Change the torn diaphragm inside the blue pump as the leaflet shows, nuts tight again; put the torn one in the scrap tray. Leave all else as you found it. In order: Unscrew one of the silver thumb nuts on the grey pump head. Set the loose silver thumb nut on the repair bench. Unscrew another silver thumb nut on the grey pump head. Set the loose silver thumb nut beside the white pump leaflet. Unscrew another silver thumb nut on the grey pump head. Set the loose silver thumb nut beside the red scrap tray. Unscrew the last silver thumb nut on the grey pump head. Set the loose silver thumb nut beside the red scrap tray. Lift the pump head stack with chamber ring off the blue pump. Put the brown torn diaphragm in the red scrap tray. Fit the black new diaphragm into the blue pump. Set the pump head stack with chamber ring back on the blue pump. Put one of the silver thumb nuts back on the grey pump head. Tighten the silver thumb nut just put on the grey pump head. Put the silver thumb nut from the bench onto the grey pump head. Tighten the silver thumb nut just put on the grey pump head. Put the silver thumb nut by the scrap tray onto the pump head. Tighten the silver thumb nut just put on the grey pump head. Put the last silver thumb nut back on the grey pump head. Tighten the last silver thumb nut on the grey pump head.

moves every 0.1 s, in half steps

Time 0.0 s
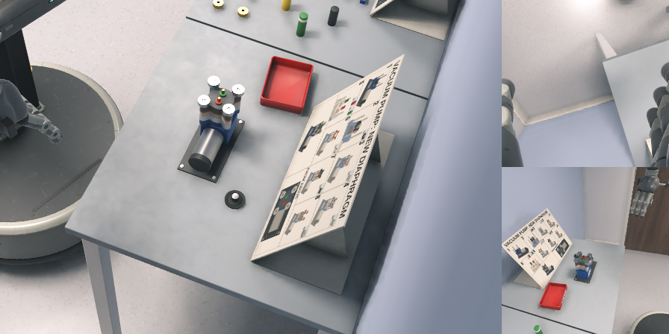C557 R417804446500600500570500572152t500408676i530590678m500590678r470590678e394709538

hold
Ri500503499r500503499
Ri500513494r500513494
Ri500520490r500520490
Ri500527483r500527483
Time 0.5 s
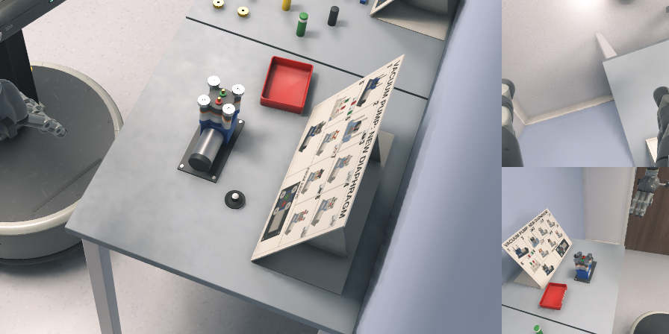C557 R417804446500600500570500572152t500408676i530606671m500590678r470606671e394709538

Ri500521485r500521485
Ri500514489r500514489
Ri500507494r500507494
hold
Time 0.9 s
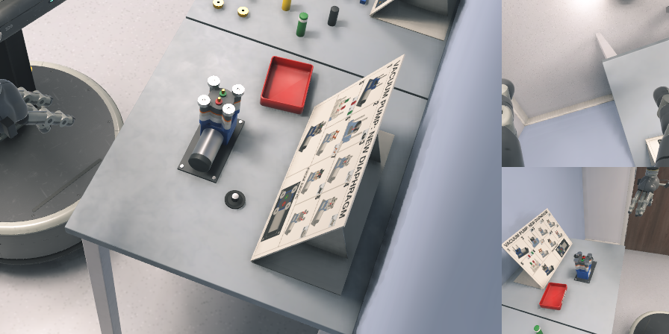C557 R417804446500600500570500572152t500407676i530624658m500590678r470624658e394709538

Rt500501500m500499500
R508502506500504500500t500509500m500491500
R523504517500510500500t500512500m500488500
R542508531500520500500t500511499m500489499
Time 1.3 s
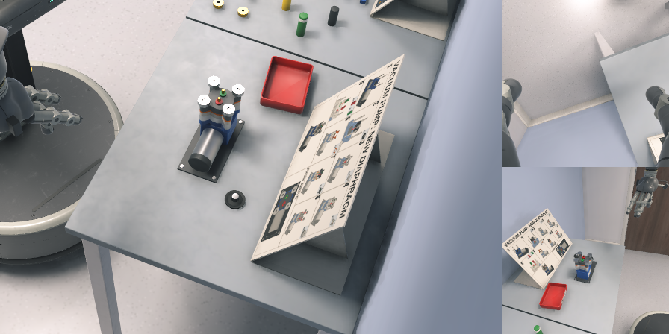C557 R420805448500600500574500568139t500417676i530624657m500579679r470624657e394708539

R560512544500530500500t500509499m500490499
R576514555500536500500t500507500m500489500
R586516563500540500500t500507500m500488500
R590518566500544500500t500507500m500488500
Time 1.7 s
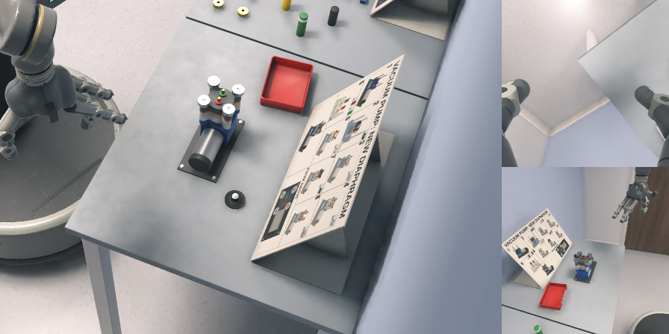C557 R435808459500600500588500547120t500425676i530624657m500568678r470624657e397707544

R593518566500546500500t500507500m500488500
R590518566500544500500t500508500m500488500
R592518567501544498500t500508500m500488500
R592518567501544498500t500509500m500488500
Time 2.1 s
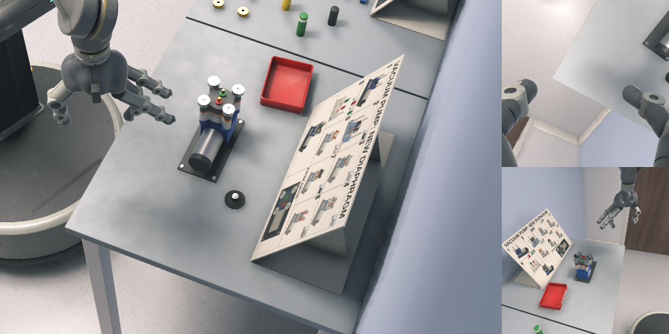C557 R459813476499600500600501509094t500434676i530624657m500551678r470624657e401707548

R590518566501544498500t500509500m500488500
R592518567501544498500t500510499m500488500
R592518567500544497500t500510500m500488500
R593518566498544499500t500510500m500488500
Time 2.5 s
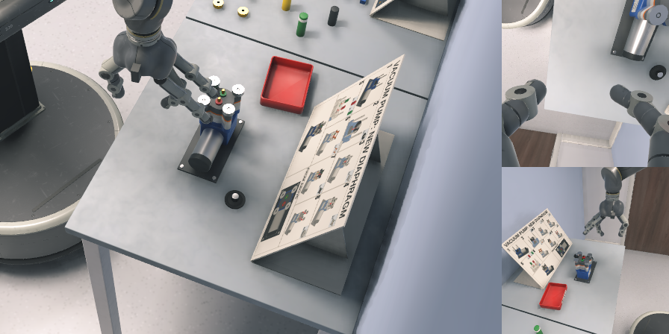C557 R479817491500600500597500474069t500445676i530624657m500537678r470624657e408708548

R592518567500544500500t500511500m500489500
R592518567501544498500t500511500m500495500
R590518566500544497500t500512500m500496500
R584516561500542497500t500512500
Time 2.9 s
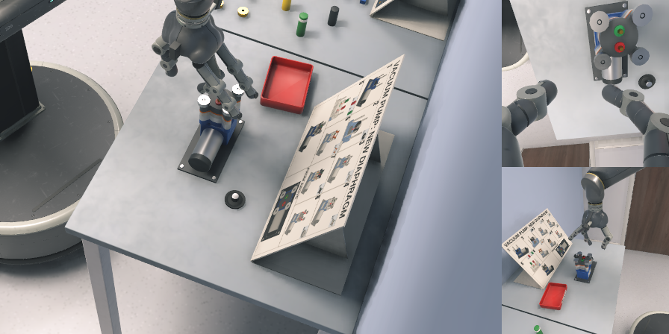C557 R499821506499600500582501443048t500458676i530624657m500529678r470624657e418711547

R573516553501536498500t500512500m500498500
R555512540501528498500t500504500
R539508528500518497500t500511497i500497503m500482494r500497503
R521502515500510497500t500505500i500501500m500499500r500501500
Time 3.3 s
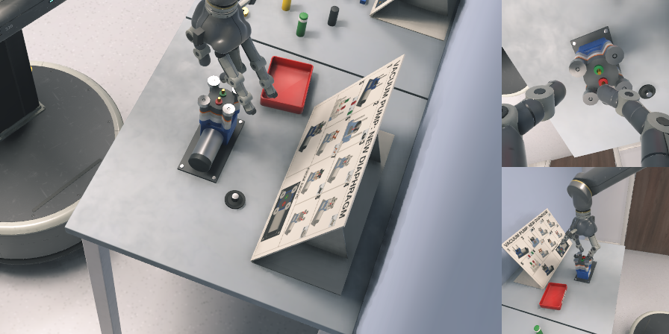C557 R511823514500600500570500429028t500468675i530624658m500519676r470624658e427714547

R506500505t500505500
Ri500501499m500509503r500501499
Rm500504501
hold
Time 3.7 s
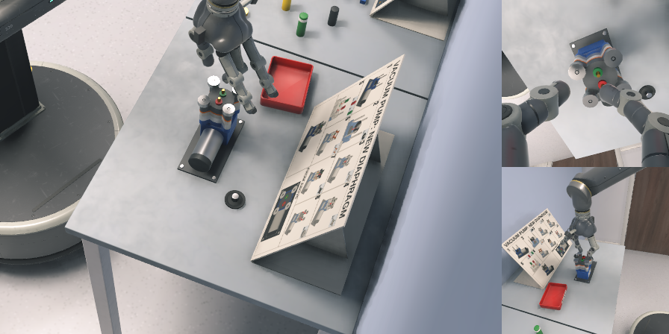C557 R511823514500600500569500428033t500471676i530623659m500526678r470623659e427714547

R498502499500510500500i500502498r500502498
R496502495500524500500
R493502490500544500500
R490502483500564500500
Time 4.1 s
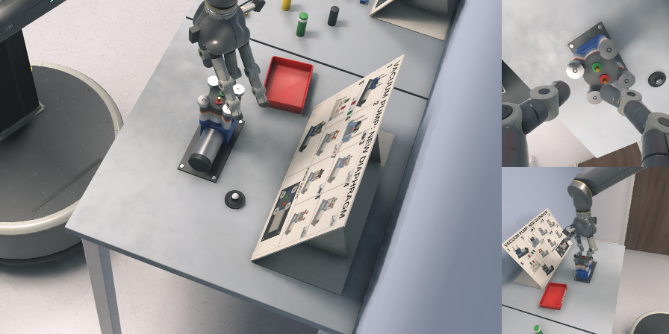C557 R510824512500600500548500412033t500471676i530623659m500527678r470623659e427714548

R487504481500578500500
R487502481500586500500
R485500479500588500500
R485498477500588500500
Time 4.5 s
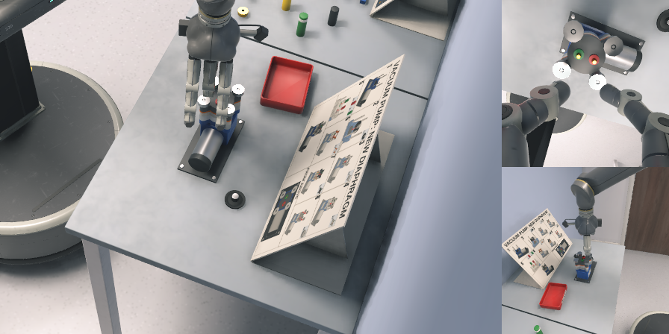C557 R507824508500600500484500401033t500471676i530623659m500527678r470623659e427714549

R487500478500580500500
R487504481500566500500r500503497
R491514486500546500500
R493522490500524500500
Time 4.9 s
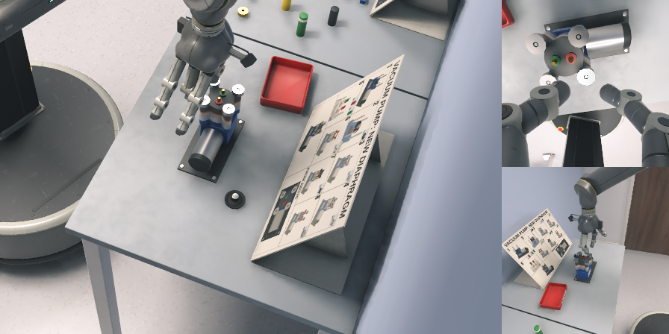C557 R504826504500600501442500418033t500471676i530623659m500527678r470622659e428714550

R496520495500510500500
hold
hold
R500500500
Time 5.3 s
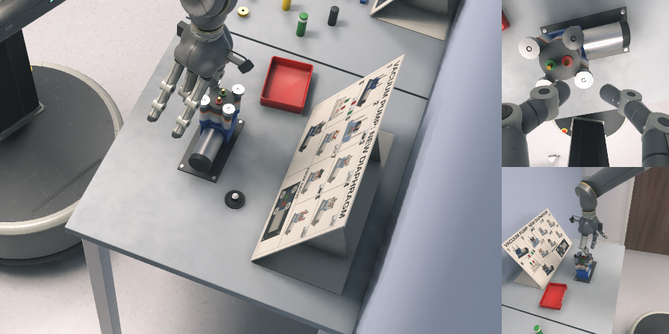C557 R504828503500600501440501420033t500471676i530623659m500527678r470622659e429715550

R502508501
R502514501
R500516503
R499516502
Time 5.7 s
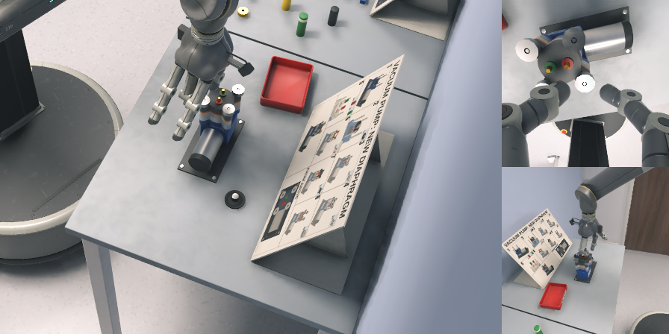C557 R504831504500600500441500420033t500471676i530623659m500527678r470622659e430715549

R500516500
R502516501
R502516501
R499516502
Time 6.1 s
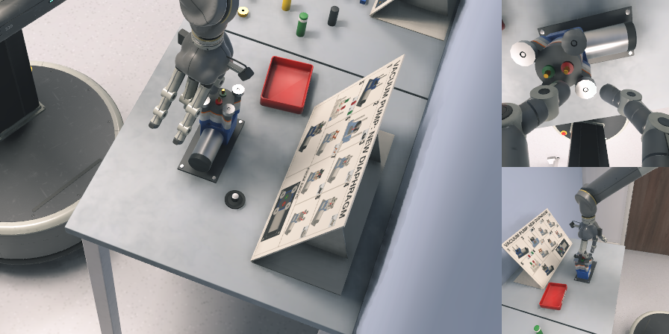C557 R505835504500600500441500420033t500471676i530623659m500527678r470622659e431716549

hold
R500502500
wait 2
R500502500
R500504500
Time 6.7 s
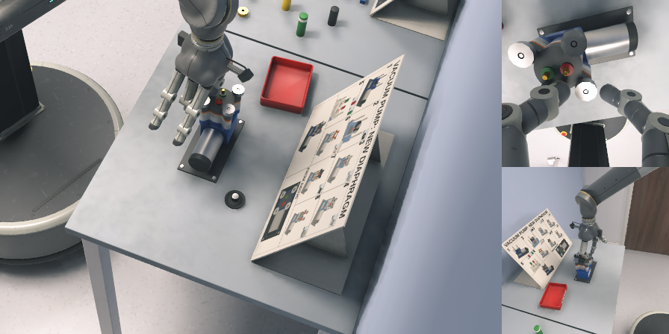C557 R505836504500600500441500420033t500471676i530623659m500527678r470622659e432717548

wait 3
R500502500
R500504500
hold
R498504499
hold
hold
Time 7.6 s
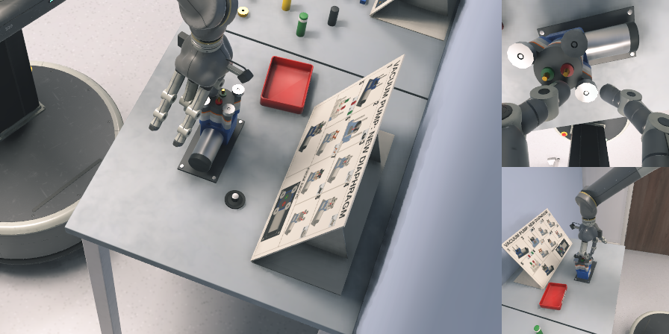C557 R505836504501600501441501420033t500471676i530623659m500527678r470622659e432717548

R498500499t500504500i500502498m500495500r500502498
R500498497499498502500
R501496498t500504500m500495500
R500498500498494499500t500504500m500495500r500503497
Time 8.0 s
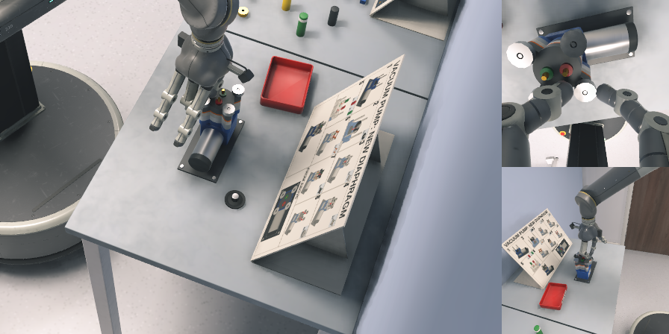C557 R505836504500600500441500419025t500474676i530622660m500522678r470621660e432717548

R500500500498458499500t500504500m500495500
R500500500500416500500t500504500m500500499
R500500500500398500500t500502499m500495498r500503497
R500500500500396500500t500506498i500499500m500487496r500500499
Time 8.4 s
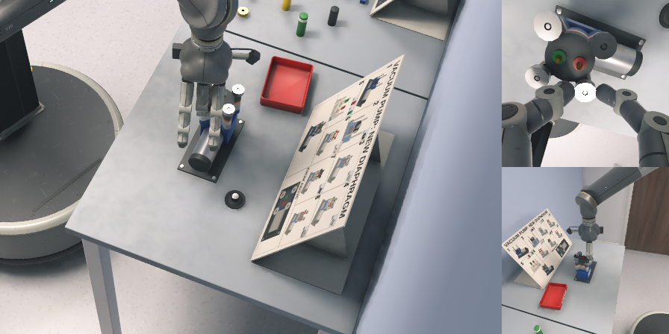C557 R505836504500600500491500400023t500476676i530622660m500522678r470621661e430717546

R500498500500396500500t500510496i500495504m500481493r500496503
R500500500502396501500t500511496i500493506m500481493r500494505
R500500500500396500500t500506498i500499501m500490497r500499501
R500498500500396500500t500500501i500506496m500499500r500505496
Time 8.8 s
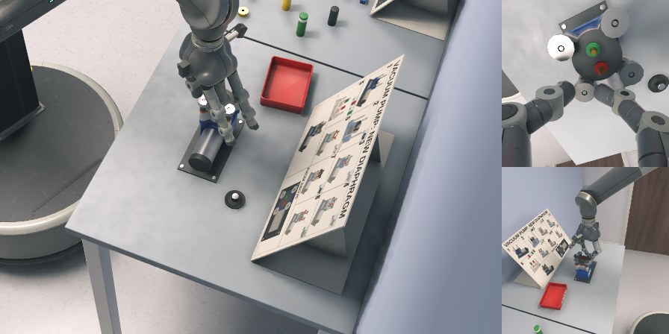C557 R505836504500600500566500425020t500476675i530614666m500520678r470613667e428717541

R498498499500424500500t500498500i500506495m500502500r500506495
R498500499500504500500t500497500m500503500
R500500500500576500500t500497500m500504500
R502500501500602500500m500503500
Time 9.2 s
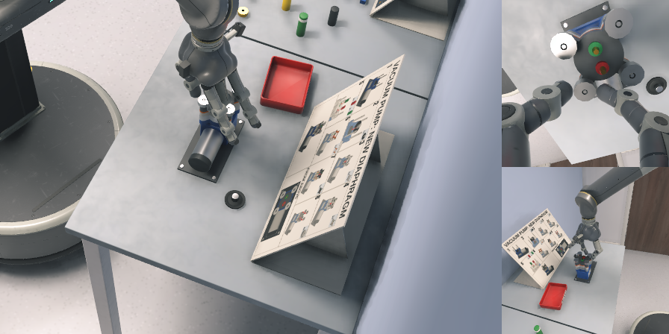C557 R505836504500600500562500421028t500473676i530618663m500524678r470616665e428717541

R500500500500604500500t500499500i500505496m500503500r500506495
R500500500500604500500i500506495e506500512
R499500502500604500500t500501500i500507494m500498500r500508493
R498500499500602500500t500505500m500494500
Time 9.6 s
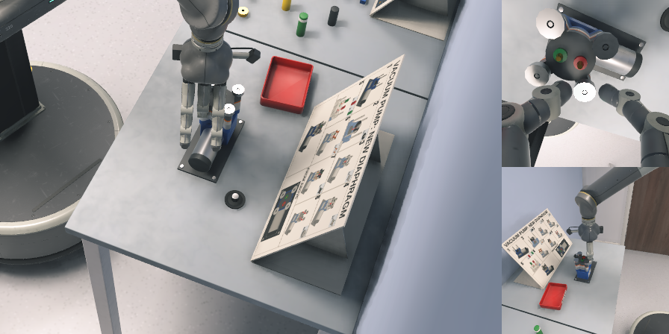C557 R505836504500600500486500401028t500473676i530623658m500525678r470621661e430717545

R500500500500602500500i500502498
R500500500500584500500t500505500m500494500
R500500500500544500500t500502499m500496498
R500500500500490500500t500506498i500497503m500489496r500501499
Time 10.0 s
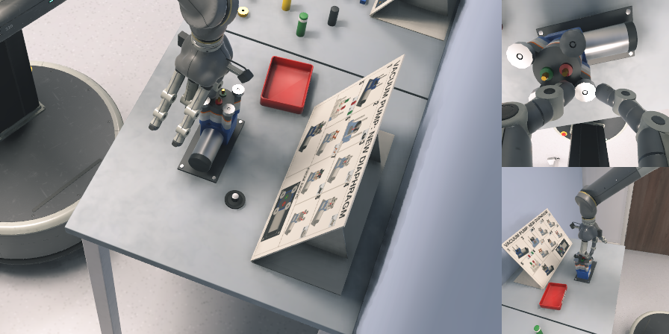C557 R505836504500600500442500419022t500476676i530624657m500521679r470622660e432717548

R500500500500436500500t500510496i500493506m500483493r500496503
R500498500500406500500t500511496i500493506m500482493r500493506
R500498500500396500500t500512496i500492506m500482493r500492506
R500498500500394500500i500492506r500494504
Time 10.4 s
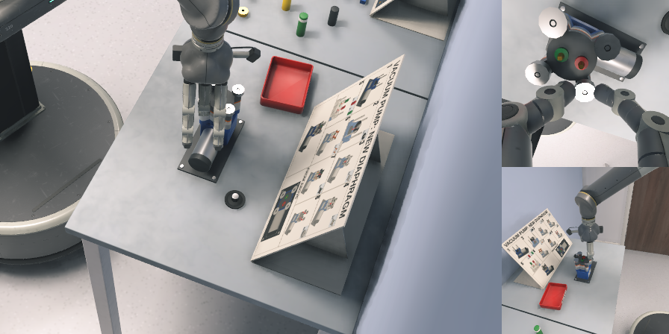C557 R505836504500600500509500400019t500477676i530616665m500520678r470612667e430717545

R500498500501396498500i500492506r500495503
R500498500501396498500t500509497i500494504m500485495r500496503
R500498500500396500500t500504499i500500499m500494498r500501500
R500498500500398500500t500499500i500505496m500501500r500502498
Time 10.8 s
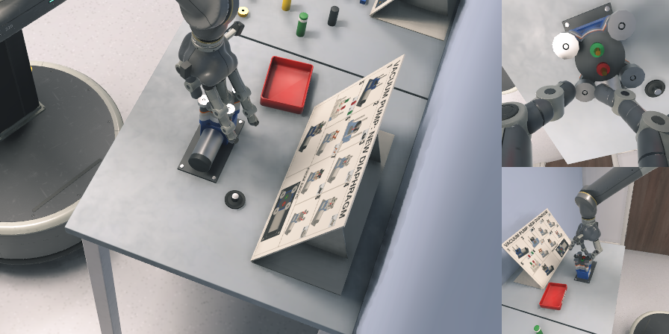C557 R505836504500600500579500438021t500477676i530610668m500520678r470610669e428717541

R500500500500452500500t500498500i500506496m500502500
R498500499500538500500t500497500m500503500r500503498
R500500500500590500500t500497500m500503500r500504498
R500500500500604500500r500505496
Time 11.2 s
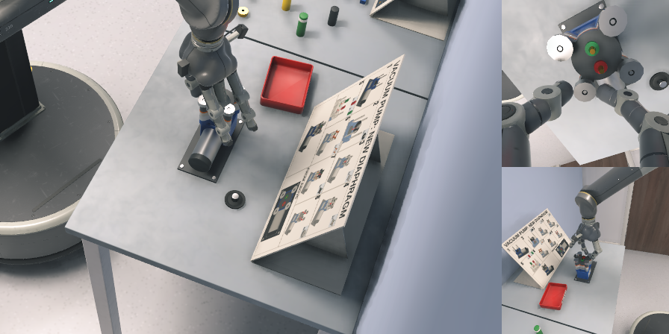C557 R505836504500600500556500417027t500473676i530615665m500524678r470610669e428717541

R500500500500606500500i500504497m500502500r500507495
R500500500500604500500i500507494r500511492
R500500500500604500500t500505500i500509493m500495500r500512490
R500498500500604500500m500494500r500508493
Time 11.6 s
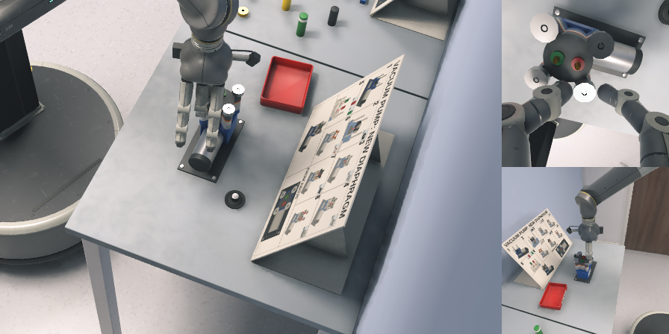C557 R505836504500600500477500403025t500474676i530622659m500523679r470620662e431717546

R499498502500600500500t500505500m500494500
R500500500500568500500t500502499m500497499
Rt500505498i500497502m500490496r500501499
R500500500500468500500t500509496i500493506m500484493r500497503
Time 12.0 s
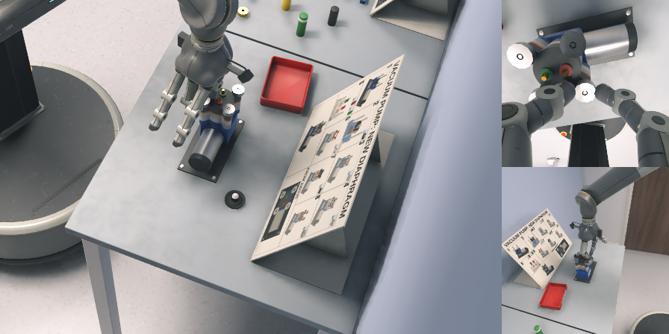C557 R505836504500600500444501417020t500477676i530622659m500520678r470621660e432717548

R499500502500420500500t500511496i500492506m500482493r500493506
R500500500500398500500i500492506r500491507
R500498500500394500500i500492506m500482493r500491507
R500498500500396500500i500492505r500493505
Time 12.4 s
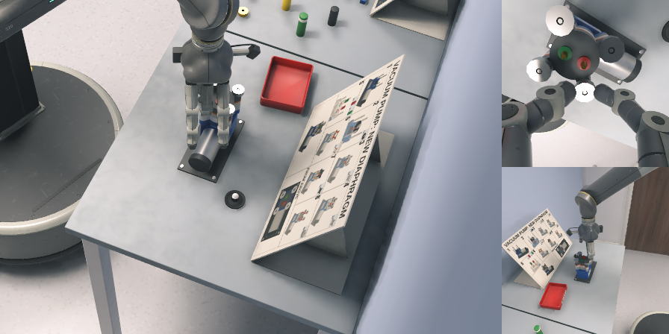C557 R505836504500600500517500402019t500477675i530613666m500519678r470612668e430717545

R500500500500396500500i500492505
R498500499500396500500t500507498i500497502m500488496r500499501e486500475
R498498499500396500500t500502499i500503498m500497499r500502498
R498500499500410500500t500499500i500505497m500501500r500503498
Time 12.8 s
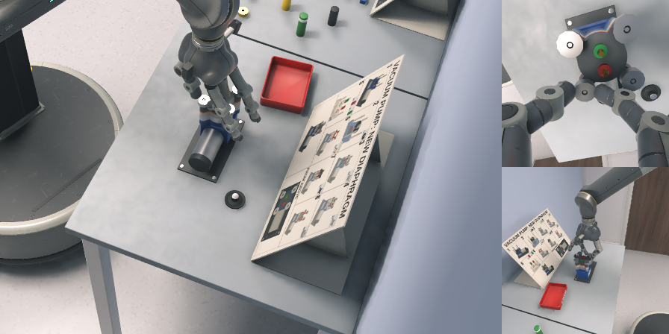C557 R505836504500600500583500444021t500477676i530609668m500520678r470609670e428717540

R498500499500486500500t500498500m500502500
R498500499500566500500t500497500m500503500
R500500500500600500500t500497500
R502500501500606500500
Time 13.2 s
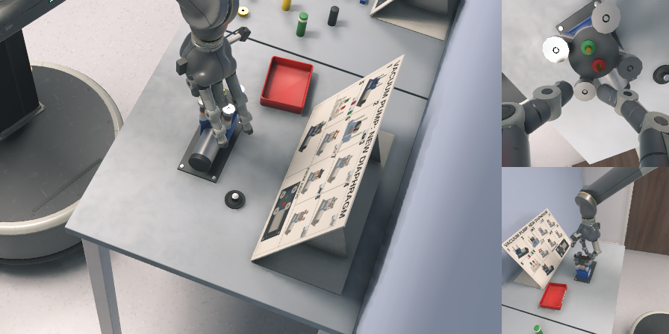C557 R505836504500600500548500412027t500474676i530612667m500523678r470612667e428717541

R502500501500604500500t500499500i500504497m500502500r500503497
R500500500500602500500i500507495r500507495
R500498500500604500500t500504500i500512491m500495500r500512490
R500498500498604499500
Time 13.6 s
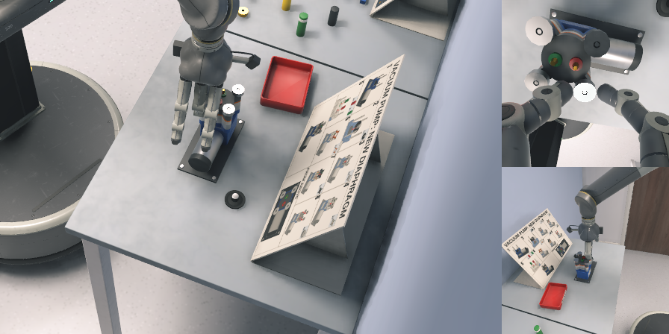C557 R505836504500600500470500405025t500474676i530622660m500522678r470618663e431717546

R500500500498590499500t500504500m500494500
R499500502500550500500t500501500m500497499
R499500502500502500500t500504498i500498501m500491496r500501499
R500500500500448500500t500508497i500494505m500485494r500496503
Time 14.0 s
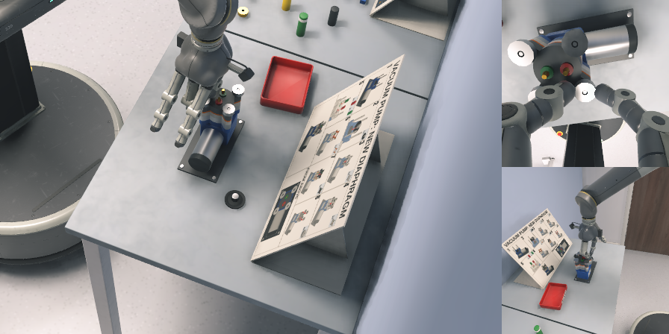C557 R505836504500600500448500414020t500477675i530623659m500520678r470621660e432716548

R500500500500410500500t500510496i500493506m500483493r500492506
R500500500500396500500t500510496i500492506m500482493r500492506
R500498500500394500500t500510497i500492506r500495504
R500498500500396500500i500492506r500499501
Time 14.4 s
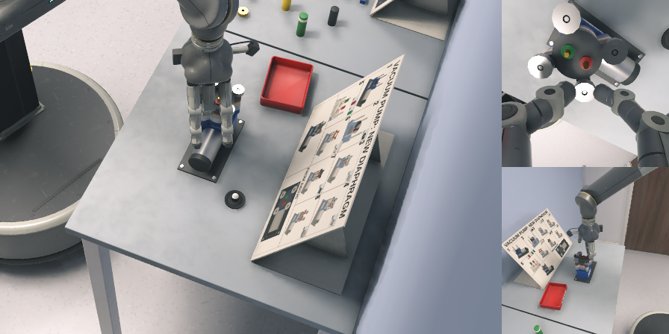C557 R505836504500600500515500401019t500477675i530614665m500519678r470609670e430717544

R500500500500396500500i500493505m500484494
R500500500500396500500t500505499i500498501m500492498r500499500
R498500499500396500500t500500499i500504497m500501500
R498500499500436500500t500498500m500502500
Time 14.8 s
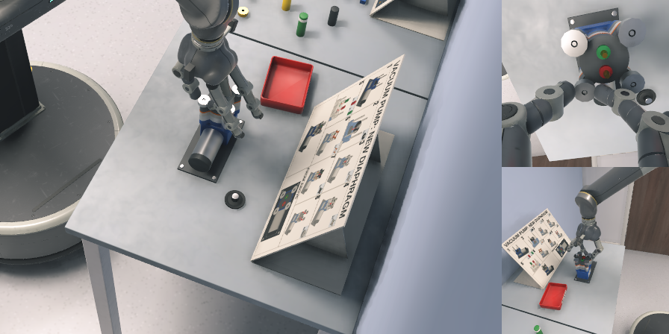C557 R505836504500600500585500448021t500476675i530612667m500521678r470604673e427717540

R500500500500522500500t500497500m500503500r500504498
R500500500502584501500
R500500500500604500500t500498500
R500500500500604500500t500499500i500503497m500503500r500507495
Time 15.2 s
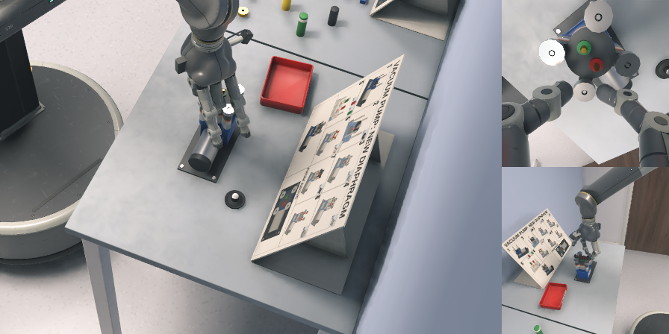C557 R505836504500600500550500413026t500474675i530614666m500523678r470608670e429717542

R499498502500604500500
R500500500500604500500t500501501i500510492m500497500r500515488
R500500500500602500500t500504501m500495500e506500512
R500500500500602500500m500495500
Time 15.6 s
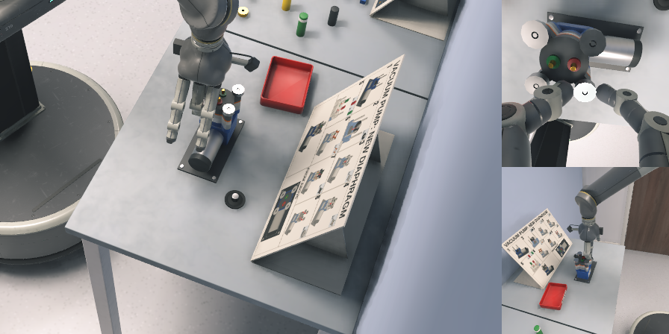C557 R505836504500600500462500407024t500475676i530623658m500522678r470622659e431717546

R500500500500576500500t500505500m500499500
R500500500500534500500t500503498m500495498r500500499
R500500500t500507497i500494505m500488495r500496504
Rt500510496i500493506m500481493r500493506
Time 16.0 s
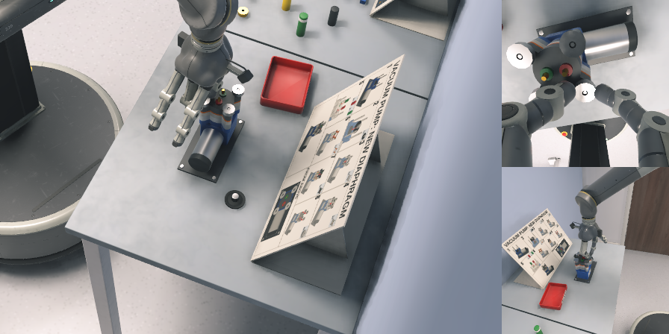C557 R505836504500600501440501420020t500477676i530621660m500520678r470622659e432717548

Ri500492506m500483493r500492506
Rt500511496i500492506m500483494r500492506
Ri500492506r500492506
Ri500492505r500492505
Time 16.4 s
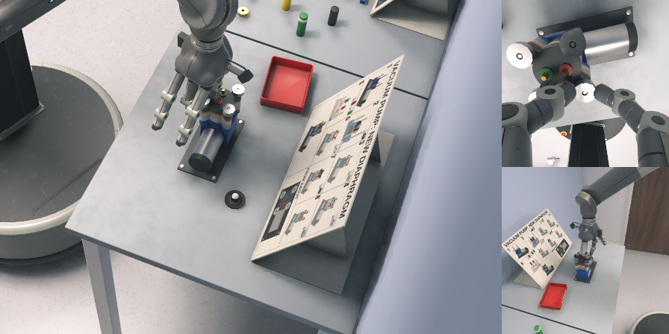C557 R505836504500600501441501419019t500477675i530612667m500519678r470612667e432717548

Ri500492505r500492505
Ri500492505r500492505
R502496501i500492505r500492505
Ri500492504r500492504
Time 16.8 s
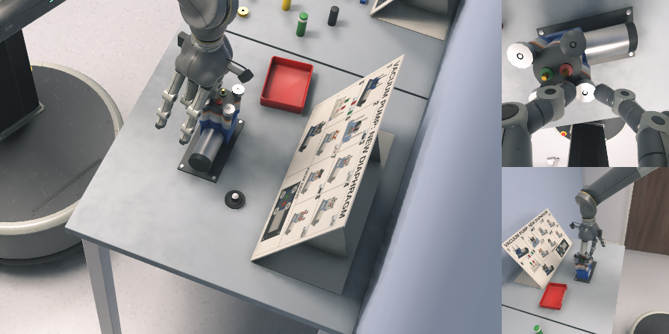C557 R505836504500600501441501419019t500478675i530602673m500520678r470602673e432717548

hold
hold
R500498500498456499500i500496501m500482493r500497501
R500498500498410499500
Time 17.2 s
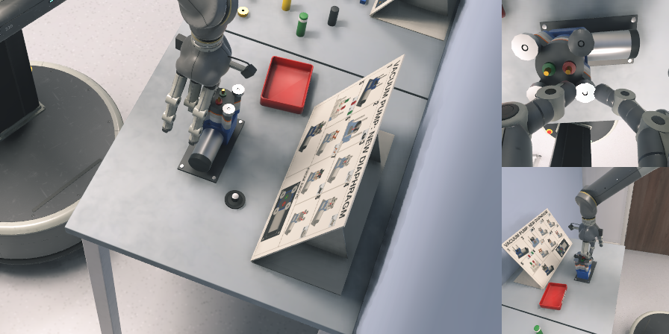C557 R505836504500600500453500412019t500478675i530596675m500520678r470597675e431717547

R500498500500396500500
R500498500502396501500
R500498500500396500500
R500498500500396500500
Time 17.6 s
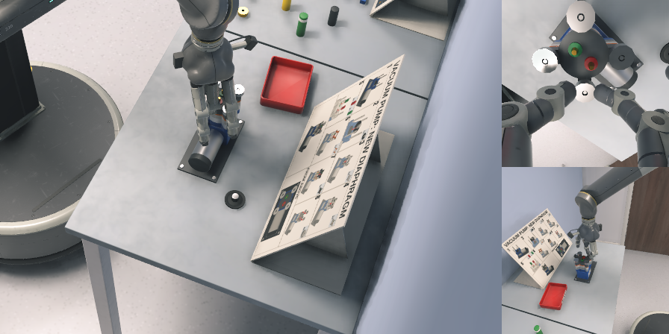C557 R505836504500600500531500405019t500478675i530594676m500519678r470595676e429717543

R500498500500396500500t500506498m500490497
R500498500500396500500t500501500m500499500
R500498500500422500500t500499500m500502500
R500498500500504500500t500498500m500503500
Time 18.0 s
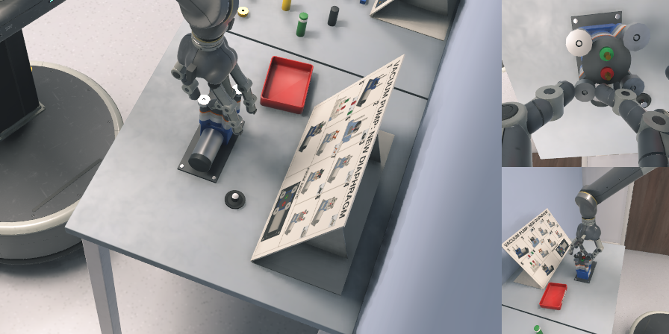C557 R505836504500600500586500449022t500476676i530594676m500521678r470595676e427717540

R498500499500576500500t500497499m500503499
R500500500502602501500m500503500
R500500500500604500500t500498500i500504498m500503500r500504498
R500500500500604500500i500510495r500510495
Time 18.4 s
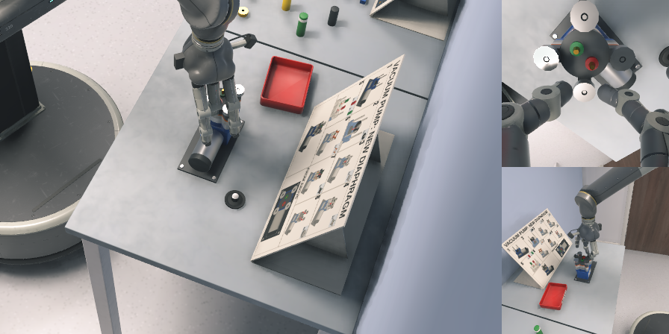C557 R505836504500600500526500403028t500473675i530596675m500524678r470597675e429717543

R499500502500604500500i500526485m500499500r500522487
R500500500500604500500t500504500i500527483m500495500r500526483
R500500500500604500500
R500500500500582500500t500504500m500495500
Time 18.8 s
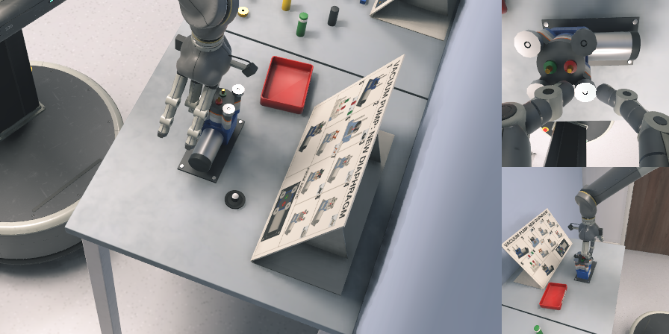C557 R505836504500600500450500414023t500476675i530623658m500522678r470623658e431717547

R500500500500542500500t500504501m500501500
R500500500500492500500t500501500m500497499
R500500500498438499500t500504498i500498502m500490496r500498502
R498500499498404499500t500508497i500494505m500483494r500493506
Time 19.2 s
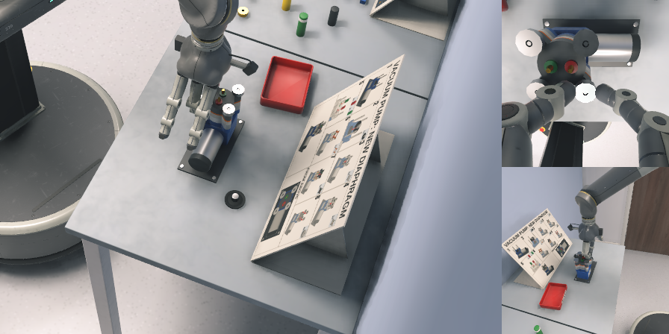C557 R505836504500600500459500409021t500477676i530624657m500521678r470624657e431717547

R499500502500396500500t500510496i500491507m500482493r500492506
R500500500502396501500t500511496i500492506r500492506
R500498500500396500500i500492506m500483494r500492506
R500498500500394500500t500509497i500494504m500485495r500494504
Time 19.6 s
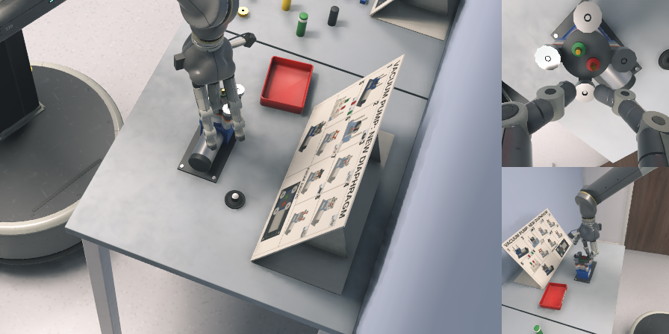C557 R505836504500600500548500412019t500478675i530613666m500520678r470613666e429717543

R498498499500396500500t500504499i500499500m500494498r500499500e486502475
R498500499500398500500t500499500i500504497m500501500r500504497
R498500499500452500500t500498500m500502500
R500500500500538500500t500497500m500503500
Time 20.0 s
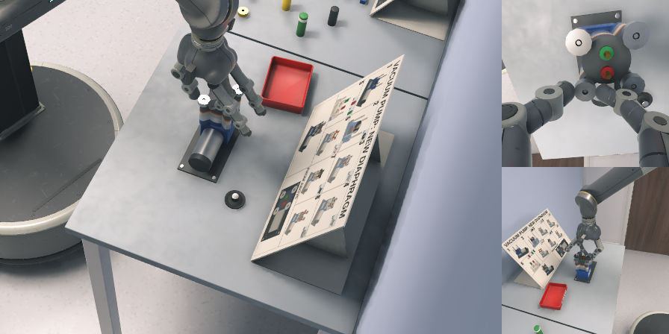C557 R505836504500600500583500444023t500476676i530615664m500522678r470616664e427717539

R500500500500590500500t500497500r500501499
R500500500500604500500m500502500
R500500500500604500500i500501499m500502500r500501499
R500500500500604500500i500505496r500505496
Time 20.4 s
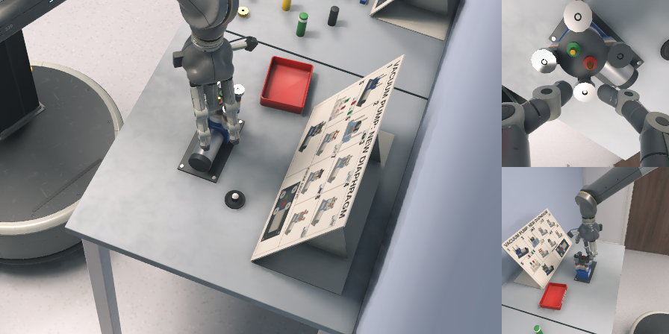C557 R505836504500600500518500402028t500473676i530616664m500524678r470617663e429717543

R500498500500604500500t500504500i500509493m500496500r500508493
R500498500500604500500t500505500r500507494
R500500500500600500500m500495500
R500500500500568500500t500501499m500498499
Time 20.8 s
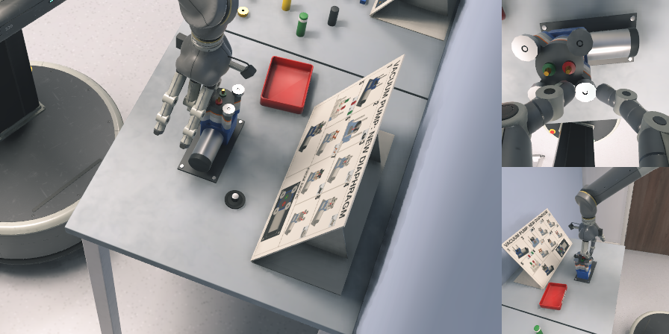C557 R505835504500600500445500416022t500477676i530625657m500521678r470624657e431717548

Rt500504498i500498502m500491497r500498502
R500500500500468500500t500508497i500493506m500485494r500495504
R500500500500420500500t500510496i500491508m500483493r500492506
R500500500500398500500t500511497i500492507m500483494r500492506
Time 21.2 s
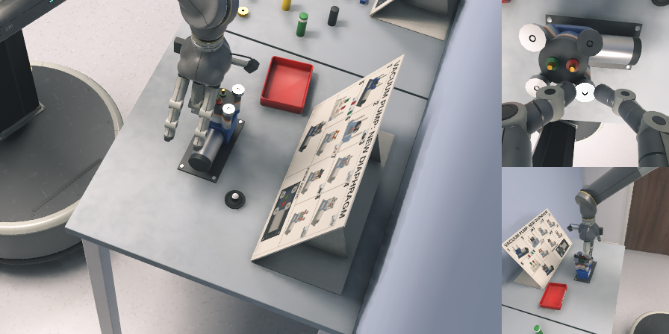C557 R505836504500600500477500403019t500478675i530618663m500519677r470618662e431717547

R499500502500396500500t500510497i500492506r500492506
R500500500500396500500i500492506m500484494r500492505
R500500500500396500500r500492505
R500500500500396500500t500506498i500499500m500489496r500497502
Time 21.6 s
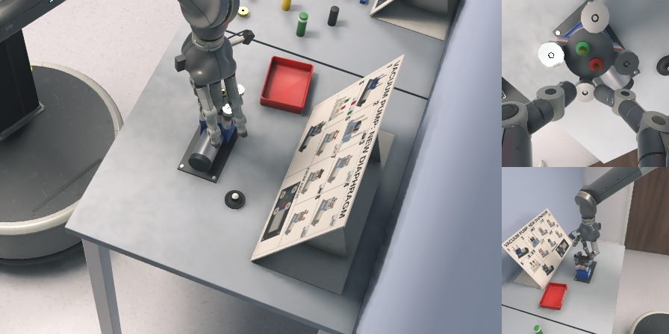C557 R505836504500600500555500416019t500478675i530609670m500520678r470609668e429717543

R498500499500396500500t500502499i500503498m500497499r500503498
R498500499500410500500t500499500m500501500r500505497
R500500500500486500500t500498500m500502500
R500500500500566500500t500497500i500503498m500503500
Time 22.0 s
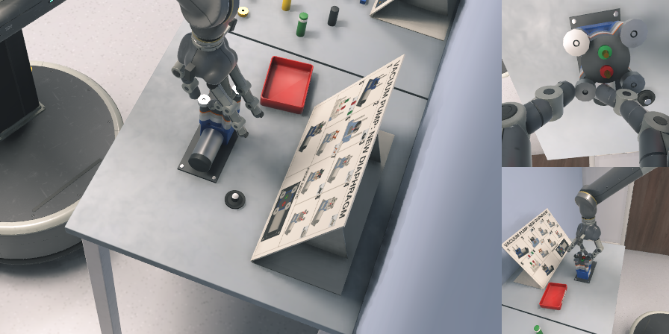C557 R505835504500600500584500445022t500476675i530611668m500522678r470613666e427717540

R500500500500600500500
R500500500500604500500t500498500
R500500500500604500500
R500500500500604500500i500506496m500501500r500505496
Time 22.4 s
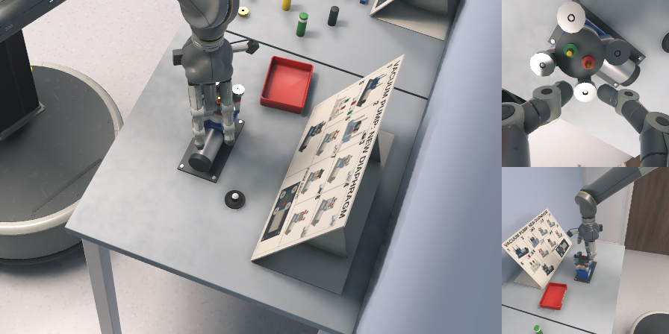C557 R505836504500600500520500402027t500474675i530612667m500524678r470613665e430717544

R500500500498604499500t500504500i500513489m500496500r500512492
R500500500498604499500e505498514
R500498500500590500500m500496500
R498500499500550500500t500504501m500501500
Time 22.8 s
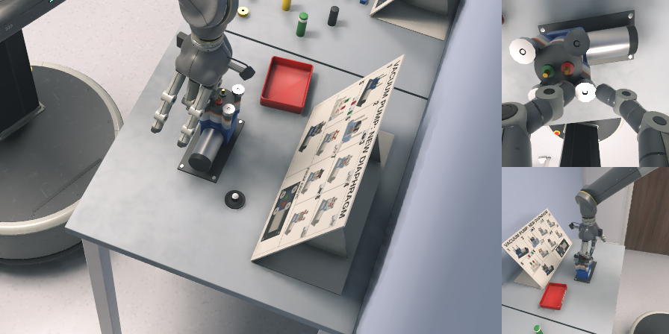C557 R505835504500600500442500418022t500476676i530622660m500521678r470624657e431716547

R500500500500502500500t500502500i500503497m500496499
R500500500500448500500t500506498i500499500m500489496r500495504
R498500499500410500500t500509496i500495504m500482493r500493506
R500500500500396500500t500510496i500493505r500492506
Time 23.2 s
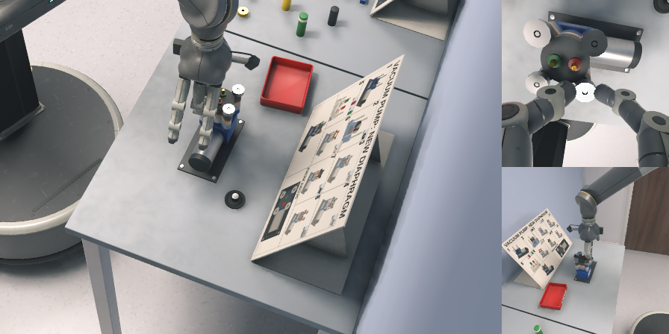C557 R505836504500600500485500401019t500478676i530615665m500520677r470619661e430716546

R500500500500396500500t500511496i500494504m500483494r500492506
R500500500500396500500i500496503r500492506
R500500500500394500500i500502499m500484494r500493505
R500500500500396500500t500505498i500502498m500492497r500499501
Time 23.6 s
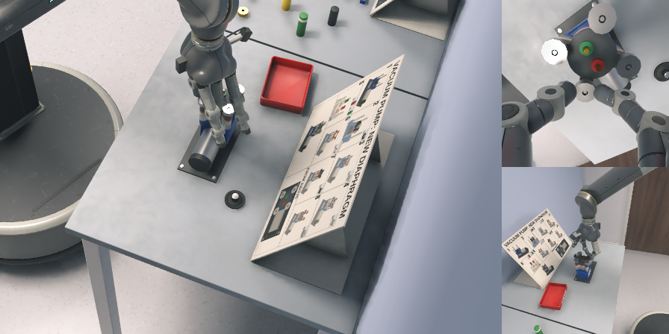C557 R505836504500600500562500421019t500478675i530609670m500520677r470610668e428717542

R500500500500396500500t500499500i500502499m500501500r500505497
R500500500500436500500t500498500m500502500r500505496
R498500499500522500500t500497500m500503500
R500500500500584500500t500497500m500503500
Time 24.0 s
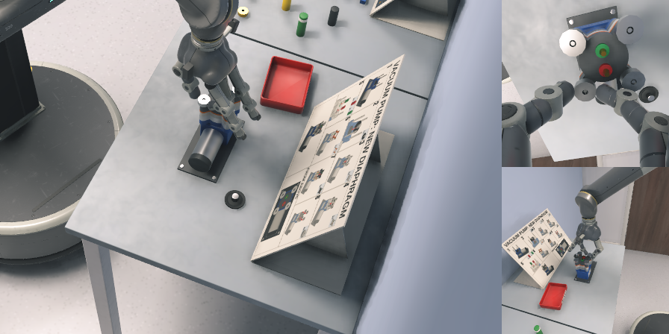C557 R504836504500600500574500433024t500475676i530607671m500523678r470615664e427717540

R502500501500604500500
R500498500500604500500i500507495r500504498
R498498499500604500500t500499500i500512491m500501500r500506496
R500500500500604500500t500502500i500516487m500498500r500508494
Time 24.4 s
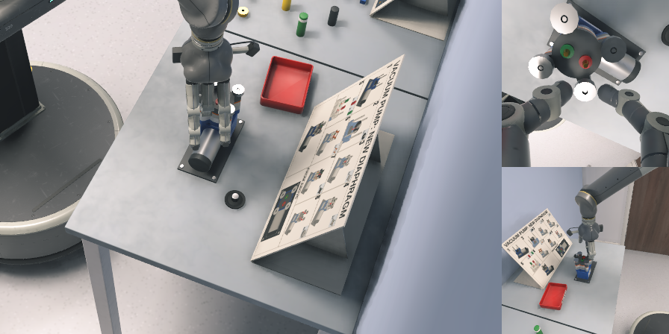C557 R504835504500600500502500400028t500473676i530615665m500524678r470621661e430716544

R500500500500604500500t500505500m500496500
R500500500500602500500m500496500
R500500500500576500500t500501500m500496500
R500500500500534500500t500502499m500497499
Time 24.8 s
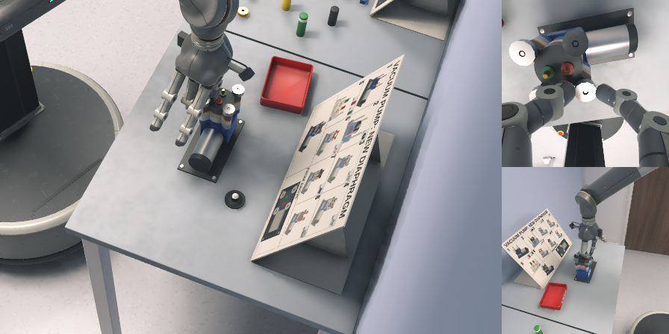C557 R505835504500600500441500419022t500476676i530621660m500522678r470624658e432717548

R500500500500480500500t500506498i500501499m500490497r500498501
R500500500500428500500t500510496i500496503m500484494r500494505
R500500500500400500500t500510496i500493506m500483493r500491507
R500500500500394500500t500511496i500493506m500483493r500493506
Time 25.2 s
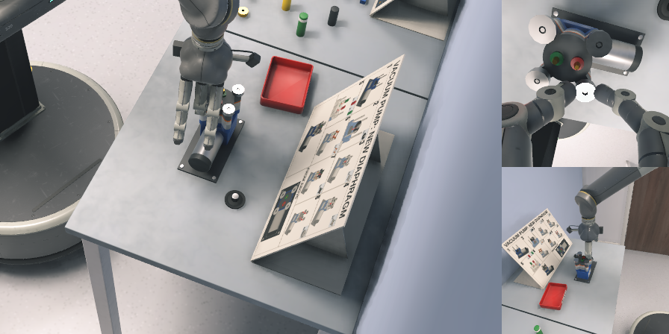C557 R505836504500600500493500400019t500478675i530614666m500520677r470613667e431717546

R500500500500396500500i500495504r500495504
R500500500500396500500i500495503m500484494
R500500500501396498500t500508498i500498501m500488496
R500500500501396498500t500503499i500502499m500496499r500501500
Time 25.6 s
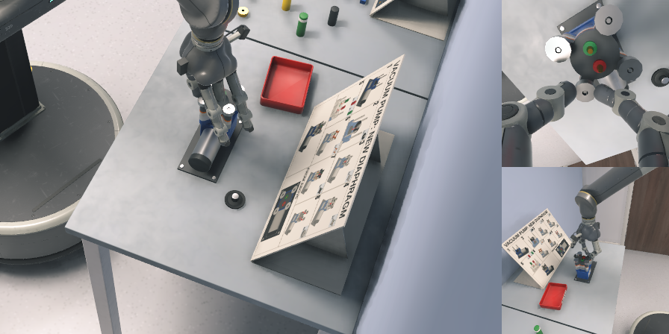C557 R505836504500600500560500420019t500478675i530609669m500520677r470610669e428717542

R500500500500398500500t500499500i500504498m500501500
R500500500500432500500t500498500m500502500
R500500500500476500500t500497500m500503500
hold
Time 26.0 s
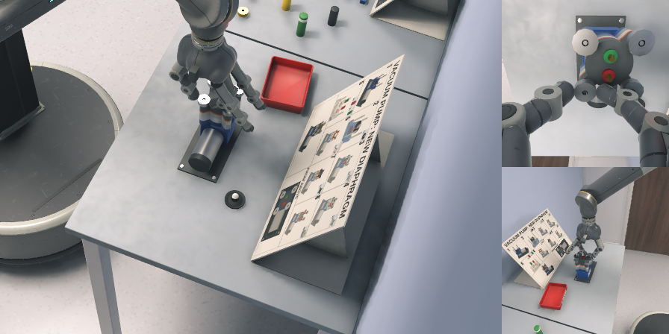C557 R505835504500600500591500459025t500475675i530611668m500523678r470610669e427717539

hold
Rt500499500i500506496m500501500r500506496
R500500500500500500500t500499500i500510492m500502500r500506495
R500500500500516500500t500498500i500510492r500506495
R500500497500558500500i500508493r500509492e502500504
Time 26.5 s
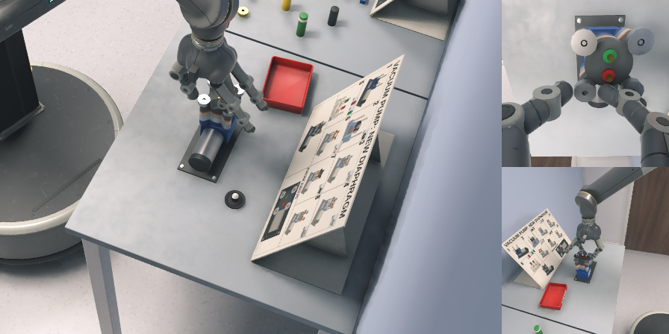C557 R505836504500600500589500454028t500473675i530619662m500525678r470615665e427717540

R500500497500592500500i500505495r500509492
R500500500500602500500i500503497r500507494
R500500503500604500500
R499500502500604500500i500502499
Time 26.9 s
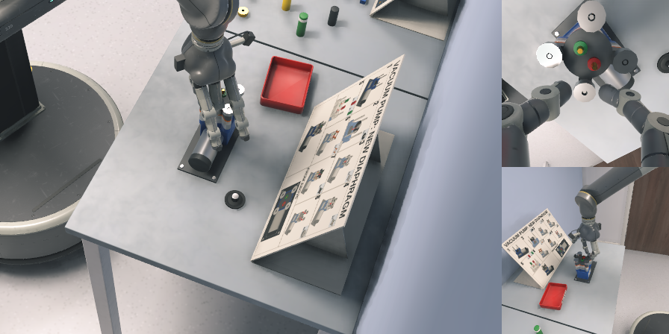C557 R505836504500600500533500406030t500472675i530624658m500525678r470624657e429717543

R500500500500604500500t500501500m500499500
R500500500500602500500t500504500m500495500
R500500500500602500500
R500500500500580500500t500504500m500495500
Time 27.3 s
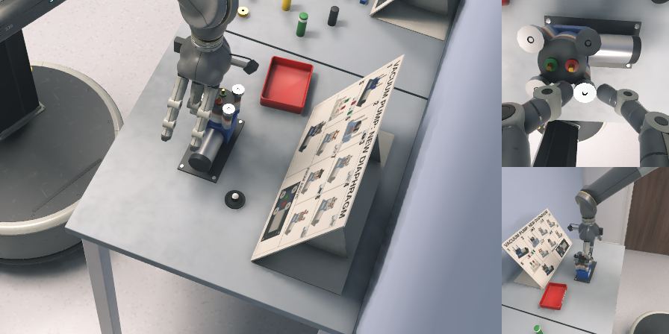C557 R505836504500600500455500411024t500475675i530625657m500522678r470624657e431717547

R500500500500538500500t500504500m500495500
R500500500500486500500t500499500m500499500
R500500500500432500500t500503499i500498502m500493497r500498502
R500500500500402500500t500508497i500494505m500486494r500494505
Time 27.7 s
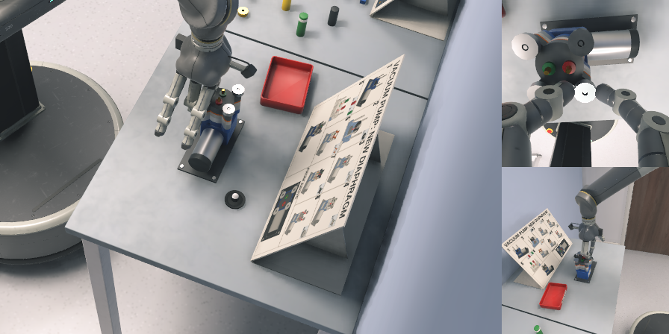C557 R505836504500600500461500408022t500476676i530625657m500521678r470624657e431717547

R500500500500396500500t500511496i500492506m500482493r500493506
R500498500500396500500i500493506m500484494r500492506
R500498500500396500500i500492506m500484494r500492506
R500498500500396500500t500508497i500494504m500487495
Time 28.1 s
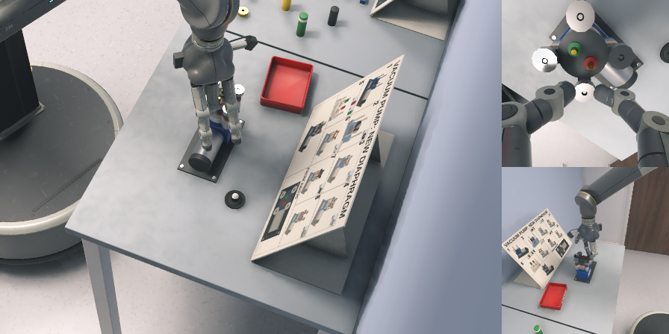C557 R505836504500600500531500405019t500477675i530617663m500519677r470616664e429717543

R500498500500396500500t500503499i500499500m500495498r500501499
R500498500501398498500t500499500i500505496m500501500r500505496
R498498499500460500500t500498500m500502500
R498500499500548500500t500497500m500503500
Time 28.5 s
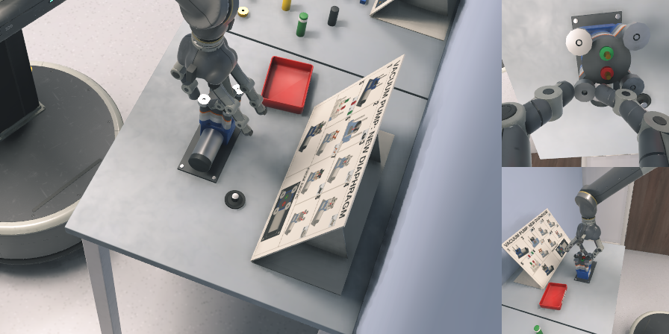C557 R505836504500600500585500448023t500475675i530616664m500521678r470617663e427717540

R500500500500594500500
R500500500500604500500
R500500500500604500500i500503497m500502500r500503498
R499500502500604500500
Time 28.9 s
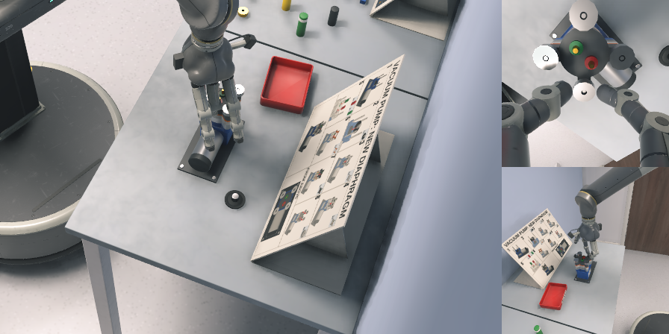C557 R505836504500600500535500406027t500473675i530617663m500523678r470618662e429717544

R502500501500602500500t500504500i500507494m500496500r500506495
R500500500500602500500m500496500e506500512
R500500500500598500500i500504497
R500498500500564500500t500501500r500501499
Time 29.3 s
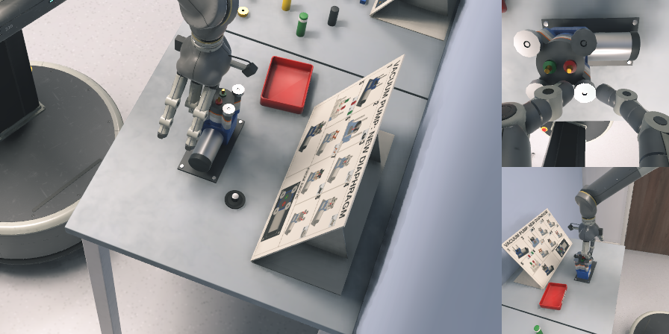C557 R505836504500600500449501414023t500475676i530624657m500521678r470624657e431717547

R500500500500518500500t500504498i500497503m500492497r500496503
R500500500500464500500t500508497i500493506m500485494r500493506
R500500500500418500500t500510497i500493506m500484494r500492506
R500500500500398500500t500510497i500492506m500484494r500492506
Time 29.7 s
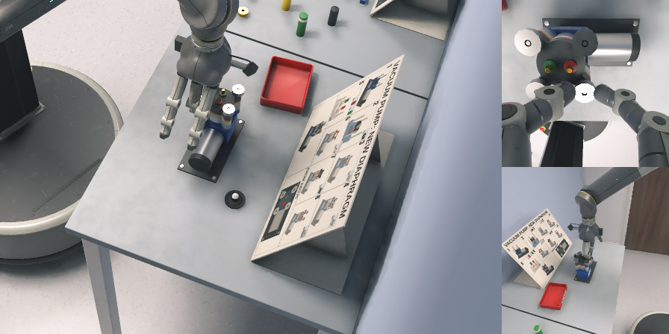C557 R505836504500600500469500405019t500477675i530619661m500519677r470618662e431717546

R499498502500394500500i500492506r500492506
R500498500500396500500i500492506r500492505
R498500499500396500500i500492505r500492505
R498500499500396500500t500506498i500497502m500491497r500497502
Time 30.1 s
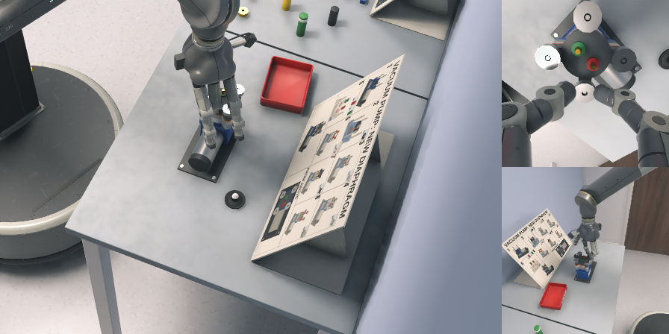C557 R505836504500600500548500412019t500477675i530610668m500519677r470608668e429717542

R498500499500396500500t500501500i500503498m500498500r500504498
R498500499500416500500t500499500i500506496m500501500r500506497
R498500499500496500500t500498500m500502500
R498500499500572500500t500498500m500502500r500501499
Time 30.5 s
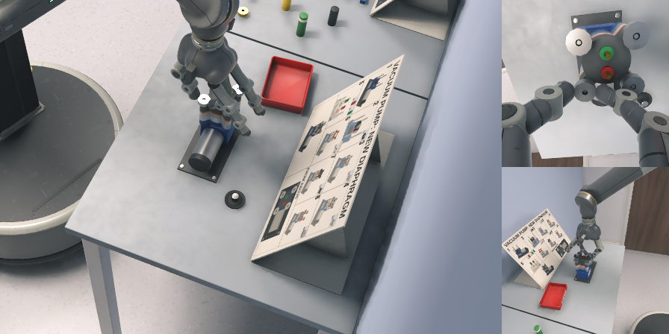C557 R505836504500600500583500444023t500476675i530613666m500521678r470613666e427717540

R500500500500600500500
R502500501500604500500
R502500501500604500500
R500498500500604500500
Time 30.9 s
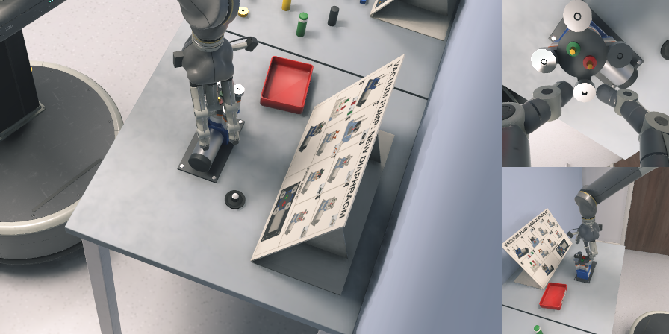C557 R505836504500600500518500402025t500474675i530614665m500522678r470613666e430717544

R500498500498604499500t500504500i500511491m500496500r500512491
R500500500498602499500
R500500500500586500500t500499500m500501500
R500500500500548500500t500502499i500501499m500495498r500501499
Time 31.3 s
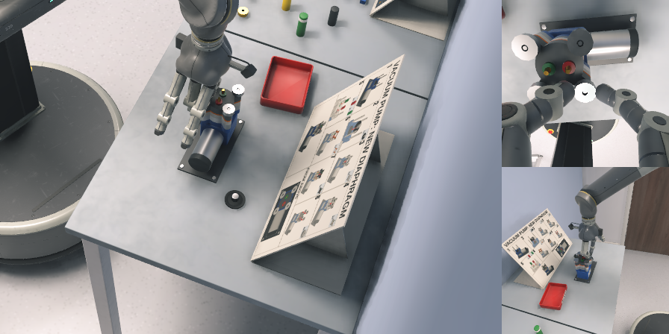C557 R505835504500600500446500416023t500476676i530624657m500521678r470624658e432717548

R500500500500498500500t500506498i500494505m500488496r500496503
R500500500500442500500t500510497i500493506m500483494r500493506
R500500500500406500500i500492506r500492506
R499500502500396500500t500511497i500492506m500484494r500492506
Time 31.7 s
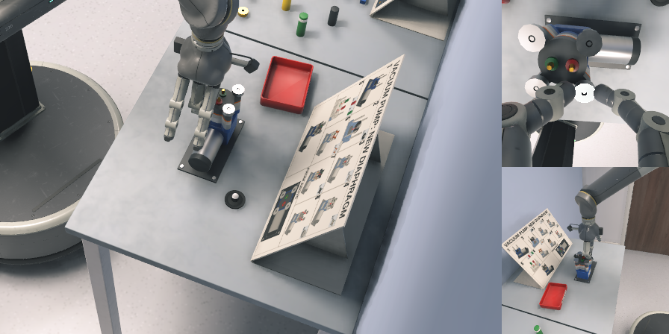C557 R505836504500600500467500406019t500477675i530619662m500519677r470619662e431717546

R499500502500396500500i500492506r500492506
R500500500500396500500i500492505r500492505
R498500499500396500500t500509497i500493504m500485495r500493504
R498500499502396501500t500504499i500499500m500493498r500499500e487502473
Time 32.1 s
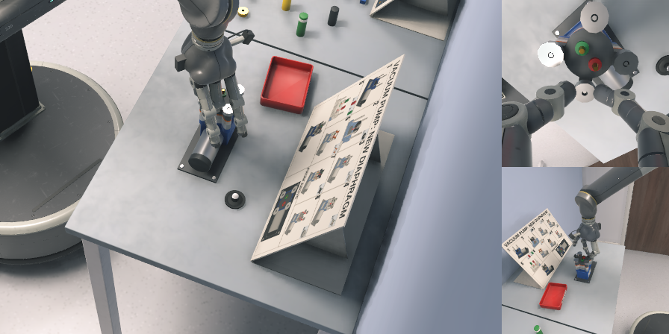C557 R505835504500600500555500416019t500477675i530607669m500519677r470607670e428717542

R498500499502396501500t500499500i500506497m500501500r500506496
R498500499500444500500t500498500m500501500
R498500499500530500500t500497500i500503498m500503500r500504498
R500500500500588500500
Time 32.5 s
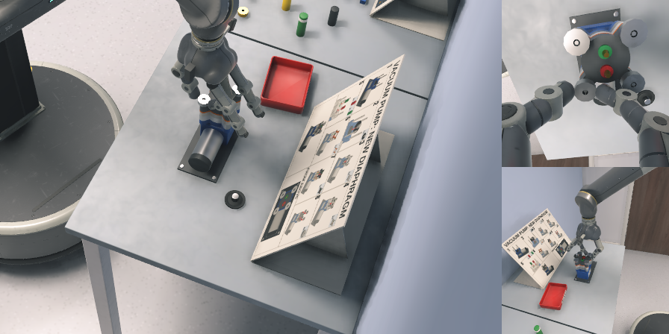C557 R504835504500600500579500439024t500475676i530613667m500522678r470613666e427717540

R500500500500604500500
R500500500500604500500
R500500500500604500500i500501499m500501500r500500499
R500500500500604500500t500503500i500512491m500497500r500511490
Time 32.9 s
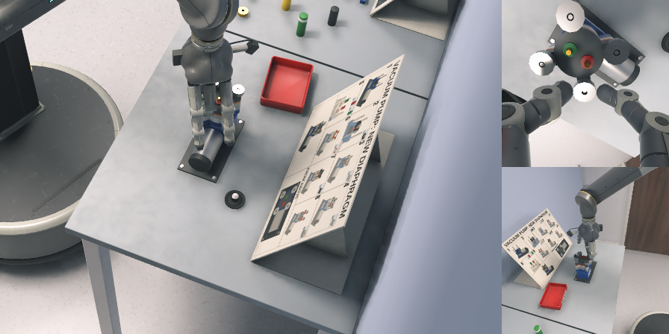C557 R504836504500600500520500402026t500474676i530613666m500523678r470613666e430717544

R500500500498602499500t500505500m500496500r500512490
R500500500498600499500i500509493m500496500
R500500500500572500500t500501500m500499500
R500500500500530500500t500504498i500499501m500492497r500498502
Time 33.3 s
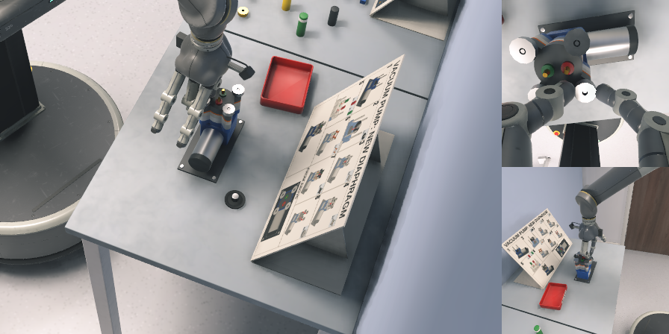C557 R505836504500600500443500418022t500476676i530624657m500521678r470624657e431716548

R500500500500474500500t500508496i500494505m500486494r500493506
R500498500500424500500t500510496i500491508m500483493r500493506
R500498500500400500500t500511497i500492507m500483494r500492506
R500498500500396500500t500510497i500492506r500492506
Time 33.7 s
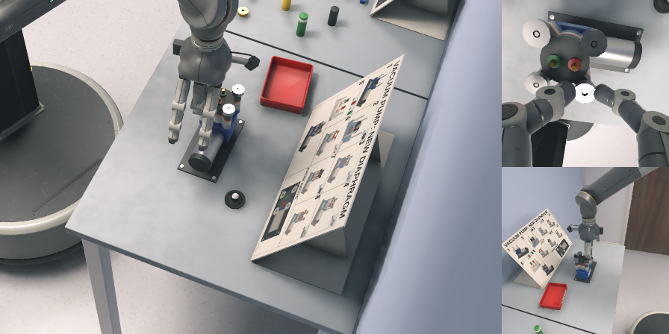C557 R505836504500600500485500401019t500477675i530617664m500519677r470617663e430716546

R500498500500396500500i500492505m500484494r500492506
R500498500500396500500i500495504r500492505
R498498499500396500500t500507497m500489496r500496503
R498498499500396500500t500502499i500505497m500497499r500502498
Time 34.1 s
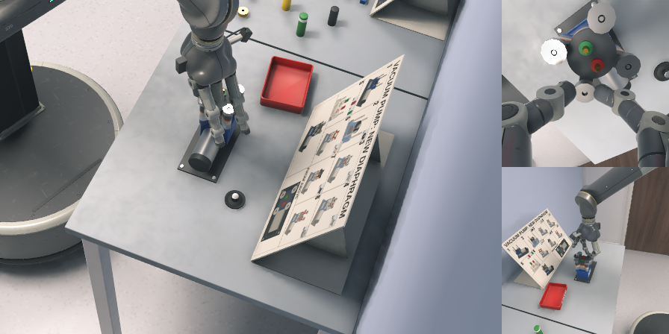C557 R505836504500600500561500421019t500477675i530607671m500519677r470608669e428717542

R498498499500400500500t500499500i500504497m500501500r500505496
R498500499500436500500t500498500m500502500
R500500500t500497500m500503500
hold
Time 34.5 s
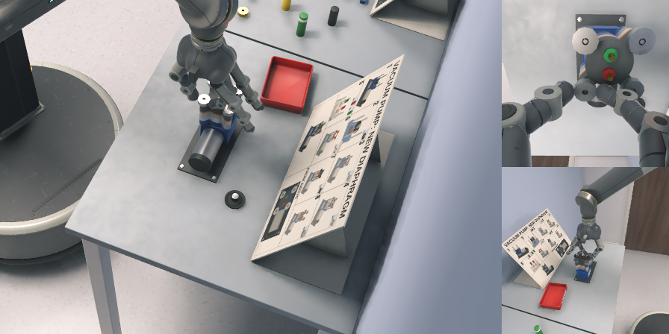C557 R505835504500600500591500459024t500475676i530608670m500522678r470613666e427717539

Rt500498500r500501500
R500500500500500500500i500508494m500502500r500504498
Ri500506495r500507495
R500500500500520500500i500513490r500508494
R498500499500562500500i500511492m500501500r500507495
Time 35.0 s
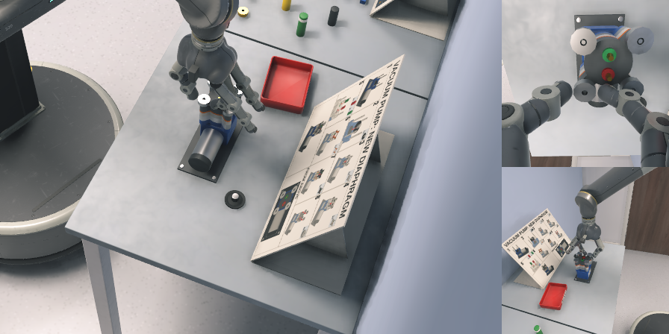C557 R505836504500600500588500453029t500473676i530611668m500525678r470620661e427717540

R500500500500594500500r500504496
R500500500500604500500t500499500i500505496
R500500500500604500500i500506495r500503497
R500498500500604500500r500503497e506500512
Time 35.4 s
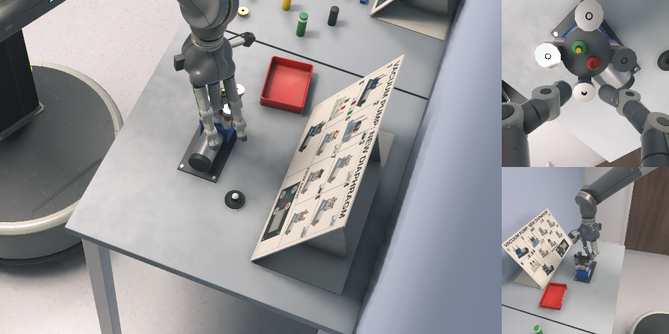C557 R505836504500600500541500409029t500473676i530620661m500525678r470620661e429717544

R500498500500602500500t500502500m500498500r500505496
R498500499500602500500t500505500i500502498m500496500
R500500503500602500500m500496500
R500500500500576500500t500499500m500496500
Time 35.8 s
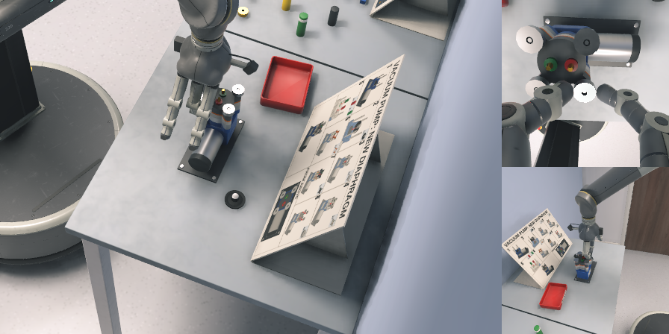C557 R505835504500600500463500407025t500475676i530623659m500523678r470622659e431717547

R500500500500534500500t500498500m500496500
R500500500500480500500t500503499m500496499
R500500500500428500500t500508498i500499500m500491497r500498501
R500500500500402500500t500512497i500495504m500485494r500494505
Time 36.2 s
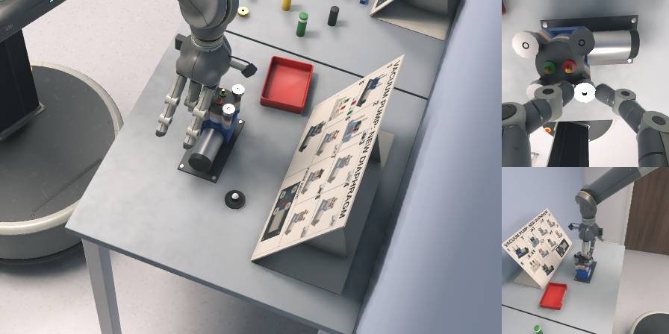C557 R505835504500600500463500407021t500476675i530621660m500520678r470622659e431717546

R500500500500396500500t500511496i500493506m500484493r500491507
R500500500500394500500t500511496i500494505m500483493r500493505
R500500500501396498500i500495503r500495503
R500500500501396498500t500508498i500497502m500488496
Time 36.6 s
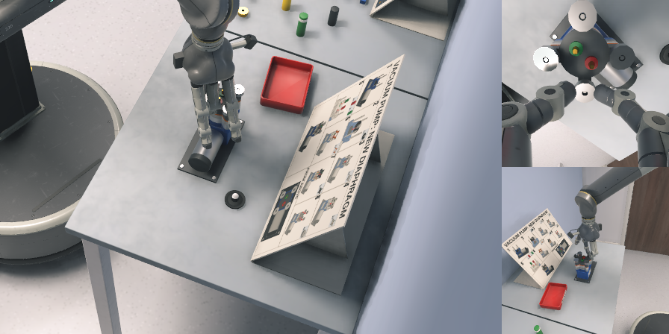C557 R505836504500600500542500409019t500477675i530611669m500519677r470607671e429717542

R498500499500396500500t500503499i500502498m500496499r500504497
R500500500500402500500t500499500i500507495m500501500r500507495
R500500500500468500500t500498500m500502500
R498500499500554500500t500497500m500503500
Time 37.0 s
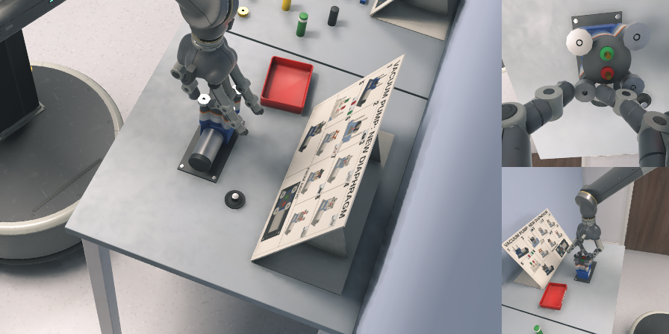C557 R505835504500600500585500447023t500476675i530609669m500521678r470606671e427717539

R500500500500596500500
R500500500500604500500
R500500500500604500500i500505496m500501500r500508495
R500498500500604500500
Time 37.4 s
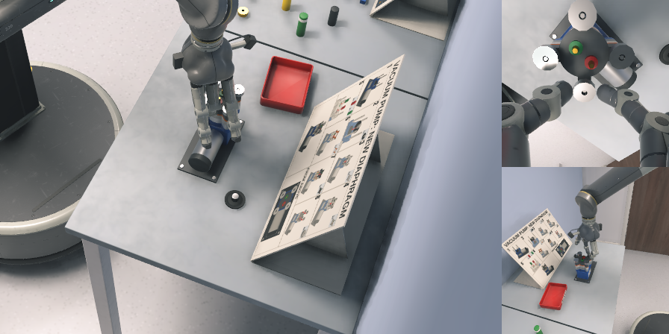C557 R505836504500600500524500403027t500474676i530611668m500523678r470608671e429717544

R500498500500604500500t500504500i500514489m500496500r500517486
R500500500500604500500
R500500500500596500500t500501500m500495500
R500500500500558500500t500501500m500497499
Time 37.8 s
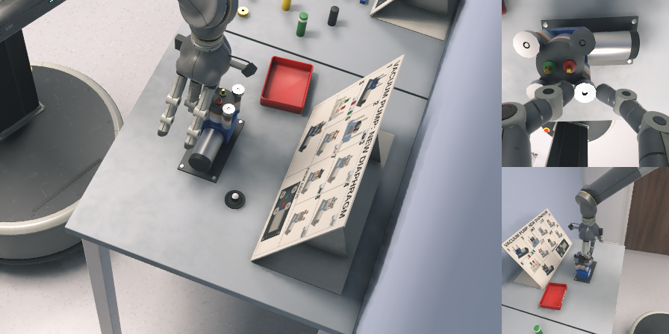C557 R505835504500600500455500411023t500475676i530621661m500521678r470618663e431717548

R500500500500512500500t500505498i500501499m500491497r500504497
R500500500500458500500t500510497i500496504m500485494r500499501
R500500500500414500500t500511496i500492507m500484493r500495504
R500500500500398500500t500511497i500491507m500484494r500491506
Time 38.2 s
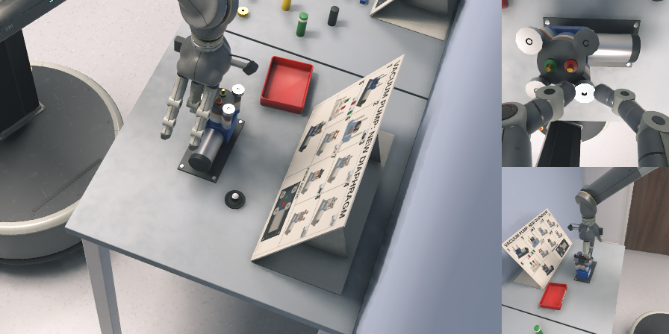C557 R505835504500600500471500404019t500477675i530618663m500519677r470618663e431717547

R500500500500396500500i500492506m500484494r500492506
R500500500500396500500i500493505r500493505
R498500499500396500500i500494504r500492505
R498500499500396500500t500506498i500499501m500491497r500497502e486502475
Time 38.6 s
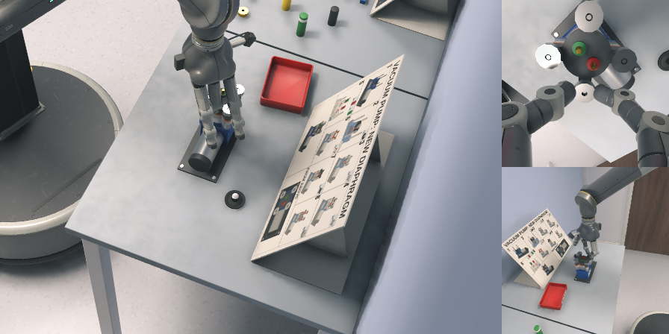C557 R505836504500600500540500409019t500477675i530610669m500519677r470610669e429717543

R498500499500396500500t500501500i500503498m500499500r500503498
R498500499500422500500t500499500m500501500r500506496
R498500499500504500500t500497500m500502500
R500500500500576500500t500497500m500502500
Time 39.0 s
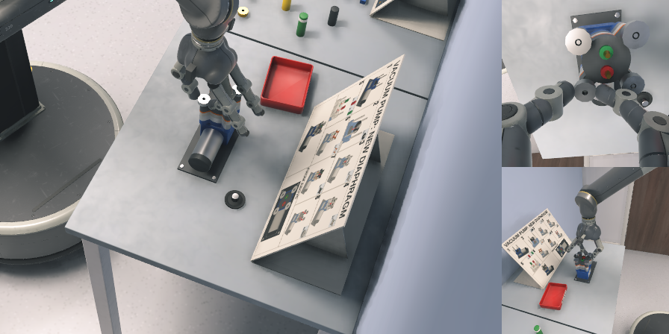C557 R505835504500600500586500449022t500476676i530611668m500521678r470611668e427717540

R500500500500602500500i500501499
R500500500500604500500
R500500500500604500500
R500498500500604500500t500501500i500507495r500507494
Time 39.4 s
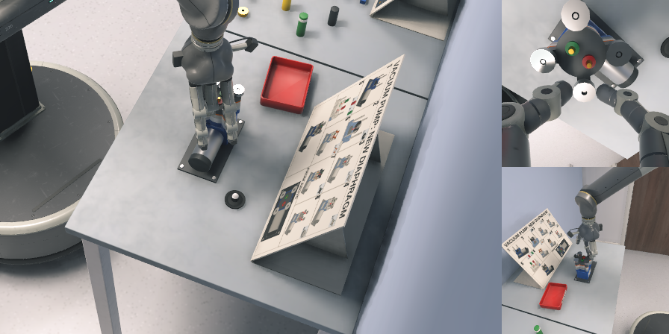C557 R504836504500600500526500403026t500473676i530612667m500523678r470612667e429717544

R502498501500604500500t500505500i500513490m500495500r500513489
R500500500500604500500
R500502500498582499500t500499500m500499500r500507494
R500500500498542499500t500503499i500502498m500495498r500501499
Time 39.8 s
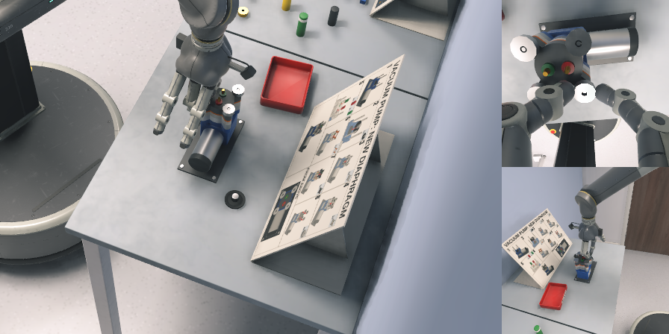C557 R505835504500600500445500417022t500475676i530622659m500521678r470624657e431717548

R500500500500492500500t500508497i500498501m500488495r500495504
R500500500500438500500t500512496i500494505m500483493r500492506
R500500500500404500500i500493506r500492506
R499498502500394500500t500511496i500494504m500483494r500492506
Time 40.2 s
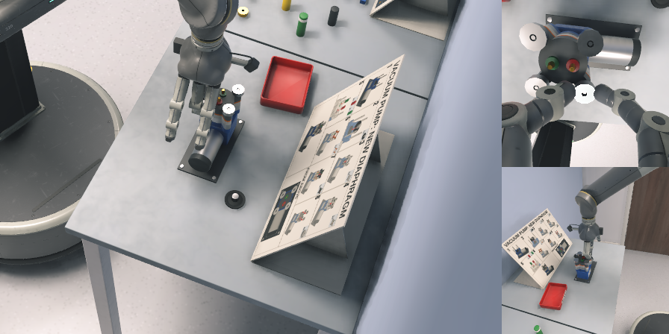C557 R505836504500600500479500402019t500477675i530615666m500519677r470617662e430717546

R500498500500396500500i500495504r500492505
R498498499500396500500i500495503r500492505
R498498499500396500500t500509497i500495503m500486495r500494504
R498500499500396500500t500504499i500499501m500494498r500501500
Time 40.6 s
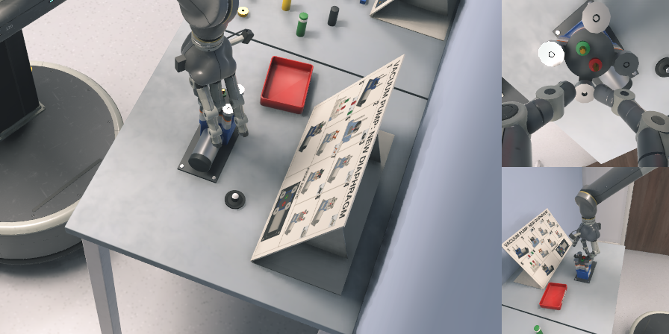C557 R505835504500600500556500417019t500477675i530608670m500519678r470608668e428717542

R498500499500396500500t500499500i500503498m500501500r500505497
R498498499502452501500t500498500m500502500
R498500499502540501500t500497500i500502499m500503500
R500500500500592500500t500497500i500503498
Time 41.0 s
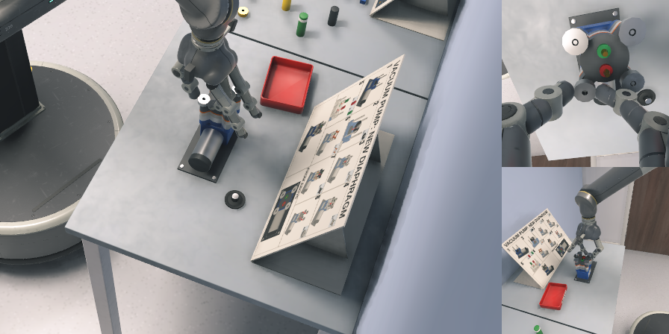C557 R505835504500600501578500437024t500475676i530607671m500522678r470612666e428717540

R500500500500606500500
R500500500500606500500t500499500i500504497m500502500r500503498
R500500500500604500500i500507495m500502500r500505496
R500500500500604500500t500504500i500514489m500496500r500511492e507498515
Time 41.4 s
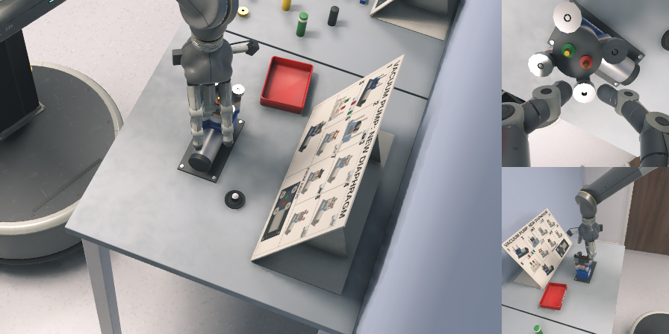C557 R505835504500600501517501401027t500473676i530612667m500524678r470614665e430717545

R500500500500604500500t500505500
R500500500499600502500
R499500502499566502500t500501500m500499500
R500500500t500505498i500498502m500492497r500497502
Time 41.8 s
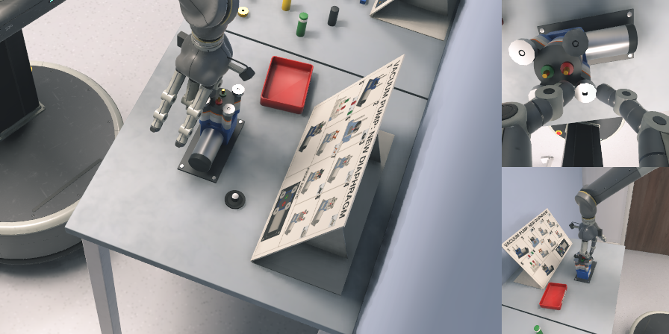C557 R505835504500600500442500419023t500476676i530624657m500522678r470624657e432717548

Rt500509496i500493506m500485494r500493506
Rt500511496m500482493r500493506
R500500500500464500500i500492506r500492506
R500498500501420498500i500492506r500492506
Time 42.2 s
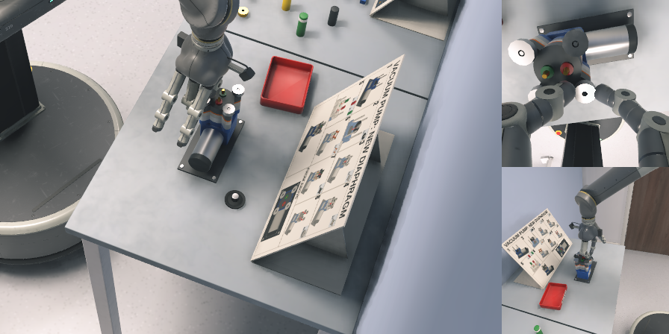C557 R505836504500600500450500413020t500477675i530617663m500520677r470617664e432717547

R500498500501400498500t500511496i500492506r500492506
R500500500500396500500i500492505r500492505
R500500500500396500500i500492505r500492505
R498500499500396500500i500493504r500492505
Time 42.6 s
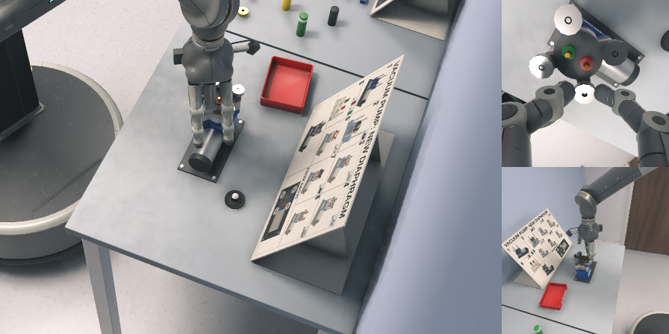C557 R505835504500600500527500404020t500477675i530607670m500519677r470606670e429717543

R494500498500396500500i500492504r500492504
R498500499500394500500
R502498501500402500500i500494503
R502490504500440500500i500494503r500496502
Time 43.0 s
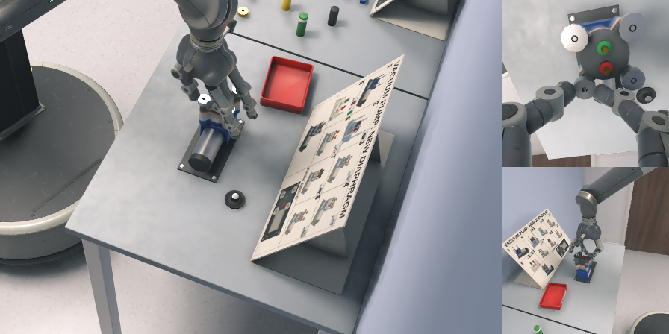C557 R504835503500600500587500451019t500477675i530599674m500519677r470598675e427717539

R502484507502480501500
R504480508
R501482506
R499490502t500503500i500501499m500491497r500500499
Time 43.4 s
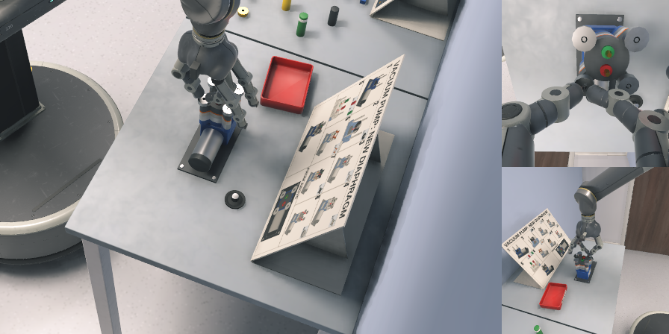C557 R505832504500600500592500460003t500485672i530595676m500512675r470595676e426716540

Rt500503500i500502499m500495499r500501499
R500500500t500493504i500510495m500510505r500509495
Rt500498503i500529481m500505505r500529481
Rt500499503m500503504r500527482
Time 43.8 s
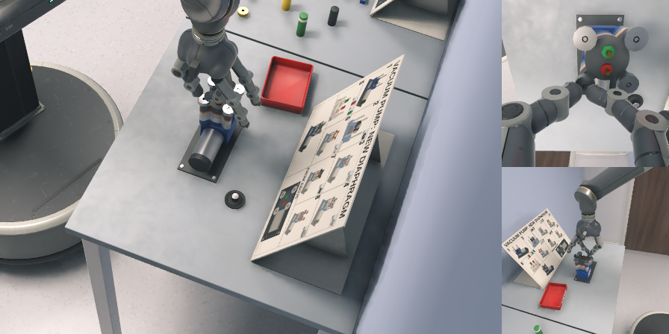C557 R505831504500600500591501459006t500483675i530607670m500512677r470606670e426716540

Rt500503501m500498501
Rt500504500m500495500
Rt500495500m500508500
R500500500500498500500t500486500m500517500
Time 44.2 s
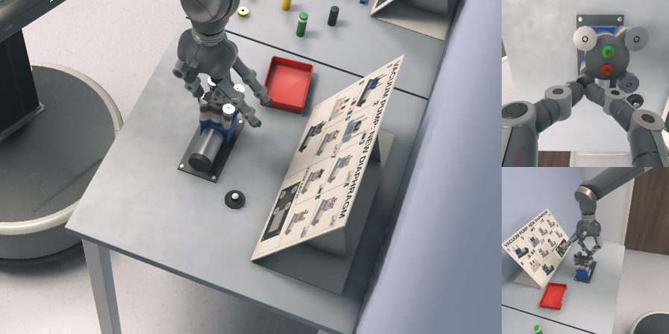C557 R505831504500600500591501459003t500485676i530624657m500511678r470624657e426716540

Rt500486500
hold
hold
hold
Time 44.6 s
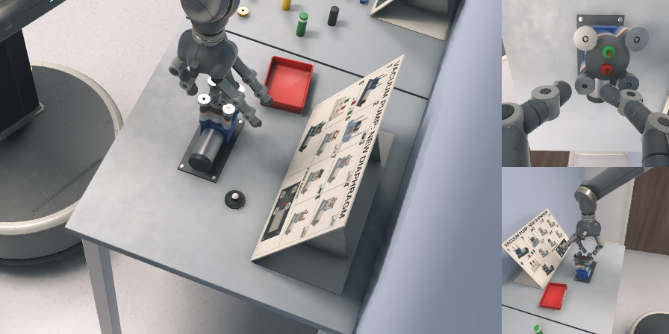C557 R505831504500600500592501460033t500471676i530624657m500527678r470624657e426716540

hold
hold
R500502500500502500500
R500508500
R499516502
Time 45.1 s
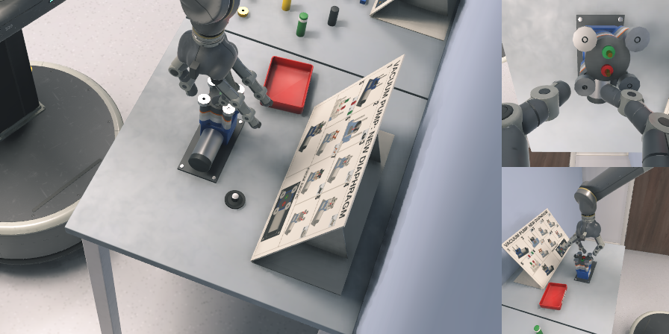C557 R505833504499600500591501459033t500471676i530624657m500527678r470624657e426716540

R499518502
R500514500498514499500t500501500m500498500
R498508499498554499500t500504499i500498502m500493498r500498502
R498502499500590500500t500501500i500501500m500498500r500501500
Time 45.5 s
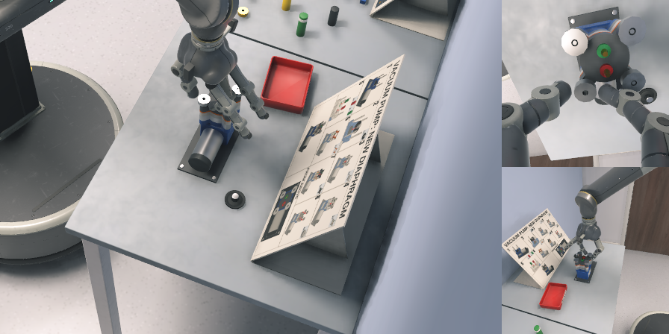C557 R504835504500600500582500442030t500472676i530624657m500525678r470624657e427717540

R500500500500602500500m500501500
R500500500500602500500
R500498500500604500500
R500498500498604499500m500500501
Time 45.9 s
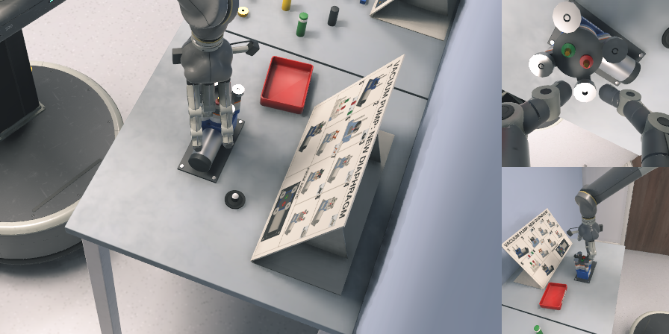C557 R504835504500600500515500401030t500473676i530624658m500526678r470625657e430717544

R500500500498602499500t500505500m500496500
R500500500500602500500m500495500
R500500500500584500500m500495500
R500500500500542500500t500499500m500495500
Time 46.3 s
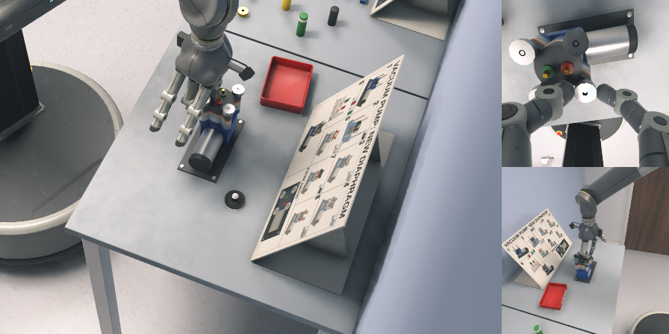C557 R505835504500600500441500419023t500476676i530623658m500522678r470625657e432716549

R498500499500490500500t500502499m500497499
R498500499500438500500t500506498i500499501m500491496r500497502
R500500500500406500500t500511496i500495504m500486494r500493506
R500500500500396500500t500512496i500491507m500484494r500493506
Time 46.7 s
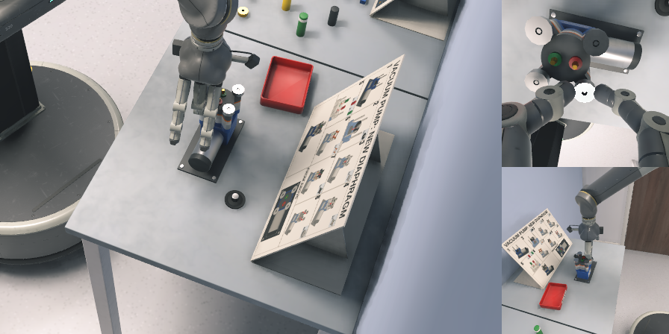C557 R504835504500600500488500401020t500477675i530620661m500519677r470621660e431716547

R500500500500396500500i500492507r500492506
R500500500500396500500i500492506r500492506
R500500500500394500500t500510497i500494504m500486495
R500500500500394500500t500504499i500499500m500495498r500501500
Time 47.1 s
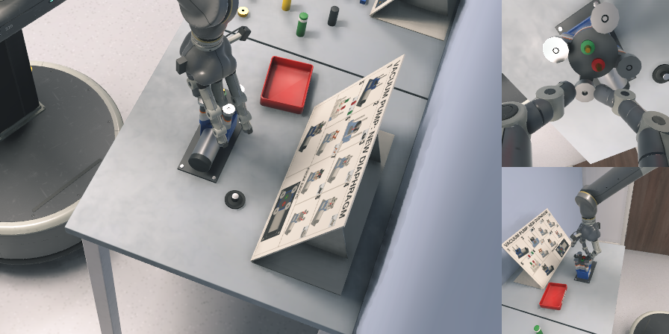C557 R505835504500600500556500417019t500477675i530611668m500519677r470613666e428716543

R498500499500396500500t500499500i500505496m500501500r500505496
R500500500500452500500t500498500m500502500
R502500501502540501500t500496500m500502500r500503498
R502500501502592501500t500497500r500502498
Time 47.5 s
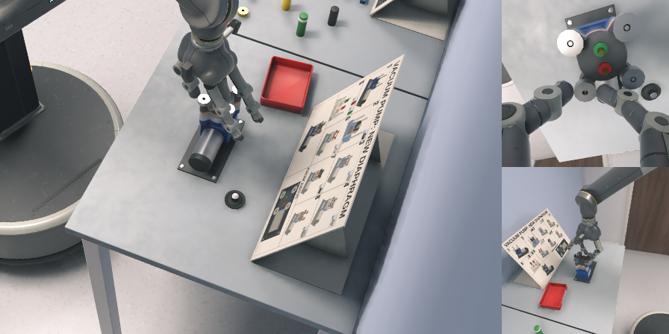C557 R504835504500600500577500436025t500474676i530616664m500523678r470614666e428717541

R500500500500604500500r500502498
R500498500498606499500i500503498m500502500r500503498
R500498500500604500500i500505496r500509493
R500500500500604500500t500504500i500508494m500496500r500513489
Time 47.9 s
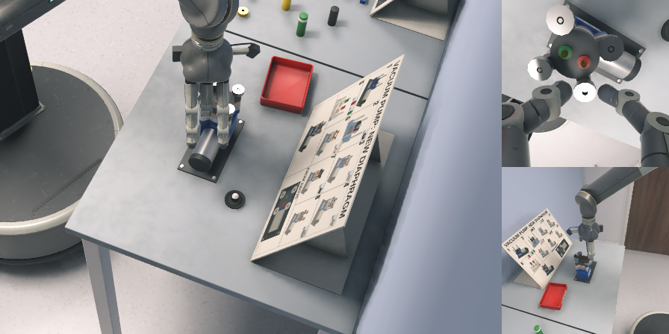C557 R505835504500600500507500400028t500473676i530619662m500524678r470615665e430717545

R498502499500604500500t500505500m500496500
R499500502500600500500m500496500
R500500500500566500500t500499500m500496500
Rt500502499m500497499
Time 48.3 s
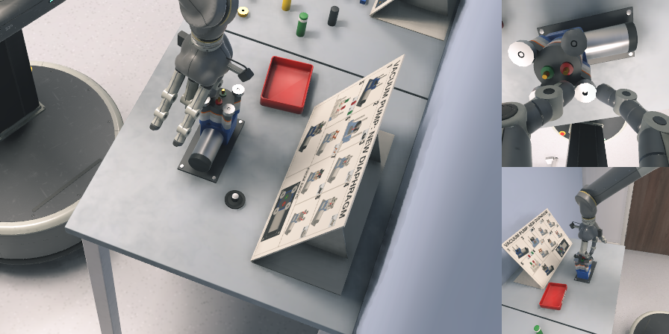C557 R505835504500600500441500420023t500475676i530624657m500521678r470620661e432717549

Rt500506498i500496503m500490497r500502498
Rt500511496i500493506m500485494r500498502
R500500500500466500500t500512496i500493506m500483493r500494505
R500498500500422500500t500512496i500492506r500493506
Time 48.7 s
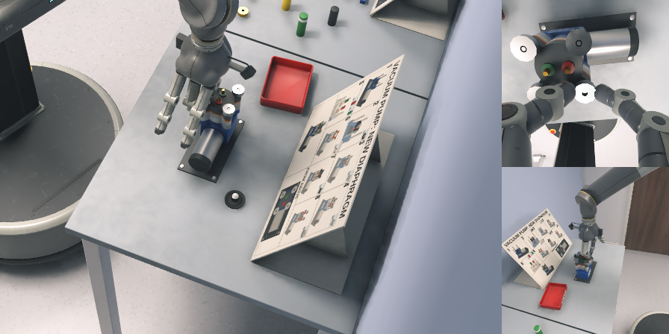C557 R505836504500600500450500414020t500477675i530619662m500520677r470618663e432717548

R500498500500398500500i500492506r500492506
R500498500500394500500i500492506m500484494r500494504e483498475
R498498499500396500500i500492505r500495503
R498500499500396500500i500492505
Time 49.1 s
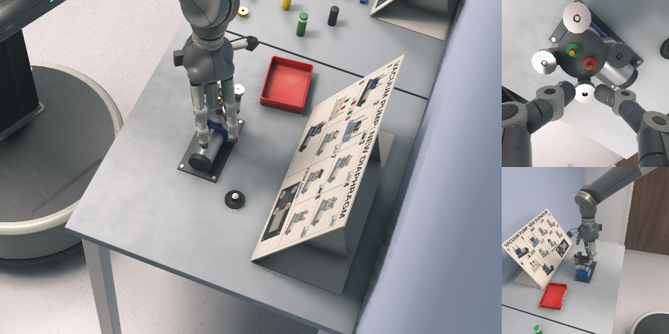C557 R505835504500600500536500407019t500477675i530607670m500519677r470608670e429717544

R497500498500396500500i500494504r500495503
R500500500500396500500i500493504r500494503
R500500500500402500500i500496502
R502492501503440500500i500498501r500496502
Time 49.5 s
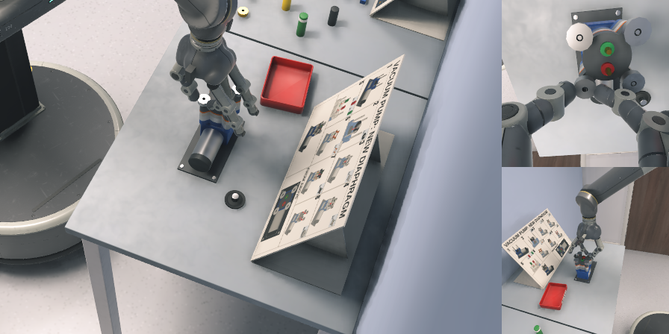C557 R504835503500600500590500455019t500478675i530600674m500520677r470602673e427717540

R502484507502480501500i500498501r500495502
R502480507
R502480507t500509497r500495502
R499492502t500503499i500499500m500490496r500498501
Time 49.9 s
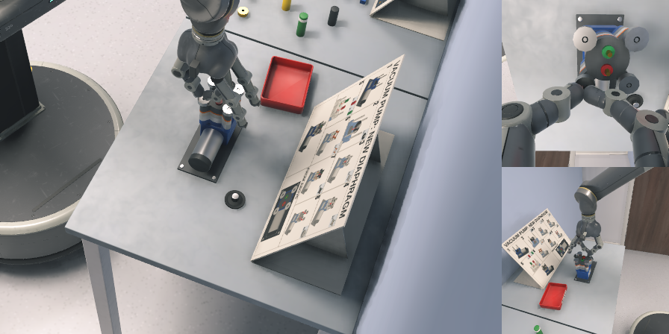C557 R505831504500600500591500459000t500486672i530599675m500507673r470596675e426716540

Rt500504500m500495499
Rt500498503i500526482m500506505r500529481
Rt500498503m500505505
Rt500500503m500503504
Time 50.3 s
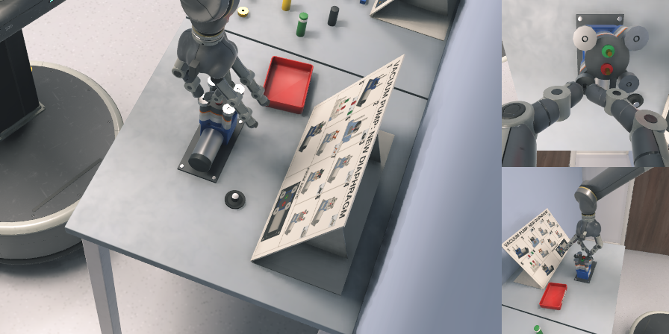C557 R505831504500600500591500459003t500485675i530621660m500511677r470621660e426716540

Rt500502501m500498501r500507494
Rt500504500m500496500
Rt500494500m500507500
R500500500500498500500t500485500m500517500
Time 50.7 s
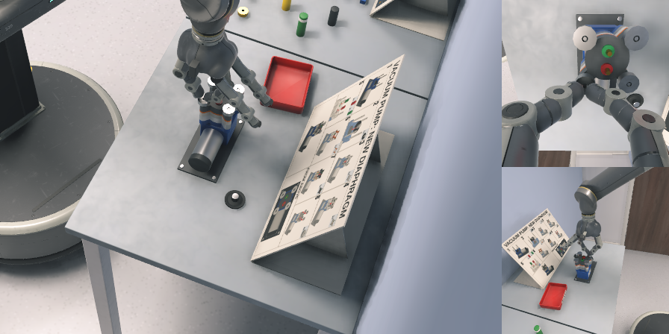C557 R505831504500600500591500459005t500484676i530624657m500513678r470625657e426716540

Rt500485500m500517500
Rt500489500
hold
hold
hold
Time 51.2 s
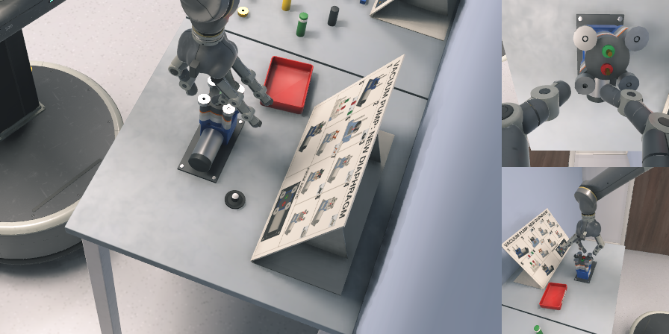C557 R505832504500600500591500459033t500471676i530624657m500527678r470625657e426716540

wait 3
R500502500
R500508500
R499516502500502500500
R499518502
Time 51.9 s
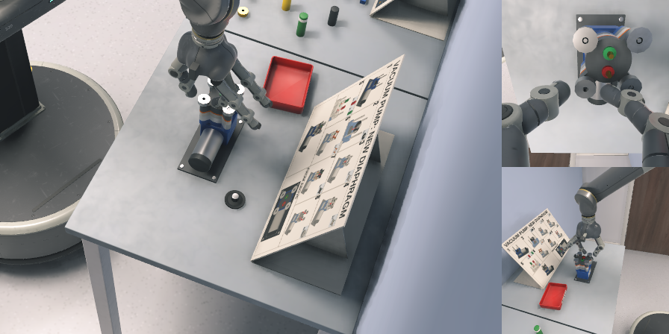C557 R505834504500600500591500459033t500471676i530624657m500527678r470625657e426716540

R500514500500514500500t500501500m500498500
R498508499500554500500t500505499i500498501m500493498r500497502
R498502499500588500500t500502500i500500499m500498500r500499500
R500498500498600499500i500501499m500501500r500501499
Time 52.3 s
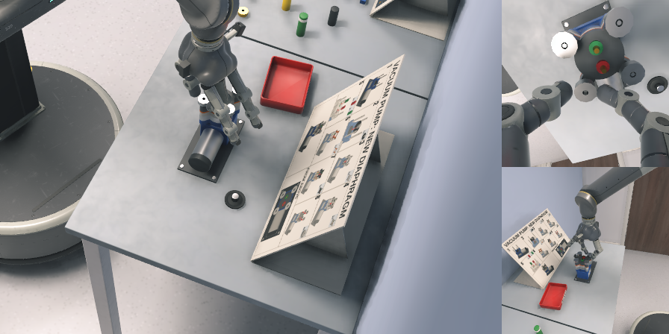C557 R504836504499600500569501428027t500473676i530623658m500523677r470622659e428717541

R501498498498604499500t500499500
R500500500500604500500
R500500500500604500500t500501500
R500500500500604500500t500505500m500496500
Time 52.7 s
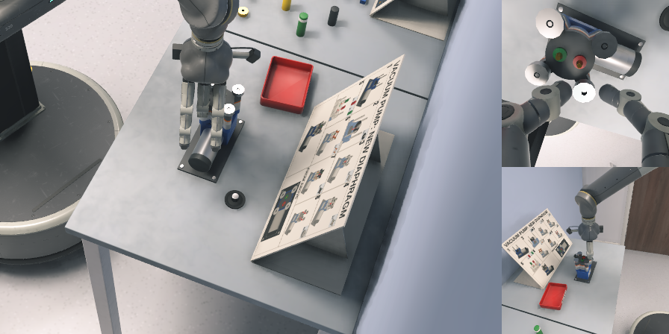C557 R504835504500600500495500400030t500473676i530625657m500526678r470625656e430717546

R500500500500602500500
R500500500500582500500t500505500m500496500
R500500500498542499500t500499500m500496500
R498500499498492499500t500501500m500499500
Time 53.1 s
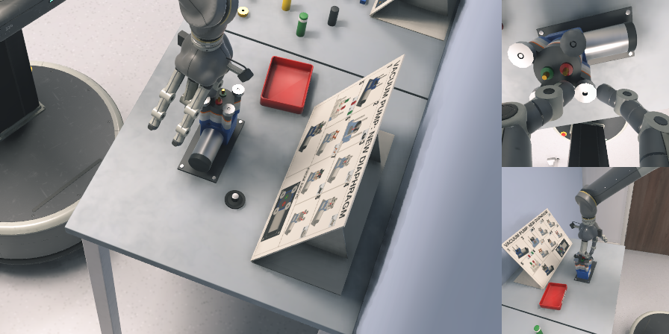C557 R505835504500600500442500419024t500475676i530625657m500522678r470625657e432716549

R498500499500438500500t500505498i500498502m500494498r500498502
R500500500500404500500t500510497i500493506m500488496r500493506
R500500500500396500500t500513496i500493506m500484494r500493506
R500500500500396500500i500492506r500492506
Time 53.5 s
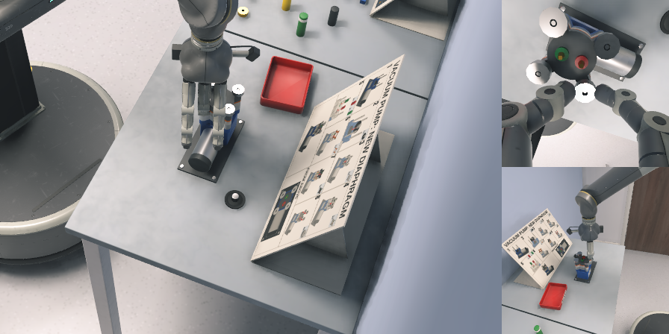C557 R504835504500600500508500400020t500477676i530619662m500520677r470619662e430716546

R500500500500394500500t500512496i500492506m500484494r500492506
R501500498500394500500t500511496m500487495
R498500499500396500500t500504499i500501500m500495499r500501500
R498498499500398500500t500499500i500505496m500501500r500505496
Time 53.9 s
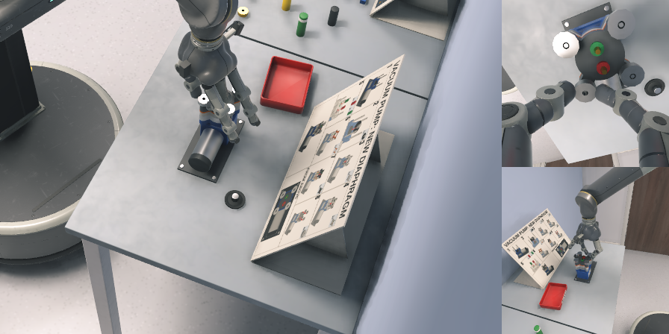C557 R504835504500600500578500438022t500476676i530615665m500521678r470615665e428717542

R501498498500452500500t500498500m500502500
R502500501502538501500t500496500i500503497m500502500r500503497
R502500501500590500500i500505496m500502500r500504497
R500500500500604500500i500507494r500507495
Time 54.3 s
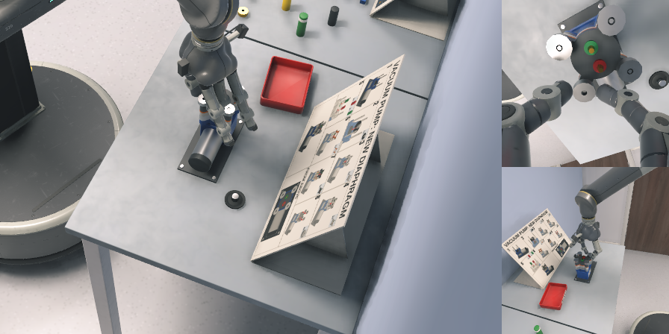C557 R505835504500600500555500417027t500473676i530615665m500523678r470616665e428717542

R497500500500606500500i500508493r500508494
R500500500500606500500i500508493m500501500r500505496
R500500500500604500500t500505500i500509493m500496500r500506495
R500500500500604500500
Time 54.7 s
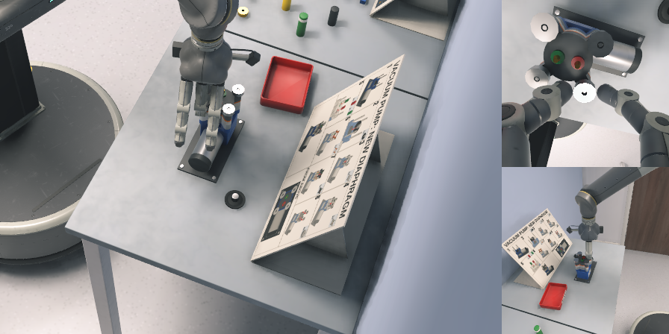C557 R505835504500600500487500401027t500473676i530620661m500523678r470623659e431716546

R500500500500600500500t500505500m500496500
R500500500500566500500t500501500m500496500
Rt500504498i500500501m500495498r500501499
Rt500508497i500494505m500488496r500497502
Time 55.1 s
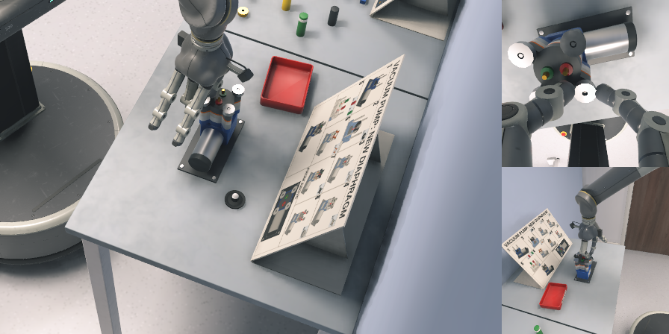C557 R505835504500600500441500419021t500476676i530625657m500521678r470623659e432717549

Rt500512495i500493506m500483493r500493506
R500500500500466500500t500512496i500490508r500491507
R500500500500422500500i500494505m500483494r500493505
R500498500500400500500i500496503r500494504
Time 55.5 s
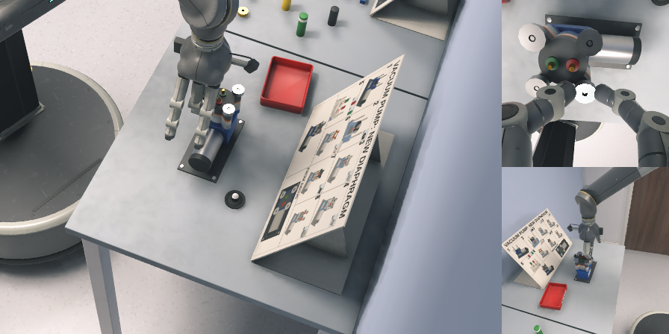C557 R505836504500600500476500403019t500478675i530611668m500519677r470612667e432717548

R498498499500396500500i500498501r500493505
R498500499500394500500i500498501r500492505e484500474
R498500499500394500500
R497500498500396500500i500495503m500483493r500498501
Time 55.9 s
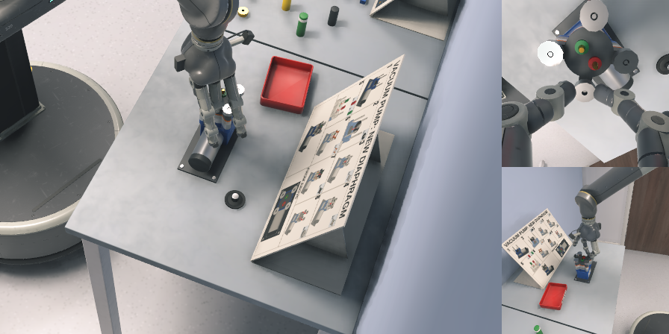C557 R504835504500600500554500416019t500477676i530608670m500519678r470604673e429717543

R500500500500396500500i500494503r500498501
R500498500500402500500
R502492501502440501500i500495502r500497501
R504484505502480501500i500494503r500497501
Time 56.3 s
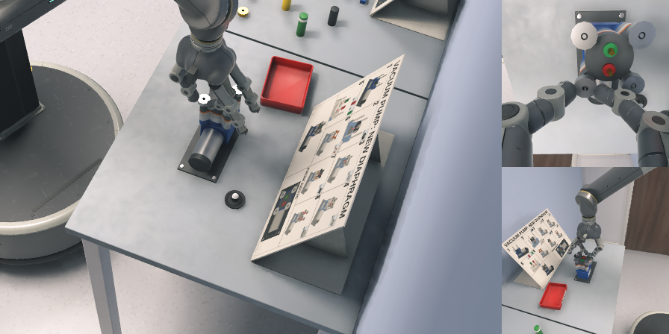C557 R504835503499600500591500459018t500478676i530601673m500520678r470601674e427717539

R502478507i500494503r500497501
R501478506t500511496i500494502m500483493r500496502
R499490502t500505498i500497501m500491497r500496502
Rt500504500i500501500m500496500r500498501
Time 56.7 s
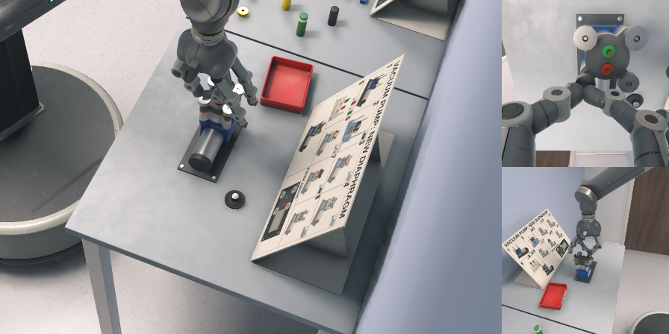C557 R505831504500600500591500459000t500486673i530595676m500507673r470597675e426716540

Rt500496503i500530481m500508505r500527482
Rt500498503m500505505
Rt500500502m500502504
Rt500503501m500498501r500507494
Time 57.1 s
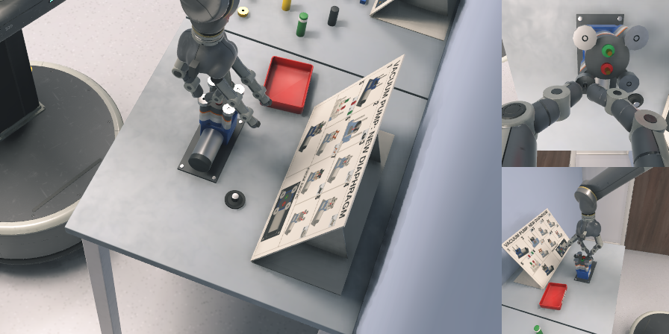C557 R505831504500600500591500459004t500484675i530622659m500512678r470623659e426716540

Rt500498500m500502500
Rt500489500m500513500
R500500500500498500500t500485500m500516500
Rm500513500
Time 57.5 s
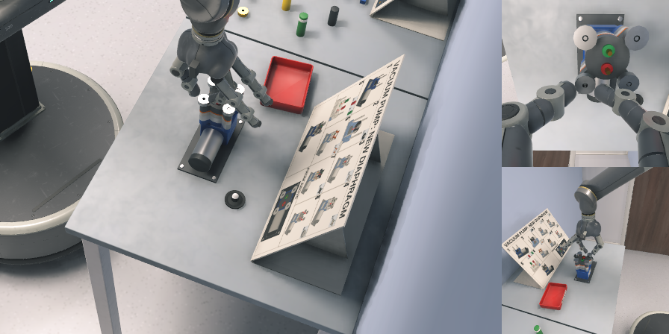C557 R505831504500600500591500459024t500475676i530624657m500523678r470624657e426716540

hold
hold
hold
hold
R500500500500502500500
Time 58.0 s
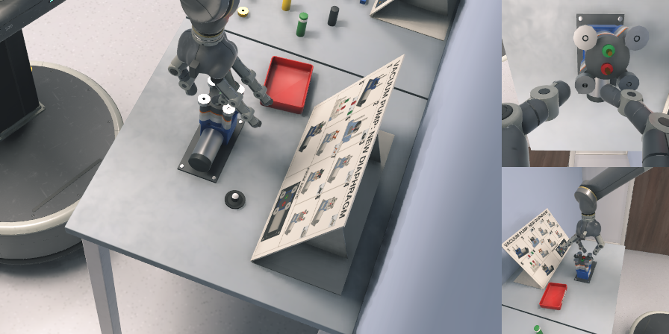C557 R505831504500600500591500459033t500471676i530624657m500527678r470624657e426716540

hold
R500500500500498500500
R500504500
R499512502500502500500
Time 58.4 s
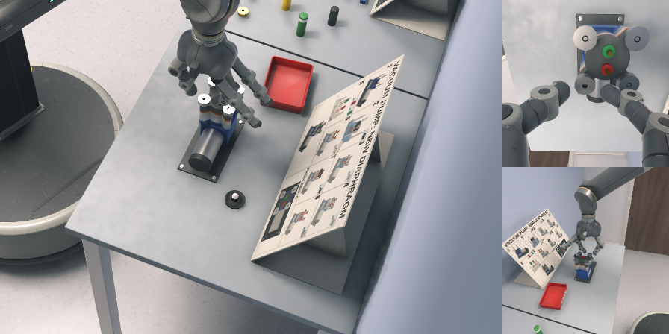C557 R505832504500600500591500459033t500471676i530624657m500527678r470624657e426716540

R499518502
R500518500t500501500m500498500
R500512500500532500500t500503499i500499500m500496499
R500504500500576500500t500501500i500500499m500499500
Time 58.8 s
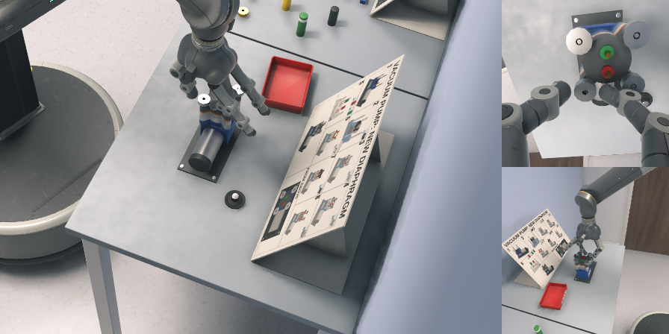C557 R504836504499600500582501442030t500472675i530623658m500525678r470624657e427717540

R500500500498598499500i500501499
R500500500498602499500
R500500500500604500500
R500500500500604500500
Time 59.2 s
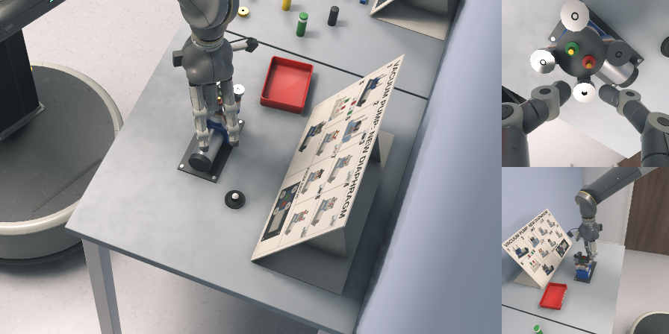C557 R504835504500600500525500403030t500472676i530625656m500525678r470624657e430717544

R500500500500602500500t500505500m500495500
R500498500500602500500
R500500500498598499500m500495500
R500500500498564499500t500505500m500495500
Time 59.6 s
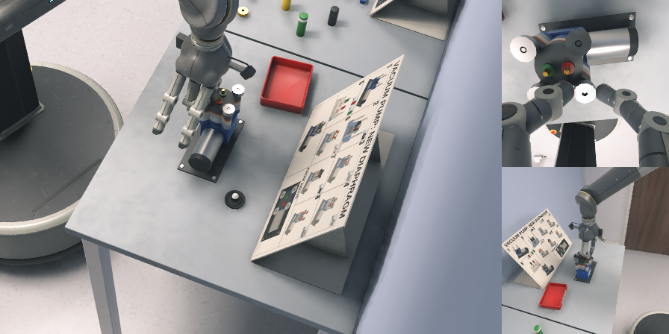C557 R505836504500600500444500417023t500475676i530625656m500522678r470624657e432717548

R500500500500518500500t500501500m500499500
R500500500500462500500t500504498i500498502m500493497r500499501
R500500500500418500500t500508497i500493506m500486495r500495504
R498500499500398500500t500511496i500493506m500482493r500491507
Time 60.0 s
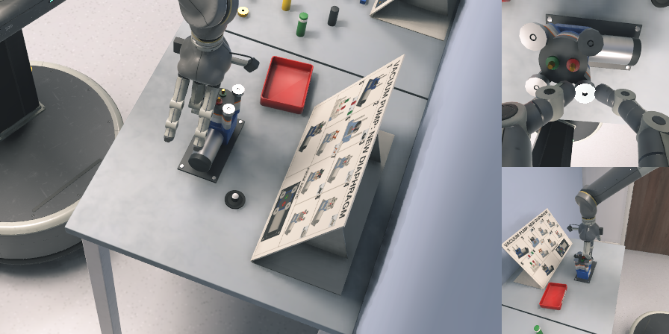C557 R505836504500600500468500405020t500477675i530623659m500520678r470623659e431716547

R500500500500394500500i500492506r500492506
R500498500500396500500t500512496i500492506r500492506
R497500500500396500500t500512496i500492506r500492505
R496500499500396500500t500507498i500497502m500490497r500497502
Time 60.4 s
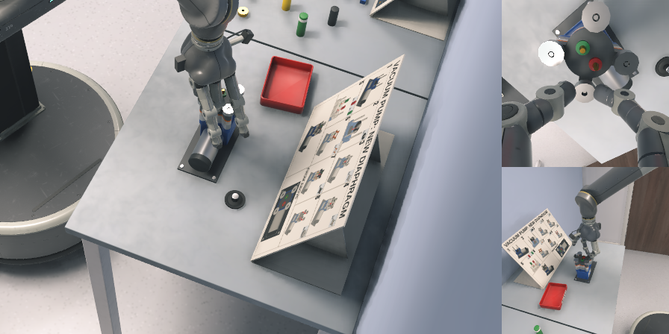C557 R505835504500600500556500417019t500477675i530612667m500519677r470611668e429716543

R498500499500396500500t500501500i500503497m500499500r500503498
R500500500500416500500t500498500i500506496m500501500r500506496
R502500501502494501500t500497500m500502500
R502500501502570501500t500496500m500502500
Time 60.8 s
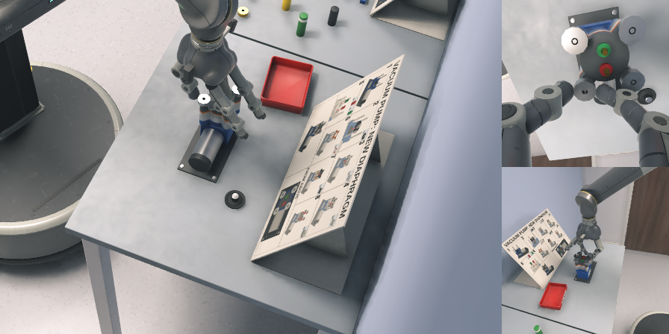C557 R505835504500600500577500437025t500474676i530618663m500522678r470616664e428717541

R502500501500600500500
R500500500500606500500m500502500r500501499
R498500499500606500500t500500499i500503497m500502500r500505496
R500500500500604500500t500501500i500505496r500506495
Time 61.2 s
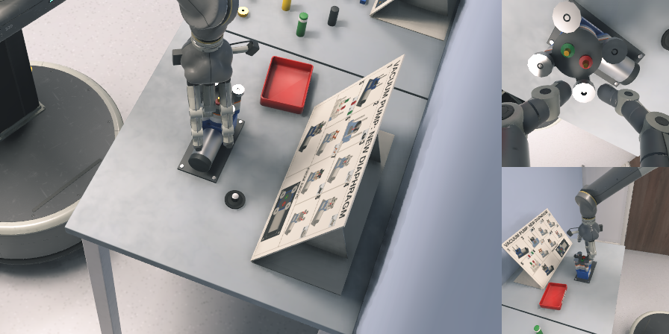C557 R505836504500600500517500401029t500472676i530618663m500524678r470617663e430717545

R499498502500604500500t500505500i500507494m500495500r500508494
R500498500499604502500
R500500500499586502500t500505500m500494500
R500502500498542499500t500500499m500498500
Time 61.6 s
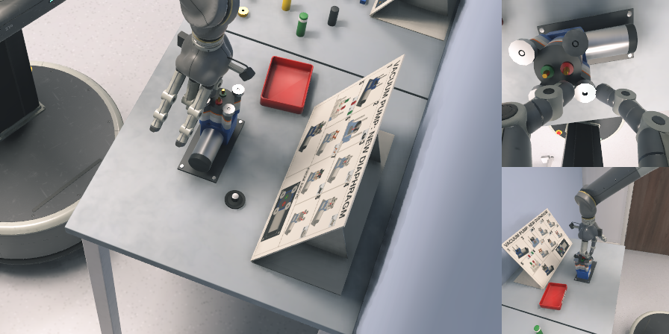C557 R505835504500600500441500419022t500476676i530623658m500521679r470625657e432717549

Rt500504499i500501499m500493498r500498501
R500500500500500500500t500508497i500497502m500486494r500495504
R500500500502484501500t500512496i500493506m500482492r500493506
R500500500500442500500i500492507r500492506
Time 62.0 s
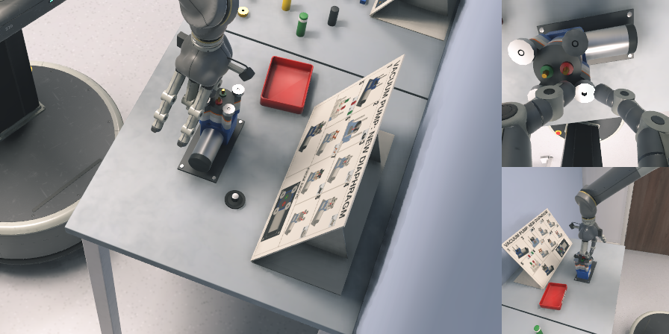C557 R504836504500600500445500417020t500476675i530617663m500519678r470621660e432717549

R500500500500408500500t500511496i500493505m500483493r500492506
R500498500500398500500i500494504r500492506e486500475
R500498500500396500500i500494504r500492505
R500498500500394500500i500494504r500492505
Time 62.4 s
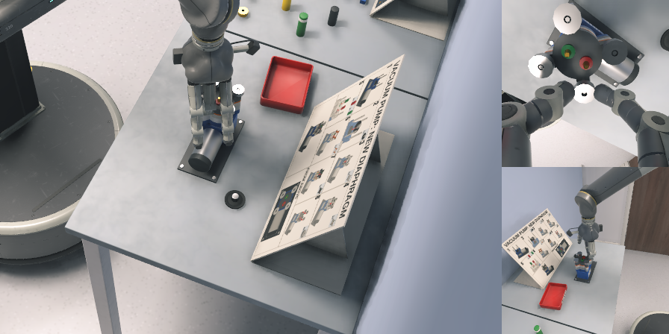C557 R505835504500600500527500404020t500476675i530609670m500519678r470609669e430717544

R497500500500396500500i500494504r500492505
R498500499501396498500i500496502m500483494r500492505
R500500500502396501500r500492505
R500496500502420501500i500499500r500493503
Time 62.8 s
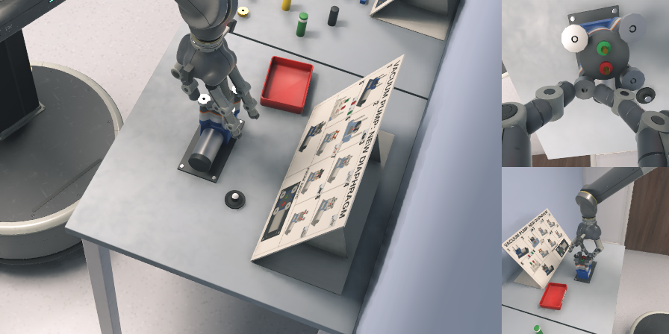C557 R504835503500600500587500450019t500477675i530603673m500519678r470600674e427717540

R502488504500462500500i500497502
R502482507i500496502r500497501
R501478508
R499486504t500506499i500499500m500489496
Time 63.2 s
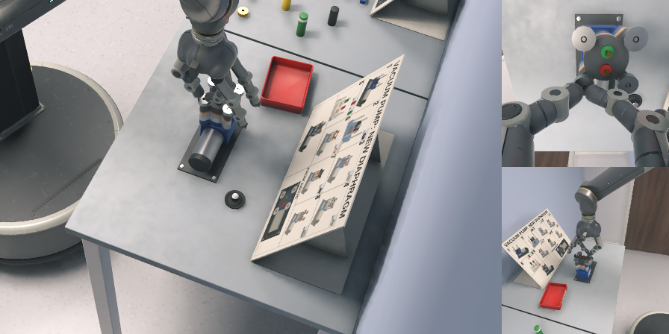C557 R505832504500600499591500459000t500485672i530599675m500507674r470596676e426716540

R497494500t500503500i500499500m500492497r500501500
Rt500504500i500498500m500494499
Rt500498503i500526482m500504504r500529481
Rt500499503m500504504
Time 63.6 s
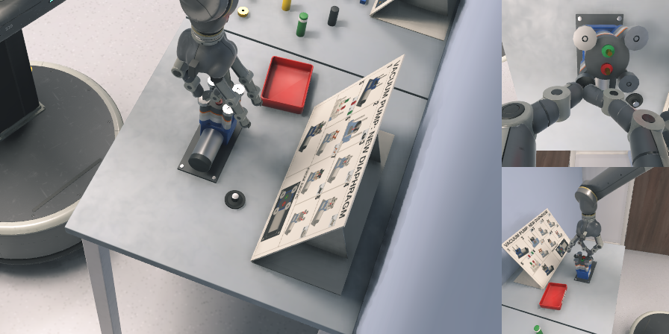C557 R505831504500600500591500459000t500485674i530612667m500508676r470612667e425716541

Rt500500502i500521485m500501503
Rt500503501m500498501
R500500500500512500500t500494500m500509500
R500500500500548500500t500485500m500519500
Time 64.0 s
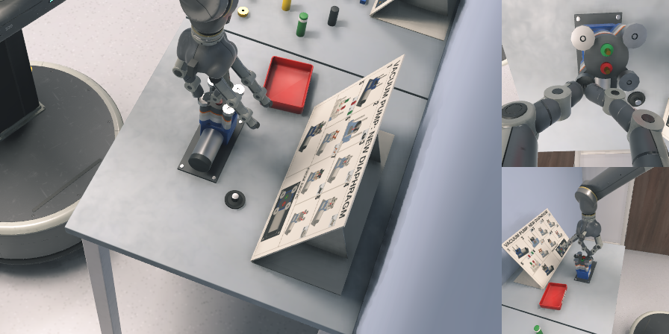C557 R504831504500600500589500455001t500485676i530625657m500509678r470625657e426716541

R500500500500578500500
R500500500500590500500
R500498500500592500500m500504500
R500498500500592500500
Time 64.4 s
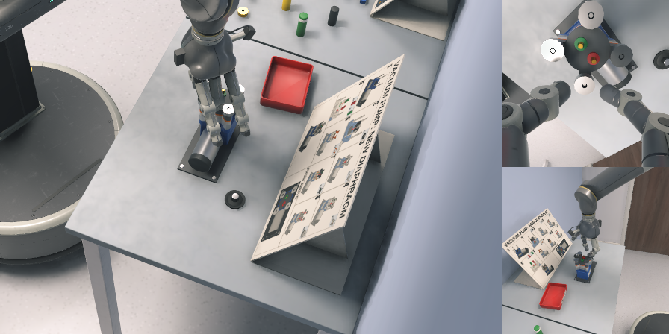C557 R505831504500600500535500406033t500471676i530625657m500527678r470625657e427716544

R500500500500592500500
R500500500500590500500
R500500500500590500500
R500500500500590500500
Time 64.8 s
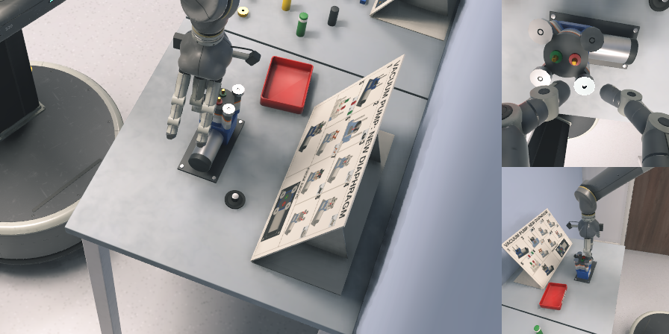C557 R505831504500600500465500406033t500471676i530625657m500527678r470625657e429716547

R500502500500578500500
R500510500500544500500
R500518500
R500520500
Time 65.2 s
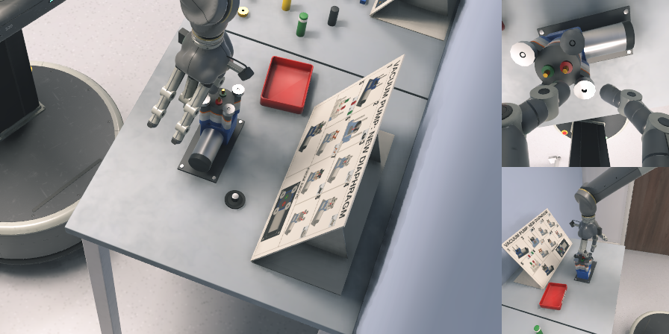C557 R505833504500600500440500420033t500471676i530625657m500527678r470625657e431716549

R499516502t500505500m500495500
R499508502
R500502500498500499500t500505500m500495500
Rt500505500m500495500
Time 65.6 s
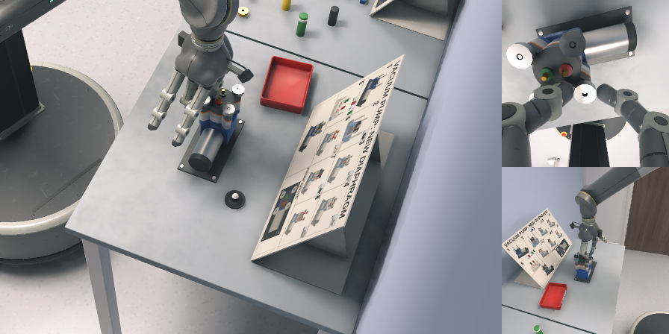C557 R505836504500600500440500420025t500475676i530625657m500523678r470625657e432717548

Rt500499500m500495500
Rt500503499i500499501m500495498r500499500
Rt500507497i500494505m500489495r500496503
Rt500512496i500493506m500484493r500493506
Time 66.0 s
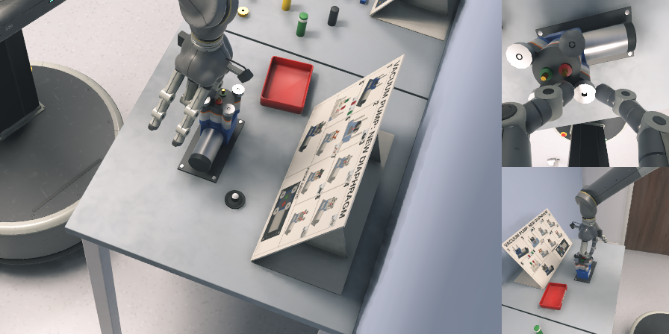C557 R505836504500600500440500420022t500476675i530622660m500520678r470622659e432717548

R500500500i500492506m500484494r500492506
R500500500500498500500t500511496i500492506r500492506
Ri500492506m500484494r500492506
Ri500492505r500492505
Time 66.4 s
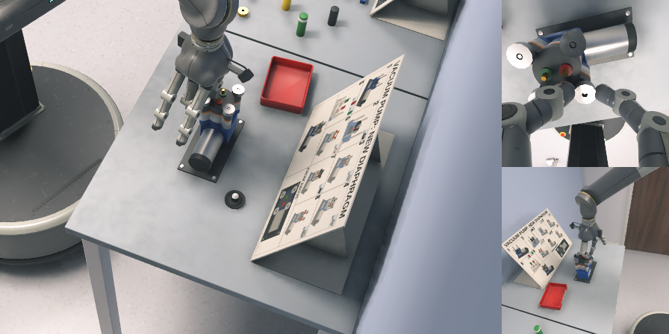C557 R505836504500600500441500419021t500476675i530612667m500520677r470612666e432717548

Ri500492505r500492505
Ri500492505r500492505
Ri500492505r500492505
R500498500500488500500i500492505r500492505
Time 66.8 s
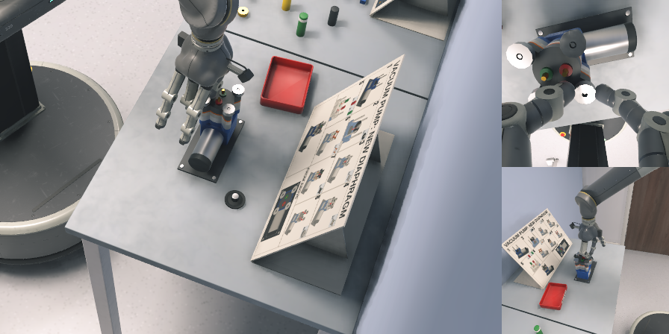C557 R505836504500600500442500419020t500476675i530602673m500520677r470602673e432717548

R500498500500454500500i500493503r500493504
R498500499500424500500
R498498499500410500500
R500498500500408500500t500511497i500498501
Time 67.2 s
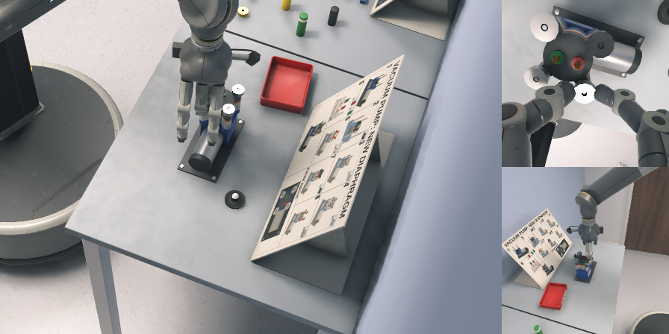C557 R505836504500600499496499400020t500477675i530596675m500519677r470597676e430717546

R500500500502408501500
R497500500502408501500
R494500498500408500500
R498500499500408500500
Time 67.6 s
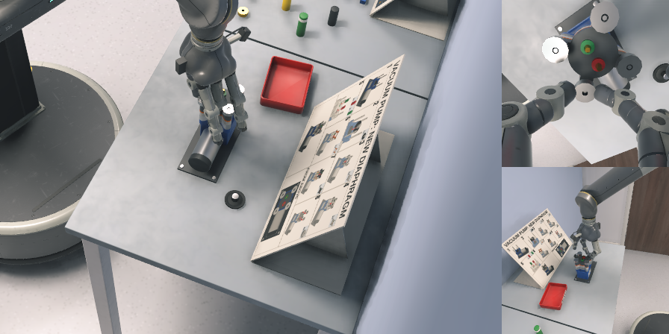C557 R504836504500600500563500422019t500477675i530595676m500519677r470597676e428717542

R500500500500408500500
R500500500502420501500
R502498504502454501500
R504496505
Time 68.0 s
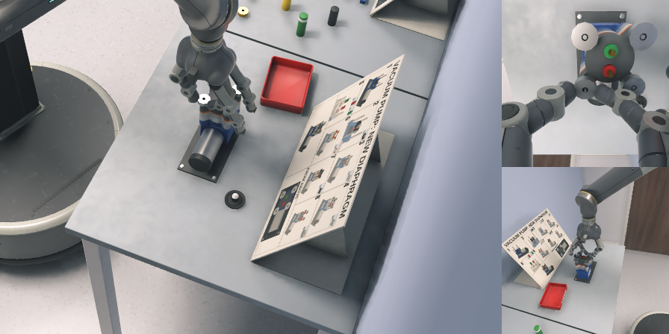C557 R504836503500600500591500459019t500478675i530595676m500520677r470597676e427717539

R502494507
R502494507
hold
hold
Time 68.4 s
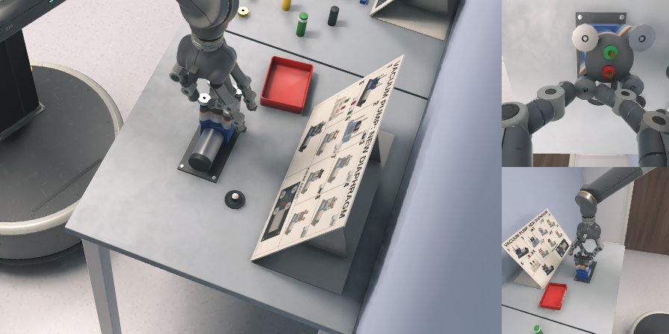C557 R504835503500600500591500459019t500478676i530595676m500520677r470597676e427717539

R502498504
hold
Rt500506498m500489497
R502502504t500501499m500497499
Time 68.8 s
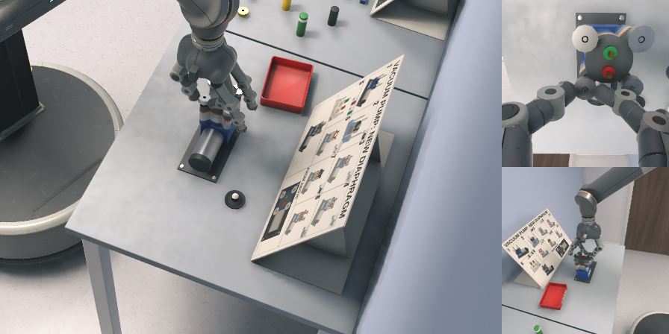C557 R504835503500600500591500459019t500478676i530595676m500520678r470597676e427717539

R502504504t500499500m500501500
R502504504t500498500m500502500
R502506504t500497500m500503500
Rt500497500
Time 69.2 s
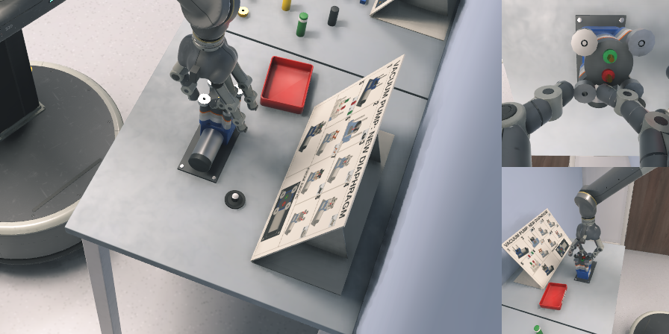C557 R505836504500600500591500459025t500475676i530595676m500523678r470597676e427717539

hold
Ri500507497m500501500r500506497
Rt500499500i500517491m500501500r500516491
Ri500520488m500502500r500521487
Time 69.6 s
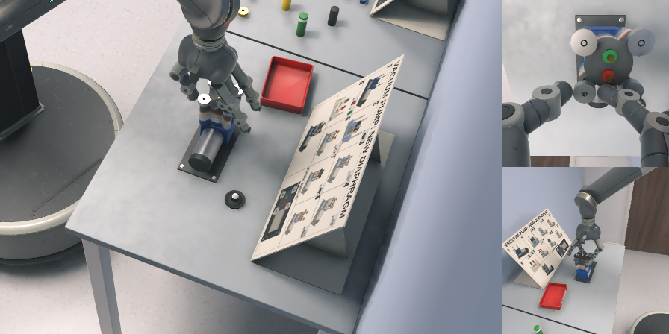C557 R505836504500600500591500459028t500473676i530606671m500524678r470608670e427717539

Rt500499500i500519487r500517488
R498498499500508500500i500514490r500512490
R498498499500534500500i500509493
R500500500500548500500t500505500i500505496m500496500r500505495
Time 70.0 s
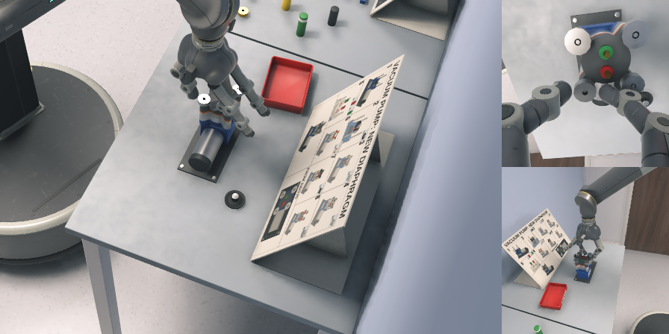C557 R505836504500600500583500444030t500473676i530623659m500525678r470622659e428717540

R500500500500530500500
Rm500496500
Rt500499500m500495500
Rt500499500
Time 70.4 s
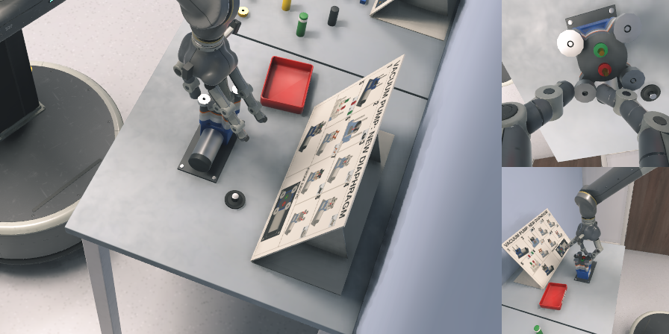C557 R505836504500600500578500437023t500475676i530623658m500521678r470624657e428717541

Rt500503499i500501499m500497499r500500501
Rt500509497i500498501m500492496r500497503
Rt500513496i500494505m500486494r500493506
Rt500513496i500492507m500484494r500493506
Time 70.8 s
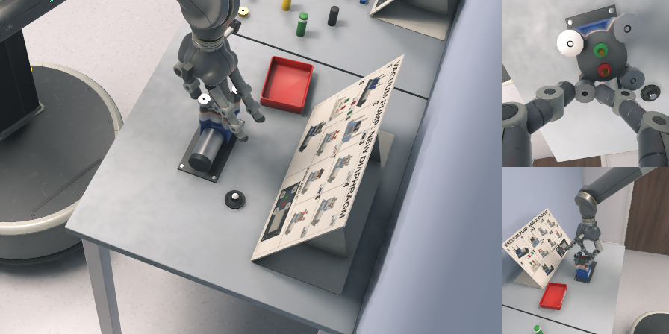C557 R505836504500600500578500438019t500477675i530617664m500520677r470620661e428717541

R500500500500502500500i500493505r500492506
R500498500t500511496i500494504r500492506
Ri500495503r500492506
R500494500i500493504r500492505
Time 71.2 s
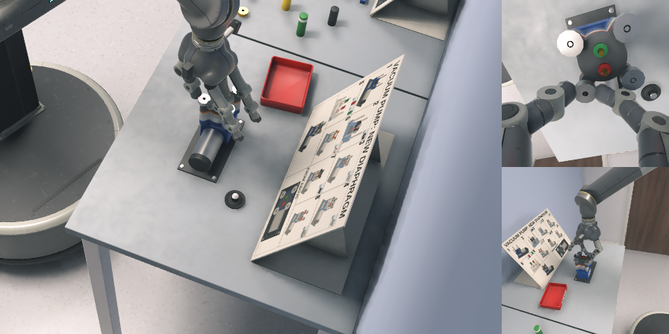C557 R505836504500600500578500437019t500478675i530610669m500520677r470612667e428717541

R500492500i500493504r500492505
R500490500i500493504r500492505
R500490500i500493503r500492505
R500488500i500495503r500493504
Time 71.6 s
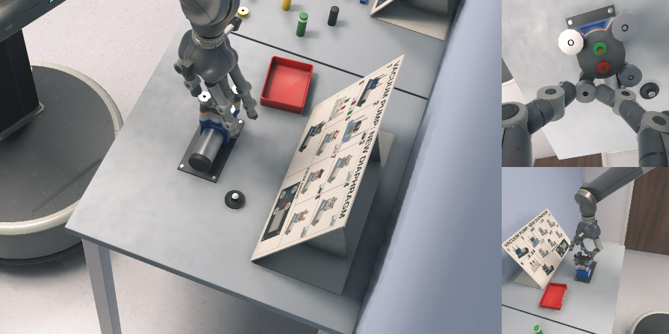C557 R505833504500600500578500437019t500478675i530600674m500520677r470601674e427716541

R500488500i500495502
R500490500i500495502
Ri500497501r500498501
hold
hold
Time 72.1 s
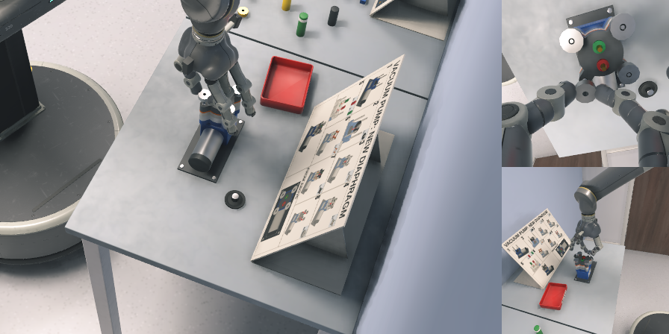C557 R505832504500600500578500437019t500478675i530595676m500520677r470597676e427716542

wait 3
R498500499
hold
hold
R498482499500502500500
R497466498500506500500
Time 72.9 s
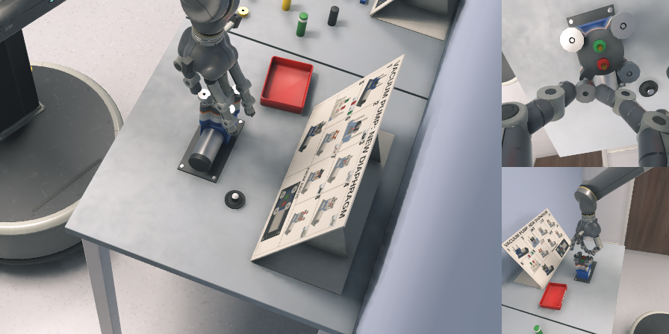C557 R504830504499600500577501436019t500478675i530595676m500520677r470597676e426716542

R488470493500516500500
R478486489500528500500
R467512484500542500500
R461536479500554500500
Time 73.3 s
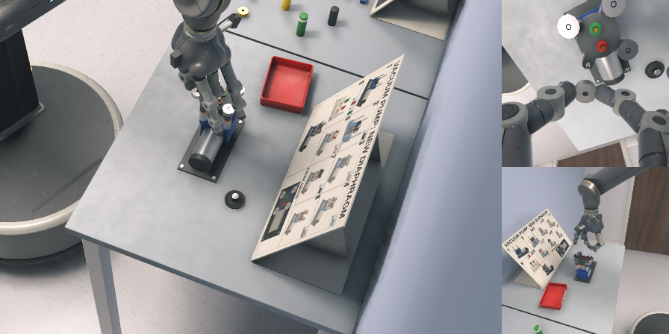C557 R501827502500600500566500425019t500478675i530595676m500520677r470597676e423714544

R454562474500564500500
R450582471500570500500
R450592473500568500500
R455594477498562499500
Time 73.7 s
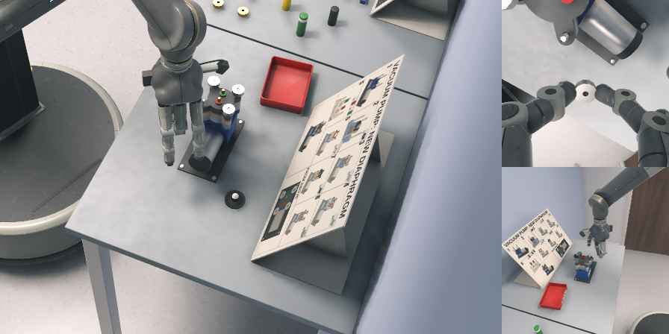C557 R489845495500600501515501401019t500478675i530595676m500520677r470597676e426716541

R466590482498546499500
R477580491500528500500e525524469
R488562493500514500500
R494544498498506499500
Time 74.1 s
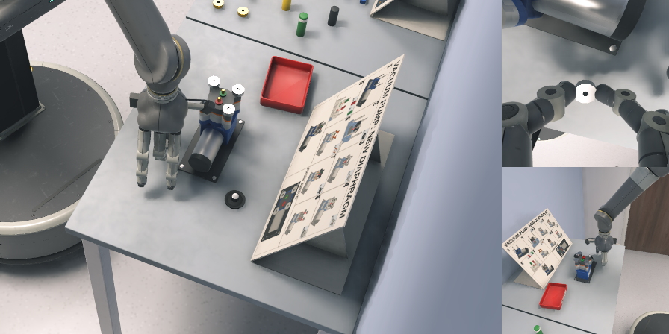C557 R484862492500600501489501401019t500478675i530595676m500520677r470597676e432721534

R499530502
R500522500
R500512500
hold
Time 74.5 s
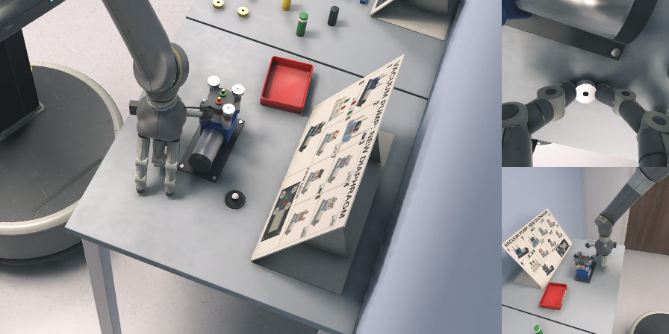C557 R484868492500600500488500401019t500478675i530595676m500520678r470597676e434723533

R500502500
hold
R500500500
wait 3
R500500500500498500500t500509497i500499500m500486495
R500502500t500504499m500494498
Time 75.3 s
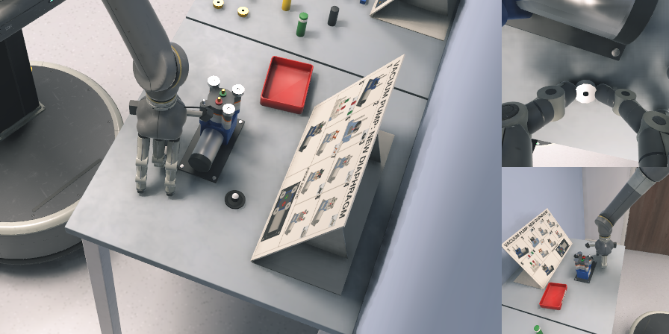C557 R484868492500600500489500401019t500478675i530595676m500520678r470597676e434723533

Rt500499500i500501500m500501500
Rt500498500i500501500m500502500
Rt500497500m500503500
R500500500t500496500m500504500
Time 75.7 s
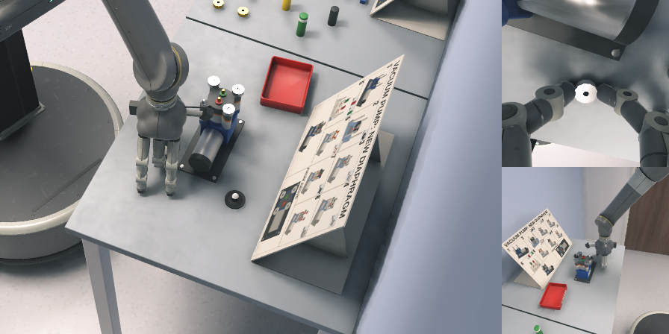C557 R484868492500600500489500401023t500477675i530596676m500522678r470597676e434723533

R500486500t500496500
R500466500500498500500
R504444501500492500500t500497500i500514492m500502500r500513492
R514428501500484500500i500519489r500517490
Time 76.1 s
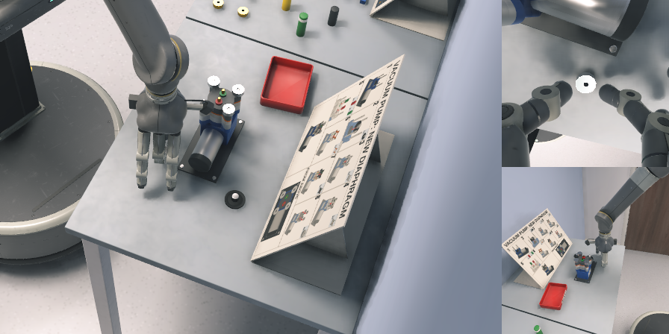C557 R484860492500600500492500400030t500473675i530598675m500526678r470600674e430720535

R528416503500468500500i500520488r500516490
R540412507500448503500i500516489r500515489
R553416509500432503500i500510492r500511491
R565424510500422500500i500506495r500508493
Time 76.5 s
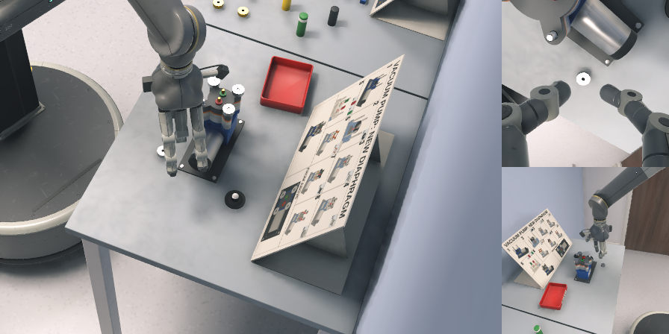C557 R492841494500600500529500404032t500471675i530622660m500527678r470620661e425716540

R569434511502416501500i500503497r500504496
R568444512502418501500i500504496r500502498
R568460512500424500500t500499501i500503497
R564474514500432500500i500504496
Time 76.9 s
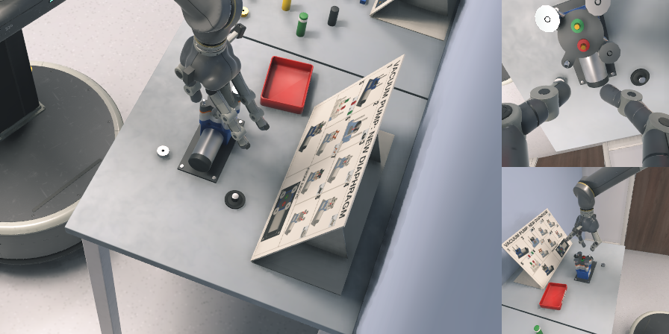C557 R508829496500600499580500439033t500471675i530622660m500527678r470624657e428718538

R554494515502448501500
R542510511500462500500
R525524506501478498500
R512532504501492498500
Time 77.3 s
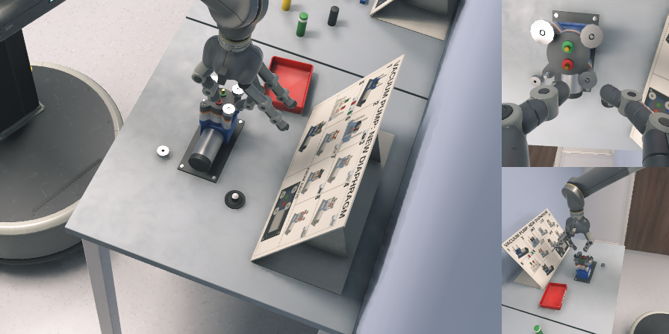C557 R517829499499600500594500466034t500470676i530622660m500527678r470624657e434722535

R503534500
R500528500
R500516500
hold
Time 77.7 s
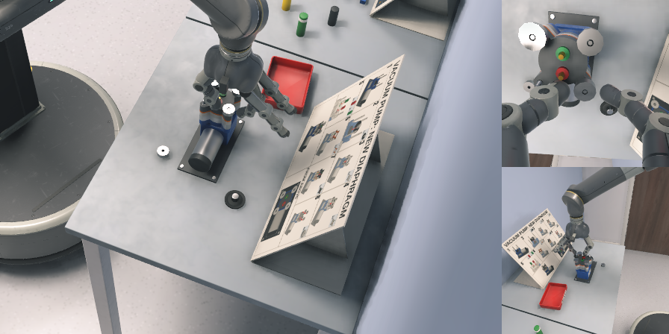C557 R517836499500600500595500468034t500470676i530622660m500527678r470624657e436724533

hold
R499498502500498500500t500505500i500503497m500497501
Rt500506500m500496501
Rt500506500m500495500
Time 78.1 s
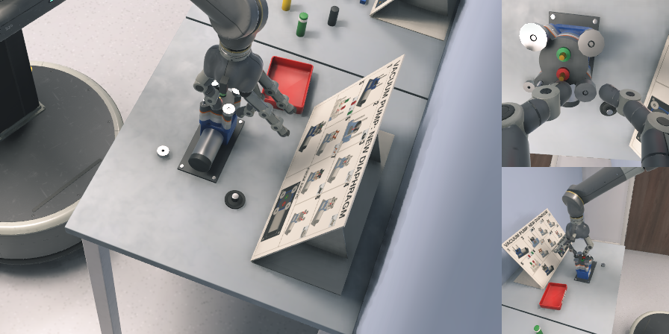C557 R517836499500600500595500468028t500473676i530621660m500525679r470624657e435724533

R498500499500494500500t500506500m500494500
R498500499500456500500t500506500m500494500
R501500498500416500500t500502499m500496499
R501500498500398500500t500506497i500501499m500490495r500496503
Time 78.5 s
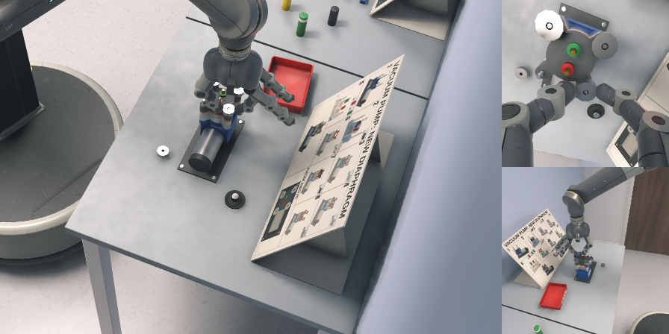C557 R517836499500600500600500502021t500477677i530621661m500521679r470624657e434724531

R500500500500396500500t500510496i500497502m500484493r500493506
R500500500500396500500t500512495i500494505m500483493r500492506
R500498500500396500500t500512496i500493505r500492506
R500498500501398498500t500506498i500499500m500491497r500498501
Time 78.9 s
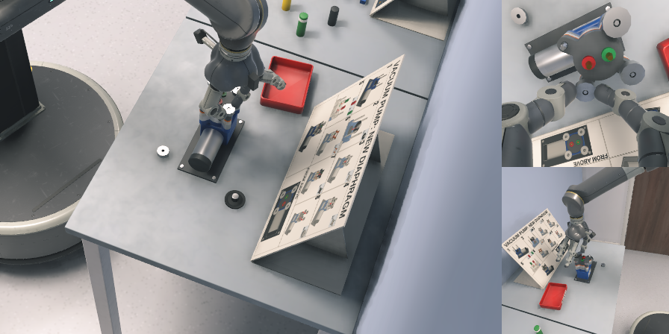C557 R517836499500600500567500574019t500478675i530613667m500520678r470616664e432726527

R500498500501400498500t500501500i500504497m500499500r500504497
R500498500500420500500t500498500i500503498m500501500r500506496
R500500500500496500500t500497500m500502500r500504497
R500500500500572500500t500496500i500502499m500503500
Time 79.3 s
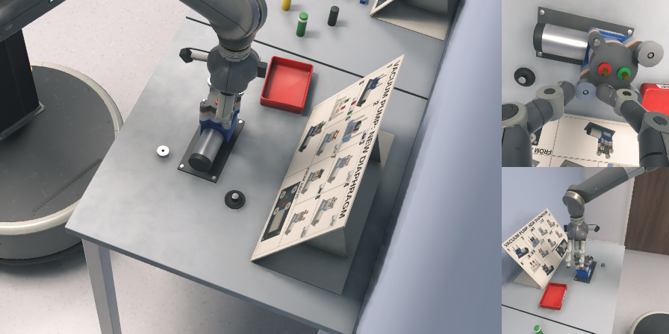C557 R517836499500600500522500598022t500477676i530616665m500522678r470620661e431726524

R500500500500602500500
R500500500500604500500e509494519
R499500502500604500500i500504496r500503498
R499500502500604500500t500499500i500506495
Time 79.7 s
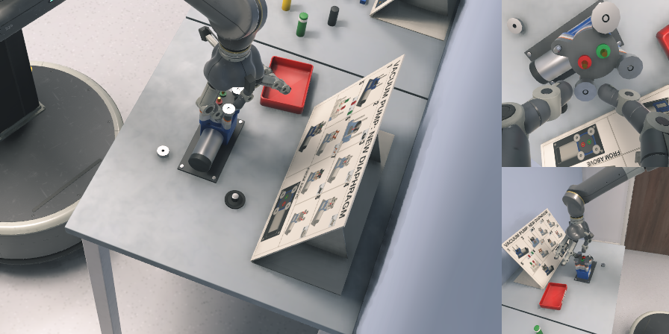C557 R517836499500600500583500556028t500473676i530616664m500525678r470620660e433725528

R500498500500604500500t500505500i500508493m500494500r500504497
R500498500500602500500
R500500500500586500500t500505500m500494500
R500500500500546500500t500502499m500497498
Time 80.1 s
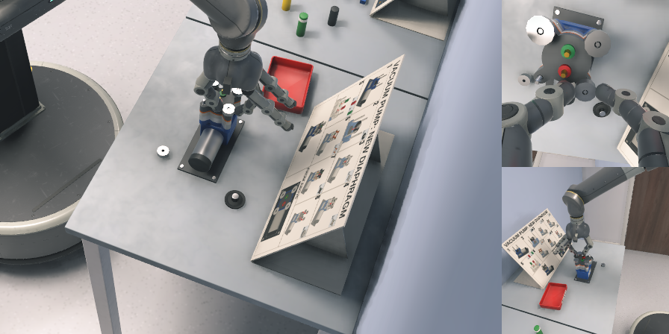C557 R517836499500600500596500473022t500476676i530622660m500521679r470625657e435724533

R500500500500496500500t500505498i500501499m500490496r500496504
R498500499500442500500t500509496i500497503m500484493r500493506
R498500499500408500500t500511496i500493506m500483493r500493506
R500500500500396500500t500511496i500491507m500483493r500492506
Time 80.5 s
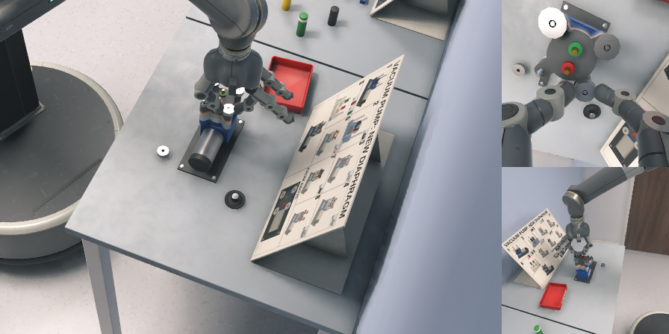C557 R517836499500600500600500498019t500477675i530619662m500520678r470620661e434724531

R500498500500396500500i500492506m500483494r500492506
R498498499500396500500i500494504r500492506
R498500499500396500500t500510497i500496503m500485495r500493505
R500500500500398500500t500504499i500501500m500493498r500499500
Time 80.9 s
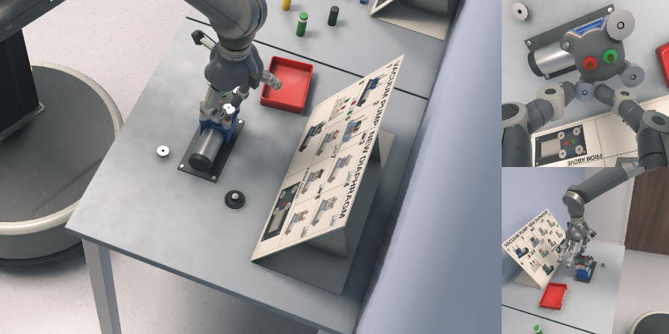C557 R517836499500600500563500578019t500478675i530610669m500520678r470610668e432725526

R500500500500400500500t500499500i500503498m500500499r500505496
R500500500500440500500t500498500m500501500r500506496
R500500500500522500500t500497500m500503500e501502498
R500500500500584500500t500497500
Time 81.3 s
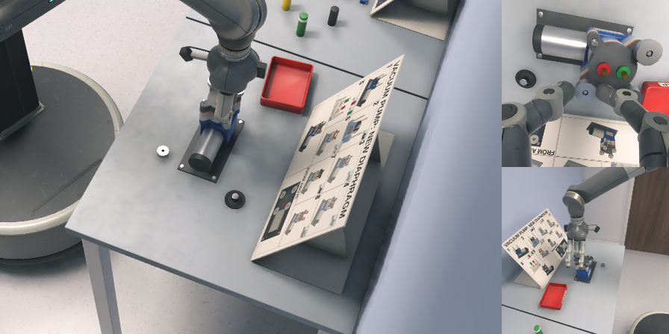C557 R517836499500600500533500595023t500476676i530611668m500522678r470615665e431726524

R500498500500604500500
R500498500500604500500
R500500500500604500500
R500500500500604500500t500502500i500513489m500498500r500510492
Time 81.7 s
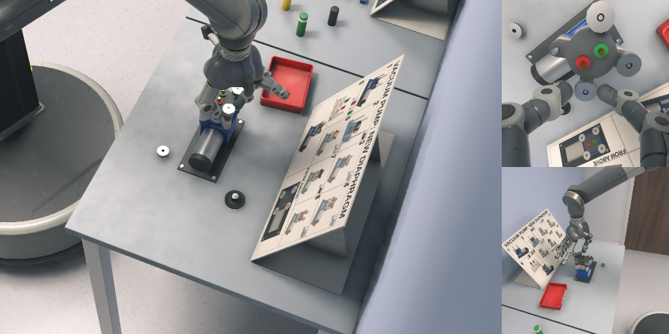C557 R517836499500600500591500541027t500474676i530612668m500523678r470615665e433725529

R500500500500602500500t500505500m500495500
R500500500500602500500
R500500500500576500500t500501500m500499500
R500500500500534500500t500503498i500503497m500493497r500501499
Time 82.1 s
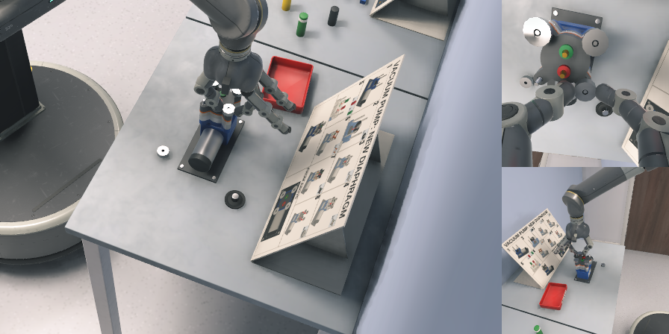C557 R517836499500600500596500471022t500476676i530620661m500521679r470623659e435724533

R500500500500480500500t500507497i500499501m500487495r500497503
R500500500500428500500t500510496i500495504m500483493r500492506
R498498499500402500500i500493505r500490507
R498498499500396500500t500511497i500492506m500484494r500492506
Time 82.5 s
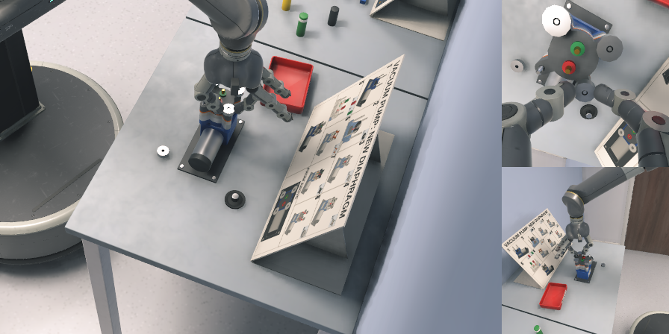C557 R518836499500600500600500503019t500477675i530617664m500519677r470617664e434725531

R498498499500396500500i500492505r500492505
R500498500500396500500t500510497i500492505r500492505
R500498500500396500500t500507498i500497502m500487496r500495503
R500498500500398500500t500502499i500503498m500496499r500502499
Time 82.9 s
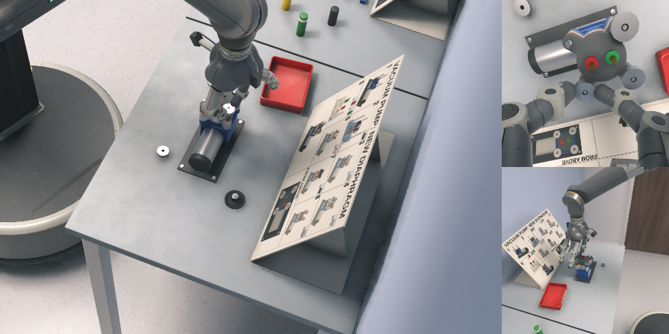C557 R517836499500600500558500581019t500478675i530607671m500520678r470606670e432726526

R500500500500402500500t500499500i500505497m500501500r500506497
R500500500500462500500t500498500m500502500r500505497
R500500500500548500500t500497500m500503500
R500500500500594500500e507496515
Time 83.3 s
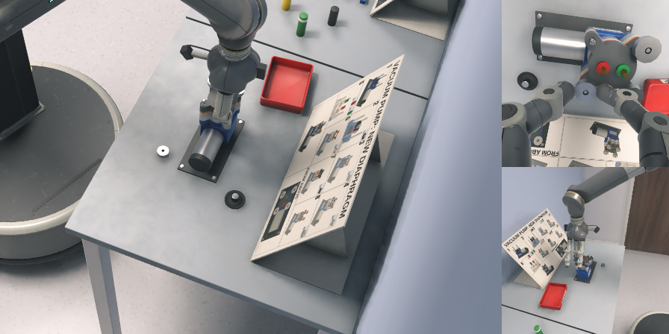C557 R517836499500600500538500592024t500475676i530612668m500522678r470612668e431726525

R500500500500604500500m500501499
R498500499500604500500
R500498500500604500500i500501499m500501500r500501499
R499498502500604500500t500504500i500513489m500496500r500513490
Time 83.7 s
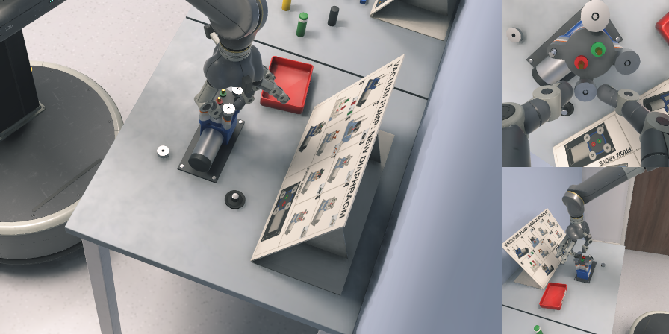C557 R517836499500600500593500536027t500474676i530612668m500523677r470612667e433725529

R500500500500602500500
R500500500500598500500t500504500m500496500
R500500500500564500500t500501500m500498500
R500500500500518500500t500505498i500497503m500492497r500499500
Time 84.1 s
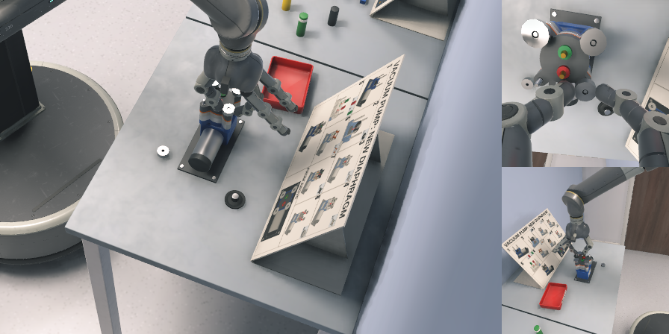C557 R517836499500600500595500469022t500476676i530624657m500521678r470623659e435724533

R500500500500464500500t500509496i500493506m500486494r500495504
R500500500500418500500t500510496i500493506m500484494r500492506
R498500499501398498500t500511496i500492506m500484494r500493505
R500498500501394498500t500510497i500492506r500496503
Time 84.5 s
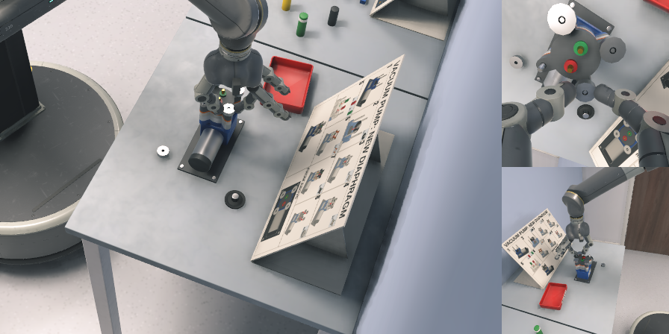C557 R517836499500600500598500519019t500478675i530617663m500520677r470610669e434725530

R500498500500394500500i500492506r500499501
R500498500500396500500i500492505
R500498500500398500500t500506498i500497502m500490497r500501500
R500500500500398500500t500501500i500503498m500498500r500499500
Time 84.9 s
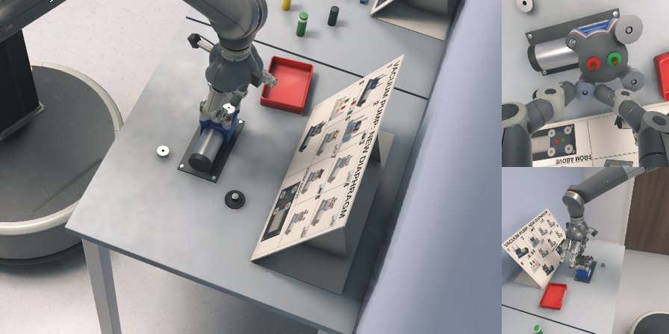C557 R517836499500600500553500585019t500478675i530608670m500520677r470609670e431726525

R500500500500414500500t500499500i500506496m500501500
R500500500500488500500t500497500m500502500
R500500500500566500500m500502499
R500500500500600500500
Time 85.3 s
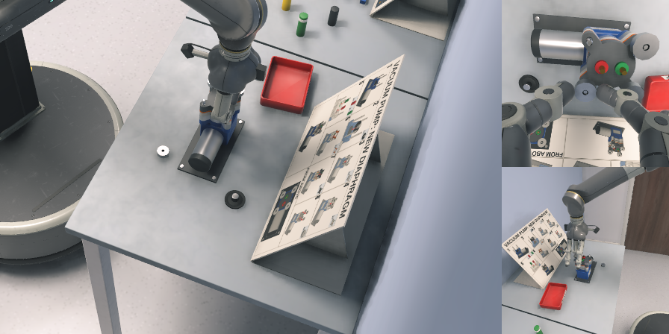C557 R517836499500600500543500590024t500475675i530613666m500522678r470602674e431726525

R500500500500606500500
R500500500500604500500e508494516
R500498500500604500500t500499500i500502498r500508495
R498498499500604500500t500504500i500511491m500498501r500523483
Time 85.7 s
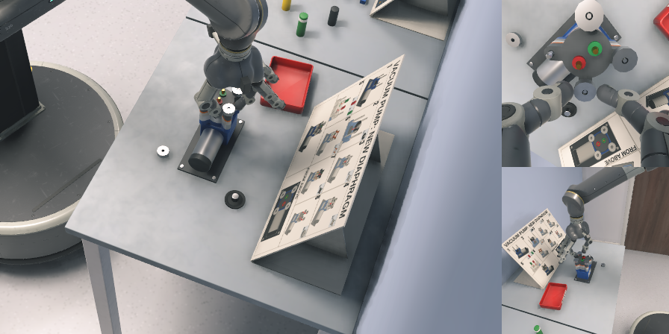C557 R517836499500600500595500530026t500474675i530614666m500523677r470602674e433725529

R499500502500602500500
R499500502500590500500m500497501
R500500500500552500500t500498500m500496500
R500500500500516500500t500502499i500500501m500495498
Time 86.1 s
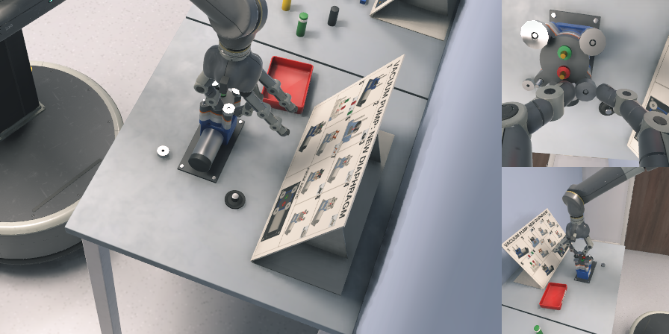C557 R517836499500600500595500468022t500476676i530624657m500522678r470624658e435724533

Rt500507498i500494505m500489496r500497503
Rt500512496i500493506m500484493r500492506
Ri500490508r500491507
Rt500511496i500494505m500484494r500492506
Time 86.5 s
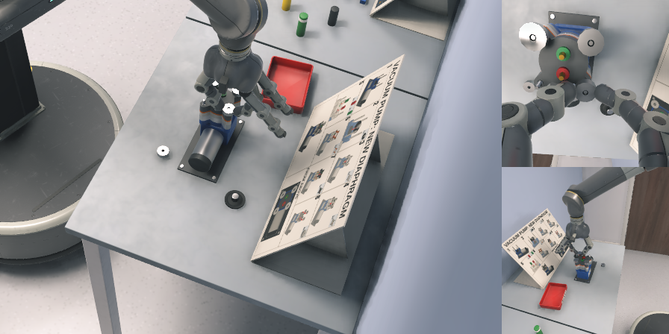C557 R517836499500600500595500468019t500478675i530614666m500520677r470617663e435724533

R500500500500486500500i500496503r500492506
R500500500500446500500i500498501r500492505
R500498500500410500500i500498501r500492505
R500500500500398500500i500498501r500492505
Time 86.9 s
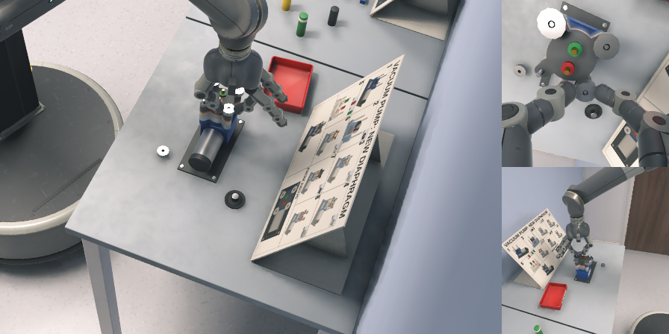C557 R517836499500600500600500496019t500478675i530609669m500520677r470608669e434724531

R500500500500396500500i500495503r500492505
R500498500500396500500i500494503r500493504
R500500500500396500500t500510497r500496502
R500500500500396500500t500505499i500501500m500492498r500501500
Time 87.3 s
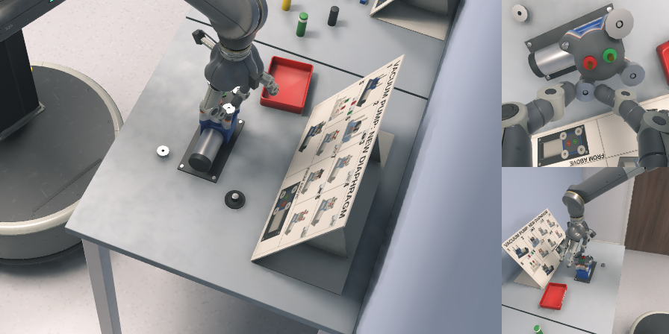C557 R517836499500600500564500576019t500478675i530603673m500520677r470599675e432726526

R500500500500398500500t500499500i500505498m500500501r500504498
R500500500500434500500t500498500m500501500r500503498
R500500500500516500500t500497500m500503500
R500500500500580500500m500502499
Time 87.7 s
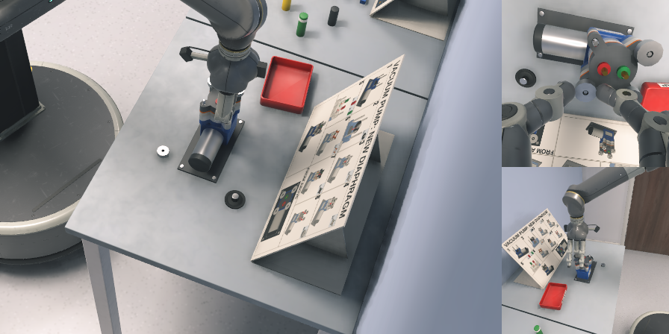C557 R517836499500600500531500595023t500476675i530607671m500522678r470602673e431726524

R502498501500602500500
R500500500500606500500
R500500500500604500500
R500500500500604500500t500501500i500513490r500516489
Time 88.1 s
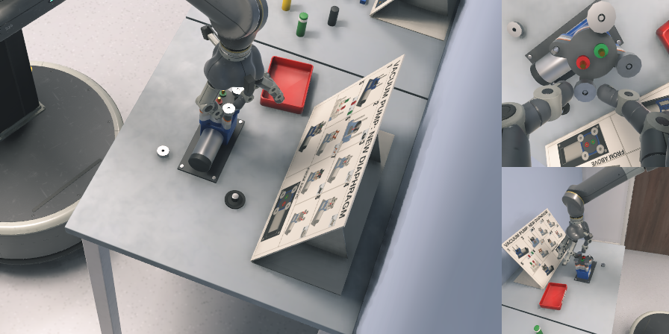C557 R517836499500600500590500543026t500474676i530607671m500523677r470603673e433725529

R500498500500602500500t500504500i500518486m500496500r500522484e505496516
R500498500500602500500
R498500499500580500500t500499500m500497501
R499500502500538500500t500501500m500499500r500503498
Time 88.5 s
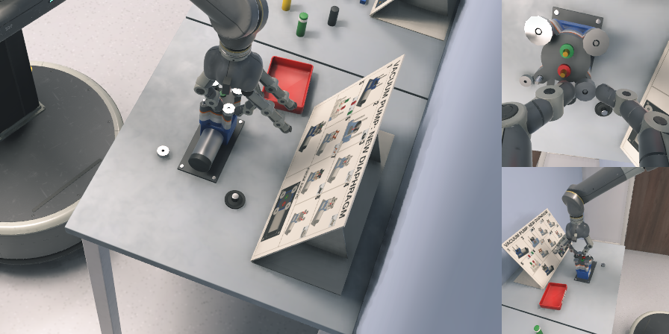C557 R517836499500600500596500472022t500476676i530623659m500521678r470624658e435724533

R499500502500486500500t500506498i500499500m500492497r500497503
R500500500500434500500t500511496i500495504m500486494r500493506
R500500500500402500500t500511496i500491507m500484494r500493506
R500500500501396498500t500511496i500493505m500484494r500492506
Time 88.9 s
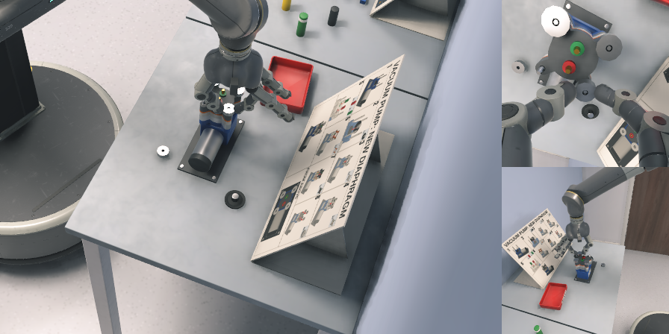C557 R517836499500600500599500512019t500478675i530615665m500520677r470619662e434725531

R500500500501396498500i500495503r500492506
R500500500500394500500i500499501r500492506
R500500500500396500500t500508498m500487496
R500500500500398500500t500503499i500503498m500495498r500501499
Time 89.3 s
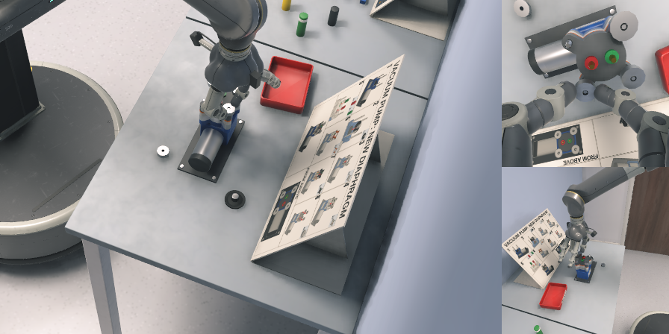C557 R517836499500600500560500580019t500478675i530607671m500520677r470610668e431726525

R500500500500400500500t500499500m500501500r500505496
R500500500500456500500t500498500m500502500
R500500500500542500500t500497500m500503500r500503498
R500500500500592500500
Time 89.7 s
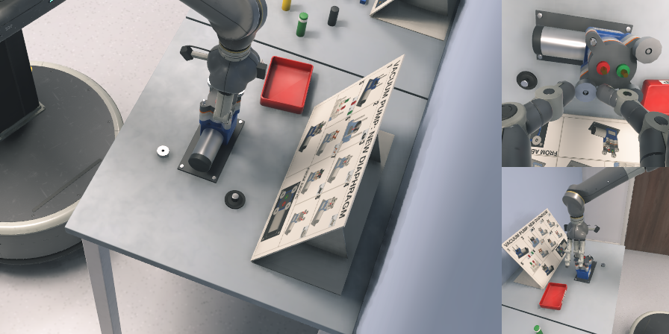C557 R517836499500600500536500593024t500476675i530606671m500523678r470615665e431726524

R500500500500604500500
R500500500500604500500
R500500500500602500500t500499500i500507495r500503498
R500498500500602500500t500503500i500518485m500497500r500509492
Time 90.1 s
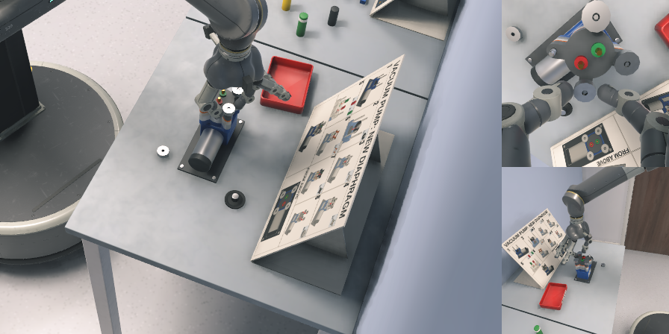C557 R517836499500600500592500538027t500474675i530607671m500524678r470616664e433725529

R500498500500604500500t500504500m500496500
R499500502500602500500
R499500502500568500500t500501500m500499500
R500500500t500504499i500505496m500494498r500504497
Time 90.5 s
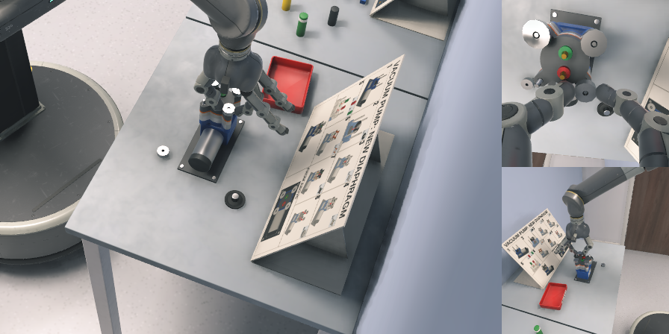C557 R517836499500600500595500470022t500476676i530619662m500522678r470619662e435724534

R500500500500468500500t500508497i500501500m500487495r500499500e493502485
R500500500500420500500t500510496i500496503m500483494r500495504
R498500499500400500500i500492506m500485494r500492506
R498500499500396500500t500510496i500492506m500484494r500492506
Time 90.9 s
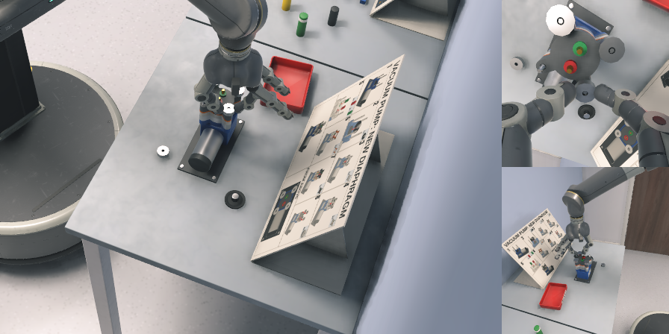C557 R517836499500600500600500508019t500478675i530617663m500520677r470617663e434724530

R498500499500396500500i500492505r500492506
R501498498500396500500t500510497i500492505r500492505
R501498498500396500500t500507498i500497502m500490497r500496502
R500500500500398500500t500502499i500503498m500497499r500502498
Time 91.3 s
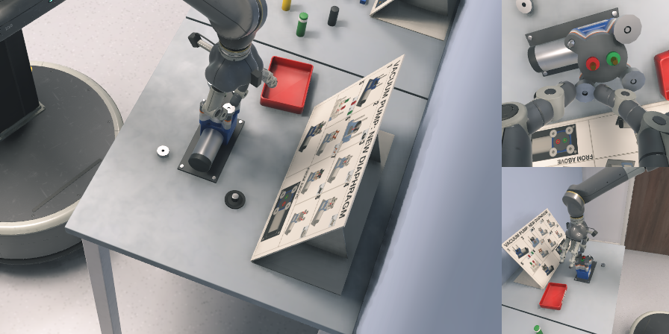C557 R517836499500600500555500584019t500478675i530607670m500520677r470606671e431726525

R500500500500410500500t500499500i500505497m500501500r500506496
R501500498500480500500t500498500m500502500
R500500500500560500500t500497500m500502500
R502500501500598500500t500498500
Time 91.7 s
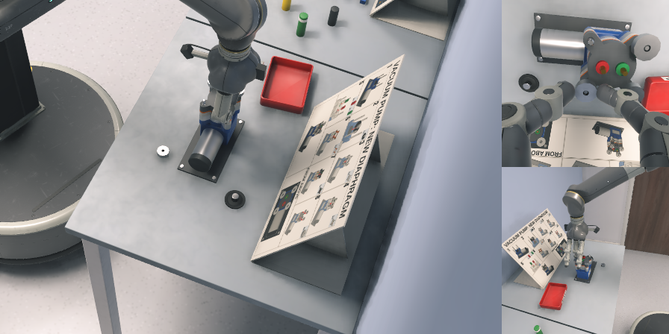C557 R517836499500600500541500591024t500476675i530612667m500523678r470612667e431726524

R500498500500604500500
R500500500500604500500
R500500500500604500500i500502498m500501500r500503498
R500500500500604500500t500504501i500512490m500496501r500513490
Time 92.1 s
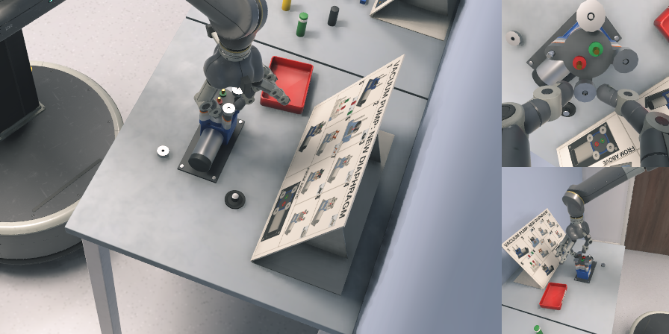C557 R517836499500600500591500542025t500474675i530612667m500523678r470612667e433725529

R498498499500604500500
R499500502500592500500t500499500
R499500502500554500500t500502499m500496498
R500500500500508500500t500506497i500496504m500490495r500498502
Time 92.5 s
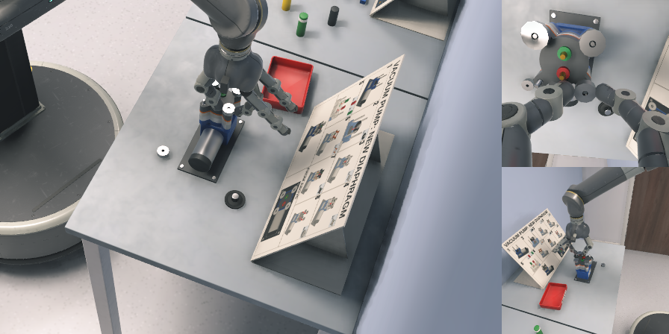C557 R517836499500600500595500469022t500475676i530624658m500521679r470624658e435724534

R498500499500454500500t500511496i500493506m500484493r500493506
R498500499500412500500t500511496i500493506m500483493r500490508
R498498499500396500500i500492506r500491507
R500498500500394500500i500492506r500492506e485508469
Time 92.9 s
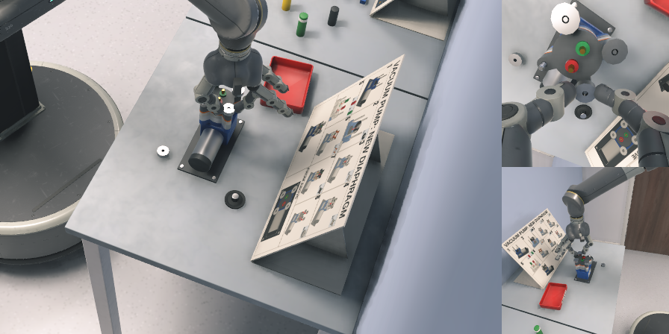C557 R517836499500600500597500524019t500478675i530616664m500520677r470615665e434724530

R500498500500396500500i500492506r500492505
R500498500500396500500i500492505m500484494r500492505
R500498500500396500500t500505498i500498501m500492497r500499501
R500498500500400500500t500501500i500505497m500499500r500506497
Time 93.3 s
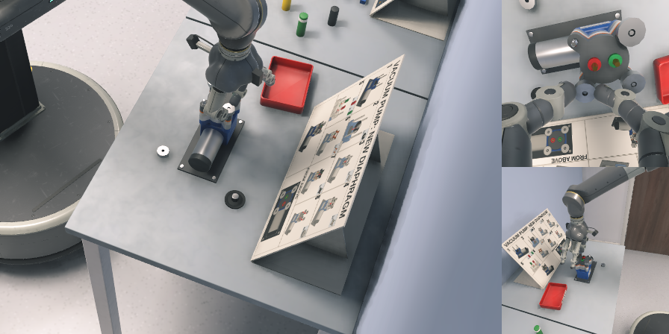C557 R517836499500600500558500581019t500477675i530607670m500520677r470607670e431726524

R501498498500428500500t500498500m500501500
R500498500500506500500t500497500m500502500
R500500500500576500500t500497500m500502500
R500500500500602500500
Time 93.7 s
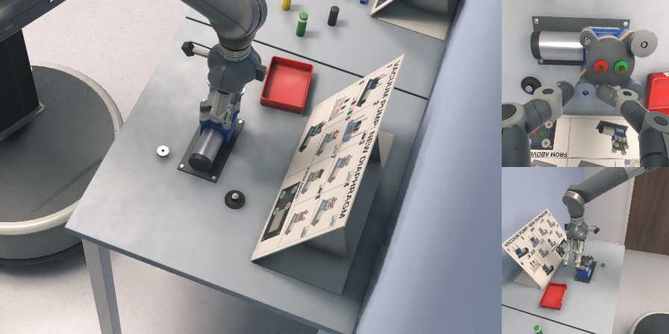C557 R517836499500600500547500588025t500475675i530614666m500523678r470612668e431726524

R500500500500604500500t500499500
R500500500500602500500
R500500500500604500500i500508494m500499500r500509493
R500500500500604500500t500504500i500511491m500495500r500513489
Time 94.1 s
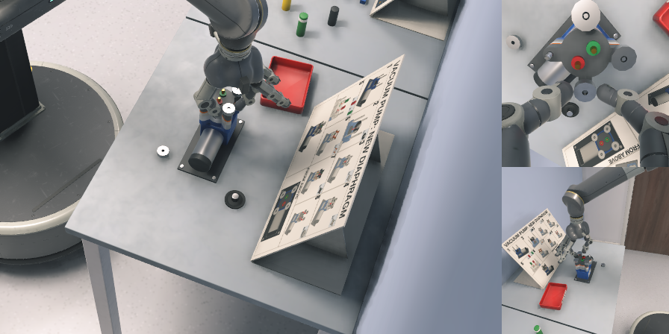C557 R517836499500600500596500527026t500474675i530615665m500523678r470614666e434725530

R499500502500604500500
R499500502500584500500t500500501m500499500
R498500499500542500500t500502499i500501499m500494497r500503497
R498500499500490500500t500506498i500496503m500488495r500499501
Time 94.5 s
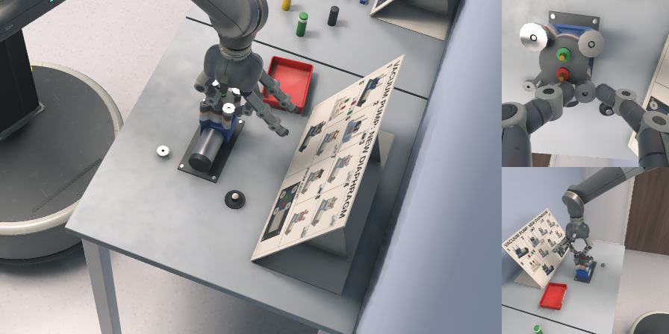C557 R517836499500600500595500468022t500476676i530624658m500521678r470621660e435724533

R498500499500438500500t500510496i500492507m500483493r500495504
R498498499500406500500i500492506r500493506
R500498500500396500500t500509497i500492506m500483494r500492506
R498498499500394500500i500492506r500492506
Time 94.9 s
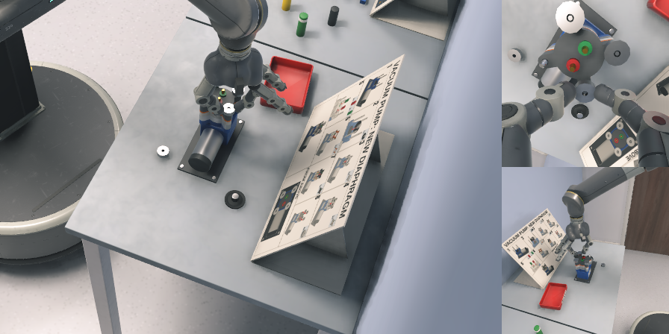C557 R517836499500600500596500529019t500477675i530615665m500519677r470614666e434725530

R498498499500394500500i500492505r500494504
R498498499500396500500t500508497m500486495
R500498500500398500500t500503499i500500499m500494498r500501499
R500498500500400500500t500499500i500506496m500501500r500504497e488510472
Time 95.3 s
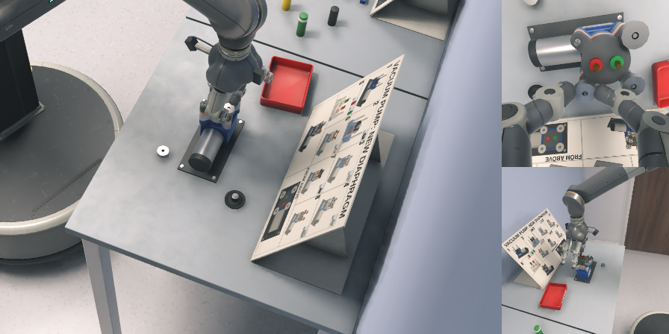C557 R517836499500600500544500590019t500477675i530607670m500520678r470608670e431726525

R500498500500424500500t500498500m500502500
R501500498500466500500t500497500m500503500
hold
Rt500499500
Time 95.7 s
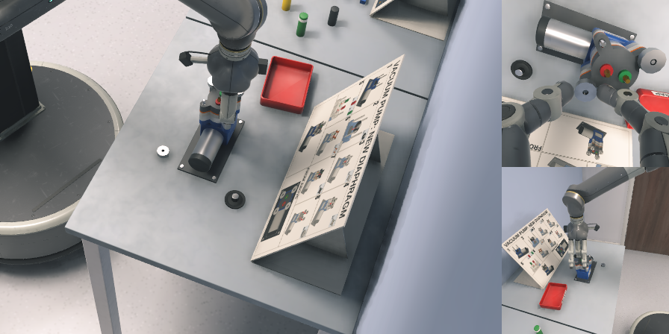C557 R518836499500600500511500599025t500474675i530613666m500523678r470612667e430727522

Ri500503498m500501500r500503498
R499500502500524500500i500505496m500502500r500506496
R499500502500566500500t500499500i500506495r500507495
R499498502500596500500i500507495r500507494
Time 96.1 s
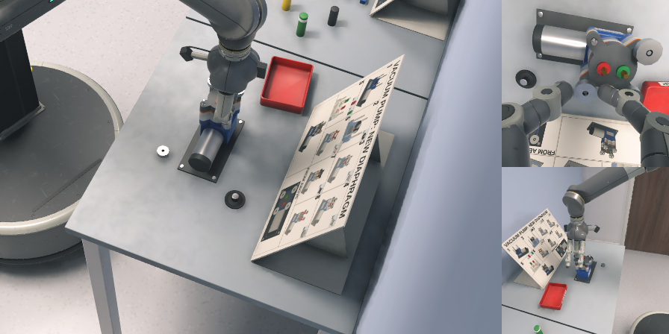C557 R517836499500600500534500594027t500474675i530617663m500524678r470618663e431727523

R500498500500604500500i500506495r500506495
R500500500500604500500i500504496r500505496
R500500500500604500500i500502498
R500498500500602500500t500502500i500502498m500497500r500503497
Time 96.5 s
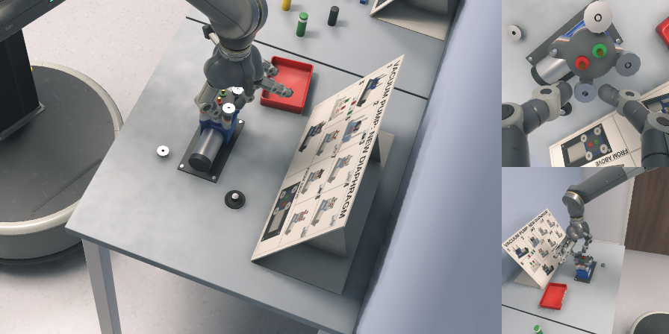C557 R517836499500600500592500539029t500473675i530623658m500525678r470622660e433725529

R500498500500602500500t500504500m500496500
R500500500500602500500m500496500
R500500500500572500500t500504500m500496500
R498500499500528500500t500500501m500495500
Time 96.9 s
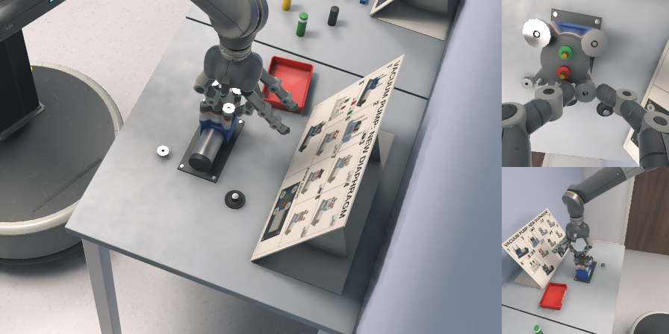C557 R517836499500600500596500470022t500476675i530624657m500521678r470621660e435724533

R498500499500474500500t500502500i500499501m500496499
R500500500500424500500t500506498i500496503m500489496r500500499
R498500499500400500500t500511496i500493506m500484493r500496503
R499500502500396500500i500492506m500484493r500493505
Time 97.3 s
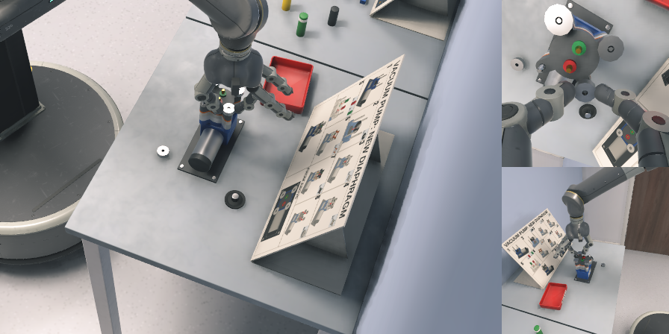C557 R517836499500600500599500516020t500477675i530621660m500520678r470617664e434724531

R499500502500396500500t500511496i500492506m500483493r500494504
R500498500500396500500i500492506m500483494r500497502
R500498500500396500500t500508498i500496503m500488496
R498500499500398500500t500502499i500502499m500497499r500504497
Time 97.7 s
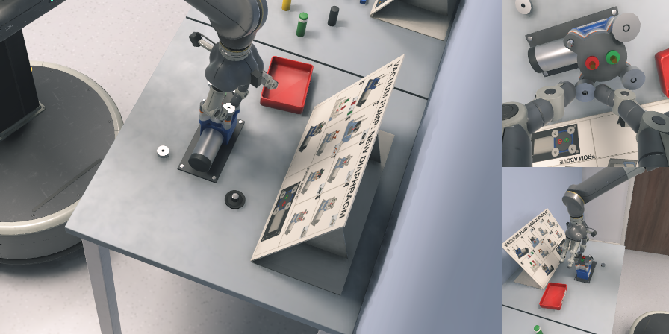C557 R517836499500600500556500583019t500477675i530612667m500520678r470606672e432726526

R498500499500406500500t500499500i500505496m500501500r500505497e487510473
R500500500500472500500t500497500m500502500
R500500500500554500500t500496500m500503500
R502500501500596500500t500497500
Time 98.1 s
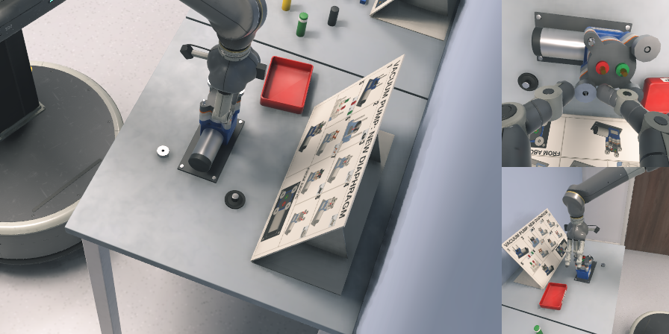C557 R517836499500600500540500592025t500475676i530616663m500523678r470609670e431726524

R500498500500604500500t500499500
R498498499500604500500t500499500i500504498m500501500r500508494
R499500502500604500500i500505497m500501500r500507495
R500500500500604500500t500504500i500506495m500495500r500514488
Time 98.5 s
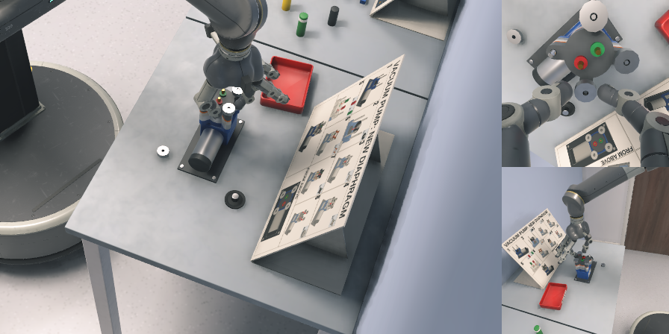C557 R517836499500600500590500544028t500473676i530620661m500524678r470612668e433725529

R500500500500604500500m500495500
R500500500500596500500t500504500m500495500
R500500500500560500500t500500501m500498499
R500500500500512500500t500503499i500498502m500492497r500505496
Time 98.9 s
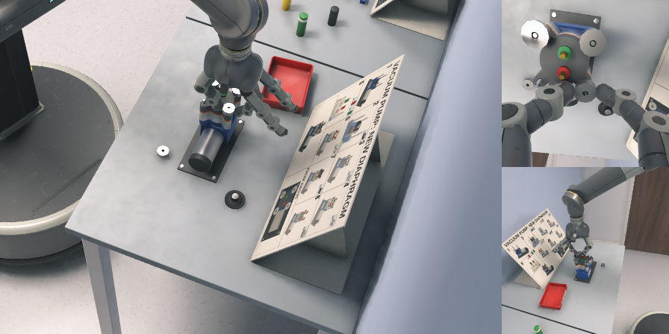C557 R517836499500600500595500469022t500476676i530624657m500521678r470619662e435724533

R498500499500458500500t500508497i500494505m500486495r500501499
R498500499500414500500t500511496i500493506m500483494r500496503
R497498500500398500500i500492506m500484494r500492506
R498498499500396500500t500511496i500492506m500483493r500494505
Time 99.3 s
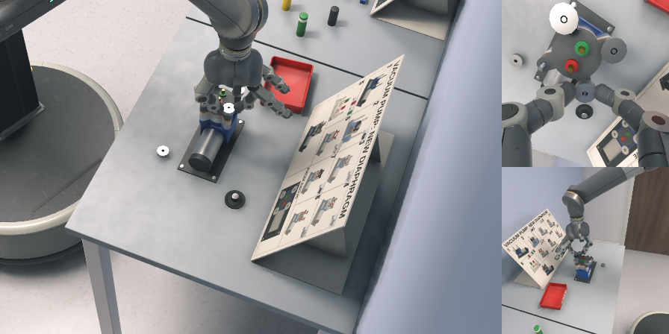C557 R517836499500600500598500522019t500477675i530617663m500520678r470613667e434725530

R500498500500396500500i500492506r500497502
R500498500500396500500i500492505r500499501
R500498500500396500500t500506498i500498501m500490497
R500498500500398500500t500501500i500504497m500499500r500501500
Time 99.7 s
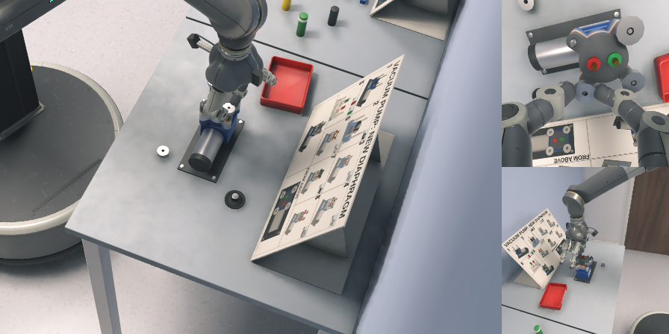C557 R517836499500600500551500586019t500477675i530608669m500520678r470609669e431726525

R500498500500420500500t500499500i500506496m500501500e489508475
R500500500500498500500t500497500m500502500
R500500500500572500500t500497500m500503500
R500500503500600500500
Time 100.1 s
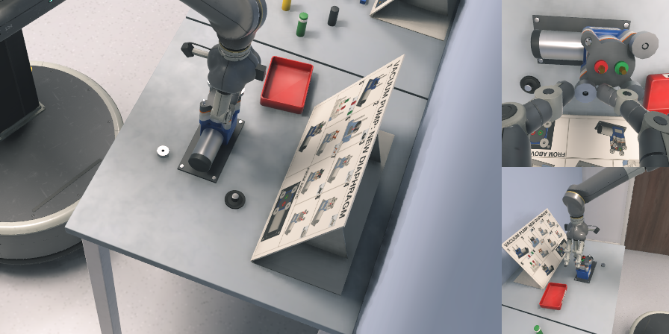C557 R517836499500600500545500589025t500475676i530614665m500523678r470609670e431726524

R500498500500604500500
R498500499500604500500
R500500500500604500500i500504497m500501500r500506495
R500500500500604500500t500505500i500511492m500494500r500516487
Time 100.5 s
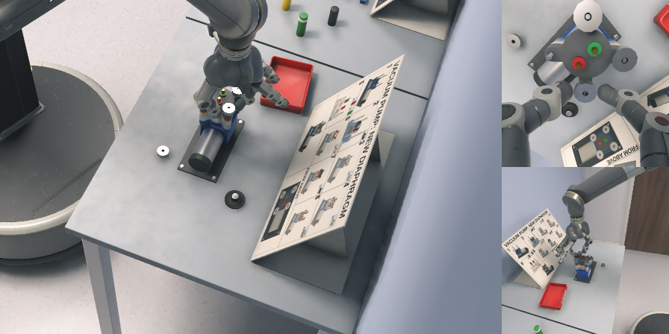C557 R517836499500600500596500529027t500474676i530615665m500524678r470609669e433725529

R500498500500604500500m500494500
R500500500500588500500t500505500m500494500
R500500500500546500500t500502499i500501499m500495498r500506495
R500500500500496500500t500506497i500496503m500489495r500500499
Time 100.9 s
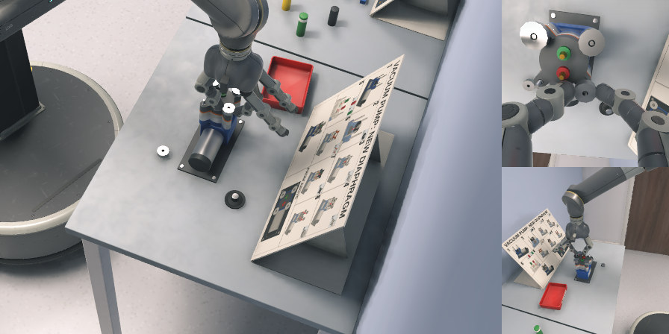C557 R517836499500600500595500470021t500477676i530624657m500521679r470621660e435724533

R498500499501442498500t500510496i500493506m500483493r500495504
R498500499501406498500t500511496i500492506m500483493r500492506
R498498499500396500500t500511496i500492506m500483493r500492506
R500498500500396500500i500492506r500492506
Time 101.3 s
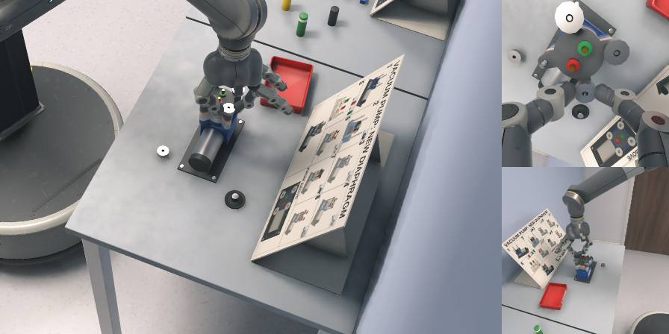C557 R517836499500600500596500528019t500478675i530615664m500520678r470615665e433725529

R500498500500396500500i500492505r500492505
R500498500500396500500t500510497i500493504m500484494r500493504
R500498500500398500500t500504499i500499500m500493498r500499500
R500498500500400500500t500499500i500506496m500501500r500506497
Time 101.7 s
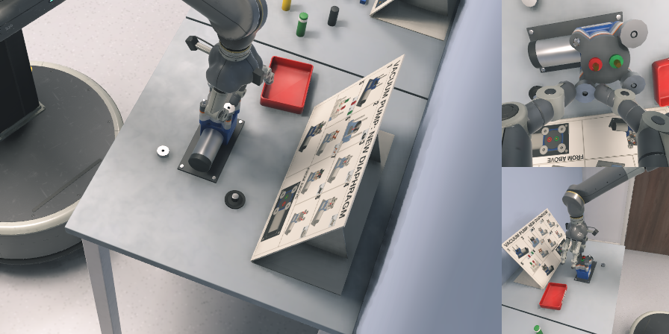C557 R517836499500600500546500589019t500477675i530607669m500520678r470607670e431726524

R500498500500440500500t500498500m500502500
R500500500500522500500t500497500i500504498m500503500r500503498
R500500500500584500500t500497500r500500499
R500500500500604500500t500498500m500502500r500499500
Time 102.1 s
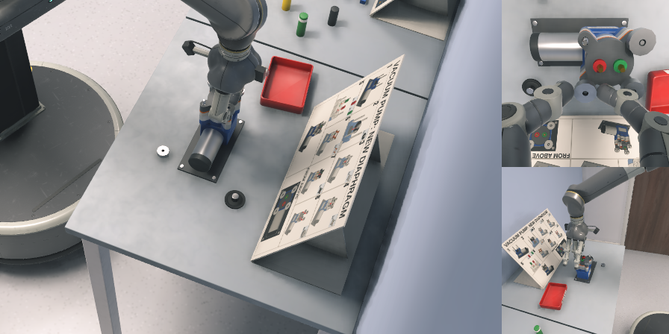C557 R517836499500600500550500586025t500474676i530614665m500523678r470610669e431726525

R500500500500606500500i500504497m500502500r500501499
R499500502500604500500i500505496r500504497
R499498502500604500500t500502500i500510492m500497500r500517486e507496518
R500498500500602500500t500505500m500494500
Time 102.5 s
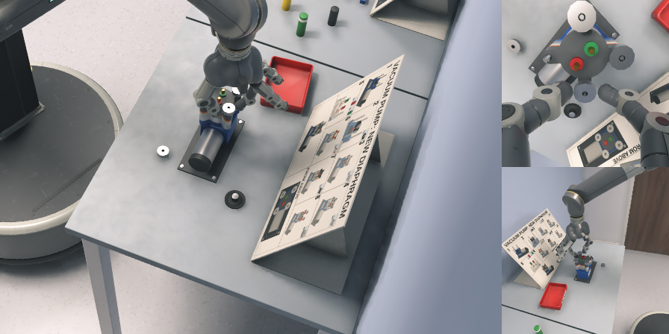C557 R517836499500600500597500522027t500474676i530620661m500524678r470610669e433725530

R498500499500602500500
R500500500500576500500t500501500m500499499
R499500502500534500500t500503499i500499501m500493497r500506495
R500500500500480500500t500507497i500495504m500486494r500501499
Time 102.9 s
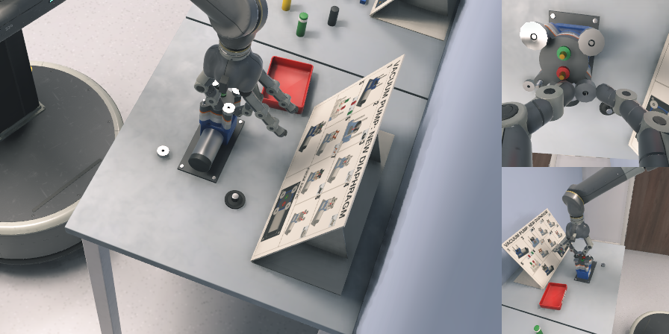C557 R517836499500600500595500468022t500476676i530624657m500521678r470619662e435724533

R500500500500428500500t500511496i500491507m500482493r500496503
R500500500500402500500i500492506r500492506
R500498500500396500500i500492506m500483494r500492506
R500498500500394500500i500492505r500492506
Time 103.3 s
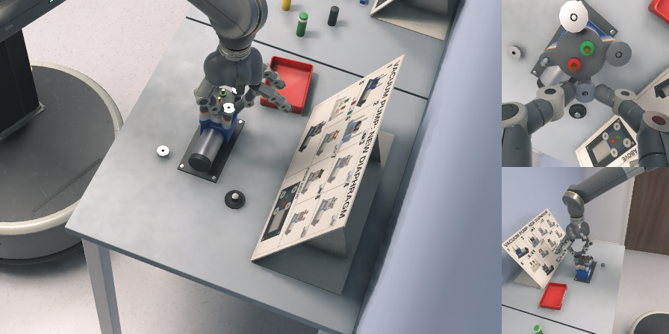C557 R517836499500600500594500533019t500477675i530615665m500519677r470614666e433725529

R498500499500394500500i500492505r500492505
R498500499500396500500t500508498i500495503m500488496r500495503
R500500500500398500500t500503499i500502499m500496499r500501499
R500500500500402500500t500499500i500505497m500501500r500506496
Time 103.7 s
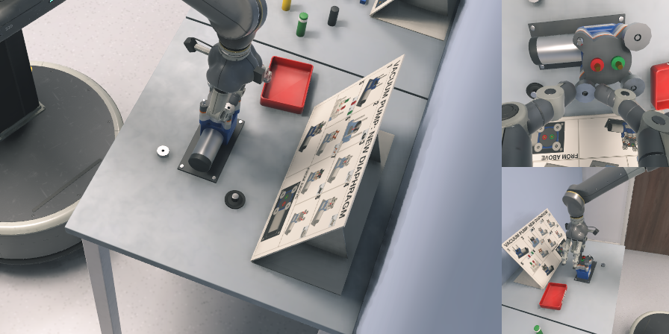C557 R517836499500600500541500591019t500477676i530608669m500520678r470607670e431726524

R500500500500432500500t500498500i500505497m500502500
R500500500500474500500t500496500m500503500
hold
Rt500498500
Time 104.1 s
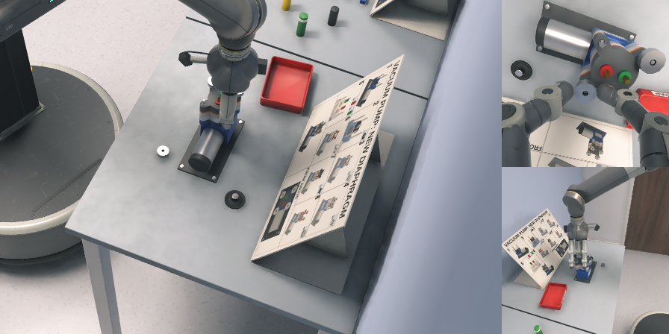C557 R517836499500600500511500599027t500474676i530613666m500523678r470612667e430727522

Ri500505496m500502500r500505496
R500500500500532500500t500499500i500508494r500509493
R500498500500576500500i500509493r500509493
R500498500500598500500i500506495r500507494
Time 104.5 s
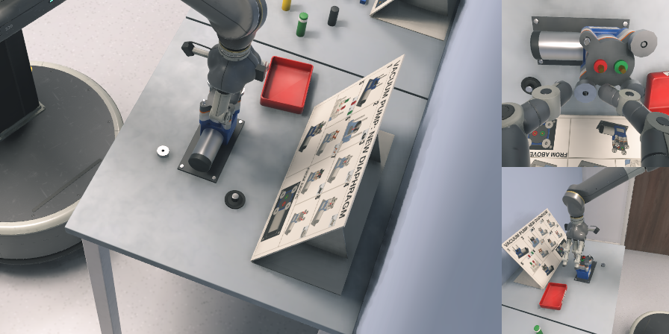C557 R517836499500600500547500588029t500473676i530621660m500525678r470621660e431726524

R500500500500602500500i500504497r500504496
R500500500500604500500r500503497
R500500500500604500500
R500498500500604500500t500505500i500501499m500495500e508496516
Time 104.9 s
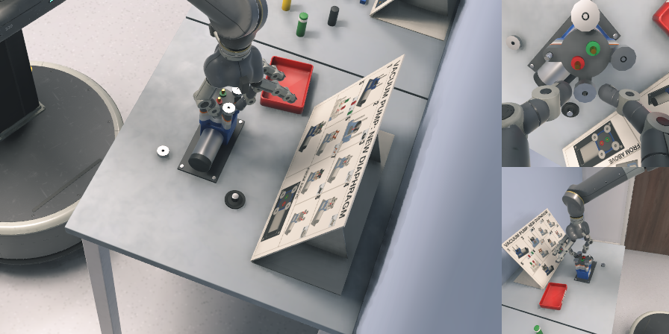C557 R517836499500600500596500526029t500473676i530624657m500525678r470624657e433725530

R500500500500602500500
R500500500500598500500m500495500
R499500502500564500500t500499500m500495500
R499500502500518500500t500503499i500499501m500495498r500499501
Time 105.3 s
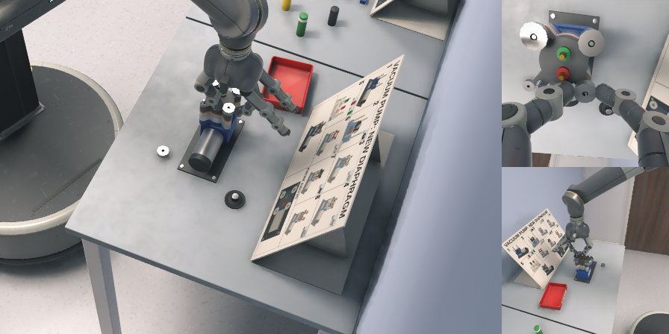C557 R517836499500600500595500469022t500475676i530625657m500521679r470624657e435724533

R498500499500462500500t500508497i500494505m500489495r500496504
R498500499500418500500t500512496i500493506m500482493r500493506
R500500500500398500500i500493506r500492506
R500498500500394500500i500492506r500492506
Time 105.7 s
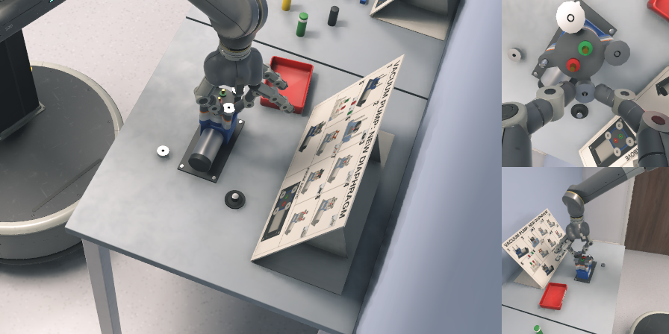C557 R517836499500600500595500530019t500477675i530618663m500519678r470617663e434725530

R500498500500396500500i500492506r500492506
R500498500500396500500i500492506r500492505
R500498500500398500500t500506498i500497502m500490496r500497502
R500500500500400500500t500501500i500503498m500498500r500504497
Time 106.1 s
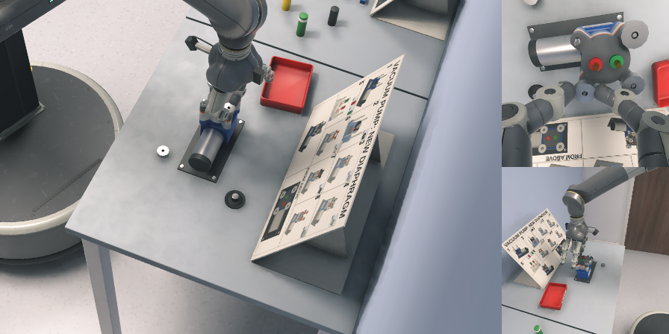C557 R517836499500600500545500589019t500477675i530610669m500520678r470610668e431726525

R500500500500414500500t500499500i500505496m500501500r500506496
R500500500500488500500t500498500m500502500
R500500500500566500500t500496500m500503500
R500500500500600500500
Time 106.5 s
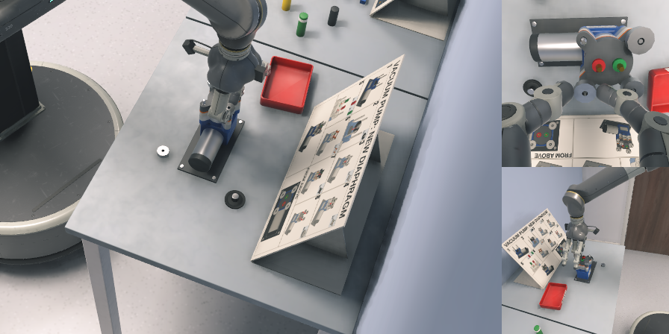C557 R517836499500600500543500590024t500475676i530615665m500522678r470615665e431726525

R500500500500604500500
R500500500500604500500i500502499m500502500r500502499
R500498500500604500500i500505496r500506496
R498498499500604500500t500505500i500509493m500494500r500509493e507496515
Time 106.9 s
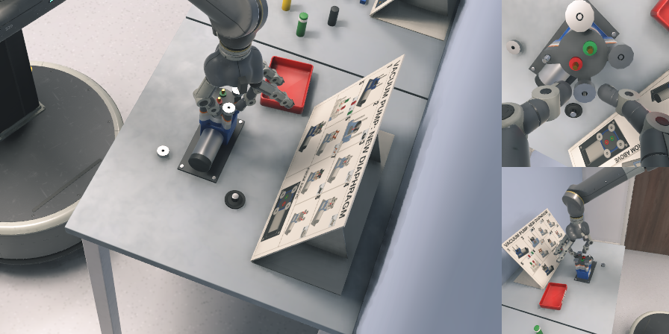C557 R517836499500600500598500521029t500473676i530618662m500524678r470620662e433725530

R498500499500602500500m500494500
R500500500500590500500m500494500
R500500503500552500500t500505500m500500499
R500500500500502500500t500503499i500499500m500493498
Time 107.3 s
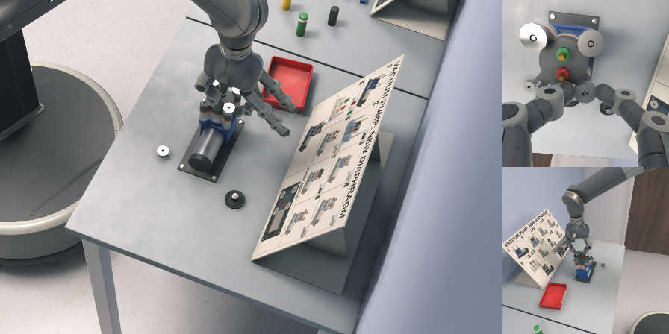C557 R517836499500600500595500469022t500477676i530624657m500521679r470624658e435724533

R498500499500448500500t500507497i500496504m500486495r500497503
R500500500500410500500t500510496i500493506m500480492r500492506
R498500499500396500500i500492506r500492507
R498498499500394500500t500511496i500492506r500492506
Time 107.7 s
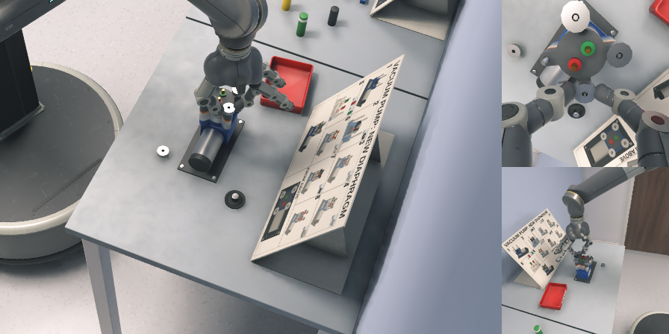C557 R517836499500600500594500535019t500477676i530616664m500519678r470618663e433725529

R500498500500394500500i500492506r500492506
R500498500500396500500i500493505m500483493
R500498500500398500500t500505498i500498501m500492497r500502498
R500500500500400500500t500499500i500504497m500501500r500509494
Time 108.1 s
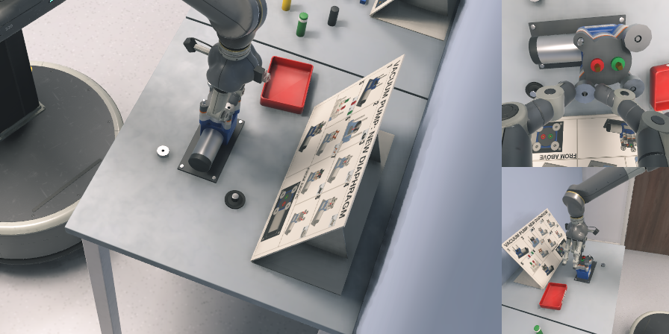C557 R517836499500600500539500592020t500477676i530610668m500520678r470607671e431726525

R501500498500434500500t500498500m500502500r500509494
R500498500500514500500t500497500m500502500r500509494
R500500500502580501500t500496500m500503500
R500500500500602500500t500497500
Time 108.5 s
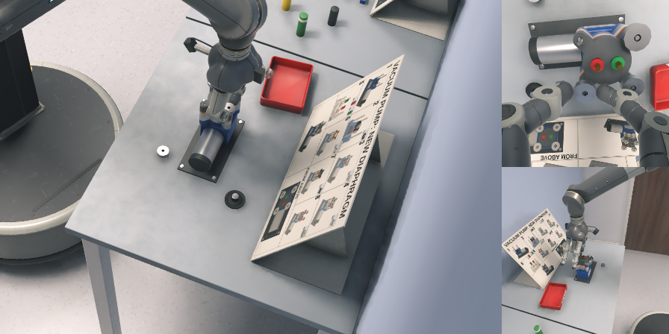C557 R517836499500600500549500587025t500474676i530614665m500522678r470615665e431726525

R500500500500604500500t500499500i500502498m500503500r500503497
R499498502500604500500i500505496r500506495
R500500500500604500500t500501500i500510492m500498500r500510492
R500500500500604500500t500505500m500494500
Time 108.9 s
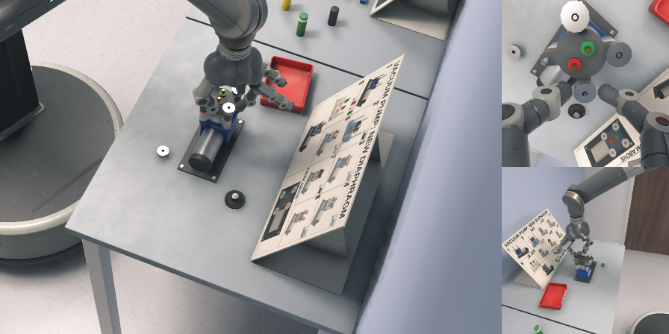C557 R517836499500600500599500515028t500473676i530622659m500524678r470621661e434725530

R500500500500604500500
R500500500500580500500t500505500m500494500
R498500499500538500500t500501499m500496498
R498500499500484500500t500505498i500496504m500490496r500497503
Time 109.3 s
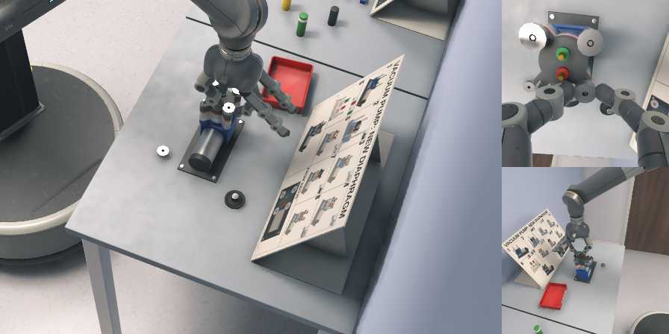C557 R517836499500600500595500470021t500476676i530625657m500521678r470624657e435724534

R500500500500432500500t500509496i500493506m500483493r500493506
R500498500500404500500t500510496i500493506m500482493r500493506e486504472
R498498499500396500500t500511496i500492506r500492506
R498498499500396500500i500492506r500492506
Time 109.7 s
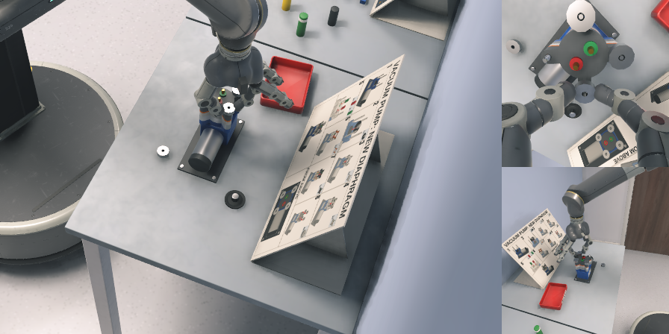C557 R517836499500600500591500541019t500477675i530616665m500519678r470616664e433725529

R500498500500396500500t500510497i500492506r500492506
R500498500500396500500t500508498m500486495
R500498500500396500500t500503499i500501499m500495498r500501499
R500498500500400500500t500499500i500505496m500501500r500505496
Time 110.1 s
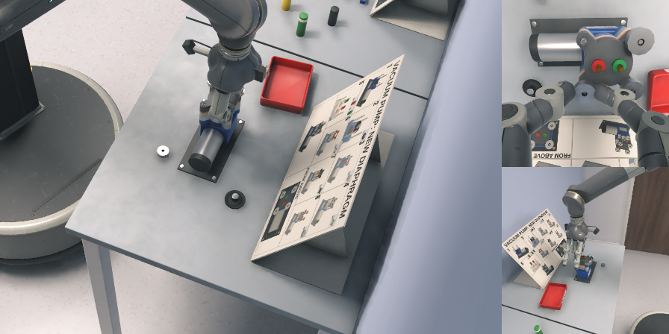C557 R517836499500600500534500594020t500477675i530611668m500520678r470611668e431726524

R500498500500456500500t500498500m500502500
R500500500500540500500t500497500i500503498m500503500
R500500500500590500500
R500500500500604500500
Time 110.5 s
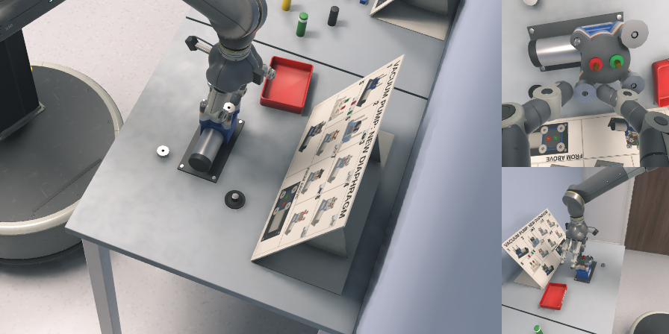C557 R517836499500600500562500578026t500474676i530615665m500523678r470615665e431726525

R500500500500606500500
R500500500500604500500i500501499m500502500r500501499
R500498500500604500500t500504500i500510492m500496500r500509492
R499498502500604500500m500495500
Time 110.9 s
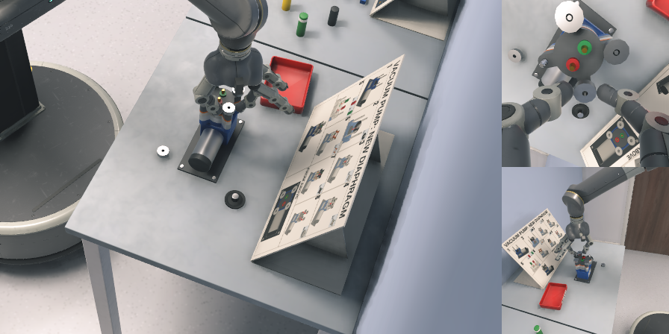C557 R517836499500600500600500508025t500475676i530621661m500522678r470620661e434724530

R499500502500600500500t500504500m500495500
R500500500500566500500t500501500i500502498m500497499r500503498
Rt500504498i500499501m500491496r500498502
R498500499500470500500t500509497i500495504m500484494r500493506
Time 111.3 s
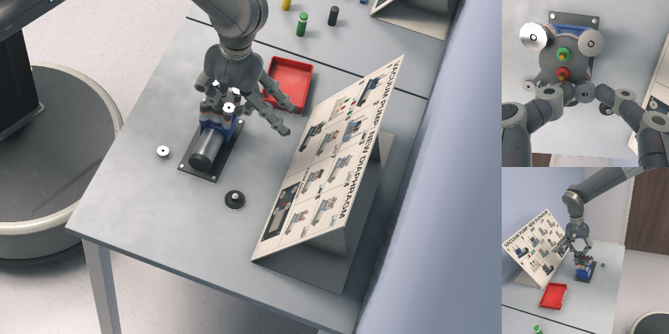C557 R518836499500600500596500472020t500476675i530622660m500520678r470623658e435724533

R498500499500422500500t500510496i500492507m500483493r500493506
R498500499500398500500t500511496i500491507r500492506
R498500499500394500500i500492506m500483494r500492506
R500498500500396500500i500492505r500492506e485508469
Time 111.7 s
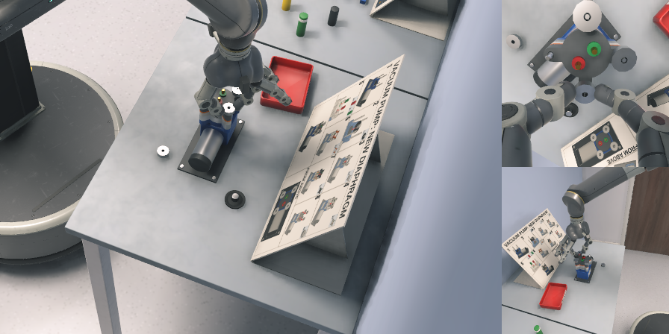C557 R517836499500600500593500538019t500477675i530613667m500519678r470615665e433725529

R500498500500396500500t500510497i500493504r500492505
R498500499500396500500t500507498i500498501m500489496r500496502
R500500500500398500500t500502500i500504498m500497499r500503498
R500500500500406500500t500499500m500501500r500506496
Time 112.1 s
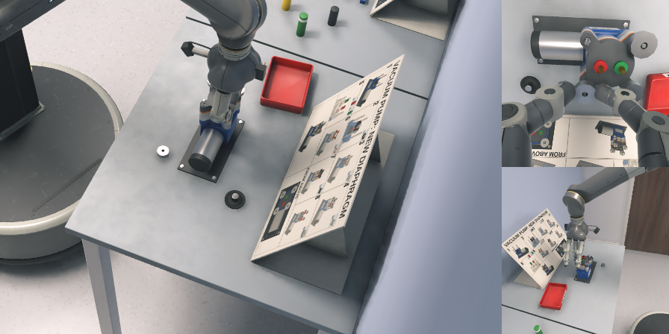C557 R517836499500600500528500596020t500477676i530611668m500520678r470611668e430726523

R500500500500440500500t500498500i500503498m500502500
Rt500497500m500503500
hold
Ri500504497
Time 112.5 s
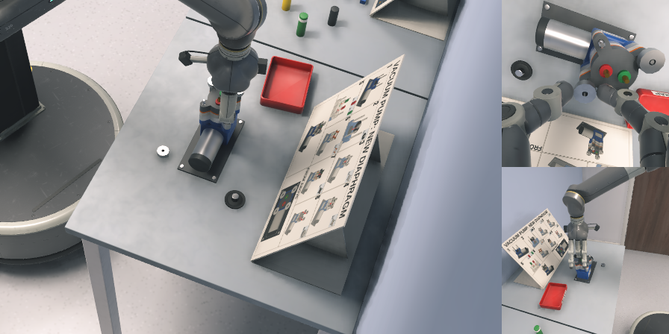C557 R517836499500600500511500599026t500474676i530608670m500523678r470614666e429727522

Ri500510493m500502500r500505496
R500500500500510500500t500499500i500509493r500508494
R500498500500522500500t500503500i500514488m500496500r500510492
R500498500500518500500t500504500m500495500
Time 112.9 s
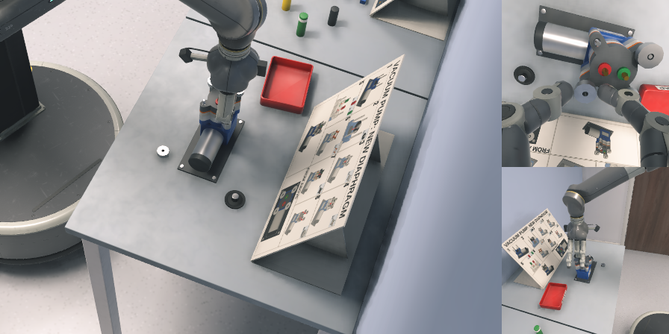C557 R517836499500600500521500598025t500475676i530616664m500523678r470622659e430727522

Rt500504500m500495500
Rt500501500m500498500
Rt500503499i500505495m500493498r500499501
Rt500507497i500501499m500487495r500494505
Rt500511496i500497502m500482493r500493506
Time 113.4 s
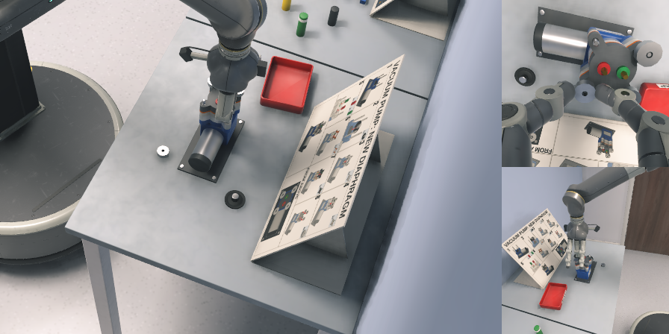C557 R517836499500600500522500598020t500477676i530618663m500520678r470623659e430727522

Ri500495504r500492506
R500500500500502500500t500511496i500495504m500483493r500492506
R500498500i500497502r500492506
R500496500r500492505
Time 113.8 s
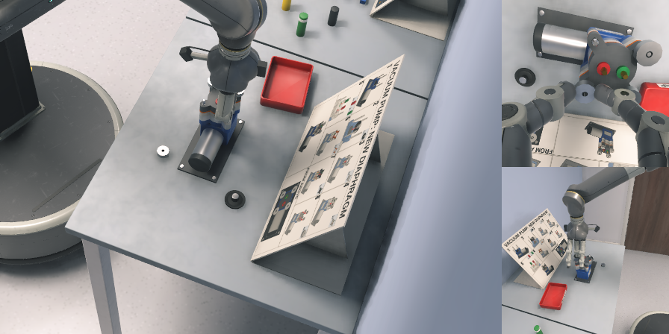C557 R517836499500600500523500597019t500477675i530610669m500519678r470613666e430727523

R500492500i500498501r500492505
R500490500i500497502r500492505
R500490500i500496502r500492505
R500490500i500496502r500492504
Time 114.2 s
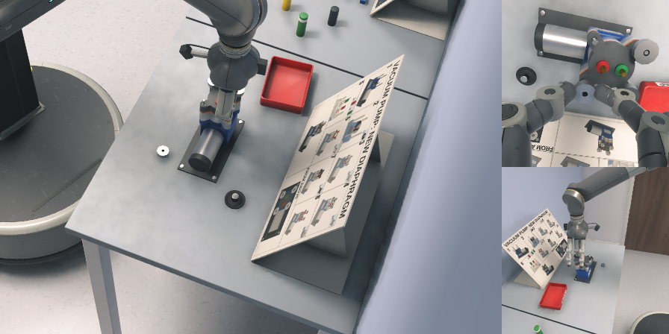C557 R517834499500600500523500597019t500477675i530608670m500519678r470604672e429726523

R500488500
R500488500i500495502r500495502
R500492500
Ri500495503r500497501
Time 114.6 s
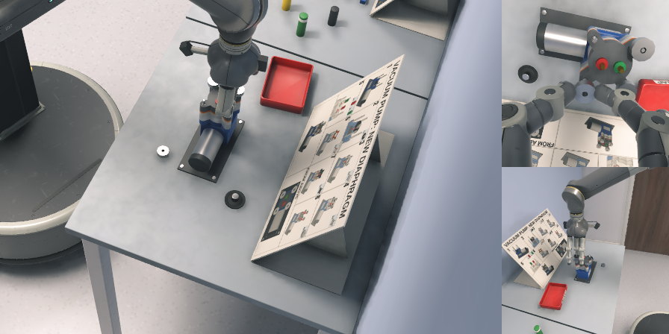C557 R517832499500600500523500597019t500477675i530600674m500519678r470596675e429725524

Ri500494503
hold
R500498500i500498501
R501486498i500499500
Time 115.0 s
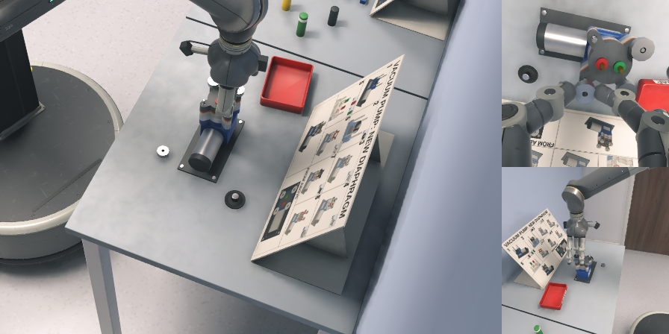C557 R517831499500600500523500597019t500477675i530595676m500519678r470594676e429725524

R504470495
R511466485
R523470472
R539488454502498501500
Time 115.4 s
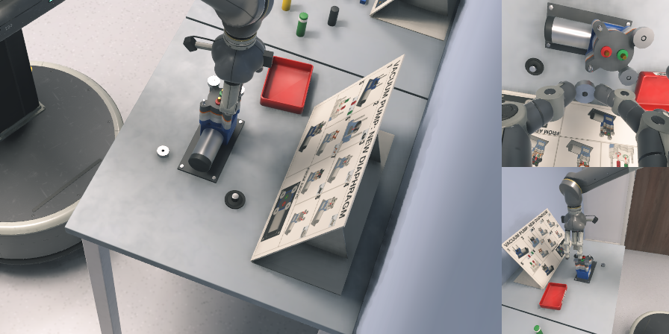C557 R520825496500600500523500597019t500477675i530595676m500519678r470594676e430726523

R549508439502496501500
R552534432500496500500
R551552433498494499500
R542570442498492499500
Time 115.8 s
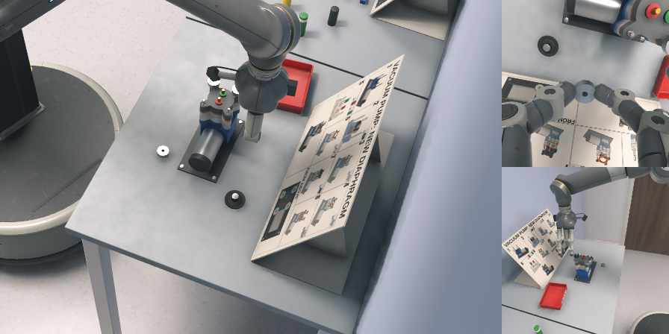C557 R530829483499600501520499598019t500477675i530595676m500519678r470594676e442741516

R531584451498492499500
R520594463498492499500
R513596472498492499500
R509590481497494498500
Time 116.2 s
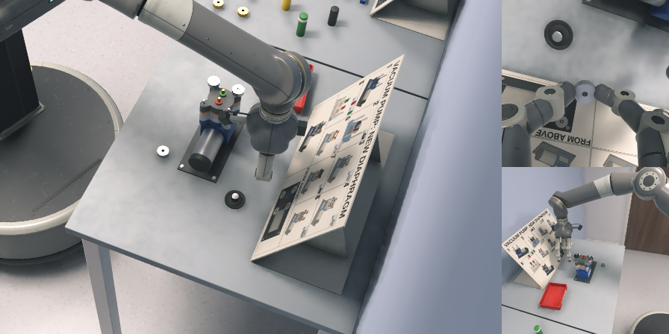C557 R537851473499600501513499599019t500477675i530595676m500519678r470594676e450756510

R504578488
R501558496500498497500
R500540497
R498528499
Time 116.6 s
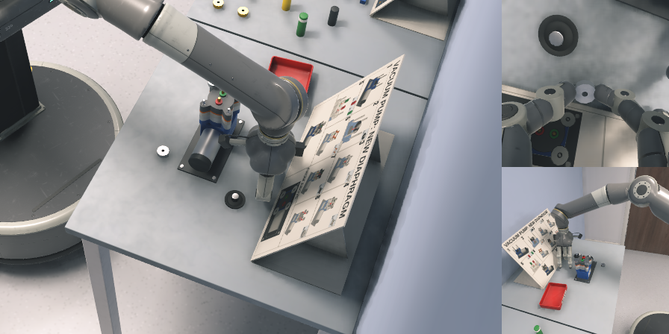C557 R537864471500600500511500599019t500477675i530595676m500519678r470594676e452763508

R499522502
R500512500
hold
hold
R500500500t500508497m500486495
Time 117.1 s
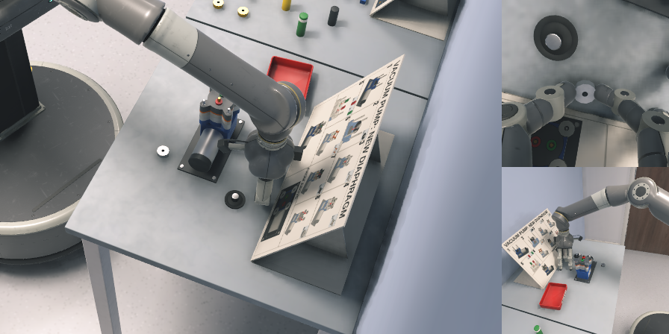C557 R537867471500600500511500599019t500478675i530595676m500519678r470594676e452764507

R500500500500498500500t500503499m500495498
Rt500499500m500501500
R500500500500502500500t500498500m500502500
R500500500500500500500t500497500m500503500
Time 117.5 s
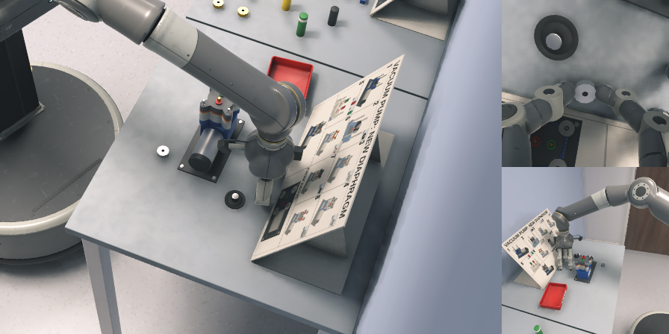C557 R537867471500600500511500599021t500476675i530595676m500521678r470594676e452764507

R500498500t500496500m500504500
R500484500t500496500i500502499m500505500r500502499
R499464502t500498500i500507497r500507497
R495440506500508500500i500516491r500518490
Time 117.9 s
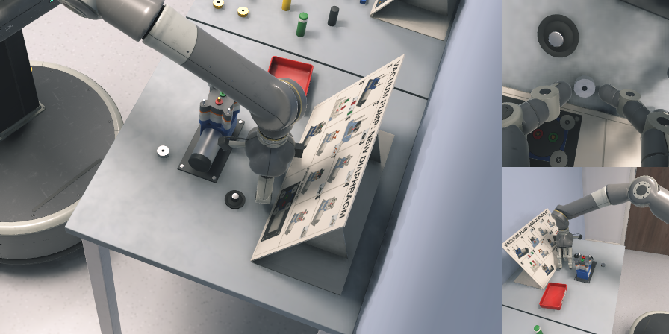C557 R537864471500600500510500599031t500472675i530597675m500526678r470596675e451762508

R491424513500518500500t500499500i500517490r500520489
R483414527500536500500i500516489r500519487e473438517
R475412544502556501500i500513491r500513491
R469418556502572501500i500510492r500508493
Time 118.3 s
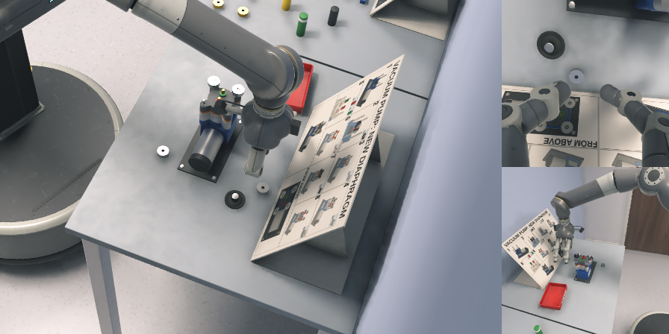C557 R534845477501600500537500593032t500471675i530617663m500527678r470619661e445748512

R463428564502582501500i500507494r500505496
R458440571502586501500
R457450573500588503500i500503498
R456460577500588503500
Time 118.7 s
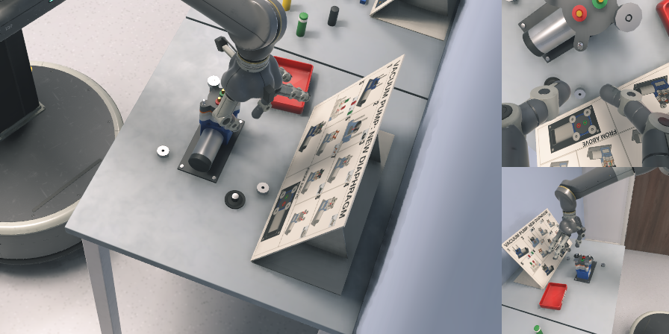C557 R525832492501600499587500550032t500471675i530624657m500527678r470624657e437730525

R454468580502586501500
R451478578502580501500
R454488573502572501500
R462502562502558501500
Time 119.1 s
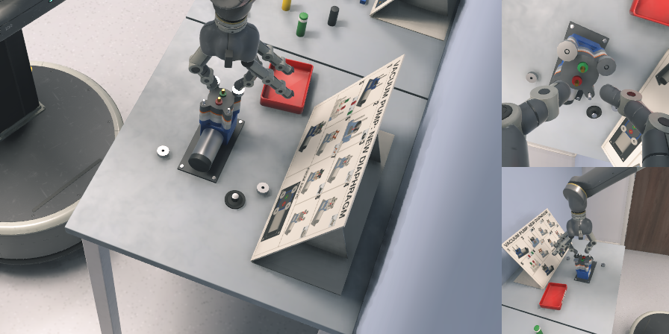C557 R514827510501600499599499490032t500471675i530625657m500527678r470624657e428718538

R470514548502542501500
R482526529502526501500
R491534513502512501500
R498534503
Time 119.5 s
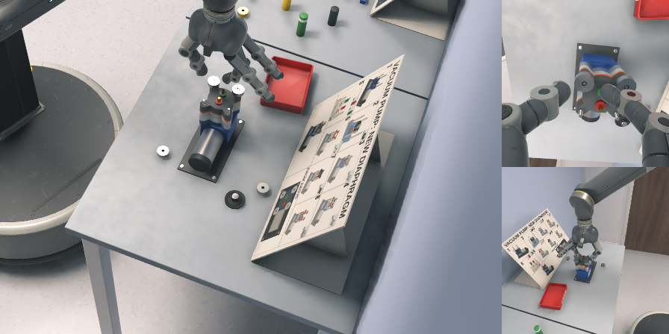C557 R510832517500600500595500468032t500471675i530625657m500527678r470624657e427716542

R500530500
R500516500
hold
hold
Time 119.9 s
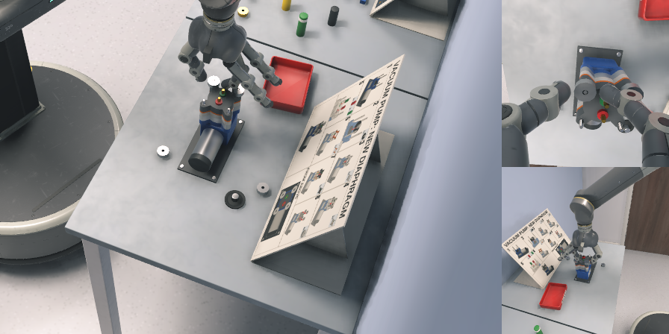C557 R510836517500600500595500468032t500471675i530625657m500526678r470624657e428717541

hold
Rt500503500m500496500
R500500500500498500500
Rt500504500m500496500
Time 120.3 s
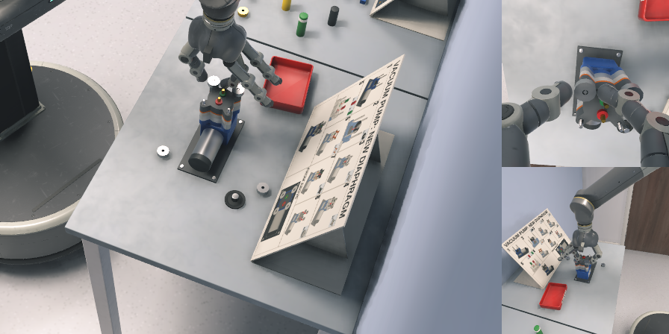C557 R510836517500600500595500469027t500473675i530625657m500523678r470624657e428717541

R500500500500494500500t500504500m500496500
R500500500500456500500m500496500
R500500500500416500500t500500501m500499500
R500500497500400500500t500502499i500499501m500495498r500499501
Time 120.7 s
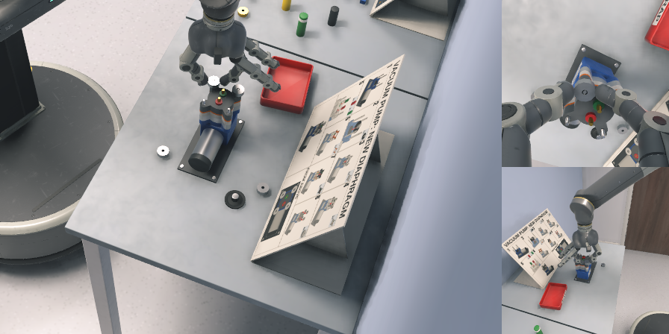C557 R510836517500600500599500512023t500475676i530625657m500521678r470624657e427717539

R500500500500396500500t500506498i500495504m500489496r500495504
R500500500500396500500t500511496i500491507m500484493r500493506
R500500500500396500500i500492506m500485494r500493506
R500500500500396500500t500505498i500499501m500492497r500498502e490508470
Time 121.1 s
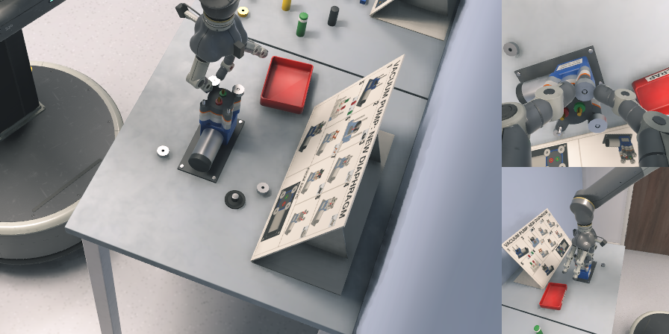C557 R510836517500600500567500574020t500477675i530617663m500519677r470618662e426718535

R500500500500396500500t500499500i500505497m500500501r500503497
R500500500500424500500t500498500i500506496m500502500r500505496
R500500500500504500500t500497500m500503500
R500500500500574500500t500497500
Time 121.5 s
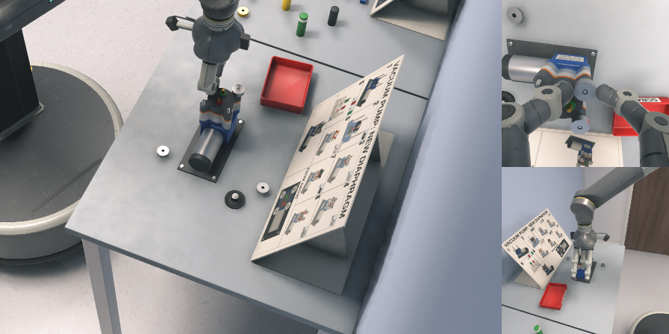C557 R510836517500600500538500593025t500474675i530622660m500522677r470620661e424719531

R500498500500602500500t500498500
R500498500500606500500i500502499m500502500r500503498
R500500500500604500500i500502498r500503497
R500500500500604500500t500499501i500502498m500500501r500503497
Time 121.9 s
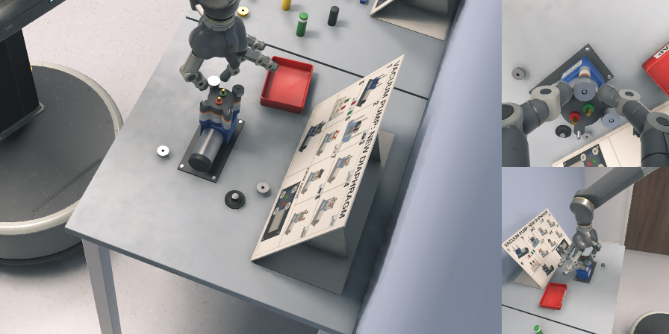C557 R510836517500600500593500536028t500473675i530623659m500524678r470623658e426718536

R500500500500602500500t500503501m500496501
R500500500500602500500
R500500500500584500500t500505500m500494500
R500500500500542500500t500501500m500498500
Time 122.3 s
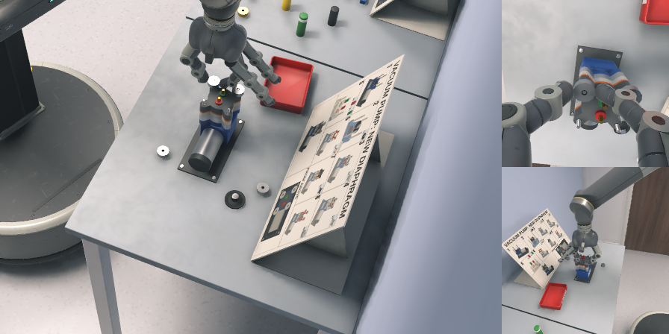C557 R510836517500600500595500469022t500475676i530622660m500521679r470625657e428717541

R498500499500490500500t500504498i500502498m500493497r500499501
R498500499500438500500t500508497i500498501m500487495r500493506
R500500500500406500500t500512496i500494505m500482493
R500498500500396500500i500493506r500492506
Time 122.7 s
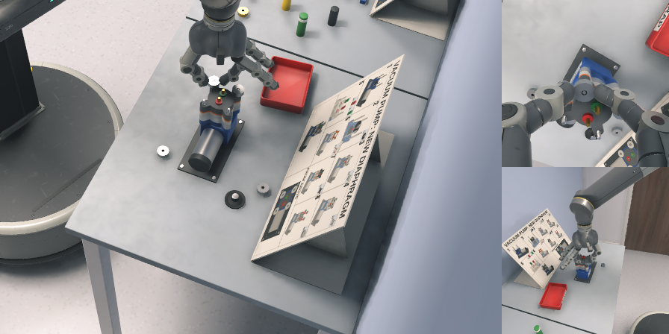C557 R510836517500600500598500520019t500476675i530615665m500519678r470619662e428717539

R498498499500394500500i500494504m500482493r500492506
R498498499500396500500t500511496i500495503r500492506
R500498500500396500500t500509497m500485494r500494504
R500498500500396500500t500504499i500501499m500494498r500500499e488508469
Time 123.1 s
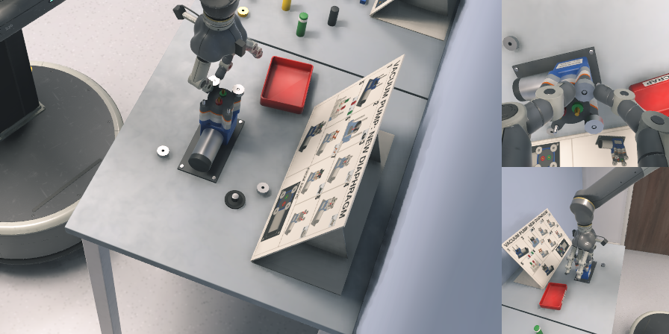C557 R510836517500600499552501585019t500477676i530609669m500519678r470610668e426718534

R501500498500398500500t500499500i500502499m500501500r500505496
R501500498500452500500t500498500m500502500
R500500500500538500500t500497500i500501499m500502500
R500500500500592500500t500496500i500501499m500502500
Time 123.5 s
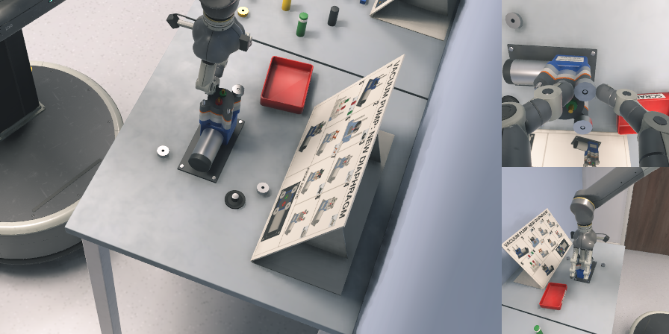C557 R510836517500600500536500593024t500475676i530611668m500522678r470615664e424719531

R500500500500604500500t500498500i500502499m500503500
R500498500500604500500i500506496r500504497
R499500502500604500500i500508494r500506495
R499500502501604498500t500504500i500510491m500495500r500508493
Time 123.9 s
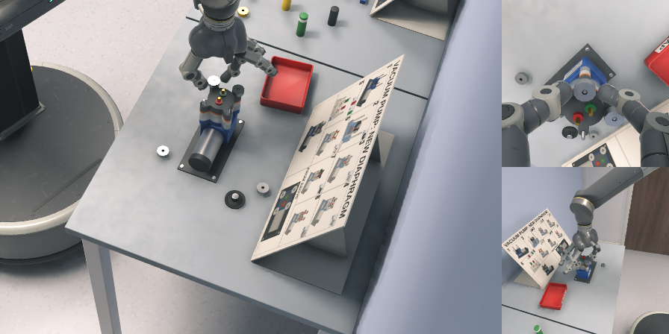C557 R510836517500600500596500529029t500473676i530619662m500525678r470620661e427718537

R500500500500604500500t500505500m500494500r500506495
R500498500500600500500m500494500
R500500500500568500500t500501500i500504496m500497499
Rt500505498i500503498m500491496r500498503
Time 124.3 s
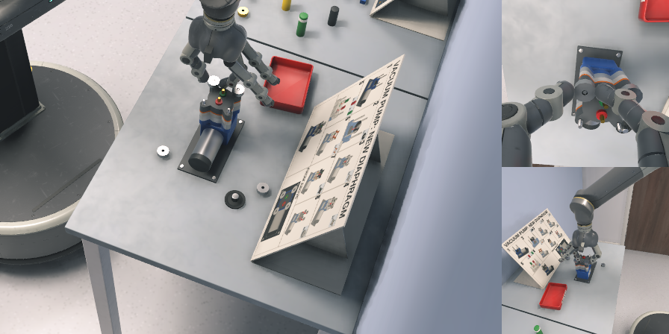C557 R510836517500600500595500470022t500476676i530620661m500521679r470625657e428717541

R500500500500468500500t500509497i500499501m500485494r500494505
R500500500500420500500t500511496i500494504m500482493r500493506
R498498499500398500500i500491507r500492506
R498498499500394500500t500511496i500492506r500492506
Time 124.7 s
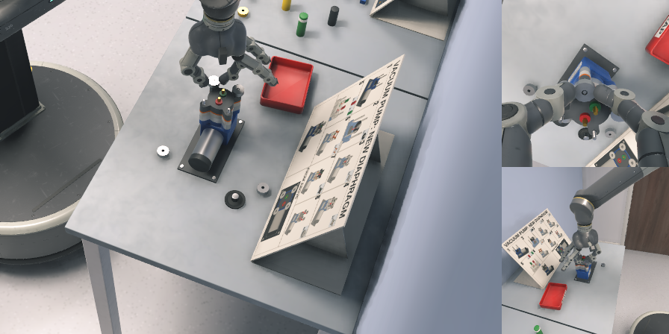C557 R510836517500600500596500528019t500477675i530614666m500519678r470616663e427717538

R500500500500396500500i500492505r500492506
R500500500500396500500i500492505r500492505
R501498498500396500500t500507498i500497502m500489496r500496502
R501498498500396500500t500502499i500504498m500497499r500503498
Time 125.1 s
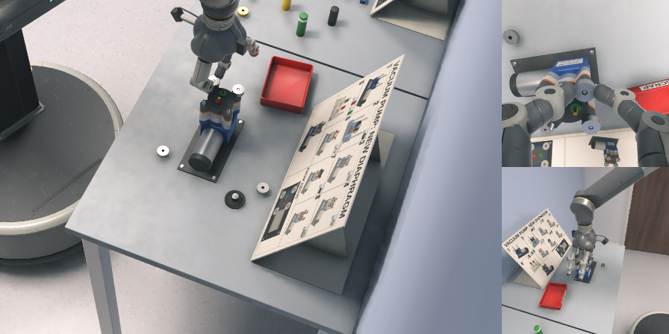C557 R510836517500600500546500589019t500477675i530608670m500519678r470608669e425718533

R501500498500412500500t500499500i500506497m500501500r500506496
R501500498500486500500t500497500m500502500
R500500500500566500500t500496500m500503500
R502500501500600500500i500502498
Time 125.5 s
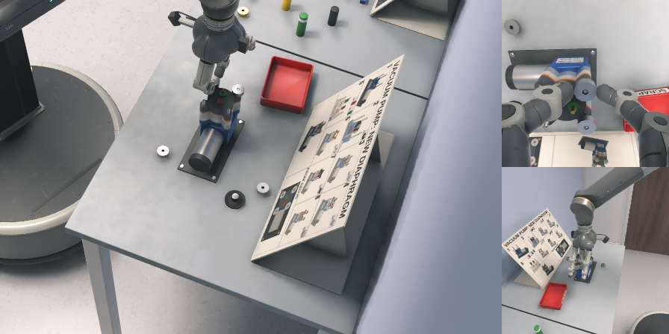C557 R510836517500600500544500590025t500474675i530611668m500522678r470614665e425719533

R500498500500604500500t500499500i500503497m500502500r500501499
R500500500500604500500i500505496m500502500r500506496
R499500502500604500500t500499500i500507495r500508494
R499498502500602500500t500504500i500515488m500495500r500509493e504496515
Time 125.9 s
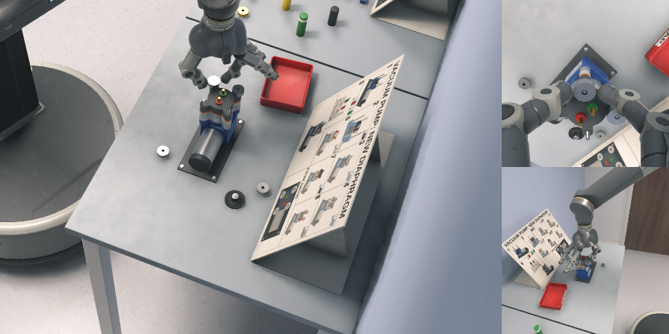C557 R510836517500600500598500521029t500473676i530613667m500525678r470620661e427717538

R500498500500602500500
R498500499500590500500i500509492m500494500
R500500500500552500500t500500501m500498499
R500500500500502500500t500504499i500501499m500492497r500498502
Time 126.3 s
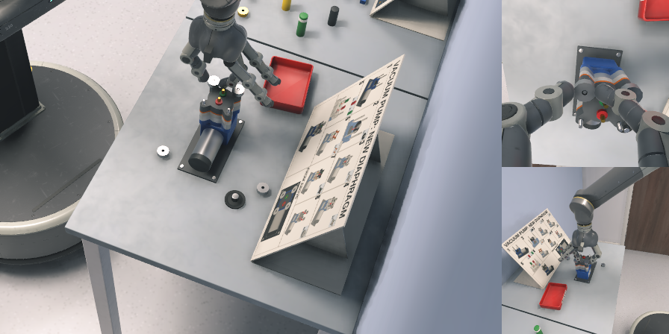C557 R510836517500600500595500469022t500475676i530622660m500521678r470624657e428717541

R498500499500448500500t500508497i500497502m500486494r500493506
R500500500500410500500t500511496i500494505m500483493
R500500500501396498500i500493506r500492506
R498500499501394498500t500511496i500494504m500483494r500492506
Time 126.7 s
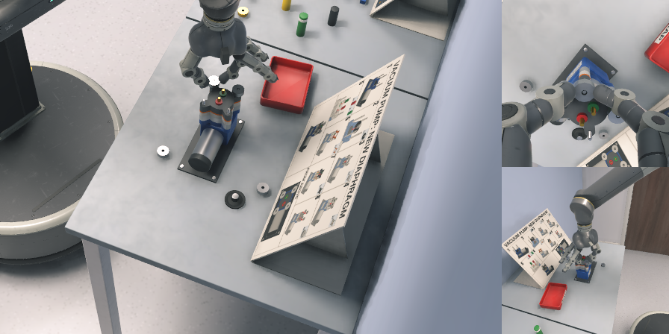C557 R510836517500600500593500536019t500477675i530613667m500519677r470616664e427717537

R498500499500396500500i500495503r500492506
R500500500500396500500t500510497i500496503m500484495r500493505
R500500500500396500500t500505499i500501500m500492498r500499500
R500500500500396500500t500499500i500502499m500500499r500505497
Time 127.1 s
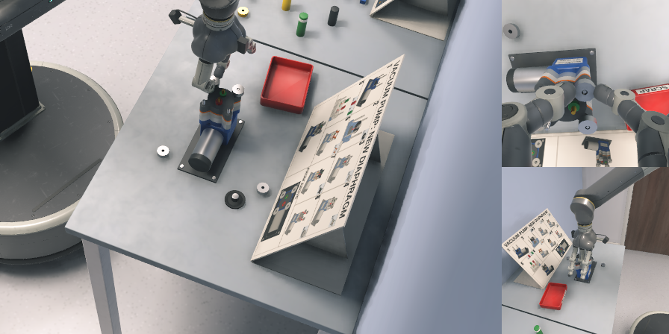C557 R510836517500600500538500592020t500477676i530610669m500520678r470610668e425719533

R501500498500436500500t500498500m500501500
R501500498500522500500t500497500m500503500
R500500500500584500500t500497500i500501499
R500500500500604500500t500499500
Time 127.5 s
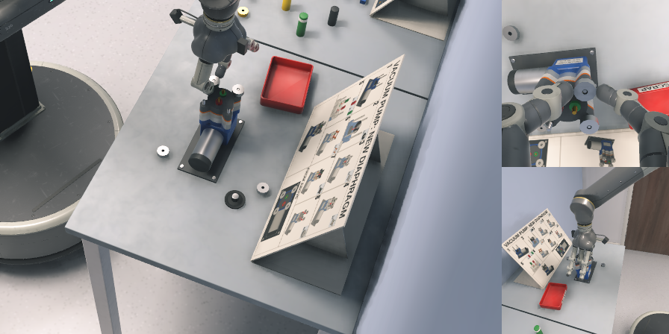C557 R510836517500600500550500586025t500474676i530611668m500522678r470615665e425719533

R500500500500604500500t500499500i500504497m500502500r500502498
R500500500500604500500i500505496r500504497
R499498502500604500500t500502500i500516487m500497500r500509492
R499498502500604500500t500504500m500495500r500508493
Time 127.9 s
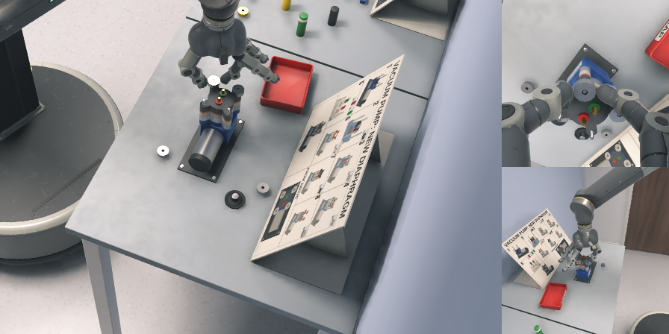C557 R510836517500600500599500512025t500474676i530616664m500522678r470621661e427717538

R500500500500602500500t500504500i500512490m500495500
R500500500500574500500t500499500m500499499
R500500500500534500500t500503499i500502498m500493497r500502498
Rt500508497i500497502m500487495r500498501
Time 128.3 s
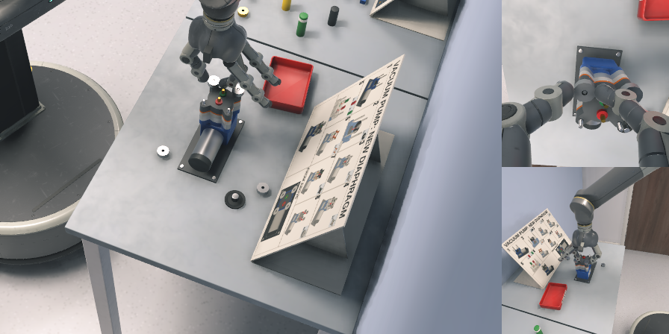C557 R510836517500600500595500468022t500475676i530622659m500521678r470621660e428717542

Rt500511496i500493506m500483493r500494505
Ri500492506m500484494r500493505
Rt500510497i500494504m500484494r500495504
Ri500495503r500496503
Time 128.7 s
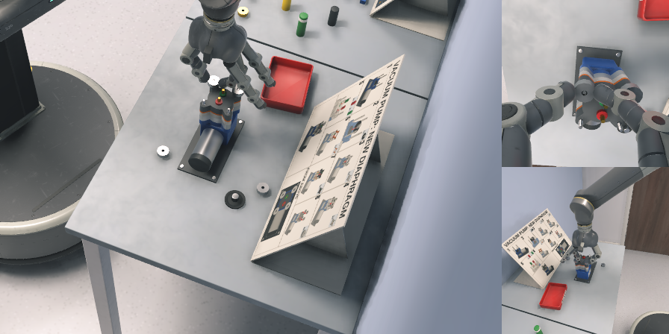C557 R510836517500600500595500468019t500477675i530612667m500519677r470610669e428717541

R500498500500472500500i500493504r500499501
R500498500500428500500i500492505e491504479
R498500499500402500500i500492505r500499500
R498500499500396500500i500493504r500499500
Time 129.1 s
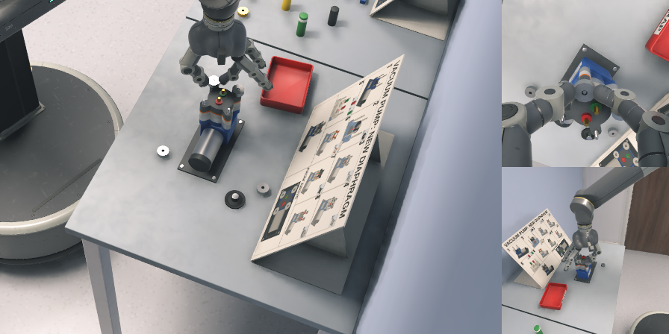C557 R510836517500600500597500524019t500477675i530602673m500519677r470608670e427717538

R500498500500396500500i500496502r500498501
R500500500500396500500r500494503
R501500498500396500500t500507498i500499500m500488496r500495503
R501500498500396500500t500503499i500501500m500496499r500500499
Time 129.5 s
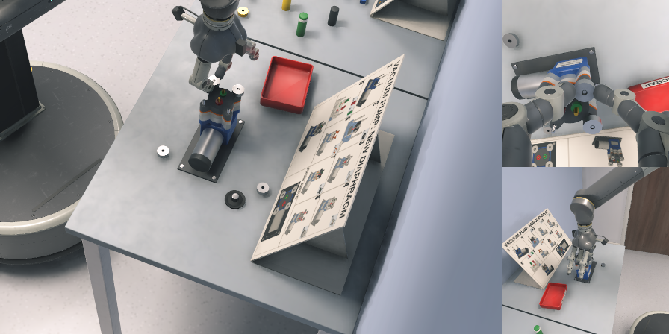C557 R510836517500600500549500587019t500477675i530599675m500519677r470603673e425719533

R501500498500402500500t500499500m500501500r500504498
R501500498500468500500t500498500m500502500
R501500498500554500500t500496500m500503500
R500500500500596500500t500497500
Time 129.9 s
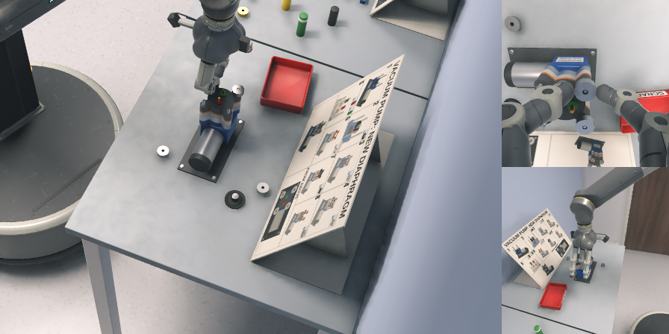C557 R510836517500600500549500587025t500474675i530601675m500523678r470607670e425719532

R499498502500604500500t500499500
R499500502500604500500
R500500500500604500500i500507496m500501500r500505497
R500500500500604500500t500504500i500524482m500496500r500517486
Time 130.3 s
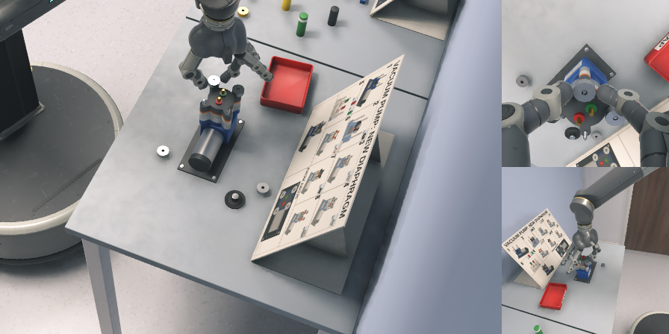C557 R510836517500600500597500525027t500474675i530605672m500523678r470611668e427717537

R500498500500604500500
R500500500500596500500t500499500m500495500
R500500500500560500500t500501500i500506495m500497499r500507494
R498500499500512500500t500506498i500497503m500491497r500503497
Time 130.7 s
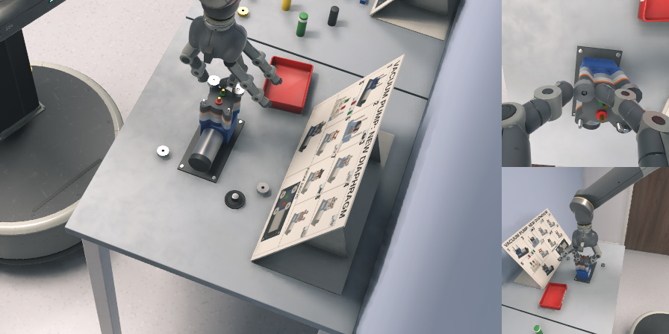C557 R510836517500600500595500469023t500475676i530624657m500520678r470619662e428717541

R498500499500458500500t500510497i500493506m500485494r500498501
R500500500500414500500t500511496i500493506m500484493r500493505
R500500500500398500500t500511496i500492506m500483493r500494505
R500498500500396500500t500511497i500492506r500497502
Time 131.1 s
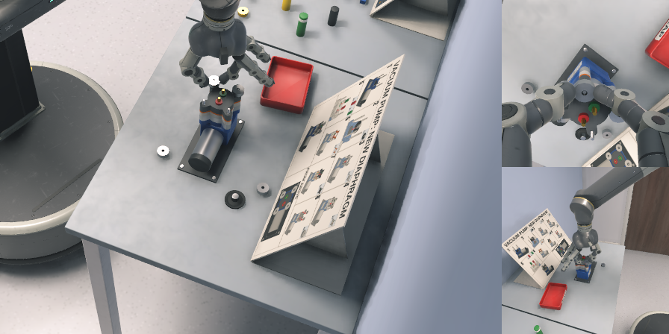C557 R510836517500600500595500531019t500477675i530615665m500519677r470610669e427717538

R500498500500396500500i500492506r500499501e488506472
R500500500500396500500i500492505m500484494
R500500497500396500500t500506498i500498501m500491497
R501500498500396500500t500500499i500504497m500499500r500501500
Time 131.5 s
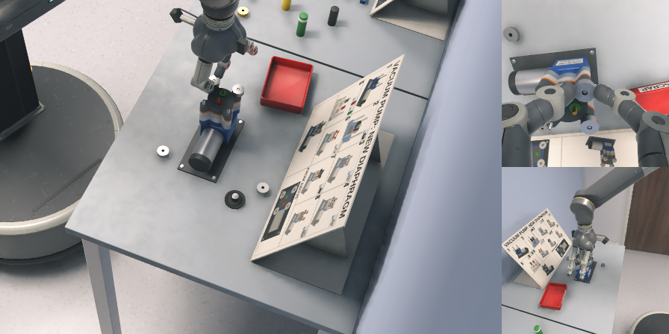C557 R510836517500600500542500591019t500477675i530608669m500520678r470609669e425719533

R501500498500422500500t500498500m500501500
R501500498500502500500t500497500m500502500
R500500500500576500500t500497500m500502499
R500500500500602500500t500498500
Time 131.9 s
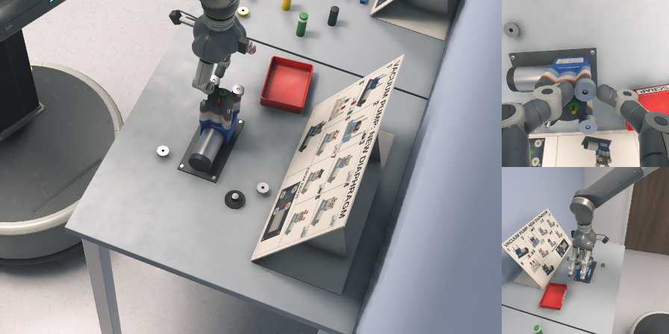C557 R510836517500600500556500583025t500474675i530613666m500522677r470609669e425719532

R499500502500604500500
R499500502500604500500
R500498500500604500500i500510492m500501501r500509493
R500498500500604500500t500504500i500512491m500497501r500515487
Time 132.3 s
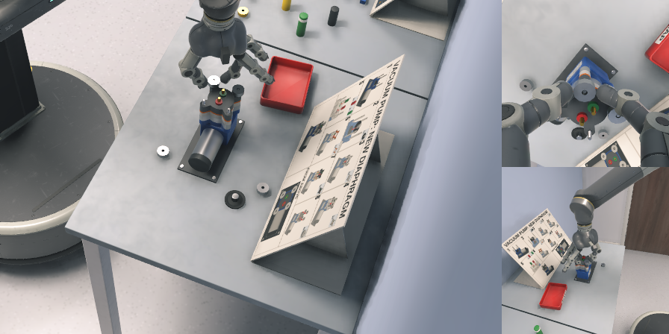C557 R510836517500600500599500517027t500474675i530618663m500523678r470612667e427717538

R500500500500604500500
R500500500500584500500m500495500
R500500500500542500500t500501500m500498499
R500500500500490500500t500504499i500497502m500492497r500504496
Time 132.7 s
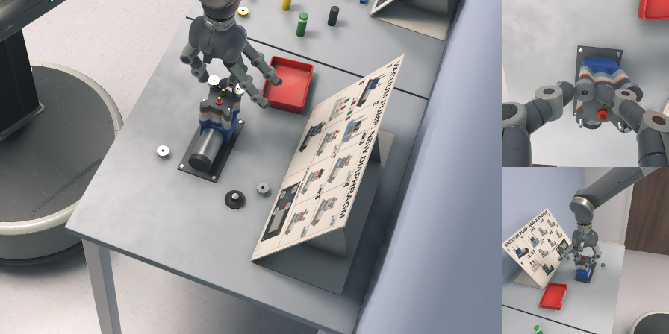C557 R510836517500600500595500470022t500476676i530625657m500521678r470619662e428717541

R500500500500438500500t500509497i500493506m500486494r500499500
R500500500500406500500t500511496i500493506m500484494r500496503
R498500499501394498500t500511496i500492506m500484494r500495504
R498500499501394498500i500492506r500497502
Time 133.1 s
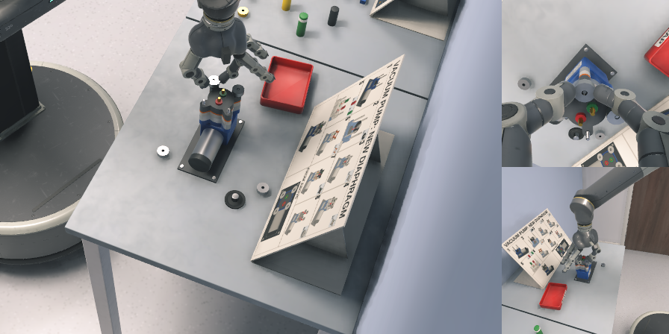C557 R510836517500600500592500539019t500477675i530615665m500519677r470611668e427717538

R500500500500396500500i500492506r500498501
R500500500500396500500t500509497i500494504m500486495e491508471
R500498500500396500500t500504499i500499500m500494498r500501500
R501500498500398500500t500499500i500504497m500501500r500501500
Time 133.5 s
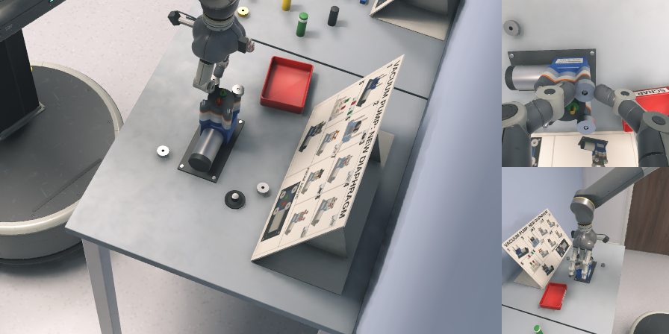C557 R510836517500600500534500594020t500477675i530610668m500520678r470610669e425719532

R501500498500452500500t500498500i500506496m500502500
R500500500500538500500t500497500m500503500r500501500
R500500500500590500500
R500500500500604500500r500501499
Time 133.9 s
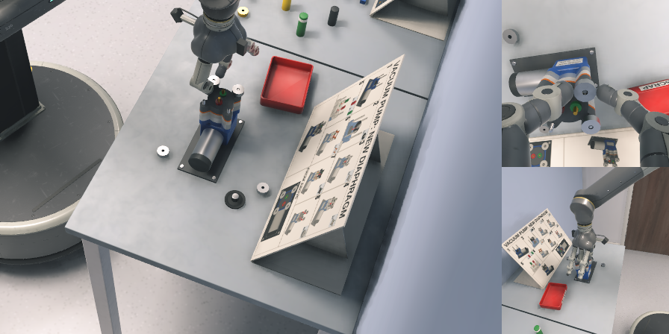C557 R510836517500600500562500579026t500474675i530615665m500523678r470610668e425719533

R500498500500606500500m500501500r500502499
R500500500500604500500i500502498m500501500r500503498
R500500500500602500500t500503500i500510492m500497500r500513489
R499500502500604500500t500504500m500496500
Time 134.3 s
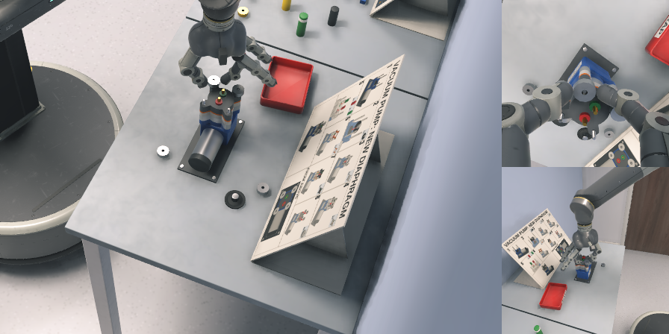C557 R510836517500600500598500519026t500474675i530618663m500523678r470615665e427717538

R499498502500600500500i500507494
R500500500500568500500t500501500m500499500
Rt500504498i500498501m500492497r500498502
R500500500500468500500t500508497i500496504m500486495r500494505
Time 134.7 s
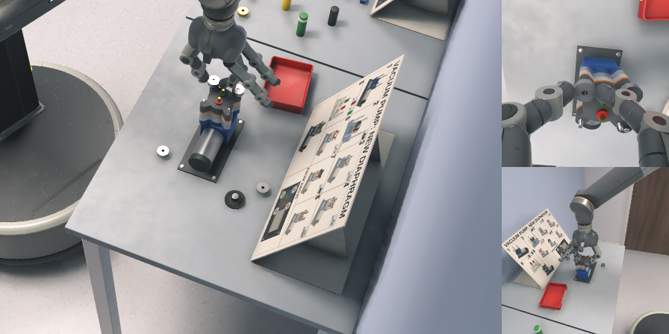C557 R510836517500600500596500472021t500476675i530620661m500520677r470623658e428717541

R500500500500420500500t500510497i500493505m500484494r500492506
R500498500500400500500t500511497i500493505m500484494r500492506
R500498500500396500500i500492506r500492506
R500500500500394500500i500492505r500492505
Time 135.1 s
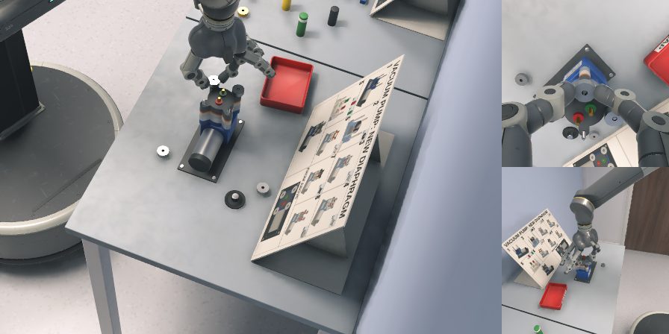C557 R510836517500600500589500546019t500477675i530612668m500519677r470613666e427717537

R500500500500394500500i500492505r500492505e488506472
R500498500500396500500t500507498i500497502m500490497r500497502
R500500500500396500500t500502499i500504498m500497499r500503498
R500500500500412500500t500499500i500506496m500501500r500505497
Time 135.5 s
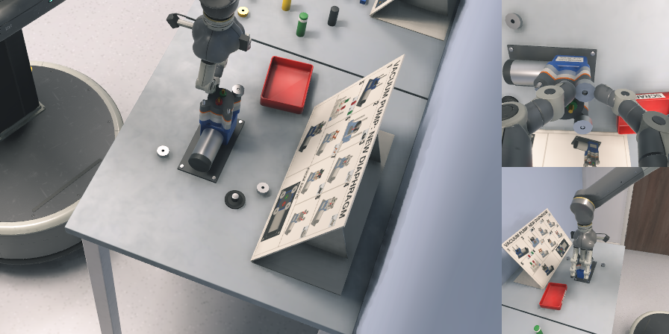C557 R510836517500600500528500596020t500477676i530610669m500520678r470610668e425719532

R500500500500486500500t500497500m500502500
R501500498500566500500t500497500i500502499m500503500
R500500500500600500500
R500500500500604500500
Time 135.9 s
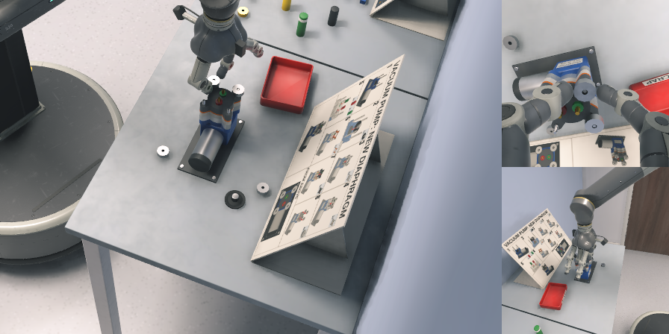C557 R510836517500600500568500573026t500474676i530613667m500523678r470613666e425718534

R500500500500604500500
R500498500500604500500i500506496m500501500r500506496
R500498500500602500500t500505500i500512490m500496500r500512491
R500500500500602500500
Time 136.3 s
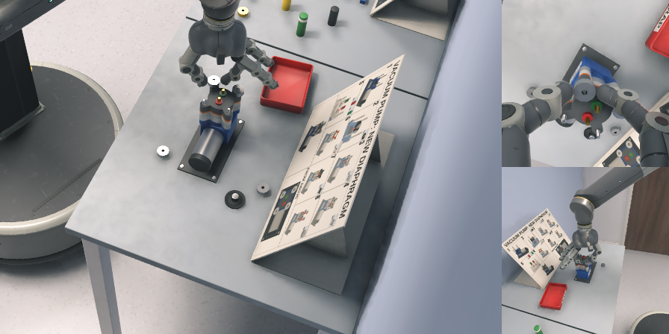C557 R510836517500600500600500501024t500475676i530619662m500522678r470621660e427717539

R500500500500590500500t500501500m500496500
R500500500500552500500t500501500m500499500
R500500500500502500500t500505498i500502498m500493497r500499501
R500500500500448500500t500510497i500498502m500487495r500495504
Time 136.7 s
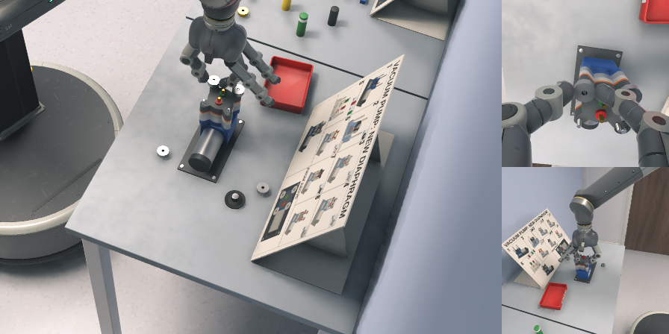C557 R510836517500600500597500477021t500476676i530621661m500520677r470624658e428717541

R500500500500410500500t500512496i500494505m500484494r500492507
R500500500500396500500i500492506r500492506
R500500500500394500500t500511496i500492506m500484494r500492506
R500498500500396500500i500493505r500492506e488506472
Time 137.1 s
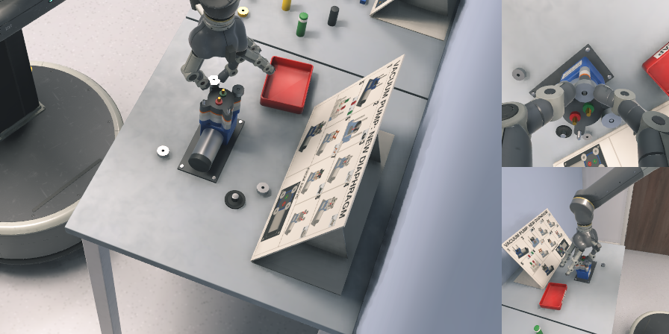C557 R510836517500600500584500554019t500477676i530612667m500519677r470614666e427718537

R500498500500396500500i500494504m500485494r500493505
R500500500500396500500t500505499i500499501m500493498r500498501
R500500500500396500500t500499500i500503498m500500501r500504497
R501500498500416500500t500498500i500504497m500502500
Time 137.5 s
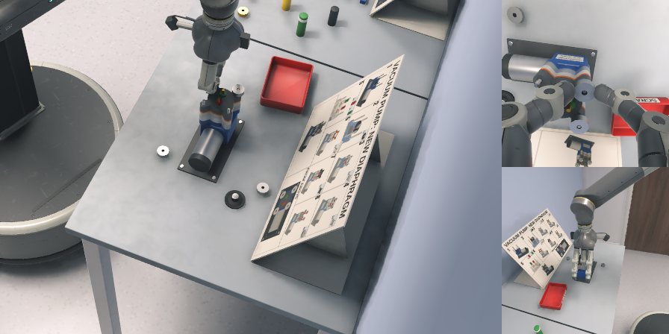C557 R510836517500600500521500598021t500476676i530612668m500520678r470612667e424719531

R501500498500458500500t500497500m500503500
Rt500497500i500503498m500502499
hold
Ri500505496m500502500r500503497
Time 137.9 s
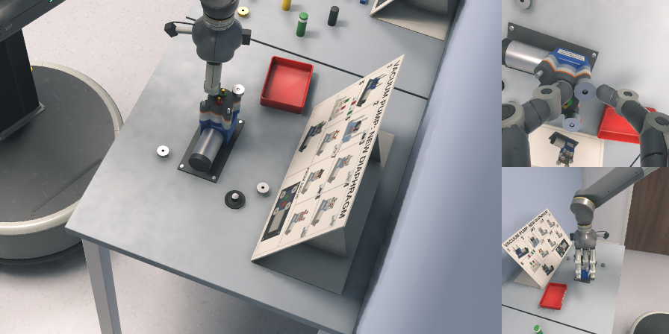C557 R510836517500600500510500599026t500473676i530612668m500523677r470614666e424719530

R498500499500522500500i500508493r500507495
R498500499500564500500i500509492m500502501r500508493
R499500502500594500500i500511491r500507494
R502500501500602500500i500509493
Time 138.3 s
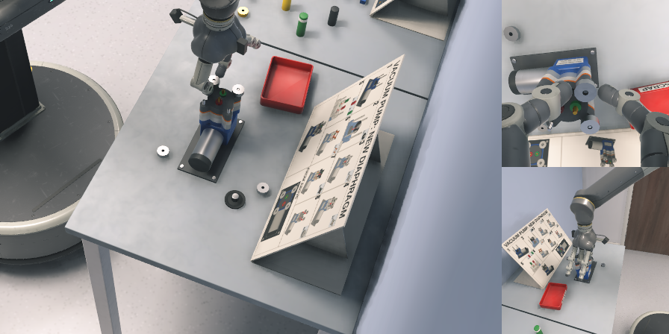C557 R510836517500600500559500581029t500473676i530618663m500525678r470622659e425718533

R500500500500604500500i500507494m500501500r500503498
R500498500500604500500i500505496
R499498502500602500500t500503500i500503497m500497500
R499500502500602500500t500505500i500502498m500495500
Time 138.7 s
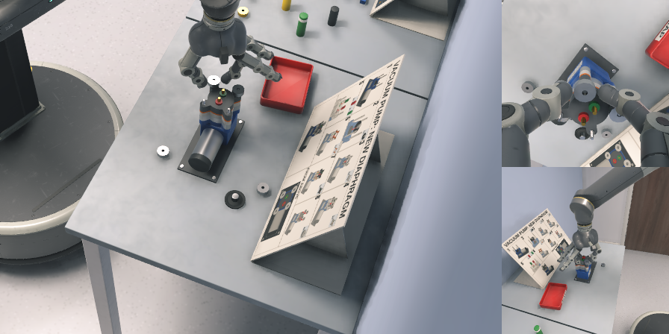C557 R510836517500600500597500523029t500473676i530623658m500525678r470625657e427717538

R500500500500602500500t500505500m500495500
R500500500500576500500t500505500m500495500
R500500500500534500500t500502499i500502498m500496498
R500500500500480500500t500506497i500499500m500490496r500497503
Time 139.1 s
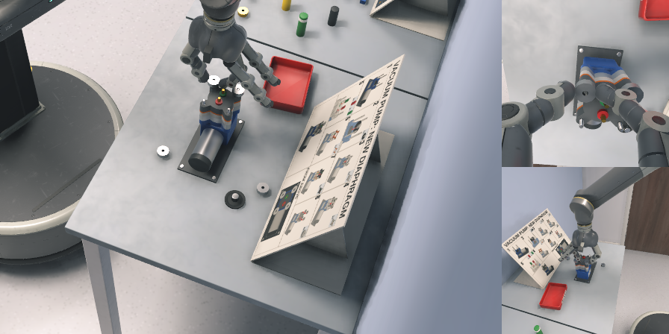C557 R510836517499600500596501471021t500477676i530621660m500521678r470624657e428717541

R500500500501428498500t500510496i500495504m500483493r500493506
R498498499501402498500t500511496i500493505r500491507
R498498499500396500500t500511496i500494504m500484494r500492507
R500498500500394500500i500496503r500492506
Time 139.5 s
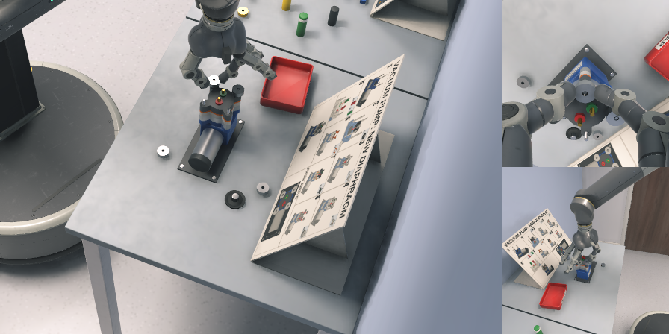C557 R510836517500600500590500543019t500478675i530608670m500520677r470615665e427717537

R500498500500394500500r500492505
R500498500500396500500t500508498i500501499m500488496r500495503e488508472
R501498498500396500500t500503499m500496499r500502499
R501498498500402500500t500499500m500501500r500506496
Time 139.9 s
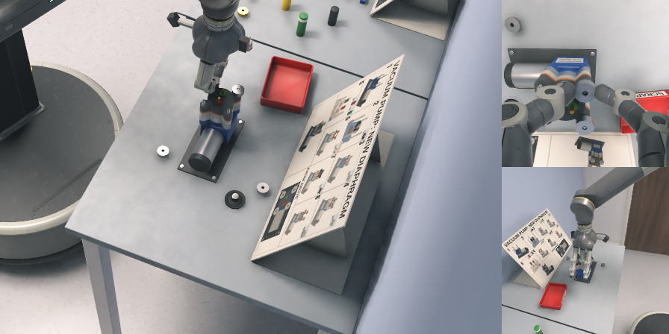C557 R510836517500600500531500595020t500477676i530604672m500521678r470612667e425719532

R500500500500470500500t500498500m500502500
R500500500500554500500t500497500m500503500
R502500501500596500500t500497500i500505497r500505496
R500500500500604500500r500505496
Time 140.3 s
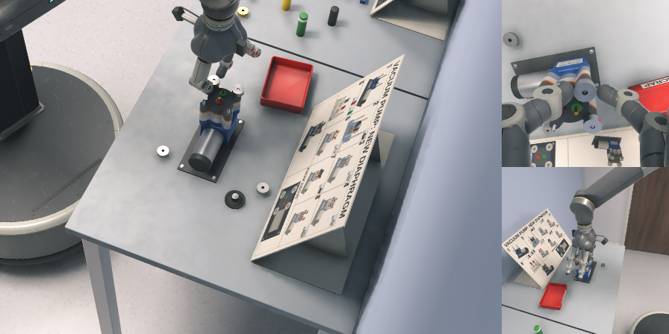C557 R510836517500600500557500582026t500474676i530604673m500523678r470610669e425719533

R500500500500604500500
R497500500500604500500i500504497r500505496
R499498502500604500500t500505500i500517486m500495500r500514489
R500498500500604500500
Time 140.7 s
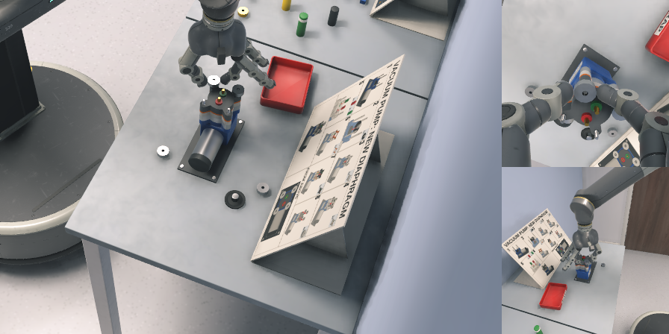C557 R510836517500600500599500515026t500474676i530610669m500523678r470613666e427717538

R500500500500596500500m500495500
R500500500500560500500t500502499m500496498
R500500500500514500500t500506498i500504497m500490496r500499500
R500500500500458500500t500510496i500499501m500484493r500495504
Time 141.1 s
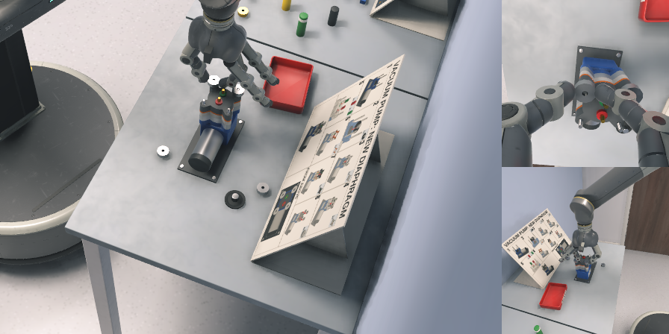C557 R510836517500600500597500474020t500477676i530620662m500520678r470620661e428717541

R500500500500414500500i500494504m500484494r500492507
R498500499500398500500t500511496i500492506m500483494r500494505
R500498500500394500500i500492506r500495504
R500498500500394500500i500492505r500495503
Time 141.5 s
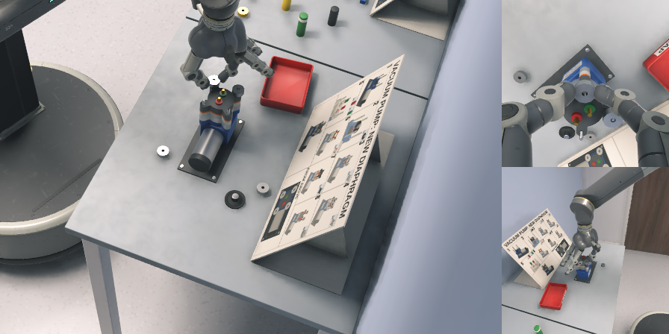C557 R510836517500600500586500551019t500477675i530612668m500519677r470611668e427718537

R498498499500396500500i500493505
R500498500500396500500t500506498i500499501m500491497r500501500
R501500498500396500500t500501500i500505497m500499500e490508470
R501500498500424500500t500498500m500501500r500503498
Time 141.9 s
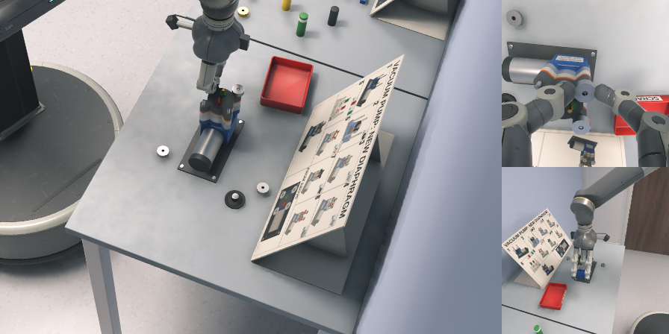C557 R510836517500600500526500597021t500477676i530610669m500521678r470610669e424719531

R501500498500504500500t500497500m500502500r500501500
R500500500500576500500t500496500m500502499
R499500502500602500500r500501500
R499500502500604500500t500499500
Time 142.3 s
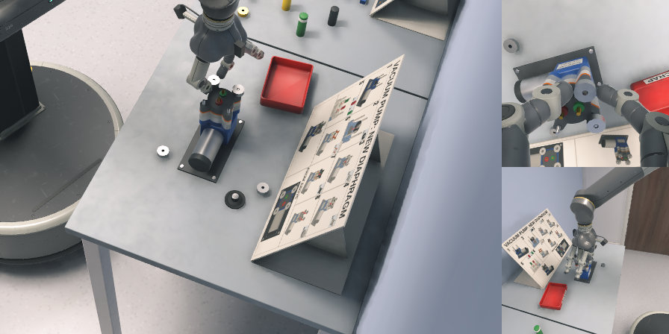C557 R510836517500600500571500570027t500473676i530612668m500523677r470612668e425718534

R500500500500604500500
R500498500500604500500i500508493m500501501r500508494
R500498500500604500500t500505500i500513489m500497501r500514488
R500500500500604500500r500513489
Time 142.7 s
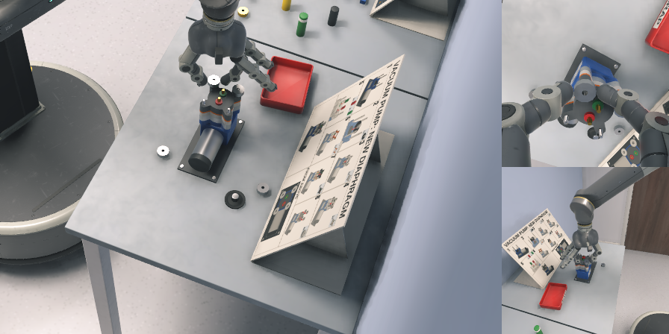C557 R510836517500600500600500496024t500475676i530617663m500523678r470619662e427717539

R500500500500582500500m500495500
R500500500500542500500t500499500m500494500
R500500500500492500500t500503499m500496498
R500500500500438500500t500507498i500500499m500490496r500495504
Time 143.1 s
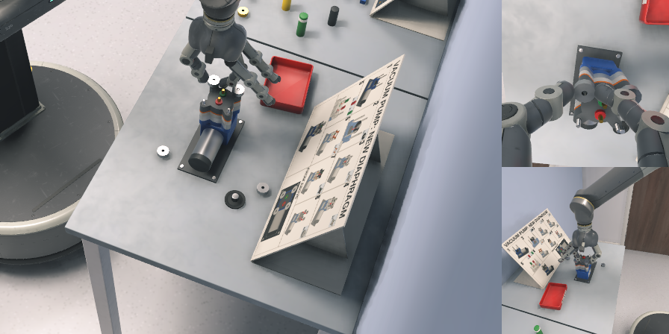C557 R510836517500600500598500480021t500476676i530621660m500520678r470624657e428717541

R498500499500404500500t500512496i500496503m500484493r500493506
R498500499500396500500t500512495i500493506m500483493r500492506
R500500500500396500500t500512496i500494504r500492506
R500498500500396500500i500496503m500483493r500492506
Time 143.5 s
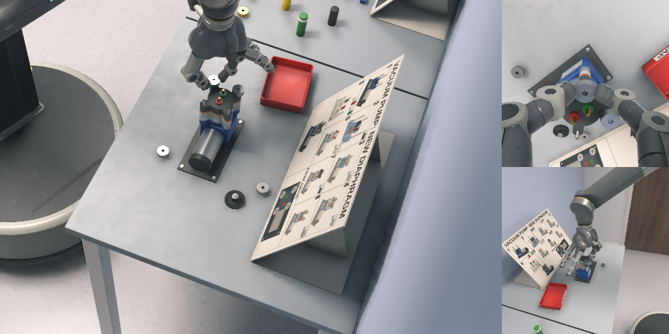C557 R510836517500600500582500557019t500478675i530612668m500519678r470615665e426718537

R500498500500396500500t500510497i500497502m500485495r500494504e490508470
R500500500500396500500t500504499i500501500m500494498r500500499
R500500500500396500500t500499500i500502499m500501500r500505496
R500500500500452500500t500498500m500502500
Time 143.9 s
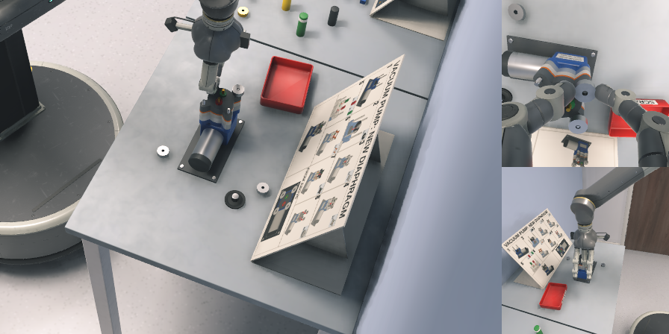C557 R510836517500600500521500598022t500476676i530612667m500521678r470614665e424719531

R500500500500538500500t500497500m500503500
R500500500500590500500t500497500m500503500
R500500500500604500500
R500500500500606500500
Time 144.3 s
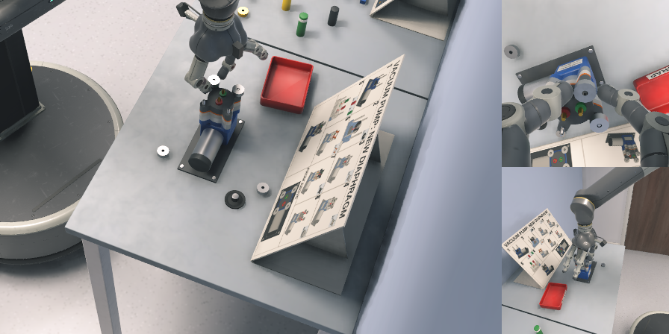C557 R510836517500600500577500564028t500473676i530613667m500524678r470616663e425718534

R500498500500604500500i500506495m500501500r500504497
R500498500500602500500t500504500i500512490m500495500r500509493
R500500500500604500500t500505500r500508494
R500500500500600500500t500505500m500495500
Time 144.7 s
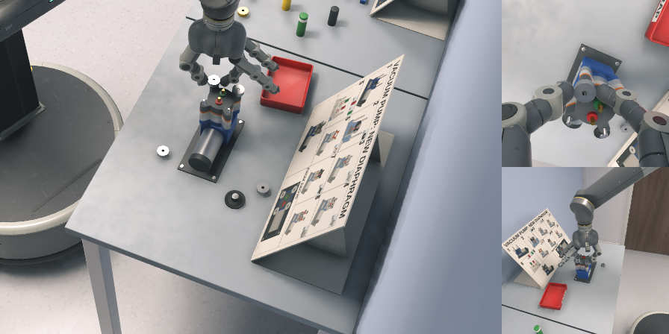C557 R510836517500600500599500489023t500476676i530623658m500521679r470624657e427717539

R500500500500566500500t500502499i500502498m500497499
Rt500505498i500498502m500491497r500496504
R500500500500470500500t500509496i500493506m500485494r500493506
R500500500500422500500t500511496i500493506m500483493r500493506
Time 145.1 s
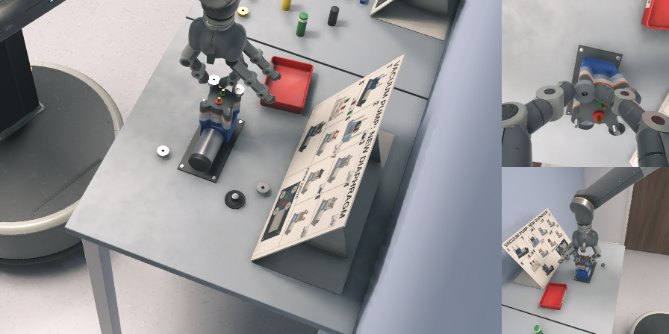C557 R510836517500600500599500487019t500477675i530620661m500519678r470620661e428717541

R498498499500398500500t500512496i500492506m500483493r500492506
R500498500500394500500i500492506r500492506
R500498500500396500500i500492506r500492506
R500498500500396500500i500492505r500492505
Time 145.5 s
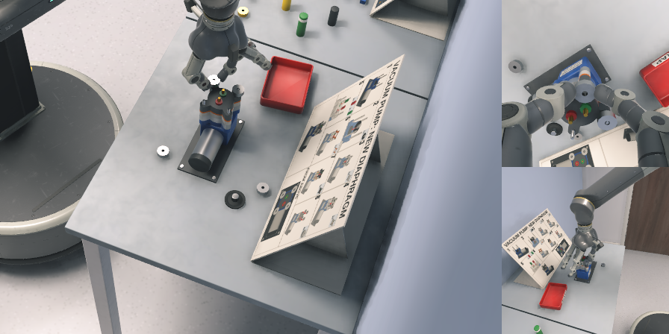C557 R510836517500600500583500555019t500477675i530612667m500519678r470612667e426718536

R500498500500396500500t500507498i500496502m500489496r500496502
R500498500500396500500t500502499i500503498m500497499r500503498
R500498500500404500500t500499500i500506496m500501500r500506496e490510470
R500500500500442500500t500498500m500502500
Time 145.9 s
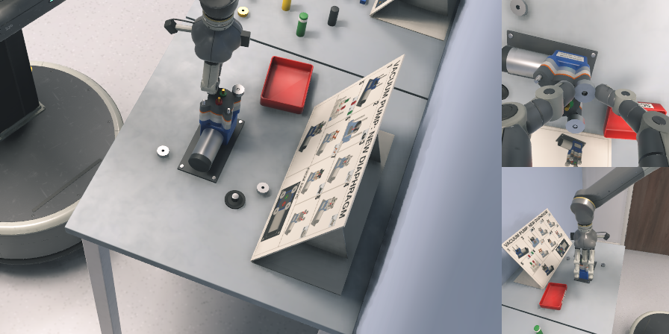C557 R510836517500600500514500599022t500476676i530612667m500521678r470612667e424719530

R501500498500482500500t500497500m500503500
R500500500t500497500
Rm500502500
Ri500505496m500502500r500505496
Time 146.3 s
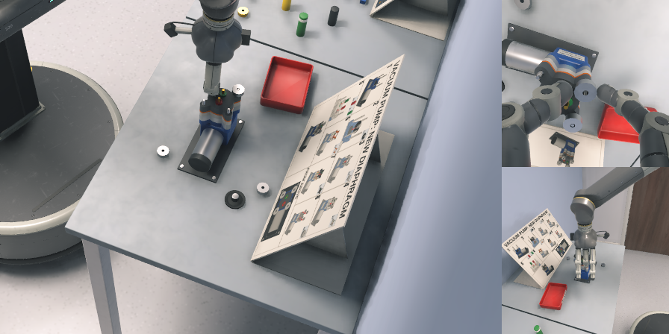C557 R510836517500600500511500599027t500473676i530613666m500524678r470613666e424720530

Ri500508494m500502500r500508494
R500500500500524500500i500509493r500509493
R500500500500566500500i500507495r500506495
R500500500500596500500r500504497
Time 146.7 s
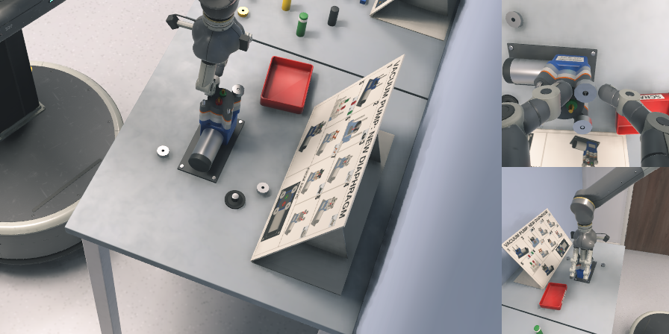C557 R510836517500600500544500590029t500473676i530624658m500525678r470623659e424719531

R500498500500604500500i500502498
R500498500500604500500t500499500
R499500502500602500500i500502498
R499500502500602500500t500503500m500497500
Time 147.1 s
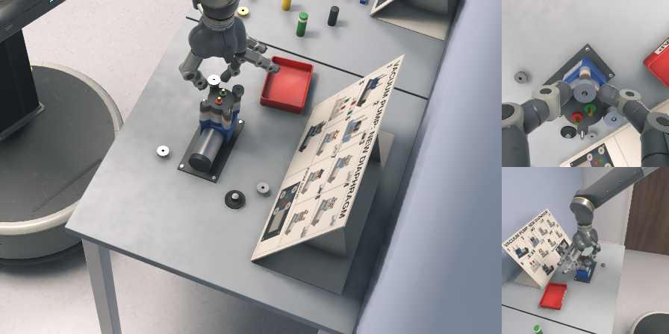C557 R510836517500600500595500530030t500472676i530622659m500525678r470624657e426718537

R500500500500602500500t500505500m500495500
R500500500500602500500m500495500
R500500500500572500500t500505500m500495500
R500498500500528500500t500501500m500499500
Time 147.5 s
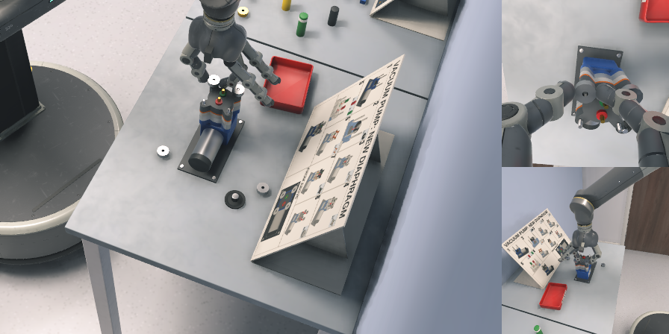C557 R510836517500600500596500470022t500476676i530622659m500521678r470624657e428717541

R500498500500474500500t500504498i500501499m500493497r500498501
R500500500500424500500t500508497i500497502m500486495r500494505
R500500500500400500500t500512496i500493505m500482493r500493506
R500500500501396498500t500511496i500492506r500492506
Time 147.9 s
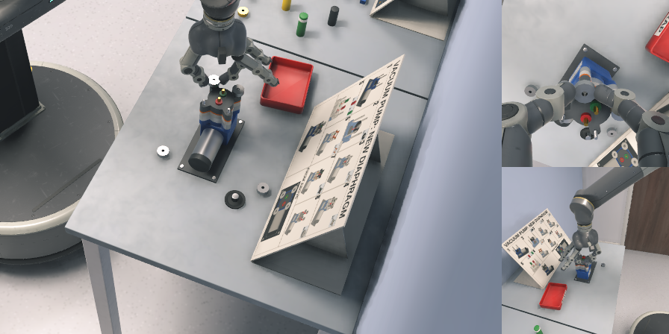C557 R510836517500600500597500526019t500477676i530613667m500519678r470619662e427717539

R498500499501396498500t500512496i500495504r500492506
R498498499500394500500i500498501r500492506
R500500500500396500500t500508497m500488496r500496503
R501500498500396500500t500502499i500502499m500496499r500502499
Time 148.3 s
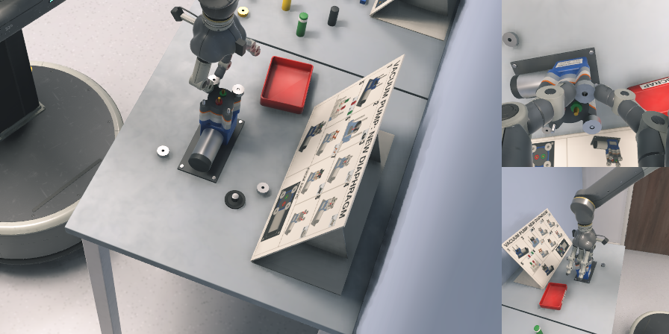C557 R509836517500600500548500588019t500477676i530605672m500520678r470611668e425718534

R501500498500406500500t500499500m500501500r500505496
R501500498500478500500t500497500m500502500r500504497
R500500500500560500500t500496500m500503500
R500500503499598502500
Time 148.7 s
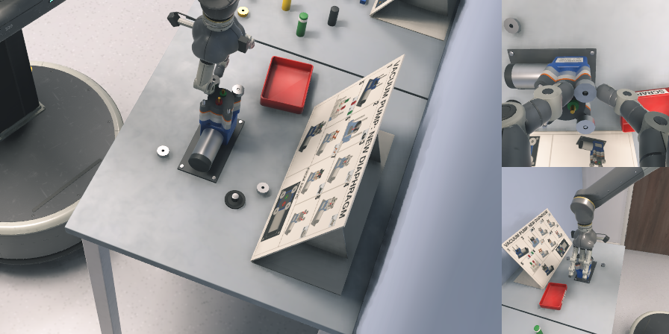C557 R510836517500600500550500586026t500474676i530608670m500523678r470615665e425719533

R500500500499604502500t500498500
R500500500500604500500i500506496m500502500r500503498
R500498500500604500500i500508494r500505496e504494515
R500498500500602500500t500505500i500516487m500495500r500508493
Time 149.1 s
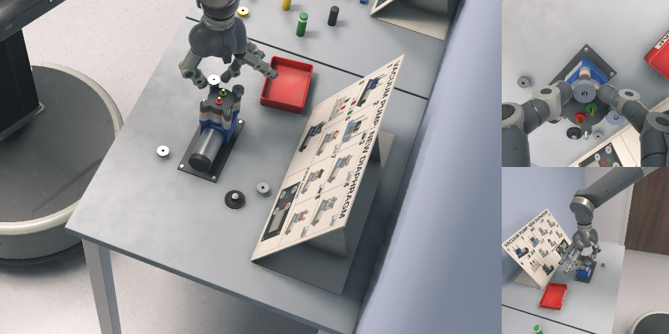C557 R510836517500600500597500523028t500473676i530612667m500525678r470619662e427717537

R498500499500604500500
R499500502500594500500
R499500502500556500500t500501499m500496498
R500500500500508500500t500505498i500500499m500490496r500496503
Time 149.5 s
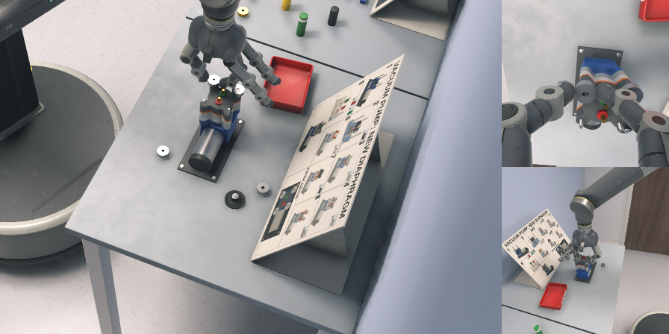C557 R510836517500600500595500469021t500476676i530622659m500521678r470624657e428717541

R500500500500452500500t500509496i500496504m500484493r500493506
R500500500500412500500t500510496i500492506m500483493r500492506
R498498499500396500500t500510497i500492506m500483494r500492506
R498498499500394500500i500492506r500492506
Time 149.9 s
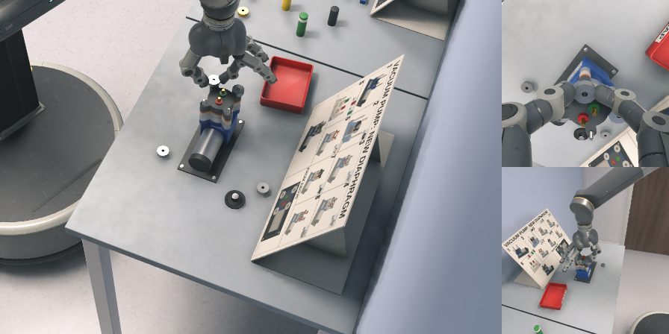C557 R510836517500600500594500534019t500477675i530613666m500519677r470615665e427717538

R500498500500396500500i500492505r500492505
R501498498500396500500i500494504r500492505
R501498498500396500500t500505498i500499500m500492497r500498501
R501498498501396498500t500501500i500505497m500501500r500505497
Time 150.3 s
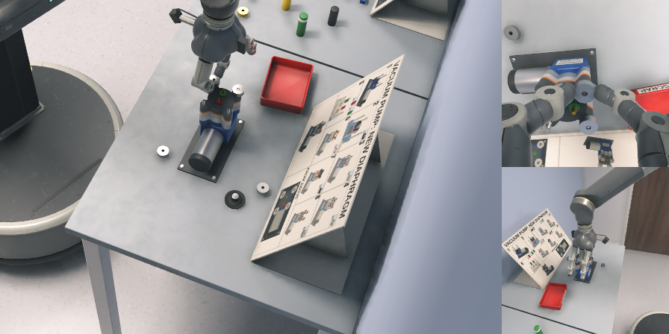C557 R510836517500600500549500587019t500477675i530607671m500519678r470607669e425718533

R501500498501430498500t500499500m500502500
R500500500500512500500t500497500m500502500
R500500500499580502500t500497500m500502500
R502500501500602500500
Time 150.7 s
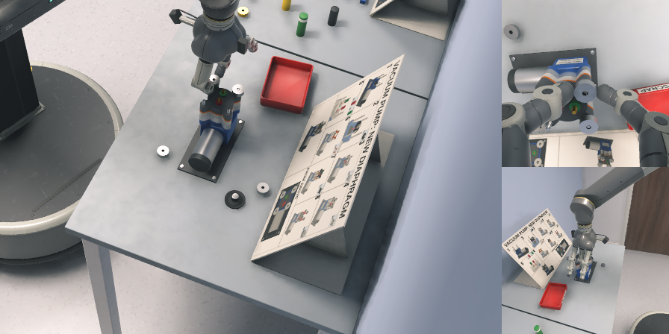C557 R510836517500600500557500582025t500474675i530612667m500523678r470613666e425718533

R500500500500604500500
R497500500500604500500
R499498502500604500500t500501500i500511491m500498500r500512491
R500498500500604500500t500504500i500513489m500495500
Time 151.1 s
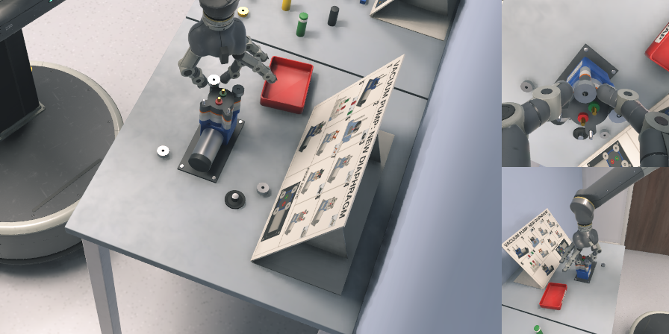C557 R510836517500600500599500515026t500474676i530617664m500523678r470620661e427717538

R500500500500604500500m500495500
R500500500500580500500t500501501m500500499
R500500500500538500500t500503499i500499500m500493497r500499500
R500500500500484500500t500507497i500493506m500487495r500496504e495502489
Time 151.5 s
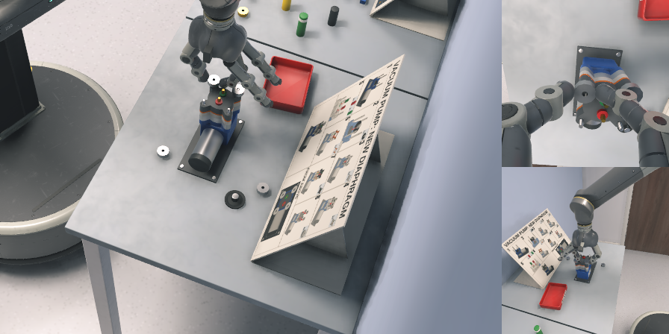C557 R510836517500600500595500470021t500476676i530623658m500520677r470623658e428717542

R500500500500432500500t500510496i500493506m500482494r500493506
R498500499500404500500t500510496i500492506m500484494r500492506
R498498499500396500500t500510496i500492506m500484494r500492506
R498498499500396500500i500492506r500492506
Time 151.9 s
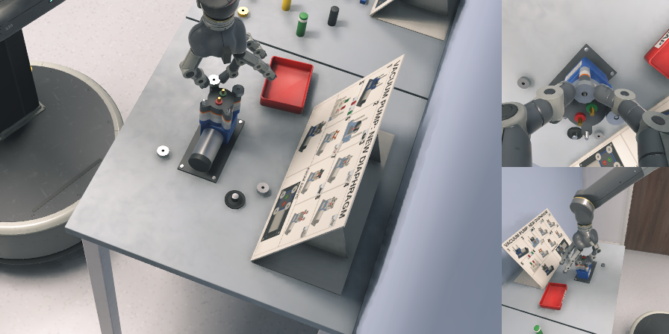C557 R510836517500600500595500532019t500477675i530614665m500519677r470615665e427717537

R498500499500396500500i500492505r500492505
R500498500500396500500t500508497m500487495r500494504
R500498500500396500500t500503499i500501499m500495498r500501499
R501500498500398500500t500499500i500506496m500501500r500506496
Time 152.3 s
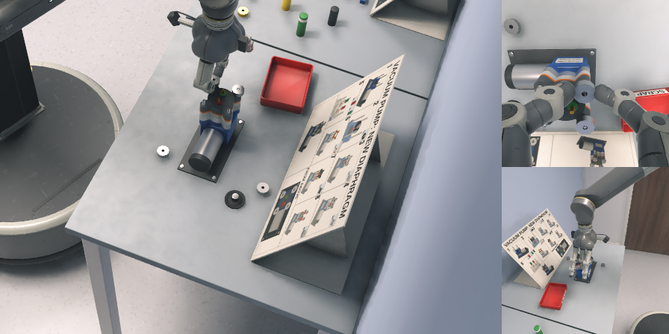C557 R509836517500600500533500594020t500477675i530608669m500520677r470609669e425718532

R501500498500460500500t500498500m500502500
R501498498500546500500t500497500i500503498m500503500
R500498500500594500500
R499500502500606500500t500499500
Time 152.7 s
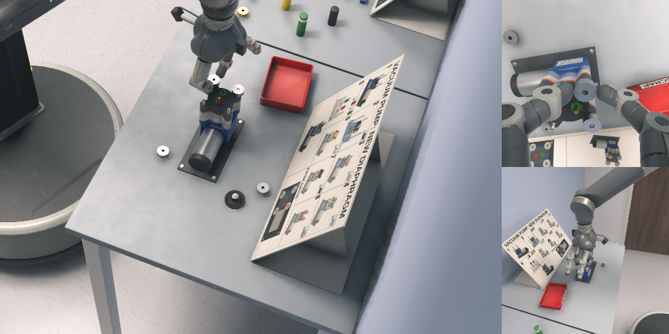C557 R510836517500600500556500583026t500474675i530612666m500523678r470614666e425718533

R499502502500604500500
R500500500500604500500i500502499m500501500r500502499
R500498500500604500500t500504501i500512491m500496501r500511491
R500498500500602500500
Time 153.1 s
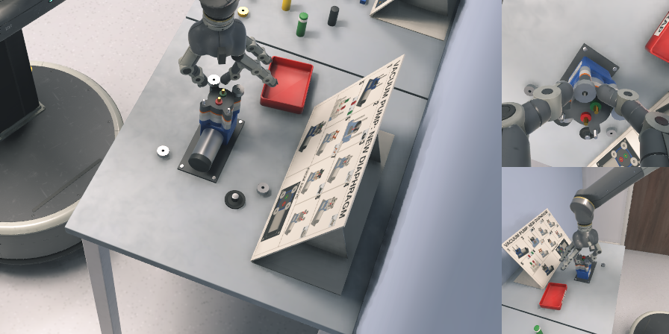C557 R510836517500600500600500506024t500475676i530620661m500522678r470620661e427717539

R500500500500598500500t500501500m500495500
R500500500500564500500t500502499m500496498r500502498
R500500500500518500500t500506497i500498502m500491496r500496504
R500500500500464500500t500511496i500493506m500485494r500493506
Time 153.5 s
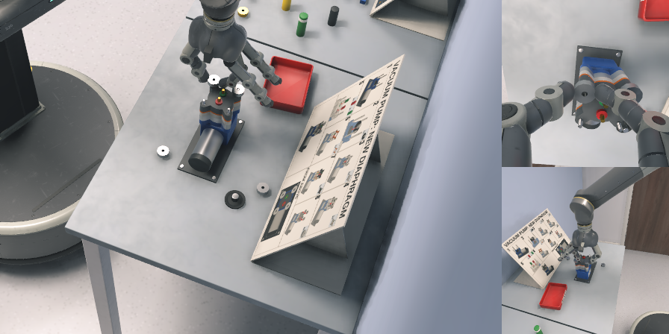C557 R510836517500600500596500473020t500476675i530623659m500520678r470622659e428717542

R500500500500418500500i500491507m500484494r500492506
R498498499500398500500t500511496i500491507m500484494r500492506
R498498499500394500500i500492506r500492506e488506472
R500498500500394500500i500492505r500492505
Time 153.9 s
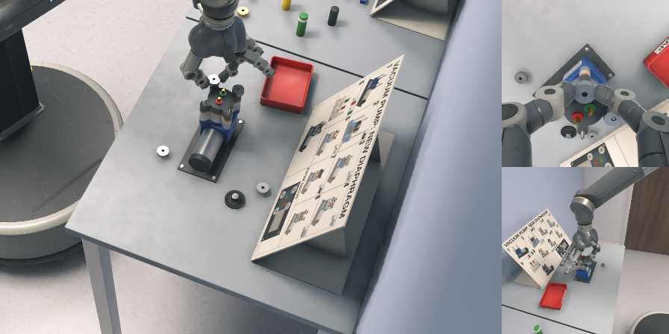C557 R510836517500600500587500549019t500477675i530612667m500519677r470612667e426717537

R500500500500396500500i500492505r500492505
R500500500500396500500t500506498i500497502m500490497r500497502
R500500500500396500500t500501500i500504497m500498500r500504498
R500500500500408500500t500499500i500506496m500501500r500506497
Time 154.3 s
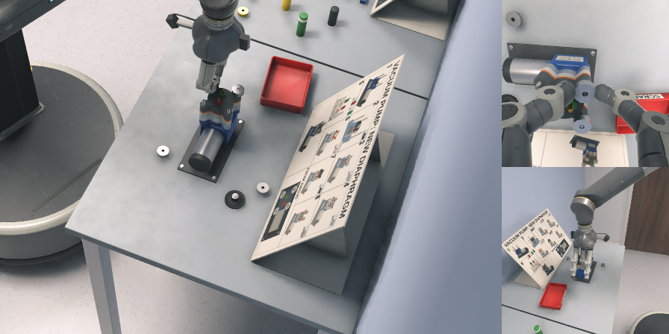C557 R510836517500600500526500597021t500477675i530609669m500520678r470610668e424719532

R500500500500446500500t500497500m500502500
Rt500497500m500502499r500501499
R500500500500498500500i500501500
Rt500499500
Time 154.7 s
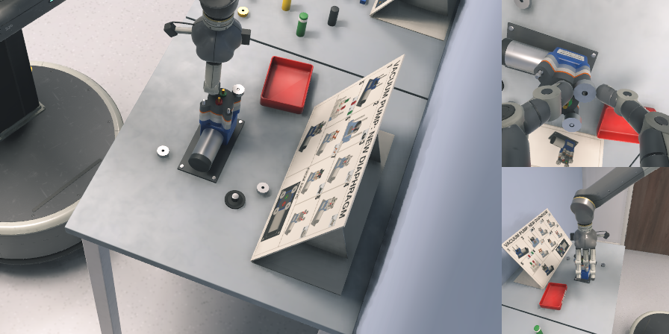C557 R510836517500600500510500599025t500474675i530614666m500522677r470612667e424719530

Ri500505496m500503500r500506495
R500500500500506500500t500499500i500507494r500509493
R500500500500518500500i500505496r500510492
R500500500500526500500
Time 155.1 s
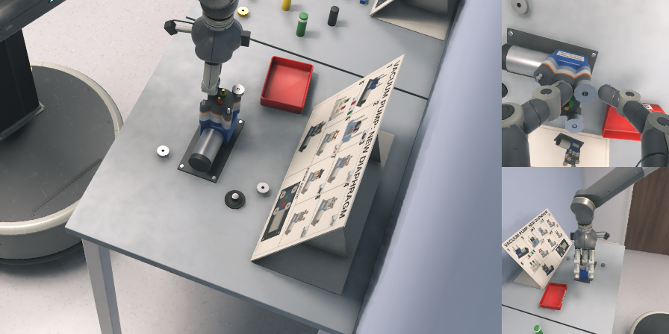C557 R510836517500600500517500599028t500473675i530616665m500525678r470620661e424719531

R500498500500518500500i500505496r500504496
Ri500505496
Ri500505496
Rt500504500i500505496m500496500r500501499
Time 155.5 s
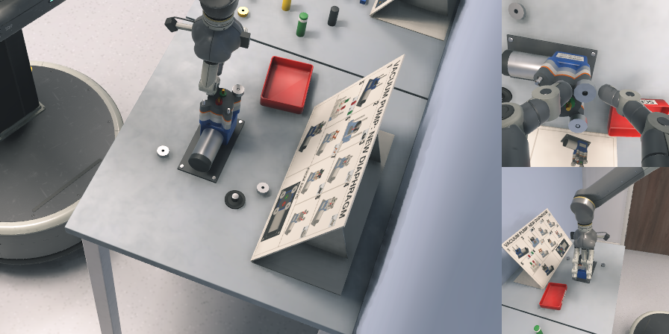C557 R510836517500600500525500597029t500473675i530622660m500525678r470624657e424719531

hold
Rr500501500
Rt500504500m500496500
Rt500499500m500500501
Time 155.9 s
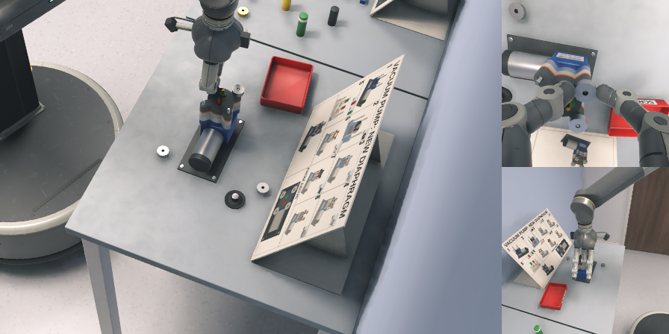C557 R510836517500600500524500597022t500476676i530623659m500521678r470625656e424719531

Rt500504499i500500499m500494498r500498502
Rt500508497i500497503m500487495r500494505
Rt500511496i500493506m500483493r500491508
R500500500500502500500i500492506m500485494
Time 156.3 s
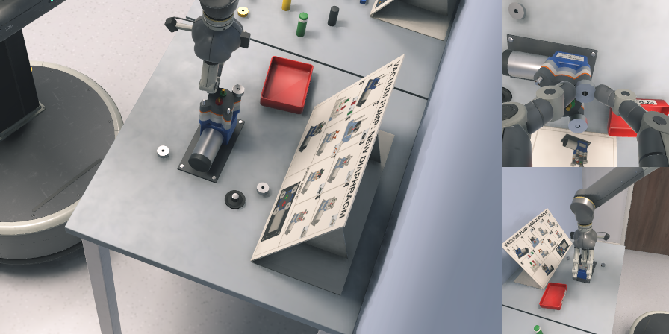C557 R510836517500600500525500597019t500477675i530617663m500520677r470619662e424719531

Rt500511496i500492506m500484494r500492506
R500500500500502500500t500510497i500494505r500492506
R500498500i500494504r500492506
R500496500i500496503r500493505
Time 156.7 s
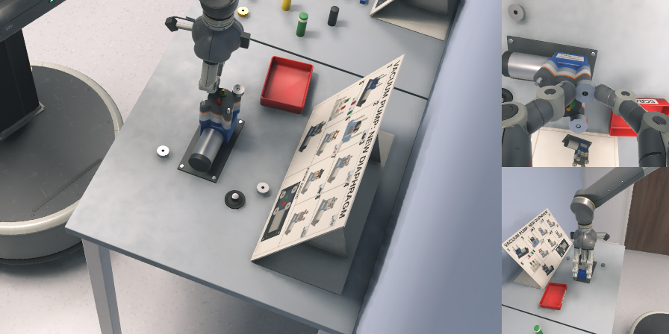C557 R510836517500600500526500597019t500478675i530610669m500520677r470611668e424719531

R500492500i500498501r500497502
R500490500
R500490500
R499488502
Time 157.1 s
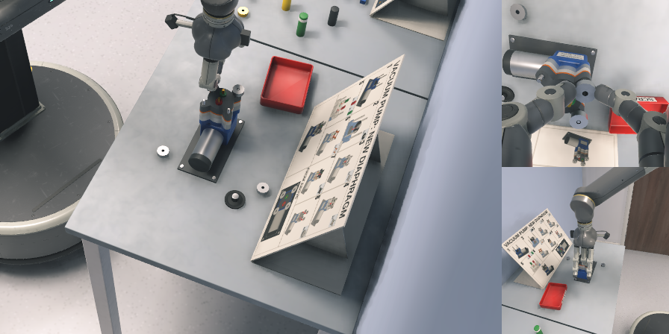C557 R510834517500600500526500597019t500478675i530603673m500520677r470606672e423718532

R499488502
R500490500
hold
R500498500
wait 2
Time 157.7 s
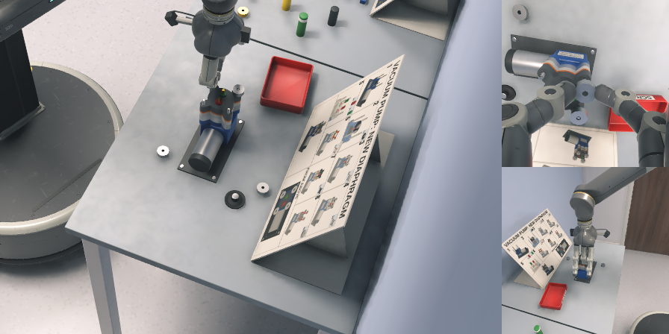C557 R510832517500600500526500597019t500478675i530603674m500520677r470605672e423718533

R500482503
R502466507
R510468517500498500500
R518486530500496500500
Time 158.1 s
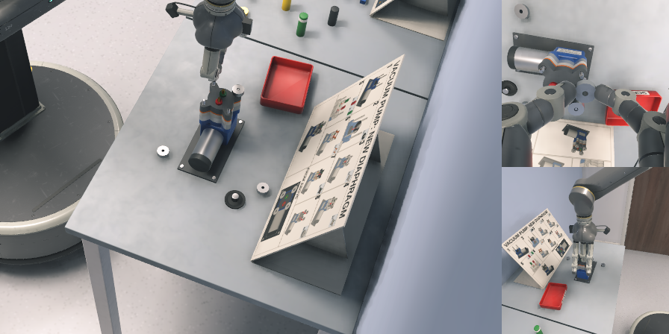C557 R511826519501600500525500597019t500478675i530603674m500520677r470605672e422716534

R527512547502494501500
R534538559500490500500
R538562563500490500500
R540576564500490500500
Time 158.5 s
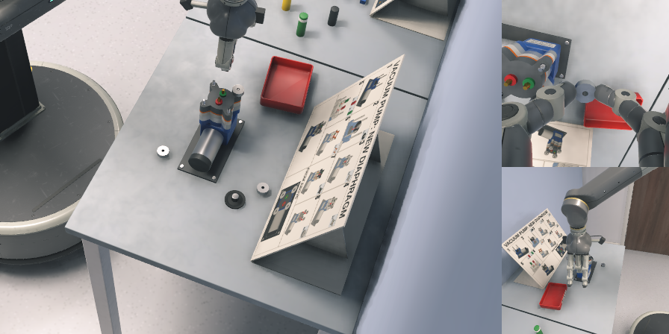C557 R518834531500600500519500598019t500478675i530603674m500520677r470605672e430720534

R540588554500490500500
R535594540500490500500
R525594520500492497500
R516584505500496497500
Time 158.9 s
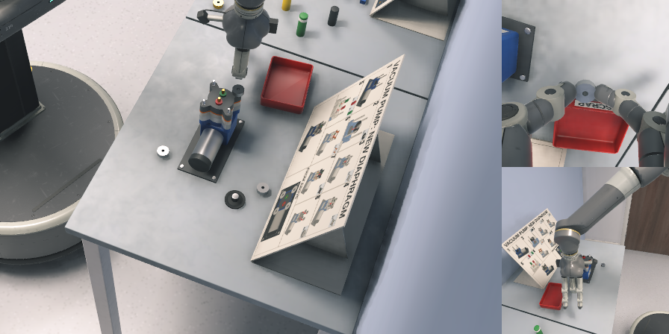C557 R525854540499600500512500599019t500478675i530603674m500520677r470605672e444731532

R508564499
R504546498
R498534499
R498524499
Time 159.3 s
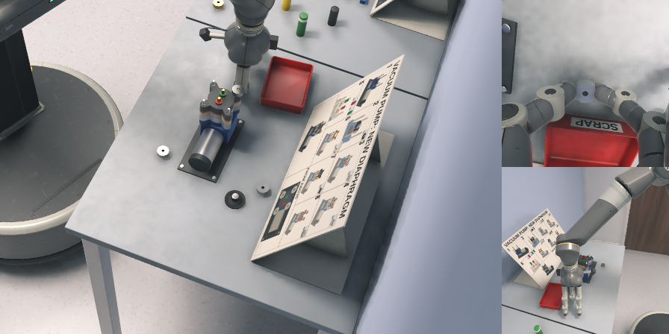C557 R527866540499600500512500599019t500478675i530603674m500520677r470605672e449737531

R500512500
R500502500
hold
hold
R498500499500498500500t500505498i500503498m500492497r500501499
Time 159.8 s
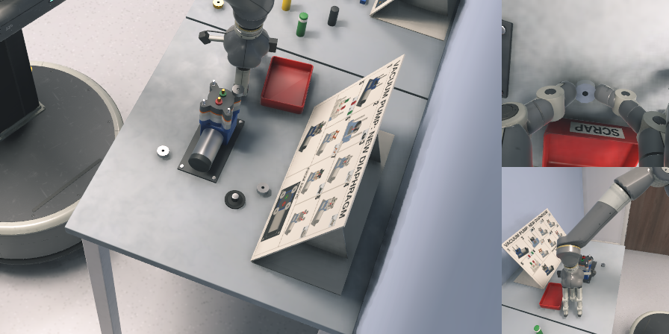C557 R527868540500600500512500599019t500478675i530603674m500520677r470605672e450737530

Rt500499500i500501500m500499500r500501500
Rt500498500m500501500r500501500
Rt500497500m500502500
Rt500496500i500500501m500503500
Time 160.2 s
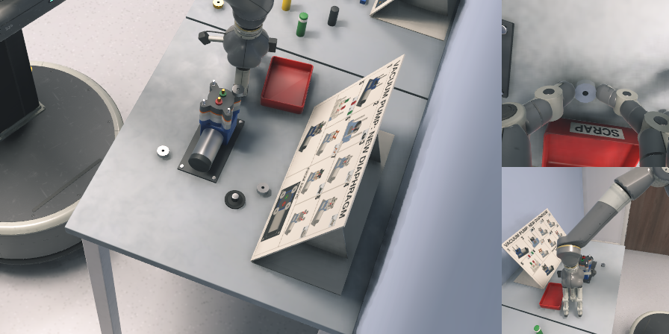C557 R526868540500600500511500599022t500476675i530603674m500522678r470606672e450737530

R500498500m500503500r500501499
R500482500t500497500i500502499r500503498
R502462501500502500500i500508495m500502500r500508494
R499442502500516500500i500512491m500502500r500510493
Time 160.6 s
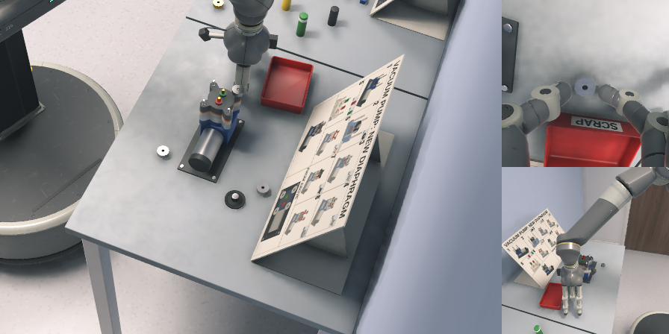C557 R527863540500600500512500599029t500472675i530605672m500525678r470605672e448735531

R499432502500538500500t500499500i500509494r500515489
R498430499500562500500i500513490
R498438496500580500500t500499501i500511492e478470523
R497448490502590501500i500507495r500505496
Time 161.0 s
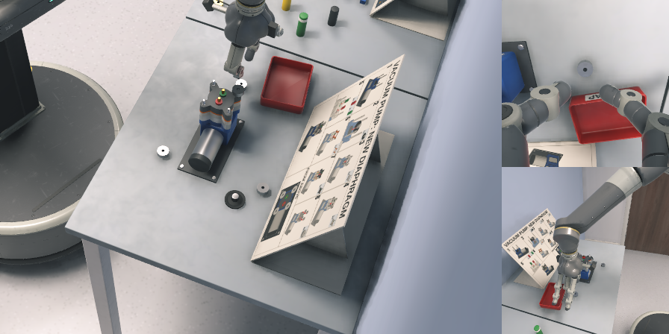C557 R526848540501600500553500585032t500472675i530617664m500526678r470616664e442727536

R496456482502590501500i500505495m500501500r500505496
R497460480500590500500i500505495r500505496
R498464479500590500500i500505496r500505496
R498468476502590501500i500503497r500505496
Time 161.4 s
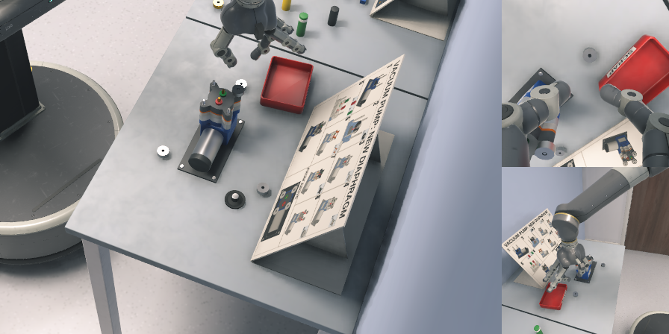C557 R526839536501600500596499529033t500471676i530619662m500527678r470621660e439723541

R498472476502590501500i500503497
R496474475499590502500i500505496
R496476475499590502500r500502498
R496478475500590500500
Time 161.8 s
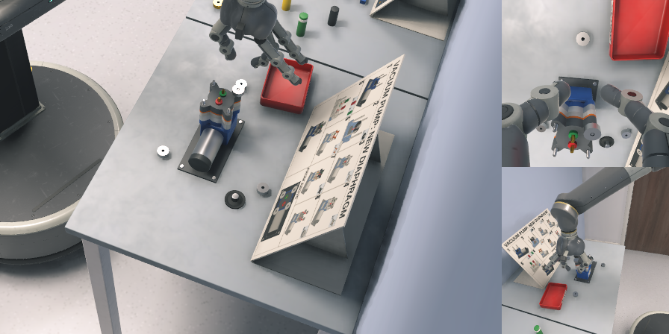C557 R525834531500600500595500468033t500471676i530620662m500527678r470623659e438721545

R496480475500588500500i500505496
R497480473500588500500
R497482470500590500500i500502498
R495486469500590500500
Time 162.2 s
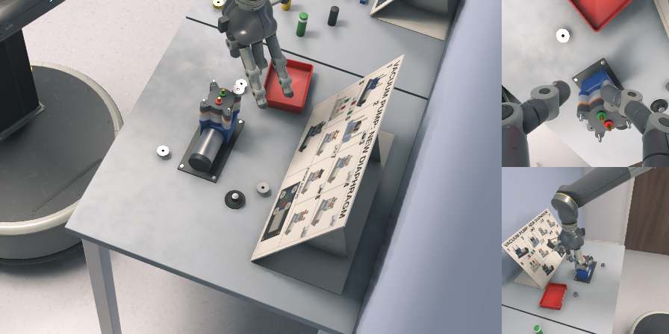C557 R524829524500600500544500410033t500471676i530625657m500527678r470623659e437720548

R495490466500590500500
R495492466500590500500
R494496464499588502500
R495504466499580502500
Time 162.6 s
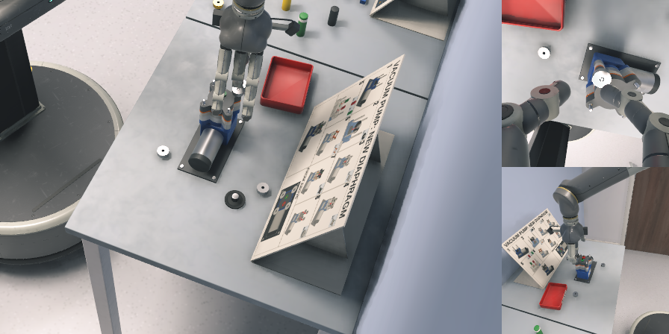C557 R523827516500600500475500403033t500471676i530625657m500527678r470623659e439720550

R497512470498570499500
R497522480498546499500
R497530490500524500500
R499534494
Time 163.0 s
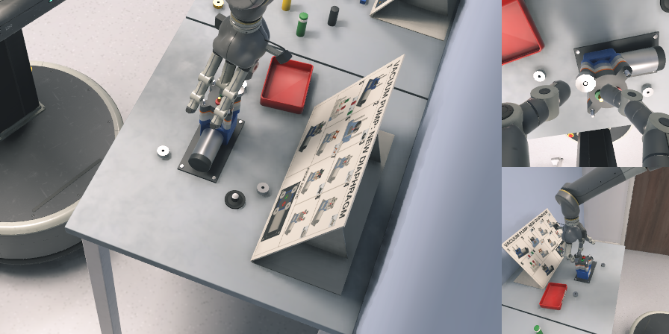C557 R522832512500600500441500420033t500471676i530625657m500527678r470623659e441722550

R501528498
R499516502
hold
hold
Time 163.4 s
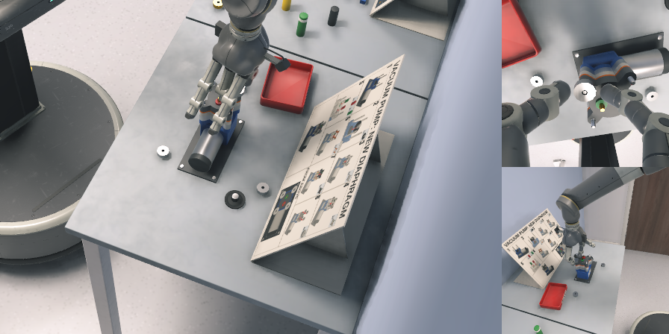C557 R522836512500600500440500420033t500471676i530625657m500527678r470623659e443723549

R500500500
Rt500505500m500497501r500502498
Rt500506500m500496501
Rm500495500
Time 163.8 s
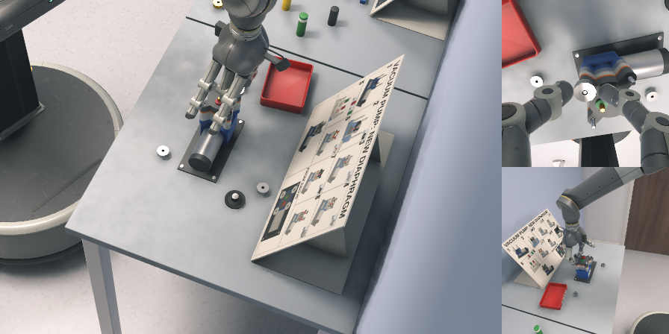C557 R522836512500600500441500420026t500475676i530625657m500524679r470622659e443723549

Rt500506500m500494500
R500500500500494500500t500501500m500494500
R498500499500456500500m500494500
R498500499500414500500t500504499i500499501m500495498r500502498
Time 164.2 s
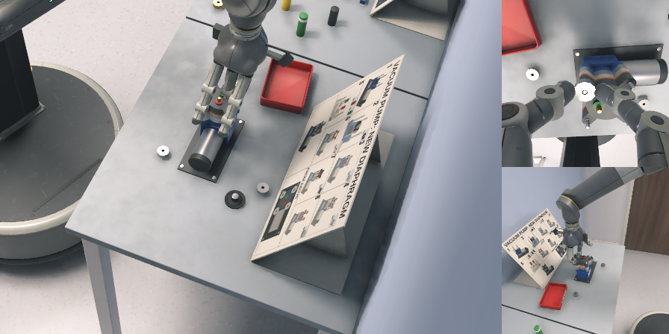C557 R522836511500600500461500408020t500476676i530625657m500519679r470622660e442723548

R500500500500398500500t500510497i500494505m500488495r500499500
R500500500500396500500t500515495i500493506m500483492r500495504
R500500500500396500500i500493506m500482493r500493505e488502469
R500500497500396500500i500492506r500494504
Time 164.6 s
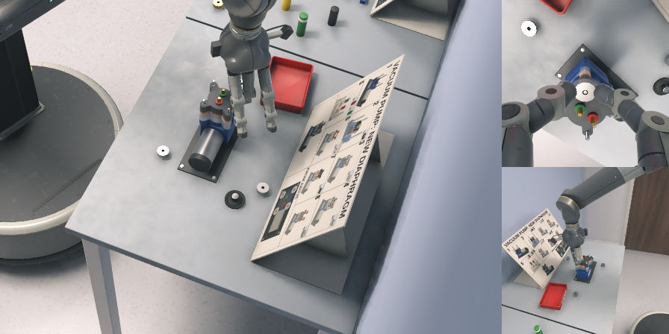C557 R522836512500600500541500409019t500478676i530618663m500520678r470611668e440723543

R500500497500396500500t500507498i500497502m500489497r500501500
R500500500500396500500t500501500i500503497m500499500r500507495
R500500497500424500500t500499500m500501500
R500500497502504501500t500497500m500502500
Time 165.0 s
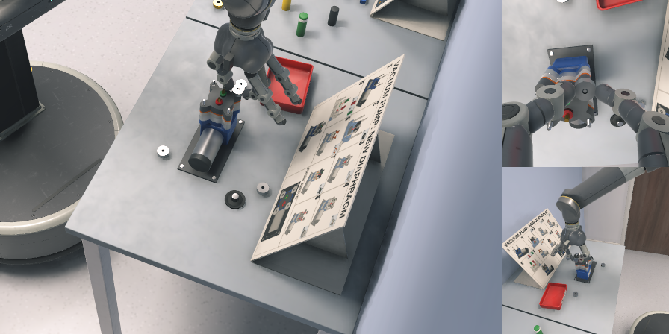C557 R522836511500600499586500450021t500476677i530618662m500521679r470614666e438723538

R500500500502576501500t500496499i500502499m500503499
R502500501500602500500t500496499i500502499m500504499r500503498
R502500501498604499500t500496499i500503498r500505495
R500500500500604500500t500498500i500503497r500506495
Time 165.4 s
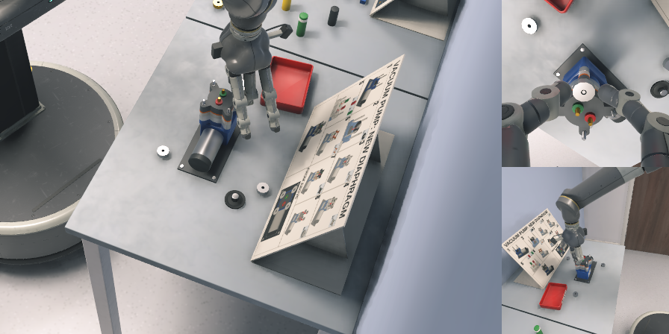C557 R522836511500600500526500403030t500472676i530622659m500525678r470617664e440723542

R499500502500604500500t500501500i500503497m500500501r500508493
R500500500500604500500t500505500m500496500
R500500500500602500500
R500500500500582500500t500505500m500495500
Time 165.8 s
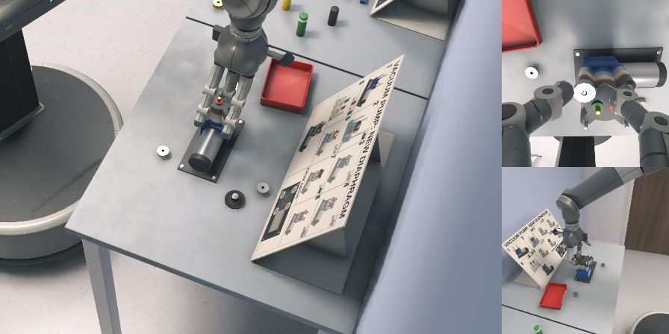C557 R522836511500600501450500414024t500475676i530621660m500522678r470622659e442723548

R499500502498542499500t500505500m500495500
R498500499498492499500t500499500m500495500
R498500499500438500500t500503499i500503497m500494498r500502498
R500500500500404500500t500508497i500499500m500488495r500498501
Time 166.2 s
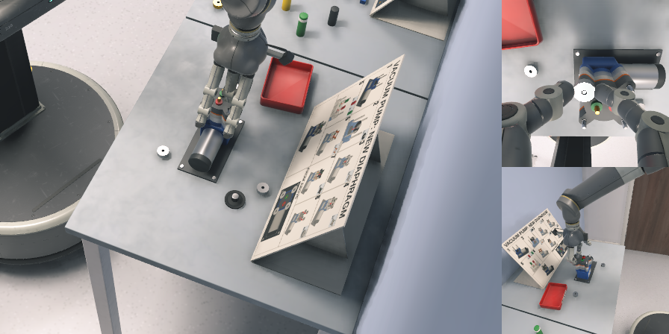C557 R522836511500600500469500405021t500476676i530620661m500520678r470622660e442723548

R500500500500396500500t500513495i500495504m500484493r500494505
R500498500500396500500i500494505r500492506
R500498500500396500500t500512496i500495504m500484494r500494505
R500498500500396500500t500510497i500497502m500486495
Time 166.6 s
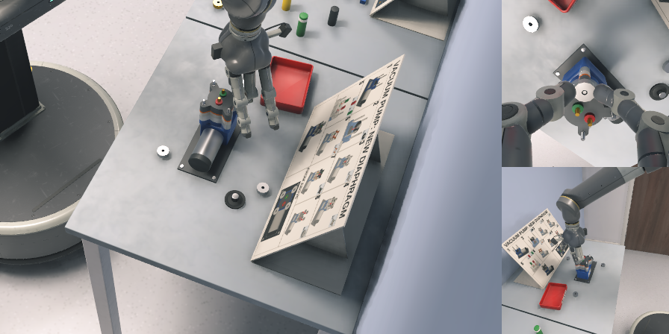C557 R522836512500600500548500412019t500477675i530612667m500519678r470610669e440723543

R500498500500396500500t500504499i500501500m500494498r500502498
R498498499500396500500t500499500i500503498m500501500r500504497e488504469
R498498499500452500500t500498500m500502500
R498500499500540500500t500497500m500503500r500503498
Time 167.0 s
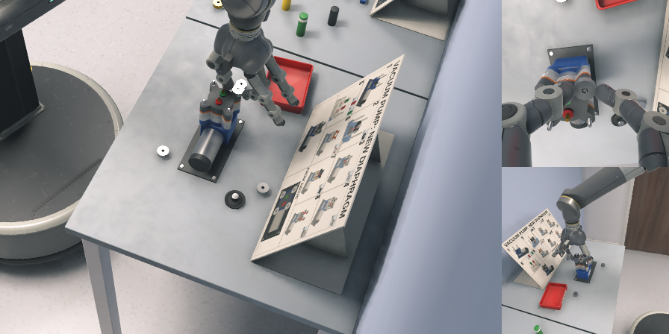C557 R522836511500600500583500444023t500475676i530614666m500521678r470614666e438723538

R502500501500590500500t500497500r500501500
R502500501500604500500
R500500500500606500500t500499500i500501499m500502500r500501499
R500500500500604500500
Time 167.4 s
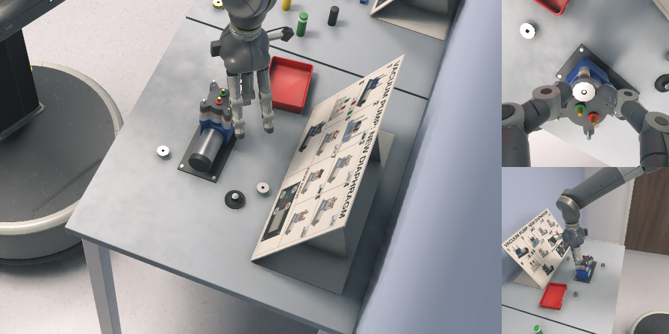C557 R522836511500600500517500401028t500473676i530614666m500524678r470614666e440723543

R500500500500602500500t500504500i500511491m500495500r500511491
R500500500500602500500t500505500m500495500
R499500502500600500500t500505500m500495500
R500500500500568500500t500502499m500497499
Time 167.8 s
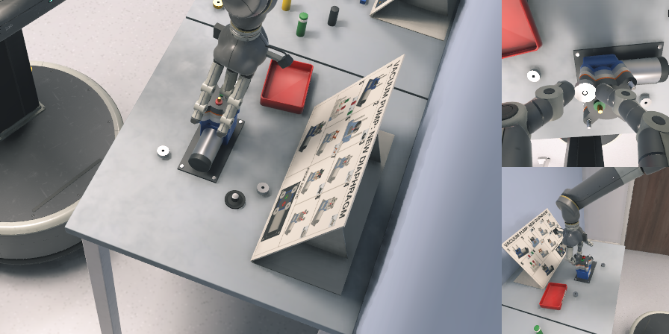C557 R522836512500600500445500417022t500476676i530623658m500521679r470623659e442723548

Rt500505498i500499500m500490496r500500499
R498500499500470500500t500508497i500495504m500484494r500495504
R498500499500422500500t500510496i500492507m500482493r500492507
R500498500500398500500t500511496i500493505r500493506
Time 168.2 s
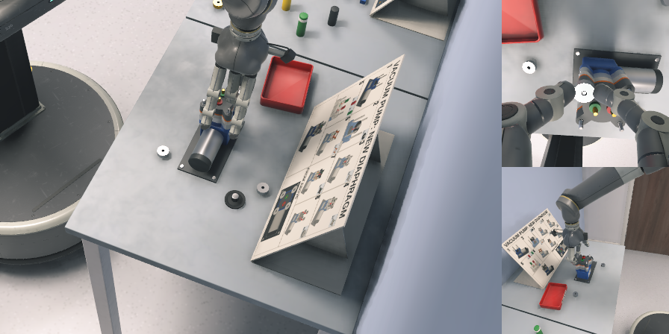C557 R522836511500600500476500403019t500477675i530615665m500519678r470615665e442723547

R499498502500394500500i500494504r500494504
R499498502500396500500i500495503r500495504
R498498499500396500500i500492505
R498498499500396500500t500507498i500496503m500489496
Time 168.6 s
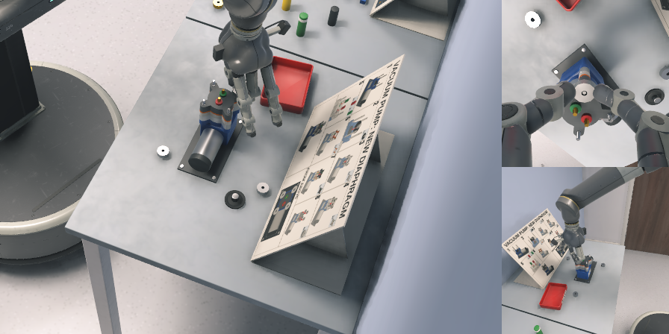C557 R523836512500600500555500416019t500477675i530607670m500519678r470609670e440723542

R498498499500396500500t500502499i500501499m500497499
R498498499500410500500t500499500i500505497m500501500
R497500498500486500500t500497500i500504497m500502500
R498500499500566500500t500496500m500503500
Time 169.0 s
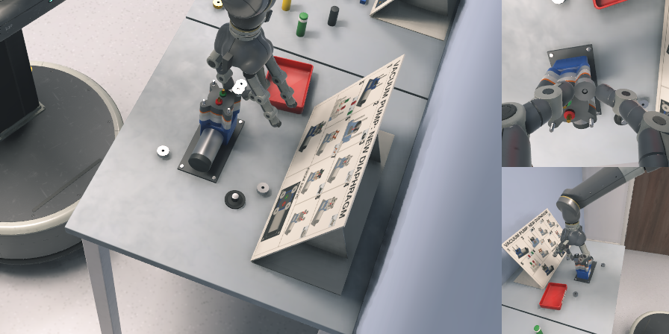C557 R522836511500600500579500438024t500475676i530610668m500521678r470609669e438723539

R502498501500600500500e507498515
R500498500500604500500t500499500
R498500499500604500500i500504497m500502500r500505497
R499500502500604500500i500509494m500502500r500510493
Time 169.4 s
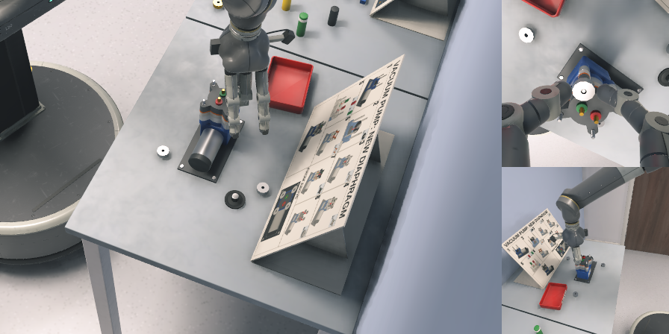C557 R522836511500600500509500400028t500473676i530613666m500524678r470612668e440723543

R502500501500602500500t500504500i500513490m500495500r500514488
R500500500500602500500m500495500
R500500500500590500500t500504500m500495500
R500500500498552499500t500501500m500498499
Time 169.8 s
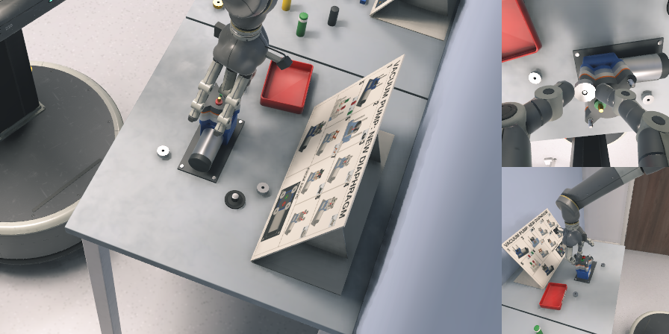C557 R522836511500600500442500418022t500476676i530624658m500521679r470624657e442723548

R500500500498502499500t500504499i500499501m500491497r500498502
R500500500500448500500t500508497i500495505m500485494r500495505
R500500500500410500500t500510496i500491508m500482493r500492506
R500500500500396500500t500511496i500492507m500482493r500492506
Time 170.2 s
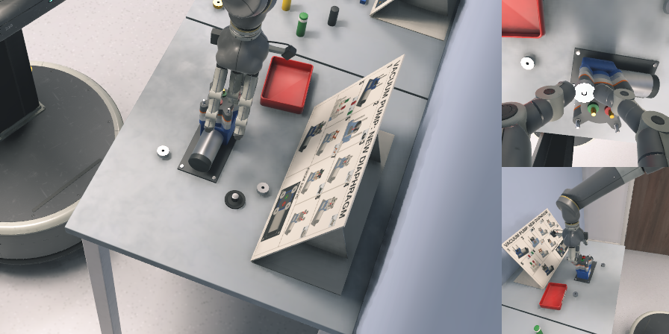C557 R522836511500600500484500401019t500477675i530618663m500519678r470617663e441723546

R500500500500394500500i500492506r500492506
R498500499500396500500i500492505r500492505
R498500499500396500500t500510497m500484494r500493505
R498500499502396501500t500505499i500503498m500492498r500499501
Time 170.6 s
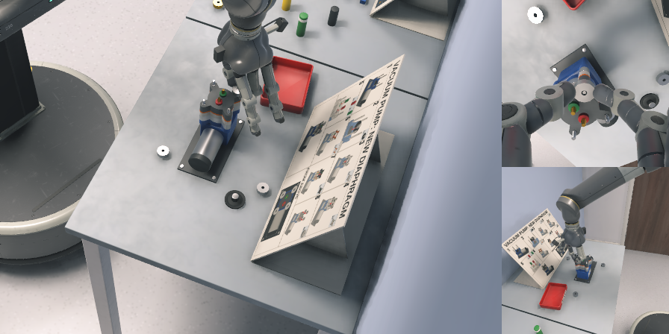C557 R523836512500600500553499415019t500477675i530605672m500519678r470609668e439723541

R498500499502396501500t500499500i500509494m500500501r500505497
R498500499500436500500t500498500m500501500r500505496
R498500499500522500500t500497500m500502500
R498500499500584500500t500497500m500503499
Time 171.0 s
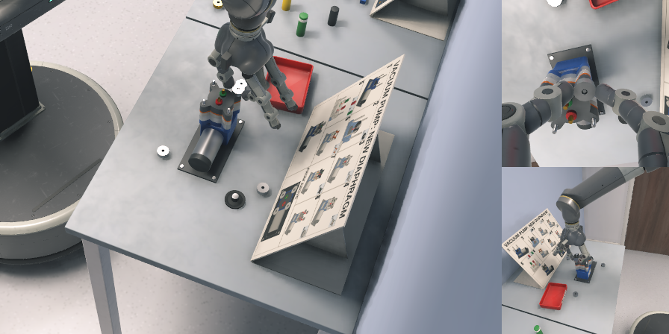C557 R522836511500600500574500433024t500474676i530614666m500521678r470614665e438723539

R500500500500604500500
R499500502500606500500t500499500
R500500500500604500500t500501500i500503498m500502500r500503498
R500500500500602500500t500502500i500511491m500498500r500510492
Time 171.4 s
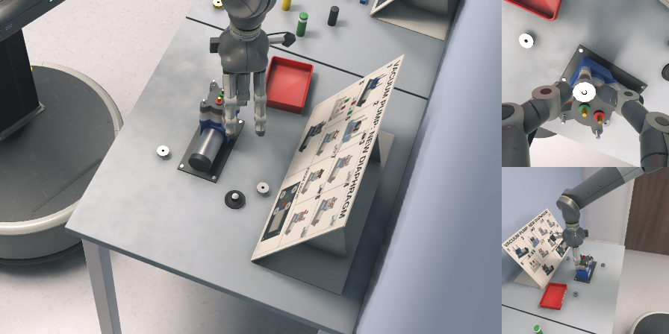C557 R522836511500600500511500401027t500473676i530614666m500523678r470615664e440723544

R500498500500602500500t500504500m500496500e507500518
R500500500500602500500t500504500
R500500500500576500500t500499500m500501500r500503498
R500500500499534502500t500503499i500501499m500494498r500499501
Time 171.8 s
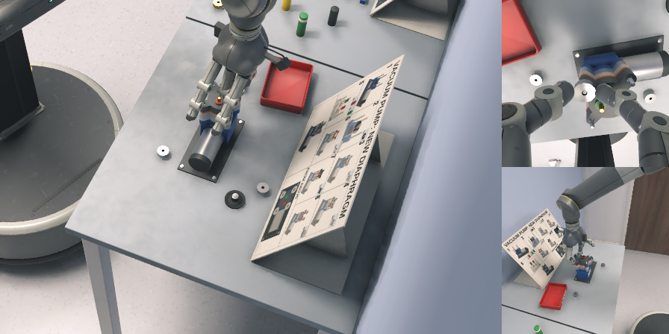C557 R522836511500600500443500418023t500475676i530623659m500521678r470624657e442723548

Rt500507497i500497503m500488495r500495504
R500500500500500500500t500512496i500492506m500482493r500493506
Ri500490508m500484494r500492506
Ri500492506m500485495r500492506
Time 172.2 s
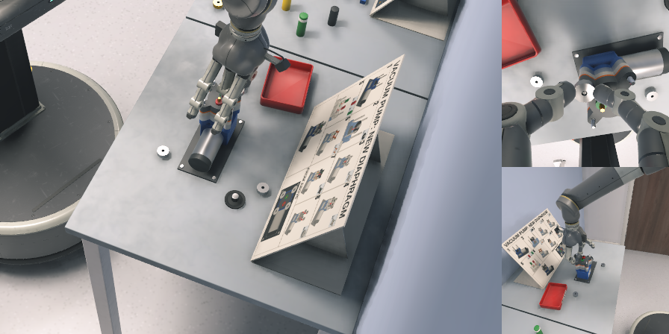C557 R522836511500600500440500420019t500477675i530616664m500519677r470618662e442723549

Ri500492505r500492506
R500500500500472500500i500493505r500492505
R500500500500428500500i500493505r500492505
R500500500500402500500i500493504r500492505
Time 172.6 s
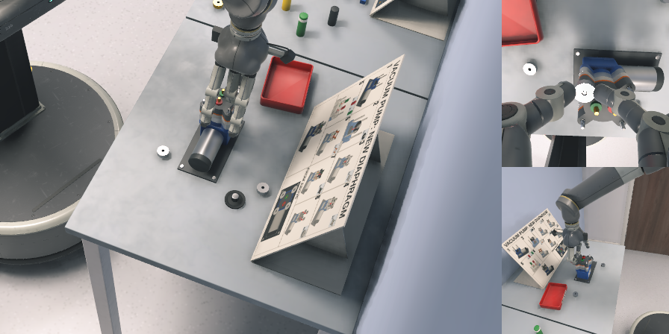C557 R523836511500600500473500404019t500477675i530606671m500519677r470607670e442723547

R500500500500396500500i500499500r500492505
R498500499500396500500i500502499r500492504
R498500499500396500500i500498501r500492504
R498500499500396500500t500507498i500496502m500488496r500496502
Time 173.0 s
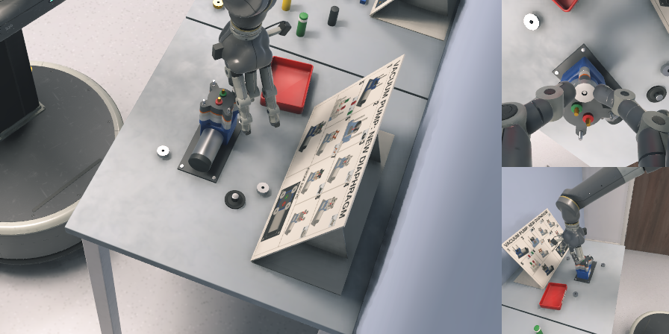C557 R523836512500600499551499414019t500477675i530603673m500519677r470597675e440723542

R498500499502396501500t500502499i500500499m500496499r500502499
R498500499502402501500t500499500i500505497m500501500r500505498
R498500499500468500500t500498500m500502500
R498500499500554500500t500497500m500503500
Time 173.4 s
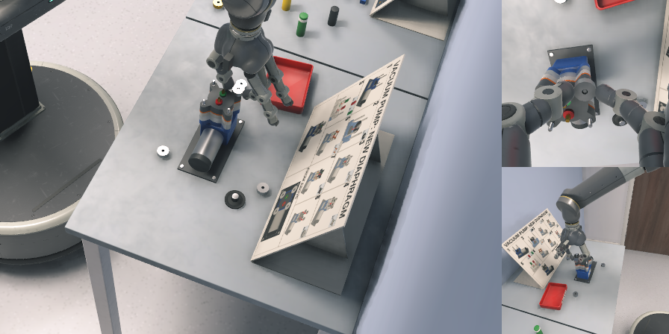C557 R522836511500600500581500441023t500475675i530601674m500521678r470602673e438723539

R500500500500596500500t500498500i500506496
R500500500500604500500i500504498
R500498500500604500500
R502498501500604500500i500504497e505498516
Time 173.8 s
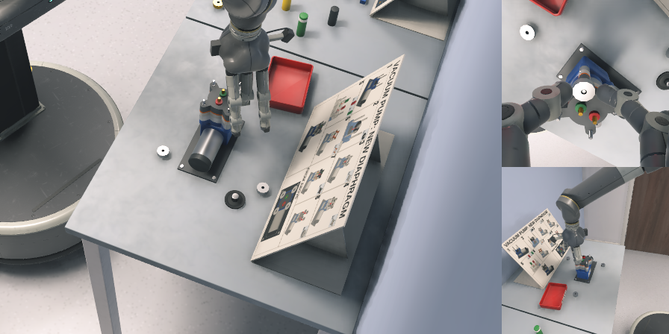C557 R522836511500600500524500403026t500473675i530604673m500523678r470602673e440723544

R502500501500604500500t500504501i500521484m500496501r500523484
R498500499500604500500
R500500500498596499500t500499500i500515488m500496500
R500500500498560499500t500502499m500496498
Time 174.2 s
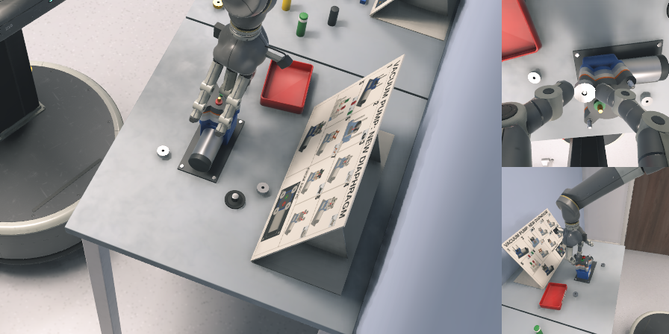C557 R522836511500600500443500418023t500475676i530624658m500520679r470623659e442723548

R500500500500514500500t500506498i500499501m500490496r500499500
R500500500500458500500t500511497i500494505m500484494r500495505
R499500502500414500500t500511496i500492507m500484493r500491507
R499500502500396500500t500511496i500492506m500483493r500492506
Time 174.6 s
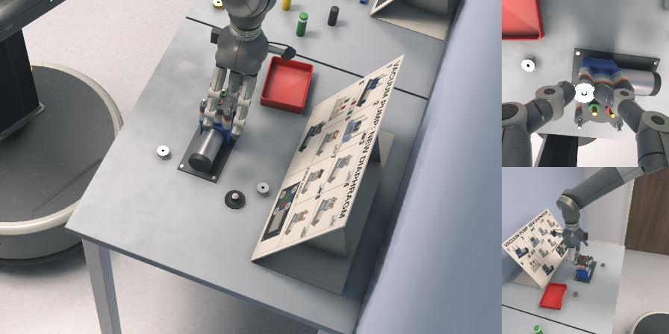C557 R522836511500600500471500404019t500477675i530619662m500519678r470617664e441723547

R500500500500396500500i500492506r500492506
R498498499500396500500i500492506r500492505
R498498499500396500500i500492505r500493504
R498500499500396500500t500506498i500497502m500490497r500499501
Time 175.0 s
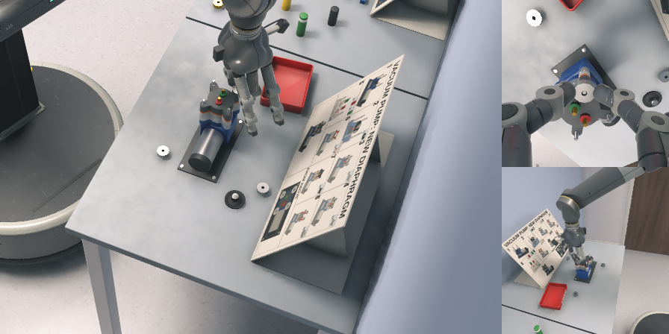C557 R523836512500600500558500418019t500477675i530608670m500519677r470606671e439723542

R498500499500396500500t500501500i500504497m500499500r500505497
R498500499500422500500t500499500m500501500
R498500499502502501500t500497500m500502500
R498500499502576501500t500497500m500503500r500504497
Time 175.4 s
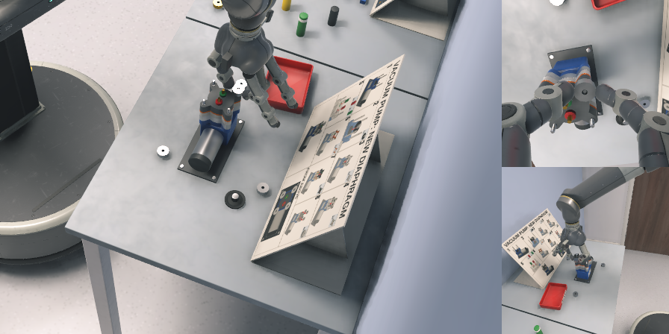C557 R522836511500600500577500436024t500475676i530613666m500521678r470608670e438723539

R500500500500602500500
R500498500500604500500
R500498500500604500500r500504497
R500500500500604500500t500501500i500510492m500499500r500513490
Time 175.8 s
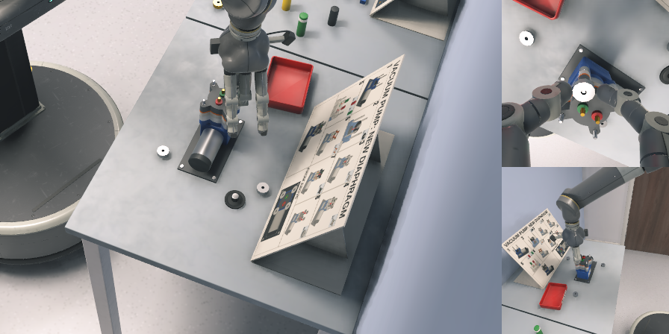C557 R522836511500600500506500400027t500473676i530614666m500523678r470610669e440723544

R499500502499604502500t500505500i500511491m500495500r500515488e507500518
R500500500499604502500r500513489
R500500500500582500500t500501500m500499500
R500500500500542500500t500503499i500500499m500494498r500502498
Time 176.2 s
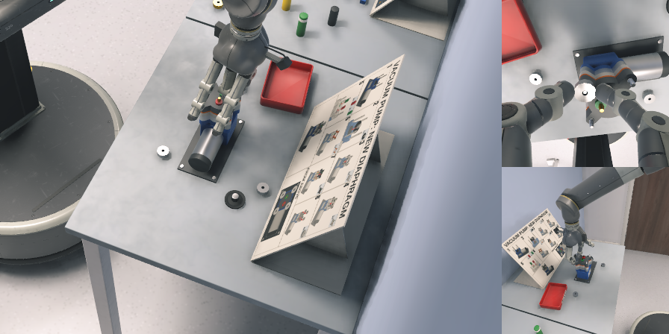C557 R522836512500600500445500417022t500476676i530624658m500521679r470622659e442723548

R498500499500492500500t500507497i500496504m500488495r500498502
R500500500500438500500t500511496i500493506m500483493r500494505
R500500500500404500500i500492506r500492506
R500500500500396500500t500511496i500492506m500484494r500492506
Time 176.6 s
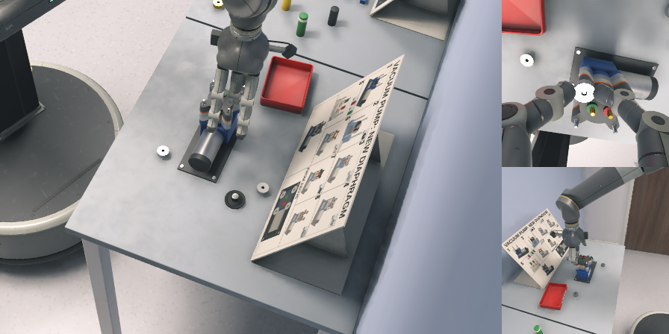C557 R522836511500600500489500401019t500477675i530616664m500519677r470613667e441723546

R500498500501396498500i500492506r500494504
R500498500501396498500i500492505r500498501
R498500499500396500500t500509497i500494504m500486495
R498500499500396500500t500504499i500501500m500494498r500503498
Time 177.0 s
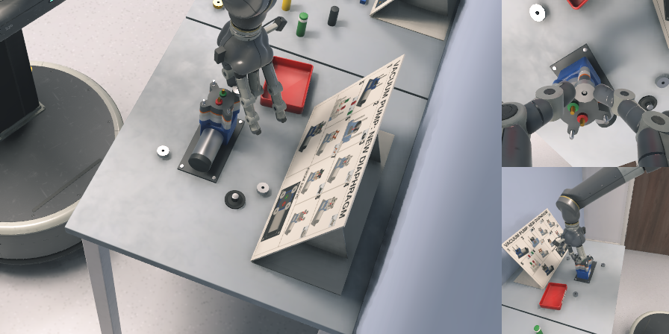C557 R523836512500600500564500423019t500477675i530608670m500519677r470604673e439723541

R498498499500396500500t500499500i500506496m500501500
R498500499500452500500t500498500m500502500
R498500499500540500500t500497500i500504496m500503500
R500500500500590500500i500504497
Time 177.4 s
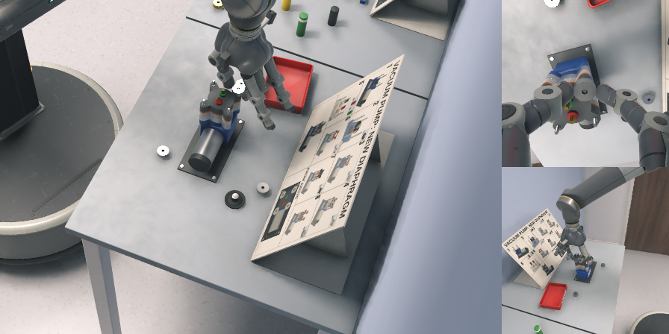C557 R522836511500600500571500430025t500474675i530610669m500522678r470605672e438723539

R502498501500604500500t500498500
R500498500500604500500i500505496
R500500500500604500500i500505496
R500500500500604500500t500503500i500514488m500497500r500519485
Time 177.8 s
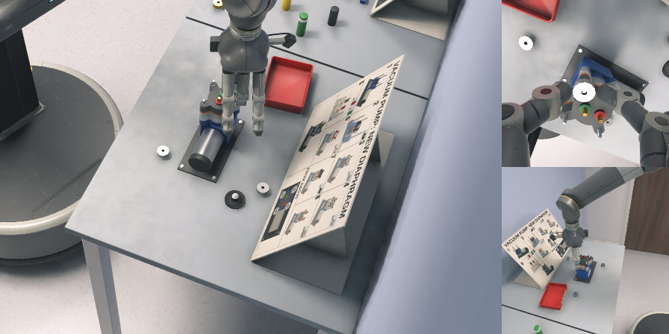C557 R522836511500600500497500400027t500473675i530611668m500523678r470606672e440723544

R500500500500604500500t500504500m500496500
R500500500500600500500m500496500
R500500500500568500500t500501500i500508493m500498500
Rt500504498i500504496m500492497r500504497
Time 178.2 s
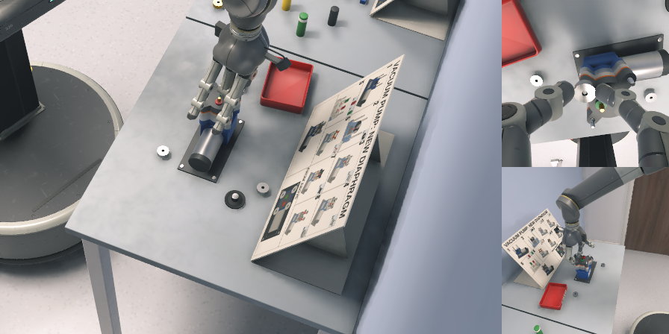C557 R523836511500600500441500419022t500475676i530620661m500521678r470620661e442723549

R498500499500468500500t500508497i500499501m500486494r500499501
R499500502500420500500t500510496i500495504m500484493r500494505
R499500502500400500500t500510497i500494505m500484494r500491507e486500472
R499500502500396500500i500493505r500491507
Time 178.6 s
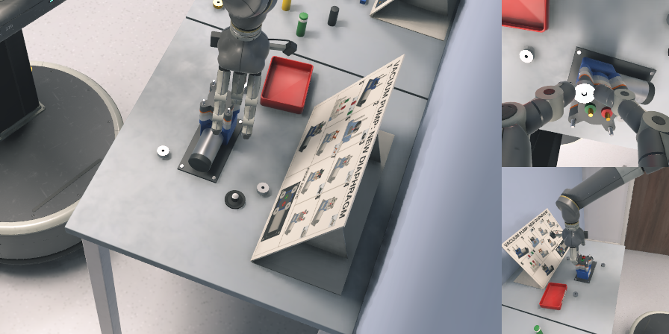C557 R523836511500600500497500400019t500477675i530614666m500519677r470614666e441723545

R498498499500396500500i500494504r500493505
R498500499500396500500r500495503
R498500499500394500500t500506498m500490496r500499501
R498500499500394500500t500502499i500505497m500498499r500503498
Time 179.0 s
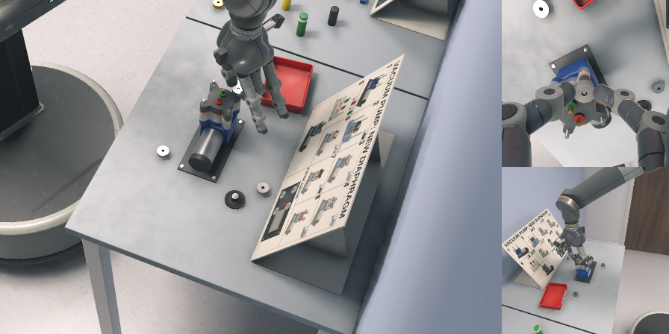C557 R523836512500600500563500422019t500477675i530605672m500519677r470609670e439723540

R497500498500412500500t500499500m500501500
R497500498500486500500t500498500m500502500
R498500499500566500500t500497500m500502500
R502500501500600500500t500498500
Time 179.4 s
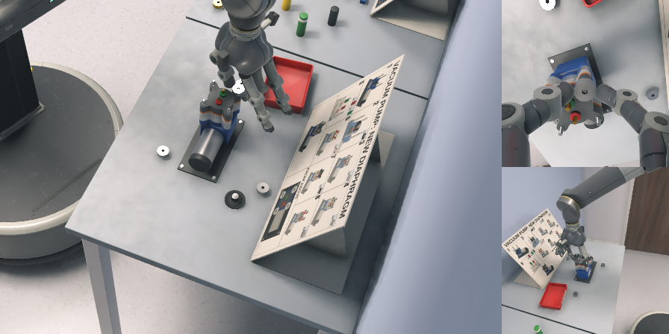C557 R522836511500600500565500424025t500474675i530609670m500522677r470612668e438723540

R502498501500604500500
R500498500500604500500
R500500500500604500500
R500500500500602500500t500503501i500516487m500496501r500513489
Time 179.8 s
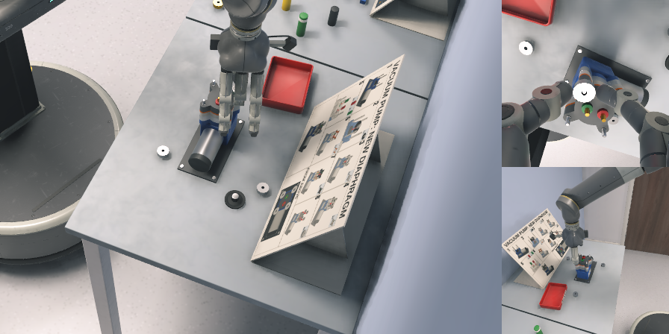C557 R522836511500600500489500401026t500474675i530610669m500522677r470612667e441723545

R500500500500602500500
R500500500500590500500t500500501m500496500
R499500502500552500500t500502499i500505495m500496498r500503497
R500500500500502500500t500506497i500499501m500489495r500495505
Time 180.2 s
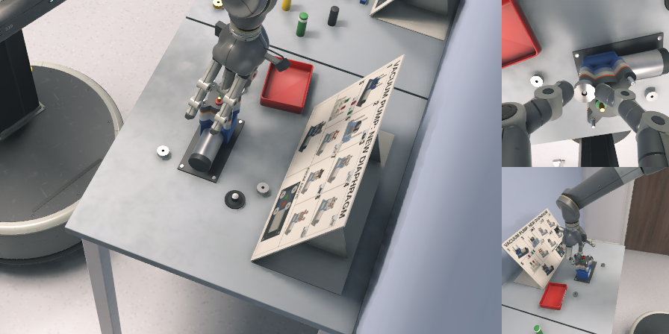C557 R522836511500600500441500419022t500475676i530621660m500520678r470623658e442723549

R500500500500448500500t500511496i500495504m500484493r500493506
R500500500500410500500i500493506r500492506
R500498500500396500500t500510497i500492506m500484494r500492506e487498471
R499498502500394500500i500492506r500492506
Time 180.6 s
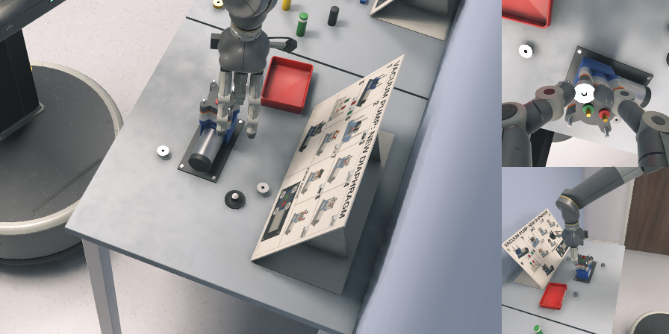C557 R523836511500600500505500400019t500477675i530613667m500519677r470614666e441723545

R498498499500396500500i500493505r500492505
R498498499500396500500r500493505
R498498499501396498500t500504499i500499500m500493498r500499500
R498498499501396498500t500499500i500504497m500501500r500505497
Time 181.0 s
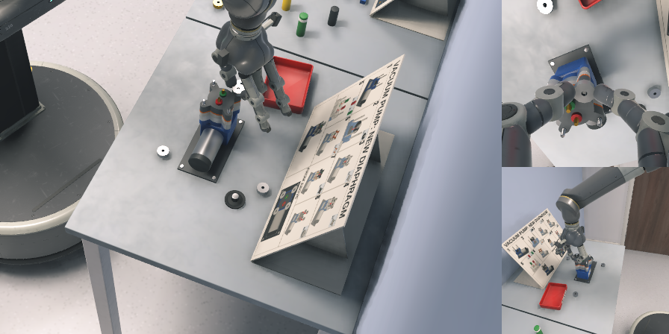C557 R523836512500600500569500428019t500476675i530608671m500519677r470607670e438723540

R498500499500418500500t500498500m500502500
R498500499499460502500t500497500m500502500
R500500500500490500500m500502500
hold
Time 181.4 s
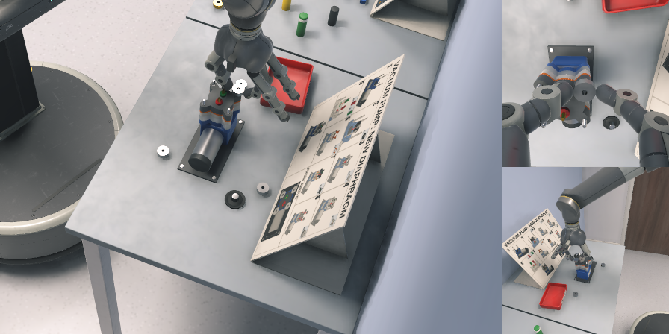C557 R522836511500600500591500459026t500473676i530612667m500522678r470613667e437723537

hold
R500498500500546500500i500506495m500502500r500506496
R500498500500590500500i500509493m500502500r500509493
R499498502500602500500t500499500i500510492m500502500r500509493
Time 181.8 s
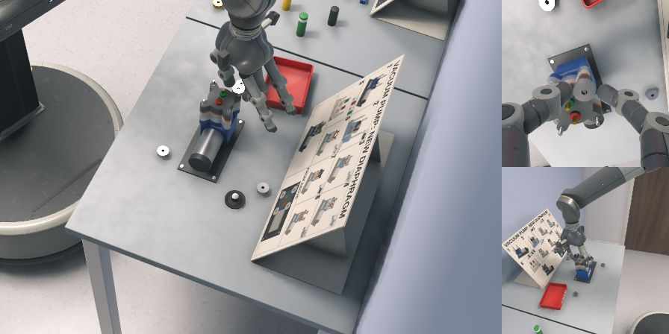C557 R522836511500600500565500424028t500473676i530619662m500524678r470619662e438723540

R499500502500604500500i500507494r500506495
R500500500500604500500m500501500r500504497
R500500500500604500500i500502498
R500500500500602500500t500504500i500502498m500495500r500502498
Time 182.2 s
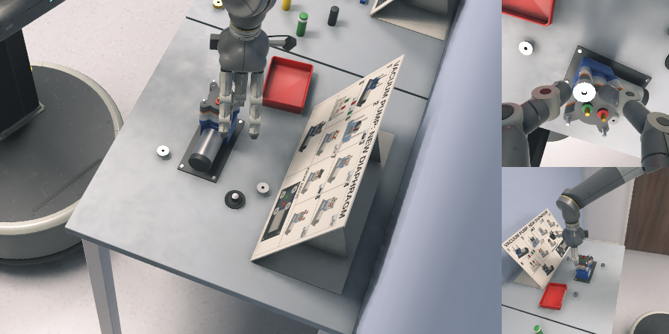C557 R522836511500600500499500400030t500472676i530623658m500525678r470623658e440723545

R500500500500602500500m500495500
R500500500500590500500t500504500
R500500500500552500500t500499500m500495500
R500500500500502500500t500502500i500499501m500496499r500502498
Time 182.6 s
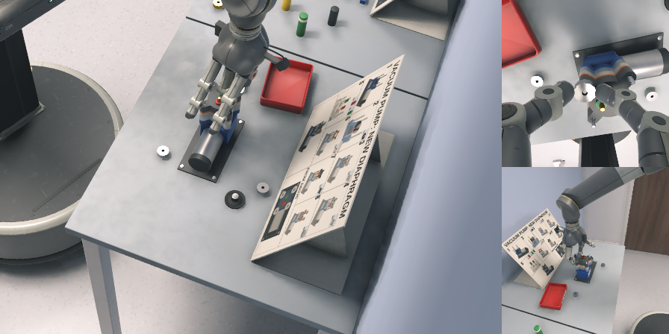C557 R522836511500600500441500419022t500475676i530625657m500520678r470622659e442723549

R500500500500448500500t500506498i500495505m500490496r500499501
R500500500500410500500t500511496i500493506m500484493r500495504
R500500500500396500500i500493506m500484493r500492507e487500471
R500500500500394500500t500511497i500492506m500484494r500491507
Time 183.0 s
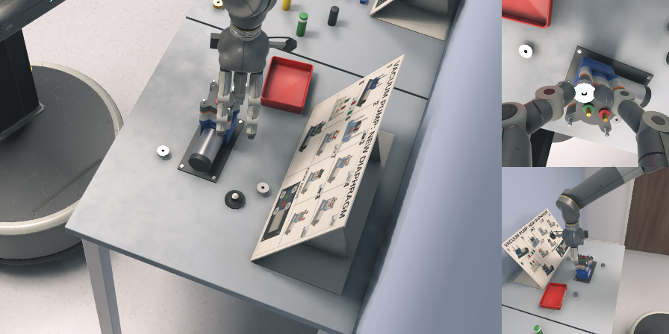C557 R522836511500600500505500400019t500477675i530618663m500519677r470616664e441723545

R498500499500394500500i500492506r500492506
R498498499500396500500t500510497i500493505r500493505
R498500499500398500500t500505499i500499501m500493498r500499501
R498500499500396500500t500499500i500505496m500499500r500504497
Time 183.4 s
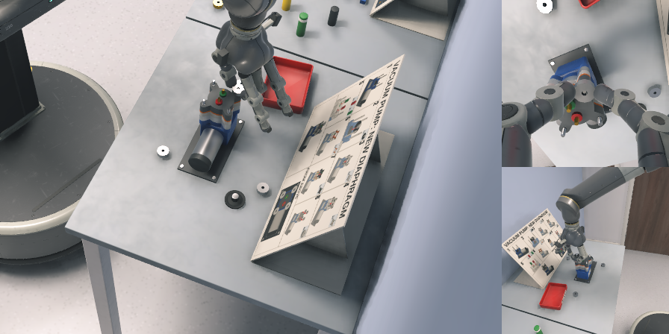C557 R523836512500600500576500435020t500477676i530612667m500519678r470610669e438723540

R498500499500436500500t500498500m500501500
R498500499500522500500t500497499m500502499
R500500500502584501500m500502499
R502500501500602500500t500498500
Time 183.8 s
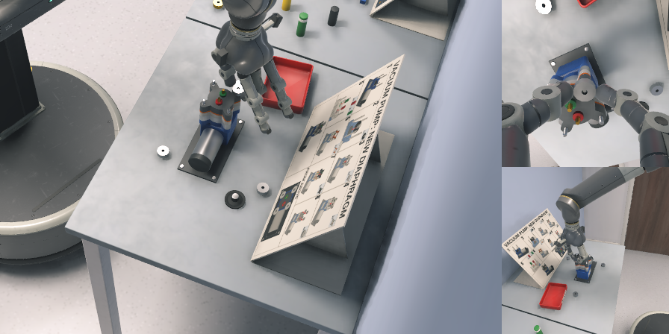C557 R522836511500600500559500419025t500474675i530617663m500522677r470614666e439723540

R500500500500604500500t500499500
R499498502500604500500t500501500
R500498500500604500500t500501501i500508494m500500501r500510491
R500500500500604500500t500503501m500497501
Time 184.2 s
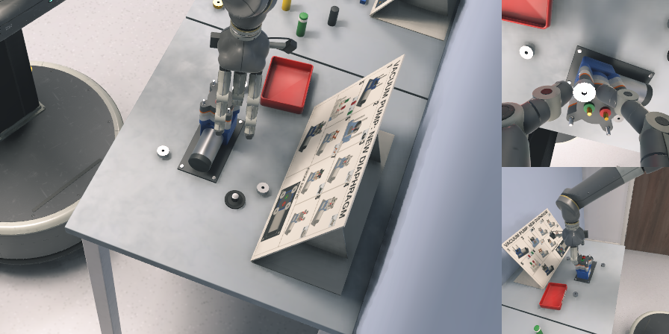C557 R522836511500600500492500400026t500474675i530619662m500523677r470616664e441723545

R500500500498602499500t500504501
R500500500498576499500t500499500m500496500
R500500500500534500500t500501499m500498499
R498500499500480500500t500505498i500499500m500492497r500498502
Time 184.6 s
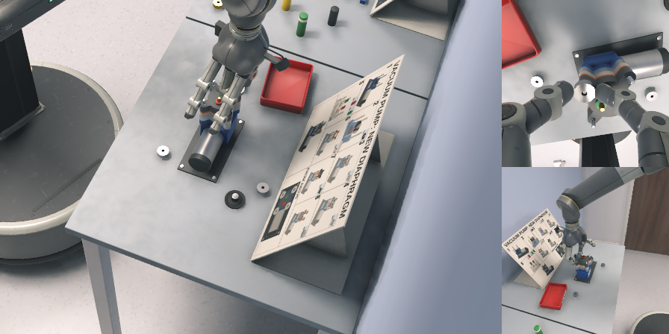C557 R522836511500600500442500418022t500475676i530623658m500520678r470624657e442723549

R500500500500428500500t500510497i500496504m500486495r500495504
R500500500500400500500t500512496i500492506m500483493r500492506e488502472
R500500500500396500500i500492506r500492506
R500498500500396500500i500492506r500492506
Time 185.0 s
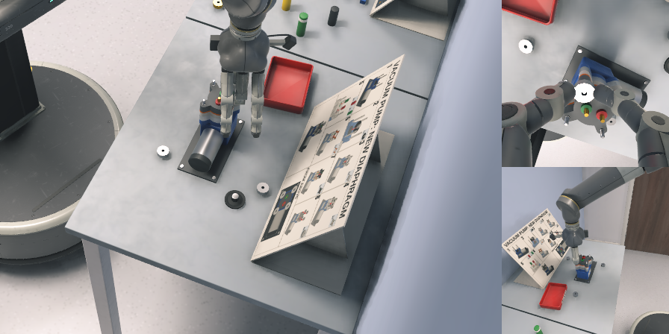C557 R522836511500600500503500400019t500477675i530615665m500519677r470617662e440723544

R500500500500396500500i500492505m500484494r500492505
R498500499500396500500t500508498i500495503m500488496r500495503
R498498499500396500500t500503499i500501499m500496499r500502499
R498500499500402500500t500499500i500506496m500501500r500506496
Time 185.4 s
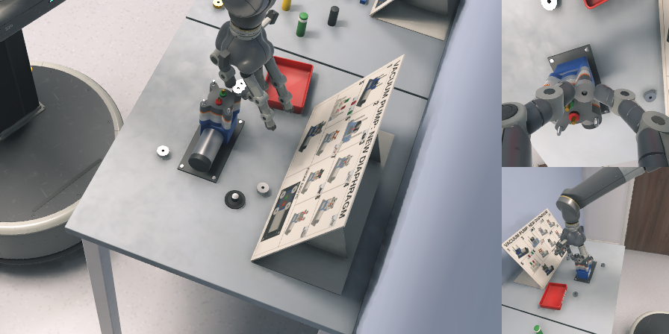C557 R523836512500600500581500441020t500476676i530609669m500520678r470613666e438723539

R498500499500468500500t500498500m500502500
R498500499502554501500t500497500m500503500
R500500500502596501500
R500500500500604500500t500499500
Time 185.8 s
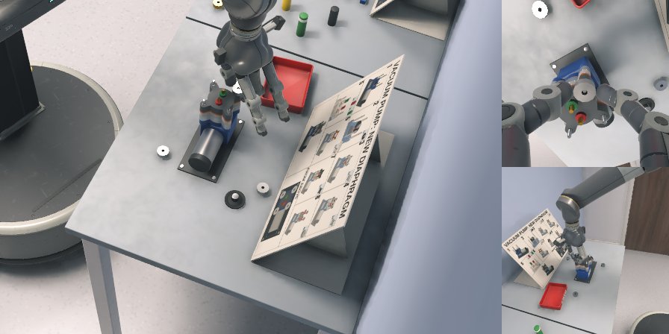C557 R522836511500600500552500414026t500473676i530613666m500523678r470616663e439723541

R500498500498604499500t500499500i500504497m500502500r500503498
R499498502500604500500
R500500500500604500500t500505500i500511491m500496500r500508494
R500500500500602500500t500505500
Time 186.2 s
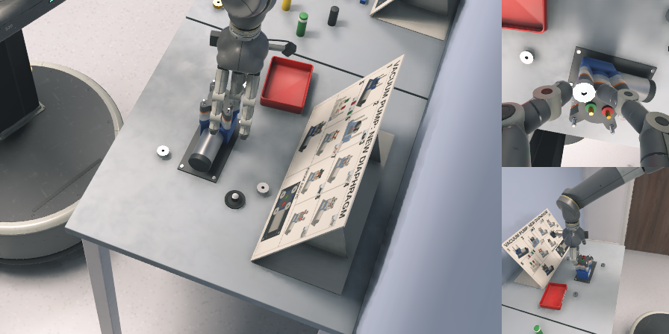C557 R522836511500600500473500404025t500474676i530621660m500522678r470622659e441723546

R500500500500596500500t500499500e507500515
R500500500500560500500t500502499i500502498m500498499
R500500500500512500500t500506498i500496503m500491497r500497503
R500500500500458500500t500511497i500493506m500486495r500493506
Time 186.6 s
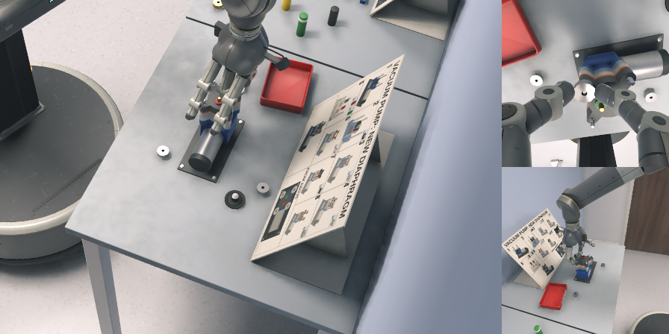C557 R522836512500600500446500416020t500476675i530622659m500520678r470623658e442723548

R500500500500414500500t500511497i500492506m500484494r500493506
R500500500500398500500t500511497i500492506m500483494r500492506
R498500499500396500500i500492506r500492506
R498500499500396500500i500492505r500492506
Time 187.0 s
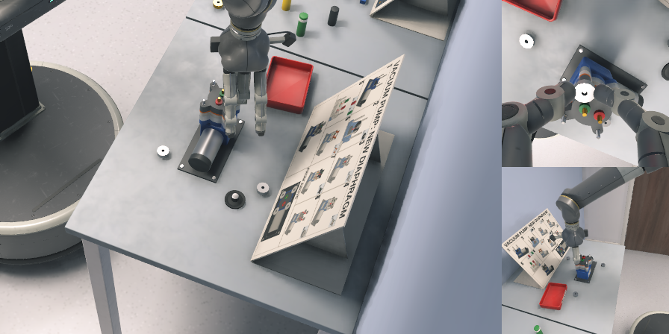C557 R522836512500600500511500401019t500477676i530614665m500519677r470614665e440723544

R498500499500396500500t500511496i500492505r500492505
R498500499500396500500t500506498i500498501m500491497r500498501
R498500499500396500500t500501500i500504497m500499500r500504497
R498500499500422500500t500499500i500506497m500501500r500506496
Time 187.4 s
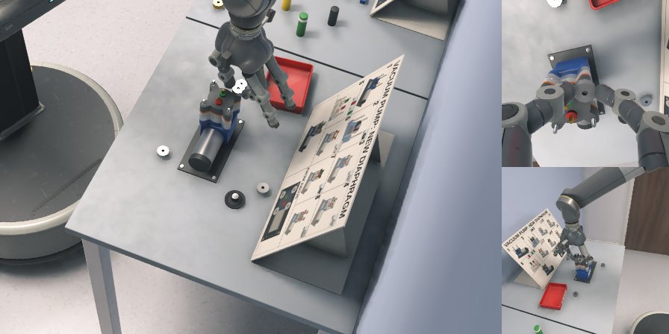C557 R522836512500600500584500446021t500477676i530610668m500520678r470611667e438723539

R498500499500504500500t500497500m500502500
R500500500500576500500t500496500m500503500
R500500500500602500500
R500500500500604500500t500498500
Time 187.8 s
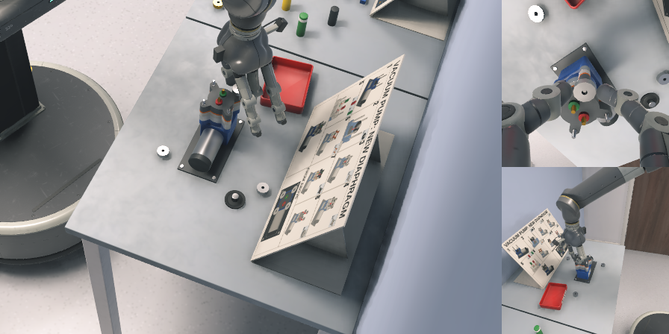C557 R522836511500600500544500410027t500473676i530614666m500523678r470613666e439723541

R500500500500604500500i500503497m500502500r500504497
R502500501500604500500t500501500i500511491m500499500r500511491
R500500500500602500500t500505500m500495500
R500500500500602500500e505498516
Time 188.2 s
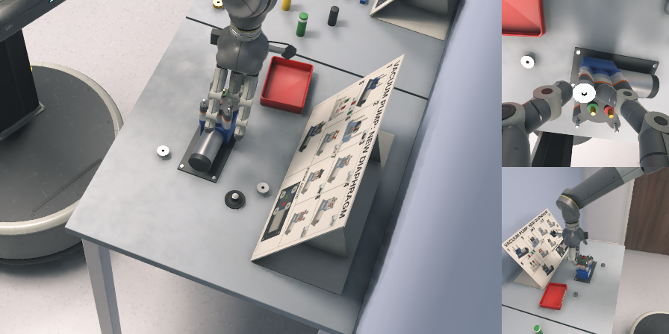C557 R522836511500600500466500406024t500474676i530623658m500522678r470623658e441723547

R500500500500584500500t500501500m500495500
R500500500500542500500t500502499m500497499
R500500500500490500500t500506497i500498502m500490496r500496504
R499500502500438500500t500511496i500493506m500485494r500493506
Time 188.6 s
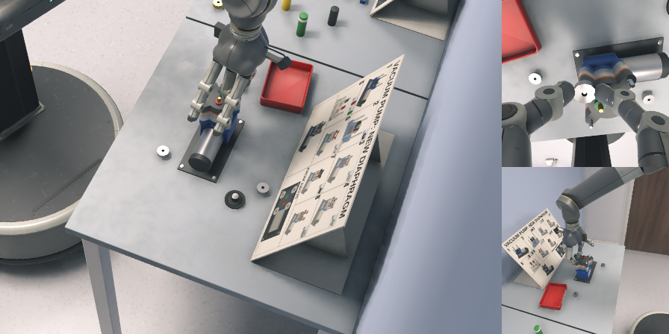C557 R522836511500600500445500416021t500476676i530624658m500520678r470624658e442723548

R500500500500406500500t500511496i500491508m500483493r500493506
R500498500500396500500t500511497i500491507r500492506
R497498500500394500500i500491507r500492506
R497498500500396500500i500494504r500492506
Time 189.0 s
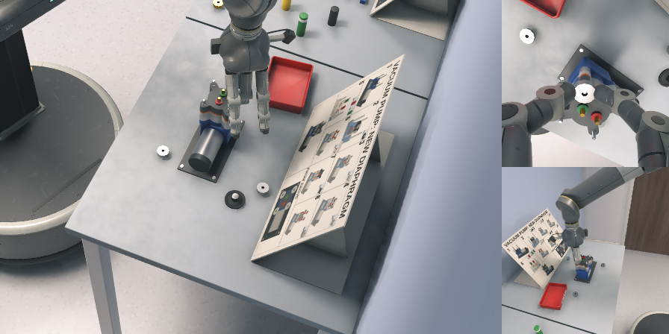C557 R523836512500600500529500404019t500477675i530610669m500519678r470613666e440723543

R498498499500396500500t500509497m500486495r500494504
R498498499500396500500t500504499i500501499m500494498r500500499
R498498499501396498500t500499500i500502499m500501500r500505496
R498500499500424500500t500498500i500500501m500502500r500506496
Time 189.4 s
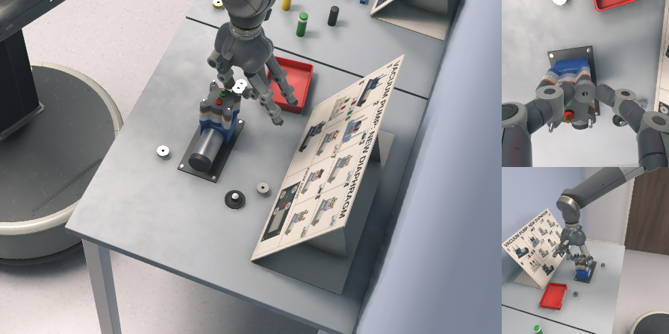C557 R522836512500600500588500453022t500476676i530611668m500521678r470612666e438723538

R500500497500468500500t500497500i500501500m500502500
Rt500497500i500502499m500502500
hold
hold
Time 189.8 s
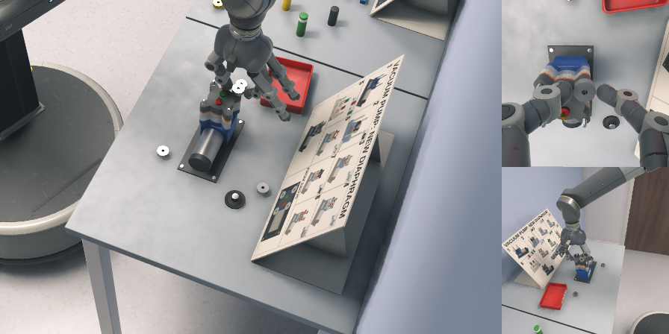C557 R522836511500600500591500459027t500473676i530612668m500523678r470615665e437723537

R499500502500528500500i500506495m500502500r500504497
R499498502500572500500i500509493r500507495
R499498502500598500500i500510492m500502500r500507494
R500500500500604500500i500507494r500505495
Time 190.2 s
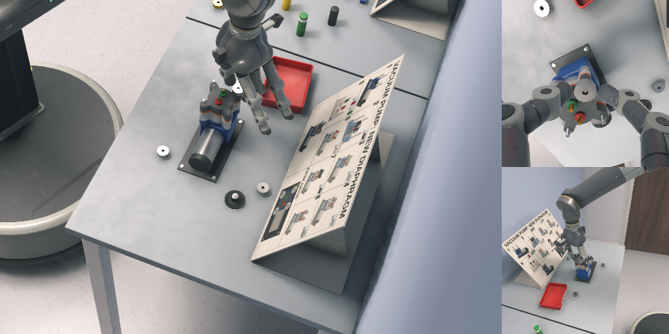C557 R522836512500600500555500416029t500473676i530621660m500525678r470621660e438723541

R500500500500604500500i500504496r500503497
R500500500500602500500r500503498
R500500500500602500500t500504500i500503497m500495500
R500500500500604500500t500505500
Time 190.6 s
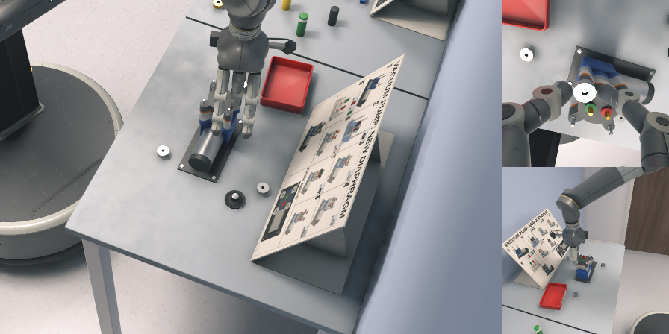C557 R522836512500600500478500403026t500474676i530620661m500523678r470625657e441723546

R500500500500600500500t500505500m500495500e507500515
R498500499500568500500t500499500m500494500
Rt500501499m500496498
R500500500500468500500t500506498i500502498m500491496r500497502
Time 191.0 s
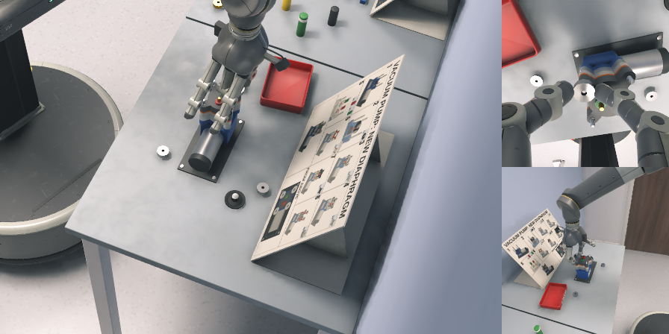C557 R522836511500600500444500417021t500475676i530620661m500520678r470624657e442722548

R502500501500420500500t500512496i500498502m500486494r500493506
R501500498500400500500t500512496i500494505m500483494r500493506
R500498500500396500500i500493505r500492506
R500498500500394500500i500493505r500492506
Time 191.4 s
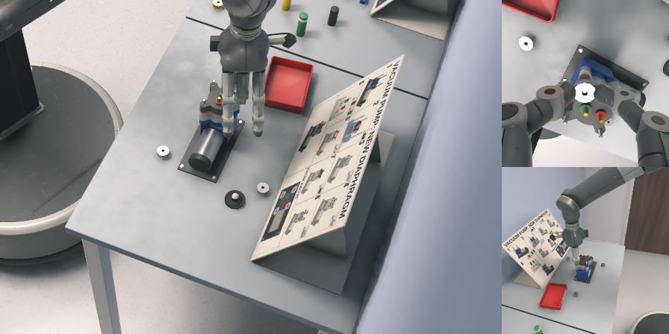C557 R522836512500600500517500401019t500477675i530613667m500519678r470615665e440723544

R500498500500396500500i500495504r500492506
R500498500500396500500t500507498m500489496r500496503
R498500499500396500500t500502499i500501499m500498499r500502498
R498500499500410500500t500499500i500503498m500501500r500505496
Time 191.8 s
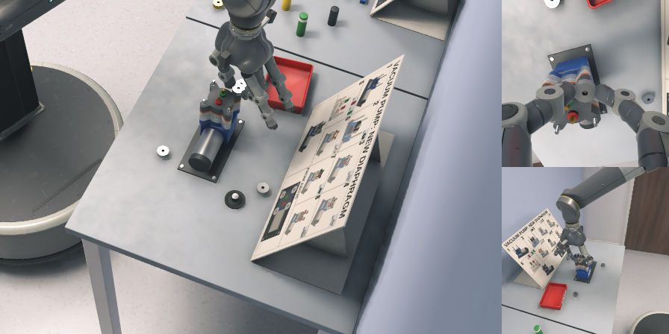C557 R522836512500600500583500444021t500477676i530610668m500520678r470612667e438723539

R498500499500486500500t500497500m500502500
R500500500502566501500t500496500m500503500
R502498501500600500500
R500500500500604500500t500499500
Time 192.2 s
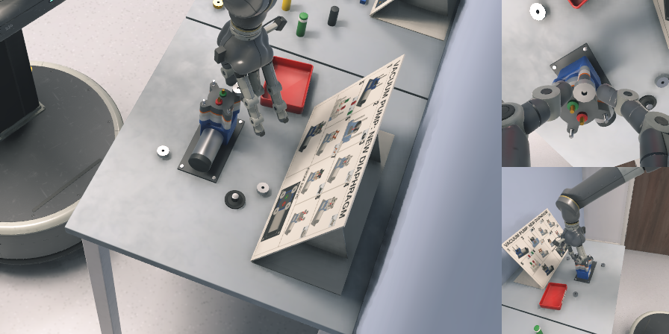C557 R522836511500600500557500418027t500473676i530614666m500523678r470615665e439723541

R499500502500604500500i500504497m500502500r500504497
R500500500500604500500i500506495r500506496
R500500500500604500500t500504500i500511491m500495500r500509493
R500500500500602500500m500495500
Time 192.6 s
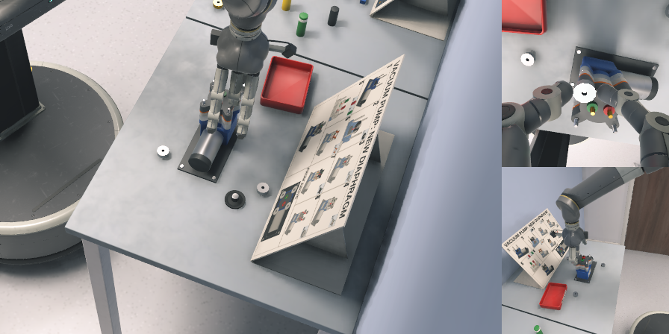C557 R522836512500600501470500405025t500474676i530619662m500522678r470623659e441723546

R500500500498590499500t500504500m500495500
R500500500498552499500t500501500m500498500
R500500500500502500500t500504498i500500499m500492497r500499501e498500493
R498500499500448500500t500508497i500496504m500485494r500494505
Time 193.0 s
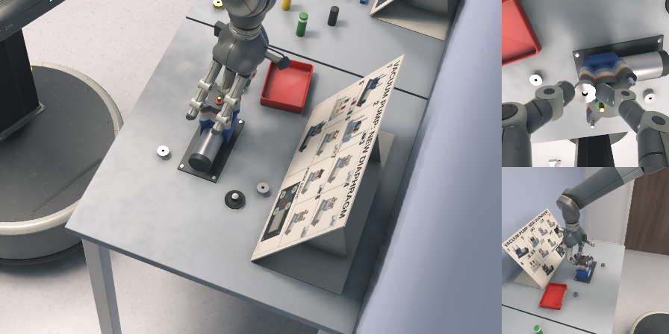C557 R522836511500600500448500415020t500476675i530621660m500520678r470624658e442723548

R498500499500408500500t500510496i500492506m500482493r500492507
R500498500500396500500i500492506m500484494r500492506
R500498500500396500500t500511497i500492506m500484494r500492506
R500498500500396500500i500492505r500492506
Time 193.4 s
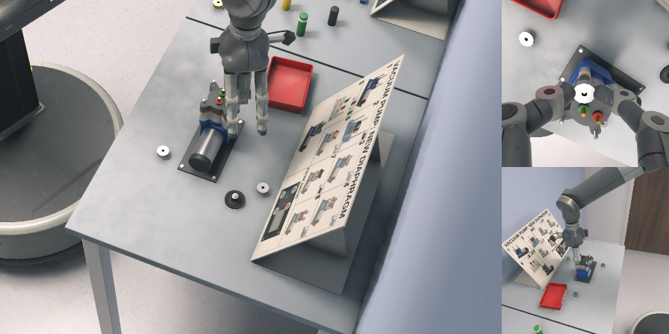C557 R522836511500600500515500401019t500477675i530613667m500519677r470615665e440723543

R497498500500396500500i500493505m500485494r500493505
R498498499500396500500t500505498i500499501m500492497r500498501
R498498499500396500500t500499500i500505497m500499500r500504497
R498498499500436500500t500498500m500501500
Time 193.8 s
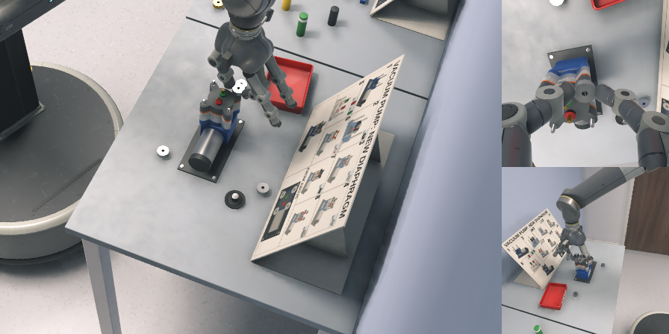C557 R522836512500600500582500443020t500476676i530610669m500520678r470611668e438723539

R498500499502520501500t500497500m500502500
R500500500502584501500t500497500m500502500
R502500501500604500500
R499498502498606499500t500500499
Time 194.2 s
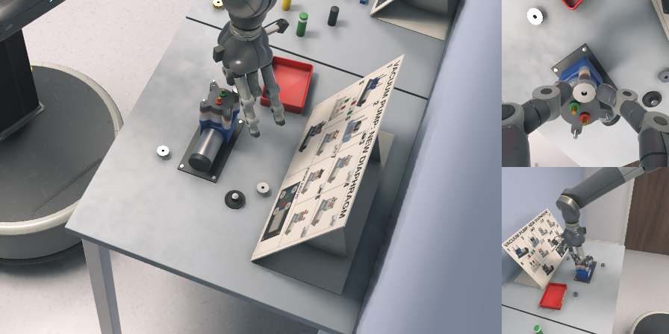C557 R522836511500600500541500409026t500473676i530613667m500522678r470614666e439723541

R499500502500604500500m500501499
R500500500500602500500t500502500i500512490m500497500r500510491
R501500498500602500500t500503501m500495500
R500500500500604500500t500500501m500496500e507500518
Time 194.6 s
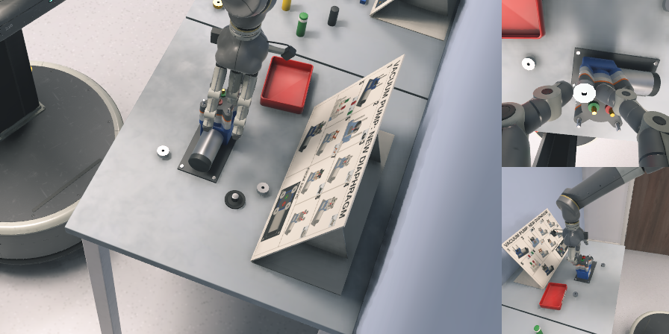C557 R522836511500600500472500404024t500474676i530621660m500521678r470621660e441723547

R500500500500576500500t500501500m500497499
R499500502500532500500t500505498i500498501m500491496r500498502
R499500502500480500500t500509497i500494505m500485494r500495504
R500500500500428500500t500510497i500493506m500484494r500492506
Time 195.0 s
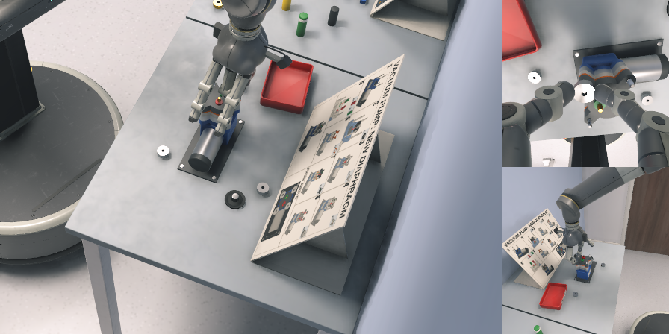C557 R522836511500600500454500411019t500476675i530620661m500519677r470620660e442723548

R500500500500402500500t500510497i500492506m500483494r500492506
R499498502500396500500i500492506r500492506
R499498502500394500500i500492506r500492505
R499500502500396500500i500492505r500492505
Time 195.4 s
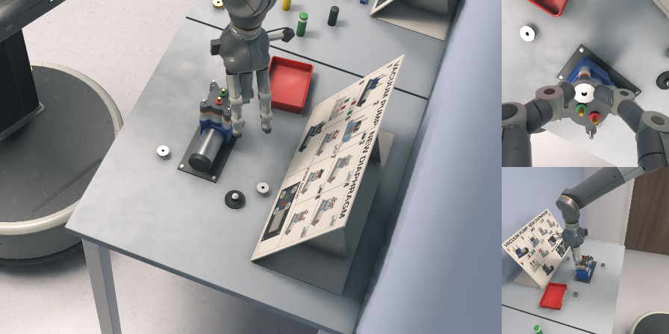C557 R522836511500600500523500403019t500477675i530612667m500519678r470612666e440723543

R497500500500396500500t500507498i500495503m500487496r500495503
R498500499500396500500t500502499i500501499m500496498r500502499
R498500499502402501500t500499500i500506496m500501500r500505497
R498500499502470501500t500498500m500502500
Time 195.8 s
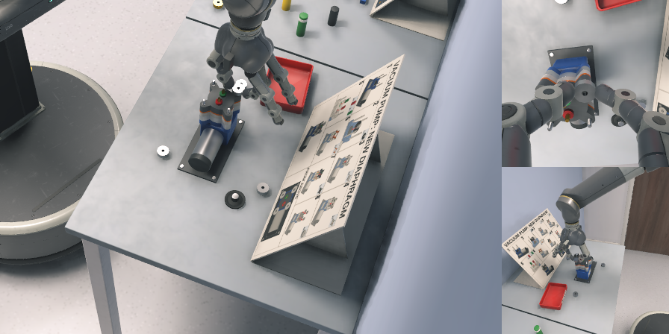C557 R522836512500600500587500450022t500476675i530611668m500521678r470611667e438723538

R498500499500554500500t500496500m500502500
R499500502500596500500m500502500
R500498500500604500500t500498500
R500498500500604500500t500501500
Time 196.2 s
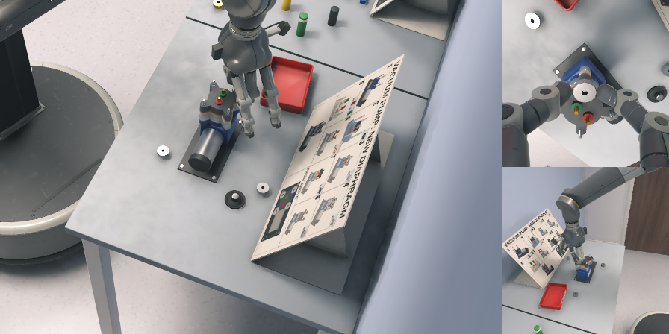C557 R522836511500600500533500406027t500473675i530613666m500523678r470612666e439723542

R500500500500604500500t500501500i500503498m500502500r500503498
R500500500500602500500t500504500i500512490m500495500r500512491e507500518
R500500500500602500500m500495500
R500500500500596500500t500504500i500508493
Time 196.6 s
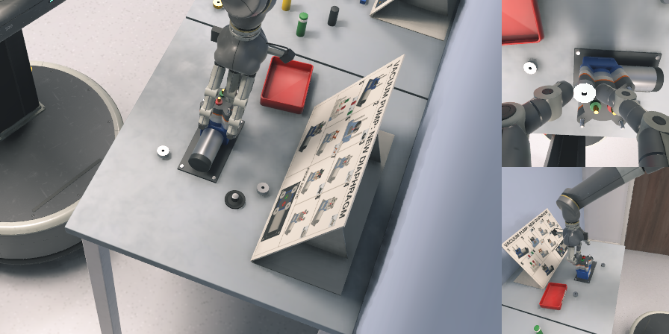C557 R522836511500600501456501410023t500475676i530623658m500521678r470623658e441723547

R500500500499560502500t500502500i500502498m500497499r500502498
R500500500499514502500t500505498i500497503m500491496r500496504
R500500500500458500500t500509496i500494505m500484493r500493505
R500500500500414500500t500510496i500492506m500484493r500492506
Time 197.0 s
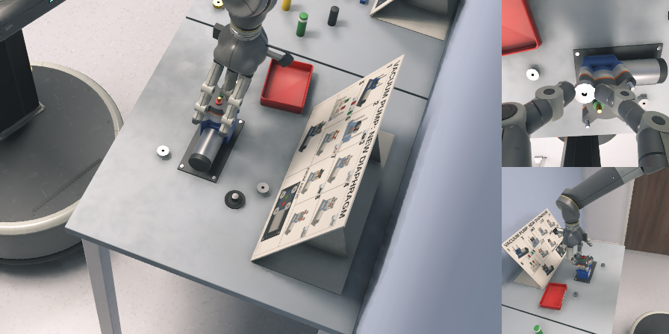C557 R522836511500600500461500408019t500477675i530620661m500519677r470618662e442723548

R500500500500396500500t500510497i500492506m500483494r500492506
R500498500501394498500i500492506r500492505
R498498499501396498500i500492505m500484494r500492505
R497500500500396500500i500492505r500492505
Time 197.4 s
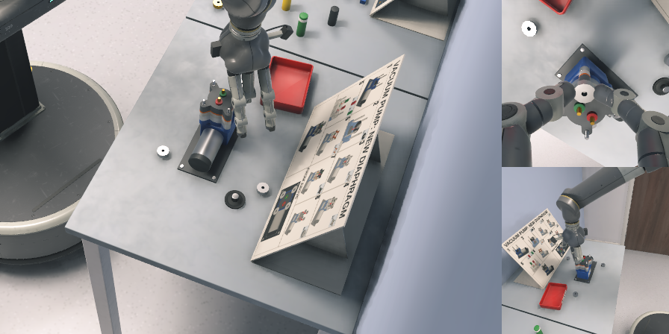C557 R522836511500600500541500409019t500477675i530610668m500519677r470609668e439723543

R499500502500396500500t500506498i500498501m500491497r500498502
R500500500500398500500t500501500i500504497m500499500r500504498
R498500499500410500500t500498500i500506497m500501500
R498500499500450500500t500497500m500502500
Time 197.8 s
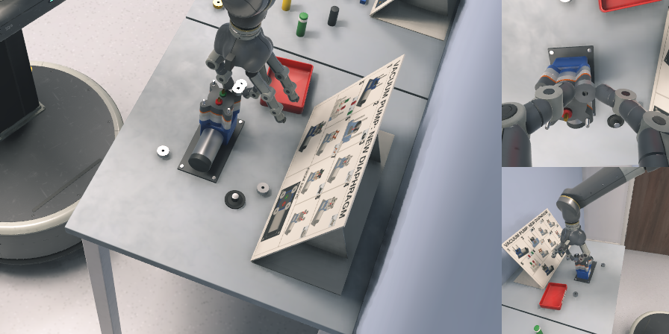C557 R522836512500600500590500457022t500476675i530613666m500521678r470611667e437723538

Rt500497500m500502500
Rr500501499
Rt500499500
R502498501500506500500i500503498m500502500r500504497
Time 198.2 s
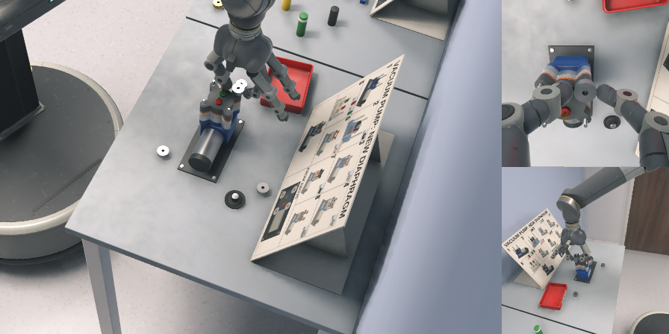C557 R522836511500600500591500458026t500473675i530614666m500523678r470612666e437723538

R502498501500524500500i500506495m500503500r500508494
R502500501500536500500t500504500i500510492m500495500r500512491
R500500500500522500500m500495500
R500500500500506500500m500495500
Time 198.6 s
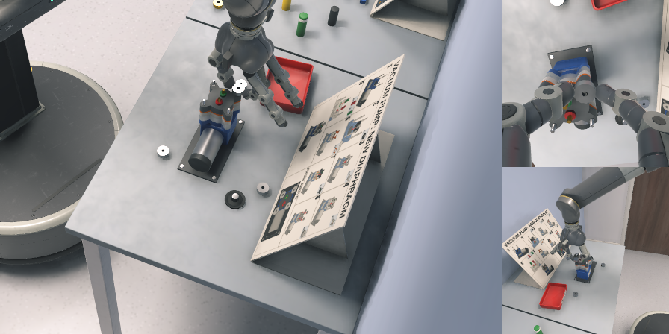C557 R523836512500600500582500443022t500476676i530624658m500521678r470624658e438723539

Rt500499500m500498499
Rt500504499i500499501m500491497r500497502
Rt500508497i500495505m500485494r500493506
Rt500511496i500492507m500483493r500493506
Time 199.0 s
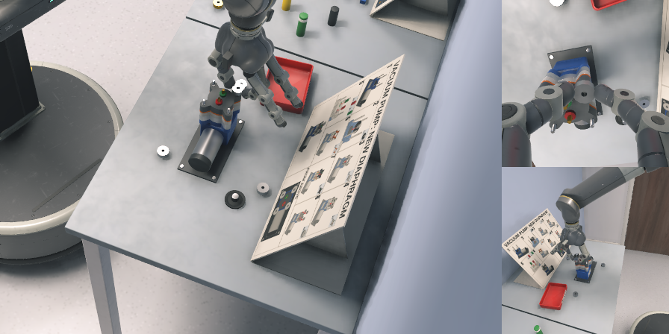C557 R523836512500600500582500443019t500476675i530621660m500519678r470620661e438723539

R498498499500502500500i500492507r500492506
Rt500511497i500492506r500492506
R500496500i500492506r500492506
R500496500i500493505r500492505
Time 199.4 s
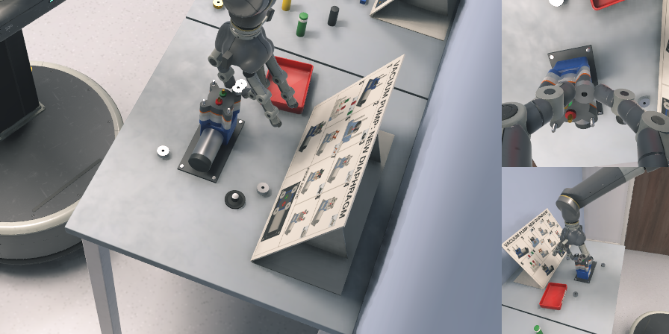C557 R523835512500600500581500442019t500477675i530613667m500519677r470612667e438723539

R500492500i500494504r500492505
R500490500i500497502r500492505
R500490500t500511496i500498501r500492505
R500490500i500498501r500494503
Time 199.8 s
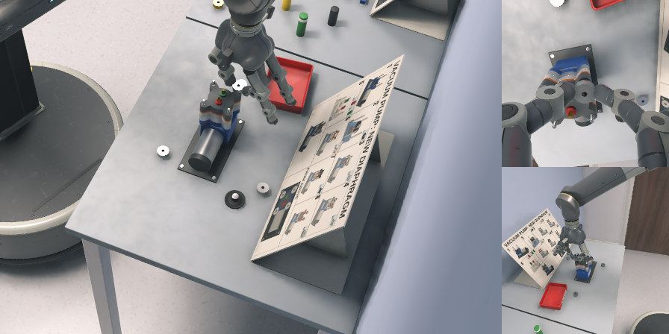C557 R523833512500600500582500442019t500477675i530607671m500519677r470601674e437723539

R500488500
R498490499i500496502
R498494499r500497501
R500498500i500496502
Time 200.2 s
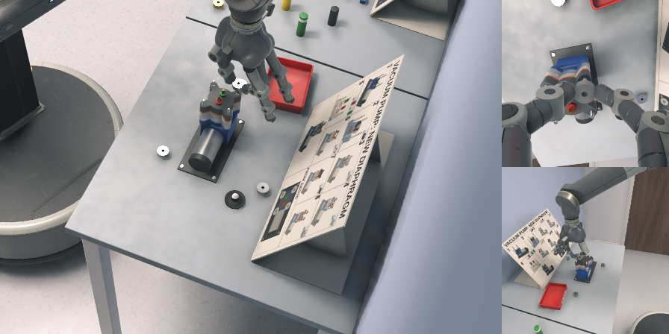C557 R522832512500600500582500442019t500477675i530603673m500519677r470598675e437722540

Ri500496502r500497501
hold
R500494500i500497501m500484494
R499480502500496500500
R499468509500488500500i500497501
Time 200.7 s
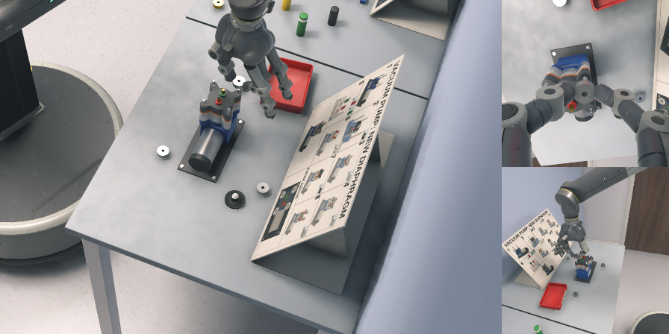C557 R522829512500600500583500444019t500477675i530598675m500519678r470595676e436722540

R499470519500472500500i500496501
R498484530500452500500e487492498
R495504541500434500500
R495518548500420500500
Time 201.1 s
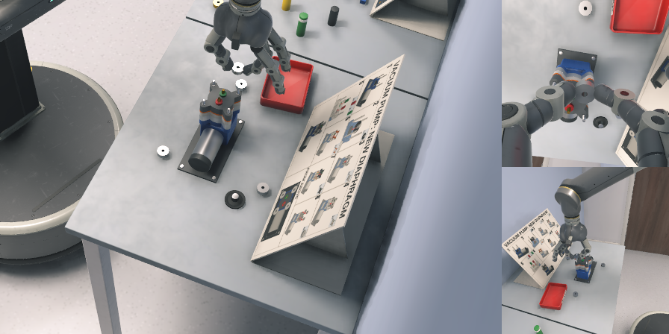C557 R522827520501600500599499483019t500477675i530594676m500519678r470595676e433719541

R494528552502412501500
R494538552502412501500
R493544550500412500500
R493546547500410500500
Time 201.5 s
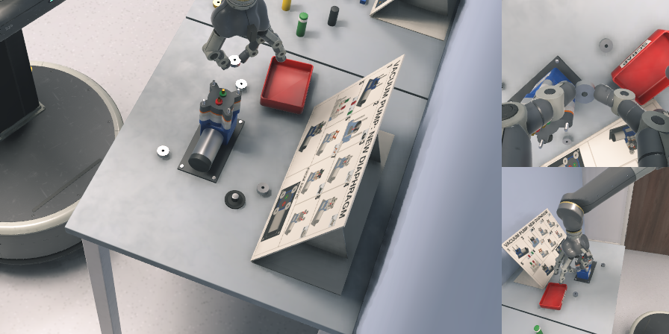C557 R520836531500600500586500550019t500477675i530594676m500519678r470595676e433720539

R495552548500410500500
R493560547500412500500
R491568543500416500500
R490574535501424498500
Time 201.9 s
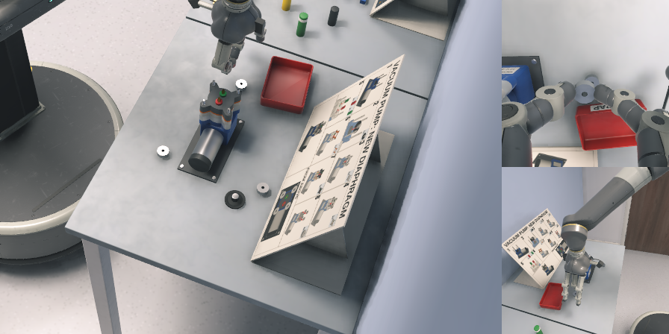C557 R519850541499600500536500593019t500477675i530594676m500519678r470595676e437724536

R491574523501442498500
R492568514500462500500
R495554506500482500500
R499538502501494498500
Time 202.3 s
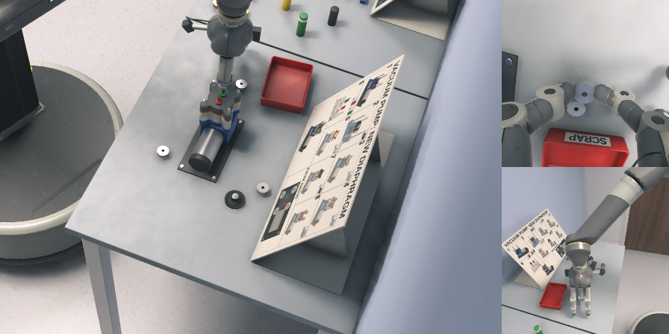C557 R517864543499600500512500599019t500477675i530594676m500519678r470595676e443730532

R499528502
R500520500
R500510500
hold
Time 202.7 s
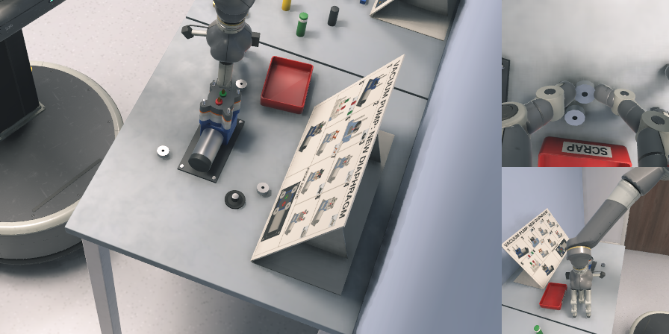C557 R517867544500600500511500599019t500477675i530594676m500519678r470595676e445732531

hold
R500500500500498500500t500507498m500489497
Rt500502499m500497499
Rt500499500m500501500
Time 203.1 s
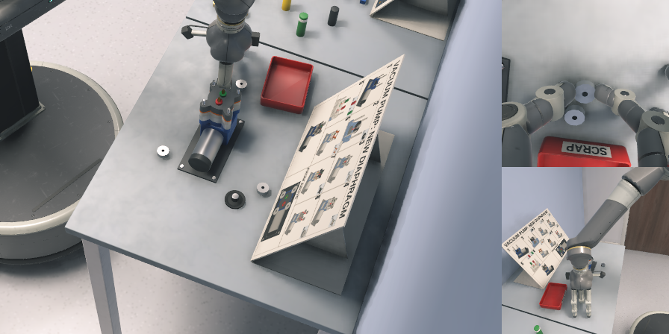C557 R517867544500600500510500599020t500477675i530594676m500520678r470595676e445732531

R500500500500502500500t500498500m500502500
Rt500497500m500503500
R500498500500498500500t500500499m500500499
R500482500t500493500i500509496m500508500r500509496
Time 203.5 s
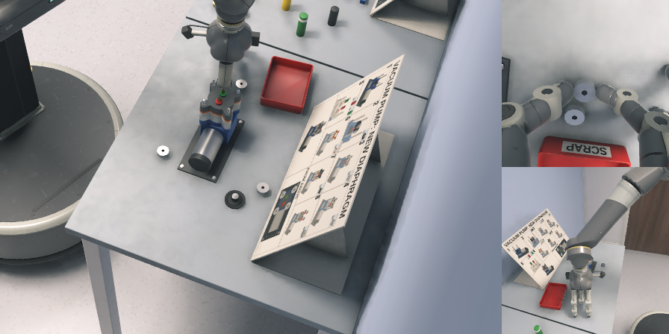C557 R517867544500600500510500599024t500475675i530594676m500522678r470595676e445732531

R500462500t500485500i500519490m500515500r500517491
R508438503500502500500t500480501i500518490m500520501r500517490
R515422503500504500500i500516490m500515500r500516489
R516416495500506500500t500491500i500513491r500514489
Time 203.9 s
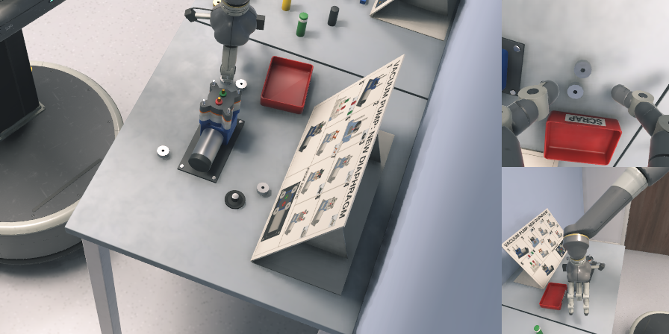C557 R519855544500600500511500599059t500458676i530614666m500540678r470613666e440727533

R511416478499508502500i500510492r500511492
R502414457499512502500i500506495r500507495
R492416437502514501500i500503497
R485426422502516501500
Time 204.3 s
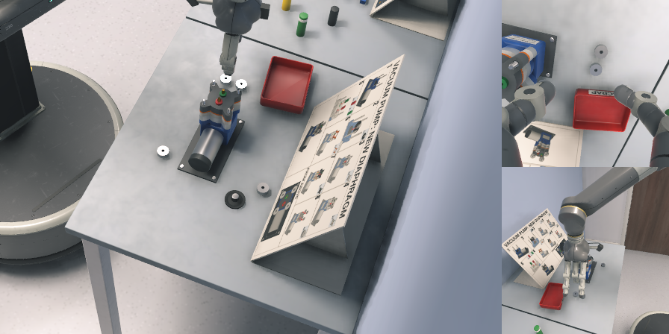C557 R519833533500600500521500598066t500454676i530624658m500543678r470624658e432721535

R483444415500518500500
R481468411500518500500i500504496r500502498
R479492410499516502500i500505496r500502498
R482518423499512502500e495514466
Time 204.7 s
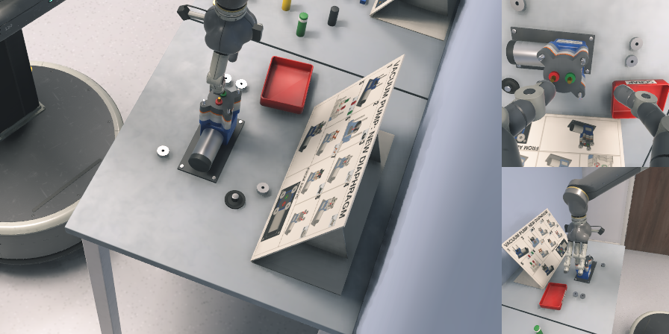C557 R515828514500600500533500594066t500454676i530623658m500543678r470623659e426719532

R487536446500508500500i500503497e502518467
R492548470500506500500
R497554488
R498556499r500503497
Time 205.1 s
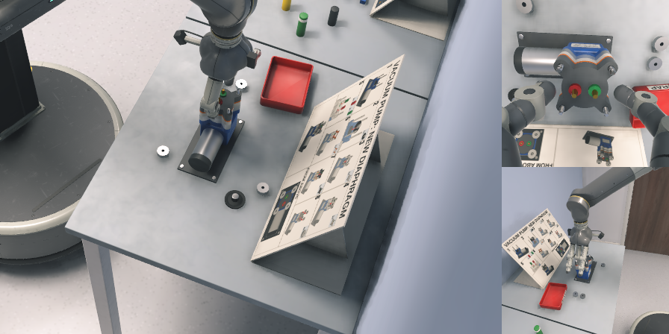C557 R513839508500600500537500593066t500454676i530625657m500543678r470623659e427723526

R500554500
R500546500
R500536500
R500518500
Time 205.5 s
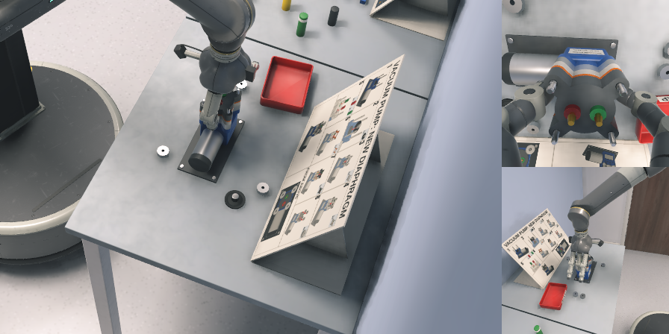C557 R513848508500600500537500593066t500454676i530625656m500543678r470622659e431727523

R500504500
hold
hold
R500500500500498500500t500505500m500495500r500502498
hold
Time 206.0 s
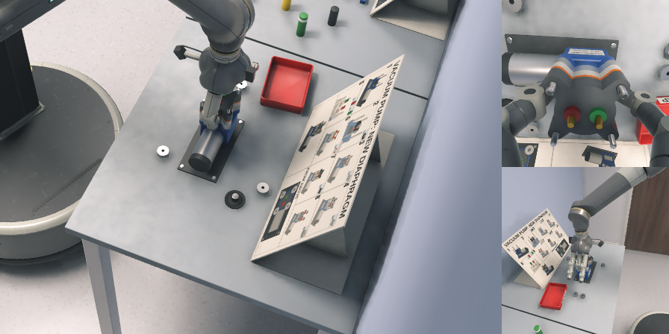C557 R513849508500600500536500593062t500456676i530625656m500541678r470622660e431727523

Rt500505500m500495500
R498500499500502500500t500505500m500495500
R498500499500500500500t500505500m500495500
Rt500505500m500499500
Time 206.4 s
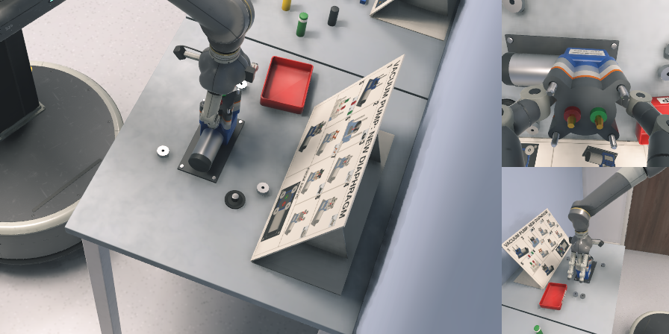C557 R513849508500600500536500593054t500460676i530625656m500537678r470621660e431727523

Rt500502500i500499501m500496499
R500500500500502500500t500507499i500494505m500486497r500500499
R500500500500500500500t500513497i500493506m500477494r500496503
R500500500t500515496i500493506m500475493r500493505
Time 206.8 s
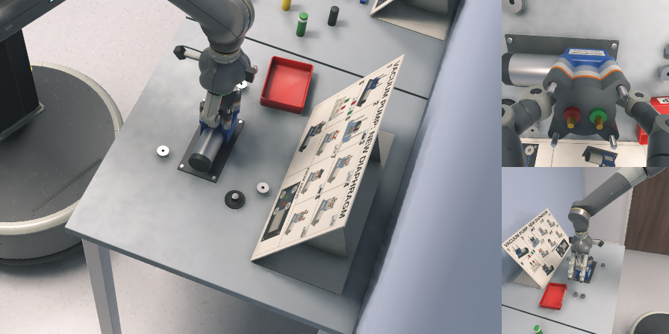C557 R513849508500600500536500593051t500462676i530620661m500535678r470615665e431727523

Rt500517496i500492506m500475493r500494504
Ri500492506r500497502
Ri500492506r500499500
Ri500492505
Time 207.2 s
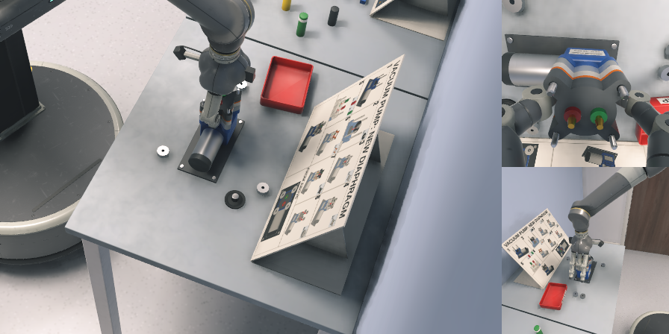C557 R513849508500600500536500593050t500462676i530611668m500535678r470605672e431727523

R500498500i500492505
R500492500i500492505r500504497
R500486500500502500500i500492504
R500474500
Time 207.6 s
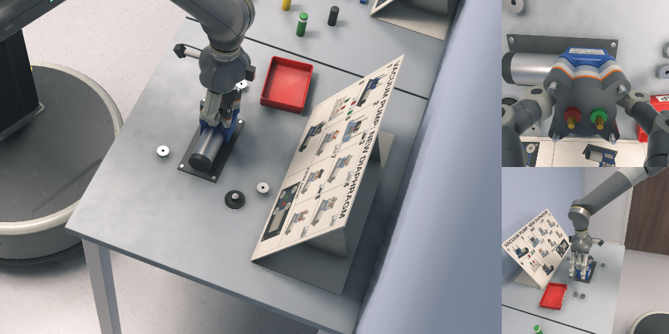C557 R513847508500600500537500593050t500462676i530600674m500535678r470602674e431727523

R500464500
R499458502i500496502
R499458502
R500458500
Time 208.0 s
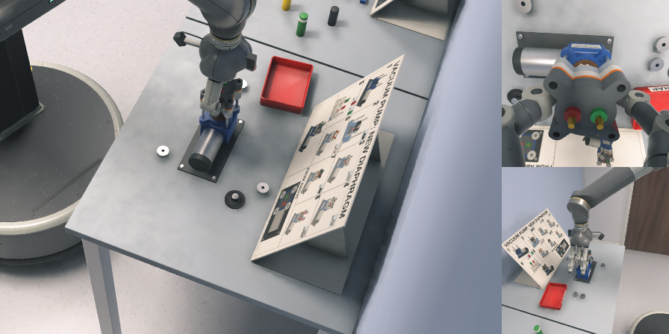C557 R513838508500600500537500593050t500462676i530596676m500535678r470602674e428723526

R500458500
R501462498
R500468500
R500482500
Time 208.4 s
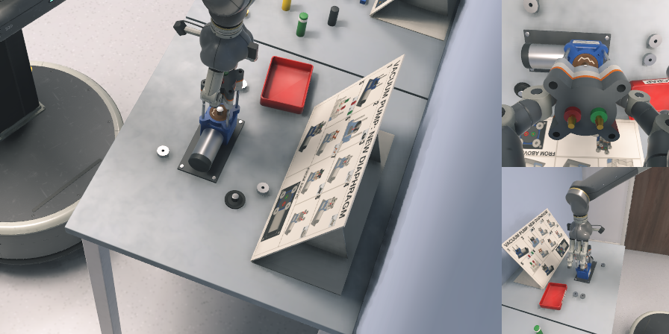C557 R513830508500600500537500593050t500462676i530595676m500535678r470602674e426721528

R500494500
hold
hold
R496488502
R491476509500498500500
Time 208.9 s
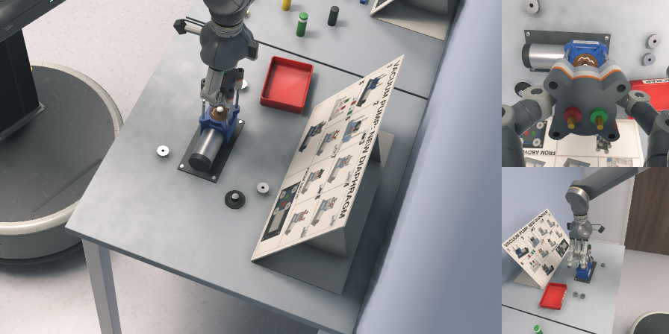C557 R513829508500600500537500593050t500462676i530595676m500535678r470602674e425720529

R479472522500496500500
R466478537500494500500
R452486549500492500500
R444496556500490500500
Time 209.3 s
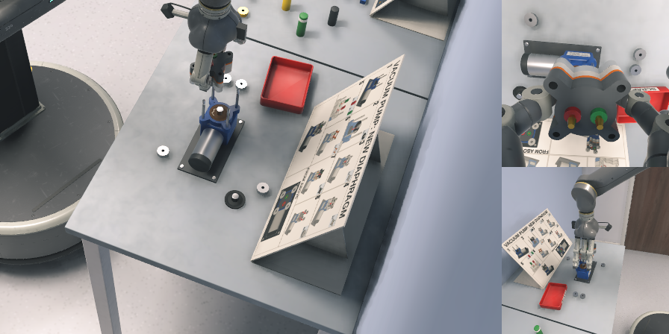C557 R506825516500600500532500595050t500462676i530595676m500535678r470602674e418715535

R447514553500488500500
R454530546500486503500
R466548537500484503500
R473566527502484501500
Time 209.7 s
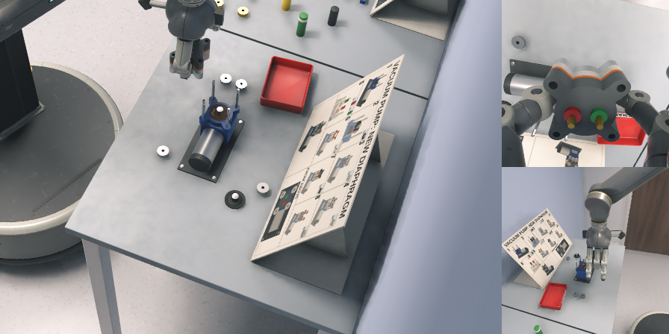C557 R496831526500600499522501598050t500462676i530595676m500535678r470602674e413711541

R481584519502486501500
R489594512500488500500
R495592506501492498500
R496580502501494498500
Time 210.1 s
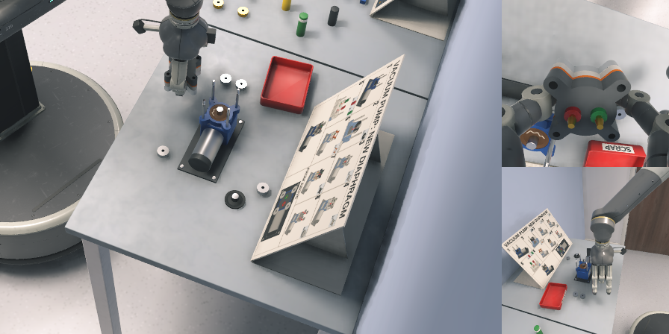C557 R493852529500600500513500599050t500462676i530595676m500535678r470602674e420716534

R497562500
R500546500
R499534502
R497526500
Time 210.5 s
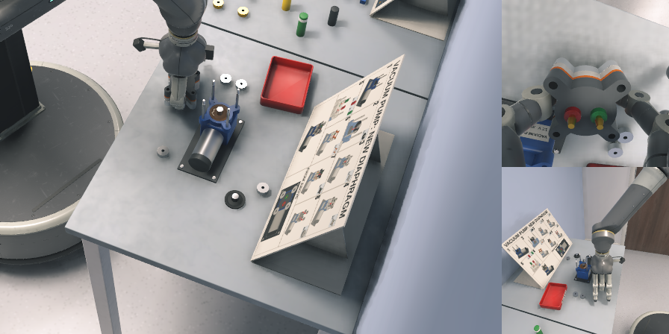C557 R493863529500600500512500599050t500462676i530595676m500535678r470602674e427721530

R500522500
R500520500
hold
hold
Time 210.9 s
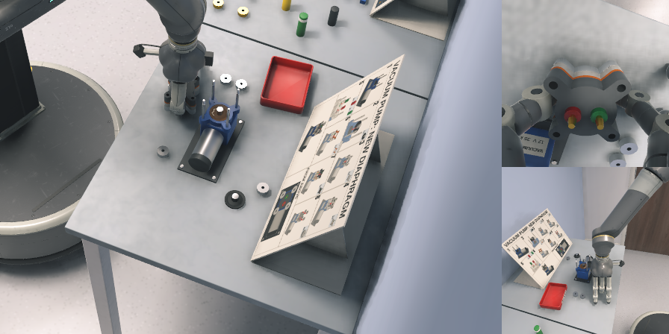C557 R493868529500600500512500599050t500462676i530595676m500535678r470602674e429723528

R500500500
hold
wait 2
R500500500500498500500t500508498m500487497r500503498
Rt500499500m500499500r500501500
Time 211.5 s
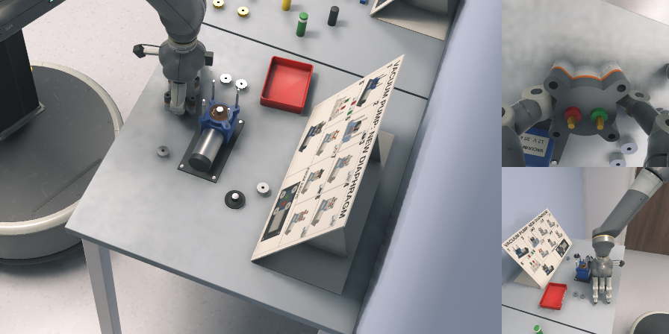C557 R493867529500600500511500599050t500462676i530595676m500536678r470601674e429723528

Rt500498500m500501500
Rt500498500m500503500
Rt500497500m500503500
Rt500494500i500508496m500506500r500507496
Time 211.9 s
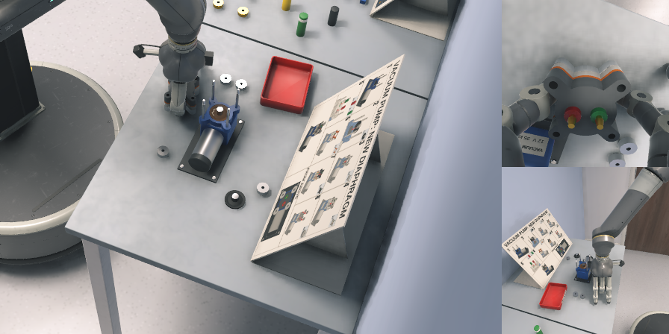C557 R493867529500600500511500599056t500459676i530595676m500538678r470602674e429723528

Ri500517491m500507500r500513491
R500496500i500517490m500506500r500511492
R500482500i500515490m500505500r500510492
R500464500i500511491m500501500r500511491
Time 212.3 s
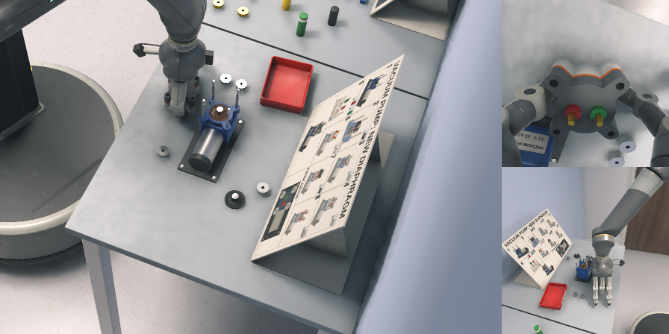C557 R493867529500600500511500599067t500455676i530611668m500545678r470613666e428722529

R500450500i500511491m500499500r500510492
R500442500t500504500i500508493m500496500r500507494
R500442500500502500500t500512500m500488500
R503440500m500488500
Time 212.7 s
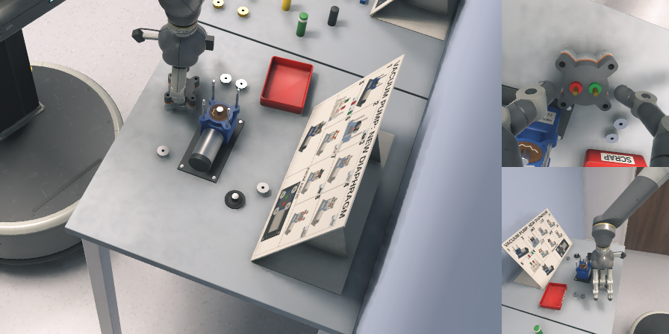C557 R493854529500600500511500599060t500458676i530624657m500541678r470624658e421716533

R510426493500502500500t500512500m500488500
R519412484500506500500t500512500m500488500
R534410470500512503500t500501500m500498500
R548418458500516503500t500506498i500497503m500490497r500497503
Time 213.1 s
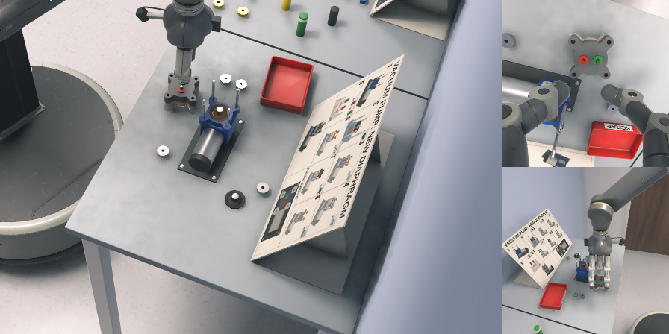C557 R497835526501600500516500599034t500470676i530625657m500528678r470624657e415712539

R559440444502518501500t500505500i500501500m500495500r500501500
R563460437500520500500t500506499i500498502m500492498r500498502
R557486442500520500500t500501501i500501499m500500501r500501499
R544508453500516500500t500502500i500500499m500497500
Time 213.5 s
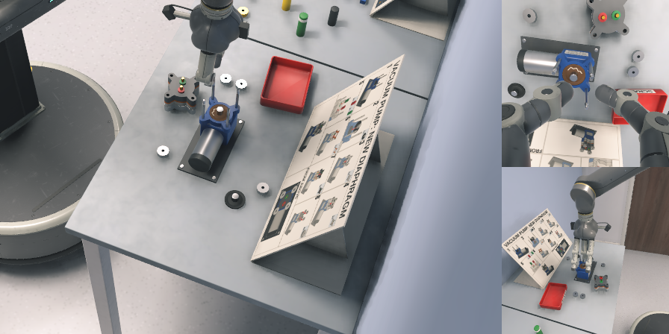C557 R510826513500600501530499595024t500474675i530622660m500521677r470622660e421717533

R526534467499512502500t500507498i500499500m500489497r500499500
R511554478498508499500t500502500i500503497m500498500r500503497
R503560490498504499500t500499501i500503497m500504502r500505496
R500556497i500507494r500505496e514518478
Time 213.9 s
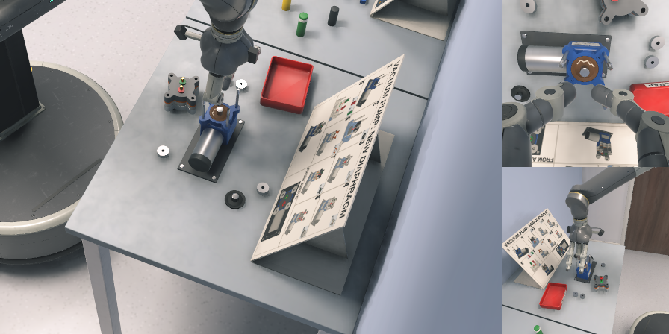C557 R513836508499600500537500593018t500477675i530619662m500518677r470621661e428723527

R500552500i500503497m500504501r500504496
R498546499i500505496
R498540499i500503497r500502498
R499534502r500503497
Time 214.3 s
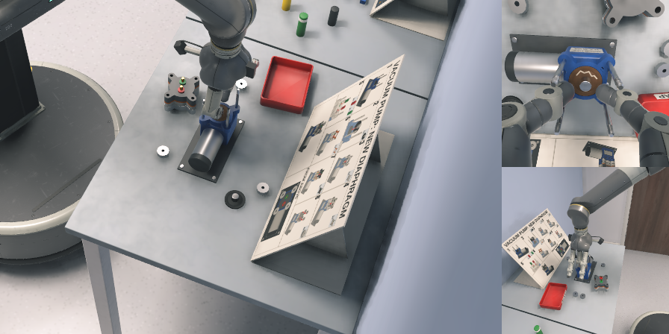C557 R513846508499600500537500593024t500475676i530623658m500522678r470621660e431726524

R500518500
R500504500r500504496
hold
hold
Rt500505500m500495500r500503497
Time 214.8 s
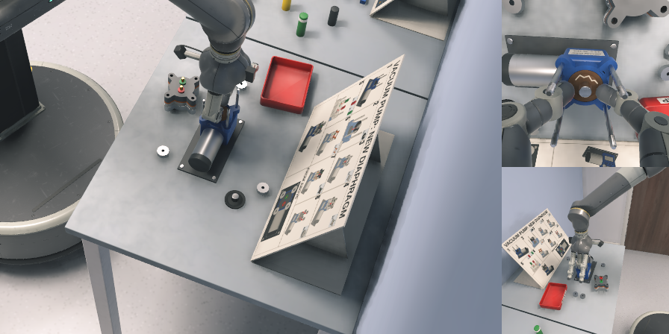C557 R513849508500600500537500593024t500475676i530625657m500522678r470621660e431727523

R500500500500498500500
Rt500505500m500495500
R500500500500502500500t500505500m500495500
Rt500505500m500495500
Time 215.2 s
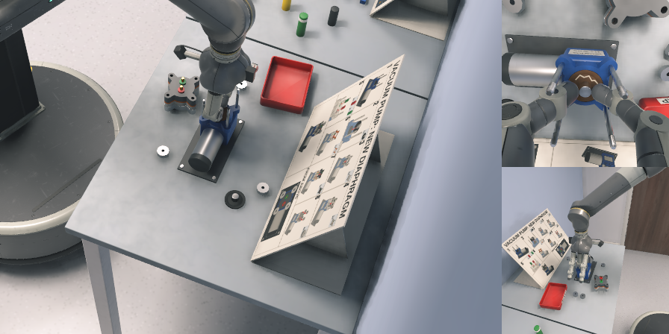C557 R513849508500600500536500593013t500481676i530625657m500517678r470620661e431727523

R500500500500498500500t500505500m500499500
Rt500503499i500499501m500495498
R500500500500502500500t500506497i500493506m500489495r500500499
R502492501t500508496m500484493r500496503
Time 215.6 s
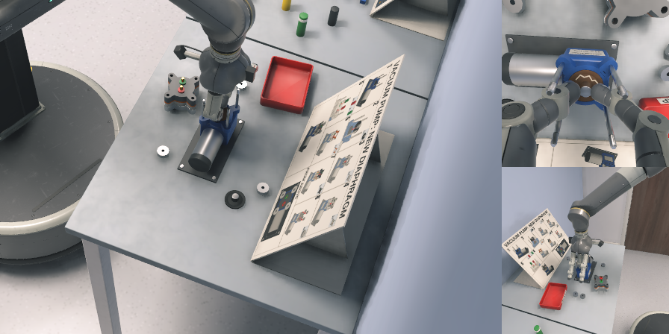C557 R513849508500600500536500593010t500482676i530623658m500516678r470619662e431727523

R500482500i500492506m500485494r500494505
R500474500t500509496i500492506r500495504
R500474500i500492506r500496503
R500478500i500492505
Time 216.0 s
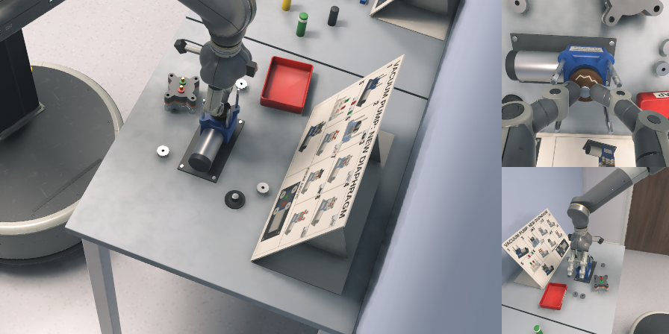C557 R514844508500600500537500593009t500482676i530614665m500515677r470612668e430725525

R499482502i500492505r500497502
R500488500i500492505
Ri500492505
Ri500492504r500499500
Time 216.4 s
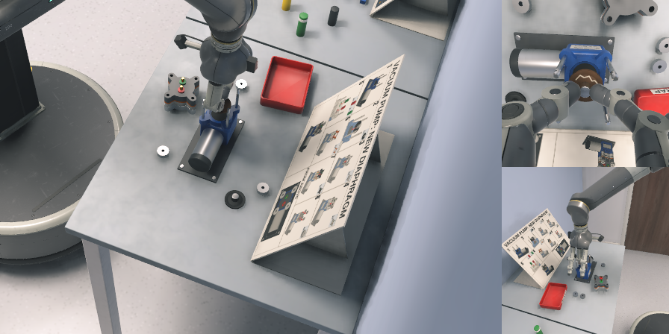C557 R514841508500600500537500593009t500483676i530604672m500515677r470608670e429724525

hold
R499496502i500496502r500497502
R500480500i500496501r500494503
R500462500
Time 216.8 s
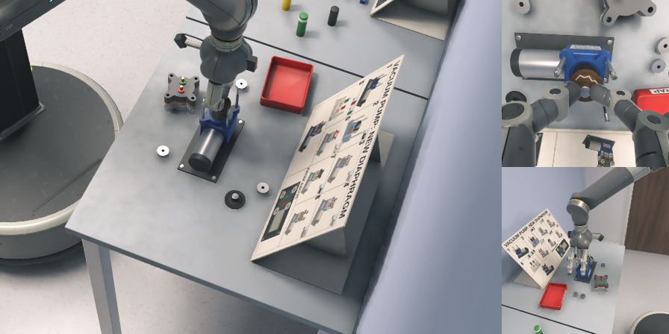C557 R513840508500600500537500593009t500483676i530597675m500515677r470606671e428724526

R500448500
R503444502r500496502
R518452516500506500500r500495502
R538466530500512500500
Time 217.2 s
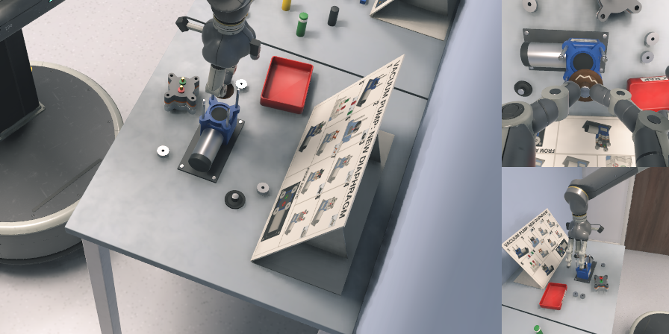C557 R515828510500600500538500592009t500483676i530594676m500515677r470598675e426721529

R560484546500516500500
R577500561500522500500r500498501
R585516567500526500500
R588528569500528500500
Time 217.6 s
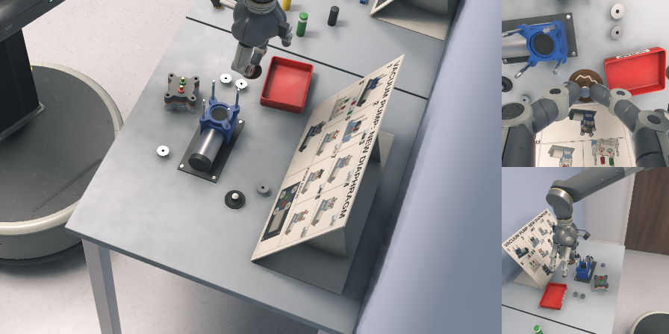C557 R531827522500600500553500585009t500483676i530594676m500515677r470595676e438726533

R585540567500528500500
R580550563500526500500
R567558554500522497500
R552560541500516497500
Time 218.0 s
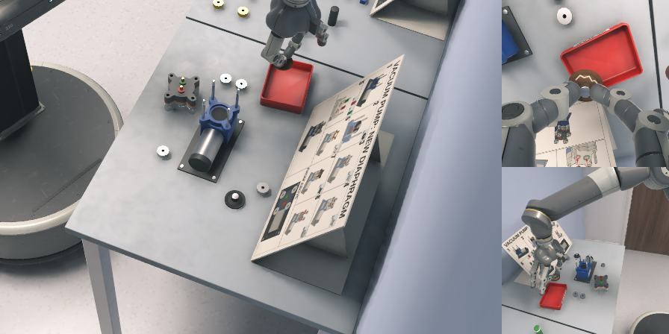C557 R547836535499600500568501574009t500483676i530594676m500515677r470594676e455739538

R531548525500510497500
R516536512
R505518504
R500506500501500498500
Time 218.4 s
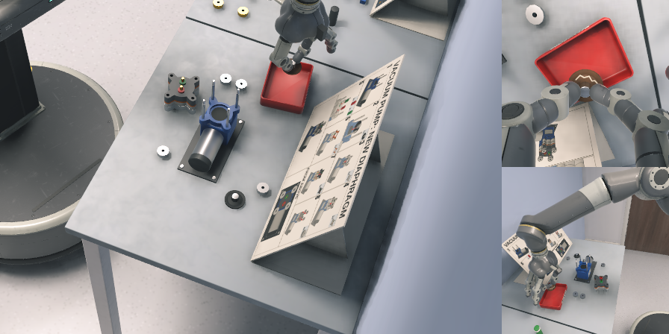C557 R553846540499600500572501569009t500483676i530594676m500515677r470594677e461744539

hold
hold
R496508492
R491520489
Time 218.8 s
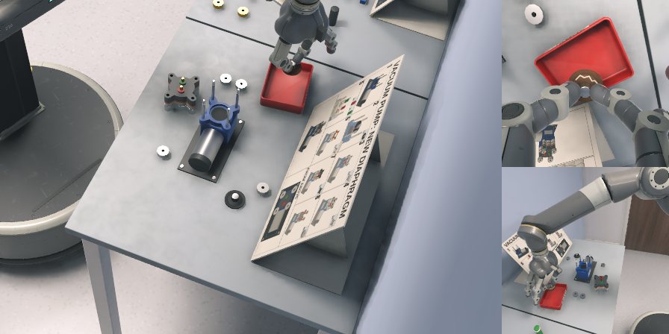C557 R553847539500600500572500569009t500483676i530594676m500515677r470594677e460744539

R494532495
R501540506
R503544510
R502542507
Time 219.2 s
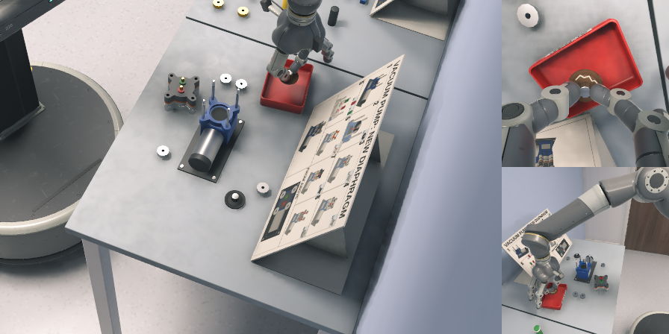C557 R553855539499600500572500569009t500483676i530594676m500515677r470594677e462747538

R500536503e509518491
R499532502
R500530500
R500524500
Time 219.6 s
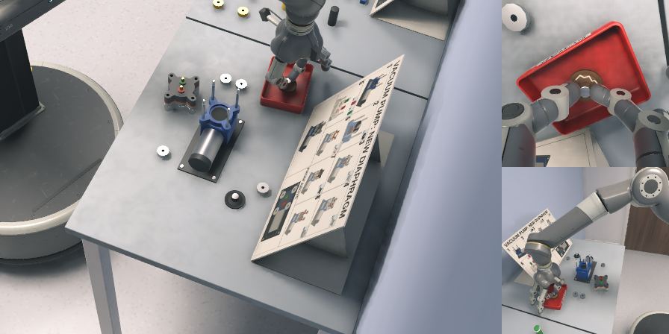C557 R553863540500600500572500569009t500483676i530594676m500515677r470594677e464751537

R500514500
hold
hold
Rt500507497m500490496
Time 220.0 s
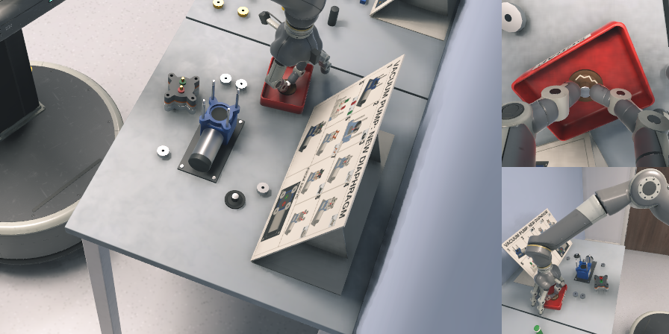C557 R553865540500600500572500569009t500483675i530594676m500515677r470594677e465752536

R500500500500498500500t500502499m500496499
Rt500499500m500501500
R500500500500502500500t500498500m500502500
Rt500497500m500503500
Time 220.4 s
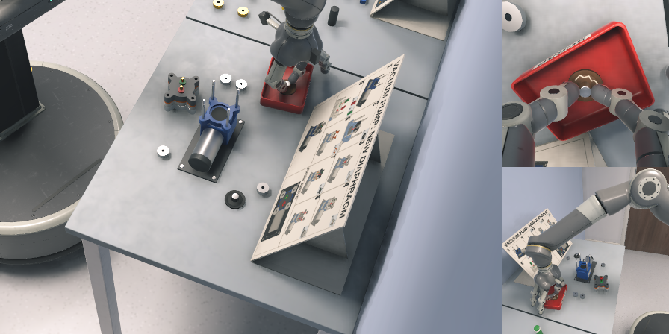C557 R553865540500600500572500569013t500481676i530594676m500517678r470594677e465752536

R500496500500498500500t500496500m500504500
R500482500t500495500i500513493m500505500r500515492
R498464499i500522488r500519489
R496448495r500523485
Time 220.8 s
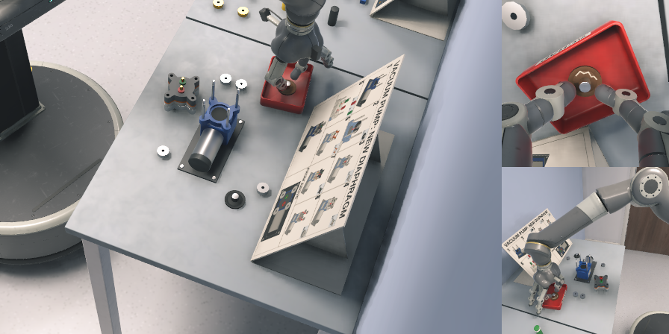C557 R553861540500600500572500570022t500476676i530605670m500522678r470606671e464750537

R493442485500498500500i500513492r500516489
R486440462500496500500i500511492r500511492
R474440437500494500500i500508493r500505495
R466446418500490500500i500505495r500502498
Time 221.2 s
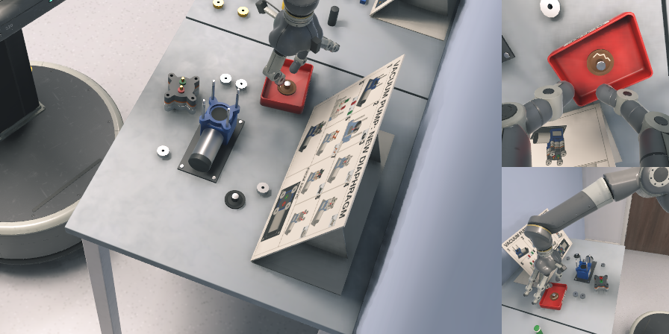C557 R549848532500600500570500572024t500475676i530623659m500522678r470623659e457743534

R461456407500488500500i500502498r500502498
R460468402502488501500i500503497r500503497
R460476399500486503500i500503497r500505496
R460486396499486502500i500505496
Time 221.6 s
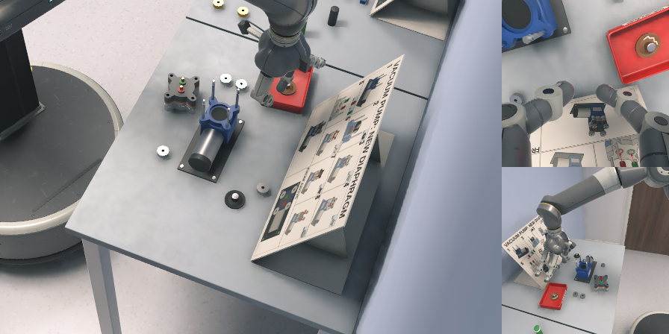C557 R541840510500600500562500579024t500475676i530620661m500522678r470622660e449739526

R457496397500486500500i500503497
R457504397500486500500r500501499
R458512395499488502500i500505496
R458522398499488502500i500505496e480524453
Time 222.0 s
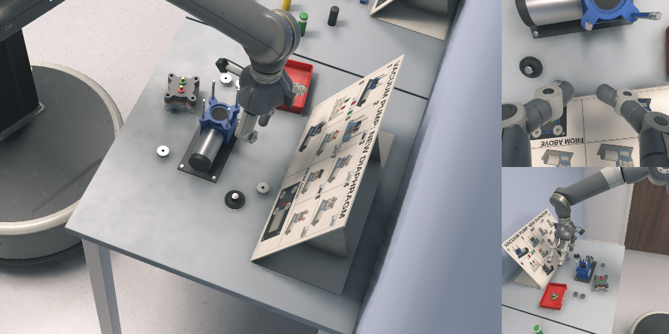C557 R531840487500600500553500585024t500475676i530620661m500522678r470625657e443740517

R460530402500488500500
R465538412500490500500
R472540430498492499500
R481536454i500501499
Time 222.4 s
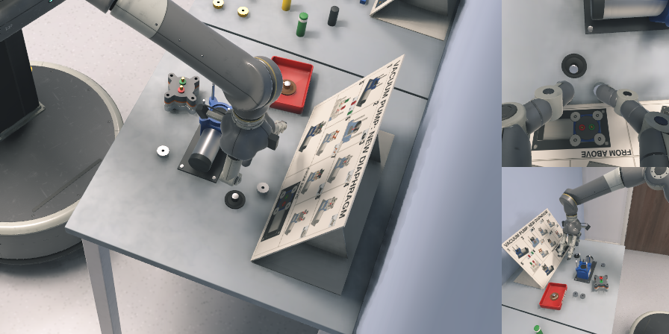C557 R524848467500600501546499589024t500475676i530624657m500522678r470625657e439747508

R489530477499498502500
R496516492
hold
R500498500498500499500
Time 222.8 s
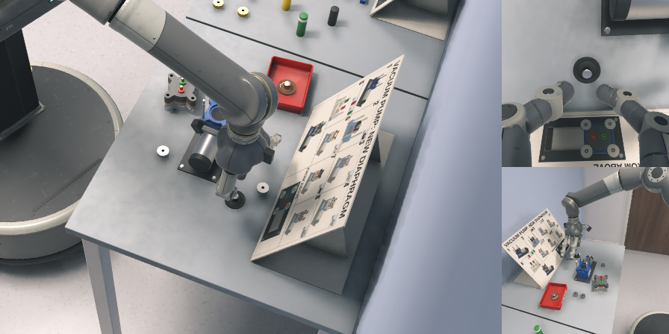C557 R522852464499600500545500589024t500475676i530625657m500522678r470625657e440749506

R500500500
hold
R500502500
R502514501
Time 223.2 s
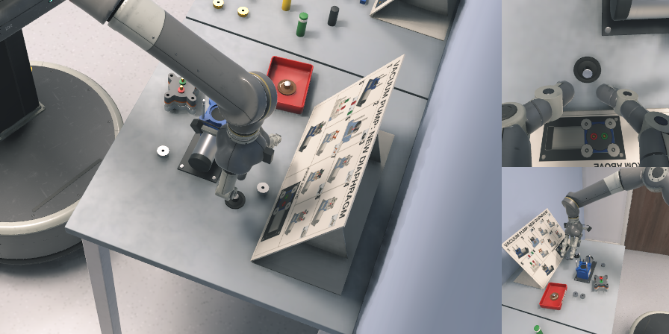C557 R522852464500600500545500589024t500475676i530625657m500522678r470625657e439749506

R503526502
R502534504
R502534504
R502534501
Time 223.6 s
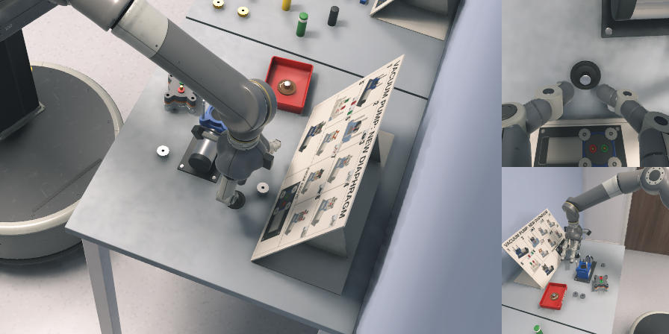C557 R523859465500600500545500589024t500475676i530625657m500522678r470625657e441752505

R500534500
R500528500
R499522502t500504500m500496500
R500512500500498500500t500505500m500495500
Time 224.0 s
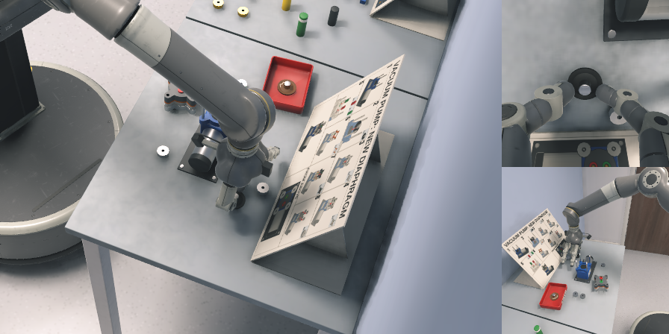C557 R523865465500600500545500589024t500475676i530625657m500522678r470625657e442755504

hold
Rt500505500m500495500
Rt500505500m500495500
Rt500499500m500495500
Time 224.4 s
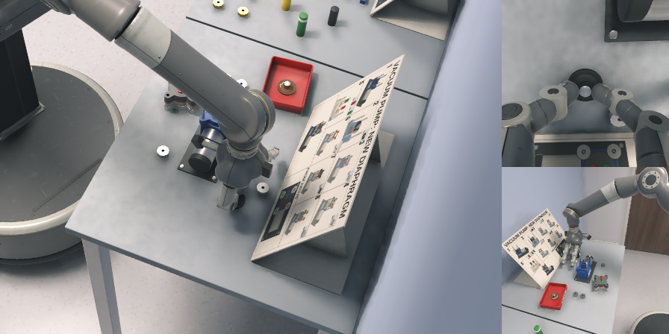C557 R523866465500600500544500590013t500481676i530625657m500517678r470625657e442755504

Rt500502499m500498499
Rt500505498i500497503m500493497r500496503
R500498500500502500500t500510497i500493506m500488495r500493506
R500488500t500511496i500493506m500487494r500493506
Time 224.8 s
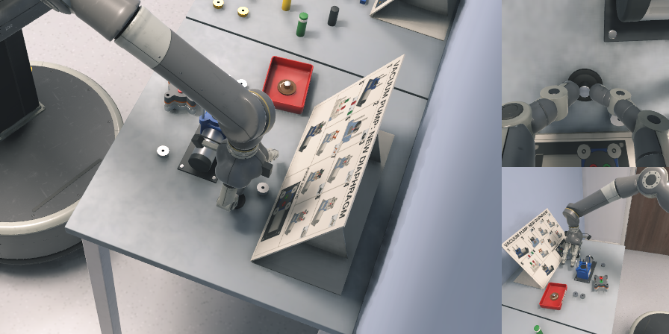C557 R523866465500600500545500589010t500482676i530621661m500515678r470620661e442755504

R500476500i500492506m500487495r500492506
R500470500i500492506r500492506
R500474500i500492506r500492506
R500486500i500492505r500492505
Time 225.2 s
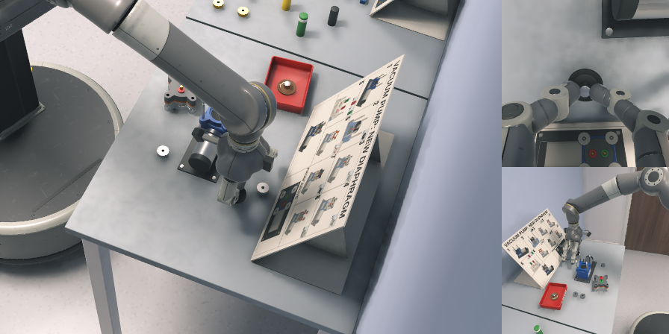C557 R523860465500600500545500589009t500482676i530611668m500515677r470611668e441753505

Ri500492505r500492505
Ri500492505r500492505
Ri500492504r500492505
R500496500
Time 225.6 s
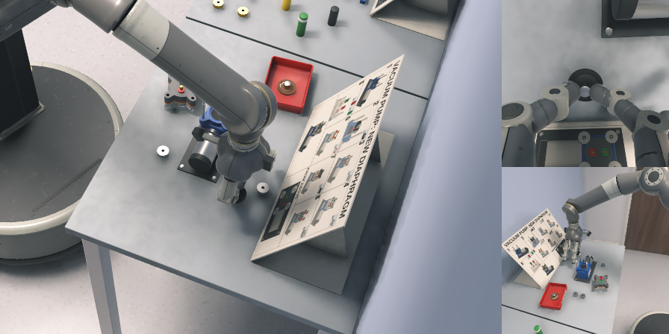C557 R523860465500600500545500589009t500482676i530603673m500515677r470602673e441752505

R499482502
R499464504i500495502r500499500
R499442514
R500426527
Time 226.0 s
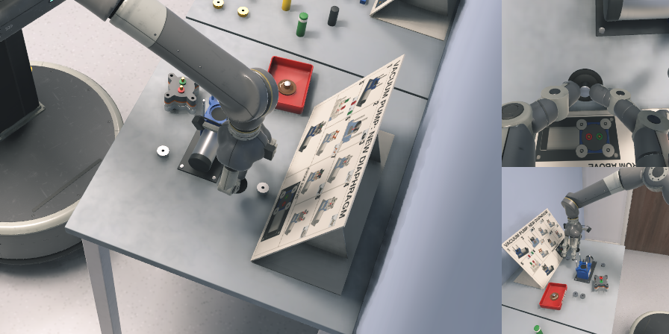C557 R523850467500600500545500589009t500482676i530596676m500515677r470599675e440748507

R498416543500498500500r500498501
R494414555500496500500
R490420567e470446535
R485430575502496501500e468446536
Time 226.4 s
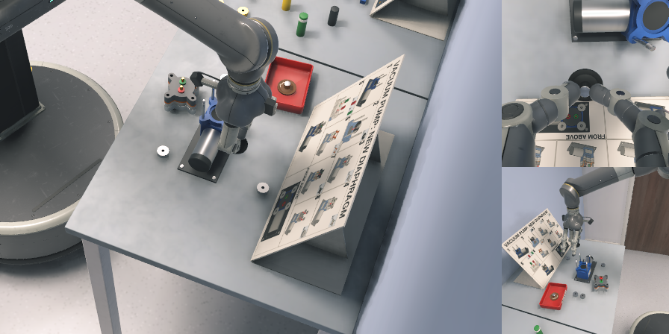C557 R521832480501600499543500590009t500482676i530595676m500515677r470597676e434735515

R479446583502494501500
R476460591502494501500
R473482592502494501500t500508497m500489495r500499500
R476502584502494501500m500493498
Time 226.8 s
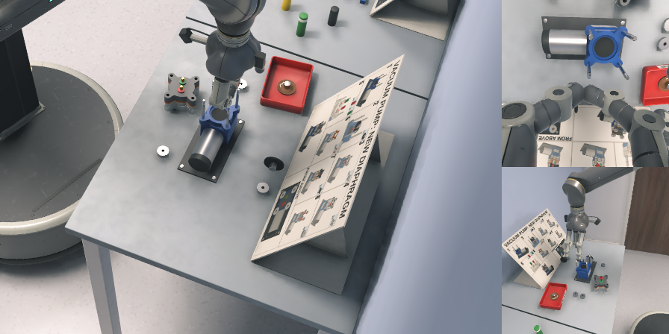C557 R516825500501600500538500592000t500487674i530595676m500507675r470596676e427723525

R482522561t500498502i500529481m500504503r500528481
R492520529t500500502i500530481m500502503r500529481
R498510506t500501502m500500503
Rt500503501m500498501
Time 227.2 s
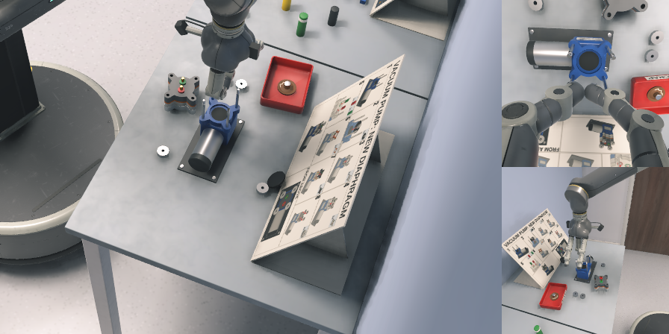C557 R514829506500600500537500593000t500487676i530624658m500509678r470623658e425721528

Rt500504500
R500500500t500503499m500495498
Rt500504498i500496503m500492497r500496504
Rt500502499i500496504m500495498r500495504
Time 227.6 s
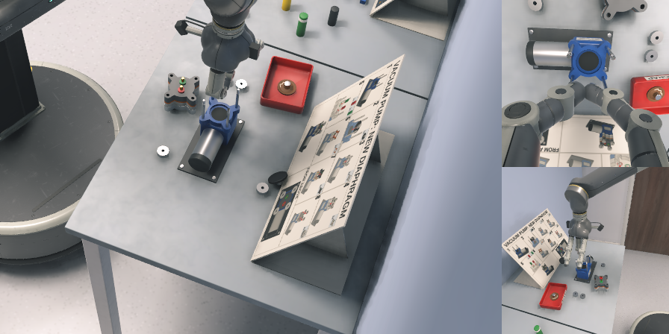C557 R514829506500600500537500593000t500488676i530622659m500508678r470622659e425721527

R500500500500498500500t500494500i500498502m500505500r500497502
Rt500483500i500502498m500518500r500502498
Rt500478500i500503497m500524500r500505496
R500500500500502500500t500482500m500520500
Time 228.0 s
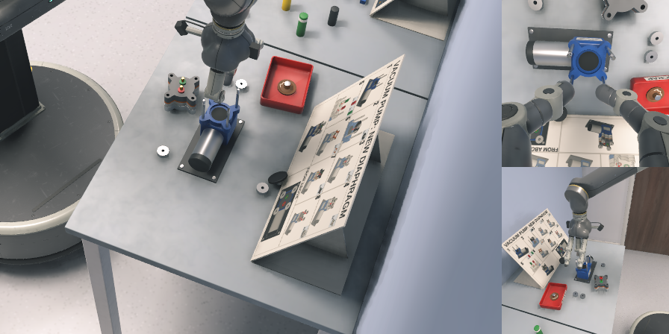C557 R514829506500600500537500593030t500472676i530621660m500526678r470624658e425721527

R500500500500500500500
Ri500503497
hold
R500500500500502500500
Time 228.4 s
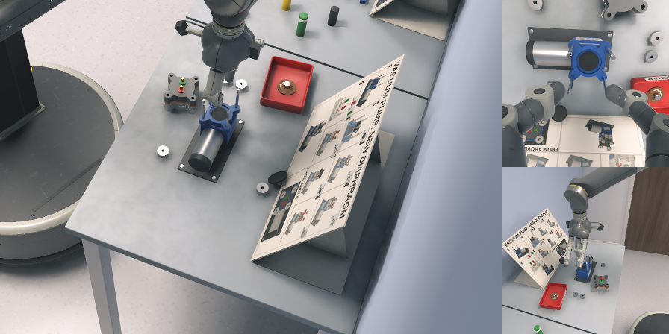C557 R514829506500600500537500593044t500465676i530620661m500533678r470625657e425721527

R500500500500500500500i500503497
hold
Ri500503497
R498500499500502500500i500503497
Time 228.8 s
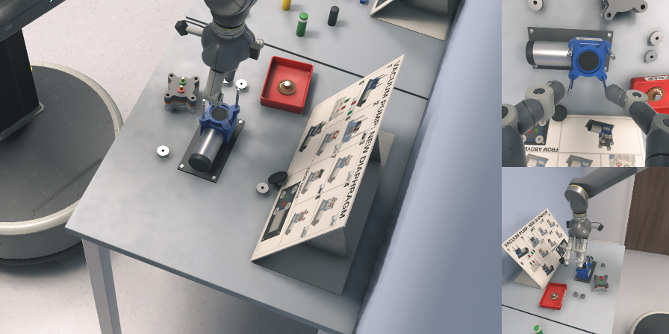C557 R514829506500600500537500593045t500465676i530618662m500533678r470625657e425721527

R500500500500500500500i500506494
hold
hold
R510498490498498499500t500498500m500501500
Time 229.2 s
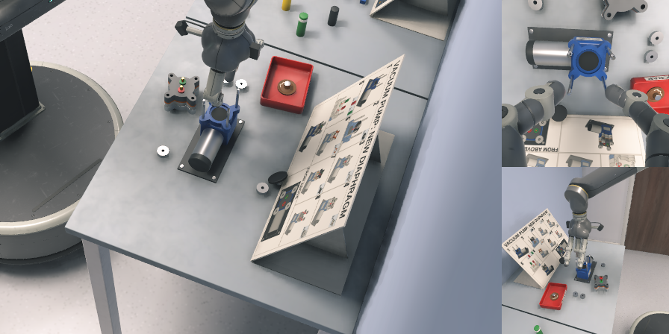C557 R514829506500600500536500593045t500465676i530619662m500533678r470625657e425721527

R522496477500496497500t500496500m500504500
R539502464500494497500
R550512455498492496500
R559530449498490496500m500501500
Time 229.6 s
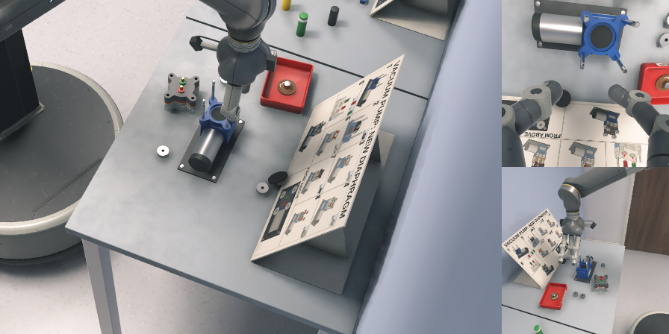C557 R524830497502600499531500595052t500462676i530619662m500537678r470625657e431727523

R561544443498488496500
R558556441498486496500
R552558442497486498500
R545554449496488495500
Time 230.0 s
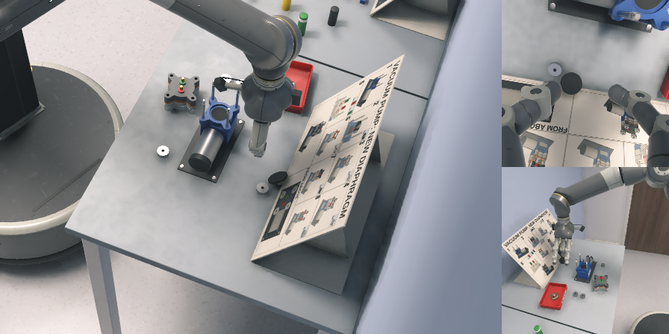C557 R535841486503600499523500597052t500461676i530619662m500537678r470625657e443742515

R536546457496490495500
R525534469498492496500
R517522480498496496500
R507510488
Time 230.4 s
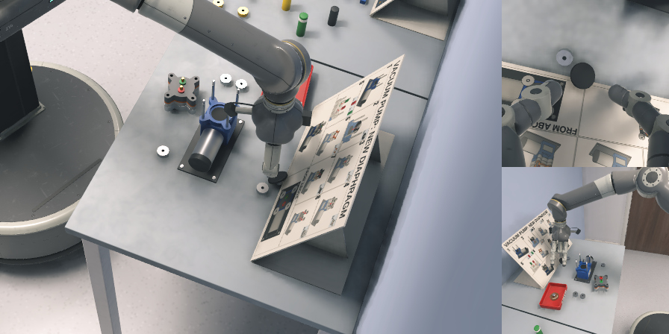C557 R541849479506600498517501599052t500461676i530619662m500537678r470625657e448752512

R501502496
hold
hold
R496508495499490502500t500505500m500495500
R492518487500482503500
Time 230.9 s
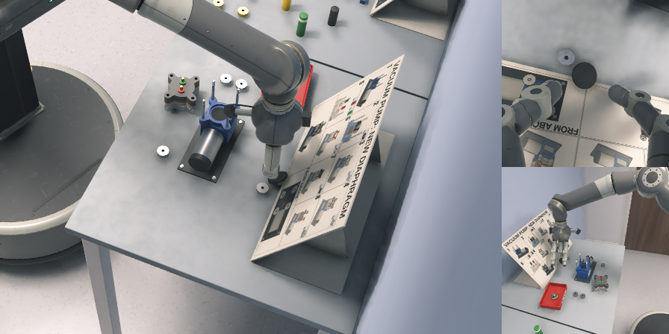C557 R541850478506600498514502599051t500462676i530619662m500536678r470625657e448752511

R488530479501474506500t500505500m500495500
R486536475501466506500t500505500m500495500
R487536478501468506500t500502500m500499500
R487532481501474506500t500504499i500505496m500495499r500499501
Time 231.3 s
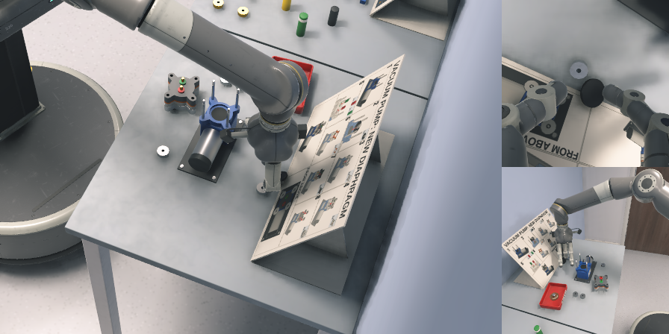C557 R539856473503600499494501600040t500467676i530619662m500530678r470625657e449758508

R492526487502484504500t500503500i500506495m500497500r500500499
R496524495500492503500t500503499i500505496m500496499r500499500
R500526497t500502500i500503497m500499500r500501499
R500530500t500502499i500501499m500496499r500503498
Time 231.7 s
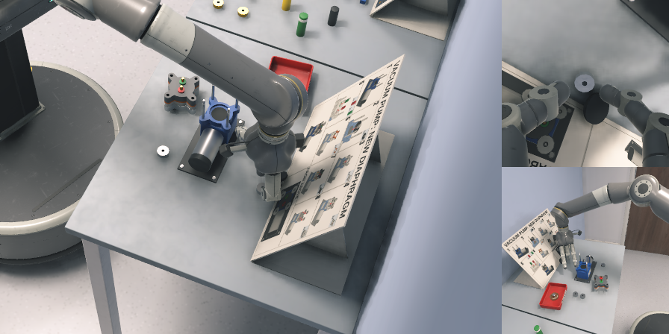C557 R537863471500600500482500598033t500470675i530624658m500526677r470620661e451763507

R500528500t500499500i500501499m500501500r500505496
R500520500t500502500i500499501m500497500r500502498
R500510500t500502501i500500499m500499501r500501498
R500504500500498500500t500503501m500497501
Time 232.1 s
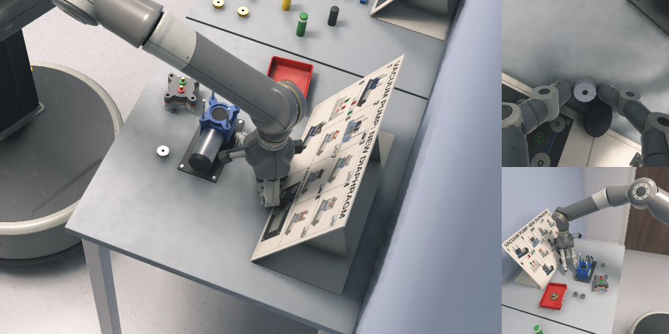C557 R537867471500600500483500598030t500471675i530624658m500525677r470623659e451765506

Rt500504501m500496501
Rt500505500m500495500
Rt500506500i500501500m500494500
Rt500506500m500494500
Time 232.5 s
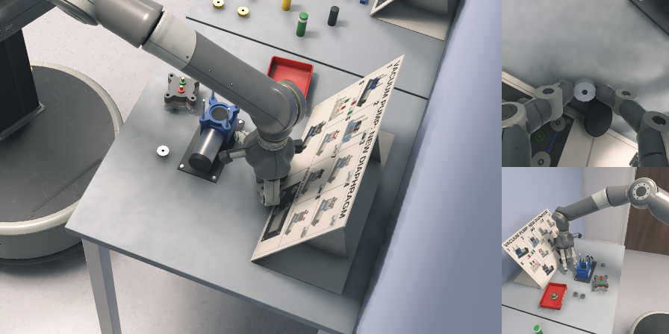C557 R537867471500600500482500598023t500475676i530625656m500521679r470619662e451765506

Rt500503499i500499501m500495498r500505496
R499504502500502500500t500505497i500494505m500491496r500502498
Rt500507497i500493506m500487495r500497502
Ri500492506m500488495r500493506
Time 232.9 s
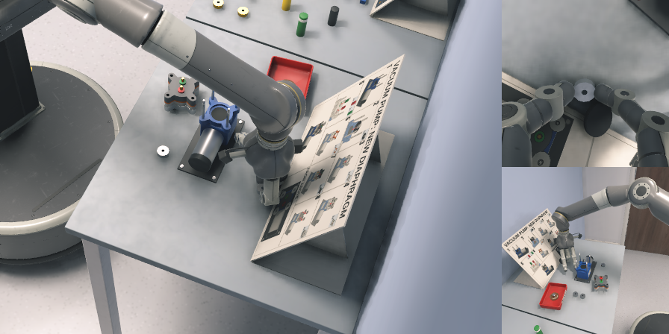C557 R537867471500600499483501598020t500476676i530621660m500519678r470617663e451764506

Rt500508498i500492506r500494505
Ri500492506m500489496r500496503
R500500500i500492505r500496503
R500494500i500492505
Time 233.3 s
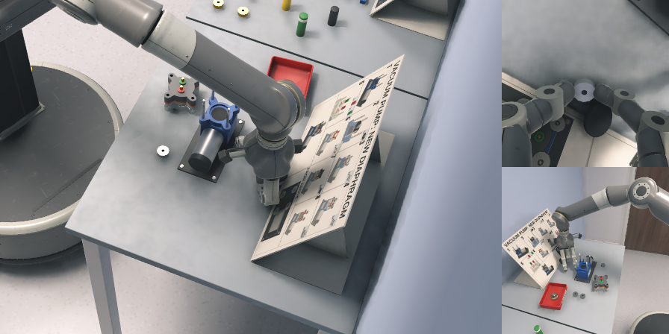C557 R537867471500600499483501598020t500476676i530611667m500519678r470610669e451764506

R497486500503502500500i500492505r500498501
R492486504501512498500i500492505
R485494507500526500500i500492504
R479498512500544500500t500508497i500492504r500497502
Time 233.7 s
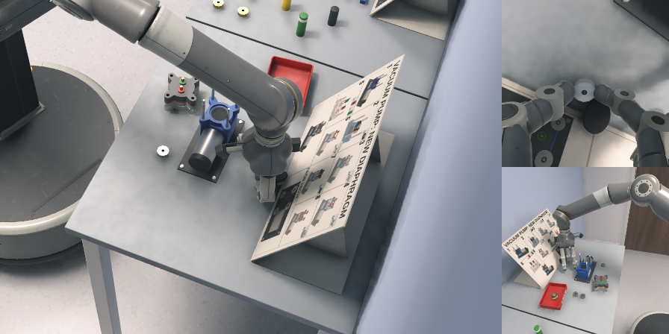C557 R535865472500600500493500600020t500476676i530601673m500519678r470608670e450761506

R472500514500558500500i500494503r500495503e480470500
R468498516500560500500
R471498516502556501500
R479500512502542501500
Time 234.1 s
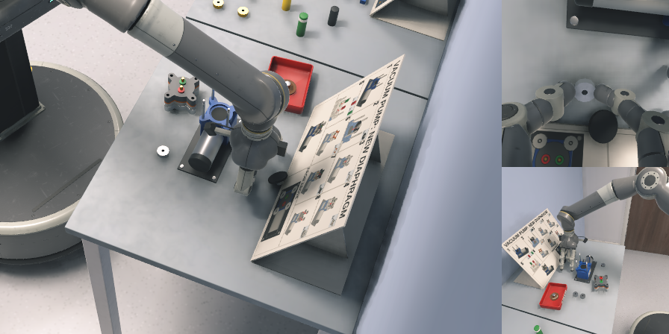C557 R530865475500600500531500595020t500477676i530595676m500519678r470603673e445754507

R485504507500526500500i500499500r500498501
R493510502500512500500
R499512502
R500510500
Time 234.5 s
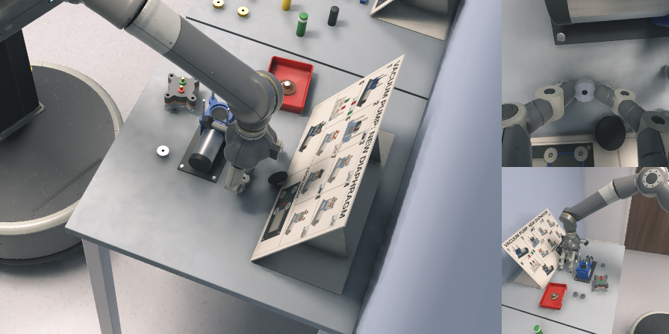C557 R527867476500600500548500588020t500477676i530594676m500519678r470602674e445753508

Rr500498501
hold
hold
Rt500503499m500494498
Rt500499500m500499500r500501500
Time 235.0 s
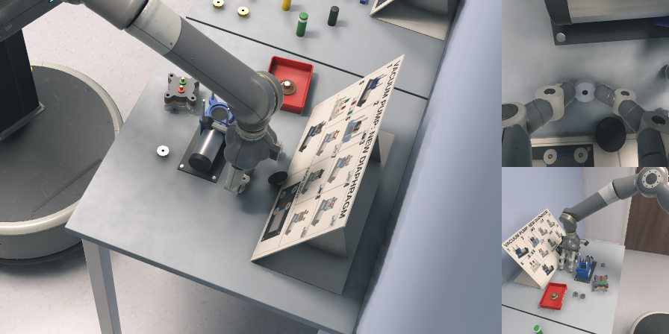C557 R527867476500600500547500588020t500477675i530594676m500520678r470600674e445753508

Rt500498500m500501500
Rt500497500m500503500
Rt500496500m500504500
R500500500t500499500m500501500
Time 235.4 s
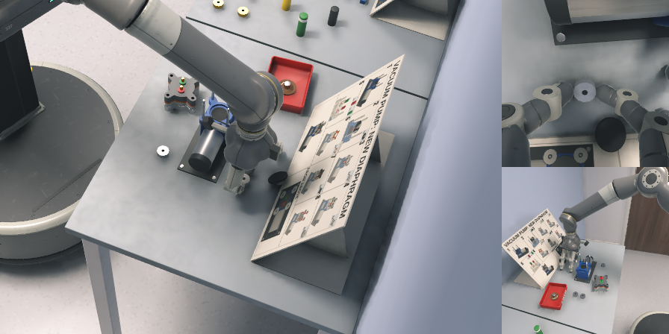C557 R527867476500600500547500588025t500474675i530594676m500522678r470601674e445753507

R500486500500498500500t500491500i500510495m500510500r500507495
R500466500500502500500t500486500i500517491m500514500r500509494
R499444502498516499500t500490500i500517491m500511500r500516488
R499432504496532499500i500516490r500516488
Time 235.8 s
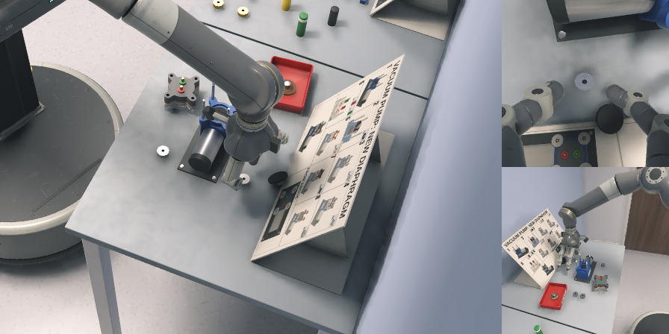C557 R527858476501600499555501584048t500463675i530611668m500535678r470613666e444749509

R500430507494556498500i500514490r500513490
R500436510495576496500i500511491r500508494
R500446507495586496500r500504497
R501456506496588495500
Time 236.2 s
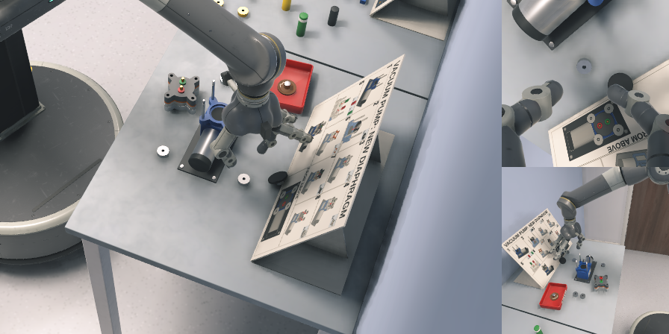C557 R527845478502600494592501539049t500463675i530621660m500535678r470624657e442740518

R502466507499588494500i500504496
R501472506499588494500
R504480505499586494500
R506486505499586492500e507492518
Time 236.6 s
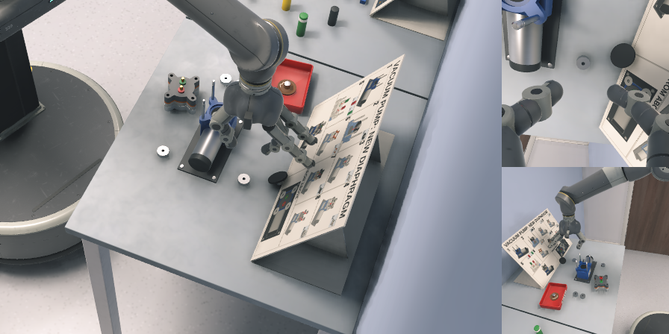C557 R528840479502600492596496472050t500463675i530621660m500535678r470624657e444735524

R510494503499588492500
R514500501499588492500
R520508500499586492500
R523514499500586490500
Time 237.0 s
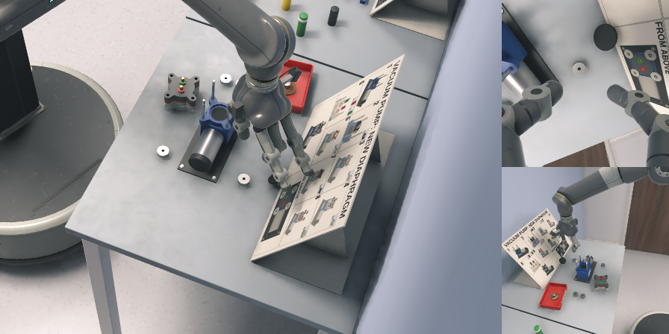C557 R532840479502599490556490418050t500463675i530621660m500535678r470624657e447736529

R526520499500588490500
R528524498498588489500
R530528500498586489500
R531530498499584487500
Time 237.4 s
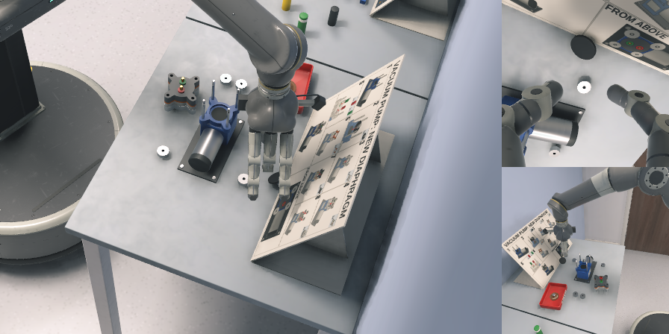C557 R538846479502599488490488401050t500463675i530621660m500535678r470624657e455742532

R530530497497576488500
R525528496495566489500
R518518499497548490500
R513512499499532494500
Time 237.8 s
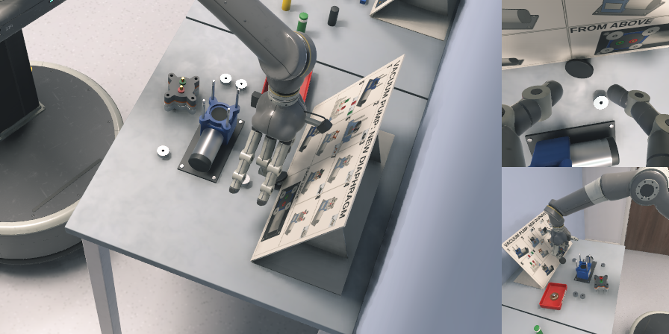C557 R543851478503599485447489416050t500463675i530621660m500535678r470624657e461747536

R506506499500516497500
hold
hold
hold
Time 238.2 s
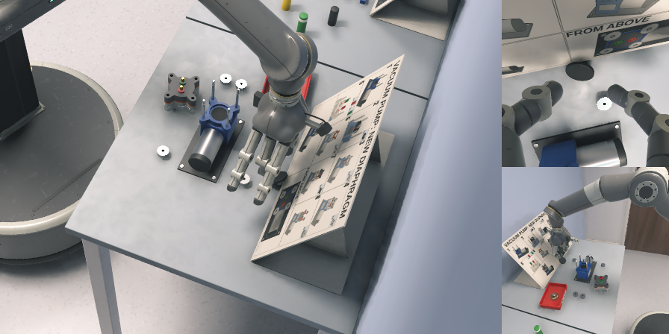C557 R544852478503599484443489418050t500463675i530621660m500535678r470624657e462748536

R502514501497494498500
R501528498495488496500
R501534498494486498500
R501534498494488498500
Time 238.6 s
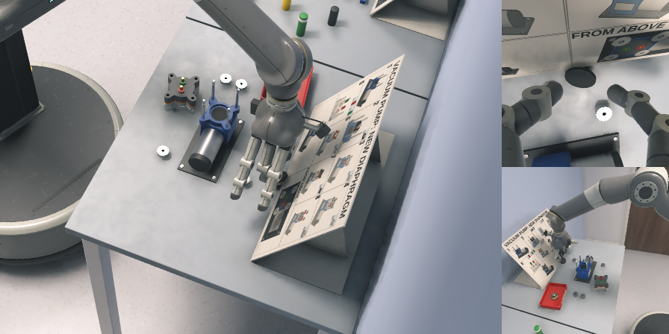C557 R544858478506598481450487414050t500463675i530621660m500535678r470624657e462749536

R502532501497492498500
R500528500
R501522498
R501520498
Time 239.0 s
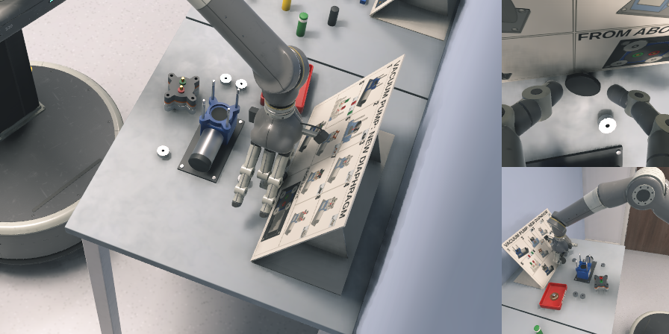C557 R544864478507598481452486413050t500463675i530621660m500535678r470624657e463751536

R501518498
R501516498t500503500i500503497m500496500
Rt500504500m500495500
R499502502499498502500
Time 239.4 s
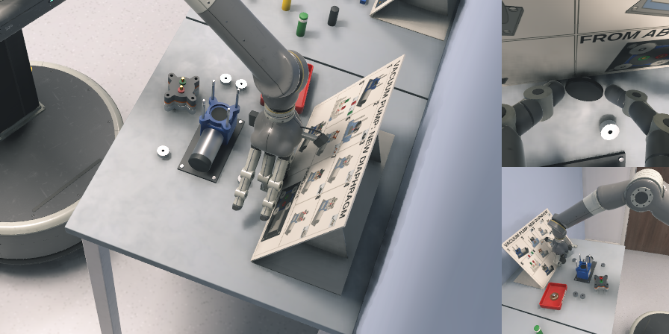C557 R545866478507598481452486413043t500465675i530620661m500532678r470624657e464752535

Rt500504500i500504496m500495500
R500502500500502500500t500504500m500495500
Rt500504501m500499500
R498502499500498500500t500501500i500504496m500497499
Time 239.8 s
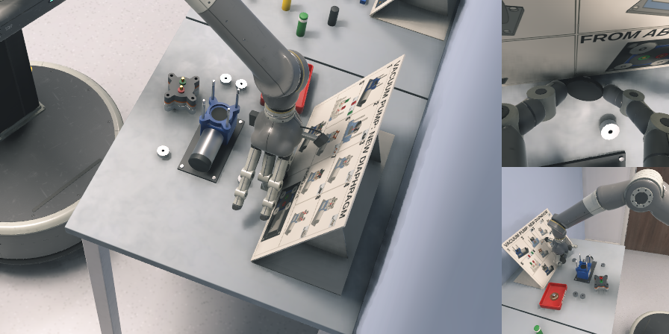C557 R545866478507598481452486413039t500467676i530620661m500530678r470624657e464752535

R490500500500498500500t500502499i500501499m500494498r500497503
R481496499500502500500t500502499i500498501r500494505
R478494493t500504499i500497502m500493499r500493506
R479494487500498500500t500502500i500498501m500497500r500494505
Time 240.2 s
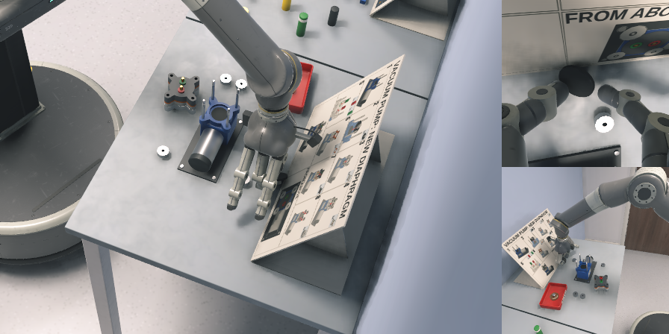C557 R541865477508598481452486413031t500469675i530613667m500524677r470618662e463750535

R477496483t500502500i500501499m500498500r500494504e486488485
R480498480500496500500t500501501i500513489m500500501r500507494e486490485
R489498487t500503501m500498501e491494491
Rt500503501m500498501e498500496
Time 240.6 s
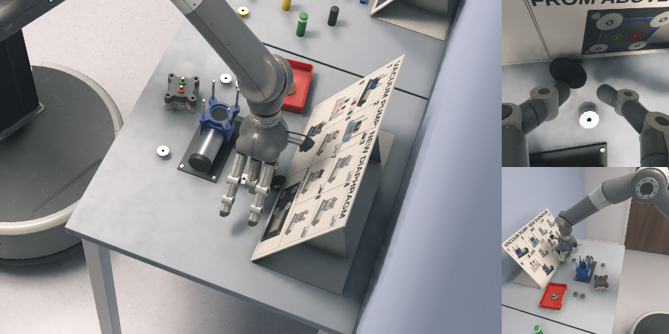C557 R538865474508598481454487412029t500471676i530617664m500523678r470622660e460748533

R500500500t500504500m500496500
Rt500505500m500496500
R500500500t500505500m500496500
Rt500505500m500496500
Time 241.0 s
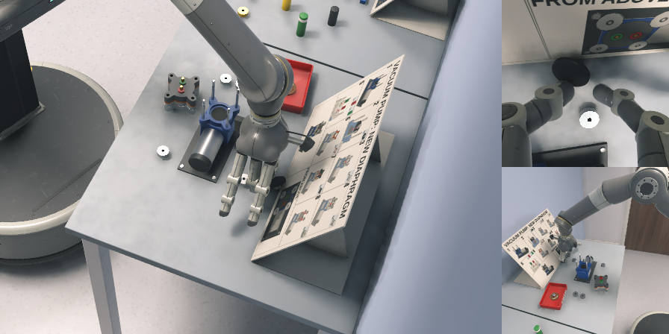C557 R538865474508598481454487412019t500476676i530620661m500518678r470624657e460748532

Rt500505500m500496500
Rt500505500m500496500
Rt500505500m500496500
Rt500505500m500496500
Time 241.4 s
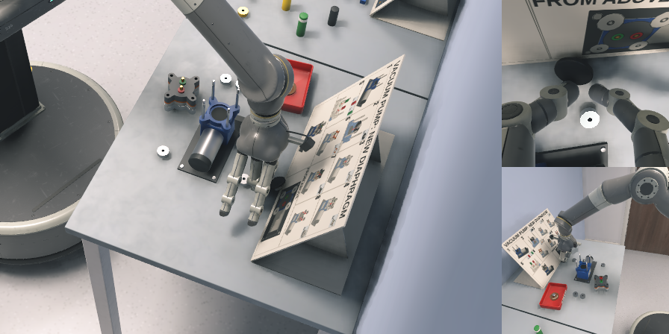C557 R538865474508598481454487412009t500481676i530620661m500513678r470624657e460748533

Rt500505500m500496500
Rt500505500m500496500
Rt500505500m500496500
Rt500505500m500496500
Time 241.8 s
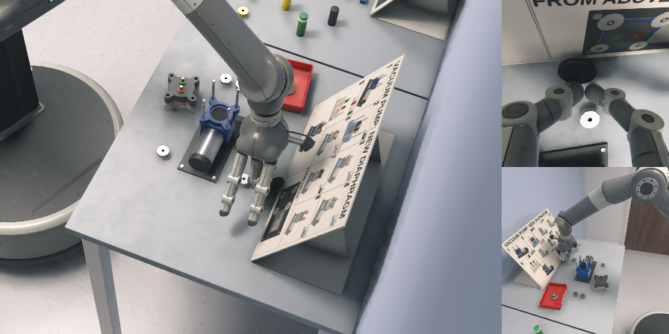C557 R538865474508598481454487412000t500487676i530620661m500509678r470624657e460748533

Rt500503500m500499500
Rt500504499i500503497m500495498r500499501
Ri500500499r500496504
Ri500499501r500494505
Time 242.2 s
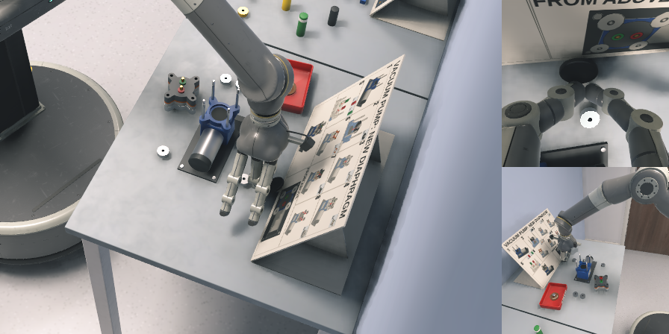C557 R538865474508598481454487412000t500488676i530618663m500508678r470623658e460748533

Ri500499500m500495498
Ri500501499r500496503
Rt500501499i500502498m500497499
Rt500492500i500503497m500508500r500501499
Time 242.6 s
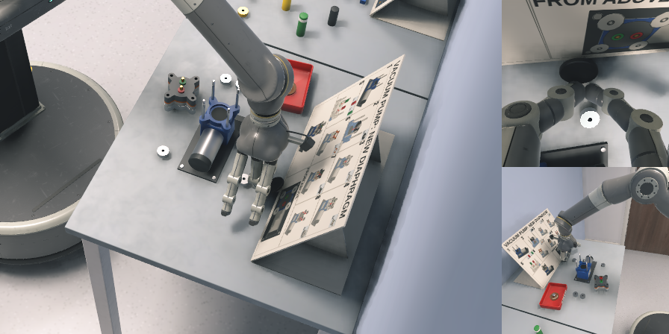C557 R538865474508598481454487412000t500488676i530614666m500508678r470617663e460748533

Rt500479500i500508493m500522500r500506495
Rt500474500i500508494m500528500r500507494
hold
hold
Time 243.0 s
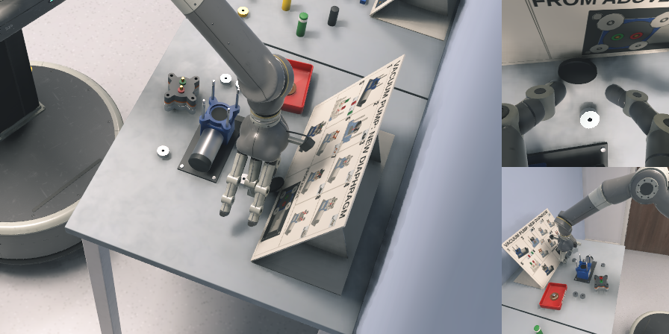C557 R538865474508598481454487412044t500466676i530619662m500533678r470623658e460748533

Ri500506495
hold
hold
R500500500503498500500
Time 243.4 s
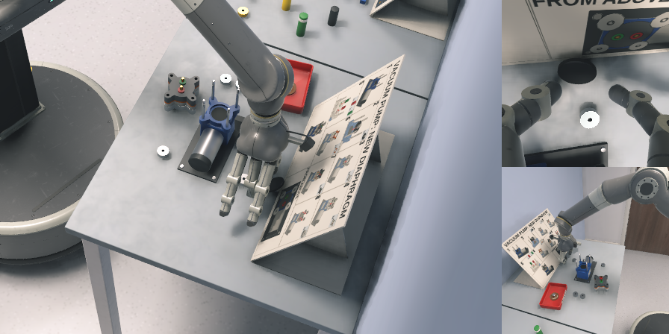C557 R538865474508598481454487412053t500461676i530623658m500537678r470624657e460748533

R500502500506498499500
R500502500508498499500
R500502503508498499500
R500502503507498498500
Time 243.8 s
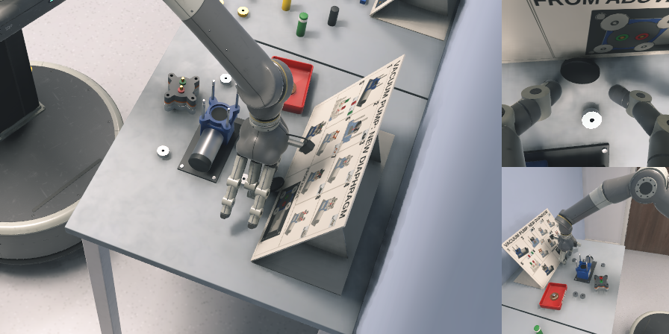C557 R538865474509599487456492411053t500461676i530623658m500537678r470624657e459748530

hold
R500500500503500500500
hold
hold
hold
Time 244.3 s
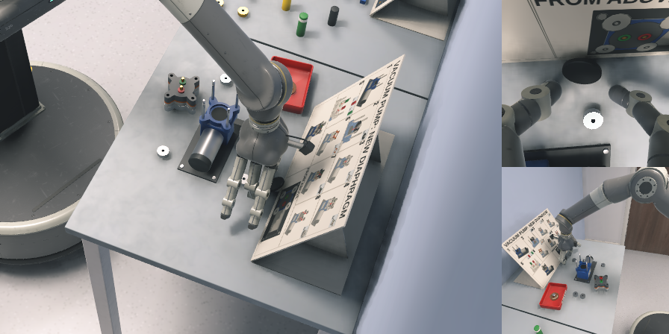C557 R538866475509599489456494411053t500461676i530623658m500537678r470624657e458749528

R507502498m500499500
R514504495
R515506493
R515504493
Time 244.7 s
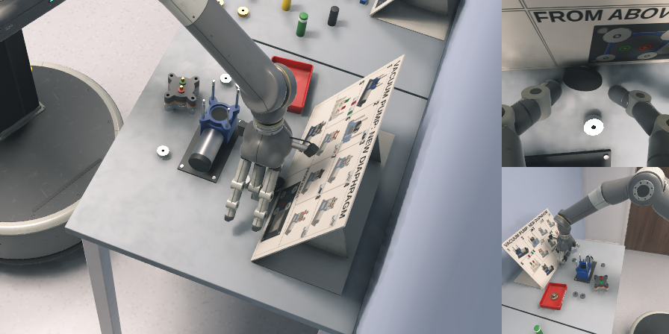C557 R540866474509599489456494411052t500461676i530623658m500536678r470624657e460751528

R515502493
R514504495
R508502496
hold
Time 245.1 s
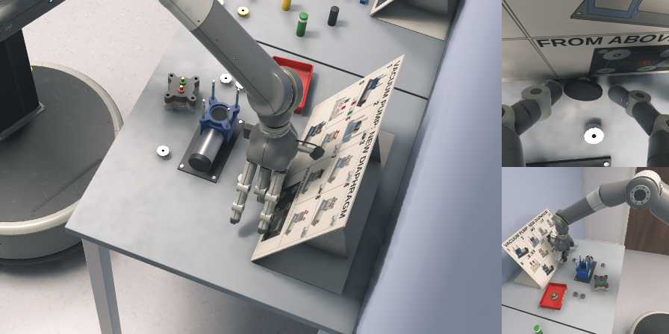C557 R543867473509599489456494411052t500461676i530623658m500536678r470624657e461754527

hold
R500502500
hold
R502502501500504500500
R502502501500506500500t500504500m500496500
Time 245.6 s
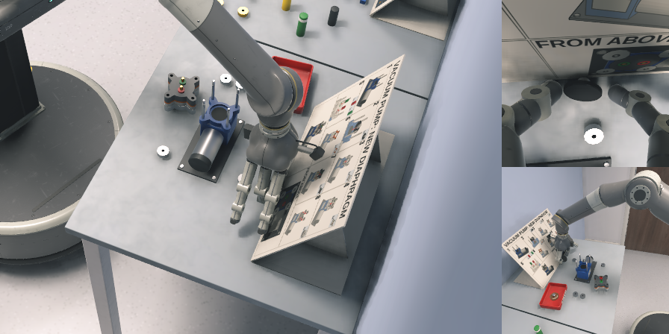C557 R543867473510599489455494411052t500461676i530623658m500536678r470624657e461754527

R502502501498504499500t500505500m500495500
Rt500505500m500495500
R500502497500502500500t500505500m500495500
Rt500505500m500495500
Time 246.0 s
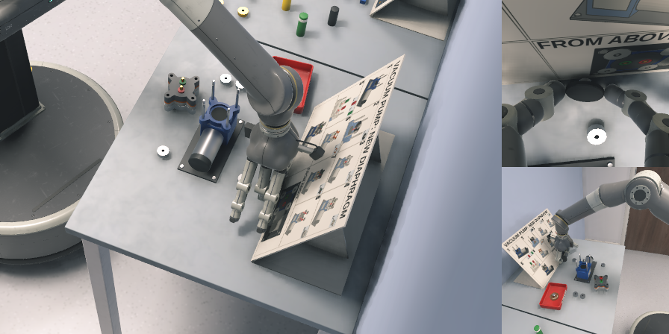C557 R543867473510599489453495412043t500465676i530623658m500531678r470624657e461754527

Rt500501500m500499500
Rt500503499i500500499m500496499r500499501
Rt500506498i500496503m500491497r500493506
Ri500492506
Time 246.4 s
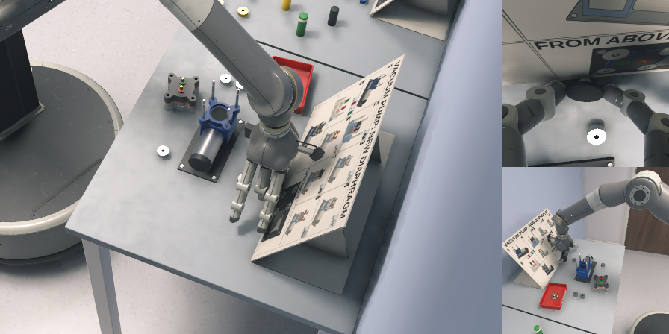C557 R543867473510599489452495412040t500466676i530617663m500530678r470621660e462754527

R500500500500498500500t500506499i500493506r500492506
Ri500495504m500492498r500492506
R492496501i500497502r500492506
R482492504r500492505
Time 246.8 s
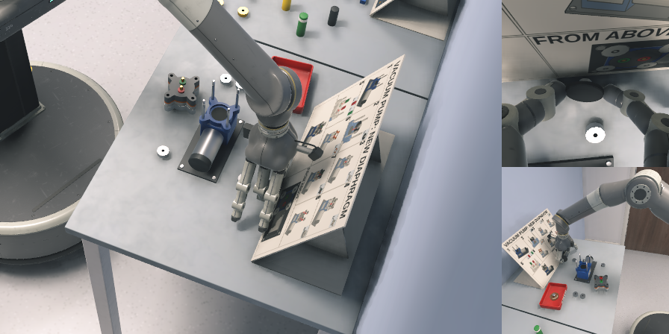C557 R543867473510599489453495412040t500467676i530610669m500529678r470612667e461754527

R476490505498502499500i500498501r500492505
R478492503i500498501r500492505
R486496502i500497502r500492505
Ri500495503r500492504
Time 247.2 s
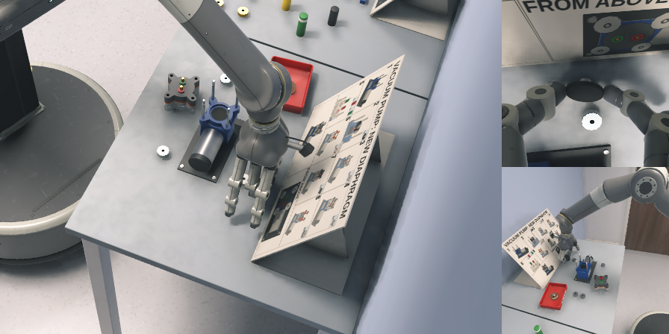C557 R538865474510599488452495412040t500467676i530607671m500529678r470601674e458749528

R500500500500500503500
hold
Ri500498501r500497501
R498500499
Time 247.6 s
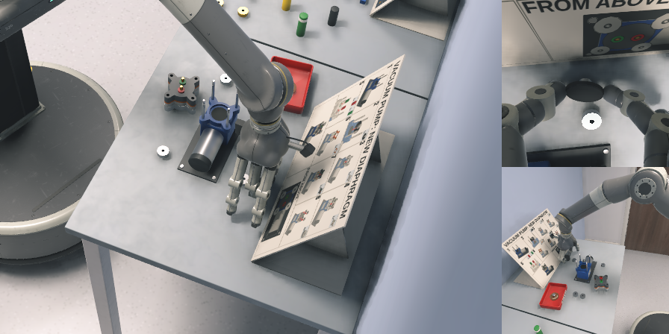C557 R538865474509599488453494412040t500467676i530603673m500529678r470596676e459749528

R491496489500498500500
R483492480500494500500i500498501
R479490475501492498500
R478490472501494498500
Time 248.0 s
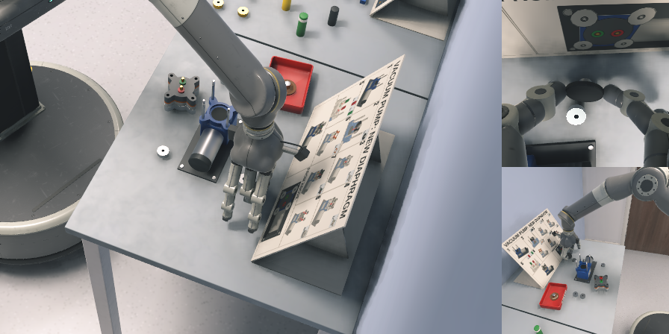C557 R535864469510599489456495410040t500467676i530601674m500529678r470595676e456748526

R477494473500492500500
R477496473500490500500i500498501
R472496467500488500500
R465496457500486500500
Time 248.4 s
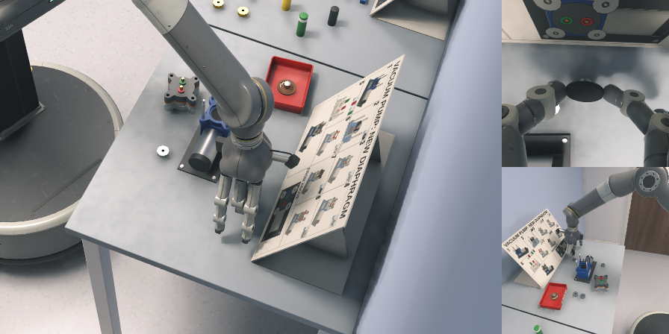C557 R529863462511599490464494407040t500467676i530599675m500529678r470595676e453747522

R466496458500486500500
R472498467500488500500
R478498479500488500500
R482498484500486500500
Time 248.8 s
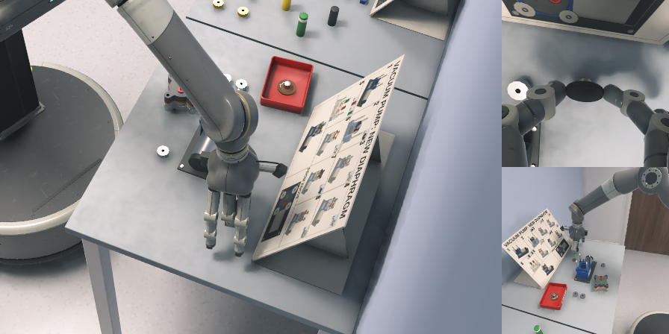C557 R523862455512599491474494404040t500467676i530599675m500529678r470595676e448746517

R478500486500478500500
R471502486500472500500
R465500484500466500500
R465500484502462501500
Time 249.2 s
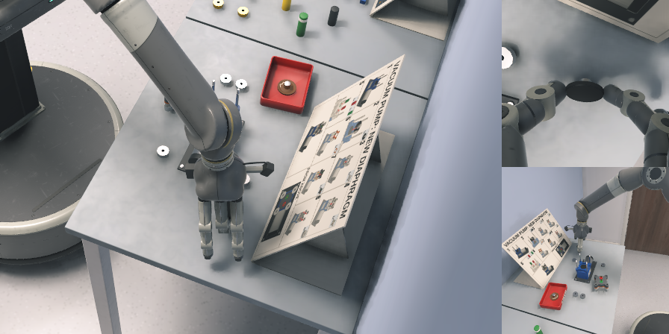C557 R516862452514599494497494400040t500467676i530599675m500529678r470595676e443745513

R468502486502466501500
R475502490501474498500
R480502493501478498500
R481504496500476500500
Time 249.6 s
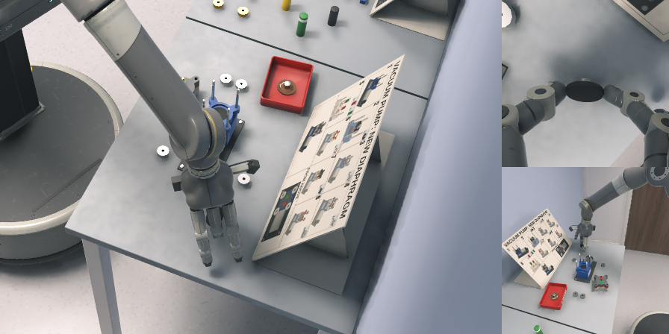C557 R511863450515599497519495402040t500467676i530599675m500529678r470595676e437744508

R481508496500472500500
R478508496500468500500
R479508495500472500500
R488508499500482500500
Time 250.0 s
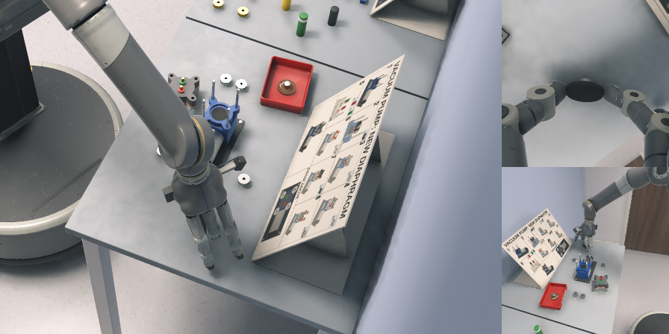C557 R507865449515599500539494408040t500467676i530599675m500529678r470595676e433745504

R496512499502492501500
R498514499
R498508499500500500500
hold
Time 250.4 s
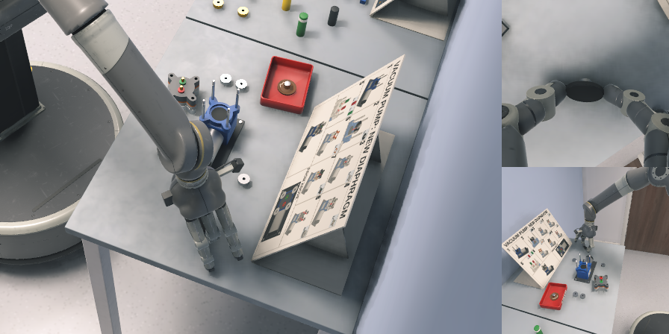C557 R506867449515599501542495409040t500467676i530599675m500529678r470595676e433746503

hold
R500500500500498500500t500505499i500499500m500494499
Rt500502500m500498500
Rt500499500i500501500m500501500
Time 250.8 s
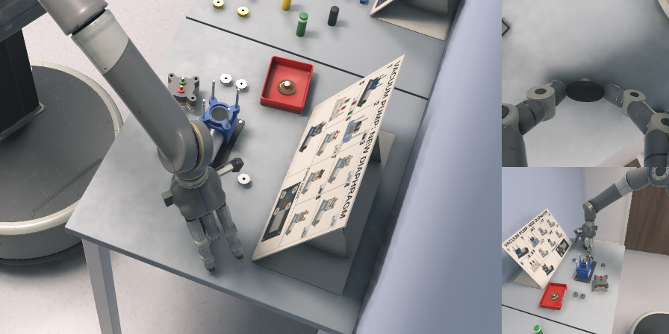C557 R506867449515599501542495410040t500467676i530598675m500530678r470595676e432746503

R500500500499502502500t500497500i500501500m500502500
R503502500497504508500t500496500m500503500
R504500501497504515500t500495500m500504500
R505500504495506524500t500494500i500512492m500505500r500514493
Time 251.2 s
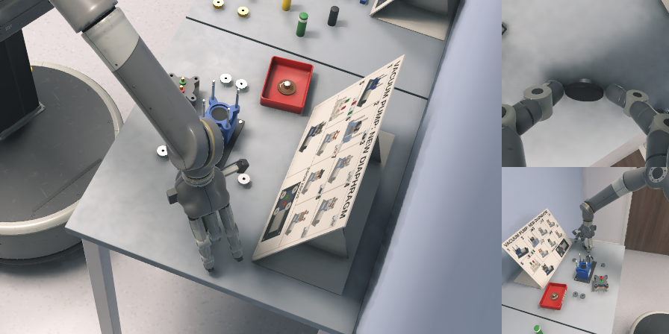C557 R506867449507600499540497408049t500462676i530600675m500534678r470595676e436747505

R504500501490510530500t500497500i500514491r500520489
R506500502488510533500i500515490r500522486
R506500502488510536500i500515489r500515489
R506502502488510536500i500511491r500510492
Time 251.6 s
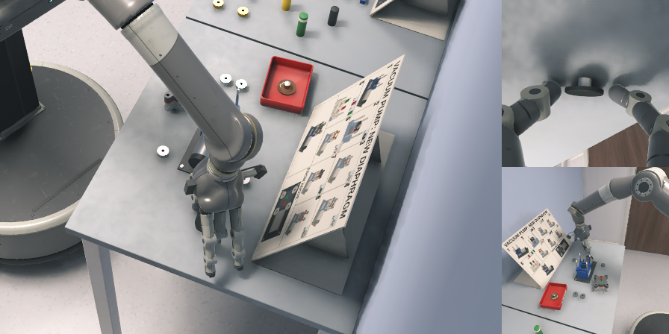C557 R507867449482598492533499406054t500460676i530619662m500537678r470619661e450754512

R506502502488508533500i500508494r500506495
R504502501490506525500r500504497
R503502502493504517500
R502500501496502509500r500501499
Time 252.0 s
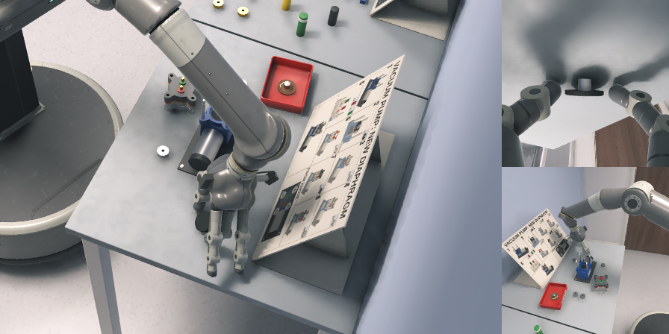C557 R507867450466593487529498404054t500460676i530624657m500537678r470625657e460765516

hold
hold
hold
R497502500
R496502499t500504500m500496500
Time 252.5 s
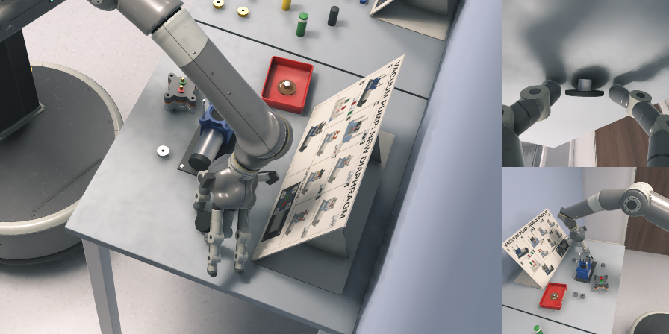C557 R507867450465593487529497404053t500461676i530624657m500537678r470625657e461766517

Rt500505500m500495500
R498502499m500495500
Rt500505500m500495500
Rt500505500m500495500
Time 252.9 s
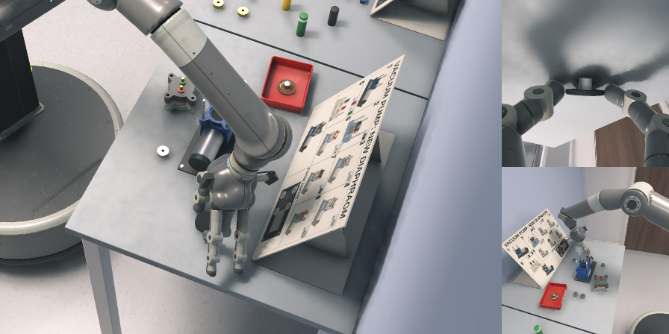C557 R507867450465593487529498404043t500465676i530624657m500531678r470625657e460765516

Rt500505500m500495500
Rt500501500m500499500
Rt500503499i500498502m500495498r500498502
Rt500506498i500493506m500491497r500493506
Rr500493506
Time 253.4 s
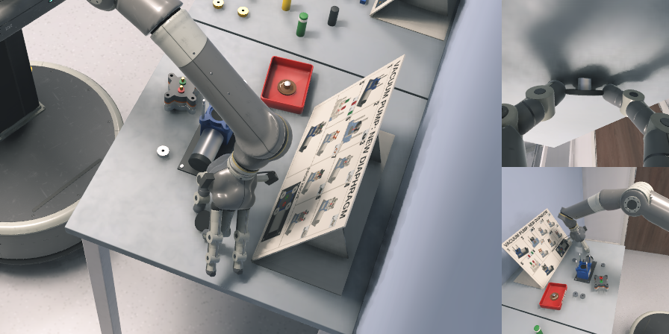C557 R507867450465593487529498404040t500466676i530622659m500529678r470622659e460765516

Ri500492506r500492506
R498502499500498500500i500492506r500492506
R498500499i500492506r500492506
R500490497i500492505m500491498r500492505
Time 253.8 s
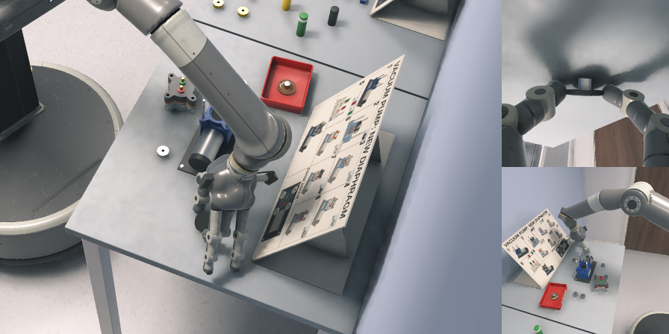C557 R507867450465593487530498405039t500467675i530612667m500529678r470613667e460765516

R501480498500502500500i500492505r500492505
R500482500501502496500i500492505r500492505
R499492502501500488500i500492504r500492505e479468492
R498494499503500482500e463458486
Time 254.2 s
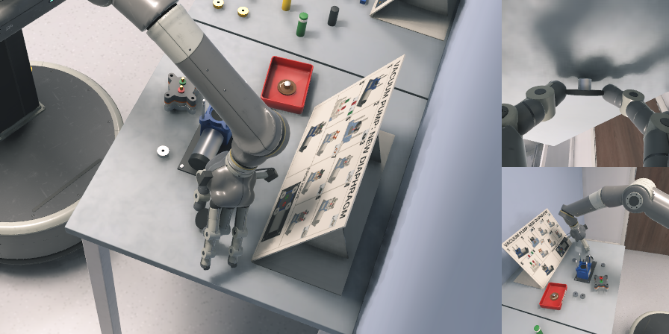C557 R507864450469594488529497404039t500467675i530602673m500529678r470603673e458761516

R498492499505500476500
R497492500508498469500i500495502
R497492500510498463500
R496492499510500460500
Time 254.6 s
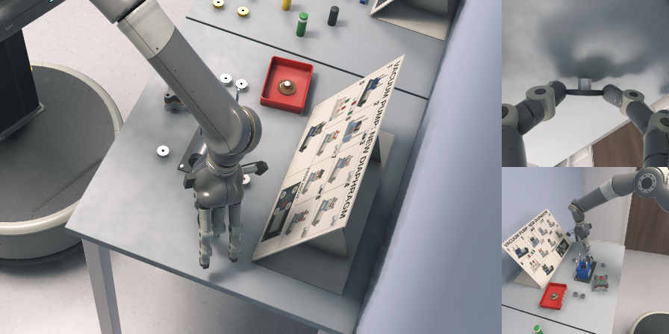C557 R507863450490599493530496405039t500467675i530596675m500529678r470600675e446750511

R497492500510500460500
R497492500509498464500
R498492499507498470500
R498496499506500475500
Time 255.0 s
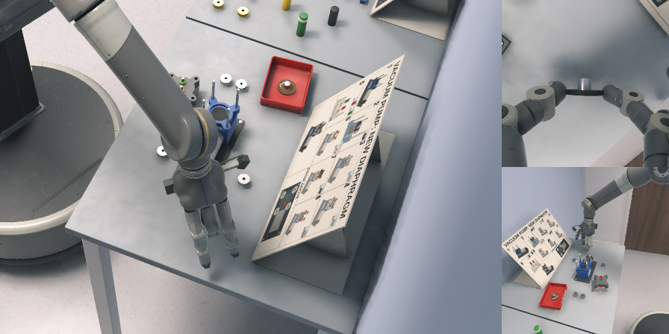C557 R507861450516599498529494405039t500467675i530595676m500529678r470600675e432742506

R498498499505500479500
R496500499505500484500
R496502499505498484500
R494504498505498479500
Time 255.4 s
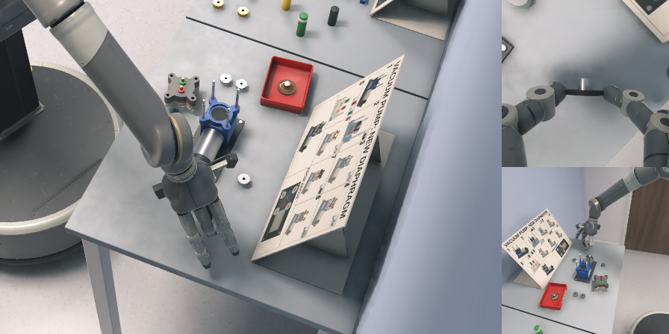C557 R507861450528596501529493404039t500467675i530595676m500529678r470600675e423741502

R491506499506498475500
R490506497506496468500
R488508496508496461500
R486508495508496459500
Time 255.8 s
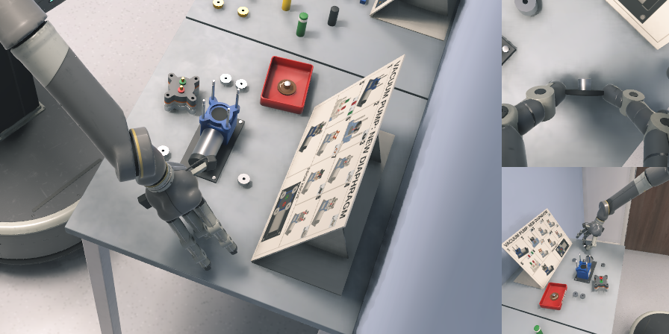C557 R505862449550586507529490405039t500467675i530595676m500529678r470600675e407745493

R488508496508496459500
R490506497507496463500
R492506497506498468500
R494506498506498475500
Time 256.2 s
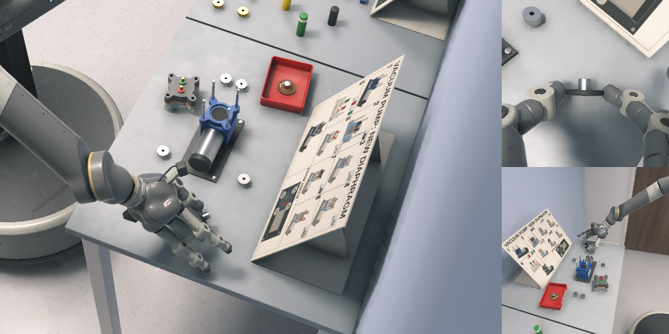C557 R504864449571569512529487405039t500467675i530595676m500529678r470600675e385759482

R496506499503498482500
R498510499503500490500
R499514502
R500510500501500498500
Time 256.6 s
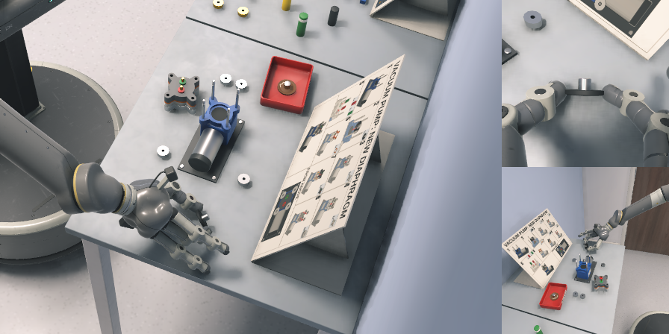C557 R503865448577563514528486405039t500467675i530595676m500529678r470600675e378767479

hold
hold
hold
R499504502
R499508502
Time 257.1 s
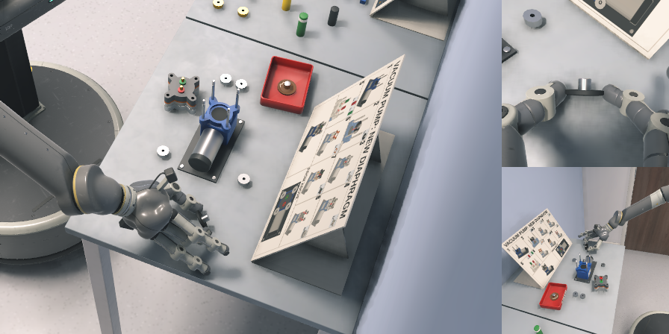C557 R503866448577562514528486405039t500467675i530595676m500529678r470600675e378768479

R496508499
R492504497
R490504497
R491506499
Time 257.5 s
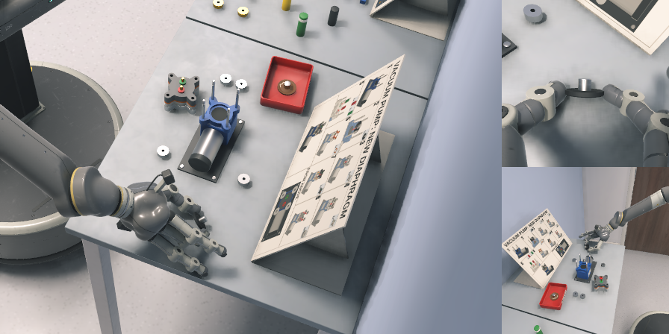C557 R502867448577562514528486405039t500467675i530595676m500529678r470600675e377769478

hold
hold
hold
R500500500500500500500
hold
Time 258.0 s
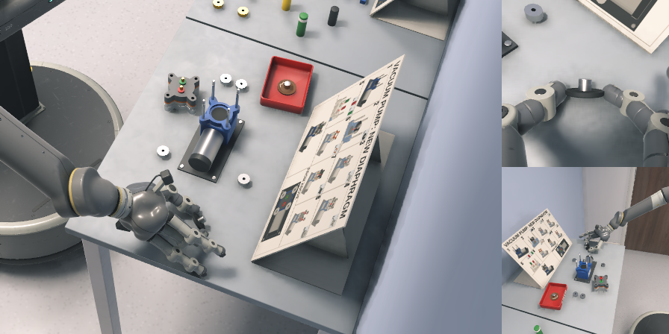C557 R502867448577562514528487405039t500467675i530595676m500529678r470600675e377769478

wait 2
Rt500503500m500494499
Rt500501500m500499500
Rt500499500m500501500
Rt500497500m500502500
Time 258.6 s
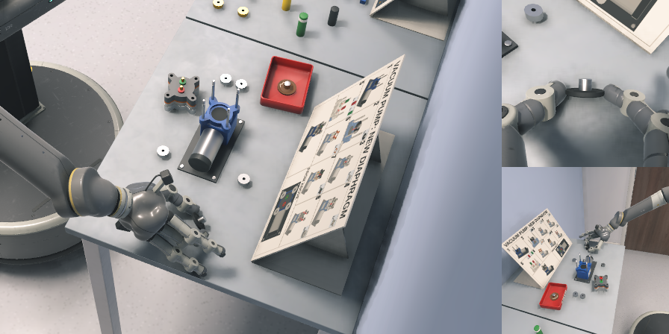C557 R502867448577562514528486405040t500467675i530595676m500530678r470600675e377769478

Rt500496500m500503500
Rt500493500i500505497m500507500r500505497
Rt500490500i500516492m500508499r500514491
Rt500490501i500517491m500506500r500515490
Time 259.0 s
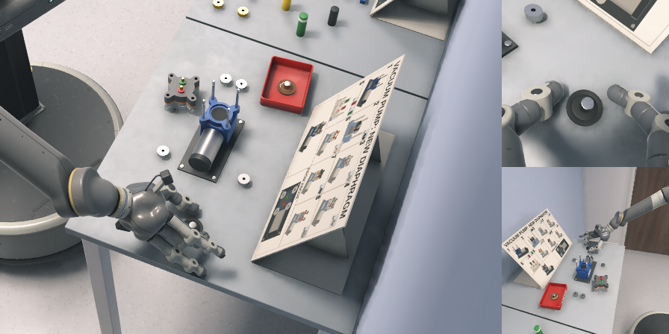C557 R502867448577562514528487405052t500462675i530601673m500537678r470605672e377769478

Rt500491501i500516490r500515489
Rt500492501i500514490r500513490
Ri500512491
R500504500r500506495
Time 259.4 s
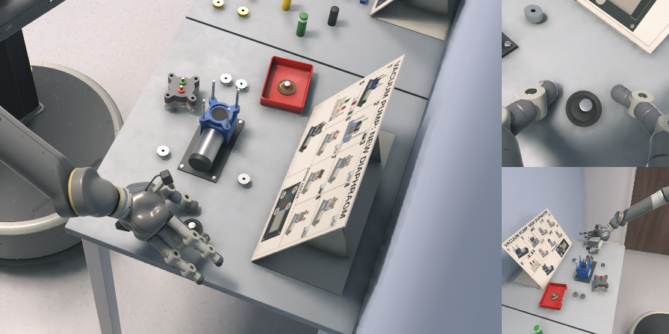C557 R502867448577562514528487405061t500456676i530621660m500540678r470622659e377769478

R498504499i500503497
hold
R499498502i500503497
R499484502t500498501
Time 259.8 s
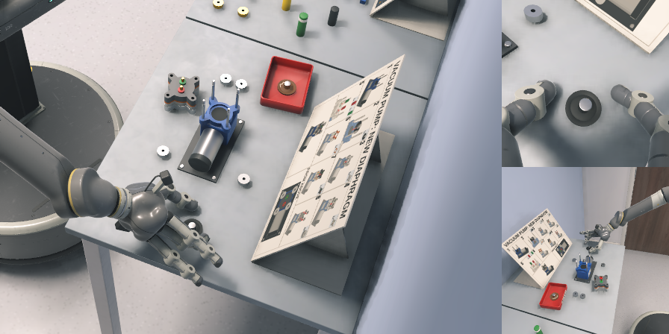C557 R501867448577562514528487405063t500454676i530621660m500540678r470624657e377769479

R500468500497500500500t500506500i500504497m500493500
R500460500t500512500m500488500
R500464500498498503500t500512500m500488500
R502478501494494508500t500513500m500489500
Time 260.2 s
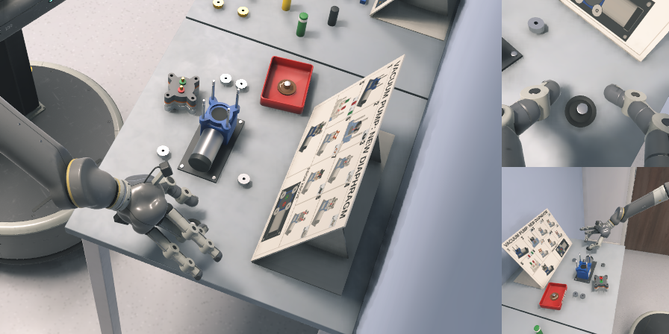C557 R501859448576563513528486405045t500461676i530624657m500530678r470625657e377762481

R504490501488490513500t500513500m500494500
R503494500481486519500t500502499m500497499
R502490501477480525500t500504499i500497503m500492498r500497503
R502490501473476530500i500500499m500499500r500501500
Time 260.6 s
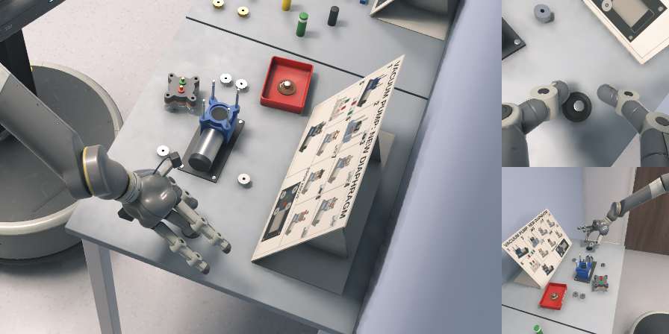C557 R501858448566574512541478411030t500470676i530624657m500523678r470624657e387752486

R503490500474472533500t500505499i500499501m500496499r500499501
R503488500475470534500t500507499i500496504m500494498r500496504
R503488500475470534500t500501501i500502498m500502501r500499500
R503490502477470535500t500500501i500503497m500501500r500502498
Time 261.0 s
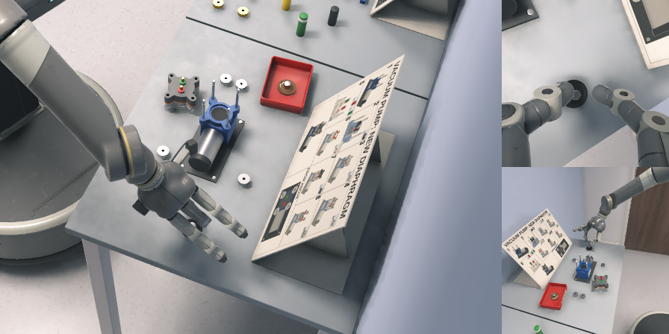C557 R501856448547588509562475425020t500475675i530621661m500518676r470621660e404742494

R503490502480468537500t500500501i500504496m500505502r500504496
R503490500483468537500t500501500
R503492500486468537500m500502501
R503492500488470533500
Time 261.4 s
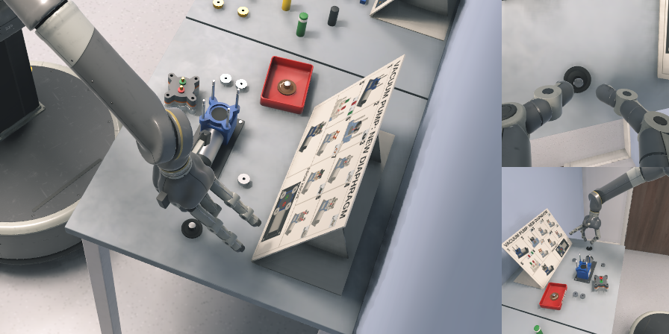C557 R501853448517598503585487449024t500475676i530624657m500522678r470624657e420741500

R504494501492474529500
R502498501495480521500
R502500501497488515500
hold
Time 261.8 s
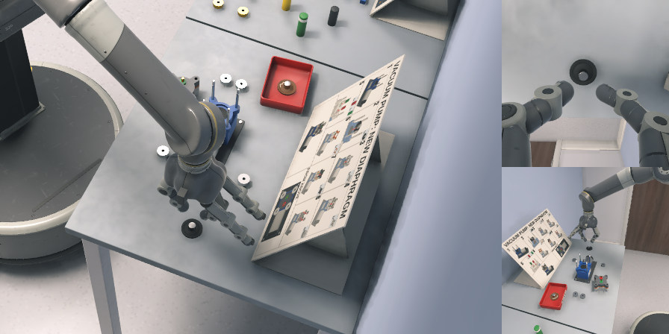C557 R501852448501600500593499463024t500475676i530625657m500522678r470625657e429744502

R499500502
hold
R500500500
R501506498
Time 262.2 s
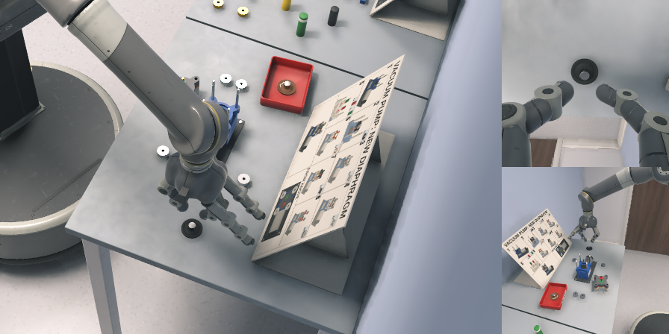C557 R501852448500600500593500463024t500475676i530625657m500522678r470625657e429744503

R498520496
R496530495
R496532495
R496532495
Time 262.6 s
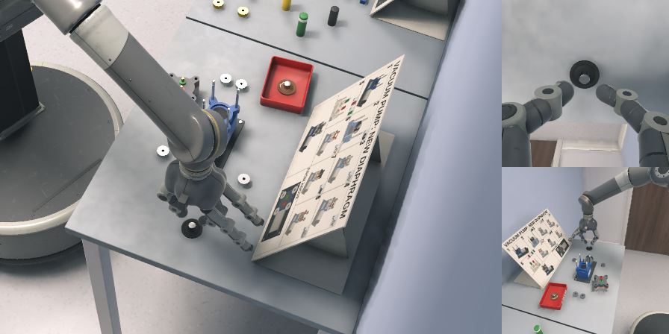C557 R501858447500600500593500463024t500475676i530625657m500522678r470625657e430747501

R497534498
R500532500
R502526501
R500520500t500505500m500495500
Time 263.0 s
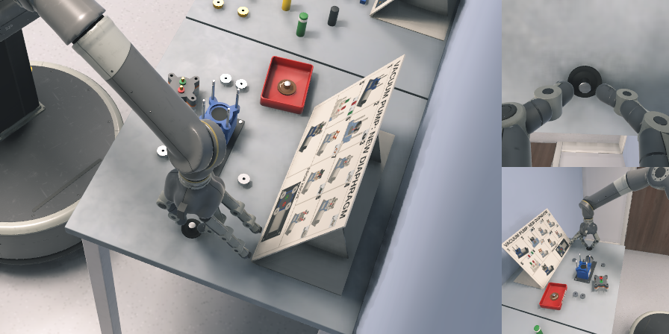C557 R501865447500600500593500463024t500475676i530625657m500522678r470625657e431750499

R500510500500498500500
Rt500505500m500494500
Rt500505500m500494500
Rt500502500m500494500
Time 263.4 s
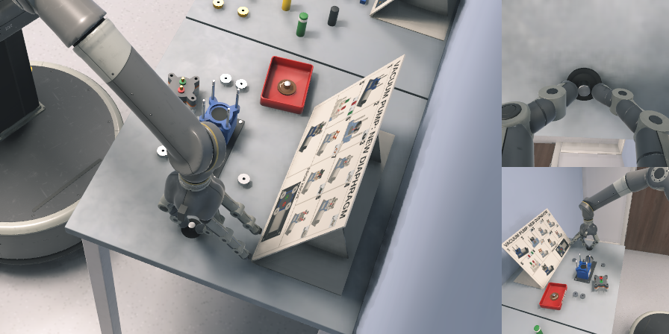C557 R501866447500600500593500464015t500479676i530625657m500518678r470625657e431750499

Rt500500499m500494500
Rt500502499m500497499
Rt500506498i500497503m500493497r500497503
R497498500t500508498i500494505m500491496r500494505
R500484500500502500500t500509497i500493506m500490495r500493506
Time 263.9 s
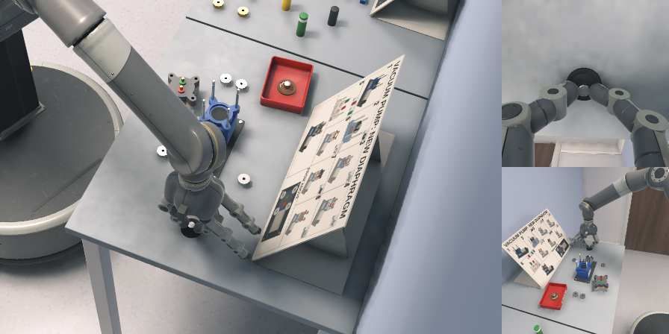C557 R500866447500600500593500464010t500481676i530622659m500514678r470622659e431750499

R500472500i500492506m500488495r500492506
R500470500t500509497i500492506m500487495r500492506
R500478500i500492506m500486494r500492506
Rt500510496i500492505m500485494r500492505
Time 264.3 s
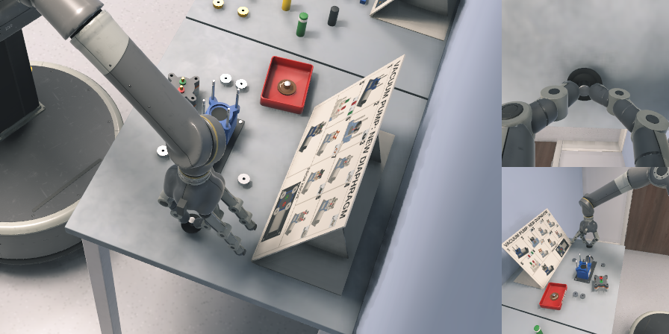C557 R500860447500600500593500463009t500481676i530613666m500514678r470613666e430748500

R500496500i500492505r500492505
Ri500492505r500492505
Ri500492505r500492505
R502494501500498500500i500492504r500492504
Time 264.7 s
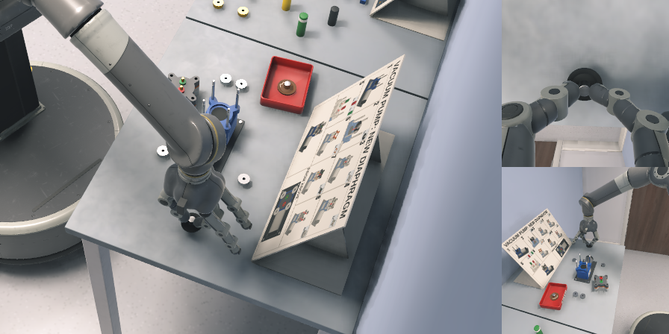C557 R500860447500600500593500463009t500482676i530603673m500514678r470603673e430747501

R502478504500496500500
R503460512500492500500i500496502r500495502
R505448531500480500500i500497501r500497501e484468515
R508440550500464500500
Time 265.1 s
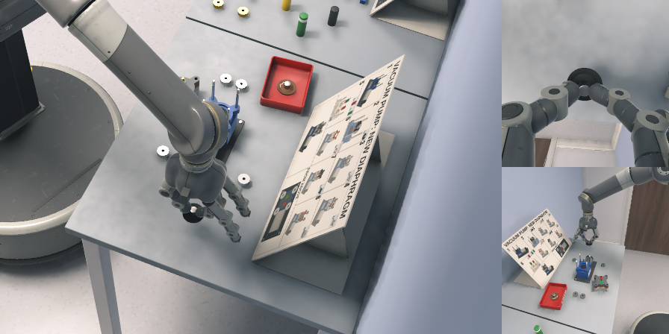C557 R501854449500600500595500468009t500482676i530597675m500514678r470596675e428743503

R510436567500450500500
R515438581500440500500
R519442589502434501500
R520446591502430501500
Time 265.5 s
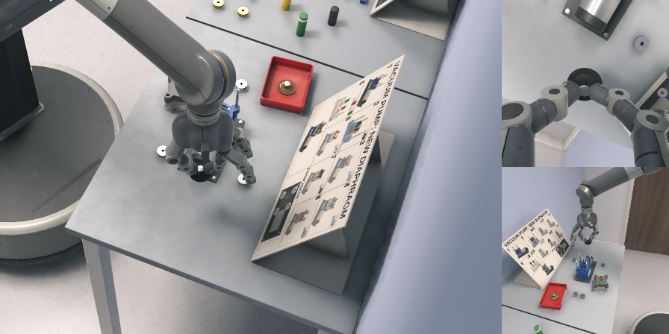C557 R504838467500600500599500516009t500482676i530595676m500514678r470595676e424732511

R519452596502428501500
R518456597502428501500
R520462599502428501500
R521472597500430500500
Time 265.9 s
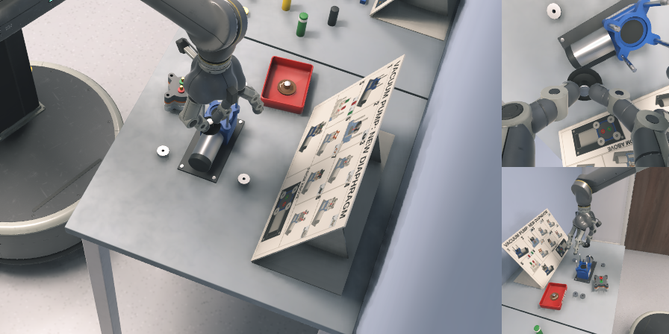C557 R509829489500600500575500566009t500482676i530595676m500514678r470595676e421724519

R521486590500436500500e499490514
R519500576502448501500
R515520553502462501500
R511534535502474501500
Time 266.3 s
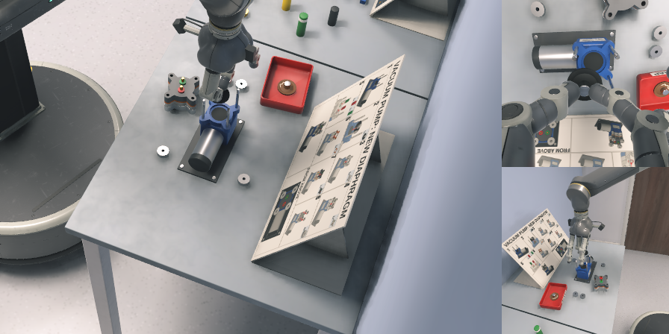C557 R513829506500600500542500591009t500482675i530595676m500514678r470595676e422723521

R507546518
R504552505501498498500
R500556500
R498550499
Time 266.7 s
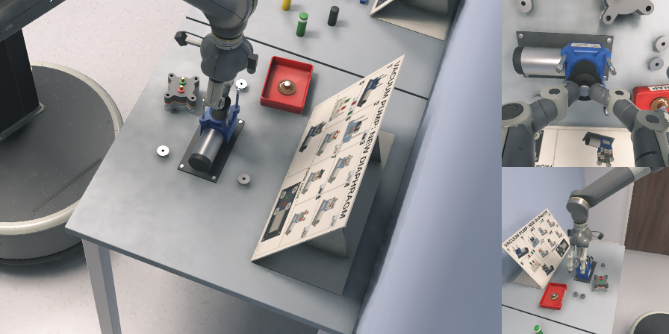C557 R514838508500600500537500593009t500482675i530595676m500514678r470595676e426727518

R500542500
R500532500
R497520500
R498510499
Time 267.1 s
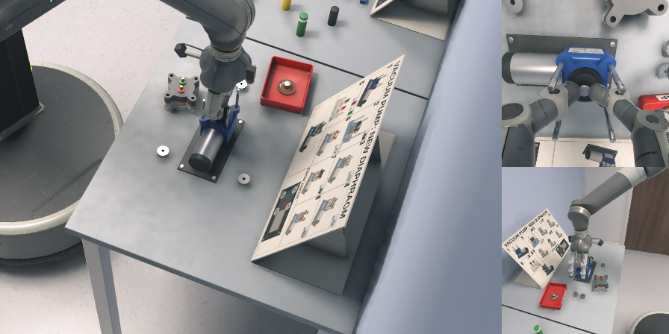C557 R514848508500600500537500593009t500482675i530595676m500514678r470595676e428730516

R500508500
R500510500
hold
hold
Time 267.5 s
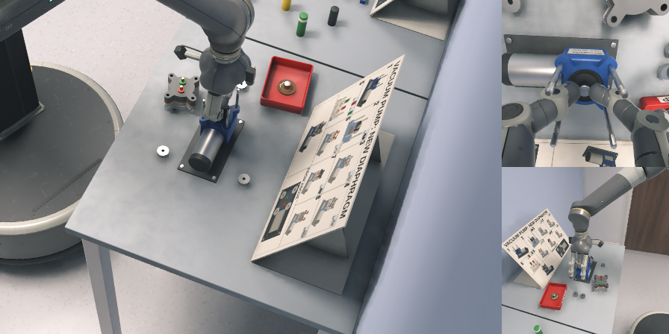C557 R514849508500600500537500593009t500482675i530595676m500514678r470595676e428730516

R500502500500498500500t500505498m500491496
Rt500501500m500498500
Rt500499500m500501500
Rt500497500m500502500
Rt500496500m500504500
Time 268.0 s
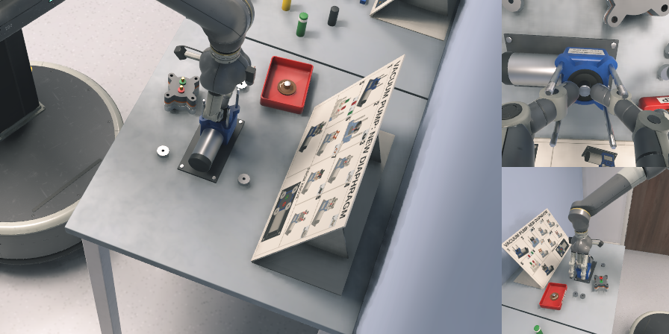C557 R514849508500600500536500593012t500481675i530595676m500516678r470595676e428730516

R500498500t500499500m500500499
R500484500t500492500i500507497m500509500r500507497
R498466499t500482500i500516491m500517500r500516492
R500450500t500476500i500517490m500523500r500517491
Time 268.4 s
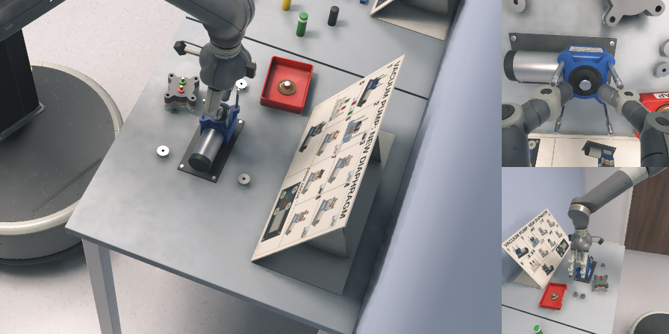C557 R514844508500600500536500593035t500470675i530605671m500528678r470606671e427729517

R500442500500498500500i500516490m500520500r500516489
R499444502t500488500i500512492m500512500r500513490
R494446505i500510492r500511491
R481448519499496502500i500507494
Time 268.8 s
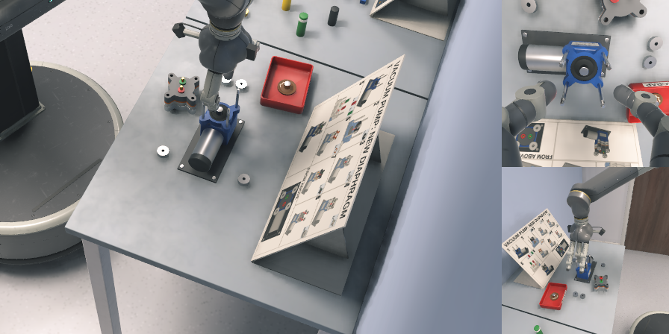C557 R513831509501600500535500594065t500455675i530620660m500543678r470622659e423724521

R465452534499492502500i500505496r500504497
R449462552502488501500r500502498e451462536
R441478561502486501500i500501499e448462541
R444504556500484500500
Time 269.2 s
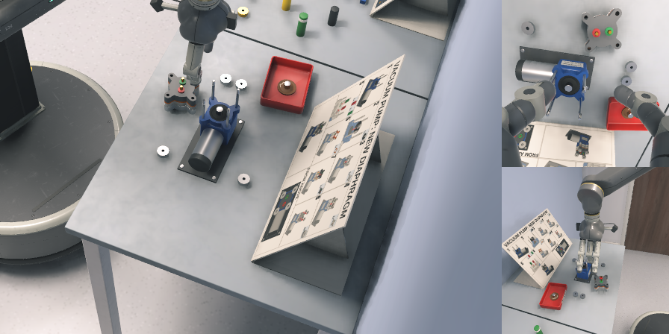C557 R501825520501600500526500597066t500454675i530624657m500543678r470624657e413715530

R452526549502484501500
R463552537502484501500
R473572527502486501500
R481580519502490501500
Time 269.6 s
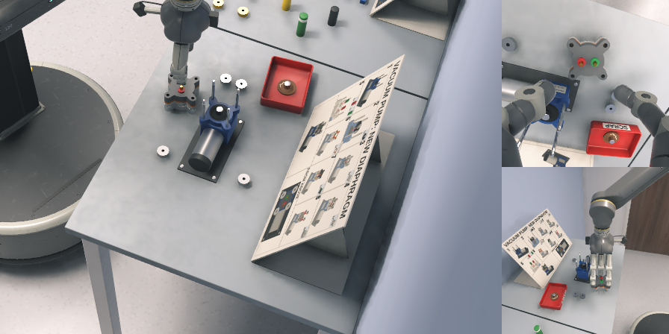C557 R494838528500600500514500599066t500454675i530624657m500543678r470624657e411713532

R491574509500494500500
R496556505500496500500
R499536502
R497516500
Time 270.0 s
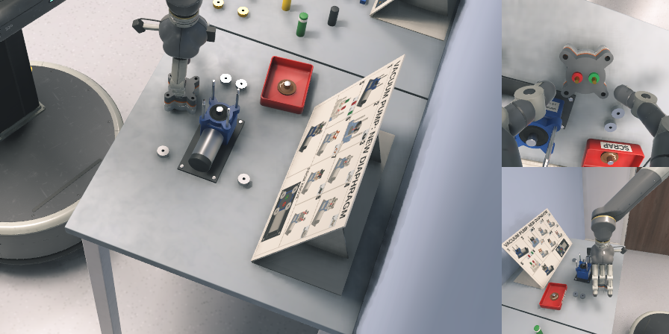C557 R493849529500600500512500599066t500454675i530624657m500543678r470624657e416717527

hold
hold
R500500500
R500504500
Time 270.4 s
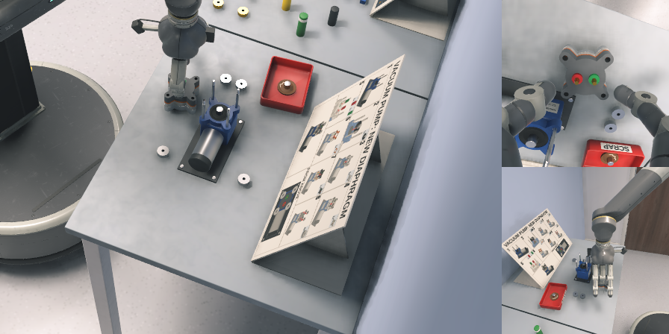C557 R493849529500600500512500599066t500454675i530624657m500543678r470624657e416718527

R500516500
R500532500
R500546500500498500500
R500554500
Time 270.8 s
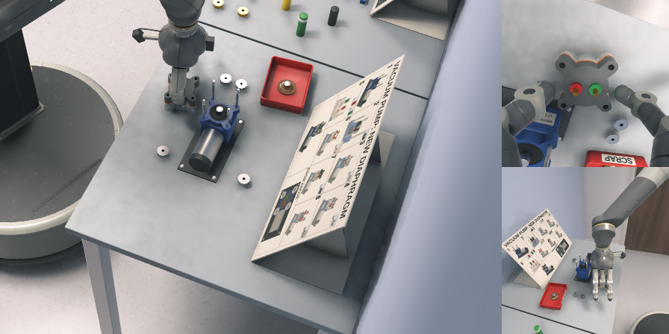C557 R493857529500600500511500599066t500454675i530624657m500543678r470624657e419720524

R502552501
R500546500
R497536500
R500526500
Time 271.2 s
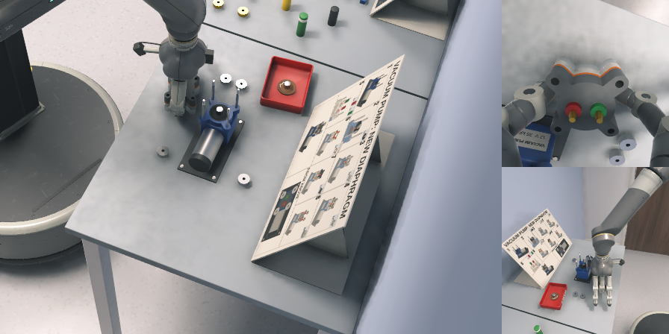C557 R493866529500600500511500599066t500454675i530624657m500543678r470624657e425725521

R500514500
hold
hold
R500500500500498500500t500505500m500495500
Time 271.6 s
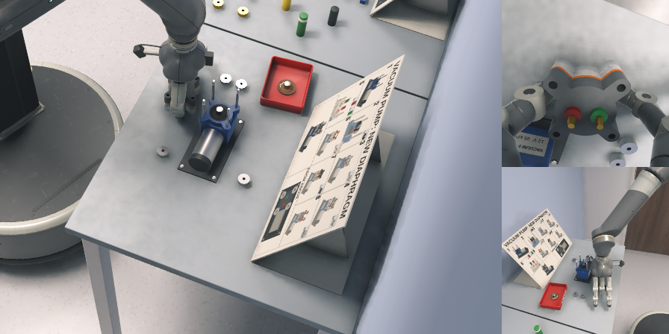C557 R493868529500600500511500599066t500454675i530624657m500543678r470624657e426726520

R500498500
Rm500495500
Rt500505500m500495500
Rm500495500
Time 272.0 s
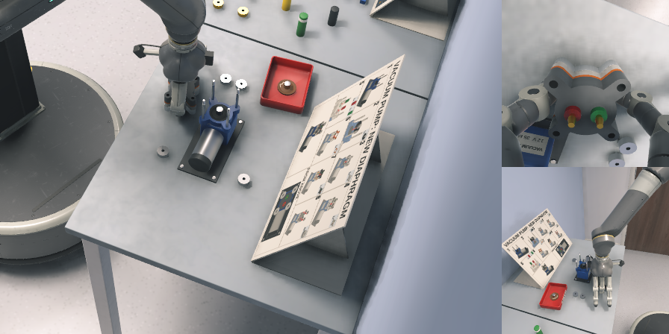C557 R493867529500600500510500599055t500460676i530624657m500537678r470624657e426726520

Rt500504500m500495500
Rt500502500
Rt500508499i500496504m500487497r500497503
Rt500514497i500493506m500479494r500494505
Rt500515496i500493506m500476493r500492506
Rt500517496i500492506m500475493r500492506
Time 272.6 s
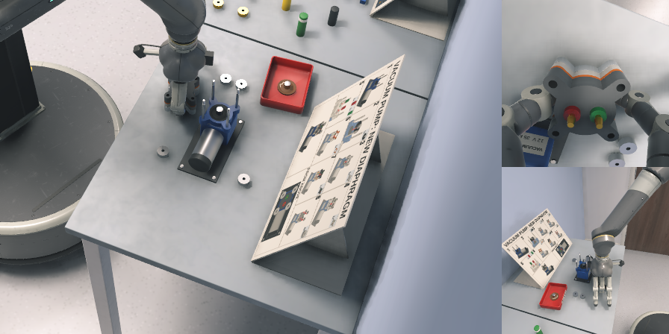C557 R493867529500600500510500599050t500462676i530619662m500535678r470619661e426726520

Ri500492506r500492506
Ri500492506r500492505
Ri500492505r500492505
Ri500492505r500492505
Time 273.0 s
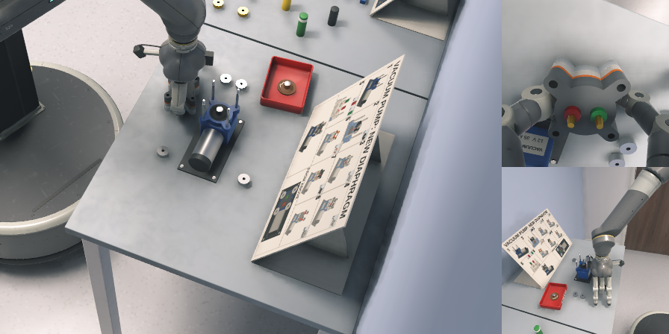C557 R493867529500600500510500599050t500462675i530609669m500535678r470609668e426726520

R500494500i500492505r500493504
R500488500500502500500i500492505r500493504
R498480499i500494503r500493504
R500474500
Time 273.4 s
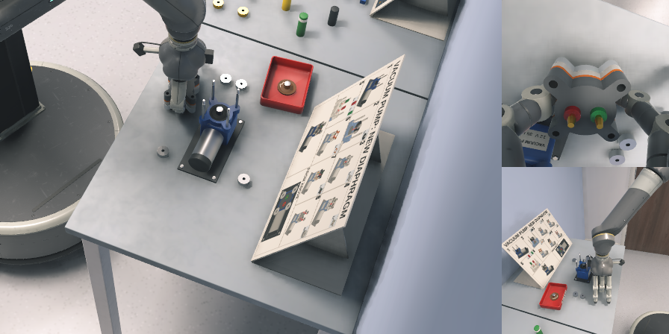C557 R493865529500600500511500599050t500462675i530600674m500535678r470601673e425725521

R499470502r500494503
R500472500i500497501
R500484500
hold
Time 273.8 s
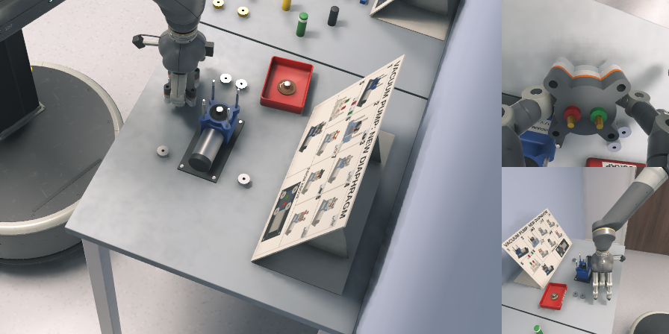C557 R493860529500600500511500599050t500462675i530596676m500535678r470595676e422722523

hold
hold
R500484500
R501466498e481488506
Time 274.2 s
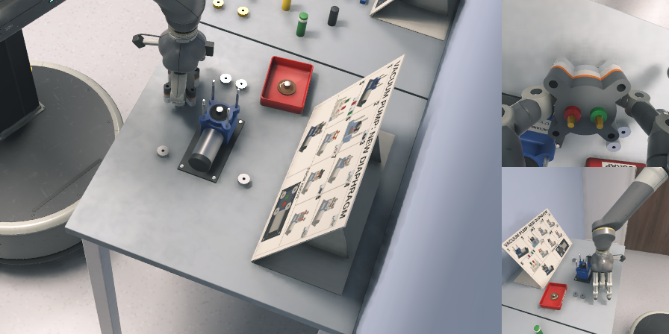C557 R493859529500600500511500599050t500462675i530596676m500535678r470595676e421722523

R502446494500502500500e472482512
R504432488500504500500e467476521
R511416481500508500500e467474525
R517408473500512500500
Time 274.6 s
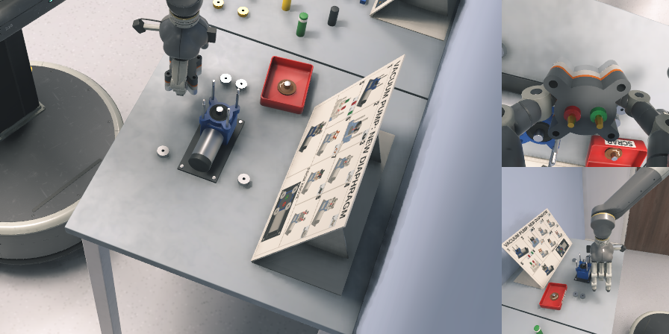C557 R493847527500600500513500599050t500462675i530596676m500535678r470595676e414716528

R529410464500514500500
R538420458500516500500
R549438454500518503500
R555454451500516503500
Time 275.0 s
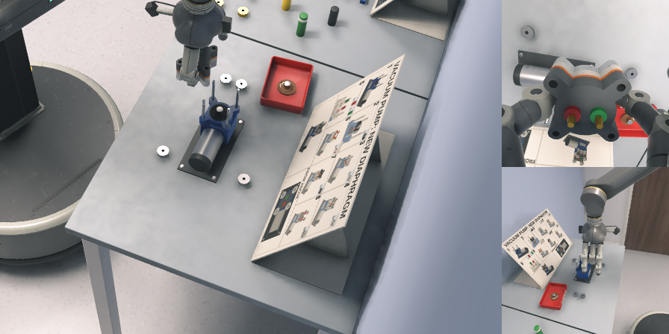C557 R502826518500600500527500596050t500462675i530596676m500535678r470595676e413715529

R553478455500512500500
R543500462498510499500
R530520472498508499500
R521532481
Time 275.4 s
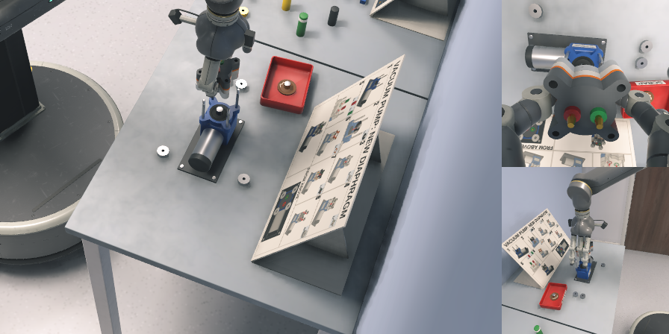C557 R512825509500600500534500594050t500462675i530596676m500535678r470595676e421721524

R513534489500502500500
R505528496
R501514498
hold
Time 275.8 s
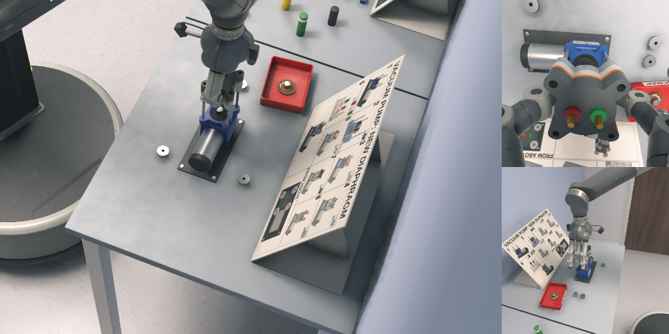C557 R514832508499600500535500594050t500462675i530596676m500535678r470595676e424724521

hold
hold
R499502502
R499506502
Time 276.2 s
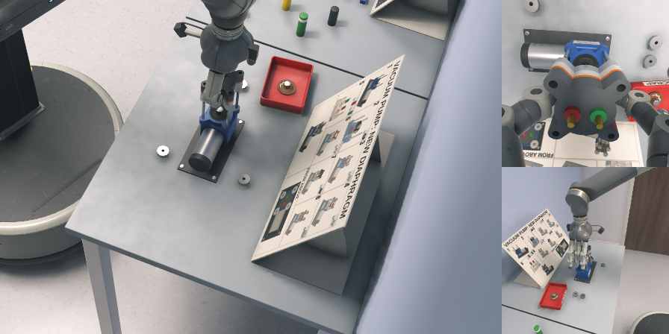C557 R513832508500600500535500594050t500462675i530596676m500535678r470595676e424724521

R500508500
R500508500
R500510500
R500510500
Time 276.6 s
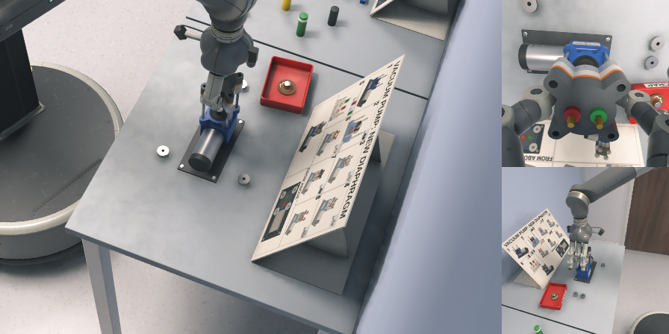C557 R514834508500600500535500594050t500462675i530596676m500535678r470595676e424725520

hold
hold
hold
hold
R500502500
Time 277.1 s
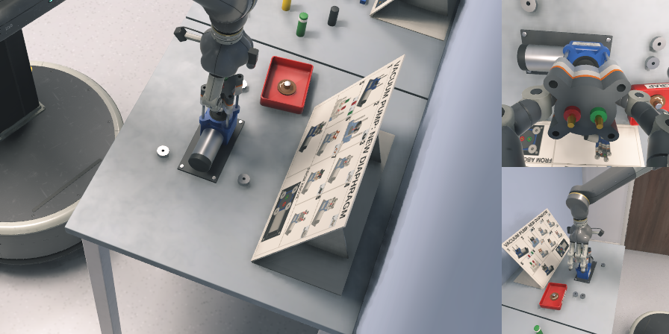C557 R514835508500600500535500594050t500462675i530596676m500535678r470595676e424725520

R499504502
R499506502
R500506500
R500508500
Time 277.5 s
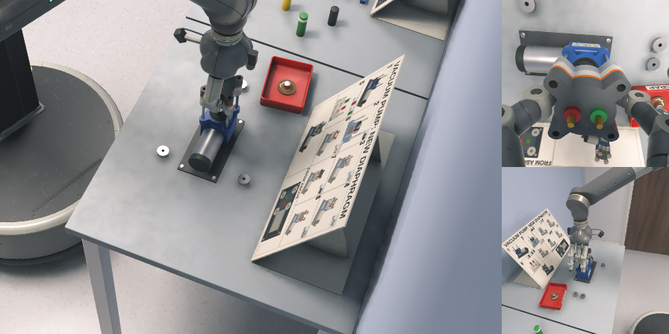C557 R513836508500600500535500594050t500462675i530596676m500535678r470595676e425726520

R500506500
R500502500
hold
hold
R498502499
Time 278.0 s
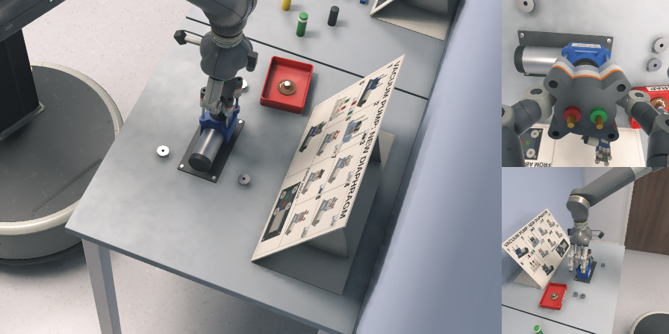C557 R513837508500600500535500594050t500462675i530596676m500535678r470595676e425726520

R498506499
R500516500
R500524500
R500528500
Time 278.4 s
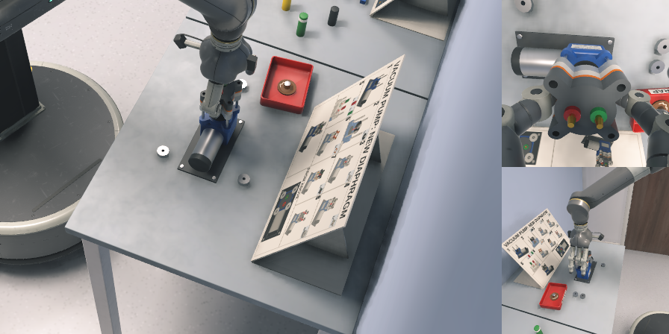C557 R513841508500600500535500594050t500462675i530596676m500535678r470595676e426727519

R500528500498502499500
R500526500
R500524500e504512488
R498518499
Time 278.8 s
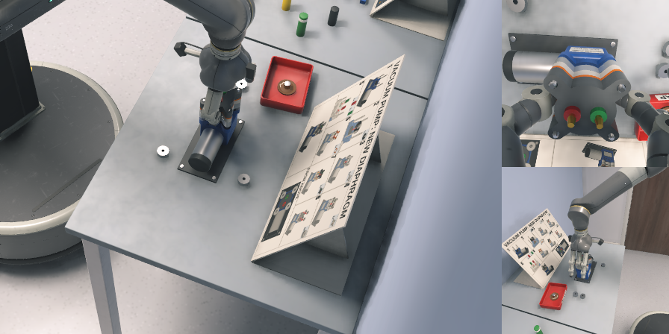C557 R514847508500600500536500593050t500462675i530596676m500535678r470595676e428730517

R498512499
R500506500
R500502500
hold
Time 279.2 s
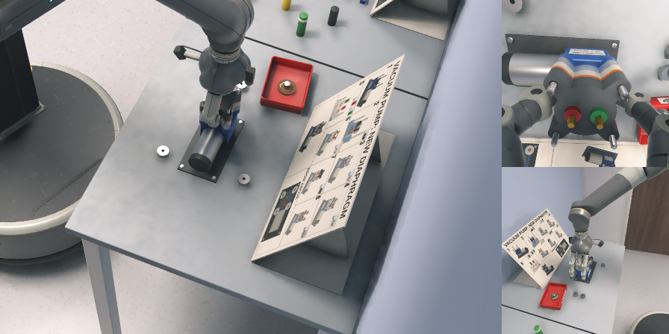C557 R513849508500600500536500593050t500462675i530596676m500535678r470595676e428730516

hold
R500502500500498500500t500508498m500487497
Rt500501500m500499500
Rt500498500m500501500
Rt500497500m500502500
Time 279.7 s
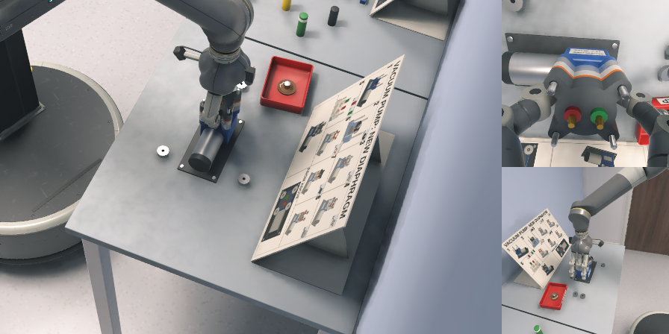C557 R513849508500600500535500594053t500461676i530596676m500537678r470595676e428730516

Rt500496500m500503500
Rt500494500i500508496m500506500r500508496
Ri500517491r500519490
R500496500i500519488r500520488
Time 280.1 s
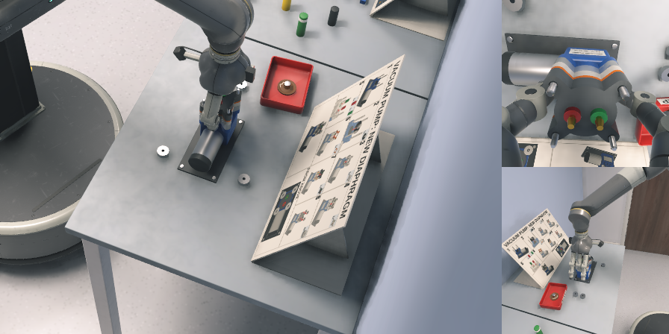C557 R513849508500600500535500594064t500455676i530608670m500543678r470608670e428730516

R500482500i500516489r500518488
R500464500500502500500i500513490r500512491
R500448500i500509493r500508493
R500442500t500504500i500506495m500496500r500505496
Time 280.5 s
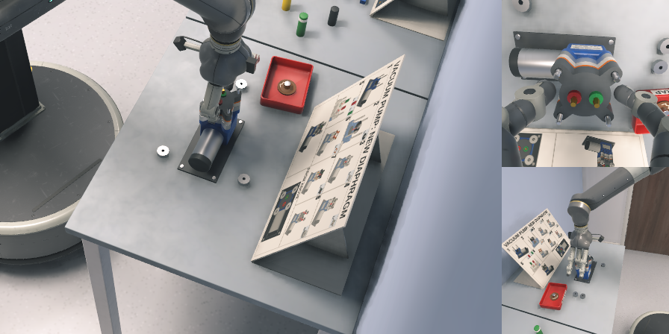C557 R513842508500600500536500593066t500455675i530622659m500543678r470622659e426728518

R500446500t500512500m500488500
R499452502m500488500
R501448508t500512500m500488500
R504444518502498501500t500502500i500499500m500497500r500499501
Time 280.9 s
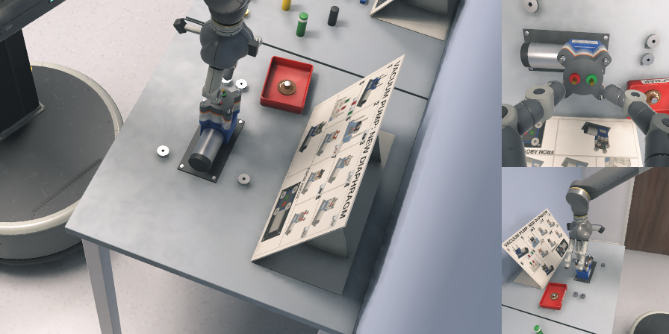C557 R514828509501600500536500593040t500467676i530625657m500530678r470625657e423723522

R508454533500496500500t500507498i500497503m500489497r500497503
R511474545500494500500t500501500i500500499m500499500r500499500
R511500560499492502500t500506499i500498502m500492498r500499501
R508524568500490503500t500501501i500501499m500502501r500502498
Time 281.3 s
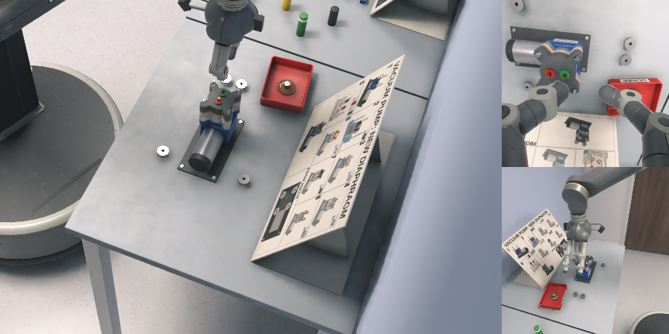C557 R516825520500600499531500595031t500470675i530621661m500524677r470624658e423721527

R509550573502486501500t500503500i500502498m500495499r500501500
R507568575501486498500t500508498i500499500m500488497r500496504
R505580571500486500500t500500501i500504496m500503501r500501499e532522494
R503582564500488500500i500503497e537526490
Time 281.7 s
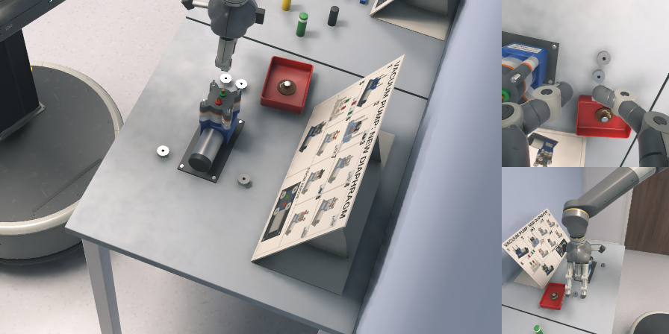C557 R517840536499600500520500598024t500474675i530619662m500521676r470623659e430724527

R503580550501490498500i500503497
R503570537501492498500i500503497
R501554523t500499500i500506494
R500538510i500508493
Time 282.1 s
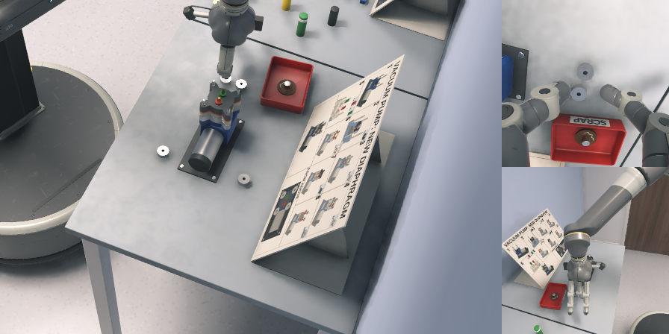C557 R518854543499600500516500599032t500471676i530617663m500527678r470624657e438730526

R499518502
hold
hold
Ri500504496
R500502500i500504496
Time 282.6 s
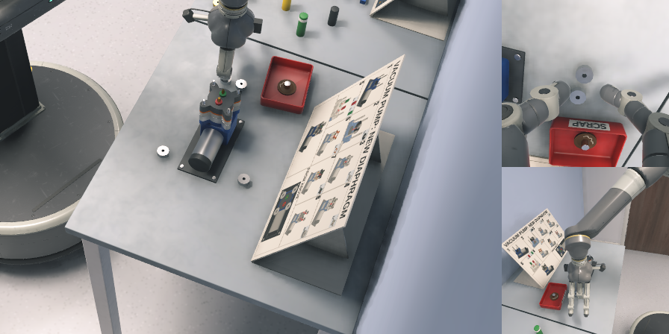C557 R518856544500600500516500599033t500471676i530622660m500527678r470624657e439731525

R498516499500502500500
R498532499500506500500
R500540500500506500500
R500540500
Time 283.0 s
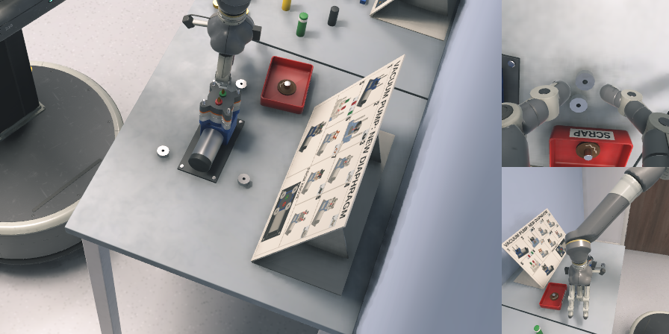C557 R518862543500600500519500598033t500471676i530622660m500527678r470624657e441733524

R498534499498502499500
R500524500t500504500i500503497m500497500
R499512502500498500500t500505500m500496500
Rt500505500m500496500
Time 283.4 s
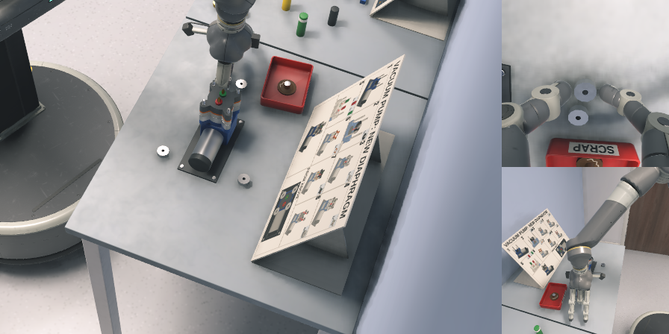C557 R518867543500600499520501598030t500472676i530621660m500526678r470624657e444736524

R500502500t500505500m500496500
R500502500501502498500t500505500m500496500
R500502500501500498500t500505500m500496500
Rt500502499m500498499
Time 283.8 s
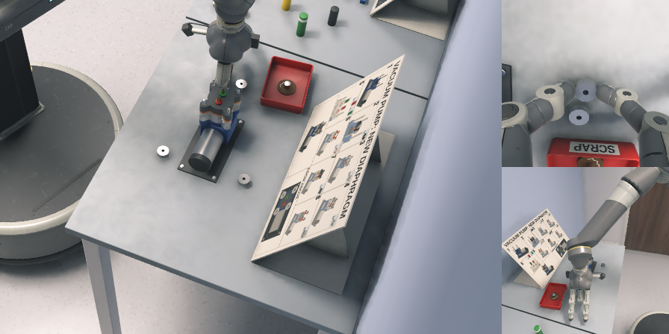C557 R517867543500600499520500598022t500477676i530621660m500522678r470624657e444735524

R500504503t500505498i500501499m500491497r500497502
R500502503t500509496i500497502m500485494r500493506
R499492502502502501500t500511496i500494505m500483494r500493506
R499480502t500511496i500493505r500492506
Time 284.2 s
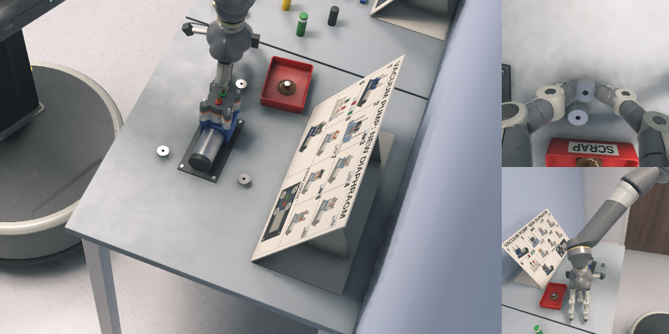C557 R517867543500600500520500598019t500478675i530615665m500520677r470619662e443735524

R500474500500500500500i500495503r500492506
R500476500i500496503r500492506
R500486500i500493504r500492505
Ri500493504r500492505
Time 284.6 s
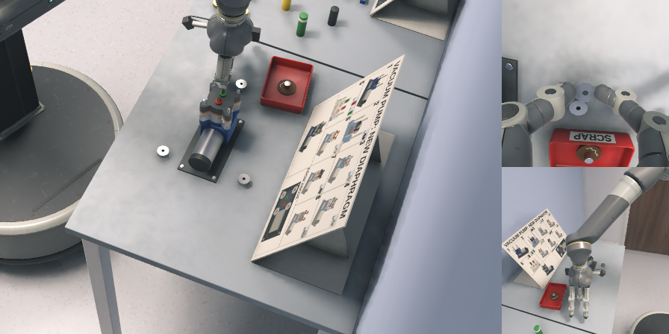C557 R517862544500600500520500598019t500478675i530609669m500520677r470609669e441733525

Ri500496502r500493504
Ri500495502r500492504
R500496500i500495503
R501480498500502500500i500494503r500494503
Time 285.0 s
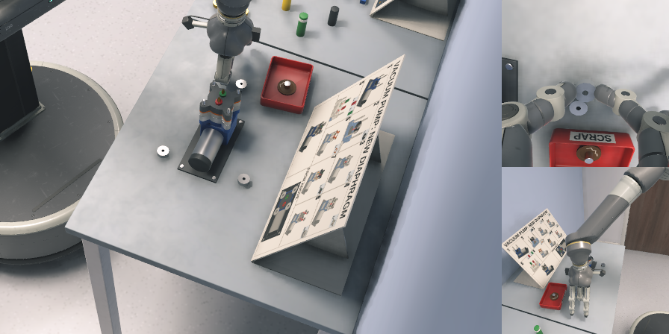C557 R517862544500600500520500598019t500478675i530602673m500520677r470601673e441733525

R502462497500508500500i500495502r500495502
R503444490500524500500
R507432480500544500500i500497501
R508428466500564500500e472474514
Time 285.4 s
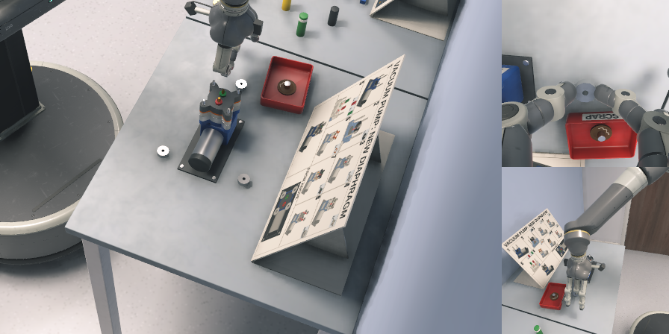C557 R518850541500600500538500592019t500478675i530596676m500520677r470595676e437727528

R509428454500580500500
R509434444502588501500
R509440444502590501500
R508446441499592502500
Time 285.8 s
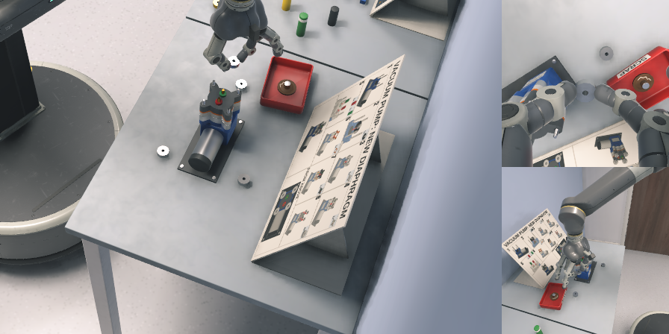C557 R520836530500600500587500549019t500478675i530595676m500520677r470595676e432723532

R506452440499590502500
R507460443500586500500
R506470445500582500500
R504488454500566500500
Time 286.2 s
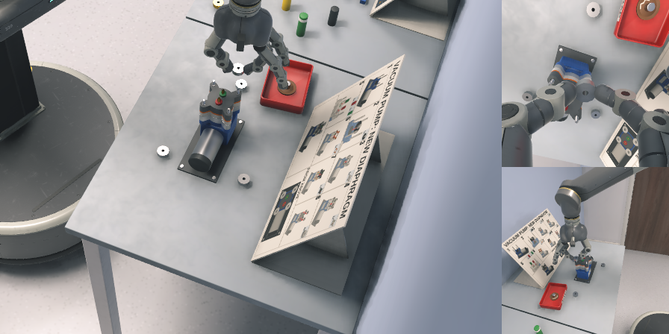C557 R522826517500600500599500483019t500478675i530595676m500520677r470595676e431721534

R504508464500548500500
R501524478500530500500
R500532490500512500500
R500530497
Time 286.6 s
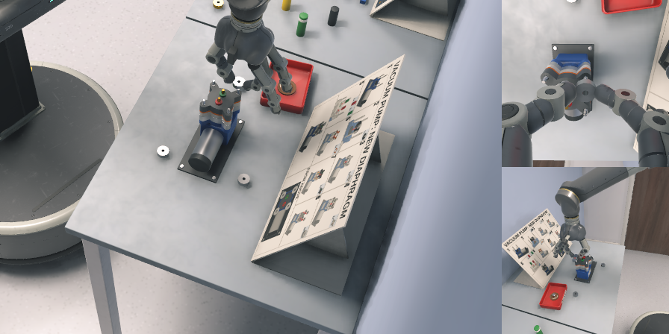C557 R522831512500600501591501459019t500478675i530595676m500520677r470595676e434724532

R500522500498500499500e504506491
R500518500
R498514499
R500510500
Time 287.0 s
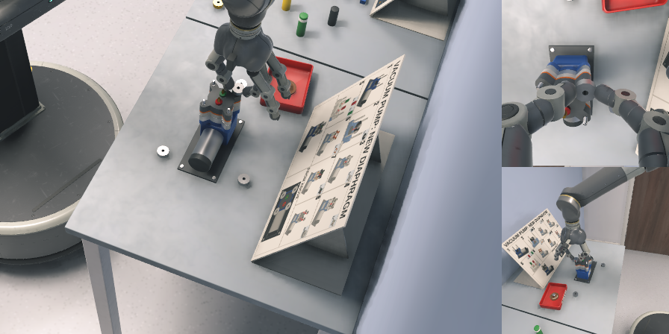C557 R522835511500600500591500459019t500478675i530595676m500520677r470595676e435725531

hold
hold
R500502500500544500500
R498500499500590500500
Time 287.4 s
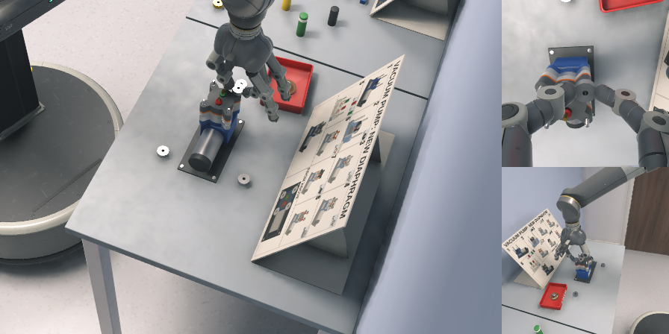C557 R522835512500600500589500455019t500478675i530595676m500520677r470595676e435724532

R498500499500604500500
R498502499500606500500
R500502500500606500500
R500500500500604500500
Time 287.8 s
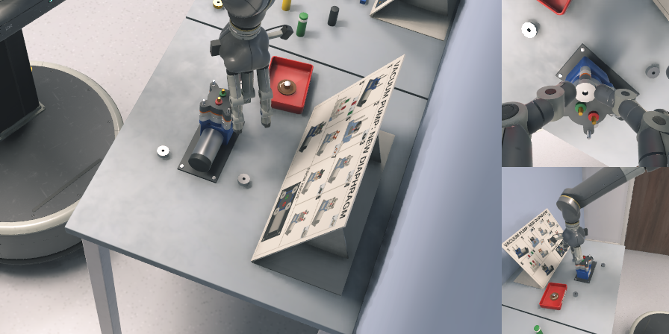C557 R522835512500600500529500404019t500478675i530595676m500520677r470595676e437723537

R498500499500604500500t500506498m500491497e508498516
R500502500500604500500t500501500m500499500
R500500500500576500500t500499500m500501500
R500500500500496500500t500498500m500503500
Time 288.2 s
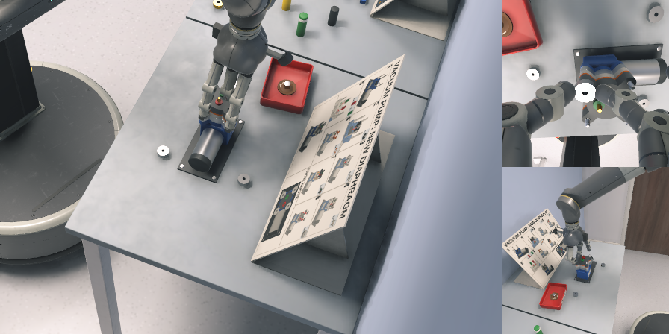C557 R522835512500600500449500414021t500477676i530595676m500521678r470595676e439723542

R501500498500426500500t500497500
R500498497500400500500m500502500
R500498500500394500500
R500500500500394500500t500499499
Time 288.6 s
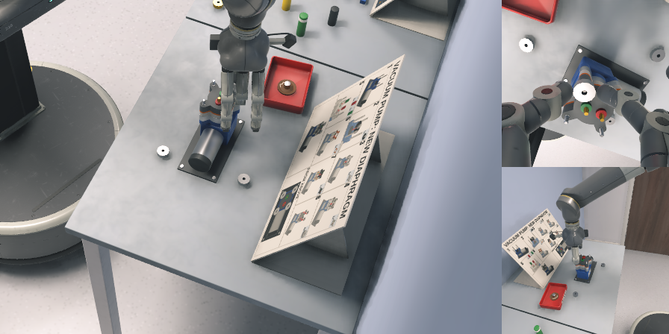C557 R522835512500600500515500401027t500474676i530595676m500523678r470595676e437723537

R501500498500396500500t500501500i500513493r500514493
R500500500500398500500t500504500i500530481m500496500r500530481
R499500502500398500500e490508470
R498500499500416500500t500499500
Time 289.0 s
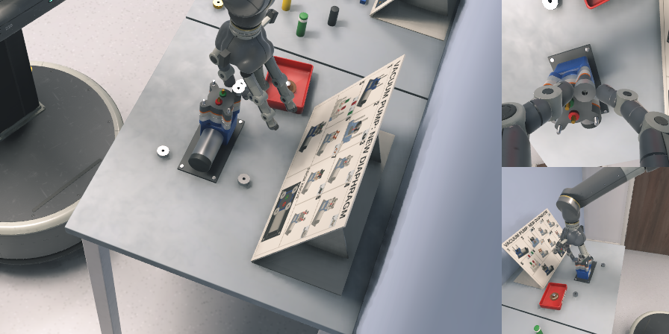C557 R522835512500600500582500442023t500475676i530620661m500522678r470620661e435724532

R500500497502458501500t500501500
R500498500502510501500t500506498i500499501m500492497r500499501
R500500503500562500500t500510497i500494505m500486495r500494505
R499500502500594500500t500511496i500491508m500484494r500491508
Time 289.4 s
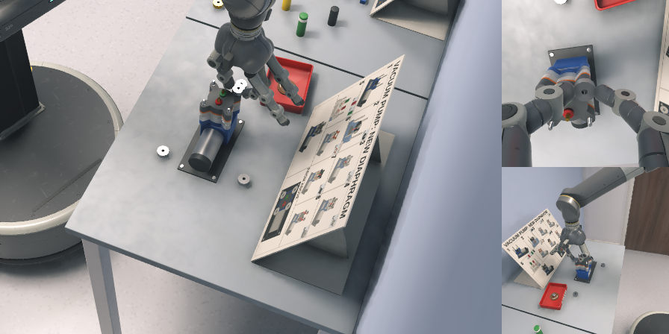C557 R522835511500600500580500440020t500477675i530622659m500520677r470622659e435725532

R500498500500604500500t500511496i500492507m500484494r500492507
R500498500500604500500i500492506r500492506
R500498500500604500500i500493505r500492505
R502498501500604500500t500509497m500487495r500496503
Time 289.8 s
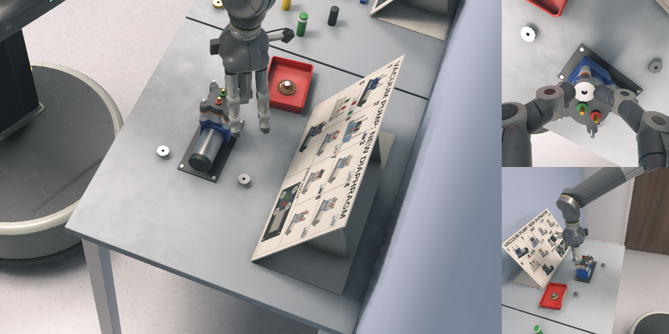C557 R522835511500600501511501401019t500477675i530609669m500519677r470609670e437723537

R503498500500604500500t500504499i500503498m500494498r500504497
R501498498497604500500t500499500i500508495m500501500r500509494
R501498498497548500500t500498500m500502500
R501500498500460500500t500497500m500503500e495502484
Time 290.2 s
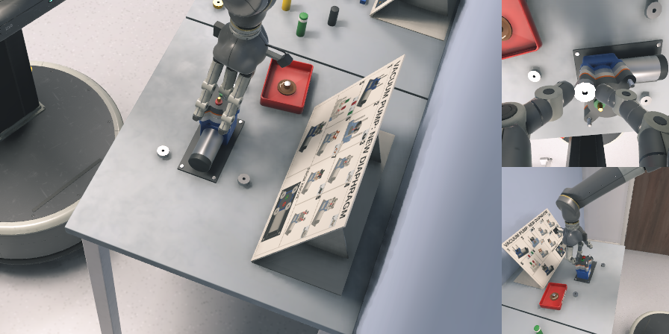C557 R522835512500600500450500413023t500476676i530612667m500521678r470612668e439723542

R498502499500410500500
R498502499500396500500i500502498m500502500
R500500503500394500500i500502498m500501500
R500498500500396500500i500503498r500503498
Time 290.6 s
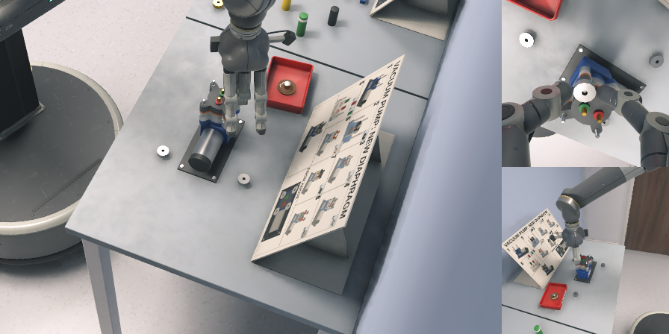C557 R522835512500600500523500403027t500473676i530611668m500523677r470613667e437723537

R498500499500396500500t500504500i500513489m500497500r500511490
R500500500502398501500
R500500500502400501500t500504500m500496500
R500500500500432500500t500501500m500499500r500504497
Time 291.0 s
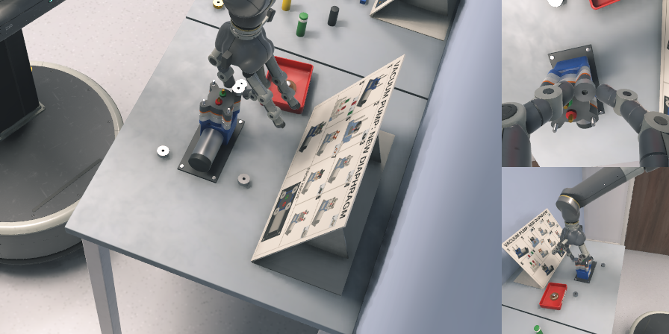C557 R522835512500600500586500448023t500475676i530619662m500521678r470623658e435724532

Rt500505498i500503497m500493497r500498502
R500500500500532500500t500509497i500499501m500486495r500493506e500502500
R500500500500580500500t500510496i500495504m500484494r500493506
R500498500500600500500t500511497i500494504r500492506
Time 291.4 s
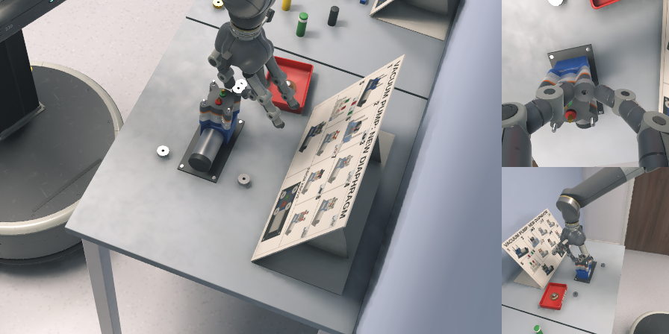C557 R522835511500600500575500433019t500477675i530617664m500519677r470619662e435725533

R500498500500604500500t500511496i500494505r500492506
R500498500500604500500i500494504r500492506
R500498500500604500500i500492505m500485495r500492505
R500498500500604500500t500507498i500496502m500490497r500496502
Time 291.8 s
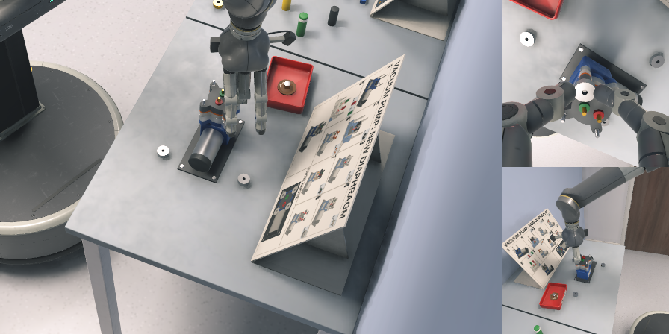C557 R522835512499600500503500400019t500477675i530608670m500519677r470610668e438723538

R501498498498604499500t500502499i500502498m500498499r500503498
R501500498498590499500t500499500i500506496m500501500r500506496
R501500498500514500500t500498500i500505497m500502500
R500500500500434500500t500497500m500502500e494502478
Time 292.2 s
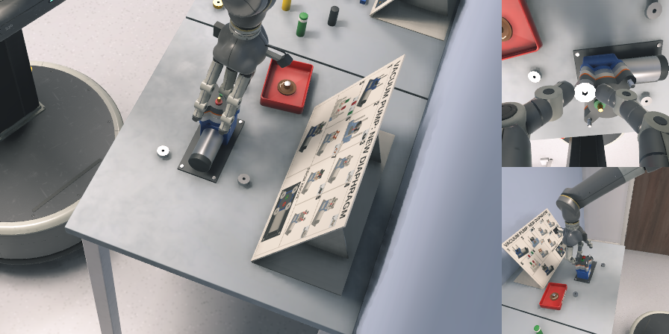C557 R522835512500600500454500411023t500475676i530611668m500521678r470613666e439723542

R498500499500400500500t500498500
R498500499500396500500
R500500500500396500500
R500500500500396500500
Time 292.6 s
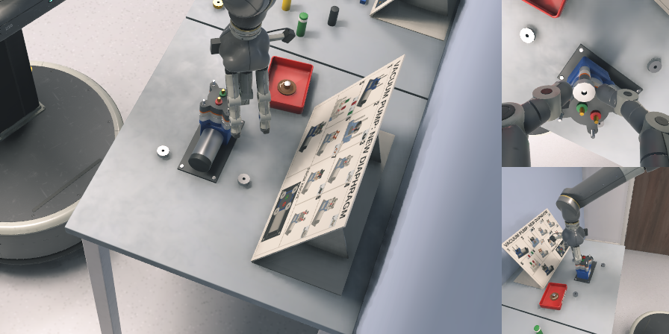C557 R522835511500600500530500405026t500473676i530612667m500523678r470613666e437724536

R499500502500396500500t500505500i500513489m500496500r500511491
R500500500500396500500
R500500500500410500500m500500501
R500500500502450501500t500502499i500503498m500496499r500502498
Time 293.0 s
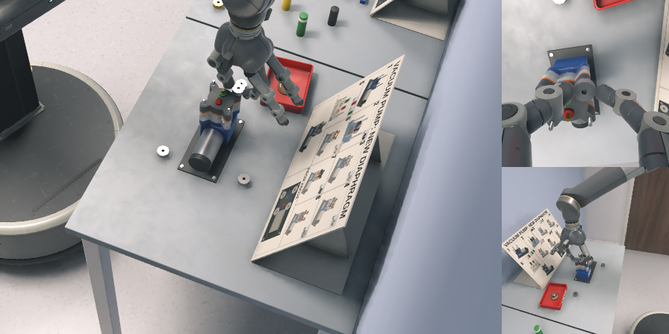C557 R522835511500600500588500453022t500476676i530623658m500521678r470623658e435724532

R500500500502498501500t500506497i500497503m500489496r500496503
R500500500500552500500t500510496i500493506m500483493r500493505e501498506
R500498500500590500500i500493506r500492506
R500498500500604500500t500511497i500492506m500484494r500492506
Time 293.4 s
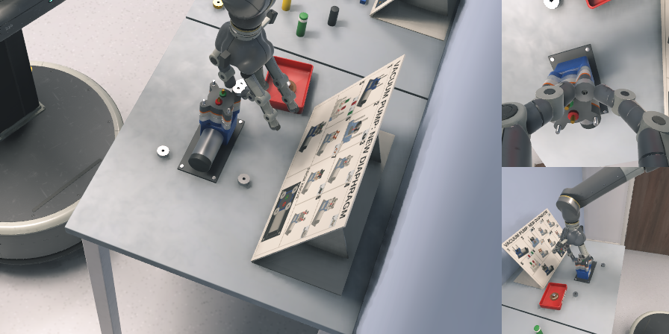C557 R522835511500600500569500428019t500477675i530619662m500519677r470617662e436724533

R500498500500606500500i500492506r500493505
R500498500500604500500i500492506r500492505
R500498500500604500500i500493505r500493504
R500498500497604500500t500505499i500499501m500493498r500499501
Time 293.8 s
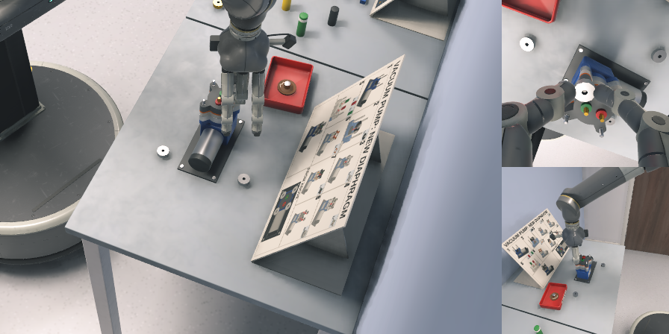C557 R522835512500600501495501400019t500477676i530610669m500519677r470608668e438723538

R501498498497604500500t500499500i500504497m500499500r500505497
R501500498500562500500t500498500m500501500
R501500498500478500500t500497499m500502499
R500500500500416500500t500497499m500502499e490504476
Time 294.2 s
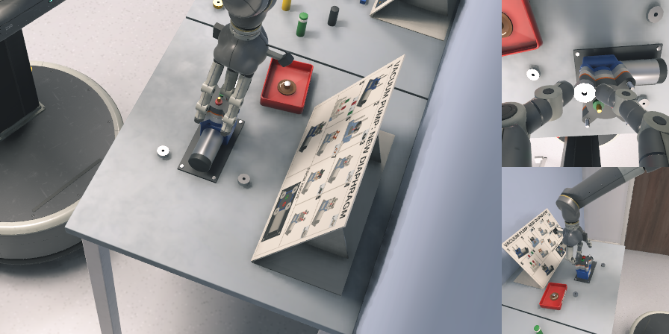C557 R523835511500600500460500408023t500475676i530613666m500521678r470613666e439723541

R499500502500398500500t500498500
R498500499500396500500t500499500
R500500500500396500500i500502499m500501500r500502499
R500500500500396500500t500502500i500511491m500500501r500512492
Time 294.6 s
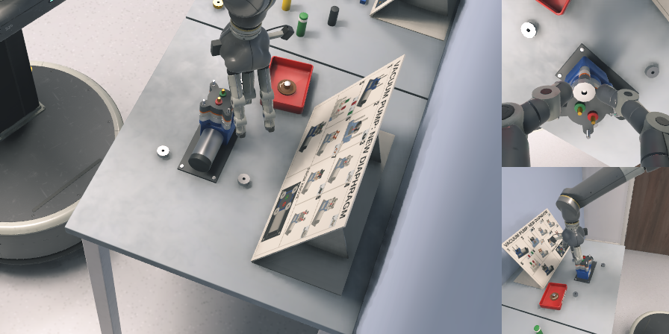C557 R523835511500600500538500408027t500473675i530615665m500523677r470614665e437724536

R498500499500396500500t500504500m500497501
R498500499502398501500
R500500500502426501500t500499500m500495500
R500500500500466500500t500501500m500497499
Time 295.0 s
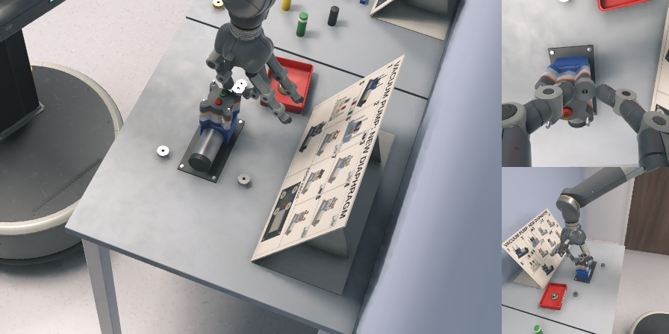C557 R522835511500600500588500452023t500475676i530621661m500521678r470623658e435725531

R500500500500520500500t500505498i500501499m500491496r500499501e498500499
R499500502500572500500t500510497i500497502m500485494r500495504
R500500500500600500500t500511496i500493505m500484493r500491507
R499498502500604500500i500493505m500484494r500492507
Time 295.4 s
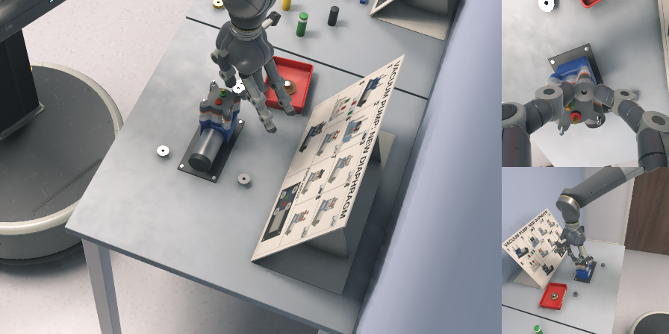C557 R522836511500600500563500422019t500476675i530614666m500519677r470618663e436724534

R500498500500604500500i500496503r500492506
R500498500500606500500t500510497i500499500r500492505
R502498501500604500500t500508498i500501499m500488496r500497502
R502498501498604499500t500503499m500496499r500505497
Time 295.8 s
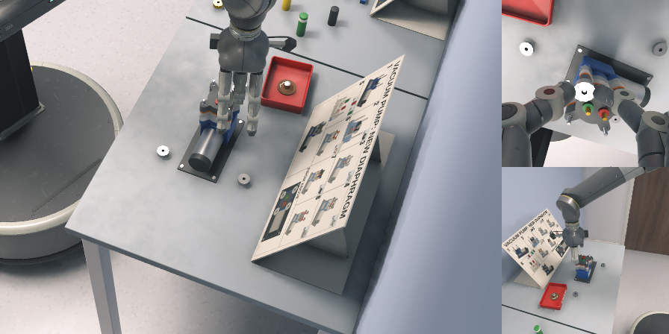C557 R522836511500600501487501401019t500477675i530605672m500519677r470605672e438723539

R502498501498600499500t500499500m500501500e507496518
R501500498500566500500t500498500m500502500r500508495
R501500498500526500500t500497500i500505497m500501499
R500500500m500501499
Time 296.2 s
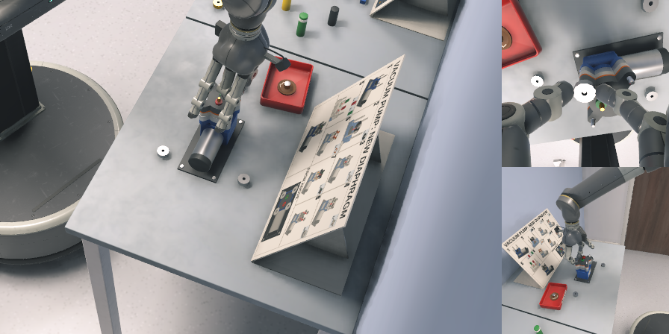C557 R523835511500600500440500420024t500474675i530604673m500522678r470614666e439723542

hold
R498500499500496500500t500501500
R498500499500462500500
R499500502500420500500t500499500i500506496m500502500r500505496
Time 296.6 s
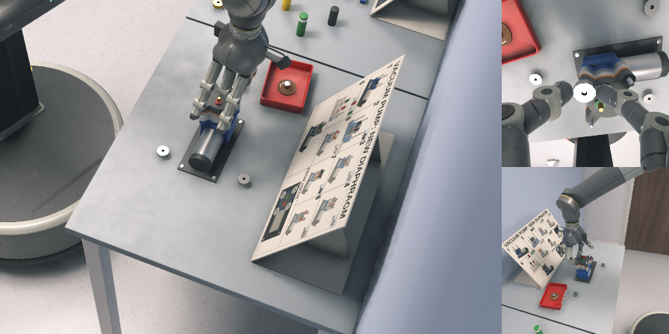C557 R522835511500600500450500413025t500474675i530608670m500522677r470613666e439723541

R500502500500402500500t500499500
R500500500500398500500i500508494m500502501r500506495
R500500500500396500500r500505496
R498500499500396500500i500506495m500501501r500505496
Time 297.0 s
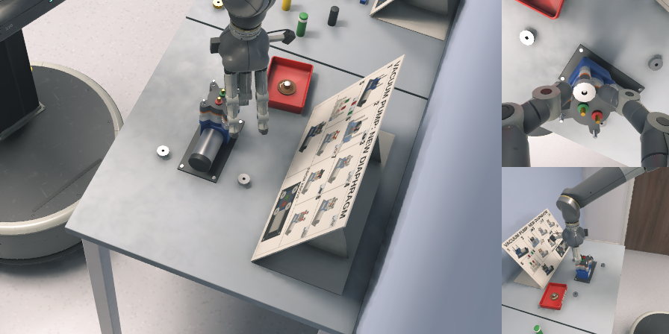C557 R522835512500600500527500404028t500473675i530615666m500525678r470617664e437723537

R498500499500398500500t500504500i500510491m500496500r500508493
R500500500500396500500m500495500e490508470
R500500500500404500500m500495500
R500500497500442500500t500499500m500499499
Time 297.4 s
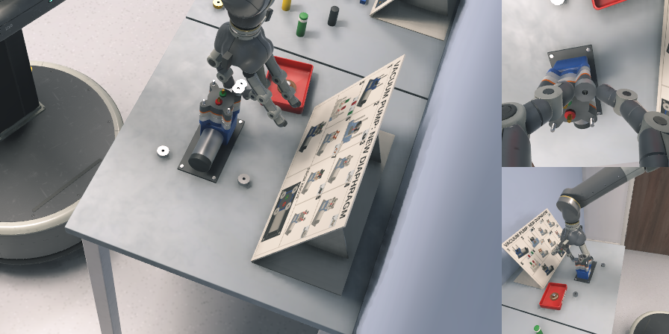C557 R522836511500600500587500451023t500476676i530619662m500522678r470623659e435725531

R500498500500488500500t500503499i500504496m500494498r500501499
R500498503502542501500t500508497i500501500m500487495r500497503
R499500502502584501500t500511497i500496503m500483494r500493506
R500500500500602500500i500494505r500491507
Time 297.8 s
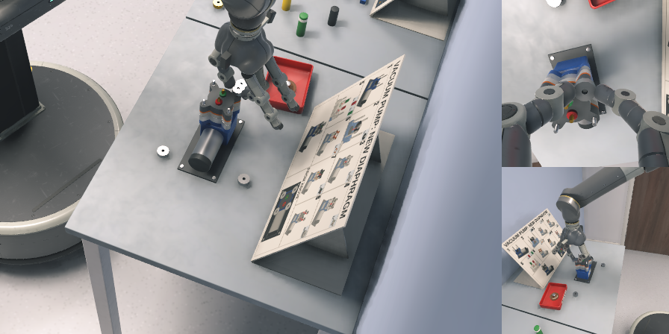C557 R522836511500600500579500438020t500477675i530619662m500520677r470621661e436724533

R500498500500606500500t500510497i500492506m500484494r500491507
R500500500500604500500i500492505r500493505
R500500500500604500500i500494504r500494504
R500498500497604500500t500506498i500499501m500491497r500499501
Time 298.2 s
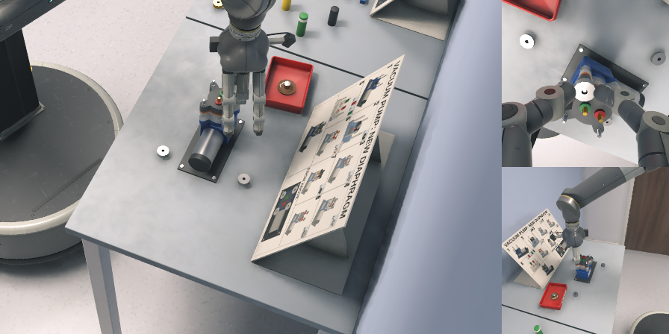C557 R522836511500600501499501400019t500477675i530608670m500519677r470610669e438723538

R503500500497604500500t500501500i500504497m500499500r500504498e507498520
R503500500500578500500t500499500i500504497m500501500
R501500498500496500500t500497500m500502500
R501500498500424500500t500497500i500505496m500502500
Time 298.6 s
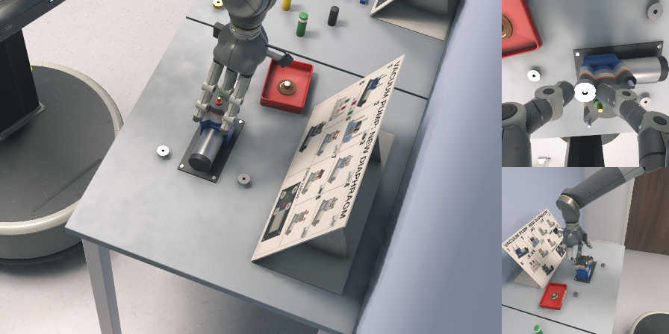C557 R522835512500600500456500410023t500475676i530608670m500522678r470612668e439723541

R498500499500398500500i500505496
R498500499500396500500t500499500m500502500r500502498
R499500502500396500500r500505496
R500500500500396500500i500513490m500499500r500509493
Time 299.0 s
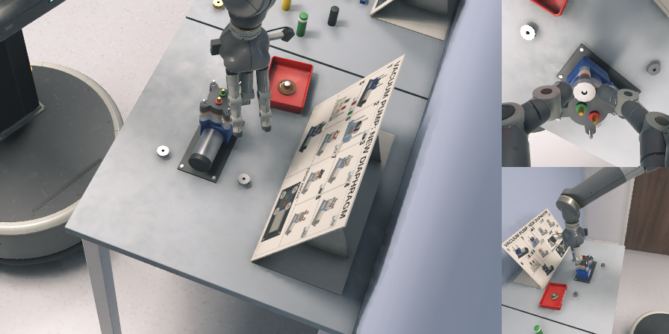C557 R522836512500600500534500406027t500473676i530608670m500524678r470611668e437724536

R500500500500396500500t500504500i500517486m500495500r500514488
R500500500502398501500
R498500499502418501500t500504500m500495500e492506474
R498500499500458500500t500502499i500506494m500494498r500505496
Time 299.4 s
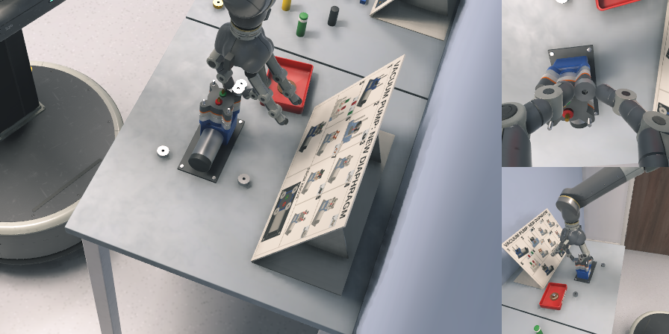C557 R522836511500600500589500454022t500476676i530618662m500521679r470619662e435725531

R500500500500508500500t500506497i500502498m500488495r500502499
R500500503500562500500t500510496i500498502m500483492r500497503
R499500502500596500500i500495504m500484493r500492506
R499498502500604500500t500510497i500494504m500484494r500492506
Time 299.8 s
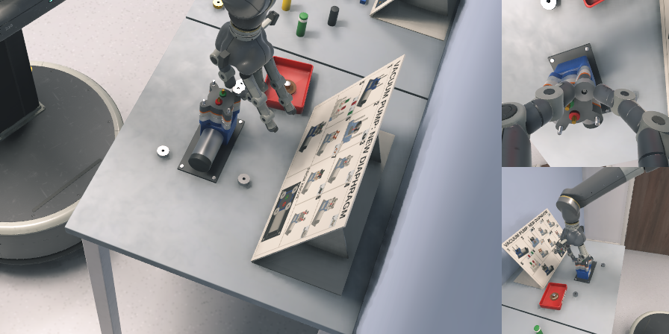C557 R522836511500600500566500425019t500477675i530615665m500519677r470617664e436724533

R500498500500604500500i500494504r500492506
R502498501500604500500i500495504r500492505
R502498501498604499500t500509497i500495503m500486495r500494504
R502498501498604499500t500504499i500499501m500494498r500500499e506496519
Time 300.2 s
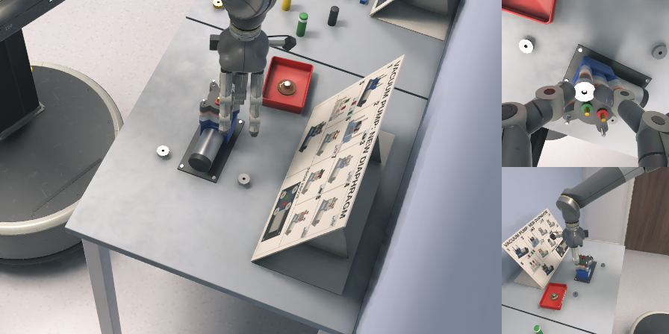C557 R522836511500600500491500400019t500477675i530608670m500519677r470607670e438723539

R503498500500604500500t500499500i500503498m500501500r500505496
R501498498500548500500t500498500m500501500
R501500498498460499500t500497500m500502500r500504498
R498500499500410500500i500504497
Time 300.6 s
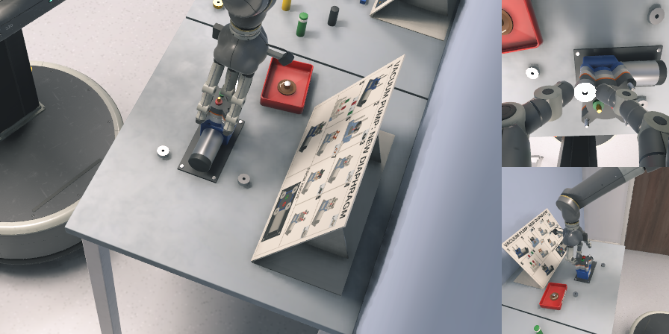C557 R522836512500600500463500407024t500475675i530609670m500521678r470612667e438723540

R500500500500396500500
R500500500500396500500
R500500500500396500500
R500500500500396500500t500503500i500515488m500496500r500512490
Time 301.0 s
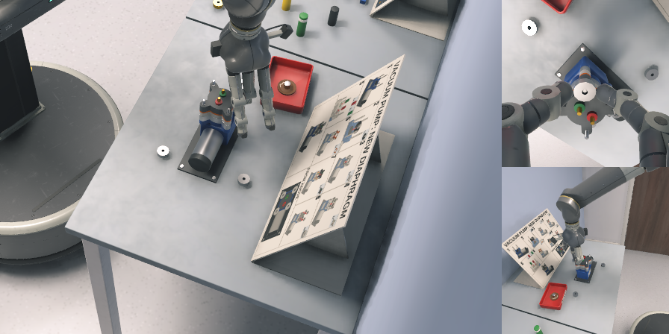C557 R522836512500600500532500405026t500473675i530610669m500522678r470613667e437724536

R500500500500396500500t500504500e490508470
R498500499502400501500i500512490m500499500
R498500499502432501500t500501500m500496499r500503497
R500500500500476500500t500504498i500499501m500489496r500497503
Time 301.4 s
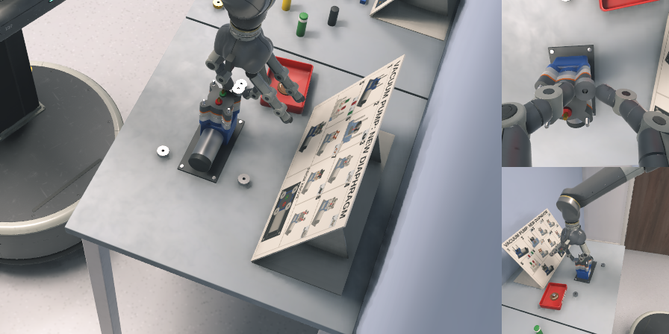C557 R522836511500600500589500454022t500476676i530623658m500521678r470624658e435725530

R500500503500532500500t500508497i500494505m500483494r500493506
R499500502500580500500t500509497i500490508m500483493r500493506
R499498502500600500500t500510497m500482493r500492506
R499498502500606500500i500492506r500492506
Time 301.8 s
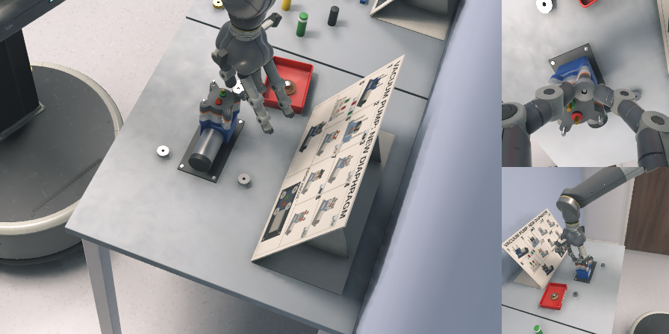C557 R522836511500600500560500420019t500477675i530615665m500519678r470617664e436724534

R500498500500606500500i500492505r500492506
R502498501500604500500i500492505r500492505
R502498501500604500500t500506498i500497502m500489496r500496502
R502498501498604499500t500502499i500504498m500497499r500503498
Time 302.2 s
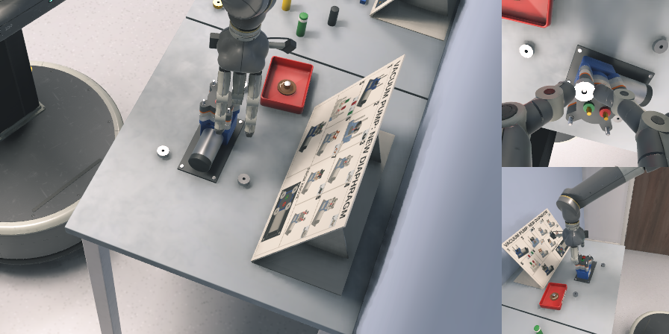C557 R522836511500600501483501402019t500477675i530607670m500519678r470607670e438723539

R503498500498590499500t500499500i500506497m500501500r500506496e505498516
R503498500500514500500t500498500m500502500
R501500498500434500500t500496500m500502499
R498500499500400500500t500497500i500502498
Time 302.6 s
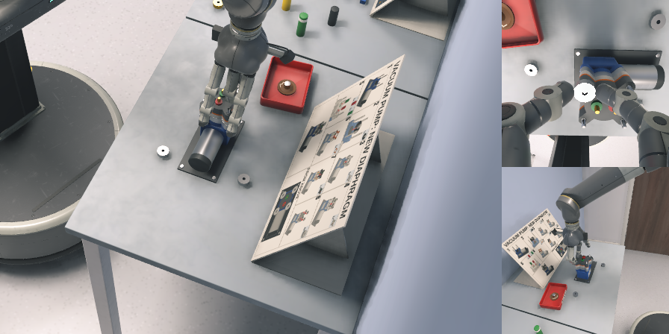C557 R522835511500600500461500408023t500475675i530612668m500521678r470612667e438723540

R497500500500396500500
R500500500500396500500t500501500i500503498m500502500r500501499
R500500500500396500500t500501500i500502498r500502499
R500500500500396500500t500504501i500515488m500497501r500512491
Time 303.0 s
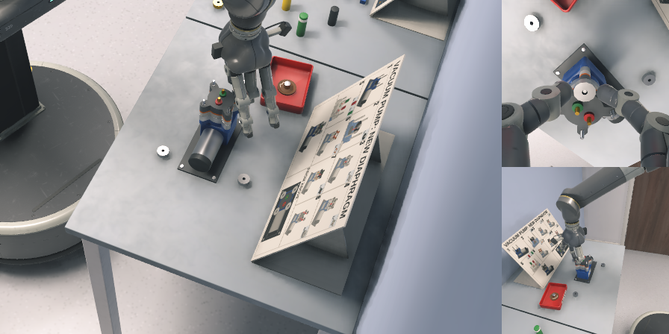C557 R522835512500600500549500413027t500473675i530611668m500524677r470614666e436724535

R498500499500398500500e490508470
R498500499500410500500t500504500i500511491m500496500
R498500499500450500500t500501499m500498499
R502500501500498500500t500505498i500499500m500492497r500498501
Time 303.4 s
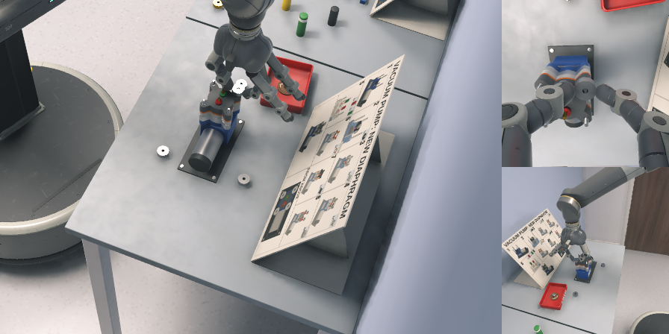C557 R522836511500600500590500456022t500476676i530624658m500522678r470624658e434725530

R502500501502552501500t500509497i500494505m500485495r500494505
R500500500502590501500t500511496i500493506m500483493r500493506
R499498502500604500500t500511496i500492506m500483494r500492506
R499498502498604499500i500492506r500492506
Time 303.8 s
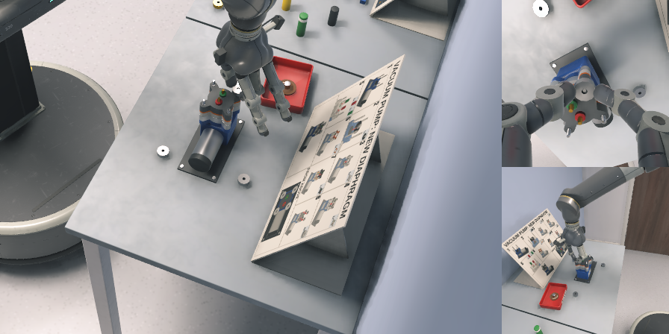C557 R522836511500600500553501415019t500477675i530617663m500519677r470617664e436724534

R500500500500604500500i500492506r500492506
R502498501500604500500i500493505m500485494r500493505
R503498500500604500500t500505499i500498501m500493498r500498501
R501498498498604499500t500499500i500504497m500501500r500504497e507496518
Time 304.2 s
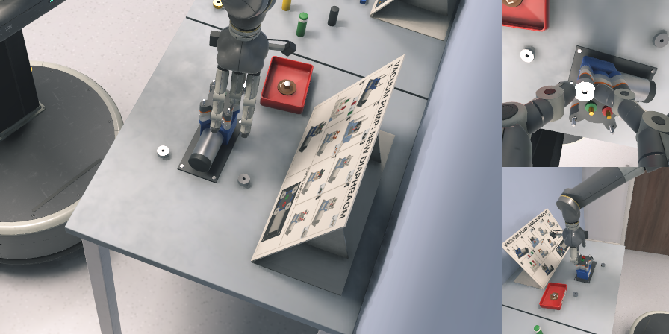C557 R522836512500600501475501403019t500477675i530609669m500519678r470608669e438723540

R501498498497584500500t500498500m500502500
R501500498500540500500t500497500m500503500
R500502500500510500500
hold
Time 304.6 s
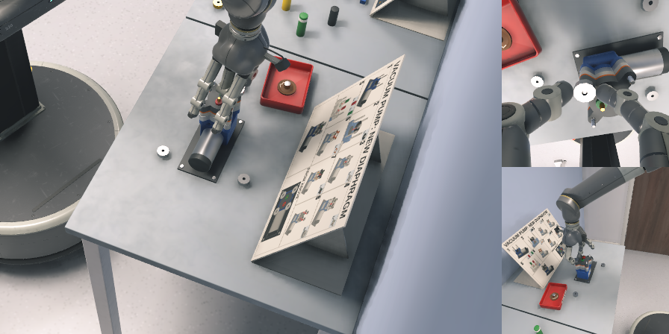C557 R522836511500600500440500420026t500474676i530614666m500523678r470613666e439723542

R500500500
R500500500500478500500i500504497m500502500r500504497
R500500500500436500500t500499500i500507494r500507494
R500500500500406500500i500508493m500502500r500508493
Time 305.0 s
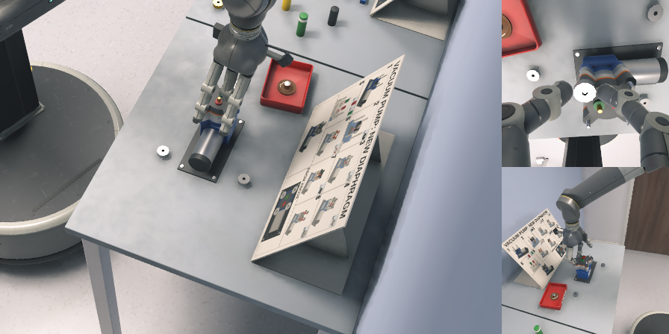C557 R522836512500600500460500409028t500473676i530617663m500524678r470617663e439723541

R498500499500398500500i500507495r500507494
R498498499500396500500r500505496
R500498500500396500500i500503498
R500500500502396501500t500502500m500498500
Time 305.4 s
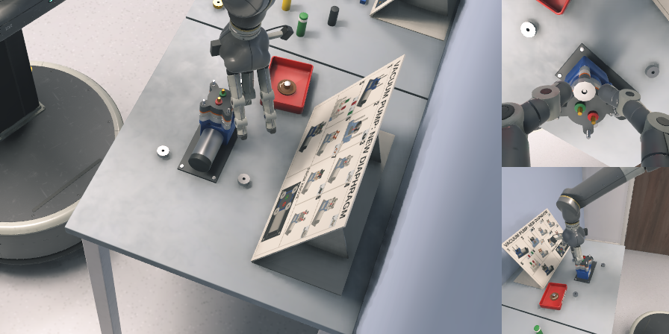C557 R522836511500600500538500408029t500473676i530624657m500525678r470624657e437724536

R500500500502396501500t500505500m500495500
R500500500500398500500e490508470
R500500500500426500500t500501500m500495500
R498500499500468500500t500501500m500499500
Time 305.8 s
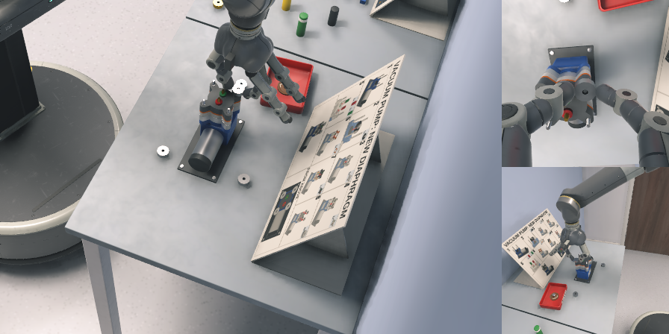C557 R522836512500600500588500452023t500476676i530625657m500522678r470624657e435725530

R500500500500520500500t500505498i500498501m500493497r500497502
R500500500500572500500t500509497i500494505m500487495r500493506
R500500500500598500500t500511496i500493506m500483493r500492506
R500498500500604500500i500492506m500484494r500492506
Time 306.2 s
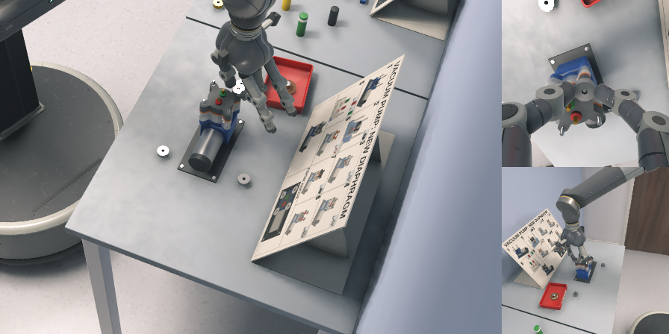C557 R522836511500600500563500422019t500477675i530620661m500519677r470619662e436724533

R500498500500604500500t500511496i500492506r500492506
R500498500500604500500i500492506r500492505
R500498500498604499500t500508497i500495503m500488496r500495503
R500498500498604499500t500503499i500501499m500496499r500502499
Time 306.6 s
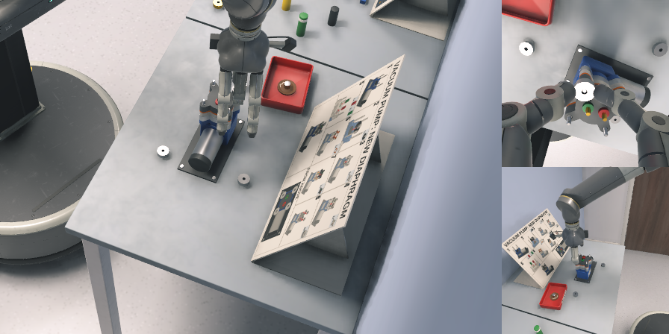C557 R522836512500600500487500401019t500477675i530611668m500519677r470609668e438723539

R501498498500598500500t500499500i500505497m500501500r500506496
R501500498500532500500t500498500m500502500
R500500500500446500500t500497500m500503500e493502482
R498500499500404500500
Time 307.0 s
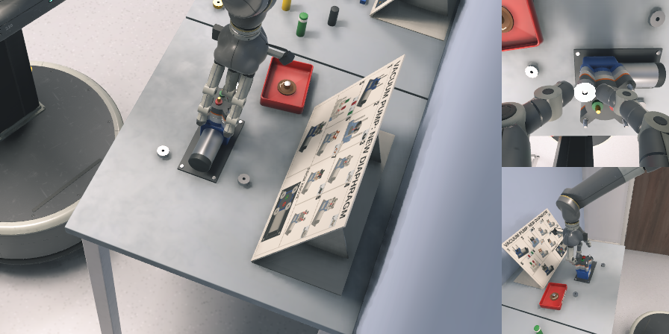C557 R522836512500600500458500409023t500475675i530616665m500522678r470614665e439723540

R498500499500396500500t500499500i500501499
R502500501500396500500i500503498m500501500r500502499
R500500500500396500500i500502498
R498500499500396500500t500504500i500508493m500495500r500509493
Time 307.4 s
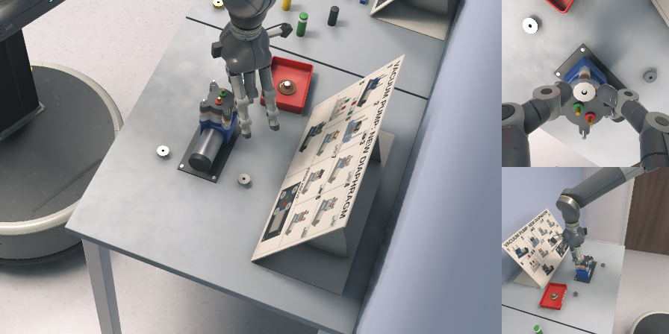C557 R522836511500600500545500411027t500473676i530617663m500524678r470617663e437724535

R499500502500396500500m500495500
R500500500500404500500t500504500m500495500e491508471
R500502500500442500500t500502499m500496498
R498500499500488500500t500505498i500499500m500490496r500496504
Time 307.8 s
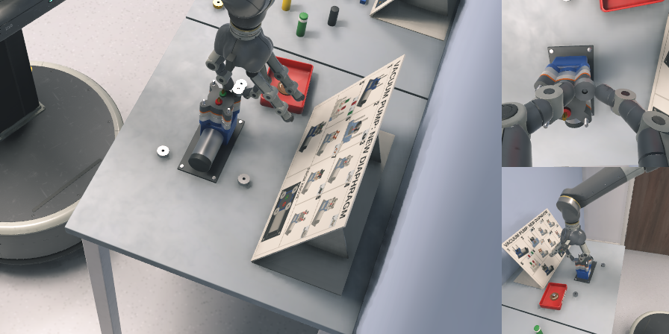C557 R522836511500600500590500456022t500476676i530622659m500521678r470624657e435725530

R499500502502542501500t500509497i500495504m500484494r500493506
R500500500502586501500t500510497i500492506m500483494r500493506
R500498500500602500500t500510497i500494505m500483494r500492506
R499498502498604499500i500496503r500492506
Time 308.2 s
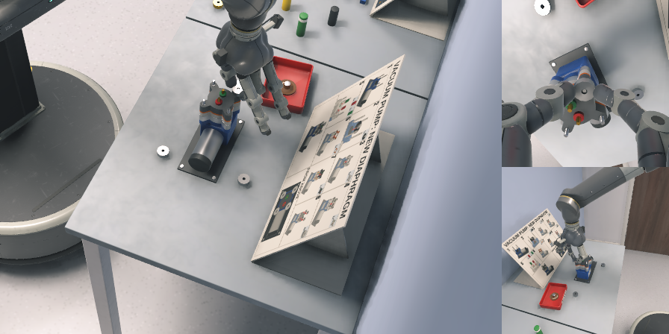C557 R522836511500600500557500418019t500477675i530611668m500519677r470617664e436724534

R500500500500604500500t500511496i500498501r500492506
R502500501500604500500r500492505
R502498501500604500500t500506498m500491497r500498501
R500498500498604499500t500501500i500502499m500499500r500504497
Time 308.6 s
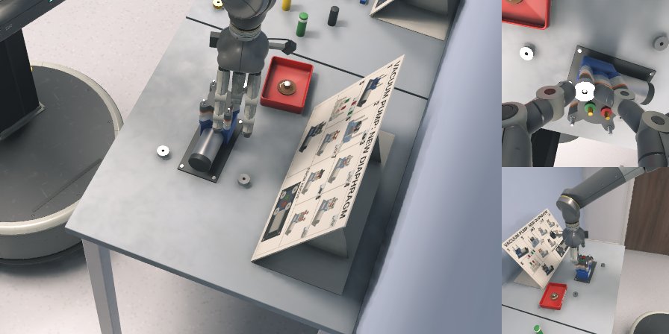C557 R522836512500600501479501402019t500477675i530608670m500519678r470607670e438723539

R501500498498578499500t500498500i500501500m500501500
R501500498500496500500t500497500i500501499m500502500e499502492
R501500498500424500500t500497500m500503500e493504475
R500500500500398500500t500497500
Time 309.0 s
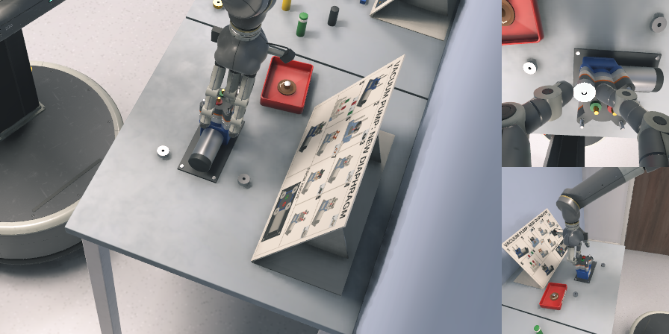C557 R522836511500600500474500403025t500474676i530609669m500522678r470613667e438723539

R499500502500396500500i500500501
R500500500500396500500i500502499m500502500r500503498
R498500499500396500500t500501500i500511491m500499500r500512491
R500500500500396500500t500505500i500514488m500494500
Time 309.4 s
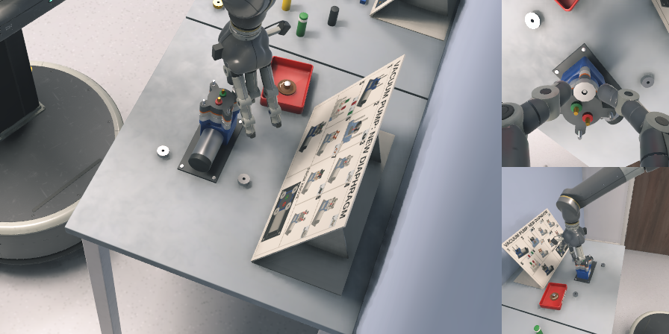C557 R522836511500600500552500415028t500473676i530613667m500524678r470617664e436724535

R500500500500396500500m500494500
R500500500500418500500t500504500m500499500
R498500499500458500500t500501499i500502499m500496498
R500500500500508500500t500505498i500498502m500489496r500495504e499504494
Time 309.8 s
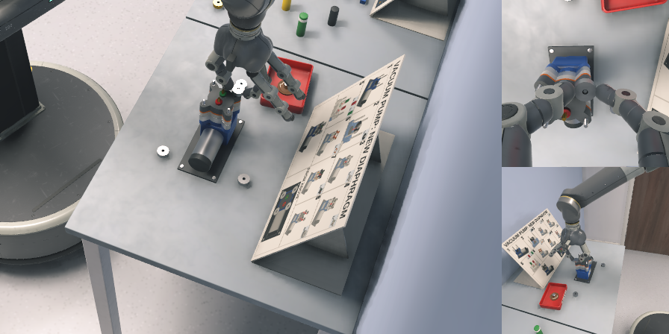C557 R522836512500600500590500457022t500476676i530624657m500521679r470624657e435725531

R500500500502562501500t500509497i500493506m500482493r500493506
R500498500502596501500t500510496i500493506m500482493r500492506
R499498502500604500500t500511496i500492506r500492506
R499498502498604499500i500492506r500492506
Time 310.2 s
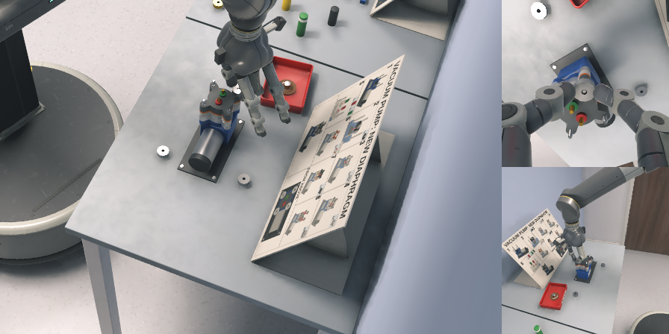C557 R522836511500600500550500413019t500477675i530617663m500519678r470615664e436724534

R500498500500606500500t500510497i500492506r500492505
R500498500500604500500t500509497i500494504m500485494r500494504
R500498500500604500500t500504499i500500499m500494498r500500499
R500498500500604500500t500499500i500505496m500501500r500505497
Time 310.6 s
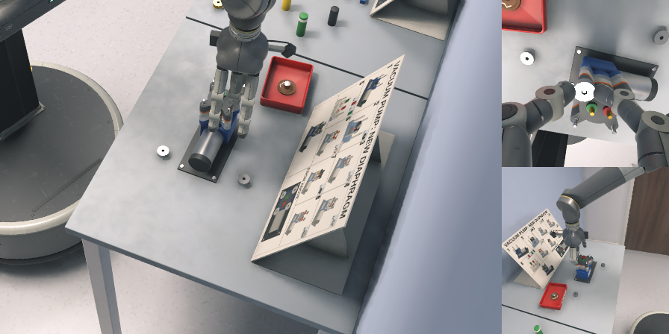C557 R522836511500600501471501404019t500477675i530609668m500519678r470608669e438723540

R501498498500548500500t500498500m500502500
R501498498497460500500t500497500m500503500e495502486
R500500500500408500500t500497500
R500502500500396500500t500498500
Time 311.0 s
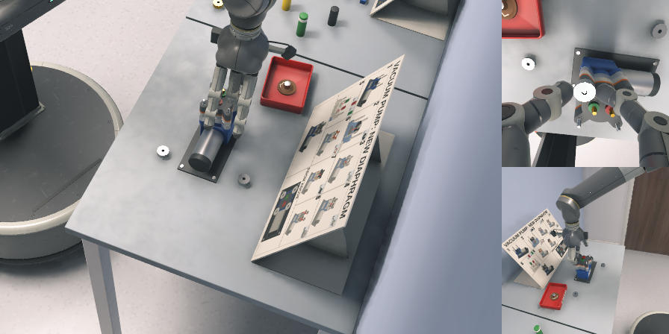C557 R522836511500600500482500402025t500474675i530615664m500522678r470613666e438723539

R500500500500396500500i500504497m500503500r500505496
R499500502500396500500i500505497r500506496
R498500499500396500500t500503500i500509493m500495500r500510492
R498500499500396500500t500504500m500495500
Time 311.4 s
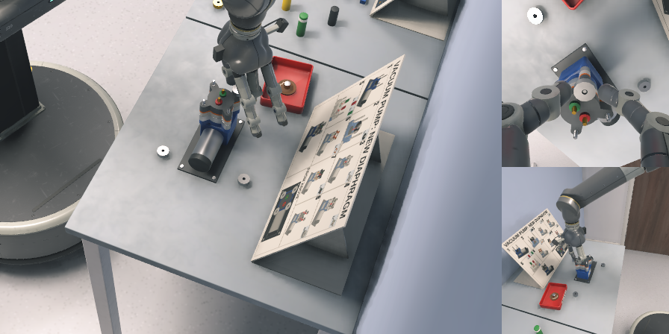C557 R522836511500600500559500420027t500473675i530622660m500524678r470620661e436724534

R500500500500400500500m500495500
R500500500500434500500t500501500m500498499
Rt500504499i500501499m500491497r500498502
R500500500502530501500t500508497i500497502m500485494r500494505
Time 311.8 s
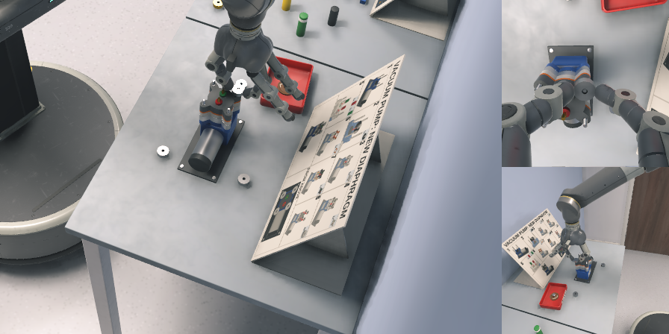C557 R522836511500600500591500458021t500476676i530621660m500520678r470624658e435725531

R500500500502578501500t500510496i500493505m500483493r500493506e505498511
R499500502500602500500i500493506r500492506
R499498502500606500500t500510497i500495503m500483494r500492506
R499498502500604500500i500498501r500492506
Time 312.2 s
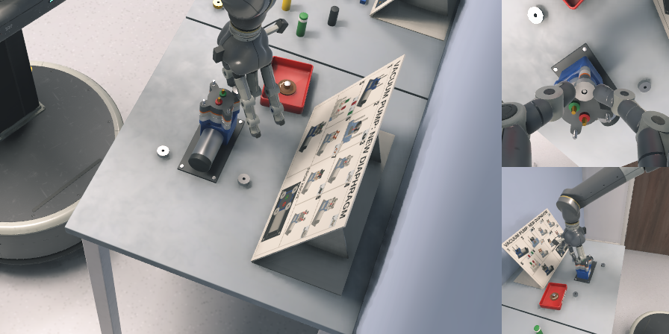C557 R522836511500600500542500409019t500477675i530611668m500519677r470615665e437724535

R500498500500604500500i500497502r500492505
R502498501500604500500t500507498i500497502m500489496r500496502
R502500501498604499500t500502499i500500501m500498499r500503498
R502500501497596500500t500499500i500502499m500501500r500506496e507496518
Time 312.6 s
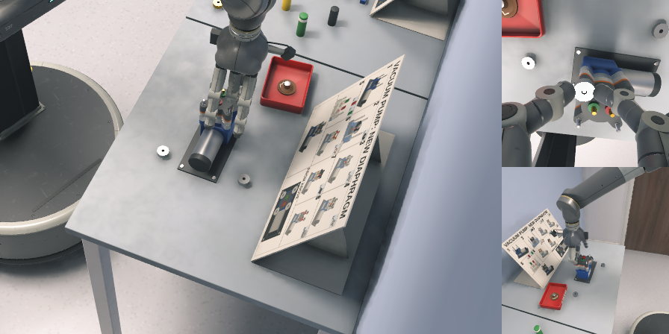C557 R522836511500600501473501404019t500477675i530608670m500519678r470608670e439723541

R501498498500558500500t500497500m500502500
R500500497500518500500t500496500m500502500
R498500499500502500500
hold
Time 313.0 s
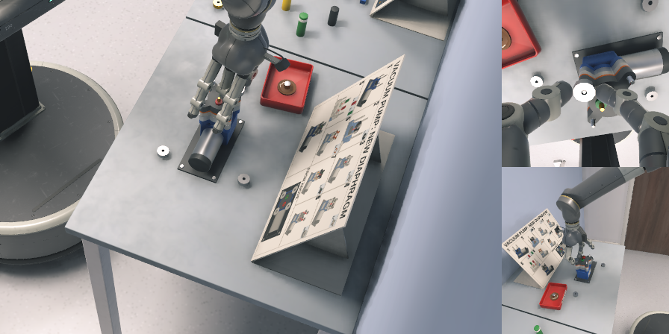C557 R522836511500600500440500420026t500473675i530610669m500522678r470613666e439723541

R500500500500492500500t500501500i500505496m500503500r500505496
R500500500500456500500t500500501r500508494
R500500500500416500500i500505496r500509493
R500500500500398500500t500499500i500513489r500506495
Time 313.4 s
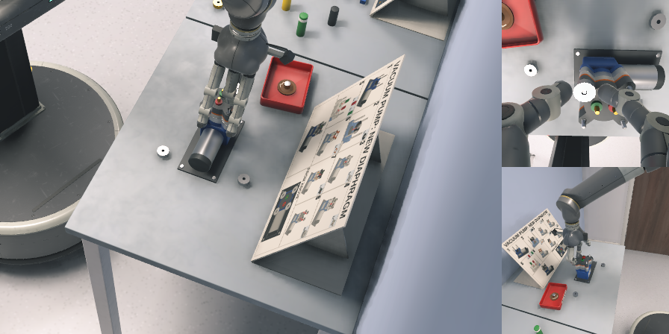C557 R522836511500600500470500404029t500473676i530611668m500525678r470621661e438723539

R500500500500396500500r500504497
R499500502500396500500i500510491
R500500500500396500500i500507494r500501499
R500500500500398500500t500504500i500507494m500495500
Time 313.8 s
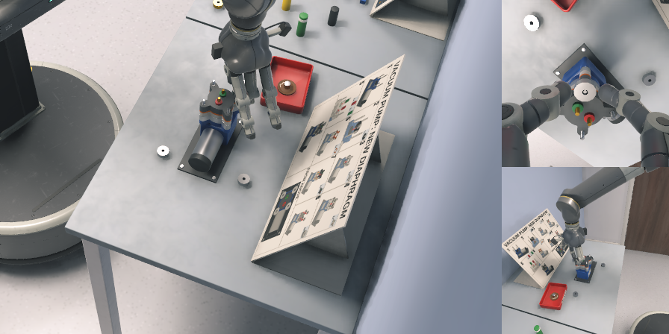C557 R522836512500600500549500413030t500472676i530618662m500525678r470623658e437724535

R500500500500398500500
R498500499500410500500t500504500m500495500
R498500499500450500500t500504500m500495500
R500500500502498501500t500504500m500499500e499504492
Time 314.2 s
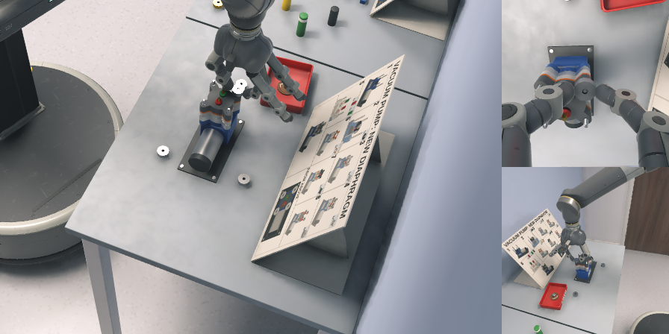C557 R522836511500600500591500458022t500476676i530625657m500521679r470622660e435725531

R500500500502552501500t500503499i500499500m500494498r500502498e502500504
R500500500500590500500t500506498i500496503m500487495r500499501
R502500501500604500500t500510496i500493506m500481492r500495504
R502500501500606500500i500492506r500492506
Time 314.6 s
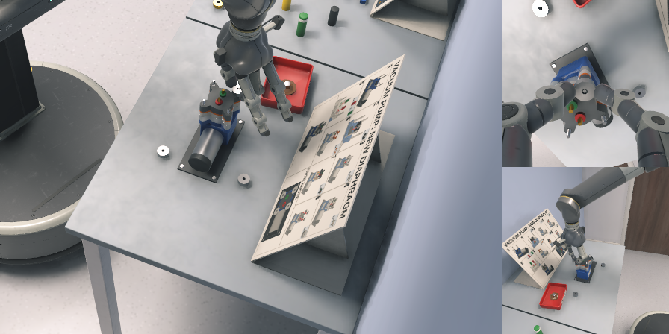C557 R522836511500600500553500415019t500477676i530621660m500519678r470620661e436724534

R500498500500604500500t500512496i500492506m500482493r500491507
R502498501498602499500t500511496i500493505m500484494r500493505
R502498501498604499500t500505498i500500501m500492497r500499501
R502498501500604500500t500499500i500505497m500499500r500504496e506498519
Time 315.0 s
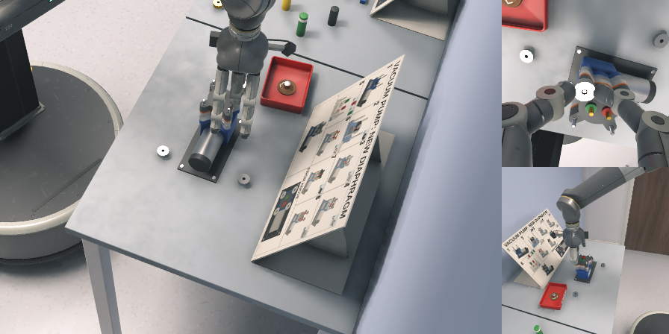C557 R522836512500600500475500403019t500477676i530614666m500519678r470611668e438723540

R503498500500562500500t500498500m500501500
R501498498500478500500t500497500i500502498m500502500
R500500500500418500500t500496500i500502498m500503499r500503498
R500502500500398500500t500497500i500500499r500503498
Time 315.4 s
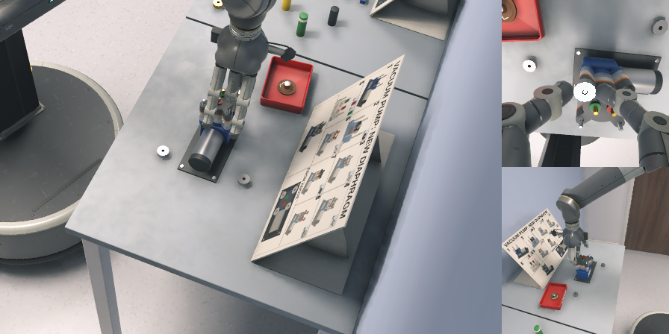C557 R522836512500600500468500405024t500475676i530618663m500522678r470611668e438723539

R500500500500394500500t500499500r500505496
R500498500500396500500i500502499m500502500r500505496
R498500499500398500500t500502500i500507494m500499501r500511491
R498500499500396500500t500505500i500506495m500496500e488506472
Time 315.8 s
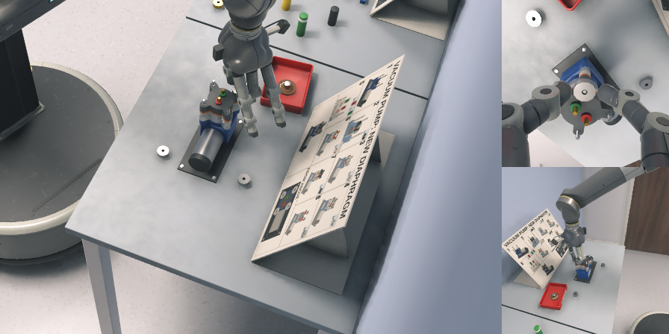C557 R522836512500600500556500417028t500473676i530622659m500524678r470616664e436724534

R500500500500396500500m500496500
R500500500500424500500t500505500m500495500
R500500500500468500500t500502499i500503497m500497499
R500500500500522500500t500505498i500500499m500491497r500499501
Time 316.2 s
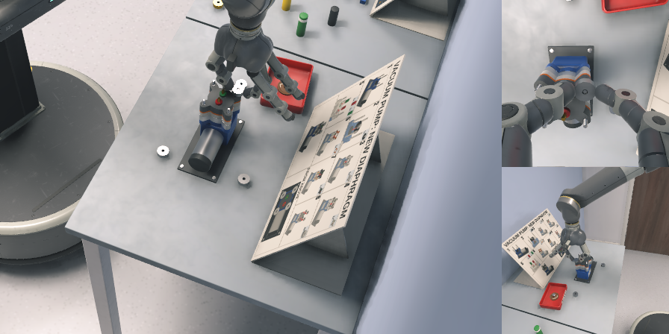C557 R522836512500600500591500459021t500476676i530622660m500521678r470624658e435725530

R500500500500572500500t500509496i500496503m500485494r500494505
R500500500500598500500t500510496i500493505m500484493r500491508
R500500500500604500500t500511496i500494504m500484494r500491507
R500498500500604500500i500497502r500492506
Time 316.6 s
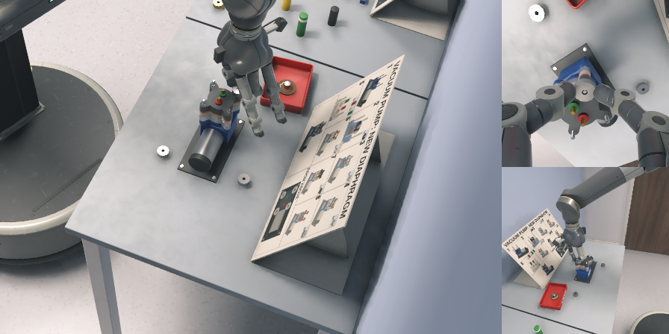C557 R522836511500600500546500411019t500477675i530609669m500519677r470615665e437724535

R500498500500604500500i500499500r500494504
R500498500500604500500t500508498i500502499m500488496r500499501e505496516
R500498500498604499500t500503499i500502499m500496499r500504498
R500500500498598499500t500499500m500501500r500506496
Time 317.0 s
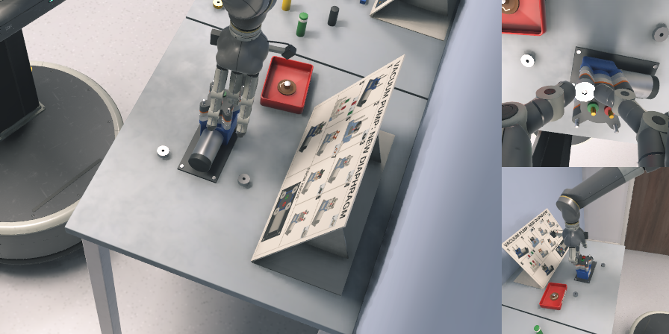C557 R522836512500600500477500403019t500477675i530605672m500519677r470607671e438723540

R500500500500532500500t500498500m500502500
R501500498500446500500t500497500m500503500
R500500497500404500500
R499500502500396500500
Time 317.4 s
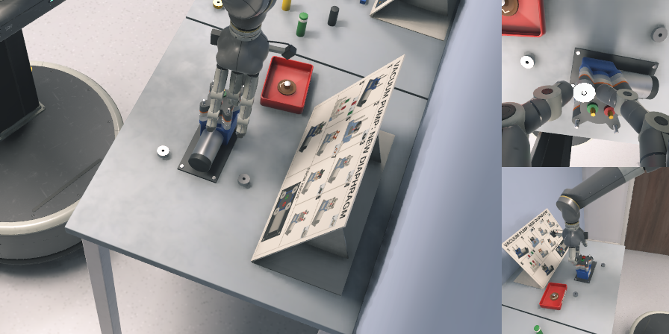C557 R522836511500600500486500401026t500474676i530608671m500523678r470613667e438723539

R499500502500396500500
R500500500500396500500i500504497m500501500r500503498
R500500500500396500500t500504500i500517486m500496500r500512490
R500500500500398500500e490508470
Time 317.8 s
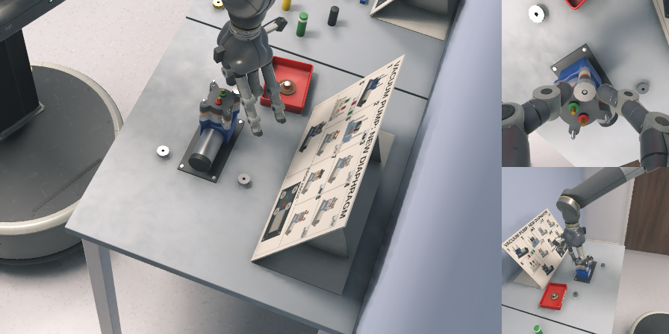C557 R522836512500600500562500422026t500474676i530613667m500523678r470616665e436724534

R500500500500404500500t500504500i500512490m500496500
R500500497502440501500t500501500m500497499
R500500500502486501500t500505498i500497503m500491497r500499500
R500500500500542500500t500509496i500493506m500485494r500495504
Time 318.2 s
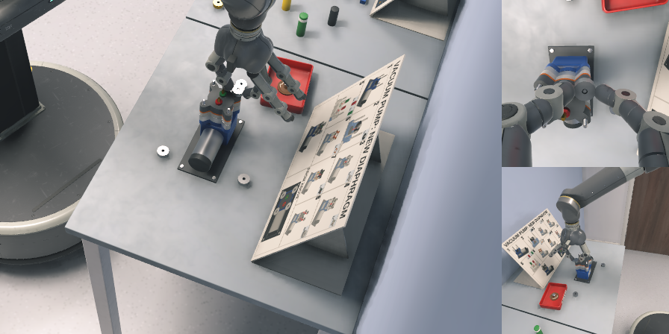C557 R522836511500600500590500457021t500476676i530624658m500520678r470622659e435725530

R499500502500586500500t500510496i500493506m500484494r500492507
R499498502500604500500t500511496i500492506m500484494r500493505
R500498500500604500500i500492506r500495504
R500498500500604500500i500492506r500495503
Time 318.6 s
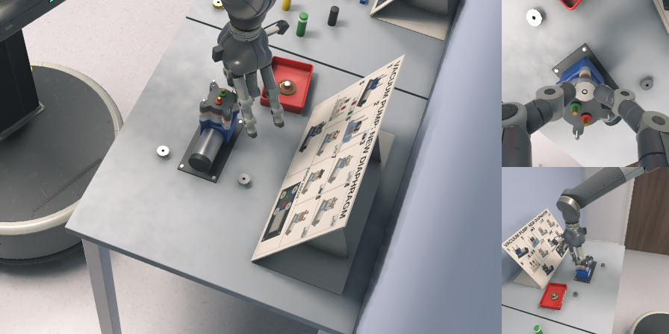C557 R522836511500600500539500408019t500477675i530614666m500519677r470611668e437724535

R502498501500604500500i500492505r500494504
R502498501500604500500t500506498i500498501m500491497r500498501
R500498500500604500500t500501500i500504497m500499500r500503498e506496519
R501498498497576500500t500499500m500501500
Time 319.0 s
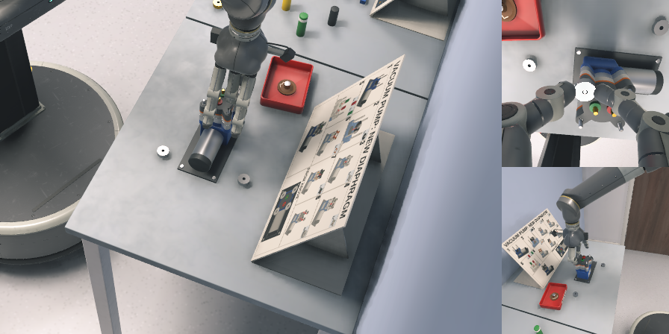C557 R522836512500600501459501409020t500477675i530610669m500520678r470608670e439723540

R501498498497496500500t500497500m500502500
R500500500500426500500t500497500m500502500
R498502499502398501500
R500500500500394500500t500499500
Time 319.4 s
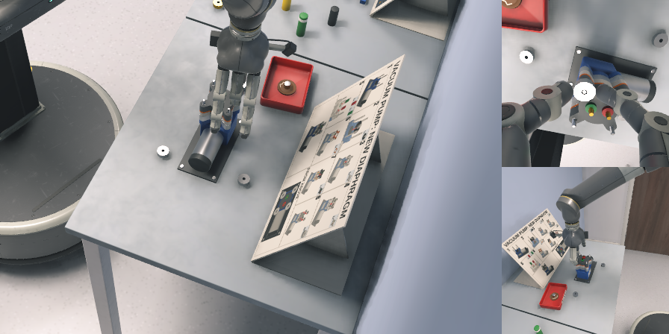C557 R522836511500600500494500400025t500474675i530613666m500522678r470611668e438723538

R500500500500394500500t500501500
R500500500500396500500t500500501i500508493m500499500r500508494e490506470
R500500500500396500500t500504500i500512491m500495500r500514489
R498500499500396500500t500504500
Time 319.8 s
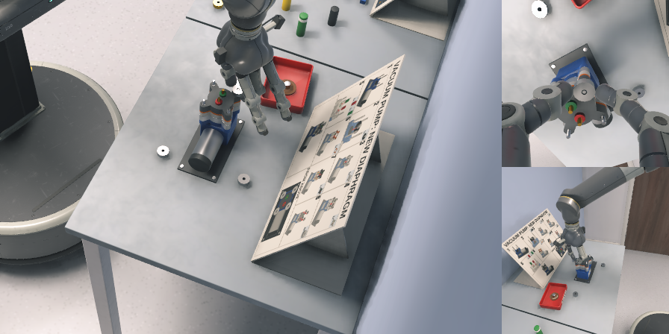C557 R523836511500600500561500421025t500474676i530617663m500522678r470615665e436724533

R500500500502418501500t500501500m500499500
R500500500502460501500t500503499i500499501m500493497r500501499
Rt500507497i500493506m500487494r500496504
R499500502500500500500t500511496m500483493r500492507
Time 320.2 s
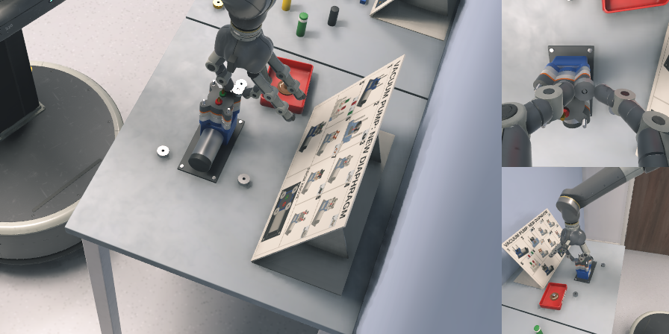C557 R522836511500600500591500459021t500476676i530623658m500520678r470624658e435725530

R499498502500520500500i500492506r500491507
R499498502500562500500t500510497i500492506m500483494r500490507
R500498500500594500500i500492506r500493505
R500498500500604500500i500492505r500492505
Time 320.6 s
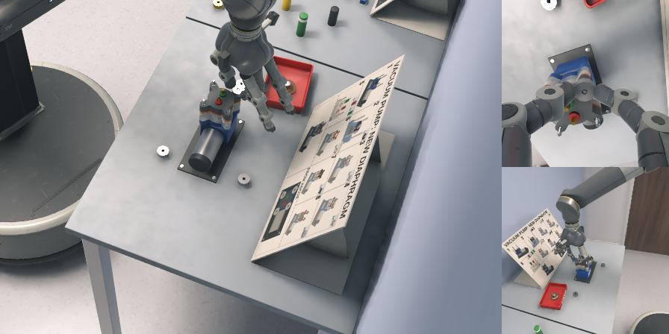C557 R522836511500600500566500425019t500477675i530612667m500519677r470611668e436725533

R500498500500606500500i500492505r500492505
R500498500498606499500i500492505r500493504
R500498500498604499500i500492505r500493504e506496519
R502498501500604500500
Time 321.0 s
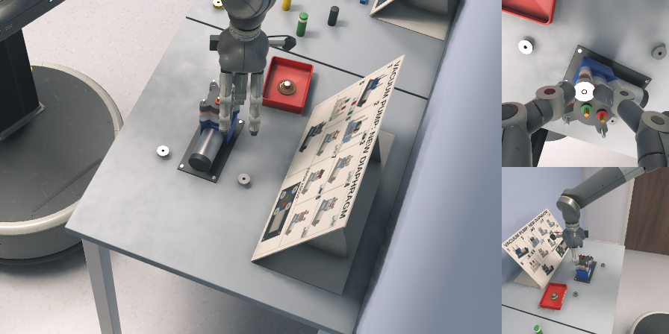C557 R522836511500600500491500400019t500477675i530603673m500519678r470603673e438723538

R502498501500604500500r500495502
R502498501500576500500
R500500500500532500500r500497501
Rr500497501
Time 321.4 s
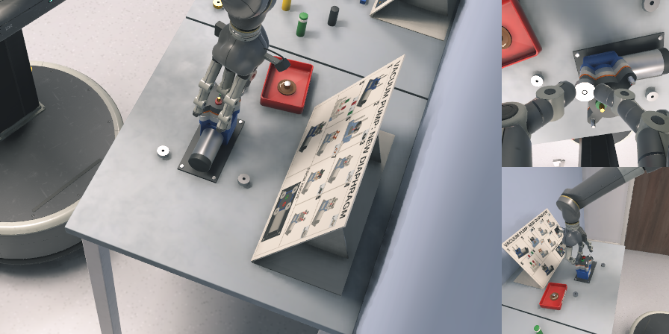C557 R522836512500600501440501420019t500477675i530599675m500519678r470597675e439723542

hold
hold
R500500500500510500500
R500500500500524500500
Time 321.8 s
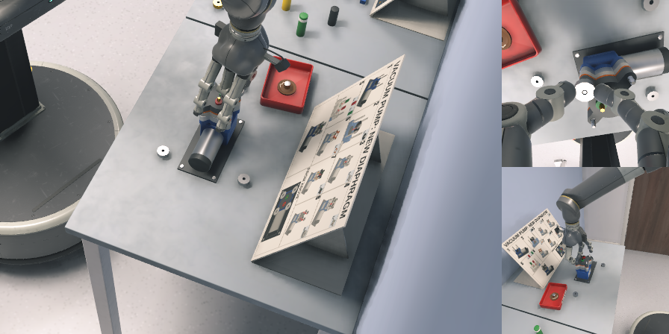C557 R522836512500600501438500421019t500477675i530599675m500519678r470595676e439723542

R500500500500530500500
R500500500500532500500
R500500500499524502500
hold
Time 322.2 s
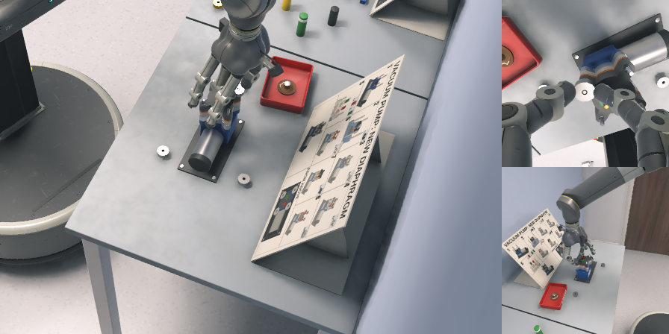C557 R522836512500600500424500436019t500477675i530599675m500519678r470595676e440723543

R500500500500504500500
R500500500
Rm500483493
Rt500504498m500492497
Rt500499500m500500501
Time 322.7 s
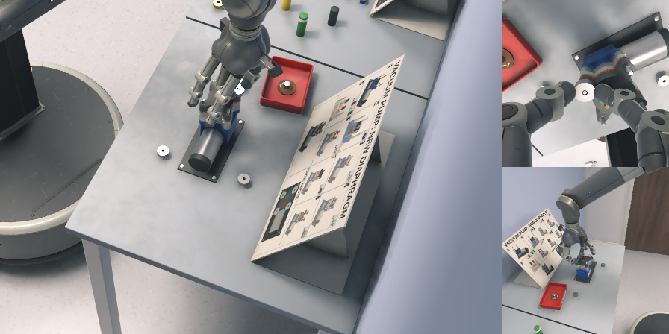C557 R522836511500600500423500436020t500477675i530599675m500520678r470595676e440723543

Rt500498500m500501500
Rt500497500m500503500
hold
hold
Rt500501500i500503498m500502500r500504498
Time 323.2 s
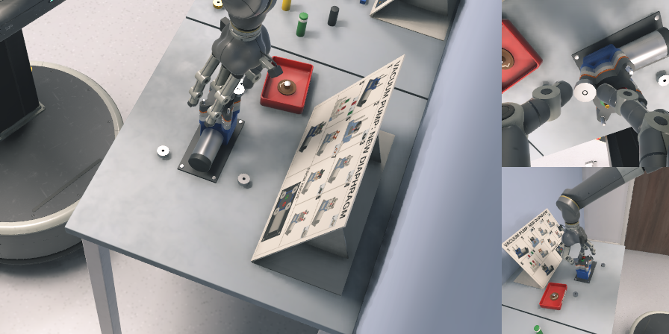C557 R522836512500600500422500437026t500473675i530599675m500523679r470595676e440723543

Rt500501500i500514492r500515492
Rt500500501i500519487r500517491
Rt500499500i500517488r500516490
R500496500500492500500t500499500i500510492r500514490
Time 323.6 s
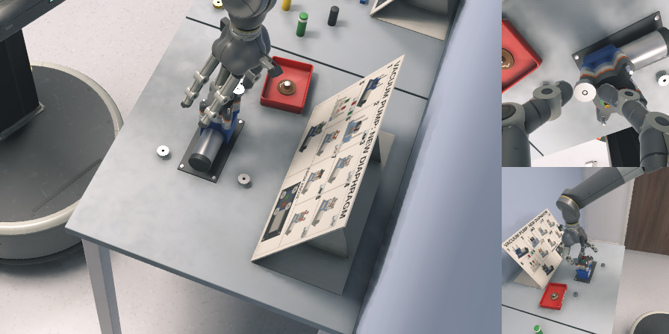C557 R522836512500600500423500436028t500474676i530616664m500525679r470614666e440723543

R500494500500480500500i500509493r500512491
R500484500500482500500t500497500m500502499r500508493
R500470500i500504496
R495462496500498500500t500498500m500502500r500501499
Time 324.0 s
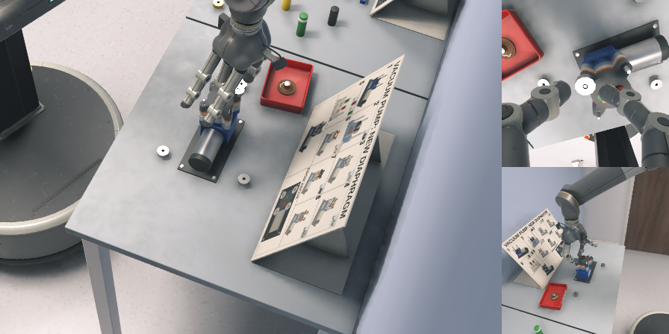C557 R522831512500600500430500429032t500471676i530621660m500526678r470620661e439722544

R486464492500496500500i500504496r500503497
R466468482500492500500r500503497
R441472472500488500500r500505496
R422476461500480500500r500503497
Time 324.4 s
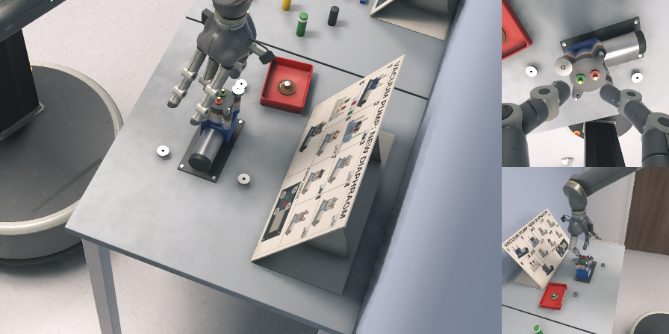C557 R515825508500600500434500425033t500471676i530621660m500527678r470620661e431717545

R409484456500472500500
R405496453502466501500r500505496
R409510456500460503500r500503497
R424528462500460503500
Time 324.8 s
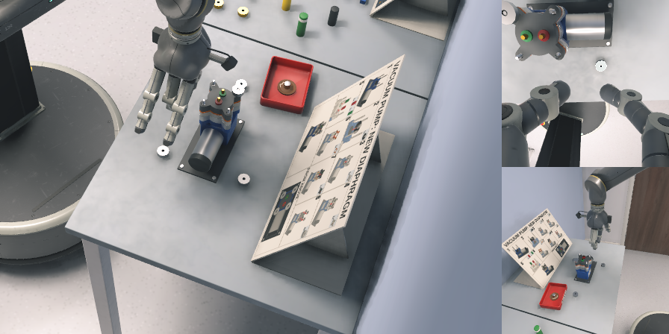C557 R492825497500600500460500409033t500471676i530621660m500527678r470620661e419712545

R441546472500462500500r500505496
R460570480500466500500r500505496
R473590486499472502500e514518461
R484596491499478502500r500503497
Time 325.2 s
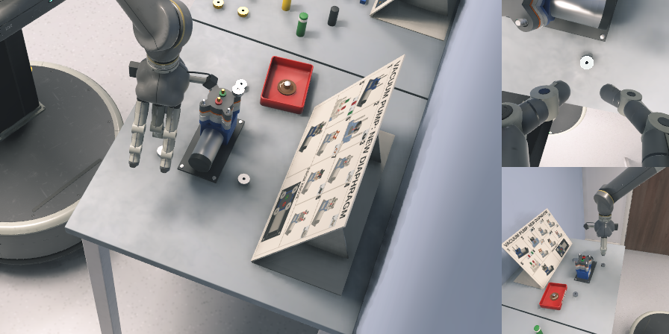C557 R485839493500600500481500402033t500471676i530621660m500527678r470623658e418713539

R491588496500486500500
R496568499500492500500
R500548500
R500526500498500499500
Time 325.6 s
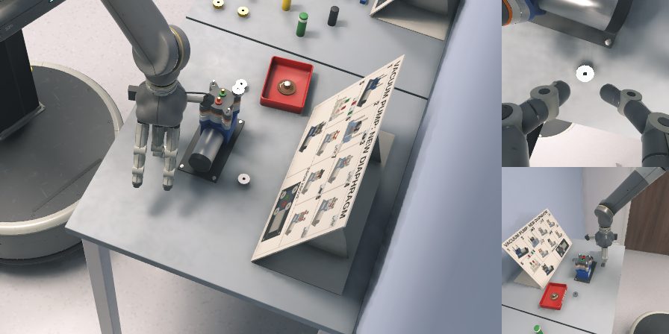C557 R483855492499600501489501401033t500471676i530621660m500527678r470625657e424718532

hold
R499500502
hold
hold
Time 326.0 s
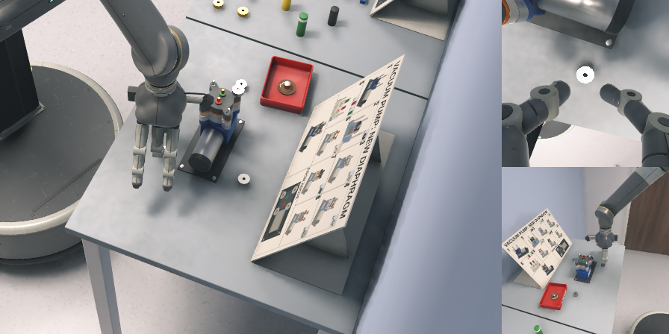C557 R483856492500600500489500401033t500471676i530621660m500527678r470625657e424719532

R501510498500502500500
R501526498500506500500
R503538500500508500500
R502540501
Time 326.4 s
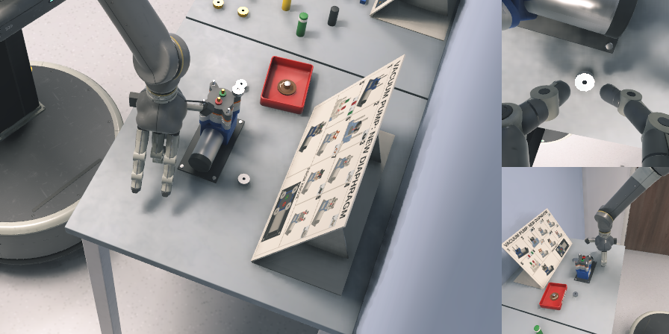C557 R484862492500600500485500401033t500471676i530621660m500527678r470625657e427721530

R500536500
R500530500t500501500i500504496m500499500
R500518500t500505500m500495500
R500506500
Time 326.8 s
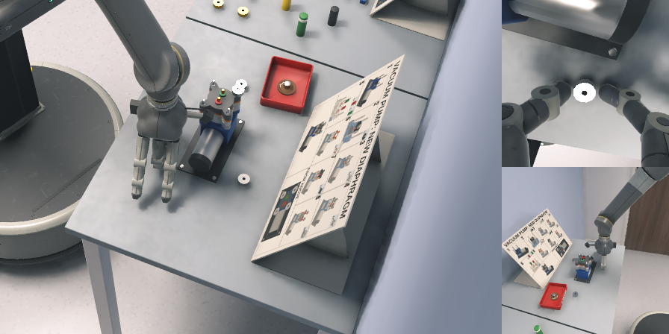C557 R484867492500600500485500401029t500473676i530620661m500525678r470625657e430724528

Rt500505500m500495500
Rt500505500m500495500
Rt500505500m500495500
Rt500501500m500499500
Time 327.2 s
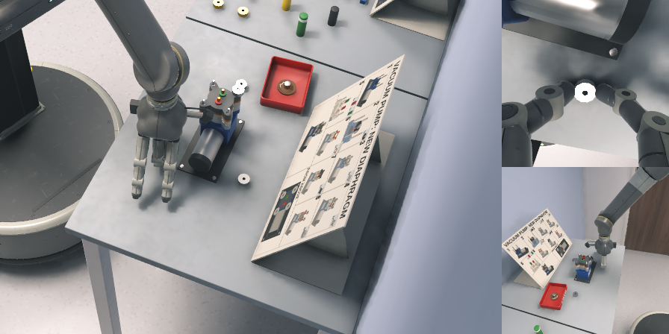C557 R484867492500600500485500401022t500476676i530620661m500521679r470625657e430724528

Rt500504498i500503497m500493497r500498502
Rt500508497i500499500m500486495r500493506
R498496499t500511496i500495504m500482493r500493506
R498484499i500494504r500492506
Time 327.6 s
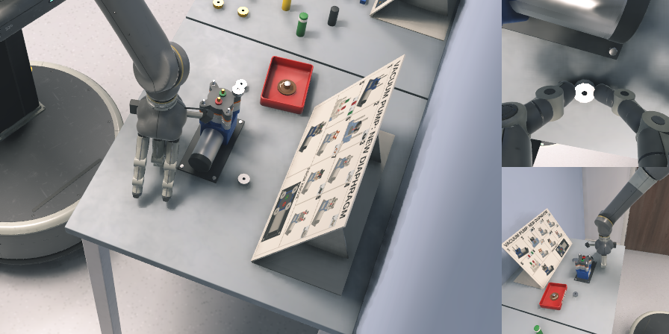C557 R484867492500600500485500401019t500477675i530615665m500519678r470620661e430724528

R500476500t500511496i500495503r500492506
R500474500i500497502r500492506
R500482500r500492505
Ri500502498r500492505
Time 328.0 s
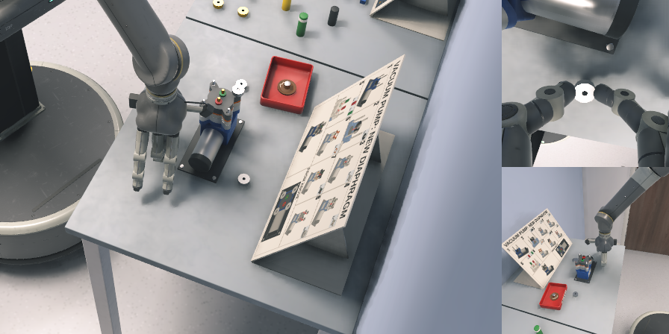C557 R484862492500600500485500401019t500477675i530605672m500519678r470609669e428721530

Rr500492505
Ri500503498r500492505
Rr500492504
R500488500
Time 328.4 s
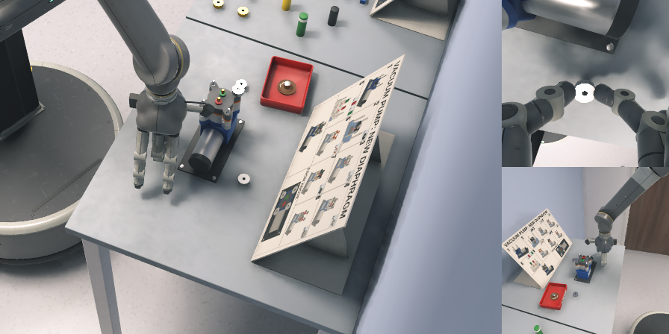C557 R484862492500600500485500401019t500477675i530604673m500519678r470599675e428721530

R502470501500498500500
R509450504500484500500r500496501
R519436511500468500500
R530426517500450500500
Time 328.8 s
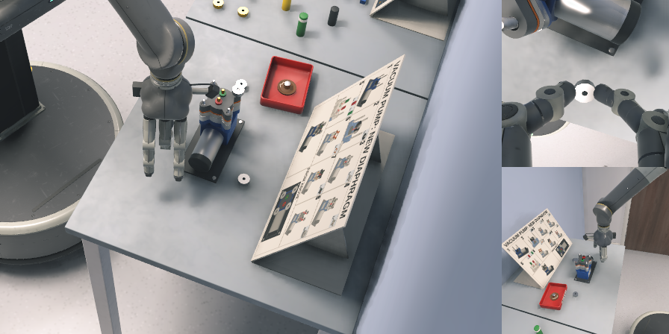C557 R487850494500600500503500400019t500477675i530605672m500519678r470594676e424718534

R539418521500430500500
R547416524502418501500
R549422528502412501500
R546434526502414501500
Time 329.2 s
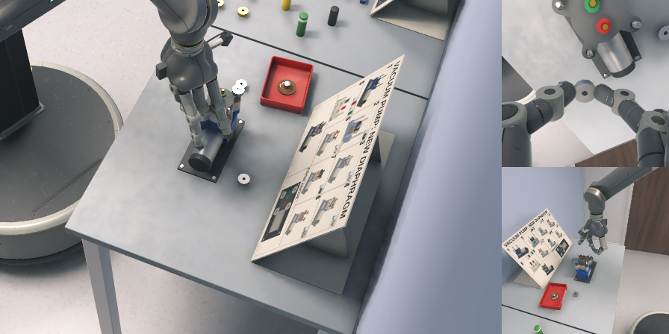C557 R497832500500600500562500421019t500477675i530605672m500519677r470594676e420714537

R541448522500424500500
R536470519500438500500
R528492516502452501500
R519516511502470501500
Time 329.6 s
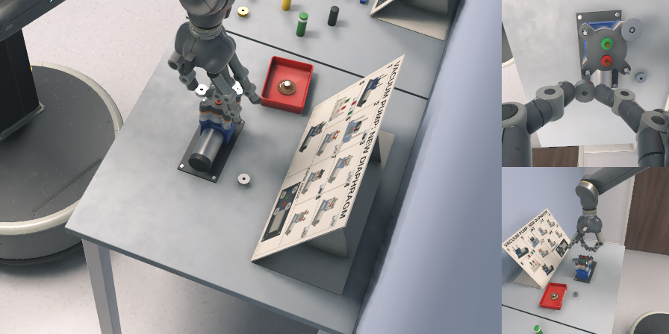C557 R503827503500600500588500453019t500477675i530605672m500519678r470594676e421715537

R509530504500486500500
R503532502e507510483
R500524500
R498520499
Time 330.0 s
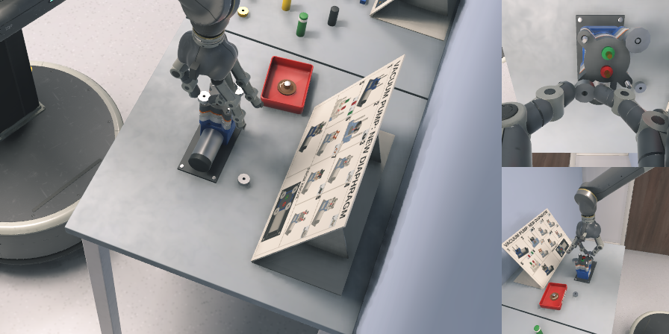C557 R505834504500600500591500459019t500477675i530605672m500519678r470594676e423717533

R500516500
R500512500
hold
hold
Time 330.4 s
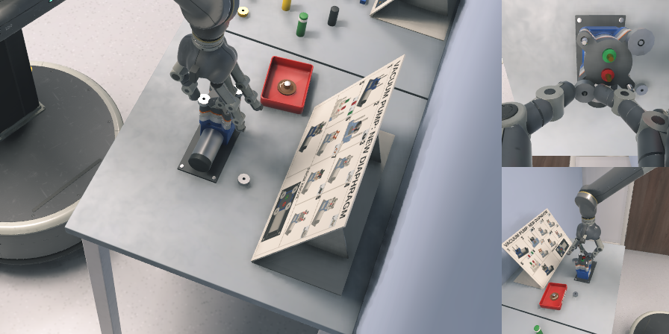C557 R505835504500600500591500459019t500477675i530605672m500519677r470594676e424718533

R500502500500544500500
R498500499500590500500
R498500499500604500500
R498502499500604500500
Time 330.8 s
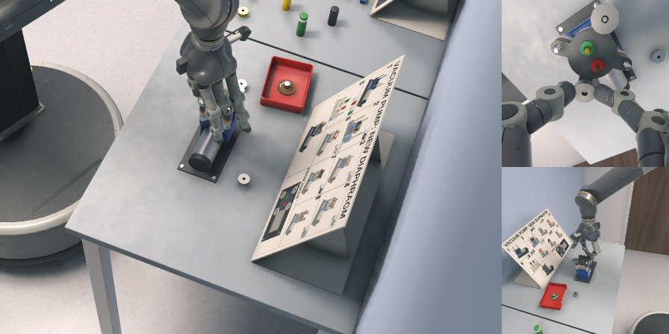C557 R505835504500600500548500412019t500477675i530605672m500519677r470594676e425717536

R500500500500604500500
R500500500500604500500
R500502500500604500500t500506498i500502499m500491497
R500502500500604500500t500501500i500501500m500499500
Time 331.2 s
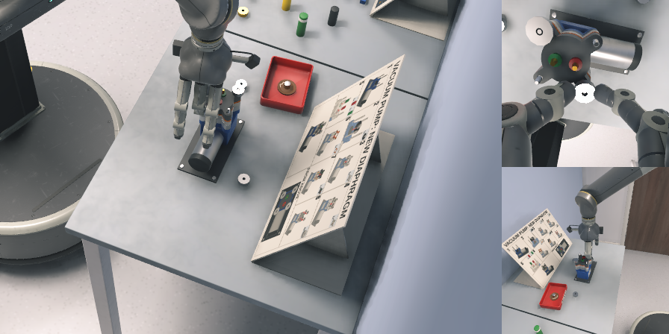C557 R505836504500600500469500405019t500477675i530606672m500519677r470594676e428717541

R500500500500578500500t500499500m500501500
R500500500500498500500t500497500m500502500
R500498500500424500500t500497500m500502500
R498498499500398500500e488502476
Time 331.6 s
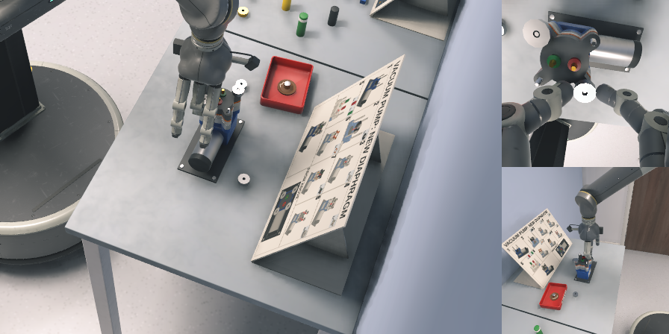C557 R505835504500600500484500401025t500474676i530605672m500522678r470594676e428717541

R500498500500394500500i500503498m500502500r500504498
R500500500500396500500
R500500500500396500500i500511492m500499500r500518490
R500500500500396500500t500504500i500520485m500496500r500528482
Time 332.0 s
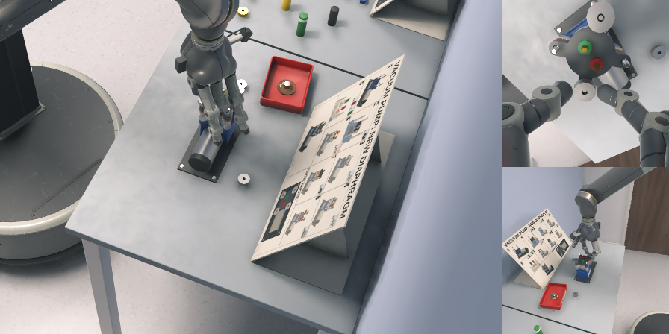C557 R505835504500600500561500421026t500473676i530609670m500523678r470606670e426717537

R500500500500396500500
R500500500500418500500t500504500m500495500
R498500499500458500500t500502499i500505495m500495498r500503497
R500500500500508500500t500506498i500499500m500489496r500496504
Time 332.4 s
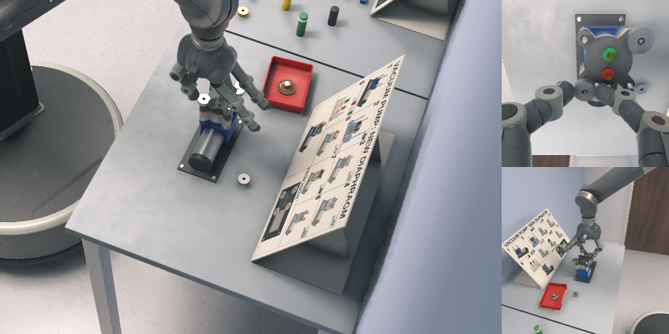C557 R505835504500600500590500457021t500476676i530621661m500520678r470623658e424718534

R500500500500562500500t500510496i500495504m500483493r500493506
R500500500500596500500i500494505m500484494r500492506
R500498500500606500500t500511497i500495504m500484494r500492506e507498515
R500498500500604500500i500496503m500484494r500492506
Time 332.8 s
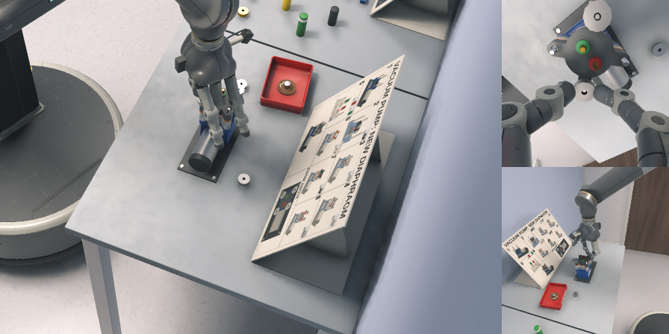C557 R504835504500600500540500408019t500477675i530612667m500519677r470614665e426717537

R500500500500604500500i500496503r500492505
R500500500500604500500t500509497m500486495r500494504
R500498500500604500500t500504499i500501500m500494498r500501499
R502498501500604500500t500499500i500502498m500501500r500506496
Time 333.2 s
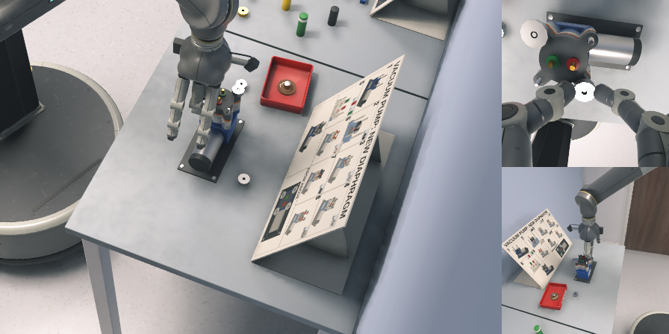C557 R504835504500600501461500408020t500476676i530610669m500519678r470609668e428717541

R502500501498548499500t500498500m500502500
R501500498498460499500t500496500m500502500r500503498
R498500499500408500500m500501500
R500500500500396500500
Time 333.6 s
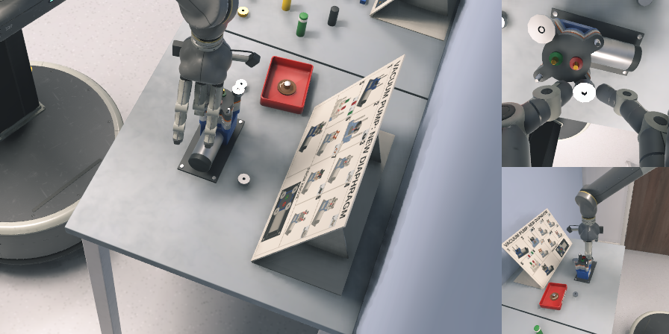C557 R505835504500600500492500400026t500473676i530606672m500522678r470613666e428717541

R500500500500396500500t500499500i500508495m500502500r500502499
R500500500500396500500i500507496m500502500r500504497
R500500500500396500500t500504500i500518486m500496500r500511492e487504473
R500500500500396500500t500505500
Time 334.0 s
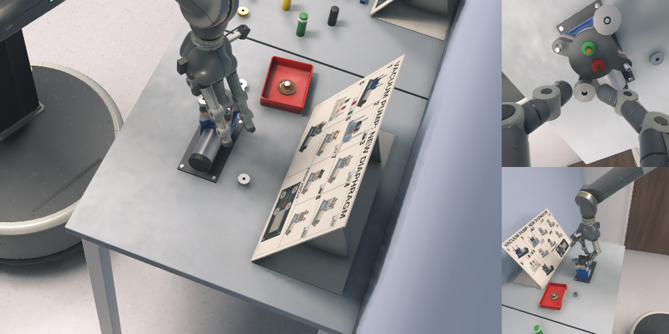C557 R505835504500600500559500419027t500473676i530614666m500523678r470618662e425717536

R498500499500400500500t500505500m500495500
R498500499500434500500t500501499m500497499
Rt500505498i500499501m500491497r500497503
R500500500502530501500t500509497i500494505m500485494r500493506
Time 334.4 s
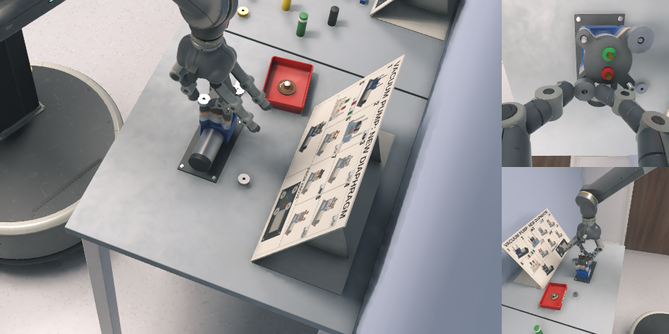C557 R505835504500600500591500458021t500476676i530624658m500520678r470624658e423718533

R500500500502578501500t500510496i500491508m500483493
R499500502500602500500t500511496i500492507m500483493r500492506
R499498502499606502500i500492506r500492506
R502498501500604500500i500493505r500492506
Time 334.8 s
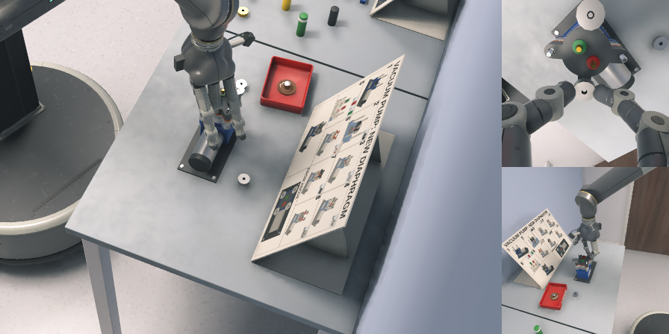C557 R504835504499600500533501406019t500477675i530611668m500519677r470613666e426717537

R502498501500604500500i500495503r500492505
R502498501498604499500t500507498i500501500m500489496r500496502
R502500501498604499500t500502499i500505497m500497499r500503498
R502498501500588500500t500499500i500506496m500501500r500506496
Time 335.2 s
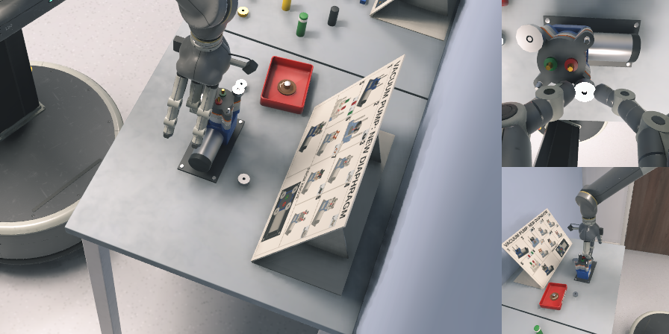C557 R504835504500600500455500411020t500476675i530610669m500520678r470610668e428716542

R503498500500514500500t500497500m500502500
R501500498500434500500t500496500m500502500e491502481
R498500499500400500500t500497500
R498500499500396500500t500499500
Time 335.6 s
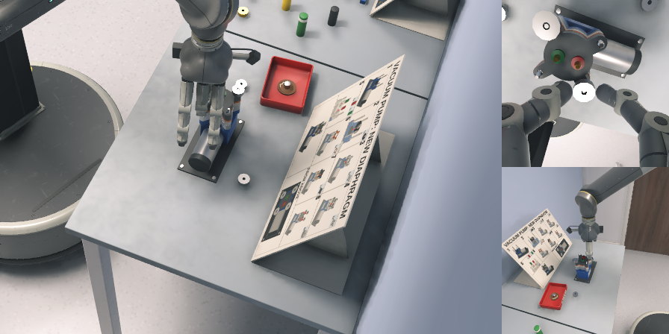C557 R505835504500600500500500400026t500473675i530612668m500522678r470613666e427717540

R500500500500396500500i500502499m500502500r500502499
R500500500500396500500i500507495m500503500r500506496
R500500500500396500500t500504500i500513489m500495500r500511491
R500500500500396500500m500495500
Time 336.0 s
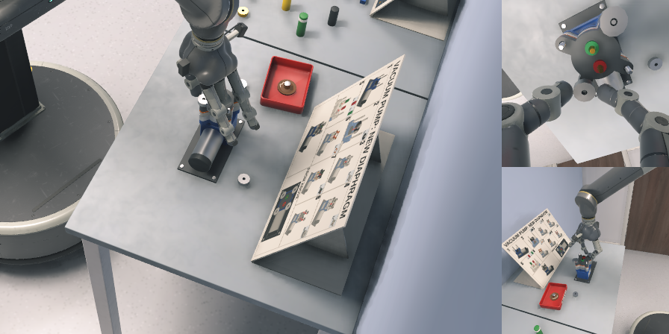C557 R505835504500600500566500425027t500474675i530618663m500523678r470620661e425717536

R500500500500410500500m500495500
R498500499500450500500t500501500i500502498m500498499r500503497
R500500500502498501500t500504499i500497503m500492497r500501499
R500500500500552500500t500508497i500493506m500485494r500497503
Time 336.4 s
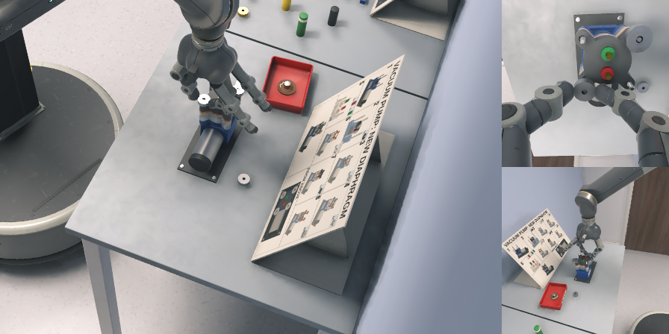C557 R505835504500600500587500451021t500476676i530623658m500519678r470621661e424718534

R500500500500592500500t500510496i500493506m500483493r500493505
R499498502500604500500t500511496i500492506m500484494r500492506e507498515
R499498502500604500500i500492506r500492506
R500498500500604500500i500492506r500492505
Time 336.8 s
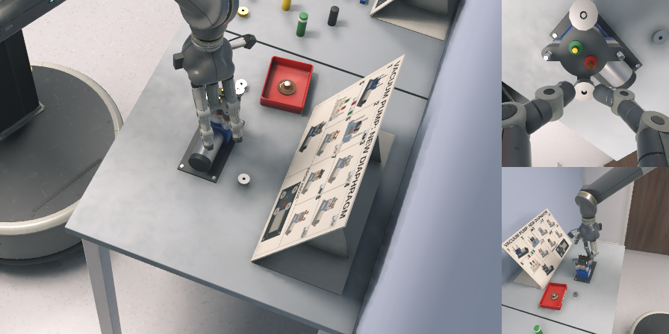C557 R504835504500600500525500403019t500477675i530613666m500519677r470612667e426717537

R502498501500604500500t500510497i500493505r500492505
R500498500500604500500t500505499i500499501m500492498r500499501
R500498500498604499500t500499500i500504497m500499500r500506496
R502498501498564499500t500498500i500505496m500502500
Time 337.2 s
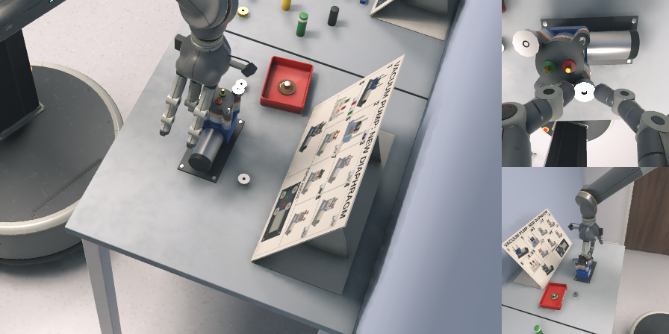C557 R504835504500600500456500410020t500476675i530611668m500519678r470610669e428717542

R503500500500480500500t500497500m500503500
R500502500500416500500
R500500500500396500500t500499500
R500498500500396500500
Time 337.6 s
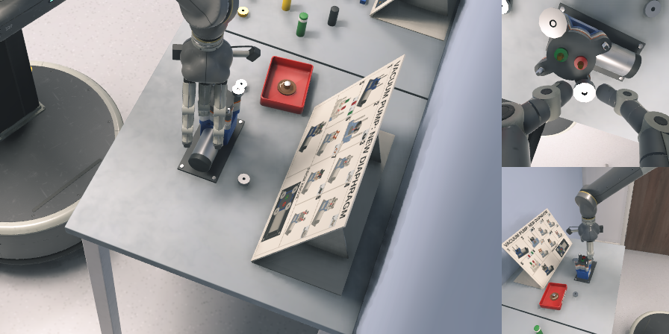C557 R505835504500600500508500400026t500473675i530614665m500522678r470613666e427717540

R500500500500396500500m500500499
R498502499500396500500t500502500i500510492m500497500r500512490e487504473
R498500499500396500500t500504500m500496500
R498500499500398500500i500508493r500509492
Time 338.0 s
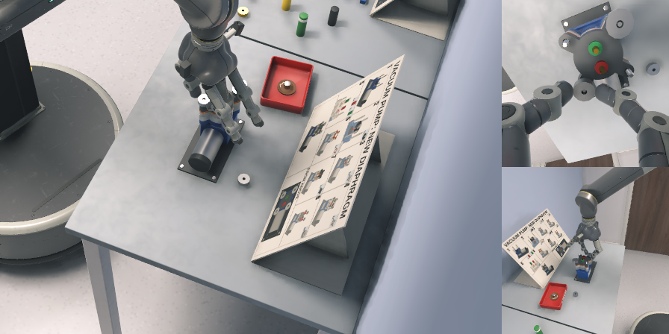C557 R505835504500600500578500438023t500475676i530623659m500521678r470623658e425717535

R499500502500426500500t500502500i500503498m500497499r500503498
R500500500502466501500t500505498i500496504m500490496r500496504
R500500500502520501500t500509496i500493506m500484493r500493506
R500500500500572500500i500493506m500484493r500493506
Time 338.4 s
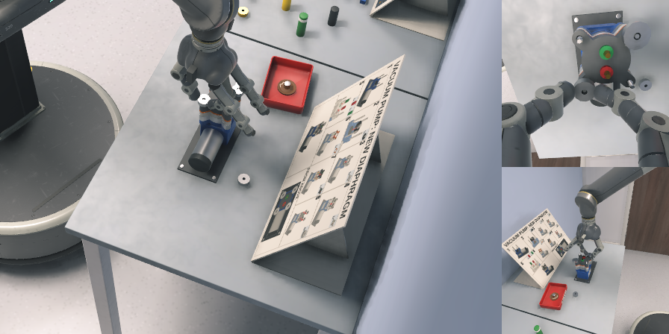C557 R505836504500600500583500444019t500477675i530619662m500519677r470619662e424718533

R499498502500598500500t500510497i500492506m500483494r500492506
R499498502500604500500i500492506m500484494r500492506
R500498500500604500500i500492506r500492506
R502498501500604500500i500492505r500492505
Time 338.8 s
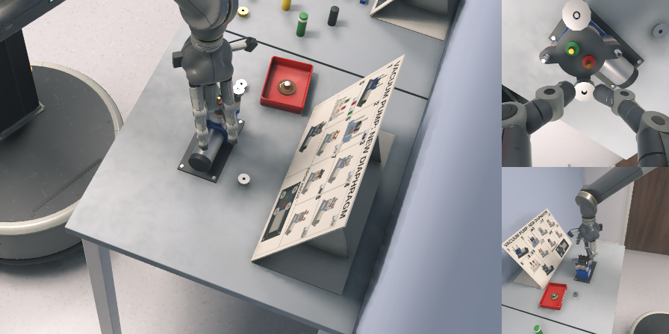C557 R504836504500600500527500404019t500477675i530611668m500519677r470612667e426717538

R502498501500604500500t500508498i500495503m500488496r500495503
R502498501499604502500t500503499i500501499m500496499r500501499
R502498501499602502500t500499500i500506496m500501500r500506496
R503500500498568499500t500498500m500502500e502498507
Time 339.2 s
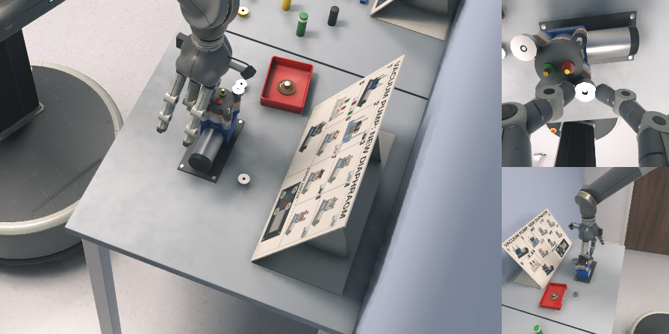C557 R505835504500600500444500417022t500476675i530610668m500521678r470611668e429717543

R501500498498524499500t500497500i500503498m500502500r500503498
Rt500497500m500501499
hold
R500500500500496500500t500499500i500503498m500502500r500503498
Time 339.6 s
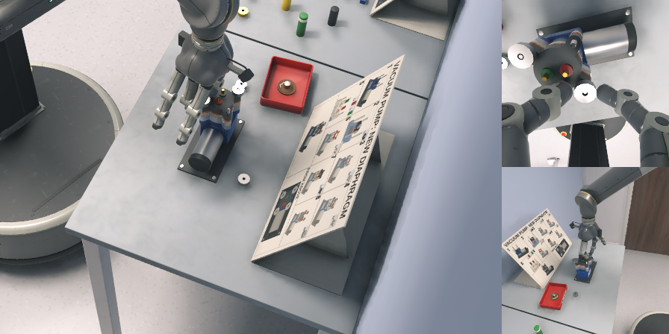C557 R505836504500600500440500420026t500473675i530612667m500523677r470612667e429716542

R498500499500464500500i500504497r500504497
R498500499500422500500i500507495r500507495
R499500502500400500500i500508494m500502500r500508494
R500500500500396500500i500507494r500507494
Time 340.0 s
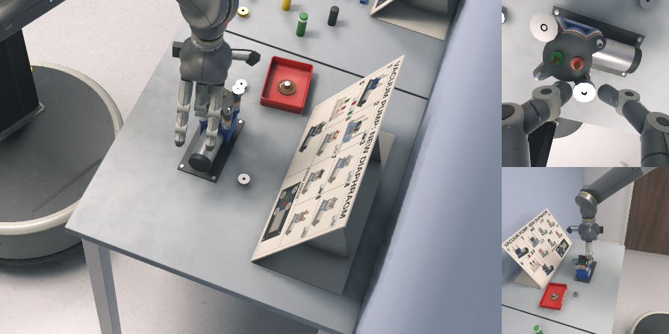C557 R505836504500600500497500400028t500473676i530621661m500525678r470621660e427717540

R500498500500398500500t500499500i500504496r500504496
R500498500500398500500i500504496r500503497
R500500500502396501500t500504500m500496500
R500502500502396501500
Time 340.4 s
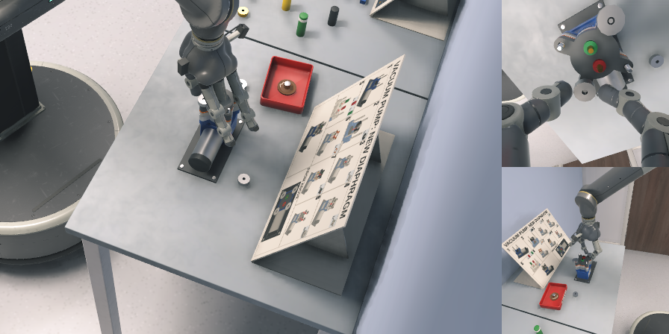C557 R505835504500600500570500429027t500474676i530620661m500524678r470621661e425717536

R498500499500404500500
R498498499500442500500t500499500m500496500
R500500500500488500500m500496500
R500502500500542500500t500501500m500499500
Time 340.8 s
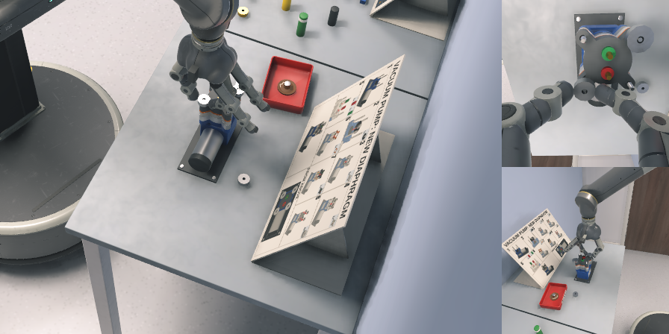C557 R505836504500600500588500453023t500474676i530620661m500520678r470621660e424718534

R499500502500584500500t500506499i500503497m500494498r500502498
R499498502500602500500t500510497i500499501m500488495r500498501e507498515
R500500500500606500500t500512496i500495504m500483493r500494505
R500500500500606500500i500493505r500493505
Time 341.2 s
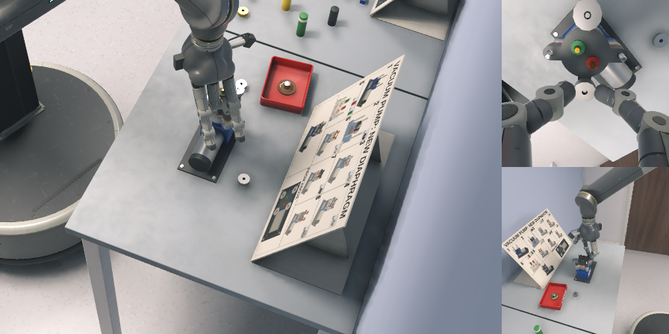C557 R504836504500600500529500404020t500477675i530617664m500520677r470615666e426717537

R500498500500604500500i500492506m500483494r500495504
R500498500500604500500t500506498i500499501m500491497r500499501
R500498500500604500500t500501500i500504497m500499500r500503498
R500498500498576499500t500498500i500505496m500501500
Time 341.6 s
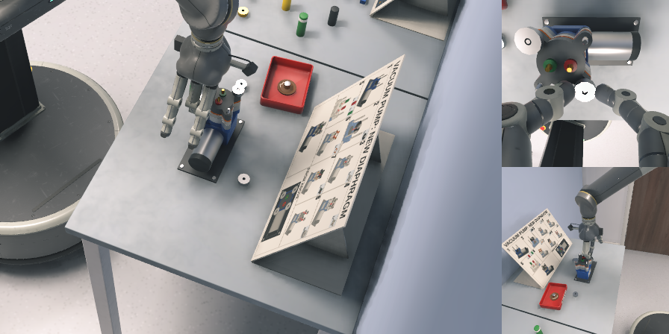C557 R504836504500600501453500412022t500476676i530615666m500521678r470613666e428717542

R501498498498496499500t500497500m500502500
R501500498500424500500m500502500
R500502500500398500500
R500500500500396500500t500499500i500506496m500502500r500504497
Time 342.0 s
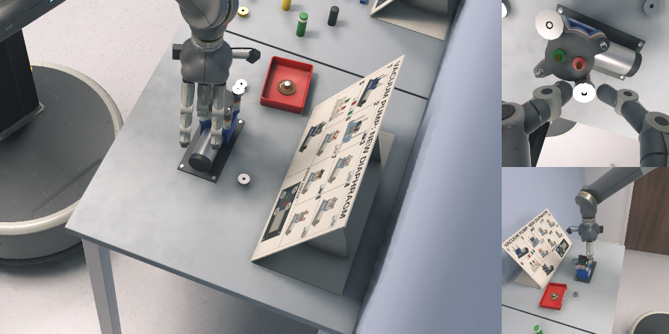C557 R505836504500600500504500400026t500474676i530614666m500523678r470615665e427717540

R499498502500396500500t500499500m500502500r500506495
R500500500500396500500t500501500i500509492m500499500r500509492e487504473
R500500500500396500500t500505500m500495500
R498500499500396500500
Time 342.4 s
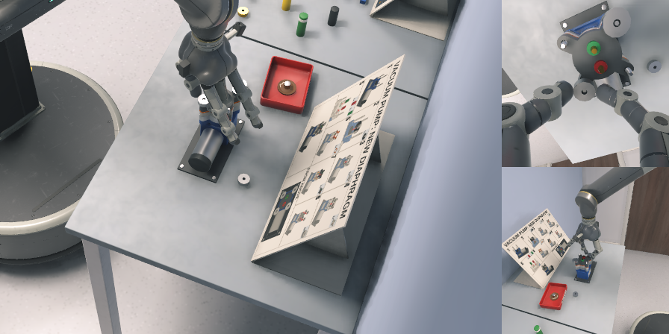C557 R505835504500600500576500435024t500475676i530623658m500522678r470620661e425717535

R500500500500418500500t500499500m500495500
R500500500500458500500t500502499m500496498
R500500500502508501500t500506498i500495504m500490496r500501499
R499500502502562501500t500511496i500493506m500485494r500497502
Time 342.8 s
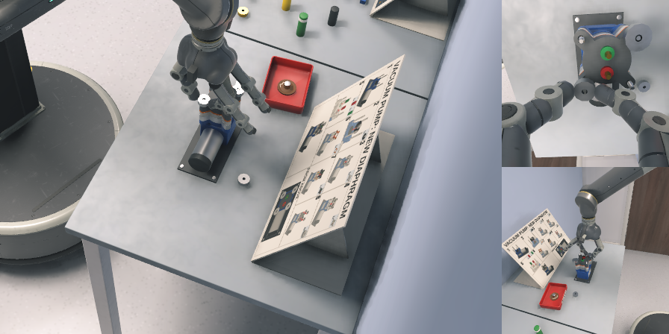C557 R505836504500600500585500448021t500476675i530622659m500520677r470619662e424718533

R499500502500596500500t500511496i500492506m500484494r500494505
R500498500500606500500t500511496i500492506m500484494r500494505
R500498500500604500500i500492506r500496503
R500498500500604500500i500492505r500496503
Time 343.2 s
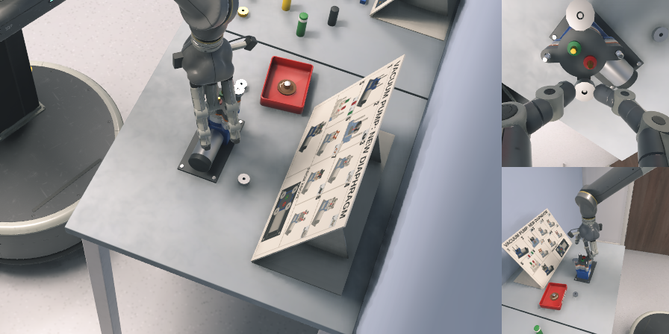C557 R504836504500600501521501402019t500477675i530612667m500519677r470611668e426717538

R500498500500604500500t500509497i500494504m500486495
R502500501499604502500t500504499i500500499m500494498r500500499
R502498501499604502500t500499500i500505497m500501500r500502498
R500498500498548499500t500498500m500502500r500503498
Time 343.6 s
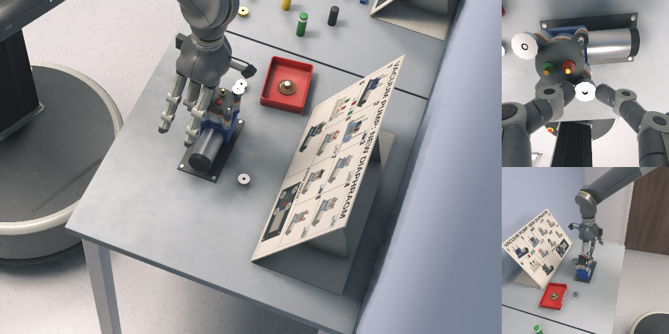C557 R505835504500600500449500414022t500476675i530612667m500521678r470607671e429717542

R501500498498460499500t500497500m500502500e491500486
R501500498500408500500
R498500499500396500500t500499500
R499500502500396500500i500503498m500502500r500504497
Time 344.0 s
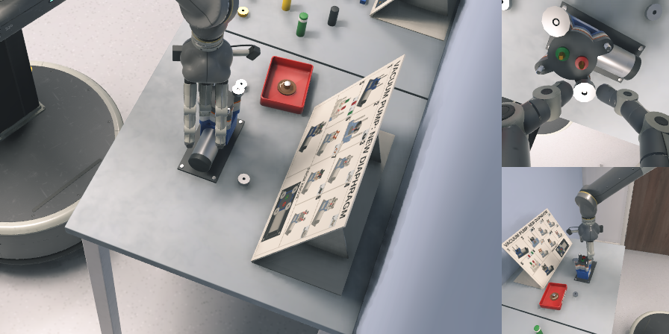C557 R505835504500600500513500401026t500474675i530614666m500523678r470612668e427717539

R500500500500396500500
R501500498502396501500t500503500i500511492m500496500r500513489
R498500499502398501500t500504500m500496500r500512490
R498500499500400500500m500496500
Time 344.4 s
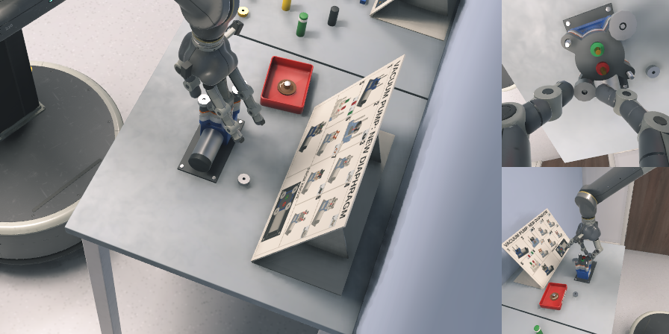C557 R505835504500600500580500440023t500475676i530623658m500522678r470622660e425717535

R500500500500432500500t500501500
Rt500504498i500497502m500491497r500499500
R500500500500532500500t500508497i500493506m500485494r500494505
R500500500500580500500t500510496i500492506m500484493r500493506
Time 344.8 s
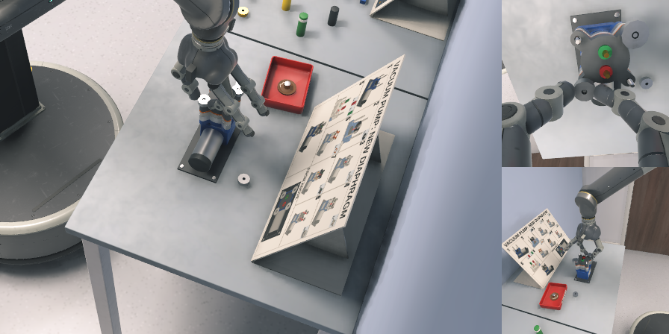C557 R505836504500600500581500441020t500476675i530620661m500519677r470620661e424718534

R499500502500600500500t500511497i500492506m500484494r500492506
R499498502500604500500i500492506r500492506
R500498500500604500500i500492505r500492506
R500500500500604500500i500492505r500492505
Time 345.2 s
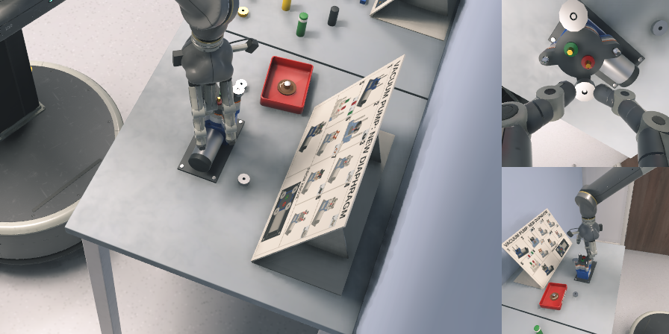C557 R504836504500600500513501401019t500477675i530610668m500519677r470611668e427717538

R500500500500604500500t500506498i500497502m500489496r500496502e507498515
R500500500498604499500t500502499i500503498m500497499r500502498
R500500500498590499500t500499500i500505497m500501500r500506496
R502500501500514500500t500498500m500503500
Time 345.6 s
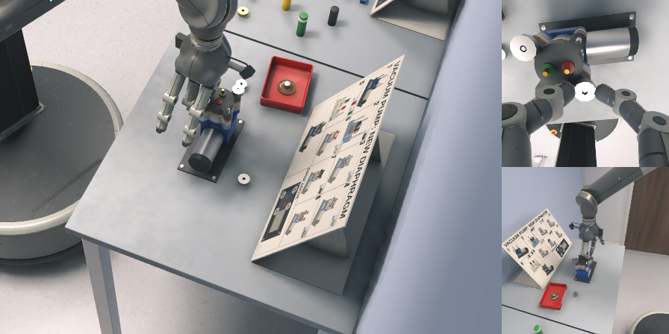C557 R504836504500600500449500414022t500476675i530611667m500521678r470612667e428716542

R501500498500434500500t500497500m500503500
R500500497500400500500
R500500500500396500500
R500500500500396500500
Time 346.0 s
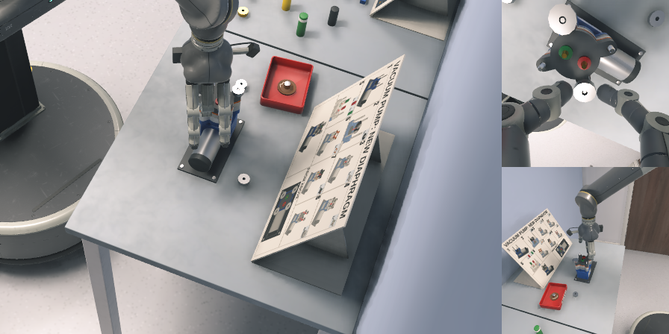C557 R505836504500600500510500401027t500473676i530612666m500523678r470613666e427717539

R500500500500396500500i500504497m500501500r500504498
R500500500500396500500t500504500i500513490m500496500r500512491e486504475
R498500499500396500500i500512491
R498500499500410500500t500504500m500496500
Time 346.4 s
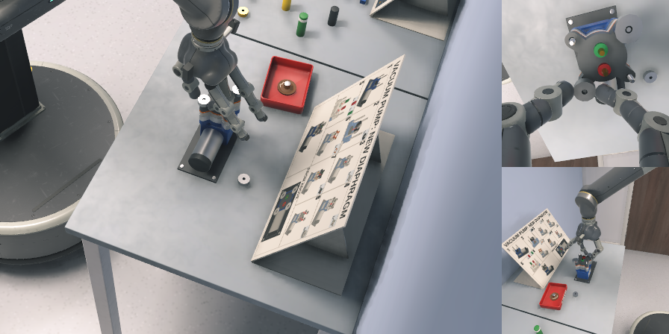C557 R505836503500600500584500446023t500475676i530624658m500521678r470623658e424718534

R500500500500450500500t500501500m500499500
R500500500500498500500t500504498i500498502m500493497r500499501
R500500500500552500500t500508497i500494505m500486495r500495505
R500500500500590500500t500510496i500492507m500483493r500492507
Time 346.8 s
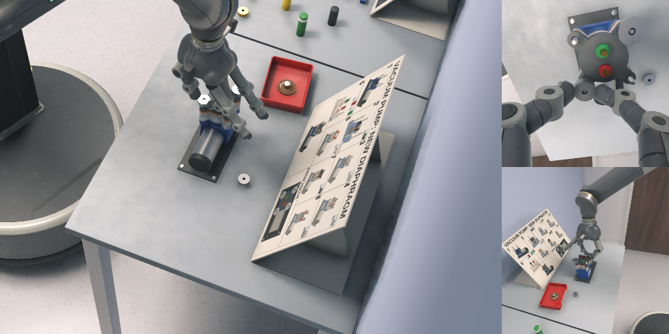C557 R505836504500600500576500435019t500477675i530621660m500519677r470621660e424718534

R500498500500604500500i500492506m500485494r500492506
R500498500500606500500t500511496i500492506m500484494r500492506
R500498500500604500500i500492506r500492506
R500498500500604500500t500510497i500493505m500485495r500493505
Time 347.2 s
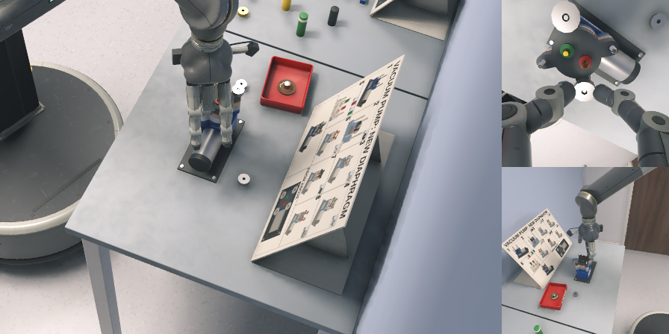C557 R504836504500600500505500400019t500477675i530612668m500519677r470612668e427717539

R502498501500604500500t500505499i500498501m500493498r500498501
R502498501500604500500t500499500i500504497m500501500r500504497
R500498500500582500500t500498500m500501500e506498509
R500500500500540500500t500497500m500502500
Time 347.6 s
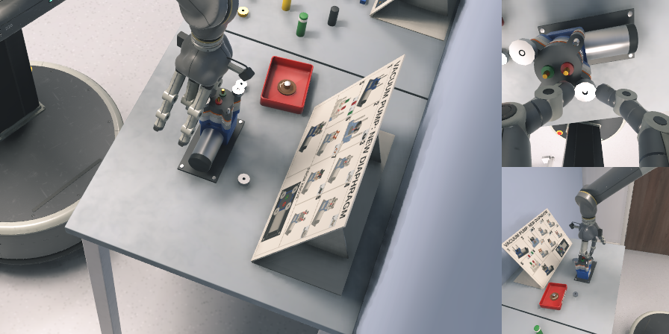C557 R505835504500600501441501419023t500475675i530614666m500522678r470614666e429716542

R500500500500510500500m500501499
R500500500
hold
R498500499500480500500
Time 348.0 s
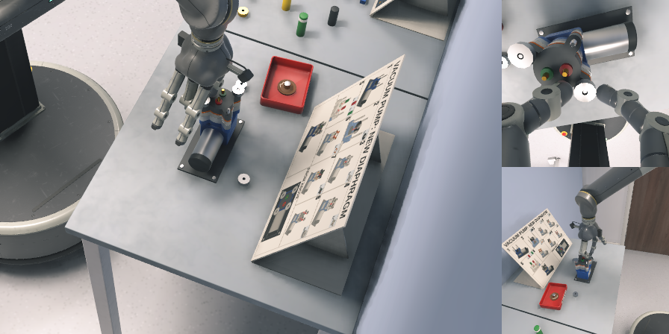C557 R505835504500600501440501420026t500474675i530614666m500522677r470614666e429716542

R500500500500438500500t500501500
R500502500500406500500t500499500i500505496m500502501r500505496
R500502500500396500500i500507494r500508494
R500500500500396500500i500508493m500503501r500508493
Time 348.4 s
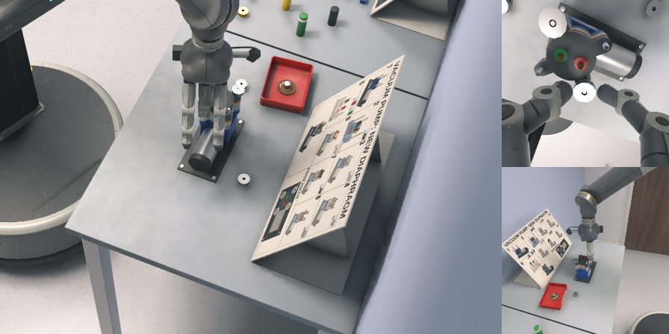C557 R505836504500600500509500400028t500473676i530619662m500524678r470620661e427717539

R500500500500396500500i500506495r500506495
R498500499500398500500t500502500i500504496m500498500r500504496
R498500499500398500500t500504500m500495500
R500500500500398500500i500501499e486506475
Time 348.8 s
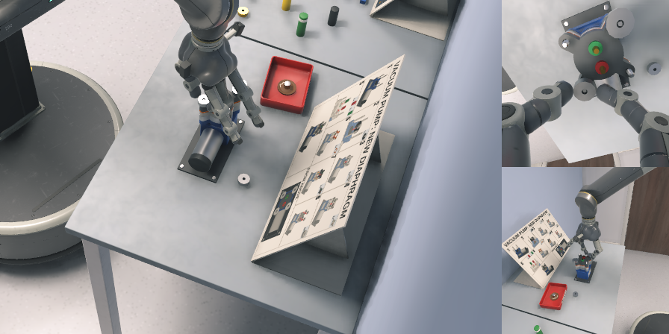C557 R505836504500600500578500437024t500475676i530624657m500522678r470621660e425717535

R500500500500424500500t500499500m500495500
R500498500500466500500t500501500m500497499
R499498502500520500500t500506498i500496504m500491496r500502498
R499500502500572500500t500511497i500493506m500485494r500498502
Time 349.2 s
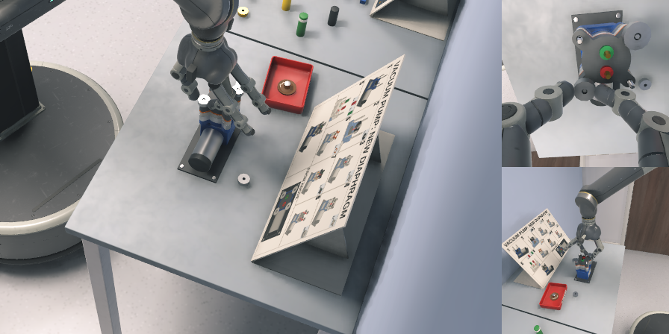C557 R505836504500600500583500444020t500476675i530623658m500520678r470619662e424718533

R500500500500598500500t500511496i500493506m500484493r500495504
R500498500500604500500i500492506m500483494r500493505
R500500500500604500500i500492506r500493505
R500500500500606500500t500510497i500492506r500493505
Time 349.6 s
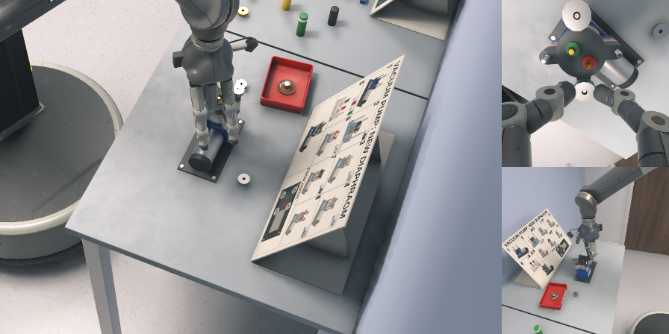C557 R504836504499600500517500401019t500477675i530613666m500519677r470611668e427717538

R500498500500604500500t500508498i500495503m500488496
R500498500498604499500t500503499i500502499m500496498r500501500
R500500500498598499500t500499500i500505496m500501500r500504497
R502500501500530500500t500498500m500502500
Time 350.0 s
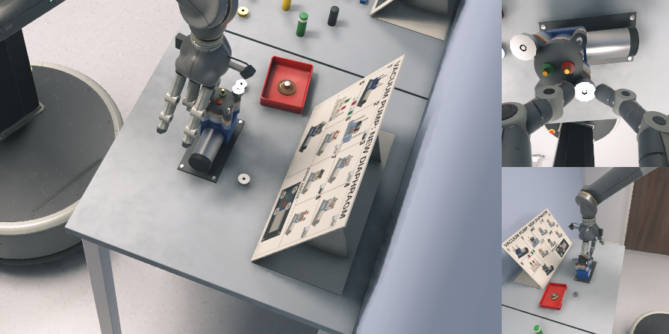C557 R504836504500600500448500414022t500476675i530614666m500521678r470610669e429716543

R501500498500446500500t500497500m500503500r500504497
R500500497500404500500
R499500502500396500500e486502475
R500500500500396500500
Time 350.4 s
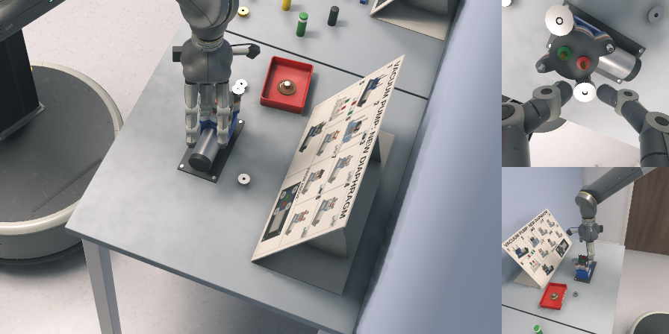C557 R505836504500600500516500401027t500473676i530615664m500523678r470611668e427717539

R498500499500396500500i500503498m500501500r500505496
R500500500500396500500t500504500i500510493m500496500r500514489
R500500500500396500500
R500500500502404501500t500504500
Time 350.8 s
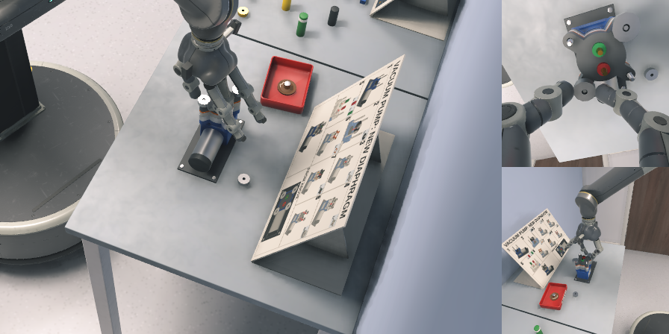C557 R505836504500600500582500443023t500475676i530623658m500521678r470621661e425717535

R500500500502442501500t500501499m500497499r500505495
R500500500500488500500t500505498i500496504m500491497r500500499
R500500500500542500500t500509497i500493506m500485494r500496503
R500500500500584500500t500510497i500493506m500484494r500494505
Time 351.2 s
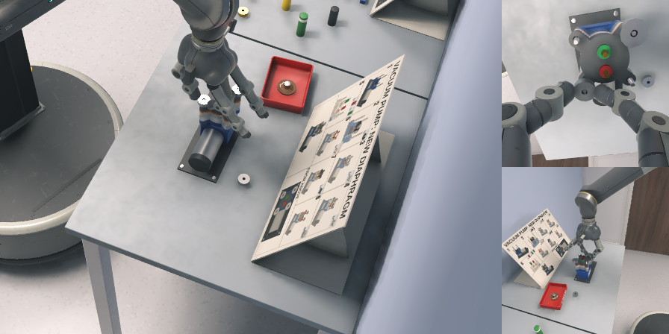C557 R505836504500600500579500438019t500477675i530619662m500519677r470616665e425718534

R499498502500602500500t500511497i500492506m500484494r500494504
R499498502500606500500i500492506r500496503
R500500500500604500500i500492506r500496502
R500500500500604500500i500492505r500494504
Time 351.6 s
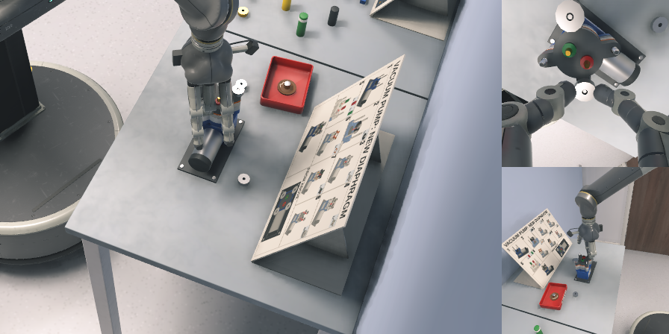C557 R504836504500600501509501400019t500477675i530611668m500519677r470609669e427717539

R500498500500604500500t500506498i500498501m500491497r500498501e507498515
R500498500500604500500t500501500i500504497m500499500r500503498
R501500498497578500500t500499500m500501500
R503500500497496500500t500498500m500503500
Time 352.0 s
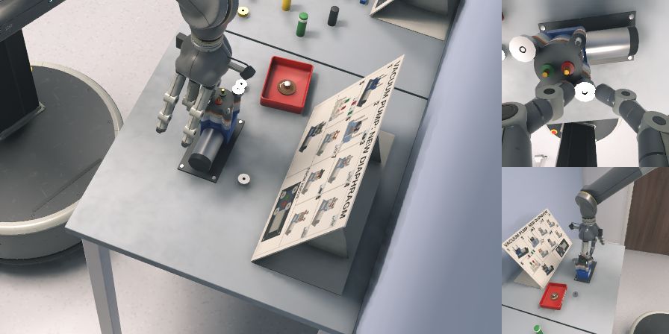C557 R504836504500600500448500414021t500476676i530612667m500521678r470610669e429717542

R500500500500424500500t500497500m500503500
R498500499500398500500
R498500499500394500500
R500500500502396501500t500499499
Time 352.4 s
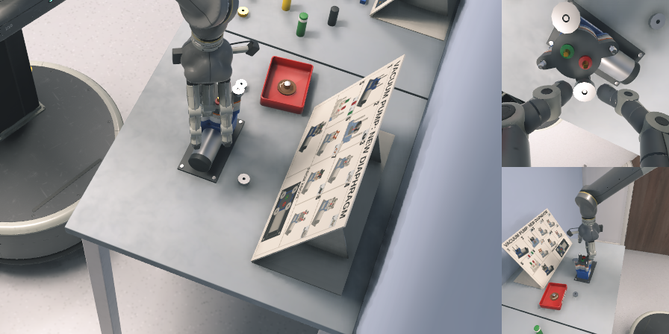C557 R505836504500600500515500401027t500473676i530613666m500523678r470611668e427717539

R500500500500398500500t500501500i500509493m500499500r500508494
R500500500500396500500t500505500i500512490m500495500r500514489e486504475
R499500502500396500500t500504500i500510492
R498500499502418501500t500505500m500499500
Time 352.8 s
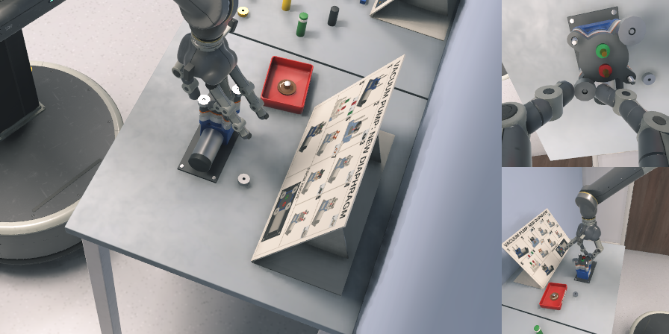C557 R504836504500600500586500449022t500476676i530625657m500521678r470624658e424718534

R500500500502458501500t500503499i500499500m500495498r500501499
R500500500500508500500t500506497i500495504m500488495r500496503
R500500500500562500500t500510496i500493506m500482493r500492507
R500500500500596500500i500492506r500492506
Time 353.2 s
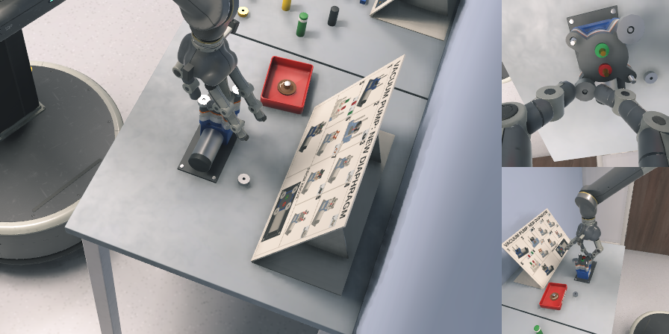C557 R504836504500600500574500432019t500477675i530619661m500519677r470619662e425718534

R500498500500606500500i500492506r500492506
R500498500500604500500t500510497i500492506r500492506
R500500500500604500500i500492505r500492505
R500498500498604499500t500509497m500486495
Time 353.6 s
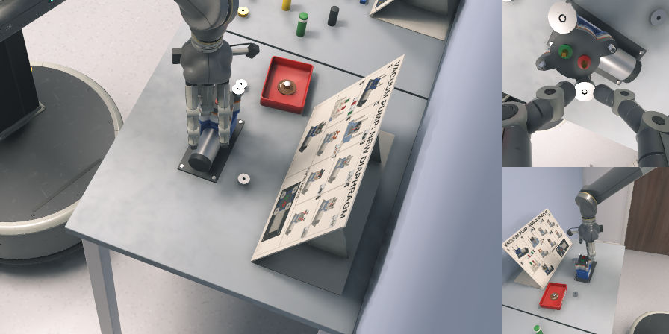C557 R504836504500600501501501400019t500477675i530609669m500519677r470609669e427717539

R500498500498604499500t500504499i500500499m500494498r500500499
R502498501500602500500t500499500i500506496m500501500r500506496
R503500500500548500500t500498500m500502500
R501500498500462500500t500497500m500503500e495502486
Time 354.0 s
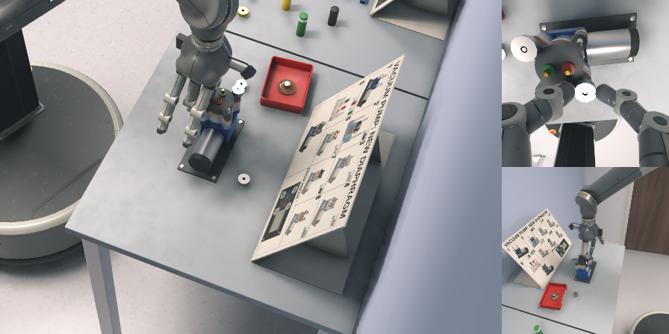C557 R505836504500600500455500411023t500476675i530613666m500522678r470613666e429717543

R498500499500410500500
R498500499500396500500
R499500502500394500500
R500500500500396500500
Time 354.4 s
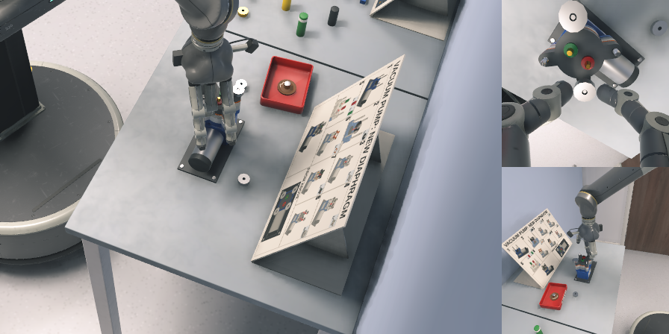C557 R505836504500600500532500405026t500474676i530613666m500523678r470613666e426717538

R500500500500396500500t500504500i500511491m500496500r500512491
R500500500500396500500
R500500500500400500500t500501500i500509493m500496500
R498500499500434500500t500502499i500503498m500496498r500502498
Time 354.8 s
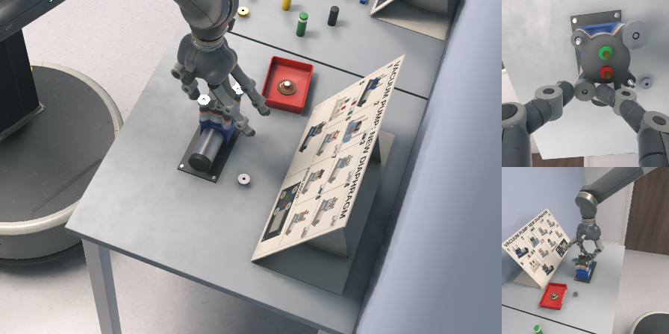C557 R505836504500600500589500454022t500475676i530624657m500521678r470623659e424718534

Rt500506498i500496503m500490496r500498501
R500500500500532500500t500511496i500493506m500484494r500494505
R500500500500578500500i500492506r500492506e506498509
R499498502500600500500t500510496i500492506m500484494r500494505
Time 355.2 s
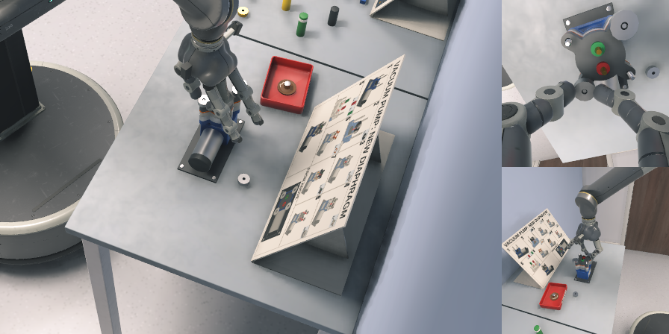C557 R505836504500600500575500434019t500477675i530618662m500519677r470614666e425718535

R500498500500604500500i500492506r500496503
R502500501500604500500t500510497i500492505r500498501
R502498501500604500500i500492505
R502498501500604500500t500507498i500496502m500490497
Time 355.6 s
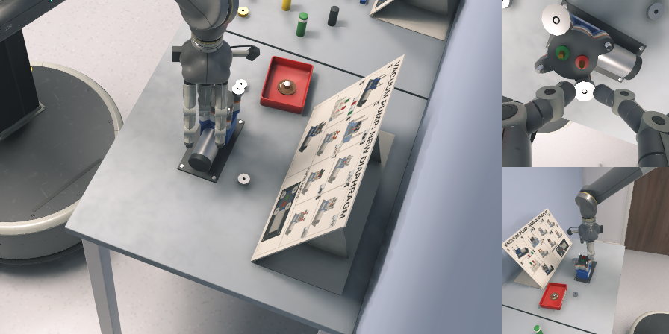C557 R504836504500600500493500400019t500477675i530607669m500519677r470608670e427717539

R502500501500604500500t500502499i500503498m500497499r500502499
R503500500498596499500t500499500i500506497m500501500r500501500
R501500498498560499500t500497500i500505497m500502500r500501500
R500500500500520500500t500497500m500502500
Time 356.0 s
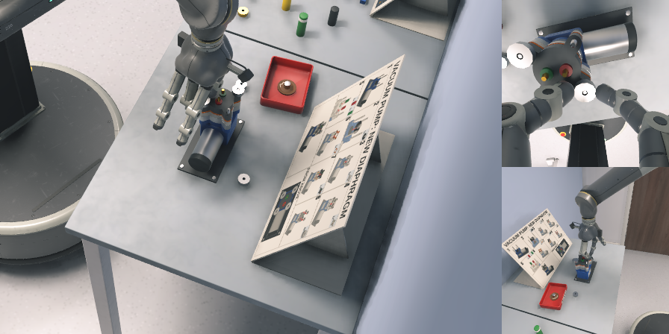C557 R505836504500600500441500419023t500475675i530612667m500521678r470610669e429716543

hold
hold
R500500500500454500500i500503498m500502500r500505496
R500500500500410500500i500504497r500507495
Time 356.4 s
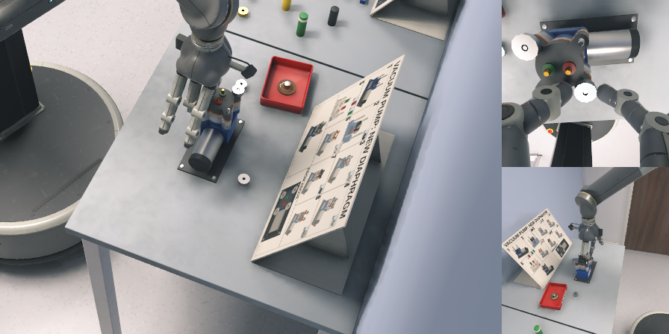C557 R505836504500600500461500408027t500473675i530614665m500523678r470609670e429717542

R498500499500396500500i500506496r500510493e486502475
R500498500500396500500i500507495m500501500r500509493
R500498500500396500500t500499500i500507495m500501500r500509492
R500500500500396500500i500505496m500501500r500509492
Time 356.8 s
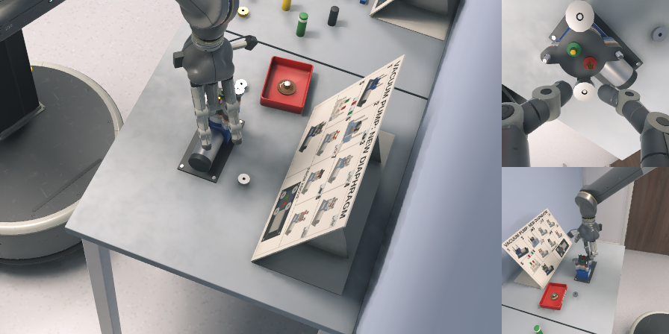C557 R505836504500600500540500408028t500473675i530622659m500525678r470616664e426717538

R498502499500396500500t500504500i500503497m500496500r500509492
R498500499500398500500
R500500500502410501500m500496500
R500500500500448500500t500499500m500495500
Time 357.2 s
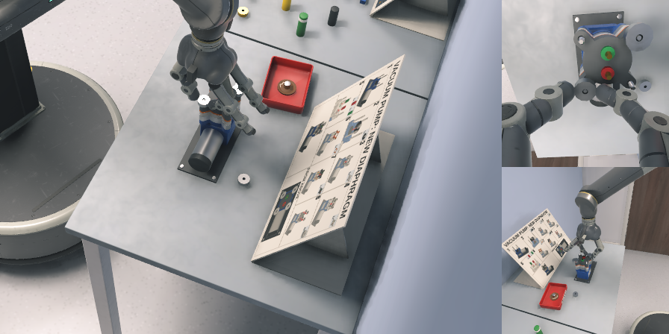C557 R505836504500600500590500457022t500476675i530620661m500521678r470620661e424718533

R500500500500498500500t500502499i500503497m500495498r500504497
R499498502500552500500t500506498i500500499m500490496r500500499
R500500500500592500500t500511496i500496503m500484493r500496504
R500500500500604500500t500510497i500494505r500492506
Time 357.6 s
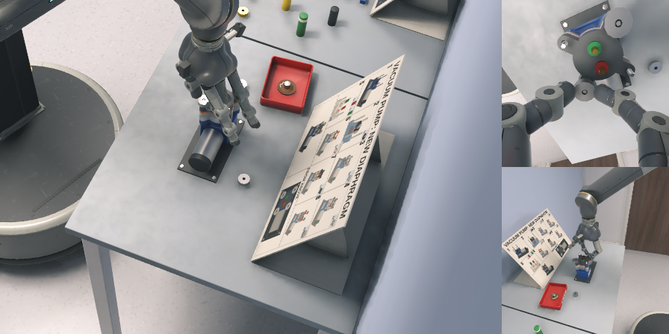C557 R505836504500600500569500428019t500477675i530616664m500520677r470620661e425717536

R500498500500604500500t500510497i500495504m500484494r500492506
R500498500500604500500i500497502r500492506
R500498500500604500500t500509497i500497502r500493505e505498514
R500498500500604500500t500504499i500499500m500493498r500499501
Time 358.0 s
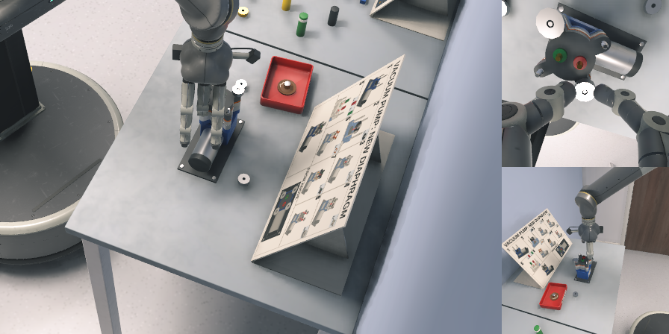C557 R504836504500600501485501401019t500477675i530609669m500519677r470609669e427717539

R500500500498604499500t500499500i500502499m500500499r500504497
R500500500498564499500t500498500m500502500r500505496
R500500500500478500500t500497500i500502499m500503500
R500500500500416500500m500501500
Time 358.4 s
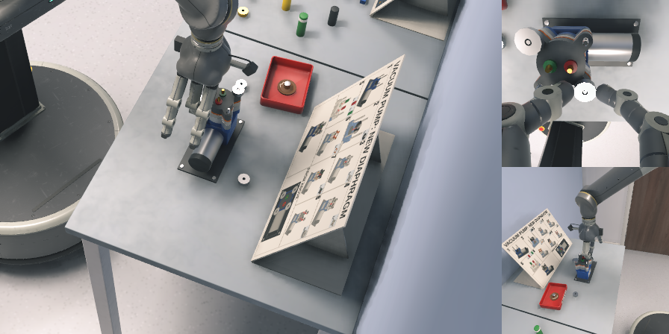C557 R505836504500600500469500405024t500475675i530612667m500522677r470614665e428717541

R500500500500398500500t500499500
R500500500500396500500i500503497m500502500r500503498
R500500500500396500500i500504497r500504498
R500500500500396500500t500501501i500513489m500499501r500510492
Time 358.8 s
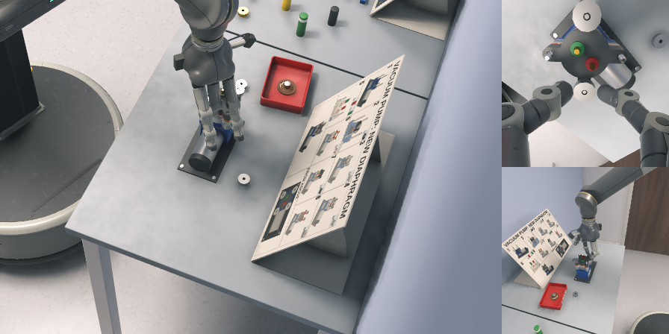C557 R505836504500600500538500408027t500474675i530612668m500524678r470617663e426717538

R500500500500398500500t500503501i500513489m500496501
R500500500500398500500t500504500e487504473
R498500499500424500500t500501500m500494500
R498500499500466500500t500503499i500504496m500495498
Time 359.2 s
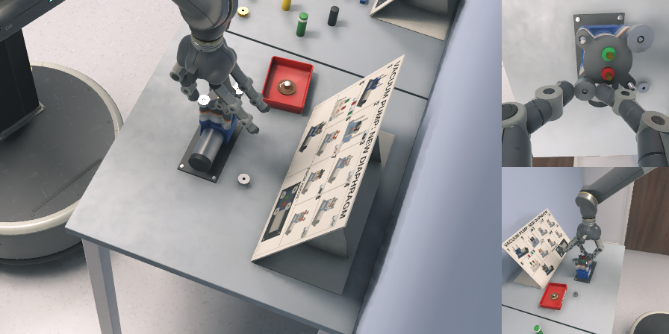C557 R505836504500600500591500458022t500476676i530621661m500521679r470625657e424718533

R500500500500520500500t500507498i500501499m500489496r500495504
R500500500500572500500t500511496i500497502m500484493r500493506
R499498502500598500500t500511496i500494505m500483493r500493506
R500498500500604500500t500512496i500494505m500482493r500492506
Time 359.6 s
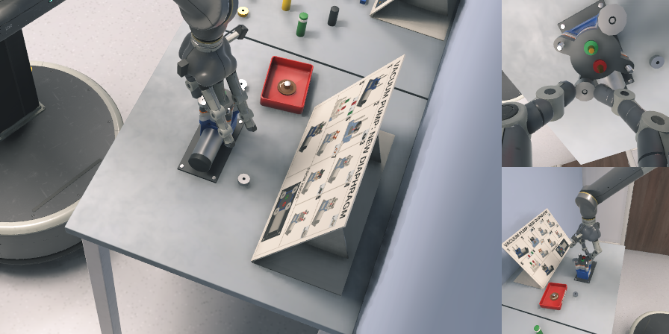C557 R504836504500600500555500416019t500477675i530614666m500519678r470618663e425717535

R500498500500606500500i500495503r500492506
R500498500500604500500i500496503r500492506
R500498500500604500500t500509497m500487495r500495503
R500498500500604500500t500503499i500501499m500495498r500501499
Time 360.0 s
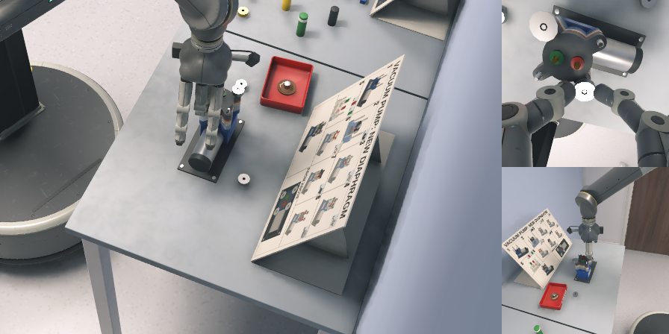C557 R504836504500600500477500403019t500477676i530610669m500519678r470609669e428717540

R502498501500598500500t500499500i500502499m500501500r500505496
R502498501500532500500t500498500m500502500
R501500498500446500500t500496500m500503500
R498500499500404500500t500496500
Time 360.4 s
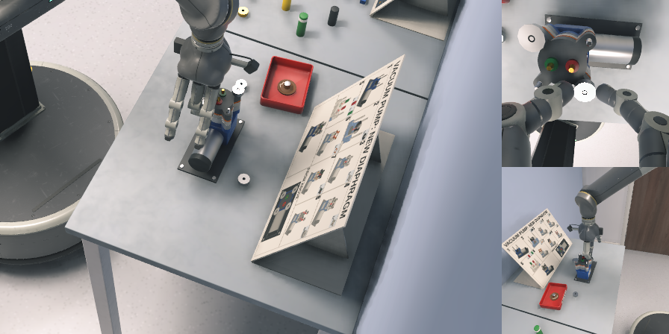C557 R505836504500600500466500406024t500475676i530609670m500522678r470614665e429717541

R500500500500396500500m500502500e485502477
R500500500500396500500t500499500i500505496m500502500r500502499
R498500499500396500500i500506496m500502500r500506496
R500500500500396500500t500505500i500515488m500495500r500509493
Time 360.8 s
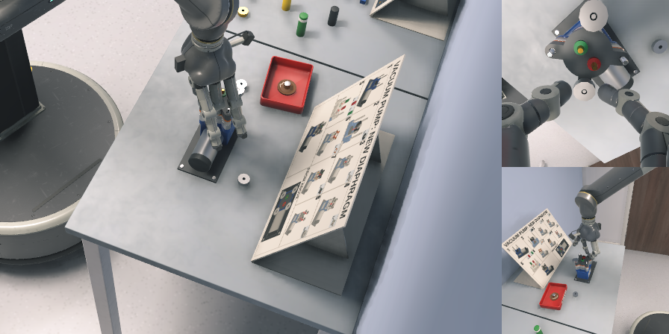C557 R505836504500600500554500416029t500473676i530611668m500525678r470619662e426717537

R499500502500396500500r500507494
R498500499500404500500
R498500499500442500500t500501500m500497499
R500500500500486500500t500505498i500499501m500490496r500497503
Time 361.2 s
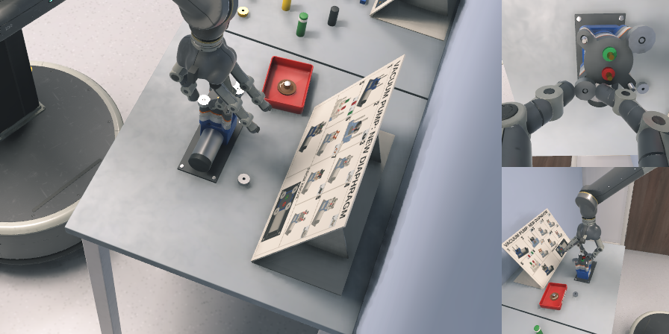C557 R504836504500600500591500458022t500476676i530624657m500521678r470624657e424718533

R502500501500542500500t500509497i500494505m500484494r500493506
R500500500500586500500t500510496i500490508m500483493r500493506
R499498502500602500500t500511496m500483493r500492506
R499498502500604500500i500492506r500492506
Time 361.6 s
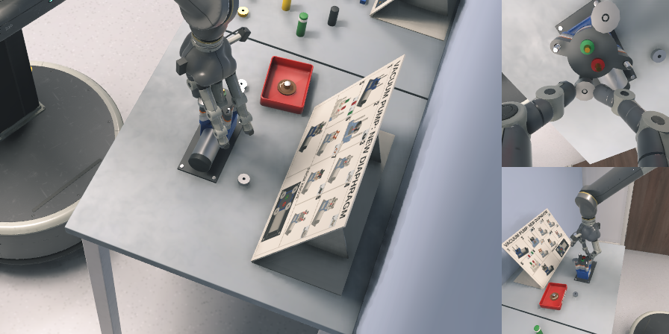C557 R504836504500600500548500412019t500477675i530615665m500519678r470616664e426717537

R500500500500604500500i500492505r500492506e508498513
R502498501500604500500i500492505r500492505
R502498501500604500500t500506498i500498501m500490497r500498501
R502498501498604499500t500501500i500505497m500499500r500504497
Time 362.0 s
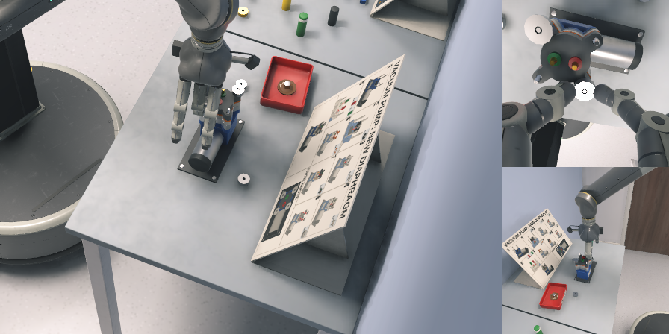C557 R504836504500600500469500405019t500477675i530608669m500520678r470609669e428717540

R503498500498578499500t500499500m500501500r500506496
R501500498500496500500t500497500m500502500
R500500500500424500500t500496500m500502499
R498500499500398500500
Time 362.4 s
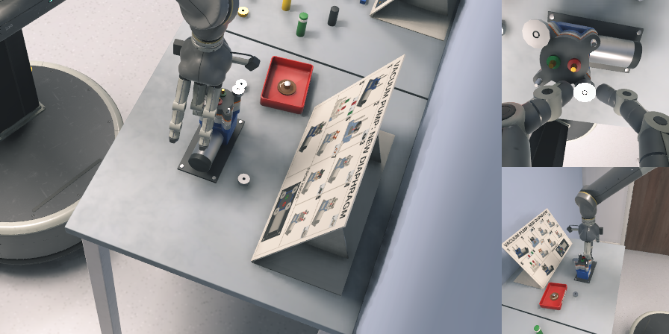C557 R505836504500600500484500401025t500474676i530613666m500522678r470613666e428717541

R500500500500394500500t500499500i500501499m500502500r500501499
R500500500500396500500i500504497m500502500r500503498
R498500499500396500500i500511491m500500501r500511491
R497500500500396500500t500504500m500496500e487506473
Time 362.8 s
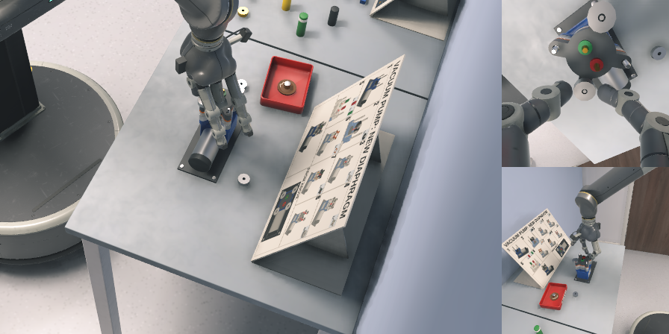C557 R505836504500600500561500421027t500473676i530620661m500524678r470620661e426717537

R500500500500396500500i500507494
R500500500500418500500t500504500m500495500
R502500501502462501500t500501500m500497499
R500500500502492501500t500504499i500497503m500491497r500497503
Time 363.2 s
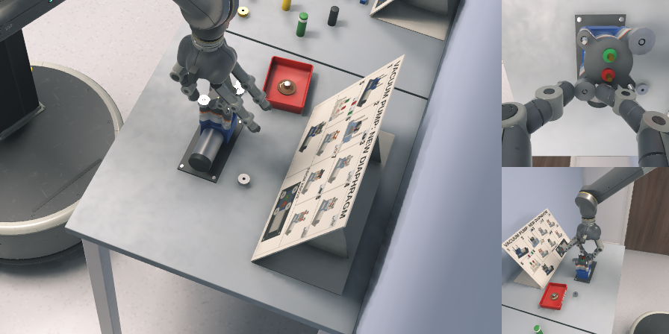C557 R505836504500600500591500459022t500476676i530624657m500521678r470624657e424718533

R498500499500500500500t500508497i500493506m500485494r500493506
R497500500500520500500t500510496m500484493
R500500500500562500500t500511496i500492506m500483493r500492506
R500498500500594500500i500492506r500492506
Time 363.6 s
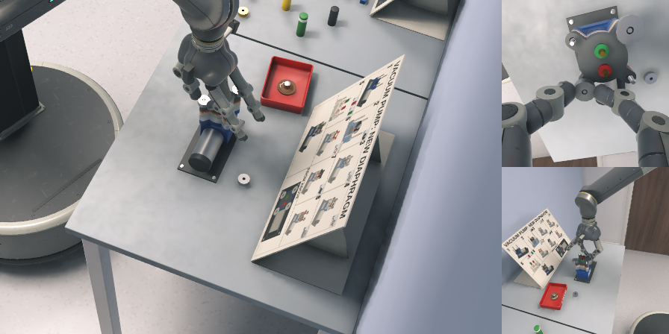C557 R505836504500600500574500432019t500477675i530616665m500519677r470616664e425718534

R500498500500604500500i500492506m500483494r500492506
R500498500500606500500i500492505r500492505
R500498500500604500500i500492505r500492505
R500500500500604500500i500494504r500492505
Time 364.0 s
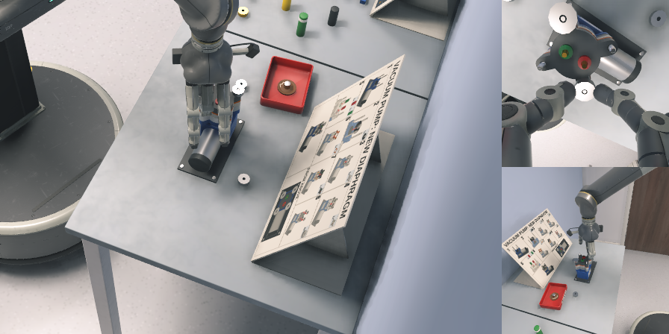C557 R504836504500600501501501400019t500477675i530606671m500519678r470606671e427717539

R500500500498604499500i500493504r500492505
R500498500497604500500i500496502
R500498500499576502500
R501500498500534500500i500498501r500499500
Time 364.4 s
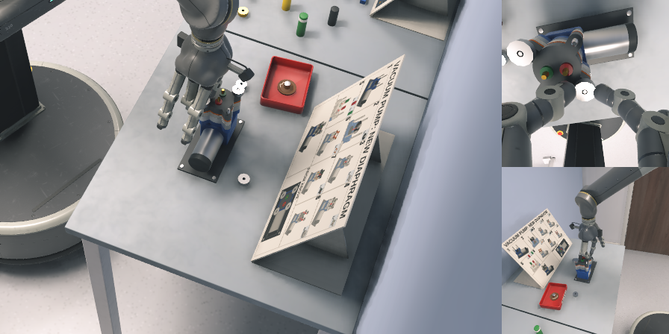C557 R504836504500600500441500419019t500477675i530601674m500520678r470599675e429717543

hold
Ri500497501r500499500
R500500500t500510497m500484494r500498501
Rt500505498i500500499m500492497r500499500
R500500500500498500500t500499500i500502499m500500501r500501500
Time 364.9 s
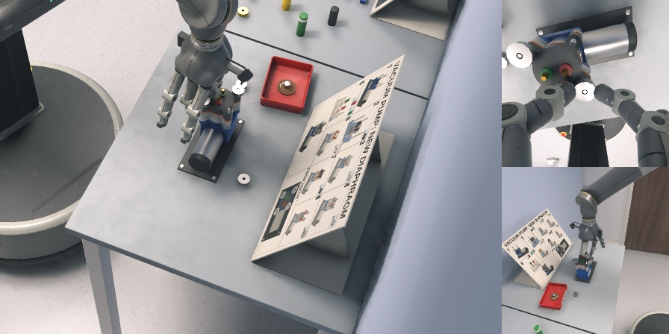C557 R504836504500600500441500419020t500477675i530598675m500520678r470597675e429716543

Rt500498500m500502500
R500500500500502500500t500497500m500502500
R500488500t500496500m500503499
R500470500t500496500m500504500
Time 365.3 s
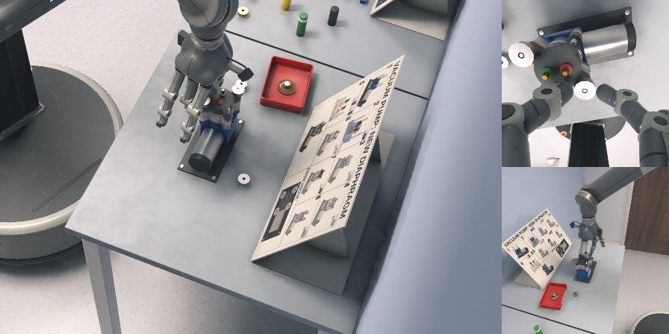C557 R505834504500600500440500420027t500473675i530600674m500523678r470599675e429716543

R502462504500490500500t500498500i500506497m500504500r500506497
R505466514500474500500i500514492m500503500r500513492
R511474523500452500500t500499500i500516490r500513492
R515482533500430500500i500514490r500511492e494498495
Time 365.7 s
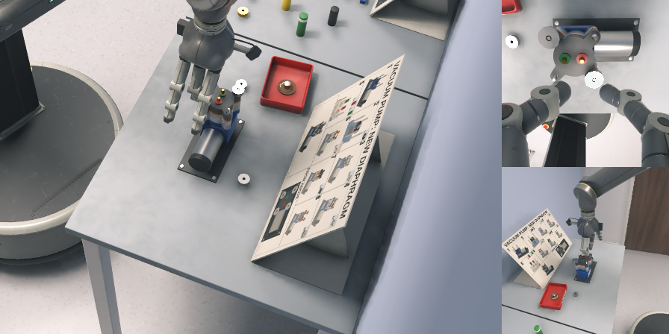C557 R506827508501600500465500406032t500472675i530614666m500527678r470612667e426714545

R517492537500416500500i500511491r500510492
R519500539500410503500i500508493r500506495
R520504540500406503500r500507494
R520508540500406500500i500503498
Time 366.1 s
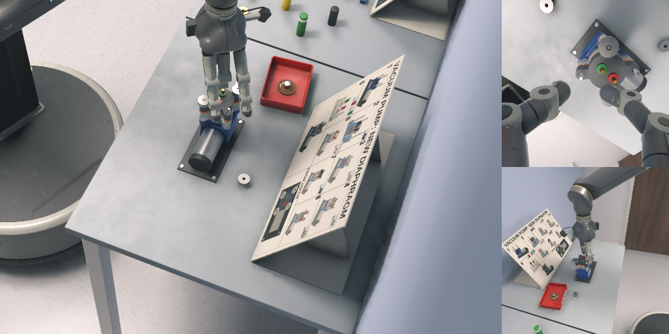C557 R510827515499600500526500403033t500471675i530623658m500527678r470616665e426715544

R517510537501406498500r500506495
R518512536501406498500
R520516534500408500500
R520518534500408500500r500505496
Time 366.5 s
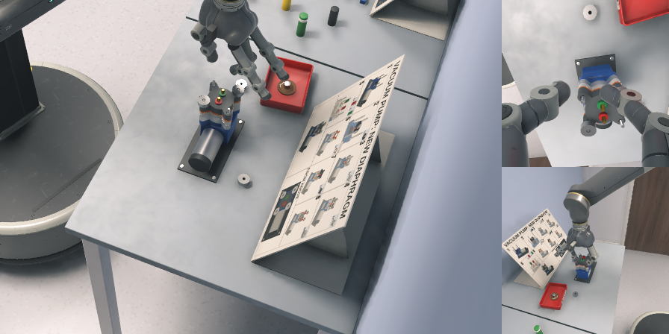C557 R515830524500600500588500453033t500471675i530625657m500527678r470619662e428716542

R520518534500406500500r500505496
R518522533500406500500r500505496e515516476
R520524534500406500500
R521526533500408500500
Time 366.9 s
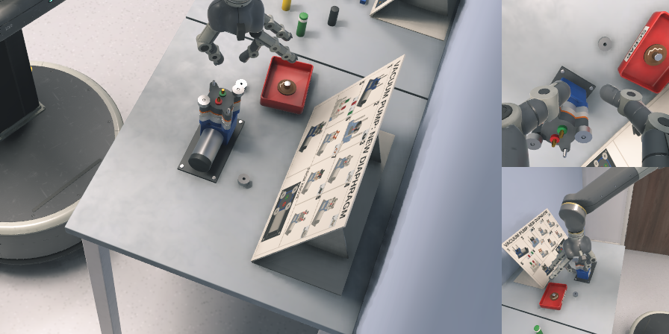C557 R519835532500600500597500525033t500471675i530624657m500527678r470624658e431720537

R519528531500408500500
R519532531500408500500
R520536527500408500500
R521542523500406500500
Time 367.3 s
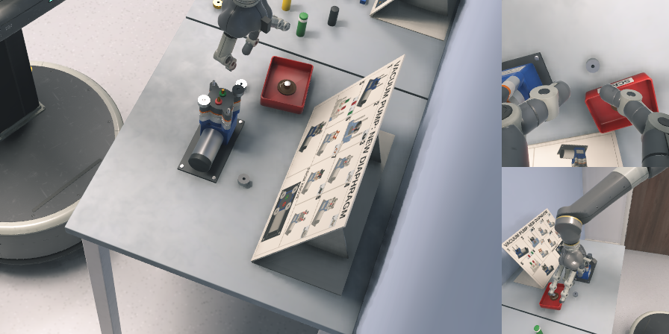C557 R524843539500600499555501583033t500471675i530624657m500527678r470625657e437725533

R517546515501414498500
R514550508501428498500
R510548503500448500500
R506542502500472500500
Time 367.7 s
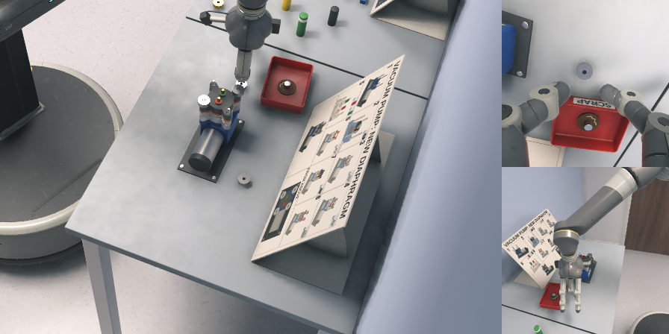C557 R527854540499600500509500600033t500471675i530624657m500527678r470625657e443733527

R500526500501490498500
R498510499
R500500500498500499500
hold
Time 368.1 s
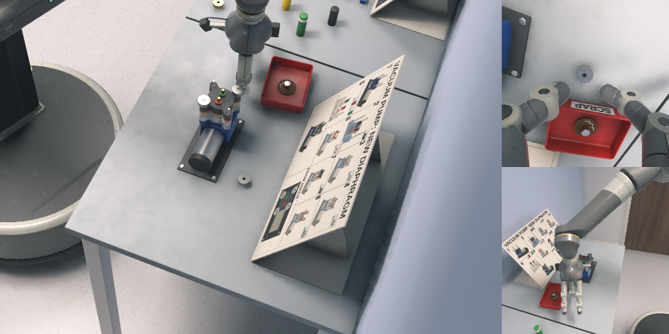C557 R527856540500600500507500600033t500471675i530624657m500527678r470625657e444734526

R500498500500500500500
R498510499500502500500
R498526499500506500500
R498538499500508500500e511520488
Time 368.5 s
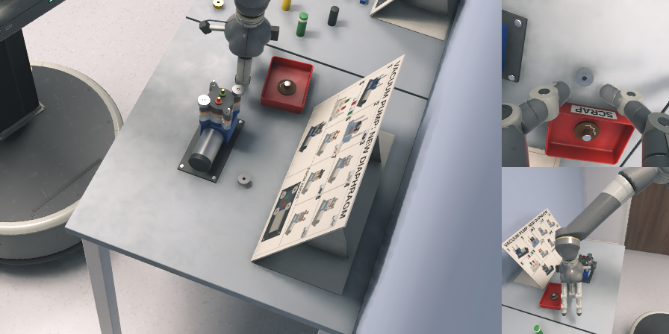C557 R527859540500600500509500600033t500471675i530624657m500527678r470625657e445735526

R497540498
R498536499
R500530500m500499500
R500518500t500504500m500495500
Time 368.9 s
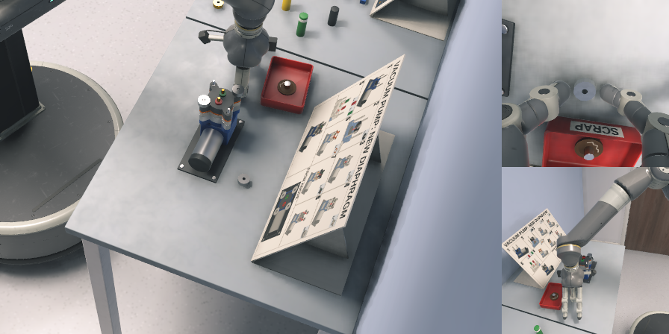C557 R526867540500600500511500599032t500471675i530624657m500526678r470625657e448740524

R500506500
Rm500495500
Rt500504500m500495500
Rt500504500m500495500
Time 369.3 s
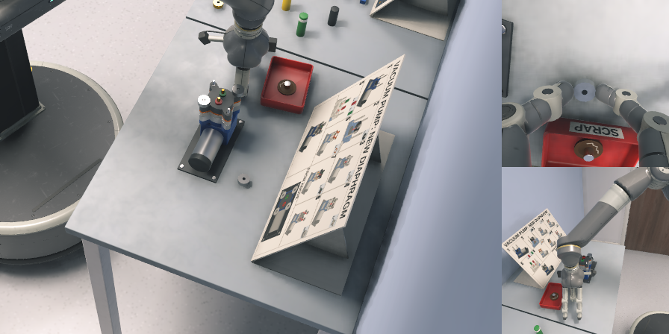C557 R527867540500600500511500599023t500475675i530624657m500521678r470625657e448740524

Rm500495500
Rt500501500m500496499r500499500
Rt500505498i500496503m500490496r500496504
R498496499t500510496i500493506m500483493r500493506
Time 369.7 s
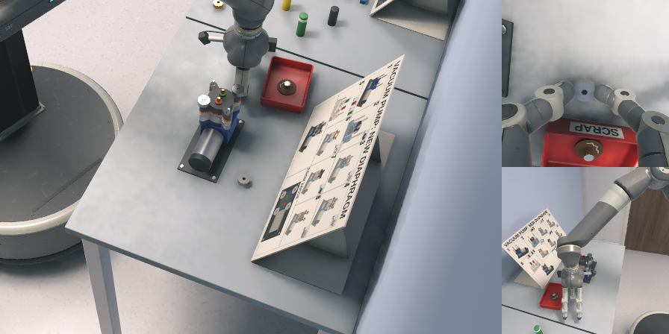C557 R526867540500600500511500599020t500476675i530622659m500519678r470622659e448740524

R498484499t500510496i500493506m500483493r500492506
R500474500t500511497i500492506m500483494r500492506
R500474500t500510497i500492506r500492506
R500482500i500492506r500492505
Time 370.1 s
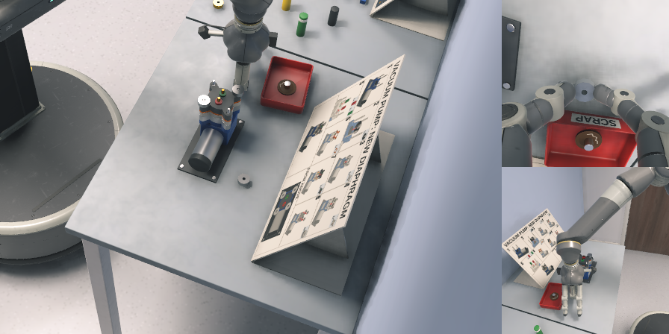C557 R526863540500600500511500599019t500477675i530614666m500519678r470614666e447738525

Ri500492505r500492505
Ri500492505r500492505
Rr500492505
Ri500494503r500492505
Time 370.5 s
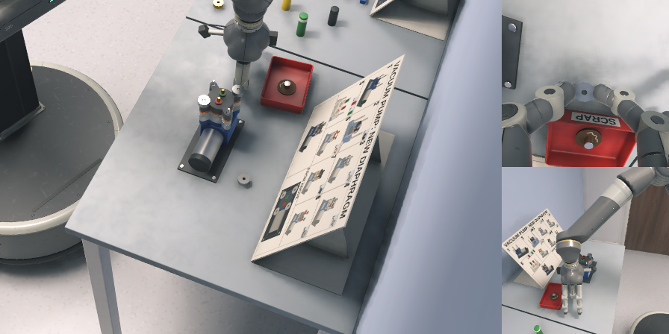C557 R526862540500600500511500599019t500477675i530604672m500519678r470602673e446737525

R500488500
R500472500i500495502r500496502
R494448498i500495502r500499500
R486430499
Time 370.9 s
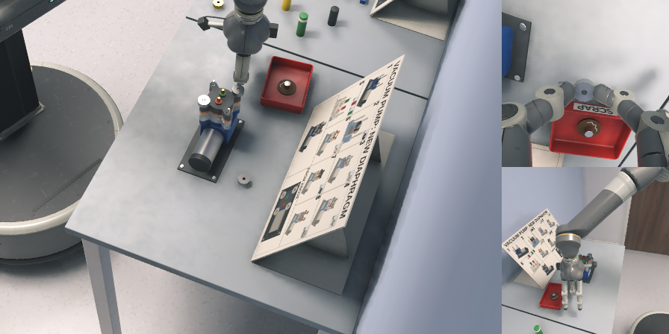C557 R525854540500600500511500599019t500477675i530597675m500519678r470597675e443734526

R475418487i500496502r500499500
R468412466r500497501
R463414448
R460422439
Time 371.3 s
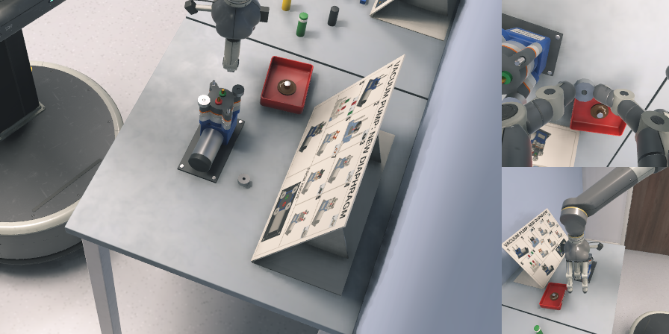C557 R518835532501600499511500599019t500477675i530594677m500519678r470595676e431724528

R462436437
R464452437
R472476447
R478500462
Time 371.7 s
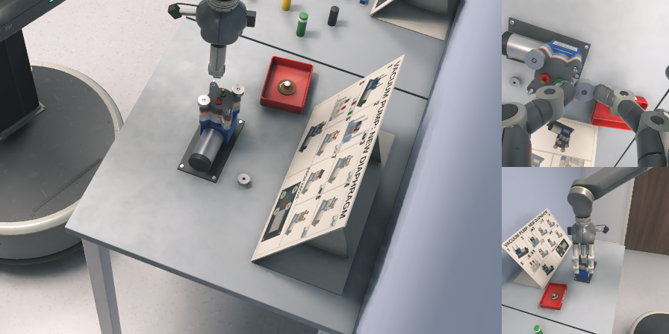C557 R511827519501600500511500599019t500477675i530594677m500519678r470595676e421719529

R488520476
R494530488
R498530496
R500524500
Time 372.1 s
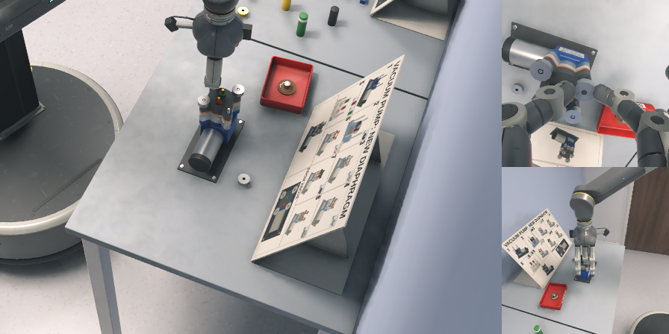C557 R510833517500600500511500599019t500477675i530594677m500519678r470595676e421720526

R499518502
R500516500
R500510500
R500504500
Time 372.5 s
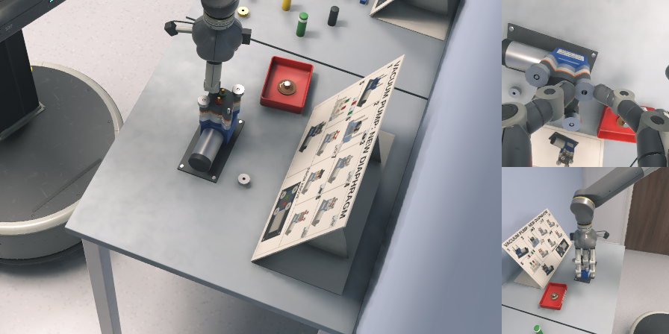C557 R510835517500600500511500599019t500477675i530594677m500519678r470595676e422721525

hold
hold
R501502498500546500500e503498502
R501502498500590500500
R501500498500602500500
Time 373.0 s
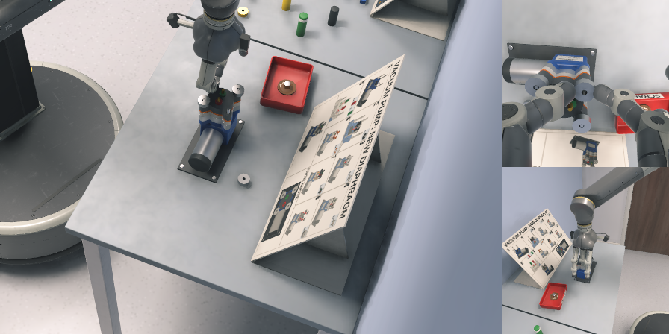C557 R510835517500600500544500590019t500477675i530594677m500519678r470595676e423720527

R501500498500604500500
R501502498500604500500
R500502497500604500500
R500500497500604500500t500506498m500491497
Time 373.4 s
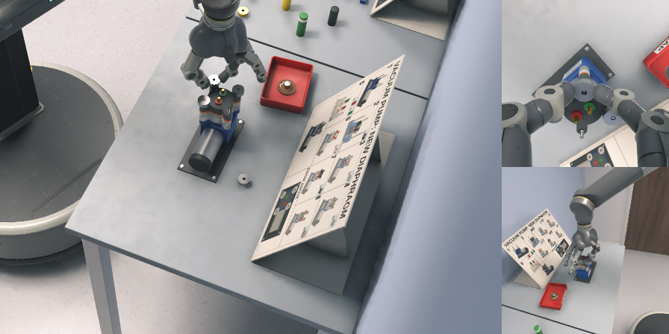C557 R510835517500600500595500530019t500477675i530594677m500519678r470595676e425719533

R500500497500604500500t500501500m500499500
R500502497500578500500t500499500m500501500
R500500500500496500500t500497500m500503500
R500498503500424500500t500496500m500503500
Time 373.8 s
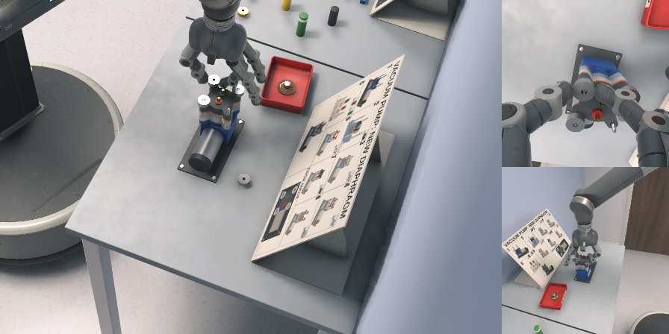C557 R510835516500600500599500487023t500475676i530594677m500521678r470595676e426718536

R499498502500398500500e488506476
R499500502500396500500i500502499m500503500r500502499
R500500500500396500500t500501500i500516492m500503500r500515492
R500500500500396500500t500501500i500524486m500499500r500524486
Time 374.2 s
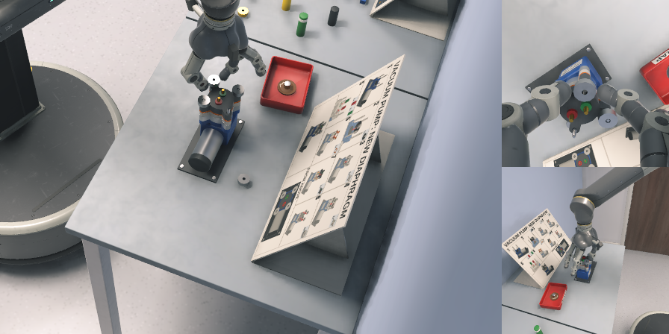C557 R510835517500600500579500562029t500472676i530599675m500524678r470599674e424719530

R498500499500398500500t500505500i500526482m500495500r500526483
R498500499500398500500t500505500
R500500500500416500500t500505500m500499500
R500500500500458500500t500505500
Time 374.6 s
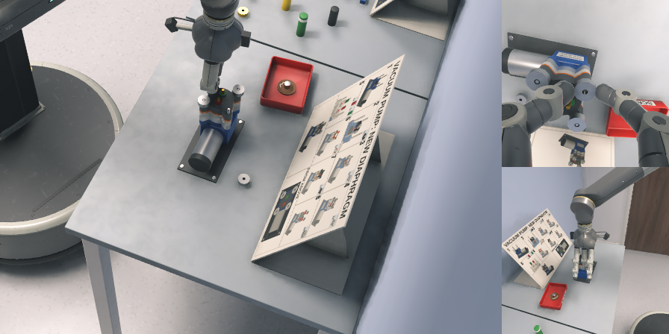C557 R510835517500600500522500598023t500476676i530623658m500521679r470622659e422721526

R500500500500508500500t500503499i500499500m500493498r500502498e499502494
R502500501500562500500t500506497i500494505m500485495r500498501
R500500500500596500500t500510496i500493506m500480492r500494505
R500500500500604500500i500492506r500492506
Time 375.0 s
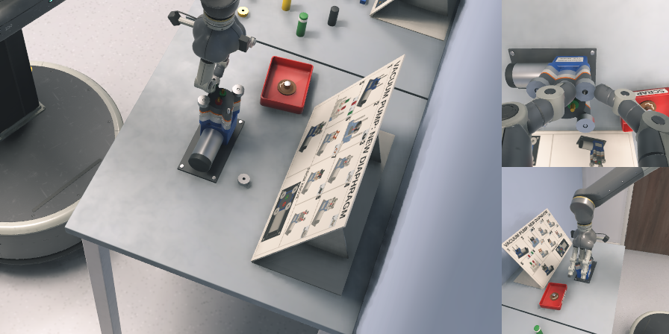C557 R510835517500600500551500586019t500477675i530620661m500520678r470617663e423720527

R500500500500604500500t500511496i500492506m500482493r500494505
R500498500500606500500i500492506r500496503
R500498500500604500500t500509497i500494504m500485495r500499501
R500498500500604500500t500504499i500499500m500494498r500501500
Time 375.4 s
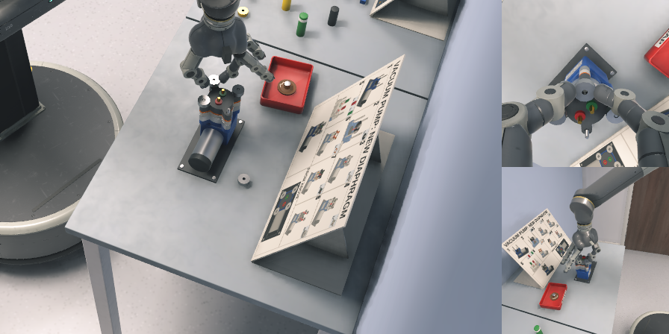C557 R510835517500600500598500522019t500477676i530611668m500519678r470610669e425718533

R500498500500604500500t500499500i500505497m500501500
R499500502500548500500t500498500m500502500
R499500502500460500500t500497500i500503498m500503500
R500500500500408500500t500497500i500501499m500503500
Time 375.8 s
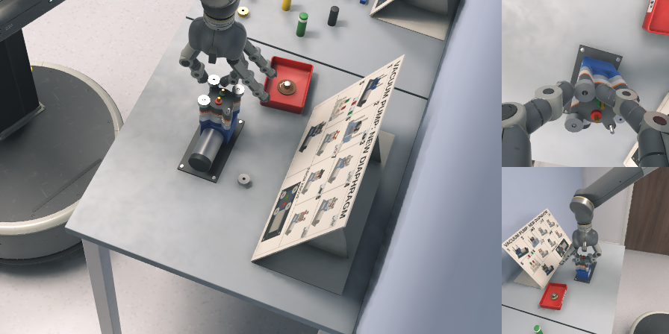C557 R510835517500600500600500493024t500475676i530616665m500522678r470610669e426718536

R501500498500396500500e488508472
R500500500500396500500i500503497m500502500r500507495
R498500499500396500500i500504497r500508494
R500500500500396500500t500504500i500508493m500495500r500514488
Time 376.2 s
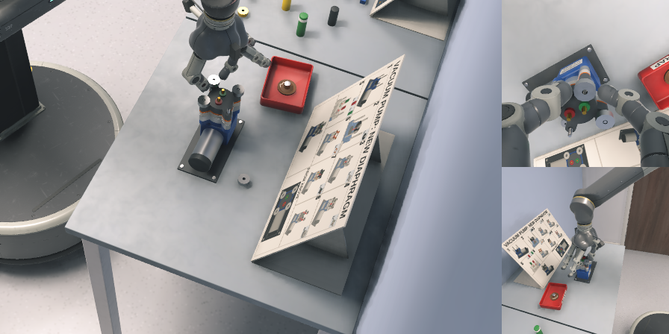C557 R510835517500600500574500568029t500473676i530618663m500524678r470614666e424719530

R500500500500396500500t500505500
R500500500500400500500t500505500m500495500
R500500500500432500500t500501500m500497499
Rt500504498i500497503m500491496r500504497
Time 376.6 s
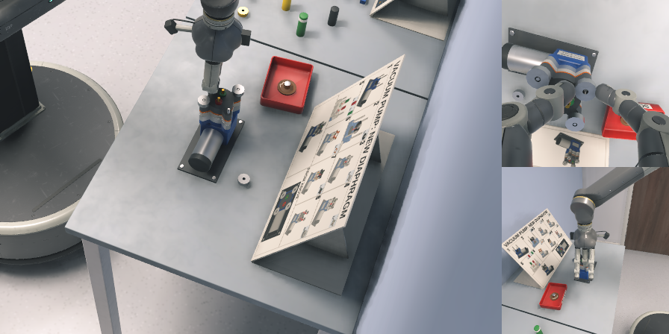C557 R510835517500600500513500599022t500476676i530624657m500521679r470619662e422721525

R500500500500532500500t500508497i500494505m500484494r500499500
R500500500500580500500t500511496i500493506m500483493r500495504
R500500500500600500500i500492506m500482493r500492506
R500498500500604500500t500511496i500492506r500492506e506492519
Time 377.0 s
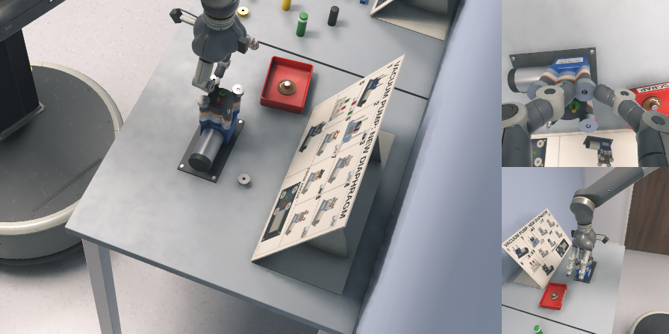C557 R510835517500600500557500582019t500477675i530617663m500519677r470616665e424720529

R500498500500606500500i500492506m500483494r500492505
R498500499500606500500i500492505r500492505
R499498502500604500500t500507498i500496502m500489496r500496502
R499498502500602500500t500501500i500503498m500497499r500503498
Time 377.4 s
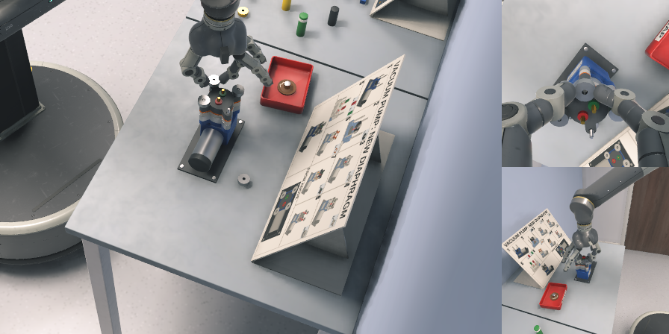C557 R510835517500600500597500524019t500477675i530608669m500519678r470607670e425718534

R500500500500588500500t500499500i500506496m500501500r500506497
R499500502500514500500t500497500m500502500
R500500500500434500500t500496500m500503500
R500500500501400498500
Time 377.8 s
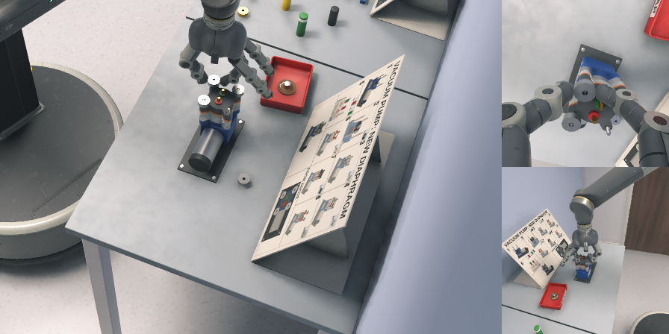C557 R510835517499600500600501492024t500475676i530613666m500522678r470613667e426718535

R500500500501396498500t500499500
R498500499500396500500i500504497m500502500r500504497e488508472
R500500500500396500500i500507495m500502500r500507495
R501500498500398500500t500505500i500511492m500495500r500512490
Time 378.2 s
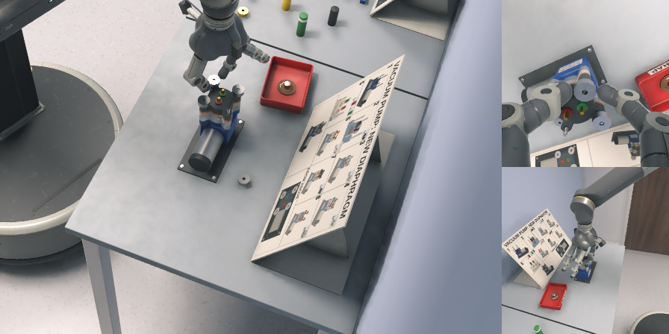C557 R510835517500600500568500574028t500473676i530617663m500524678r470616665e423720529

R500500500500398500500m500495500r500509492
R500500500500410500500t500505500m500495500
R500500500500448500500t500501499i500501499m500498499
R500500500500498500500t500505498i500497502m500491497r500497502
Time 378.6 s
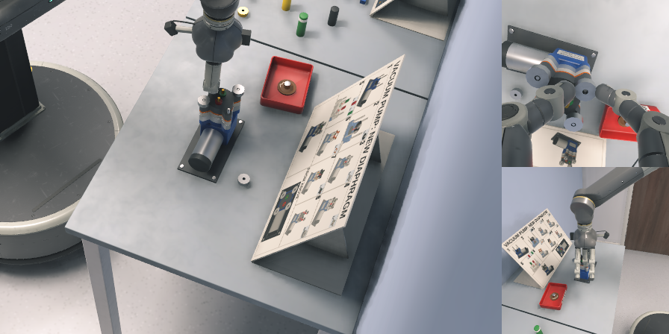C557 R510835517500600500513500599022t500476676i530624657m500521678r470624658e422721525

R500500500500552500500t500509497i500493506m500485494r500493506
R500500500500590500500t500510496i500492506m500483493r500492506
R500500500500604500500t500511496i500492506m500483493r500492506
R500498500500606500500i500492506r500492506e506492522
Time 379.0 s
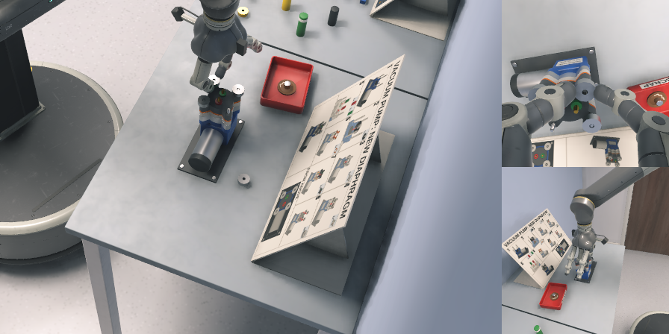C557 R510836517500600500564500577019t500477675i530616664m500519677r470616664e424720529

R500498500500604500500i500492505r500492505
R500498500500604500500i500493505m500484495r500493505
R499498502500604500500t500505499i500499501m500492498r500499501
R499498502500604500500t500499500i500505497m500500499r500505497
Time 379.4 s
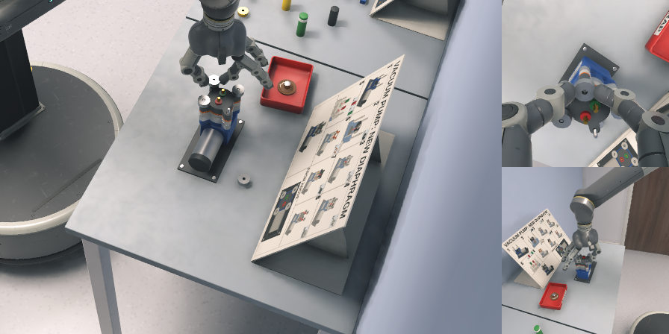C557 R510835517500600500600500506019t500477675i530609669m500519678r470609669e425718534

R500500500500562500500t500498500m500502500
R500500500500478500500t500497500m500503500
R500500500500418500500
R500500500500398500500t500498500m500502500
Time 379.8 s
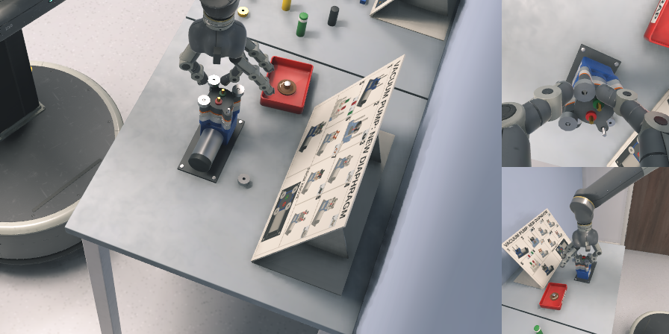C557 R510835517500600500600500509025t500474676i530613666m500522678r470613666e425718534

R500500500500394500500e490508470
R500500500500396500500
R498500499500396500500t500502500i500511491m500498500r500511491
R500500500500396500500t500505500m500496500
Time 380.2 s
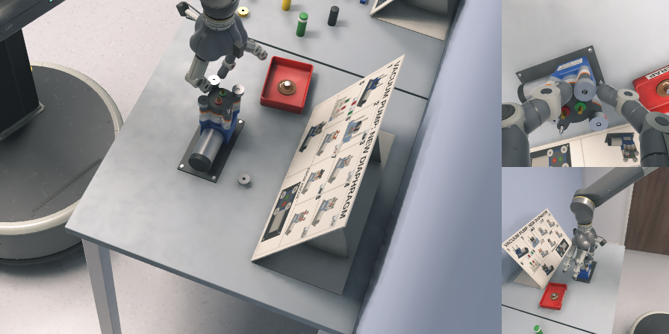C557 R510835517500600500561500579027t500473676i530616664m500523678r470616664e423720528

R500500500500398500500m500496500
R500500500500426500500t500501500m500499500
R500500500500468500500t500503499i500499501m500493498r500499501
R500500500500520500500t500507497i500493506m500487495r500494505
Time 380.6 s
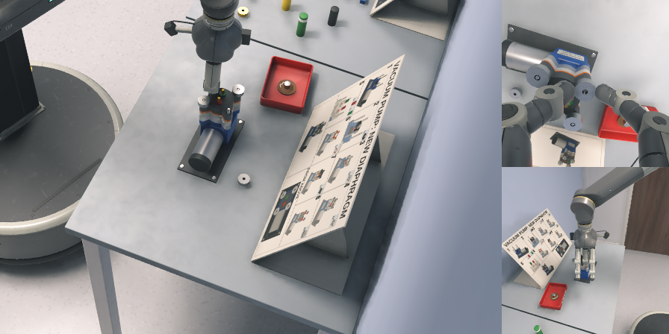C557 R510835517500600500512500599022t500476676i530624657m500521678r470624657e422721525

R500500500500570500500t500510496m500483493r500493506
R500500500500598500500i500492506r500492506
R500500500500606500500t500511497i500492506m500483494r500492506
R500498500500606500500i500492506r500492506
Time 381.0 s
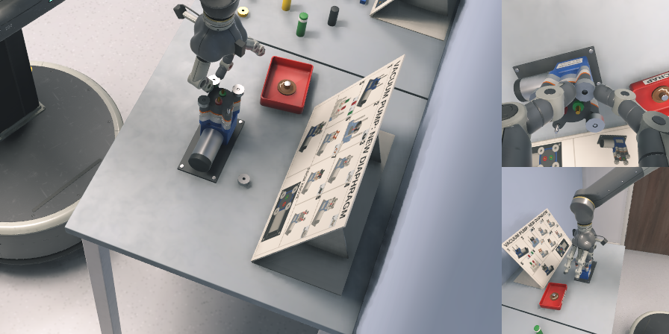C557 R510836517500600500570500571019t500477675i530615665m500519677r470615665e424719530

R500498500500604500500i500492505m500484494r500492505e506494519
R500500500500604500500t500508498i500495503m500488496r500495503
R500500500500604500500t500503499i500502499m500496499r500501499
R500500500500600500500t500499500i500506496m500501500r500506496
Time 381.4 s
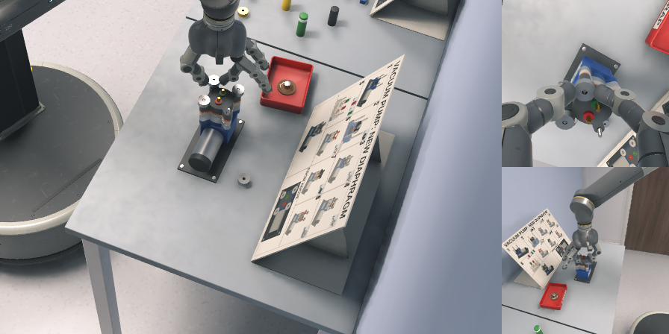C557 R510835517500600500600500498019t500477676i530609669m500520678r470608669e426718535

R500500500500566500500t500498500m500502500
R500500500500524500500t500497500m500503500r500503498
hold
Rt500498499
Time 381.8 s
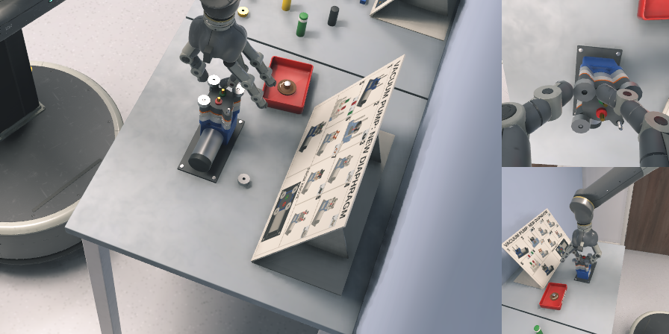C557 R510835517500600500595500468025t500474676i530613666m500523678r470613666e427717537

R500500500500496500500i500503498m500502500r500503498
R499500502500464500500t500499500i500507495m500502500r500507495
R499500502500422500500i500508494r500509493
R498500499500400500500i500507494r500507494
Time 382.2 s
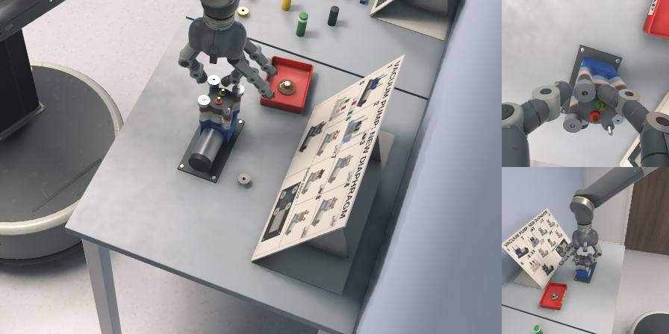C557 R510835517500600500599500488028t500473675i530618663m500524678r470618663e426718535

R500500500500396500500i500505496m500501500r500505496
R500500500500398500500
R500500500500398500500i500502498r500502499e490510470
R500500500500396500500t500505500m500495500
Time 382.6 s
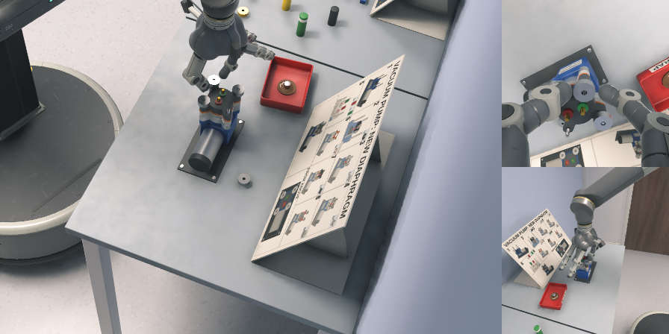C557 R510835517500600500571500570030t500473676i530624658m500525678r470625657e424719530

R498500499500396500500
R500500500500404500500m500495500
R500500500500440500500t500499500m500495500
R500500500500488500500t500501500m500498500
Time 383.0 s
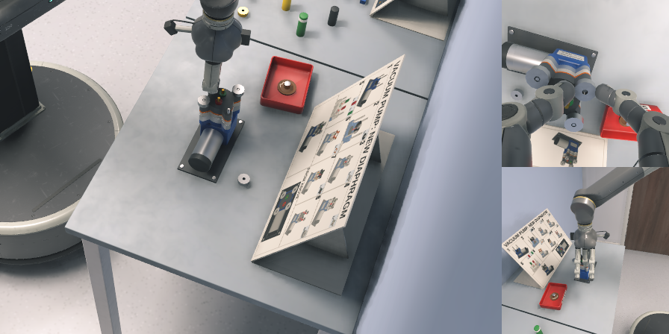C557 R510835517500600500515500599022t500476676i530624657m500521678r470623659e422721525

R500500500500542500500t500505498i500497502m500492497r500500499
R500500500500586500500t500510497i500493506m500487495r500496503
R500500500500602500500t500512496i500492506m500483493r500493506
R500500500500604500500i500492506r500493505
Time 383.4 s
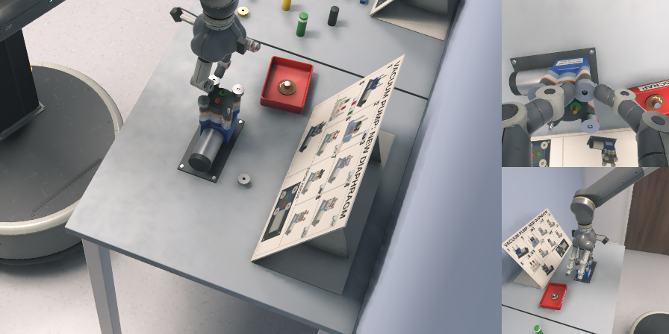C557 R510835517500600500561500579019t500477675i530619662m500519678r470616665e423720529

R500500500500606500500i500492506m500483493r500495504
R500498500500604500500i500492505r500495503
R500498500500604500500t500506498i500497502m500490497r500499501
R500500500500604500500t500501500i500504497m500499500r500502498e505496516
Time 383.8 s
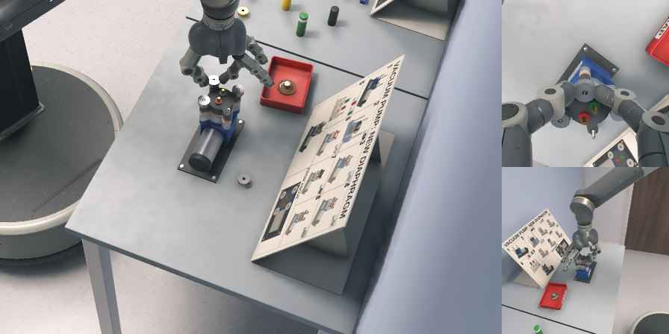C557 R510835517500600500600500510019t500477675i530610668m500519678r470610669e426718535

R500500500500576500500t500499500m500501500
R500500500500496500500t500497500m500503500r500501499
R500500500500426500500t500496500m500503500
R498500499500400500500
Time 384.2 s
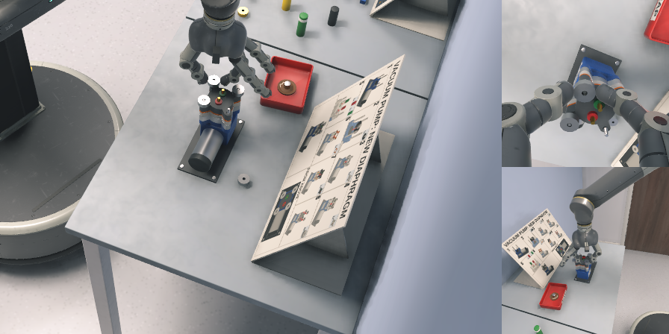C557 R510835517500600500600500505025t500474676i530615664m500522678r470609670e426718534

R500500500500394500500
R502500501500394500500i500504498m500502500r500505496
R500500500500396500500t500501500i500510493m500499500r500513490
R498500499500398500500t500505500m500495500r500516487
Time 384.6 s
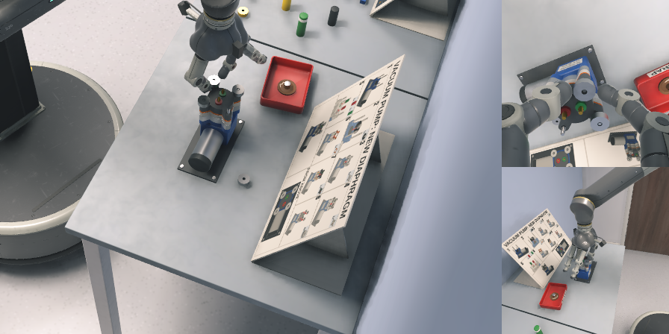C557 R510835517500600500565500576028t500473676i530621661m500524678r470611668e424719529

R498500499500398500500e489512467
R500500500500416500500t500505500m500495500
R501500498500458500500t500502500m500497499
R500500500500510500500t500505498i500499501m500490496r500501499
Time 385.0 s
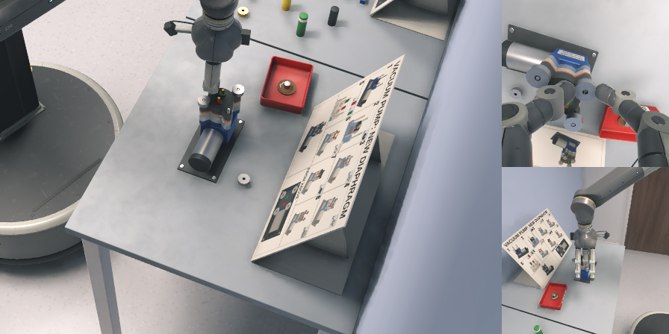C557 R510835517500600500511500599021t500477676i530623659m500521679r470622660e422721524

R500500500500562500500t500509496i500495504m500483493r500496503
R500500500500594500500t500510496i500491507m500482493r500492506
R500500500500604500500t500511496i500492507m500481493r500492506
R500498500500604500500i500492506m500482493r500495503
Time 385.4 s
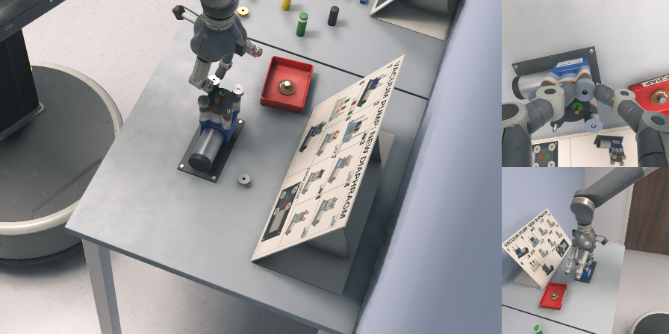C557 R510836517500600500567500574019t500477675i530615665m500519678r470610669e424720529

R500498500500604500500i500492505r500499501
R500498500500604500500t500509497i500494504m500485495r500502499
R499498502500604500500t500504499i500501500m500494498r500503498
R499500502500604500500t500499500i500506496m500501500r500501499
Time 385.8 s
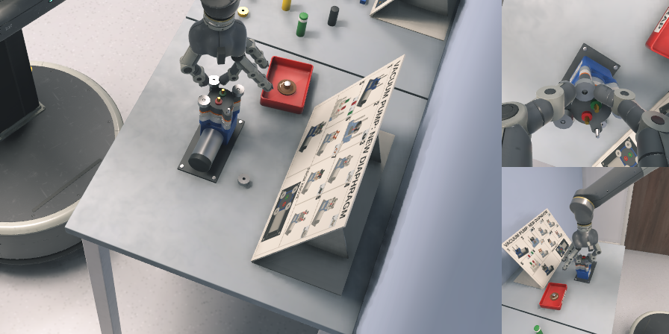C557 R510836517500600500599501512019t500477675i530608670m500519678r470608670e426718535

R499500502500548500500t500498500i500505497m500502500
R500500500501462498500t500497500m500502500
R500500500501410498500t500497500m500503500
R498500499500396500500t500497500e488508472
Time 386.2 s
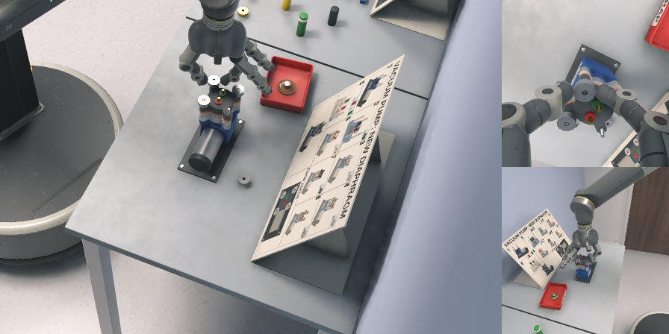C557 R510835517500600500599500513025t500474676i530614666m500523678r470608670e425718534

R500500500500394500500
R501500498500396500500t500500499i500503498m500502500r500505497
R500500500500396500500t500504500i500511491m500495500r500516487
R499500502500398500500r500515488
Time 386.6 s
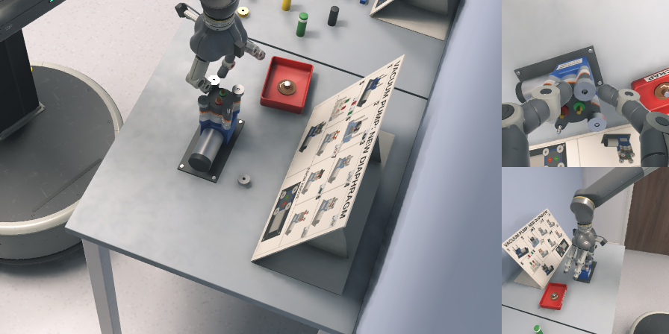C557 R510835517500600500566500575028t500473675i530616665m500524678r470611668e423720528

R500500500500400500500m500494500
R501500498500432500500t500501500m500498499
Rt500504499i500500499m500492497r500499501
R500500500500532500500t500508497i500496503m500485494r500493506
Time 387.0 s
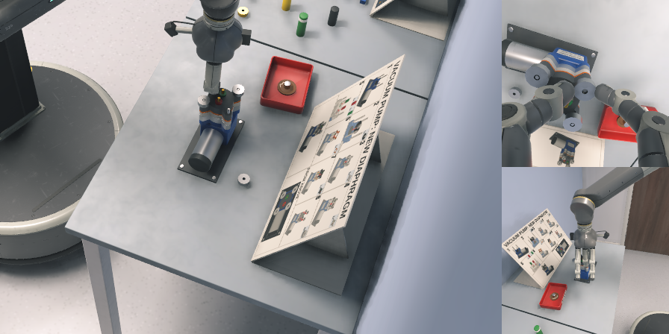C557 R510835517500600500512500599022t500476676i530623658m500521678r470624657e422721525

R500500500500580500500t500511496i500492506m500482493
R500500500500600500500i500493505r500492506
R498498499500604500500i500495503m500483493r500492506e506492522
R497498500500604500500i500499501r500492506
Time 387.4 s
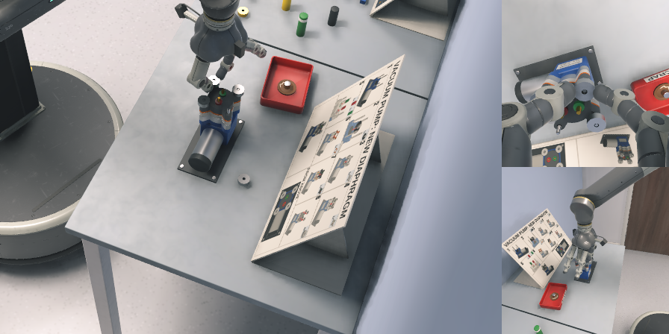C557 R510836517500600500565500576019t500477675i530609670m500519678r470616664e424720530

R499498502500606500500i500501499r500492505
R499498502500604500500t500507498i500502499m500489496r500496502
R499498502500604500500t500502499i500499500m500497499r500503498
R499498502500590500500t500499500i500497502m500501500r500506496
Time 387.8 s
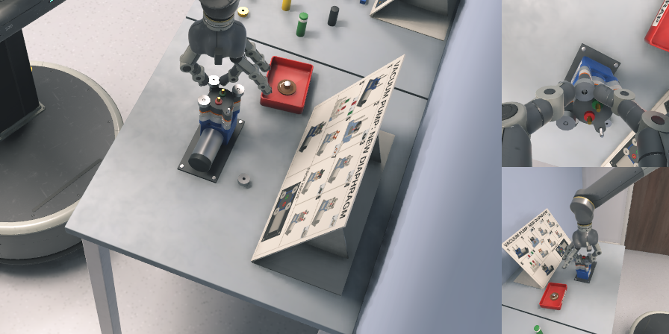C557 R510836517500600500600500494020t500477675i530607671m500520678r470609669e426718535

R499500502500514500500t500497500i500499501m500502500
R500500500500434500500t500496500m500503500
R500500500500402500500
R500500500500396500500t500499500i500501499m500502500r500501499e490508470
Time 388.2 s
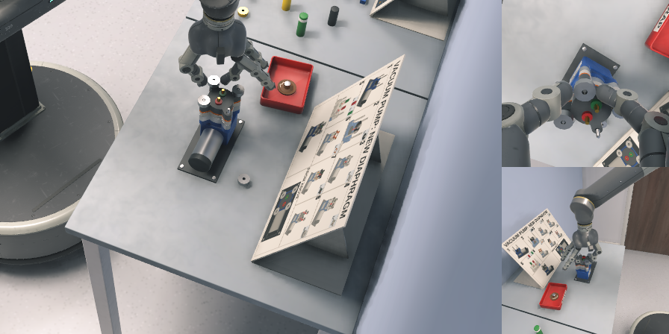C557 R510835517500600500598500521026t500473675i530607671m500523678r470613666e425718534

R500500500500396500500i500509494m500502500r500506496
R500500497500396500500i500508495m500502500r500508494
R500500500500396500500t500504500i500518485m500495500r500509492
R500500500500396500500i500514488m500495500
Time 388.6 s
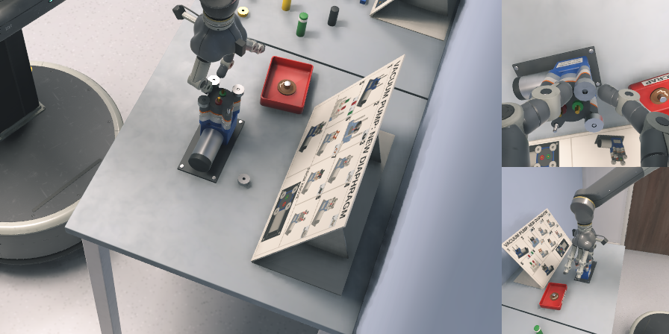C557 R510835517500600500552500586027t500474675i530614666m500524678r470620661e423720528

R500500500500410500500t500504501m500495500
R500500500500450500500t500499500m500498499
R500500500500498500500t500503499i500499502m500492497r500504497
R500500500500552500500t500508497i500495505m500486495r500499500
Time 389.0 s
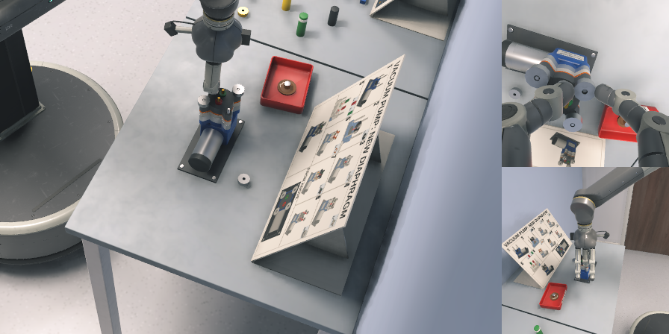C557 R510835517500600500512500599022t500475676i530624657m500521678r470619662e422721525

R500500500500590500500t500511496i500493506m500483493r500495504
R500500500500604500500i500492506r500492506
R498498499500606500500t500511497i500492506m500483494r500492506
R498498499500604500500i500492506r500492505e506494519
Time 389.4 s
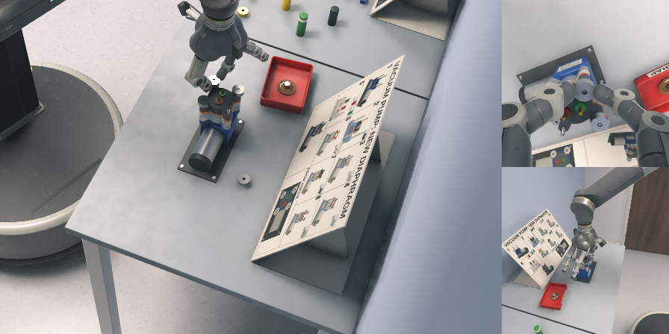C557 R510836517500600500579500562019t500477675i530615665m500519677r470613666e424719531

R500500500500604500500t500510497i500493505m500484495r500493505
R500500500500604500500t500505498i500499501m500492497r500499501
R499500502500602500500t500499500i500505496m500500499r500504497
R499500502500584500500t500498500i500505496m500501500
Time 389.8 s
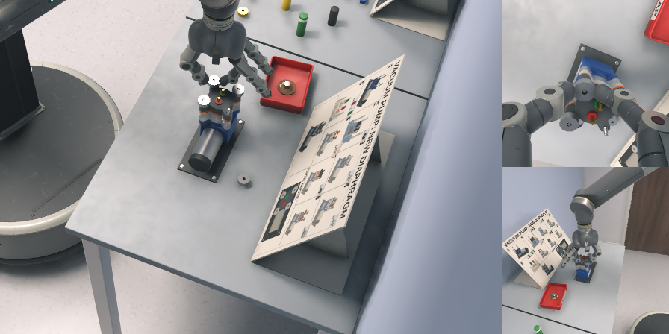C557 R510836517500600500599500486020t500476676i530612667m500520678r470609669e426718536

R499498502500542500500t500497500m500502500
Rt500497500m500502500r500502499
hold
Rt500500499
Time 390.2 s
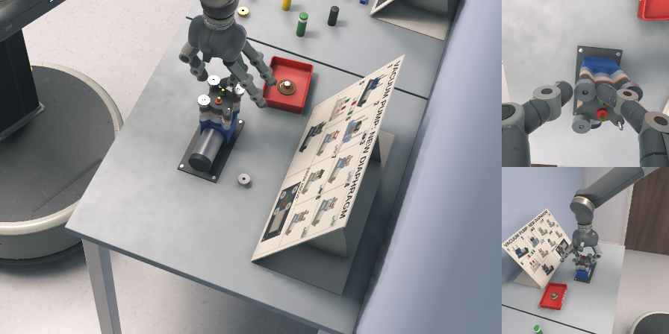C557 R510835517500600500595500468026t500473676i530615665m500523678r470613666e426717537

R500500500500480500500
R500502500500438500500t500499500i500505497m500502500r500505496
R501502498500406500500i500507495r500508493
R501500498500396500500i500507494m500502500r500509493
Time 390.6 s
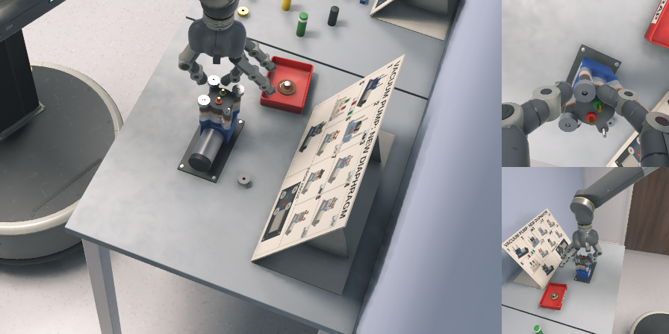C557 R510836517500600500600500509028t500473675i530620662m500524678r470617663e425718534

R500500500500396500500i500504496r500507494
R500500500500396500500i500503497m500501500e490510470
R500500500500396500500t500501500i500503498m500498500r500502498
R498500499500398500500t500504500m500495500
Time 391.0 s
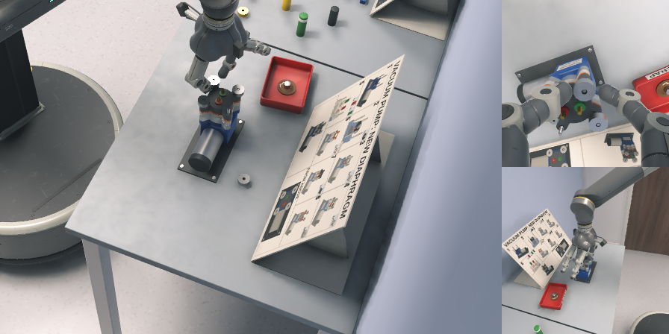C557 R510836517500600500561500579029t500473675i530624657m500525678r470624658e423720528

R499500502500398500500r500501499
R500500500500424500500t500504501m500495500
R501500498500466500500t500499501m500495500
R500500500500520500500t500501500i500499501m500496499r500500501
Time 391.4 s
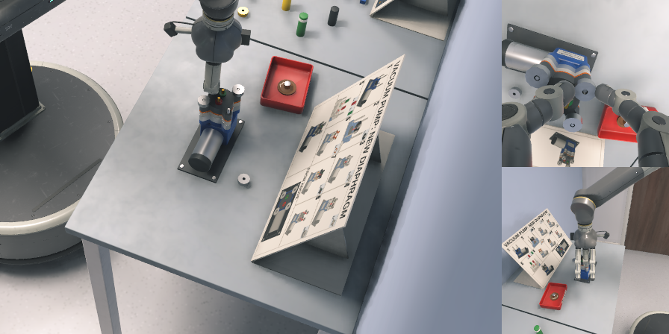C557 R510836517500600500511500599022t500476676i530625657m500521679r470625657e422721525

R500500500500572500500t500506498i500496504m500490496r500494505
R500500500500600500500t500511496i500493506m500484493r500493506
R501500498500606500500t500511496i500491507m500484493r500490508
R500500500500604500500t500512496i500490507m500483494r500494505
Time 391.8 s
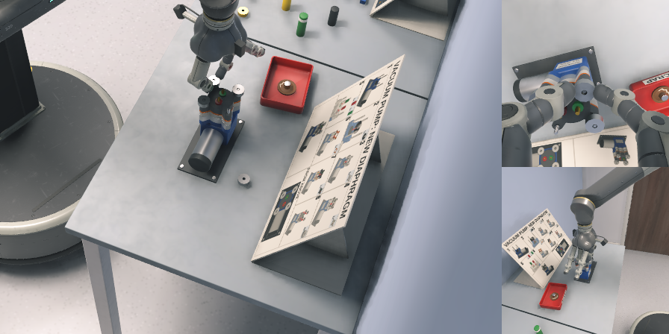C557 R510836517500600500570500571019t500477676i530616664m500519678r470614666e424720530

R500498500500604500500i500494505r500496503
R500498500500604500500t500509497i500499500m500487496e507494518
R500500500500604500500t500503499i500504497m500495498r500501499
R500500500500598500500t500499500m500501500r500502499
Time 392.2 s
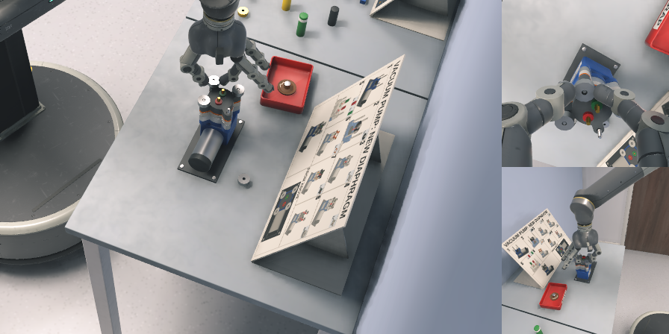C557 R510836517500600500600500508019t500477676i530609670m500519678r470610669e426718535

R500500500500530500500t500498500i500504498m500502500
R500500500500446500500t500497500m500503500
R498500499500404500500t500497500
R498500499500396500500
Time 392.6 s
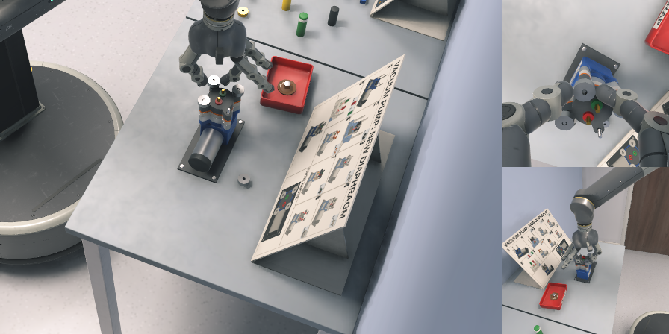C557 R510836517500600500598500518026t500473676i530612667m500522678r470610669e425718534

R500500500500396500500
R500500500500396500500t500500499i500504497m500502500r500505496
R500500500500396500500t500505500i500513489m500495500r500515488
R500500500500398500500m500495500e491512469
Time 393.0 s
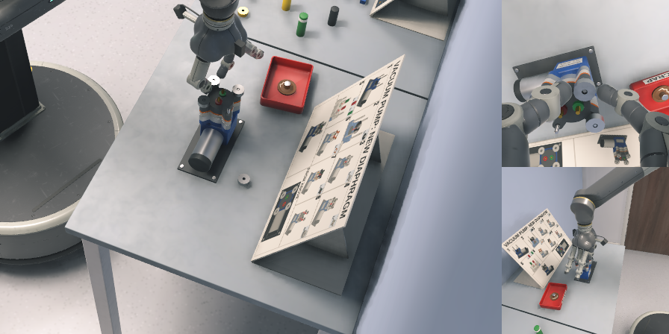C557 R510836517500600500555500584026t500473675i530615666m500523678r470613667e423720528

R500500500500406500500m500495500
R500500500500440500500t500501499m500496498
R500500500500486500500t500505498i500502498m500490496r500499501
R500500500500542500500t500509496i500498502m500484493r500494505
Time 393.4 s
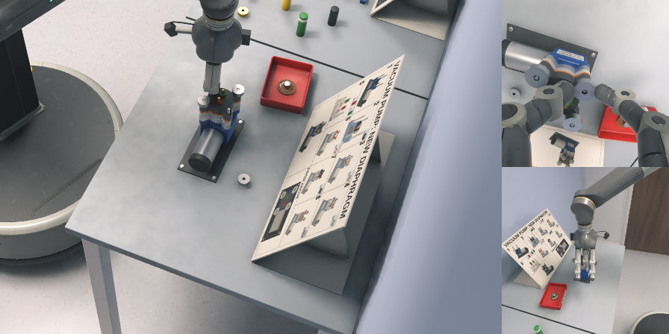C557 R510836517500600500513500599021t500476675i530620661m500520678r470624658e422721524

R500500500500586500500t500510497i500494505m500484494r500490508
R500498500500604500500t500510497i500493505m500483494
R498498499500606500500i500493505r500492506
R498498499500604500500i500495504r500492505
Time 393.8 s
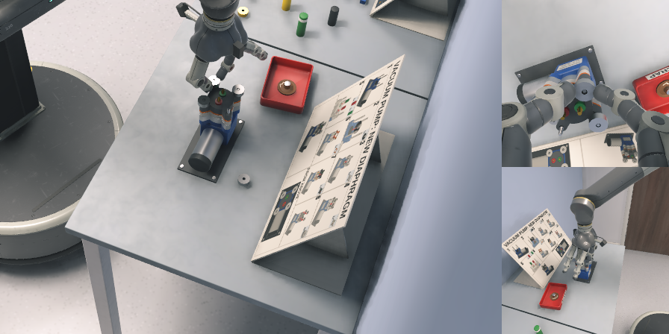C557 R510836517500600500576500565019t500477675i530612668m500519678r470614666e424719530

R500498500500604500500i500494504r500492505
R500498500500604500500t500505498i500497502m500491497r500498501
R499498502500604500500t500501500i500503498m500499500r500505497
R499500502500576500500t500499500i500505496m500501500
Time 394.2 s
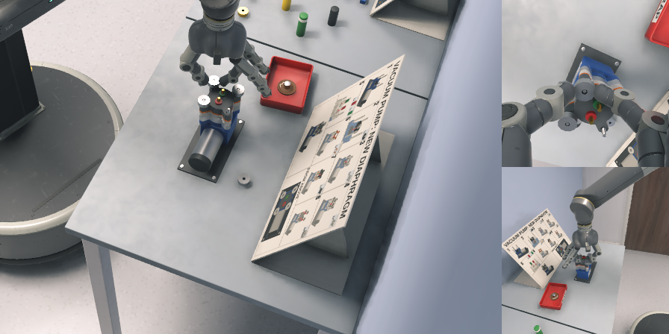C557 R510836517500600500599500489020t500476675i530606672m500520678r470609669e426718536

R499500502500496500500t500497500i500505496m500503500
R500500500500426500500t500497500m500503500e490506476
R498500499500398500500i500502499
R498500499500394500500i500504498m500503500r500502498
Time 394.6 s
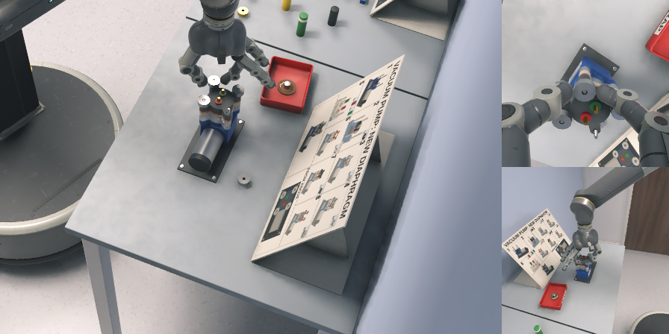C557 R510836517500600500597500525026t500474676i530611668m500523678r470613667e425718533

R500500500500396500500i500505497r500504497
R500500500500396500500i500510492m500499500r500511491
R501500498500396500500t500504500i500511491m500495500r500510492
R500500500500398500500r500507494
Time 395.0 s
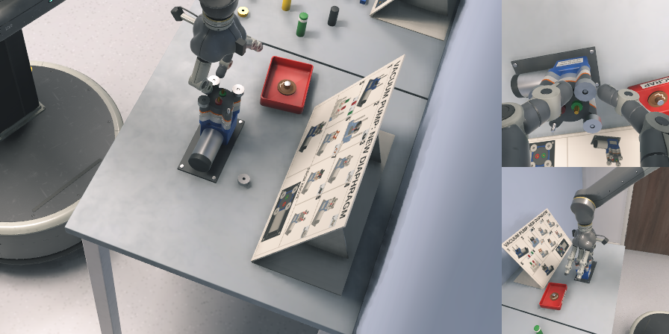C557 R510836517500600500548500588026t500474676i530621661m500523678r470622660e423720527

R500500500500418500500t500504500m500494500
R500500500500458500500t500500501m500498499
R500500500500508500500t500503499i500500499m500492497r500498501
R500500500500562500500t500508497i500496503m500486495r500494505
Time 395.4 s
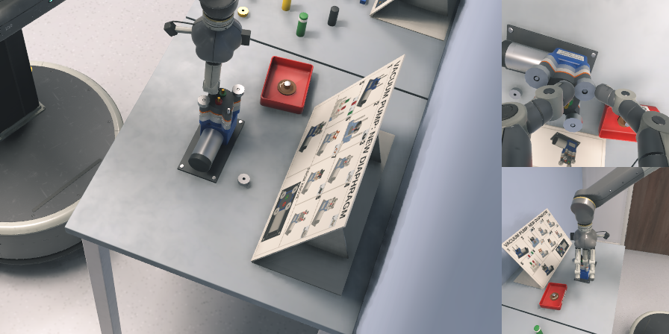C557 R510836517500600500513500599022t500476676i530623658m500521678r470624657e422721525

R500500500500596500500t500511496i500493506m500482493r500493506
R500500500500604500500i500493505r500492506
R500500500500604500500t500512496i500494504m500483493r500492506
R500498500500604500500i500495503r500492506e507496518
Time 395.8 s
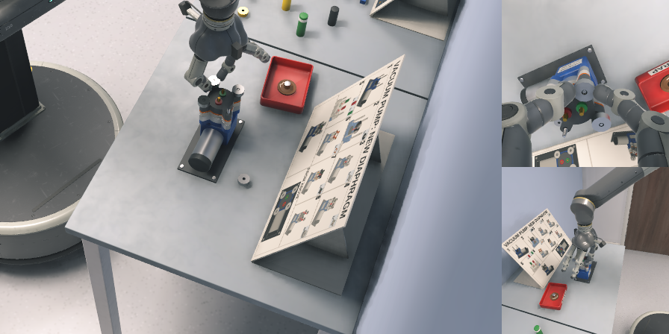C557 R510836517500600500581500559019t500477675i530612667m500519678r470614665e424719531

R500498500500604500500t500510497i500494504m500486495r500494504
R500500500500604500500t500504499i500499501m500494498r500499500
R500498500500602500500t500499500i500503498m500501500r500505497
R500500500500548500500t500498500m500502500
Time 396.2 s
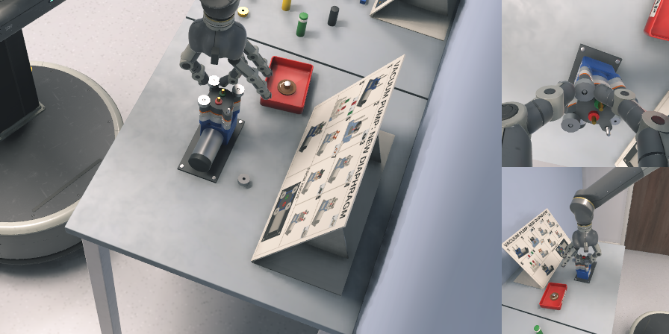C557 R510836517500600500598500482021t500476676i530610669m500520678r470612667e426718536

R499500502500462500500t500497500m500503500r500503498
R499500502500410500500t500497500m500503500r500501498
R498500499500396500500r500502498
R500500497500396500500t500499500i500503498m500503500
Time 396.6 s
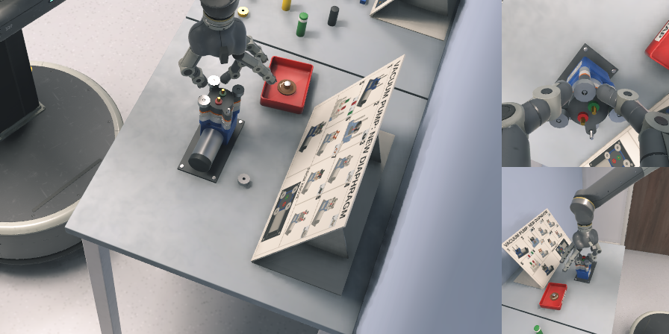C557 R510836517500600499597500523026t500473676i530612667m500523678r470615665e425719533

R500500500500396500500i500508494r500505496
R500500500500396500500t500504500i500512490m500495500r500508493
R500500500500396500500t500505500m500495500r500507494
R500500500500400500500t500505500m500495500e492514467
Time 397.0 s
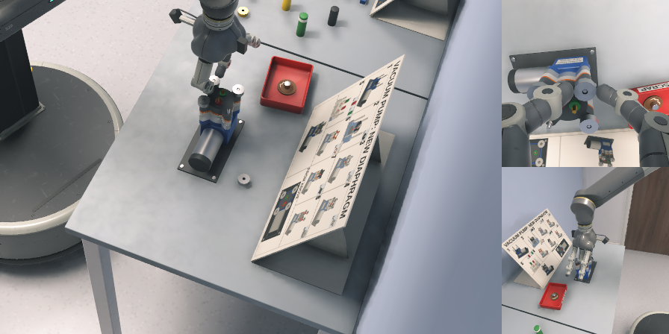C557 R510836517500600500541500591024t500475676i530623659m500522678r470623658e423720527

R500500500500432500500t500501499m500498499
Rt500505498i500497503m500491497r500497503
R500500500500532500500t500509497i500493506m500485494r500493506
R500500500500580500500t500510496i500493506m500483493r500493506
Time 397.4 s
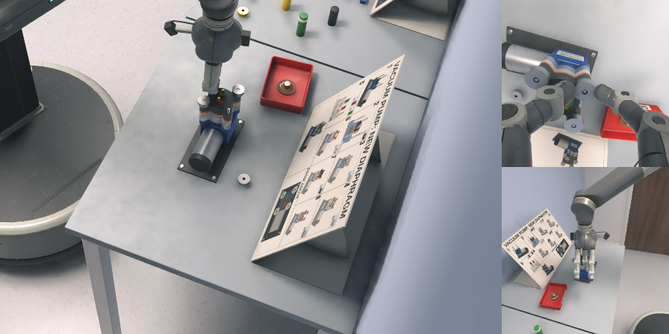C557 R510836517500600500522500598020t500477675i530622660m500520678r470622660e422721525

R500500500500602500500t500511496i500492506m500483493r500492506
R500498500502606501500i500492506m500483494r500492506
R500498500500604500500i500492506r500492506
R500500500500604500500i500492505r500492505
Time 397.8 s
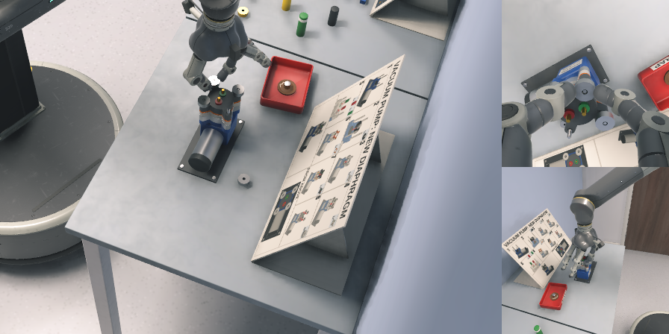C557 R510836517500600500580500560019t500477675i530613666m500519677r470613666e424719531

R500498500500604500500t500507498i500496502m500489496r500496502
R500498500500604500500t500502499i500503498m500497499r500503498
R499500502500596500500t500499500i500506496m500501500r500506496
R499500502500558500500t500498500m500502500
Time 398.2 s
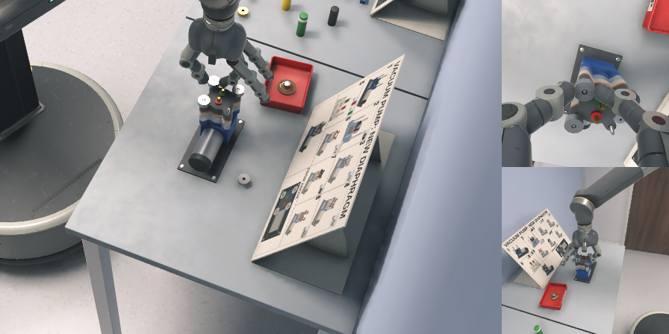C557 R510836517500600500597500476021t500476675i530611667m500520678r470611667e426718536

R500500500500518500500t500497500m500503500
hold
hold
R500498500500454500500i500504497m500502500r500504497
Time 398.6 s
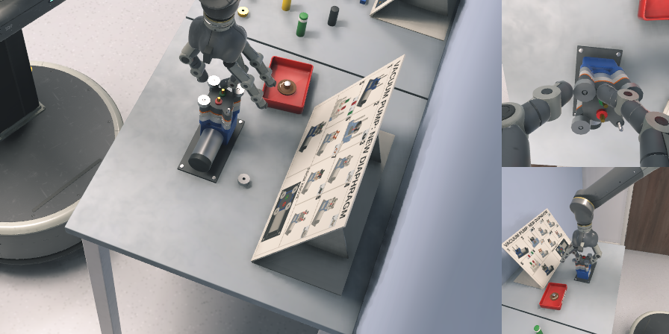C557 R510836517500600500595500468026t500474676i530613666m500523678r470613666e427718537

R500498500500410500500t500499500i500508494m500502500r500508494
R500500500500398500500i500509493r500509493e488506472
R500500500500398500500r500507495
R498500499500396500500i500504497m500501500r500504497
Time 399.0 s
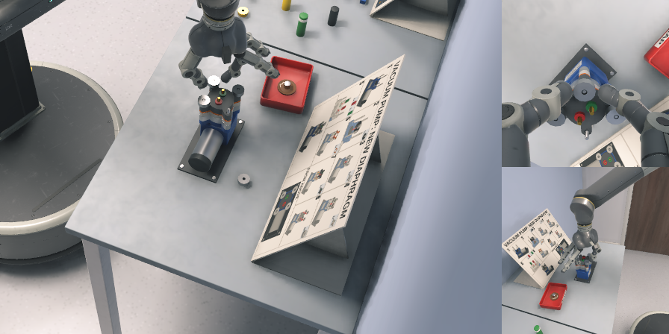C557 R510836517500600500595500531029t500473676i530621660m500525678r470621660e425719532

R500500500500396500500r500502498
R500500500500396500500t500504500i500502498m500495500r500501499
R500502500500398500500m500495500
R500500500500410500500t500504500m500495500
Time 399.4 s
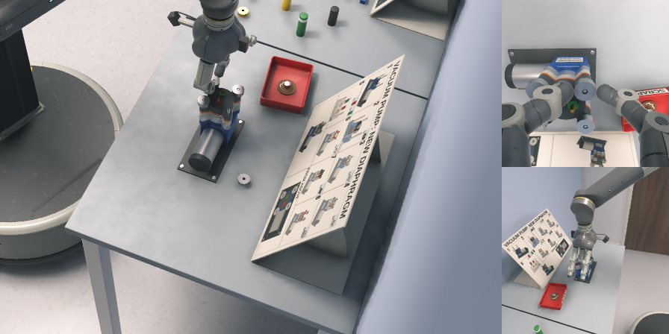C557 R510836517500600500533500594024t500475676i530624657m500522678r470622659e423721526

R500500500500450500500t500504500m500495500
R500500500500498500500t500501500m500499500
R500500500500552500500t500504498i500497503m500492497r500501499
R500500500500592500500t500508497i500493506m500486494r500497502
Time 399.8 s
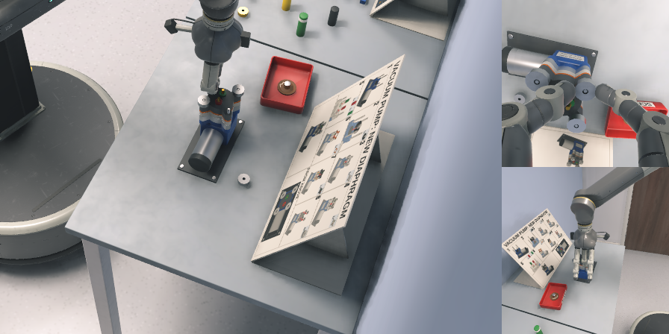C557 R510836517500600500529500596021t500477676i530625657m500521678r470622659e423721526

R500500500500604500500t500511496i500493506m500482493r500493506
R500500500500604500500i500492506r500492506e507494520
R500500500500604500500i500492506r500494504
R500498500500604500500i500493505m500485494r500495503
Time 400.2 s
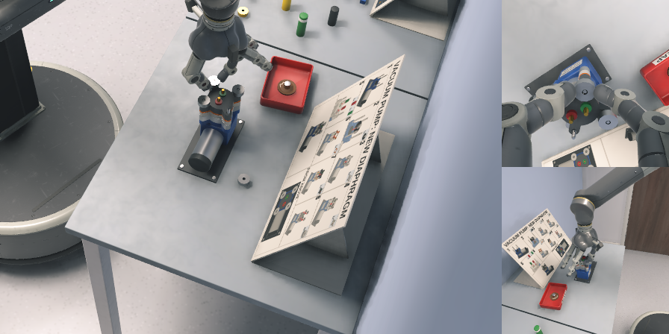C557 R510836517500600500589500545019t500477675i530615665m500519677r470612667e425719531

R500498500500604500500t500505499i500499501m500492498r500501500
R499500502500604500500t500499500i500505496m500501500
R499500502500564500500t500498500m500502500r500503498
R500500500500478500500t500497500m500503500r500502499
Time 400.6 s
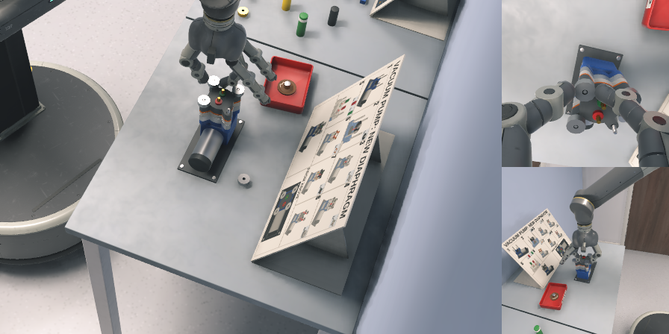C557 R510836517500600500598500480021t500476676i530615665m500521678r470613667e426718536

R500500500500416500500t500497500
R498500499500398500500
R500500500500396500500i500501500m500502500r500501499e488508469
R500500500500396500500i500503498r500505496
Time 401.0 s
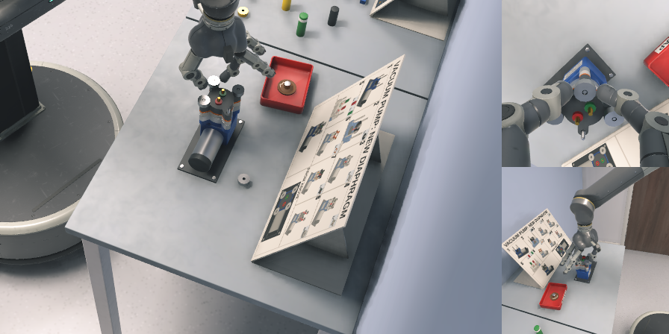C557 R510836517500600500588500548027t500473676i530619662m500523678r470614666e424719531

R500500497500396500500t500502500i500506495m500498500r500510491
R500500500500396500500t500505500m500495500r500509492
R500500500500396500500
R500500500500424500500t500501500m500499500
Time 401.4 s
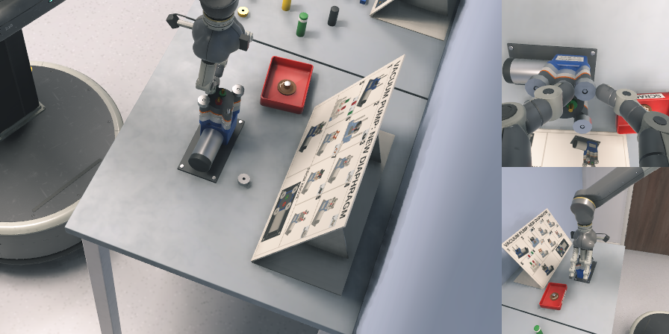C557 R510836517500600500526500597023t500476676i530622660m500522678r470624658e422721526

R500500500500468500500t500503499i500502498m500493498r500499501
R500500500500522500500t500506498i500498502m500487495r500494505
R500500500500572500500t500510496i500494505m500482493r500493506
R500500500500598500500i500492507m500484493r500492506
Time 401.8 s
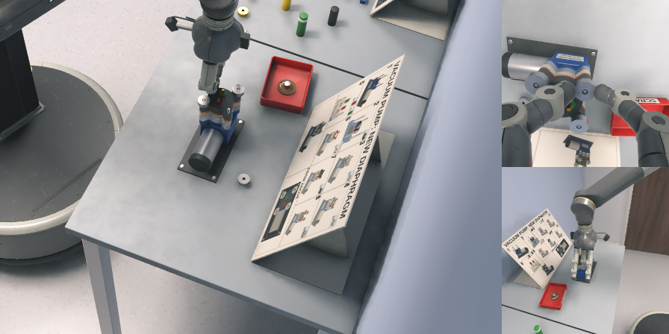C557 R510836517500600500537500593019t500477675i530619662m500519678r470620661e423721527

R500500500500604500500t500511497i500491507m500483494r500492506
R500498500500604500500i500493505r500492506
R500498500500604500500i500495503r500492505
R500500500500604500500t500508497i500498501m500487495r500495503
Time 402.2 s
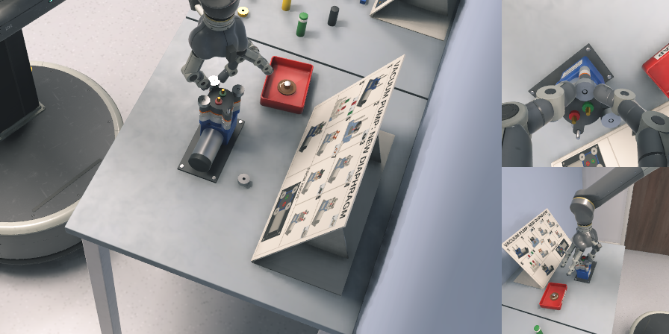C557 R510836517500600499588500547019t500477676i530610669m500519678r470611667e425719533

R500500500500604500500t500503499i500502499m500496499r500501499
R499500502501598498500t500499500i500502499m500501500r500506496e504496515
R499500502501530498500t500498500i500502499m500502500
R500500500500446500500t500497500m500503500r500503498
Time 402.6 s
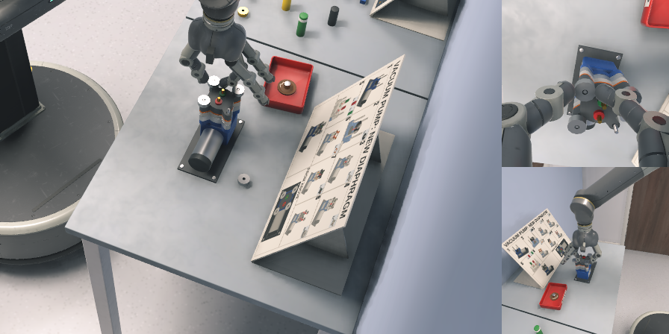C557 R510836517500600500598500481022t500476676i530611668m500521678r470612666e426718536

R500500500500404500500t500497500
R500500500500396500500
R498500499500396500500
R500500500500396500500i500505496m500502500r500504497
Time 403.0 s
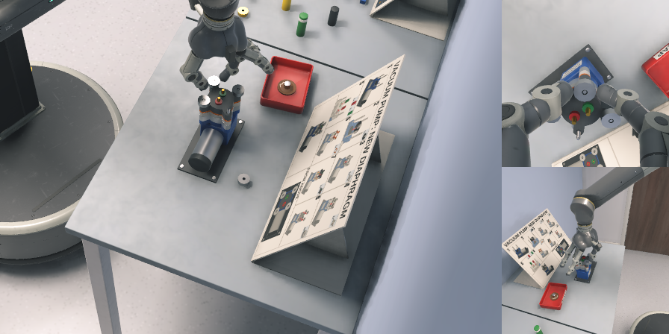C557 R510836517500600500584500555027t500473676i530612668m500523678r470613666e424719531

R500500500500396500500t500505500i500513489m500495500r500511491
R500500500500398500500r500511492
R500500500500404500500t500505500e492512470
R500500500500440500500t500502499m500496498
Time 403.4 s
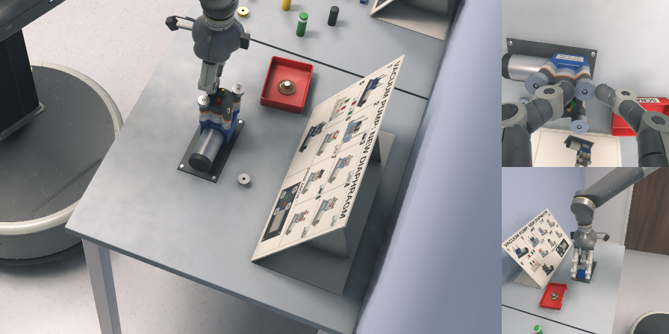C557 R510836517500600500520500598022t500476676i530621661m500521679r470625657e422721525

R500500500500488500500t500506498i500501499m500490496r500495504
R500500500500542500500t500509496i500497503m500484493r500493506
R500500500500586500500t500510496i500493506m500483493r500493506
R500500500500602500500t500511496i500492506m500483493r500492506
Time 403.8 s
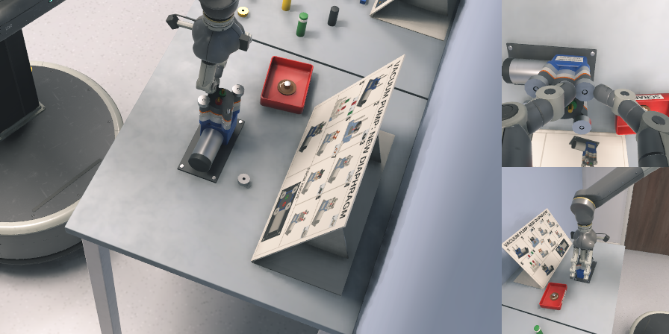C557 R510836517500600500544500590019t500477675i530617663m500519677r470619662e423720527

R500498500500604500500i500492505m500483494r500492506
R500498500500604500500i500494504r500492506
R500498500500606500500i500493505r500492505
R500498500500604500500t500506498i500497502m500491497r500497502
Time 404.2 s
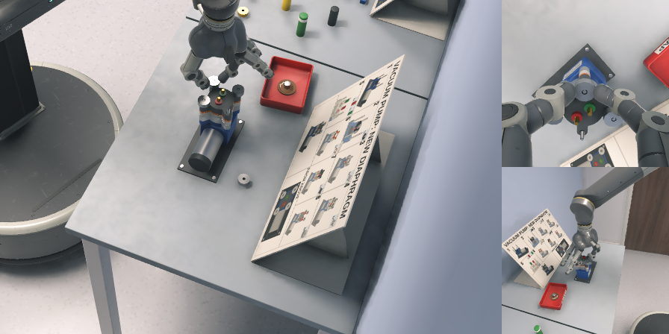C557 R510836517500600500592500540019t500477675i530609669m500519678r470611668e425718533

R500500500500604500500t500501500i500502499m500499500r500504497
R500500500500578500500t500499500i500505496m500501500
R499498502500496500500t500497500i500509494m500503500
R499500502500424500500t500497500i500505496e489506477
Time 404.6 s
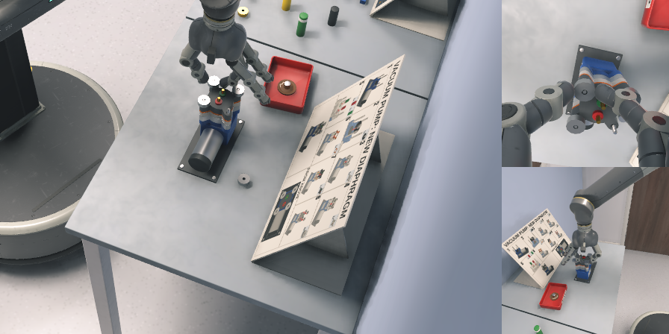C557 R510836517500600500599500486023t500475676i530609670m500521678r470613667e426718536

R498500499500398500500i500505496m500502500
R500500497500394500500t500499500i500504497
R500500500500396500500i500505497
R500500500500396500500t500501500i500507495m500499500r500509493
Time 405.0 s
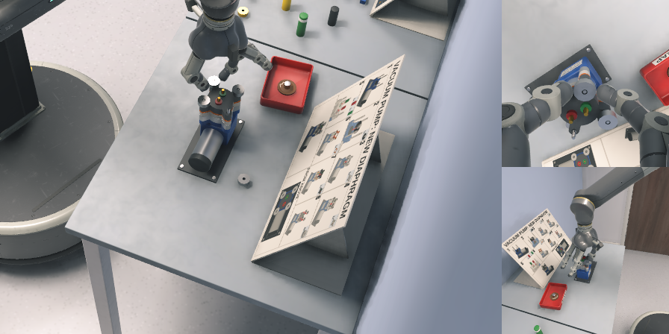C557 R510836517500600500579500562026t500473676i530611668m500523678r470613666e424719530

R500500500500396500500t500505500i500514489m500495500r500512491
R500500500500396500500
R500500500500416500500t500501500m500499500
R500500500500460500500t500503499i500503497m500494498r500500499
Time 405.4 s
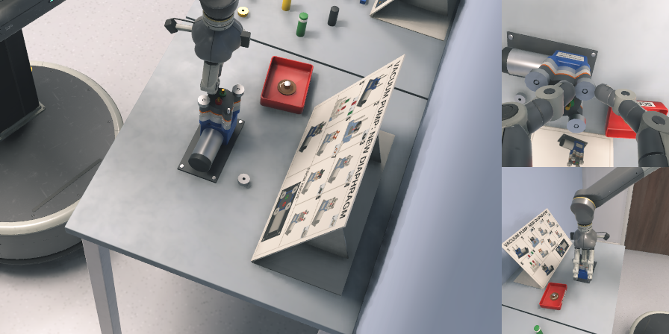C557 R510836517500600500515500599022t500476676i530622660m500521679r470624658e422721525

Rt500507497i500498501m500487495r500497503
Rt500510496i500494505m500482493r500493506
R500500500500520500500t500510496i500493506m500484493r500492506
R498500499500562500500t500511496i500494504m500483493r500491507
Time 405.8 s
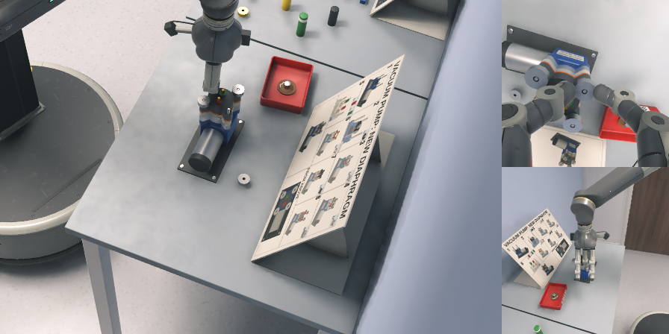C557 R510836517500600500517500599019t500477675i530614666m500519678r470617664e422721525

R500500500500594500500i500495503r500493505
R500500500500604500500i500495503r500493505
R500500500500606500500i500493504r500496503e506494519
R500500500500604500500i500492505r500497502
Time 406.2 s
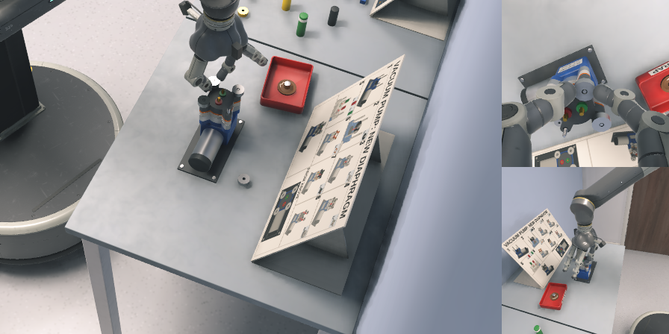C557 R510836517500600500574500567018t500477675i530609669m500519678r470609670e424719530

R500498500500604500500i500493504r500499500
R500498500500604500500i500495503
R499500502500604500500
R499500502501576498500
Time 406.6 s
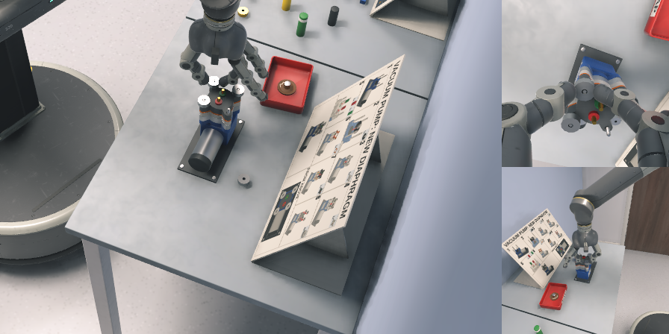C557 R510836517499600500598501482018t500477675i530600674m500519678r470602674e426718536

R499500502501532498500
R500500500500506500500
R500500500
Rt500510497i500499500m500484494r500506497
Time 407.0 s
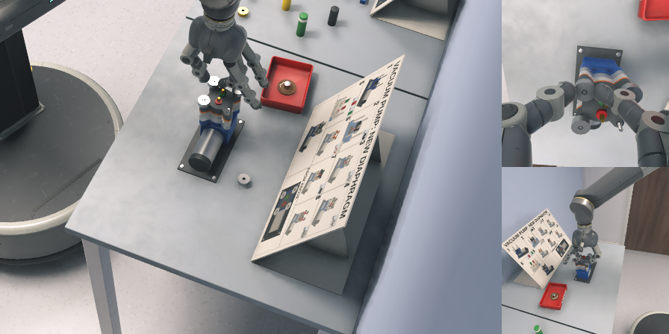C557 R510836517500600500595500468018t500477675i530600675m500519678r470602674e427718537

Rt500505499m500492498r500503498
Rt500499500i500501500m500500501r500499500
Rt500498500i500501500m500501500r500496503
Rt500497499m500502499r500499501
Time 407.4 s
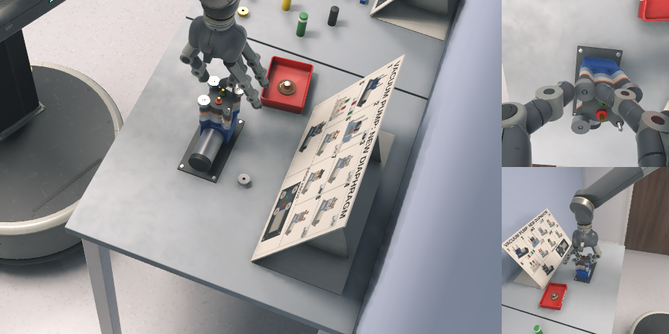C557 R510836517500600500595500468022t500476675i530600675m500521679r470602674e426718537

R500488500t500496500m500503499
R500470500t500496500i500503498m500505500r500503498
R502460494500496500500t500498500i500509494r500508495
R507462483500488500500t500498500i500514491m500503500r500508495
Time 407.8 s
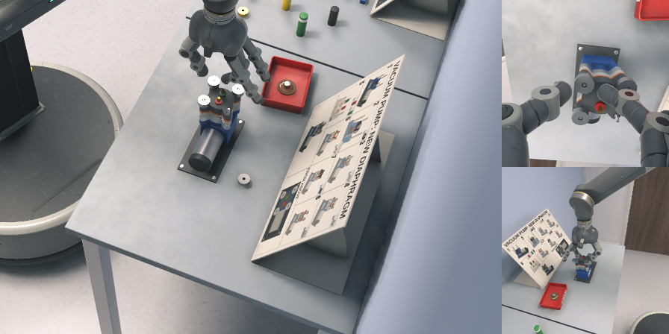C557 R510830516500600500595500469029t500472675i530603673m500525678r470603673e425716538

R516472465500472500500t500499501i500515490m500502500r500515489
R525486446500454500500i500515489r500510493
R533506428500438500500i500511491r500508494
R537520418500424500500r500509492
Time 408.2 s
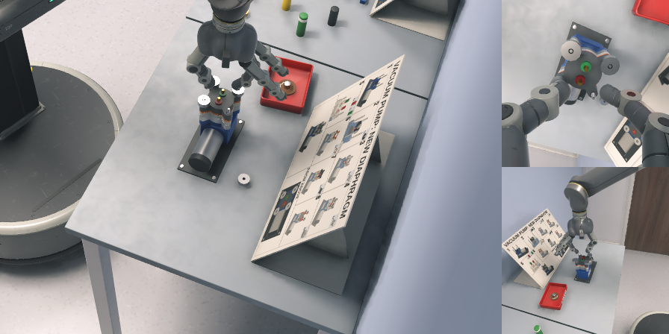C557 R515827505500600500600500503032t500471676i530621660m500527678r470617664e428721531

R540532415500416500500
R539544417500412500500i500502498
R536556420498412499500r500505496
R531566426498416499500
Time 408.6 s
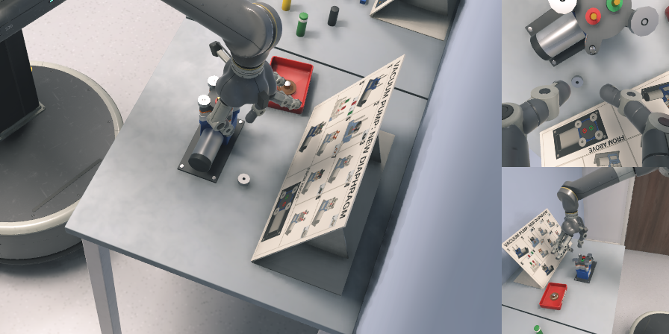C557 R524837487499600501577500564032t500471676i530624657m500527678r470620661e436735516

R524570441498426499500
R513572458498442499500r500504496e513556458
R505564476498460496500
R500548490498478496500
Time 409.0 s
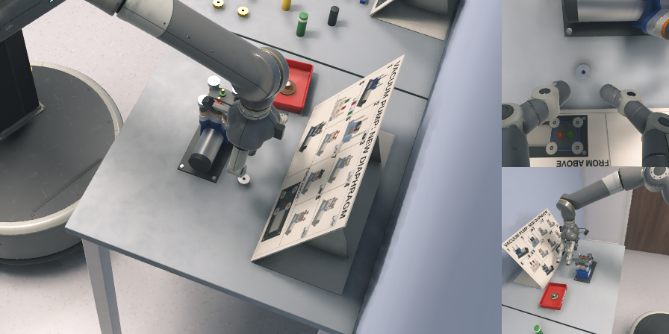C557 R527850477499600501543500590032t500471676i530625657m500527678r470622659e440748507

R498530499498492499500r500504496
Rr500503497
R500502500
hold
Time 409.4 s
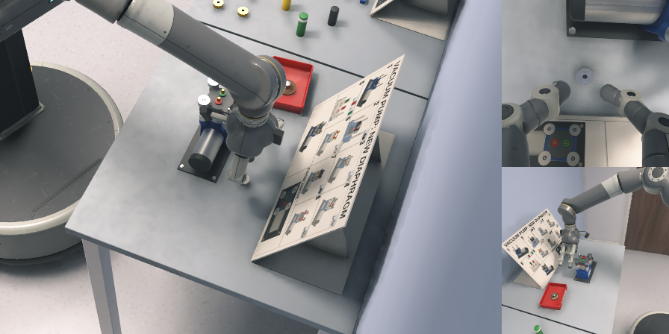C557 R527856476500600500537500593032t500471676i530625657m500527678r470621660e441750506

hold
R500516500r500503497
R500532500
R500542500
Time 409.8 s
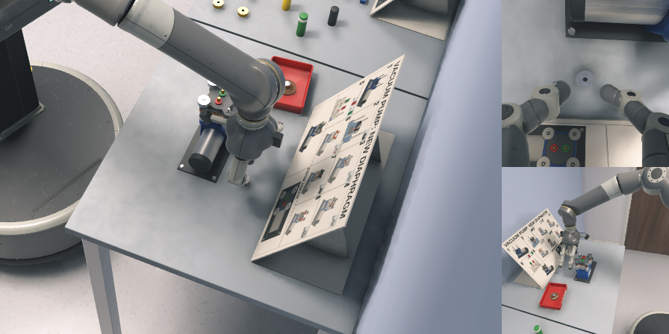C557 R527858476500600500537500593032t500471676i530625657m500527678r470620661e441752505

R502542501r500503497
R502534501
R500526500t500505500m500496500r500505495
R500512500500498500500m500495500
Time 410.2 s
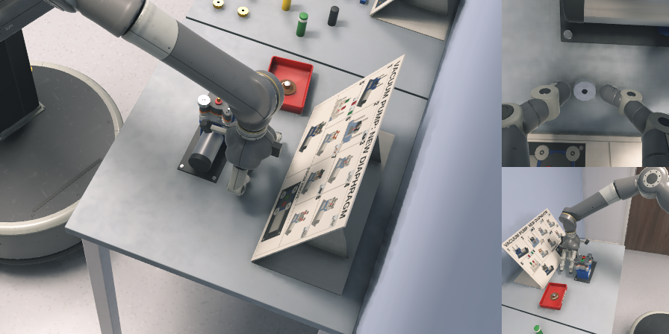C557 R527867476500600500537500593031t500472676i530625657m500526678r470619662e443755504

Rt500505500
Rt500505500m500495500
Rt500505500m500495500
Rt500503499i500499501m500496499
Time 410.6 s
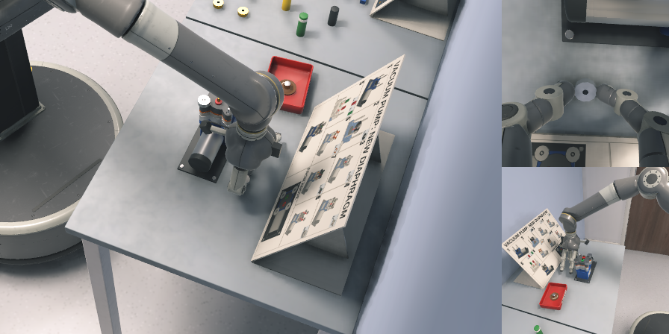C557 R527867476500600500536500593023t500476676i530625657m500522679r470619662e443755504

Rt500506497i500495504m500490496r500503498
Rt500511495i500493506m500484493r500498501
R499502502i500492506m500483494r500494504
R499490502t500511496i500492506m500484494r500492506
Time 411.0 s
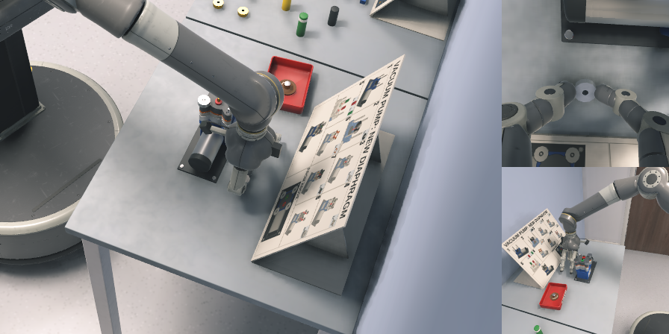C557 R527868476500600500536500593020t500477675i530619661m500520677r470618663e443755504

R500480500500502500500i500492506r500492505
R501474498i500492505r500492505
R500476500i500492505m500483494r500492505
R500486500i500492505r500492505
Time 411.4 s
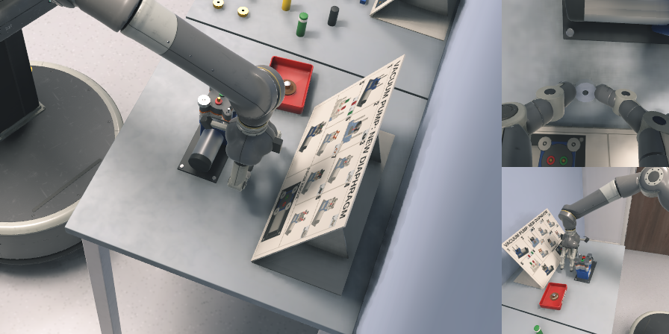C557 R527863476500600500537500593020t500477675i530608669m500520678r470607670e442753505

Ri500492505r500492505
Ri500492504r500493504
Ri500491504
R500496500
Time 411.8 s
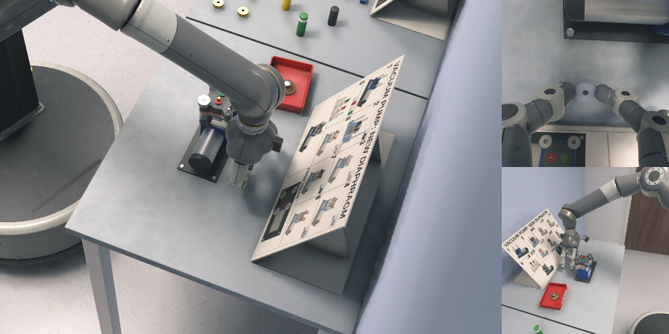C557 R527862476500600500537500593020t500477675i530598674m500520678r470598675e442753505

R500480500
R503460500
R507434498500498500500
R510414497500496500500
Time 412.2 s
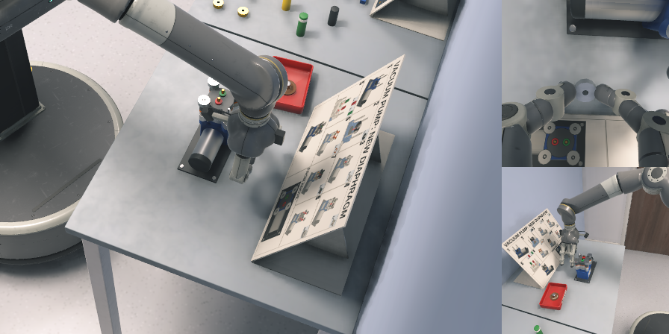C557 R528856476500600500537500593020t500477675i530595676m500520678r470598675e441749507

R508400503500494500500
R501396513502490501500
R489408532502486501500
R476428549500482500500e462446522
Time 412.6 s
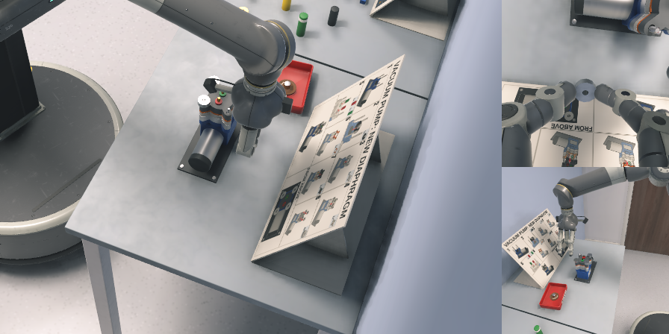C557 R528832479500600500529500596020t500477675i530595676m500520678r470598675e438740512

R463450567500480500500
R456468577502480501500
R461494570502482501500
R472516552500488503500
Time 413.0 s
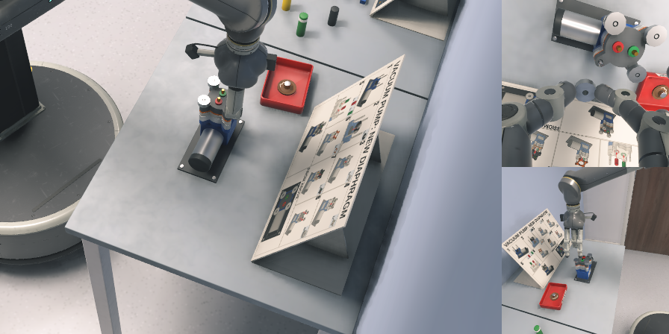C557 R520825495501600500514500599020t500477675i530595676m500520678r470598675e427728518

R484534528500494503500
R493538512
R498532503
R499524502
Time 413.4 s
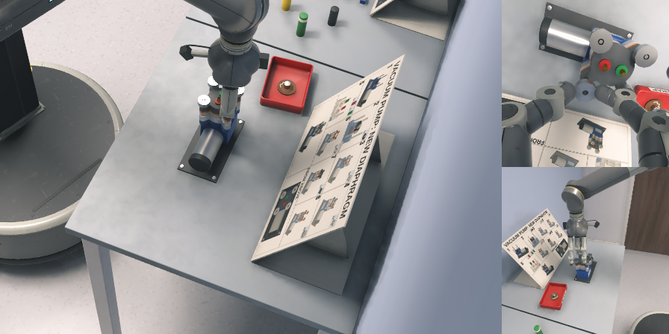C557 R517832499500600500511500599020t500477675i530595676m500520678r470598675e428728518

R500518500501498498500
R500514500
R498508499
R500504500
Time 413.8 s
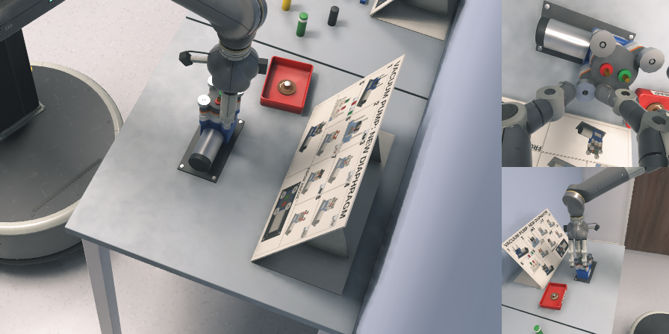C557 R517835499500600500511500599020t500477675i530595676m500520678r470598675e428729517

hold
hold
R500500500500544500500
R500500500500588500500
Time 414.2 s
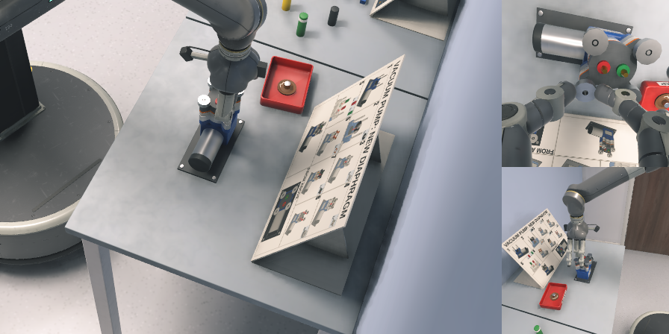C557 R517835499500600500534500594020t500477675i530595676m500520678r470598675e428729518

R500500500499600502500
R500500500499600502500
R500500500500600500500
R498500499500602500500e505494516
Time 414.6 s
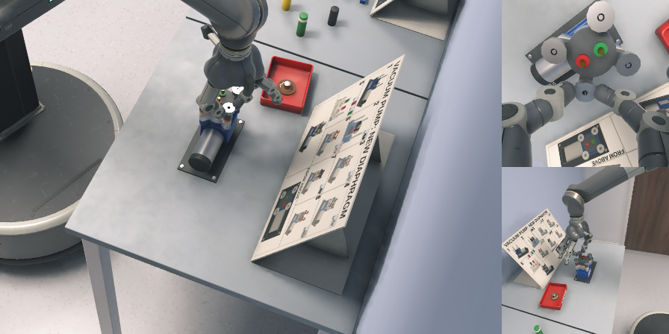C557 R517835499500600500590500543019t500477675i530595676m500520677r470598675e431726523

R498500499500604500500t500507498m500489496
R498500499500604500500t500502499m500497499
R500500500500588500500t500499500m500501500
R500500500500514500500t500497500m500502500
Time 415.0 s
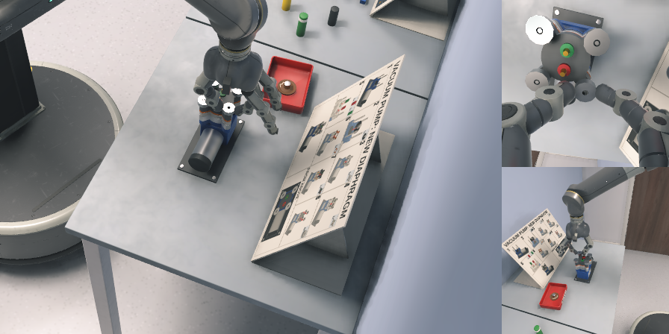C557 R517836499500600500598500478022t500476675i530595676m500521678r470598675e433725528

R502498501500436500500t500497500m500503500
R500498500500402500500m500502500
R500498500500394500500i500502499m500502500r500502499
R500500500500394500500i500504498r500503498
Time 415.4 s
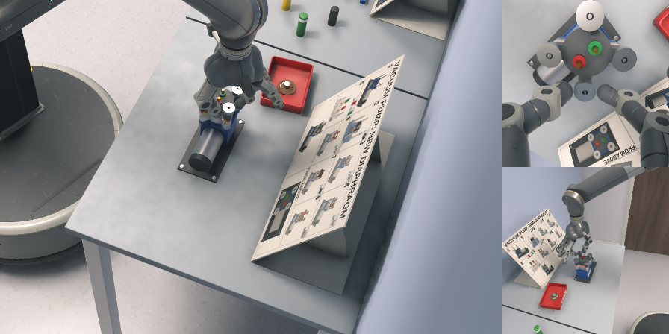C557 R517835499500600500587500550027t500474675i530596675m500524678r470598675e431726524

R500500500500396500500i500516492r500515491
R500500500500398500500t500504500i500528482m500496500r500526482e487510473
R500500500500400500500r500522484
R500500500500410500500m500496500
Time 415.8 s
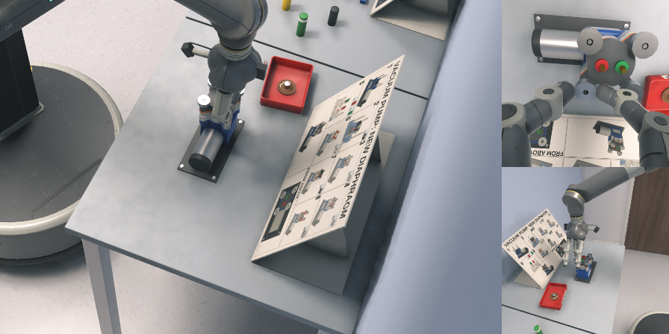C557 R517835499500600500534500594023t500476675i530620661m500522678r470621661e428728519

R500500500500448500500t500504501m500501500
R500500500500494500500t500501500i500501499m500496499r500501499
R500500500500546500500t500505498i500495504m500489496r500495504
R500500503500584500500t500509496i500493506m500482493r500493506
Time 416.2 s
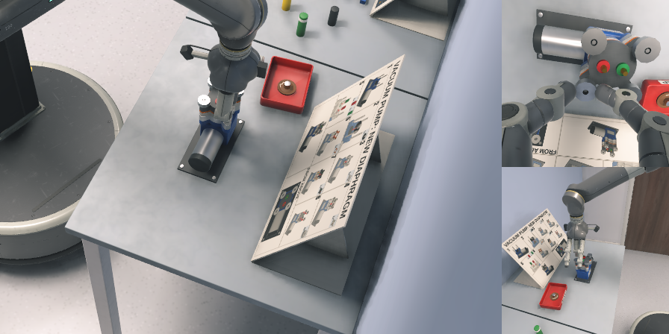C557 R517835499500600500535500594020t500477676i530621659m500520678r470622659e428728518

R500500500500598500500t500510496i500492506r500492506
R500500500500600500500t500511496i500492506m500484494r500492506
R500500500500600500500i500492506r500492506
R500500500500600500500i500492505r500492505e507494518
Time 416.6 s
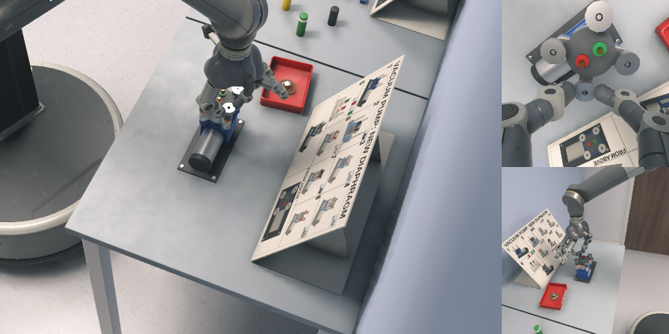C557 R517835499500600500591500542019t500477675i530612667m500519677r470612667e431726523

R500498500500600500500t500507498i500496502m500489497r500496502
R500498500500602500500t500502499i500503498m500497499r500503498
R499500502500588500500t500499500i500506496m500501500r500506496
R500500500500514500500t500498500m500502500
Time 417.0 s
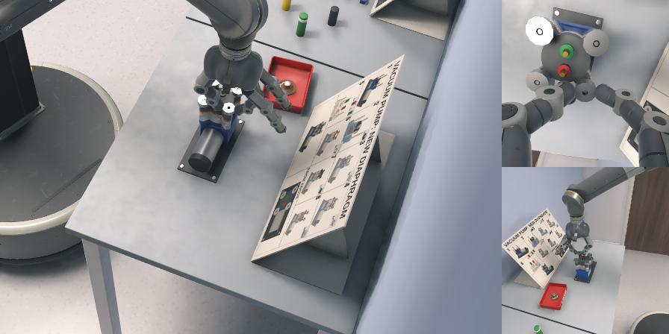C557 R517835499500600500597500478022t500476675i530613666m500521678r470613666e433725528

R500500500500434500500t500497500m500503500
R500500500500400500500
R500500500500396500500
R500500500500396500500
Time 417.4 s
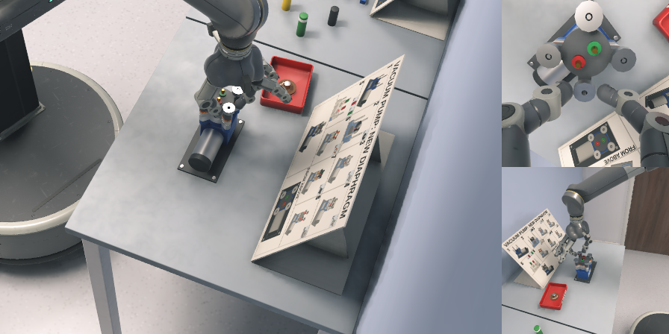C557 R518835499500600500587500549027t500474676i530614665m500523678r470615665e431726524

R498500499500396500500i500503498r500503498e486510472
R500500500500398500500t500504500i500510492m500496500r500510492
R500500500500400500500
R500500500500410500500t500504500m500496500
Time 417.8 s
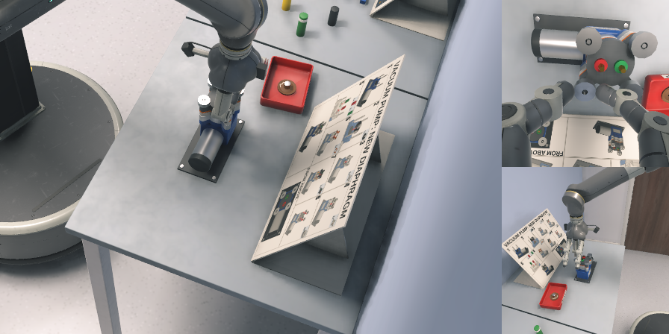C557 R517835499500600500526500596022t500476676i530623658m500521678r470623658e428728519

R500500500500446500500t500501499r500502498
R500500500500492500500t500505498i500498502m500491497r500497503
R500500500500546500500t500509497i500495504m500485494r500494505
R500500500500584500500t500510496i500492506m500484493r500492506
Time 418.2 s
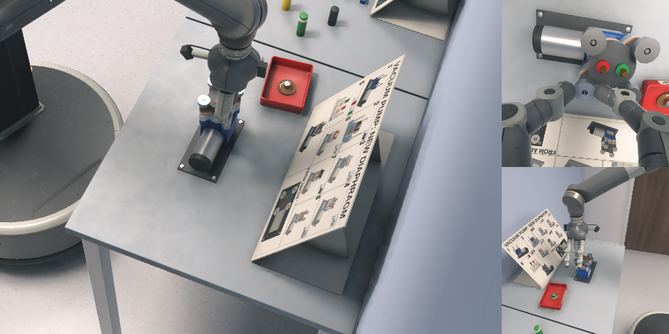C557 R517835499500600500535500594019t500477675i530620660m500520677r470620661e428728518

R500500500500598500500t500511497i500492506m500484494r500492506
R500500500500602500500i500492506r500492506
R500498500500600500500i500492505r500492505
R500500500500600500500i500492505m500484494r500492505e505494516
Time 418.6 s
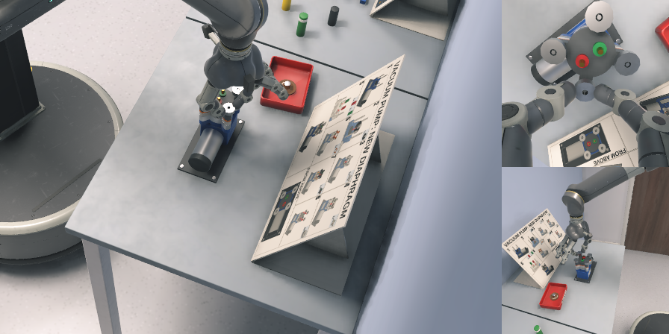C557 R517835499500600500586500550019t500478675i530612666m500519677r470611667e431726524

R500500500500600500500t500507498i500497502m500489497r500497502
R500500500500600500500t500502499i500503498m500497499r500503498
R500500500500588500500t500499500i500505497m500501500r500505497
R500500500500514500500t500498500m500502500
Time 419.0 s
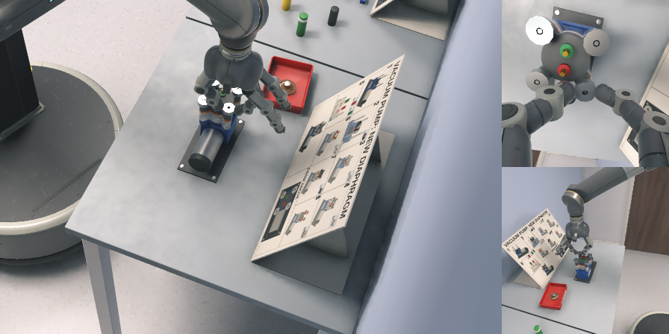C557 R517835499499600500598501478022t500476676i530612666m500521678r470611667e433725528

R500500500500434500500t500497500m500503500
R500500500500400500500
R500500500501396498500
R500500500500396500500
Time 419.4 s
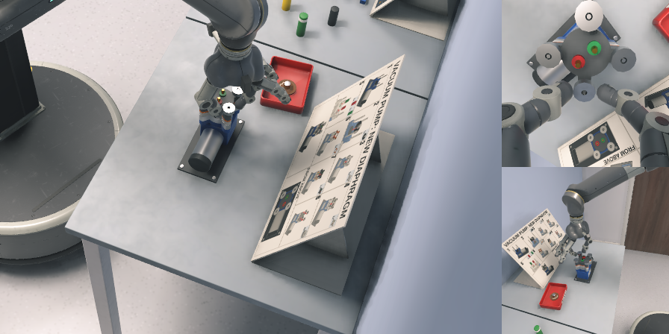C557 R518835499500600500591500541026t500474676i530613666m500523678r470612666e431726524

R498500499500396500500i500502499r500502499
R500500500500398500500t500504500i500512491m500495500r500512491e487510473
R500500500500400500500
R500500500500410500500t500504500
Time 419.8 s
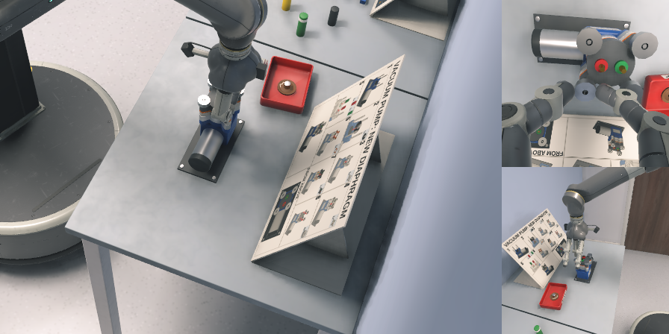C557 R517835499500600500526500597022t500476676i530623658m500521678r470623659e428728519

R500500500500448500500t500502499i500502499m500496498r500502498
R500500500500492500500t500505498i500495505m500490496r500495504
R500500500500544500500t500509496i500493506m500484493r500493506
R500500500500584500500t500510497i500493506m500484494r500492506
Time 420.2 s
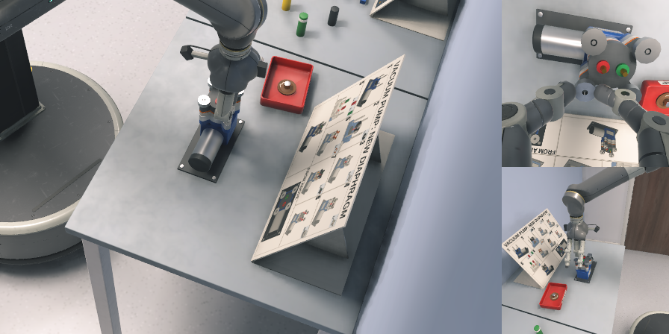C557 R517835499500600500535500594019t500477675i530619662m500520677r470619662e428729518

R500500500500600500500t500510497i500492506m500483494r500492506
R500498500500600500500i500492506m500484494r500492506
R500498500500600500500i500492506r500492505
R500500500500600500500i500492505r500492505
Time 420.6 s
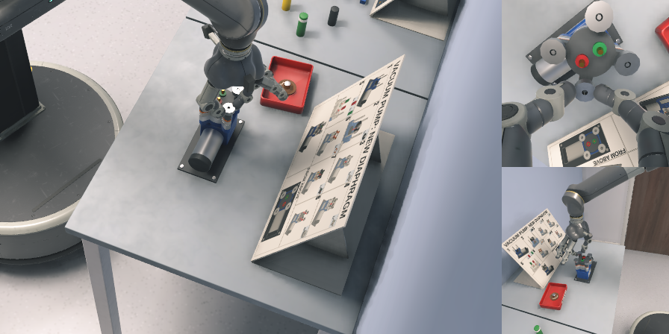C557 R518835499500600500591500542019t500477675i530610669m500519677r470609669e431726524

R500498500500600500500t500507498i500496502m500489497r500497502e505494516
R500498500500602500500t500502499i500502498m500497499r500503498
R500500500500588500500t500499500i500506496m500501500r500505497
R499500502500514500500t500497500m500502500
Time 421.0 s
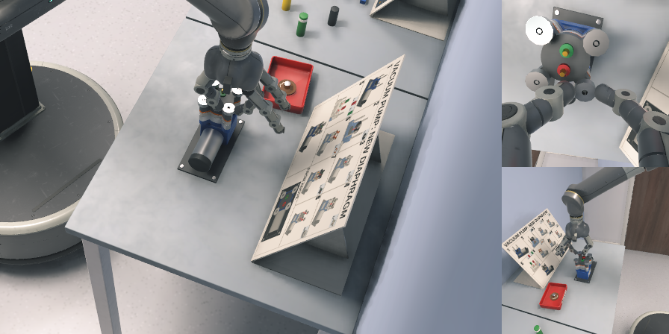C557 R518835499500600500598500478022t500476675i530611668m500521678r470610668e433725528

R500500500500434500500t500497500m500503500
R498500499500402500500
R500500500500396500500
R500500500500396500500
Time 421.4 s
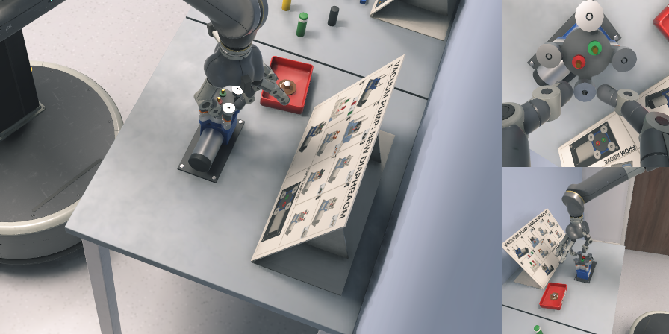C557 R518835499500600500587500550027t500474675i530612667m500523678r470611667e431726524

R500500500500396500500i500505496m500501500r500505496
R500500500500396500500t500504500i500513490m500496500r500513489
R500500500500398500500e488512472
R500500500500410500500t500504500m500495500
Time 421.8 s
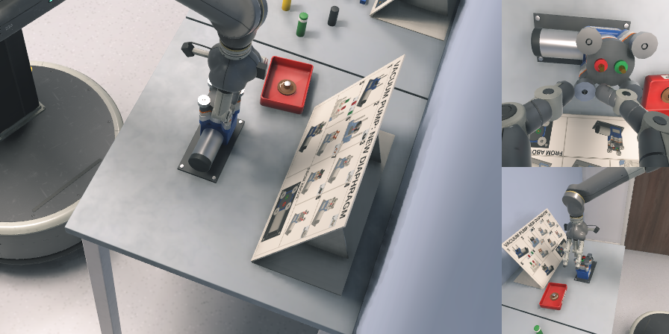C557 R518835499500600500526500597022t500476676i530624658m500521678r470623658e428728519

R498500499500448500500t500501500m500497499r500503498
R500500500500494500500t500504498i500498501m500491496r500499501
R500500500500546500500t500509497i500494505m500485494r500495504
R500500500500584500500t500510496i500491507m500484493r500493506
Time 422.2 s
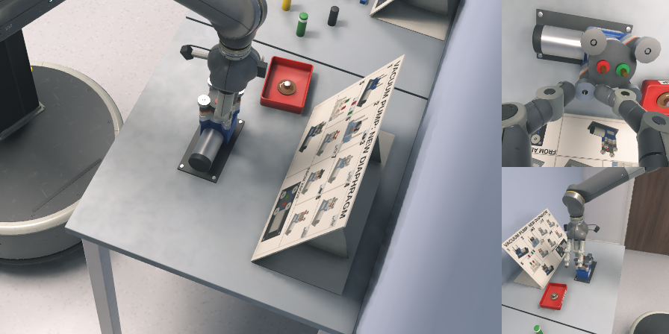C557 R517835499500600500535500594019t500477675i530617664m500520677r470621659e428729518

R500500500500598500500t500510497i500493505m500483494r500492506
R500500500500600500500i500495503r500492506
R500498500500600500500i500499501r500492506
R500500500500600500500i500501499m500484494r500492505
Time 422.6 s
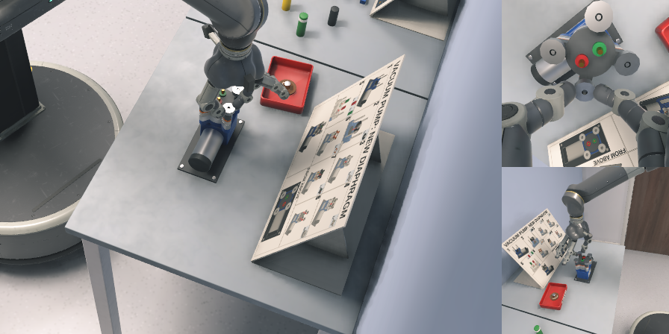C557 R518835499500600500591500542019t500477675i530606672m500519677r470612667e431726523

R500500500500600500500t500507498i500502499m500490497r500496502
R500498500500602500500t500502499i500501500m500498499r500503498
R499500502500596500500t500499500m500501500r500506496e504494515
R499500502500558500500t500498500m500502500
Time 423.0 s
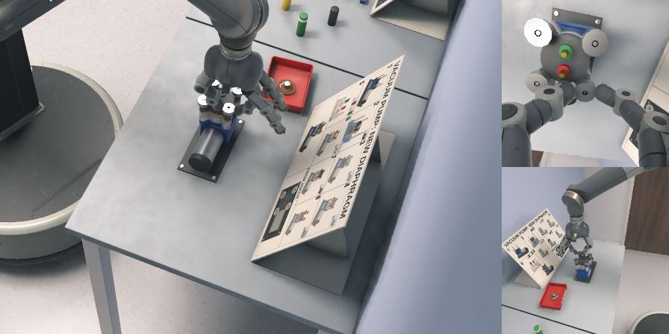C557 R517835499499600500597501476021t500476675i530606672m500521678r470612666e433725528

R500500500500518500500t500497500m500502500
hold
Ri500501499m500502500r500501499
R500500500501492498500i500506496m500502500r500504497
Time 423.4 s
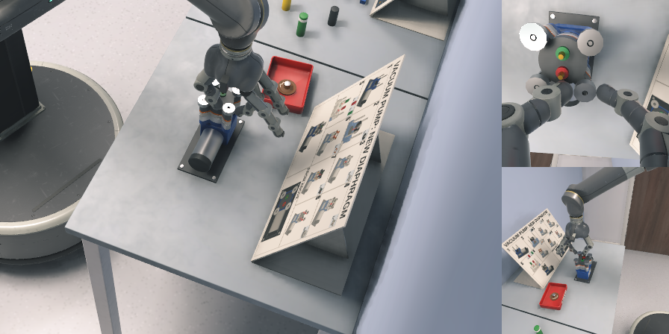C557 R518835499499600500595501468026t500474675i530607671m500523678r470614665e433725528

R498500499501456498500t500499500i500512491m500502500r500506496
R498500499500416500500i500514490m500502500r500506496
R500500500500398500500i500511491r500505496
R500500500500396500500i500507494r500504497
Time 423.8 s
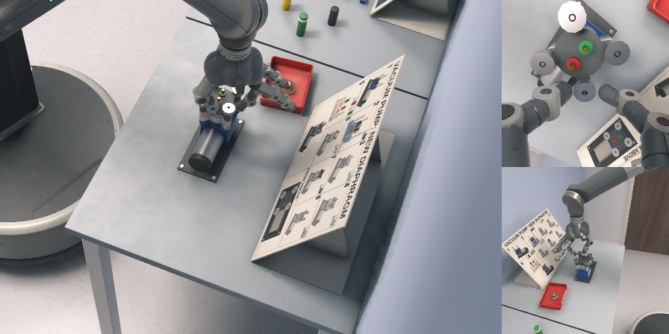C557 R518835499500600500595500532029t500473675i530621660m500525678r470621659e431726525

R500500500500396500500
R500500500500396500500t500499500i500502498r500502498
R500500500500398500500t500504500m500495500r500501499
R498500499500400500500i500501499
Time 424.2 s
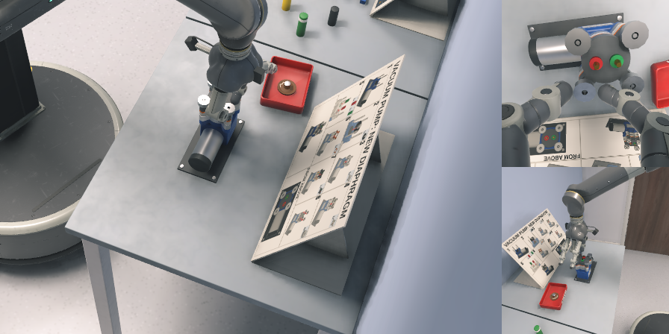C557 R517835499500600500543500590026t500474675i530624657m500523678r470624657e429728520

R498500499500412500500m500495500
R500500500500448500500t500504500m500495500
R500500500500492500500t500501501m500500499e498504493
R500500500500546500500t500503499i500499501m500493498r500498502e502498504
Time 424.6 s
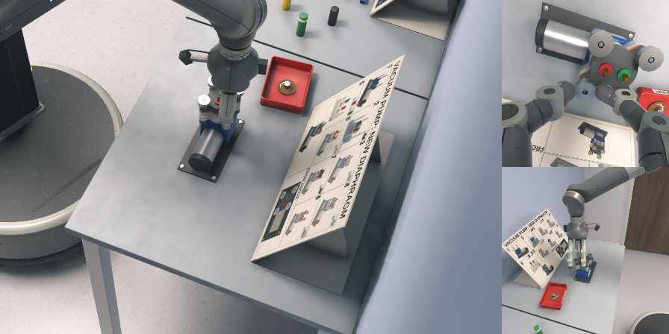C557 R517835499500600500519500598022t500476676i530624657m500521678r470625657e428729517

R500500500500586500500t500508497i500494505m500487495r500493506
R502500501500598500500t500511496i500493506m500482493r500493506
R500500500500600500500i500492506r500492506
R500498500500600500500t500511496i500492506m500483494r500492506
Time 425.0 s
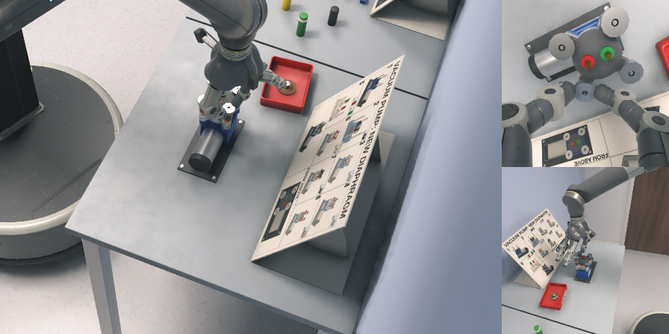C557 R517836499500600500581500558019t500477676i530616663m500519677r470616663e430727522

R500498500500600500500i500492506r500492506
R500498500500600500500t500507497i500496503m500489496r500497502
R500498500500600500500t500502499i500503498m500497499r500503498
R500498500500588500500t500499500i500505496m500501500r500505496
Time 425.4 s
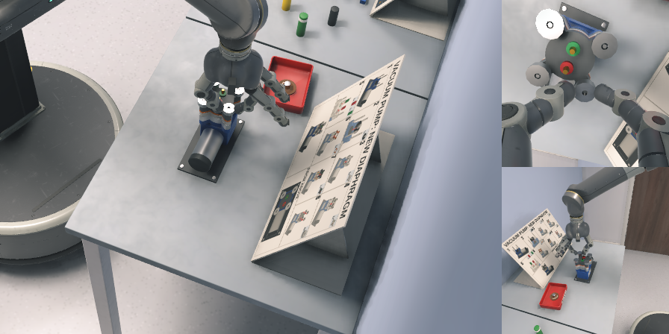C557 R517836499500600500600500494020t500477676i530612667m500520678r470612667e432725527

R500498500500514500500t500498500m500502500e498500499
R500500500500434500500t500497500m500503500
R498500499500402500500
R500500500500396500500t500498500
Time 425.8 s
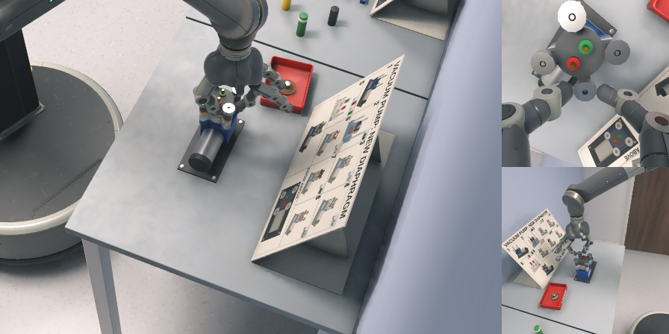C557 R517835499500600500595500531026t500474676i530616663m500523678r470616663e431726525

R500500500500396500500
R498500499500396500500i500504497m500501500r500504497
R500500500500396500500t500505500i500508493m500496500r500508493
R500500500500400500500i500508494e489512475
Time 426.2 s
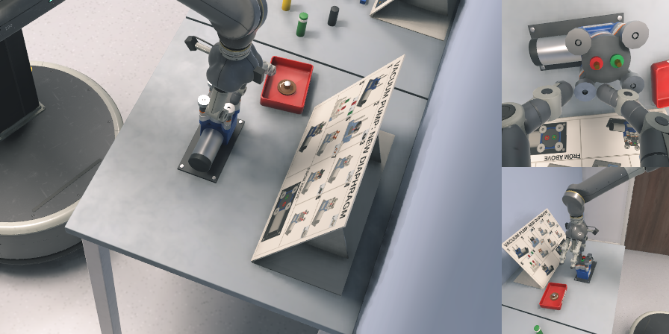C557 R517835499500600500543500590024t500475676i530621659m500522678r470621659e429728520

R500500500500410500500m500495500r500505496
R500500500500448500500t500502499i500501499m500497499r500502499
R500502500500494500500t500505498i500496503m500490496r500498502
R500502500500544500500t500509497i500493506m500485494r500493506
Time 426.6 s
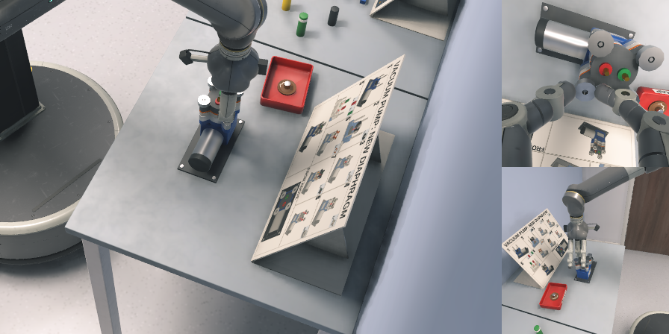C557 R517836499500600500519500598020t500477675i530622659m500520678r470623658e428729517

R500500500500584500500t500510496i500492506m500484493r500493506
R500500500500600500500t500511497i500492506m500483494r500492506
R500498500500600500500i500492506r500492506
R500498500500600500500i500492505r500492506
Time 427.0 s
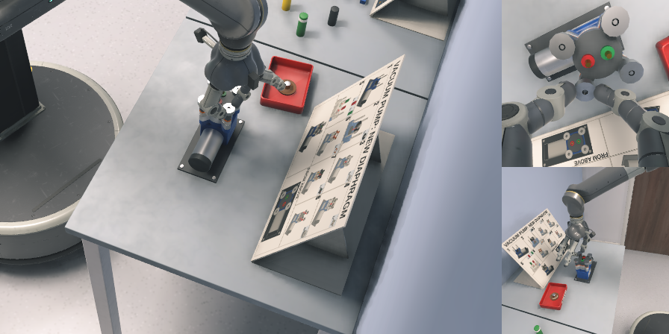C557 R517835499500600500581500559019t500478676i530613666m500520677r470614666e430727522

R500500500500600500500t500510496i500492505r500492505
R500500500500600500500t500507497i500497502m500489496r500496502e505494516
R500500500500602500500t500502499i500503498m500497499r500503498
R500500500500588500500t500499500i500505497m500501500r500506496
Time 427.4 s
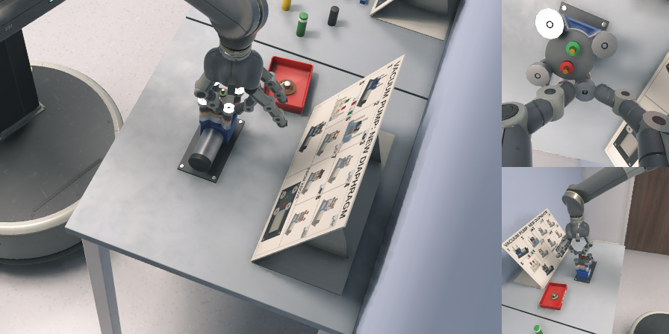C557 R517835499500600500599500485020t500477675i530610668m500520678r470611668e432726526

R500500500500514500500t500498500m500502500
R500500500500434500500t500497500m500503500
R498500499500400500500t500497500i500501499m500503500
R500500500500394500500
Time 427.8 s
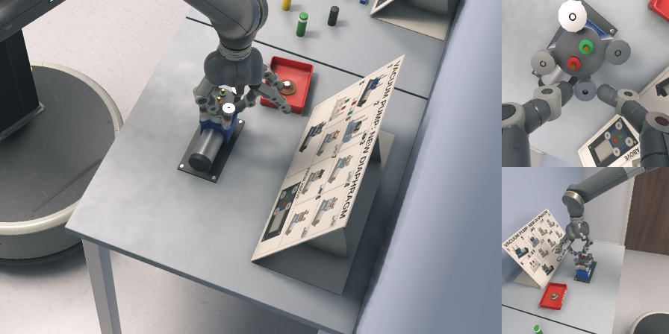C557 R517835499500600500595500531027t500474676i530612666m500524678r470614665e431726525

R500500500500396500500
R500500500500396500500i500505497m500501500r500504497
R500500500500398500500t500505500i500512491m500496500r500511492
R500500500500400500500e488512472
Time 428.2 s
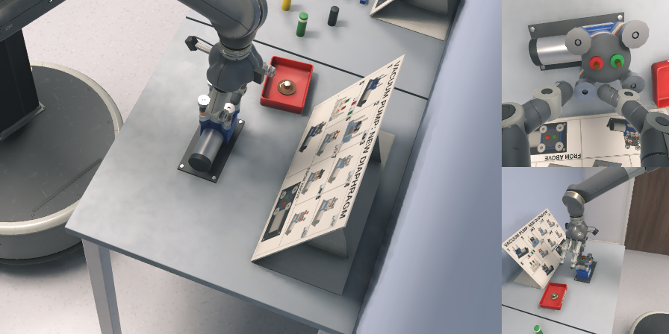C557 R517835499500600500544500590025t500475676i530621660m500523678r470621660e429728520

R500500500500410500500m500496500
R498500499500448500500t500499500m500495500
R500500500500492500500t500502499m500495498
R500500500500544500500t500507498i500495504m500489496r500496503
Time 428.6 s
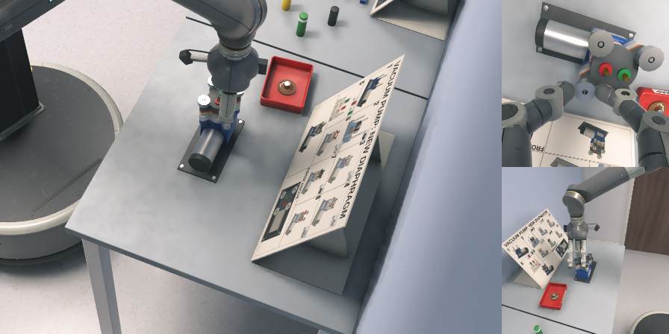C557 R517835499500600500518500598021t500476676i530624657m500520678r470624657e428729517

R500500500500584500500t500512496i500493506m500484493r500493506
R500500500500600500500i500492506m500484493r500493506
R500500500500600500500t500511496i500492506m500483494r500492506
R500498500500600500500i500492506r500492506
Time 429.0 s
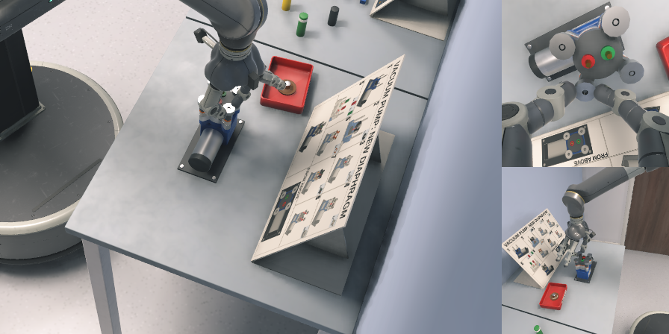C557 R517836499500600500581500559019t500478675i530615665m500520677r470615665e430727522

R500498500500600500500i500492505r500492506
R500500500500600500500t500507498i500496502m500489496r500497502
R500500500500602500500t500502499i500503498m500497499r500502498
R500500500500588500500t500499500i500506496m500501500r500505496
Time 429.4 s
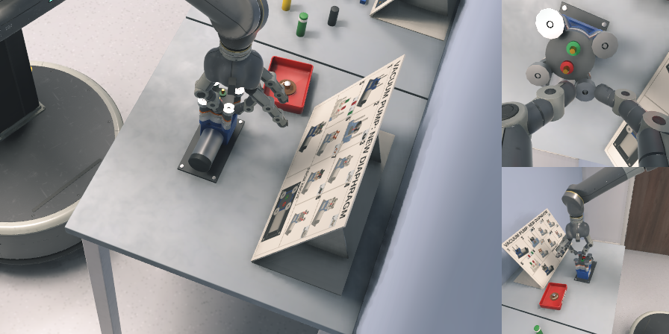C557 R517836499499600500599501485020t500477676i530612667m500520678r470611667e432725527

R500500500500514500500t500498500m500502500e497500498
R500500500500434500500t500497500m500503500
R498500499501400498500
R500500500501396498500t500498500
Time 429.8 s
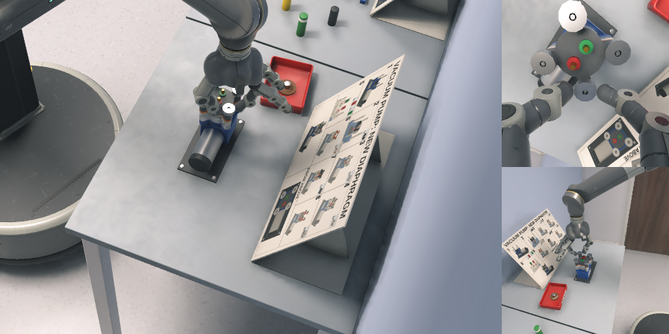C557 R517836499500600500595500531026t500474676i530614665m500523678r470615665e431726525

R500500500500396500500
R500500500500396500500t500499500i500505496m500501500r500505496
R500500500500398500500t500505500i500510492m500496500r500510492
R500500500500400500500t500505500
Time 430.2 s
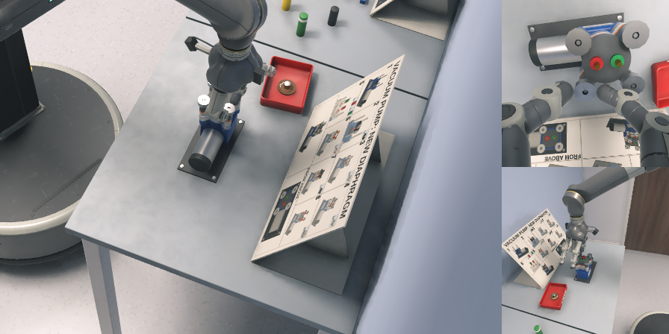C557 R517836499500600500543500590024t500475676i530621660m500522678r470622660e429728520

R500500500500410500500m500496500
R500500500500448500500t500501500m500499500e492508484
R500500500500492500500t500504498i500498502m500493497r500499501
R500500500500544500500t500508497i500494505m500486495r500495504
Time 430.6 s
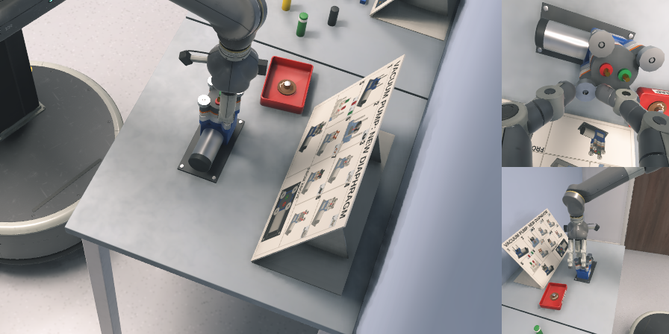C557 R517836499500600500518500598020t500477676i530623658m500521678r470624658e428729517

R500500500500584500500t500511496i500493506m500482493r500492507
R500500500500600500500i500492506r500493506
R500498500500602500500i500492506r500492506
R500498500500600500500i500492506r500491506
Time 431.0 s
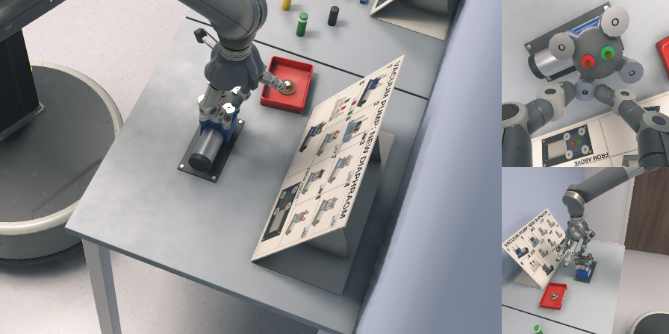C557 R517836499500600500581500558019t500478675i530614666m500520677r470614666e430727522

R500500500500598500500t500511496i500492505r500493505
R500498500500600500500t500507498i500496502m500489497r500497502
R500498500500602500500t500502499i500503498m500497499r500503498
R500500500500596500500t500499500i500506496m500501500r500505497e507496515
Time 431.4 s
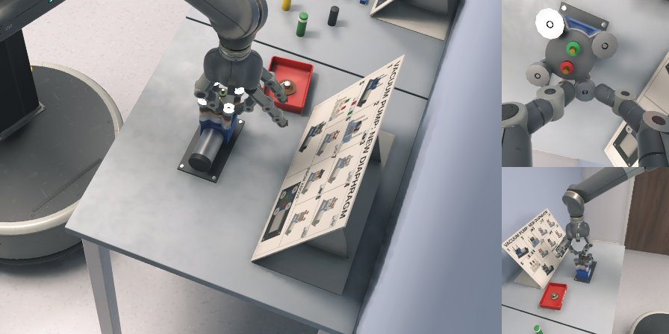C557 R517836499500600500599500484020t500477676i530611668m500520678r470611668e432725527

R500500500500558500500t500498500m500502500
R500500500500518500500t500497500m500503500
hold
Rt500498500
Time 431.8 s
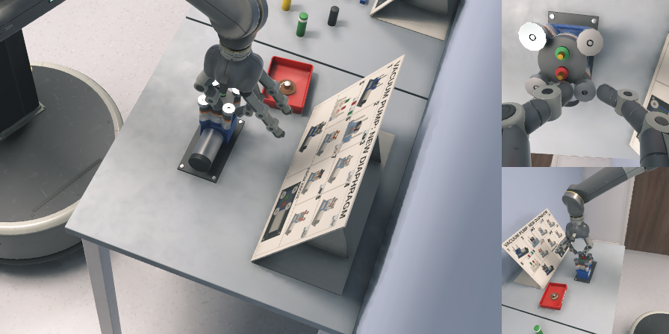C557 R518836499500600500595500468026t500474676i530614665m500523678r470615665e433725528

R500500500500492500500i500504497m500502500r500503497
R500500500500456500500t500499500i500507495r500507495
R500500500500416500500t500499500i500508494r500508493
R498500499500398500500i500507495m500501500r500507494
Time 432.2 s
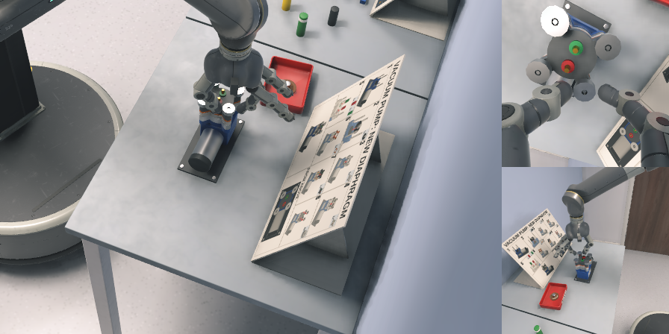C557 R518836499500600500599500511029t500473676i530621660m500525678r470621660e432726526

R498500499500396500500
R500500500500396500500i500503498
R500500500500396500500r500502499
R500500500500398500500t500505500m500495500
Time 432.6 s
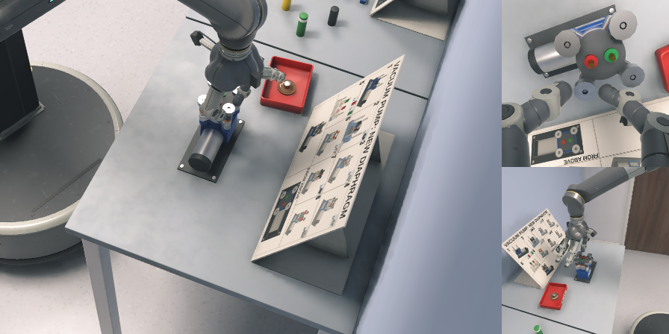C557 R517836499500600500560500580029t500473676i530623658m500525678r470625657e429727521

R500500500500400500500
R500500500500412500500m500495500e490512476
R500500500500448500500t500505500m500495500
R500500500500492500500t500502499m500496499
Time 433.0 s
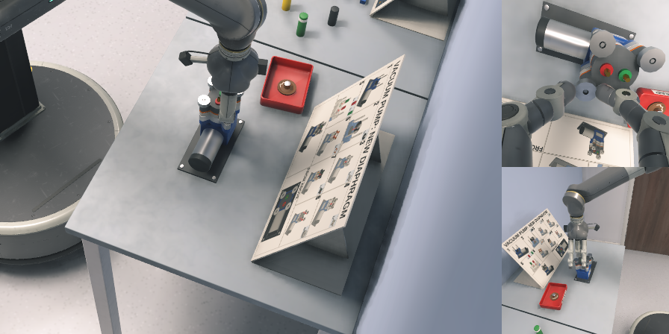C557 R517836499500600500512500599021t500477676i530623659m500521679r470625657e428729517

R500500500500544500500t500506498i500499501m500489496r500496504
R500500500500584500500t500510496i500495504m500483493r500493506
R500500500500600500500t500511496i500491507m500483493r500493506
R500498500500600500500t500511496i500491507m500482493r500492506
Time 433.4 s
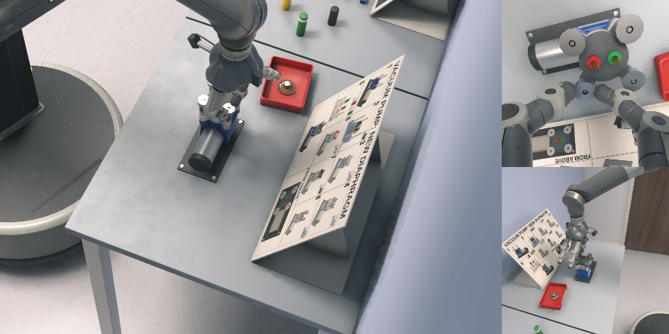C557 R517836499500600500561500579019t500478675i530618663m500520678r470619662e429728520

R500498500500600500500i500492506r500492506
R499500502500600500500i500492505m500483494r500492506
R499498502500600500500t500507497i500496502m500489496r500497502
R500498500500602500500t500502499i500503498m500497499r500503498
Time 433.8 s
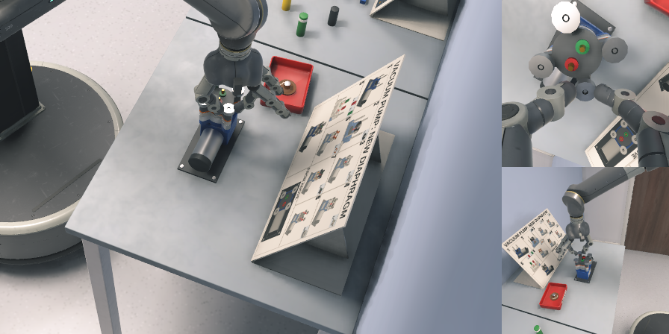C557 R517836499500600500599500514019t500478675i530608670m500520678r470611668e432726526

R500500500500588500500t500499500i500506496m500501500r500505496e506496512
R499500502500514500500t500498500m500502500
R500500500500434500500t500497500m500503500
R500500500500400500500t500497500m500503500
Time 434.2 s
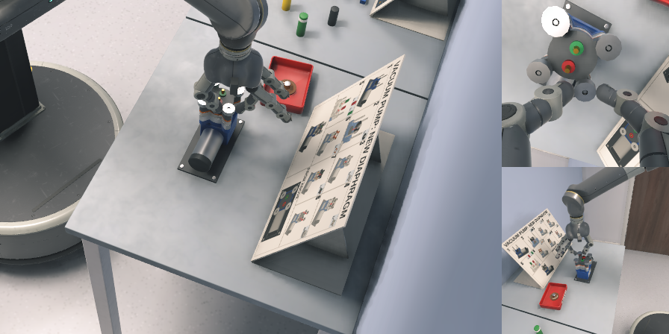C557 R517836499500600500599500512025t500475676i530613666m500523678r470615664e432726526

R500500500500396500500
R500500500500396500500
R498500499500396500500i500505497m500501500r500504497
R498500499500398500500t500504500i500511491m500495500r500509493
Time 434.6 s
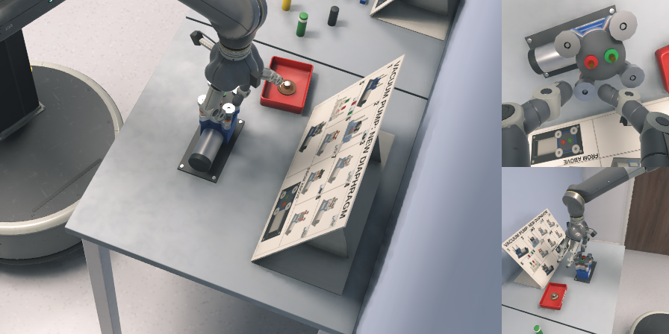C557 R517836499500600500560500580028t500473676i530616664m500524678r470618663e429727521

R500500500500400500500
R500500500500410500500t500504500m500495500
R500500500500448500500t500500501m500499500
R500500500500494500500t500504499i500498501m500492497r500499501
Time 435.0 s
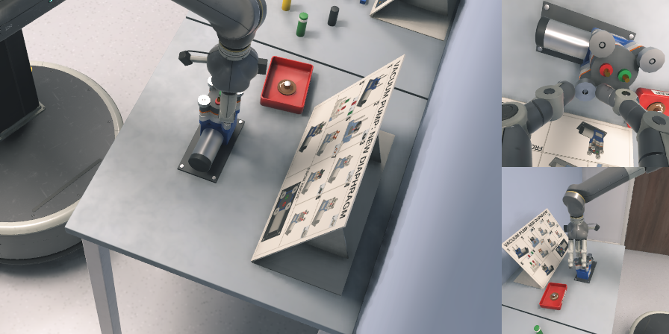C557 R517836499500600500512500599022t500476676i530624657m500521679r470624657e428729517

R500500500500546500500t500508497i500493506m500486494r500495504e503500502
R500500500500584500500t500511496i500492506m500482493r500491508
R500500500500598500500i500492506
R500498500500600500500t500511496i500492506m500483494r500492506
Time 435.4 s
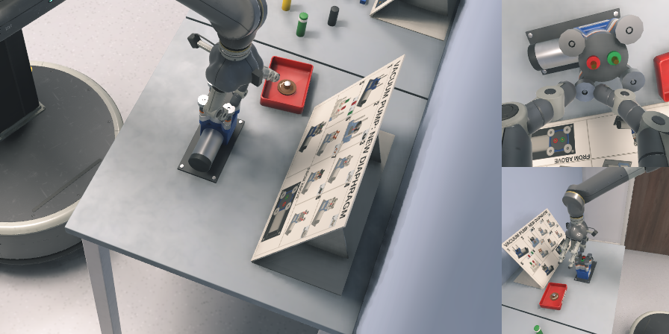C557 R517836499500600500568500573019t500477675i530615664m500519677r470616664e429728520

R500498500500600500500i500492505r500492506
R500500500500600500500i500492505r500492505
R500498500500600500500t500507498i500497502m500489496r500496502
R500498500500602500500t500502499i500503498m500497499r500503498
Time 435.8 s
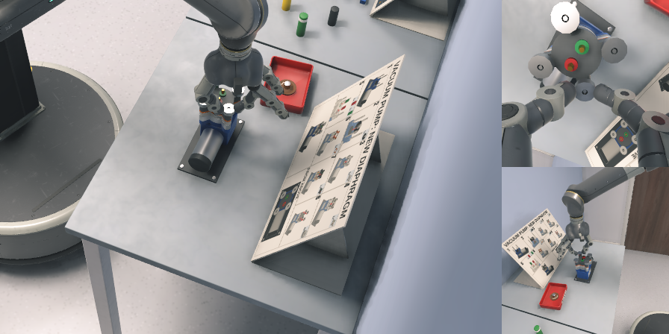C557 R518836499500600500600500504019t500477675i530608669m500519678r470608670e432726525

R500500500500588500500t500499500i500505497m500501500r500506496
R500500500500514500500t500498500m500502500
R500500500500434500500t500497500m500503500
R498500499501400498500t500497500
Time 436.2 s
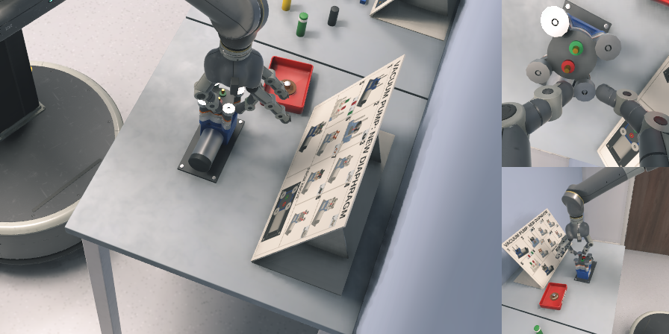C557 R518836499500600500599500511025t500474676i530612666m500522678r470613666e432726526

R498500499500396500500e484508471
R500500500500396500500i500501499m500502500r500501499
R500500500500396500500i500504497r500503498
R500500500500398500500t500505500i500512491m500495500r500511491
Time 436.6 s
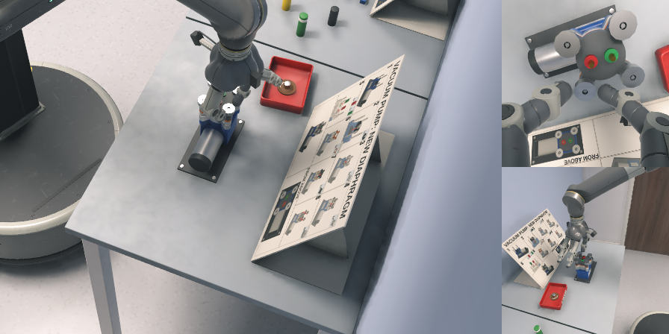C557 R517836499500600500560500580028t500473676i530615664m500524678r470616664e429727521

R500500500500400500500m500495500
R500500500500410500500
R500500500500446500500t500501500m500501500
R500500500500492500500t500503499i500499500m500493498r500499501
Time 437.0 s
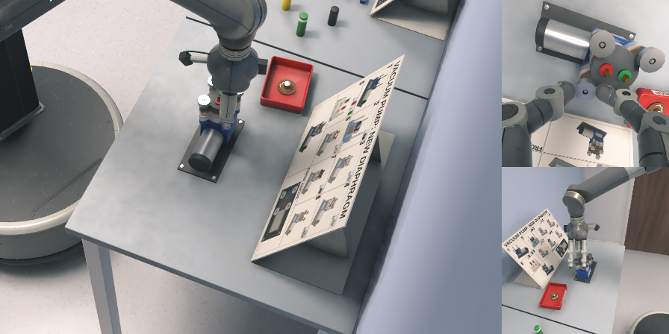C557 R517836499500600500512500599022t500476676i530625657m500522678r470624657e428729517

R500500500500546500500t500508497i500495504m500486495r500493506
R500500500500584500500t500511496i500493506m500481493
R500500500500598500500i500492506r500492506
R500498500500600500500t500511496i500492506r500492506e507492518
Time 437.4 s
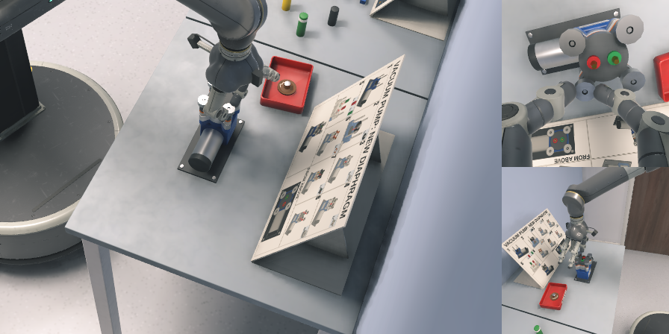C557 R517836499500600500560500580019t500478675i530618663m500519678r470617663e429728521

R500498500500600500500i500492506r500492506
R500500500500600500500i500492505r500492505
R500500500500600500500t500507498i500496502m500489496r500496502
R500498500500602500500t500502499i500503498m500497499r500503498
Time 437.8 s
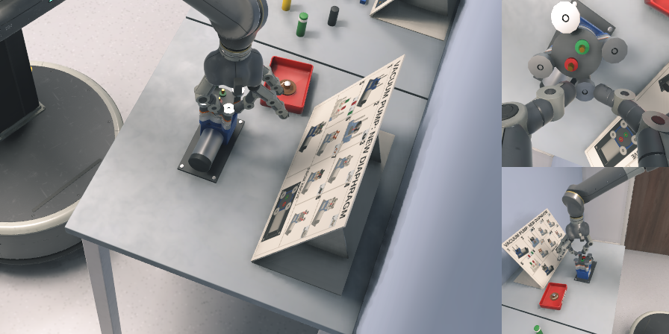C557 R517836499500600500600500504019t500477675i530608669m500520678r470608669e432726525

R500498500500590500500t500499500i500506496m500501500r500506496
R499500502500514500500t500498500m500502500
R500500500500434500500t500497500m500503500
R498500499500400500500t500497500
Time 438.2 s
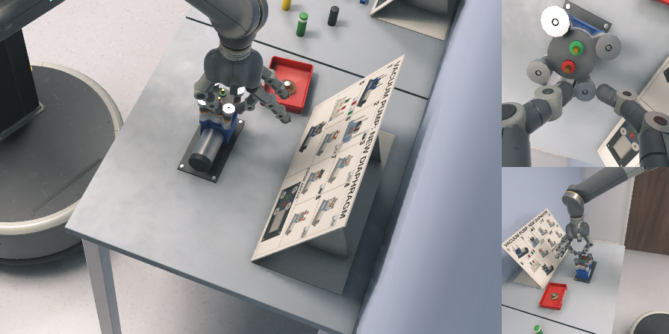C557 R517836499500600500599500511025t500474676i530614665m500523678r470613666e432726526

R500500500500394500500t500497500m500502500
R500500500500398500500t500499500e487512471
R500500500500400500500i500504497m500502500r500504497
R498500499500400500500t500504500i500511492m500495500r500511491
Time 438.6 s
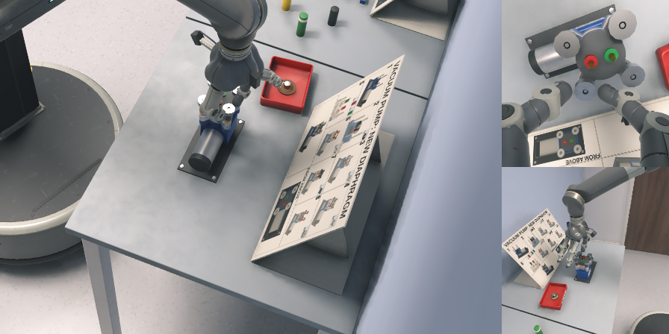C557 R517836499500600500561500579028t500473676i530616664m500524678r470616664e429728520

R500500500500400500500m500495500
R500500500500410500500t500504500m500495500
R500500500500444500500t500504500m500500499
R500500500500488500500t500499500m500498499
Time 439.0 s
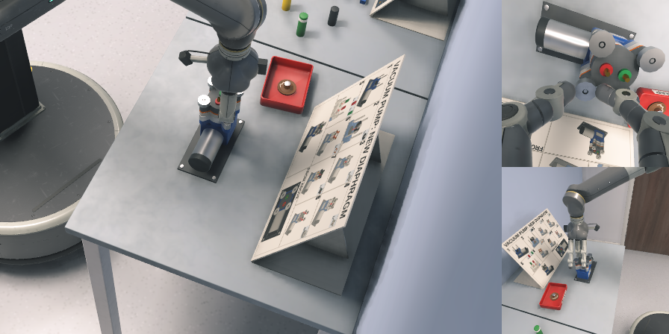C557 R517836499500600500512500599022t500477676i530624657m500522678r470624657e427729517

R500500500500540500500t500503499i500498501m500492497r500499502
R500500500500582500500t500507497i500495505m500485495r500494505
R500500500500598500500t500511496i500493506m500481493r500493506
R500500500500600500500i500492506r500489509
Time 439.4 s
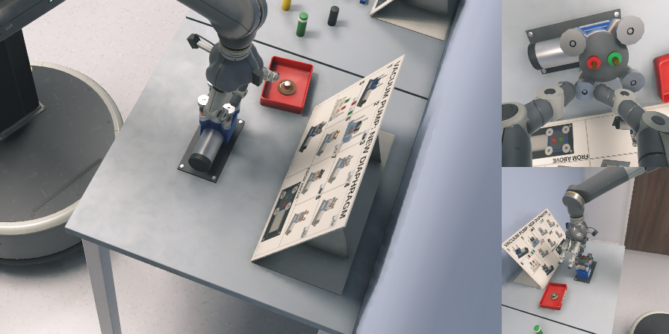C557 R518836499500600500567500575019t500477675i530619662m500519677r470615665e429728520

R498500499500600500500i500492506m500483494r500494505
R498500499500600500500i500492506r500495503
R498500499500600500500t500507498i500496503m500488496r500498501e507494515
R500500500500600500500t500502499i500501499m500496499r500502499
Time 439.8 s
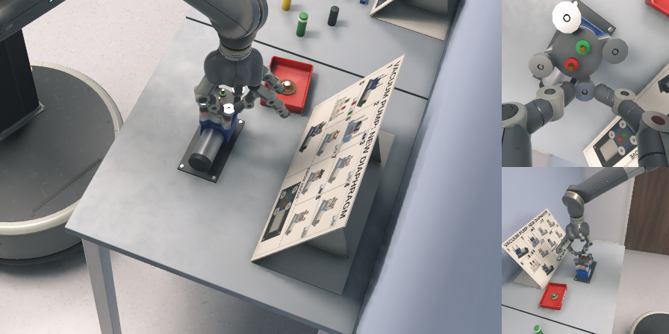C557 R517836499500600500600500506019t500477675i530611668m500519678r470610669e431726525

R500500500500598500500t500499500i500505496m500501500r500501499
R500500500500562500500t500497500m500502500r500501500
R500500500500522500500t500497500m500503500r500501499
Rt500497500r500502499
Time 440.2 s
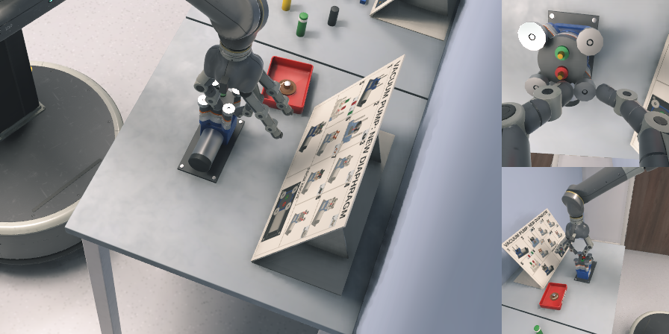C557 R517836499500600500594500467025t500474675i530616664m500522678r470611668e433725528

Rr500501500
R499498502500494500500t500499500i500504497m500502500r500506496
R499500502500458500500i500506495m500502500r500508493
R500500500501418498500i500507495m500502500r500509492
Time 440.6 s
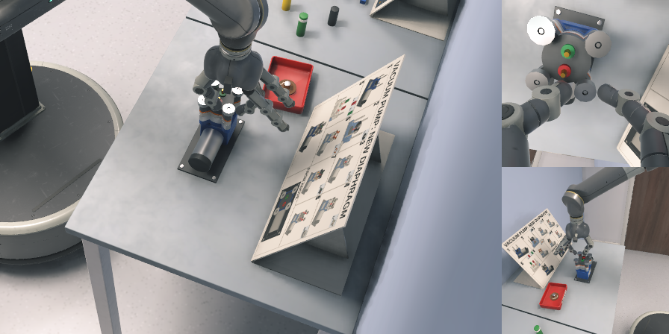C557 R517836499500600500599500490028t500473675i530620661m500524678r470618663e432725527

R500500500500400500500i500505496r500507494
R500500500500396500500t500499500r500505496
R500500500500398500500i500501499
R498500499500400500500i500501499r500501499
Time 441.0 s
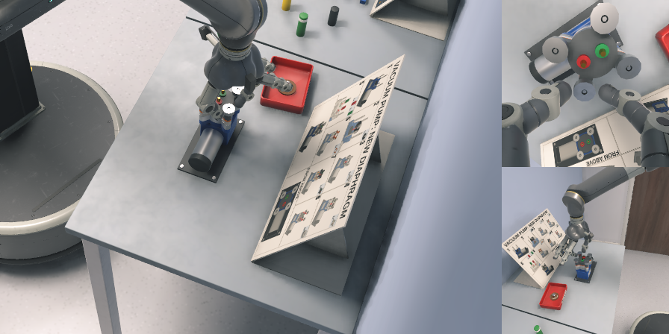C557 R517836499500600500577500564030t500472675i530624658m500525678r470624657e430727522

R498500499500400500500t500504500m500495500
R500500500500402500500e490514473
R500500500500406500500m500495500
R500500500500438500500t500504500m500495500
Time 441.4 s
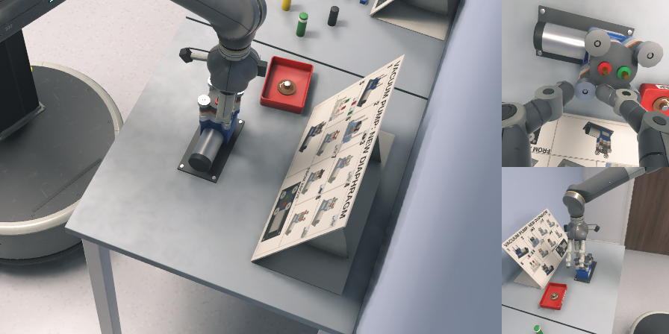C557 R517836499500600500515500599022t500476675i530624657m500521678r470624657e428729517

R500500500500484500500t500504501m500499500
R500500500500536500500t500501500m500497499
R500500500500578500500t500504498i500496503m500490496r500497503
R502502501500598500500t500508496i500493506m500483493r500493506
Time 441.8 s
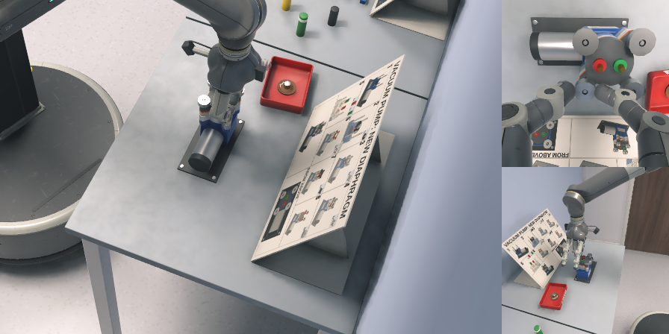C557 R517836499500600500540500591021t500477676i530623658m500520678r470624658e428728519

R500500500500600500500t500511496i500492506m500482493r500493506
R498498499500600500500i500492506r500492506
R500500500500600500500i500492506r500492506
R500498500500600500500t500508498i500495503m500487496r500495504
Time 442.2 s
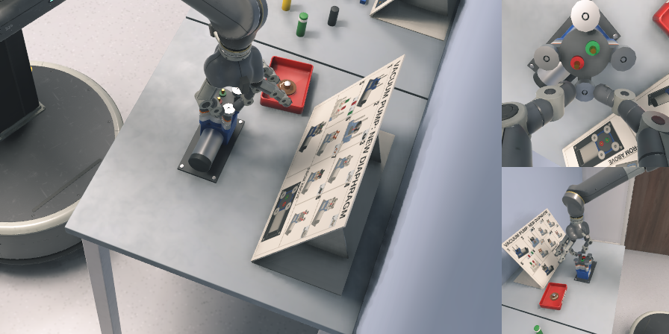C557 R518836499500600500593500536019t500477675i530614666m500519677r470614665e431726524

R500498500500602500500t500503499i500501499m500496499r500502499e508494516
R500500500500596500500t500499500i500505496m500501500r500505496
R500500500500530500500t500498500m500502500
R499500502500446500500t500497500i500503498m500503500r500503498
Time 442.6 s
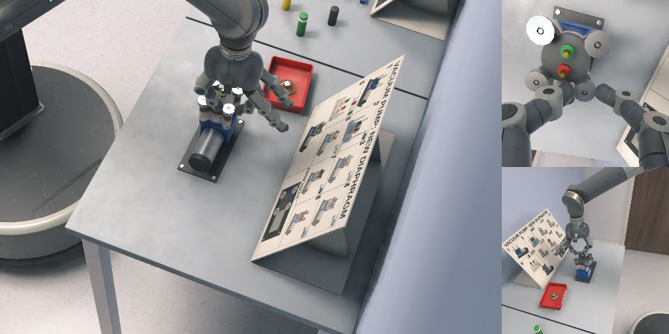C557 R518836499500600500598500481022t500476676i530615664m500521678r470614666e432725527

R498500499500404500500t500497500r500502498
R500500500500396500500
R500500500500396500500t500499500r500503498
R500500500500400500500i500502498m500501500r500503498
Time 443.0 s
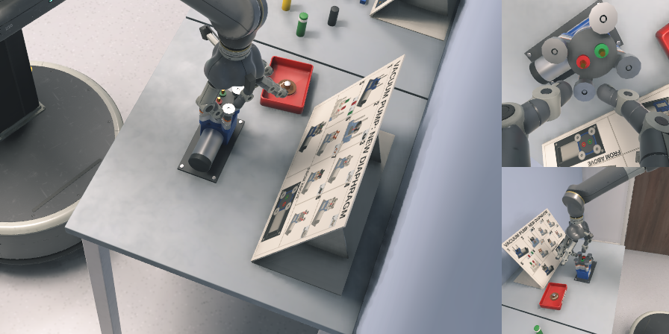C557 R517836499500600500578500563027t500473676i530617663m500523678r470613667e430727522

R498500499500402500500t500505500i500508494m500495500r500512490
R500500500500402500500
R500500500500404500500t500505500m500495500e490514473
R500500500500434500500t500502499m500497498
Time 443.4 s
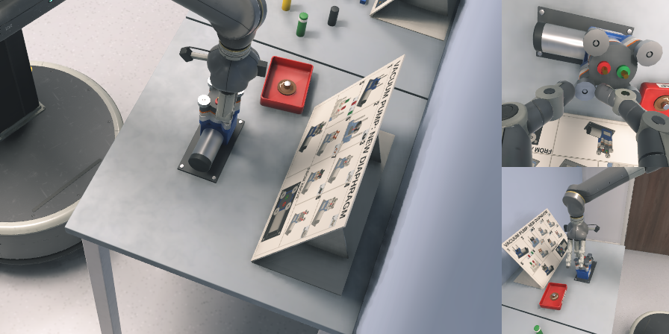C557 R517836499500600500516500599021t500476676i530625657m500521679r470621661e428729517

Rt500505498i500497502m500490496r500501499
R500500500500530500500t500509496i500493506m500484493r500497502
R500500500500576500500t500510496i500493506m500483493r500493505
R500500500500598500500t500511497i500492506m500483494r500493505
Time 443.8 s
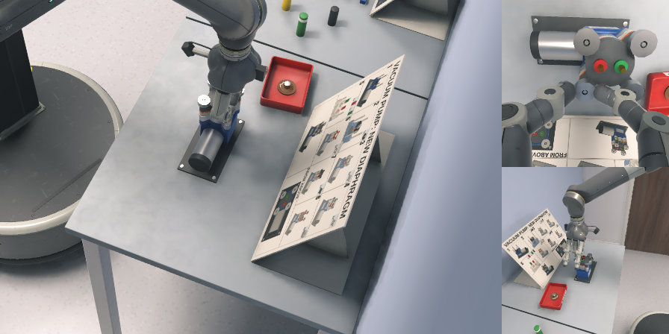C557 R517836499500600500547500588019t500478675i530618662m500519677r470612668e428729518

R500498500500602500500t500510497i500492506r500496503
R500498500500600500500i500492506r500499500
R500500500500598500500i500492505r500501499
R500498500500600500500t500508497m500486495r500501499
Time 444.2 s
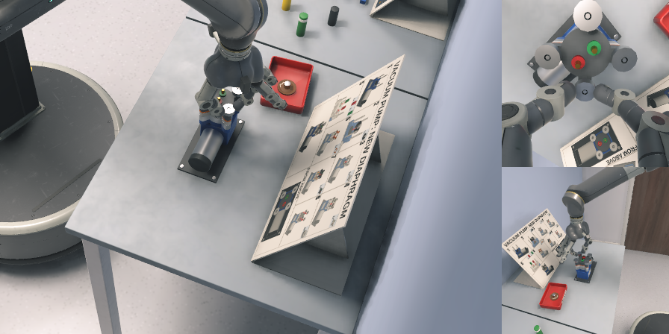C557 R518836499500600500596500529019t500477675i530608670m500519678r470604673e431726524

R499498502500602500500t500503499i500501499m500495498r500503498
R499500502500600500500t500499500i500506496m500501500
R500500500500540500500t500498500m500502500e499498502
R500500500501454498500t500497500m500502500
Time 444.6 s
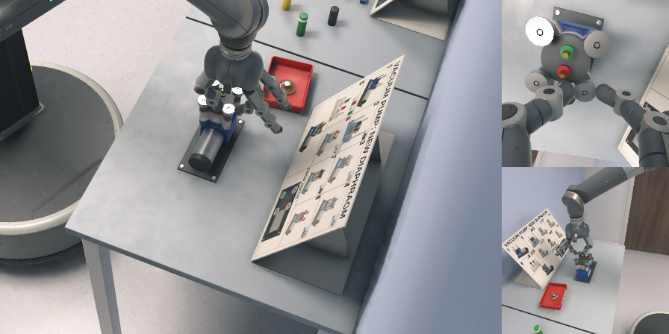C557 R518836499500600500599500486023t500476676i530612667m500521678r470604673e433725527

R498500499501406498500t500497500m500503500r500503498
R500500500500394500500r500503498
R500500500500396500500t500499500
R500500500500400500500t500499500i500505496m500501500r500508495
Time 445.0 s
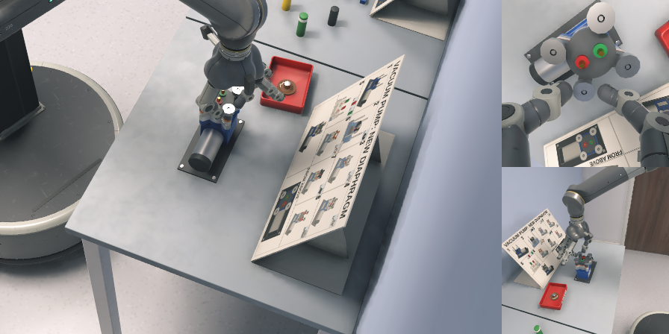C557 R517836499500600500579500561028t500473676i530613666m500524678r470604673e430727522

R498500499500400500500t500504500i500512490m500496500r500521484
R500500500500400500500m500495500
R500500500500404500500t500504500m500495500
R500500500500432500500t500501500m500499500
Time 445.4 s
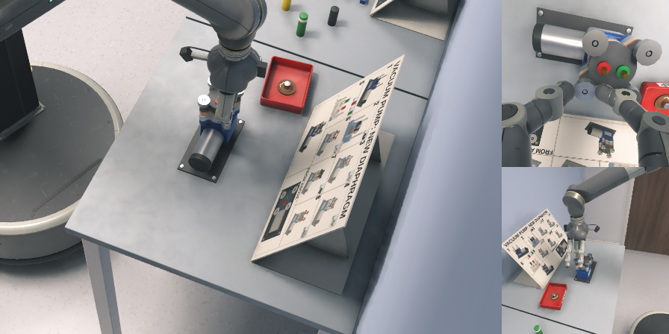C557 R517836499500600500518500598022t500476676i530624657m500521678r470624658e428729518

R500500500500472500500t500504498i500499501m500493497r500500499
R500500500500524500500t500508497i500496504m500486495r500495504
R500500500500572500500t500511496i500493506m500483493r500493506e506496512
R500498500500596500500i500492506r500492506
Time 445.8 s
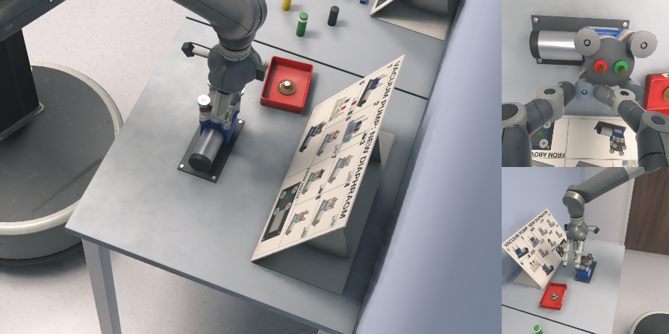C557 R517836499500600500545500589019t500477675i530619661m500519678r470619662e428729518

R500498500500600500500i500492506m500484494r500492506
R500498500500600500500i500492506r500492506
R500500500500600500500i500492505r500492505
R500500500500600500500t500509497i500494504m500486495
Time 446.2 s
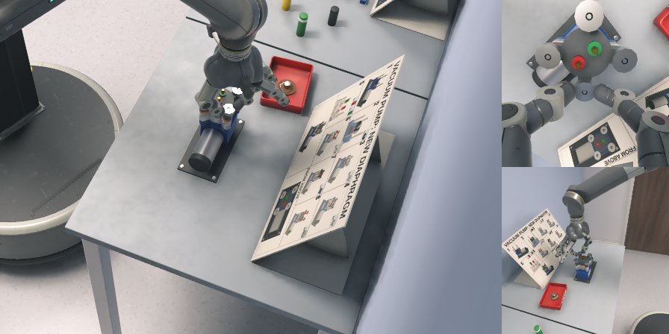C557 R518836499500600500591500540019t500477675i530610668m500519678r470610668e431727523

R500498500500602500500t500504499i500501500m500494498r500500499
R499498502500602500500t500499500i500505497m500501500r500506496e507494518
R499500502500548500500t500498500m500502500
R500500500500460500500t500497500m500503500
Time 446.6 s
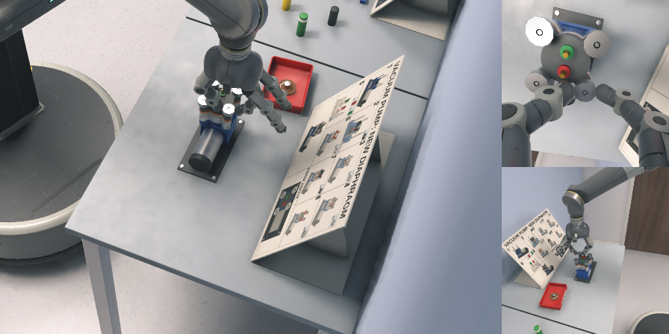C557 R517836499500600500598500479022t500476675i530612667m500521678r470612666e432725527

R498500499500410500500t500497500
R498500499500398500500
R500500500500398500500t500499500
R500500500500400500500i500501499m500501500
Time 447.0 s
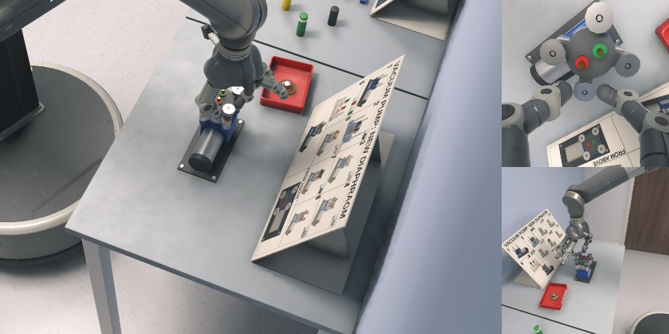C557 R517836499500600500581500559027t500473675i530613666m500523678r470613666e430727523

R500500500500402500500t500502500i500511491m500498500r500511491
R500500500500402500500t500504500m500495500
R500500500500400500500i500509493r500509493
R500500500500424500500t500499500m500499500e491510479
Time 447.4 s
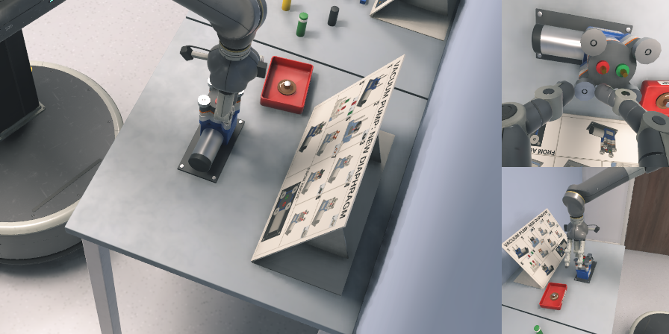C557 R517836499500600500519500598022t500476676i530625657m500521678r470624657e428729518

R500500500500468500500t500503499i500499501m500494498r500500501
R498500499500494500500t500507497i500493506m500488495r500493506
R500500500t500511496i500493506m500483493
R500500500500524500500i500492506r500490508
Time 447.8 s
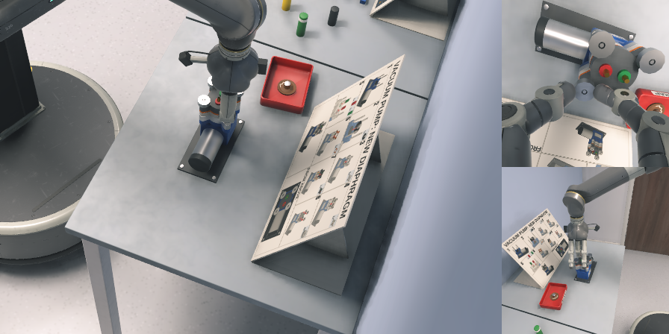C557 R517836499500600500514500599019t500477675i530619662m500519677r470615665e427730516

R500498500500564500500i500492506m500484494r500494505
R500498500500590500500i500492506r500496503
R500498500500600500500i500492505r500498501
R498498499500600500500i500492505r500498501
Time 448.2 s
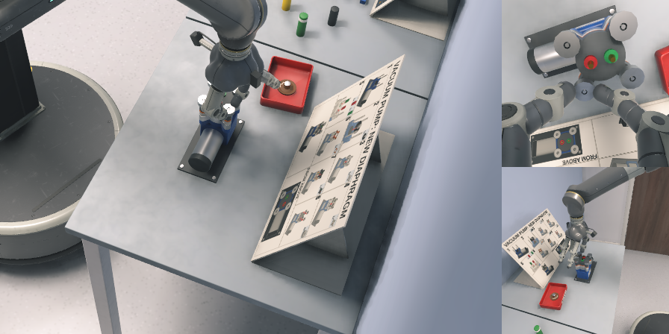C557 R518836499500600500574500568019t500477675i530609669m500519677r470609670e429728521

R498498499500600500500i500492505
R498498499500600500500i500492505r500496503
R498498499500600500500i500492504r500495503
R499498502500602500500i500495502r500496502e508494516
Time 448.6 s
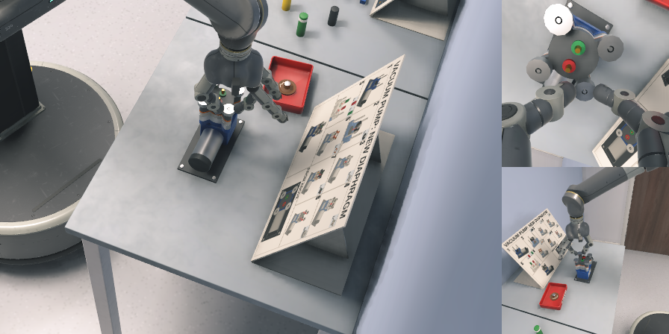C557 R518836499500600500600500496018t500477675i530599675m500519677r470604673e432726526

R499500502500584500500i500497501r500501499
R499500502500542500500i500496501
hold
hold
Rt500507498m500487495r500505497
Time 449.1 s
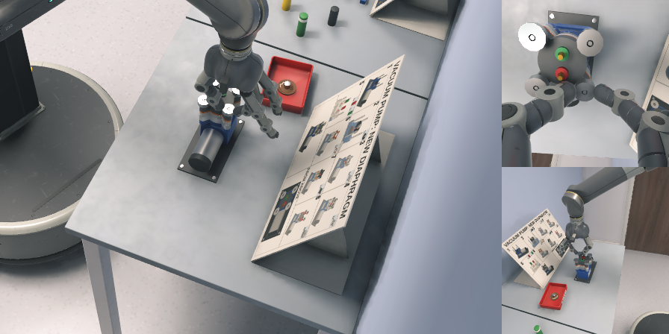C557 R518836499500600500595500468018t500478675i530594676m500519677r470603674e433725528

Rt500503499i500501500m500495498r500501499
Rt500499500m500501500r500499500
R500496500t500498500m500502500r500498501
R500482500t500496500m500502500
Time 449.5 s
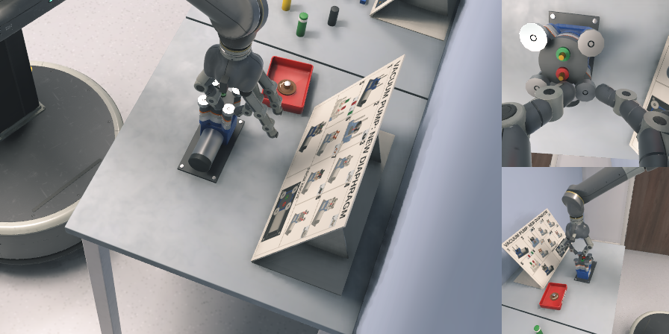C557 R517836499500600500595500468021t500477675i530595676m500521678r470602673e433725528

R498464499t500499500m500499500
R495444504t500495500i500508496m500505500r500506496
R489434509t500486501i500518490m500514500r500514491
R475438521t500478501i500520488m500522500r500517488
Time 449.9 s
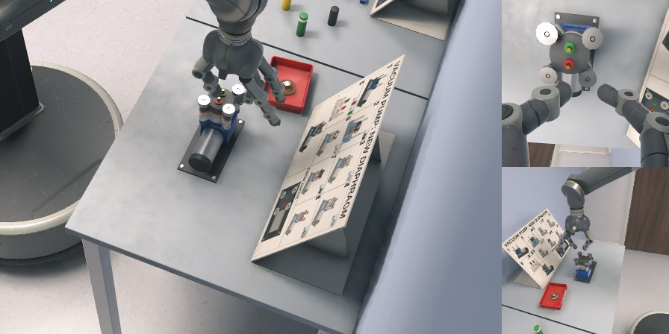C557 R516824500500600500595500468033t500471675i530603672m500527678r470608670e429721531

R460448535t500476501i500518488m500524500
R448462544t500484500i500512491r500509493
R446476547t500491500i500508494r500505495
R456486537i500505496r500504496
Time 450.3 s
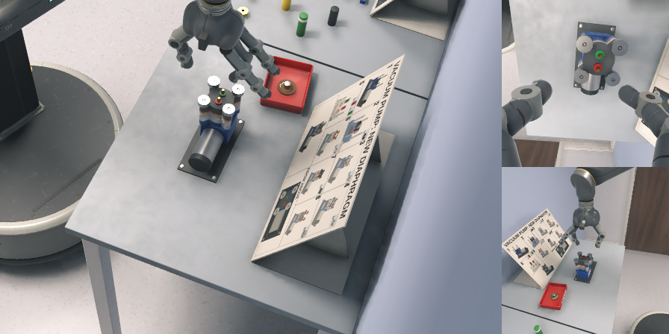C557 R506816509500600499595499468077t500449676i530622659m500549678r470621660e418713541

R470492525r500505496
R486496512r500503497
Rr500504496
Rr500502498
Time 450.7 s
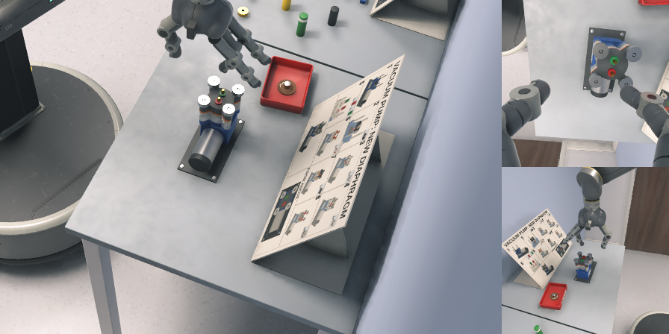C557 R502814513500600499595500468079t500448676i530625657m500550678r470623659e415710544

hold
hold
hold
hold
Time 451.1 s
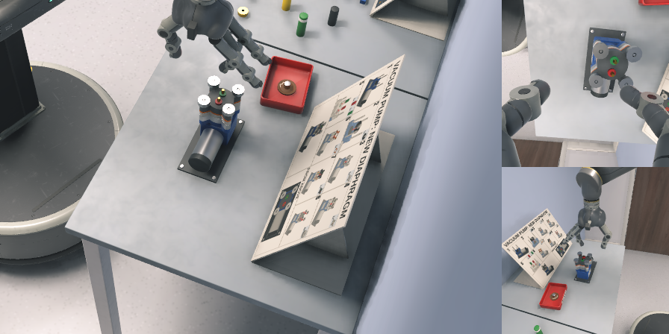C557 R502814512500600500595500468079t500448676i530625657m500550678r470625657e415710544

hold
hold
hold
hold
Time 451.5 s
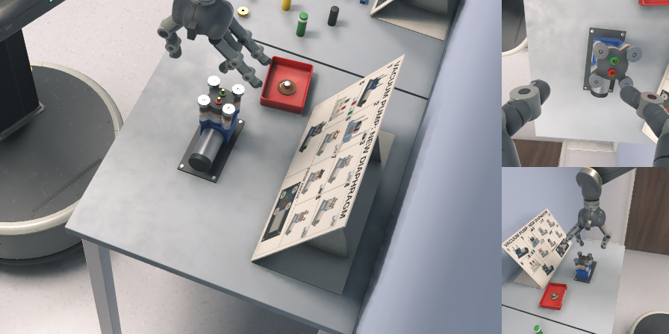C557 R502814512500600500595500468079t500448676i530625657m500550678r470625657e415710544

done
